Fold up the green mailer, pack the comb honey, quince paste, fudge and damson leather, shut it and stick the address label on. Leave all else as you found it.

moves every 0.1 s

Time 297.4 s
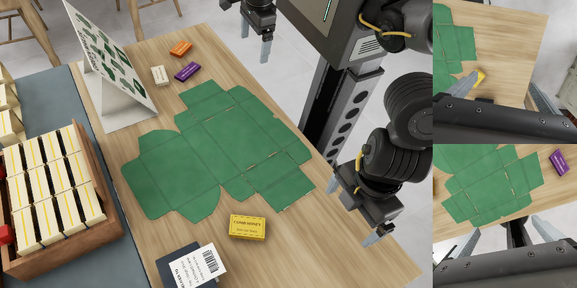C554 R526642436500600500462500593110e487555481 L566653316500600500538500407110e622558325

hold
hold
L500501501501500501500
L501503501502500502500
L501505502504500503500
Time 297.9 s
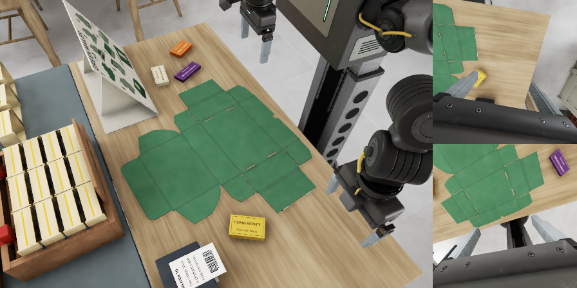C554 R526642436500600500462500593110e487555481 L566654316498600502538502407110e623559325

L501507502505500504500
L500510504507501505500
L499513506508502507500
L497515508509503508500
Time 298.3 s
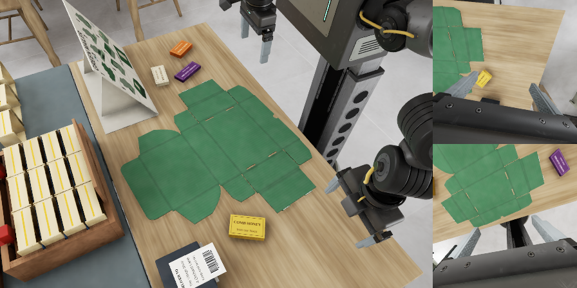C554 R526642436500600500462500593110e487555481 L566658318492599511536513408110e628566323

L494517511511503510500
L489519514512504511500e517540492
L484521518513506513500e514547491
L479522522514508514500e509549491
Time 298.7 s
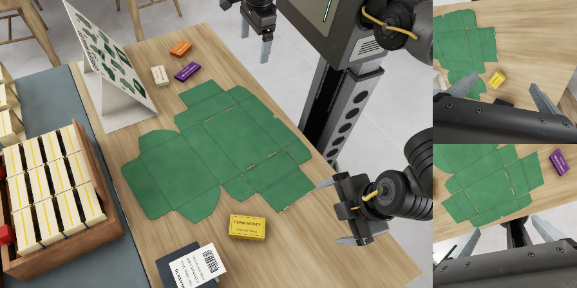C554 R526642436500600500462500593110e487555481 L561667324476592531524537410110e635582320

L473521527514510515500e502551491
L466520532514512517500
L459516538514514518500
L455513542513516519500e477555493
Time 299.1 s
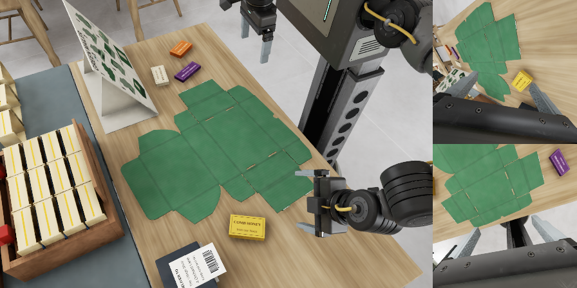C554 R526642436500600500462500593110e487555481 L547674338463576554497557418110e633603316

L449508547512518520500e467551494
L445502552511520521500e456545495
L445497556510522521500e448541497
L447492558508522520500e442531500
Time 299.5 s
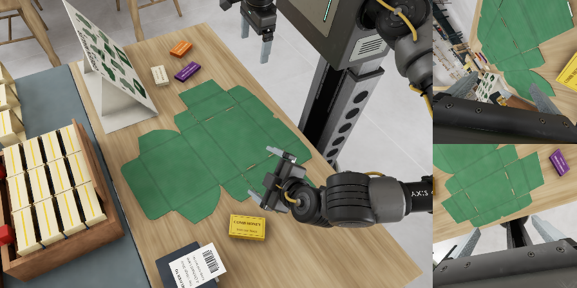C554 R526642436500600500462500593110e488555481 L525675360464555575457562434110e616623314

L452492556504522516500e438521502
L460494553500521512500e436510503
R500500501 L468498546496519507500e439499505
L473501539492517504500e440489507
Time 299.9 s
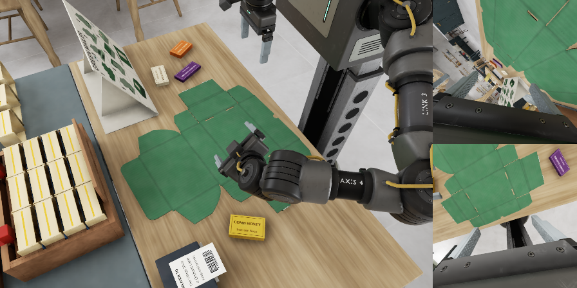C554 R526642436500600500462500593110e488555481 L511673379477550584433555449110e590628316

L478504530488515502500e444481508
L482506521485513500500e447474509
L484507512482512499500e451468511
L486506503480510498500e456464513
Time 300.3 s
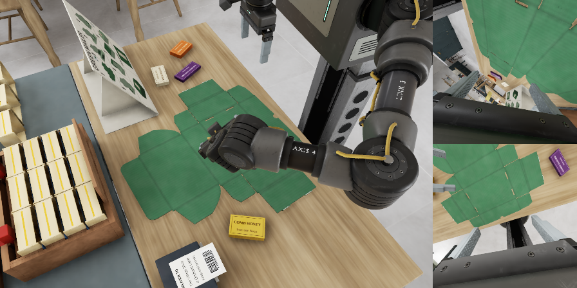C554 R526642436500600500462500593110e487555481 L502676388494568573422543454110e568618320

L488505496479509498500e459462514
L488502489478507499500e465459515
L488500482477506500500e470457517
L488496477478505500500e475458516
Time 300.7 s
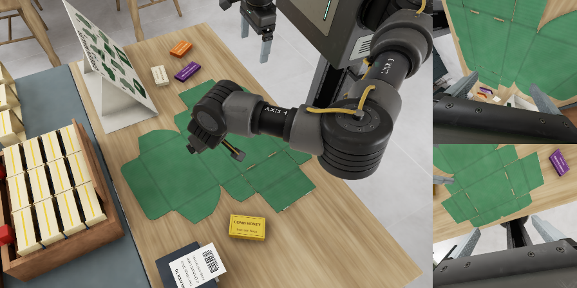C554 R526642436500600500462500593110e487554481 L497677383501587549418529451110e554602326

L489494473479504500500e479460517
L490490471479503500500e483462517
L491488470480501501500e487464516
L493487469482500501500
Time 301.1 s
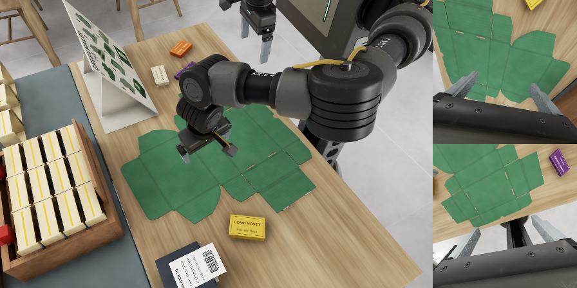C554 R526642436500600500462500593110e487555481 L492673371502597523416514447110e546587333

L493486470484499501500e493471514
L495488473486499500500
L496488478488499501500e496479511
L497489483491500501500
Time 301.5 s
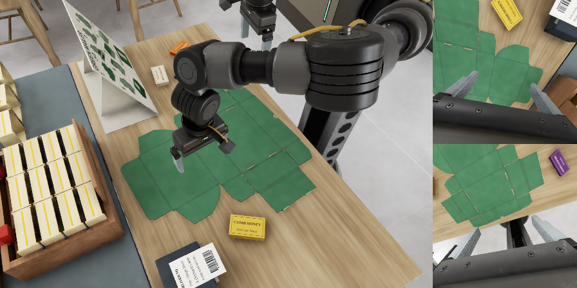C554 R526642436500600500462500593110e487555481 L490667360500600504417503445110e544577338

L498492488494500500500
L499496493497500500500
hold
hold
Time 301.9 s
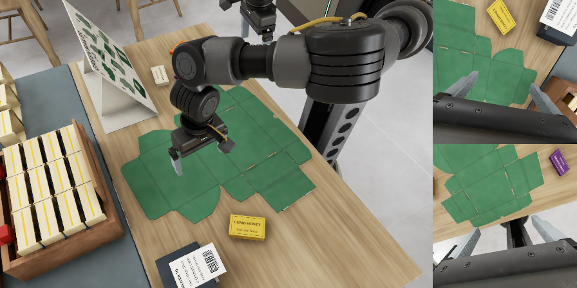C554 R526642436500600500462500593110e487555481 L490666358500600500417500445110e544574339

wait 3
L500500501
hold
hold
R498509499 L495505500
R496519498 L490511499
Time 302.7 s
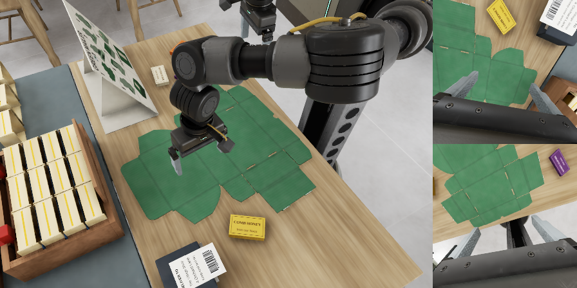C554 R526643436500600500462500593110e487555481 L489666358500600500417500445110e544575339

R493533495 L483520498
R490542493 L478525497
R489548493 L476528498e479518515
R488547493 L476528498
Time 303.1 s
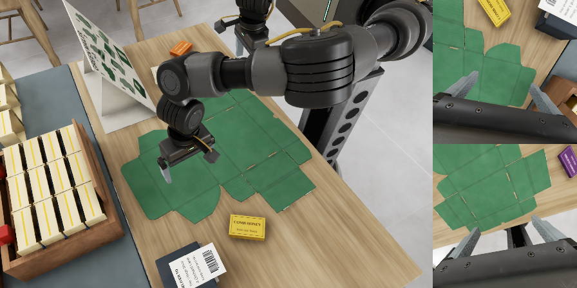C554 R522659433500600500462500593110e484567475 L481676357501600501417501445110e536581344

R489547493 L476528499
R490547493 L476527499
R490547493 L475528499e480531518
R490546493 L475528499
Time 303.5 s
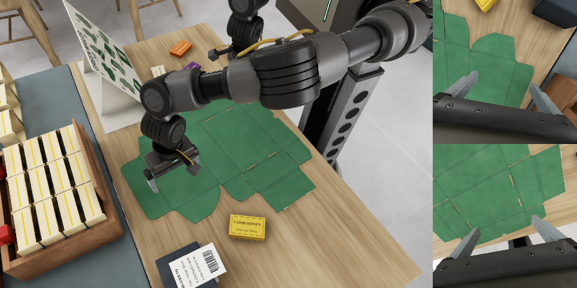C554 R518679430500600500462500593110e481583471 L471687357500600501417501445110e527592351

R489546493 L476528500
R490547494 L475527500499500501500
R489546494 L476527499
R490545494 L477527498499499500500
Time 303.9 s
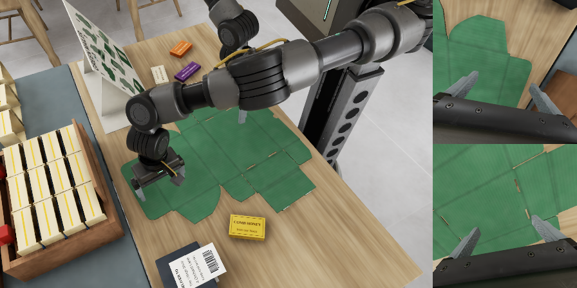C554 R513698427500600500462500593110e480598468 L461699356500600500417501445110e519605364

R492536495 L480522498
R495527496 L484516500500500501500
R498514498 L491507500
hold
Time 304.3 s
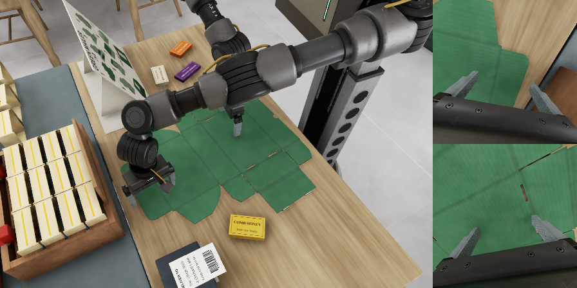C554 R511709426500600500462500593110e481607467 L455706356500600500417501444110e515618379

R501500500 L500500499
hold
hold
R500500500
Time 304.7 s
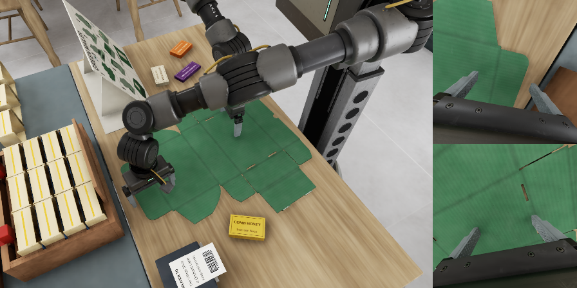C554 R511710426500600500462500593110e481607467 L455706356500600500417500444110e515619379

hold
hold
L500499499
hold
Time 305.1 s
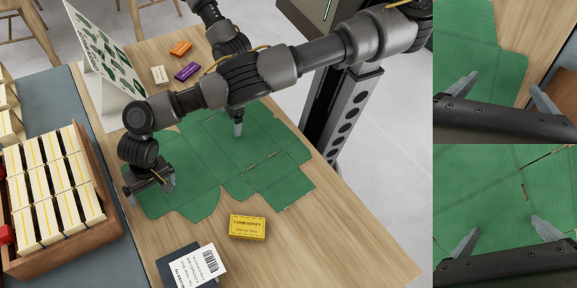C554 R511710426500600500462500593110e481607467 L455706356500600500417500444110e515619379

hold
hold
hold
R500501500 L501501501
R500502500 L501503501500500499500
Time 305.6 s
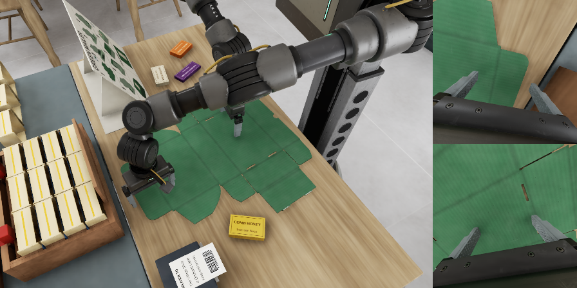C554 R511710426500600500462500593110e481607467 L455706356500600500417500444110e515619379

R500504500 L502505501e500511506
R500504500 L502507502501500499500e500514508
R500505500 L502505502501500500500
R500505499
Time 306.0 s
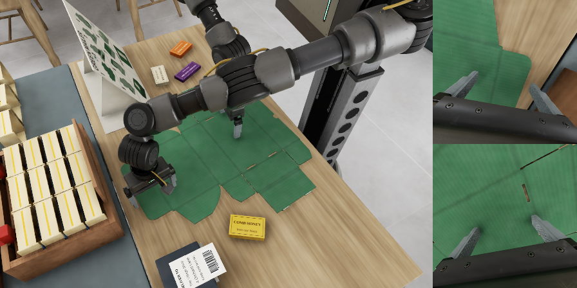C554 R511712426500600500462500593110e481608467 L455708356501600501417501444110e515623381

R501504500 L500500500
hold
hold
hold
hold
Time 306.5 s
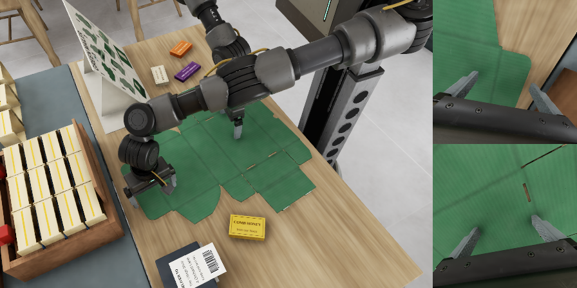C554 R511713426500600500462500593110e482609467 L455708356501600501417501444110e515623381

R500499500e500498499 L500499500e499502501
Re499499500 Le499503500
Re499502501 L500499501e498503499
Re498503502 Le498503497
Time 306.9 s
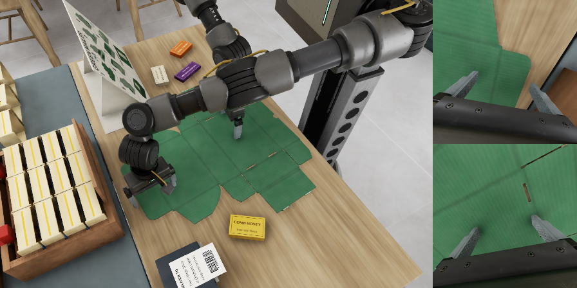C554 R511712426500600500462500593110e481609467 L455708356500600501417501444110e514624381

Re498504502 Le498505497
Re499504502 Le498506497
Re499504502 Le499505498
R500500500e499504502 L501500500e499505498
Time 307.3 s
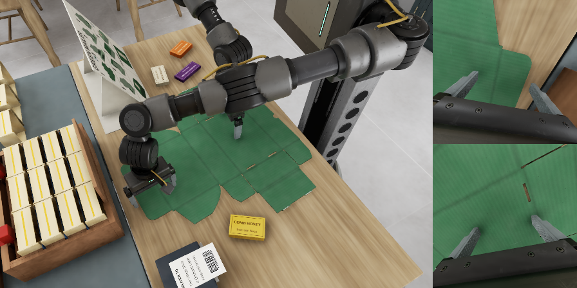C554 R511712426500600500462500593110e481611468 L455708357500600501417501444110e514626380

Re499503501 Le500504499
R500501500e500503501 L501501500e500503499
R500501500
hold
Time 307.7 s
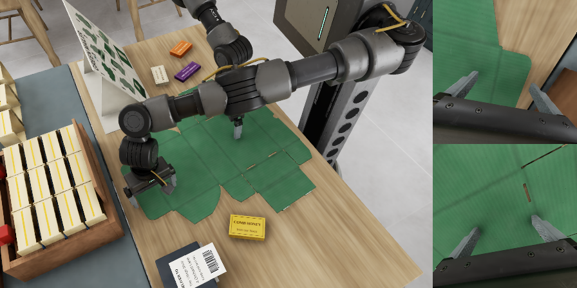C554 R511713426500600500462500593110e481612468 L455708356501600501417501444110e513627379

hold
L502502498
R500501500 L503503497
R500502499 L505505494500500499500
R501504499 L506506493
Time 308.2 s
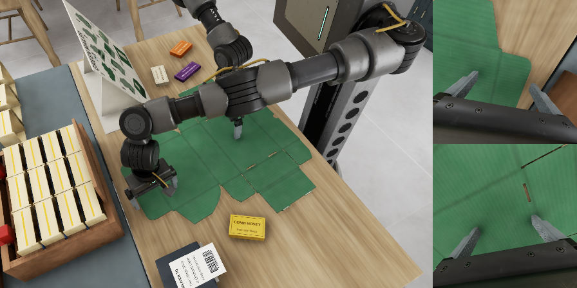C554 R511713426500600500462500593110e481612468 L457709355501600501417501444110e514628378

R501505499 L507507491501500499500
R500506499 L507506491501500499500
R500507499 L506506492
R500508499 L504504495500500499500
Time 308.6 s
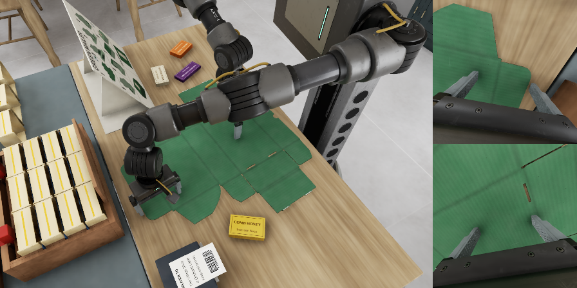C554 R511713425500600500462500593110e481612468 L459711352502600502417503444110e515629376

L501503497
hold
hold
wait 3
L499502499
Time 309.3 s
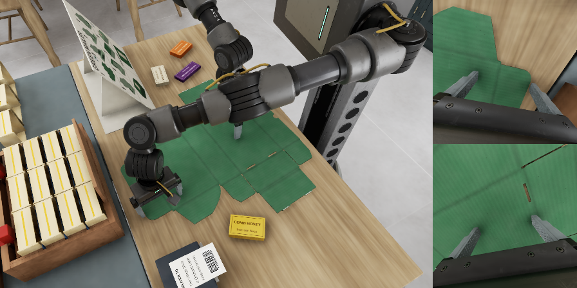C554 R511713425500600500462500593110e481612468 L460712351503600502417503444110e515629376

hold
hold
hold
R500507499 L499502498
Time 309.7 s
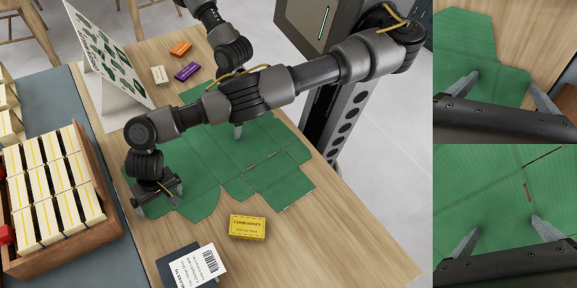C554 R511713425500600500462500593110e481612468 L460712351503600502417503444110e515630376

L499503498
L499503499
hold
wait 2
L499501499500500500497
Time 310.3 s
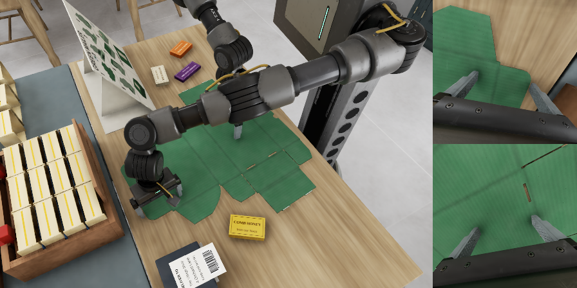C554 R511713425500600500462500593110e481612468 L460713351503600502417503444110e515630376

hold
hold
L499501500501500500497
hold
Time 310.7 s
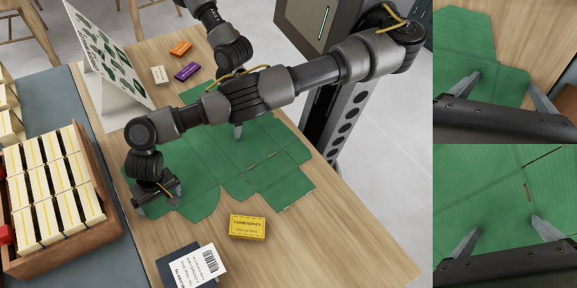C554 R511713425500600500462500593110e481612468 L460713351503600502417504444104e515630376

L500501499500500500497
hold
L501501499500500499497
hold
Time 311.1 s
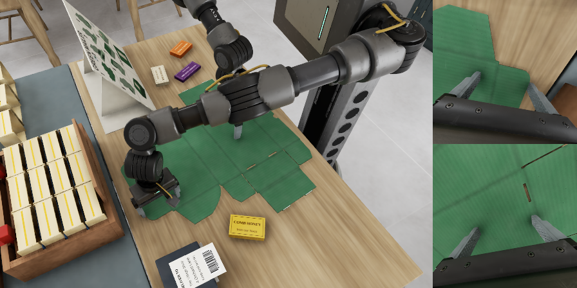C554 R511713425500600500462500593110e481612468 L459713351503600502417503444100e515630376

L501501500500500500497
hold
L501501501501500499500
L501501501501500499497
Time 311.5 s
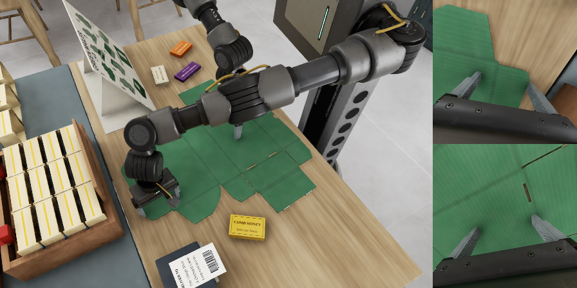C554 R511713425500600500462500593110e481612468 L459713350502600502417503444096e515630376

hold
hold
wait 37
L501500502
L501498502
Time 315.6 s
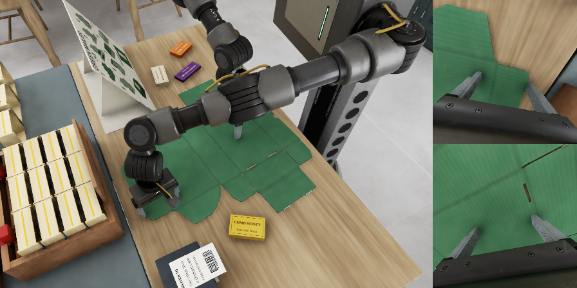C554 R511713425500600500462500593110e481612468 L459712350502600501417503444096e515630376

L501496502
L501496503
L502496503
L502496502
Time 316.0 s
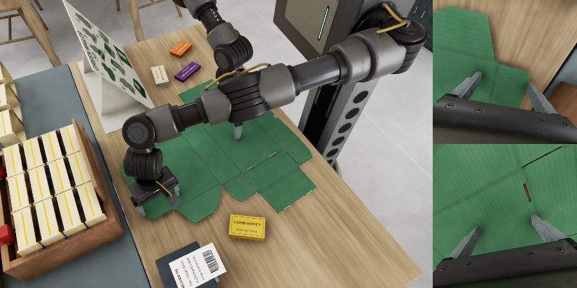C554 R511713425500600500462500593110e481612468 L459710351502600501417502444097e515628375

L502496502
hold
L502499502
hold
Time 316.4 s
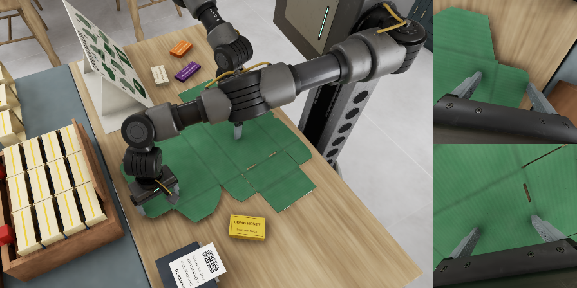C554 R511713425500600500462500593110e481612468 L459709351502600501417502444096e515627375

hold
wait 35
L502499503
L503496504e502493494
L504494504e503489489
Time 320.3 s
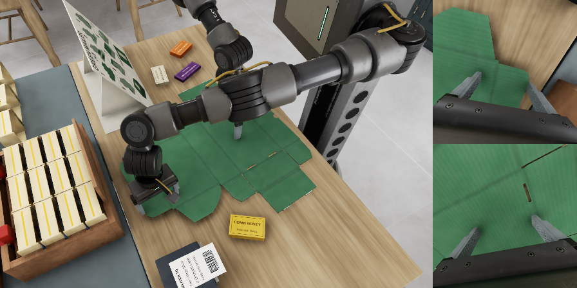C554 R511713425500600500462500593110e481612468 L459708351502600501417502444097e515626374

L505494504e504488487
L506495505
L506495505e505488486
L506495506501501498496
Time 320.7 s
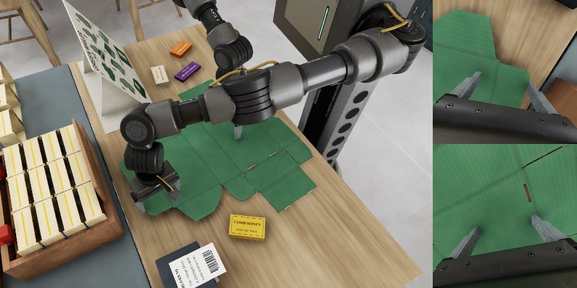C554 R511713425500600500462500592110e481612468 L460705351501600501417502444098e517621368

L507495506502501498508
R499506499500500500500 L507495507
R500507500 L505495504501500499497
L504494502
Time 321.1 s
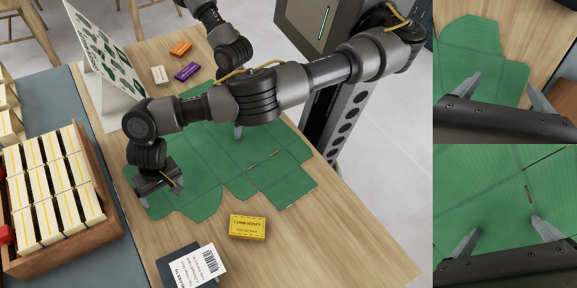C554 R511713425500600500462500593110e481612468 L463702353503600502417504444095e519618365

L503495502500500500500
L503495501500500500497
L504495502
L504496503
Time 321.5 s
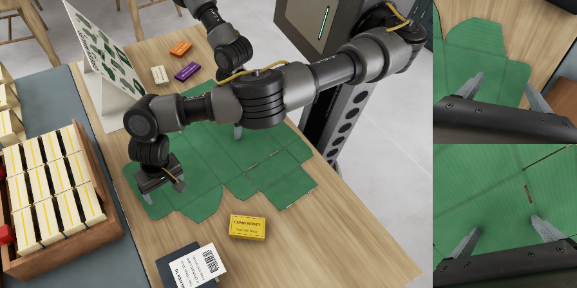C554 R511713425500600500462500593110e481612468 L464700354503600502417503444087e521615361

L504496503
L504497503e505491492
L504497503
L505497503500500500503
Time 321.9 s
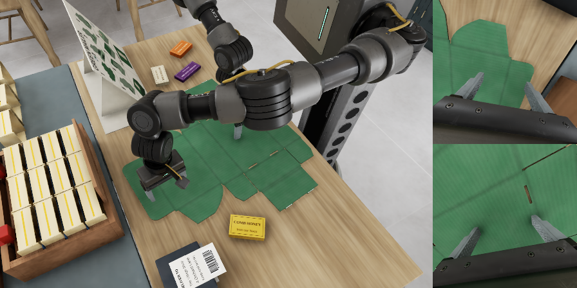C554 R511713425500600500462500593110e481612468 L466698356503600502417503444087e523612358

L504497503e505492494
hold
L501500501500500500497
hold
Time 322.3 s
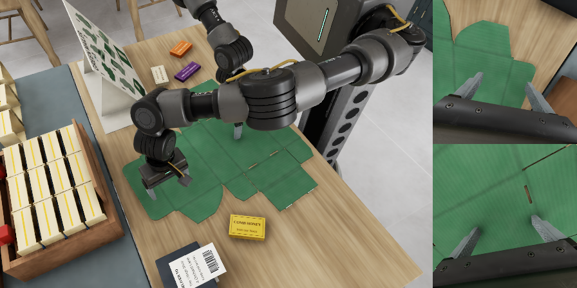C554 R511713425500600500462500593110e481612468 L468698356502600501417503444090e524610356

hold
hold
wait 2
L497504498
L494507497500500499511
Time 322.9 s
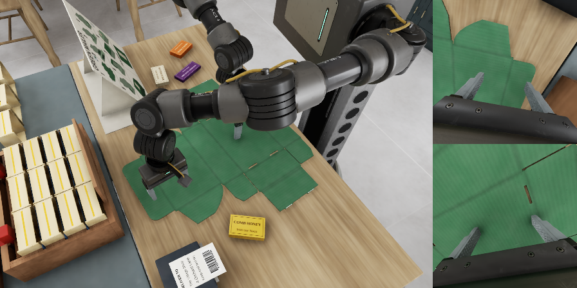C554 R511713425500600500462500593110e481612468 L467698356502600502417503444087e524610356

L491512495
L488516494500499500520
L487518494
L489519495500499500503
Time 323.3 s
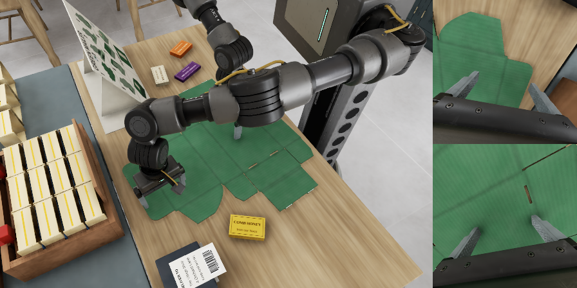C554 R511713425500600500462500593110e481612468 L463704354503600502418504444107e520616363

L491519496
L494519497
L496516498
L498512499
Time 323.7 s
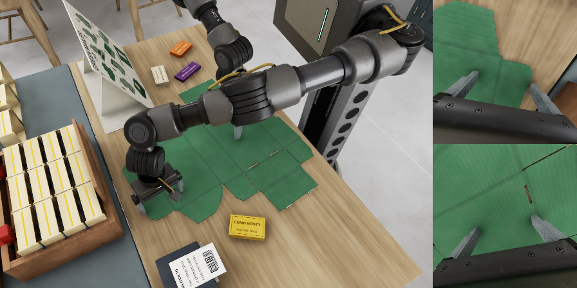C554 R511713425500600500462500593110e481612468 L460711353503600502418504443110e517624370

L499508499
L499505499
hold
hold
hold
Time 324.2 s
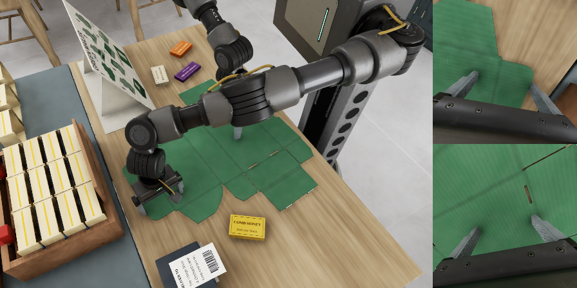C554 R511713425500600500462500593110e481612468 L460713353503600502418503443110e516626371

L499502500
L499502500500500500497
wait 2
L499502499501500500497
hold
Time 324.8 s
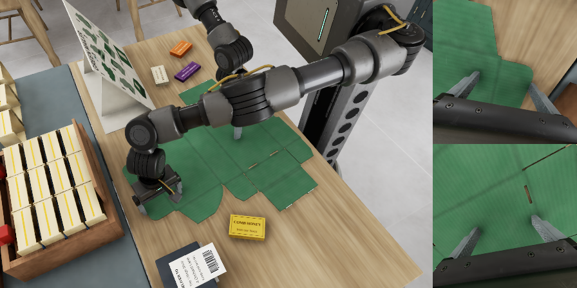C554 R511713425500600500462500593110e481612468 L460713353502600502418503443104e516626371

L500502500500500499497
hold
L501502501500500499497
hold
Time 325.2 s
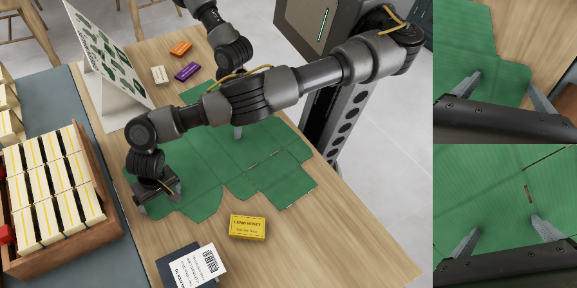C554 R511713425500600500462500593110e481612468 L460713353502600501418503443099e516626371

hold
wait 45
L501500501
L501499501
L501496501
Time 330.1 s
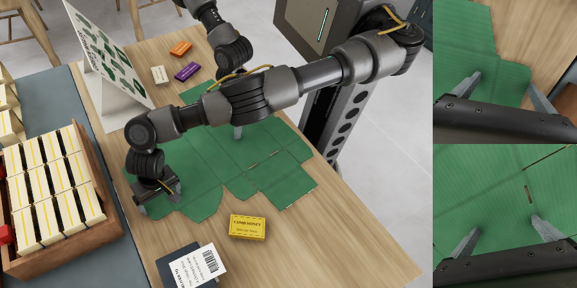C554 R511713425500600500462500593110e481612468 L460713353503600501418503443099e516626371

L502493501
L502492501
L502493501
L502494501
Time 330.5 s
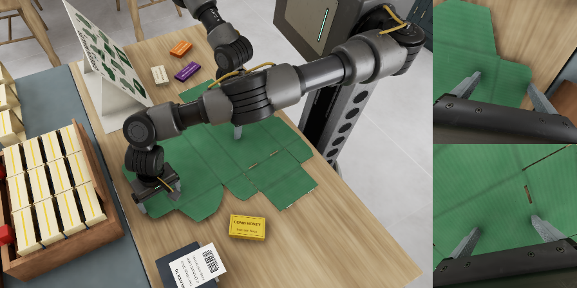C554 R511713425500600500462500593110e481612468 L460709353502600501418503443099e516624370

L502494501
L502493501
L502493501
L501494501
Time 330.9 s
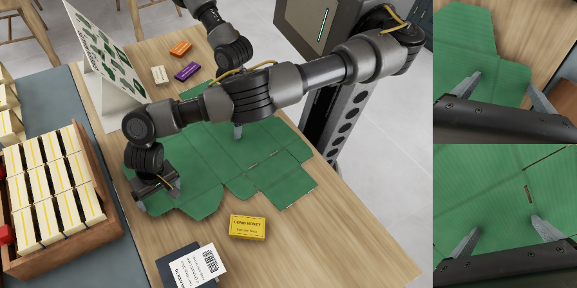C554 R511713425500600500462500592110e481612468 L460706353502600501418503443099e517621369

L501496501
L501498501501500499497
L501500501501500500496
L501501501501500500508
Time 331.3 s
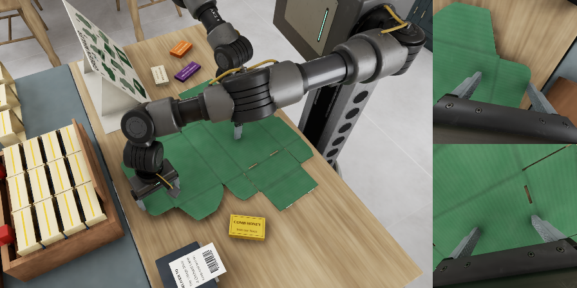C554 R511713425500600500462500592110e481612468 L460706353502600501418502443096e517620368

L502501502501500499497
hold
hold
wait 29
L502500502
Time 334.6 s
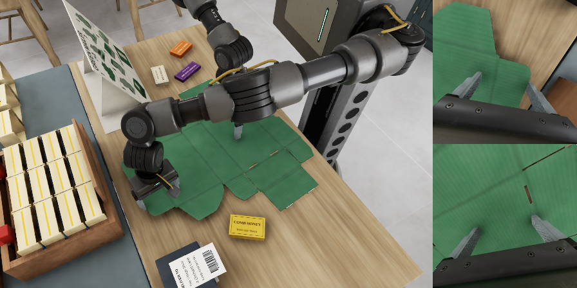C554 R511713425500600500462500592110e481612468 L460705353502600501418503443095e517620368

L502498502
L502496503
L503494503
L503494503
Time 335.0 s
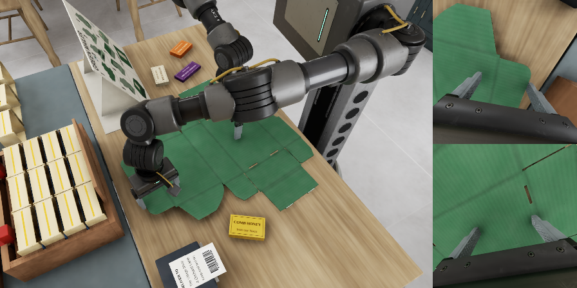C554 R511713425500600500462500592110e481612468 L460703353502600501418502443095e517619368

L503494503
L503494503
L502494503
L502494503
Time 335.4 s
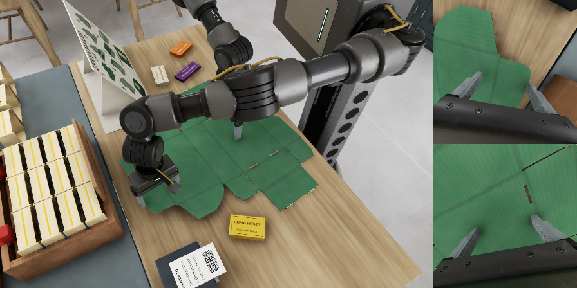C554 R511713425500600500462500592110e481612468 L461701353502600501418502443095e518616366

L502494503
L502495503
L502497503
hold
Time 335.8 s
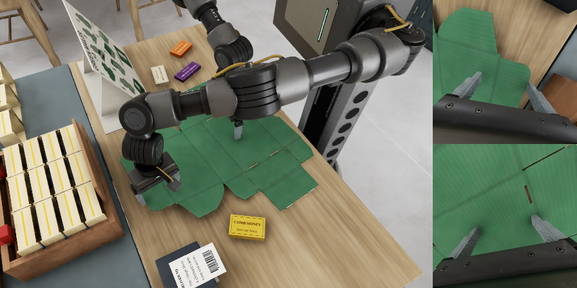C554 R511713425500600500462500592110e481612468 L461698353502600501418503443095e518615366

hold
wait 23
L502497503
L502494503
L503492504
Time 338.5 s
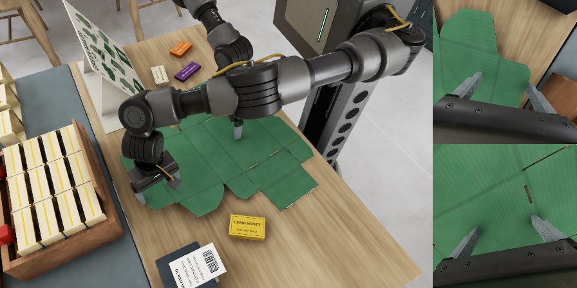C554 R511713425500600500462500592110e481612468 L461697353502600501418503443095e519613365

L503492504
L503492504
L504492503
L504492503
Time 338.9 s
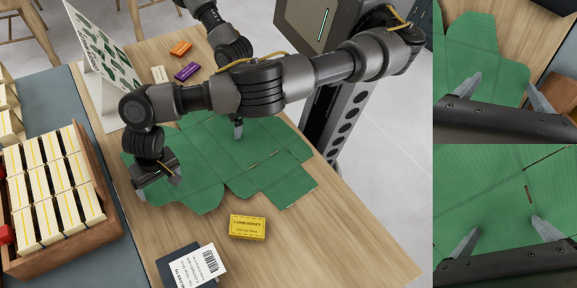C554 R511713425500600500462500592110e481612468 L462693354502600501418502443095e520610363

L504492503
L504492504
L504493504
L503493504
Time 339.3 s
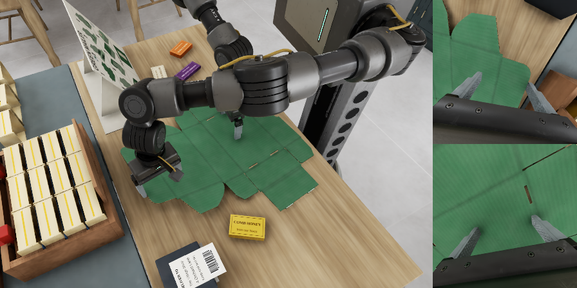C554 R511713425500600500462500592110e481612468 L463689355502600501418502443095e521607362

L503493504e502489498
L504492504
L504492504
L504494504
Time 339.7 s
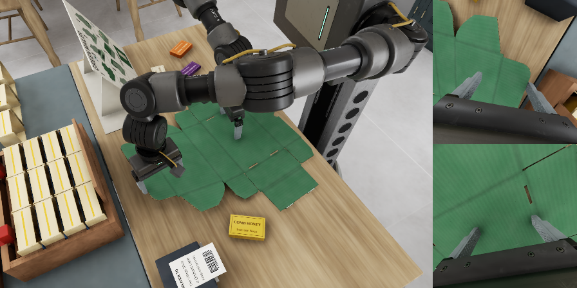C554 R511713425500600500462500592110e481612468 L464686355502600501418502443095e522603360

L504494504
L504493504
L504493504
L504493505e503490499
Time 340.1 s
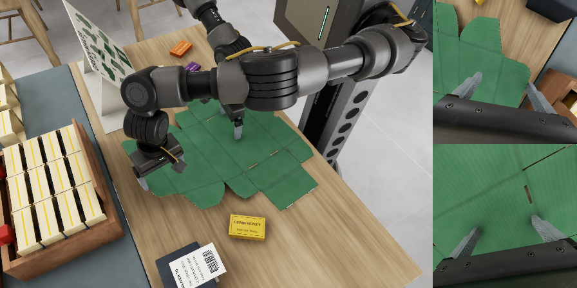C554 R511713425500600500462500592110e481612468 L465683356502600501418502443095e524601359

L504494505
L504493504
L504494504e503490499
L504494504
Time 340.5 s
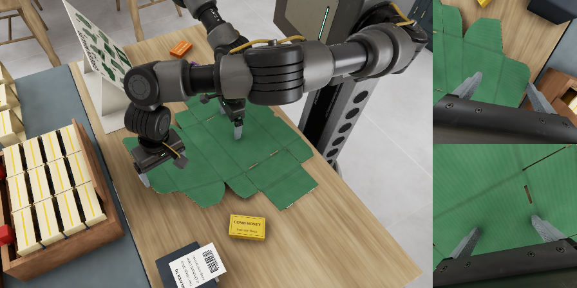C554 R511713425500600500462500592110e481612468 L466680357502600501418503443095e525597358

L504493504
L504493504
L504494504501501499497
L504494504501501499496
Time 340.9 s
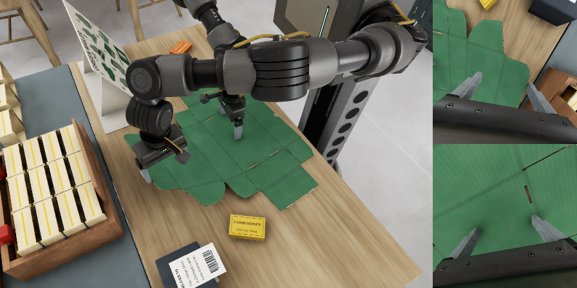C554 R511713425500600500462500592110e481612468 L468677358502600501418503443095e526594357

L504495504501500499508
L503497503501500499497
hold
hold
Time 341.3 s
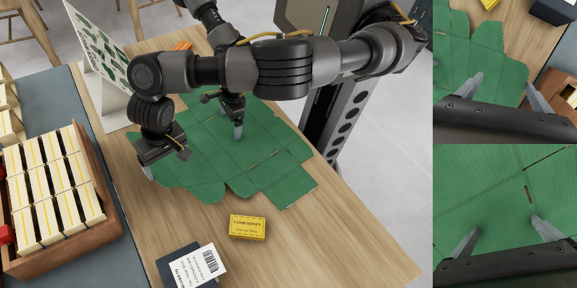C554 R511713425500600500462500592110e481612468 L469675359502600501418503443090e527592357

L501502501501500499497
hold
hold
hold
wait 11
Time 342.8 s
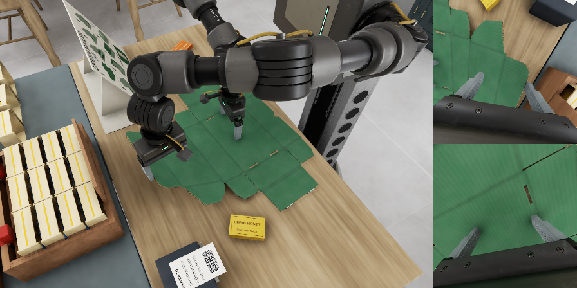C554 R511713425500600500462500592110e481612468 L469675359502600502418503443088e527592356

hold
hold
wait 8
L503499502
L504497503
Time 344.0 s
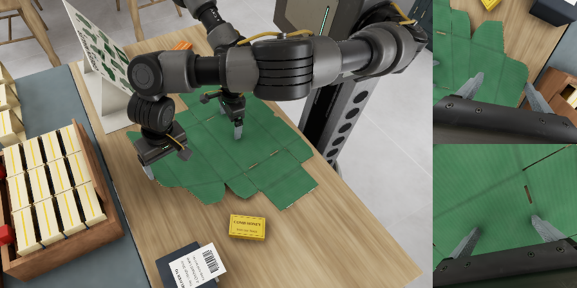C554 R511713425500600500462500592110e481612468 L469675359502600502418503443088e528592356

L505496504
L505495504e504492500
L505495504
L504495503500500499497
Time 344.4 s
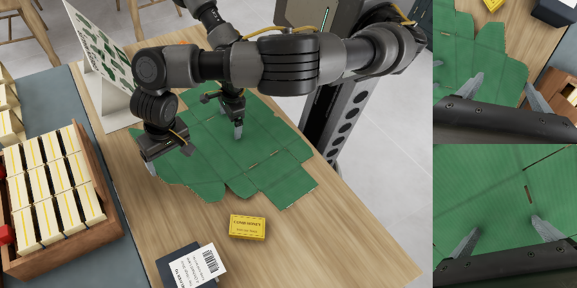C554 R511713425500600500462500592110e481612468 L471672360502600502418503443088e529589356

L504495503501500499508e504492499
L505495504
L505495504501501499497
L504496503
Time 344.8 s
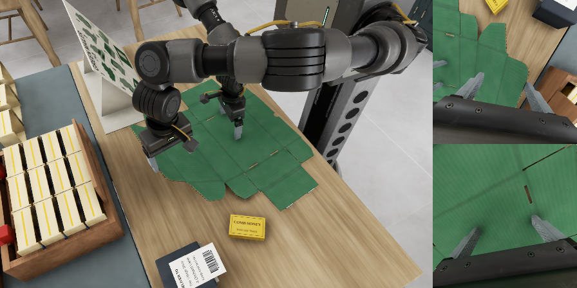C554 R511713425500600500462500592110e481612468 L472670361503600502418503443085e531586355

L504496503
L504496503500500500497
L505495503
L505495504500500499497
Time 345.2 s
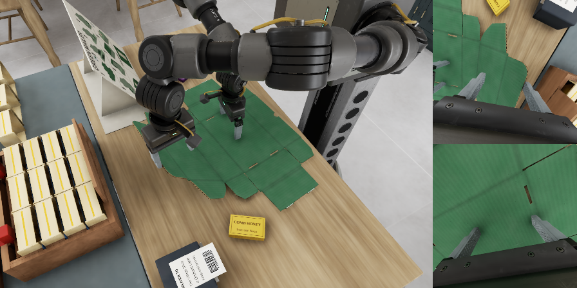C554 R511713425500600500462500592110e481612468 L474667363502600501418502443079e532585354

L505496504
L505497504501500499497
L505496503
L505496502501500500497e505492500
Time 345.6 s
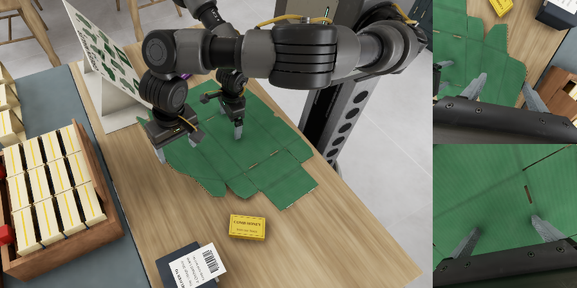C554 R511713425500600500462500592110e481612468 L476666364502600502418503443074e534583353

L504495502
L505496503500500499497
L505495503e503492500
L505496503500500499497
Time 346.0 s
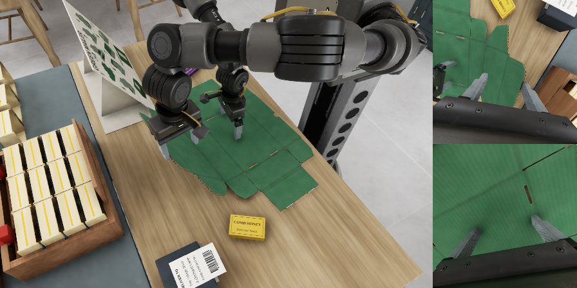C554 R511713425500600500462500592110e481612468 L478664365503600502418503443071e536580353

L505497503
L504498503500500500497
L502498501
L500499500501500500497
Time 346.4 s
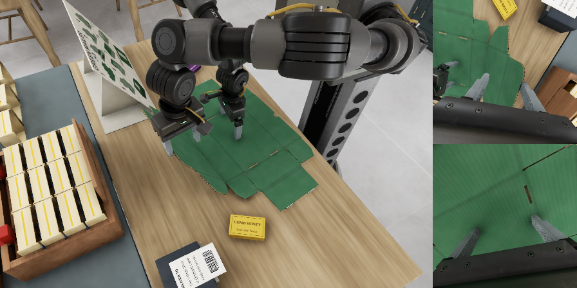C554 R511713425500600500462500592110e481612468 L479662366502600502418503443064e537578353

hold
L499501500500500499497
hold
L500501500500500500497
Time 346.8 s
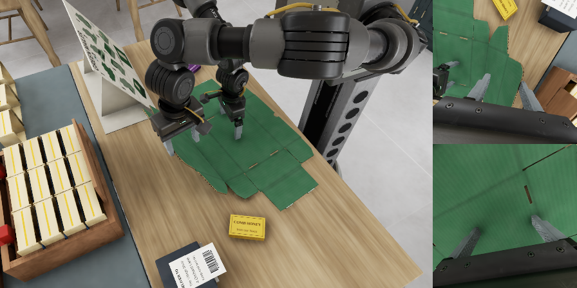C554 R511713425500600500462500592110e481612468 L479662366503600502418503443059e537578353

hold
L500501499500500500497
hold
L499501500500500499497
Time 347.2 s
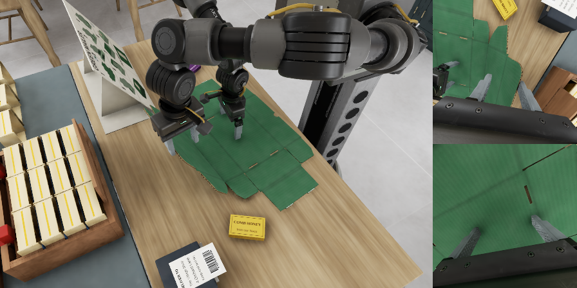C554 R511713425500600500462500592110e481612468 L480662366503600502418503443056e537578353

hold
L499501500501500500497
hold
L500501500500500500497
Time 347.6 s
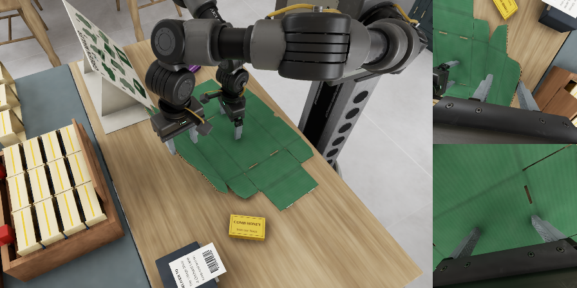C554 R511713425500600500462500592110e481612468 L479662366503600502418503443048e537578352

hold
L500501500500500500497
hold
L499501499500500500497
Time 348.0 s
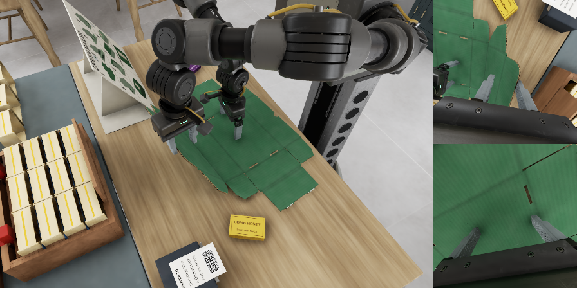C554 R511713425500600500462500592110e481612468 L480662366502600502418503443043e537578352

hold
L499501499500500499497
hold
L500500500500500500497
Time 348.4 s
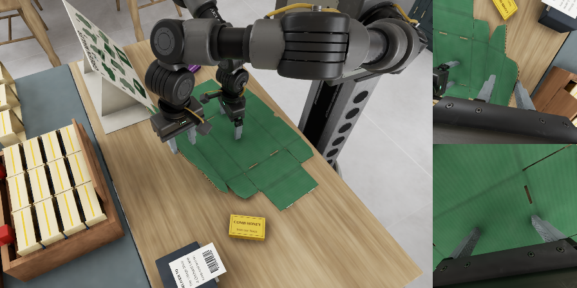C554 R511713425500600500462500592110e481612468 L479662366503600502418503443037e537578353

hold
L500501500500500500497
hold
L499501499500500499497
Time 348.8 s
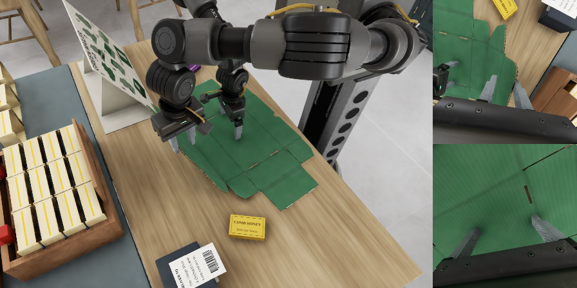C554 R511713425500600500462500592110e481612468 L480662366503600502418503443035e537578353

hold
L499501500501500500497
L500501500
L500501500500500500497
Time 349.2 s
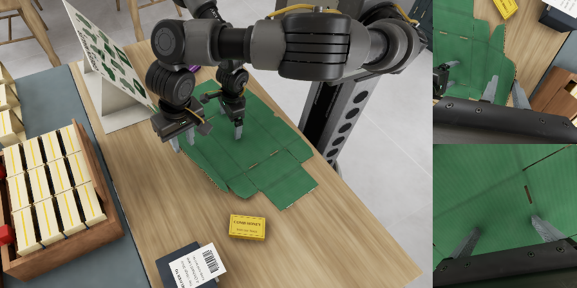C554 R511713425500600500462500592110e481612468 L480662366503600502418504443027e537578352

hold
L499500500500500500497
hold
L499501500500500500497
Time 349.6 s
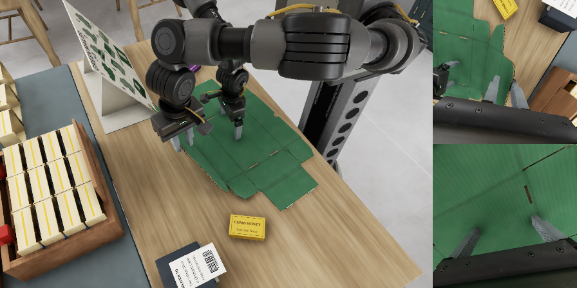C554 R511713425500600500462500592110e481612468 L479662366503600502418503443021e537578352

L500502500500500500496
L500504500
L500505500500500501500
L500506500499500501500
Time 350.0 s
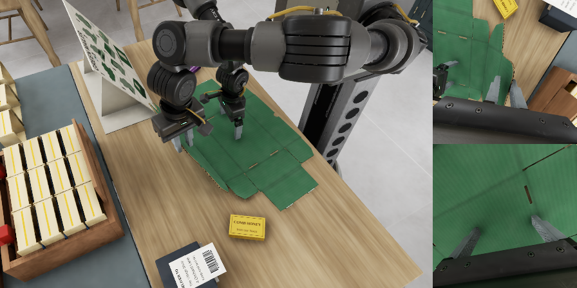C554 R511713425500600500462500592110e481612468 L480663366502600502418502443020e537579352

L501505501
L501505501499500501500
L501505501499500501495
L501506501
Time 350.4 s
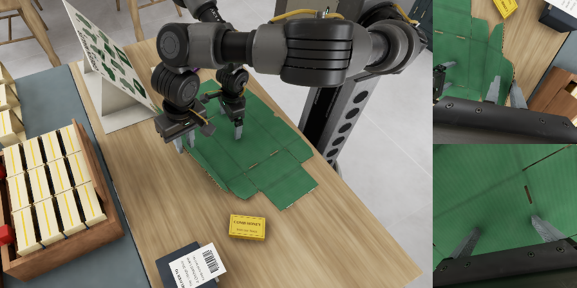C554 R511713425500600500462500592110e481612468 L480665367500600500418500443021e538580351

L501506501500500500494
L502505502
L502504502500500500495
hold
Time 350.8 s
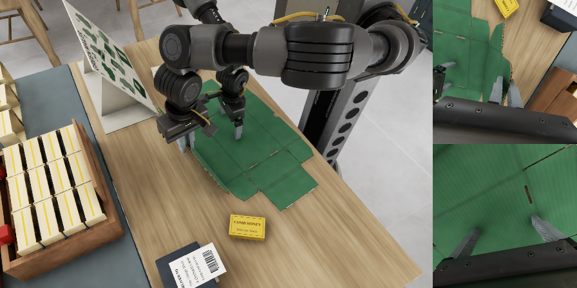C554 R511713425500600500462500592110e481612468 L481666367500600500418500443011e538580350

L500502500500500500497
L500502500
L500502500500500500497
hold
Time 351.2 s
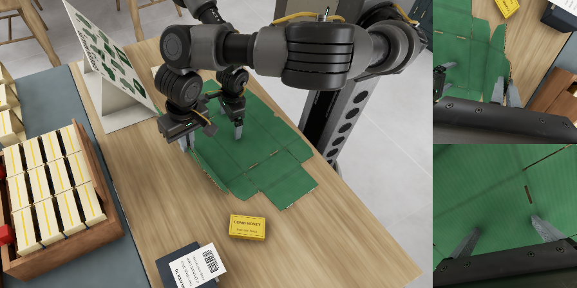C554 R511713425500600500462500592110e481612468 L481666368500600500418500443007e538580350

hold
L500502501500500500517
L501501502500500500519
L502502503
L502502502
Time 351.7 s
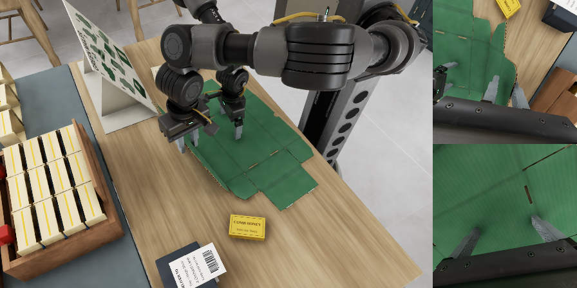C554 R511713425500600500462500592110e481612468 L482666369500600500418500443026e538580350

L501504501
L500506500
L500509500
L500509500500500500493
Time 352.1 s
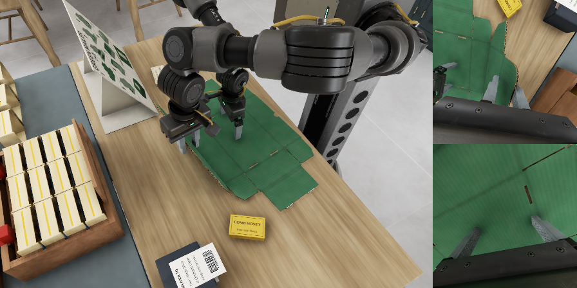C554 R511713425500600500462500592110e481612468 L482668369500600500418500443027e538581349

L500508499
L499506499500500500473
hold
hold
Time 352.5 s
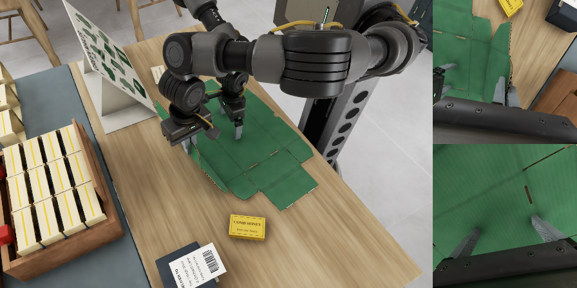C554 R511713425500600500462500592110e481612468 L483671369501600500418500443003e538583349

hold
hold
hold
L497503497
L494505494
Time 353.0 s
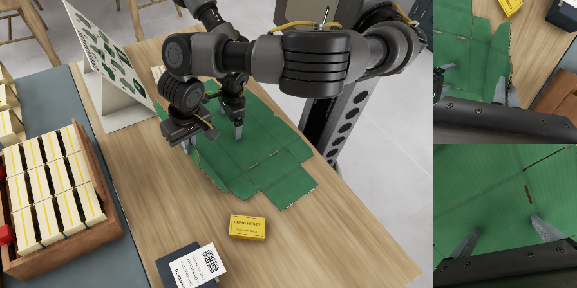C554 R511713425500600500462500592110e481612468 L482671369501600500418501443002e537583349

L490508492
L486510490
L486511489
L486512489
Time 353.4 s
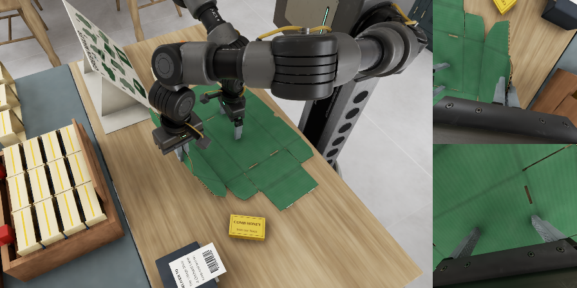C554 R511713425500600500462500592110e481612468 L477675365501600501418501443002e534586351

L487513490
L487513490
L488514490
L488515490e493508505
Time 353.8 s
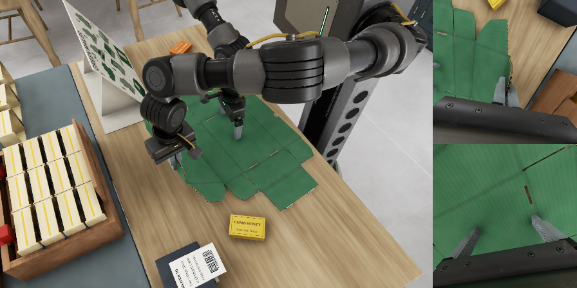C554 R511713425500600500462500592110e481612468 L473680362501600501418501443002e531591353

L488516491
L489516491
L489517492
L490518492e495519500
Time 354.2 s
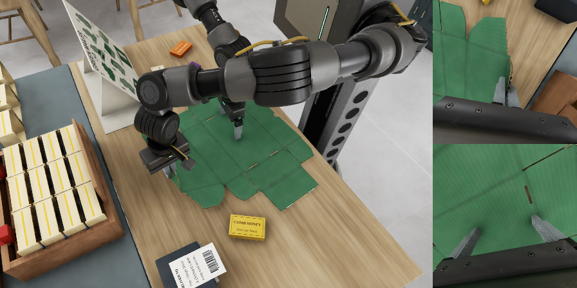C554 R511713425500600500462500592110e481612468 L469687359501600501418502443002e527595355

L491518492
L491518492
L492518493
L493519494
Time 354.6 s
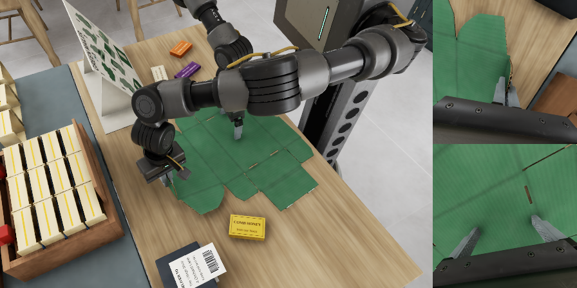C554 R511713425500600500462500592110e481612468 L466694357501600501418501443002e524603357

L494520495
L495521496
L495521497e497520501
L496520497
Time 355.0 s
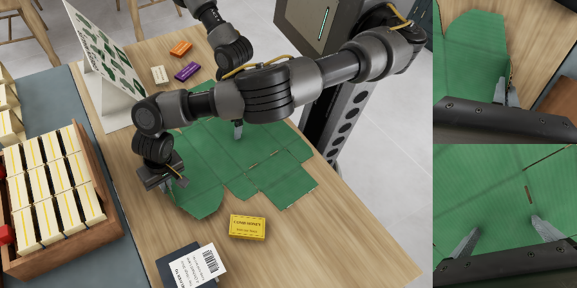C554 R511713425500600500462500592110e481612468 L465701356501600500418501443002e523609358

L497518498
L498513498
L499508499
hold
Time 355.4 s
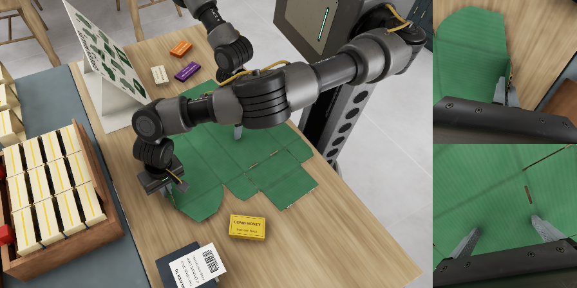C554 R511713425500600500462500592110e481612468 L464706356501600500418500443002e522614359

L499502499
hold
L499501499
L500497499
L500492500
L501487500
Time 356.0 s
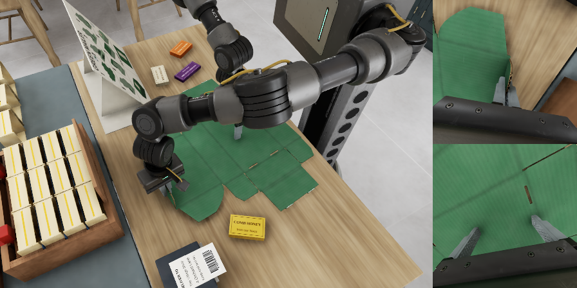C554 R511713425500600500462500592110e481612468 L464704356500600500418500443002e522613359

L501484500
L502482501
L502481501
L503481502
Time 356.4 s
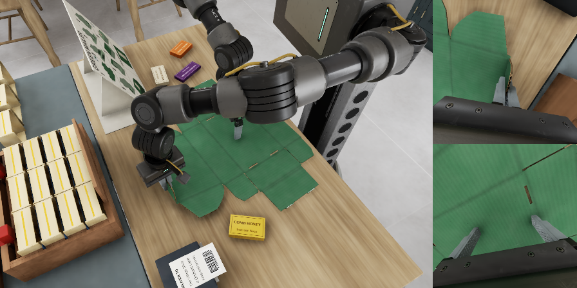C554 R511713425500600500462500592110e481612468 L466696357501600500418501443002e524607357

L503481502
L503481502
L503481502
L503481501
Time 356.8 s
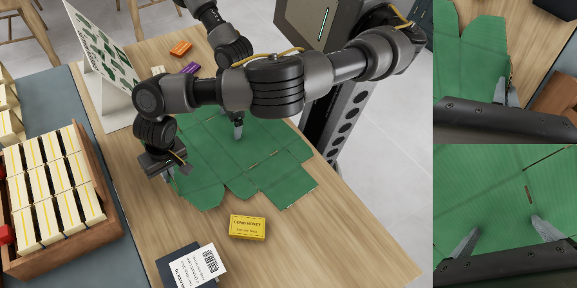C554 R511713425500600500462500592110e481612468 L468688358501600500418501443002e526602355

L503481501
L503481502
L504481503
L504481503
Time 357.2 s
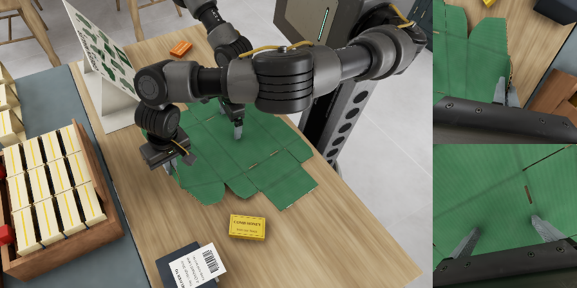C554 R511713425500600500462500592110e481612468 L470681360501600500418501443002e528597354

L505480503e508482495
L506480503e509479497
L506480503e510477498
L507481504
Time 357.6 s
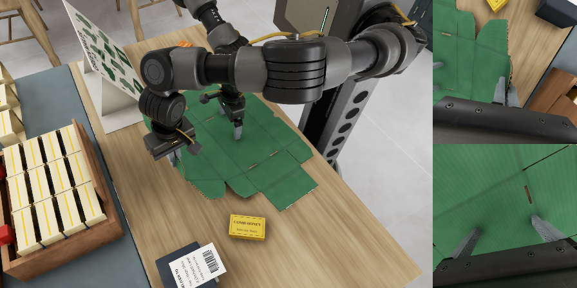C554 R511713425500600500462500593110e481612468 L474674363501600501418501443002e531590352

L507480504
L508481505
L508482505
L506484504e509485498
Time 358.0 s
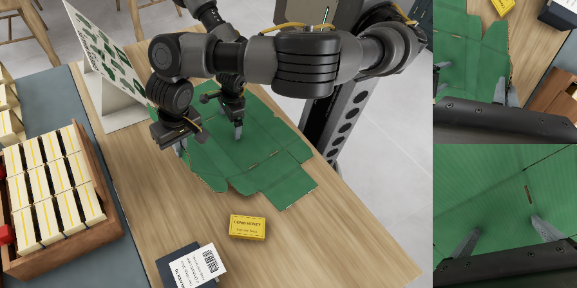C554 R511713425500600500462500593110e481612468 L477669365501600500418501443002e535585351

L504487503
hold
L499495499
R501507502
hold
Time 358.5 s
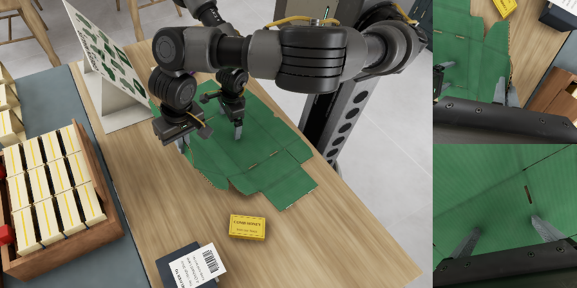C554 R511713425500600500462500593110e481612468 L479666366501600500418501443002e536582350

L498496498
L500494500
L503491502
L508488505e509488498
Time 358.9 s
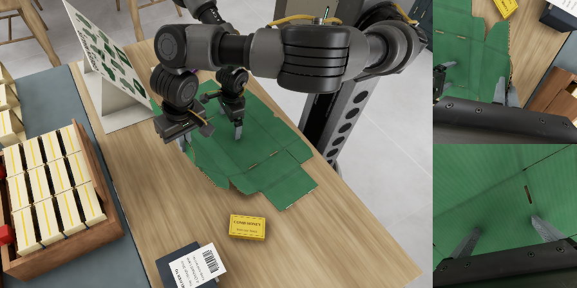C554 R511713425500600500462500593110e481612468 L480665367501600500418501443002e537581350

L511485507e512483499
L512484508e513480501
L513484509
L513485509
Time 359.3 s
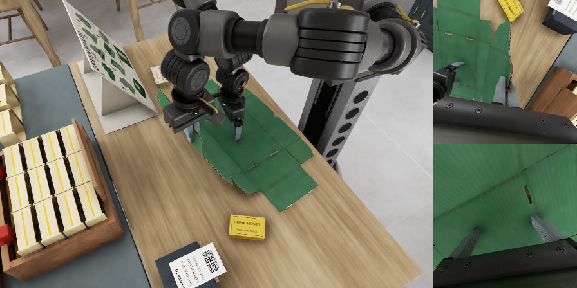C554 R511713425500600500462500592110e481612468 L485660370500600500418500443002e541575350

L514486509
L514487509
L514487509
L514487510
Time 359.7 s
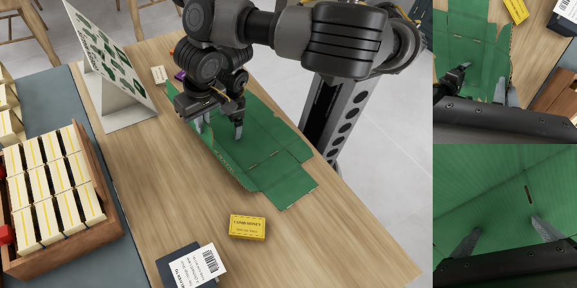C554 R511713425500600500462500592110e481612468 L492656375500600500418500443002e545572348

L514488510e510488500
L514489510e511484502
L515487511e512482504
L516487512
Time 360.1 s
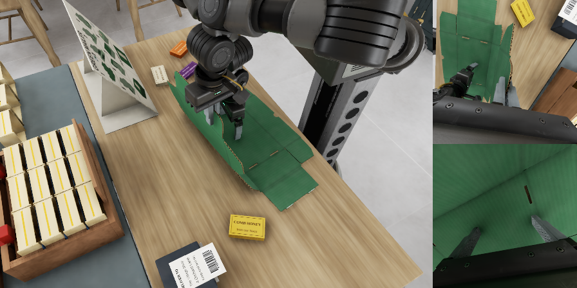C554 R511713425500600500462500592110e481612468 L497653378500600500418500442002e549567348

L516488512
L515491511
L515492512e508492500
L516493512
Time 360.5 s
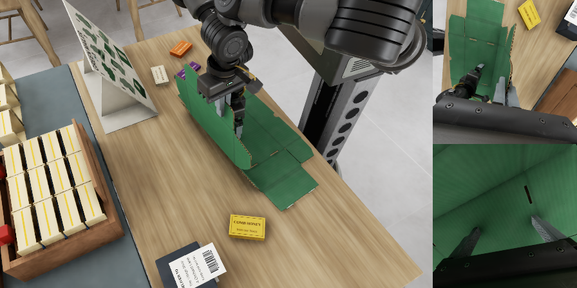C554 R511712425500600500462500592110e481612468 L504650383500600500418500442002e552565348

L516494513
L516495512
L516496511
L513497509
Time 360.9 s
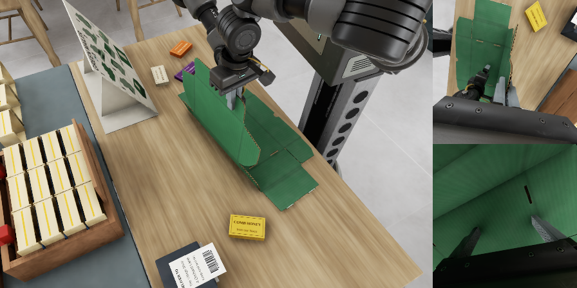C554 R511712425500600500461500592110e481612468 L511649388499600499418499442002e555563347

L510497507
R500507502 Le503497501
hold
hold
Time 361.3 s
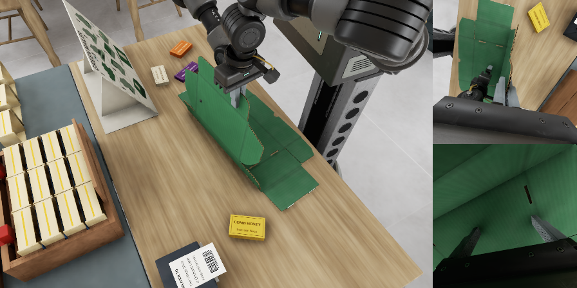C554 R511713425500600500461500592110e481612468 L513649389500600499418499442002e556562347

hold
L499497499
L496497496
L489498492
L484499488
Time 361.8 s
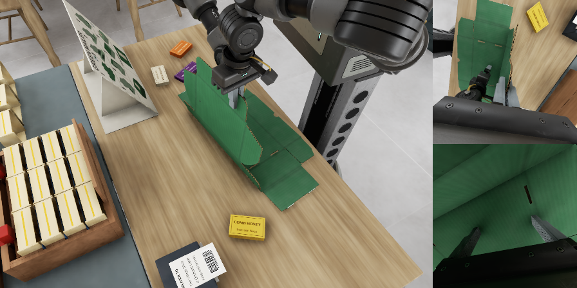C554 R511713425500600500461500592110e481612468 L511649388500600500418500443002e555563347

L481500486
L481503486500499500540
L484503486500499500540e496502501
L489503485500500500540
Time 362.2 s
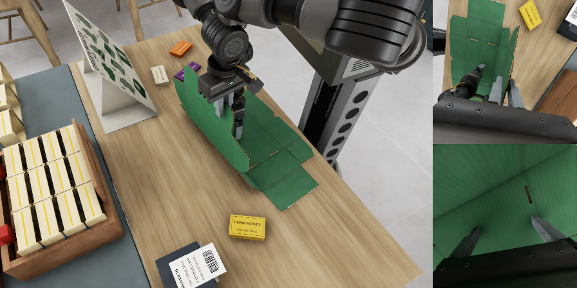C554 R511713425500600500461500592110e481612468 L504650382501600500419501442020e553565348

L496503479500500501540
L502503472500500500540
R500506502501501498500 L508501467500500500538
R500506501502501495500 L512501467
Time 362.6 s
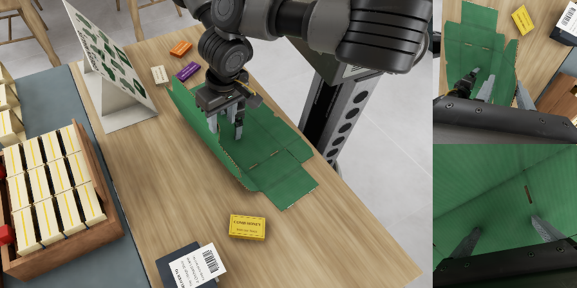C554 R511713425501600500461500592110e481612468 L504651372500600500418500442042e557566343

R500506501503501491500 L514501467e523501484
R501505502504501490500 L515501468
R501505502504501491500 L512501473
R500505502503500493500 L508501481
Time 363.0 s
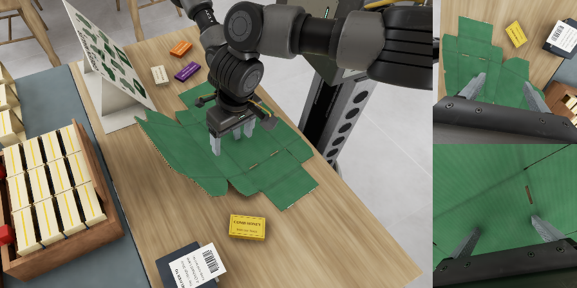C554 R511712425512599505462500592110e479613470 L510651359500600501418500442080e566567336

R500505502502500495500 L504500490
hold
hold
hold
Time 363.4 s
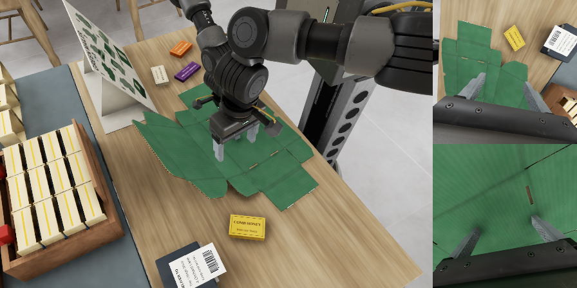C554 R511712425516598507462500592110e479614470 L511651357500600500418500442080e567568335

hold
hold
L499500501
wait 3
R500506502
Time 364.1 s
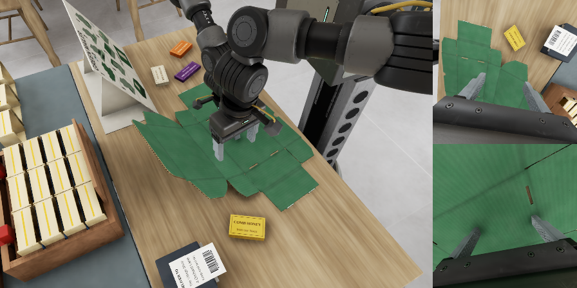C554 R511712425516599506462500592110e479614470 L511651357500600500418500442080e567568335

R500507502e500504500 Le499498499
L499501500
Re501502499 Le497495498
Re501501498 Le497494497
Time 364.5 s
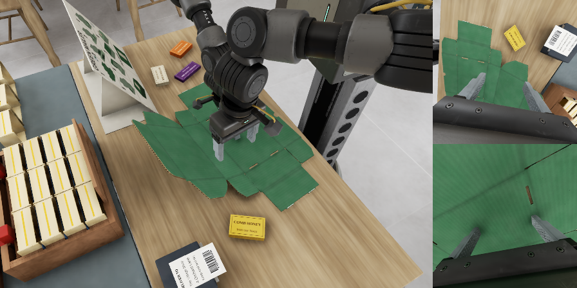C554 R511712425516599506462500592110e479613470 L511651357500600500418500442080e566567335

Re501501498 Le496492496
Re502501498 Le495493495
Re502500498 L499501500e495491495
Re503500498 Le494491496
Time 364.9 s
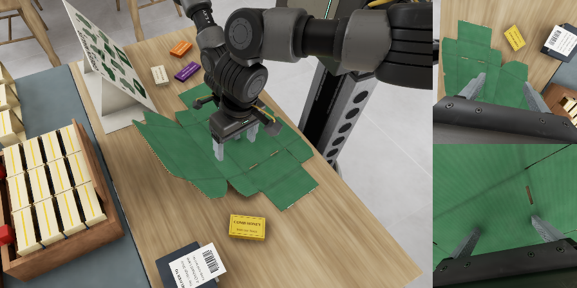C554 R511712425516599507462500592110e480611469 L511652357500600500418500442080e564563333

Re503500498 Le494491496
Re504499498 Le494490496
Re504499498 Le494490496
Re504500498 Le494490497
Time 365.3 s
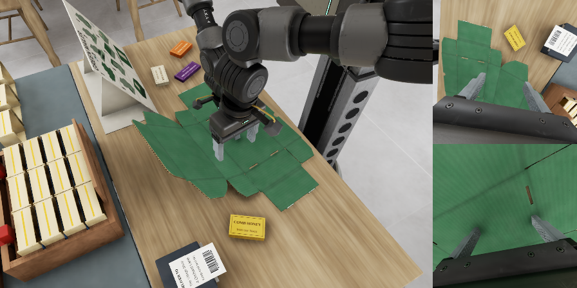C554 R511712425516599507462500592110e481609468 L511652357500600500418500442080e562559332

Re505499498 L499500500e495492497
Re505497497 Le496493498
Re505496496 Le496494498
R500506502e505497497 Le497494498
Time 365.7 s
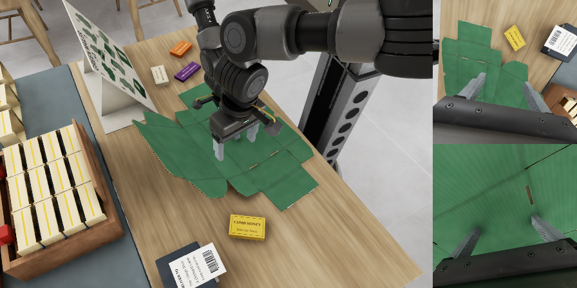C554 R511712425516599506462500592110e483606466 L511651357500600500418500442080e560556331

L499499499
Re502501499 Le499497499
hold
hold
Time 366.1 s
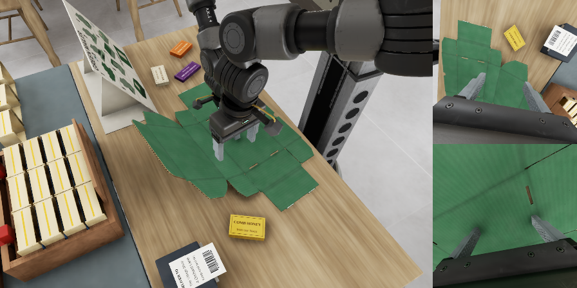C554 R511712425516599506462500592110e484604465 L511651357500600500418500442080e559555330

hold
hold
L503506506500500500504e499508497
L508513513500500500511e498516495
L514521521
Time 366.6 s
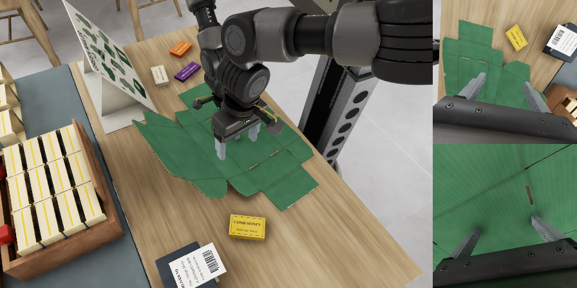C554 R511712425516599506462500592110e484604465 L512654359500600500418500442086e559558329

R500507502 L517525526500500500514
L519529529
L519530528500500500508
R500508501 L520530528
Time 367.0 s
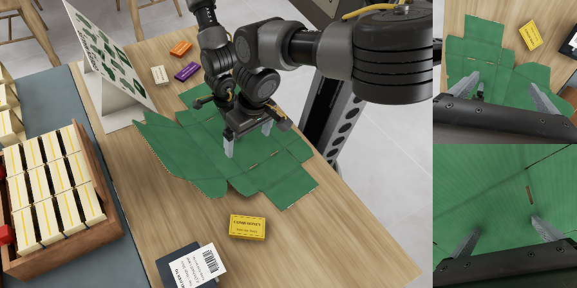C554 R511712425516599506462500592110e484605465 L520665370500600500418500442108e554565330

L520529528
R500508502 L520528528
L519528528
L518528528500500500500
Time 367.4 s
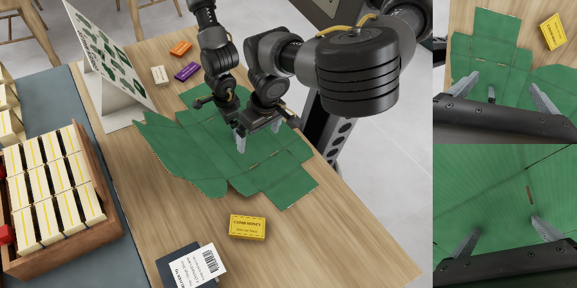C554 R511712425516599506462500592110e484605465 L529677382500600500418500442108e545575333

R500509502 L518529529e472526520
L519529529499500501500
L519529528
L518529529500500501500
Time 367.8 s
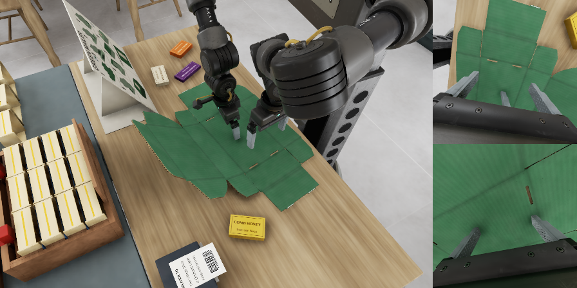C554 R511712425516599506462500592110e484605465 L537688394498600498418498442108e534587343

L517530530500500501500
L517529531
L518529531
L518528530
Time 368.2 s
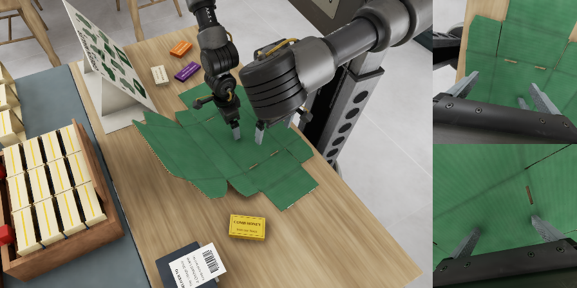C554 R511712425516599506462500592110e484605465 L544699404497600498418497442108e524603357

R500510502 L518527529
L514521523
L510516517
L505508508
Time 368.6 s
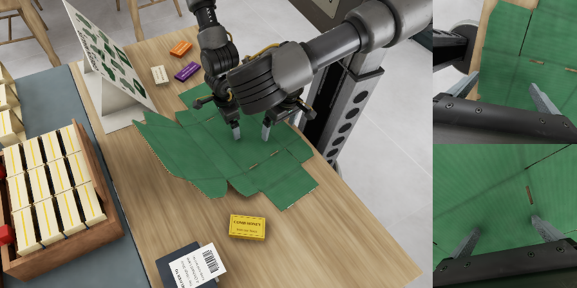C554 R511712425516599506462500592110e484605465 L551709416497600498418497442108e520615371

L501503502
L499500500
hold
L499501500
L499504499e500500503
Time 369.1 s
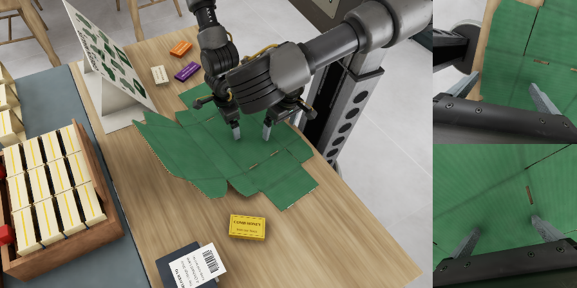C554 R511712425516599506462500592110e484605465 L552710417497600498418497442108e520616372

L499507499
L499508499500500500500e504508498
L500507499e507512495
Le507511494
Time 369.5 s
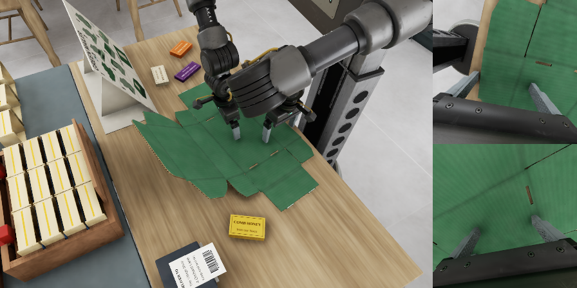C554 R511712425516599506462500592110e484605465 L552713417497600498418497442107e521619371

L499502500500500500503
L499502499e504506497
hold
hold
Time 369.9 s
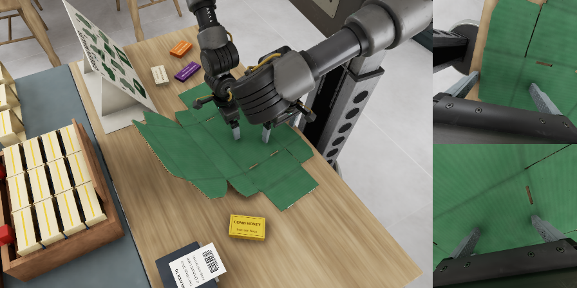C554 R511712425516599506462500592110e484604465 L552713417498600498418497442109e523621369

hold
hold
hold
L499502499500500501497
hold
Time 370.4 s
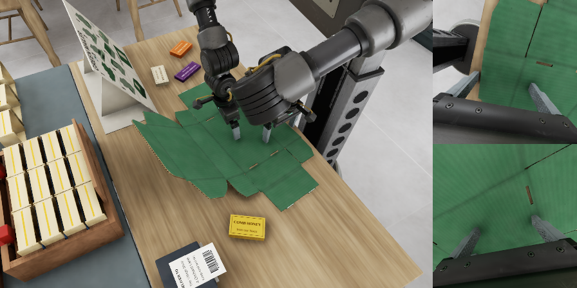C554 R511712425516599506462500592110e484605465 L552713417497600499418497442106e523621369

L499502499499500500497
L499502499499500500500
L498502499499500501497
hold
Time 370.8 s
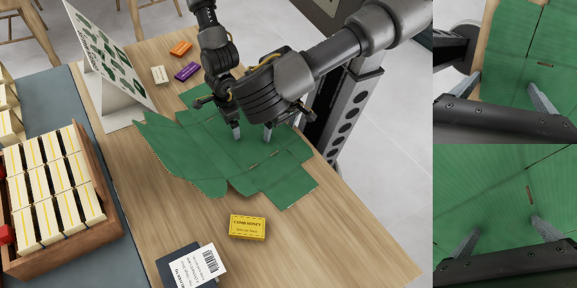C554 R511712425516599506462500592110e484605465 L552713417498600498419497442102e522621369

L498502498500500501497
hold
L497502498499500500497
hold
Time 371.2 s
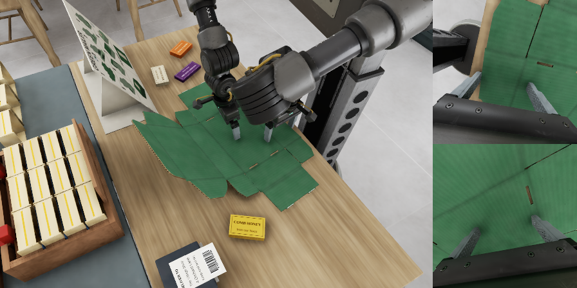C554 R511712425516599506462500592110e484605465 L552713417498600498419497442097e523621369

L498502499499500501497
L498502499500500501500
L497502498500500501497
hold
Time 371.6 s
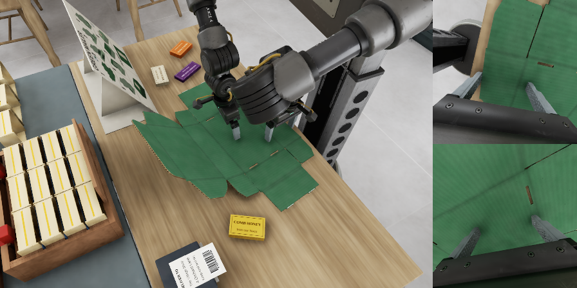C554 R511712425515599506462500592110e484605465 L552713417497600498419497442094e523621370

hold
L496502498499500500497
hold
hold
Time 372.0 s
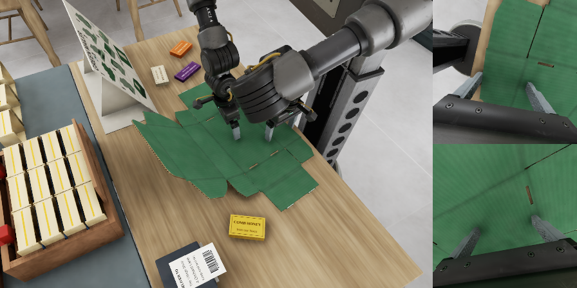C554 R511712425515599506462500592110e484605465 L552713417498600498419497442092e522621370

hold
hold
L496502497500500501500
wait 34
L496500498
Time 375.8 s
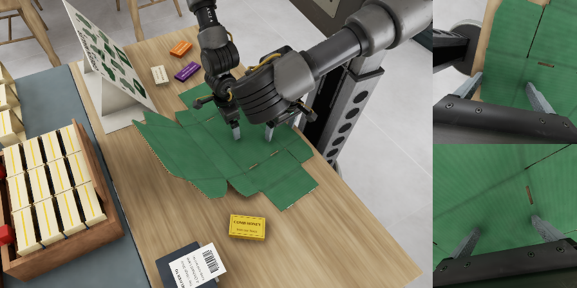C554 R511712425515599506462500592110e484605465 L552713417498600498419497442092e522621370

L496499498
L496497498500500500497
L496495498
L496494498499500501500
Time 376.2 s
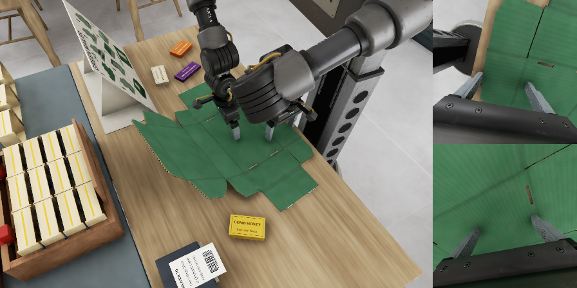C554 R511712425515599506462500592110e484605465 L553712417498600499418498442090e522620370

L496493498
L496493498500500501497
L495494498
L495494497500500500497
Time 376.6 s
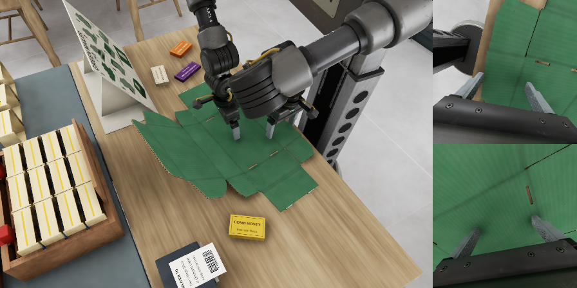C554 R511712425515599506462500592110e484605465 L552709417498600499418497442089e521618371

L495494497
L495493498499499501497
L495493498
L494493498500500501497
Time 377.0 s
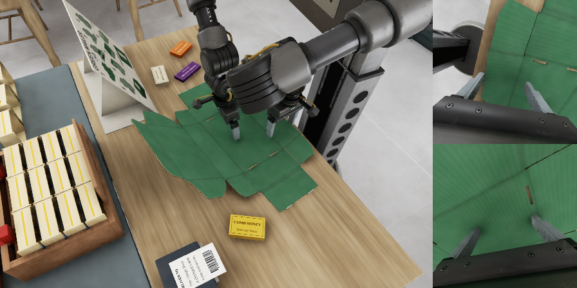C554 R511712425515599506462500593110e484605465 L552707416498600498418497442085e520616372

L494494498
L494494498
L495494498
L495493498500499500497
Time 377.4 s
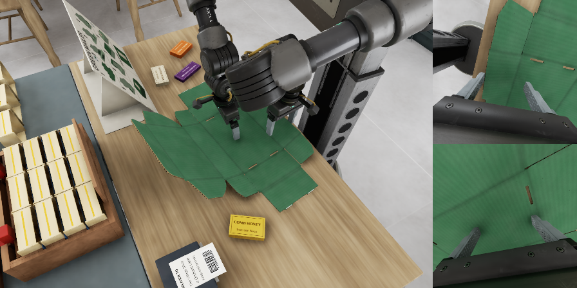C554 R511712425515599506462500593110e484605465 L552704416498600498418497443084e519613371

L495494498
L495494498500500501497
L497495498
L498495499500500500497
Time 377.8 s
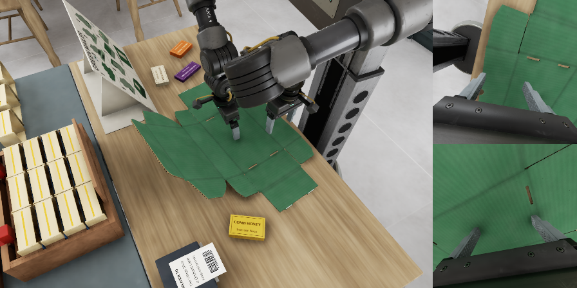C554 R511712425516599506462500593110e484605465 L550702416497600498418496442079e518611371

L498496499
L497496499500500500497
L497495499
L497495499500500500497
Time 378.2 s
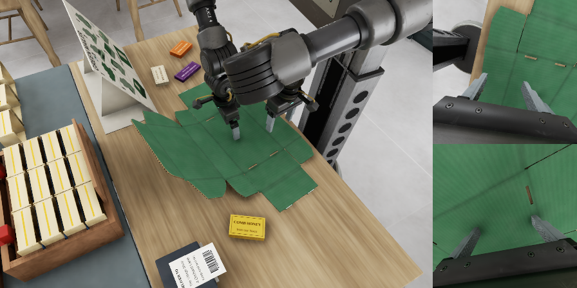C554 R511712425516599506462500593110e484605465 L550700415497600498418496442073e518608371

L497497498
L497498498500500500497
L498498498
L499499499500500499497
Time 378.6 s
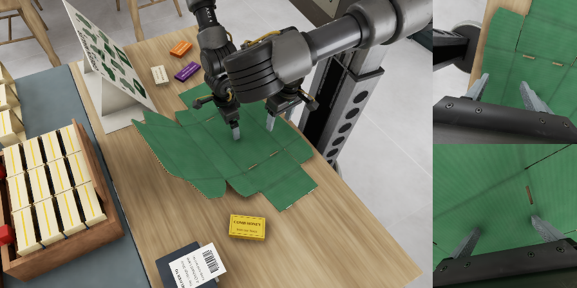C554 R511712425516599506462500593110e484605465 L549699415497600498418496442067e518607371

hold
L499500500500500500497
hold
L499500499500500500497
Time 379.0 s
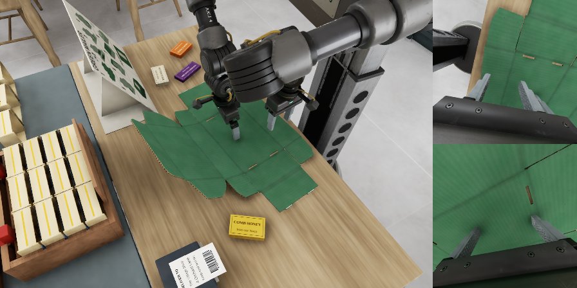C554 R511712425516599506462500593110e484605465 L549698415497600498418496442061e518606371

L499501499
L499501500500500500497
hold
L499500500500500500497
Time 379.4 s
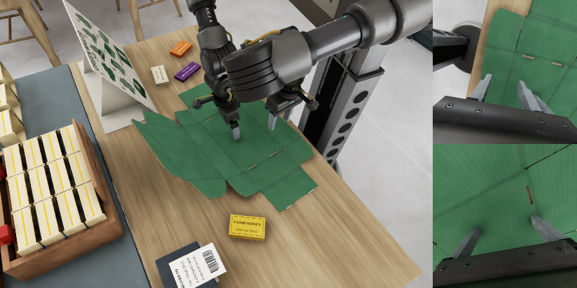C554 R511712425516599506462500593110e484605465 L549699415497600498418496442055e518607371

hold
L498500499500500500497
hold
L499501499500500499497
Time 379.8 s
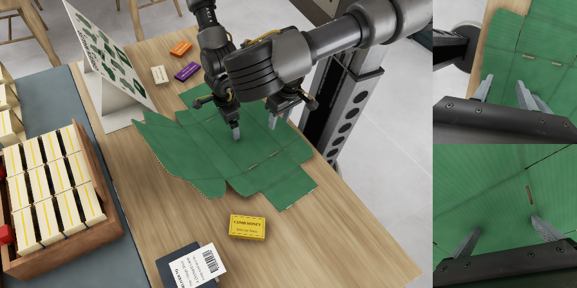C554 R511712425516599506462500593110e484605465 L549698415497600498418496442049e518606371

hold
L499500500500500500497
hold
R501509503 L499501500501500500510
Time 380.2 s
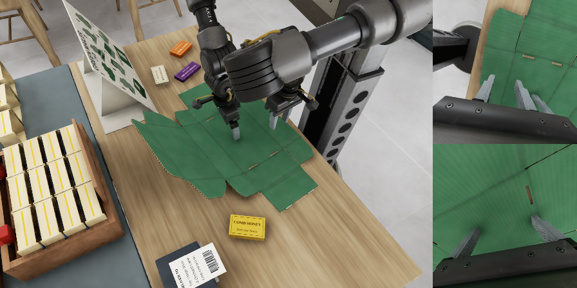C554 R511712425516599506462500593110e484605465 L549698415497600498418496442043e518606371

R501507502 L501503499
R501504502 L504504498501500499536
R501500502 L507506498
R500497502500500500500 L508507499501500498539
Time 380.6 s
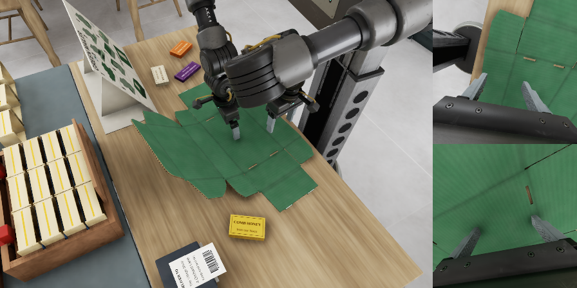C554 R511712425516599507462500593110e484604466 L551700414498600499418498442079e519609369

R498497499499500502500 L509508500
R495498496498500505500 L508508499501501499517
R494500494498500506500 L505510499
R494501494498501506500 L502511499500500499500
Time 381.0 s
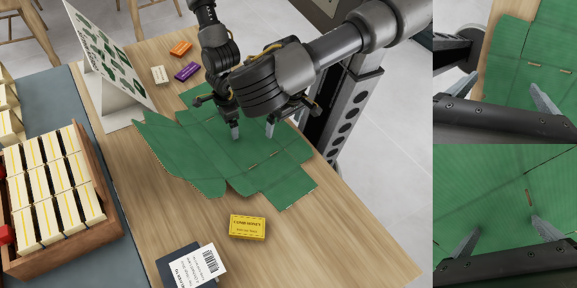C554 R509711424511599504462500593110e484603465 L554703414500600500418500443110e521613366

R494501495498501505500 L500512500
R493501496497501505500 L500512500
R493500496497500505500 L500511501
R494502496498500505500 L500510501
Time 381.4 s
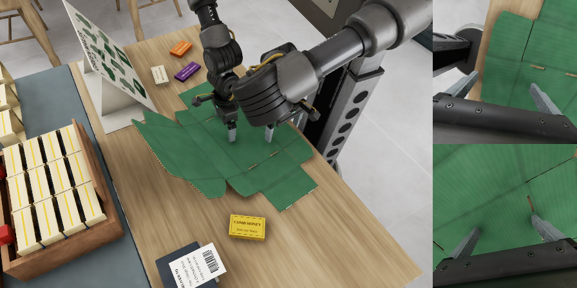C554 R506712422503600501463500593110e485602464 L553708414500600500418500443110e523617365

R497505496 L501511500
R499507498500500502500 L501511499
R499507500 L500508500
R499507500 L500505500
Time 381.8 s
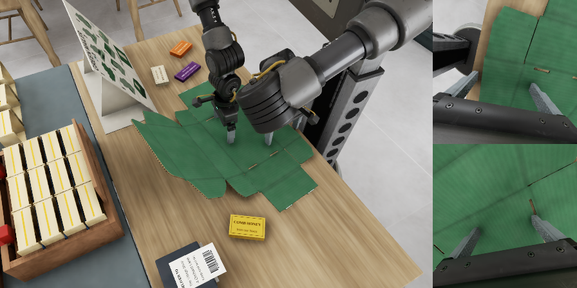C554 R506713421500600500463500593110e486603463 L554712414500600500418500443110e525621364

R499507500500500500500 L499503500
hold
hold
hold
hold
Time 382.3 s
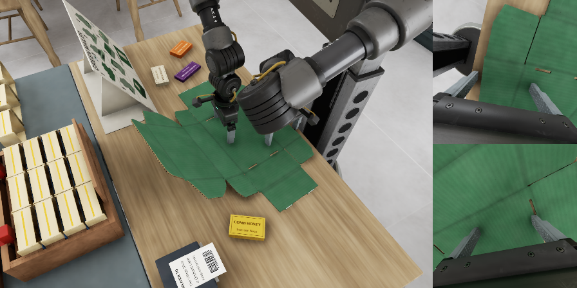C554 R506713421500600500463500593110e486603463 L554713414500600500418500443110e526622364

L498500498499500502500
L497500498499500503497
L497500499499500502500
hold
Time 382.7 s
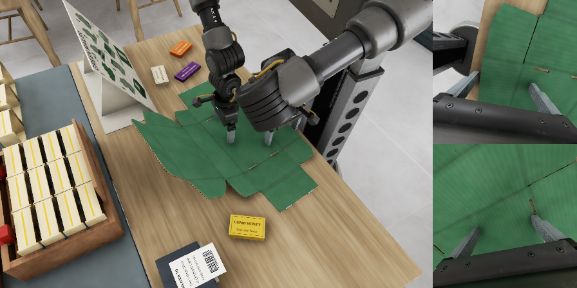C554 R506713421500600500463500593110e486603463 L553713414497600498418497443107e525622365

L499501499500500500497
hold
L499500499500500500497
hold
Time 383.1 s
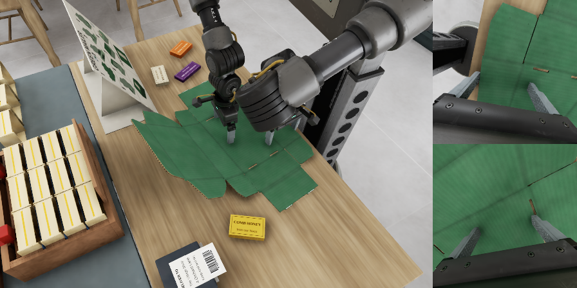C554 R506713421500600500463500593110e486603463 L553713414497600498418497443101e525622365

L499500500500500500497
hold
L499501499500500500497
hold
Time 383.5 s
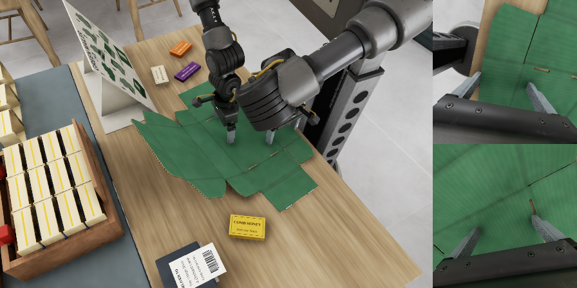C554 R506713421500600500463500593110e486603463 L553713414497600498418497443096e525622366

L499501498500500500497
hold
L498500498500500500497
hold
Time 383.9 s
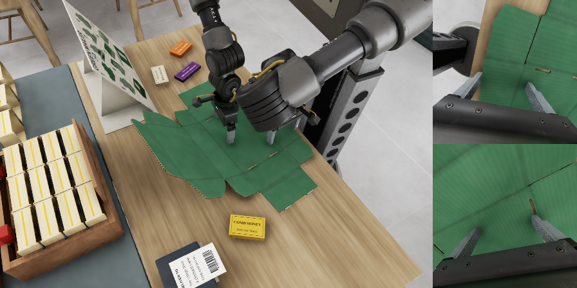C554 R505713421500600500464500593110e486603463 L554713414497600499418497443092e525622365

L497501499500500500497
hold
L497501499499500501497
hold
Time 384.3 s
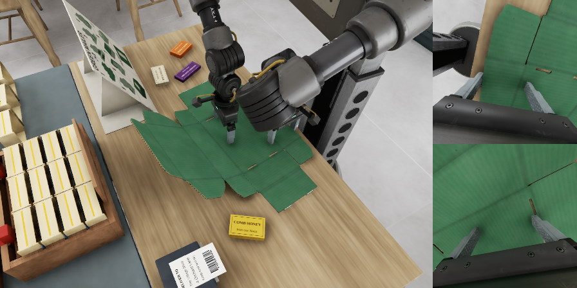C554 R505713421500600500464500593110e486603463 L554713414498600498418497443088e525622365

L497500498500500501497
hold
L496501498500500500497
hold
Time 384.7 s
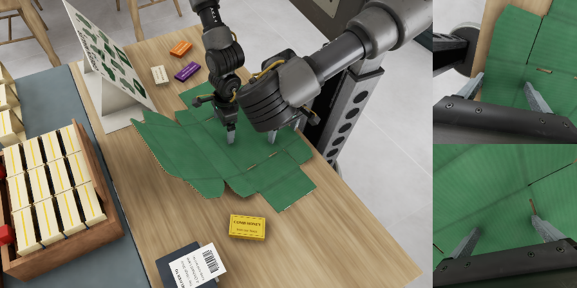C554 R505713421500600500464500593110e486603463 L554713414498600499418497443085e525622365

L496501499499499501497
hold
L496500499500500501497
hold
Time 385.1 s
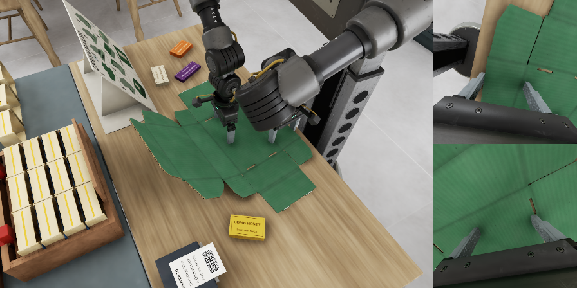C554 R505713421500600500464500593109e486603463 L554712414498600498418497444082e525622366

L496501498500499501497
hold
L497501499500500500497
L497500499500500500500
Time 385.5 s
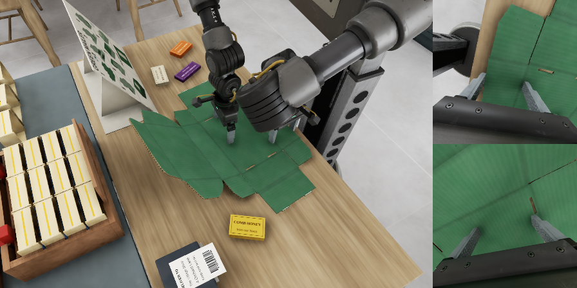C554 R505713421500600500464500593109e486603463 L554713414498600499418498443078e525622365

L496500498500499501497
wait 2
L496501499
hold
L496501499499500501497
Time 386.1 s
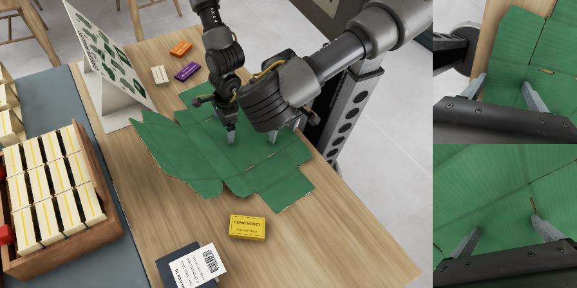C554 R505713421500600500464500593110e486603463 L554713414498600499418497443076e525622365

Le497497504
L496501498500500501497
hold
hold
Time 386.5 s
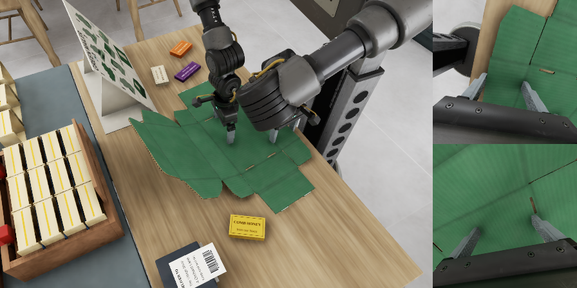C554 R505713421500600500464500593110e486603463 L554713414498600499418497443074e525622365

hold
hold
hold
L496501499499499501497
hold
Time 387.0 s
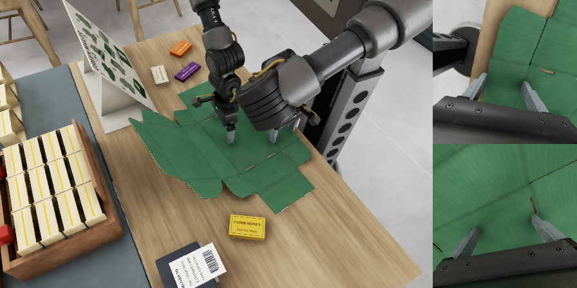C554 R505713421499600500464500593110e486603463 L554713414498600499418497443072e525622365

hold
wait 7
L495499498
L495497498
L495495498
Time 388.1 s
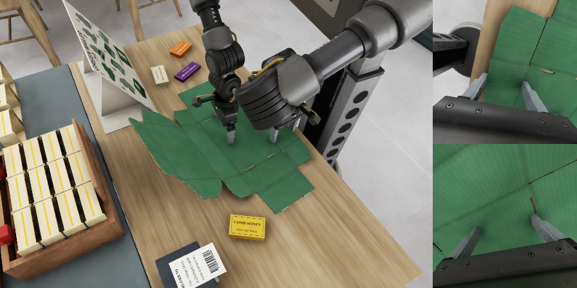C554 R505713421499600500464500593110e486603463 L554712414498600498418497443072e524621366

L495494498
L495493498
L495493498
L495494498500500500497
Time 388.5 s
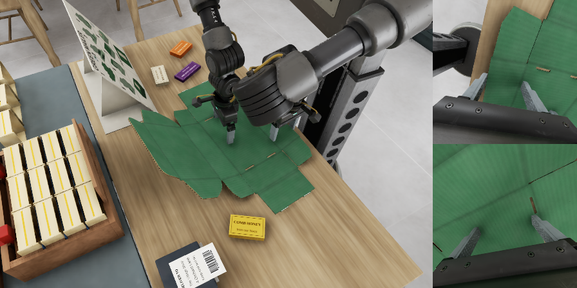C554 R505713421499600500464500593110e486603463 L554709413497600498418497443072e523619367

L496494498
L496494498
L496493498500500501497
L496493498
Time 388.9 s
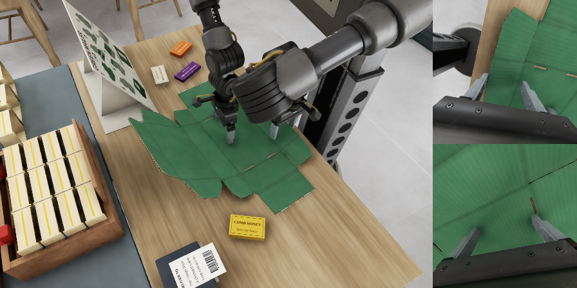C554 R505713421500600500464500593110e486603463 L553707413498600498418497443069e522616366

L495493498499499500497
L495493497
L494493498500500501497
L494494498
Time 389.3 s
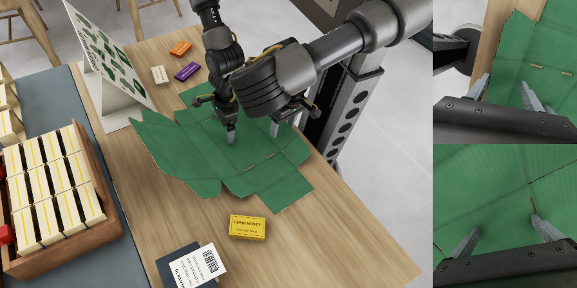C554 R505713421500600500464500593110e486603463 L552704413498600498418497443065e521613367

L494495498500500501497
L495495497
L494495497500499500497
L494494497
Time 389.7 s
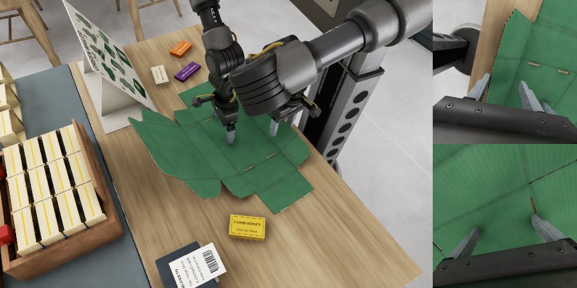C554 R505713420500600500464500593110e486603463 L552702412498600498418497443061e521611366

L494494497500500501497
L495495497500500501500
L495496497500500500497
L495495497
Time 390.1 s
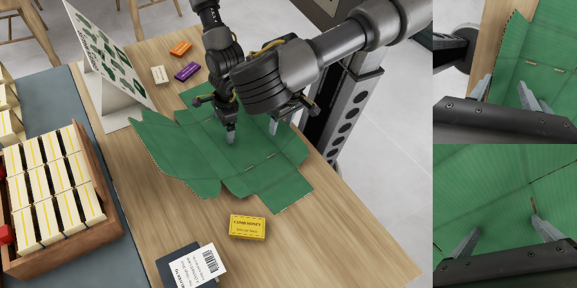C554 R505713420500600500464500593110e486603463 L550700411498600498418497443057e521608365

L495495497500500501497
L495496497
L495497497500500500497
L495497498
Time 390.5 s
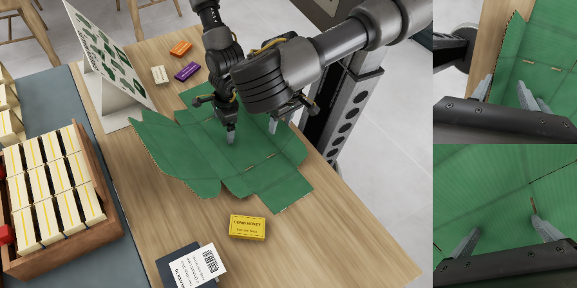C554 R505713420500600500464500593110e486603463 L549699411497600498418497443053e521606363

L495498498500500500497
hold
L497500499500499501497
L497500499
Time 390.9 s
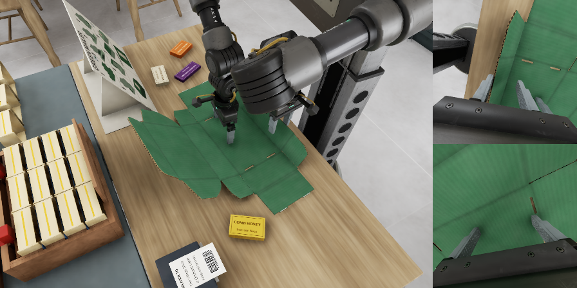C554 R505713420499600500464500593110e486603463 L549698410498600499418497443049e521606363

L497500499499500501497
hold
L497501499500500500497
hold
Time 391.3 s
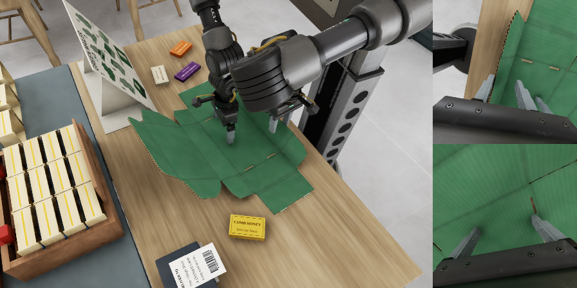C554 R505713420499600500464500593110e486603463 L549698410498600498418497443045e521605363

L497501498500500500497
hold
L497500498499499501497
hold
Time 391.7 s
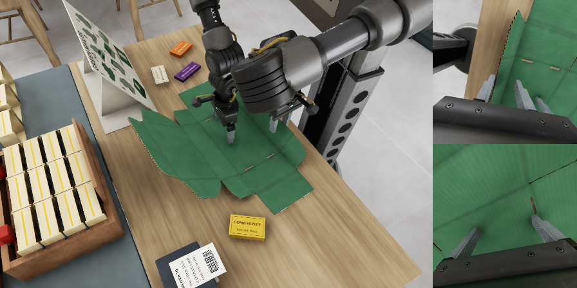C554 R505713420499600500464500593110e486603463 L549698410498600498418497443041e521605363

hold
L496500498500502500500
L494499496500504500500
L491499494
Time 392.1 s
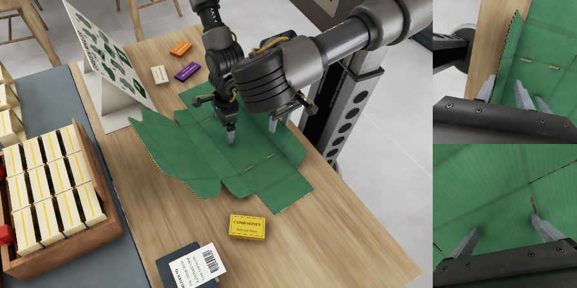C554 R505713420499600500464500593110e486603463 L548697410498600499417497445041e522605362

L490499493
L488500492
L487501491
L487503491501500499500
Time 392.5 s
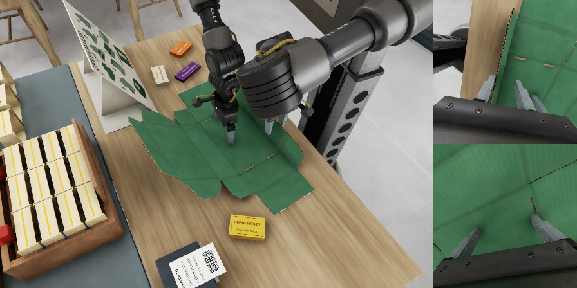C554 R505713420499600500464500593110e486603463 L544697408498600499416497446041e524603357

L487504492501500498500
L488506492501500498500
L490506493
L490506493
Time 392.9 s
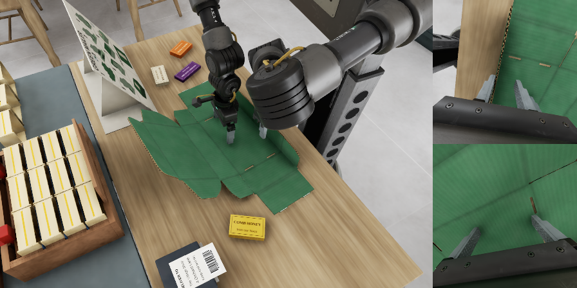C554 R505713420500600500464500593110e486603463 L540699405501600500416501446041e528603351

L489505493
L489505493
L489505493
L489506493e503500496
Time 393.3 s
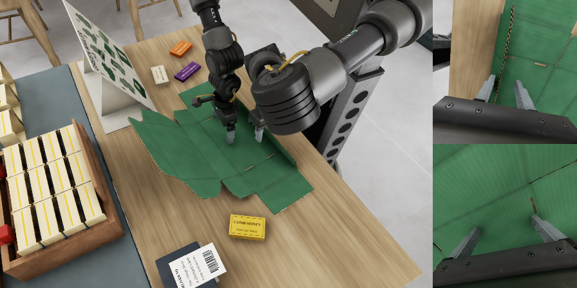C554 R505713420500600500464500593110e486603463 L537700403501600500416501446041e530603348

L489507493
L490508494
L491508494
L492509495
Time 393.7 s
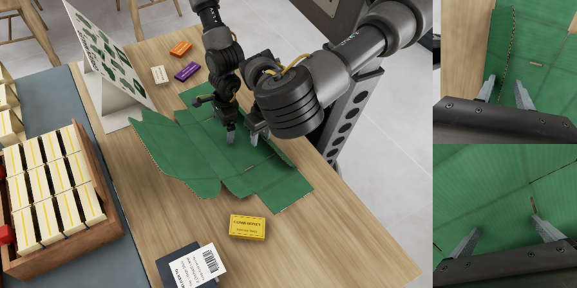C554 R505713420500600500464500593110e486603463 L534703401501600500416501446041e532604347

L492509495
L493509495
L493511495
L493512495
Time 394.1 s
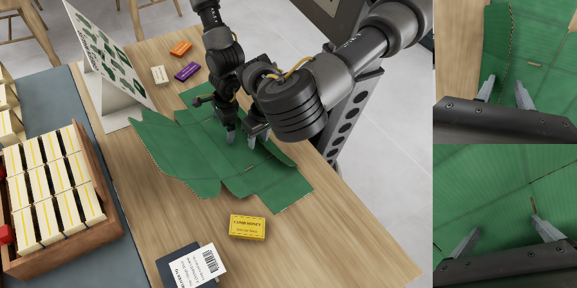C554 R505713420499600500464500593110e486603463 L532704400501600501416501446042e533605346

L493513495
L493513496
L494513496
L494513496
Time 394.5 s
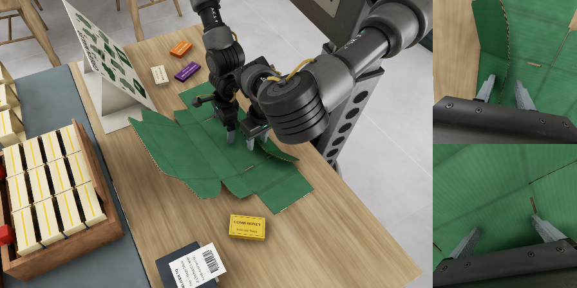C554 R505713420499600500464500593110e486603463 L531706399502600501416503446042e533606345

hold
hold
hold
hold
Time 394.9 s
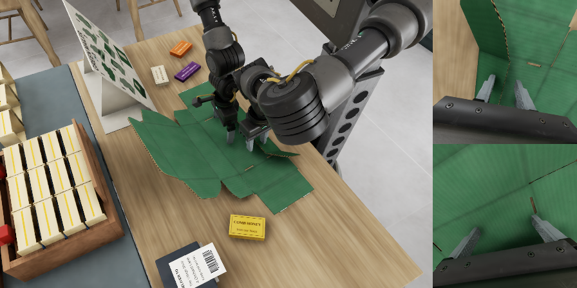C554 R505713421499600500464500593110e486603463 L531706399502600501416503446042e533606345

hold
hold
hold
hold
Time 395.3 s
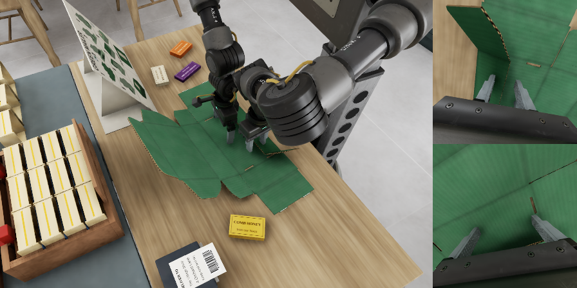C554 R505713421499600500464500593110e486603463 L531707399502600501416502446041e533607345

L497506498
hold
hold
hold
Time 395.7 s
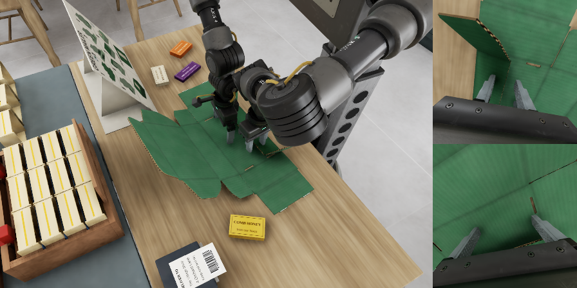C554 R505713421499600500464500593110e486603463 L531707399501600501416501446041e533607346

hold
hold
hold
hold
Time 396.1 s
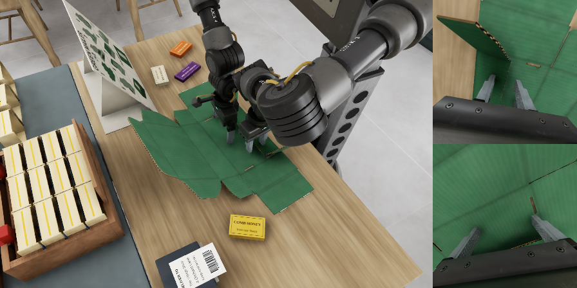C554 R505713421499600500464500593110e486603463 L531707399501600500416501446041e533607346

L500498500
L503493502
L505489503
L506489503
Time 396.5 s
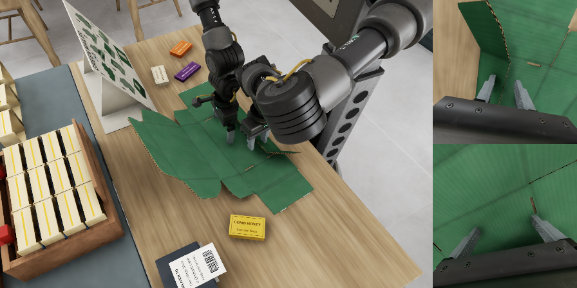C554 R505713421500600500464500593110e486603463 L532705400501600500416501446040e533606346

L507489505
L509491506
L510492508e492494508
L511494507
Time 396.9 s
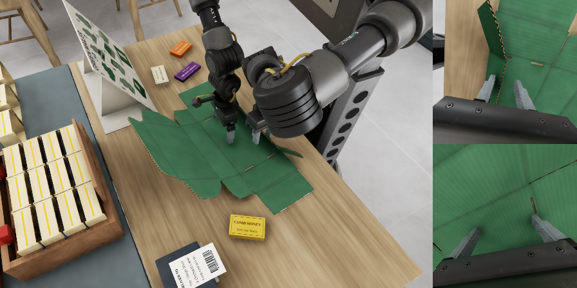C554 R505713421500600500464500593110e486603463 L536700402500600500416500446040e531603348

L511495508
L511496507
L510498507
L509500506500500500520
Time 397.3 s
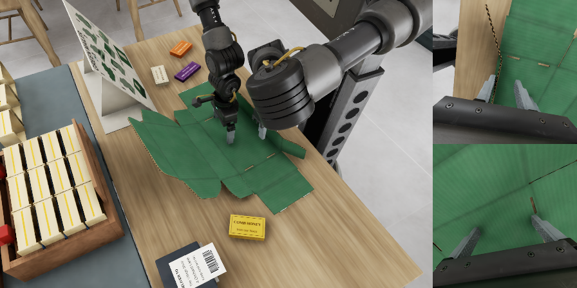C554 R505713421500600500464500593110e486603463 L541699405500600500416500446040e528603352

L507501505
L505501504500500500540
L504501503
L504501503500500500524
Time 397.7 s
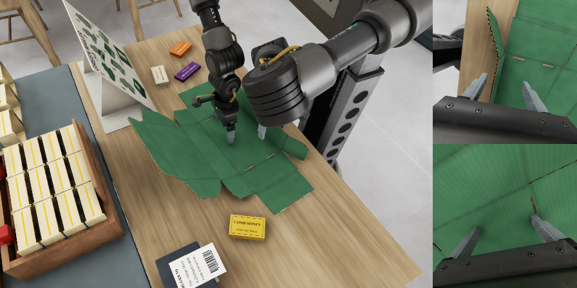C554 R505713421500600500464500593110e486603463 L543699407500600500416500446079e526604354

L504501503
L504501503
hold
hold
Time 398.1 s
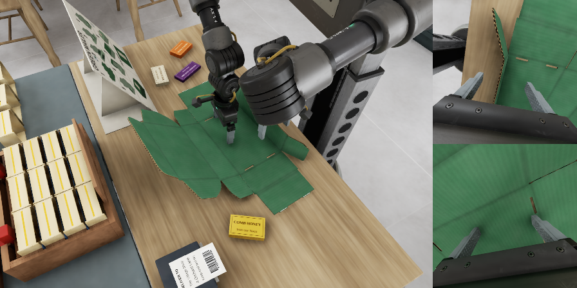C554 R505713421500600500464500593110e486603463 L545699408500600500416500446089e525605356

hold
hold
hold
L500501499
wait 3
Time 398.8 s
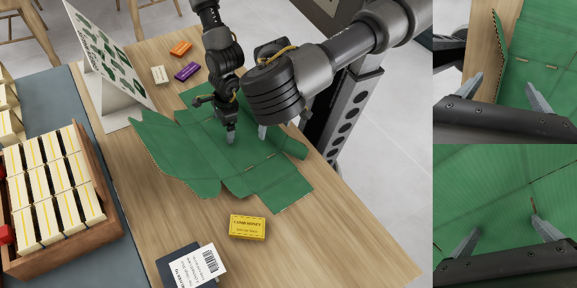C554 R505713421500600500464500593110e486603463 L545699408500600500416500445089e525605356

L500491498
L500481494500500500495
L497474486501501500500
L494474477502501501479
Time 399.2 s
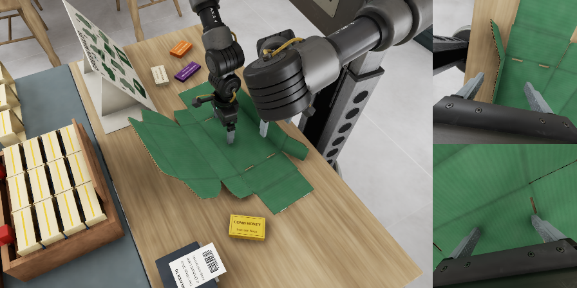C554 R505713421500600500464500593110e486603463 L544691404499600501416500446079e526599353

L491476469504500502500
L489479465506500503482
R501505501 L486482462507500504500e563480444
R501502501 L484485459507500504484
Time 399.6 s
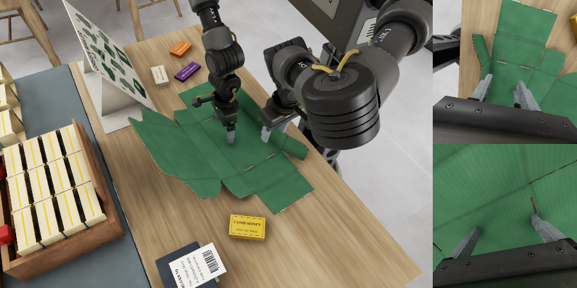C554 R505713421500600500464500593110e486603463 L540683390495599509416500446047e546589331

R504499503 L482488459507500504500
R507497505500498500500 L481490458507500505490
R510496506500498500500 L481495459509500505500
R512497508500498500500e497505505 L479497459511500506491e556503481
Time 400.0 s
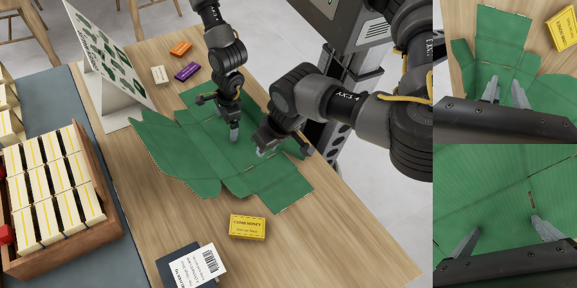C554 R508711422500600500462500592110e485602463 L532679373489597521416502446023e573587317

R512499509500498500500 L478499459512501507500
R512501509500497500500 L479499459512501507491
R512501509500497500500 L478500459512501506500
R513500508500497499500 L477500459512501507495
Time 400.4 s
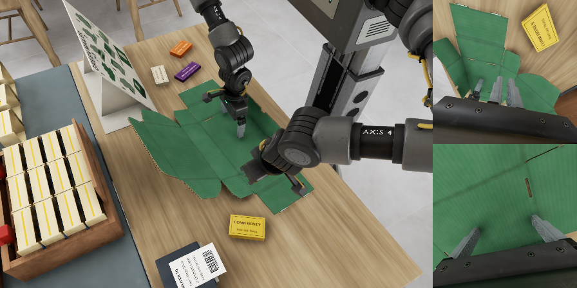C554 R514711426500600500458500591110e485604465 L523679356481591537415503448005e589589313

R512500509 L476503461512500507500
R512501509500498500500 L476506465512500506495
R512501509500497500500 L473510470511501506500e483509503
R511502508500497500500 L472515474511501506500
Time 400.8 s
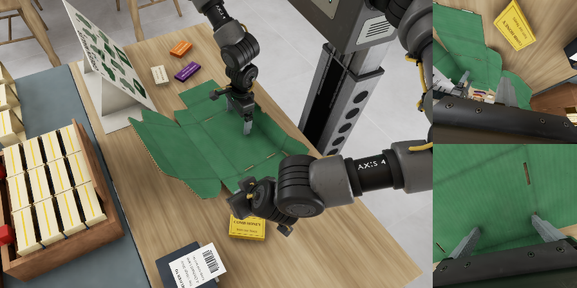C554 R519712429500600500455500589110e485605465 L512682342474581553414505450000e588593313

R508505506 L470521479510501505500
R505509503 L470524483510501504500
R503510502 L473522488508501504500
R502512502 L480518492506500503500
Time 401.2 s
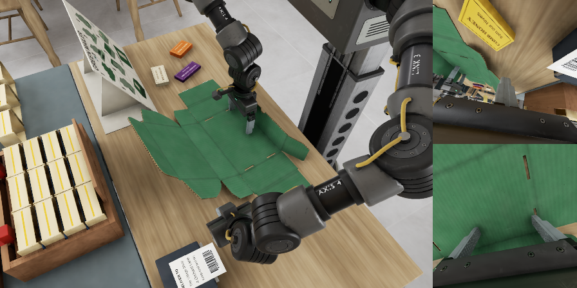C554 R520713430499600500454500589110e485606464 L502690336471572563413507452000e573602317

L489510497
L495504499
hold
hold
L498503503500500500500
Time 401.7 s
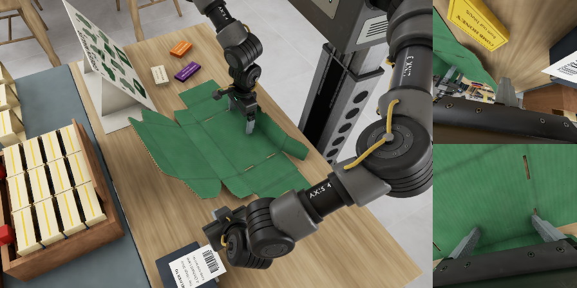C554 R520713430499600499454500589110e485606464 L499692335470571564413506452000e570605319

L495505508501500500500
L491509515502501500500
L488510519502501500500
L486508521503502500500
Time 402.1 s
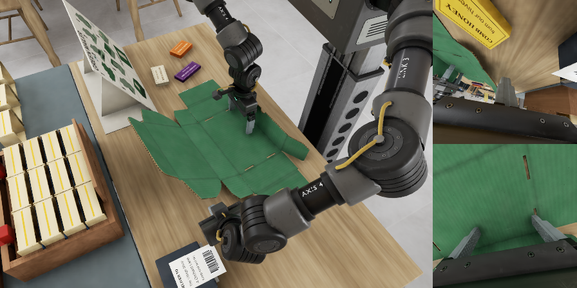C554 R520713430499600499454500589110e485606464 L496695340470569566412507453000e567608321

L487504520504502500500
L492497518504503498500
L499490515503505496500
L505482513502506495500
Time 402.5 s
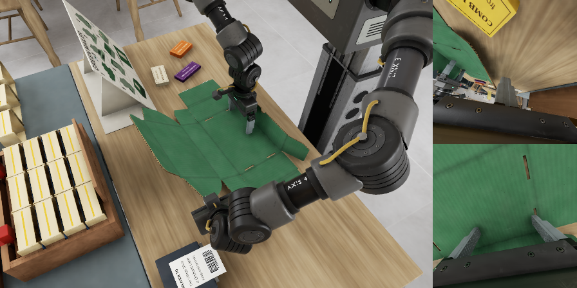C554 R520713430499600499455500589110e485606464 L494694348475567570410512457000e563609323

L508478511502507494500
R502513502501499499500 L510478511502507493500
L510478513502507493500
L511482514501507492500
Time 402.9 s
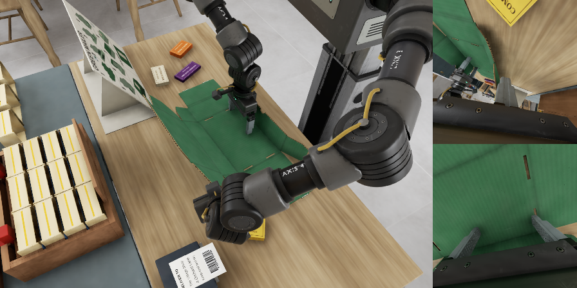C554 R520713430499600500455500589110e485606464 L498687351486567573408520465000e560602323

L512486515500508490500
L513490516500508490500
L513492518500508489500
L513494519500508489500
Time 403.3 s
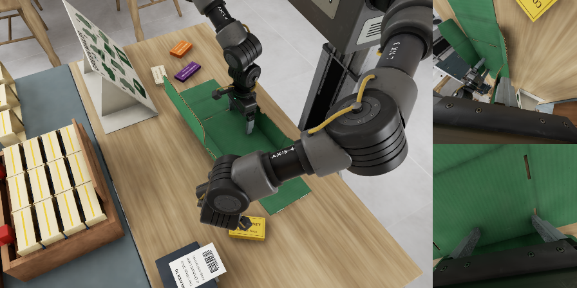C554 R520713430499600500456500590110e485606464 L504681358504567574409533475000e555596325

L513495518499507489500
R503512502 L509500517497506489500e480490512
L506506518495505489500
L502510520494504489500
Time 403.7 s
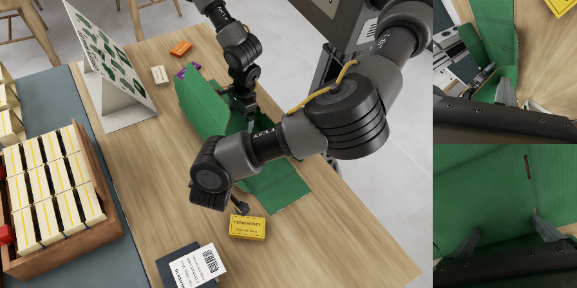C554 R520713430499600500456500590110e485606464 L508680364519568571412544481000e548593330

L500512520494503489500
L500513519494503489500
L500515518494503490500
L500518518494503491500
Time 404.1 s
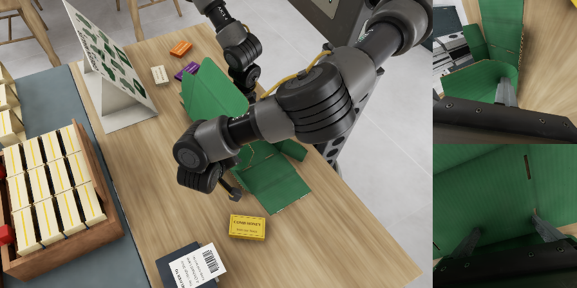C554 R520713430499600500456500590110e485606464 L509685373534570563420556481000e538595339

L500521517493502491500
L501524516492501492500
L501527519493501493500
L501527520495500495500
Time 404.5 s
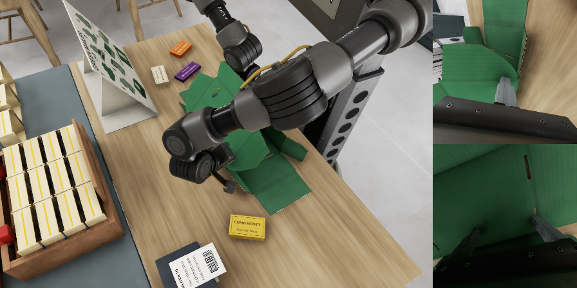C554 R520713430499600500456500590110e485606465 L509691376543572555426563476000e529598349

L501522520497500496500
R497500499499500500500 L499498498501500500500 B500500500
B500500500
R497501499499501500500 B500500501
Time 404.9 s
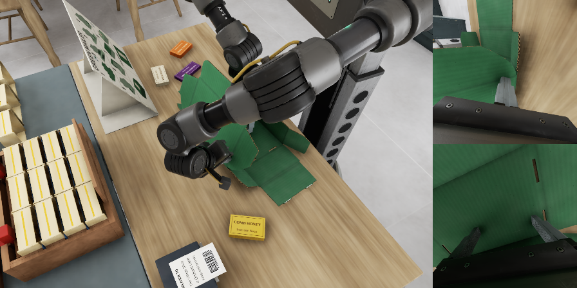C554 R520713431500600500455500589110e485606464 L508692377546573551427564475000e528598351

L502503499
R498501499500500500500
hold
hold
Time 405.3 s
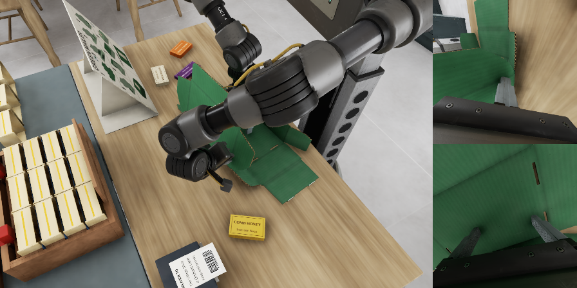C554 R520713431500600500456500590110e485606464 L508692376545572552427564475000e528599350

R500502501 L500500501
R500503501
R500504501499500502500
R500505501498500504500e501510501
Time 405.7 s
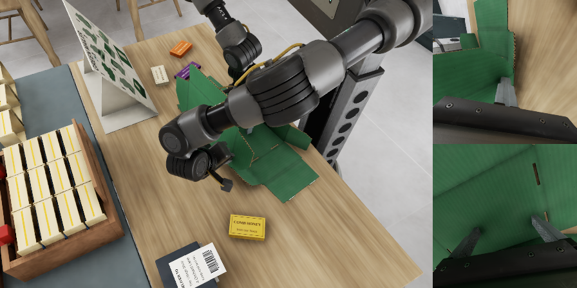C554 R520713431499600499455500590110e485606464 L508692377545572552427564475000e528599350

R500506501497500506500 L500500501
R500507501496500508500e504514500 L501498502
R500507501496500509500 L503496503e504499495
R500507501496500508500e507516498 L505495504
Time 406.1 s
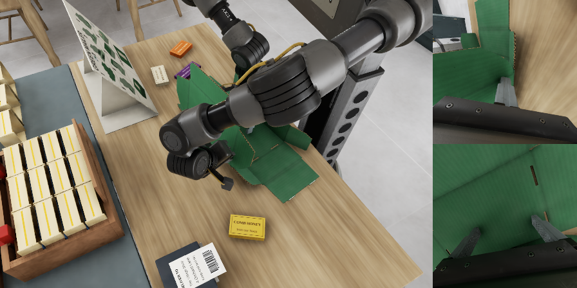C554 R520712431489599494456500590110e487609463 L509691377545572552427564475000e529598349

R500507501496500507500 L505495504
R500508501497500505500e504515501 L505495503
R500508501 L505496504
L505496504500500500500
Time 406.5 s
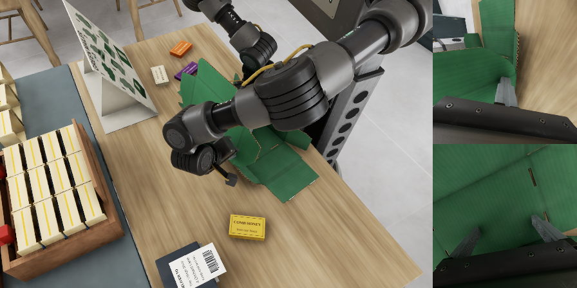C554 R520712431481598490456500590110e488612463 L511689379545572552427564475000e531597346

L505496504
L505497504
L506497504
L506496505
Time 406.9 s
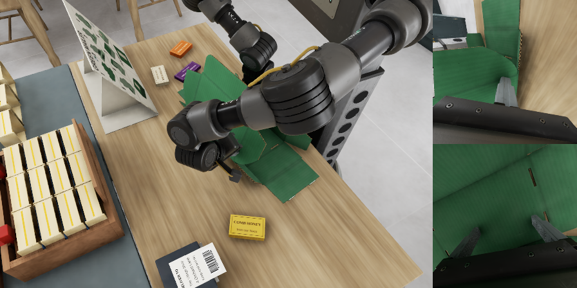C554 R520712431481598490456500590110e488612463 L513688380545573552427563475000e534596343

L506497505
L506498505
L507498505
L506498505
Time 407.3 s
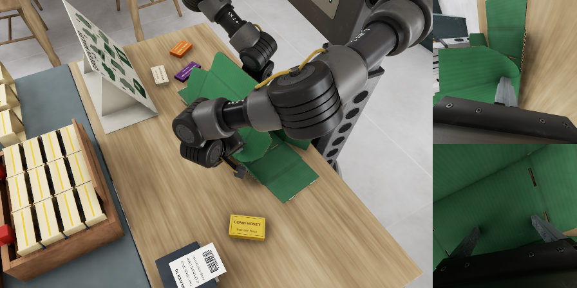C554 R520712431481598490456500590110e488612463 L516687383545573552427563475000e536596340

L505499504
L504500503
hold
hold
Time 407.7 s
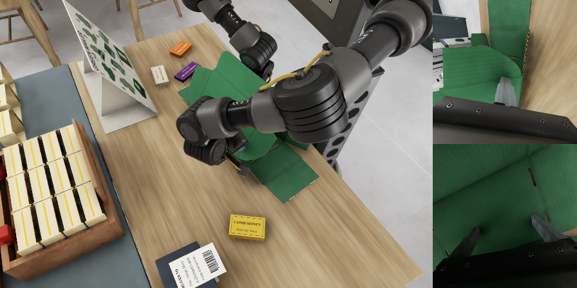C554 R520712431481598490456500590110e488612463 L518686384545573552427563475000e538596339

hold
L501500501500499499500
L503498502500497499500
L505497504499496499500
L507496505499495498500
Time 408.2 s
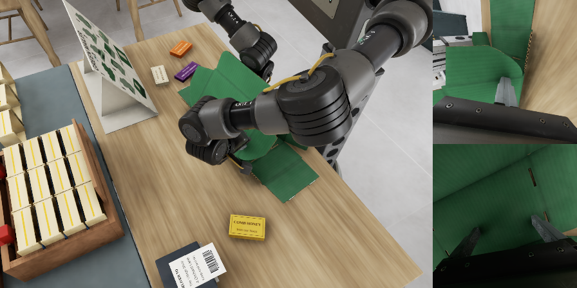C554 R520712431481598490456500590110e488612463 L519686384543573553428564472000e540596337

L508496506499496498500
L508497507499497498500
L508499507
L508500507
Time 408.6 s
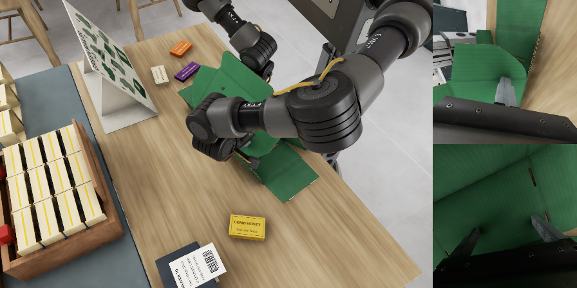C554 R520712431481598490455500590110e488612463 L522684386542573554431564467000e543596334

L507502508500500498500
L506504508499500498500
L504507509499500498500
L502509509
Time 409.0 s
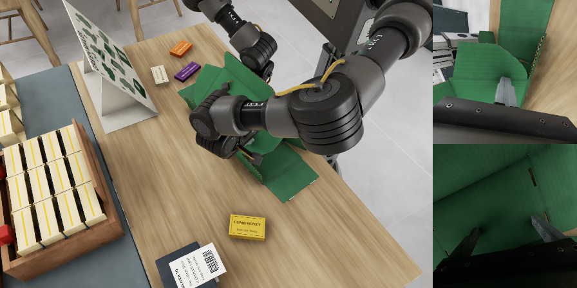C554 R520712431481598490455500590110e488612463 L524685388544573552432565467000e543597334

L500511509499499499500
L497513509
L496515509500500500500
L497517511
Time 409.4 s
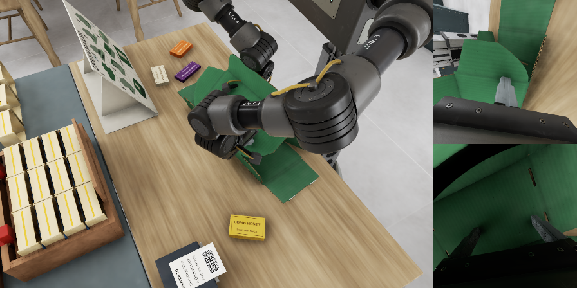C554 R520712431480598490455500590110e488612463 L524686389545573551433566465000e541598336

L497521514500500500500
L498522516
L498522517
L500521517
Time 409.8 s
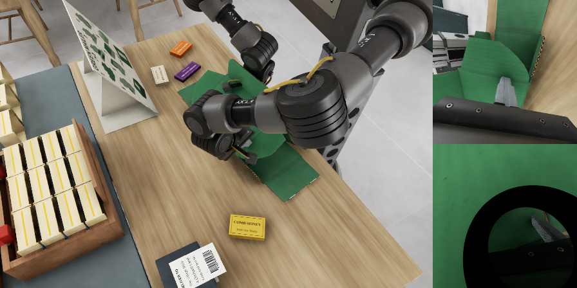C554 R520712431480597490455500589110e488612463 L523688389547574548434565463000e538599339

R498501500500500499500 L497501500500500500514
L498499500500500500505
hold
hold
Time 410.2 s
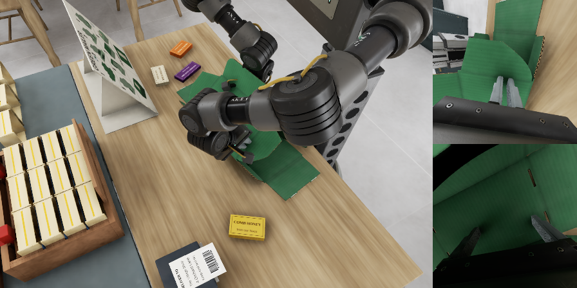C554 R519712431480597490455500589110e488612463 L521688388548574547434566463003e537598339

R500501499500500500500
L502502501501499500500
L501502500
L500501500
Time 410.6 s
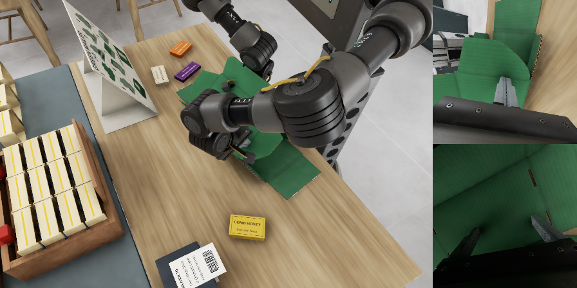C554 R520712431480597490455500589110e488612463 L522688388547574548434566463000e538598339

hold
hold
hold
R500503500 L498498498501500500500
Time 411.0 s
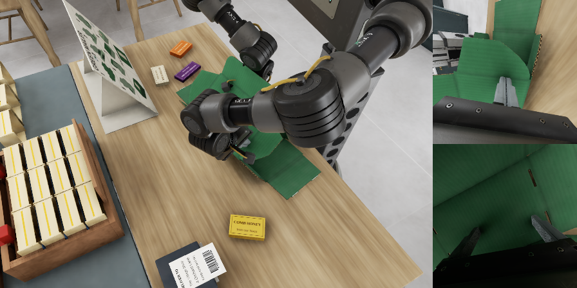C554 R520712431480597490455500589110e488612463 L521688388547574548434566463000e538598339

R499505500 L495495496502499501500
L490492492502498501500
L486490489502497502500
L484491488502498502500
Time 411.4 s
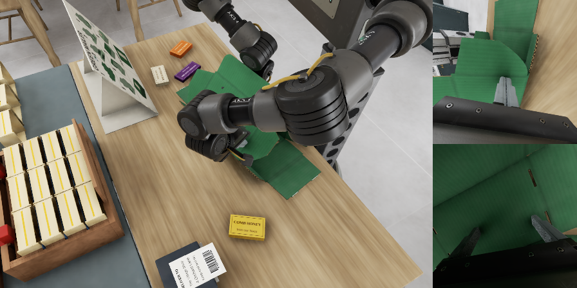C554 R520712431480597490455500589110e488612463 L518684386545573551434566463000e538596338

L483493487
L482497487501499501500
L481501487500499502500
L481503487
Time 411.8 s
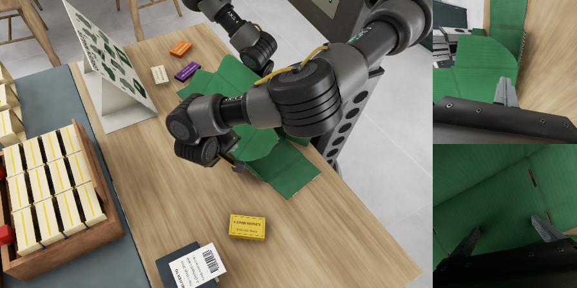C554 R520712431480597490455500589110e488612463 L511683380542574553433565463000e535594341

L481504487499500502500
L482508488499499503500
L483511489500499503500
L484514489500500503500
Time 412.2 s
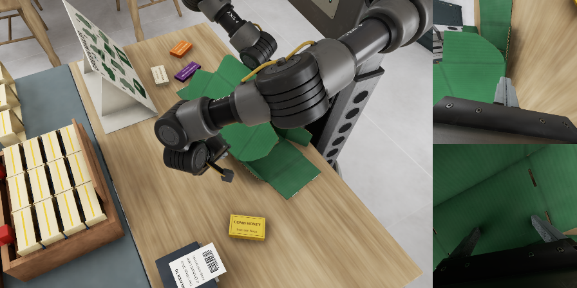C554 R520712431480597490455500589110e488612463 L505685376539575553431562462000e531596347

R499504500 L484513490500500503500
R500501501 L488512493
R500497501 L491509495500500502500
R502497504502499497500 L495505497
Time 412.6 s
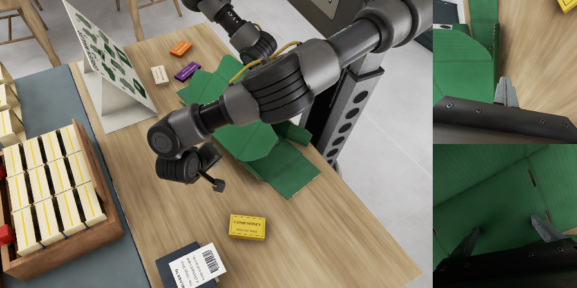C554 R519712431480597490455500589110e488612463 L499690372537576553430560463000e527600352

R504498506503498495500
R505500507503498493500
R505501507503497493500
R504502507504497493500 L500501500
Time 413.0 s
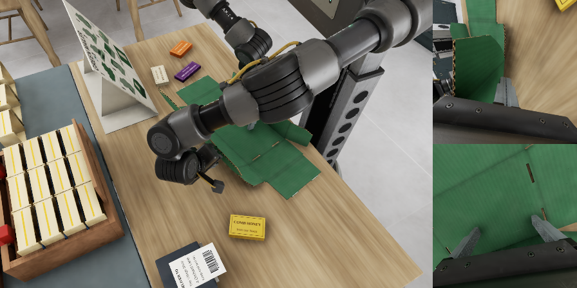C554 R521711434489599494452500588110e485611466 L498690372536577553429559463000e527600352

R505501507504497493500
R505501507504498494500
R505501507503498494500
R504504505502498495500
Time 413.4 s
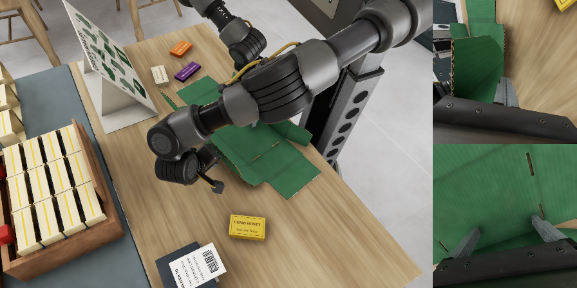C554 R523712437498600499449500586110e483612469 L498691372536577553429559463000e527600352

R502507503
R501508502
R500509501
hold
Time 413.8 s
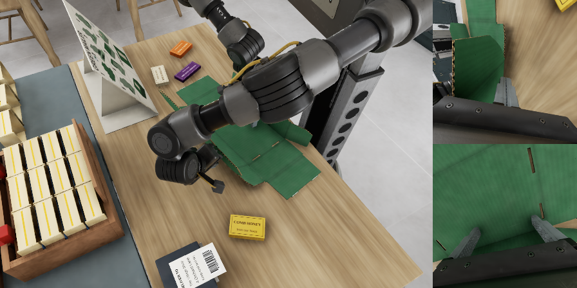C554 R524713437500600500448500586110e482612470 L498691372536577553429559463000e527600353

hold
hold
L500503501500500499500
L501506502501500498500
L503510505501500498500
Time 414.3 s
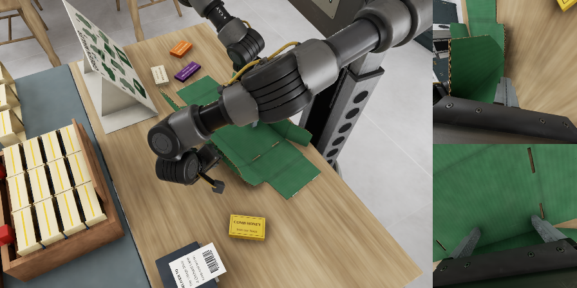C554 R524713437500600500448500586110e482612470 L499692373537576553430560463000e526601354

L504513506500500498500
L504514506500501497500
L504514506501501497500
L504513507501501497500
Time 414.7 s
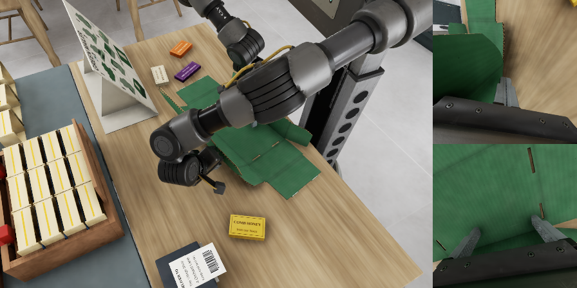C554 R524713437500600500448500586110e482612470 L501697375540574554431563464000e525606357

L505513507500501497500
L506512508
L507509509499500498500
L509507509
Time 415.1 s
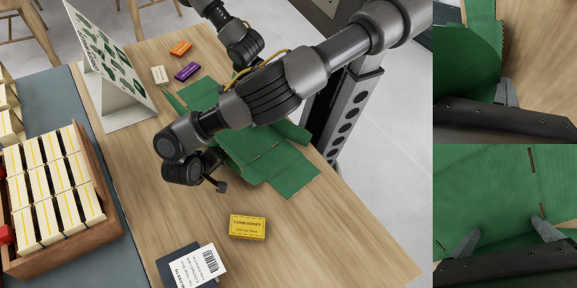C554 R524713437500600500448500586110e482612470 L503702379543573553433565464000e524610359

L510507509499500499500
L511506509499500499500
R500509501 L512506512499500498500
L513503514
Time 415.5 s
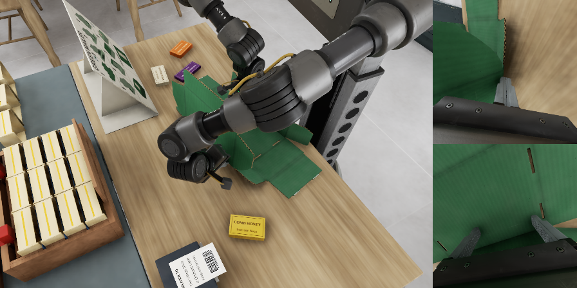C554 R524713437500600500448500586109e482612470 L507703381544573552434566463000e527610355

R499509500500500500500 L513499516
R499509500 L513496515
L514496515
L514498515
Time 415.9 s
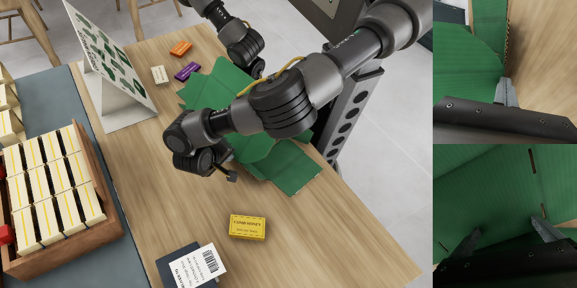C554 R524713437500600500448500585109e482612470 L510699384544574551434565462000e530607349

L515499516
L516500516e511500487
L516502516
L514505515
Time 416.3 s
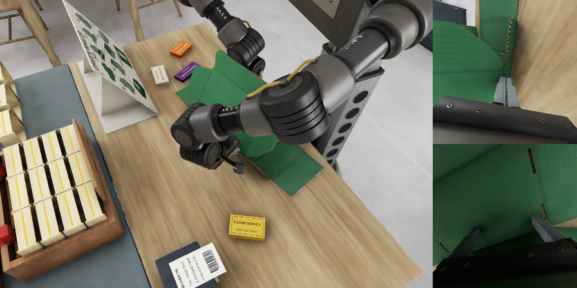C554 R524713438500600500448500585110e482612470 L515696388544573552435566463001e534605344

L511507512
hold
hold
L503511504
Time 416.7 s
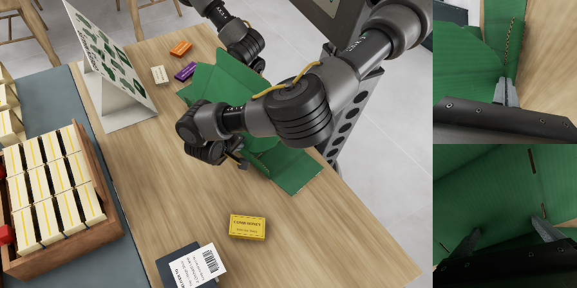C554 R524713438500600500448500585110e482612470 L517695390545572552435567463002e535605343

hold
hold
hold
L503510504499499501500
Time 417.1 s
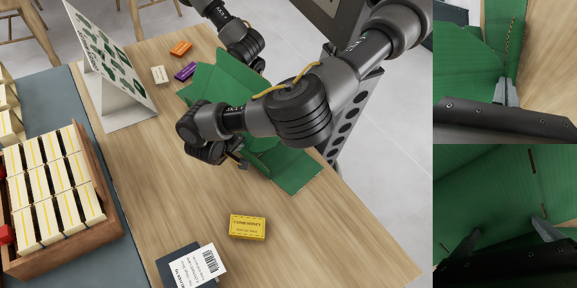C554 R524713438500600500448500585110e482612470 L517695390545572553435567464002e535605343

L504508506499498501500
L506506507499497501500
L507505508499497502500
L508505509
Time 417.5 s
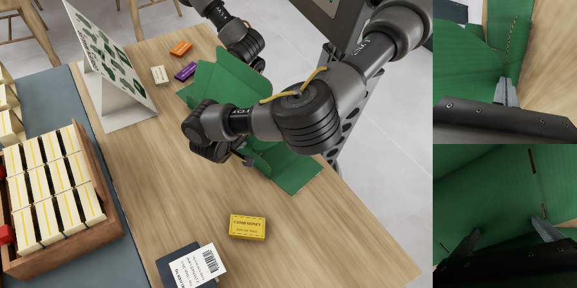C554 R524713438500600500448500585110e482612470 L520694392543573554436566461001e538606340

L509505509
L509506509
L509505509
L508506508
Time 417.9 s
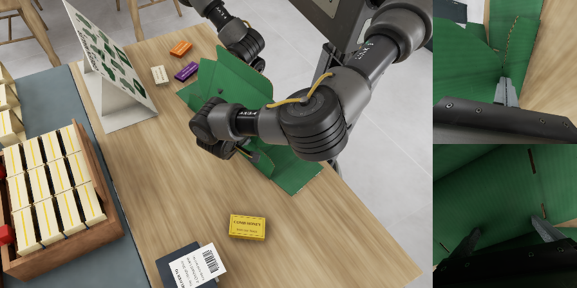C554 R524713438500600500448500585110e482612470 L523695395542573554436566461000e541607338

L508506508
L508506508
L508506507
L506506506
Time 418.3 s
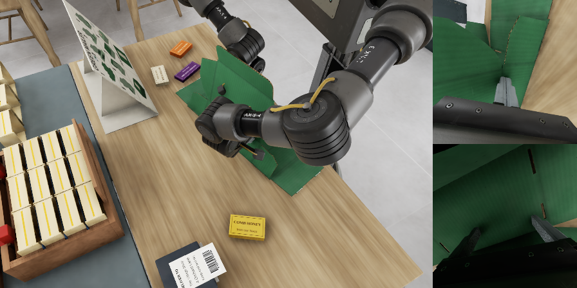C554 R524713438500600500448500585110e482612470 L526696398542573553436566460000e543609337

L505505505
L503504503
hold
L500502501500500499500
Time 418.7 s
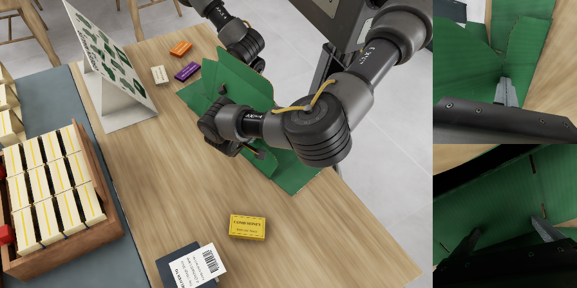C554 R524713438500600500448500585110e482612470 L527697399542573553436565460000e543610336

hold
hold
L501503502
L503505503
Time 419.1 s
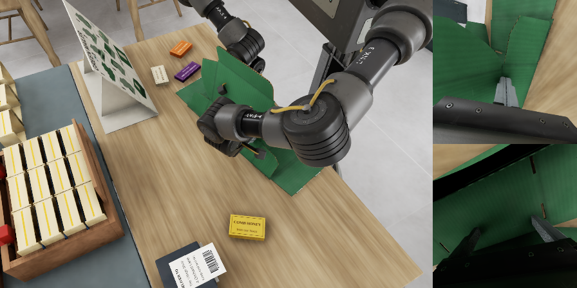C554 R524713438500600500448500585110e482612470 L527697399542573553436566460000e543610337

L505506505
L506507506
L506508506
L506509506
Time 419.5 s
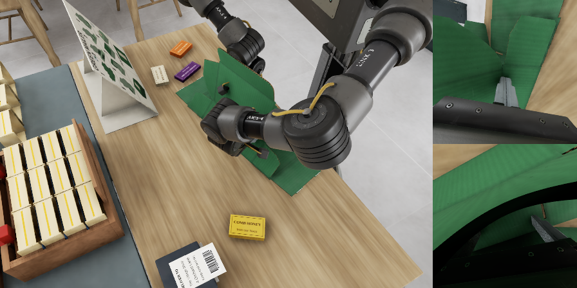C554 R524713438500600500448500585110e482612470 L530700401542573553436566460000e544612337

L506509506
L506509506
L505509505
L505508504
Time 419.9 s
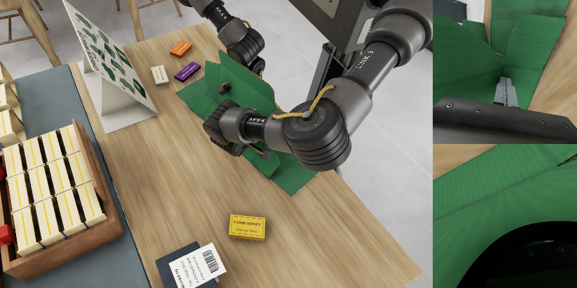C554 R524713438500600500448500585110e482612470 L531702402542573553436566460000e544614337

L504507503
hold
hold
hold
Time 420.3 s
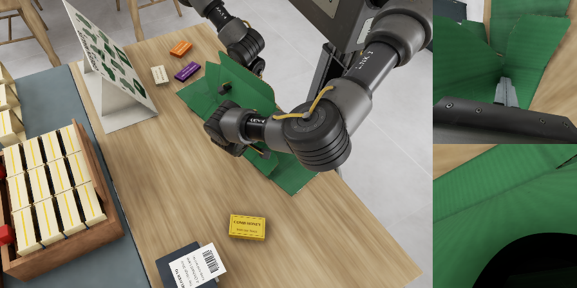C554 R524713438500600500448500585110e482612470 L531702403542573553436566460000e545614337

hold
hold
hold
hold
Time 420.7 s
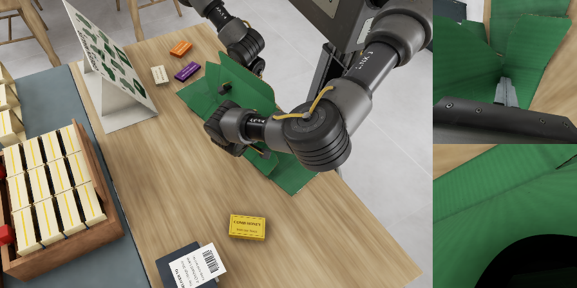C554 R524713438500600500448500585110e482612470 L531702403542573553436566460000e545614337

L503506503
L503507503
L503508503
L503508503
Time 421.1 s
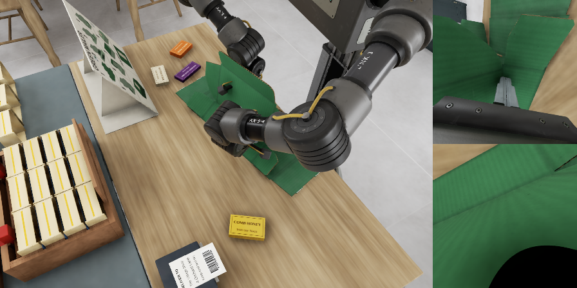C554 R524713438500600500448500585110e482612470 L532703403542573553436566460000e544615337

hold
hold
hold
hold
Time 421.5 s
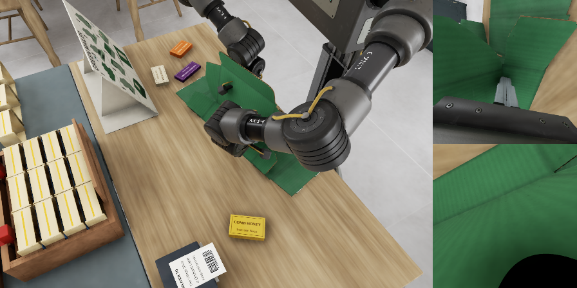C554 R524713438500600500448500585110e482612470 L532703403542573553436566460000e544615337

hold
hold
hold
L502506502
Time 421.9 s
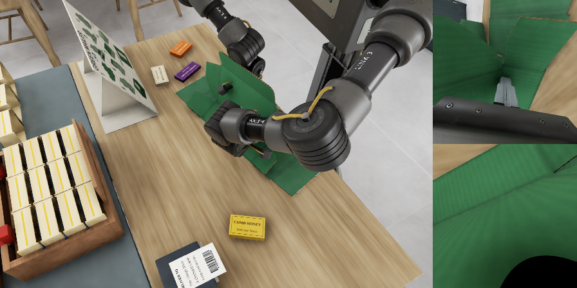C554 R524713438500600500448500585110e482612470 L532703403542573553436566460000e544615337

hold
L500503500
L498498498
L494493495
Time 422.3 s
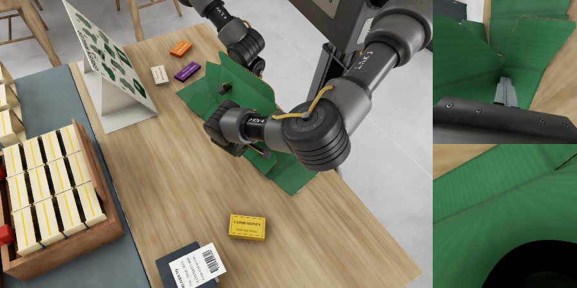C554 R524713438500600500448500585110e482612470 L531702403542573553436566460000e544615337

L490489491
L486487488
L484488486
L483491485e492486503
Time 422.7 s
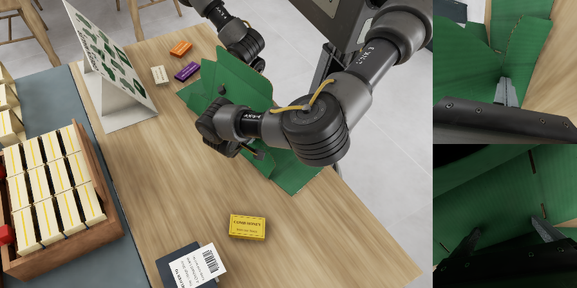C554 R524713438500600500448500585110e482612470 L526697398542573553436566460000e543610337

L482495484
L481498483
L483502482501500501500
L486505481502500502500
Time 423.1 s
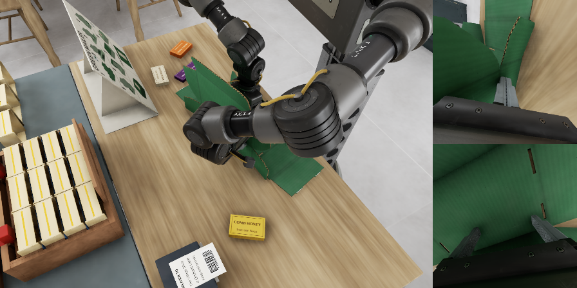C554 R524713438500600500448500585110e482612470 L519696391542573554436566461000e539607339

L489507479503500503500
L493508478504500504500
L498508479505500505500
L502507478505499507500
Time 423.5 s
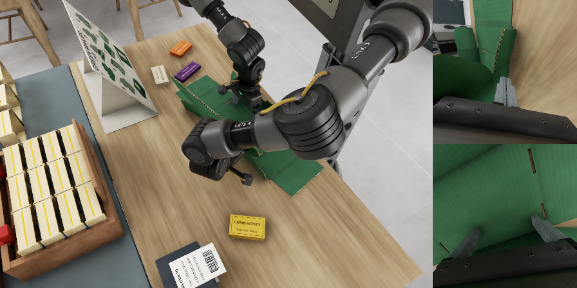C554 R524713438500600500448500585110e482612470 L517699383537572559432564465000e540608339

L503506477505499508500
L503505481505499507500
L502505486504500505500
L501504492502500503500
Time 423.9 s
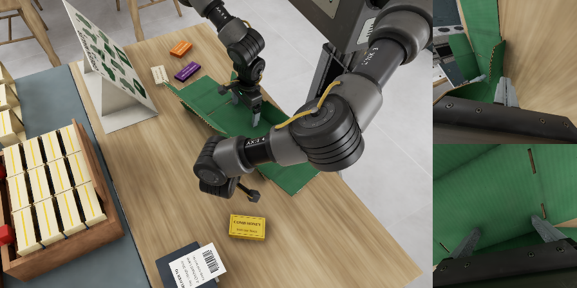C554 R524713438500600500448500585110e482613470 L518700376530571563426560468000e546608333

hold
hold
L499501499
hold
L498500502500500499500
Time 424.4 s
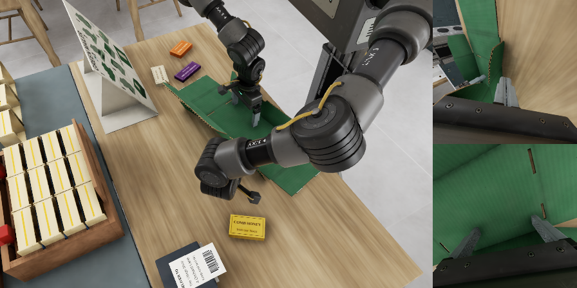C554 R524713438500600500448500585110e482612470 L518701375530571563426559468000e547609333

L496500506498500497500
L494499512497500495500
L493498516495500493500
L492497518495501493500
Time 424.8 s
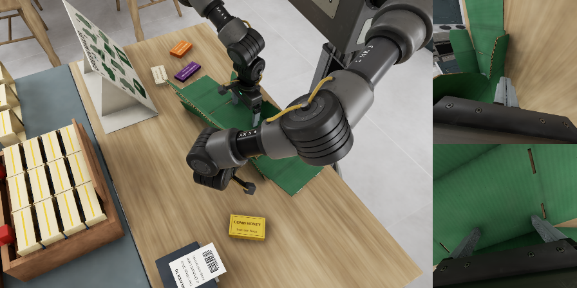C554 R524713438500600500448500585110e482612470 L516700381535572560431563465000e543609336

L491497518495501493500
L492497518496500494500
L494496519496500496500
L497496520497500497500
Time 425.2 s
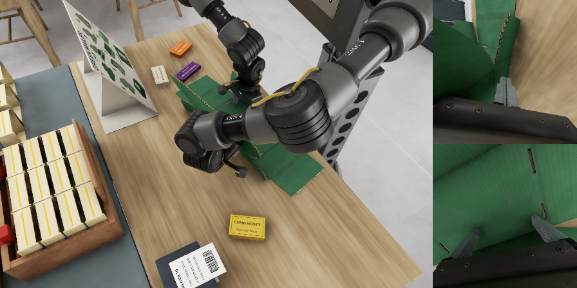C554 R524713438500600500448500585110e482612470 L514698389541573555435565461000e536608343

L500496519497500498500
L506496517e500497498
L511495514500500499500
L515497513
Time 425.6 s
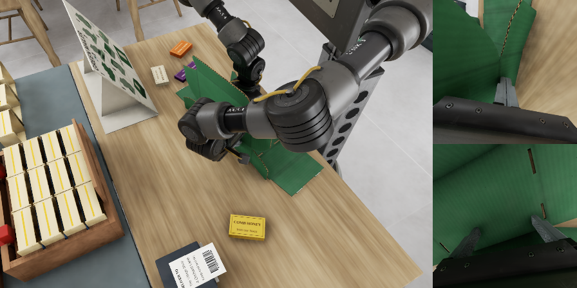C554 R524713438500600500448500585110e483612470 L516696395542573553436566460000e536607342

L516500514
L516504514
L515506513
L514509513
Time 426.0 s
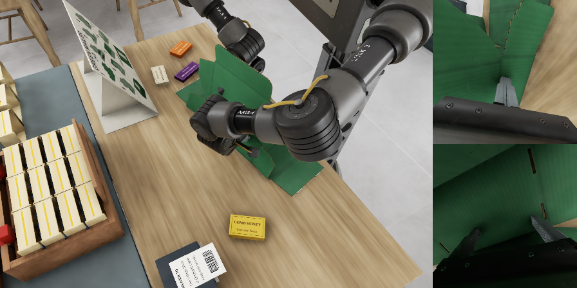C554 R524713438500600500448500585110e483612470 L523698401542573554436566460000e540610339

L514511512
L512512511
L509510508
L506509506
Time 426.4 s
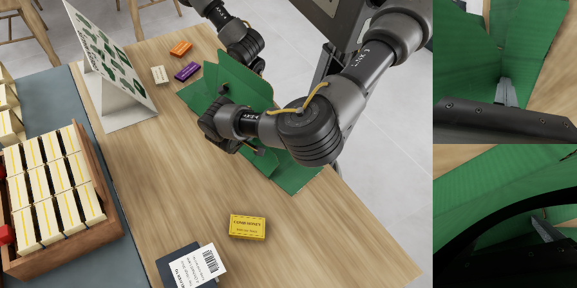C554 R524713438500600500448500585110e482612470 L527701405542573554436566460000e542614339

L505508505
L505508504
L505509504
L505510505
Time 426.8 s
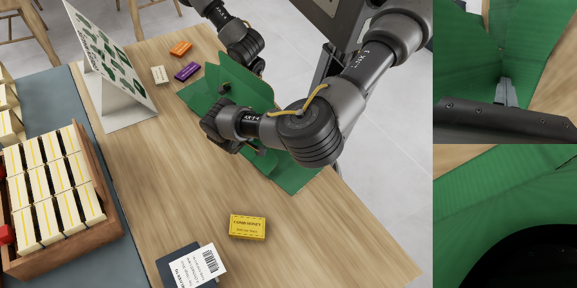C554 R524713438500600500448500585110e482612470 L528703405542573554436566460000e542615339

L506512505
L506511505
hold
hold
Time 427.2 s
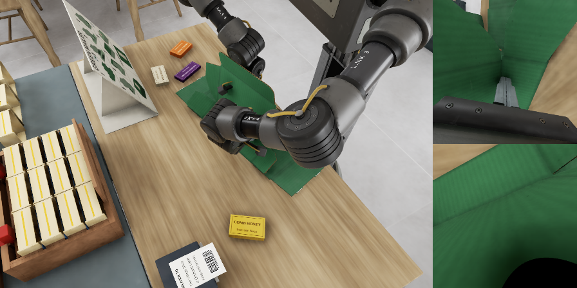C554 R524713438500600500448500585110e482612470 L529704406542573554436566460000e542616340

hold
hold
hold
hold
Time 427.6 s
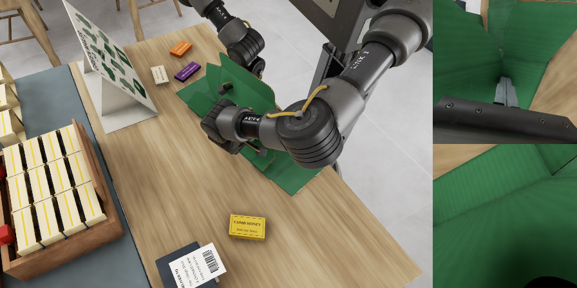C554 R524713438500600500448500585110e482612470 L529704406542573554436566460000e542617340

hold
hold
hold
hold
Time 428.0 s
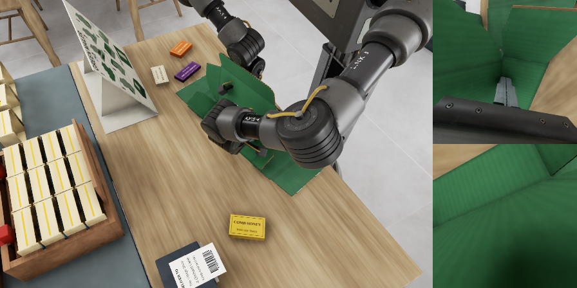C554 R524713438500600500448500585110e483612470 L529704406542573553436566460000e542617340

hold
hold
hold
hold
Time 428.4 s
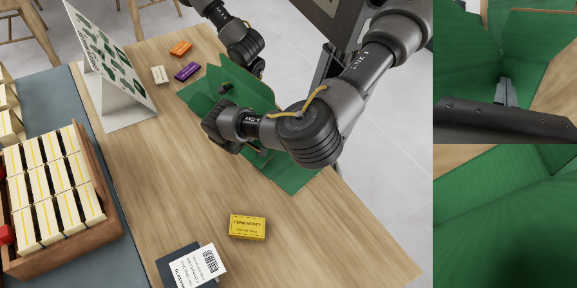C554 R524713438500600500448500585110e483612470 L529704406542573553436566460000e542617340

hold
hold
hold
hold
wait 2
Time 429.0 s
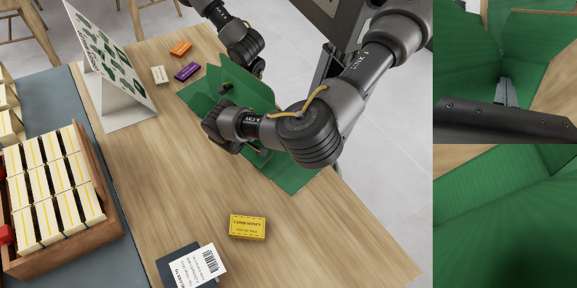C554 R524713438500600500448500585110e483612470 L529705406542573553436566460000e542617340

hold
hold
hold
hold
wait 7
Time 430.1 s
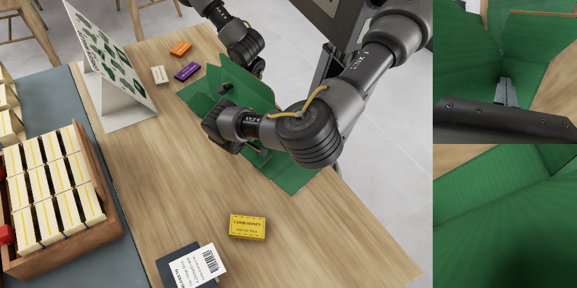C554 R524713438500600500448500585110e483612470 L529705406542573554436566460000e542617340

hold
hold
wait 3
L503507503
L504508503
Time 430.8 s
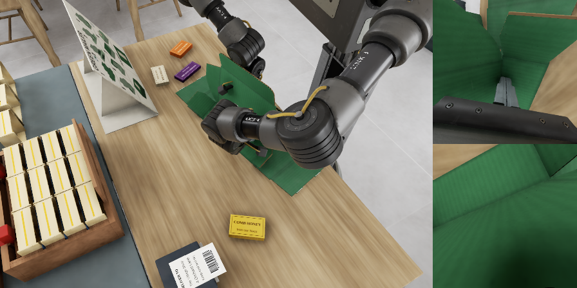C554 R524713438500600500448500585110e483612470 L529705406542573554436566460000e542617340

L504509503
L504509504
L504510504
L504510503
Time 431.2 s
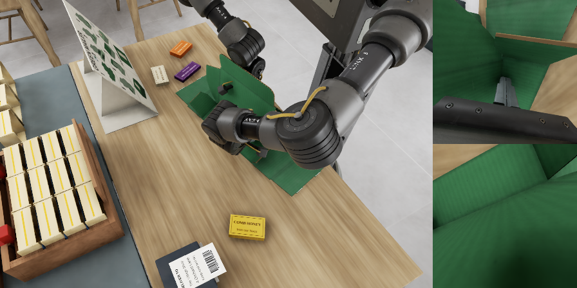C554 R524713438500600500448500585110e483612470 L530706407542573553436566460000e542618340

L504509503
L504509503
hold
hold
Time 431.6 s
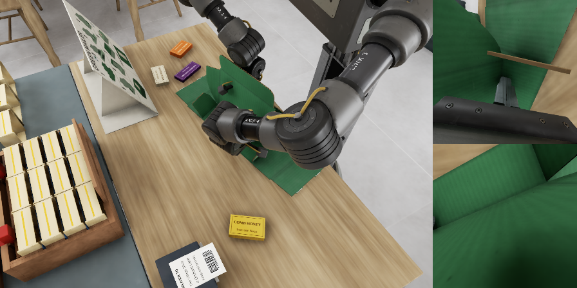C554 R524713438500600500448500585110e483612470 L530707407542573554436566460000e542618340

hold
hold
hold
hold
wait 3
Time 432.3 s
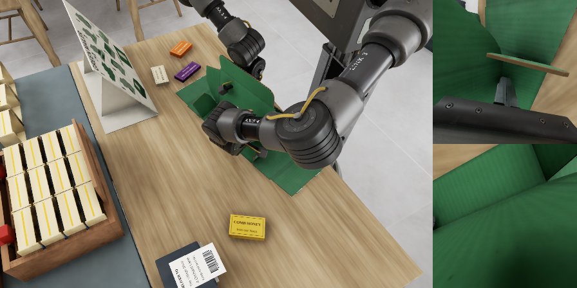C554 R524713438500600500448500585110e483612470 L530707407542573554436566460000e542618340

hold
hold
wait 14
L503509503
L504510503
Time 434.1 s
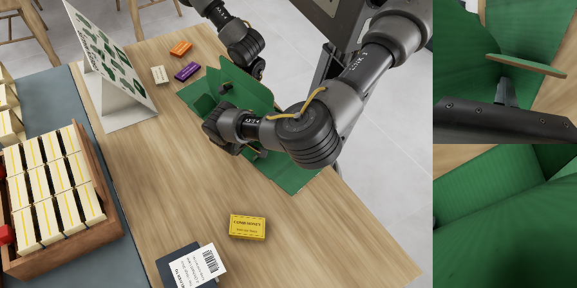C554 R524713438500600500448500585110e483612470 L530707407542573554436566460000e542619340

L504510503
L504511503
hold
hold
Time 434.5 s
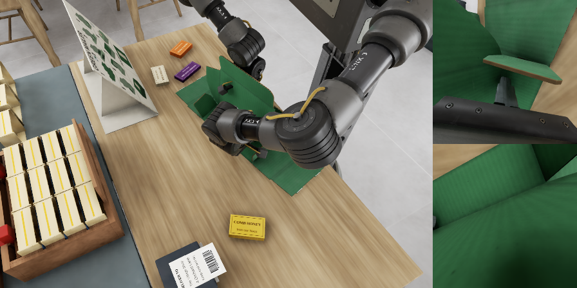C554 R524713438500600500448500585110e483612470 L530707407542573554436566460000e542619341

hold
hold
hold
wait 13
L502505502
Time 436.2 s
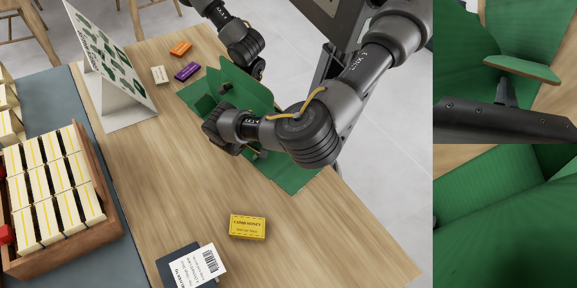C554 R524713438500600500448500585110e483612470 L530707407542573554436566460000e542619341

L500499500
L496491496
L492483492
L487481488
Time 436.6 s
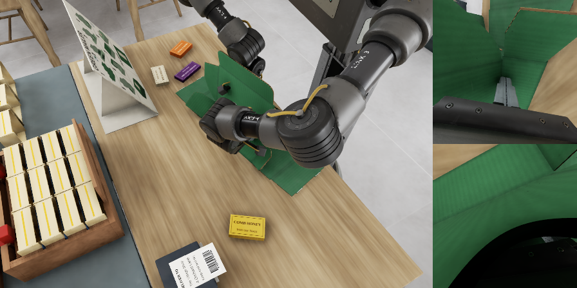C554 R524713438500600500448500585110e483612470 L528702405542573554436566460000e542616339

L484482485e494481498
L482486483
L480490482
L479496482
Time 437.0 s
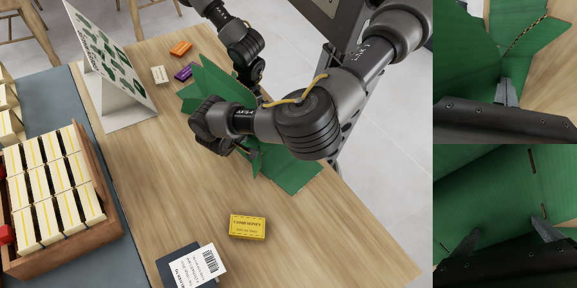C554 R524713438500600500448500585110e482613470 L521696398542573554436566460000e540609339

L478499481
L481504480500500501500
L484507478501500502500
L489509476502500502500
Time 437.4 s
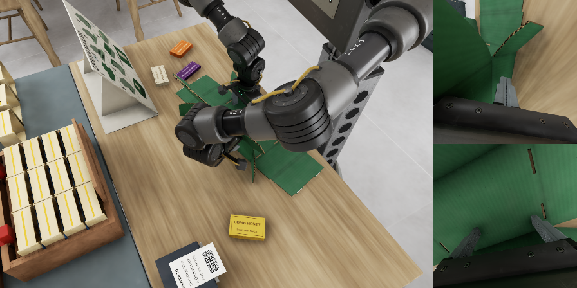C554 R524713438500600500448500585110e482613470 L514697390541573555435566461000e536608343

L493508474503500503500
L498508473504500505500
L501507472505500507500
L504506472505499508500
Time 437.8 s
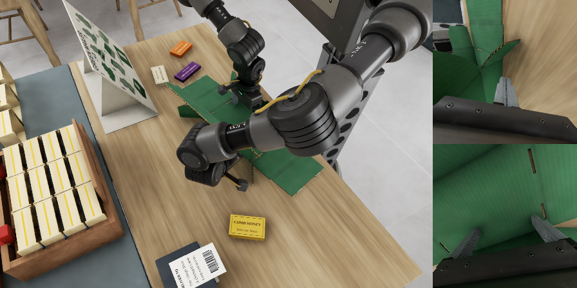C554 R524713438500600500448500585110e482613470 L513700379535572559430563465000e538608341

L506505474505499508500
L509506476505498510500
L512506479504498510500
L512506484503498509500
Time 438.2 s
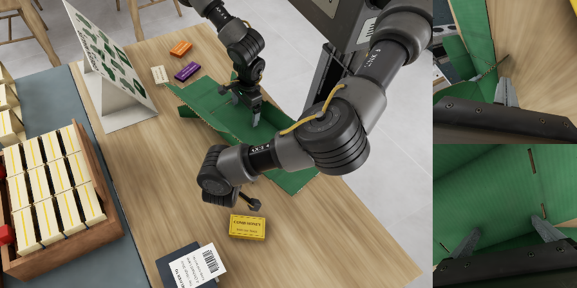C554 R524713438500600500448500585110e482613470 L517702370524572565423555467000e549609332

L508505488503499506500
L503503494502499503500
hold
hold
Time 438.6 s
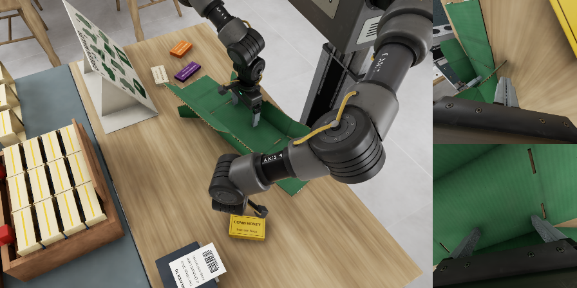C554 R524713438500600500448500585110e482613470 L519703368520572566421552467000e554610328

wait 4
L500501499
hold
hold
hold
L501504502500500501500
L503508505
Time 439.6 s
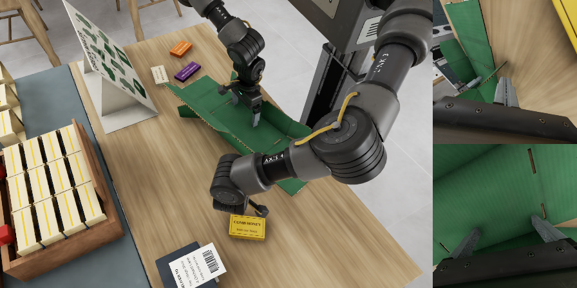C554 R524713438500600500448500585110e482613470 L520704369520572566421552467000e555610328

L506512509500499502500
L509513511499498503500e513506493
L512511509499497505500
L514507505499496507500
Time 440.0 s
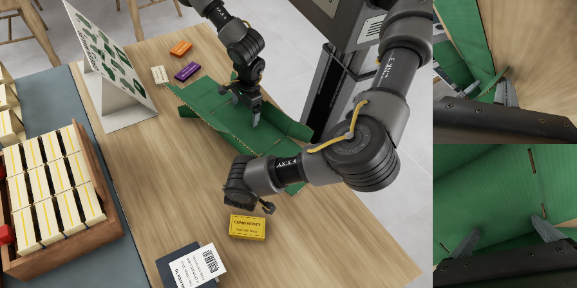C554 R524713438500600500448500585110e482612470 L524708373514574566419547464000e560612325

L516503502498495510500
L517501501498494511500
L517499501498494511500
L517499503497493511500
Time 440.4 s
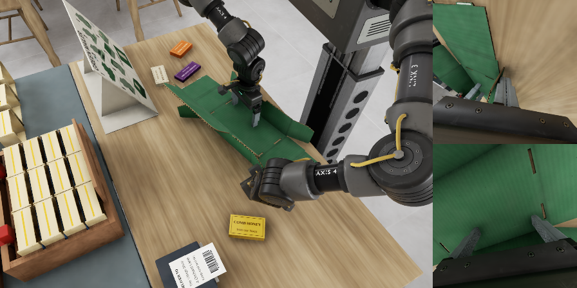C554 R524713438500600500448500585110e482612470 L531708374497577564416533456000e577613318

L516499507496493510500
L514499510495493509500
L513499512494493509500
L513499513494493508500
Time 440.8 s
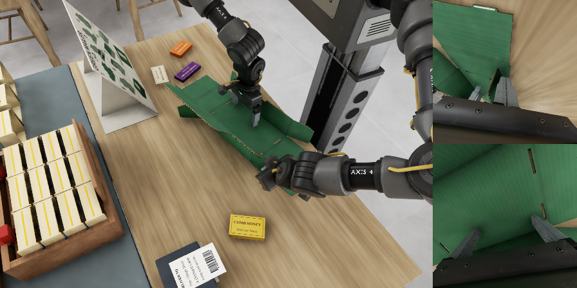C554 R524713438500600500448500585110e482612470 L537708378480580556418518446000e592613315

L512500515493493507500
L509500517492494505500
L505500518491494504500
L502500519491494504500
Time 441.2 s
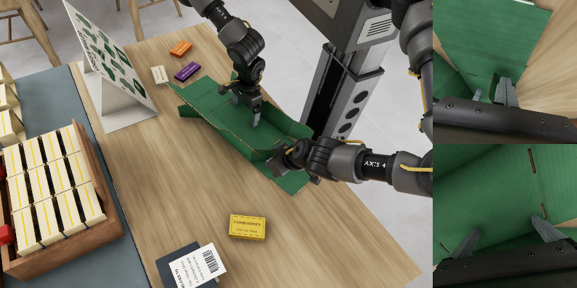C554 R524713438500600500448500585110e482612470 L541707384471584546422506438000e598614315

L498500520492495504500
L495500520492495503500e482512505
L492500520492495503500
L490499519491495503500
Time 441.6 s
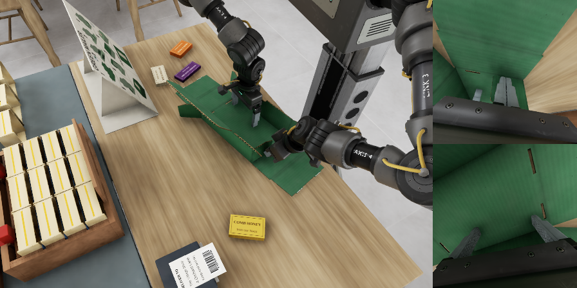C554 R524713438500600500448500585110e482612470 L539707393462587531427493431000e592619317

L487500517491496503500
L484500515491496502500
L481501512491496502500
L479501510491497502500
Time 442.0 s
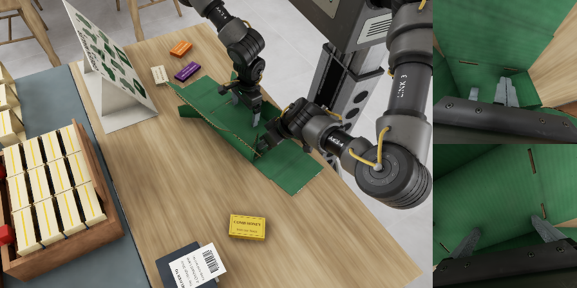C554 R524713438500600500448500585110e482612470 L533707399458589518432481429000e578625322

L477501506493498501500
L476501503494498501500
L480501500496498501500
L485502499497499501500e478495509
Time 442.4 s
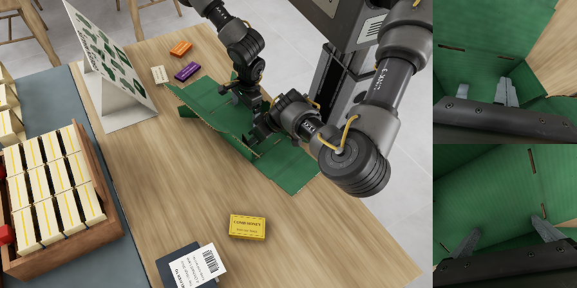C554 R524713438500600500448500585110e483612470 L525707400455589510434475429000e563625329

hold
L496501499
hold
hold
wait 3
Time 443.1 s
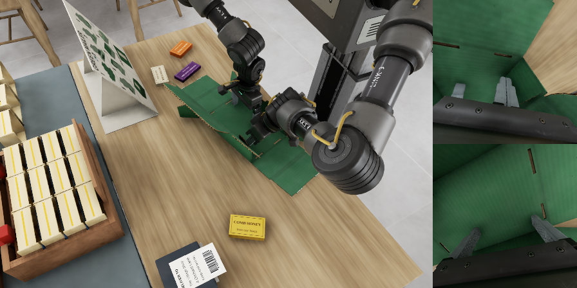C554 R524713438500600500448500585110e482613470 L523707400455589509434474429000e560624330

hold
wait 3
L506500500501501499500
L514500500503501497500
L522500498506503495500
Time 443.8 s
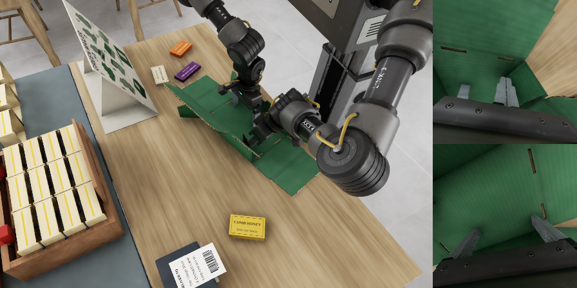C554 R524713438500600500448500585110e482613470 L527707401458590512433478429000e562624329

L526500495508504494500
L527500489509505493500
L527500485510505492500
L524500481510506491500
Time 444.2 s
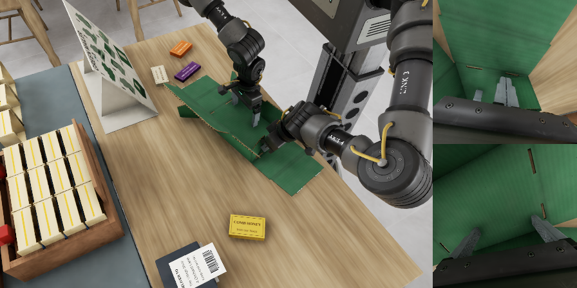C554 R524713438500600500448500585110e482613470 L539707396468591526427494432000e577621321

L522500480509506490500
L523499482507505490500
L525498485505504491500
L523498489503503493500
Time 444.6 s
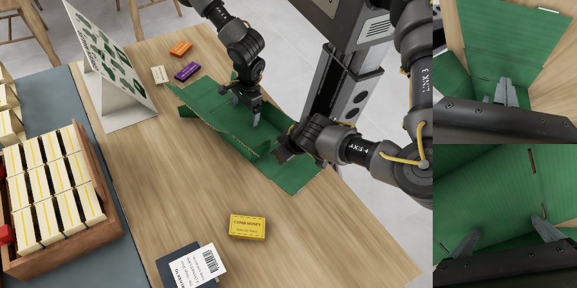C554 R524713438500600500448500585110e482613470 L549706389482592536422509438000e588614316

L517499492502502494500
L508500496
hold
hold
hold
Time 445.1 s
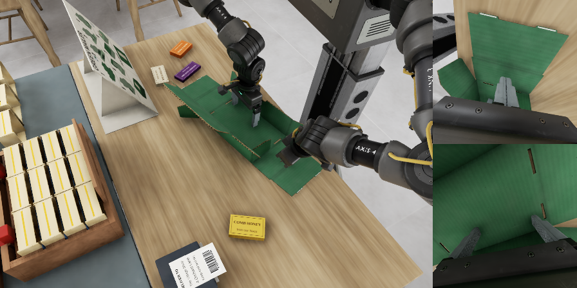C554 R524713438500600500448500585110e482613470 L552706388486592537422513439000e591612315

hold
hold
L499500499
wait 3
L504501501501500500500
L509501503e507499499
L516500506502500501500
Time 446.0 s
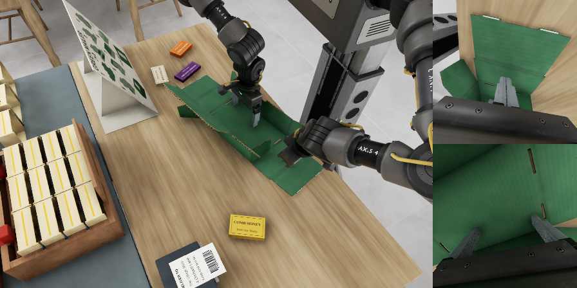C554 R524713438500600500448500585110e482612470 L553706388486592538422513439000e593612315

L521500507503501502500
L526502507503501502500
L525502507503500501500
L523502508503500501500
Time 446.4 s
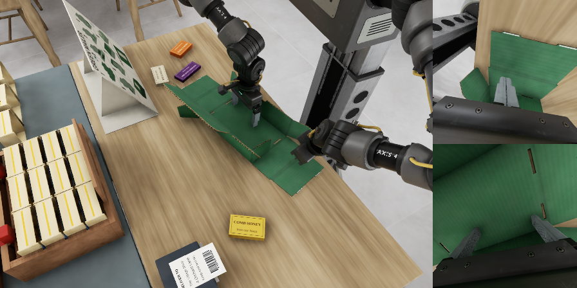C554 R524713438500600500448500585110e482612470 L562706391484590541421513440000e602613315

L522501510503500502500
L521501511503500502500
L521502513503500502500
L521501514503500502500
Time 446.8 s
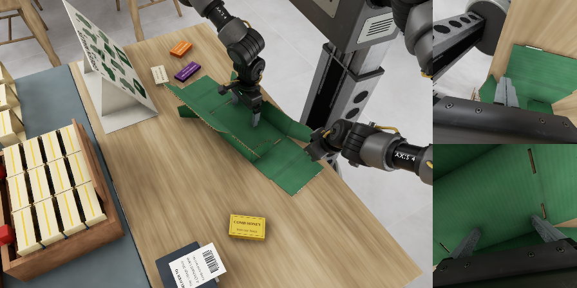C554 R524713438500600500448500585110e483612470 L573706396482588545421514441000e611614315

L519501514502500502500
L517501515502500502500
L514502518502500502500e504510503
L510502521502500501500
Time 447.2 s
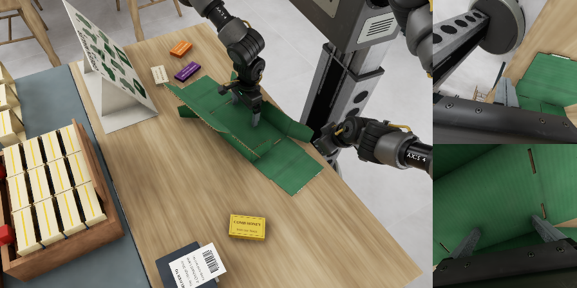C554 R524713438500600500448500585110e482612470 L580707403479586547420513441000e615617316

L504502523502500501500
L497501523
L490501519
L482502511499500500500
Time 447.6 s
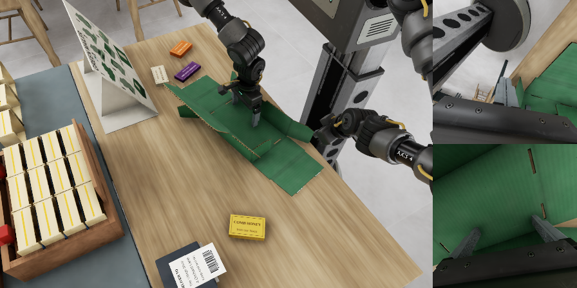C554 R524713438500600500448500585110e482613470 L580707412479585549420513441000e611625319

L478503503
L478503493498499500500
L481501485498499500500
L484499480498499500500
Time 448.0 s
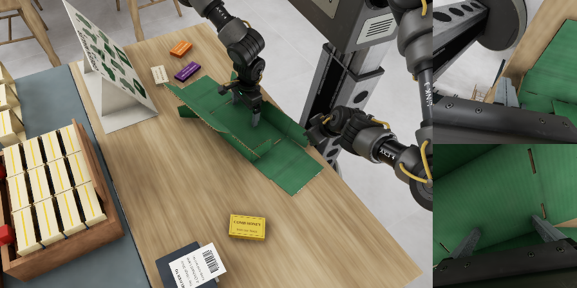C554 R524713438500600500448500585110e482612470 L572708410478586546421512440000e603626319

L486498479498499499500
L485498481498500498500
L481498484498501497500
L477497487498501496500e470488498
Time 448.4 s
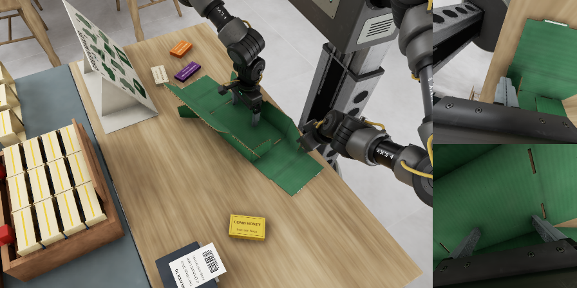C554 R524713438500600500448500585110e482613470 L566707403480588544421512440000e600620317

L476497491497501495500
L476497495497501495500
L476498499497501496500
L475499503498500496500
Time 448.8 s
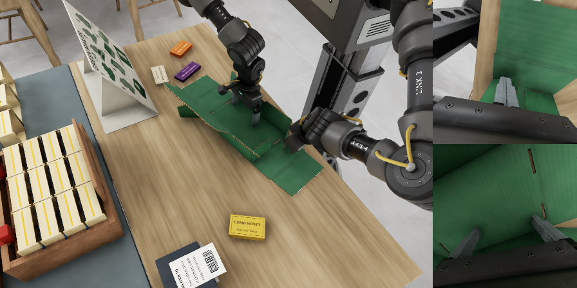C554 R524713438500600500448500585110e482613470 L557706401486590541421514440000e585617317

L475499508498500496500
L477499512
L480500516499501498500
L484501519499500498500
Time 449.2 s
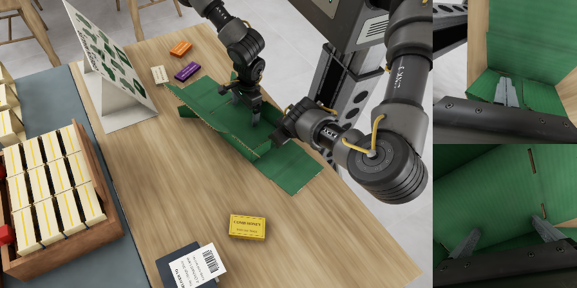C554 R524713438500600500448500585110e482613470 L548705405489592539422516440000e570617322

L487502521498500498500
L491502523
L495502523e471506519
L499502520
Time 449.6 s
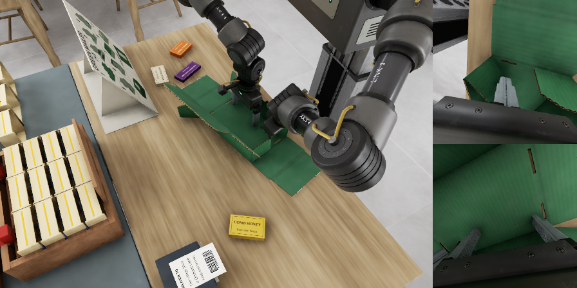C554 R524713438500600500448500585110e482613470 L544706415491592537422516440000e556619330

L500501515
L501501508
hold
hold
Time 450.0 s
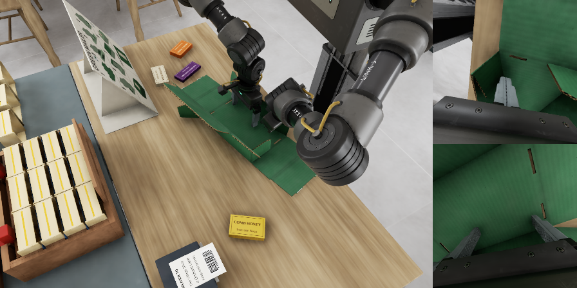C554 R524713438500600500448500585110e482613470 L545706419491592537422516440000e552621333

hold
hold
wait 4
L499499493
L498498486
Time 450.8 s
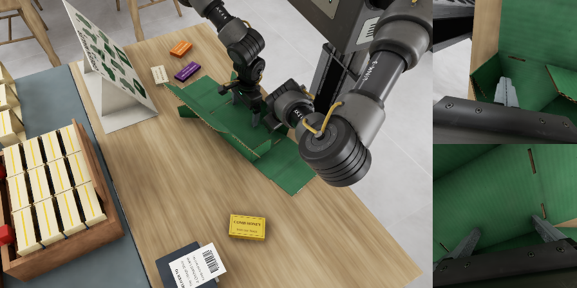C554 R524713438500600500448500585110e482613470 L545706417491592537422516440000e553621332

L499498478
L502498473
L507498471
L512499472499500500500
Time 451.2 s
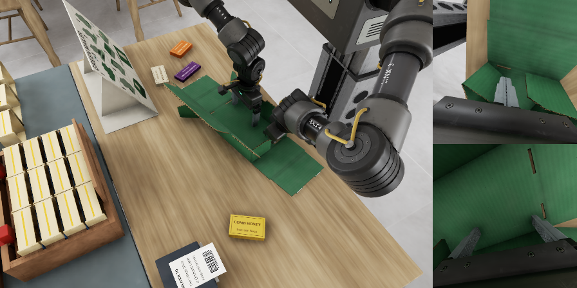C554 R524713438500600500448500585110e482613470 L547705407491592537422516440000e563617325

L516501475498500500500
L518502475497501500500
L518502475496505501500
L516502474496508502500e526489490
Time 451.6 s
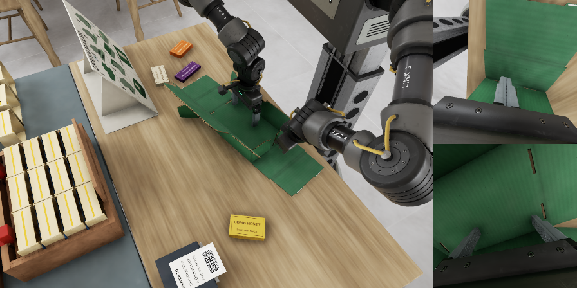C554 R524713438500600500448500585110e482613470 L553705398491594534420513441000e576614319

L512501477497508502500
L508501482498506502500
L504501490498504501500
hold
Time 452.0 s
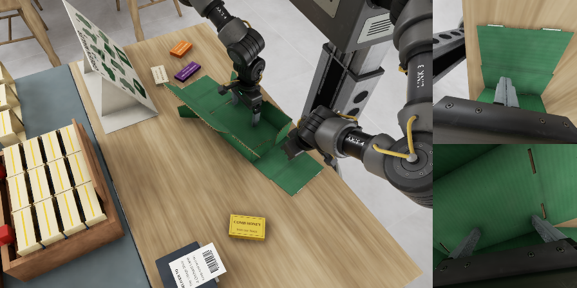C554 R524713438500600500448500585110e482612470 L557706391491595531415509449000e583611316

hold
L499501500
L499501500500500500508
L500501499499503500500
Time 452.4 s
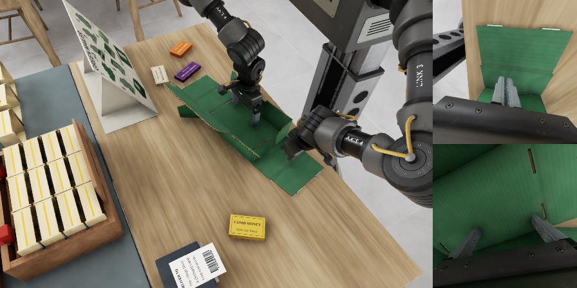C554 R524713438500600500448500585110e483612470 L557706391491595530414508449006e583611317

R499507500 L500500497498507501511
R499505500 L500500496497512502500
R499503500500501500497 L501500495496515503511
R499501500 L502500495495517503500
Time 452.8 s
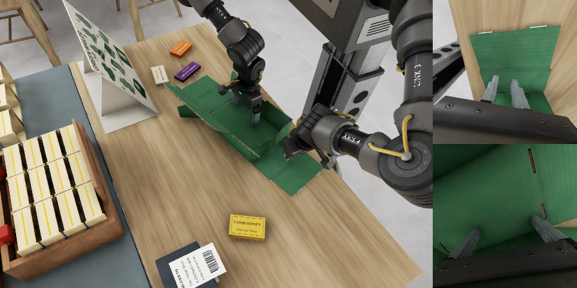C554 R524713438500600500448500585108e482612470 L558706389493596527406503465027e581611317

R499498500500501500495 L503500495494517503510
R498497500 L503500495494517503500
R498496501 L503500495494517503511
R498498502 L502500495494517503500
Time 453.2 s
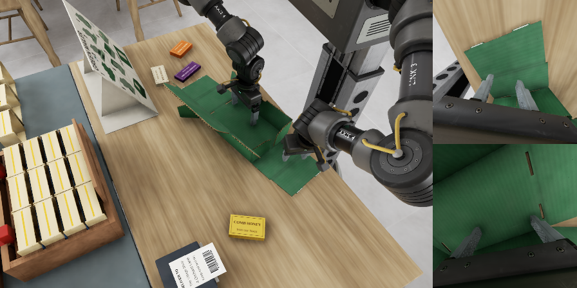C554 R523711438500600500449500586105e482611470 L559705387495598521401497489048e578610318

R497499503500500500496 L502500495494517503510e489498502
R495500503 L503500495495517503500
R495500503 L503501495495517503510
R495500503 L502502495495518502500
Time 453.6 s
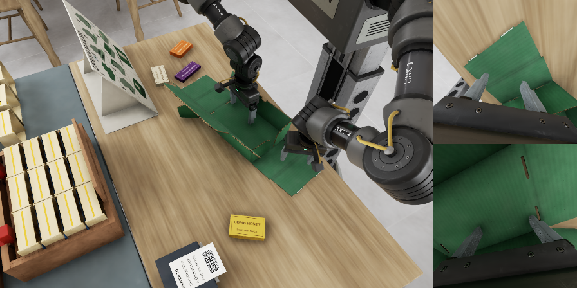C554 R522711439500600500449500586101e481611471 L560706385495599515401493514068e576610318

R495500504500500500495 L502503495495518501509
R495501504 L501504496496517501500
R496501503 L501504496497517501509
R498502502 L501505496497518501500
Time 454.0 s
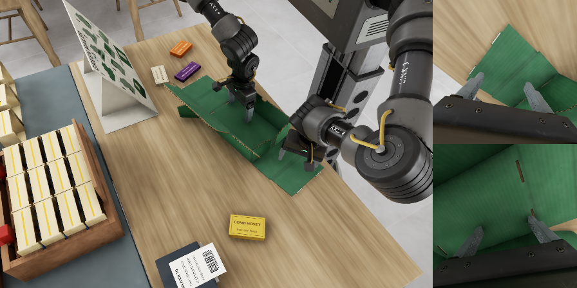C554 R520711440500600500449500586096e479611473 L560707383496599511407493535087e573611319

R499503501 L501504496496518501509e489501504
R499505501 L501504497496518501500
R499506500 L500503496496518500510
R500506500 L500504496496518500500
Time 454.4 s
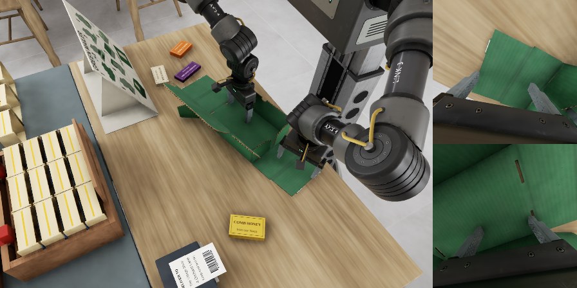C554 R519713440500600500449500586096e479612474 L560708381498600506421495561106e569611321

R500507500 L500504496497517501504
R500509500 L500503497497514501500
L500502497498510500500
R500510500 L499502499499506500500
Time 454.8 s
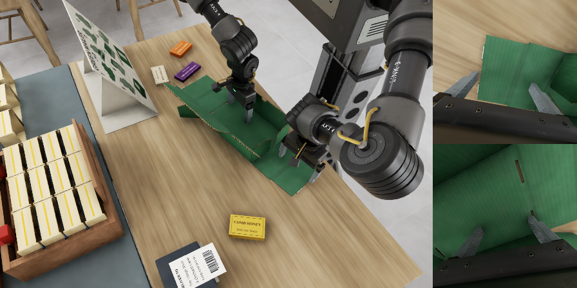C554 R519713440500600500449500586096e479612474 L561709380498600503433496574110e567613322

L499501499
L499500499500500500500
hold
hold
L499502500
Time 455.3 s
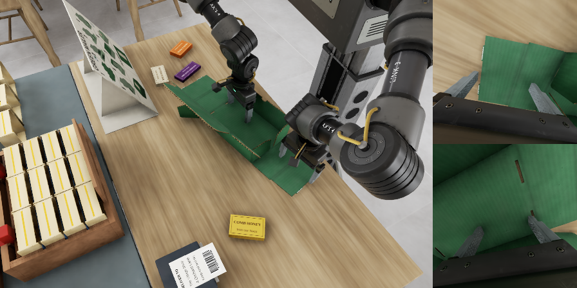C554 R519713440500600500449500586096e479612474 L561710380498600502434497575110e568613322

L499504500
L499506500
L499507499
L499507499
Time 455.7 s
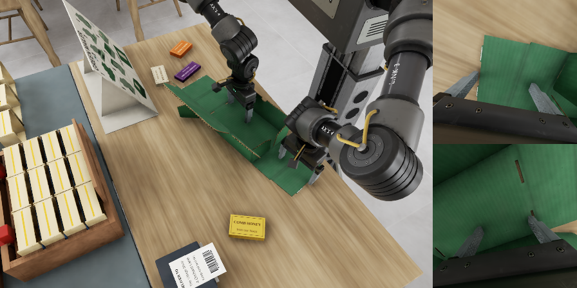C554 R519713440500600500449500586096e479612474 L561712380498600502434497575110e568614322

L499505499
hold
L499501500
hold
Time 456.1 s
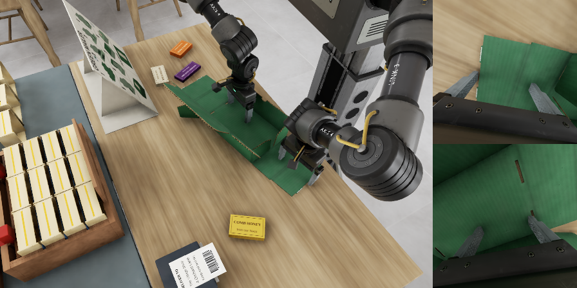C554 R519713440500600500449500586096e479612474 L561713380498600502434497575110e568615322

hold
L499501500500500500497
L499501500500500500496
hold
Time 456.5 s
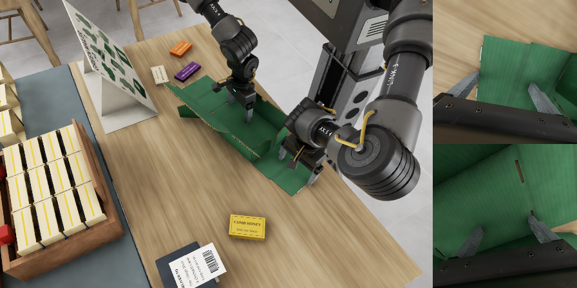C554 R519713440500600500449500586096e479612474 L561713380498600502434497575106e568615323

L499501499501500500497
hold
L498501500501499500497
hold
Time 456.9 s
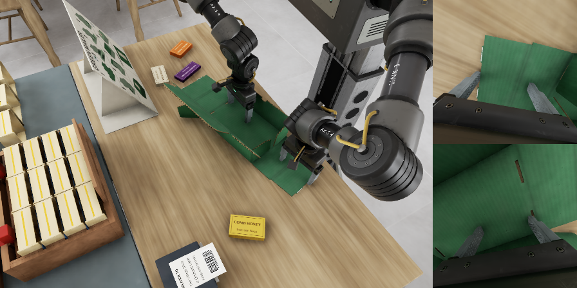C554 R519713440500600500449500586096e479612474 L561713380498600502434497575101e568615322

L498501501500500501497
hold
hold
L498501501501500500500
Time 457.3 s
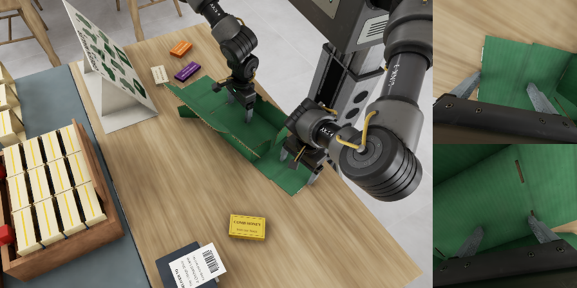C554 R519713440500600500449500586096e479612474 L561713380498600502434497575100e568615322

hold
hold
L497501501501500500497
L497501501501500500496
L497501501501500500508
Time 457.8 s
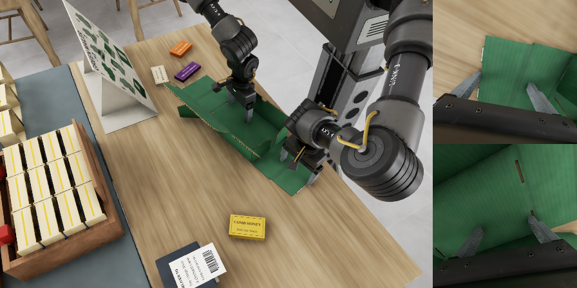C554 R519713440500600500449500586096e479612474 L561713379498600502434497575098e569615322

L497501502500500501508
hold
hold
L497501502501500500500
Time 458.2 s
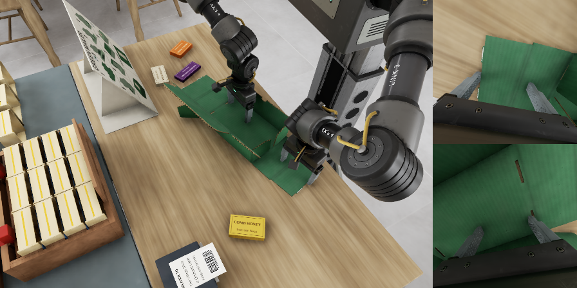C554 R519713440500600500449500586096e479612474 L561713379498600502434497575098e569615322

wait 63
L497500502
L497499502
L497497502
L497496502502500501500
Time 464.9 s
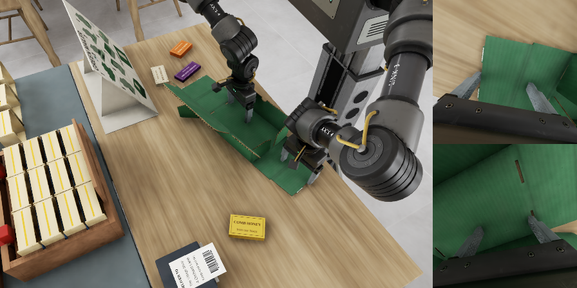C554 R519713440500600500449500586096e479612474 L561712379498600502434498576097e568615322

L497495502
L497495502
L497496502
L497496502501499501508
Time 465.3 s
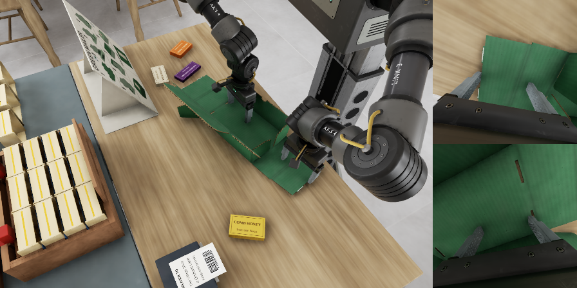C554 R519713440500600500448500586096e479612474 L561711379498600503434496575097e569614321

L496496502502499502500
L496495502503500503500
L496495502504500503500
L496495502504500503500
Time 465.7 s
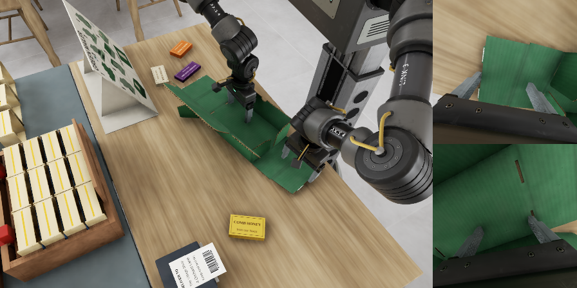C554 R519713440500600500449500586096e479612474 L561709379495600506434492575097e573612320

L496495502503500503500
L496494502503500503500
L495494502504500503500
L495495502504500503500
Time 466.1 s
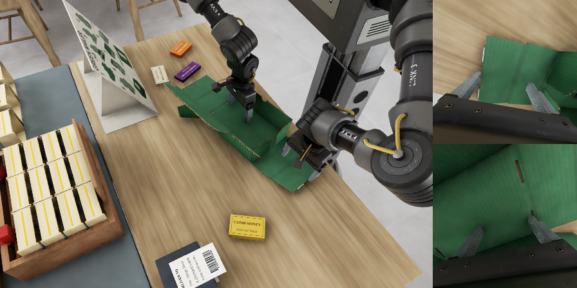C554 R519713440500600500449500586096e479612474 L561707380492599509434488575097e579611318

L495496502
L495497502502500502500
hold
hold
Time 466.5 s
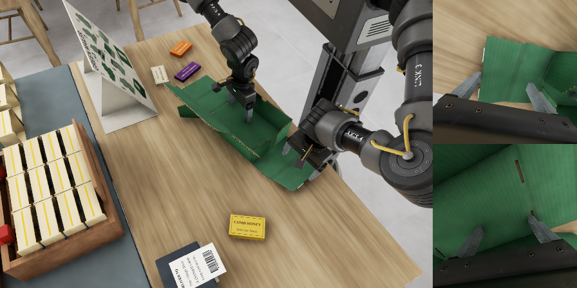C554 R519713440500600500449500586096e479612474 L561706380491599511434486574097e581610317

L496500502
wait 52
L496499502502500502500
L496498502504500503500
L496496502505500504500
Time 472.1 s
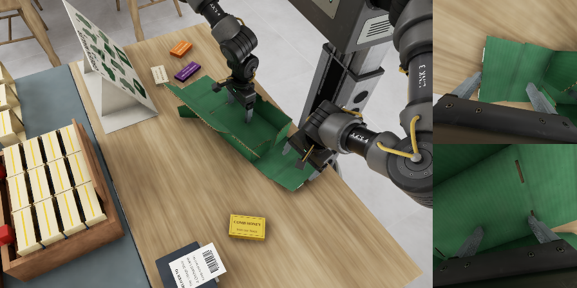C554 R519713440500600500449500586096e479612474 L561705380489599513435483574097e584610316

L496495502506500505500
L496495503507500505500
L496495502507500505500
L496494502507500505500
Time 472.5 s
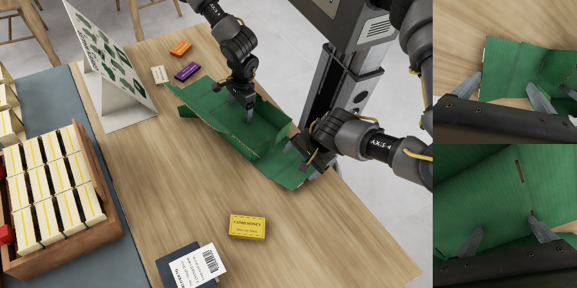C554 R519713440500600500449500586096e479612474 L561703380484597520436474572097e595609314

L495494502507500505500
L495494502507501505500
L495494502507501505500
L494494502507501505500
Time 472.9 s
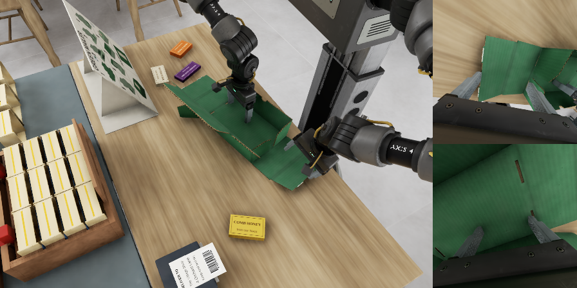C554 R519713440500600500449500586096e479612474 L560701380478593529439464570095e605607313

L494495502507501504500
L497496500506500503497
L498495500506500504500
L498494500506500503500
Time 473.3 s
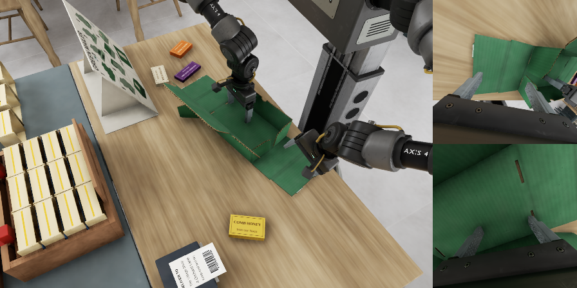C554 R519713440500600500449500586096e479612474 L559699381474589536441455567092e612605313

L497494501505501503497
L497495501505501502500
L497496502504501501497
L497497501503501500500
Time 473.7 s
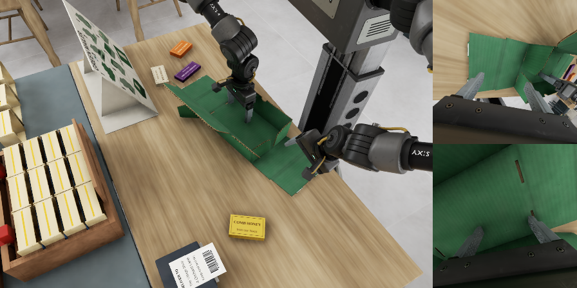C554 R519713440500600500449500586096e479612474 L558696381472586542443450565086e615604313

L497497501503501500497
hold
L499500500500500500497
L499501500500500500500
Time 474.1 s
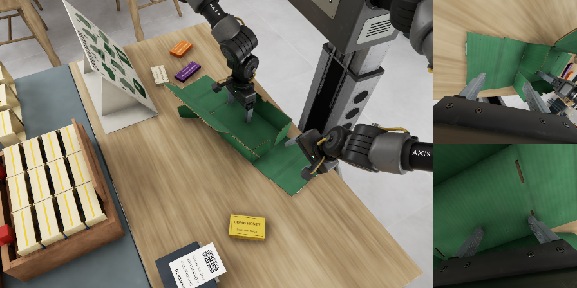C554 R519713440500600500449500586096e479612474 L558696382472586544443449565080e615604313

L499501500500500500497
hold
L499500499500500500497
hold
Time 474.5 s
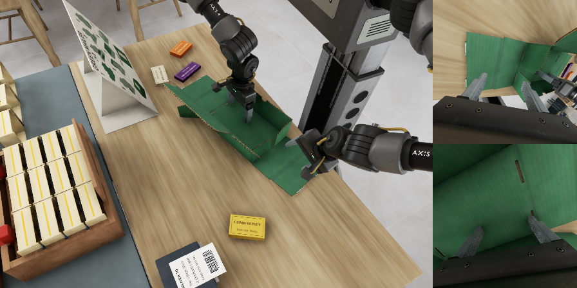C554 R519713440500600500449500586096e479612474 L558696382472585544444449565074e615604313

L499500499500500500497
hold
L499501500500500500497
hold
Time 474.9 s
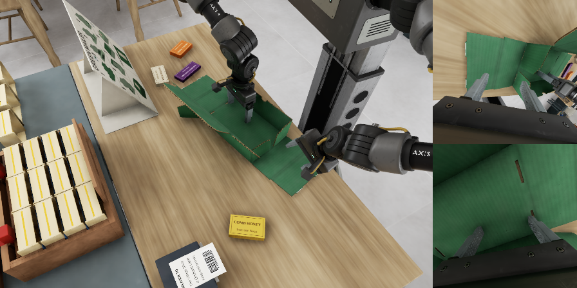C554 R519713440500600500449500586096e479612474 L558696382472585544444448565068e615604313

L499501500500500499497
L499500499
L499500499
L500503499498500499500
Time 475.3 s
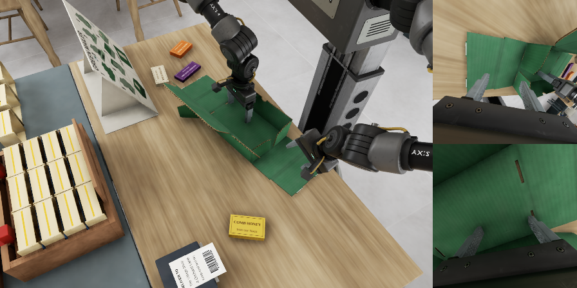C554 R519713440500600500449500586096e479612474 L558696382473586544443449565065e615604313

L500506499496500498513
L501509499492499496500
L502511499490499494524
L502512498489499493500
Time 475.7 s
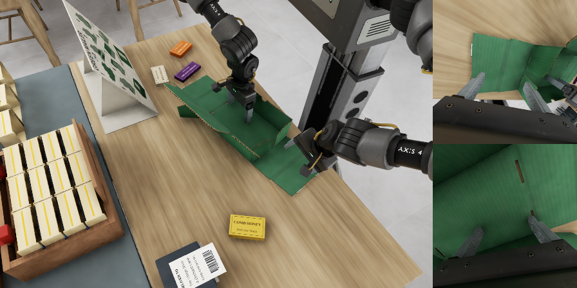C554 R519713440500600500449500586096e479612474 L559700381478592533440460569089e609606313

L502512497489499493516
L502513497488499493500
L502513497488499493508
L501513498489499493500e452508508
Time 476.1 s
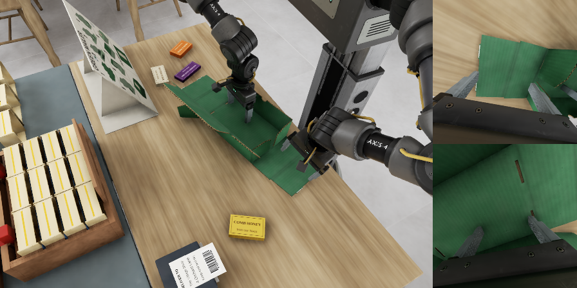C554 R519713440500600500449500586096e479612474 L560705380486597518436478573107e594610314

L501514499489499493500
L501516499490500492500
L500517498491500492500
L499514499494500495500
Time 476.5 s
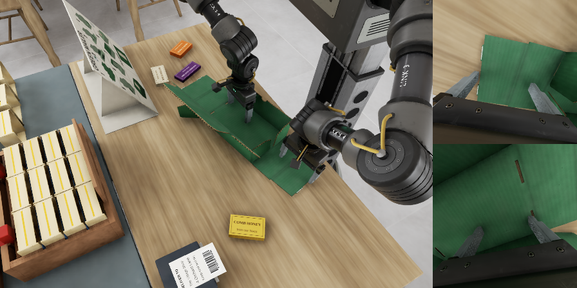C554 R519713440500600500449500586096e479612474 L561711380496600504434494575107e575614320

L499511500
L500507500
L500504499500500499503
hold
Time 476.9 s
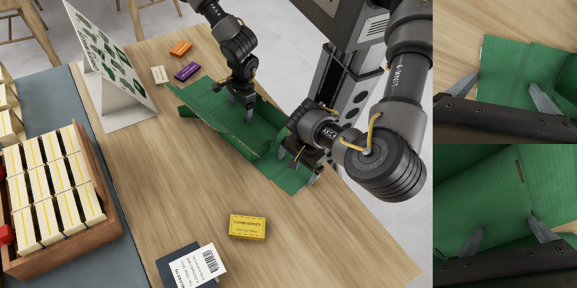C554 R519713440500600500449500586096e479612474 L561713380498600503434496575110e570616322

hold
hold
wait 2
L499501500501500501497
hold
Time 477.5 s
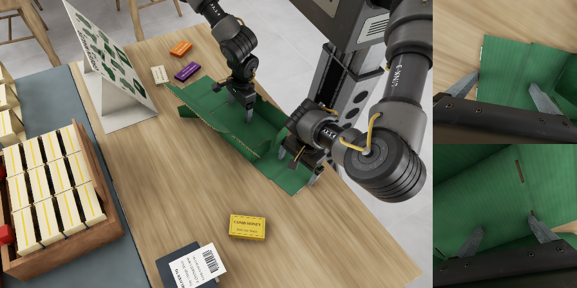C554 R519713440500600500449500586096e479612474 L561713380497600503434496575110e571616322

hold
L499501501500500500497
hold
L498501500501500500497
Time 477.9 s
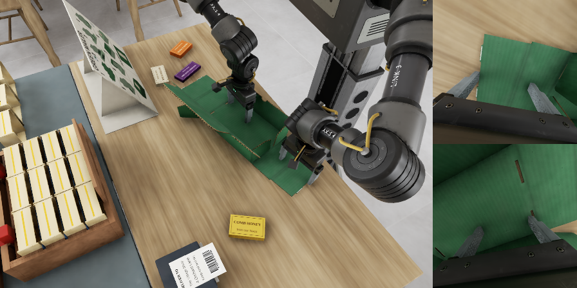C554 R519713440500600500449500586096e479612474 L561713380497600502434497575105e570616322

hold
L498501501501500501497
hold
L497501501501500501497
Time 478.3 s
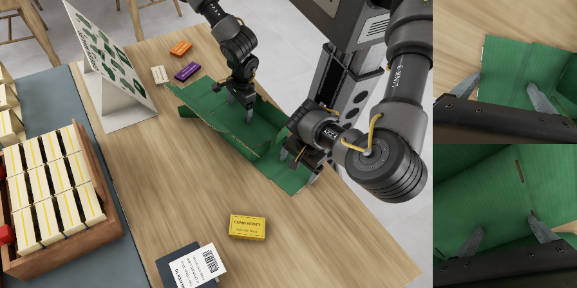C554 R519713440500600500449500586096e479612474 L561713380497600502434497575100e571616322

hold
L497500502501500501497
hold
L496500502501500501497
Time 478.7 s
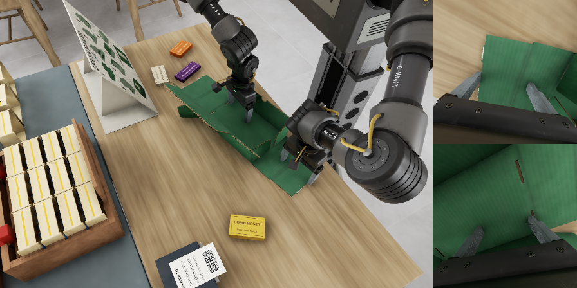C554 R519713440500600500449500586096e479612474 L562713380498600502434497575098e571616322

hold
L496500502501500501497
hold
L496500503501500501497
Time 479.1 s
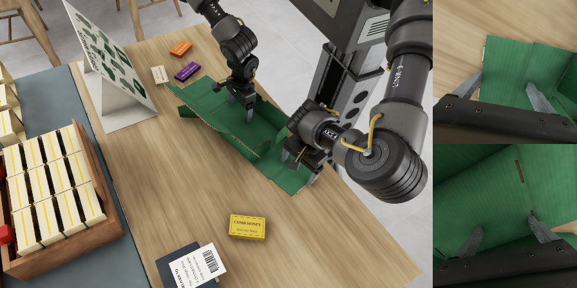C554 R519713440500600500449500586096e479612474 L562713379498600502434497575095e571616322

hold
L495500503501500501497
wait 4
L495500503502500501497
hold
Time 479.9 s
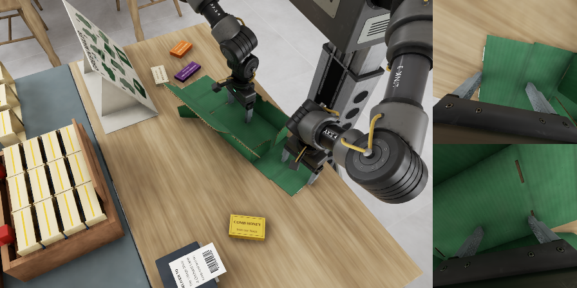C554 R519713440500600500449500586096e479612474 L562713379498600502434497575094e571616322

L495500503501499501497
L495500503501500501497
L495500503501500501497
hold
hold
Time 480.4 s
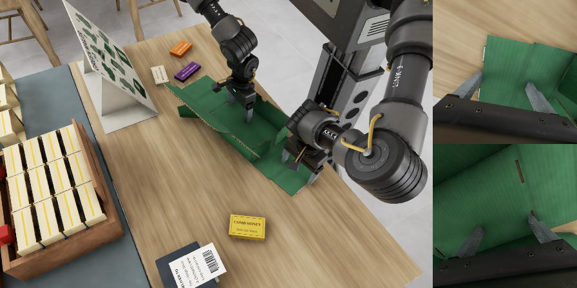C554 R519713440500600500449500586096e479612474 L562713379498600502434497575094e571616322

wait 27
L495501504
L495503504
L495504503
L495505503
hold
hold
hold
hold
hold
hold
hold
L495501503
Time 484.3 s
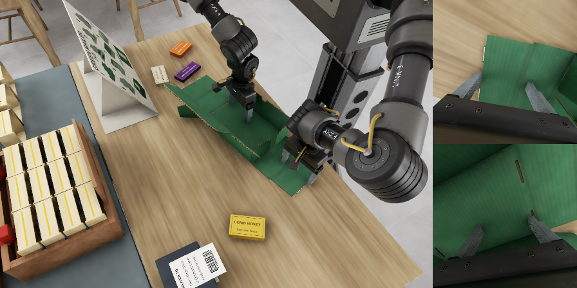C554 R519713440500600500449500586096e479612474 L562713379498600502434497575094e571616322

L495498503
L494494503
L494491504502500501497
L494491504
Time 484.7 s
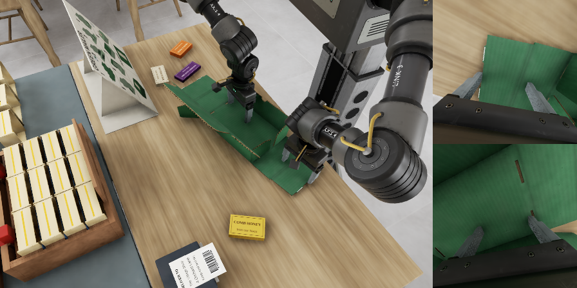C554 R519713440500600500449500586096e479612474 L562711379498600502434497575094e570615322

L494492504
L494492505e493493501
L493491505501500501497
L493491505501500501497
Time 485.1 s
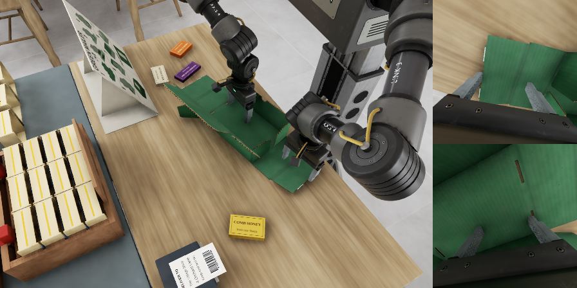C554 R519713440500600500449500586096e479612474 L561708380498600502434497575093e567612322

L493491505
L493493505502500502497
L493493505502500502497
L493493505
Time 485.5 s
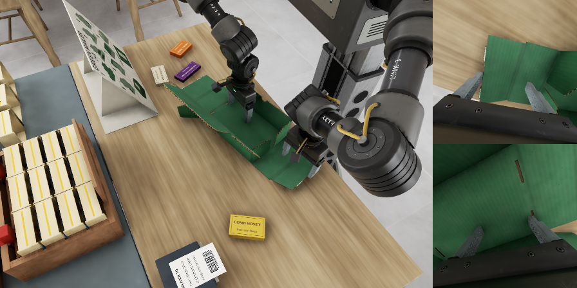C554 R519713440500600500449500586096e479612474 L561705380498600502434497575091e565610322

L493493505501500501497
L493493505
L493494506501500501497
L493495505501500501497
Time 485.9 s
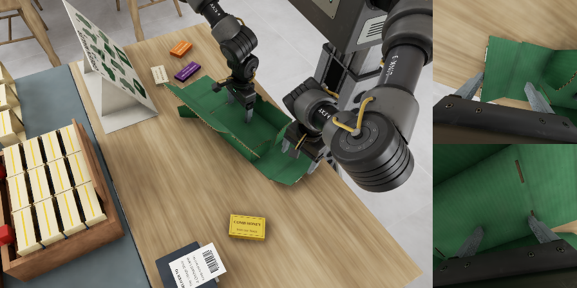C554 R519713440500600500449500586096e479612474 L560701381498600502434498575089e562608323

L493495506502500502497
L493495506502500502497
L492495507502500501497
L492496507501500501497
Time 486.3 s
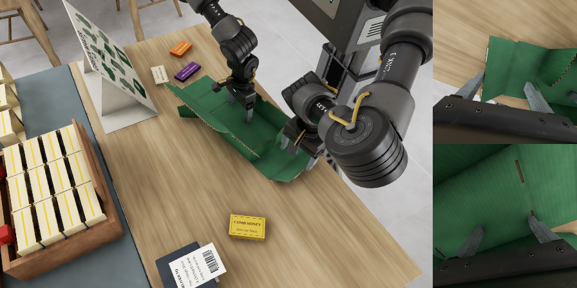C554 R519713440500600500449500586096e479612474 L559699383498600502434497575087e559606325

L492496507501500501497
L493498506502500502497
L494499504502500502497
L495500503502500501497
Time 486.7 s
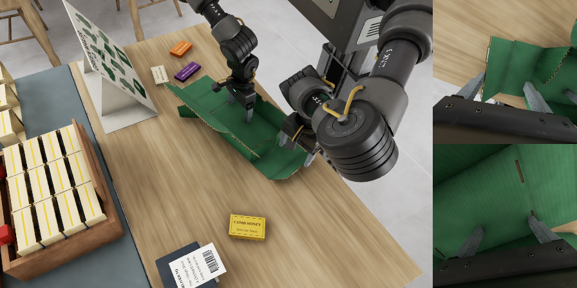C554 R519713440500600500449500586096e479612474 L557697384498600502434497575084e556604326

L496501503501500501497
L496502502
L496502502502500501497
hold
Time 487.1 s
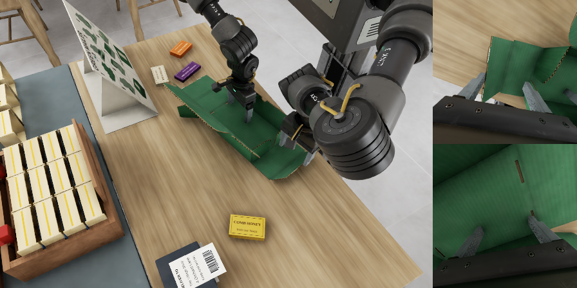C554 R519713440500600500449500586096e479612474 L557697385499600502434498575081e555604327

L496503502502500502497
hold
L496503502501500502497
hold
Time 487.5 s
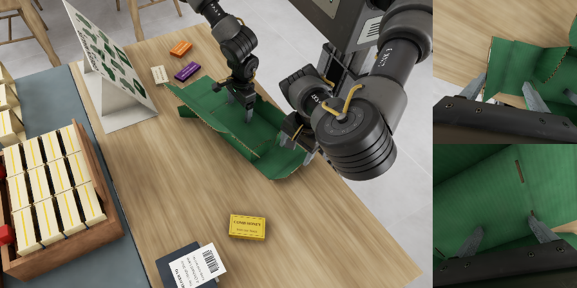C554 R519713440500600500449500586096e479612474 L557697384498600501434498575079e555604327

L496503502502501501497
hold
L496503502502500502497
hold
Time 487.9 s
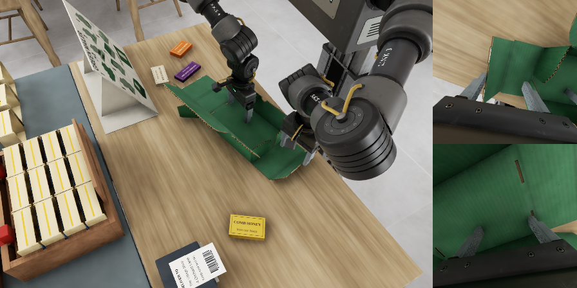C554 R519713440500600500449500586096e479612474 L557697384499600501434498575077e555604327

L496503502502500502497
hold
L496503503502500502497
hold
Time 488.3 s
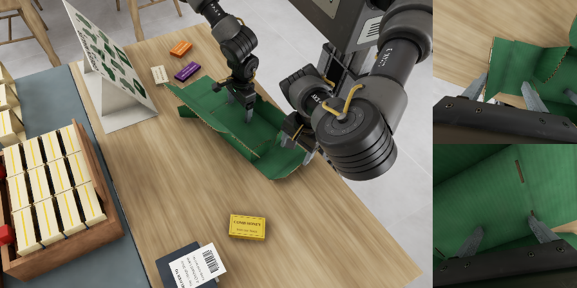C554 R519713440500600500449500586096e479612474 L557697384498600501434498575074e555604326

L495504503502500501497
hold
L495504503502500502497
hold
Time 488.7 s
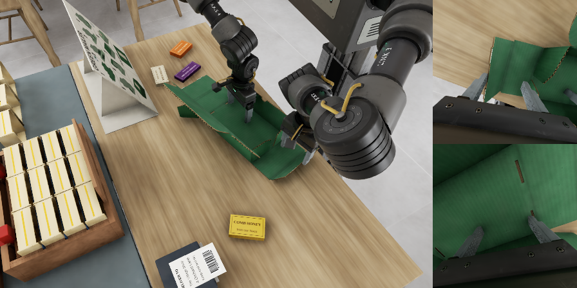C554 R519713440500600500449500586096e479612474 L557697384499600501434498575073e554604327

L496504502502500502497
hold
L495504503502500502497
hold
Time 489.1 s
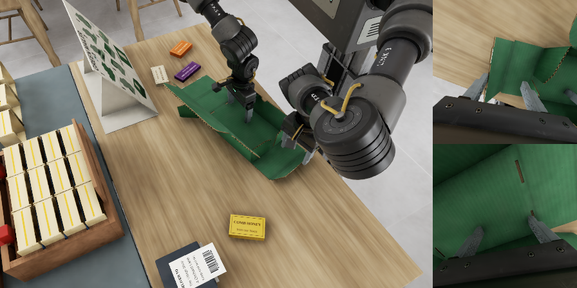C554 R519713440500600500449500586096e479612474 L557697384499600501434499575071e554604327

L495504503503500502497
hold
L496504502502500502497
hold
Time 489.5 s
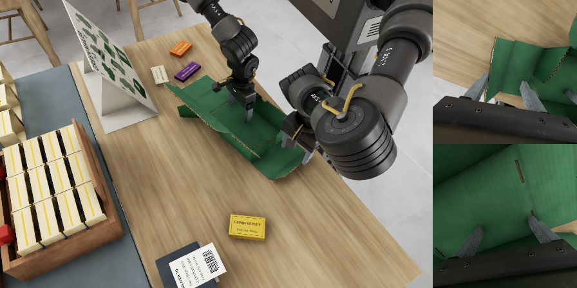C554 R519713440500600500449500586096e479612474 L557696384499600501434498575069e555604327

L495504503502500502497
hold
L495504503503500502497
hold
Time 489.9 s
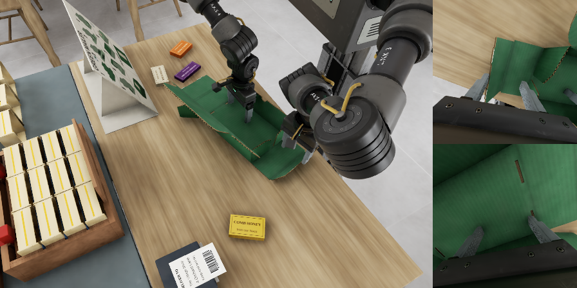C554 R519713440500600500449500586096e479612474 L557696384499600501434498575067e555604327

L495505503502500502497
hold
L495505503502500502497
hold
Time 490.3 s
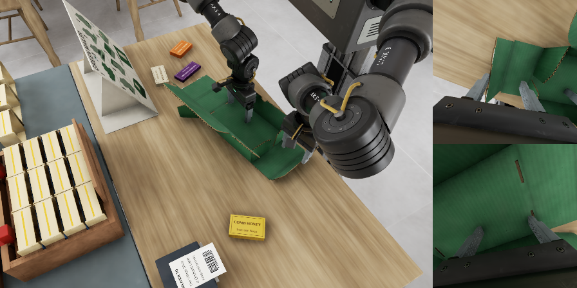C554 R519713440500600500449500586096e479612474 L557696384499600501434499575065e554603327

L495505503503500502497
hold
L495505503502500502497
hold
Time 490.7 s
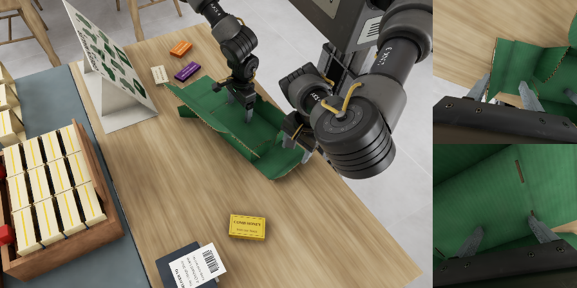C554 R519713440500600500449500586096e479612474 L557696384499600501434499575063e554603327

L495505503503500502497
hold
L495506503503500503497
hold
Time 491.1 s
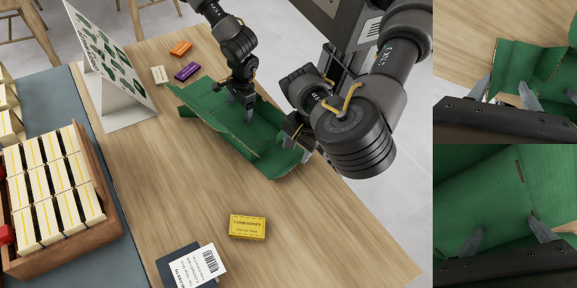C554 R519713440500600500449500586096e479612474 L557696384499600501434498575062e555603327

L495505503502500502497
hold
L495506503502500502497
hold
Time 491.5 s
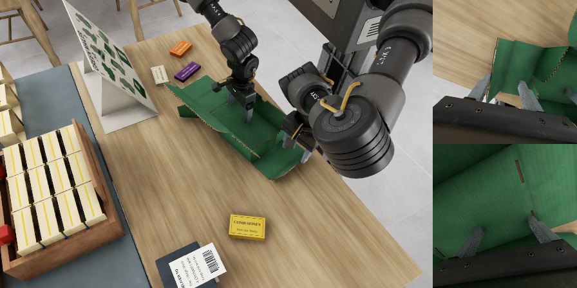C554 R519713440500600500449500586096e479612474 L557696384499600501434499575060e554603327

L495506503503500502497
hold
L495506503503500503497
hold
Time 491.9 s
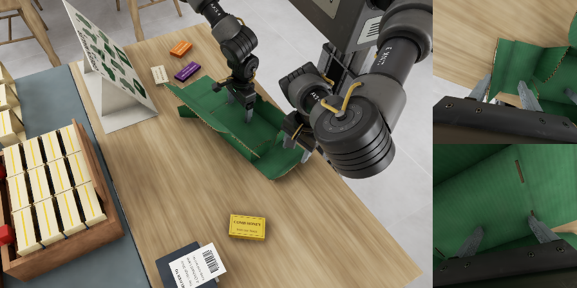C554 R519713440500600500449500586096e479612474 L557696384499600501434499575059e554603327

L495505503504500503497
L495505503505500504500
L495505503506500505496
L495504503506500506506
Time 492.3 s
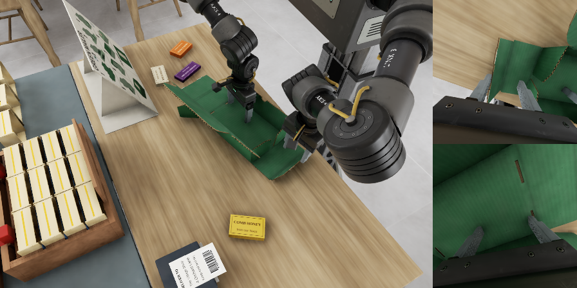C554 R519713440500600500449500586096e479612474 L558696384497600504434495575056e559604324

L495504504507500506500
L495504503507500506500
L495505503507500506500
L495505503507499506500
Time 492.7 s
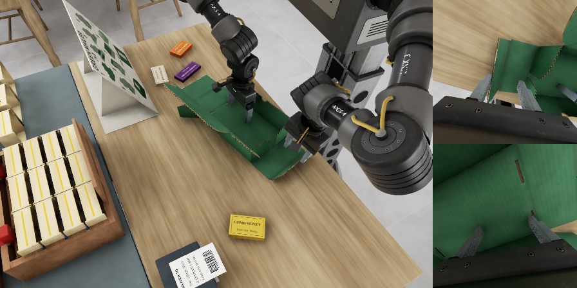C554 R519713440500600500449500586096e479612474 L558695384491599510435487575056e569605319

L495504503507499505500
L495504503507499505500
L495505503507500505500
L495505503506500505500
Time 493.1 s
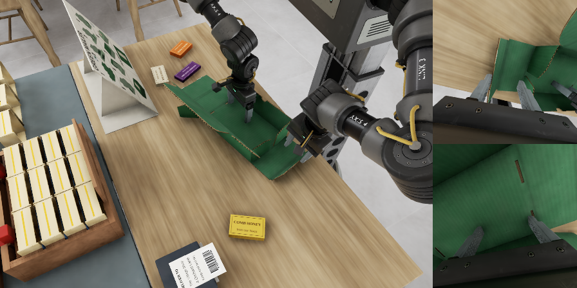C554 R519713441500600500449500586096e479612474 L558694384486598516436479574055e581605316

L495505503505500505500
hold
hold
L495505503503500502500
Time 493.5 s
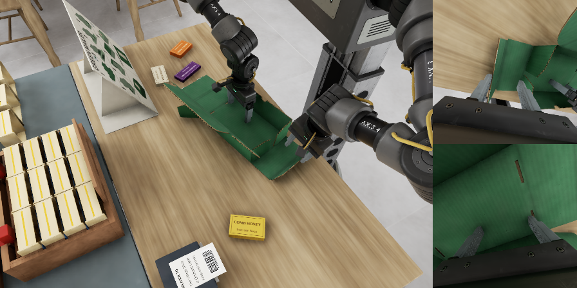C554 R519713441500600500449500586096e479612474 L558694384483597518436476573055e586606315

hold
hold
L495506502
hold
hold
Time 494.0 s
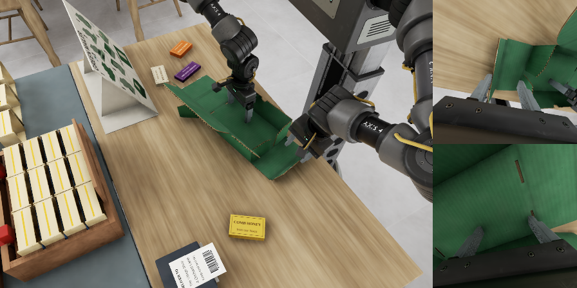C554 R519713441500600500449500586096e479612474 L558694384483597519437475573055e587606314

L494505503503499503500
L494504504505499504500
L493502505506500505500
L493501506507500506500
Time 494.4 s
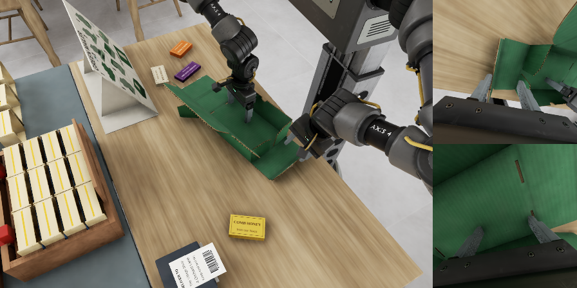C554 R519713441500600500449500586096e479612474 L557693385479595523438469572054e592606314

L492501506508500506514
L492501506508500506500
L492501506508500507500
L492501505508499507500
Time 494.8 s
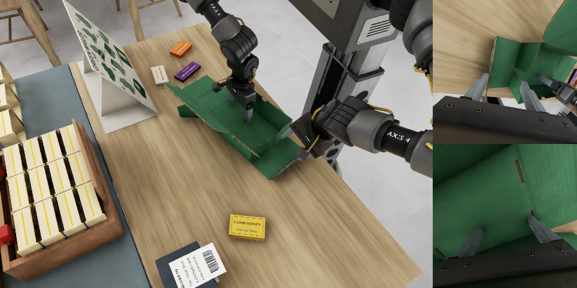C554 R519713441500600500449500586096e479612474 L555691387472591531441458569068e601606313

L492503506508499507497
L491504506508500507500
L491505507508500507497
L491505507507500507497
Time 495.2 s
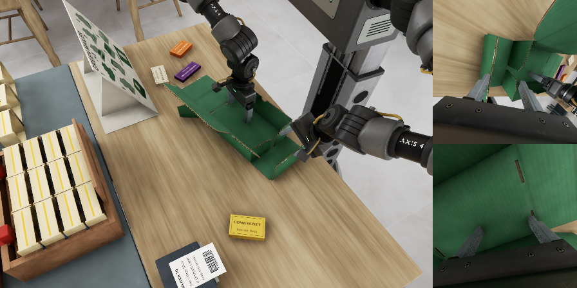C554 R519713441500600500449500586096e479612474 L553690390465585539444448564059e609607313

L492506506507500506497
L492505506507500506497
L492501507507500506500
L493500507506500506500
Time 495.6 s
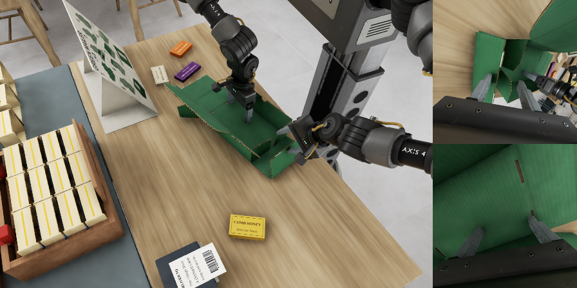C554 R519713441500600500449500586096e479612474 L550692392459578547449438559056e612609314

L494502507505500505500
L494503506504500504500
L494503505503500503500
L495502504503500502503
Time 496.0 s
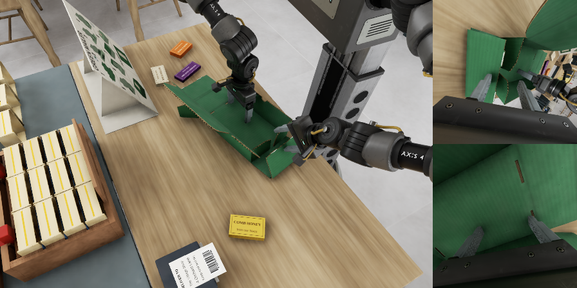C554 R519713441500600500449500586096e479612474 L548692395455574550452433556056e613611314

hold
hold
L498501500500500500497
hold
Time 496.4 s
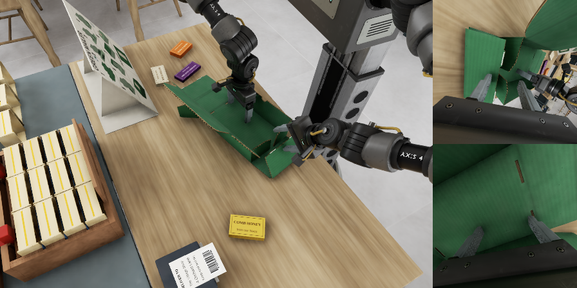C554 R519713441500600500449500586096e479612474 L548692395455573551452432555056e613612314

hold
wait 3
L500503498500500500503
L501505497
L501507496
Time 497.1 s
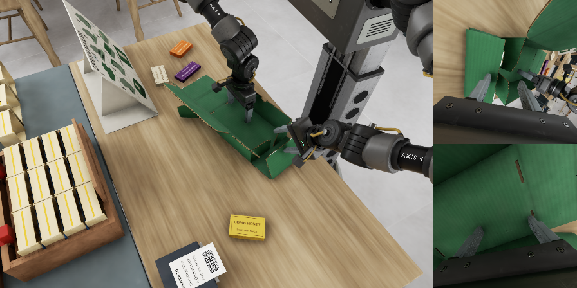C554 R519713440500600500449500586096e479612474 L548693394455573551452432556059e613612315

L502508496500500500496
L502508495
L502507496
L500502498501500499500
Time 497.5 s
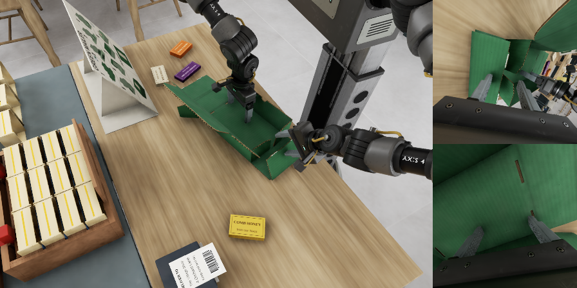C554 R519713440500600500449500586096e479612474 L549696393455573551452432556054e614612315

L499498501502501498500
L496494502502502498500
L495492504501502499500e492495498
L494491504500502499500
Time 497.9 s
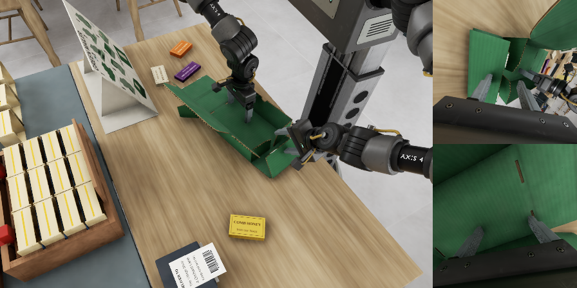C554 R519713440500600500449500586096e479612474 L549693394458573553452432555054e613611314

L494492504500502498500
L493493504501501498500
L493494505501501498500
L493495506500501498500
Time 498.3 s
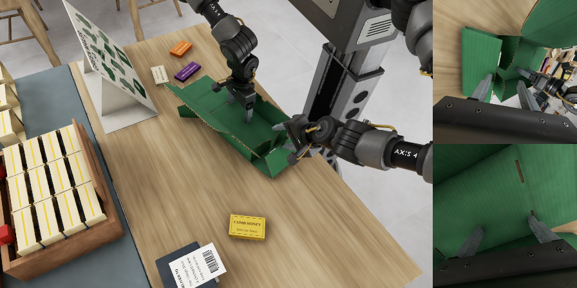C554 R519713440500600500449500586096e479612474 L546690396461574554451433556054e609610314

L493495506500502498500
L493495506500502498500
L493495506500501498500
L493496507500501498500
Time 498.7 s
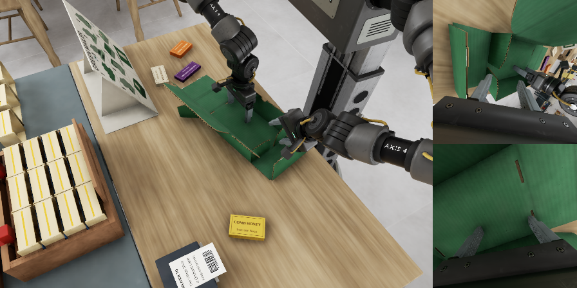C554 R519713440500600500449500586096e479612474 L544688399464576555450435557054e604610314

L493497507499501498500
L493498507499501498500
L493498506499501498500
L492498506500501498500
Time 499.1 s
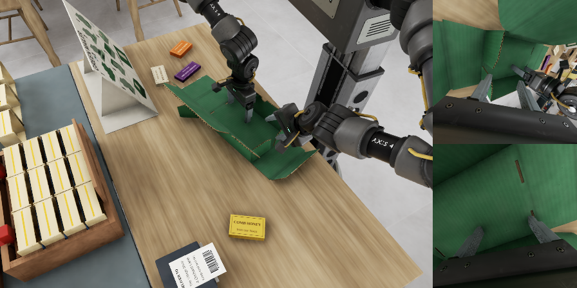C554 R519713440500600500449500586096e479612474 L542687402467577554449437559054e597610314

L492498507500500498500
L494499506499500498500
L495500504
hold
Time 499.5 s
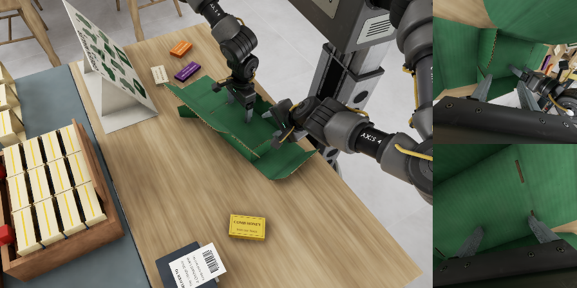C554 R519713440500600500449500586096e479612474 L540686404468578553448438559054e591611315

hold
hold
L503500496500501499503
L507499492500501499496
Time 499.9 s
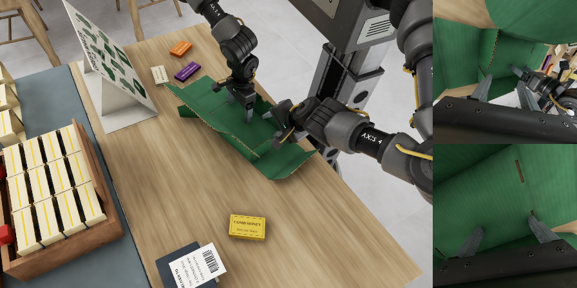C554 R519713440500600500449500586096e479612474 L540686403469579554448439560054e591610315

L512499486
L515499482501500499500
L517499479501501498500
L517499479500501498495
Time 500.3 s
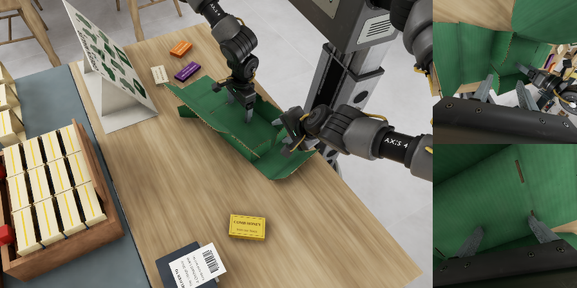C554 R519713440500600500449500586096e479612474 L547685396471579554448439560045e602607313

L516499479
L516500480500501499497
L516503480
L516506480500500498497
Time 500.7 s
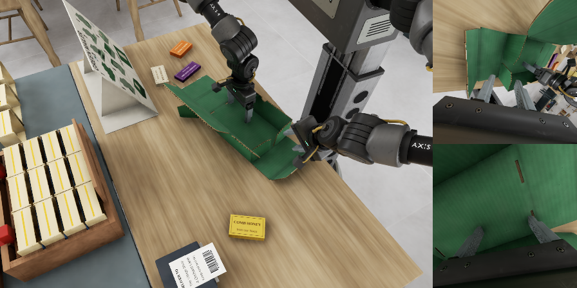C554 R519713440500600500449500586096e479612474 L554686388472579554448440560039e614603313

L515509481499500498500
L515511480498500498497
L516512480498500498500
L515513480498500498497
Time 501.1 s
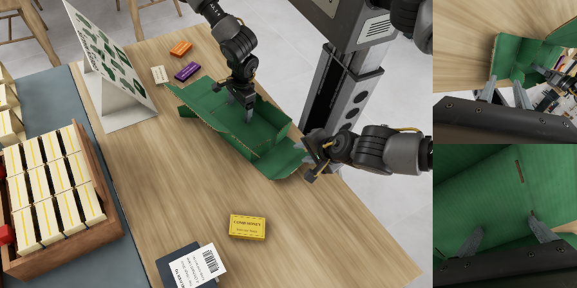C554 R519713440500600500449500586096e479612474 L561690380474581552446443562033e622601314

L513514485
L509516490499500498495
L501518499499500498500
L494520506498500499495e479510497
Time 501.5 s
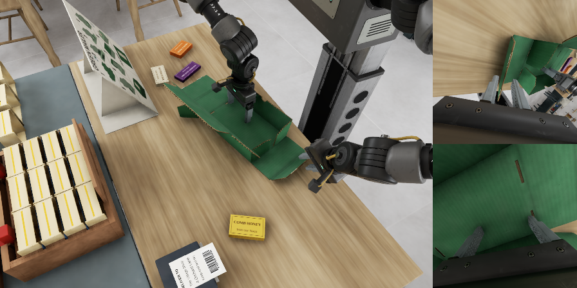C554 R519713440500600500449500586096e479612474 L564696377476582552445444562028e623601314

L490521510
L489522510499500500495
L490523511500500499500
L490522510500500500495
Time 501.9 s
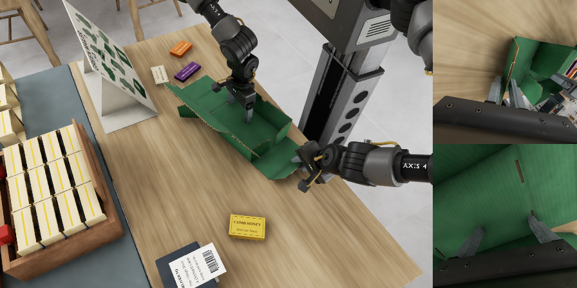C554 R519713440500600500449500586096e479612474 L560706382476583550445446563013e613607314

L492518508
L494513505
L496507502
L498503500
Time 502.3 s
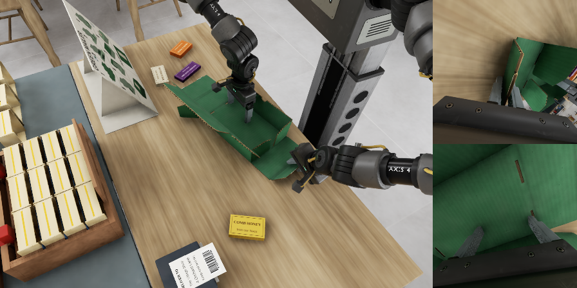C554 R519713440500600500449500586096e479612474 L558710384476583550445446563013e608612314

hold
hold
L499500500500500499496
hold
L499500500500500500497
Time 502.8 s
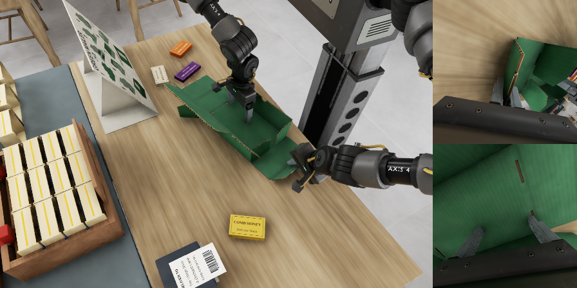C554 R519713440500600500449500586096e479612474 L558710384476583550445446563008e608612314

L499501499500500500497
hold
L497500501501500500497
hold
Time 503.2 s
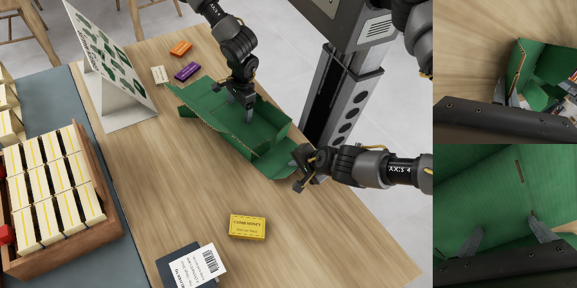C554 R519713440500600500449500586096e479612474 L558710383476583550445446564003e608612314

hold
L498500501501500500505
hold
hold
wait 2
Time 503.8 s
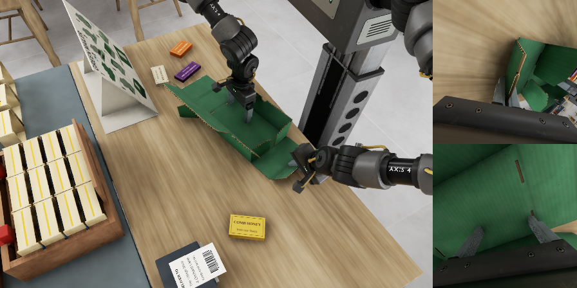C554 R519713440500600500449500586096e479612474 L558710383476583550445446563003e608612314

L498497500500500499500
L498495500499500498500
L497492500497500497500
L497490501496500496500
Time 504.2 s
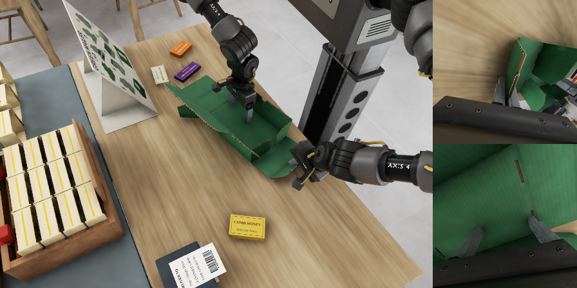C554 R519713440500600500449500586096e479612474 L558709384478585548443449565003e607611314

L496489501496500496500
L496490501496500496500
L495490502496500496500
L495489502495500495500
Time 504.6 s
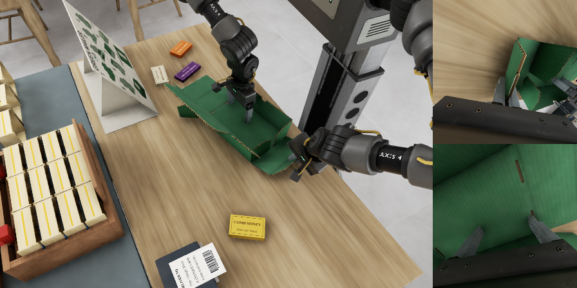C554 R519713440500600500449500586096e479612474 L557704384484590541440458568003e602609314

L494488503496500496500
L493489503496500496500
L493490504497500496500
L493490504496500496500
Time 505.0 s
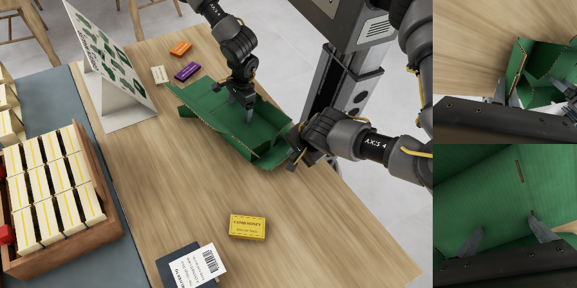C554 R519713440500600500449500586096e479612474 L555699386490593535438467571003e593608314

L493491505496500496500
L493491506496500496500
L493491506496500496500
L492492506496500496500
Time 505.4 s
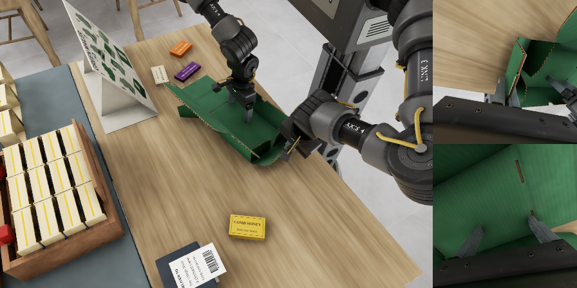C554 R519713440500600500449500586096e479612474 L553695388495596528436475573003e581606316

L492492507497500496500
L492493507497500496500
L492494507497500496500
L491495508496500496500
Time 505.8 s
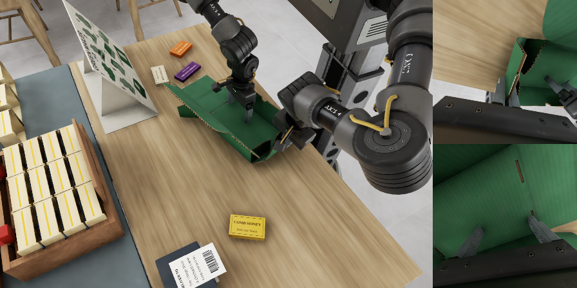C554 R519713440500600500449500586096e479612474 L551693391500597523435483574003e568604320

L490495509496500496500
L490496509496500496500
L490497509496500495500
L491498509496500495500
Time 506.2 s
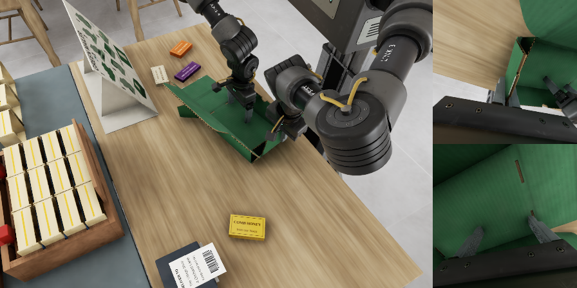C554 R519713440500600500449500586096e479612474 L548691395507599516434493575003e553601327

L491499509496500496500
L491500508496500497500
L492500507497500497500
L493501506
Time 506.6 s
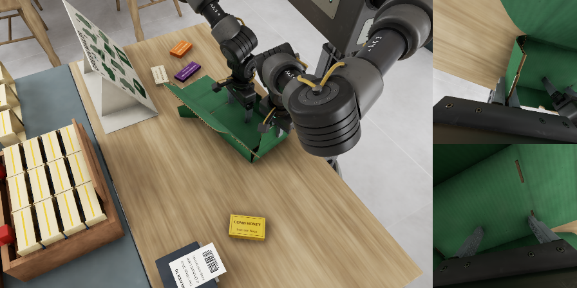C554 R519713440500600500449500586096e479612474 L545690398512599510434500575003e543599334

hold
hold
hold
L498502501500500500514
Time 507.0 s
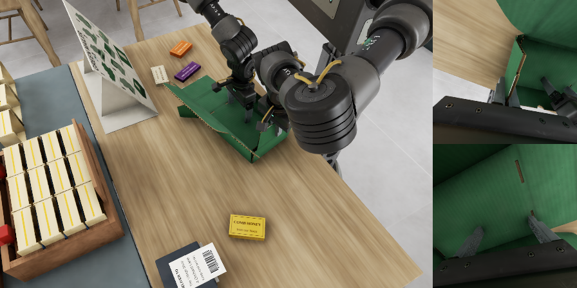C554 R519713440500600500449500586096e479612474 L545690398512599510434500575003e542598336

L497503502
L496505503501500501500
L496507503502499501516
L495507503503499502500
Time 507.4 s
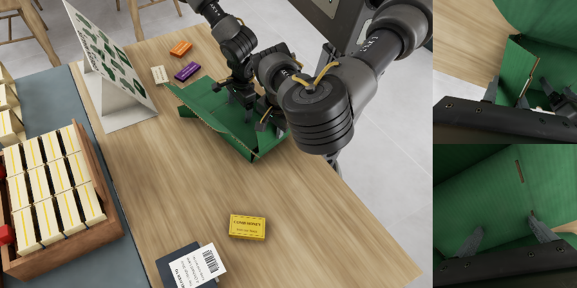C554 R519713440500600500449500586096e479612474 L544691400511599511434499575026e541600336

L495507504504500503509
L494507505505500504500
L495506505506500505510e513507491
L494507504506500507500
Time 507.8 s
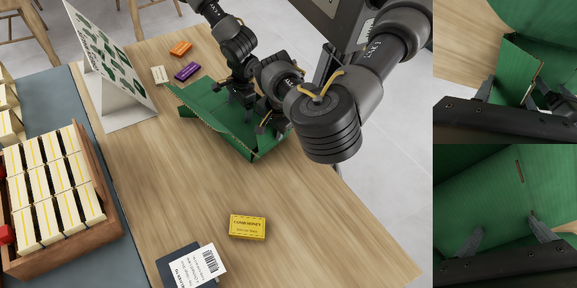C554 R519713440500600500449500586096e479612474 L542693402505598518434490575046e545603334

L494504504506500508511
L495503505508500509500
L495501505510500510510
L495499504511499511500
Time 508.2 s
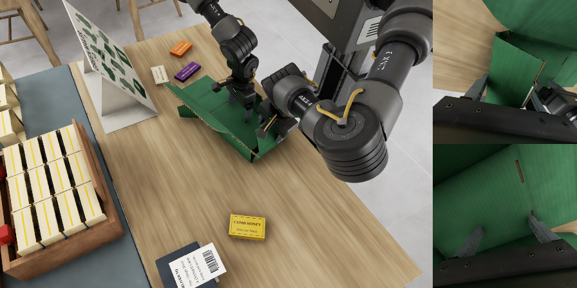C554 R519713440500600500449500586096e479612474 L540694403493596529437473573068e555607327

L496497503511499511511
L496495503510499512500
L496495503510499512511
L496494503511499511500
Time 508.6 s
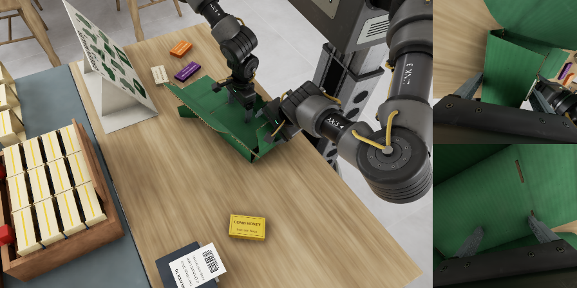C554 R519713440500600500449500586096e479612474 L539692405477588541442454567091e573612320

L497493503511500510509
L497492502511499510500
L498492502511499511507
L499492500511499511500
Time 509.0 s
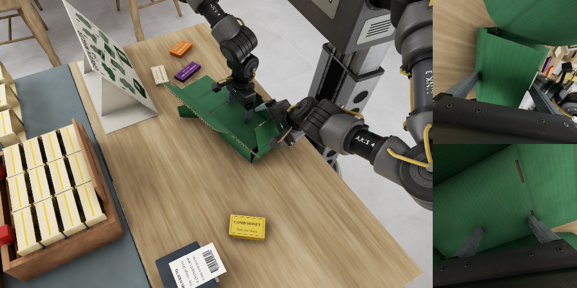C554 R519713440500600500449500586096e479612474 L538689406465577553449436558108e590616316

L500492499511500511500
L500493498511499511500
L500494497511498510500
L501496497510499509500
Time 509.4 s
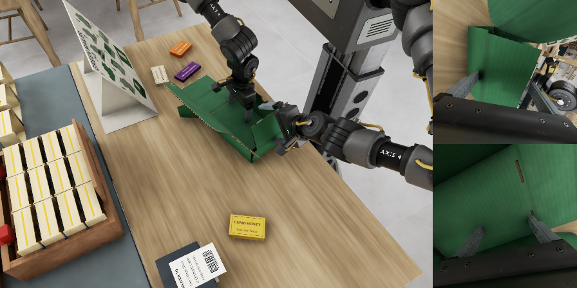C554 R519713440500600500449500586096e479612474 L539686405455564562458423548107e605616315

L502497497508500508500
hold
L499499499502499501500
hold
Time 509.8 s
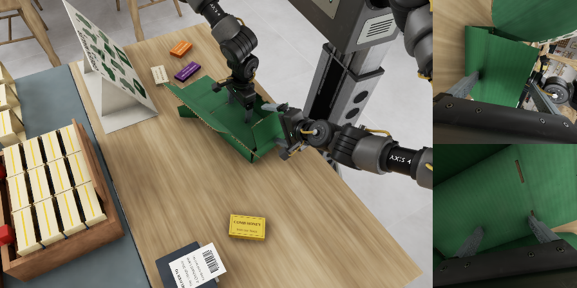C554 R519713440500600500449500586096e479612474 L540685404450556566463417542108e610616316

L499500500501500500500
hold
hold
L499498500504500504500
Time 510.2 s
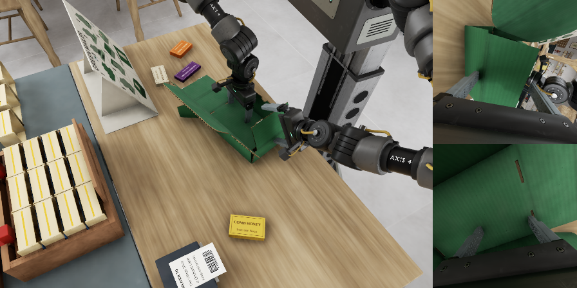C554 R519713440500600500449500586096e479612474 L540685404450555567464417542107e610616316

L500495499509500508500
L501495497511499510500
L501496496510499510495
L501501497506499506500
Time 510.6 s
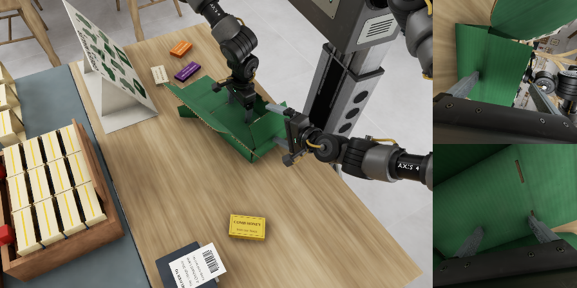C554 R519713440500600500449500586096e479612474 L541683403443539573475408530103e615618316

L501505497e499502501
L501508498501500500495
L501508497
L501509498499500499495
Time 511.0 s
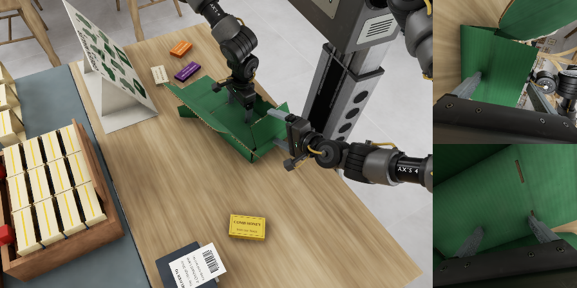C554 R519713440500600500449500586096e479612474 L541686402443538573475407529093e615618317

L501508499497500498500
L500505500498500498495
hold
L498501500500500500495
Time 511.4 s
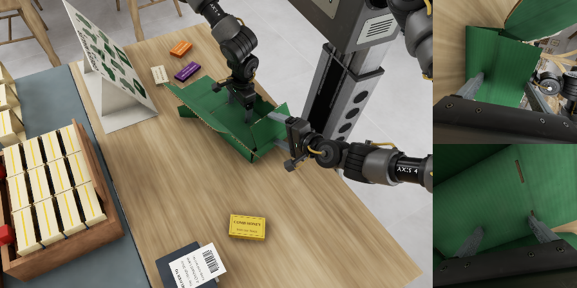C554 R519713440500600500449500586096e479612474 L542688402444541572473409531083e615619317

hold
L498500500500500500495
hold
L499500500500500500495
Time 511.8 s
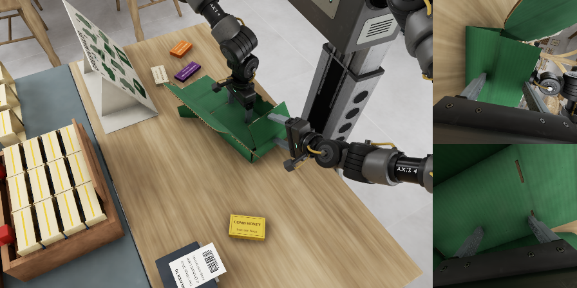C554 R519713440500600500449500586096e479612474 L542688402444541572473409531073e615619317

hold
L499501500500500499488
L498503500497501495500
L497505501493501492496
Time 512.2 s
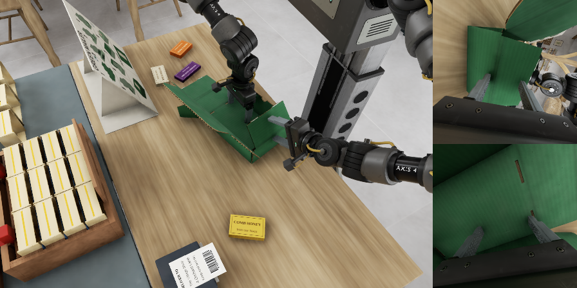C554 R519713440500600500449500586096e479612474 L542688402446546571470411534057e614618316

L497507501489501489500
L497507501488501488500
L497506501488501488500
L497506502488502488497
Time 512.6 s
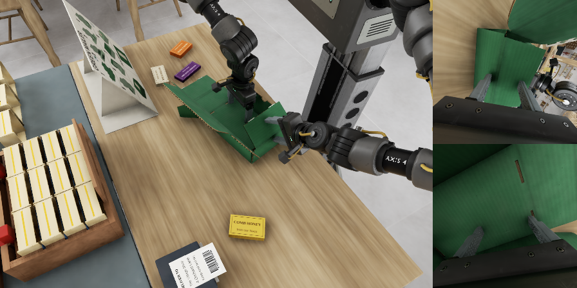C554 R519713440500600500449500586096e479612474 L541691402455564562457424548055e608617316

L498505501487501488507
L497504501487501488500
L497504501488501487500
L497505502488501487500e446493505
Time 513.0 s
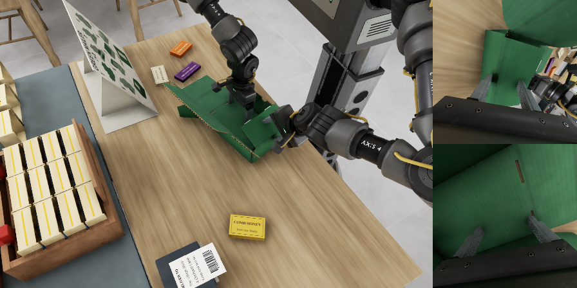C554 R519713440500600500449500586096e479612474 L540692403469581550447441561054e594616316

L498505502488501487500
L498505501487501487500
L498506501487500487500
L497506501487500488500
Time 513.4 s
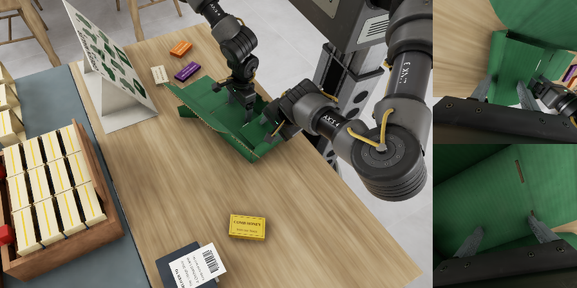C554 R519713440500600500449500586096e479612474 L540693404481591537440460569054e570612321

L498506500488500489500
L498505499490500491500
L499504499494500494500
L499503500497500497500
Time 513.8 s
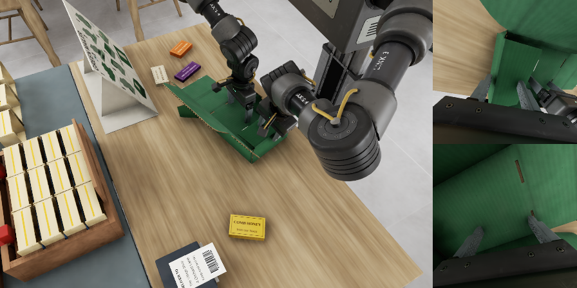C554 R519713440500600500449500586096e479612473 L539695404492597524436477573054e553609329

hold
hold
L500504499497500498503
L500507499495500497497
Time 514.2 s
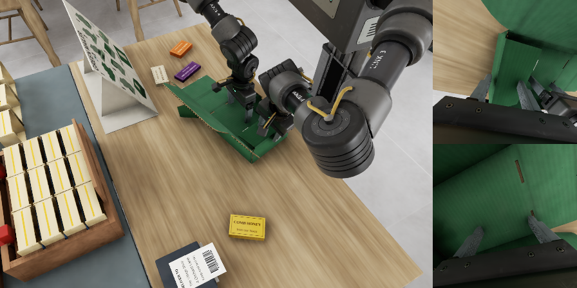C554 R519713440500600500449500586096e479612474 L540696404494598521435480574057e551609330

L499509499492500496500
L499510499491500496491
L500512498491500496500
L501513498492499497496
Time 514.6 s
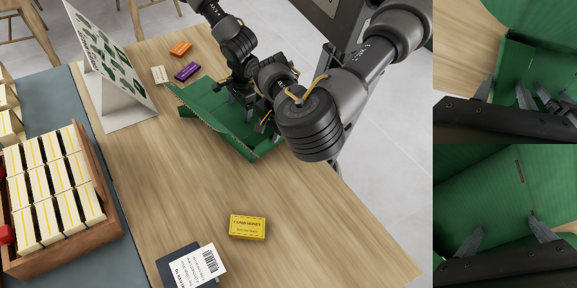C554 R519713440500600500449500586096e479612474 L540700404499600509434492575045e541609339

L501512498493499498500
L501511498494500499495
L501511497495500499500
L502512497496500499495
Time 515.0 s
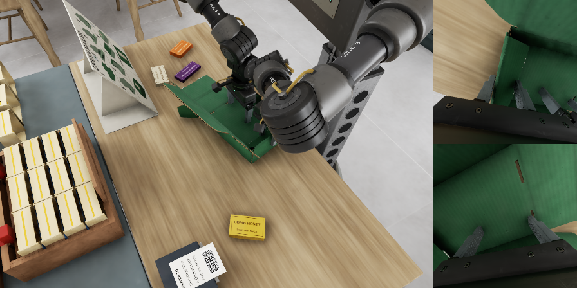C554 R519713440500600500449500586096e479612474 L540704403499600502434498575038e535612345

L503512496497500499500e496506506
L503513495499500499494
L503513495
L503514495499500499490
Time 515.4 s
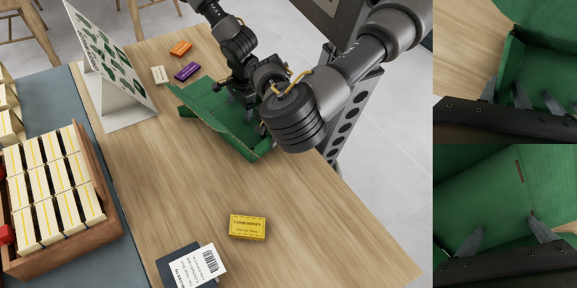C554 R519713440500600500449500586096e479612473 L541706403499600501434499575032e535613346

L504513495499500499493
L503512496
L503511496
L503508496499500498500
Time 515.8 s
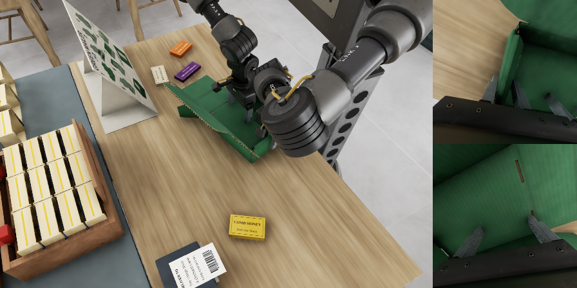C554 R519713440500600500449500586096e479612473 L541709402498600501434498575029e536616345

hold
L502503497
hold
hold
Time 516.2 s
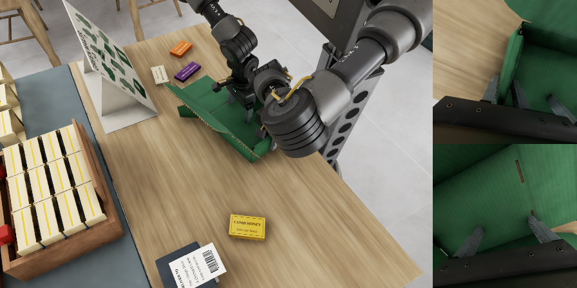C554 R519713440500600500449500586096e479612474 L542709402499600500434499575028e536616345

hold
hold
hold
L501502498500500499495
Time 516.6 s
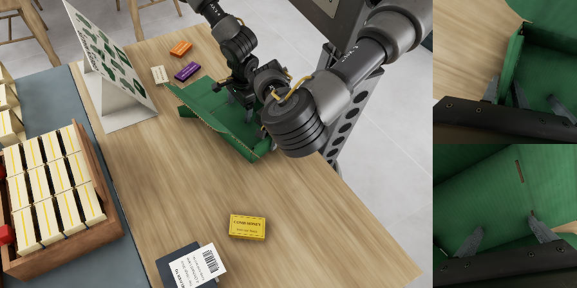C554 R519713440500600500449500586096e479612474 L542709402499600500434500575028e536616346

L501502498500500499491
L501502497
L502501496500500499494
L503501496
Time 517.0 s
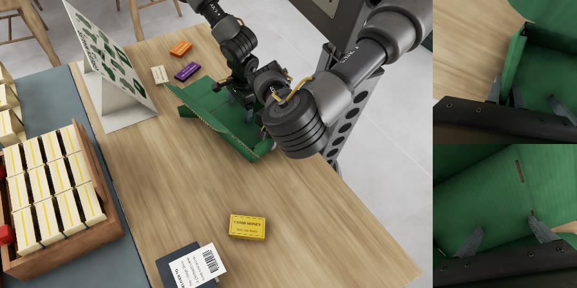C554 R519713440500600500449500586096e479612473 L542710401500600500434500575017e537616345

L502501496500500500493
L503500496
L503500496
L503500496499500499493
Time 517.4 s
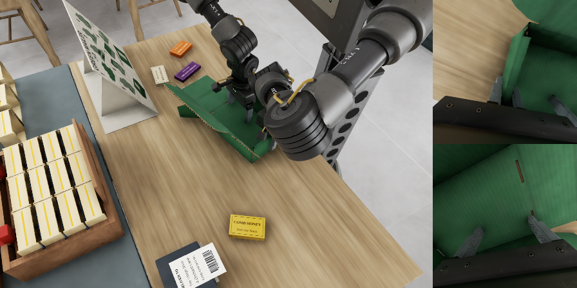C554 R519713440500600500449500586096e479612473 L543710401499600500434499575010e538617344

L502500497499500499494
L501499498500500499495
L501499498500500500495
L501499498500500500495
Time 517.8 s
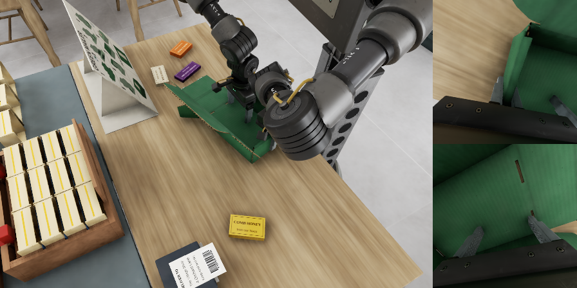C554 R519713440500600500449500586096e479612473 L543710401500600500434500575009e538617344

hold
hold
hold
hold
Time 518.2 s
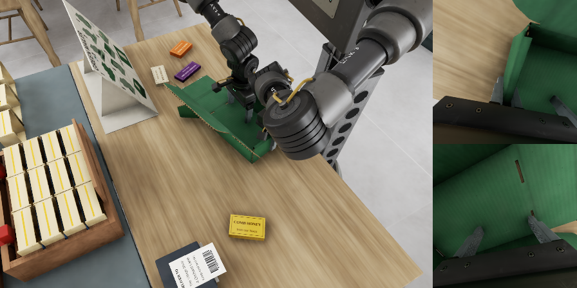C554 R519713440500600500449500586096e479612473 L543710401500600500434500575008e537617345

L500501499
L499502499
L499504499
L499505499
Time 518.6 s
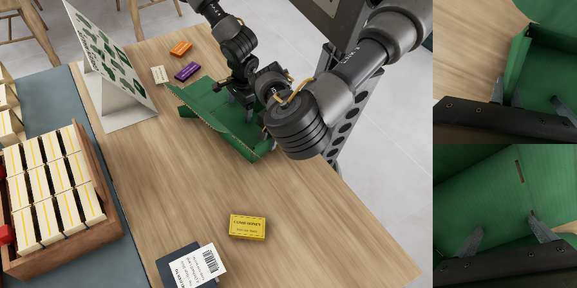C554 R519713440500600500449500586096e479612474 L543710401500600500434500575008e537617345

L499506499
L499508499
L499509499
L499510499
hold
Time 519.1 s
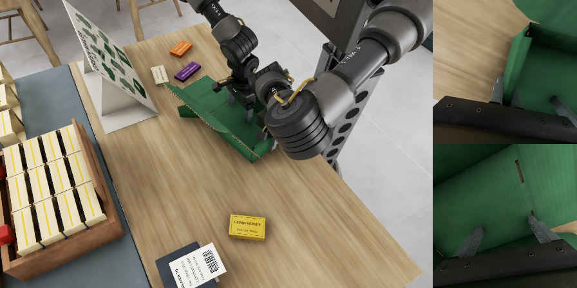C554 R519713440500600500449500586096e479612473 L543710401500600500434500575009e538617344

hold
hold
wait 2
L499509499500500500506
L498509500
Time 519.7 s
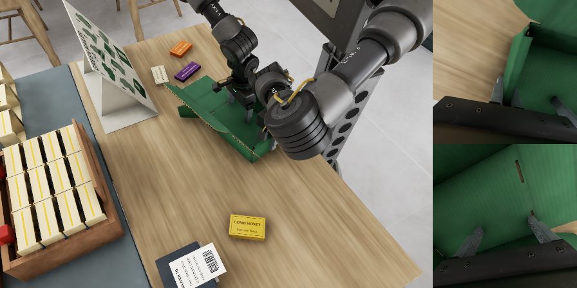C554 R519713440500600500449500586096e479612473 L543710401500600499434500575009e538617345

hold
hold
hold
L498505500
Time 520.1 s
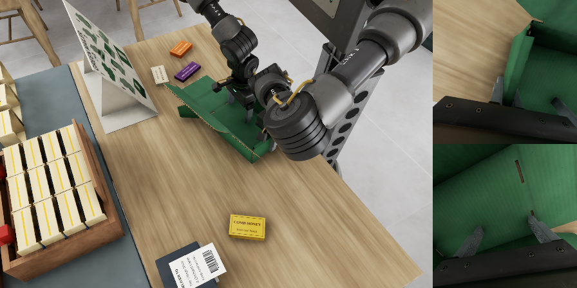C554 R519713440500600500449500586096e479612474 L543712400499600499434500575009e538618345

hold
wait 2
L499502500501500499490
L500500499501500499514
L500499499501500500507
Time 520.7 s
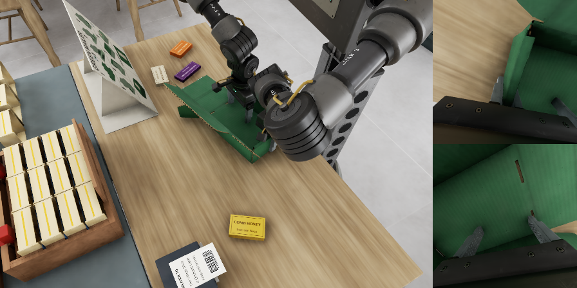C554 R519713440500600500449500586096e479612474 L543712400500600499434500575009e538618345

L499498499501500500515
L499498499
L500498499
L500499500500500499500
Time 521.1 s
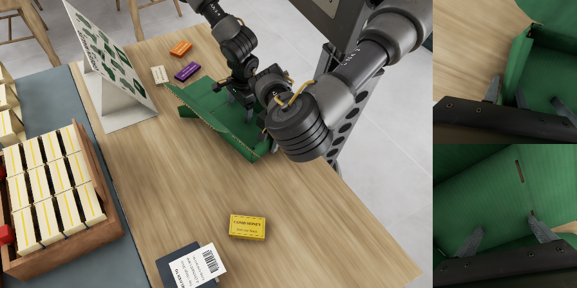C554 R519713440500600500449500586096e479612474 L543711400499600500434500575024e538618344

hold
hold
hold
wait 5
L498500498499500501500
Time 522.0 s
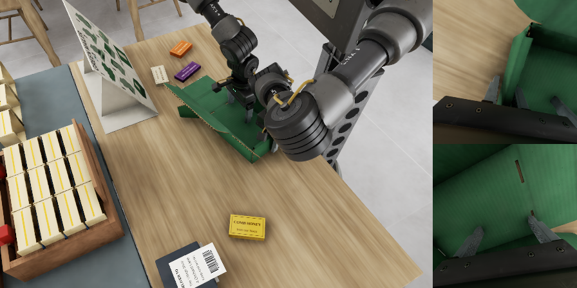C554 R519713440500600500449500586096e479612474 L543711400500600500434500575024e538617344

L497499497498500502503
L494498494496500504500
L493498493495500505500
L492497492495500506494
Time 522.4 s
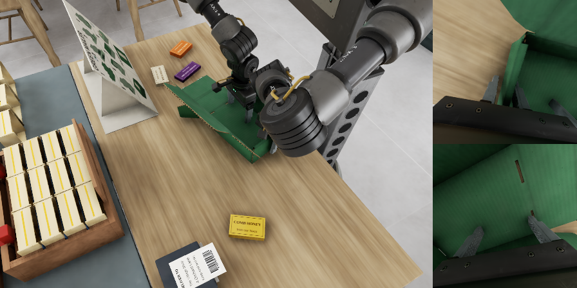C554 R519713440500600500449500586096e479612474 L541710398494600494434500575027e536617346

L491497492495500506500
L491497492495500505500e486492513
L491497492494500505495
L491497492494500506500e483490518
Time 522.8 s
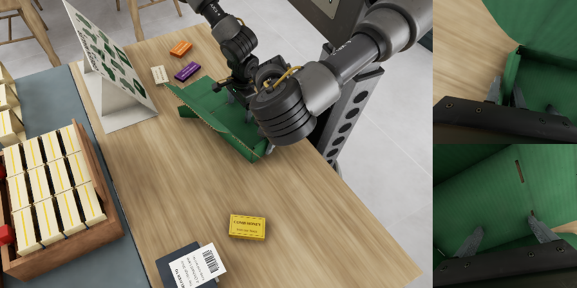C554 R519713440500600500449500586096e479612474 L537708396485598487434500575019e531614351

L493498492495500506500e484490520
L493499492494500505500
L492499492494499505496e483494522
L491499492494500505500e484493524
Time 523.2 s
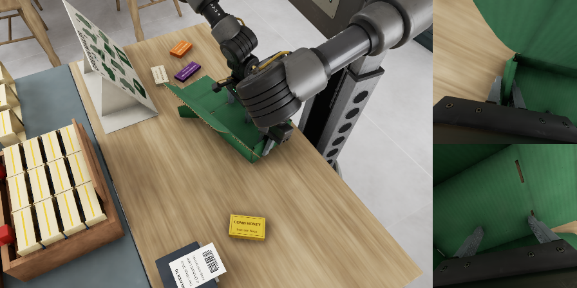C554 R519713440500600500449500586096e479612474 L535707394479596481434500575016e525611359

L492499491495500506500e485494524
L494499493496500505500
L495499494497500503492e490495520
L497501496497500501500
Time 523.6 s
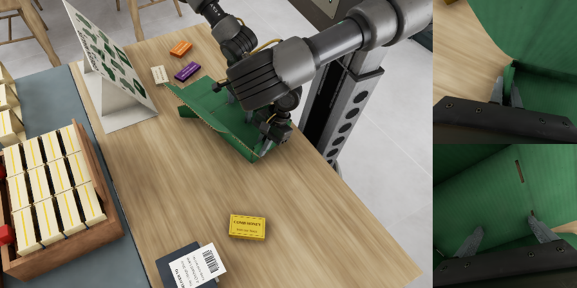C554 R519713440500600500449500586096e479612473 L533707392472593476434499575010e520609367

hold
hold
hold
hold
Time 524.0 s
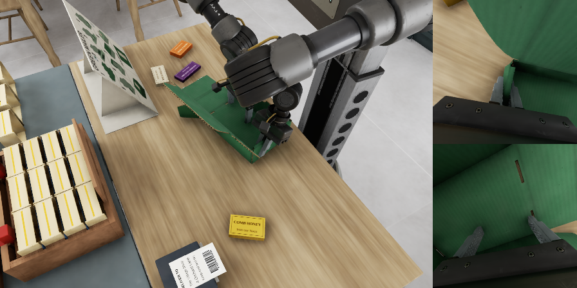C554 R519713440500600500449500586096e479612473 L533707392472593475434500575009e519609370

hold
hold
hold
L499503496
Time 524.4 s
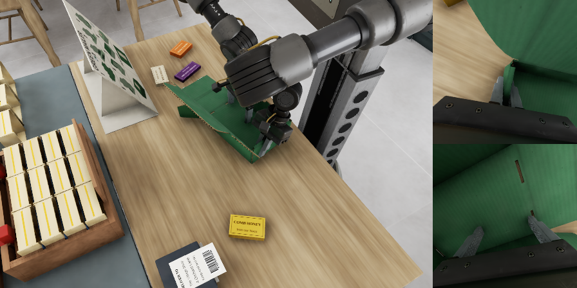C554 R519713440500600500449500586096e479612473 L533707392472593475434500575009e519609370

L499504496
L499506497
L500507497
hold
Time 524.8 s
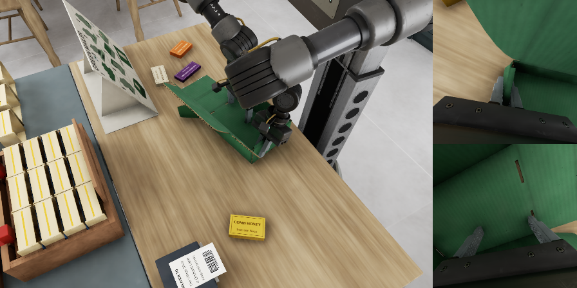C554 R519713440500600500449500586096e479612473 L532708391471592475434500576009e519610369

hold
hold
L501505498
L501506498
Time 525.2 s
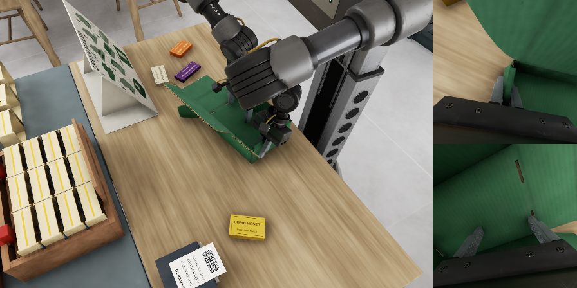C554 R519713440500600500449500586096e479612473 L532708391471592475434500575009e519610369

L501507498
L501508498
hold
hold
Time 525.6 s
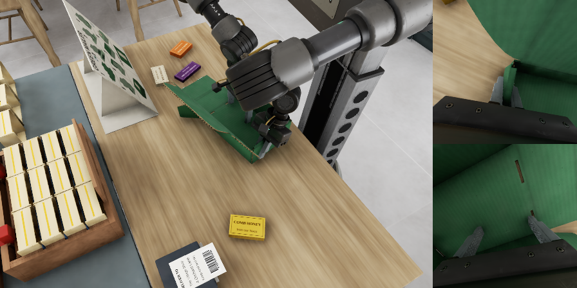C554 R519713440500600500449500586096e479612473 L532709391471592475434500575009e520611369

hold
L500506498
L500507498
L500508498
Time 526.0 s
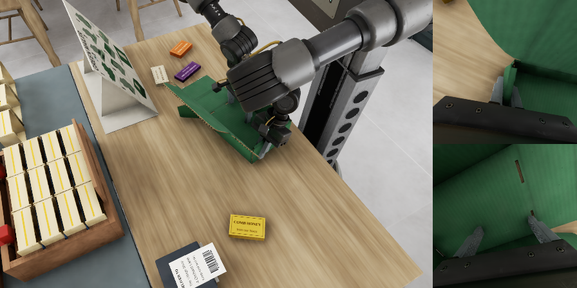C554 R519713440500600500449500586096e479612473 L532709391472593475434500575009e520611368

L500508498
hold
hold
hold
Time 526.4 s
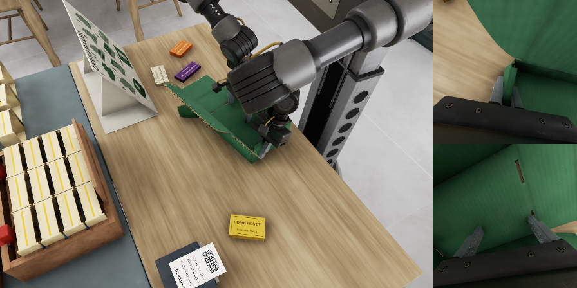C554 R519713440500600500449500586096e479612473 L532710391472593476434500575009e520611367

L500508497
hold
L499509497
L499510497
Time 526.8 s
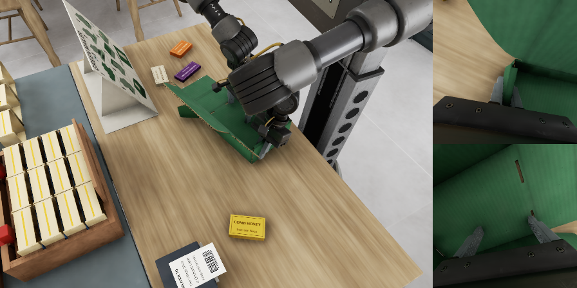C554 R519713440500600500449500586096e479612473 L532710391473593476434500575009e521611366

hold
hold
hold
hold
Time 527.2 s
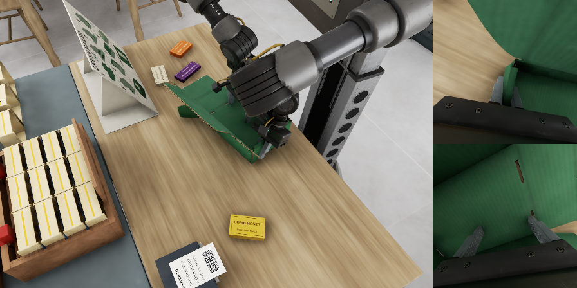C554 R519713440500600500449500586096e479612473 L532710391473593476434500575009e521611365

hold
hold
hold
L499509496
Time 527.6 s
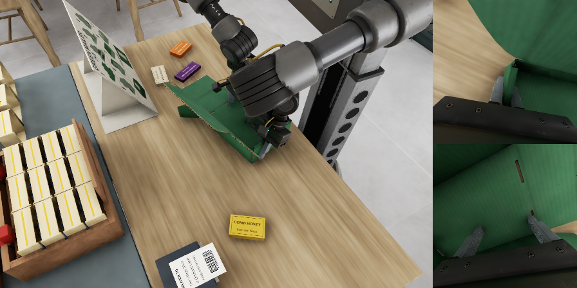C554 R519713440500600500449500586096e479612473 L532710391473593476434500575009e521611365

L499511496
hold
hold
L498510496498500502500
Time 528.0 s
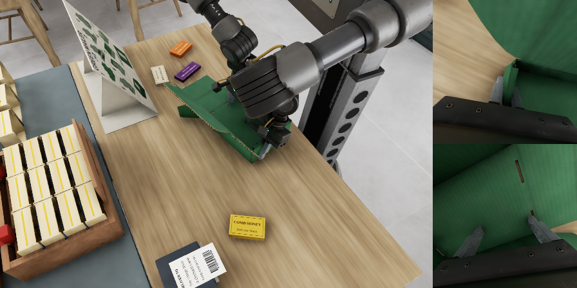C554 R519713440500600500449500586096e479612473 L533711392474594477434500575009e522611365

hold
hold
L499508495497500502504
L500506495
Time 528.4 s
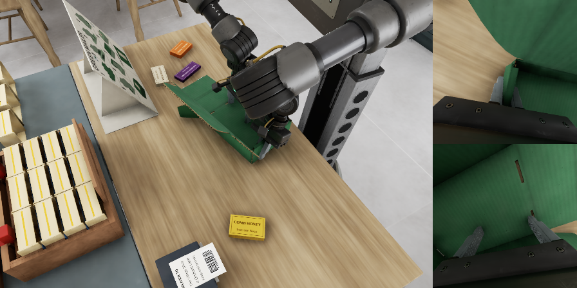C554 R519713440500600500449500586096e479612473 L533711392474594477434500575012e522611364

L500504495
L499504495
L499504496498501503500
hold
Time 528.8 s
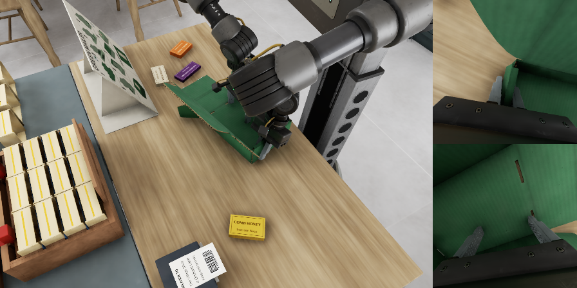C554 R519713440500600500449500586096e479612473 L533710391474593476434500575014e521611366

L499507496
L499509496
L499510496
L500510496
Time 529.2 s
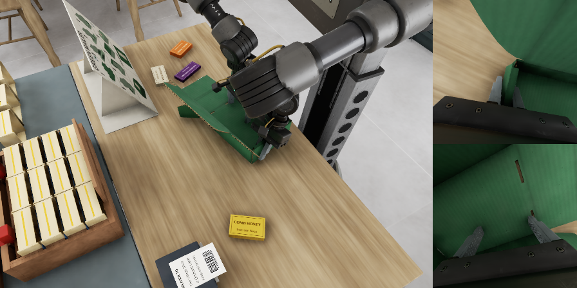C554 R519713440500600500449500586096e479612473 L533711391474594476434500575013e522612365

hold
hold
L499509495
hold
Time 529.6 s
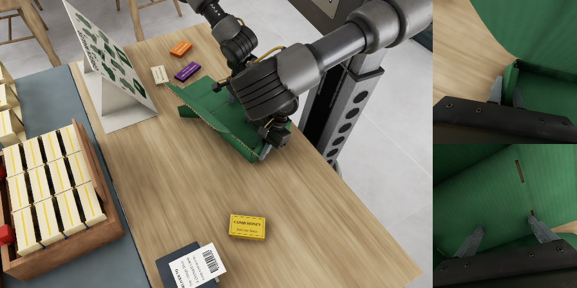C554 R519713440500600500449500586096e479612473 L533711392474594477434500575013e522612364

hold
L499505495
L498502495
L498502495
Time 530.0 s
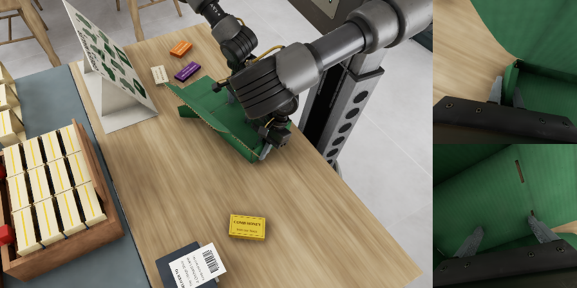C554 R519713440500600500449500586096e479612473 L533710391474594476433500575014e522612365

hold
L499506496
L500509497
L500510497
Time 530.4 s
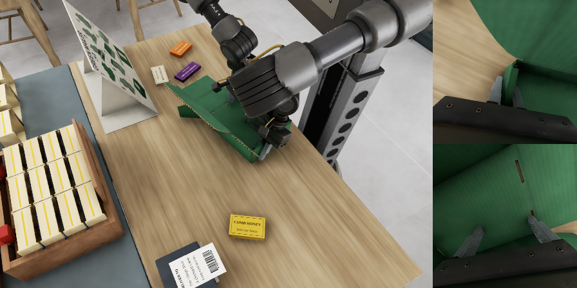C554 R519713440500600500449500586096e479612473 L533711391473593476434500575013e521612365

hold
hold
hold
hold
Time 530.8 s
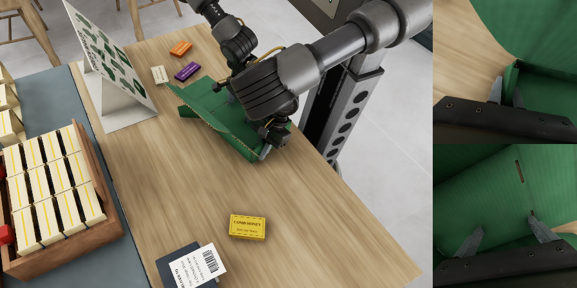C554 R519713440500600500449500586096e479612473 L533711391474594477434500575013e522612364

hold
hold
L499508496497500503509
hold
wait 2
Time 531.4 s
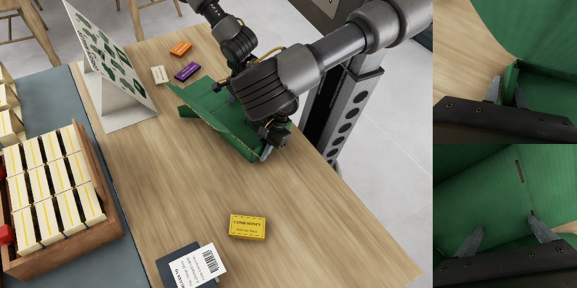C554 R519713440500600500449500586096e479612473 L533711391474594477434500575022e522612364

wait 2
L499506496
L498504496
L498502497
L497500497
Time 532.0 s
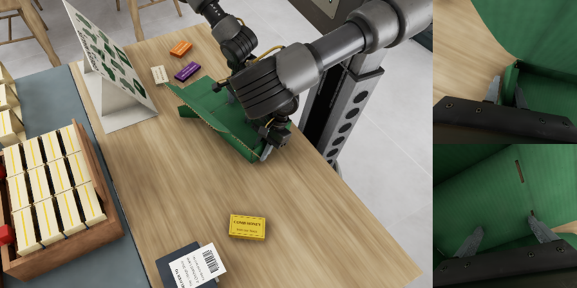C554 R519713440500600500449500586096e479612473 L533710391474593476433500575022e521612365

L497499498
L497497498
L498496499
L499495500
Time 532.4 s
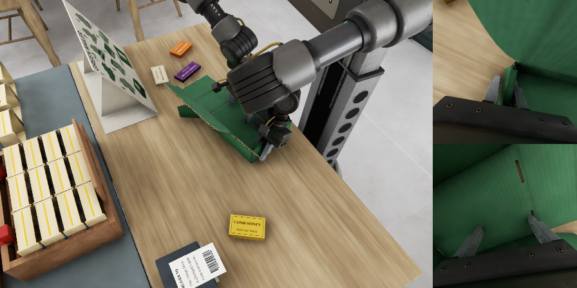C554 R519713440500600500449500586096e479612474 L532709391472593475434500575022e520611367

hold
hold
hold
hold
hold
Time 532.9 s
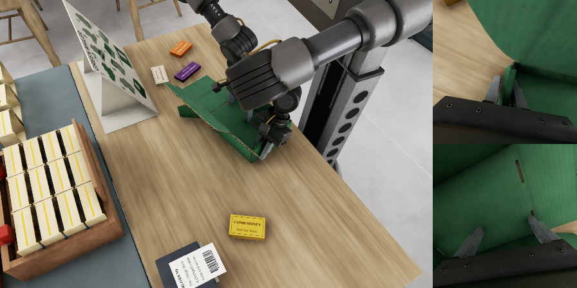C554 R519713440500600500449500586096e479612474 L532708391471592475434500575022e519610369

R500503502500499500491 L502501502502500498500
R499496504500500500473 L504501504503500496500
R498485506 L508501506505500494500
R497475507500502499468 L511500509506500493500
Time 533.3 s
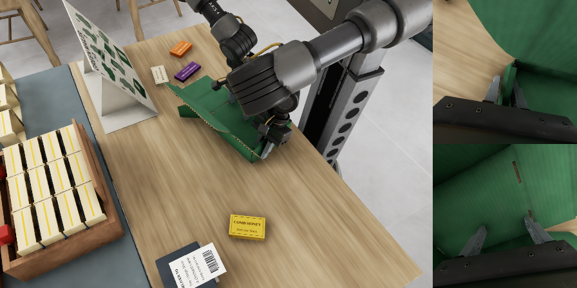C554 R519710441500600500449500586075e478610474 L534708392476595478434501575022e521610365

R497474511499507498500 L512500511508500492500
R498477513499514496484 L512501512508500492500
R497480515499517495500 L511502511507500492500
R496481515499518494487 L512503511507500492500e518509478
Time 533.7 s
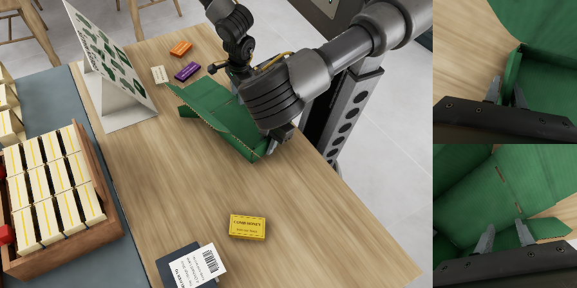C554 R518700446505600498464504593045e472603482 L539708397487598488434500575022e526609356

R496482516499518495500 L512503511508500492500
R496482515499518495488 L512504509507500492500
R497483515499517495500 L510504508506500494500
R496484516499518494496 L507502507505500495508
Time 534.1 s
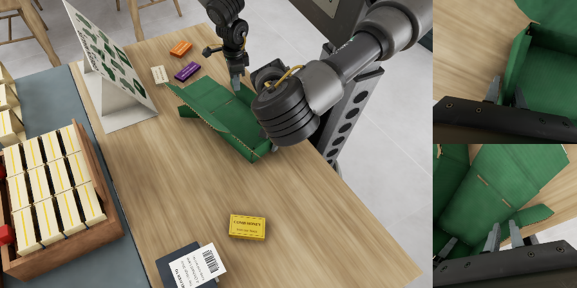C554 R516692453511599494489507599020e467599493 L543710400498600497434500575022e532612349

R498490519500517493500 L502501506
R500495520501517492497 L498501505500500499526
R501498521501516491500 L495501507499500499500
R500499521501517491497 L494501509499500499523
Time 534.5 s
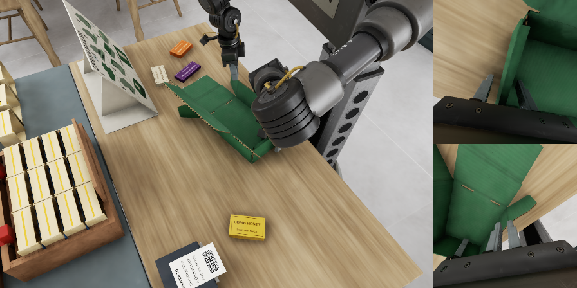C554 R516689460520598491514506599013e462600507 L543710403500600499434501575048e532613350

R500500521501516491500 L493501509499500499500
R502500521501516491500 L493501509499500499521
R502499521501516491500 L492501509499500499500
R502499521501517491491 L492500510499500499521
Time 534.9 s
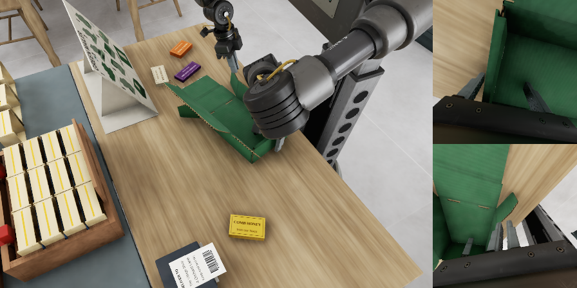C554 R516689469529595486537502593009e461603524 L540710407502600498434503575083e528613355

R501500521501517491500 L492500510
R502502520501516491500 L493500509499500499513
R503506519501516491500 L495500507
R506512516501515491500 L496500505499500500500
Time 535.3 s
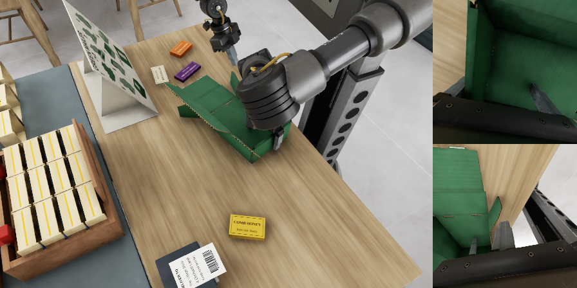C554 R517690477537591480557495582000e462606541 L537710410503600497434505575110e525612360

R507520513501515490500e510519532 L498502502
R508525509501515490500 L499504501
R506529504503514491500 L500507500
R505529498504512493500 L500508500
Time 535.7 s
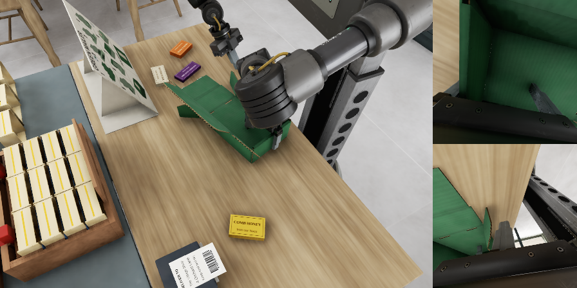C554 R520698481543586474570486570000e467615552 L537711411503600496434505575110e524614361

R503524496504510496500 L501508499
R502518495503507497500 L501508499
R500510497501504499500 L501508498
R500504498
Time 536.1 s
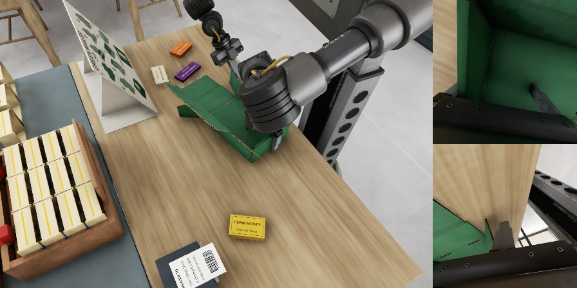C554 R521707480545585472578478559000e469621551 L537712411501600498434502575109e526614359

hold
hold
L501507498497500497500
hold
R498499499
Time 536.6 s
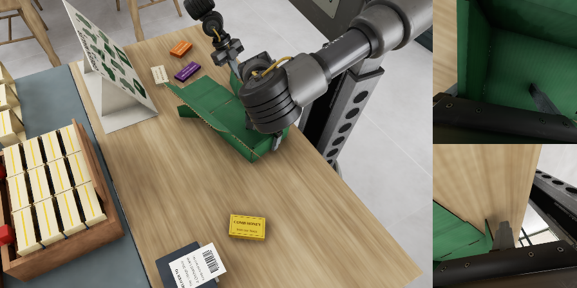C554 R521707480545585472578478559000e469622551 L537712411501600498434502575109e526615359

hold
hold
hold
R497502495501502500500
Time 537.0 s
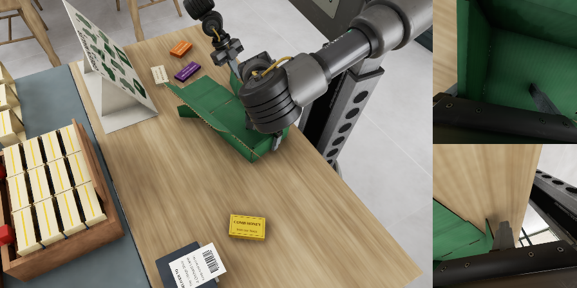C554 R521707479545585472578478559000e468621551 L537712411501600498434502575109e526615359

R493503489502504500500
R487502485503507500500
R482500485504509500500
R478499488505509499500
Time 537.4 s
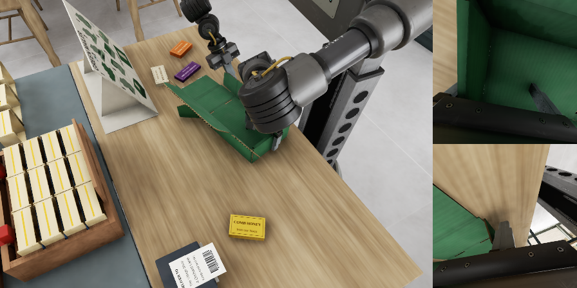C554 R516708474542586471583476551000e467621547 L537712411501600498434502575109e526615359

R476499490505509499500
R476499488506508499500
R478498484507507500500
R483498480507505500500e493491470
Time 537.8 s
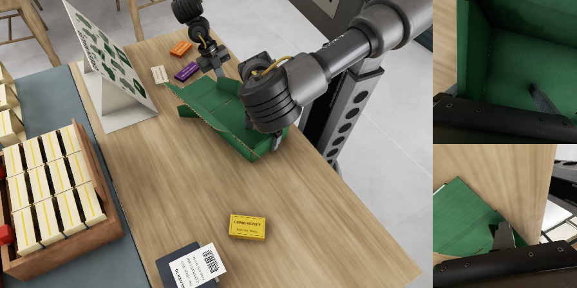C554 R507707469540588475588471538000e466619541 L537712411501600498434502575109e526615359

R487498478507504501500
R492498477507504501500
R495498475506504501500
R499499475506504501500
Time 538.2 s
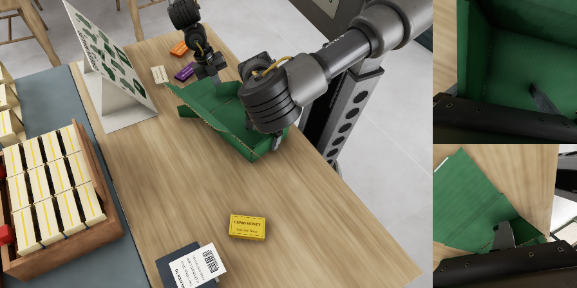C554 R504706459538590481590469530000e464616528 L537712411501600498434502575109e526615359

R504499476506504500500
R510499477505504500500
R513500479503504501500
R518500482502504502500
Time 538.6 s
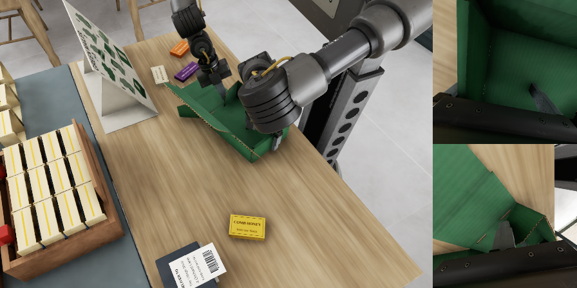C554 R508706450536592484592468523000e465617515 L537712411501600498434502575109e526615359

R521501485501504502500
R524501489500504502500
R523502493500505503500
R519501496499504503500
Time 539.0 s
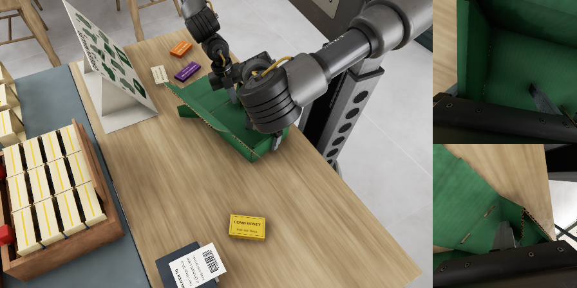C554 R516706446532593483594471517000e467620509 L537712411501600498434502575109e526615359

R515501499499503502500
R509501500
hold
hold
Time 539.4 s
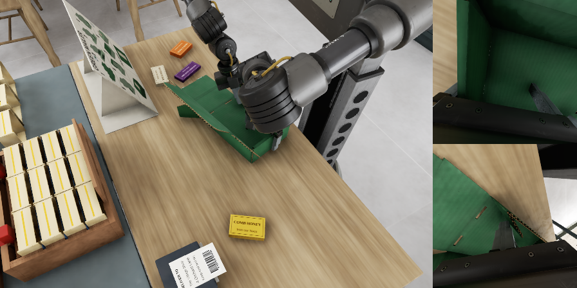C554 R521706446530594481595473515000e468622507 L537712411501600498434502575109e526615359

hold
R499500500
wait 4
R499501501
hold
hold
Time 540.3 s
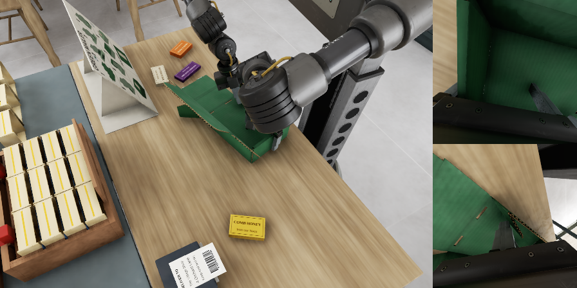C554 R520706446530594481595473515000e467622508 L537712411501600498434502575109e526615359

R500501500
hold
hold
hold
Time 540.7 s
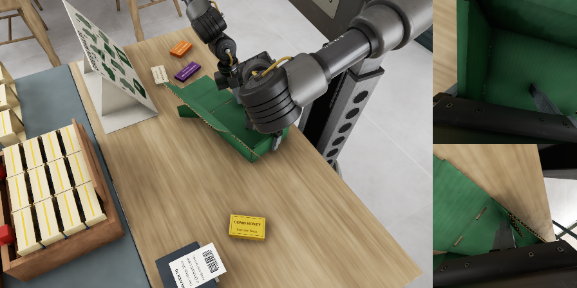C554 R521707446530594481595473515000e468622508 L537712411501600498434502575109e526615359

R495500499501503499500
R490500499502507498500
R483499501504512498500
R480499502505516497500
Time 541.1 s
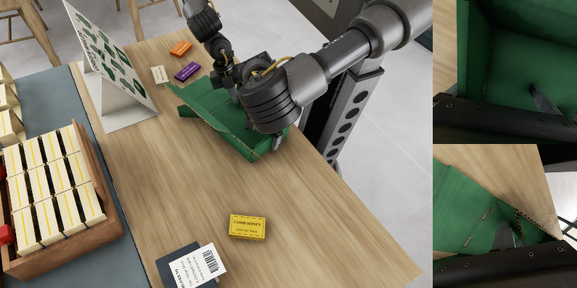C554 R517706447530594481595470505000e467621509 L537712411501600498434502575109e526615359

R478499504506518496500
R479500507506517496500
R480500510505517497500
R482500512505518497500
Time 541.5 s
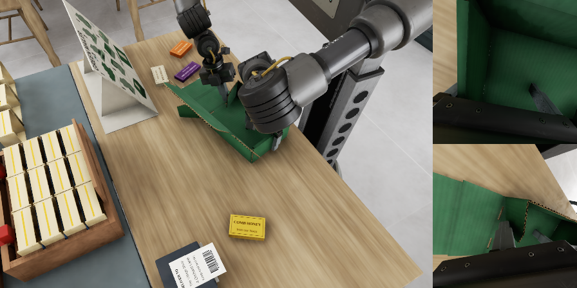C554 R508706449530593481592466479000e466620516 L537712411501600498434502575109e526615359

R485501514504518496500e497498520
R487501514504518496500
R486501513504518496500
R486500510504517495500
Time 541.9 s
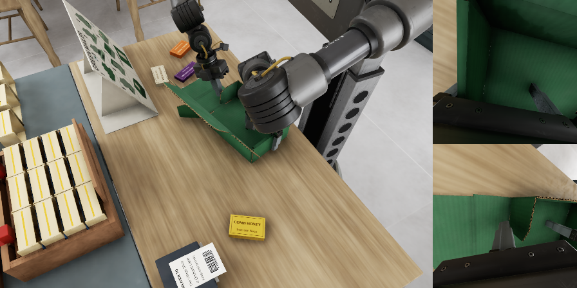C554 R503706455530593479581463455000e465620524 L537712411501600498434502575109e526615359

R486499509504518495500
R486499508504518495500
R487500508504518495500
R487500507504517494500
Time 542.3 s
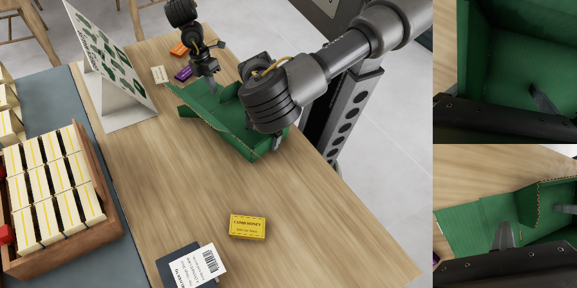C554 R497706459531592476564461434000e465620531 L537712411501600498434502575109e526615359

R486500505504517494500
R485500502503517494500
R485500499503517494500
R484500496503517493500
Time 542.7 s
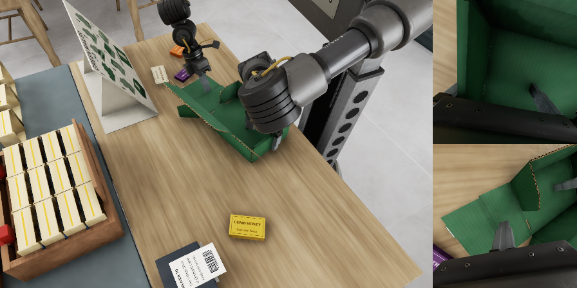C554 R491705460533590472540460417000e465621536 L537712411501600498434502575109e526615359

R483501494503517493500
R483501493503518493500
R484500493503517493500
R485501494503517493500
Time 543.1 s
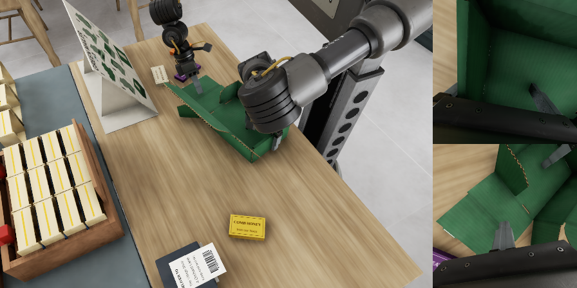C554 R485705457535588468514461409000e466622537 L537712411501600498434502575109e526615359

R484501493502517493500
R484501493503517493500
R484500493503517493500
R484500493503517493500
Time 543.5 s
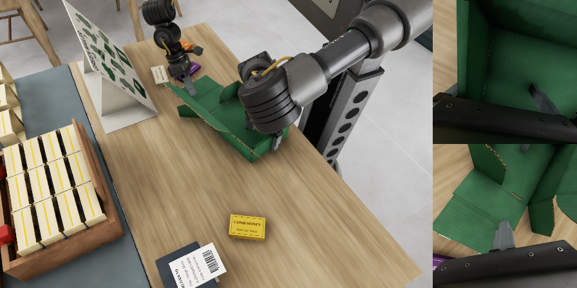C554 R478706455535586462488465407000e467624537 L537712411501600498434502575109e526615359

R485500493502517492500
R485501491502517492500
R486501489502516491500
R485501488502516491500
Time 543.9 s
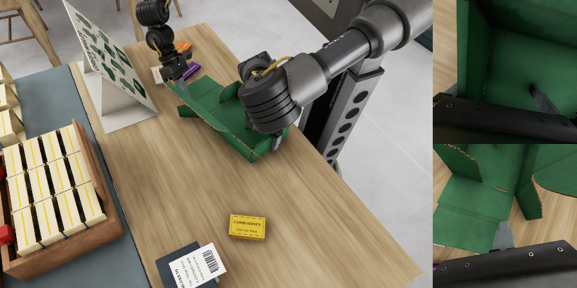C554 R473706452536583457465469412000e467626535 L537712411501600498434502575109e526615359

R486501488502516491500
R486501488502517492500
R486501487502517492500
R486502486502516492500
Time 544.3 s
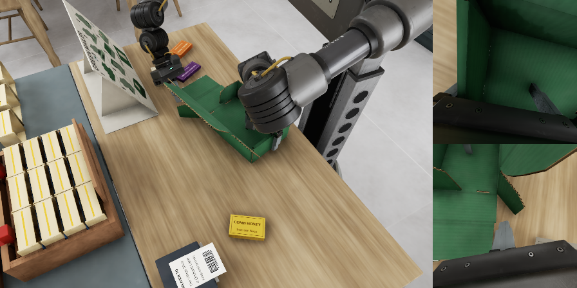C554 R467706446535580450439479423000e468628533 L537712411501600498434502575109e526615359

R488503480502515491500
R492503476502514491500
R499503473502511492500
R505503473501508494500
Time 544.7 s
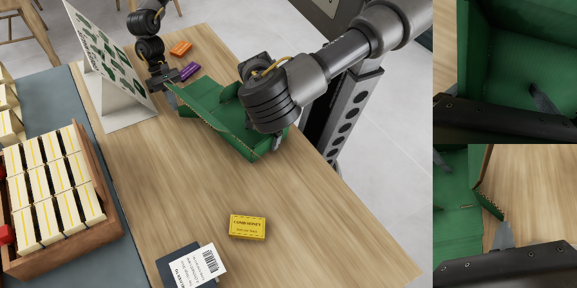C554 R464707438535577447425488434000e469631525 L537712411501600498434502575109e526615359

R508503479501503497500
R511502486501500498500e501500489
hold
R508501498 L501507498
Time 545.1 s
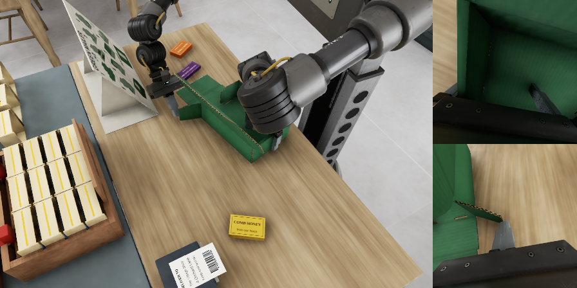C554 R466707431535577446422491437000e470632520 L537712411501600499434502575109e526615359

hold
hold
hold
R509502501500498498500
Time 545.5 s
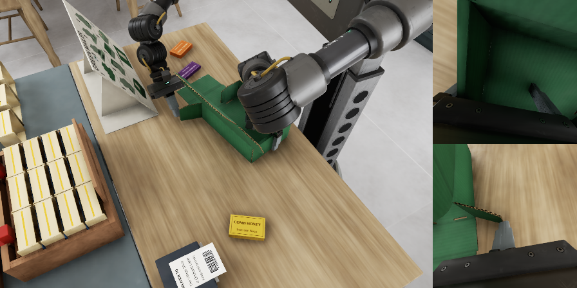C554 R467707431535577446422491438000e470632520 L537712411501600498434502576109e526615359

R514503502500497497500
R518503508502496497500
R518503515503495497500
R516502522504495497500
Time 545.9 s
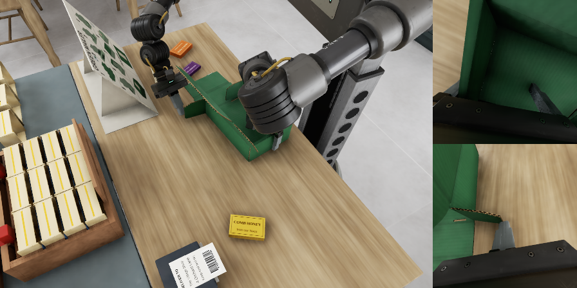C554 R471708434538577448424494435000e470633521 L537712412501600499436502577110e526615359

R515501525505495498500
R517499524505495499500
R521499522505496499500
R525499519505496500500
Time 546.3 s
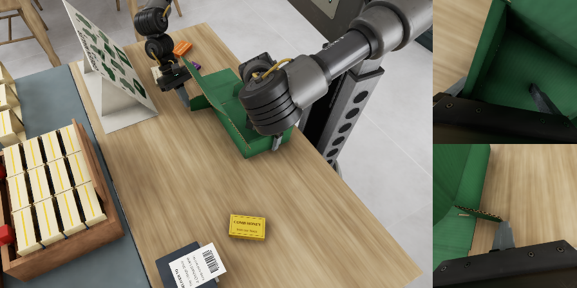C554 R476707443540580454426498433000e469632528 L537712412501600500437501577110e526615358

R528500516505497501500
R528499512505498503500
R527499508504499504500
R527500504503500505500
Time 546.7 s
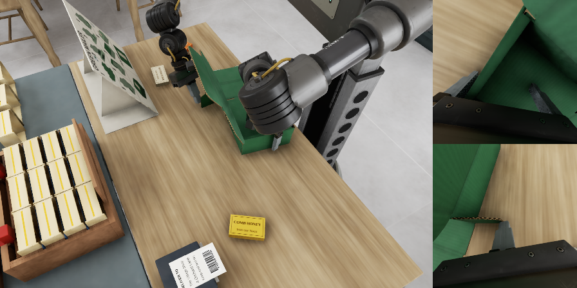C554 R485706446535584459426497433000e470633533 L537712412501600500437501578110e526615359

R527501500502501505500
R524499496501501505500
R524500493501501506500
R521501489500501507500
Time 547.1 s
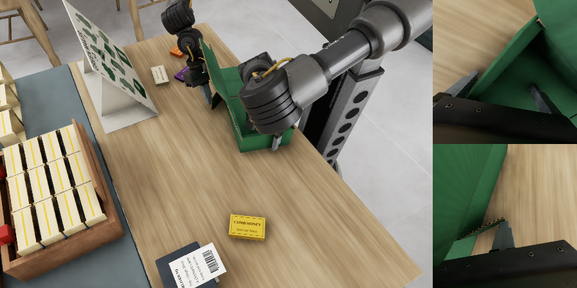C554 R494706444527587459425493435000e472635533 L537713411501600499436501577110e526615358

R517501484500503508500
R515501480500503508500
R517502473499502507500
R518503466498501506500
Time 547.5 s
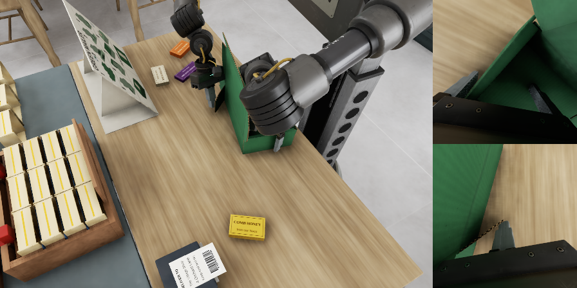C554 R496706440514591461424484437000e472637527 L539712410501600499436502577110e527615357

R517503461497503506500e506507466 L494507502
R515503462496504506500
R499500499500501500514 L500500498500500500500
R499500500500500500505
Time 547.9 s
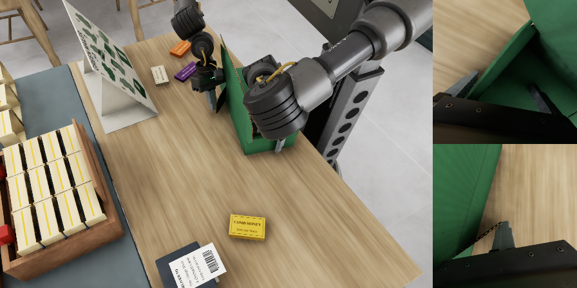C554 R496706438514591462425485435003e472636523 L539712409499600501436498576110e528615355

hold
L500501500
R500500501499502501500
R499500502 L500500501
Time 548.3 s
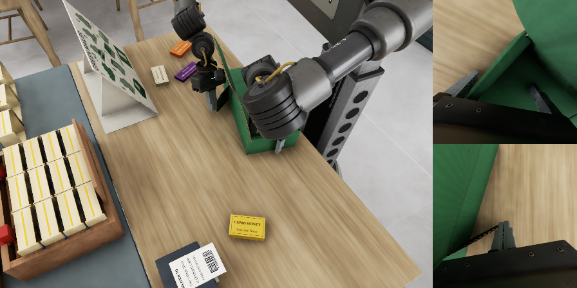C554 R497706438513591462425484436000e472636523 L539712409500600499435501576110e528615356

hold
hold
R498500498500498498500 L500502500
R495500498500496496500 L500503500
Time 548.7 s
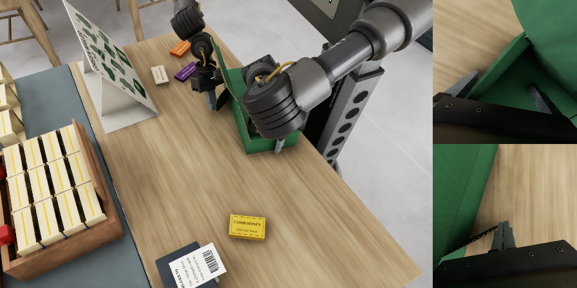C554 R496706437515591462425485435000e472636523 L539713409500600499435501576110e528615356

R491500496500494494500 L500505500
R489500496501492493500 L500506500
R489500498502492492500
R490500500504493491500
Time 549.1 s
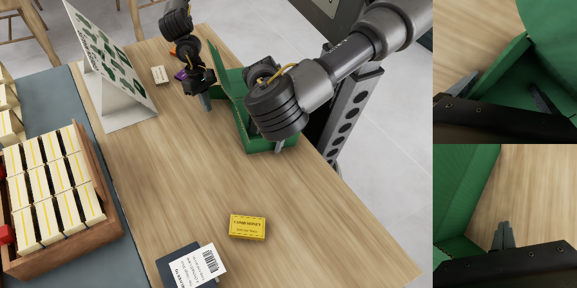C554 R492706436528590465431494427000e471634521 L539713409499600500435499576109e529616355

R492501504505494490500
R494501505506495490500
R494500506506496490500
R495500506506496490500e497487480
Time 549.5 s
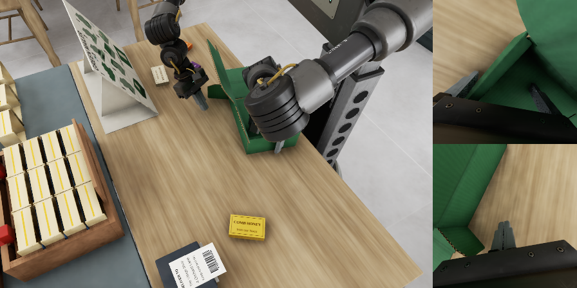C554 R490706438543587475437509423000e470630514 L539713409499600501435499576109e529616355

R495500507506496490500e497483478
R495500507507496490500e497482475
R496500509507496490500e499484476
R498500510507496489500e501486476
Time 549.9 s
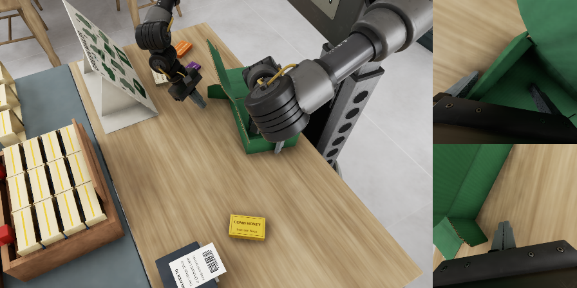C554 R488706442557581486444525421000e469624505 L539713409499600501435499576109e529616355

R499499511506497489500e503487475
R500500512506497490500
R499500511505497492500e506492478
R499501508504498494500
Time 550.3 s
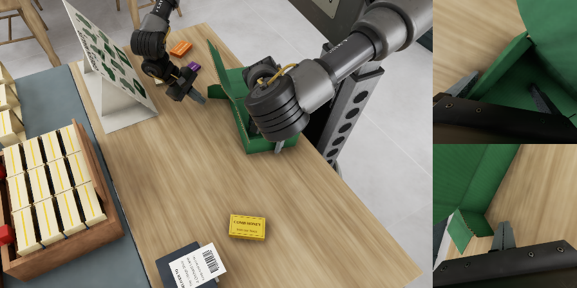C554 R488706446567574494451538421000e470620495 L539713409499600501435499576109e529616355

hold
L501505499
hold
hold
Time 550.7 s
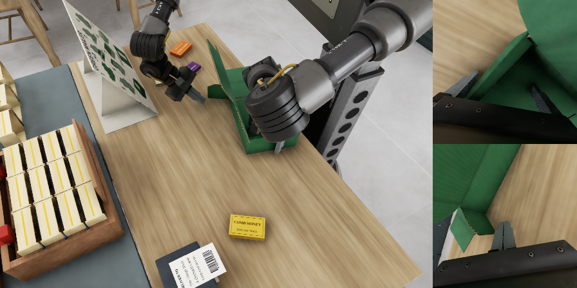C554 R488706447568573495452539422000e471619493 L539713409499600501435499576109e529616355

R502501501503501500500
R504501502505502501500e499496499
R508502503508503501500
R509502504511504502500e499496498
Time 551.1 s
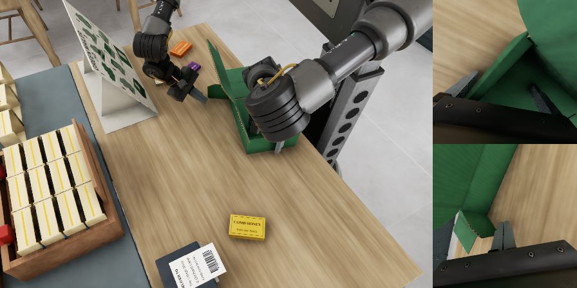C554 R490706447568574499449546427000e471618493 L539713409499600501435499576109e529616355

R511503505512504502500
R511502505512504502500e500496497
R511501505512505502500
R510501505512505502500e502496493
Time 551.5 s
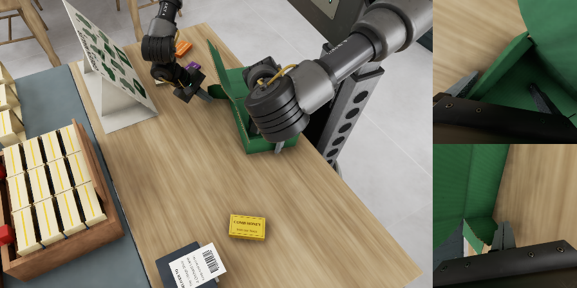C554 R494707449566575507444554438000e471617491 L539713409499600501435499576109e529616354

R509502506511505502500
R508502508510504501500
R504501512503504500500e494500515 L500505499
R500500515496504499500
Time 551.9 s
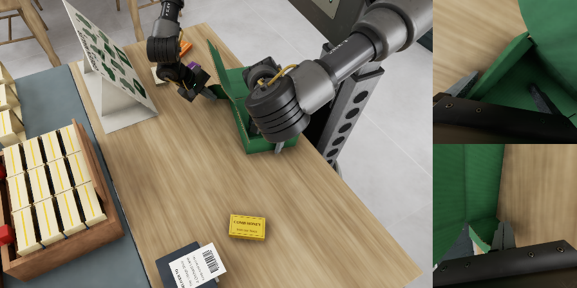C554 R498707453565575510439560448000e471617492 L539713409499600501435499576110e529616355

R497500517492504498500
R497501516491504498500
R499500514490504499500
R502500514489505501500
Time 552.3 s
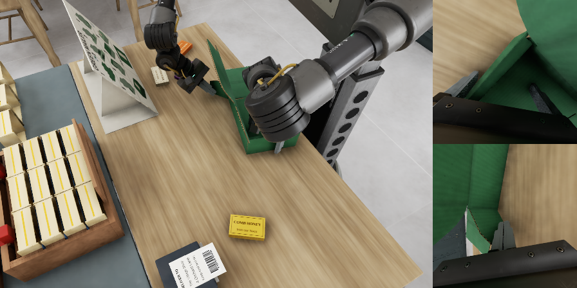C554 R497707460566575497437554444000e466619509 L539713409499600501435499576109e529616354

R504500515488506502500
R505500514488506503500
R506500512489505504500
R507499509489505505500
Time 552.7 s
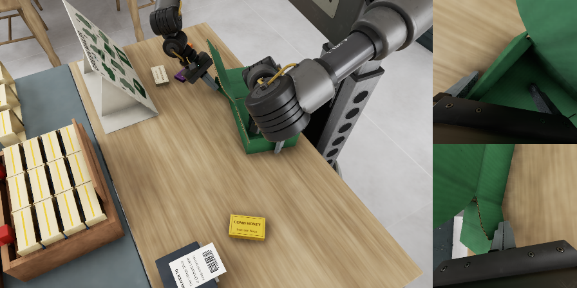C554 R500707465561576479430541442000e465621530 L539713409499600501435499576109e529616354

R508499509490506505500
R509498508490506505500
R509499508490506506500
R510499506491506507500
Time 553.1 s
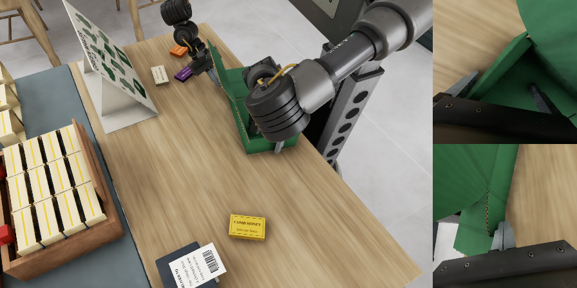C554 R504707468552577464422526443000e468624546 L539713409499600501435499576109e529616354

R510499505492506508500
R510498503492507508500
R510498503492507508500
R511499503492507507500
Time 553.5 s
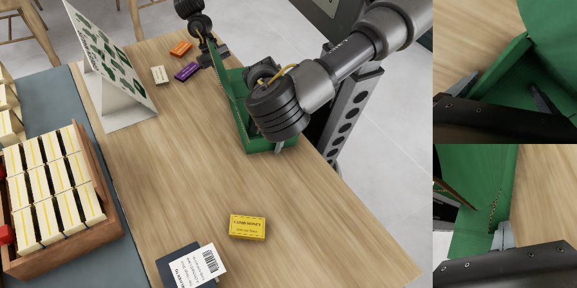C554 R508706469539578451415510449000e473626559 L539713409499600501435499576109e529616354

R508499503494505506500
R505499502496504505500
R502499501
hold
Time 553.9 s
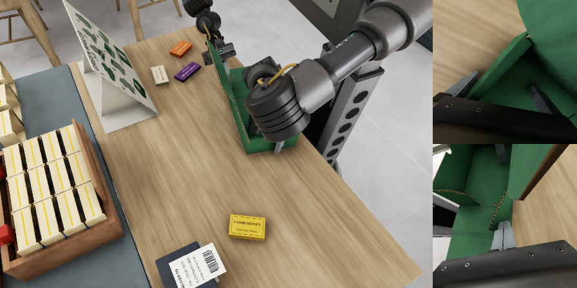C554 R510706470532578445412503453000e477628565 L539713409499600501435499576109e529616354

hold
R502500499499501502500
R505500498498503504500
R509499497497505507500
R510498497497506510500
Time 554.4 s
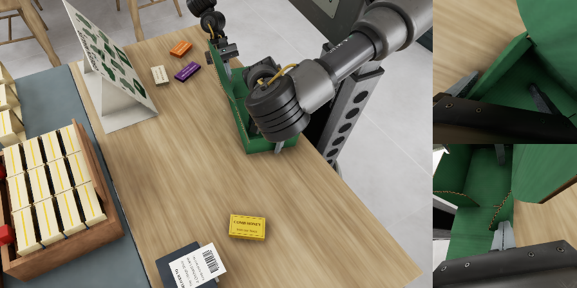C554 R512705470525578442410497456000e479630567 L539713409499600501435499576109e529616354

R512498496497506511500
R512498496497506511500
R512498494497505511500
R512497492499504511500
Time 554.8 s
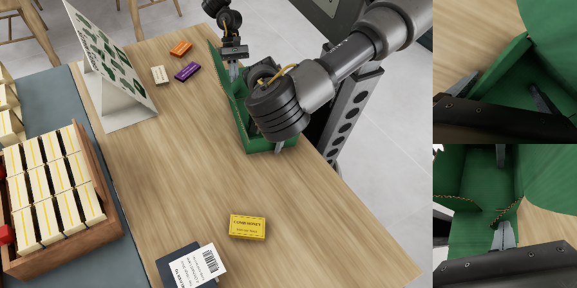C554 R517704468508578438409481464000e484637569 L539713409499600501435499576109e529616354

R512497489501502512500
R512497486503500512500
R510497486504498511500
R507497487505497510500e490510464
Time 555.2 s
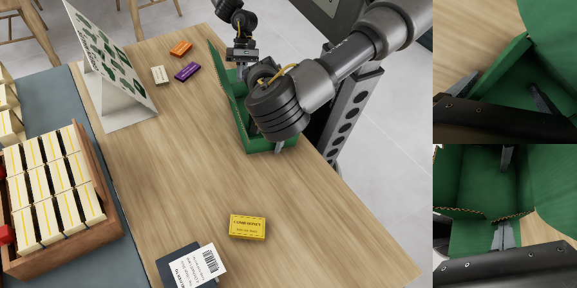C554 R521703464496580440412469465000e487646561 L539713409499600501435499576109e529616354

R505496487506495510500
R504496486506493509500
R503497486507492508500e454455396
R501499487508493508500
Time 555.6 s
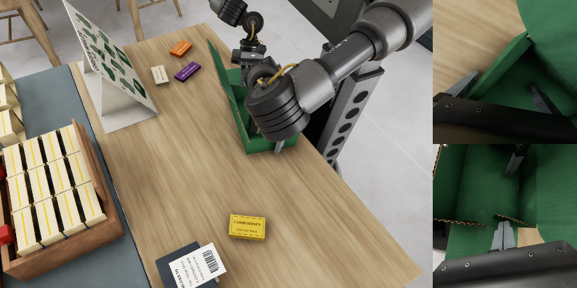C554 R524701458489584446421460454000e474640534 L539713409499600500435499576109e529616354

R495500486508493509500
R489501485509493509500e508436380
R488501484509494509500e520456411
R487501484508495509500
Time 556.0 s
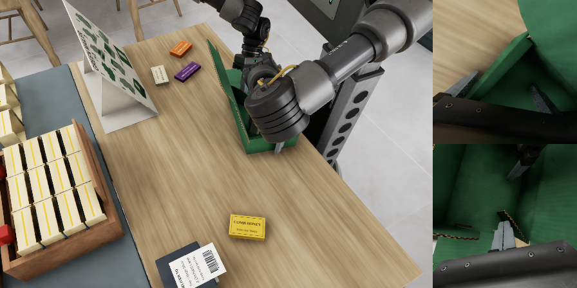C554 R523701451484587453431456442000e473616487 L539713409499600501435499576109e529616354

R489501486506497508500
R491501490504498506500
R494500494
R496500498501500501500
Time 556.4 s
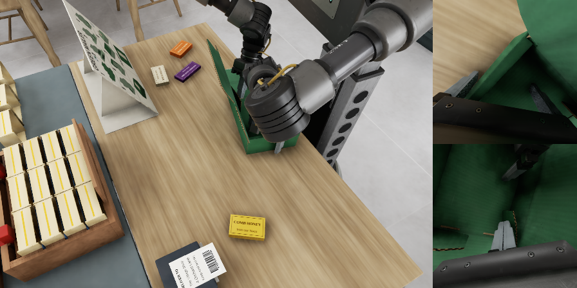C554 R520701447478588458437454437000e478611476 L539713409499600501435499576110e529616355

hold
hold
hold
hold
hold
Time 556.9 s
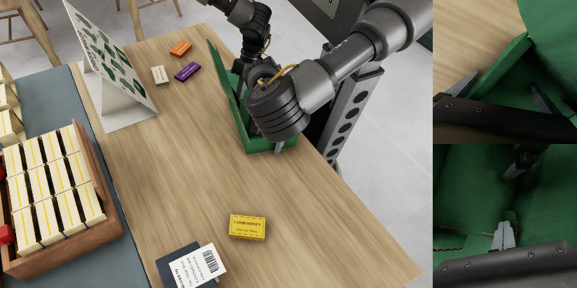C554 R519701447478588458437454437000e478610475 L539713409499600501435499576109e529616355

R503500505499501497500
R506500512496503494500
R509501520493506491500
R510503524492508488500e474543590
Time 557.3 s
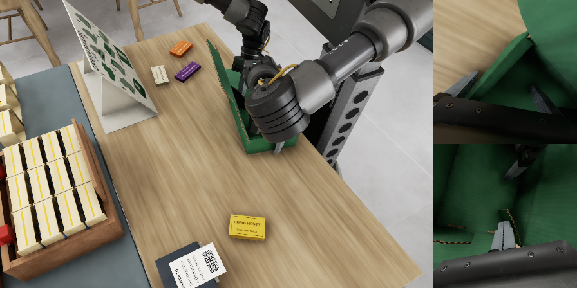C554 R522701451482587455432456442000e473615485 L539713409499600501435499576110e529616354

R508503520492508488500
R503502515492507490500
R500501514492507491500
R496501516491508491500
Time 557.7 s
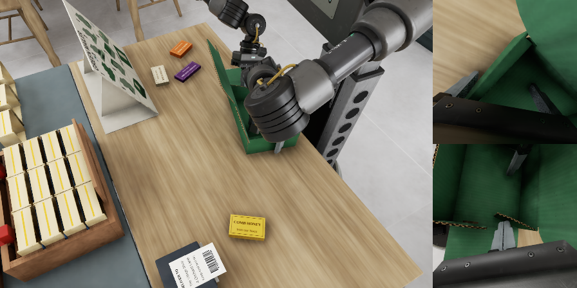C554 R524703458489585448421461453000e474639534 L539713409499600501435499576109e529616354

R492499519491507491500
R490496525494500491500
R490492528499493492500
R490491527504488495500
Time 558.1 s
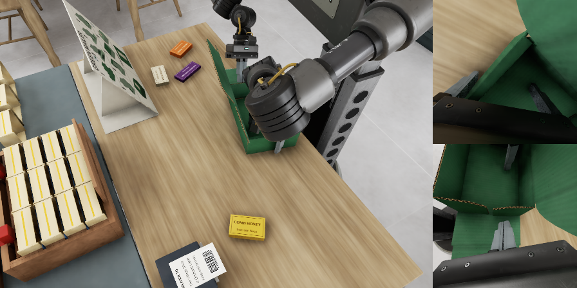C554 R522702467498581442414468460000e484640565 L539713409499600500435499576109e529616354

R489492525507485497500
R488492523509484499500
R486492521510484500511
R484493517509484503500
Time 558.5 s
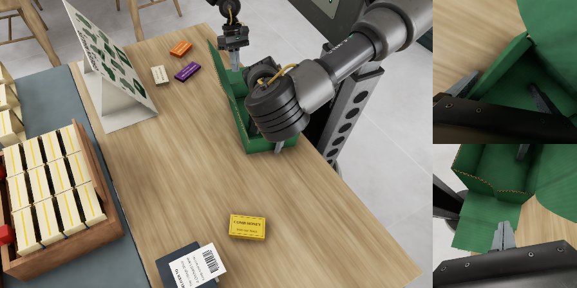C554 R517698478512587452425476438001e475625565 L539713409499600501435499576109e529616355

R482494512508484505522
R481493510508484506500
R481492510508484506511
R481492510508484506500
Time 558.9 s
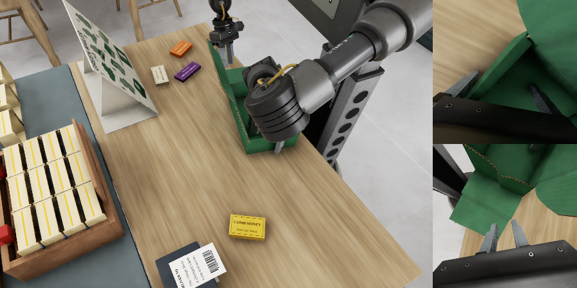C554 R509694483515592465443479421034e469615560 L539713409499600501435499576109e529616355

R482493510507485506506e489477484
R485495508506488505500
R489497505504492503500
R494498502502496502500
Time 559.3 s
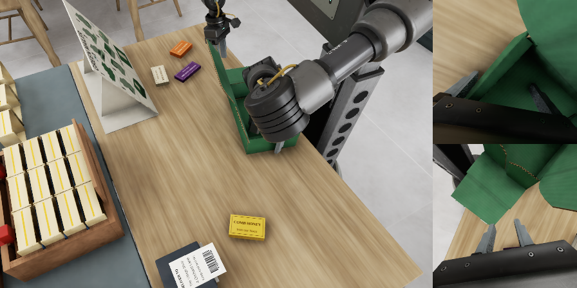C554 R504692486514596475459482411040e466608556 L539713409499600501435499576109e529616354

hold
hold
hold
L502500498
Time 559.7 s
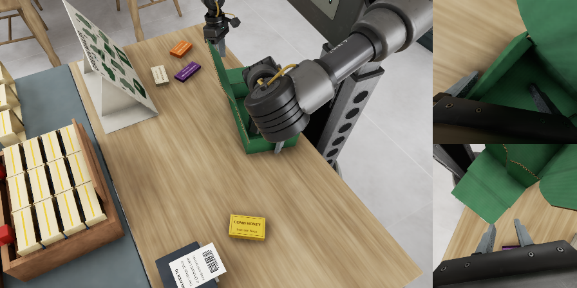C554 R503692486513596475460482410040e466608555 L539713409499600501435499576110e529616354

L503495497498501498483
L505492495498505498500
L507492494499510499463
L510496493499514500500
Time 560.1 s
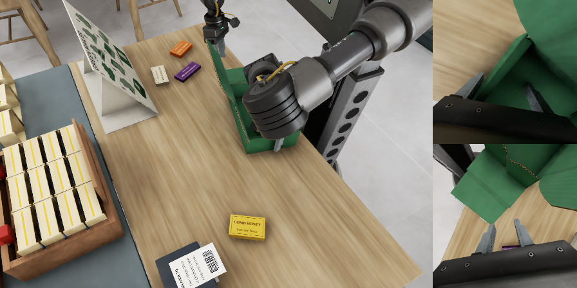C554 R503692486513596475460482410040e466608555 L541710407501600499443501582080e528614354

R500500500 L510498492500515500467
L510500493500516500500
L510500493500516500476
L510501493500516500500
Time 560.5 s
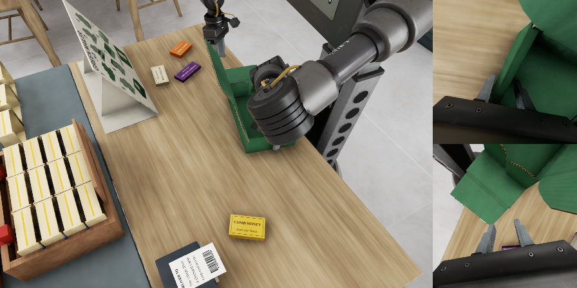C554 R503692486513596475460482410040e466608555 L545710404500600499463501593036e530614352

L510500493500515500485
L509500494500512500500
L507500495500509500500
L504500497500505500500
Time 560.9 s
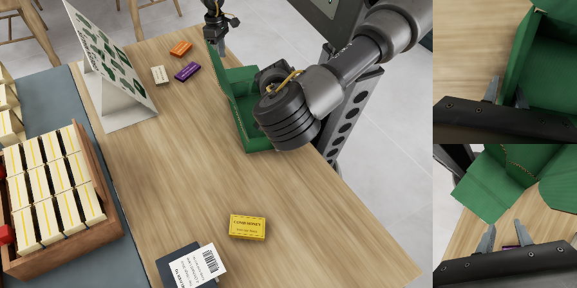C554 R503692486513596475460482410040e466608555 L548710402500600499478501598026e533615349

hold
hold
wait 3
L500500501
hold
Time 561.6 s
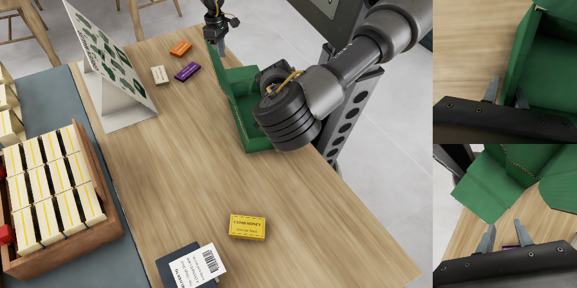C554 R503692486513596475460482410040e466608555 L549710402500600499479501598026e533615349

hold
hold
L499500500500500500492
hold
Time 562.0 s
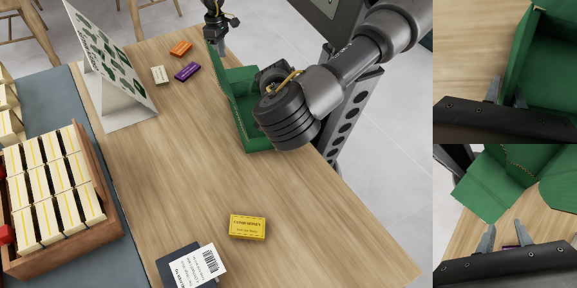C554 R503692486513596475460482410040e466608555 L548710402500600499479501598018e533615349

L500500500500500500492
L501500500500500500493
L501500500500500500494
hold
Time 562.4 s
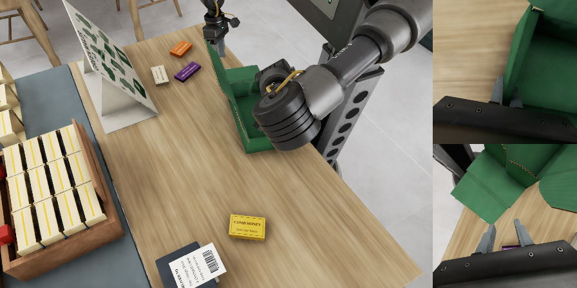C554 R503692486513596475460482410040e466608555 L548710402500600499479501598009e533615349

L500500500500500500497
hold
L500500500499500500497
L500500500499500500497
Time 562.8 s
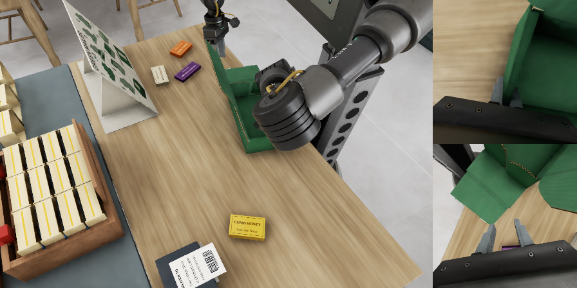C554 R503692486513596475460482410040e466608555 L548710402500600499479501598009e533615349

L500500500500500500497
L500500500500500500497
L500500500500500500497
L500500500499500500497
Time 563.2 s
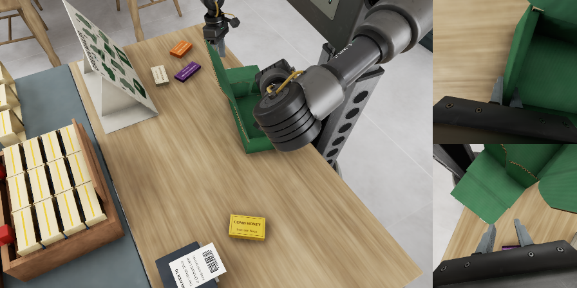C554 R503692486513596475460482410040e466608555 L548710402500600499479501598009e533615349

R500500501 L500500500499500500497
hold
R500500500
R500501498501498500505 L500500498
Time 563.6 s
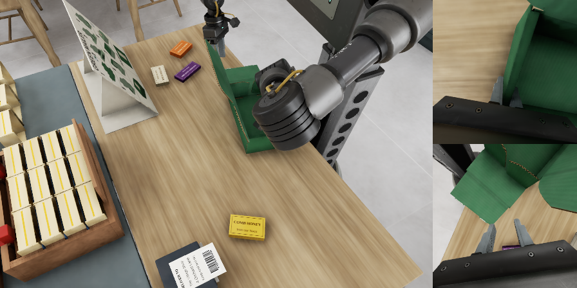C554 R503692486513596475460482410040e466608555 L548710402500600499479501598009e533615349

R500502495501495501500 L499500496500499500500e501495497
R500503492501491503515 L498500492500498500497
R500505489502487504500 L497500489500496500500
R499506487503485504510 L496499488499496500497
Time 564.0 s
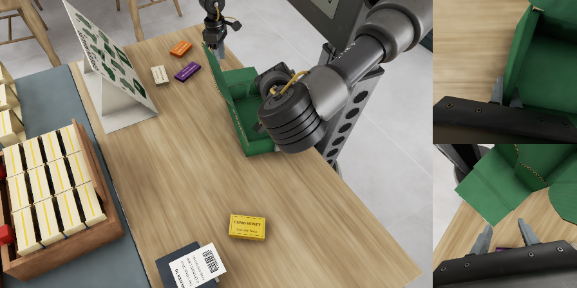C554 R503693484513597478471483406055e464608549 L548710399500600499476501597009e535613346

R499505486503484504500 L496499488499496500497
R499505486502484505510 L495499489500496500497
R498505486502484505500 L496500488500495500497
R498505487502484505510 L496500488500495500500
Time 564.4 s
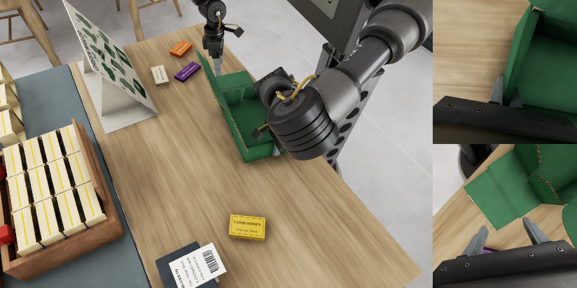C554 R502696477510598485497486401082e462609537 L546710394500600499470501595009e538611341

R498506486503484505500 L495501488500495500497
R498506486503484505510 L495501488500495500497
R498506485502484504500 L496500488499495500497
R498505486502484504510 L496500488499496500497
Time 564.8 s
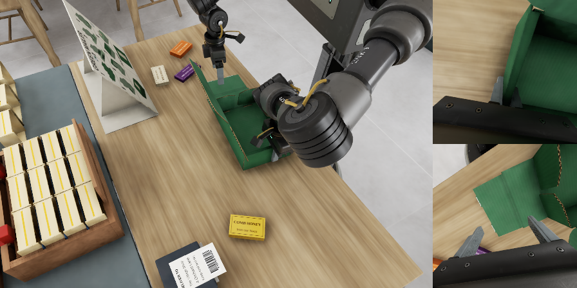C554 R501698471507599491521490403102e462610525 L544710389500600499463501593009e543610337

R498505486502484505500 L495500489500496500500
R498504488502486505505 L495500489500496500500
R499503490502489504500 L497499491499497500500
R499502494501493502500 L498499495499498500500
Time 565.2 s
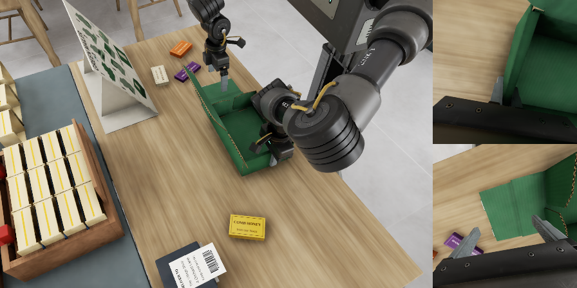C554 R501700466502600495539494408110e463610515 L542710385500600499459501591009e546608333

L499500498
hold
hold
hold
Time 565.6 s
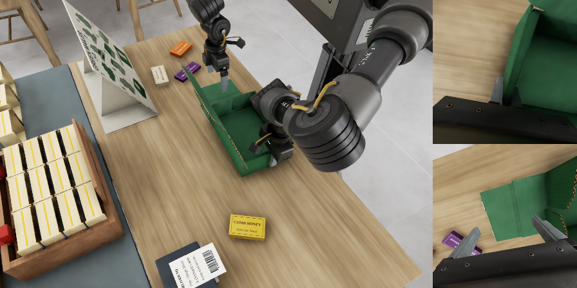C554 R500700467502600495540494409110e463610514 L542710385500600499459501591009e547608333

hold
hold
R501499501
hold
hold
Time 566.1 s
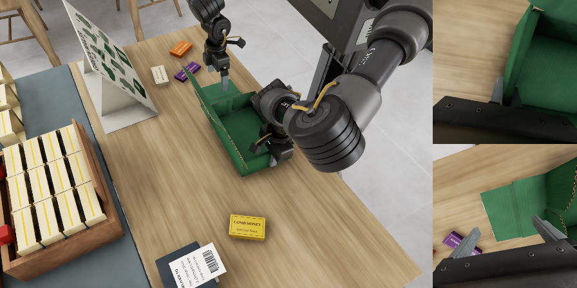C554 R500700467502600495540494409110e463610514 L542710385500600499459501591009e547608333

L499500500
hold
L500500500500500500521
R500502500
R500504499 L500500500500499500540
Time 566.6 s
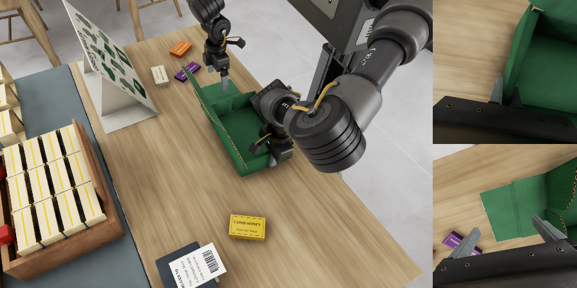C554 R500700467502600495540494409110e463610514 L542710385500600499459501591017e547608333

R500507499 L500500500499500500540
R500508498e501503497 L500500501499500500540
R500509498 L499500503499500499540
R500509497 L498500505499500499540
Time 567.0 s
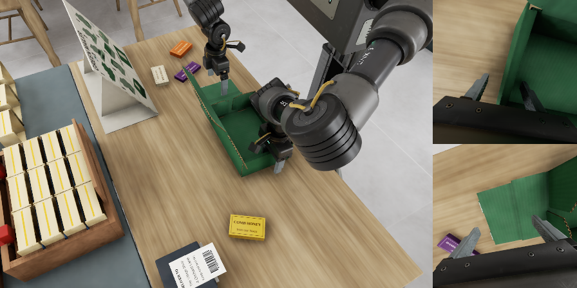C554 R500703466502600495540494409110e463612513 L542710386500600498459502591068e545608334

R501509498 L496500509499500500540
R501508498 L495501512499500500528
R500508498 L494501513499500499500
R500509498 L494500513498500499500
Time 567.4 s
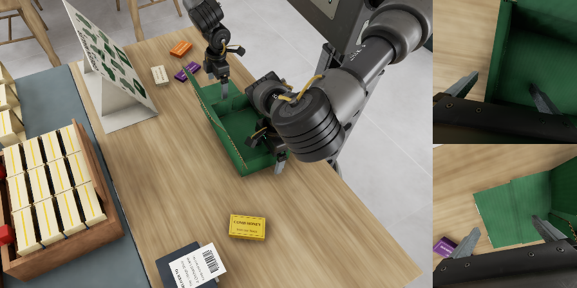C554 R501707465502600495540494409110e464614512 L540710390501600497459503591110e540609339

R500509498 L494500514498500499500
R501509499 L495501514
R501509499 L495504512499500499500
R501509499 L496506510e489503515
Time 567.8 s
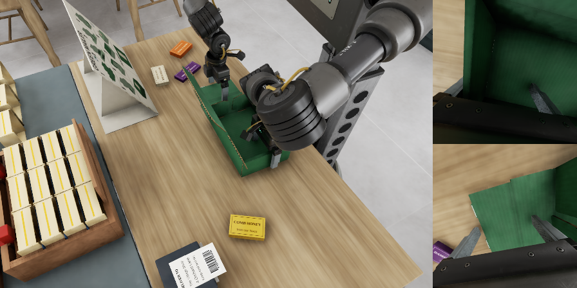C554 R501711464502600495540494409110e465618512 L537711396503600495459506591110e534611346

R500507499 L498507506499500500500
R500505499 L499507502
R500503500
L500506500
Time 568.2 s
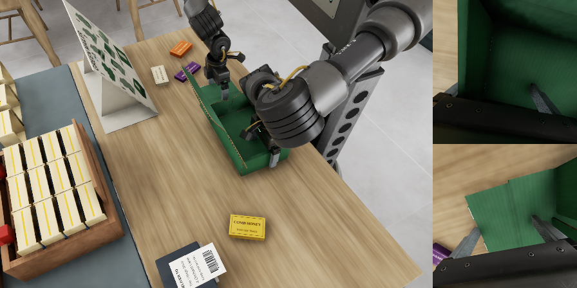C554 R501713464502600495540495409110e466619512 L537712396501600495459505591109e533611347

hold
hold
R500502500499500499497
hold
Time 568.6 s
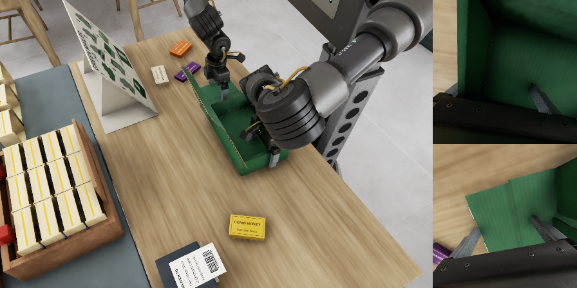C554 R501713464502600496540496409108e466619511 L537712396501600496459504591109e533611347

R500502499499500499497
R500502499499500500497
hold
R501501498498500499497
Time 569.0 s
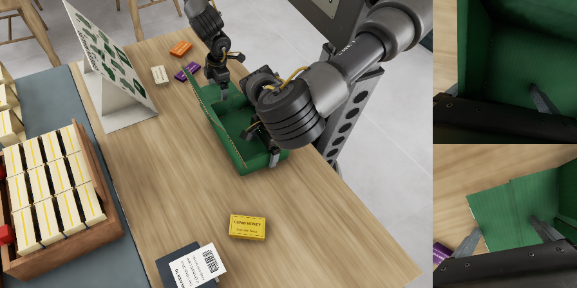C554 R500713465501600497540496409104e466619511 L537712396501600496459504591109e533611347

R501501497
R501501497498500499497
hold
R501501496498500499497
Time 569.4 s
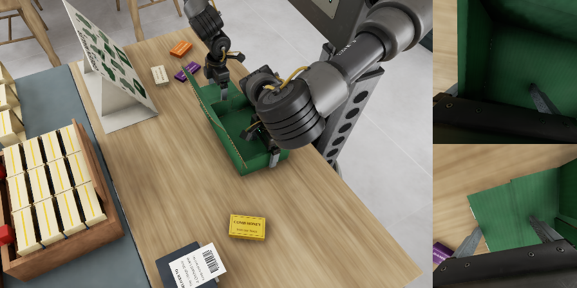C554 R500713465501600497540496409101e466619511 L537712396501600496459504591109e533611347

hold
R501501496498500499497
hold
R502501495498500499497
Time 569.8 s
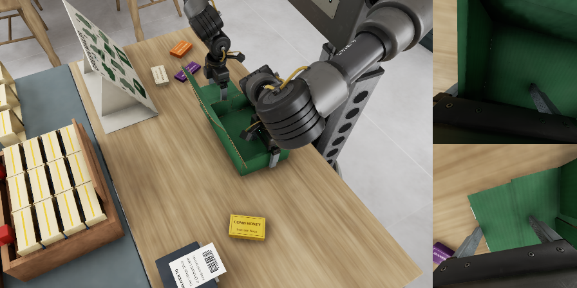C554 R500713465501600497540497409099e466619511 L537712396501600496459504591109e533611347

hold
R502501495498500499497
hold
R502501495497500499497
hold
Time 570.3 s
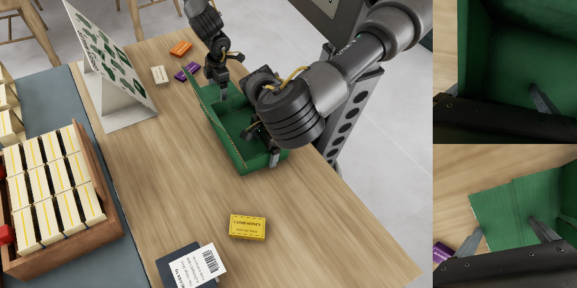C554 R500713465501600497540497409098e466619511 L537712397501600496459505591109e533611347

R502501494497500499497
hold
R502501494498501498497
hold
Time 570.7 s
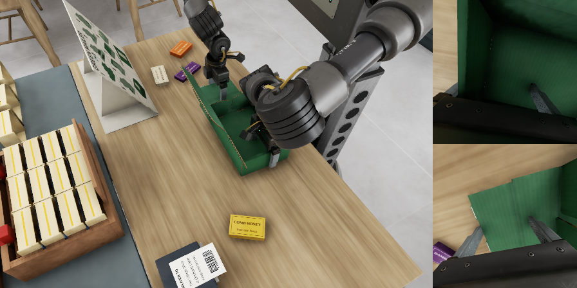C554 R500713465501600497540497408098e466619511 L537712397501600496459505591109e533611347

R502501494497500499497
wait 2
R502501494497500499497
hold
R502501494497500499497
hold
R502501494497500498497
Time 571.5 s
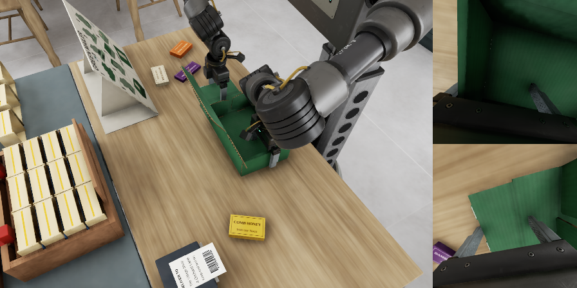C554 R500713466501600497540497408097e466619511 L537712396501600496459505591109e533611347

hold
R502501494497500499497
hold
R503501494498500499497
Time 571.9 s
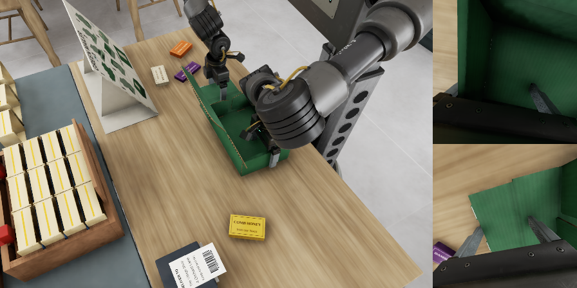C554 R500713466501600497540497408096e466619512 L537712396501600496459505591109e533611347

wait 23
R503501493
R503502493
R503500493
R503497493
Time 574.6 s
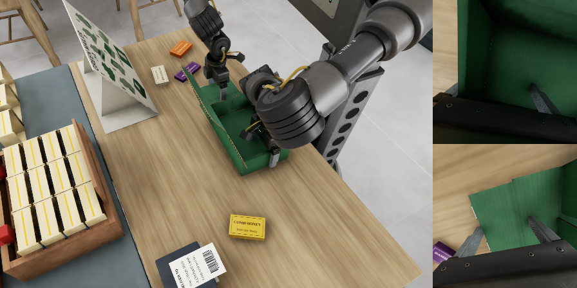C554 R500713466501600498540497409096e466619511 L537712397501600495459505591109e533611347

R503494493
R503492493
R503491493
R503491493
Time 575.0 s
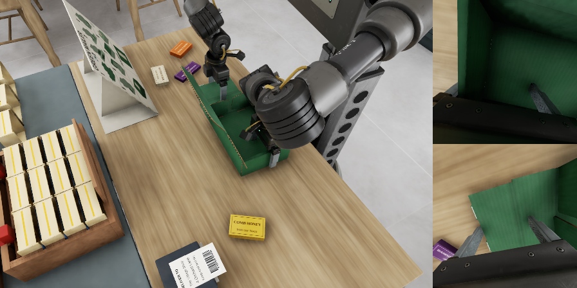C554 R500711465501600497540497409096e465617511 L537712397501600496459505591109e533611347

R504491492
R504491492
R504491492
R504492493
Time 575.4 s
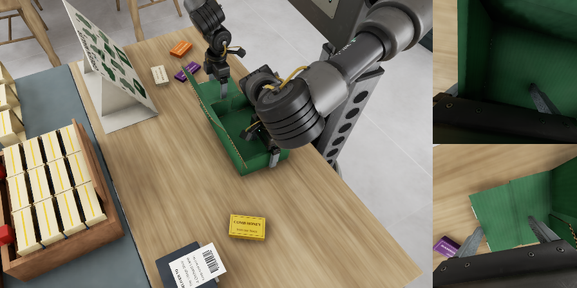C554 R500707465501600497540497409096e465615510 L537712397501600496459505591109e533611347

R504492492
R504493492497501499497
R504493492
R504494492
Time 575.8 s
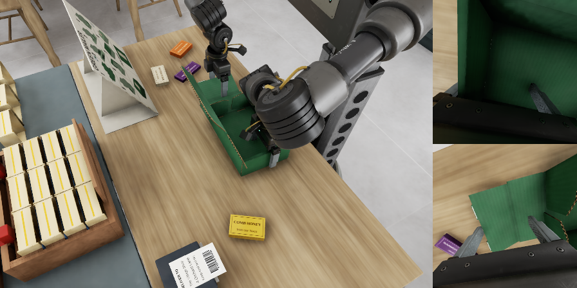C554 R501704464501600497540497408095e464613509 L537712396501600496459505591109e533611347

R504494491498500498497
R504494491
R504494491498500499497
R504494490
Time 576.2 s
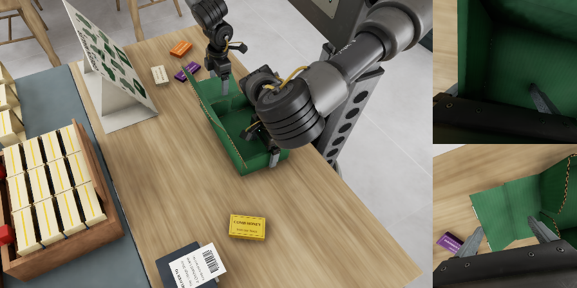C554 R501702463501600497540497408094e464611507 L537712396501600496459505591109e533611347

R504495490497500499497e500492495
R504495490
R505496490497500498497e500490494
R505496490
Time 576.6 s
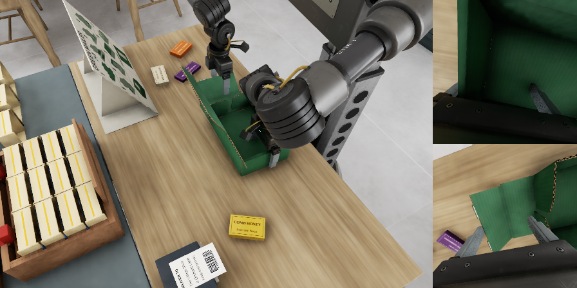C554 R502698460501600497540497409093e464606504 L537712396501600495459505591109e533611347

R504498492498500499497
R503499493
R502501494498500499497
R502501495
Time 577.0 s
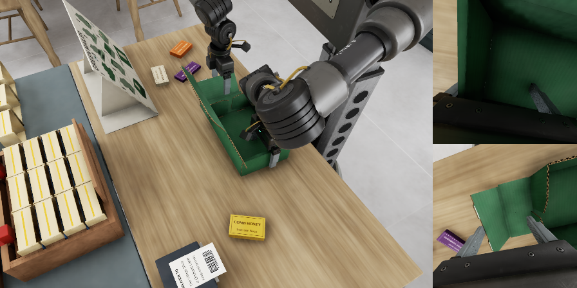C554 R503697459501600497540497409090e464604501 L537712396501600496459505591109e533611347

R502502496497500498497
hold
R501503497497501499497
hold
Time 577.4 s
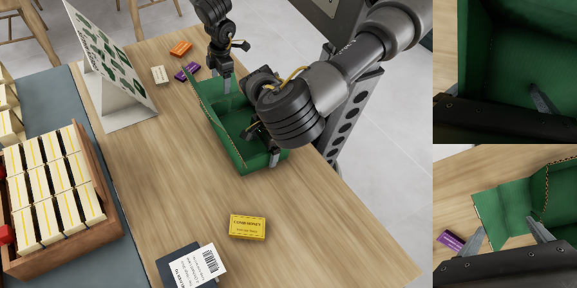C554 R503697459501600497540496408088e464604502 L537712396501600496459505591109e533611347

R502503496498500499497
hold
R502503496498500498497
hold
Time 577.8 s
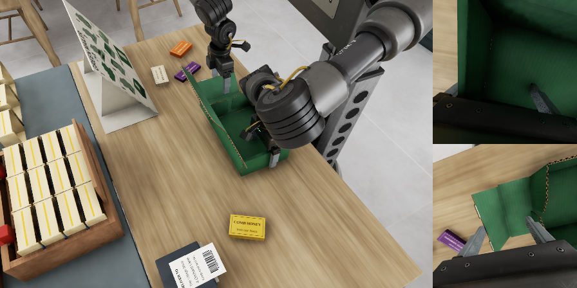C554 R503697459501600497540497408085e464604502 L537712396501600496459505591109e533611347

R502503495497500499497
R502503495497500499500
R502503495497500499497
hold
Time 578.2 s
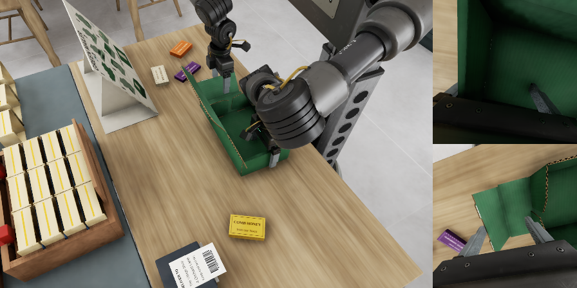C554 R503697459501600497540497408083e464604501 L537712396501600496459505591109e533611347

R502503496497500498497
hold
R502504496497500498497
hold
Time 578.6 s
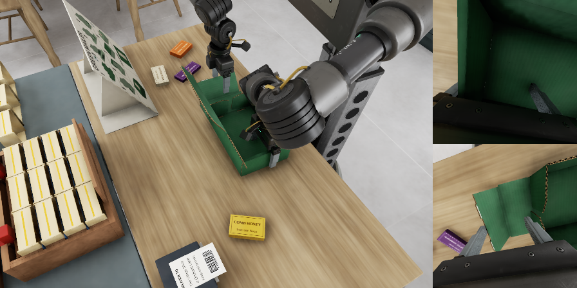C554 R503697459501600497540497408081e464604502 L537712396501600496459505591109e533611347

R502504496498500499497
hold
R502504495497500498497
Re499502505
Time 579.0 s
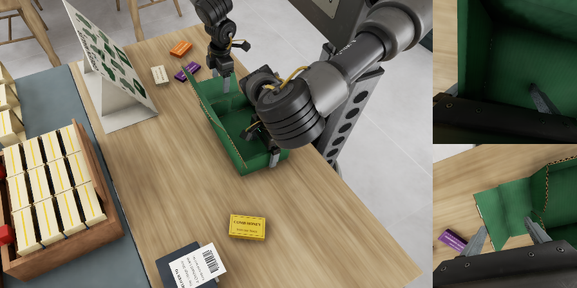C554 R503697459501600498540498408079e464604501 L537712396501600496459505591109e533611347

R502504496497500499497
R502504495497500499500
R502504495497500498497
hold
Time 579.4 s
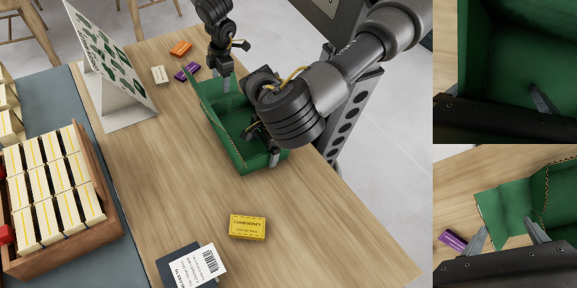C554 R503696459501600498540497409077e464603501 L537712396501600496459505591109e533611347

hold
R502505496497500499497
hold
R502504495497500498497
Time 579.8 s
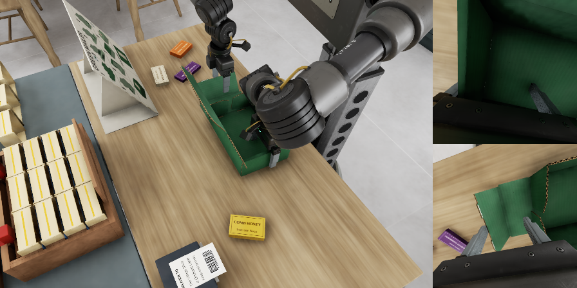C554 R503696459500600498541498409077e464603501 L537712396501600495459505591109e533611347

hold
R502505495497501498497
hold
R502505495497500498497
hold
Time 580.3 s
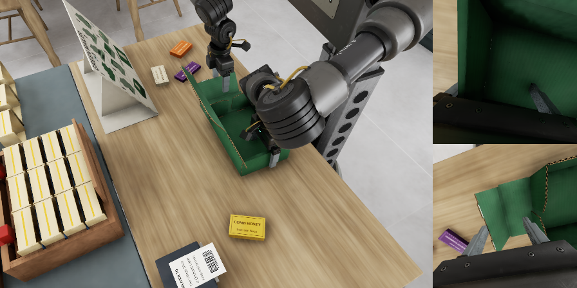C554 R503696459501600498540498408074e464603501 L537712396501600495459505591109e533611347

R502505495496500499497
hold
R502505495496500498497
R502505495495500497500
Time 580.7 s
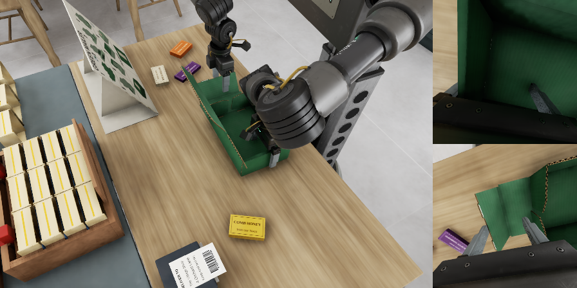C554 R503696459501600497540497409073e464603501 L537712396501600495459505591109e533611347

R502504495493500497497
R502504495492500496500
R502504496492500496497
R502503495492501496500
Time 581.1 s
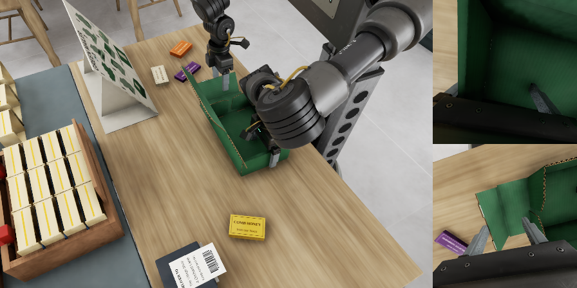C554 R503696459503600492540491409071e463603506 L537712397501600495459505591109e533611347

R502504495492501496497
R502503495491500496500
R501504496491500496497
R501503495492500495500
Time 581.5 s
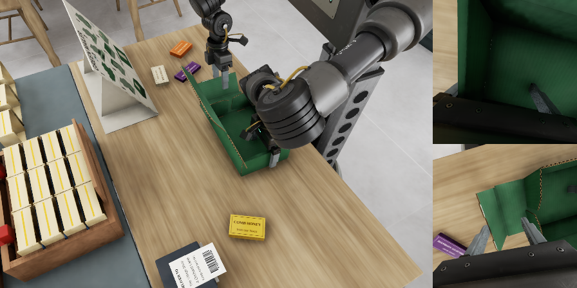C554 R503695459506599484540483410068e462605514 L537712396501600495459505591109e533611347

R501503495492500496497
R500503495492500496500
R500504496493500497497
R500505496494501497500
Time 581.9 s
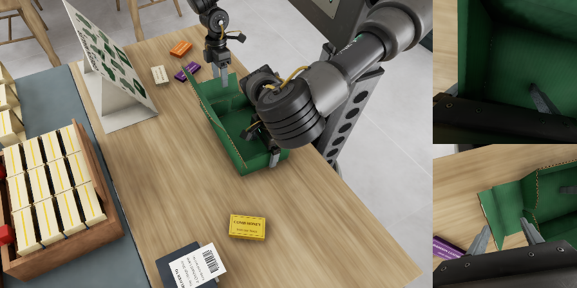C554 R503694459510597477539475411064e461606521 L537712396501600495459505591109e533611347

R500505495496500498497
R501505495
R501505495497500499497
hold
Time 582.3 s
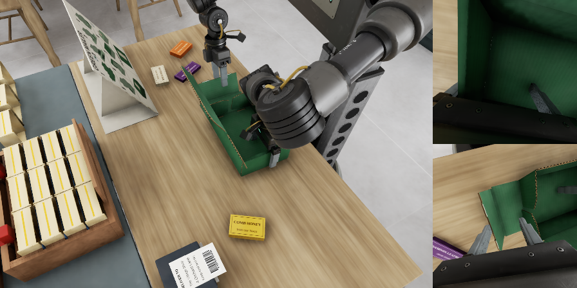C554 R503694459511596476539474412060e461607522 L537712396501600495459505591109e533611347

R500506496497500499497
hold
R500506496498500499496
hold
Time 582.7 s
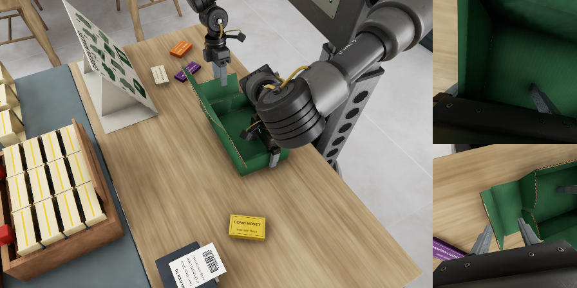C554 R503693459511596476538473412054e461607523 L537712396501600495459505591109e533611347

hold
R501505496496500498500
R501504495494500498500
R501504495493500497500
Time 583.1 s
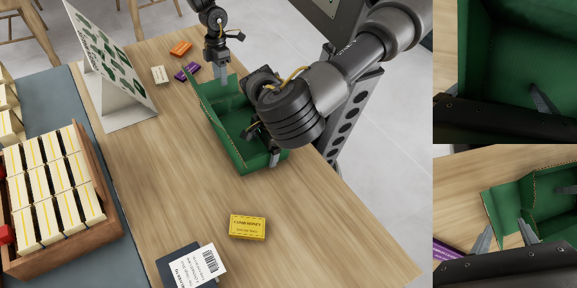C554 R503693459512596473538471412054e461607525 L537712396501600495459505591109e533611347

R502503494492500496500
R502502494491500495500
R502501493490500495500
R502501493491500496500
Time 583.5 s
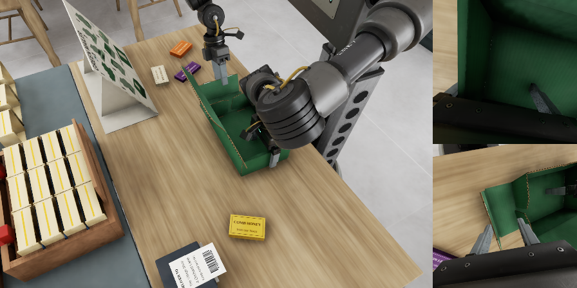C554 R504692457516593466537462415053e462610533 L537712396501600496459505591109e533611347

R503501492491500496500
R503501492491500496500
R502502493491501496500
R502502493492501496500
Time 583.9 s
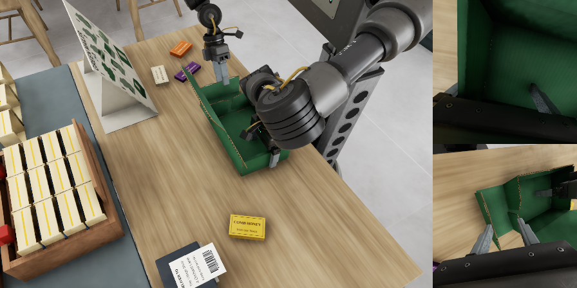C554 R505691454521586454534450421053e464614540 L537712396501600496459504591109e533611347

R502502493492500497500
R503503491492500497500
R503503491492500497500
R503502491492500496500
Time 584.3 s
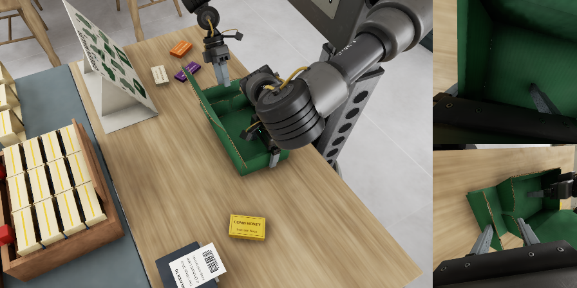C554 R507691451524580445532440426054e466619545 L537712396501600496459504591109e533611347

R503502492493500497500
R503503492494500497500
R503503492495500498500
R503503493496500498500e503506501
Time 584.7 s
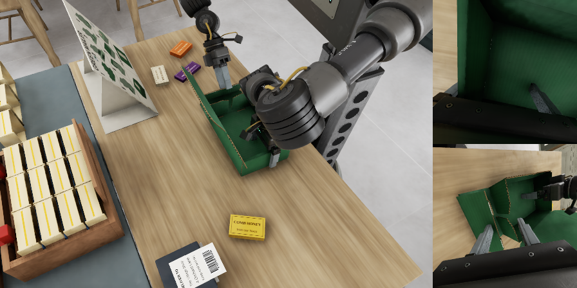C554 R508692448527575439530433432054e468624547 L537712396501600496459504591109e533611347

R502502495497500499500
R501501497498500499500
hold
hold
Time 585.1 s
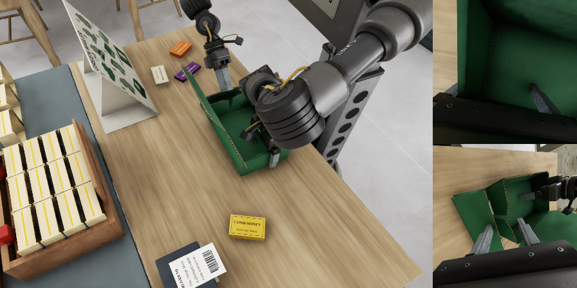C554 R508692447528572437529431434054e469625547 L537712396501600496459504591109e533611347

R500501499
hold
R500502500
R499504501
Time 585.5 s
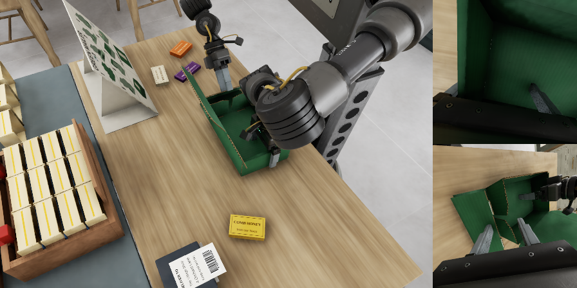C554 R509693447528572437529431434054e469625547 L537712396501600496459504591109e533611347

R499504501
R499503500
hold
hold
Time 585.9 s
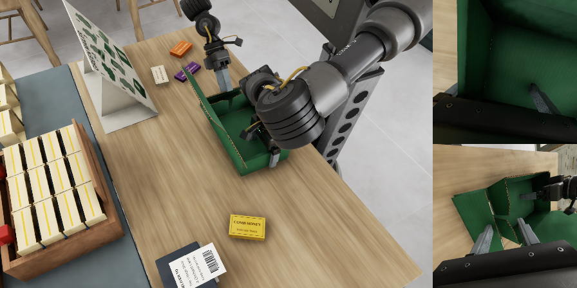C554 R508694447528572437529431434054e469626548 L537712396501600496459504591109e533611347

R499500502
R498501504501501501500
R497501508502501502497
R496502512502501503500
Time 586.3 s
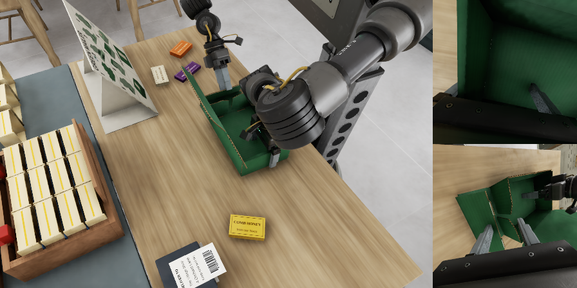C554 R508694449526574438530433432054e469625549 L537712396501600496459504591109e533611347

R496503514502502503495
R496506515503502503500
R497508514503502504500
R498509514503502504495
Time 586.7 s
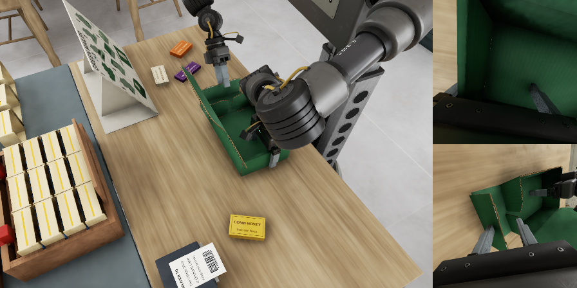C554 R506696455520578440531437429044e470624553 L537712397501600496459504591109e533611347

R498510513503502504500
R498511512503502504495
R498512510502502503500
R499513510501502503495
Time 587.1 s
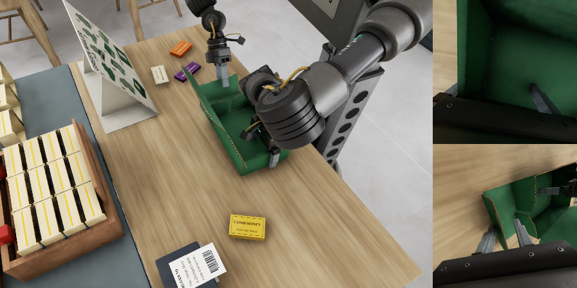C554 R506700460515580442532441426034e472626556 L537712397501600496459504591109e533611347

R499513509501501503500
R499510507501501502494
R499507503
R499503501
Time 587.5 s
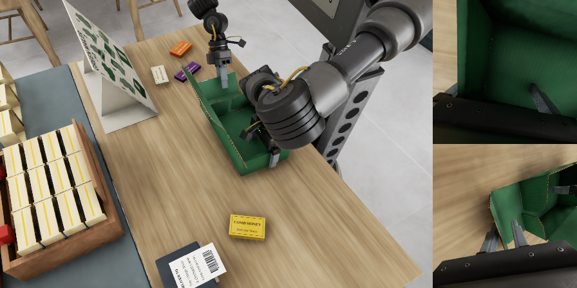C554 R506704462512581443533443425028e474628558 L537712397501600496459504591109e533611347

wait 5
R499501499
hold
hold
R499500500
R499501501500500500495
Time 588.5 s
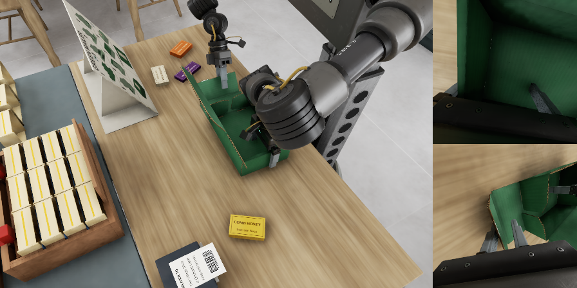C554 R506704462512581443533443425028e474628558 L537712397501600496459504591109e533611347

R497505504501500501500
R496509506502500501500e499499500
R498510503502500501495
R500508499
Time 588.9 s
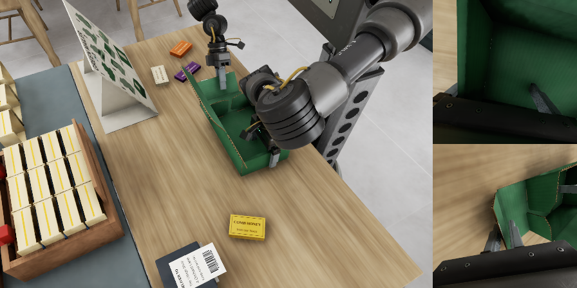C554 R505707463511583445533445424018e474629558 L537712397501600496459504591109e533611347

R501507496500500500495
R501507496
R501506496
R501505498
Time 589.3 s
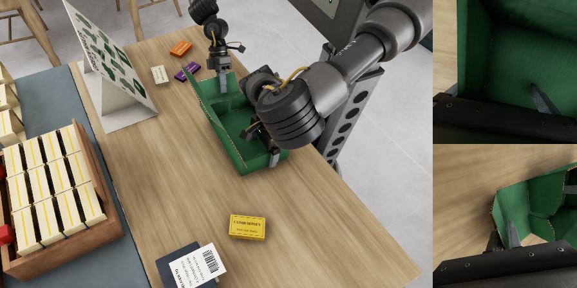C554 R505710462511583445533445424013e474631556 L537712397501600496459504591109e533611347

R500503499
hold
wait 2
R500500500500500500496
hold
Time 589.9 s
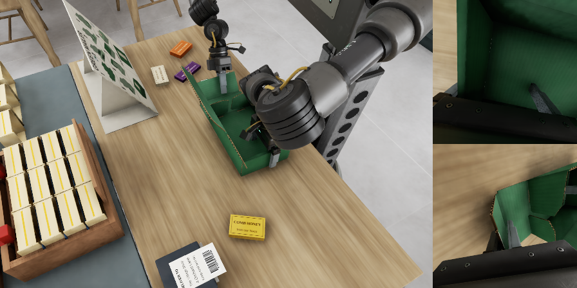C554 R506710462511583445533445424008e474631556 L537712397501600496459504591109e533611347

hold
R499500500500500499497
hold
R500500498
hold
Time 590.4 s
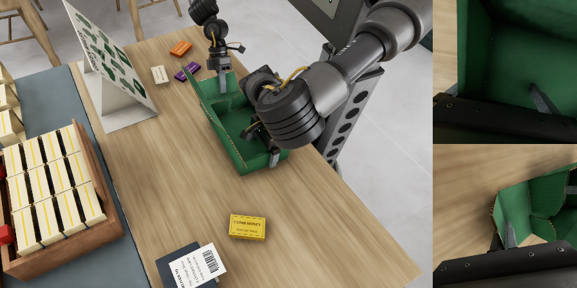C554 R505710462511583445533445424003e474631556 L537712397501600496459504591109e533611347

R500500498500500500497
hold
hold
R500498497500500500505
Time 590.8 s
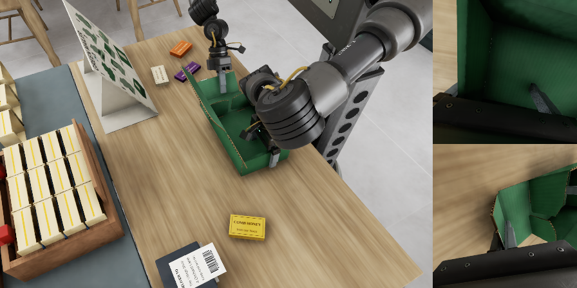C554 R505710462511583445534445424003e474631556 L537712397501600496459504591109e533611347

R499495497502500501500
R500492496504500501500
R501490496505500502500
R502488495505500502500
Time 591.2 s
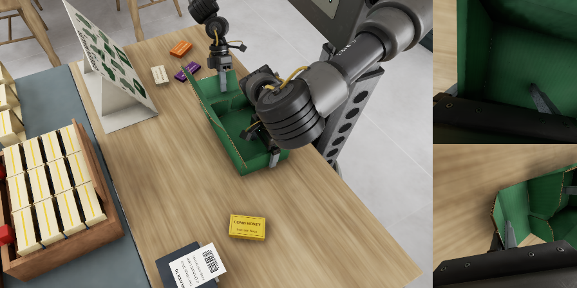C554 R506708462509586450535450420003e471628551 L537712397501600496459504591109e533611347

R502487495505500502500
R502488494505500502500
R502489494505500502500
R502489493505500502500
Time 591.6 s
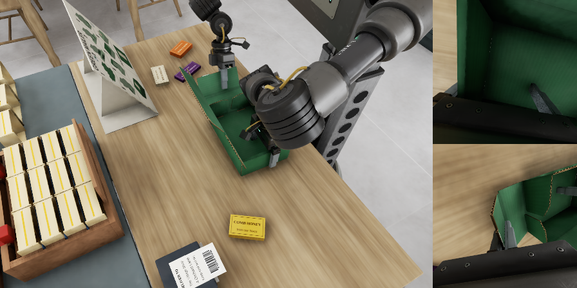C554 R506703461506590457536458417003e467623540 L537712397501600496459504591109e533611347

R502489492504500501500
R503490491504500501500
R503490491504500502500
R504490490505500502500
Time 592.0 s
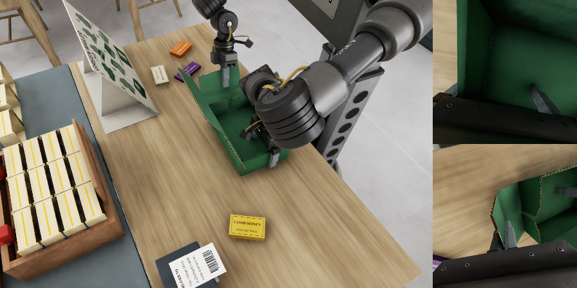C554 R507698459502593465538466414003e464617526 L537712397501600496459504591109e533611347

R504491490505500502500
R504492489505500502500
R504493489505500502500
R504494489505500502500
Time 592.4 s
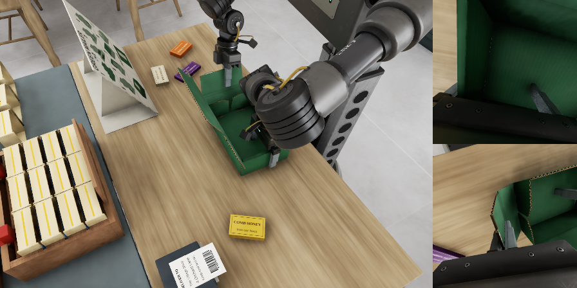C554 R509695455499596473539475411003e463610511 L537712397501600496459504591109e533611347

R504494490504500502500
R504495489504500502500
R504496488505500502500
R505496487505500502500e509484466
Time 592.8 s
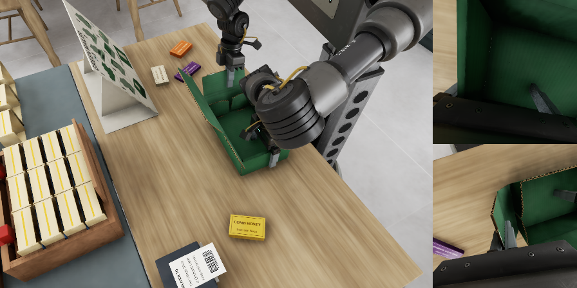C554 R510692452496598480540484410003e466605498 L537712397501600496459504591109e533611347

R505496486505500502500e511481465
R505497487505500502500e514482466
R505498487505501503500e514484467
R505499487505501502500e515485470
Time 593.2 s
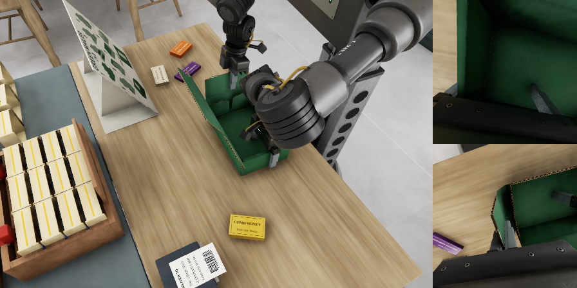C554 R512690448492599488540492409003e470597484 L537712397501600496459504591109e533611347

R504500487504500502500
R504500489503500502500e513488477
R502501491
R501502495501501501500e507493489
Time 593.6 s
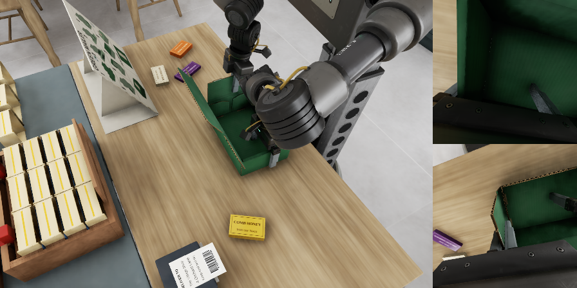C554 R514689444490599494541498409003e475592475 L537712397501600496459504591109e533611347

hold
R499502499
hold
hold
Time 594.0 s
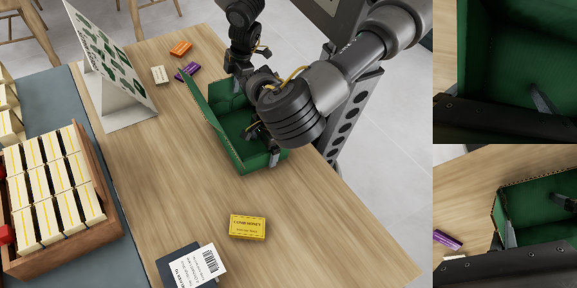C554 R514689443490599495540499408003e476590474 L537712397501600496459504591109e534611347

R499502498499500500515
R500503497499500500514
R500505495498500500500
R501505495498501499508
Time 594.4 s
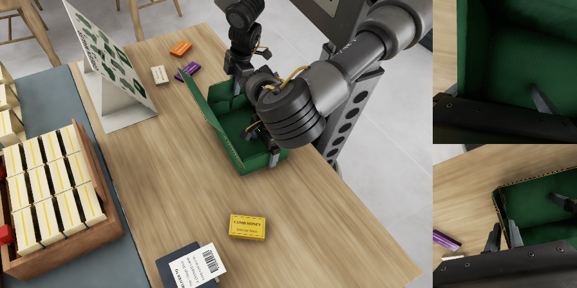C554 R514690443490599494540498409018e476591474 L537712397501600496459504591109e534611347

R502506495497501499500
R502506494495500498518
R502506494494500498500
R502505494493500497510
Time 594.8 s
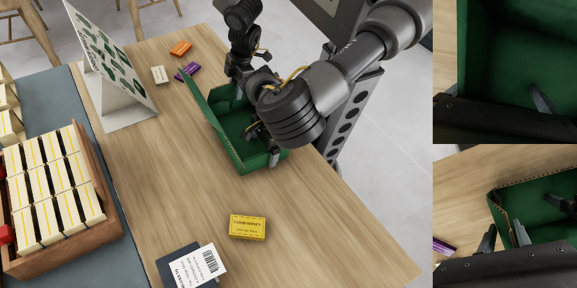C554 R515692441491599488540493409036e475594476 L537712397501600496459504591109e534611347

R502508493492500496500
R503509493490500495510
R502504494488500495500
R502501495487500494511
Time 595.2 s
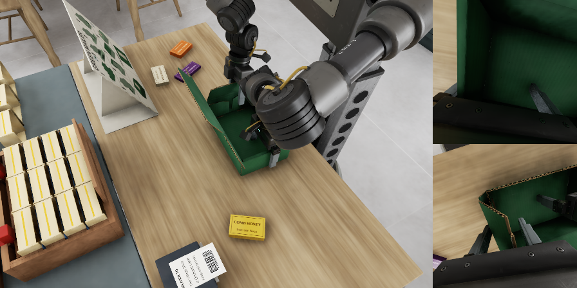C554 R516694438497597476539479410057e471599484 L537712397501600496459504591109e534611347

R502497494486500493500
R502496494486500493511
R502495495486500494500
R502495496486500494510
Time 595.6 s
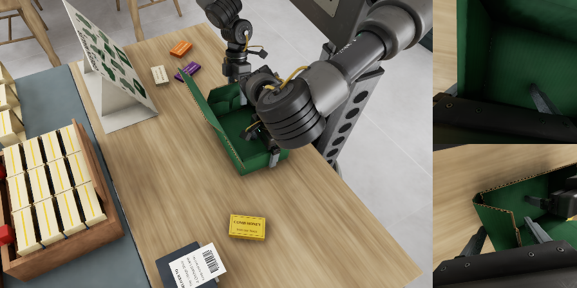C554 R517693436505591458537459416080e466607500 L537712397501600496459504591109e534611347

R502494496486500493500
R501493497486500493510
R501491498486500494500e500523548
R501491499486500494506
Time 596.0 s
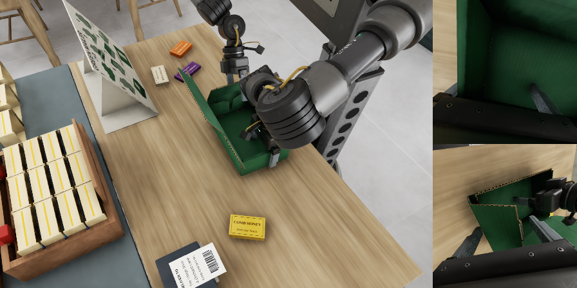C554 R518690435512580442532441426101e464617519 L537712397501600496459504591109e534611347

R500492499486500493500
R500493500486500493503
R499493501486500494500
R499494503486500494500
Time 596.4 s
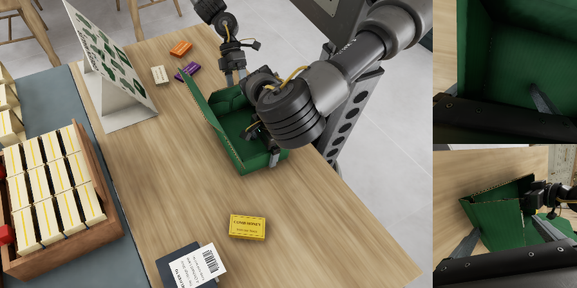C554 R518686435519567428527426438110e468626537 L537712397501600496459504591109e534611347

R498495504487500494500
R497496504488500494500
R498496502488500494500
R498496502488500495500e511511521
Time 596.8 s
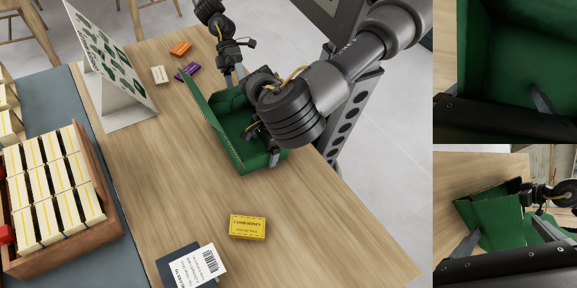C554 R517684437523552418521414452110e474632550 L537712397501600496459504591109e534611347

R499496503488500494500
R498496503488500494500
R499498502491500496500
hold
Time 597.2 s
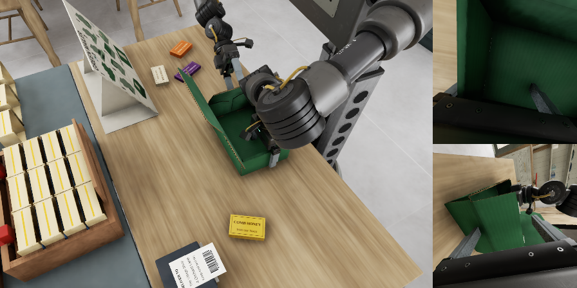C554 R516683438527536411515407466110e478636556 L537712397501600496459504591109e534611347

hold
hold
R499503500500500500486
R498506502500500500472
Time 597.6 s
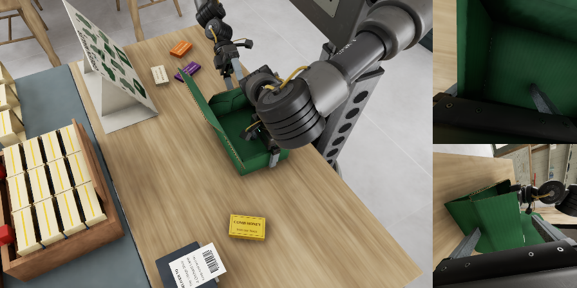C554 R516684439526536411515407467104e478636557 L537712397501600496459504591109e534611347

R498508502
R499508502500500500474
R499508502502500500500
R500506500503500501494
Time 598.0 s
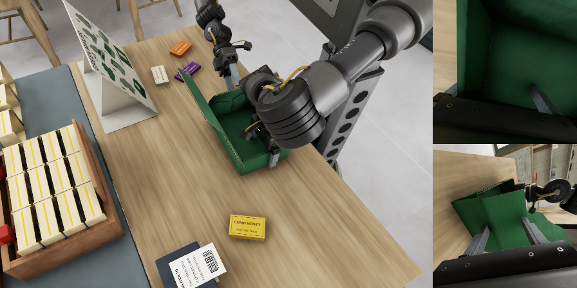C554 R515687440526538411515407465065e479637557 L537712397501600496459504591109e534611347

R500506499505500502500
R500505499506500503496
R500504498507500503500
R500504498508500503496
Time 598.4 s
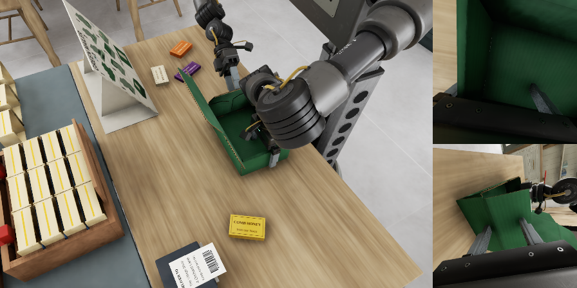C554 R516689440525547415519412457057e477636555 L537712397501600496459504591109e534611347

R500505498510500504500
R501505498513500506500
R501505498515500507500e483482468
R501504497516500507497
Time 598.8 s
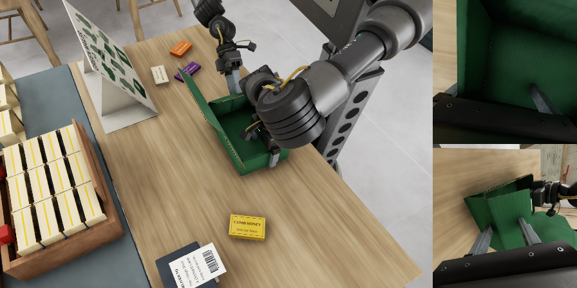C554 R516690439520563425525423442054e472631546 L537712397501600496459504591109e534611347

R500504497516500507500
R500503497516500507500
R500504497516500507500
R500505497516500507500
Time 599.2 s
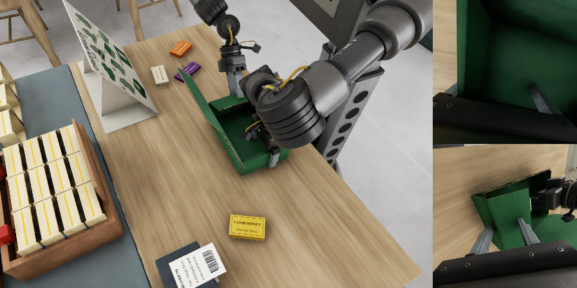C554 R517692438513579441532440427054e465621528 L537712397501600496459504591109e534611347

R500505497516500507500
R500505498517500508500
R500506498517500508500
R500506498517500507500
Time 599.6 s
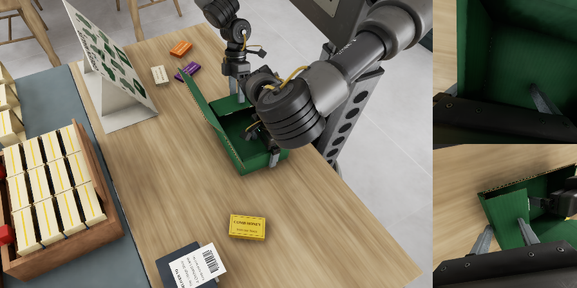C554 R517694437504591460537461416054e465609503 L537712397501600496459504591109e534611347

R500505499515500506500
R500504499512500506500
R499503499508500504500
Re505493487
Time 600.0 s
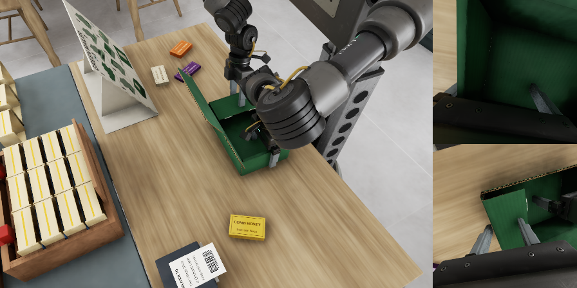C554 R517695437498596473539476411054e470603486 L537712397501600496459504591109e533611347

hold
hold
R500504500503500501500
R500506500505500502497
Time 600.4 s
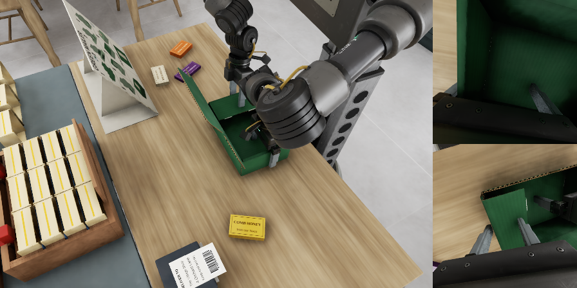C554 R517696437497597476540479411054e471602484 L537712397501600496459504591109e534611347

R500509500507500503500
R499510501509500504494
R499512502509501504500
R499513501507500503496
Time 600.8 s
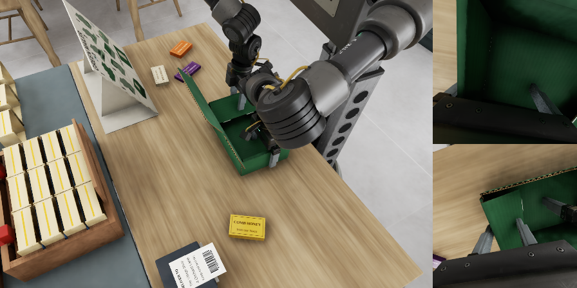C554 R517700437492599487540491409045e476602476 L537712397501600496459504591109e534611347

R499512502506500502500
R499512501505500502496
R499512501504500502500
R499512501502500501492
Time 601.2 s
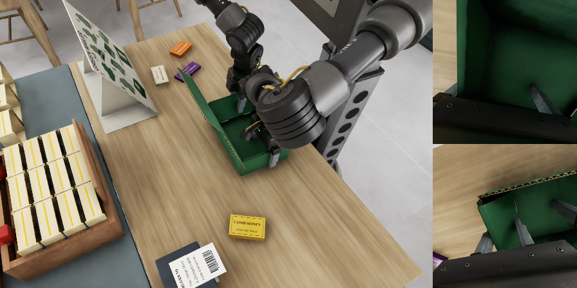C554 R516704438489599494540499409037e479604471 L537712397501600496459504591109e534611347

R498511502501500501494
R499511501500500500495
R498510502
R498509503499500500490
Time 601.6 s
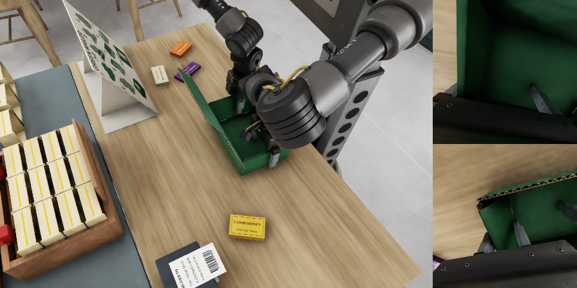C554 R516707439489599494540499409030e480607472 L537712397501600496459504591109e534611347

R497508504
R498507502499500500490
R498505503
R498503502500501500493
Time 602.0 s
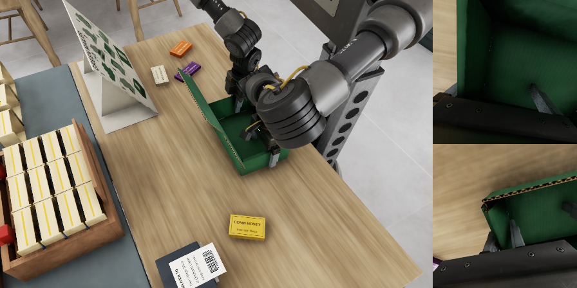C554 R515708440489599494540499409019e479608473 L537712397501600496459504591110e534611347

R498503502
R499502502
R498502502500500500494
R498502503
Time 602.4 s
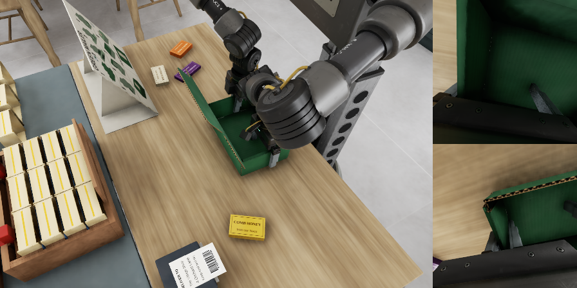C554 R515709441489599494540499408015e479609473 L537712397501600496459504591109e534611347

hold
hold
hold
R498501502500500499496
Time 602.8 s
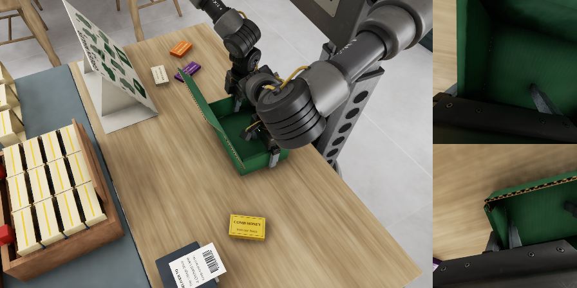C554 R515709441489599494540499408013e479609474 L537712397501600496459504591109e534611347

R498501502500500499509
R499501501
hold
hold
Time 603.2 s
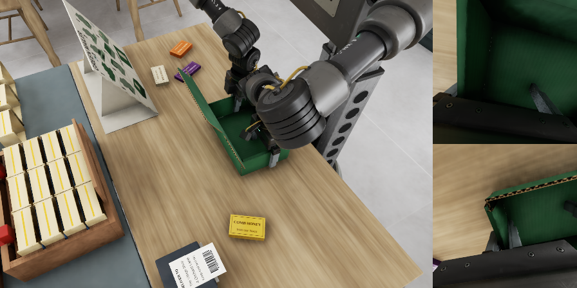C554 R515709441490599493540498408014e478609474 L537712397501600496459504591109e534611347

hold
hold
R499501501501500500506
hold
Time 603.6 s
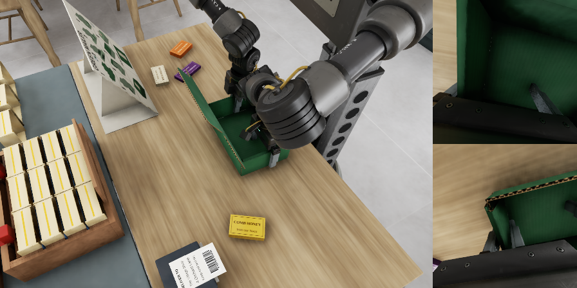C554 R515709441490599494540498408020e478609474 L537712397501600496459504591109e534611347

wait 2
R497500500500500501500
R494500498499500502500
R490499496499500503504
R485499494498500504500
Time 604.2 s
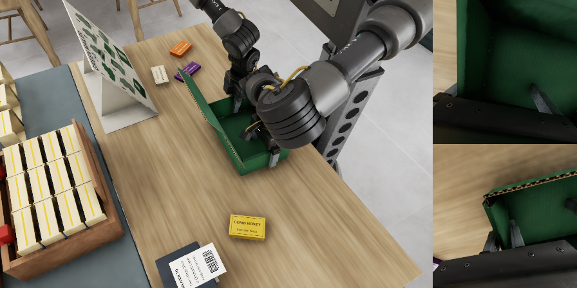C554 R514709440488599493540498408020e478608474 L537712397501600496459504591109e534611347

R482498492498500506500e500493497
R481498492497500507497
R482498492497500507495
R482498493497500507500
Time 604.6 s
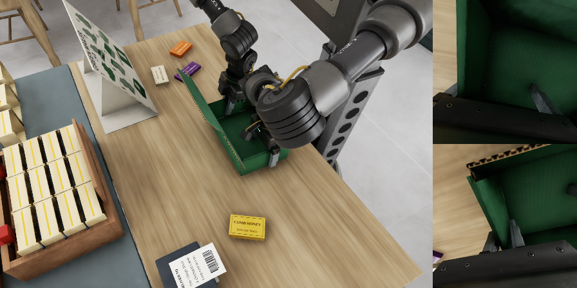C554 R507708437479597489541498409020e479606473 L537712397501600496459504591110e533611347

R482497494497501508500
R482497494496501508500
R484497494497500508497
R487499496498500506500
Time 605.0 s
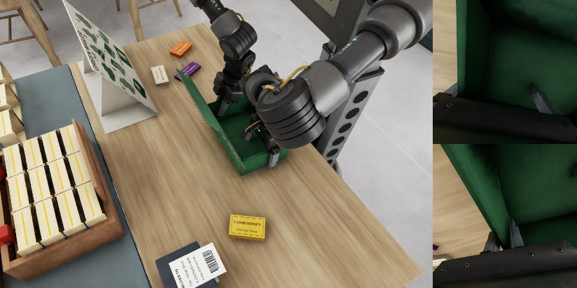C554 R501707434470594485540498408018e479606472 L536712397501600496459504591110e534611347

R490500499499500505495e501504500
R494502501
R496503502
R497505502500500501497
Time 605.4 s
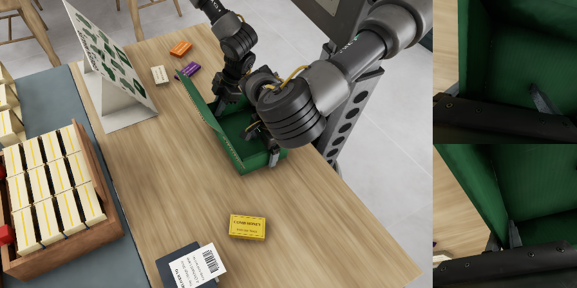C554 R499707434466593483541498409015e479607472 L536712397501600496458504591110e534611347

hold
hold
hold
hold
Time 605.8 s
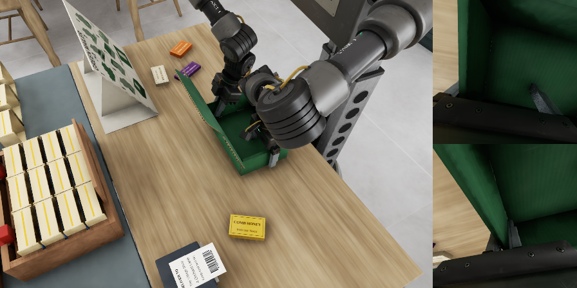C554 R498707434466592483541498409013e479607472 L536712397501600496458504591110e534611347

hold
hold
R499505501
R499507501
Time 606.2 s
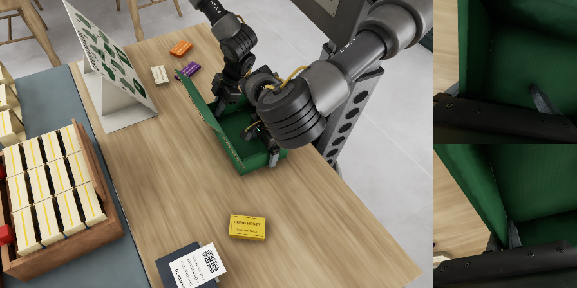C554 R498708434466592483541498409013e479608472 L536712397501600496458504591110e534611347

R499509502
R499509502e499512505
R499509502e499516507
R499510501
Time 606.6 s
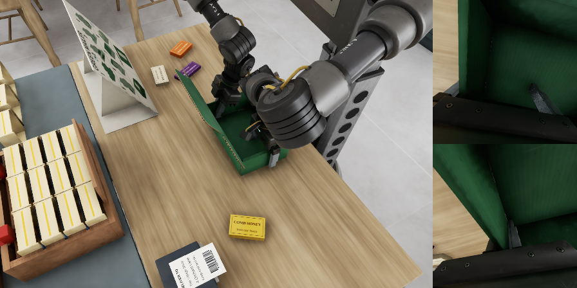C554 R498710434467593484541498409013e479611474 L536712397501600496458504591110e534611347

hold
hold
hold
R498506500499500502500
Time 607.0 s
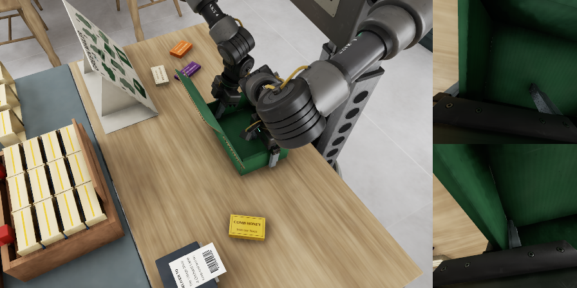C554 R499710434468593484540499409013e479612475 L536712397501600496458504591110e533611347

hold
R497506500
hold
R497508500
R497509500
hold
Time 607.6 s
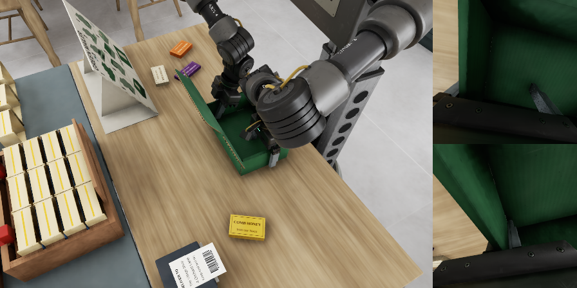C554 R499710434468594485540499409013e479612475 L536712397501600496458504591110e533611347

hold
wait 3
R497506500498500503505
R497503499498500503509
R497501499
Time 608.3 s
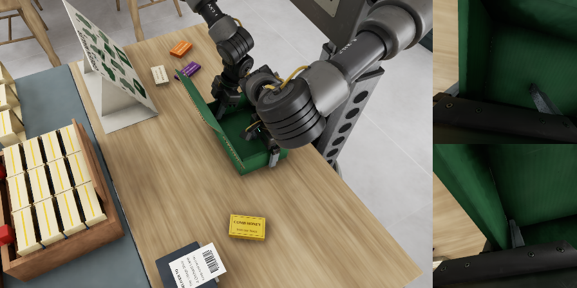C554 R499710434469594485540498408022e478612475 L536712397501600496458504591110e533611347

R497498498499500504505
R497496498499500503500
R498495498
R499494499
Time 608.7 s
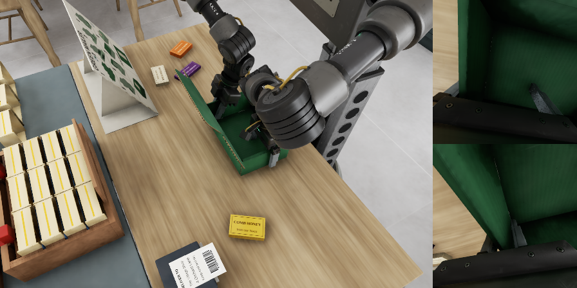C554 R498708434467593484540498408026e479611474 L536712397501600496458504591110e533611347

R501494500
R501496500
R500499500500500500505
hold
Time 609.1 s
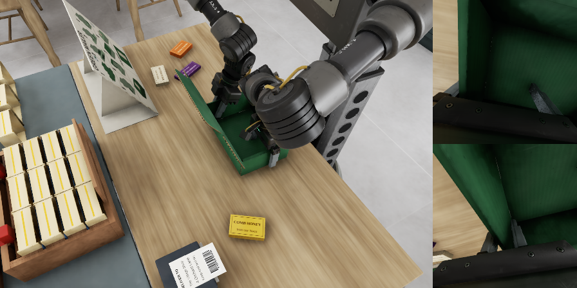C554 R498707434466593483540498408026e479610474 L536712397501600496458504591110e533611347

hold
hold
R500501500500500500497
hold
hold
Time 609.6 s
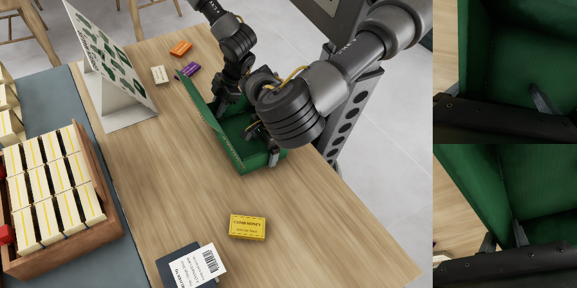C554 R498707434466593483540498408028e479610474 L536712397501600496458504591110e533611347

hold
R499501500501500500492
R499502500501500500485
R499502501
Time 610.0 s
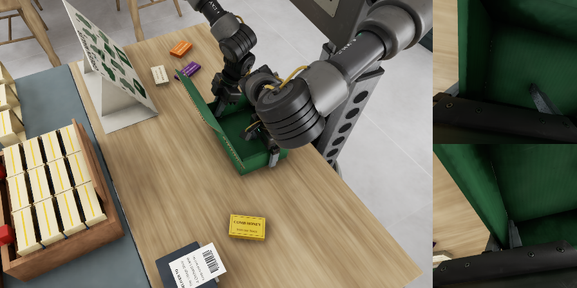C554 R498707434466593484540499408014e479610474 L536712397501600496458504591110e533611347

R499503501500500500497
R499504502
R499505502
R499507501500500500500
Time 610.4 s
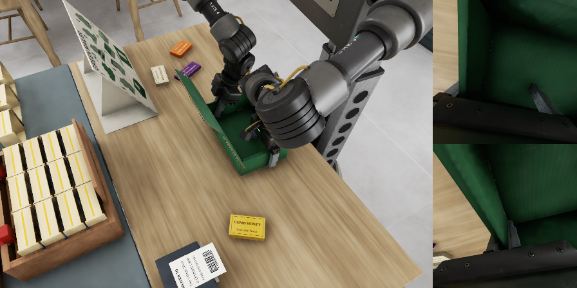C554 R498708434466593484541499409011e479611474 L536712397501600496458504591110e533611347

R499509501
R499509501
R499510501500500500505
R498511501
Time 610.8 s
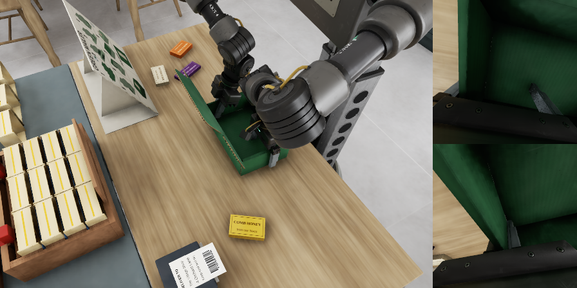C554 R498710434467593484540499409011e479612475 L536712397501600496458504591110e533611347

R498511501
R497510500499500502497
R497509500
hold
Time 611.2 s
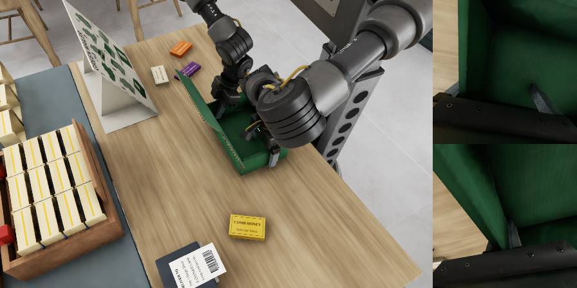C554 R499711434470594485540498408013e478612476 L536712397501600496458504591110e533611347

hold
hold
R496509500498500505487
hold
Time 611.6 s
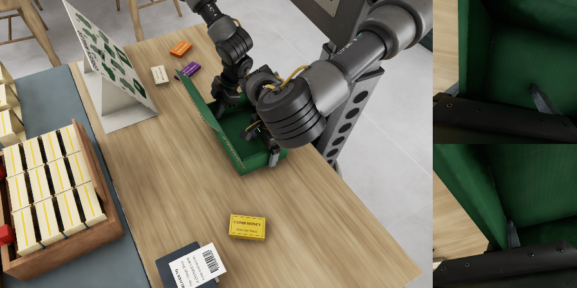C554 R499711434470594485540498408010e478612476 L536712397501600496458504591110e533611347

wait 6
R497509499498500505514
R497509499498500505508
hold
hold
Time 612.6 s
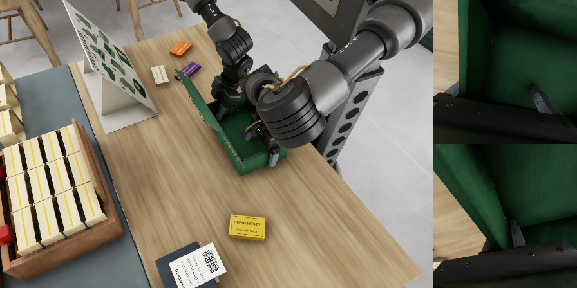C554 R499711434470594485540498408018e478612476 L536712397501600496458504591110e533611347

R497507499498500504504
R497504499
R497501498498500505506
R497498497
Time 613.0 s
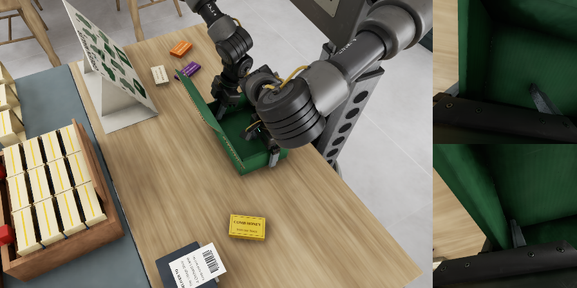C554 R499710434469594484540498409024e478612476 L536712397501600496458504591110e533611347

R498497497499500504500
R498495498
R499495499
hold
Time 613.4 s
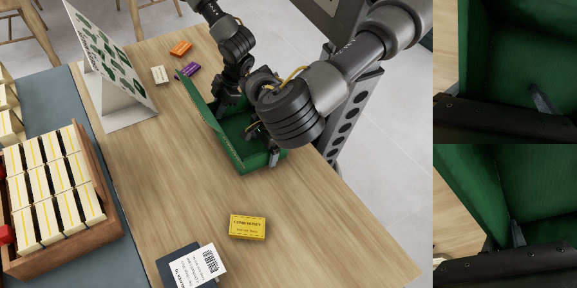C554 R498709434467593484540498409024e479611474 L536712397501600496458504591110e533611347

R500499500500500501505
hold
hold
R499501500500500500497
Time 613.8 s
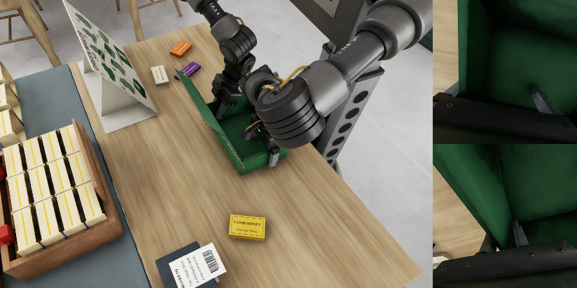C554 R499708434466593484540499409029e479611474 L536712397501600496458504591110e533611347

hold
hold
hold
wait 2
R499500500501500501491
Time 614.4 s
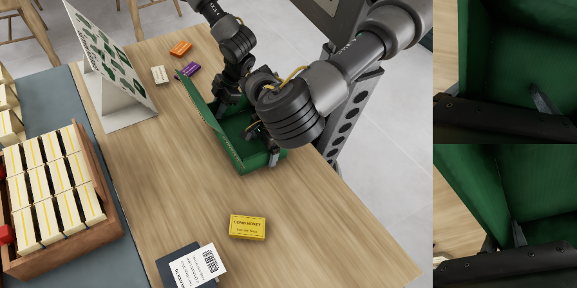C554 R498708434466593483540498409027e479611474 L536712397501600496458504591110e533611347

R499500501502500501483
R499500500503500501500
R499500500503500501479
R500500499502500501500
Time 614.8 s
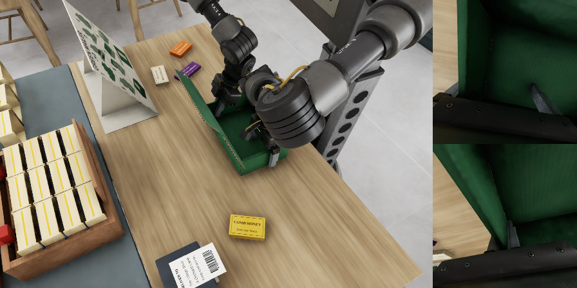C554 R498708434465593486541501409009e480611473 L536712397501600496459504591109e534611347

hold
hold
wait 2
R500504499
R500507499
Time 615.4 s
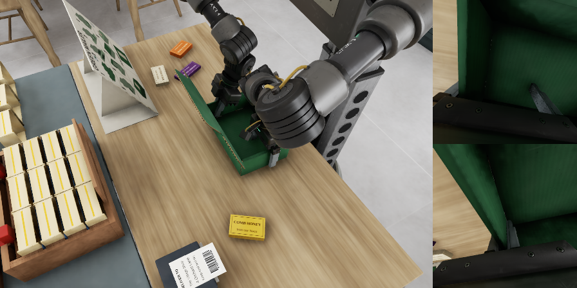C554 R498708434465593485542501409009e480611473 L536712397501600496459504591109e533611347

R501510499
R501513498
R501515498
R501514499
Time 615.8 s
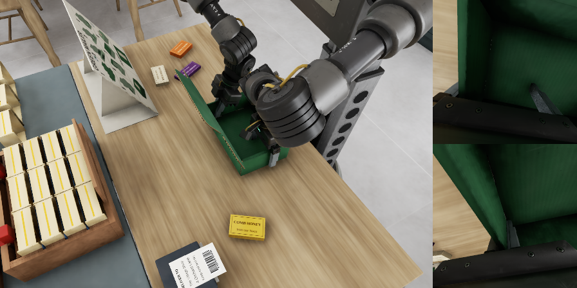C554 R498709434465593485542501409009e480612473 L536712397501600496458504591109e533611347

R501513498
hold
hold
hold
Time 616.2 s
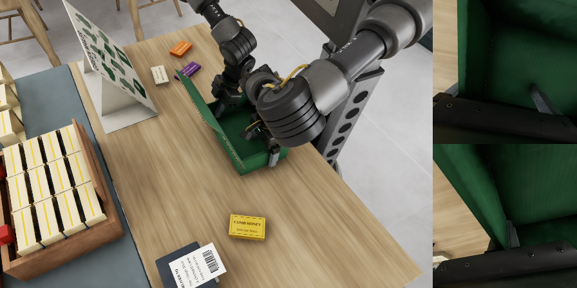C554 R498709434466593485542501409009e480612474 L536712397501600496458504591109e533611347

hold
hold
hold
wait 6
R500511498502502501515
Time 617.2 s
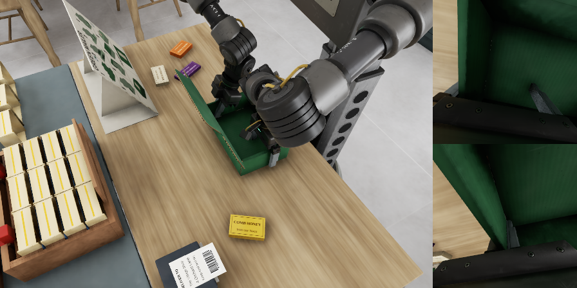C554 R498709434466593485542501409009e480612473 L537712397501600496458504591109e533611347

R500511498502502501503
hold
hold
R499508498
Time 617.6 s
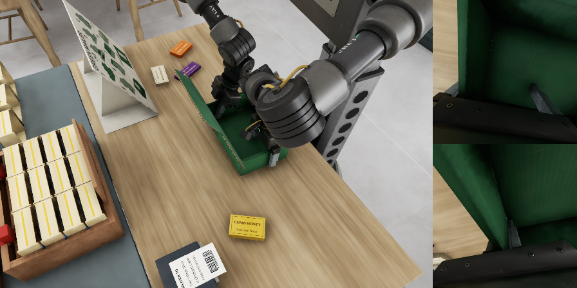C554 R499710434467594486542501409012e480612474 L537712397501600496458504591110e533611347

R498509499
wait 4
R498509499
R497510499
hold
R497510499
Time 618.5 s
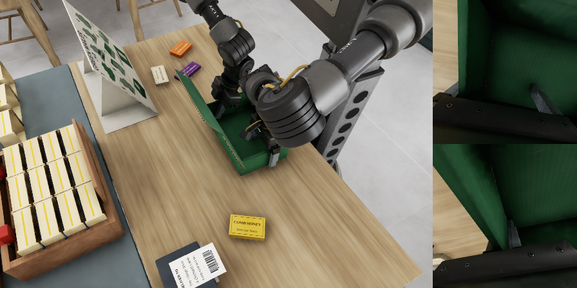C554 R499711434468594487542501409012e479612474 L537712397501600496458504591110e533611347

hold
hold
hold
R497510499500502504506
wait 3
R497509498500502505506
R497509498500502505506
R497509498500502505505
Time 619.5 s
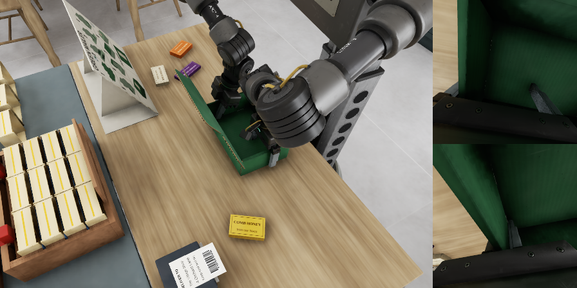C554 R499711434468594487542502409018e479612474 L537712397501600496458504591109e533611347

hold
hold
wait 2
R497509498499502504504
hold
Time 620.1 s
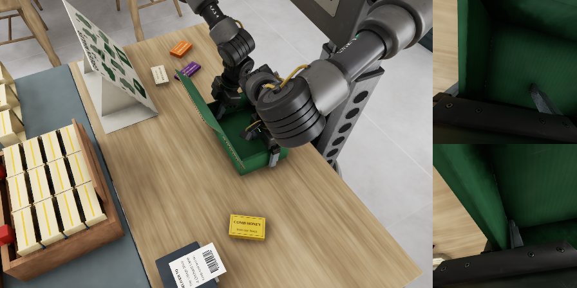C554 R499711434469594487542502409022e480612474 L537712397501600496458504591110e533611347

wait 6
R497508498
R496506498
R496503498
R497501498499502505505
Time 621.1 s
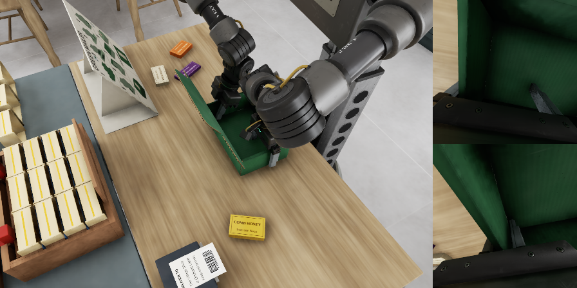C554 R499711435468594488542502409022e480612474 L537712397501600496458504591110e533611347

R497499498
R498497498
R499496498
R500495498
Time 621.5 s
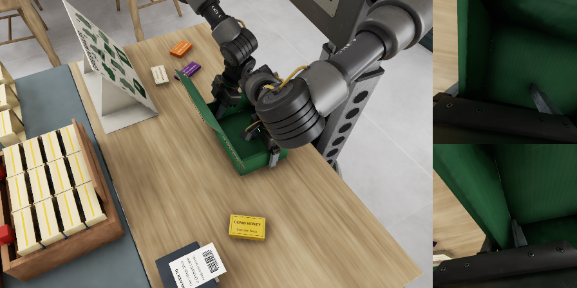C554 R498709434465593487540503409027e480611472 L537712397501600496458504591110e533611347

hold
hold
hold
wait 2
R500501500500500500491
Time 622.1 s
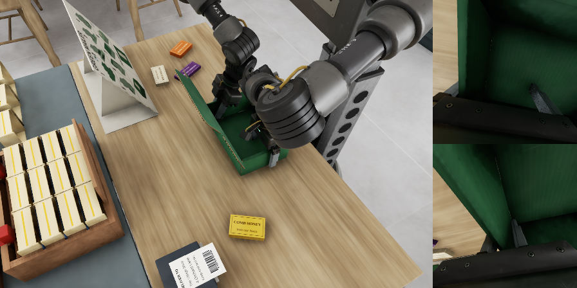C554 R498708434464592487540503408027e481611471 L537712397501600496458504591110e533611347

hold
hold
hold
R499501500500500500493
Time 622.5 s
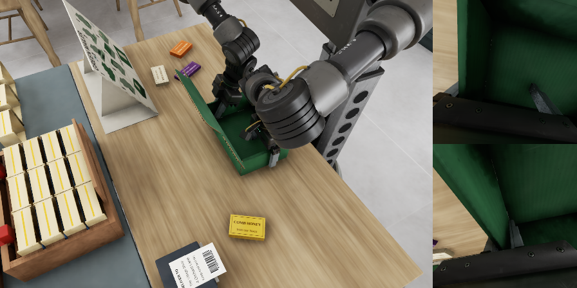C554 R498708434464592487540503408018e481611471 L537712397501600496459504591110e533611347

R499501501
hold
hold
R500501499501500500497
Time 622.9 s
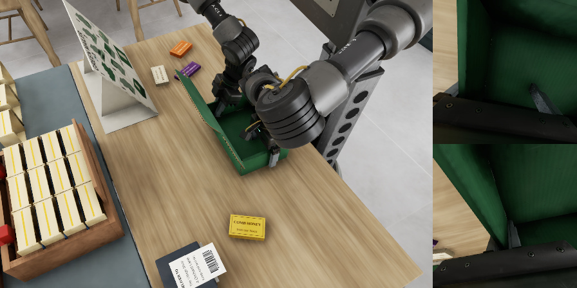C554 R498708434464592487540503409012e481611472 L537712397501600496459504591110e533611347

R500501499501500500504
R500502499
R500503499
R500505499
R499508499501501500500
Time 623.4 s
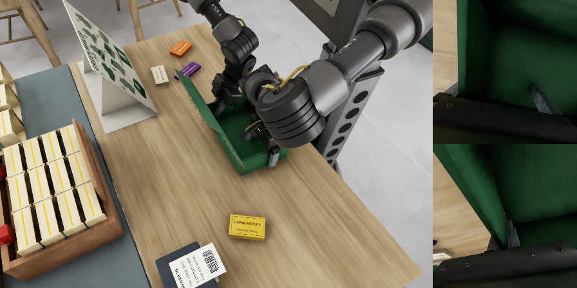C554 R498708434465593486541502409010e480611473 L537712397501600496459504591109e533611347

R499510499
R499511499
R499511499
R499511498
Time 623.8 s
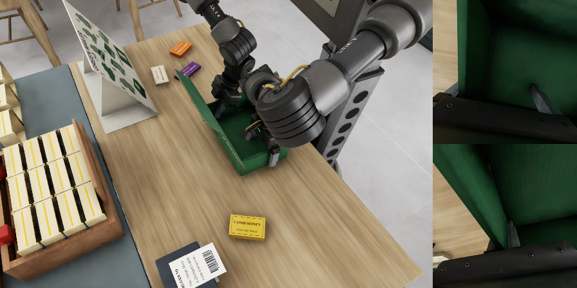C554 R498710434466593486541501409010e480612474 L537712397501600496459504591109e533611347

R499511498
hold
hold
hold
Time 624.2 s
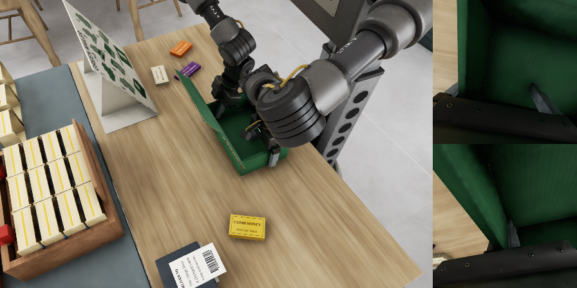C554 R498710434467593487541502409010e480613474 L537712397501600496458504591109e533611347

hold
hold
hold
R499509498
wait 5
R499509498501501503490
hold
hold
hold
hold
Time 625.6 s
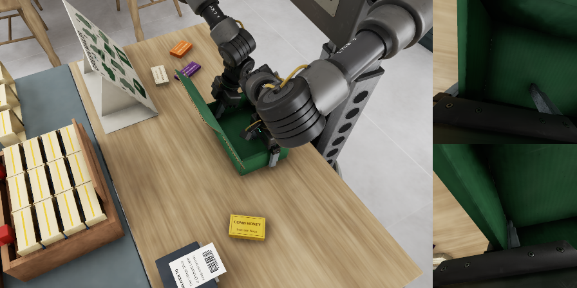C554 R499710434467594487541501409010e480613474 L537712397501600496458504591109e533611347

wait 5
R498509499
R498510499
hold
hold
hold
R498509499501501503514
R498509499501501503511
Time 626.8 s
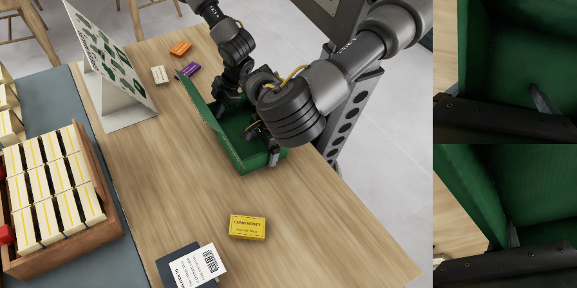C554 R499710434467594486541501409010e480613474 L537712397501600496458504591109e533611347

hold
R498508499501501504505
R498505498500501504500
R498503498
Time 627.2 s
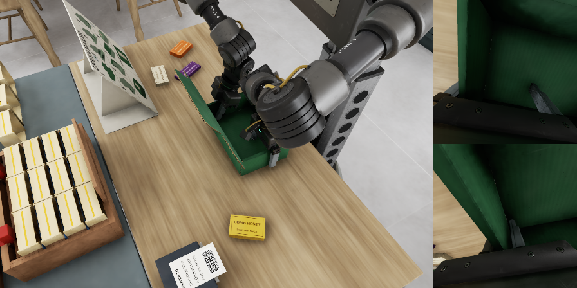C554 R499711434467594487541502409023e480613474 L537712397501600496458504591109e533611347

R498501498
R498499498
R499498498
R500496498500501502504
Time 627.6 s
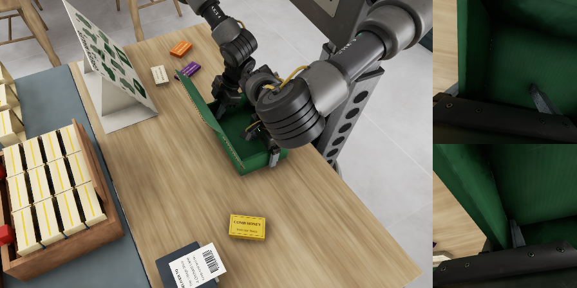C554 R498709434465593487540503409026e480612473 L537712397501600496458504591110e533611347

R500496499
R500496499
hold
hold
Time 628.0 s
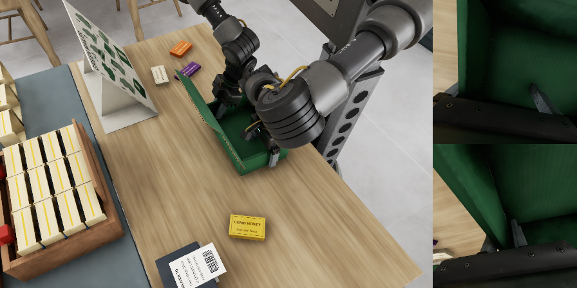C554 R498708434464593488540503408026e481611472 L537712397501600496458504591110e533611347

R499500500
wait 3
L501501497
L501497494497501499487
L499493490497501501500
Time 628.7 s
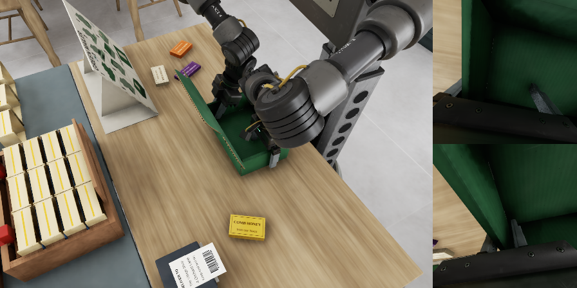C554 R498708434464593488540503408026e481611472 L537711396501600494459506591109e533610347

L496490487497500504468
R501500500 L493492484496499506500
L489496481496499509471
L487498480496500510500
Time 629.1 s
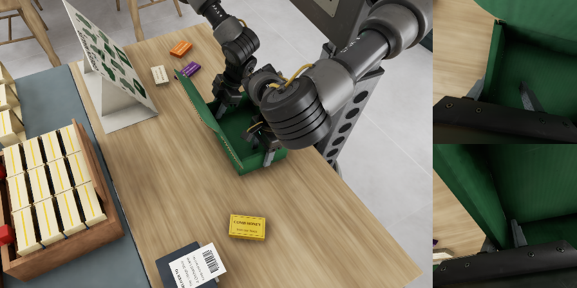C554 R498708434464593488540503408026e481611472 L533708389492599490458506590059e535607344

L488498480495500510479e511502489
L487498482495500510500
L487499484495500510486
L487499485495500510500
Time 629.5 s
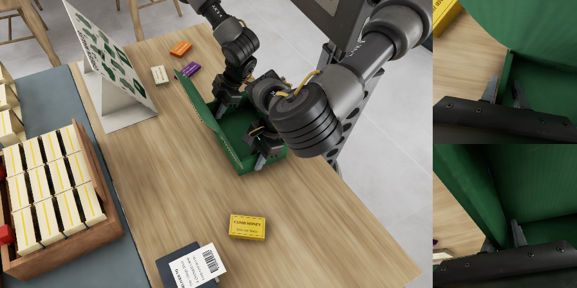C554 R498708434464593488540503408026e481611472 L528708382478596483457506590031e539608340

R500500500 L487499487496500509493
L489500490497500508500
L492500493497500506492
L496501496
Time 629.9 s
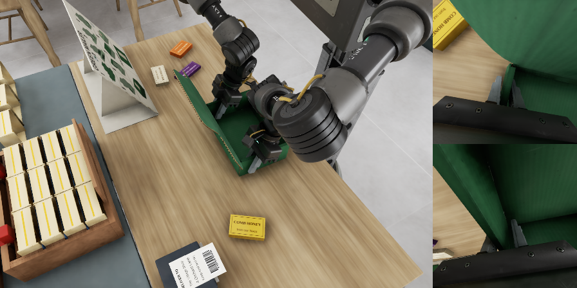C554 R498708434464593488540503408026e481611472 L524707378469593479457506590016e541609339

hold
hold
hold
L500500500500500500495
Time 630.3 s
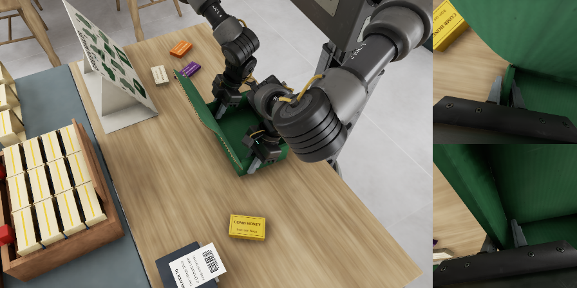C554 R498708434464593488540503408026e481611472 L524708378468593479457506590012e541609339

hold
hold
hold
L500501500500500500496
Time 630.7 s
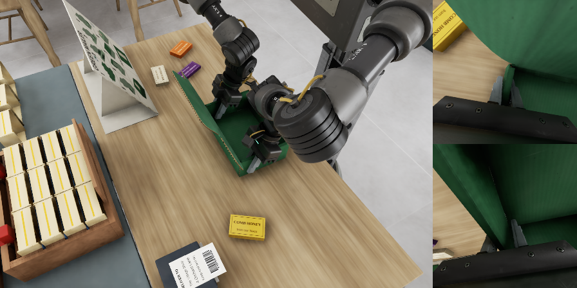C554 R498708434464593488540503408026e481611472 L523708378468593480457505590011e541609339

Le501505499
L501502498
hold
hold
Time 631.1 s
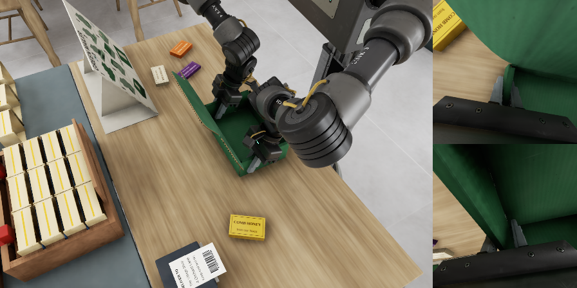C554 R498708434464593488540503408026e481611471 L524708378467593481457504590010e543611337

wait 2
L500503499
L500505499
L500507499
L499510499
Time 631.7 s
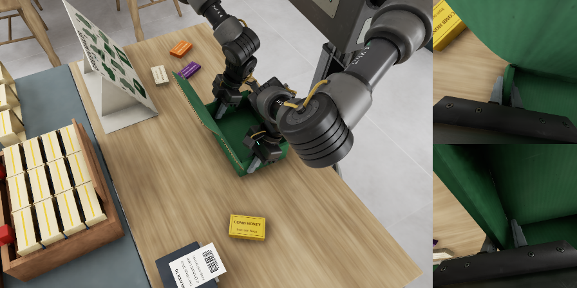C554 R499708434464593488540503408026e481611471 L524708378467592481457504590011e543611337

L499511500
L499511500
L499509499
L500509498
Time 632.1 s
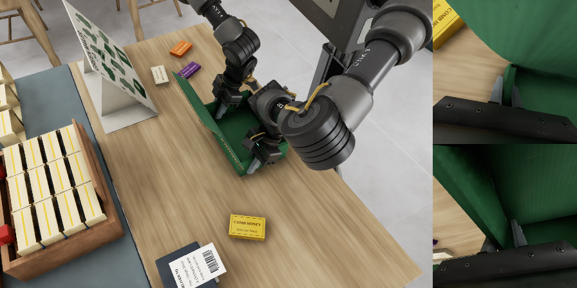C554 R499708434464593488540503408026e481611471 L524710378467593481457503590010e544612336

L499509498497500499500
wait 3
L499509499
hold
hold
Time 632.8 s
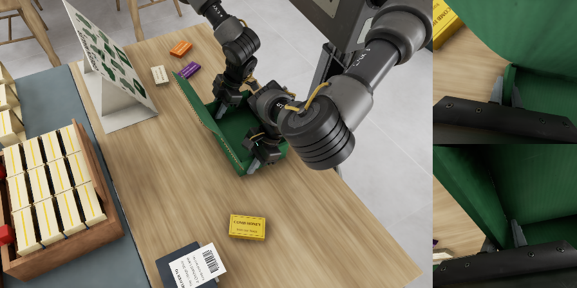C554 R499708434464593488540503408026e481611471 L524710378468593481457504590010e544612337

hold
hold
hold
L499509498497500500495
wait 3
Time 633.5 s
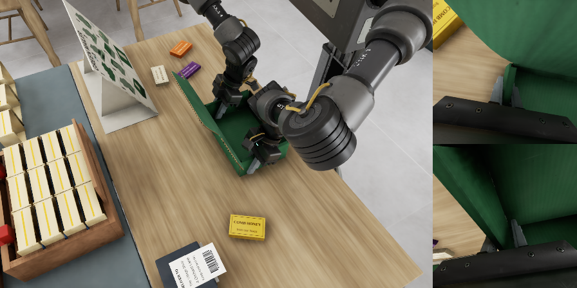C554 R499708434464593488540503408026e481611471 L524710378468593482457503590010e545612336

hold
hold
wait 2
L499508498496500500507
hold
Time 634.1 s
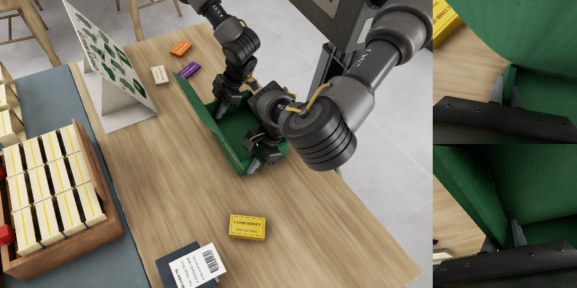C554 R499708434464593488540503408026e481611471 L524710378468593482457503590010e545612336

hold
hold
L499509498
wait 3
L499509498497499501490
hold
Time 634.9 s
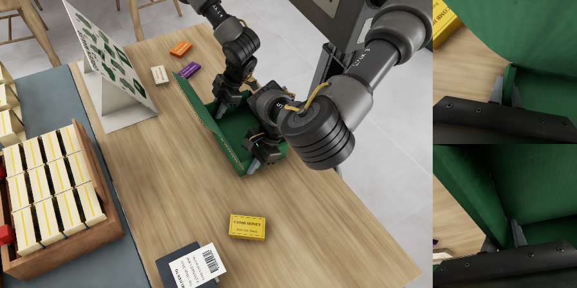C554 R499708434464593488540503408026e481611471 L524710378469593481457504590010e544612337

hold
hold
L499509498496500500500
hold
hold
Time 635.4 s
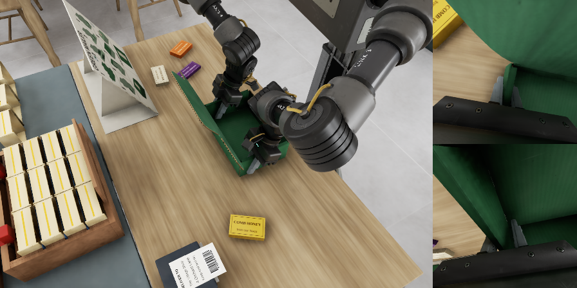C554 R499708434464593488540503408026e481611471 L524710378468593482457502590009e545612336

hold
L499509498496500500514
L499508498496500500511
hold
L498506498
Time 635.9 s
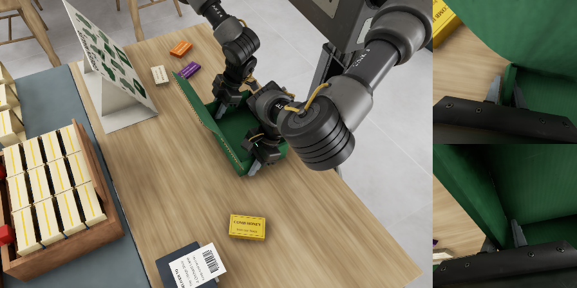C554 R498708434464593488540503408026e481611471 L524711378470594482457504590020e544612337

L498504498
L498502498
L498500498
L498498499498500502504
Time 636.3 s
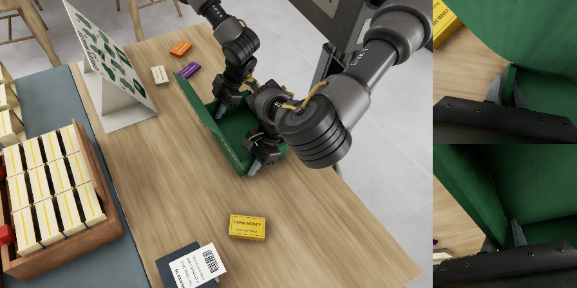C554 R498708434464593488540503408026e481611471 L524710378470593480457505590020e543612337

L498497499498500502500
L499496500499500502506
L500494501
L500494501
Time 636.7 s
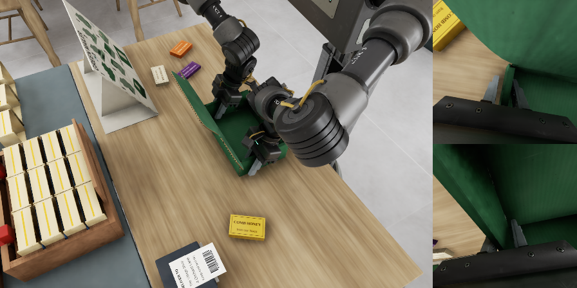C554 R498708434464593488540503408026e481611471 L524708378468593480457505590026e542611338

hold
L500499500
hold
hold
hold
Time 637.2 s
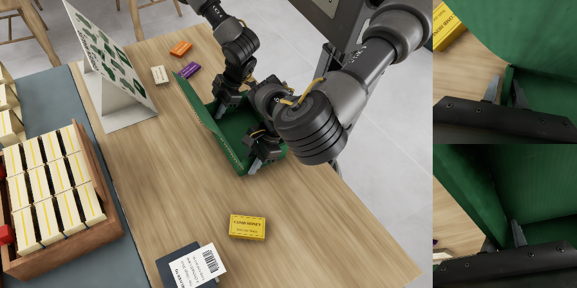C554 R498708434464593488540503408026e481611471 L524707378468592479457505590026e541611338

R502491501500499499500 L502494501
R504481502499499497504e494481502 L503488502501500499504
R507469504499498495500e493464500 L506481503502500498500
R510461508500498493510e491456503 L508476504503500498503
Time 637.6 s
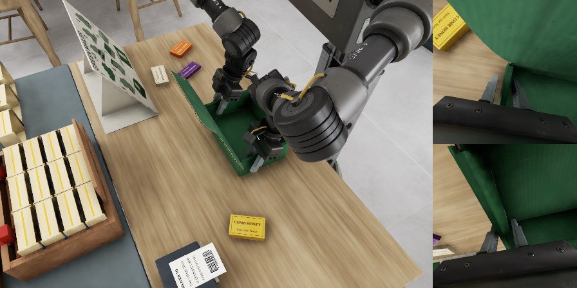C554 R500701434468594486542501409031e479604472 L525703379469593481457504590030e541607338

R511461513502499491500e489457509 L510474504504500497500
R508465518503499490503e487456514 L511473504504500496504
R499476527504498491500 L511474502504500494500
R491486535505496492503 L509477499504500493505
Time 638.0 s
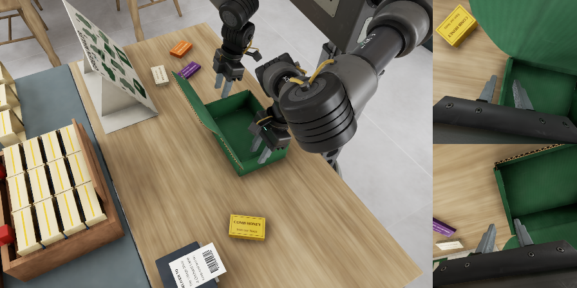C554 R503687441480597489544499410039e474587477 L529692380474596486457502590035e541597336

R486492540504495492500 L507482492504502492500
R484494542504495493503e477491551 L506488485503504492504
R483496542504495493500 L504492477503506492500
R484496541504495493504 L503495473503506492504
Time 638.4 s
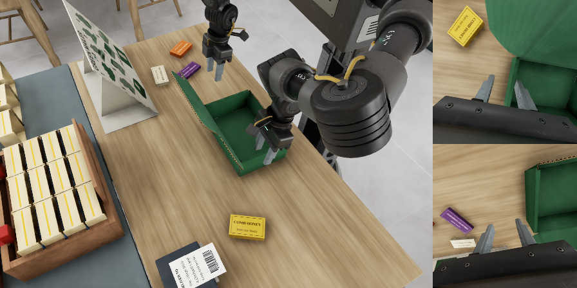C554 R496684458490599493550499413045e465584498 L532686374484598491462502592044e552590327

R485496542504495493500 L504497471503507492500
R485495542504495494504 L505497471503507492505
R484498541504494495500e494494547 L504496472503507493500
R482502541503493497505 L503496473502506492504
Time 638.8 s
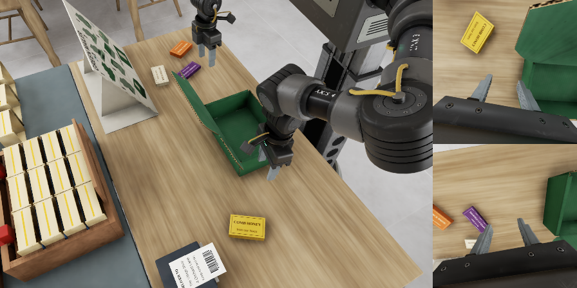C554 R490683475499600498556499417053e460582519 L533685362495600497471502596053e566587320

R480506540501492498500 L503497473502506492500
R479509540500492499506 L501498473502507492506
R477511539500491500500e504504546 L499501473502507494500
R477511538500491501505 L495504476501508496506e502498499
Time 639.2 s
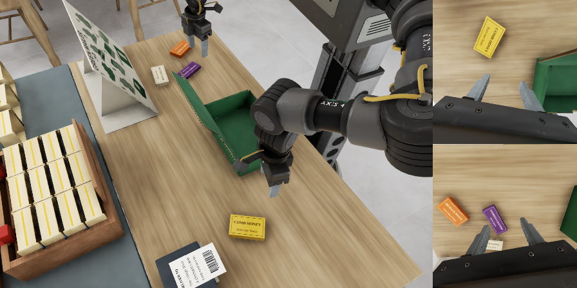C554 R482686492501600499566498425064e461583540 L534684351505600500481501598063e571586318

R478510537500491501500e509513547 L491508477500509499500
R480510539500491500505 L485511478500510502507e497502501
R480512540500491500500e513513545 L485514480500509503500
R478511540500491500505 L482512480499510504506
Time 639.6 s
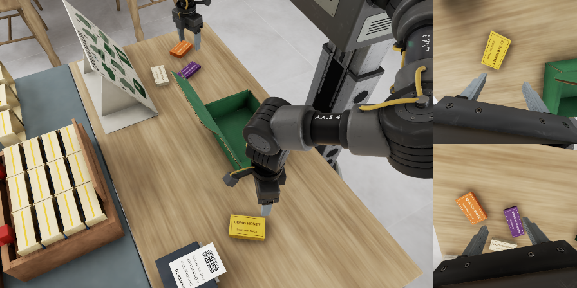C554 R473690507501600499575498434074e465587559 L528688342504600500494500600076e570587318

R479512540500491500500 L483515480499510503500
R478508538500491501500 L481511480500510503504
R483507530500493501500 L486510484500508502500
R488505522501495500500e511508518 L491508487499505502500
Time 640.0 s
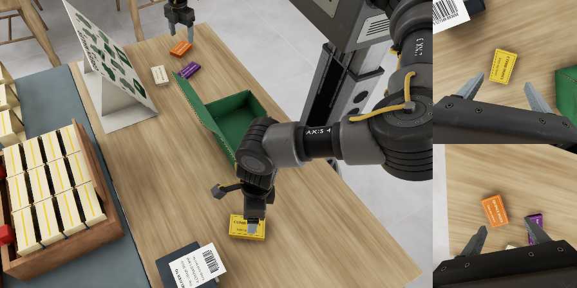C554 R465694523501600499582499443079e472589573 L521693335501600499508501600086e569590319

R494502511501497500500 L496504493499503502500
R497501504500499500506 L500502497500501501500
L500500500
R501500500 L500500500
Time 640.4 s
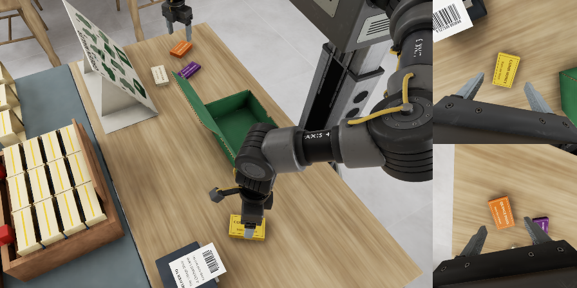C554 R463695526501600499584498445083e473591576 L520694333500600499510501599086e569590318

hold
R500500500500500500497 L500500500
hold
hold
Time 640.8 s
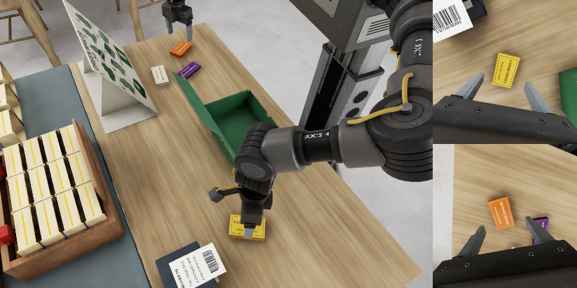C554 R463695526501600499584498445082e473591576 L520694333500600499510501599086e569590319

R500504500499500501500 L501504500500500501500
R499509501498499502500 L501509500500500503503
R499515503496499503500 L501514499500500505500
R499518504495499503500 L500518499501500506500
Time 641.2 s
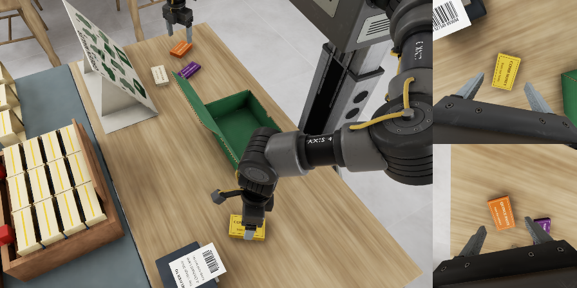C554 R463698526499600496584499446082e474593577 L520698333496600499510502599089e570592318

R499520504494498503503 L501521500501500507495
R498520503495498503500 L500521500501500506500
R499521502496499503497 L501521499500500504500e503511500
R500521501 L500521499500500502505
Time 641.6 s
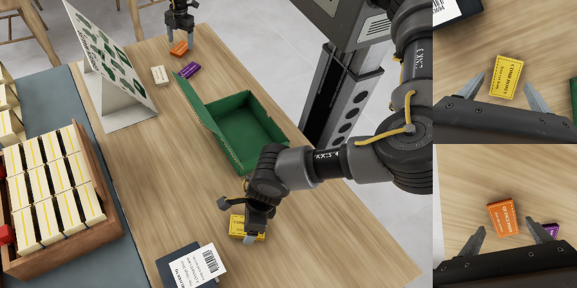C554 R462707527495599490585499448085e477599581 L521707332489599500510501600084e574598317

R500518500 L500517500500500501514
R500513499 L500513501
hold
R501502501 L500502501500500500495
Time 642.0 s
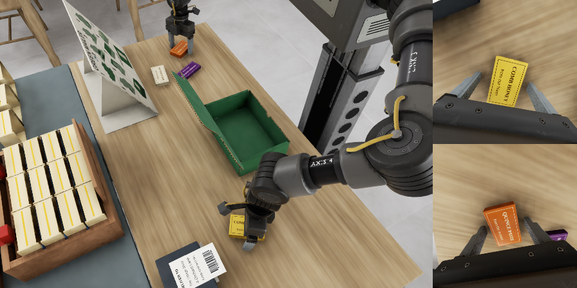C554 R462713527495599489585499448080e477602580 L521712332488599500510501599098e573601318

L499499501500500501495
R500500500 L500500500
L501500499500500500495
L501500499500500500495
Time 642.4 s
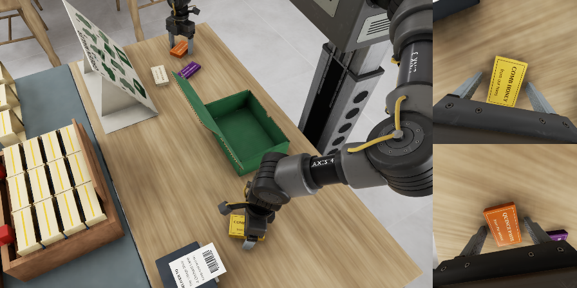C554 R462713527495599489585499448080e477602580 L521712332487599500510501599088e573601318

L500500500500500500496
hold
hold
hold
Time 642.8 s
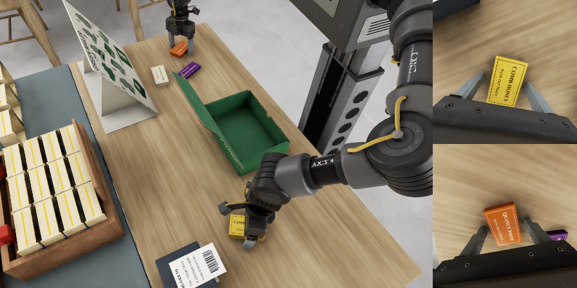C554 R462712527495599489585499448080e477602580 L521712332487599500510501599088e573601318

hold
L500500500500500500506
R501500501
hold
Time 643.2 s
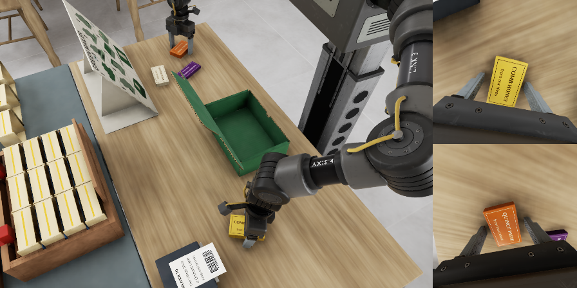C554 R462712527495599489585499448080e477602580 L521712332487599500510501599084e573601318

hold
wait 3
R500500500500500500495 L500499500500500500495
hold
hold
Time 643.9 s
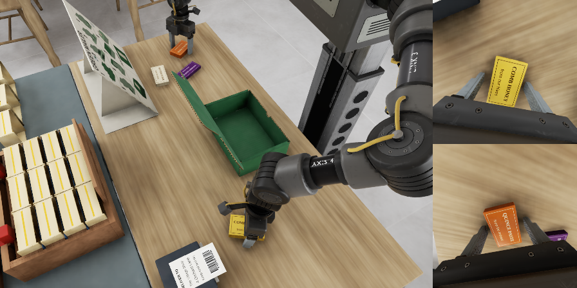C554 R462713527495599489585499448075e477602580 L521712332487599500510501599084e573601318

R500499500500500500495
L500500500500500500495
R500500500500500500495
L500500500500500500495
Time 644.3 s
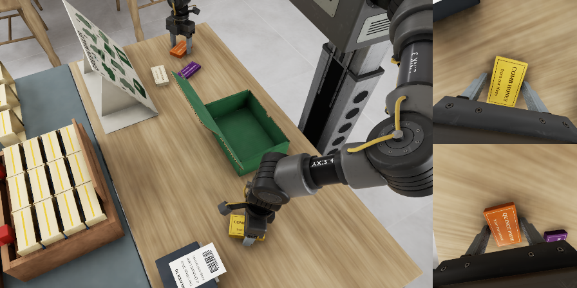C554 R462712527495599489585499448065e477602580 L521712332487599500510501599074e573601318

R500500500500500500495
L500500500500500500495
R500500500500500500495
L501500500500500500495
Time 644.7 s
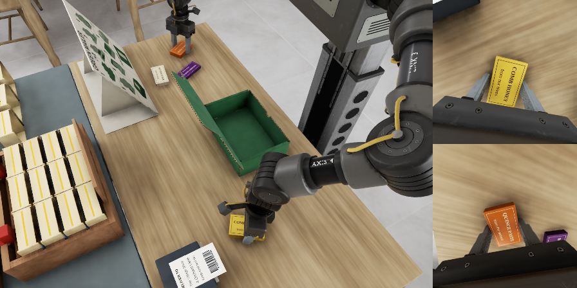C554 R462712527495599489585499448055e477602580 L521712332487599500510501600064e573601318

R501500500500500500495
L500500500500500500495
hold
hold
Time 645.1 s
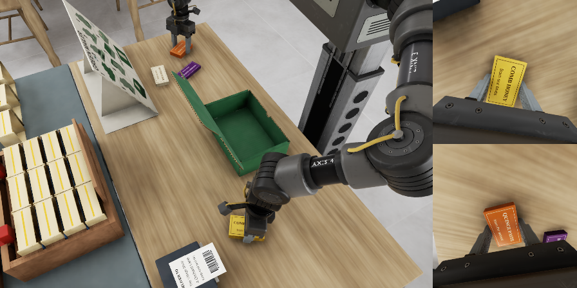C554 R463712527495599489585499448055e477602580 L521712332487599500510501600058e573601318

R500500501
R500500501500500500505 L500500500500500500495
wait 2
R500494500 L500491500
R500487500 L500481501
R500479498 L502470505500499500500
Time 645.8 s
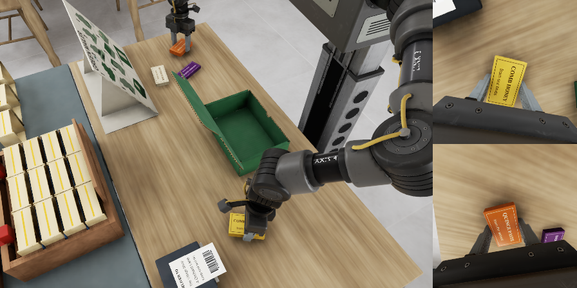C554 R462709527495599489585499448055e478601581 L521707333487599500510501600058e574599317

R502474497 L507465510500498500500
R505474492500501500500 L513466518500495500500
R507477488500503500500e496487496 L518471525500492500500e509484497
R509482483500504500500 L521475530500490499500
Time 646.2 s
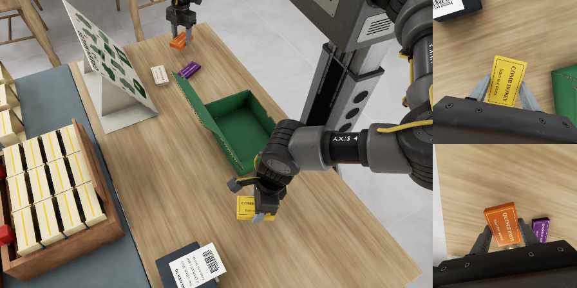C554 R465699524494599489584499445055e478596582 L526694341487599498501502600058e579592315

R511485480500505499500 L521477531500490499500
R513487478500506499500 L520479532501491499500
R514487477500506500500 L518481534501491500500
R515487476500505500500 L513486537500490500500
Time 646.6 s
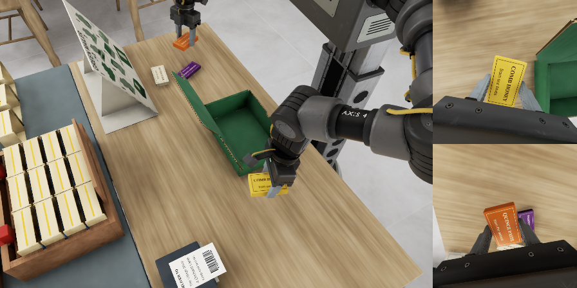C554 R470694515493599489579499439055e474594576 L534686354487599497488501599058e579588315

R514487477500505500500 L507492540500489500500e464494512
R514486477500505500500 L501497543500488499500
R513487476500506500500e486490470 L498499545500488499500
R514488475500506500500 L497500545500488500500
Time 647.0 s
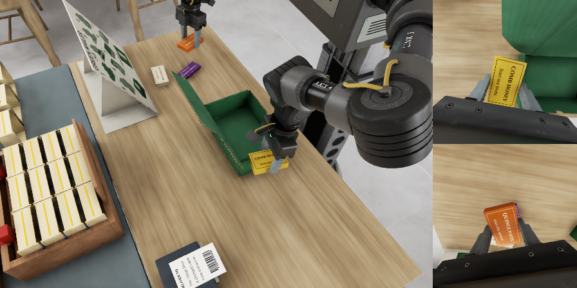C554 R475688505492599490574499433055e468591566 L535684372488599495472502596058e561587322

R514490476500506500500 L497501544500489500500
R515492476500506500500 L498502544501489500500
R514494475500506500500 L495502544501489500500
R515497474500507499500 L491506542500492500500
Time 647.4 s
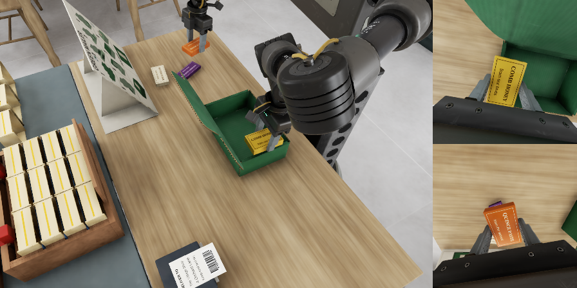C554 R481686494491599490568499427055e463589552 L533685390489599494457501590058e539588338

R516500475500507499500 L486511537e461509542
R516500475500508500500 L486519529
R516499474500508500500 L490527519
R516497473500507500500 L495536510
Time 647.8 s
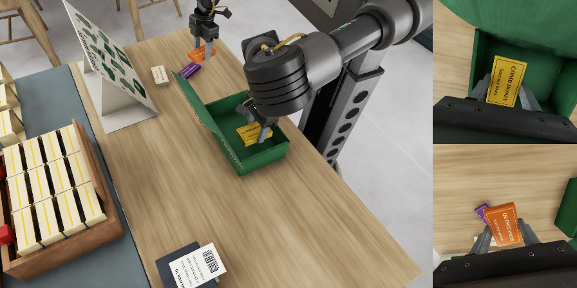C554 R487686484491599491559498419055e460590535 L528695401490599493456502590058e527595352

R515499474501507500500 L499541502
R514499474500507500500e501496456 L500535500e505524498
R514500473500507500500 L500526499e506520499
R514500473500507500500 L499516501
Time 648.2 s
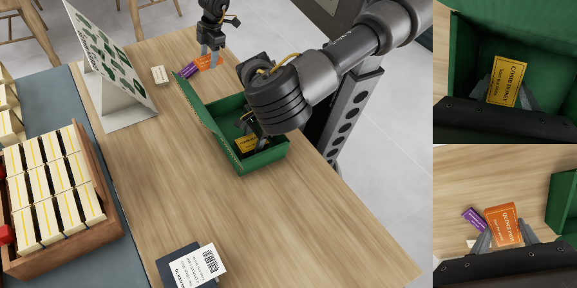C554 R493686473490599493551499414055e460589517 L528708401490599493456501590058e528607353

R514500474500507500500 L501513501
R511498478500506500500 L500507500
R508499485500505500500 L500506500
R504499492 L500502500
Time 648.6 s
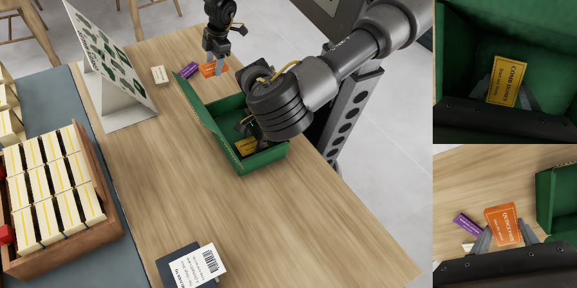C554 R497685465490599494543499410055e463589504 L528711401489599493456501590058e529612352

hold
hold
hold
L500501500500500500514
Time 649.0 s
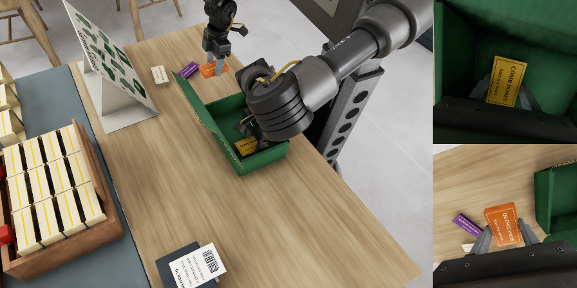C554 R497685465490599494543499410055e463589503 L528711401489599493456501590058e530612352

L500501500500500500512
hold
hold
hold
L501499501
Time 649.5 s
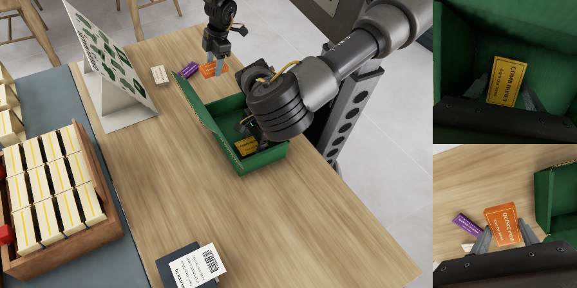C554 R497685465490599494543499410055e463589503 L528712401489599493456501590070e530612352

L501491501
L500480500
L501466498
L503457496
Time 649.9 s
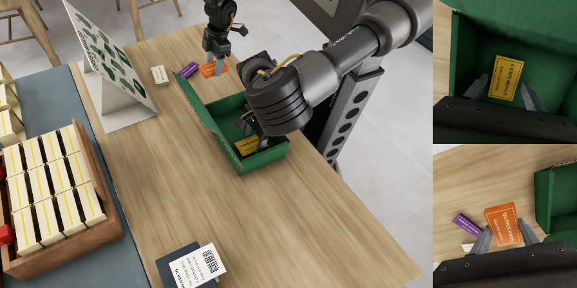C554 R497685465490599494543499410055e463589503 L528706401489599493456501590070e528606352

L505455494
R501500499 L506459491500499499503e501459492
R504500493 L507467488504494496500
R507500486 L507475485508490493496
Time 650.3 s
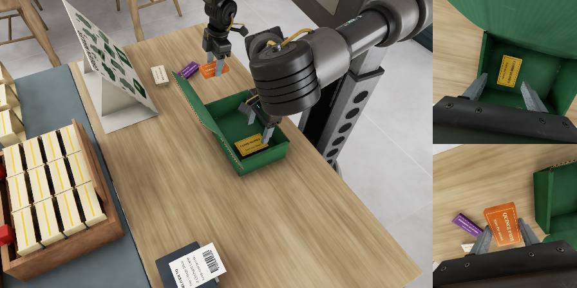C554 R498685464490599494543499410055e463589502 L530687398491599495453500588073e530590348

R512500477 L507482483510487491495
R515499470 L505484481511487491500
R517499467 L505487481511486491500
R517500467e515497463 L504486482511486491494
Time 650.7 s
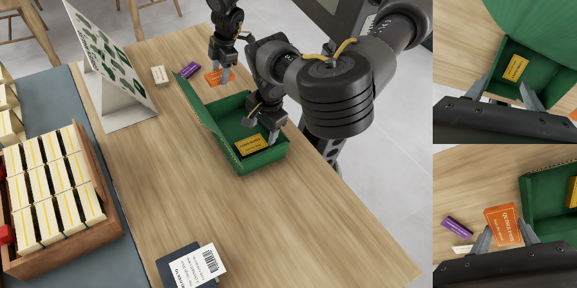C554 R502685454490599494543499410055e467590490 L532681391502600507440495579068e546585332

R516500468 L503487483511487491500
R516500468 L502486483511487491500
R516500467e521489466 L502485483511487492500
R516502468 L503486484511486491497
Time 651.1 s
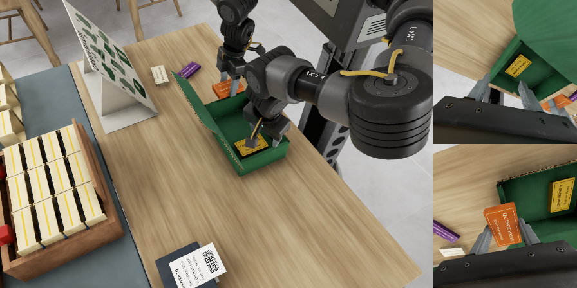C554 R510686439490599494543499410055e475588476 L533675383512596526423493563061e561583322

R515503469 L501487484511486491500e525496490
R515505470 L497487484510487491500
R514510472499500500500 L494487485510487491500
R512515475 L494487486511486491496
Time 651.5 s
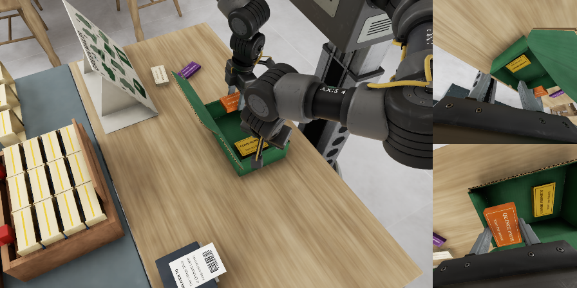C554 R516688427490599494543499410055e483590465 L533669376517589542412495547058e570582318

R508522482 L493487486511486491500
R504527490 L494488485510487491500
R502532496e504534500 L493488485510487491500
R500534500 L493488486511486491497
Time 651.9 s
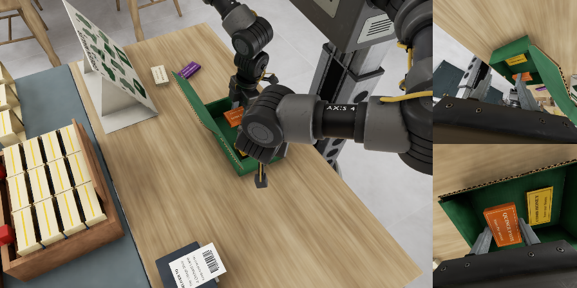C554 R518699421490599494543499410055e487600462 L530664370518579559404501528054e574583317

R500529502 L493487486511486491507
R500521501 L493487485510487492500
R501515501e502517504 L491487486510487491500
R500512500 L490488488511487491500
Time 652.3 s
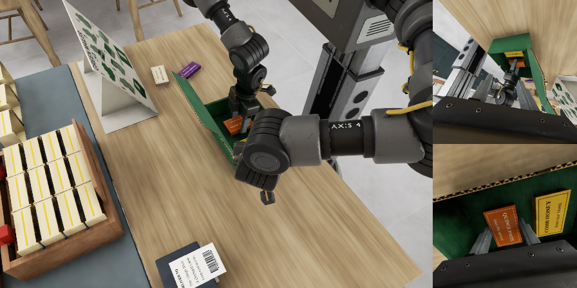C554 R518709422489599493543499410055e488609463 L527659364514567573401511510051e576584316

R499508500 L486489493511487491500
R499506500 L483490497510487491497
R500503501 L481489500510487491507
L481490500511486492500
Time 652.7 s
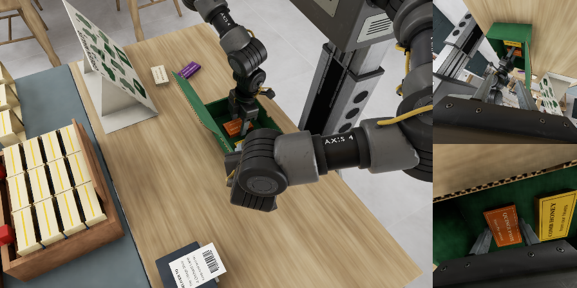C554 R518712422489599493543499410055e488612463 L520654362508554584403523494048e574587316

L480491500511486492500
L480491498511486491500
L479491500511486491500
L479491500511486491497
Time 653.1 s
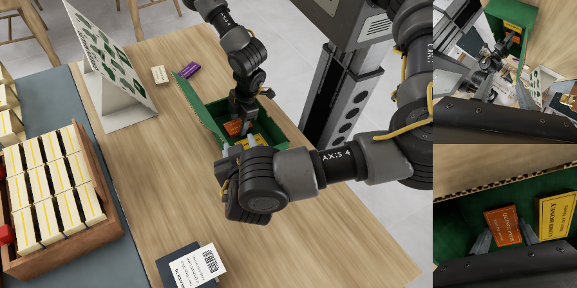C554 R518712422489599493543499410055e488612463 L512651362496540592410538480048e574594317

L480492500510486492500
L480492499510486492496
L480492498511486492500
L479491498511487492500
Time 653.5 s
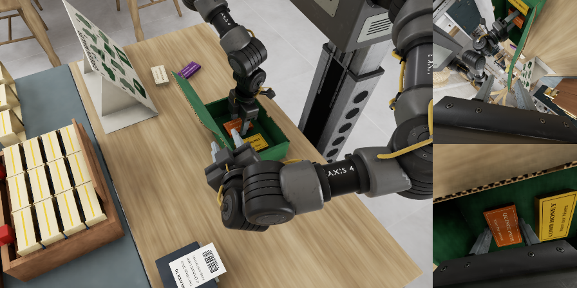C554 R518712422489599493543499410055e488612463 L503647361482527595420552470044e577603317

L482493498509489493500
R500500500 L488495499506492495500
L494497499503495497500
hold
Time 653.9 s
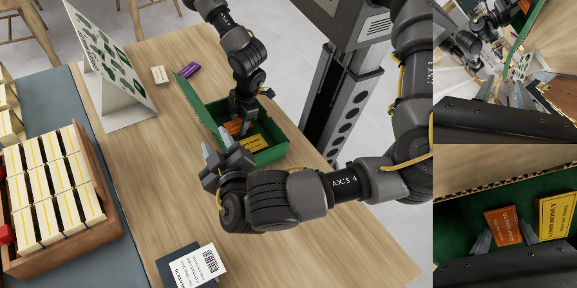C554 R518712422489599493543499410055e488612463 L498645361473520594428561466044e579609317

hold
hold
R500501500500500500514
R500501500500500500512
hold
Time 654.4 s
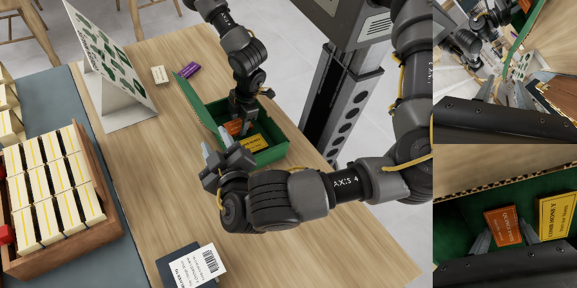C554 R518712422489599494543499410064e488612463 L498645361472520594428561466044e580609317

R500500500
hold
hold
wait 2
L499500501
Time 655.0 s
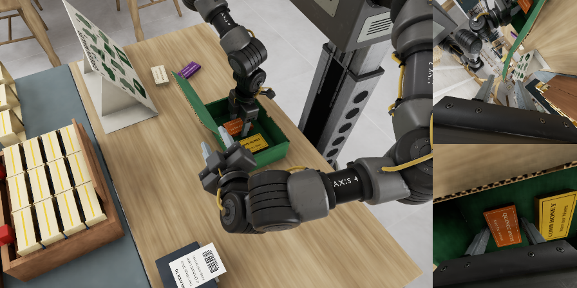C554 R518712422489599493543499410067e488612463 L498645361473520594428561466044e580609317

hold
R500495500
R500486501
R500474502500499500504
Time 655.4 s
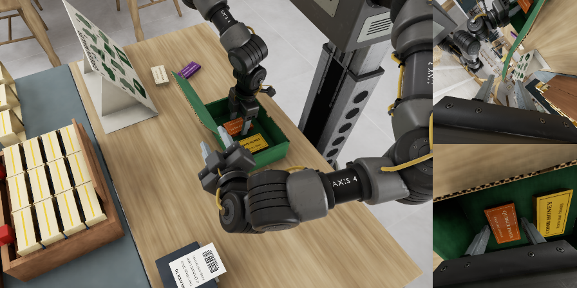C554 R518708422490599493543499410067e488610463 L498645361473520594428561466044e579609317

R499463504500498500500
R498457507500495500503 L501500500
R496456512500493500500
R491465518501489500500
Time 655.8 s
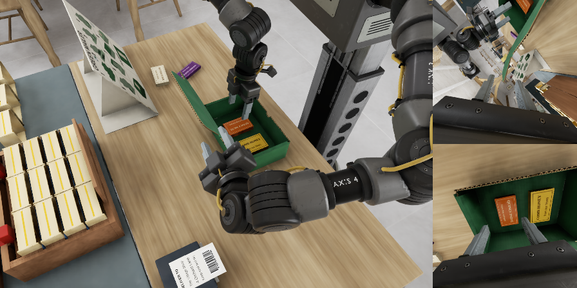C554 R517693424490599492549498413070e483598465 L498645361473520594428561466044e580609317

R485476524501486500500
R479488528500484500500
R476494531500482499505
R473497532500481500503
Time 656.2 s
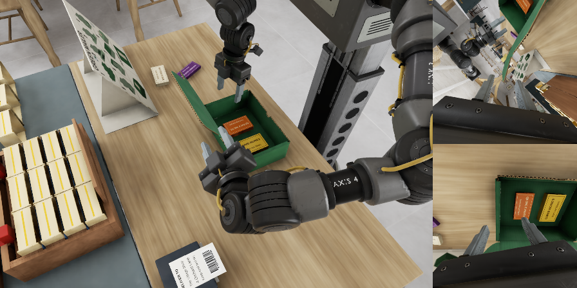C554 R509686435492599490567498426070e474591477 L498645361473520594428561466044e580609317

R472499533501481500500
R472499532501482500500
R472498531500482500500
R471499531500482500500
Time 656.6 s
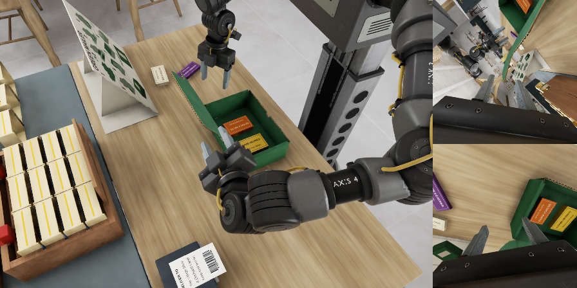C554 R497685450495599489586499449073e465590496 L498645361473520594428561466044e580609317

R470500531500482500500
R468503529500482500505
R465507528500482500500
R463511525500482500503
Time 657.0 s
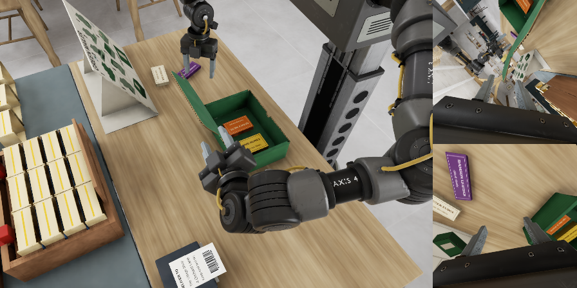C554 R485687460497599488595499469078e460590516 L498645361473520594428561466044e580609317

R461511525500482500500e497500539 Le500500499
R460511525500482500500
R459511525500482500500 L500499500
R460512525500482500500
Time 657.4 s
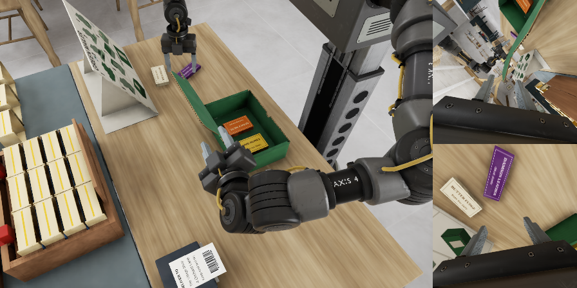C554 R467692472501599488600498497078e460590531 L498645361472520594428561466044e580609317

R462512524500483500503
R462511525500483500500
R462511526500482500500
R465510523500484501500
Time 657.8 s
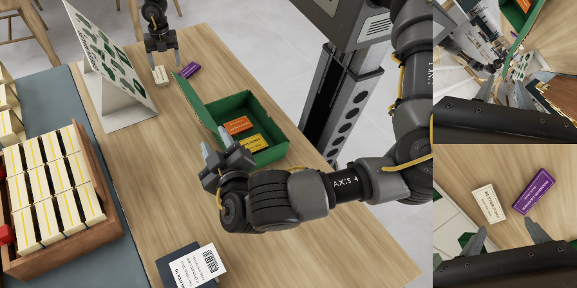C554 R451697482505599488597498522081e461591538 L498645361472520594428561466044e580609317

R473508517500488501497
R483504510500492501500
hold
R498500501500499500500
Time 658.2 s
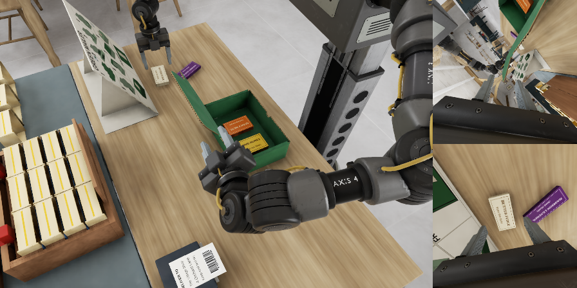C554 R445699486505599489595499531078e461592539 L498645361473520594428561466044e580609317

hold
R500500500 L500500500
L500500500
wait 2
R500504500
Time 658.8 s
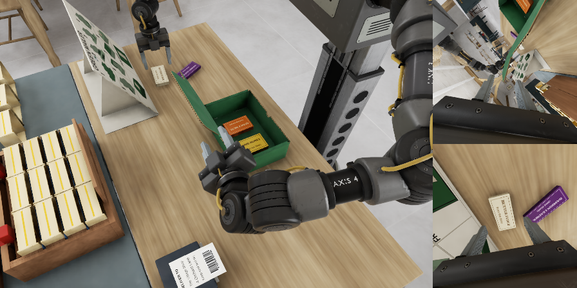C554 R445699486505599489595499531078e461592539 L498645361473520594428561466044e580609317

R500509501500500500497
R500515501500500500507
R500520501500500500505
R499522501
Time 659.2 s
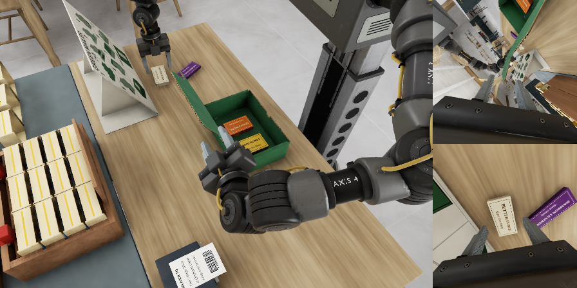C554 R445705486505599489595498531075e461596538 L498645361473520594428561466044e580609317

R499522500
R499517500
R500513500
R500506500
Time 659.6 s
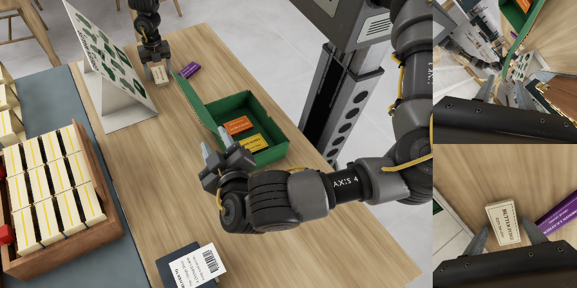C554 R444712486505599489595498531073e461601536 L498645361473520594428561466044e580609317

R501503500500501500500
R500500500
hold
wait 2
R500500501500500500495
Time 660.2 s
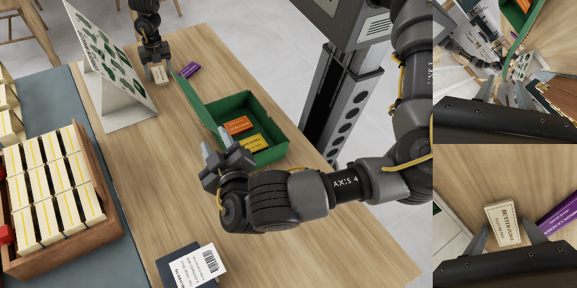C554 R444712486505599489595498531073e461602536 L498645361473520594428561466044e580609317

hold
hold
R500500500500500500495
hold
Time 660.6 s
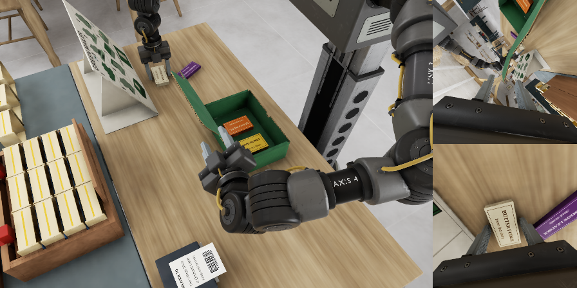C554 R444712486505599489595498531063e461602536 L498645361473520594428561466044e580609317

R500500500500500500495
hold
R500500500500500500495
hold
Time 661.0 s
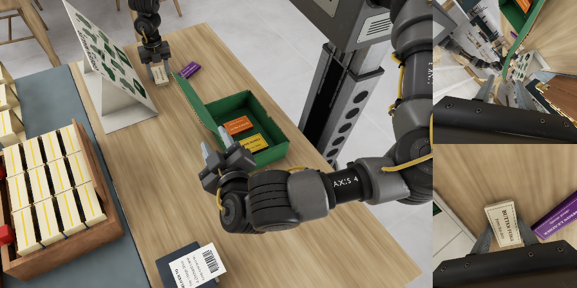C554 R444712486505599489595498531053e461602536 L498645361473520594428561466044e580609317

R501499500500500500495
hold
R500500500500500501495
hold
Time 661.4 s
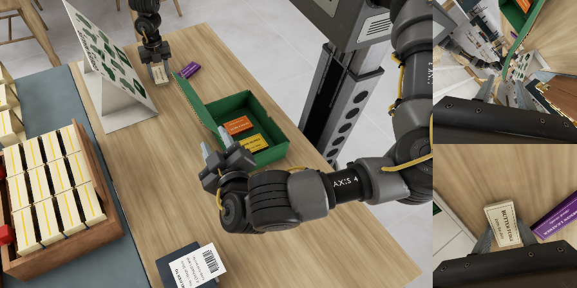C554 R445712486505599489595499531050e461602536 L498645361473520594428561466044e580609317

hold
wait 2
R500491500
R501481500
R505471497500502500500
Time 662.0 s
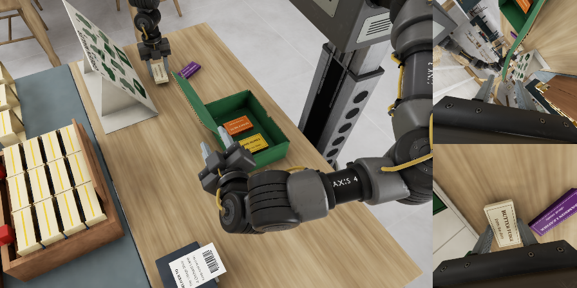C554 R445708486504599489595499530050e461599537 L498645361473520594428561466044e580609317

R512467493500505499500
R522470487500510499500
R530479483500515500500
R536483479500518500500
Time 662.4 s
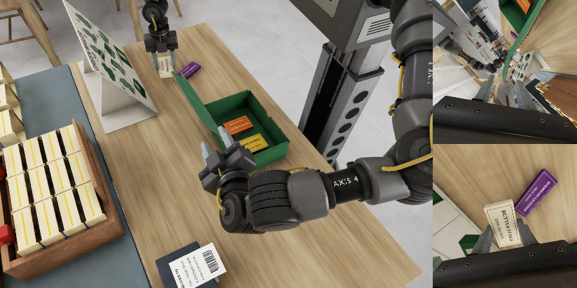C554 R454697481502599488599499514050e461593539 L498645361473520594428561466044e580609317

R537485478500518500500
R537485477500518499500
R537486477500518499500 L500500500
R537486477500518500500
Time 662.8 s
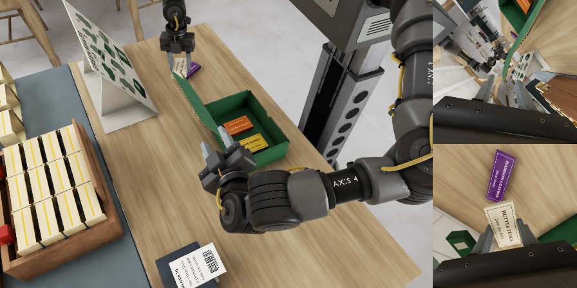C554 R469691471500599488599499489050e460592534 L498645361473520594428561466044e580609317

R537487477500518500500
R537487477500518500500e500494465
R536488478500518500500
R534490476500518500500
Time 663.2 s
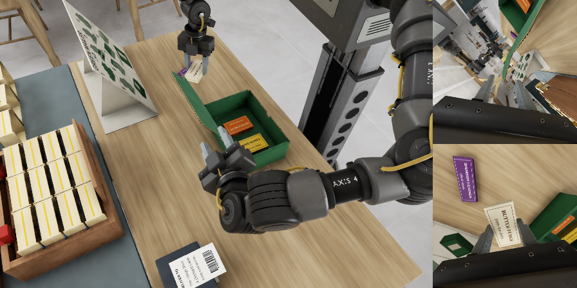C554 R484686462496599488593499464050e460590520 L498645361473520594428561466044e580609317

R532494474500518499500
R529498472500518499500
R528500471500518500500
R529501470500518500500
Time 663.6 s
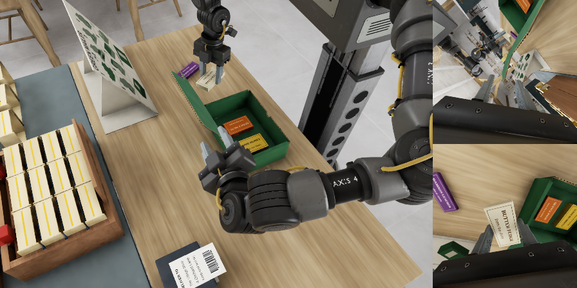C554 R496685450494599489581499441050e463591502 L498645361473520594428561466044e580609317

R530501469500518500500e518501450
R530500468500518500500e522497449
R528500469500518500500e525489450
R528501470500518500500
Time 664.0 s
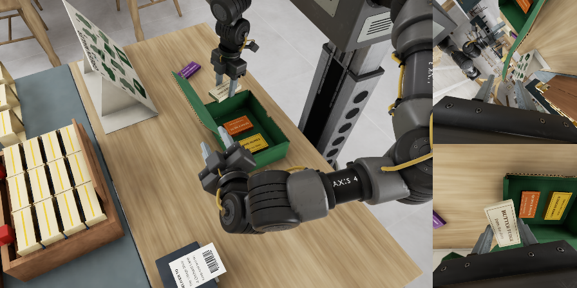C554 R508685437491599491563499423050e472590481 L498645361473520594428561466044e580609317

R527503470500518500500
R523509468500516500500
R518519468499513500500
R511530476499509500500
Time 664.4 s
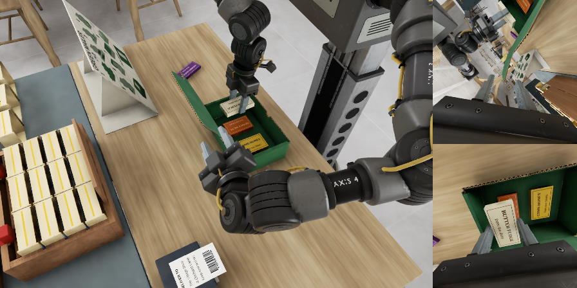C554 R517691424490599493546499411050e482594466 L498645361473520594428561466044e580609317

R506535485
R502532494
R500527499
R499519501500500501500
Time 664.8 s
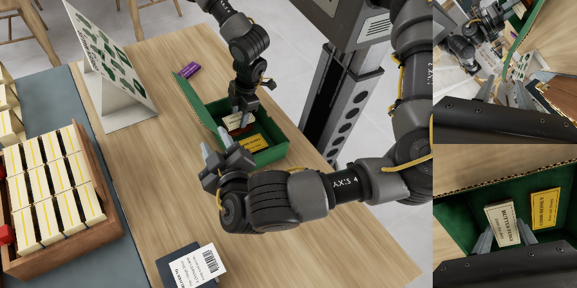C554 R517704422490599493544498410050e486605463 L498645361473520594428561466044e580609317

R500513500
R501509500500500500500
R501507500
hold
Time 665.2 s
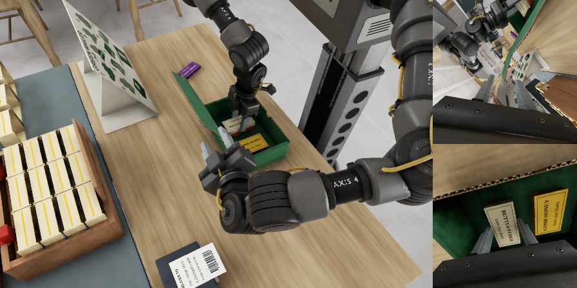C554 R518707422490599493544499410050e487608463 L498645361473520594428561466044e580609317

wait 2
R500500500
hold
R500501500
R500501500500500500515
R500502500500500500513
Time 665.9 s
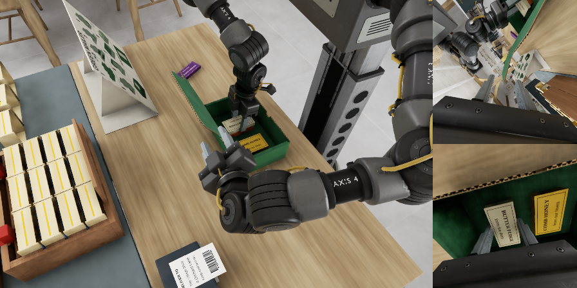C554 R518707422490599493544499410050e487608463 L498645361473520594428561466044e580609317

hold
hold
hold
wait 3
R500498501
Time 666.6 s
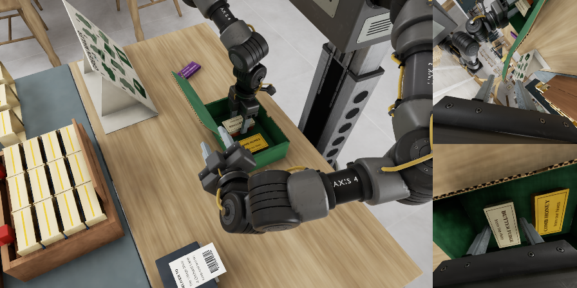C554 R518708421490599493544499410063e487609463 L498645361473520594428561466044e580609317

R500490501
R500480502500500500504
R499469504500499500500
R497462509500498500500
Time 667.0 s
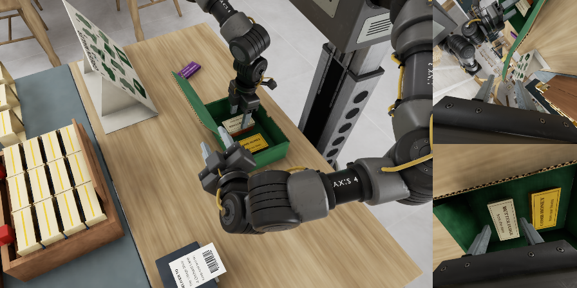C554 R518700422490599493544499410067e486603464 L498645361473520594428561466044e580609317

R493462516500496500500
R490468523500495500500e483467516
R484479530500494500500e482469521
R479489535501494500500
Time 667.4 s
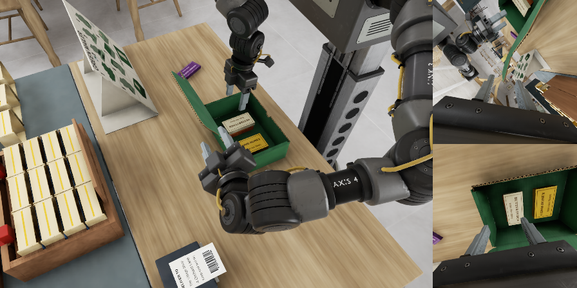C554 R514687431490599492550498413067e479591470 L498645361473520594428561466044e580609317

R475496538501493500503
R474499539501493499500
R474500539500493499500
R474499540500493500500e479494544
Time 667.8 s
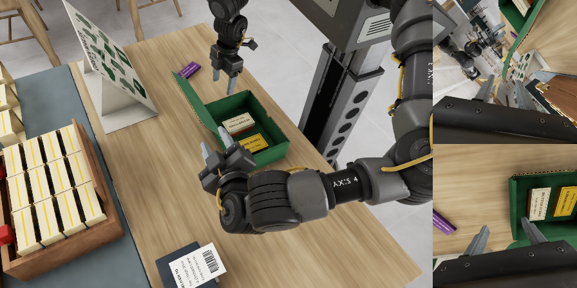C554 R505686444491599492557499418070e469588486 L498645361473520594428561466044e580609317

R474500539500493500496
R474503537500493500500
R475509535500494500500
R475513535500494500500
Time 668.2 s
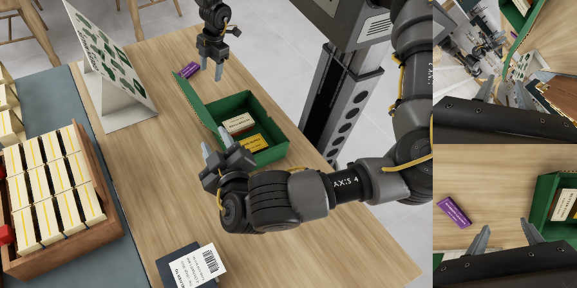C554 R493687462492599490566498425066e462588506 L498645361472520594428561466044e580609317

R475516536500493500500
R476517535500493500500
R476517535500494500500e498509548
R475517535500494500500 Le500499500
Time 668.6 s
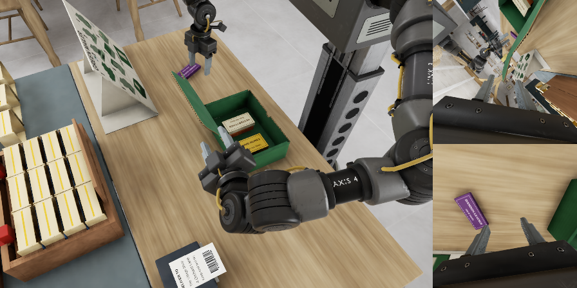C554 R483694476493599490573498431066e460593527 L498645361472520594428561466044e580610317

R475516535500493500500
R475515534500493501500
R480515529500495500500
R484511520500497500500e506510527
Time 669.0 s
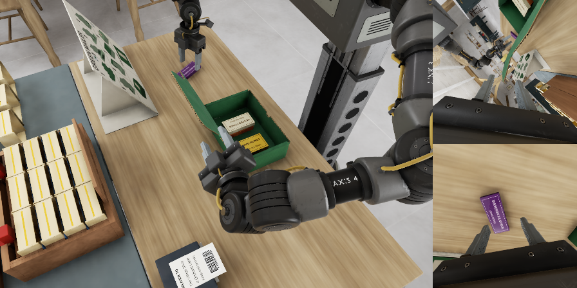C554 R473701490494599489579498438066e462596545 L498645361473520594428561466044e580609317

R492511510500498500500
R497512503e503515507
R500517500
R500520499
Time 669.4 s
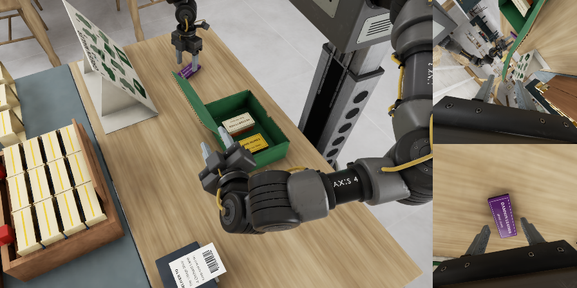C554 R471706492494599489580498439066e463601549 L498645361473520594429561466044e580609317

R500519500
R500515501
R500508501
hold
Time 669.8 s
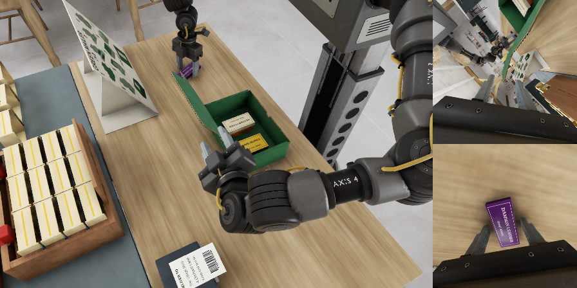C554 R471713493494599489580498440066e464606548 L498645361473520594428561466044e580609317

hold
hold
R500499500500500500495
hold
R500500500
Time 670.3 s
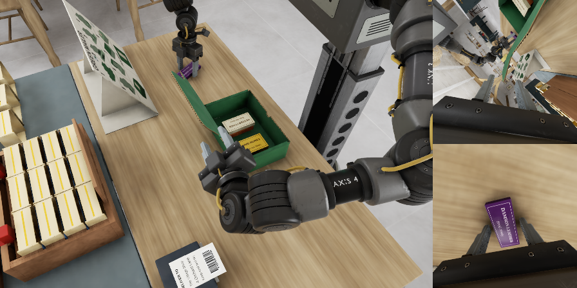C554 R471712493494599489580498440061e464606548 L498645361473520594428561466044e580609317

R500500500500500500495
hold
R500500500500500500495
hold
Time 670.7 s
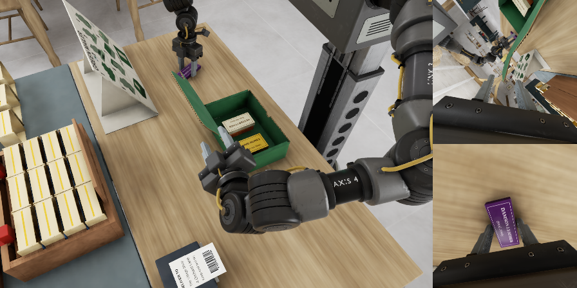C554 R471712493494599489580498440051e464606548 L498645361473520594428561466044e580609317

R500500500500500500495
hold
R500500500500500500495
hold
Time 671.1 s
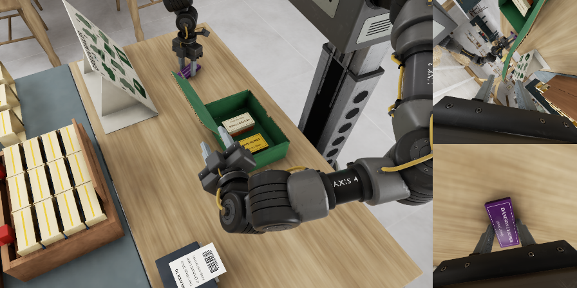C554 R471713492494599489580498440045e464606548 L498645361473520594428561466044e580609317

R500500500500500500495
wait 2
R500491500
R500480499
R503470495500501500500
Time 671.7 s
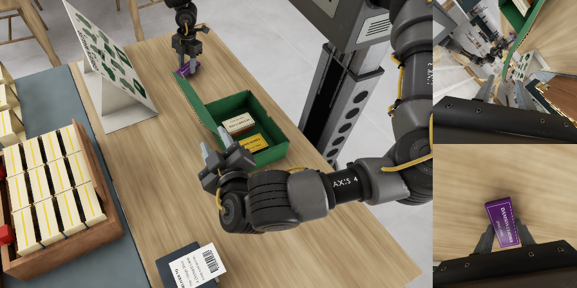C554 R471707492494599489580498439044e463603549 L498645361473520594428561466044e580609317

R508466490500502500500
R515470481500504500500
R522478473501506500500
R526482468501508500500e493490453
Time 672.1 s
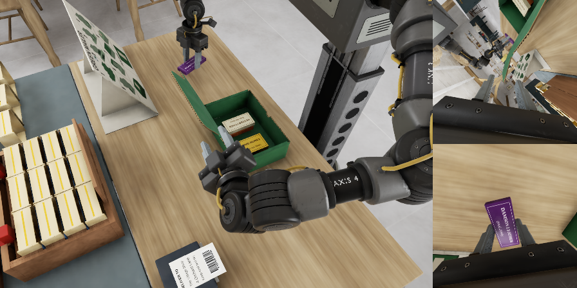C554 R478696484493599490575499434044e461597542 L498645361473520594428561466044e580609317

R527483467500508500500
R527483467500508500500
R528483468500508500500
R526483467500508500500
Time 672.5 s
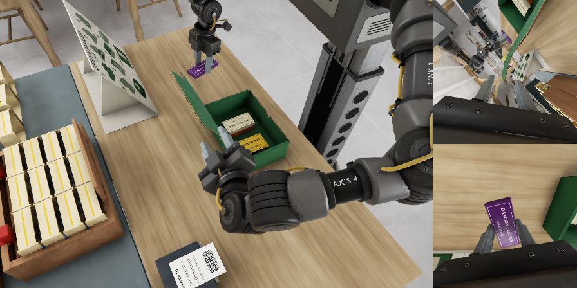C554 R489689470491599490567499426044e460593521 L498645361473520594428561466044e580609317

R525485467500508500500e507487447
R525490465500508499500
R524493463500507499500
R524497462499507499500
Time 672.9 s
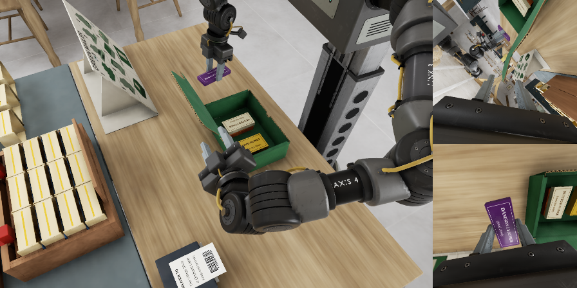C554 R497685457491599492560498420044e464589500 L498645361473520594429561466044e580609317

R523499462499507500500
R523500463499507500500
R522499462499507499500
R523499461498507499500e520500462
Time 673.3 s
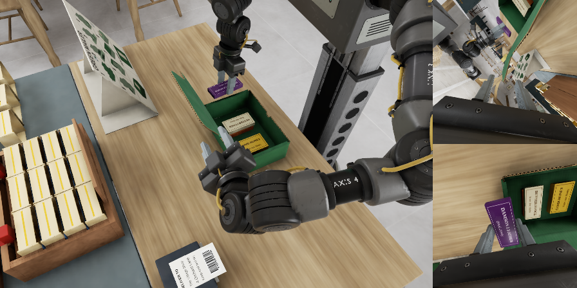C554 R508685439491599491550497413044e471591483 L498645361473520594428561466044e580609317

R523500461498507499500 Le500497500
R523502461498505500500
R523503460498504499500
R522508461497502499500
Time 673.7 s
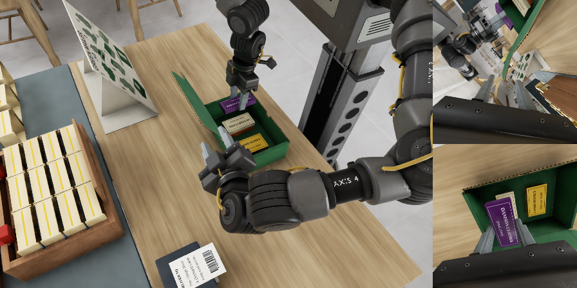C554 R517686423492599490543494410044e480592468 L498645361473520594428561466044e580608317

R519509461497501499500
R518513462497500499500
R517516465497500499500
R515524470
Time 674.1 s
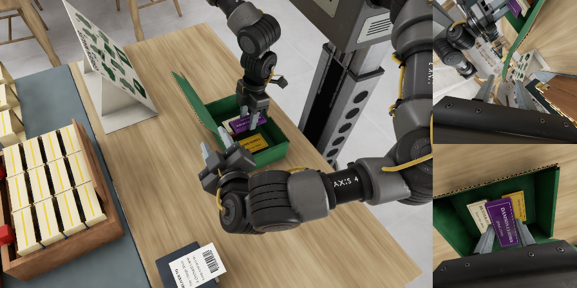C554 R524692408493599486543491410044e490598458 L498645361473520594428561466044e580608317

R513530473e522532487
R508528482e516537495
R504522491e509534502
R501516498
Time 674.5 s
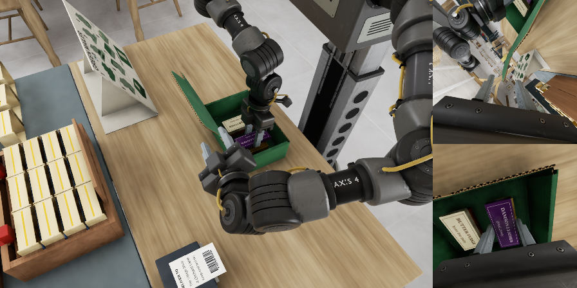C554 R528703401493599486543490410044e497611455 L498645360472520594428561466044e580608317

R500512500
R500508501
R501505500e501508502
R501503500
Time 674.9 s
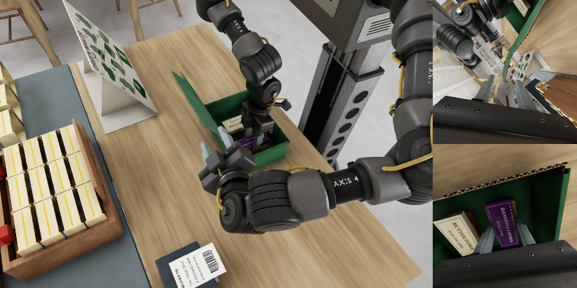C554 R528706401493599486543490410045e498615455 L498645361473520594428561466044e580608317

hold
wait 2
R501502500500500499490
R501503500500500499514
R501503500500500500513
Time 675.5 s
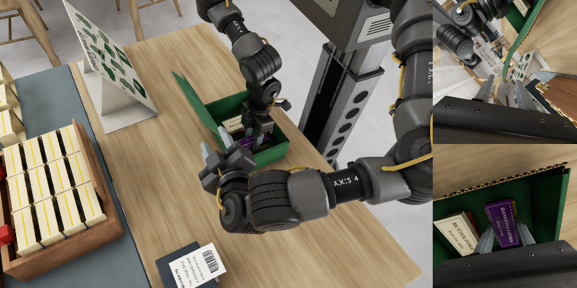C554 R528706401493599486543490410045e498616455 L498645361473520594428561466044e580608317

hold
hold
R499502501
hold
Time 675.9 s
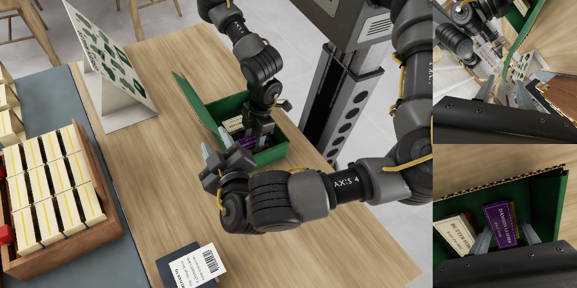C554 R528706401493599486543491410057e499616455 L498645361472520594428561466044e580608317

hold
hold
R498501502
R498497502
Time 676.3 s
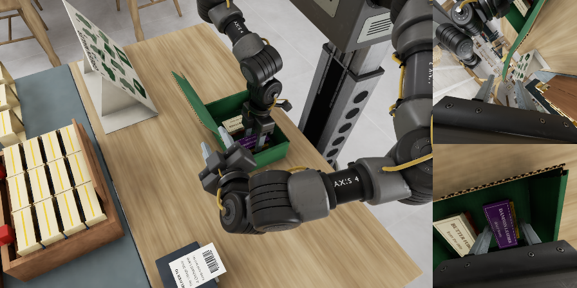C554 R528706401493599486543491410057e499616455 L498645361472520594428561466044e580608317

R498493503
R499487502
R499485503499500499473
R498487505
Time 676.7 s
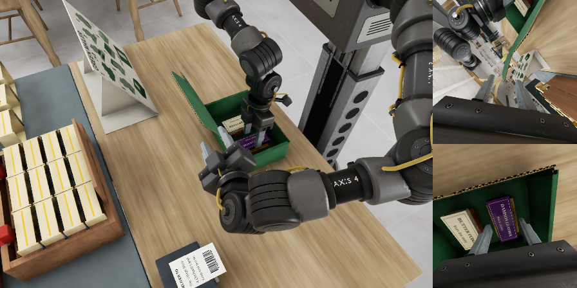C554 R527701402494599485543489410049e496613456 L498645361473520594428561466044e580608317

R496491509500500500460
R494495513501500501460
R492498516502500501472
R491501517503500501500
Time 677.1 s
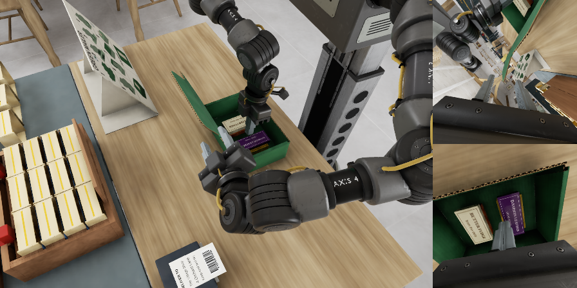C554 R525699407492599487543492410000e493611459 L498645361473520594428561466044e580608317

R491501515
R494502510502500501500
R496503505
hold
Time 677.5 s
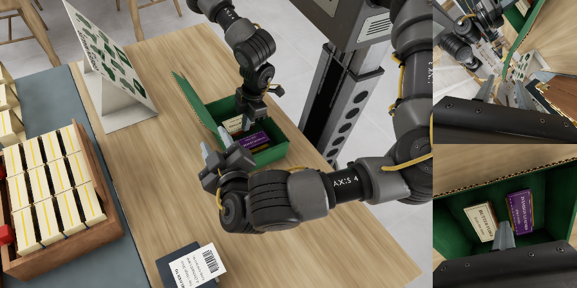C554 R522700411491599489543494410000e491612461 L498645361473520594428561466044e580608317

hold
hold
hold
R500503501 L499500505500500500497
R500507500 L498501509500500501490
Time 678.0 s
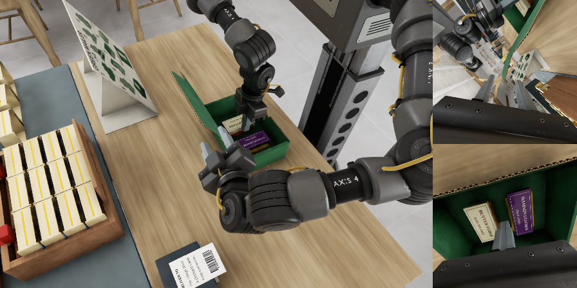C554 R522700411491599489543494410000e491612461 L498645361472520594428561466044e580609317

R500512500 L497503513
R500514500501500500500 L495504515500500500495
R500515500 L494504517
R500515499 L494503517500500500494
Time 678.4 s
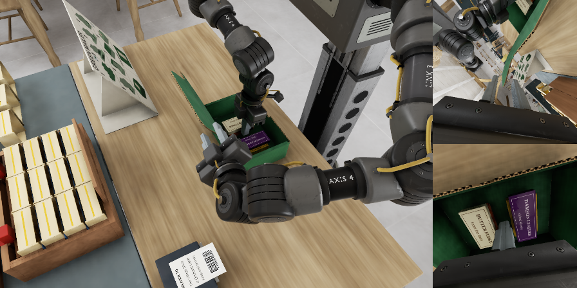C554 R522705411491599490543495410000e492615460 L496646366473520594428561466029e579612318

R500513499 L495503517
R500510500 L495503517500500501497
R500509501 L496503515
R500509501 L497502511500500500488
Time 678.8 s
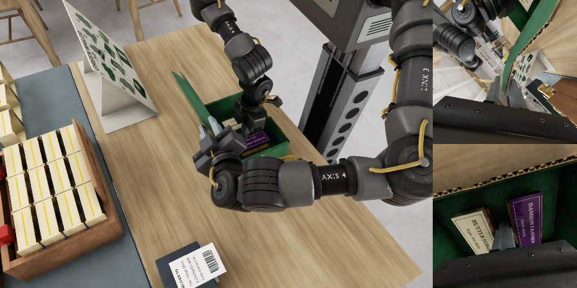C554 R522710410491599490543495410000e494619461 L494648373473520594428560466020e579616319

R500508500
R500507500 L500500502500500500493
R500507500
R500509500
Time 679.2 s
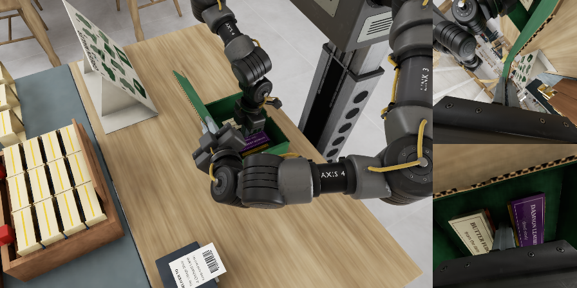C554 R522712411491599490543495410000e494619461 L494648375472520594428560466002e579616319

hold
hold
hold
L499500500499500503500
L500499501497500506500
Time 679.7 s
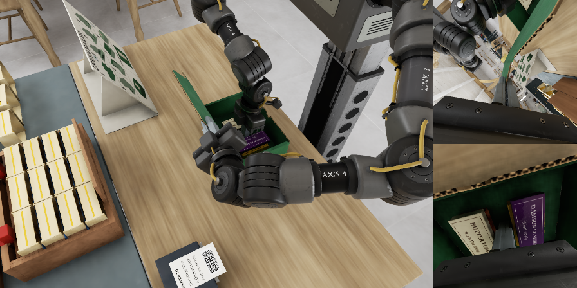C554 R522712411491599490543495410000e494620461 L494648375471521593426558464002e579616319

L502498502495500510500
L503497502494501513500
R500509501 L503498503493501515500
L503498503493501515500
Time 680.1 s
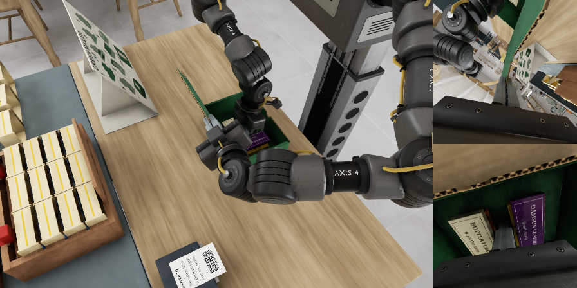C554 R522712411491599490543495410000e494620461 L495647376468524592418542461002e584616318

L503499502493501515500
L503499502493501515500
L504499502493501515500
L504499503493501515500
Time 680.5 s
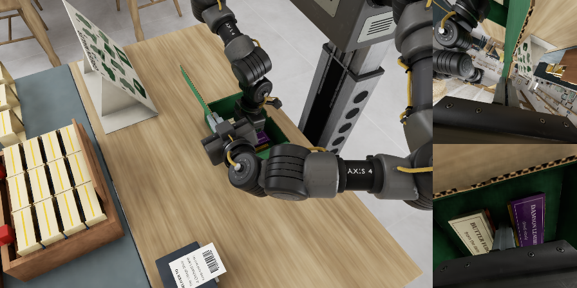C554 R522712411491599490543495410000e494620461 L497646377462526589411517457002e589615317

L504500502493501515500
L504500502493501515500
L504500502493501515500
R500509500 L504501502493500515500
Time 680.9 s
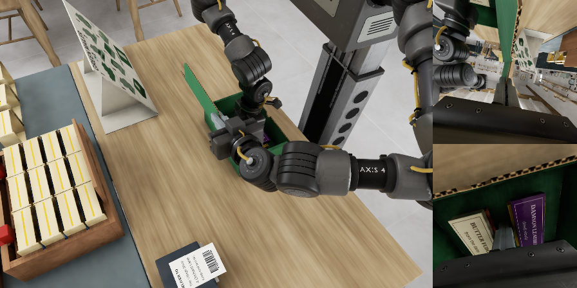C554 R522712411491599490543495410000e494620461 L499646378457526586410494457002e594615316

L504501502493500516500
L504502502493501515500
L504502502493501515500
L503503501493501515500
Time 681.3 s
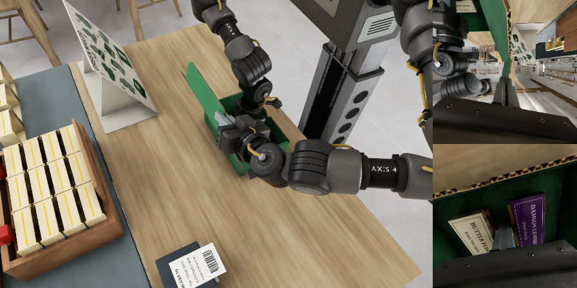C554 R522712411491599490543495410000e494620461 L501647379452526584413473458002e600615315

L503503501493501515500e509497499
L503503502493501515500
L503504502493501515500
L503504502493501515500
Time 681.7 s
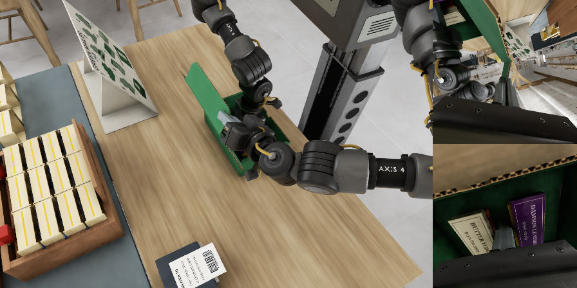C554 R522712411491599490543495410000e494620461 L503648380446523581422449463002e603614315

L503505501492501516500
L503505501492501516500
L502506501493501515500
L502506501493501515500
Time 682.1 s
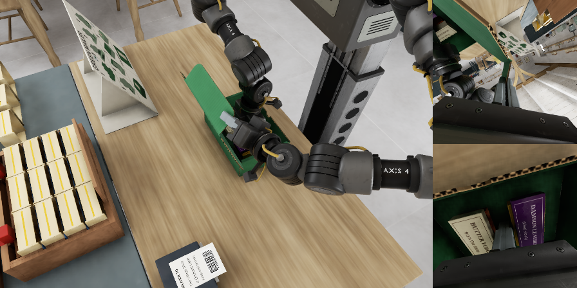C554 R522712411491599490543495410000e494620461 L505649381441519579436430469002e607615315

L502506501493501515500
L502506501493501515500
L501507500493501514500
L501507500492501515500
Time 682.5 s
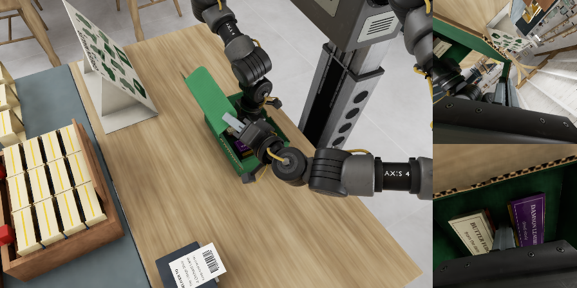C554 R522712411491599490543495410000e494620461 L506651381438514577452415477002e609617316

L501507500492501515500
L501506500493501515500
L500507500493501514500
L500507500493501514500
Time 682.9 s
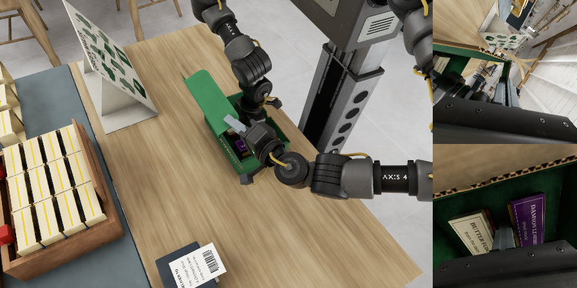C554 R522712411491599490543495410000e494620461 L506654381435509576471405487002e610619317

L500506499493501512500
L500504499495501508500
L499503499497500505500
hold
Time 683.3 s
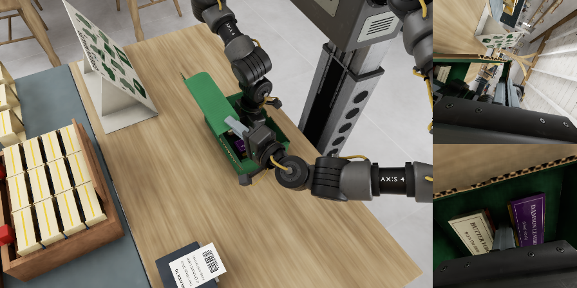C554 R522712411491599490543495410000e494620461 L507655382435506575482402492002e610621318

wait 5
L498501498
hold
L498501498
hold
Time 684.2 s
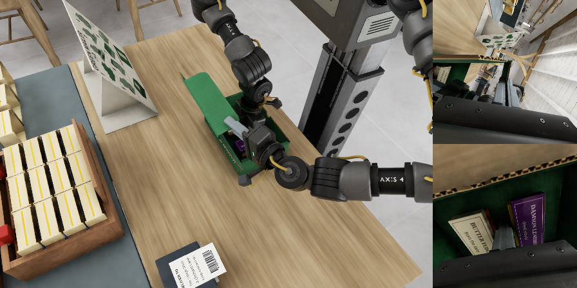C554 R522712411491599490543495410000e494620461 L507655381435506575482402492002e610622318

hold
L499499498501500497500
L499498498503500493500
L498496498505500489500
L498495498507500486500
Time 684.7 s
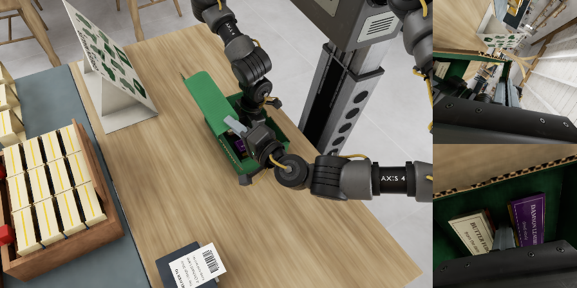C554 R522712411491599490543495410000e494620461 L506654381435508576473405487002e610620317

L498495498507500485500
L498495498507501484500
L498495498508501484500
L497495497508500484500
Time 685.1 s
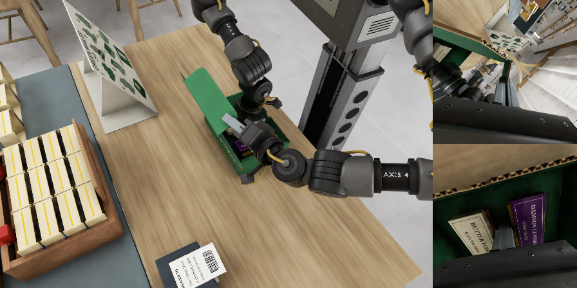C554 R522712411491599490543495410000e494620461 L506652381438515577452415477002e609618316

L497495497508500484500e494492497
L496496496508501484500
L496496497507501484500
L496496497508501484500
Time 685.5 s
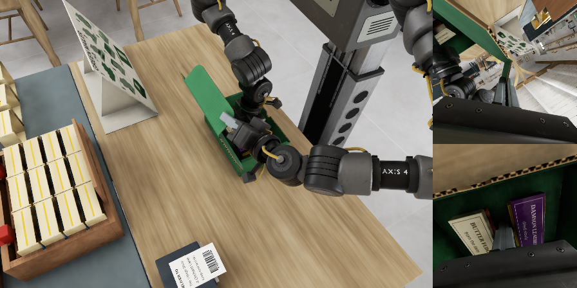C554 R522712411491599490543495410000e494620461 L504649380442520579434432469002e607615315

L496496497508500484500
L496496497507500485500
L496497498506501487500
L496498498504501491526
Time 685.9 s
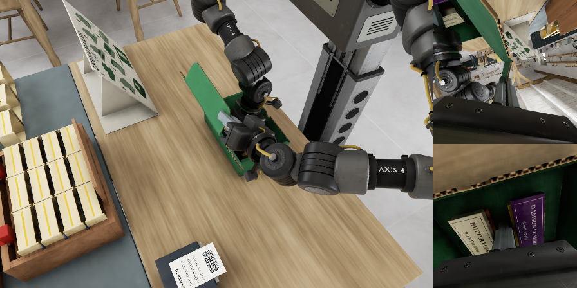C554 R522712411491599490543495410000e494620461 L503648380447523581421451462002e604615315

L498499499502500495500
R500509501 L498500500
hold
L499501499
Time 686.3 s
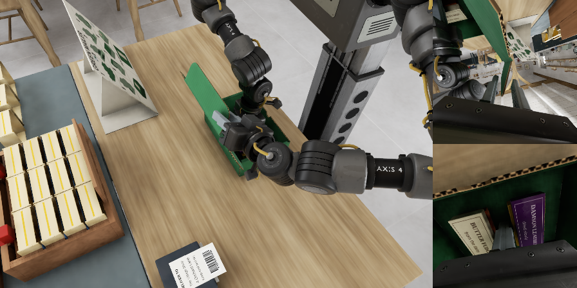C554 R522712411491599490543495410000e494620461 L502647380448524582419455461028e603615315

hold
L500501498
L502500495
L505498490501501499505
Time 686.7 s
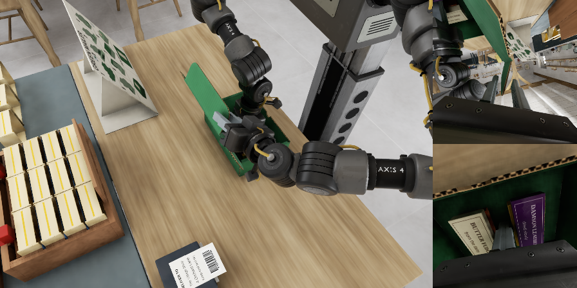C554 R522712411491599490543495410000e494620461 L503647379448524582419455462028e603614315

L509495483
L512494477501500498500
L511496477502500496500
L508498480503501494500
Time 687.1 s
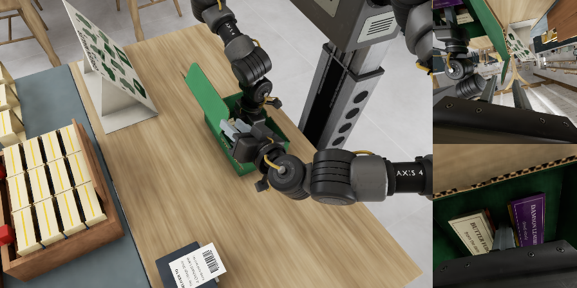C554 R522712411491599490543495410000e494620461 L508645370449524583417459461033e608610314

L500502484504502490500
R500509500 L495506486504502486503
L491508488505503485500
L491507489506503484500
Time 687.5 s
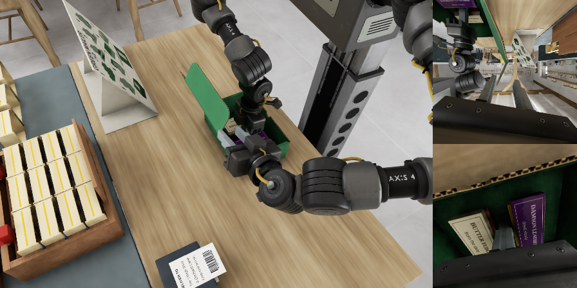C554 R522712411491599490543495410000e494620461 L506647365457527586410478462036e603610314

L491507489506503484500
L491508489505503484504
L491508489505503485500
L491508489505503485500
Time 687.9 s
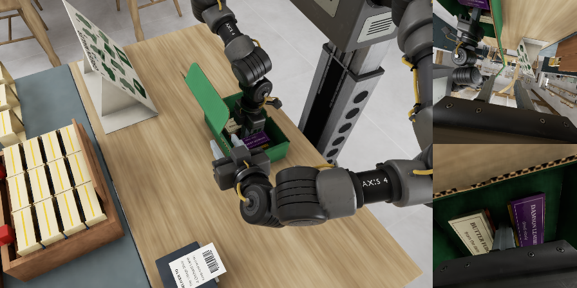C554 R522712411491599490543495410000e494620461 L504649361466529589407499464040e591610315

L492508488505503484500
L492508488505503484504
L492508488506503484500
L492509488506503485504
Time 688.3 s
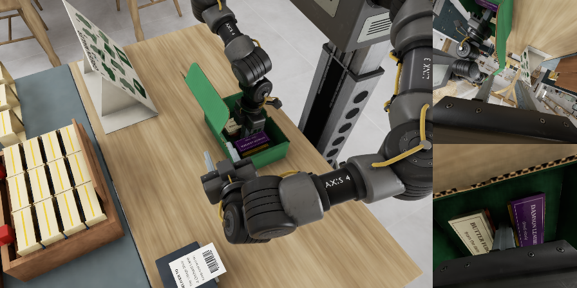C554 R522712411491599490543495410000e494620461 L500653356477528593408525470048e576606318

L492511490504504487500
L494515494503506490505
L497521498502509495500
L501526501501510499500
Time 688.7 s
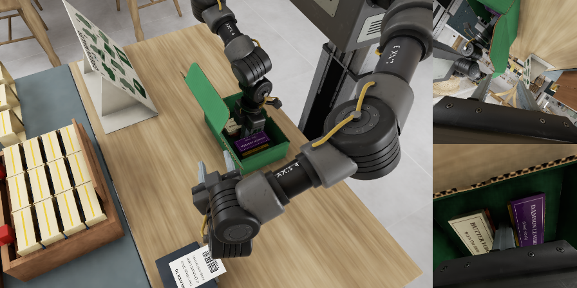C554 R522712411491599490543495410000e494620461 L499659354489526596409536480053e557601325

L504529503500508501500
L507529505500504500500
L508528505
R500509501 L508526506500501500500
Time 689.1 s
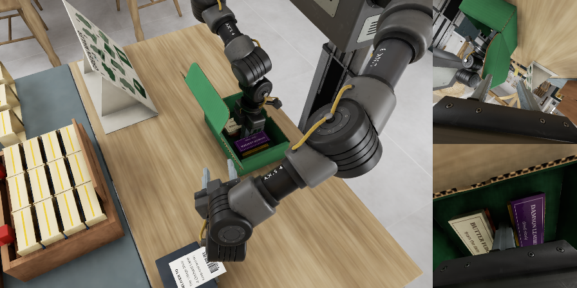C554 R522712411491599490543495410000e494620461 L501670356494526596408536485053e552607329

L507522505
L505516503
L503509501
hold
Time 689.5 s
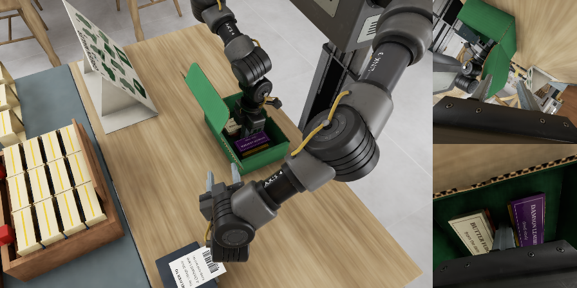C554 R522712411491599490543495410000e494620461 L503675358495526596408536485053e553611330

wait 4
R500509500 L501501499
hold
hold
hold
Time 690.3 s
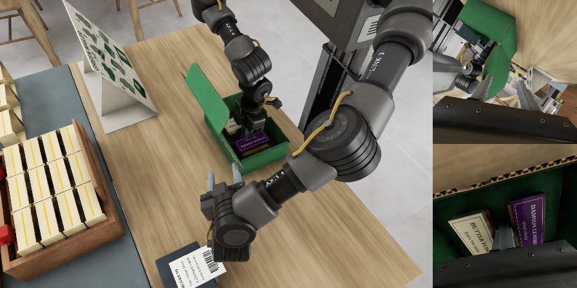C554 R522712411491599490543495410000e494620461 L504675358495526596408536485053e553611330

L502500501
L505498503501500499500
L509496504500500500500
L511495506499500502500
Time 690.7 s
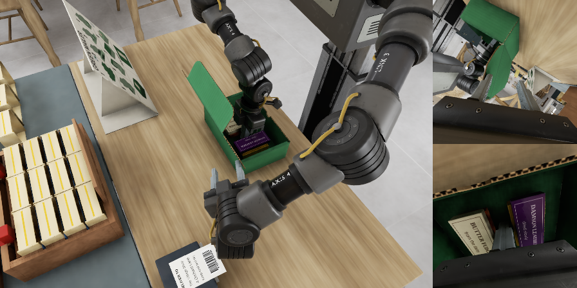C554 R522712411491599490543495410000e494620461 L507674359495526596408536485053e556610328

L512494507499500503500
L511495509499500503500
L508496510
L506497511
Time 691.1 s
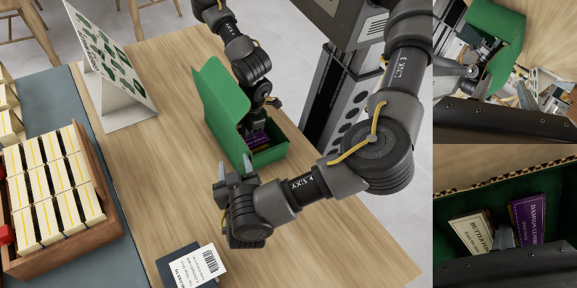C554 R522712411491599490543495410000e494620461 L511672363493527596407532484053e565610322

L504497511
L504497512
L503497512501500499500
L502497513501500498500
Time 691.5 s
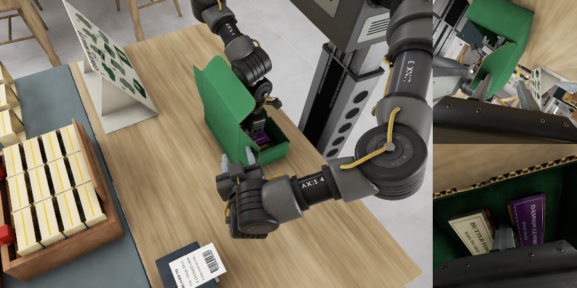C554 R522712411491599490543495410000e494620461 L513671368494527596407533485053e571611321

L500497514501500497500
R500509501 L497497515502499497503
L496497515502499498503
L494498513502499498503
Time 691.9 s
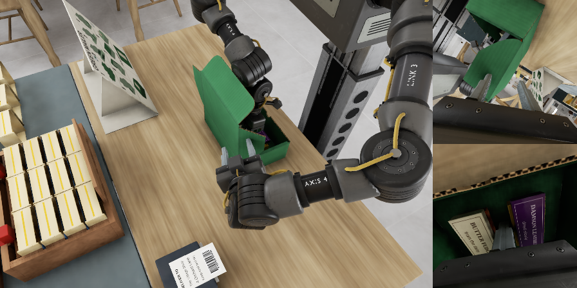C554 R522712411491599491543495410000e494620461 L513670373495526596408536485056e573614320

L495498509501500498496
L496499505
hold
hold
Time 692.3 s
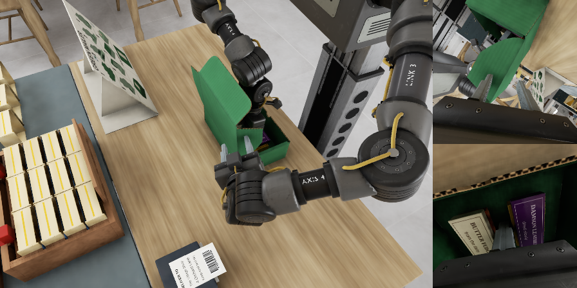C554 R522712411491599490543495410000e494620461 L512669375495526597408537486052e572614321

hold
hold
L500500501499499502488
L502500500498499504478
L503500502497499505500
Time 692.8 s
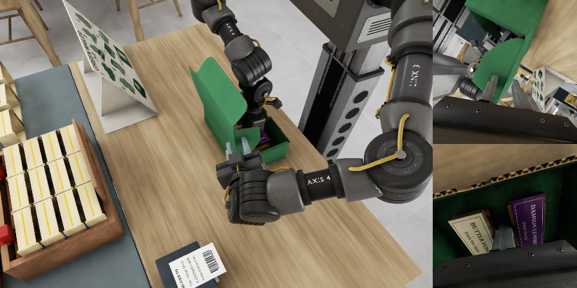C554 R522712411491599490543495410000e494620461 L513669374494526596407535485031e574614320

L501500504497500506494
L499500505497499506500
R500509501500500500500 L496500506497498505500
R500509500 L495500505497497505500
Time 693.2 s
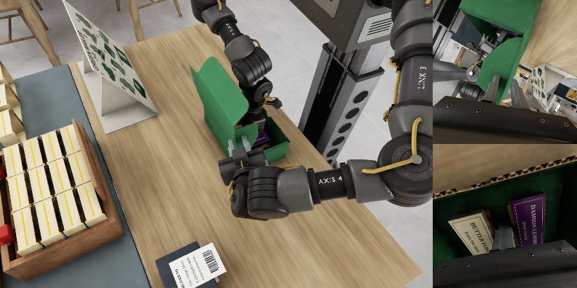C554 R522712411491599490543495410000e494620461 L514668376491530595405527483025e579615319

R500509501 L493500505497497505496
L492500505498496503500
L492501505499495500500
R500509500 L492502504500495497500
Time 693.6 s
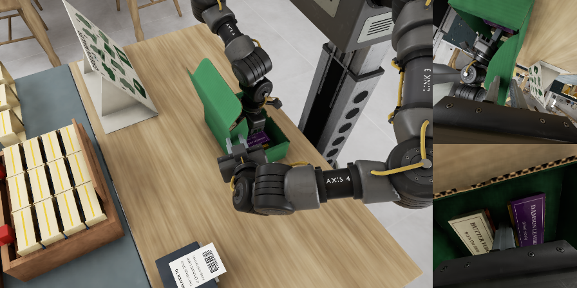C554 R522712411491599490543495410000e494620461 L511668377485533593405523476022e583616318

L492501505501495496496
L492502506501495496500
L492502506501495496500
L492502506501495497500
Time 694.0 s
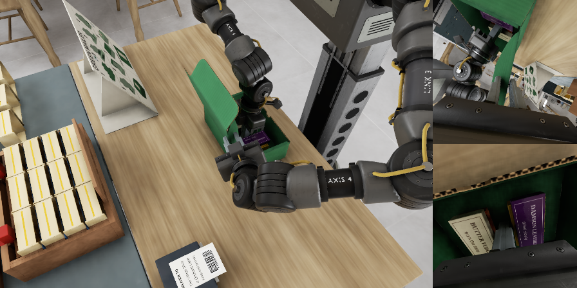C554 R522712411491599491543495410000e494620461 L509669379480533592409528470018e584618318

L491502506500495497493
L492502506500495497494
L493501506500495497500
L495501505500496498497
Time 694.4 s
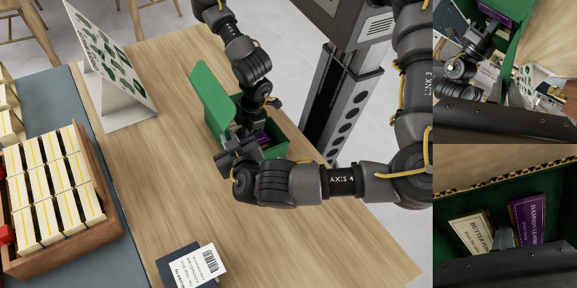C554 R522712411491599490543495410000e494620461 L507669381476534591412531465013e586620319

L495501503500497499496
hold
hold
L499501500500500500500
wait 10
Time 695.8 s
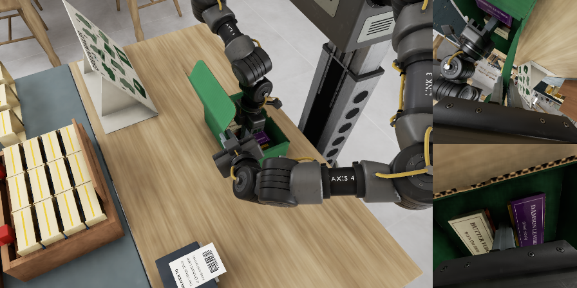C554 R522712411491599490543495410000e494620461 L506669381474534590413532462009e586621319

L499501500500500500508
hold
hold
L499501499500500500497
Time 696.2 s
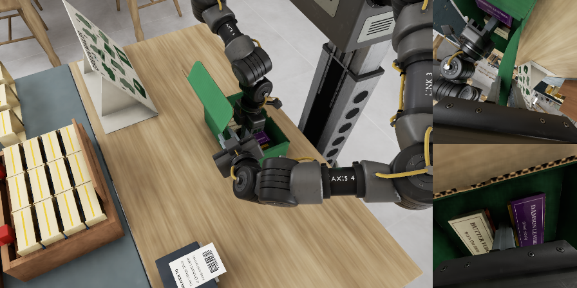C554 R522712411491599490543495410000e494620461 L506669382474534590413531462018e586621319

hold
hold
L498501498500500500511
L498501497
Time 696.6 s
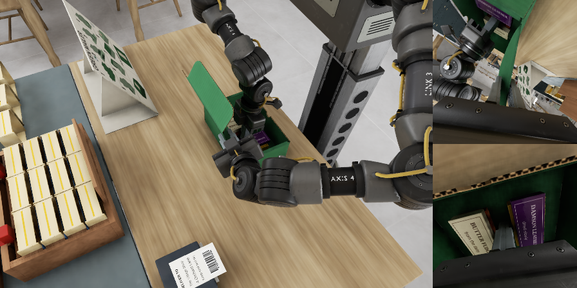C554 R522712411491599490543495410000e494620461 L505669381473534590413531462016e586621319

L499501495500500499522
L501500495
L503499494500500500518
L505498494
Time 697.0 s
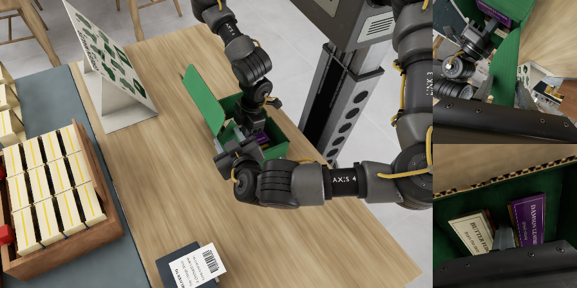C554 R522712411491599490543495410000e494620461 L506669379474535590413532462048e587620319

L507498491500500500506
L508499489
L508500486
L507501485
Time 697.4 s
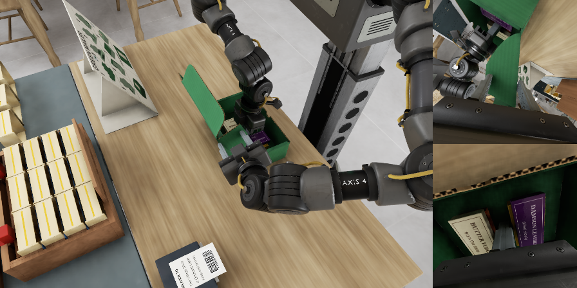C554 R522712411491599490543495410000e494620461 L510668375474535590413531462054e590618317

L506502484
L505503483
L503502486
hold
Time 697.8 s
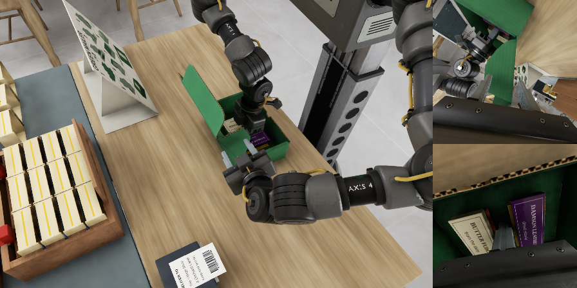C554 R522712411491599490543495410000e494620461 L512668369474535590413531462054e591616317

L499501498
hold
hold
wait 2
R500500500 L505500498498503501503
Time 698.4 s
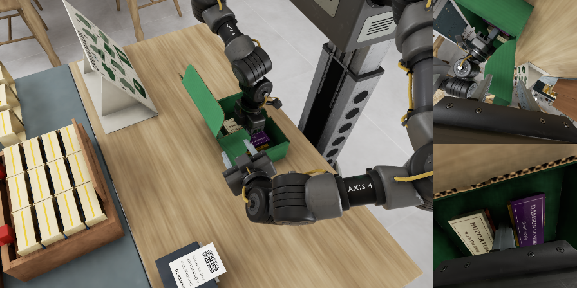C554 R522712411491599490543495410000e494620461 L512669369474535590413531463054e591616317

R500489501 L512499496496506503494
R499472503500501500500 L519496494492509505500
R499458506500502499500e487466499 L524494494490511506488
R498455512500502498500e483453501 L526494497488513507500
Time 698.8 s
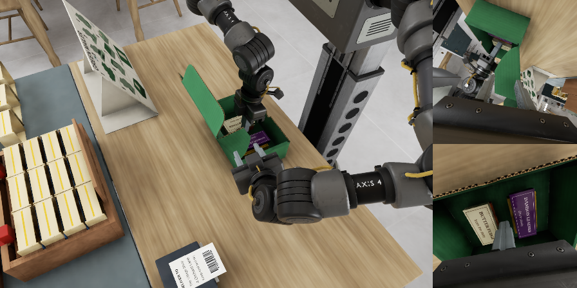C554 R522700412492599490542495409000e491613461 L520667367483543588406521472043e592611315

R497459519500503496514e480456508 L524497500488514507496
R493468525501506492507e474464520 L520500504489514507500
R489476529501509489508e469474531 L518503507489513506496
R486483532501511487500 L517503510489513506500
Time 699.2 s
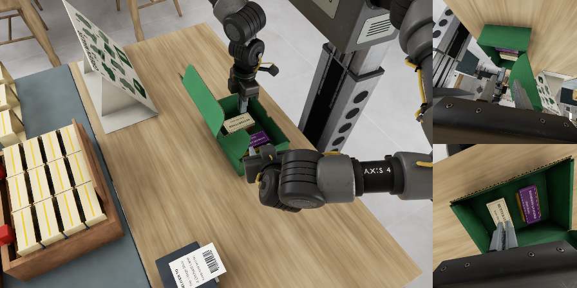C554 R519688422502600491532491406004e481597468 L528667368494556583401508487035e593605314

R485487534501512485509 L517503511488513506497
R485489534501512484500 L517503510488514507500e499489499
R484490533501512485504 L517503509488513507496
R484490533501512485500 L518502509489513507500
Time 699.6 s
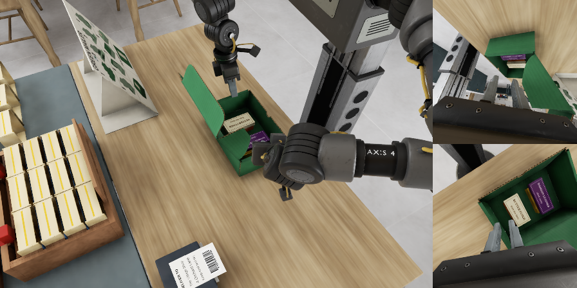C554 R513683436521597490513487402018e468598489 L535668372502569572400497506028e594602313

R483490532502512485505 L517502510489513507495
R482490527501512486500 L514503511489513507500
R481491522501512486504 L510504513489513506496
R479493518501512485500 L505507516489514506500
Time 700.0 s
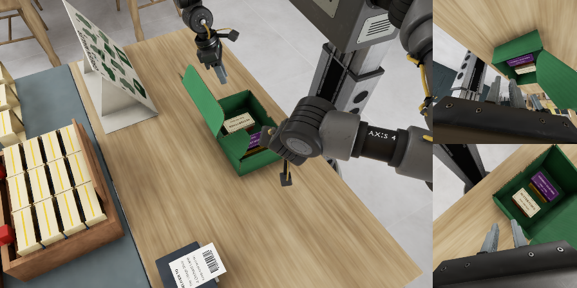C554 R505679447538591486493487401027e462599511 L541670377507580560404490525019e593600313

R477495514501512485505 L500508517489514507495
R476495512501512486500 L498509518488513507500
R477494510501512486505 L498509518488512507496
R478494510501512486500 L499509519489513507500
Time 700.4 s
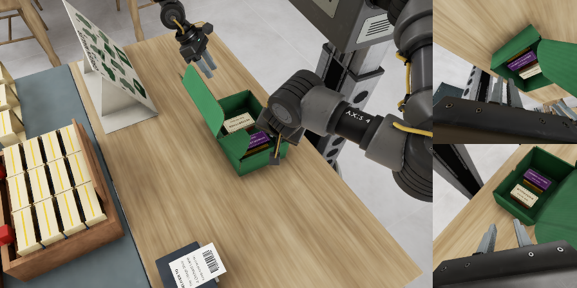C554 R495677452553582479474492404037e461602525 L540673385509590544412486545010e582601315

R478494510501512486504 L499509519489513507500
R477494510501512486500 L498509519489513506500e461497513
R476494510501512486504 L498508520489513507490e457492516
R477495508501512486500 L497508520489513507500e453489520
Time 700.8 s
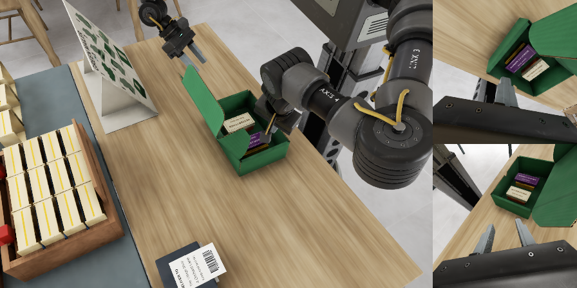C554 R486674456564570470457500410045e461603533 L540677393506596528423487563000e566600320

R477497504501512486500 L496509520489513507500e449490525
R479499497501512486500e501508499 L491511520488513507500e443487534
R481502491501512486504 L486513520488513506500e441486540
R482503487501512486500 L481516521489513507500e442485549
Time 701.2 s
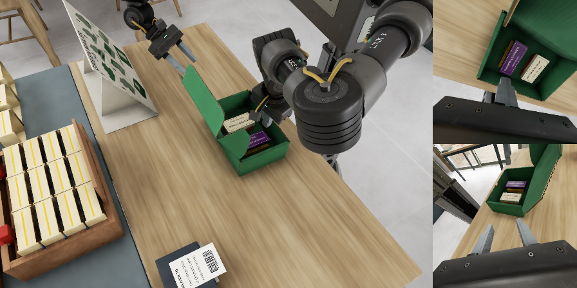C554 R477674454571557459443512418049e462606533 L535682401501599511438492578000e544595334

R483505486500512486500 L479518522489513507500e446492554
R482504485500513486500 L478519521488513507500e449494559
R482504484501513486503 L479520520489512506500e458499558
R482504484501513485500 L479522514492509505500
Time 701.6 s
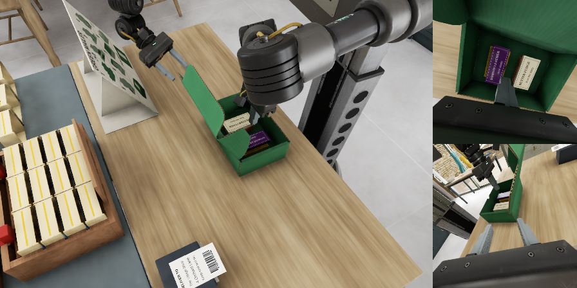C554 R470676448573542446433525430052e463613527 L526690410492600496453499588000e524593357

R483505483501512486500 L481525508495506504500
R483504482501512486500 L485524501
R486504480501512487500 L490521498499501501500
R494503476501509490500 L495512498
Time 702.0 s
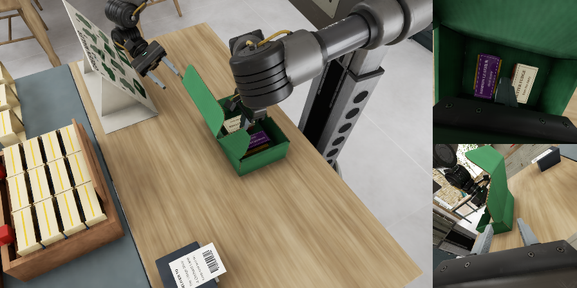C554 R463677440570529434429540442052e465619518 L521700410489599493456501590000e521600362

R504501472500506493505
R510499473
R511500477
R506499486500501501497
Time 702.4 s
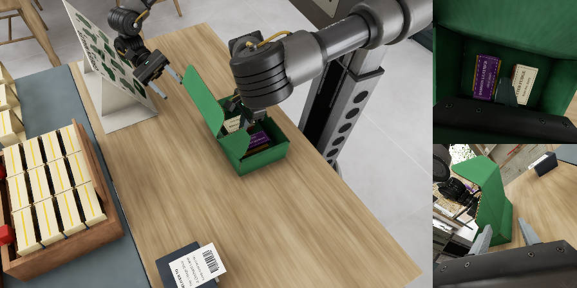C554 R467677430569526432429542444057e467623512 L521700410489599493456501590000e521601362

L500500499
R500500500500500500500
hold
hold
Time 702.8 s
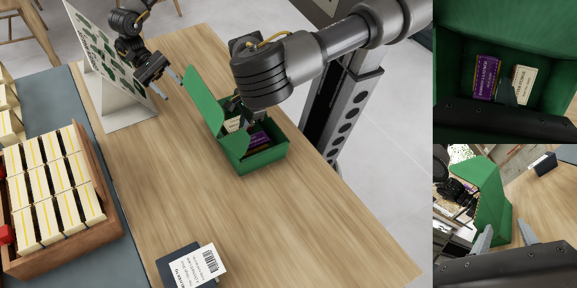C554 R467677430568526432428542444054e468624511 L520700410489599493456501590000e521601362

hold
hold
hold
L501499501
hold
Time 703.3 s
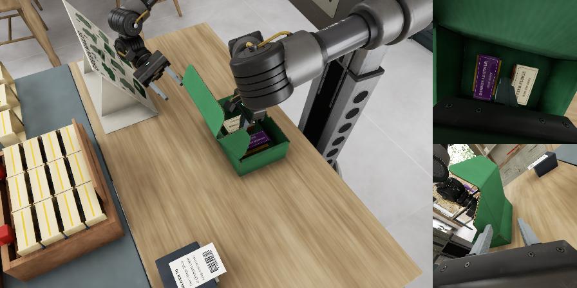C554 R467677430568526432428542444054e468624511 L520700410489599493456501590000e521601362

L501500501
hold
hold
L500505500
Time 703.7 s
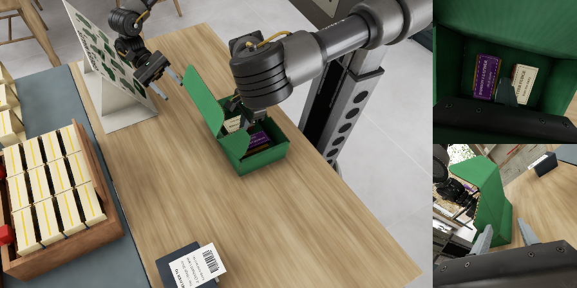C554 R467677430568526432428542444054e468624511 L521700410489599493456501590000e521601363

L500511500
L499518500
L498521499
L499521499
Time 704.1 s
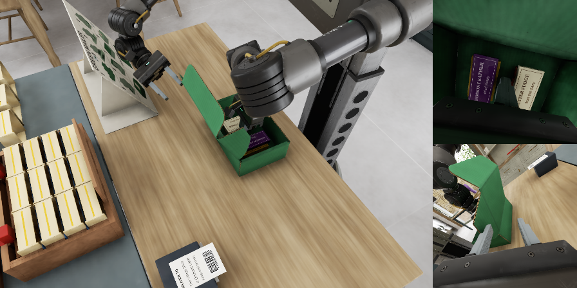C554 R467677430568526432428542444054e468624511 L520707410489599493456502590000e522607362

L500516499
L501512500
L501509500
L502508500
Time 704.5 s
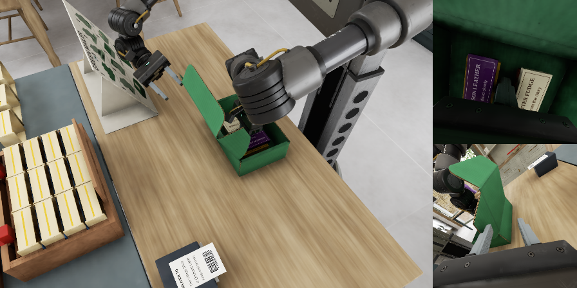C554 R467677430568526432428542444054e468624511 L520712410489599493456501590000e523612362

L501507499
L501507499
L501508500
hold
hold
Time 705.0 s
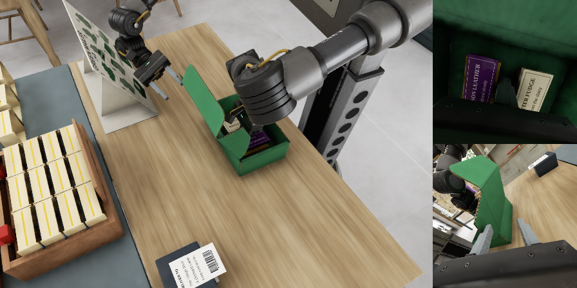C554 R467677430568526432428542444054e468624511 L521712410489599493456501590000e524612362

R503498500 L501508499
R507496502 L501508500
R510495505499500501500
R509495506
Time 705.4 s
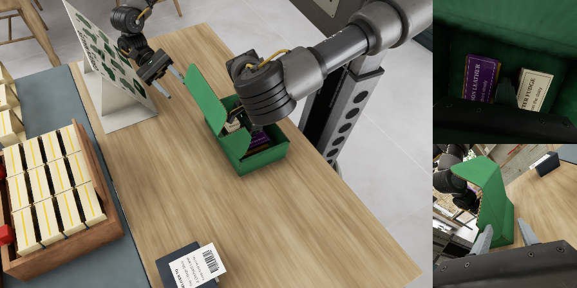C554 R470676431568527432428542444054e468625516 L521712410489599493456501590000e524612362

R509495505499499501500
R510494504499498501500
R512495504499498501500
R514495503498498501500
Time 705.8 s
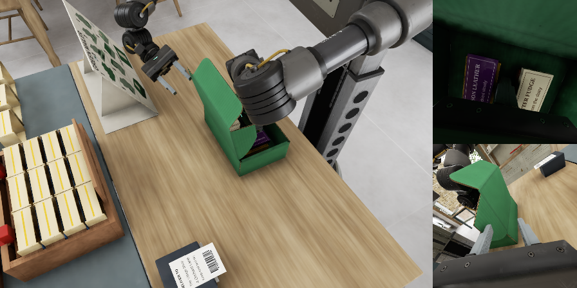C554 R474674433569527433428539442054e468628523 L521712410489599493456501590000e523612362

R514496502498498501500
R514496500498497500500
R513496498499498500500
R513496496499499501500
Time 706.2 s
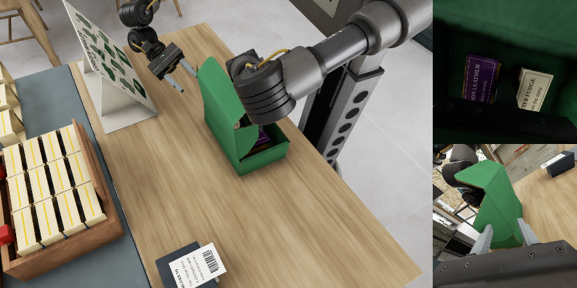C554 R480672433571526434430537439054e469630527 L521712410489599493456502590000e523612362

R513497495
R513497493
R511498492500501501500
R510498491499501501500
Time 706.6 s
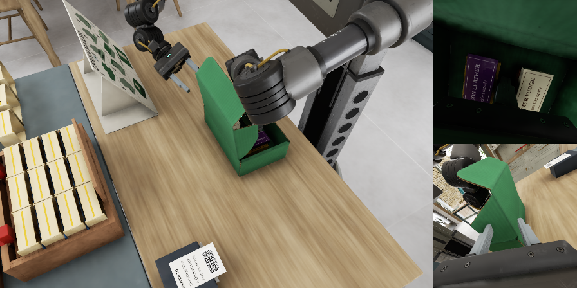C554 R485671432570527434429535439054e470633529 L521712410489599493456502590000e523612362

R509498491499500501500
R509498490499500501497
R509498490
R508498491500501501500
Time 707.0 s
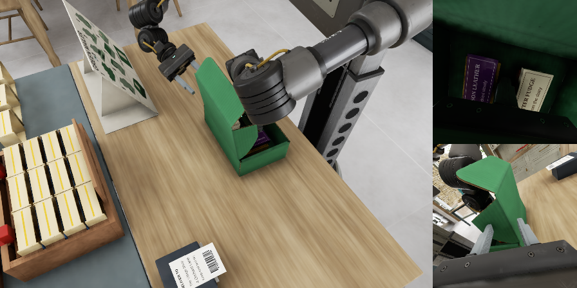C554 R489670429570528434429533438051e471635528 L521712410489599493456501590000e523612362

hold
hold
hold
hold
hold
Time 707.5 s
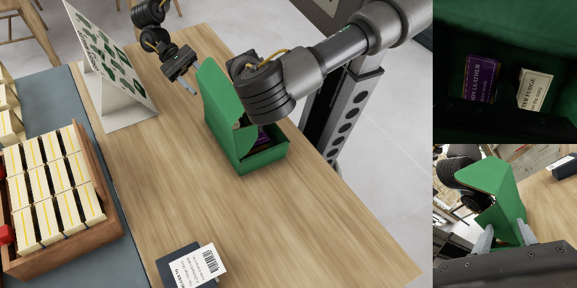C554 R490670427569528434428533439051e472635528 L521712410489599493456501590000e523612362

R502499497500501500491
R503499494500502501487
R503499491500502501500
R502500490501503501494
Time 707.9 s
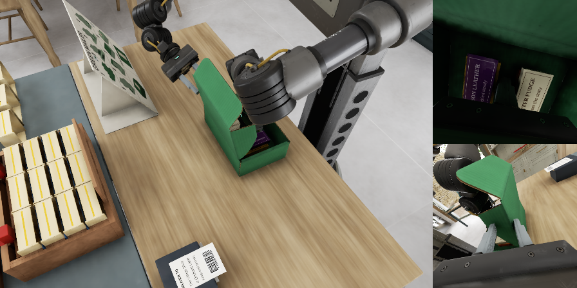C554 R490669426567529432426532440035e472636529 L521712410489599493456502590000e523612362

R501500489501503500500
R501500488501504500495
R499501488501505500500
R499501489501505501490
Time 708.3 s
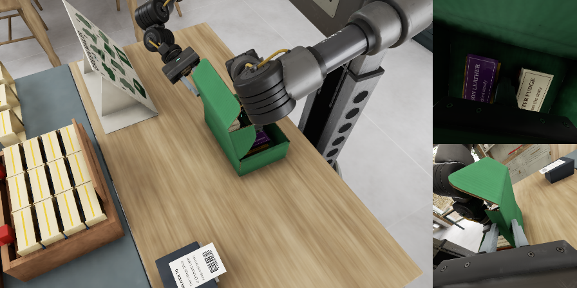C554 R490670422563531429423532445024e473638528 L521712410489599493456502590000e523612362

R498501490502505501493
R498501490502505500497
R497501491501505500500
R497502492501505500490
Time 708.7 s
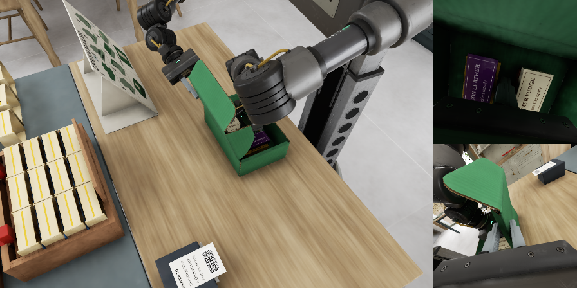C554 R489670419558533425419532451017e474639528 L521712410489599493456501590000e523612362

R497502493502505500500
R498501494502504500496
R499501495501503501500
R499501496500503501500
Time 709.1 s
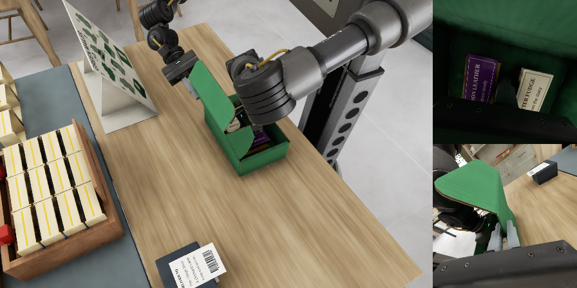C554 R488670417553535423416532456010e475641528 L521712410489599493456501590000e523612362

R500501498500502500500
R500501499
hold
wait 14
R500501499501500500507
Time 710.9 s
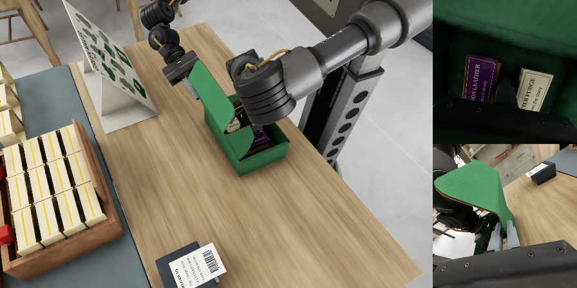C554 R488670417553535422416532457010e475641529 L521712410489599493456501590000e523612362

hold
hold
hold
R498501498500500500510
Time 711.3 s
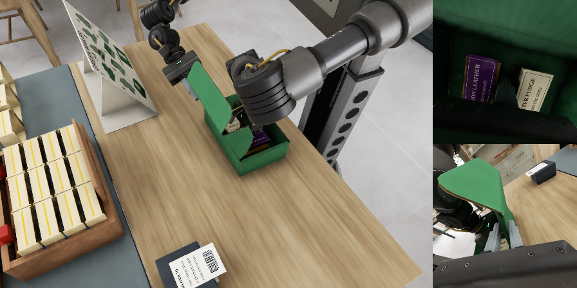C554 R488670417553535423416533458017e475641529 L521712410489599493456501590000e523612362

R497501499
R496500501500500500511
R496500503
R497499505500500500509
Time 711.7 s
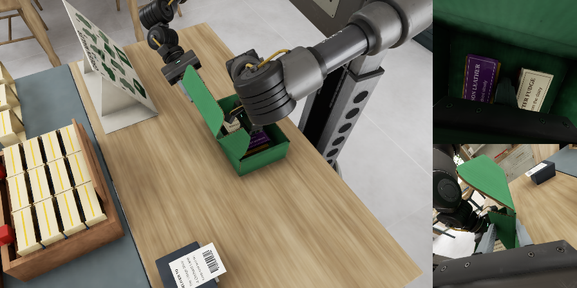C554 R487670417553535423416533457039e475641529 L521712410489599493456501590000e523612362

R498499508
R497499510500500500506
R495499512
R493499512
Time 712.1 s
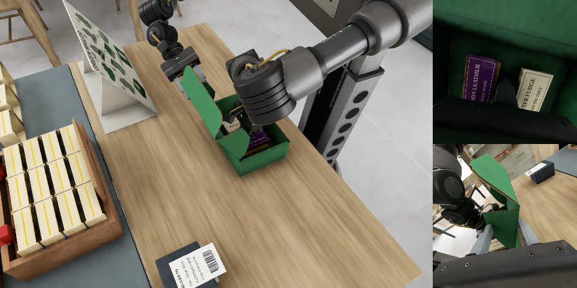C554 R487670421553535423416532457054e475640533 L521712410489599493456501590000e523612362

R491500513
R490501513
R486502513
R488501510
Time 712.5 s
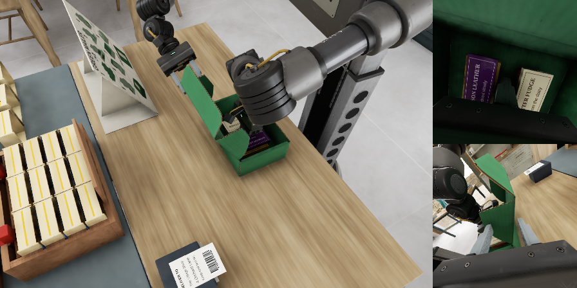C554 R482670427553535423416532457054e474639537 L521712410489599493456501590000e523612362

R493501505
hold
hold
hold
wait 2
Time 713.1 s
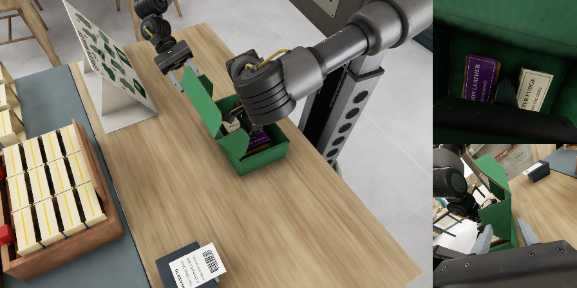C554 R481670429553535423416532457054e474638538 L521712410489599493456501590000e523612362

R498501498
hold
R499501499
R500501499
hold
L501507500
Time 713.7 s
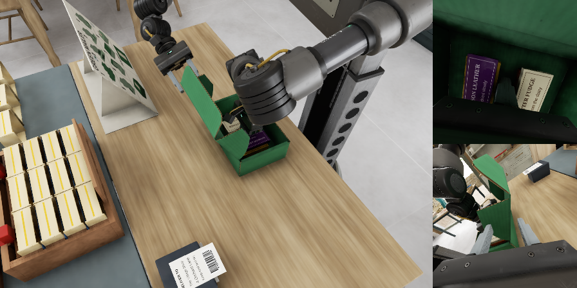C554 R481670428553535423416532457054e474638537 L521712410489599493456501590000e523612362

L501500500
L500490500e497489501
L500475500
L501462500
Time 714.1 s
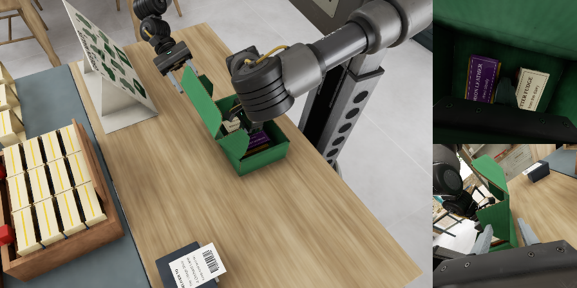C554 R480670428553535423416533457054e474638537 L520708410489599493456501590000e522608362

L506459500501500498500
R499500501500500500504 L509459499502499496500
R496497501502500502500 L512464493502497496500
R492494502505499504503 L514471487502495496500e508471483
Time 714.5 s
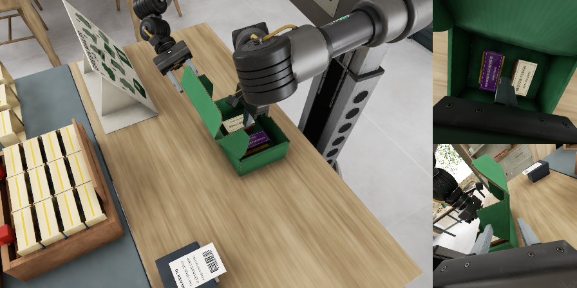C554 R480670428552536423415532458057e474637537 L524691409493600495455501589000e522595359

R489489503509498507500 L518480477502492496500
R487486503512498509500 L521486470502489496500
R487484501513497511500 L522489465502487497500
R489485498513497511504 L520491464502487497514
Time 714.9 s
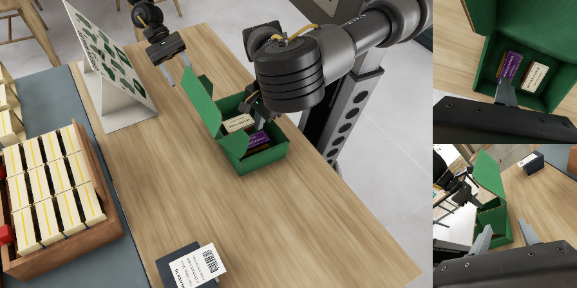C554 R475664430549553431413528460057e468626534 L532684398498600498442501582000e531588346

R491485497513497511500 L518493463501486498507
R492484497513497511506 L516495463501485498508
R491484497513497510500e489460475 L515497462500484499500e542494466
R490485496513498510500e491455475 L513498460500484500500
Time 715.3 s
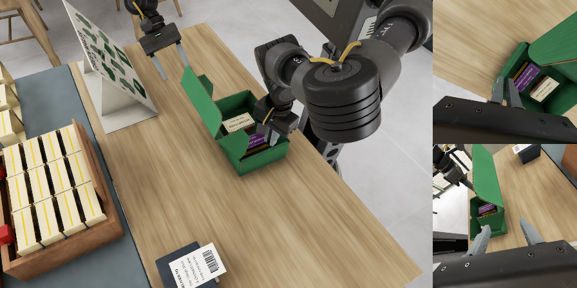C554 R471658428542572445411522461063e463612524 L538682382501600499426501568009e548585330

R489484496513498511500e493452474 L511498459500483500504
R490484496513497511504e497451472 L511498457500482500509
R491486495513497511500e499453468 L512499457500482500500
R493488494513497511500e504455467 L511499460500484500500
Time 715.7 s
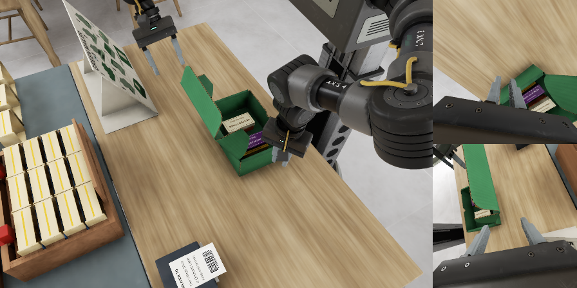C554 R467652426532586460409516461067e461592513 L543681365501600500412501548018e569584319

R495492493513497511500e508460464 L509499468499486500500
R496496491513497510500e512463461 L506498477499490500500
R496497491513498510500e515466460 L502499488
R497499490513498511503e519468459 L501500496500498499505
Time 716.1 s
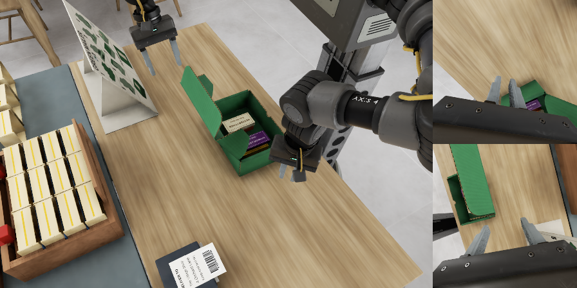C554 R465650423521595478409510460067e465577497 L546681355501600499406501534018e580583315

R497497490513498511500e523471457
R498498490512497511500e527475456 L500500500
R500497488511497510500e529479457
R502498485510498509500e531483457 L500500500500500501497
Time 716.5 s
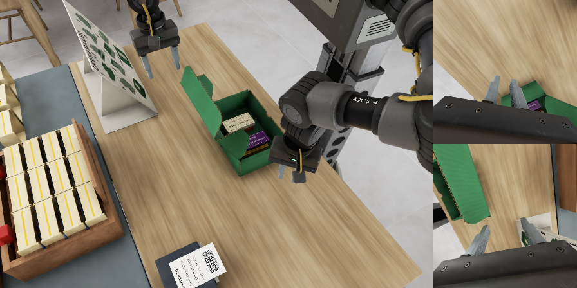C554 R464649419507600496410504458067e476566480 L546681355501600499406502533023e580583315

R507499481506499505500e528489463
R512501478 L501500500500500500500
R511500481 L500500501
R508500486e512499486
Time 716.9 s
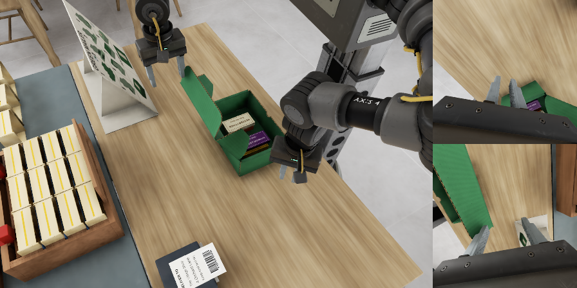C554 R468648410502600501410503457070e485564467 L546681354501600499406501533020e580583315

R504501493
hold
R501500500
hold
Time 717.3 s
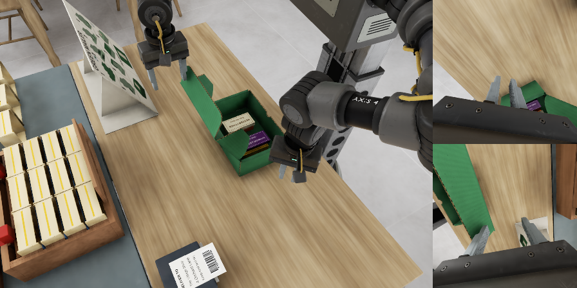C554 R469648408502600501410502457070e487564465 L546681355501600499406501533020e580583315

hold
hold
hold
R500499501
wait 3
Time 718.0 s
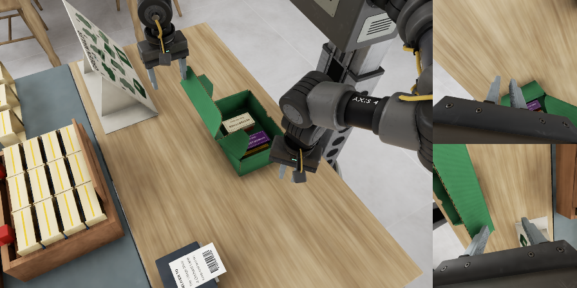C554 R469648409502600501410502457070e487563466 L546681355501600499406501533020e580583315

R504500503
R508501505
R512500507
R515498508501500499500
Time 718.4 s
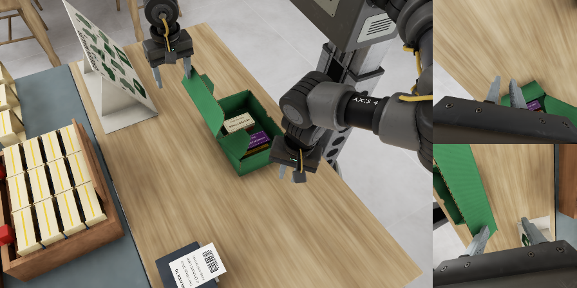C554 R472648410502600501410502457070e485563468 L546681355501600499406501533020e580583315

R518497509501500498500
R518498508501500497500
R518499509502500497500
R519501509502500497500e499495504
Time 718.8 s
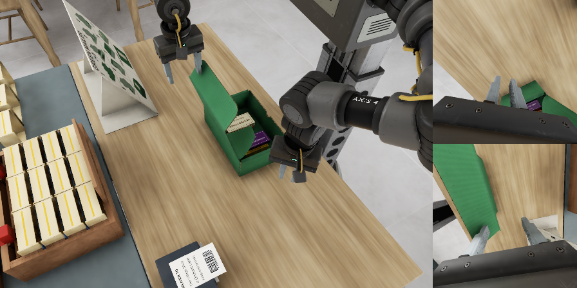C554 R480647414506600503410507457070e483561471 L546681355501600499406501533020e580583315

R519502509502500497500e500492504
R519502509502500496500
R518503509502500496500
R518504509502500496500 L500500500
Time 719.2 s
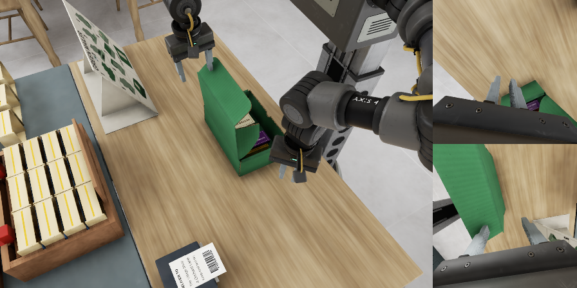C554 R486648417510599505410511457070e482560473 L546681355501600499406501533020e580583315

R517506509501500496500
R517507509501500496500
R517507509502500497500
R517507509502500497500
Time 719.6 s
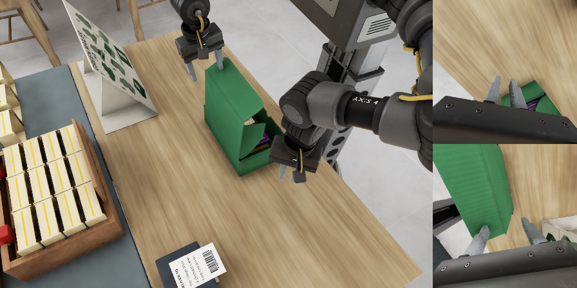C554 R494651421516598508411517458070e480562474 L546681355501600499406501533020e580583315

R517508508501500497500
R516508508501500497500
R516509508502500497500e498505501
R517509508502500497500
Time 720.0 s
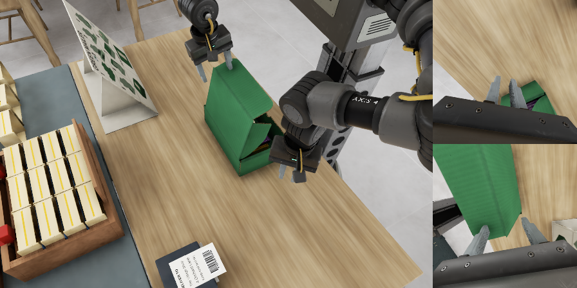C554 R501654424520597510412522459070e479565475 L546681355501600499406501533020e580583315

R516510508501499497500
R515511507501499497500
R513512507502500497500
R511513506502500497500
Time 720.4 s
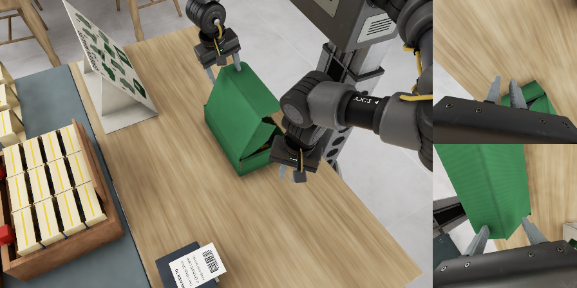C554 R507659427524596512413527459070e478569475 L546681355501600499406501533020e580583315

R509512505501500497500
R506509504501500498500
R503506502
hold
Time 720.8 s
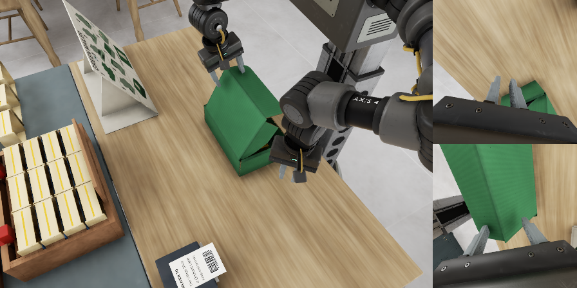C554 R510662428527595514414530459070e477572475 L546681355501600499406501533020e580583315

R499501500
hold
R499501500500500501496
R499502500
R501505501500500501490
R502508501
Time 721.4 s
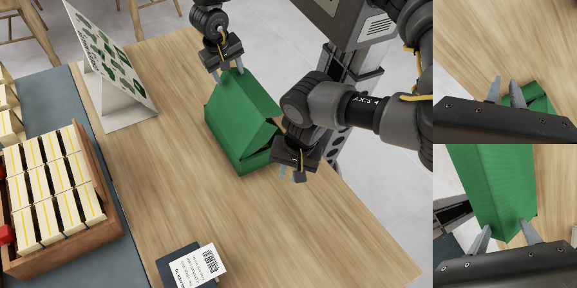C554 R510663429527595514414530459061e477573475 L546681355501600499406501533020e580583315

R503510502
R503511502499500500500
R504511502
R503511502
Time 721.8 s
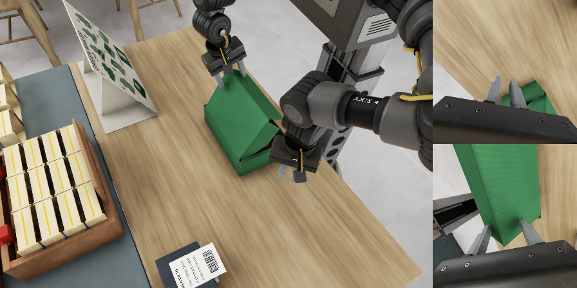C554 R512666429527595513414530459061e476576475 L546681355501600499406501533020e580583315

R503511502
R503511501
R504510502500500500500
R505509502500500501500
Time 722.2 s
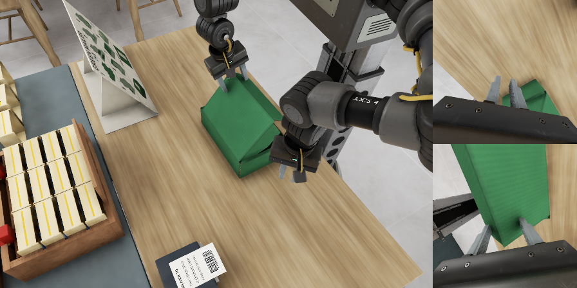C554 R514670430528595513414531458061e476579475 L546681355501600499406501533020e580583315

R504509503499500503500
R504509503497500506500
R504508503497500507500
R504508503497500508500 L499500500
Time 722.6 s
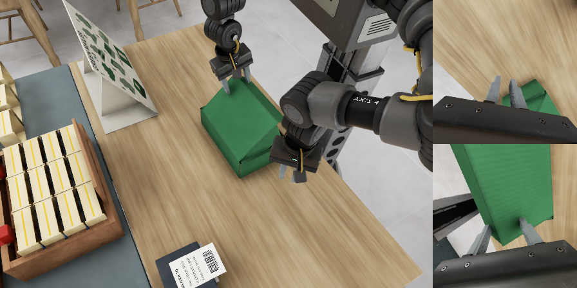C554 R516673431521597511413524458061e476581474 L546681355501600499406501533020e580583315

R504508502496500508500
R504508502496500508500e503498495
R504508502496500508500
R503508503496500508500
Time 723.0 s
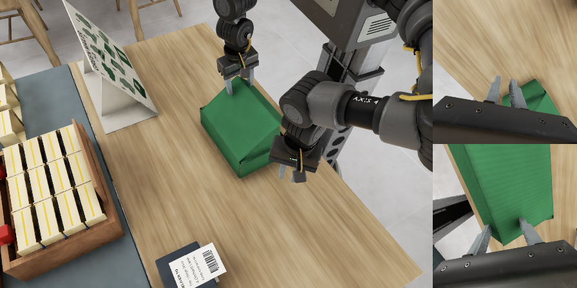C554 R518676432511599505411512457061e478581472 L545681355501600499406501533020e580583315

R503508503496500508500
R503509503497500508500
R503509502497500507500
R503508502497500506500
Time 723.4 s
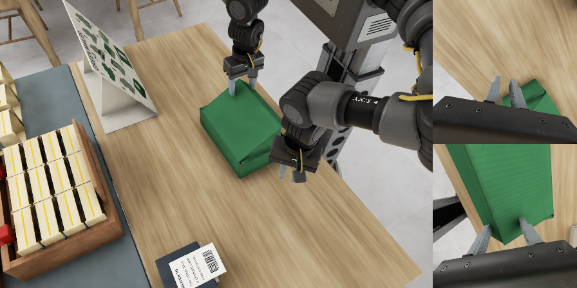C554 R520680433500600501410500456061e480582469 L546681355501600499406501533020e580583315

R503506501497500504500
hold
R500501500500500501500 L500500500
hold
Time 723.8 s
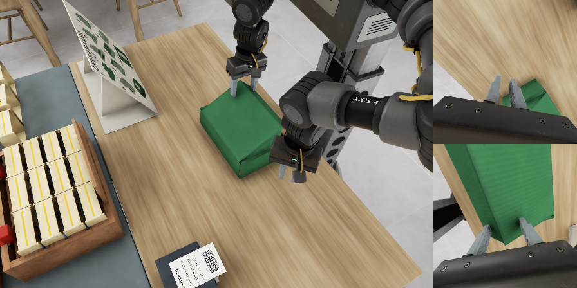C554 R521681434496600498410496457061e481583467 L546681355501600499406501533020e580583315

hold
L493500504501502500507
L484501508501505499523
L473501513502508498500
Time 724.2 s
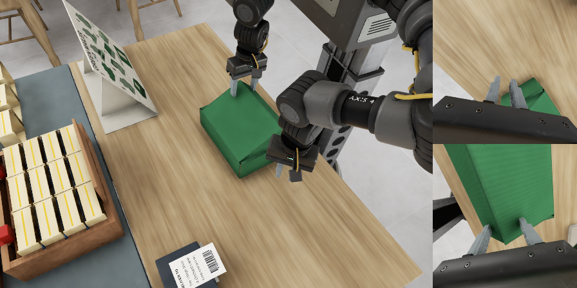C554 R521681434496600499410496456061e481583467 L543681356501600500407501536028e577583316

L465502516504510498529
L461502517504511498500
R500501500500500500504 L460502517504512498516
R500500500 L463502519504512498500e463499519
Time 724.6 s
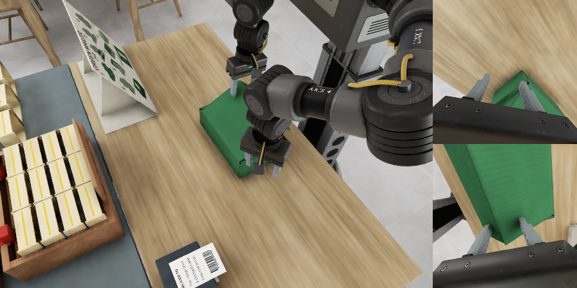C554 R521681434496600499410496456061e481583467 L528682363505600505414502550071e562583322

R499500500501499499506 L465502521504512498510
R499499500501498497500 L469503524504513497500
R499499500502498496500 L472504528505514496510
R499500501502498496500 L475505531505515495500
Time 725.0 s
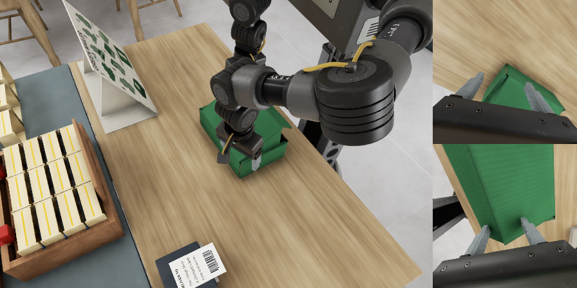C554 R521681434500600500411500454067e480583469 L515683372511599510424502565091e547584331

R498500501502498496512 L475503532505515496510
R498499501502498496500 L475504531504515496500
R499498501502498496513 L475505530504514496509e465503536
R499497501503498496500 L475506531504514495500
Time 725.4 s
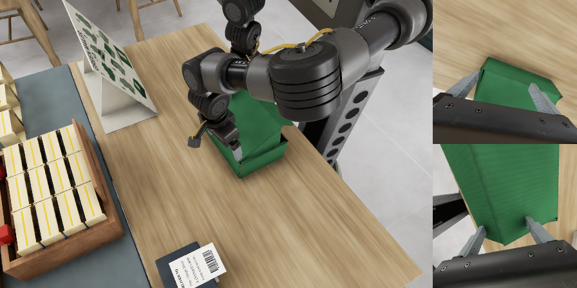C554 R520680434506600503413507452092e479583471 L505685385520597512440502580110e533586344

R499498501503499496509 L476506531504513496500
R500498500503500495500 L478510533
R499495499502500495500 L481512533501503499500
R499495499502500496500 L487518530
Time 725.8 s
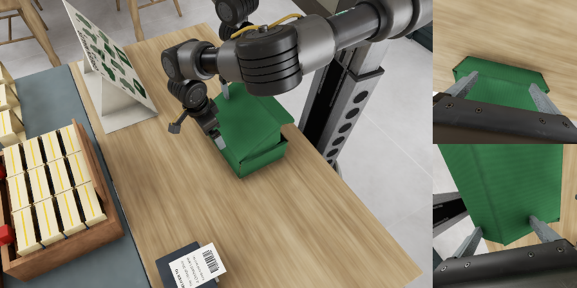C554 R520679434512599507414514452101e478583472 L496689399526596513450501587110e522590360

R500496500 L493521524
R500498500501500499500 L499523516
L503520508
L503512503
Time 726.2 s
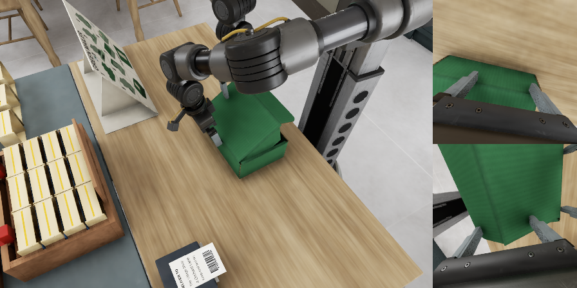C554 R519678434515599509414517452101e477582472 L494696406526596513451502587110e518597367

hold
hold
hold
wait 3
R501500499
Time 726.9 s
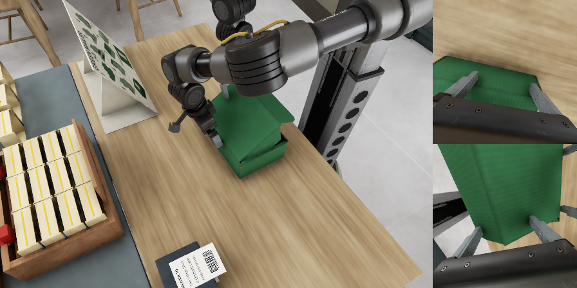C554 R519678434515599509414517452101e477582472 L495698406526596513450501587110e519598367

hold
hold
hold
R500502500498500502497
R499503499497500505500
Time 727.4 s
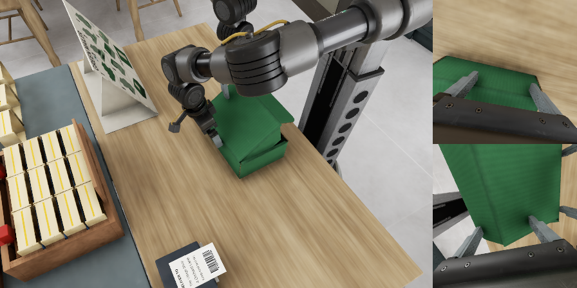C554 R519678434513599507414515452098e477582472 L495698406526596513450501587110e519598367

R499504499497500506500
R498504498497500505496
R497504498497500505500
R497504499497500505497
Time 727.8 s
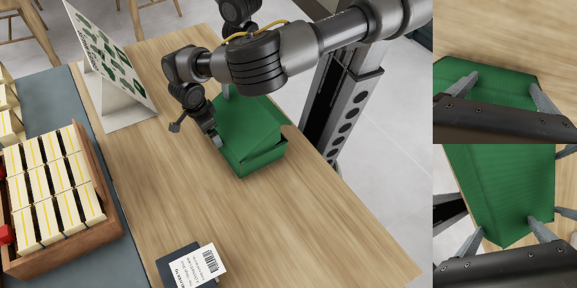C554 R519680433506600503413506451092e478583471 L495698406526596513450501587110e519598367

R497504499497500506500
R496504498497500506496
R495504498497500505500
R495504498497500504496
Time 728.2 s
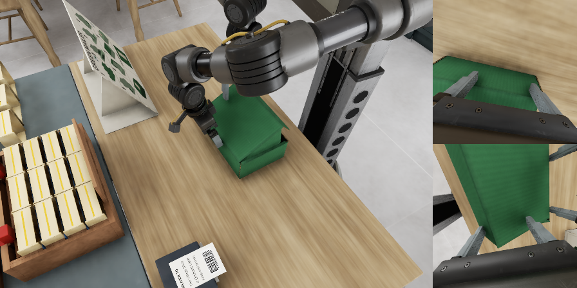C554 R517681432499600499413498451085e479583469 L495698406526596513450501587110e519598367

R496504499498500504500
R496503498498500505500
R495504498
R495505498499500502500
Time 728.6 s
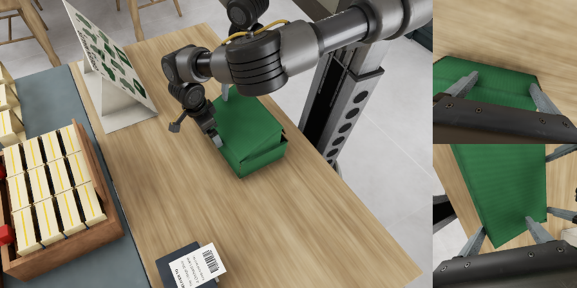C554 R516683432494600497413494451085e480583468 L495698406526596513450501587110e519598367

R496506498498500502500
R497505499498500504500
R497504499
R497504498
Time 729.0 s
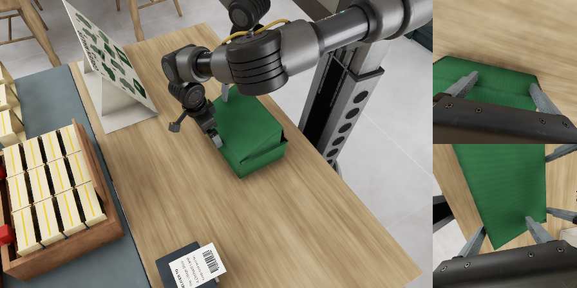C554 R516684432492600496413491451086e481584467 L495698406525596513450501587110e519598367

hold
hold
R497503498499500500500
R497502498500500499500
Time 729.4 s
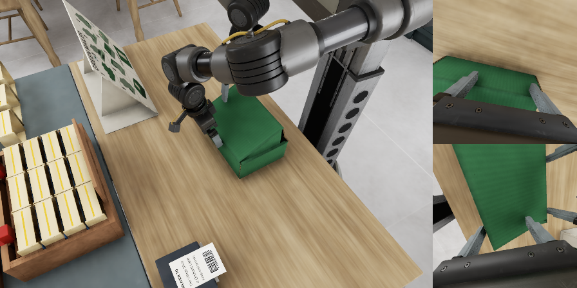C554 R516684432494600496413493450086e481584468 L495698406525596513450501587110e519598367

R497501498501501498500
R497500498501501498500
R498500498501500498500
R498501498501500497500
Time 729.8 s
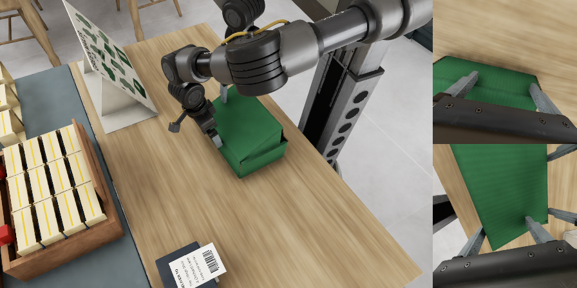C554 R516684431498600499413497450085e480585469 L495698406526596513450501587110e519598366

R498502498502500496500
R497502498502500497500
R497502499501501498500
R498501499
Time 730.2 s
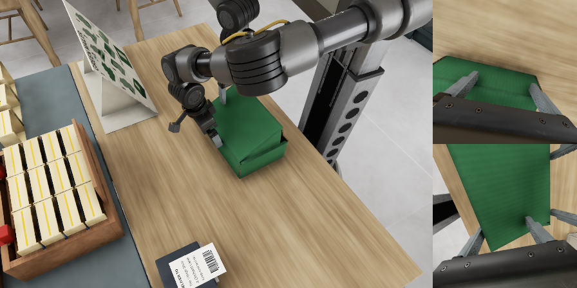C554 R515684431503600502413503451085e479586470 L495698406526596513450501587110e519598366

hold
hold
R499502500499500501500
R499504500499500502500
R500506500
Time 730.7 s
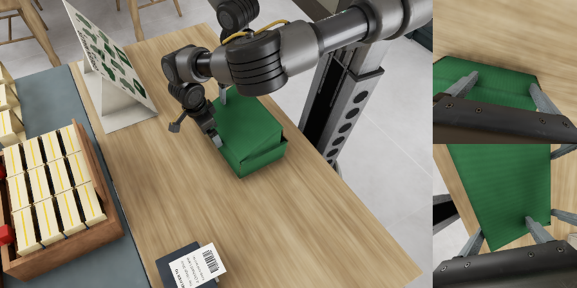C554 R515685431502600501413502451085e479586470 L495698406526596513450501587110e519598366

R500506500499500502500
R500506500498500503500
R500506500498500503500
R500506500498500503500
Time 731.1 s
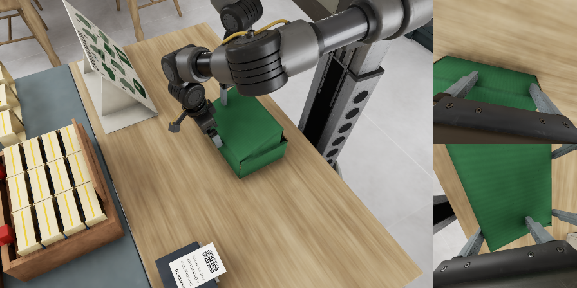C554 R516687431498600499413498451085e479587469 L495698406525596513450501587110e519598366

R500506500498500503504
R501506501499500503500
R503506502500500502509
R504505502500500501500
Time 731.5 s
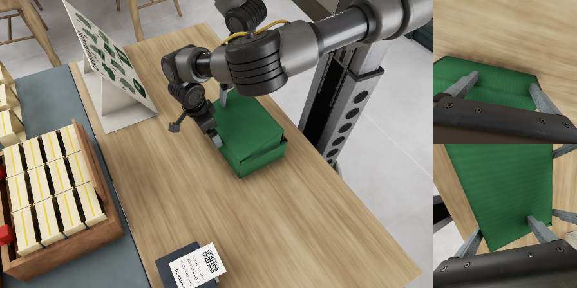C554 R516689432494600497413493451095e481589467 L495698406526596513450501587110e519598366

R505504502499500500500
hold
hold
hold
R503502501501500498500
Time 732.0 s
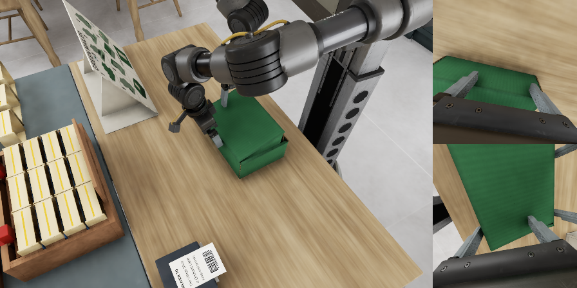C554 R517689432493600496413492451096e481589467 L495698406526596513451501587110e519598367

R503504501502500497500e501500499
R503505502502500497500
R503504502502500497500
R502503502502500496500
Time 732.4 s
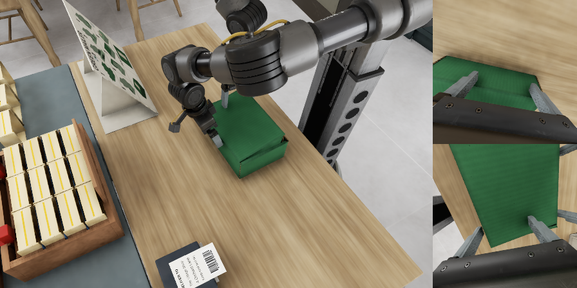C554 R518691433496600498413495451096e481590467 L495698406526596513451501587110e519598367

R502503501503500495500
R501503501503500495500
R501503501502500496500
R501503501502500497500
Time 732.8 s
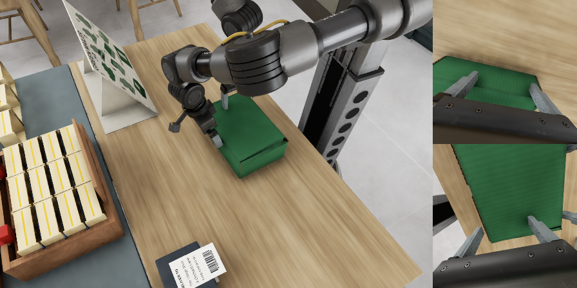C554 R518691433501600501413501451095e480591469 L495698406526596513451501587110e519598367

hold
R500501500
hold
hold
R501501500500500499500
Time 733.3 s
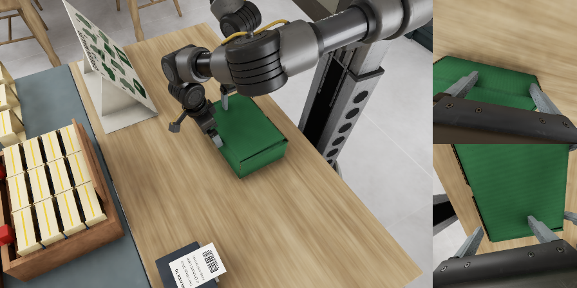C554 R518692433502600502413503451095e480591469 L495698406526596513451501587110e519598367

R501502500501500498500
R501503500
R501503500501500497500
R501503500501500497500
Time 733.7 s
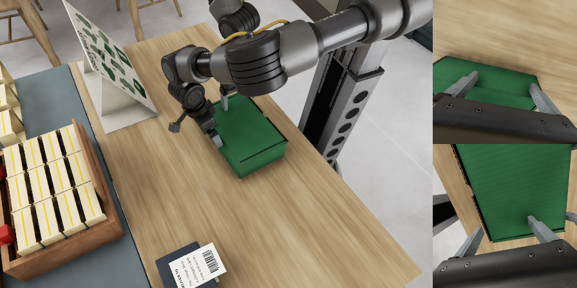C554 R518692433505600503413505451095e480592469 L495698406526596513451501587110e519598367

R501503500502500497500
hold
hold
hold
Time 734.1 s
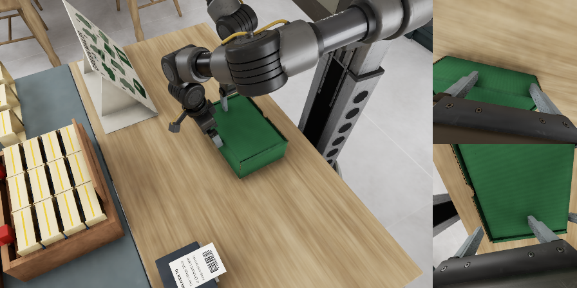C554 R518693433506600504413508451095e479592469 L495698406526596513451501587110e519598367

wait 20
R500498500500500500500
R499495500499500501500
R499492499
R499491499499500501500
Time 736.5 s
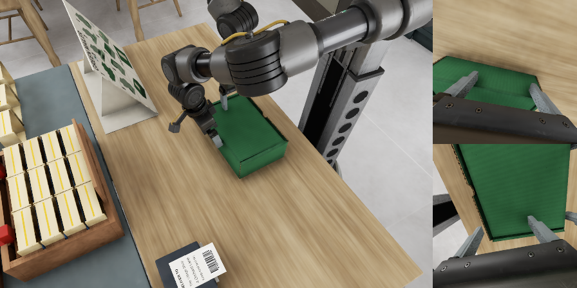C554 R518691433505600503413506451095e479591470 L495698406526596513451501587110e519598367

R499491500499500502500
R499492500
hold
hold
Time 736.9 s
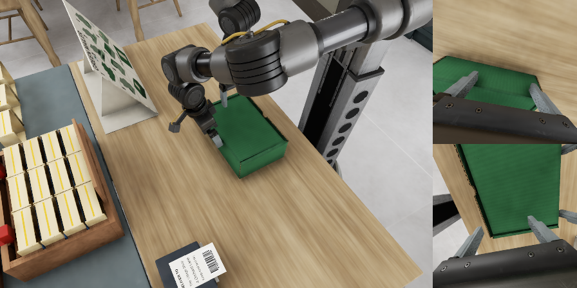C554 R518688432504600502413504451095e479589470 L495698406526596513451501587110e519598367

hold
L499491498
L498482494
L499472488
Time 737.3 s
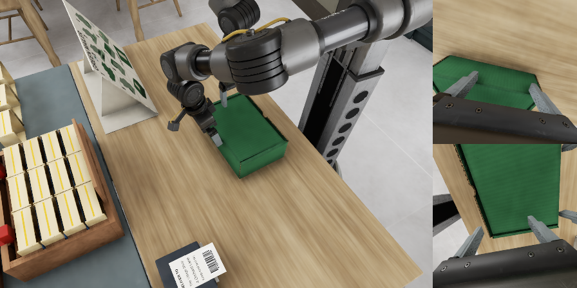C554 R517688432504600502413504451095e479589470 L494696406526596513451501587110e519595365

L502469484500499501495
L504471479502494504500
L507478476504489508491
L509485474505487510500
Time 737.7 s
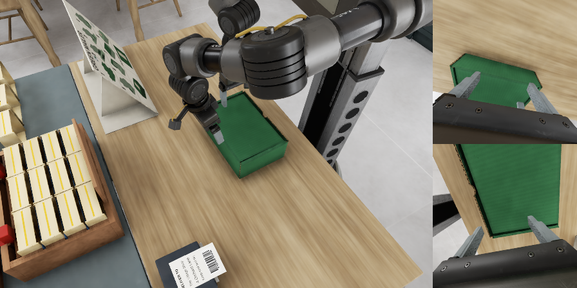C554 R517688433504600502413504451095e479589470 L496684397519597517444496583101e526588352

L511488473505486510495
L511490474504486509500
L511490474504486510496
L511491473505486510500
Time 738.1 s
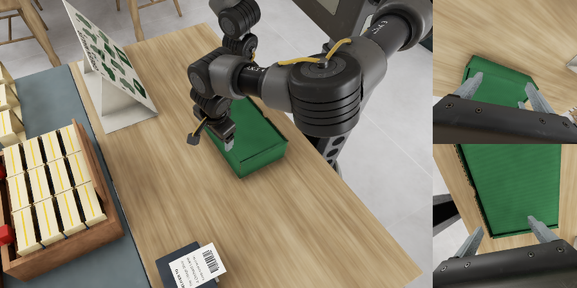C554 R518688432504600502413504451095e479589470 L500679386501597525431483570092e543587334

L511491472505486510496
L511490472505487510500
L511489471505487510495
L511489470504486510500
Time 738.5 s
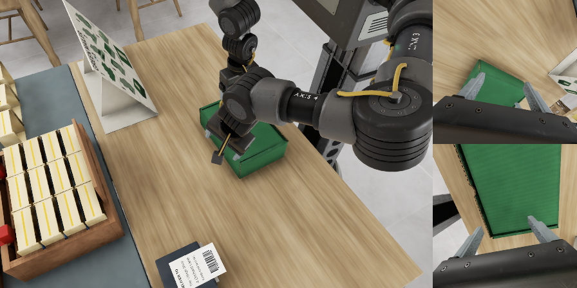C554 R518688432504600502413504451095e479589470 L504676376484594530423469556083e564588320

L511490471504486510495
L510492471505486510500
L509495470505486510495
L509499468504487510500
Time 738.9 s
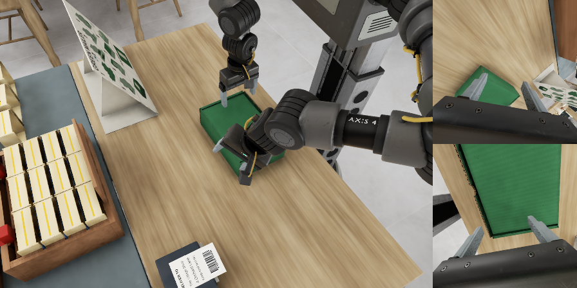C554 R517688432504600502413504451095e479589470 L508672362463588531419453535073e586591313

L509501467504487510495
L509503467504486511500
L509503468504486511495
L509503468505487511500
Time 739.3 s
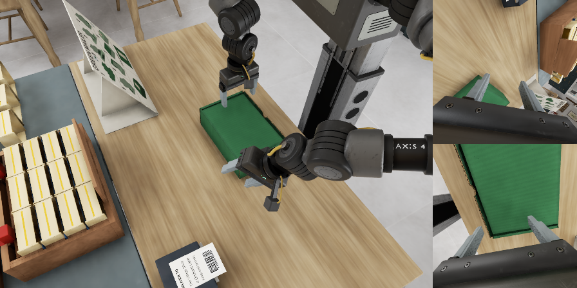C554 R517688432504600502413504451095e479589470 L512673349445579527422440517063e605594312

L508503467505487511495
L508504467504486511500
L509505466504486511495
L511504466504486511500
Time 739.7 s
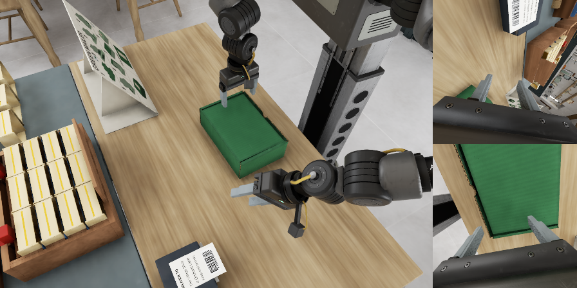C554 R517688432504600502413504451095e479589470 L515674335429568519430428498053e618596313

L512504465504486511494
L511504466504487511500
L511505466504487511500
L508504473504489509500
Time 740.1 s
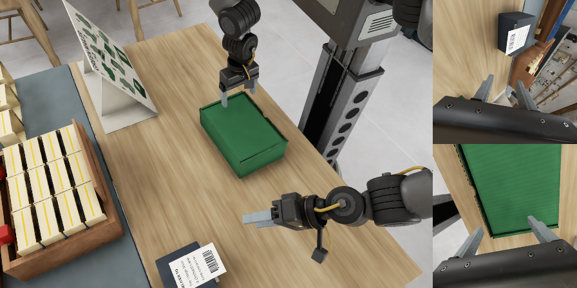C554 R518688432504600502413504451095e479589470 L520676321417556509444419481047e626597315

L506502480502492506500
L503500490501496503500
L501500497500498502503
hold
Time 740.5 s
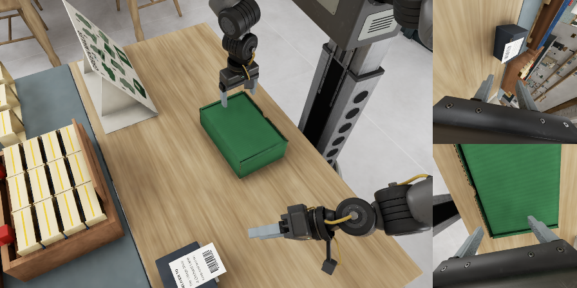C554 R517688432504600502413504451095e479589470 L521677315414550503450417475049e627598315

L500500501500500500496
hold
L499499500
hold
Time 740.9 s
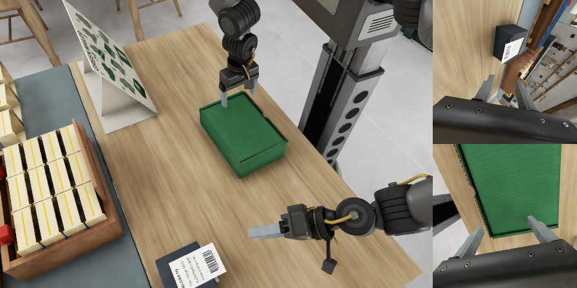C554 R517688432504600502413504451095e479589470 L521677315414550503450417475045e627598315

hold
hold
L497504499499500503500e499509500
L493508497497500506497
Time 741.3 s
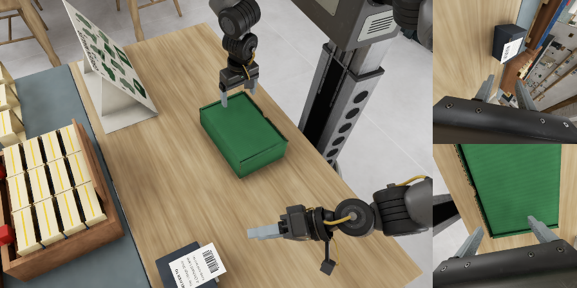C554 R518688433504600502413504451095e479589470 L520678315412548503453415476045e626599315

L490514495495500510507
L487516492493500513504
L487520492493500514500
R500500500 L487520492493500515506
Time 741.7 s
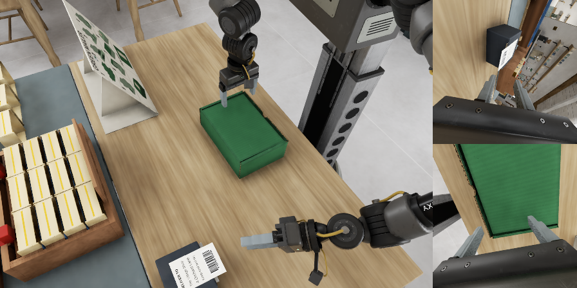C554 R517688432504600502413504451095e479589470 L515684312405532500468407484037e618609315

L487519492492500515500
L486519492492500514500
L483516492494500512500
L480511494496499510500
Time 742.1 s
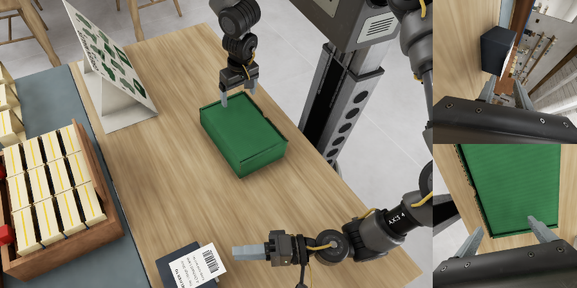C554 R517688432504600502413504451095e479589470 L509692309401514499486401493037e608626319

L477506495497499506500
L476503497498499504503
L479501497
L484501498499500501500
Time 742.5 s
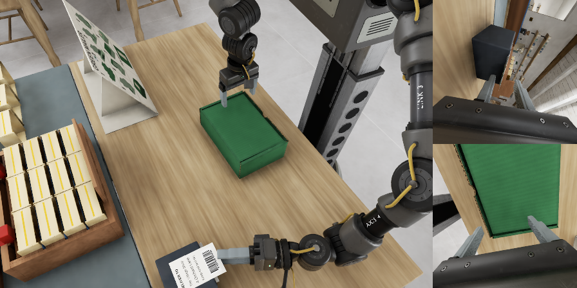C554 R517688432504600502413504451095e479589470 L500693307400509498491400496040e600635323

L491500498499500501496
hold
hold
hold
hold
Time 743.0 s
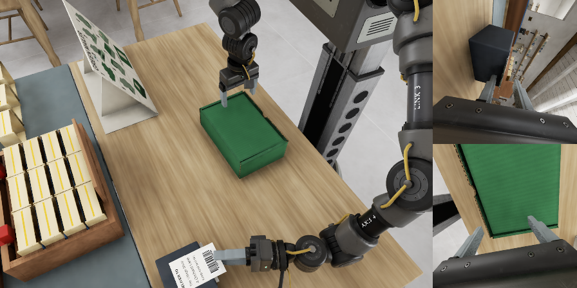C554 R517688432504600502413504451095e479589470 L499693307400508498492400496036e599636324

hold
L498501500500500500482
L496501500500500500464
hold
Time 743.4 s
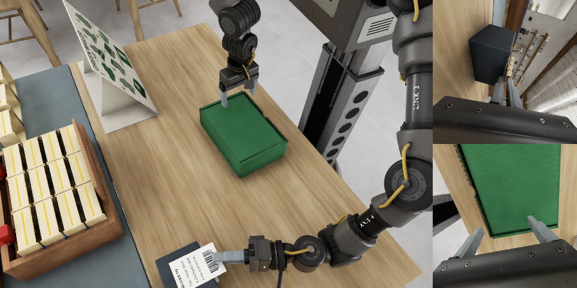C554 R517688432504600502413504451095e479589470 L498693307400508498492400496008e598636325

L500500500
hold
L500500500
hold
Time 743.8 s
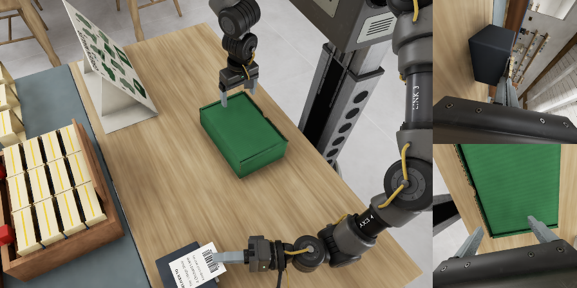C554 R517688432504600502413504451095e479589470 L498693307400508498492400496000e598637325

hold
hold
hold
hold
L501497500
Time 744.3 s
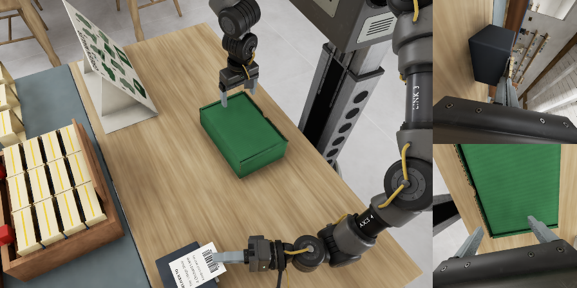C554 R517688432504600502413504451095e479589470 L498693307400508498492400496000e598637325

L501494500500500499500
L502491501e502488493
L503489502501500499500
L503488502
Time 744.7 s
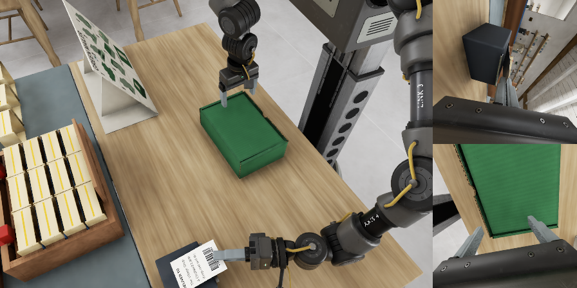C554 R517688432504600502413504451095e479589470 L498690307400509498491401495000e599632322

L503488502
L501487502500500499500
L501488501
L500490500
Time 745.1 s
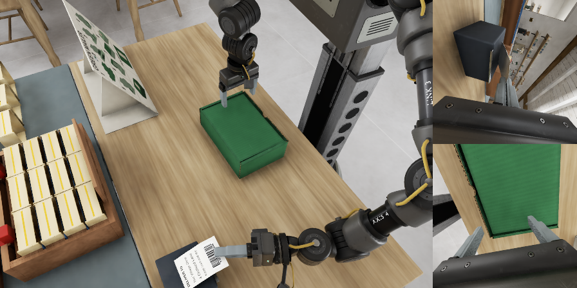C554 R517688432504600502413504451095e479589470 L499685308401510497490401495000e602627320

L501492500
hold
hold
hold
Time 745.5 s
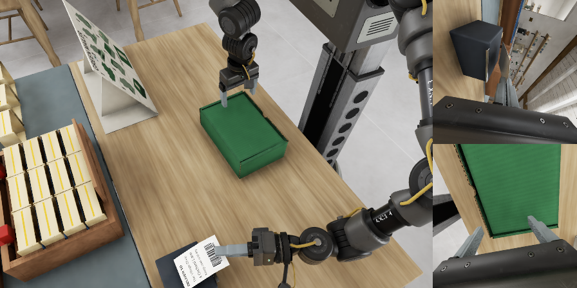C554 R517688432504600502413504451095e479589470 L499683308401510498490401495000e603625319

R496499499499500501490 L503496506
R492497497499500501471 L507492513
R487496496 L512487521500499500500
R484495494500500501462 L514485526500498500500
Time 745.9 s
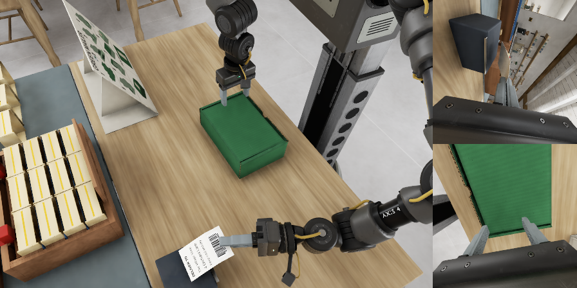C554 R514687431503600502413503451064e478588471 L502680313401510497490401495000e606623318

R482495493499500502500 L515486530
R482495493499500502472 L515488532500499500500
R481496493 L514491532
R481496493499500501476 L513494532500499500500e505498500
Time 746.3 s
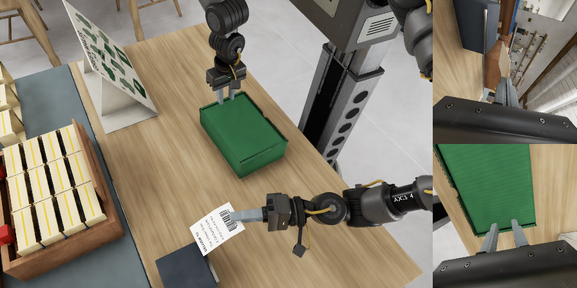C554 R506685428501600501413501451022e477586472 L509675326401511495489401495000e612619317

R481496493499500501500 L512496532
R481496493499500501485 L512496533
R484496494499500501500 L511497534
R489496496 L511498535
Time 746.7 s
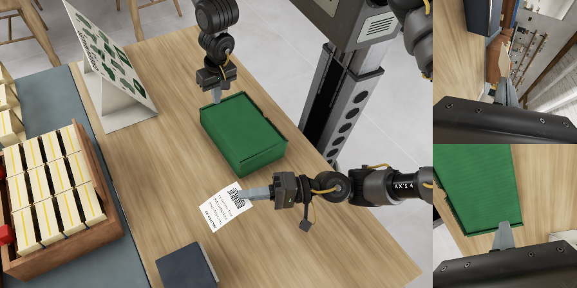C554 R500684426500600500413499451000e476584473 L513674338401511494489401495000e613620318

R494497498500500501500 L511498536
L511498537
L511497537
L511497537501499500500
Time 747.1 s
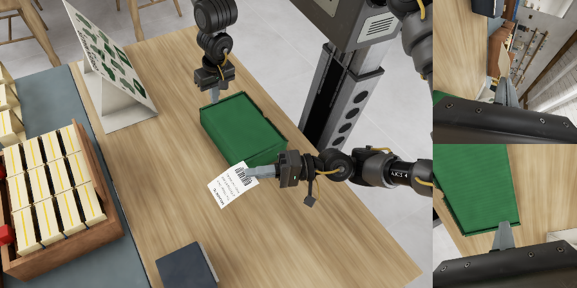C554 R498683425499600500413499451000e476584473 L518673355401511494489401495000e614626320

L510497536
L510497536e504527514
L510497536e511530517
L511498537500500501500e514532521
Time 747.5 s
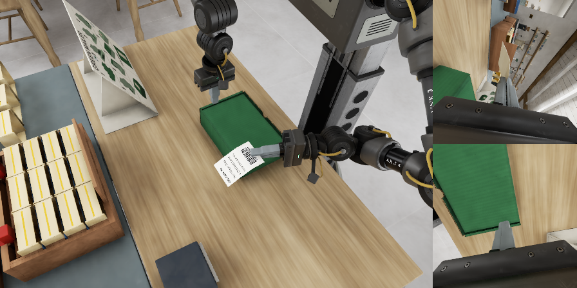C554 R498683425499600500413499451000e476584473 L522672368401512493489401494000e615637325

L511498536e515532524
L510499536e517532527
L509499535e519532530
L510498535e520530532
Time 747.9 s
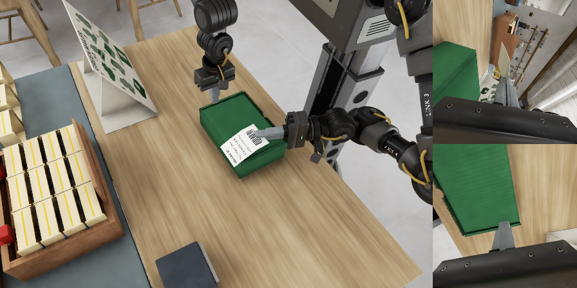C554 R498683425499600500413499451000e476584473 L527672384401511493490401494000e622650335

L509499536500499500500e521530536
L507500535
L504504535
L501506535
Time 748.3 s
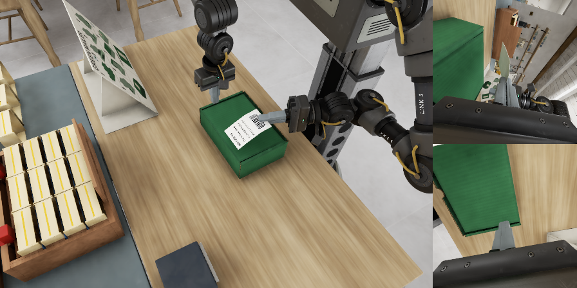C554 R498683425499600500413499451000e476584473 L529672396401511492489401494000e628661350

L496508533
L493509532
R500500501 L490510532
L489511532
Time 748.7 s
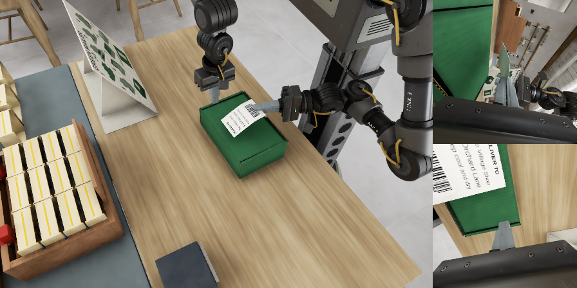C554 R498683425499600500413499451000e476584473 L526676412401511492490401494000e626671364

L491511527
L494509520
L497504510
L499501503
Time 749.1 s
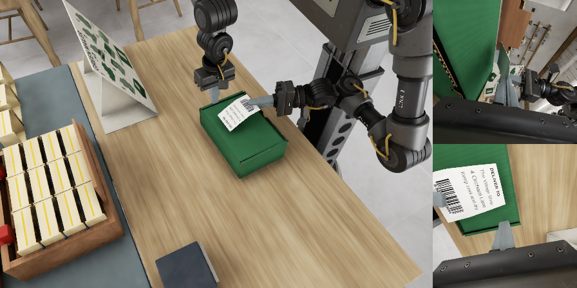C554 R498683425499600500413499451000e476584474 L524679419401511492490401494000e624675372

hold
hold
R503500496 L500504500
R506500491 L500507500
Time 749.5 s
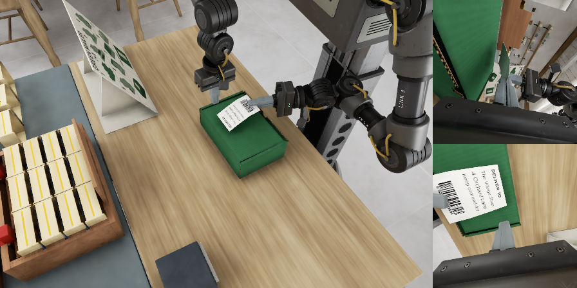C554 R499683424499600500413499451000e477584473 L524680419401511492490401494000e624675372

R509500489 L500509499
R509500488 L500509499499500501500
R508500488e508499489 L500509500
R507501488 L501509500e498500498
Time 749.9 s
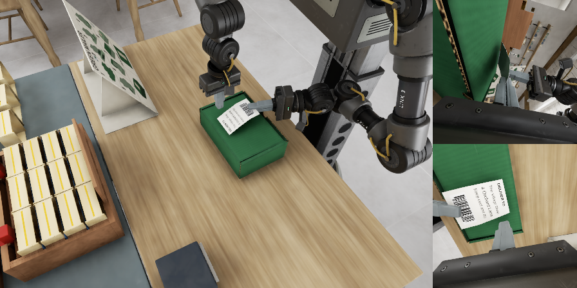C554 R502683419499600500413499451000e480585468 L524684418401510492491401495000e624675372

R508503487 L502508501
R509506486500501500500 L502507501
R509506484 L503506502500500501500
R509508485 L503507501
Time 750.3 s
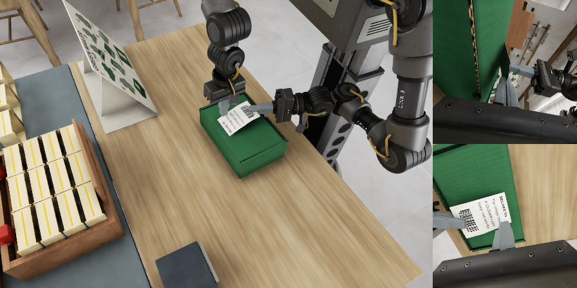C554 R506686413499600500412499452000e484587463 L525687419401509492491400495000e624675372

R509508485 L503507502
R509507486 L502506501499500501500
R505504491 L501504501
R502501496
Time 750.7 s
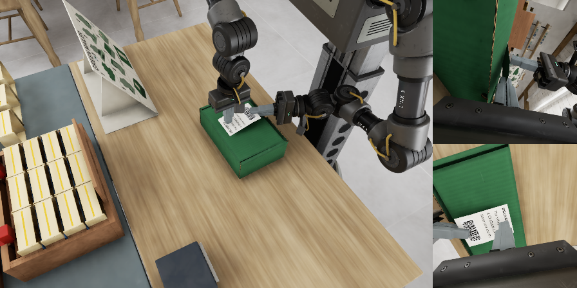C554 R508688409499600500412499452000e489590458 L526689419401508492492400496000e624675373

L500500501
hold
R500500501
hold
R500502500
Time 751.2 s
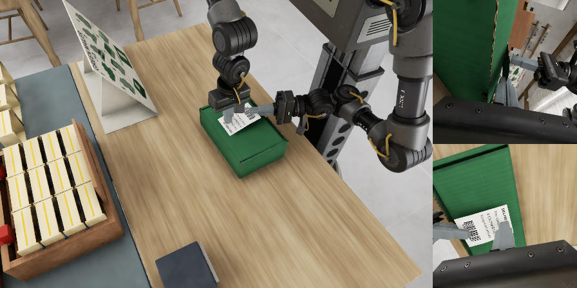C554 R508688409499600500412499452000e489590458 L526689419401508492492400496000e624675373

R499505500
R498509500
R498510501
R498509500e502503499
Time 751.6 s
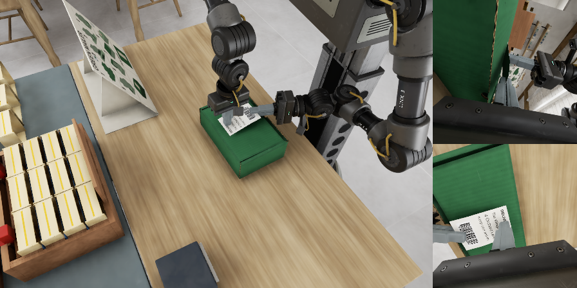C554 R508691409499600500412499452000e489592458 L526689419401508492492400496000e624675373

R499507500 Le499500498
R500506500 L500500500
R500506501
R499503500
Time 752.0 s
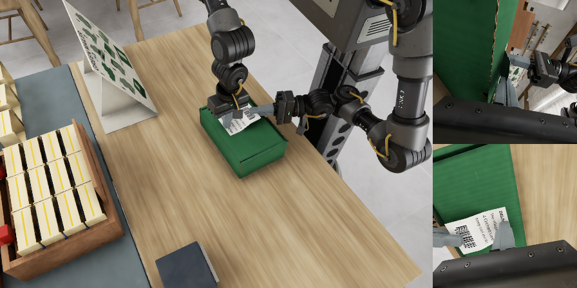C554 R508693409499600500412499452000e489593458 L526689419401508492492400496000e624675372

hold
hold
L500499500500500500514
L500498500500500500509
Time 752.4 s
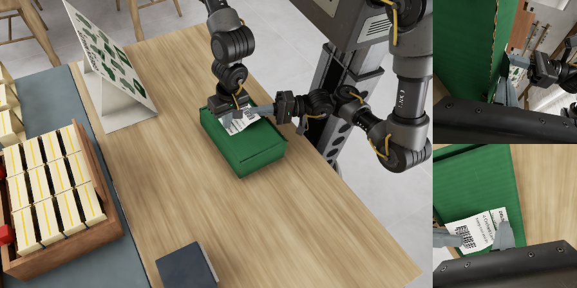C554 R508693409499600500412499452000e489593458 L526689419401508492492400496002e624675372

hold
hold
L503500500
L507500501
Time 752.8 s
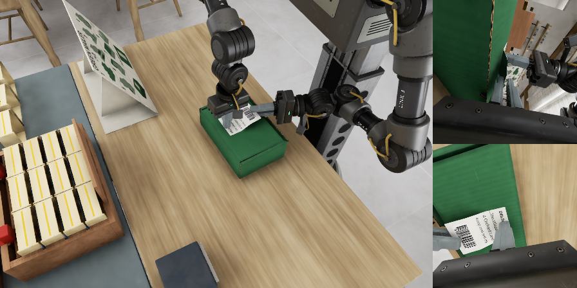C554 R508693409499600499412499452000e489593458 L526688419401508492492400496009e624675372

L511499501
L514499501e517496501
L516500501e523494503
L517500501
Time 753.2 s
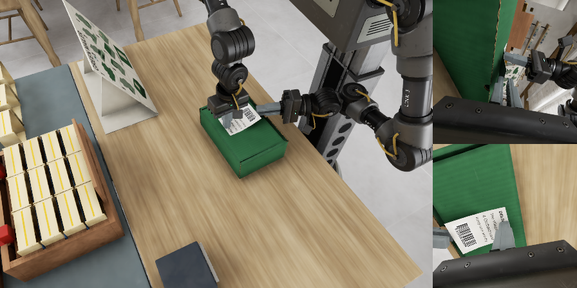C554 R508693409499600499412499452000e489593458 L531688419401508492492400496008e630674373

L514500501
L509500501
L504500500
L501500500
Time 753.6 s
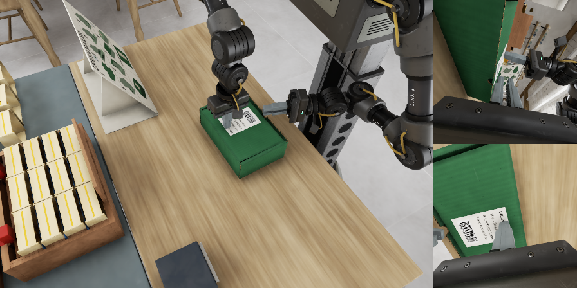C554 R508693409499600499412499452000e489593458 L536688420401508492492400496008e634673373

L500500500
hold
R499502500 L501499499500501500504
R499499500 L505496495501501499500
R499497500 L511492490501502498510
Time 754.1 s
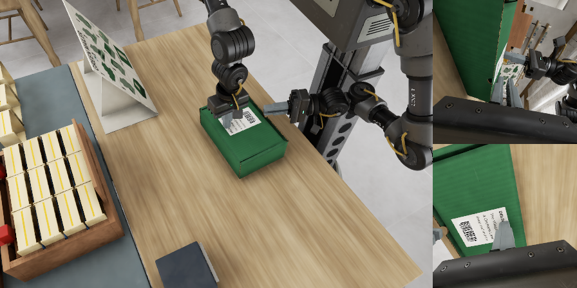C554 R508693409499600500412499452000e490593458 L537687419401508493492400495008e635672372

R502495502 L518487484501504497500
R507494504 L522483480502505496522
R512495507 L522482475502505496500
R516498510 L519483471502505496520
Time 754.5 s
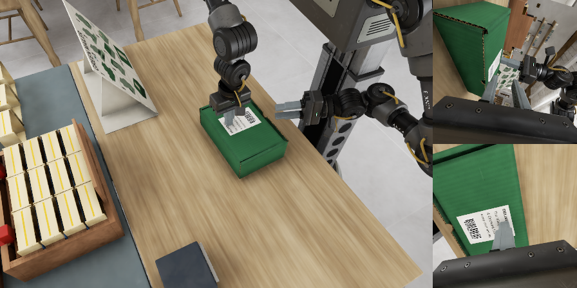C554 R510691410499600500412499452000e489592459 L545681411401514499486401494030e641662359

R518500511 L515485467502504497500
R517502510 L513486465501504497515
R513504508 L513486463501504497500
R509506505 L513486464501504497515
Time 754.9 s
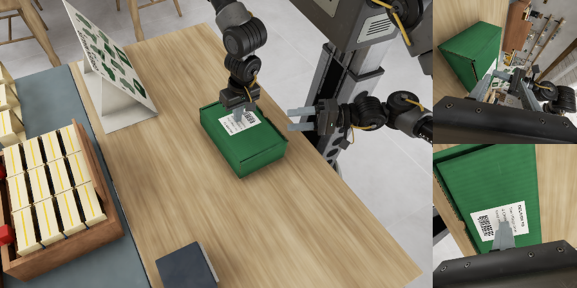C554 R517692414499600500412499452000e489593459 L551675397402519505481402493059e644644341

R504505502 L513486464501504497500
R501504501 L513486464501504496515
R500503501 L514486464502504496500
R500503501 L514486464502503497516
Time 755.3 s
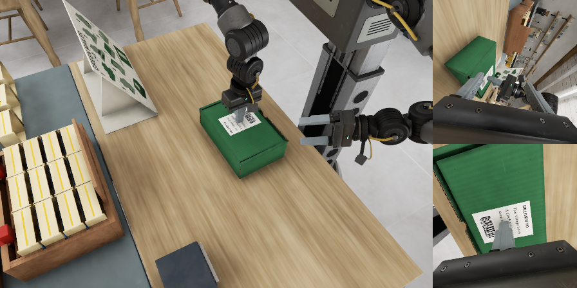C554 R518694414499600500412499452000e489594459 L557669382404524511475404492088e644620326

L514486464501503497500
L513486465501504496508
L510489471501503497500
L506492479501502498500
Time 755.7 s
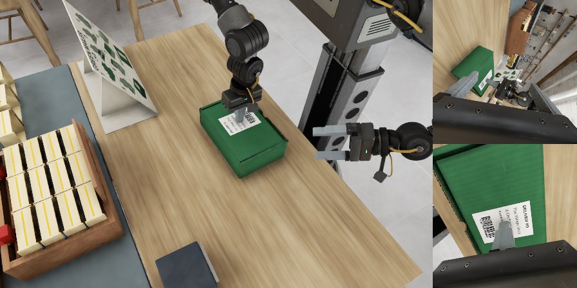C554 R518694414499600499412498452000e489594459 L562664368406529516470405491110e641597319

L503496489
hold
hold
hold
R499502500500500500514
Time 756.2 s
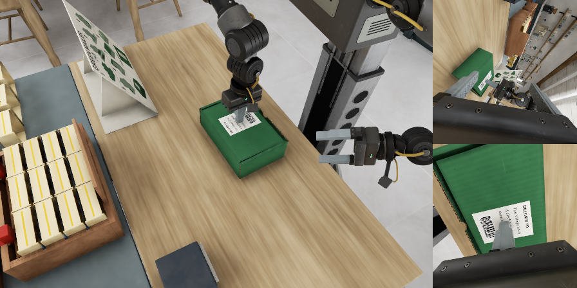C554 R518694414499600499412498452000e489594459 L563663365406529517469405491110e640593319

R499502500500500501530
hold
hold
hold
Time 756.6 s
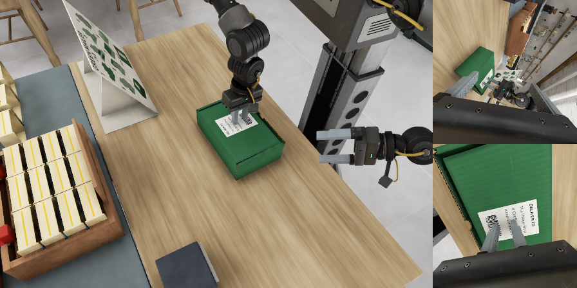C554 R518694414498600499412498452030e489594458 L563663365406529517469405491110e640593319

R499502500500500500516
hold
hold
hold
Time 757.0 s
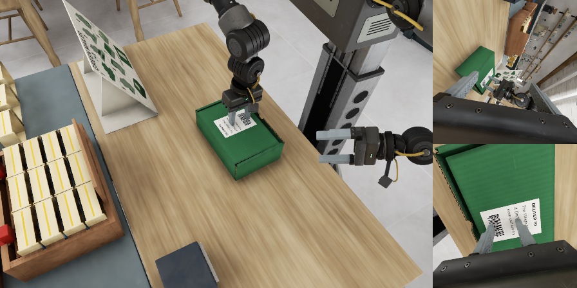C554 R518694414497600499412497452045e489595458 L563663365406529517469405491110e640593319

R499502500500500500517
hold
hold
hold
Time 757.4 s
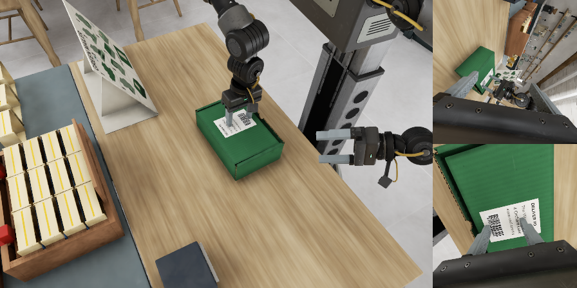C554 R517694414497600499412497452062e489594459 L563663365406529517469405491110e640593319

R500502500500500500516
hold
hold
hold
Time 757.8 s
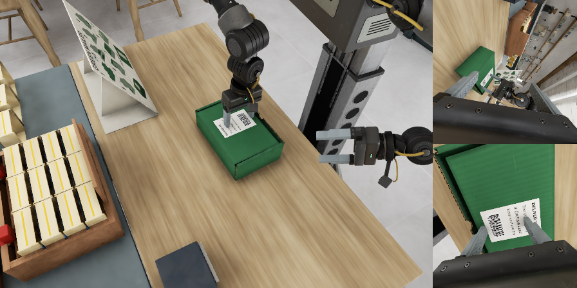C554 R517694414497600499412497452078e489595459 L563663365406529517469405491110e640593319

R500502500500500500514
hold
hold
hold
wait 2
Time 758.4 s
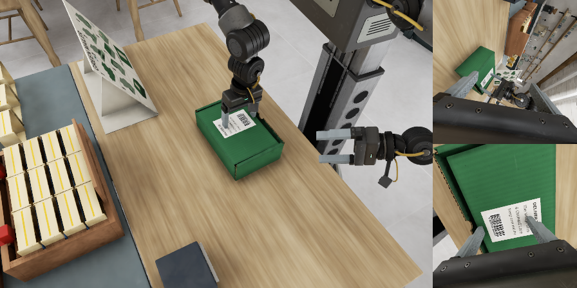C554 R517694414497600499412497452092e489595459 L563663365406529517469405491110e640593319

L499500500
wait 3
R499498500
R499495499500499500484
R499493493
R500493488
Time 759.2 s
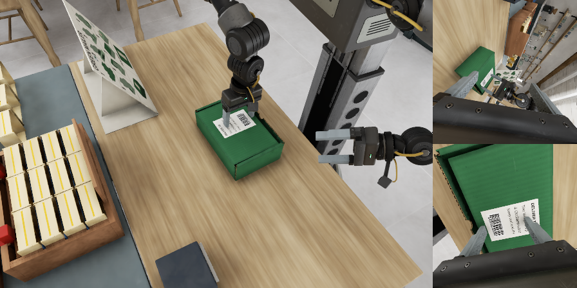C554 R517693413497600498413497451076e489593458 L562663365406529517469405491110e640593319

R499495484
R498499483500500501500
R498503487
R499506494e503511499
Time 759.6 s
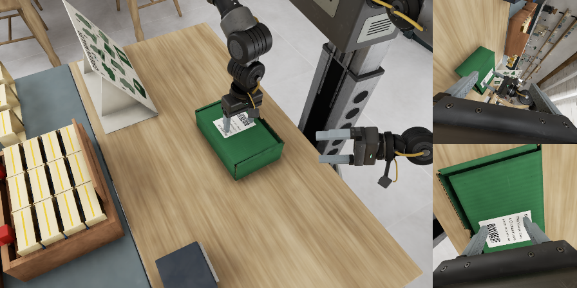C554 R517692407496600499413496451076e493593455 L563663365406529517469405491110e640593319

R499508499
R500508500e499513503
hold
hold
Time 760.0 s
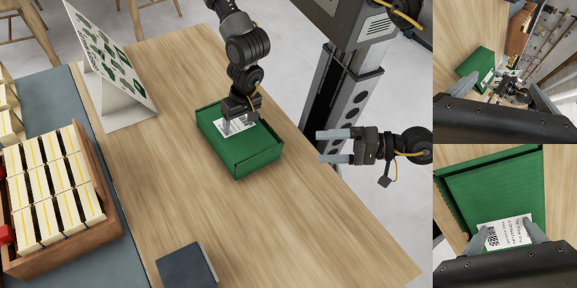C554 R516694407497600499413496451075e493598455 L562663366406529517469405491110e640593319

hold
R501500500
R500496501
R497494506
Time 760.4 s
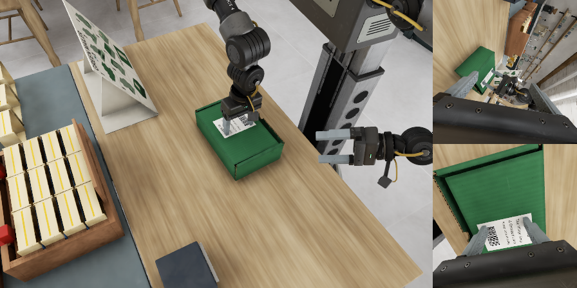C554 R517693407497600499413496451076e493597455 L562663365406529517469405491110e640593319

R493493512 L501499500
R490496518
R488499521
R488502520 L499500501
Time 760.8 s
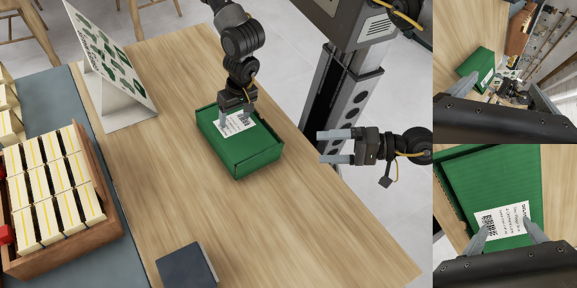C554 R513692413496600498413496451076e487596461 L563663365406529517469405491110e640593319

R491503516
R495504509
R498505503
R500506500
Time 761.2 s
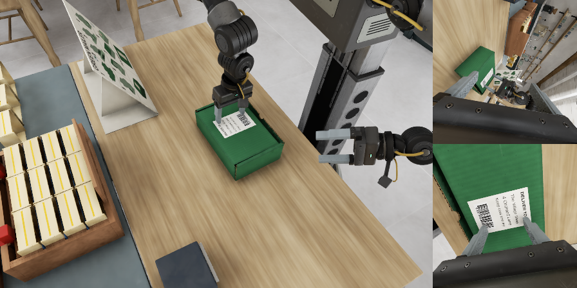C554 R510693417496600498413496451076e484597464 L563663365406529517469405491110e640593319

R501506500
hold
hold
R501504499
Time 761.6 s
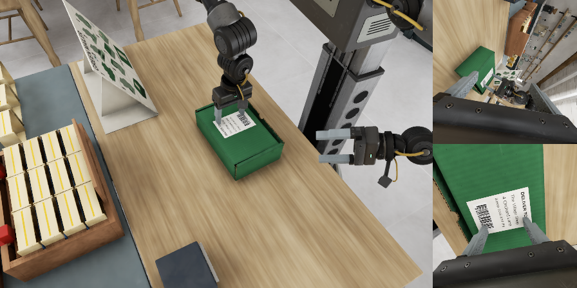C554 R510694417497600499413497451075e484597464 L563663365406529517469405491110e640593319

hold
hold
R501500499
R501495501499500501523
R503492506498500502500
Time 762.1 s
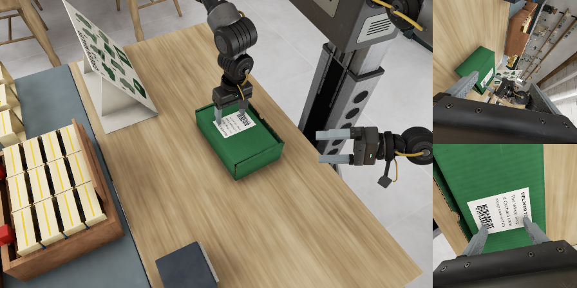C554 R511693417497600499413496451076e484597464 L562663365406529517469405491110e640593319

R504491513497500504500
R509494521497500504500
R513496527498500504500
R514499527498500504500
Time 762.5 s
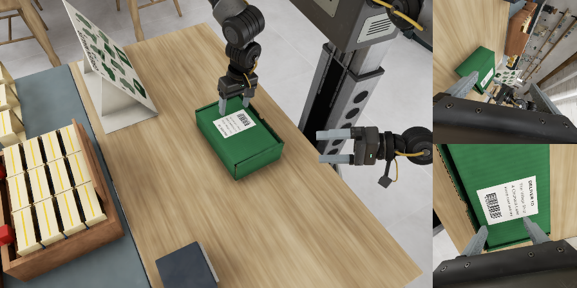C554 R514691425492600495413490451084e482596467 L563663365406529517469405491110e640593319

R511502522498500504500e501499499
R506506513
R502508506500500501500
R500510501
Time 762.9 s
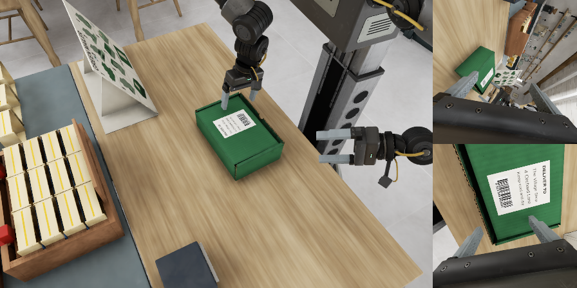C554 R517692431488599493414486452098e482596467 L563663365406529517469405491110e640593319

R500509499500500500493
R500507499
hold
R499503501
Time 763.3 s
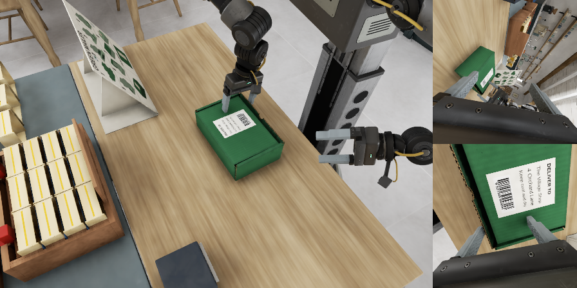C554 R517695431488599493414486452091e482599467 L563663365406529517469405491110e640593319

R499503500
R499503500
R500502500 L500500500
hold
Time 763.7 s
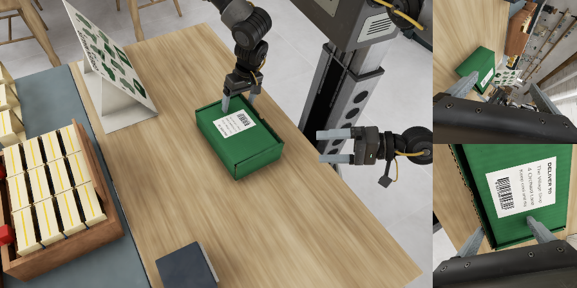C554 R517696431487599493414485452091e482599467 L563663365406529517469405491110e640593319

hold
R499502499500500499494
R499502499500500499489
R498502499
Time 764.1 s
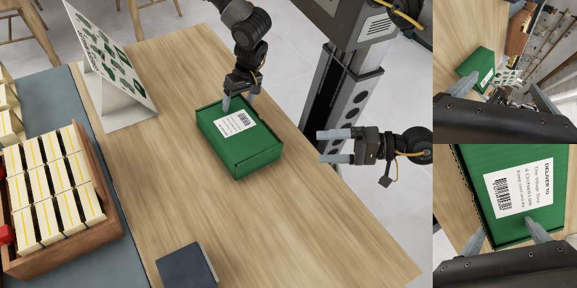C554 R516696430487599492414485452082e482599467 L563663365406529517469405491110e640593319

R499503500501500499492
R499503499
R499503500
hold
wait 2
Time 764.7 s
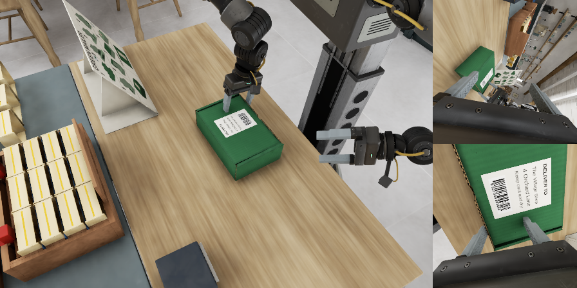C554 R516696430486599492414484452076e482599467 L563663365406529517469405491110e640593319

R499501500501500499505
R500499500501500499514
R500495501 L499500500
R500490502501500498506
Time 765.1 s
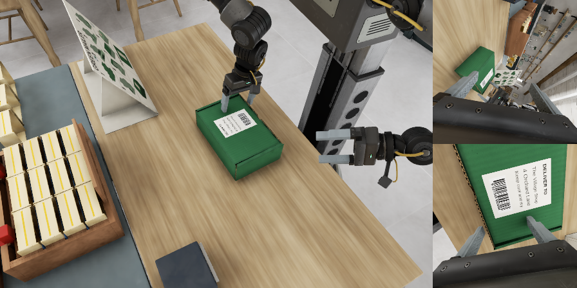C554 R516694430487599493414485452096e482598467 L562663365406529517469405491110e640593319

R499485504
R497482508501500498508
R494478514501500497500e490470510
R490474520502500497500
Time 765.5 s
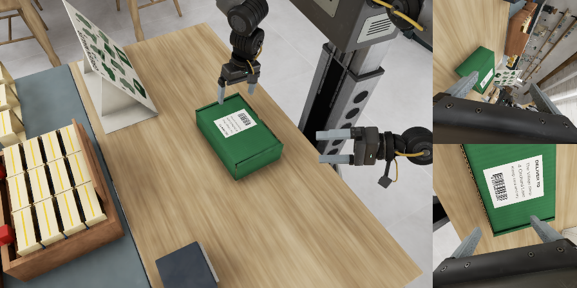C554 R514686434490599495413489452104e479591470 L563663365406529517469405491110e640593319

R487472526502500497500e485467523
R485475530502500497500
R483478531
R482478531501500498504
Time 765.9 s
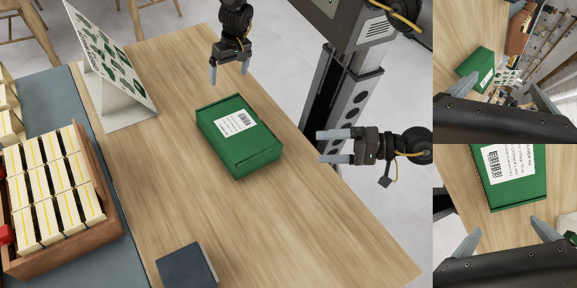C554 R508676446494600496413493451104e472580481 L563663365406529517469405491110e640593319

R484480531502500497500
R485480531502500497505
R485479531e489478537
R484478531501500498500
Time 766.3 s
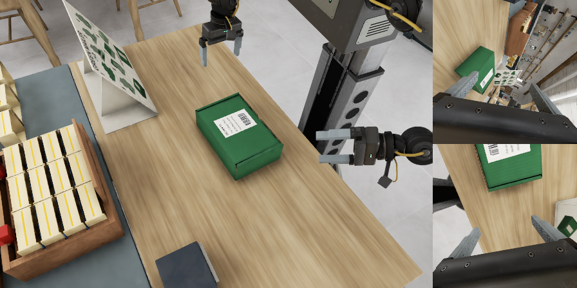C554 R503669458497600498413496451109e466572497 L563663365406529517469405491110e640593319

R486481526501500498500
R491487519
R495493510501500499500
R498497503
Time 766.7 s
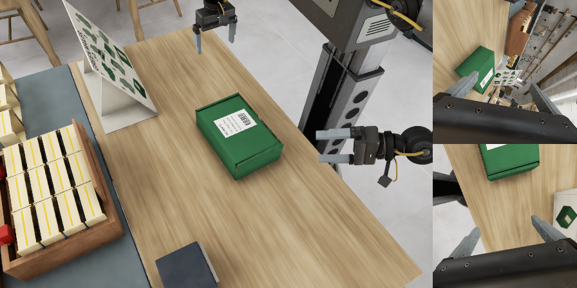C554 R499663466499600499413499451109e464567508 L562663366406529517469405491110e640593319

R500499499501500500500
R500500500
hold
hold
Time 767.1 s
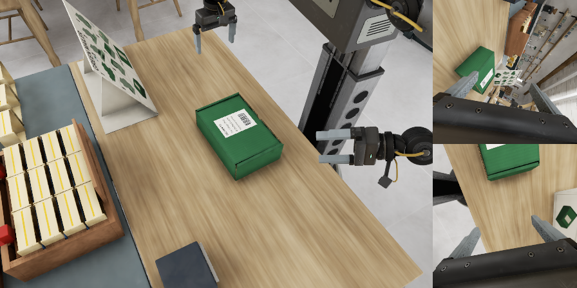C554 R498663466499600499413499451109e464567508 L563663365406529517469405491110e640593319

R500500500
hold
hold
hold
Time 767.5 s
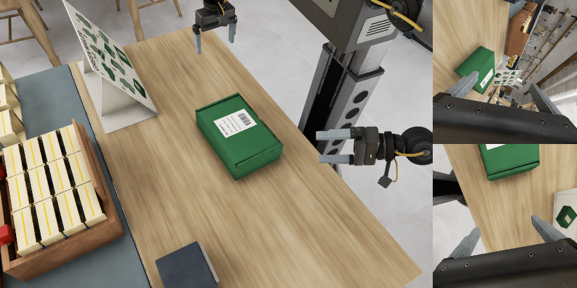C554 R499663466499600500413499451109e464567508 L563663365406529517469405491110e640593319

hold
hold
hold
hold
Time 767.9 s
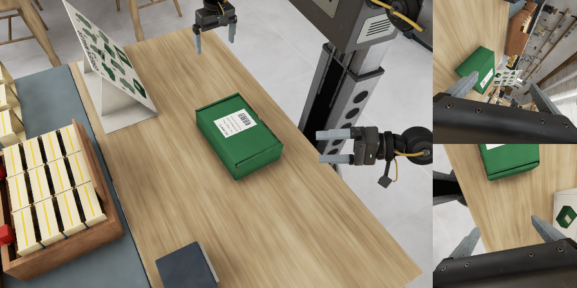C554 R498663466499600499413499451109e464567508 L563663365406529517469405491110e640593319

hold
hold
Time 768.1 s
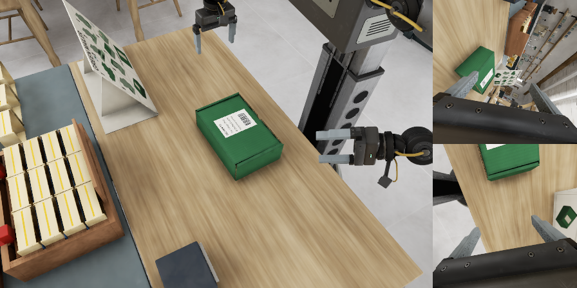C554 R499663466499600499413499451109e464567508 L563663365406529517469405491110e640593319

hold
hold
hold
hold
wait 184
done
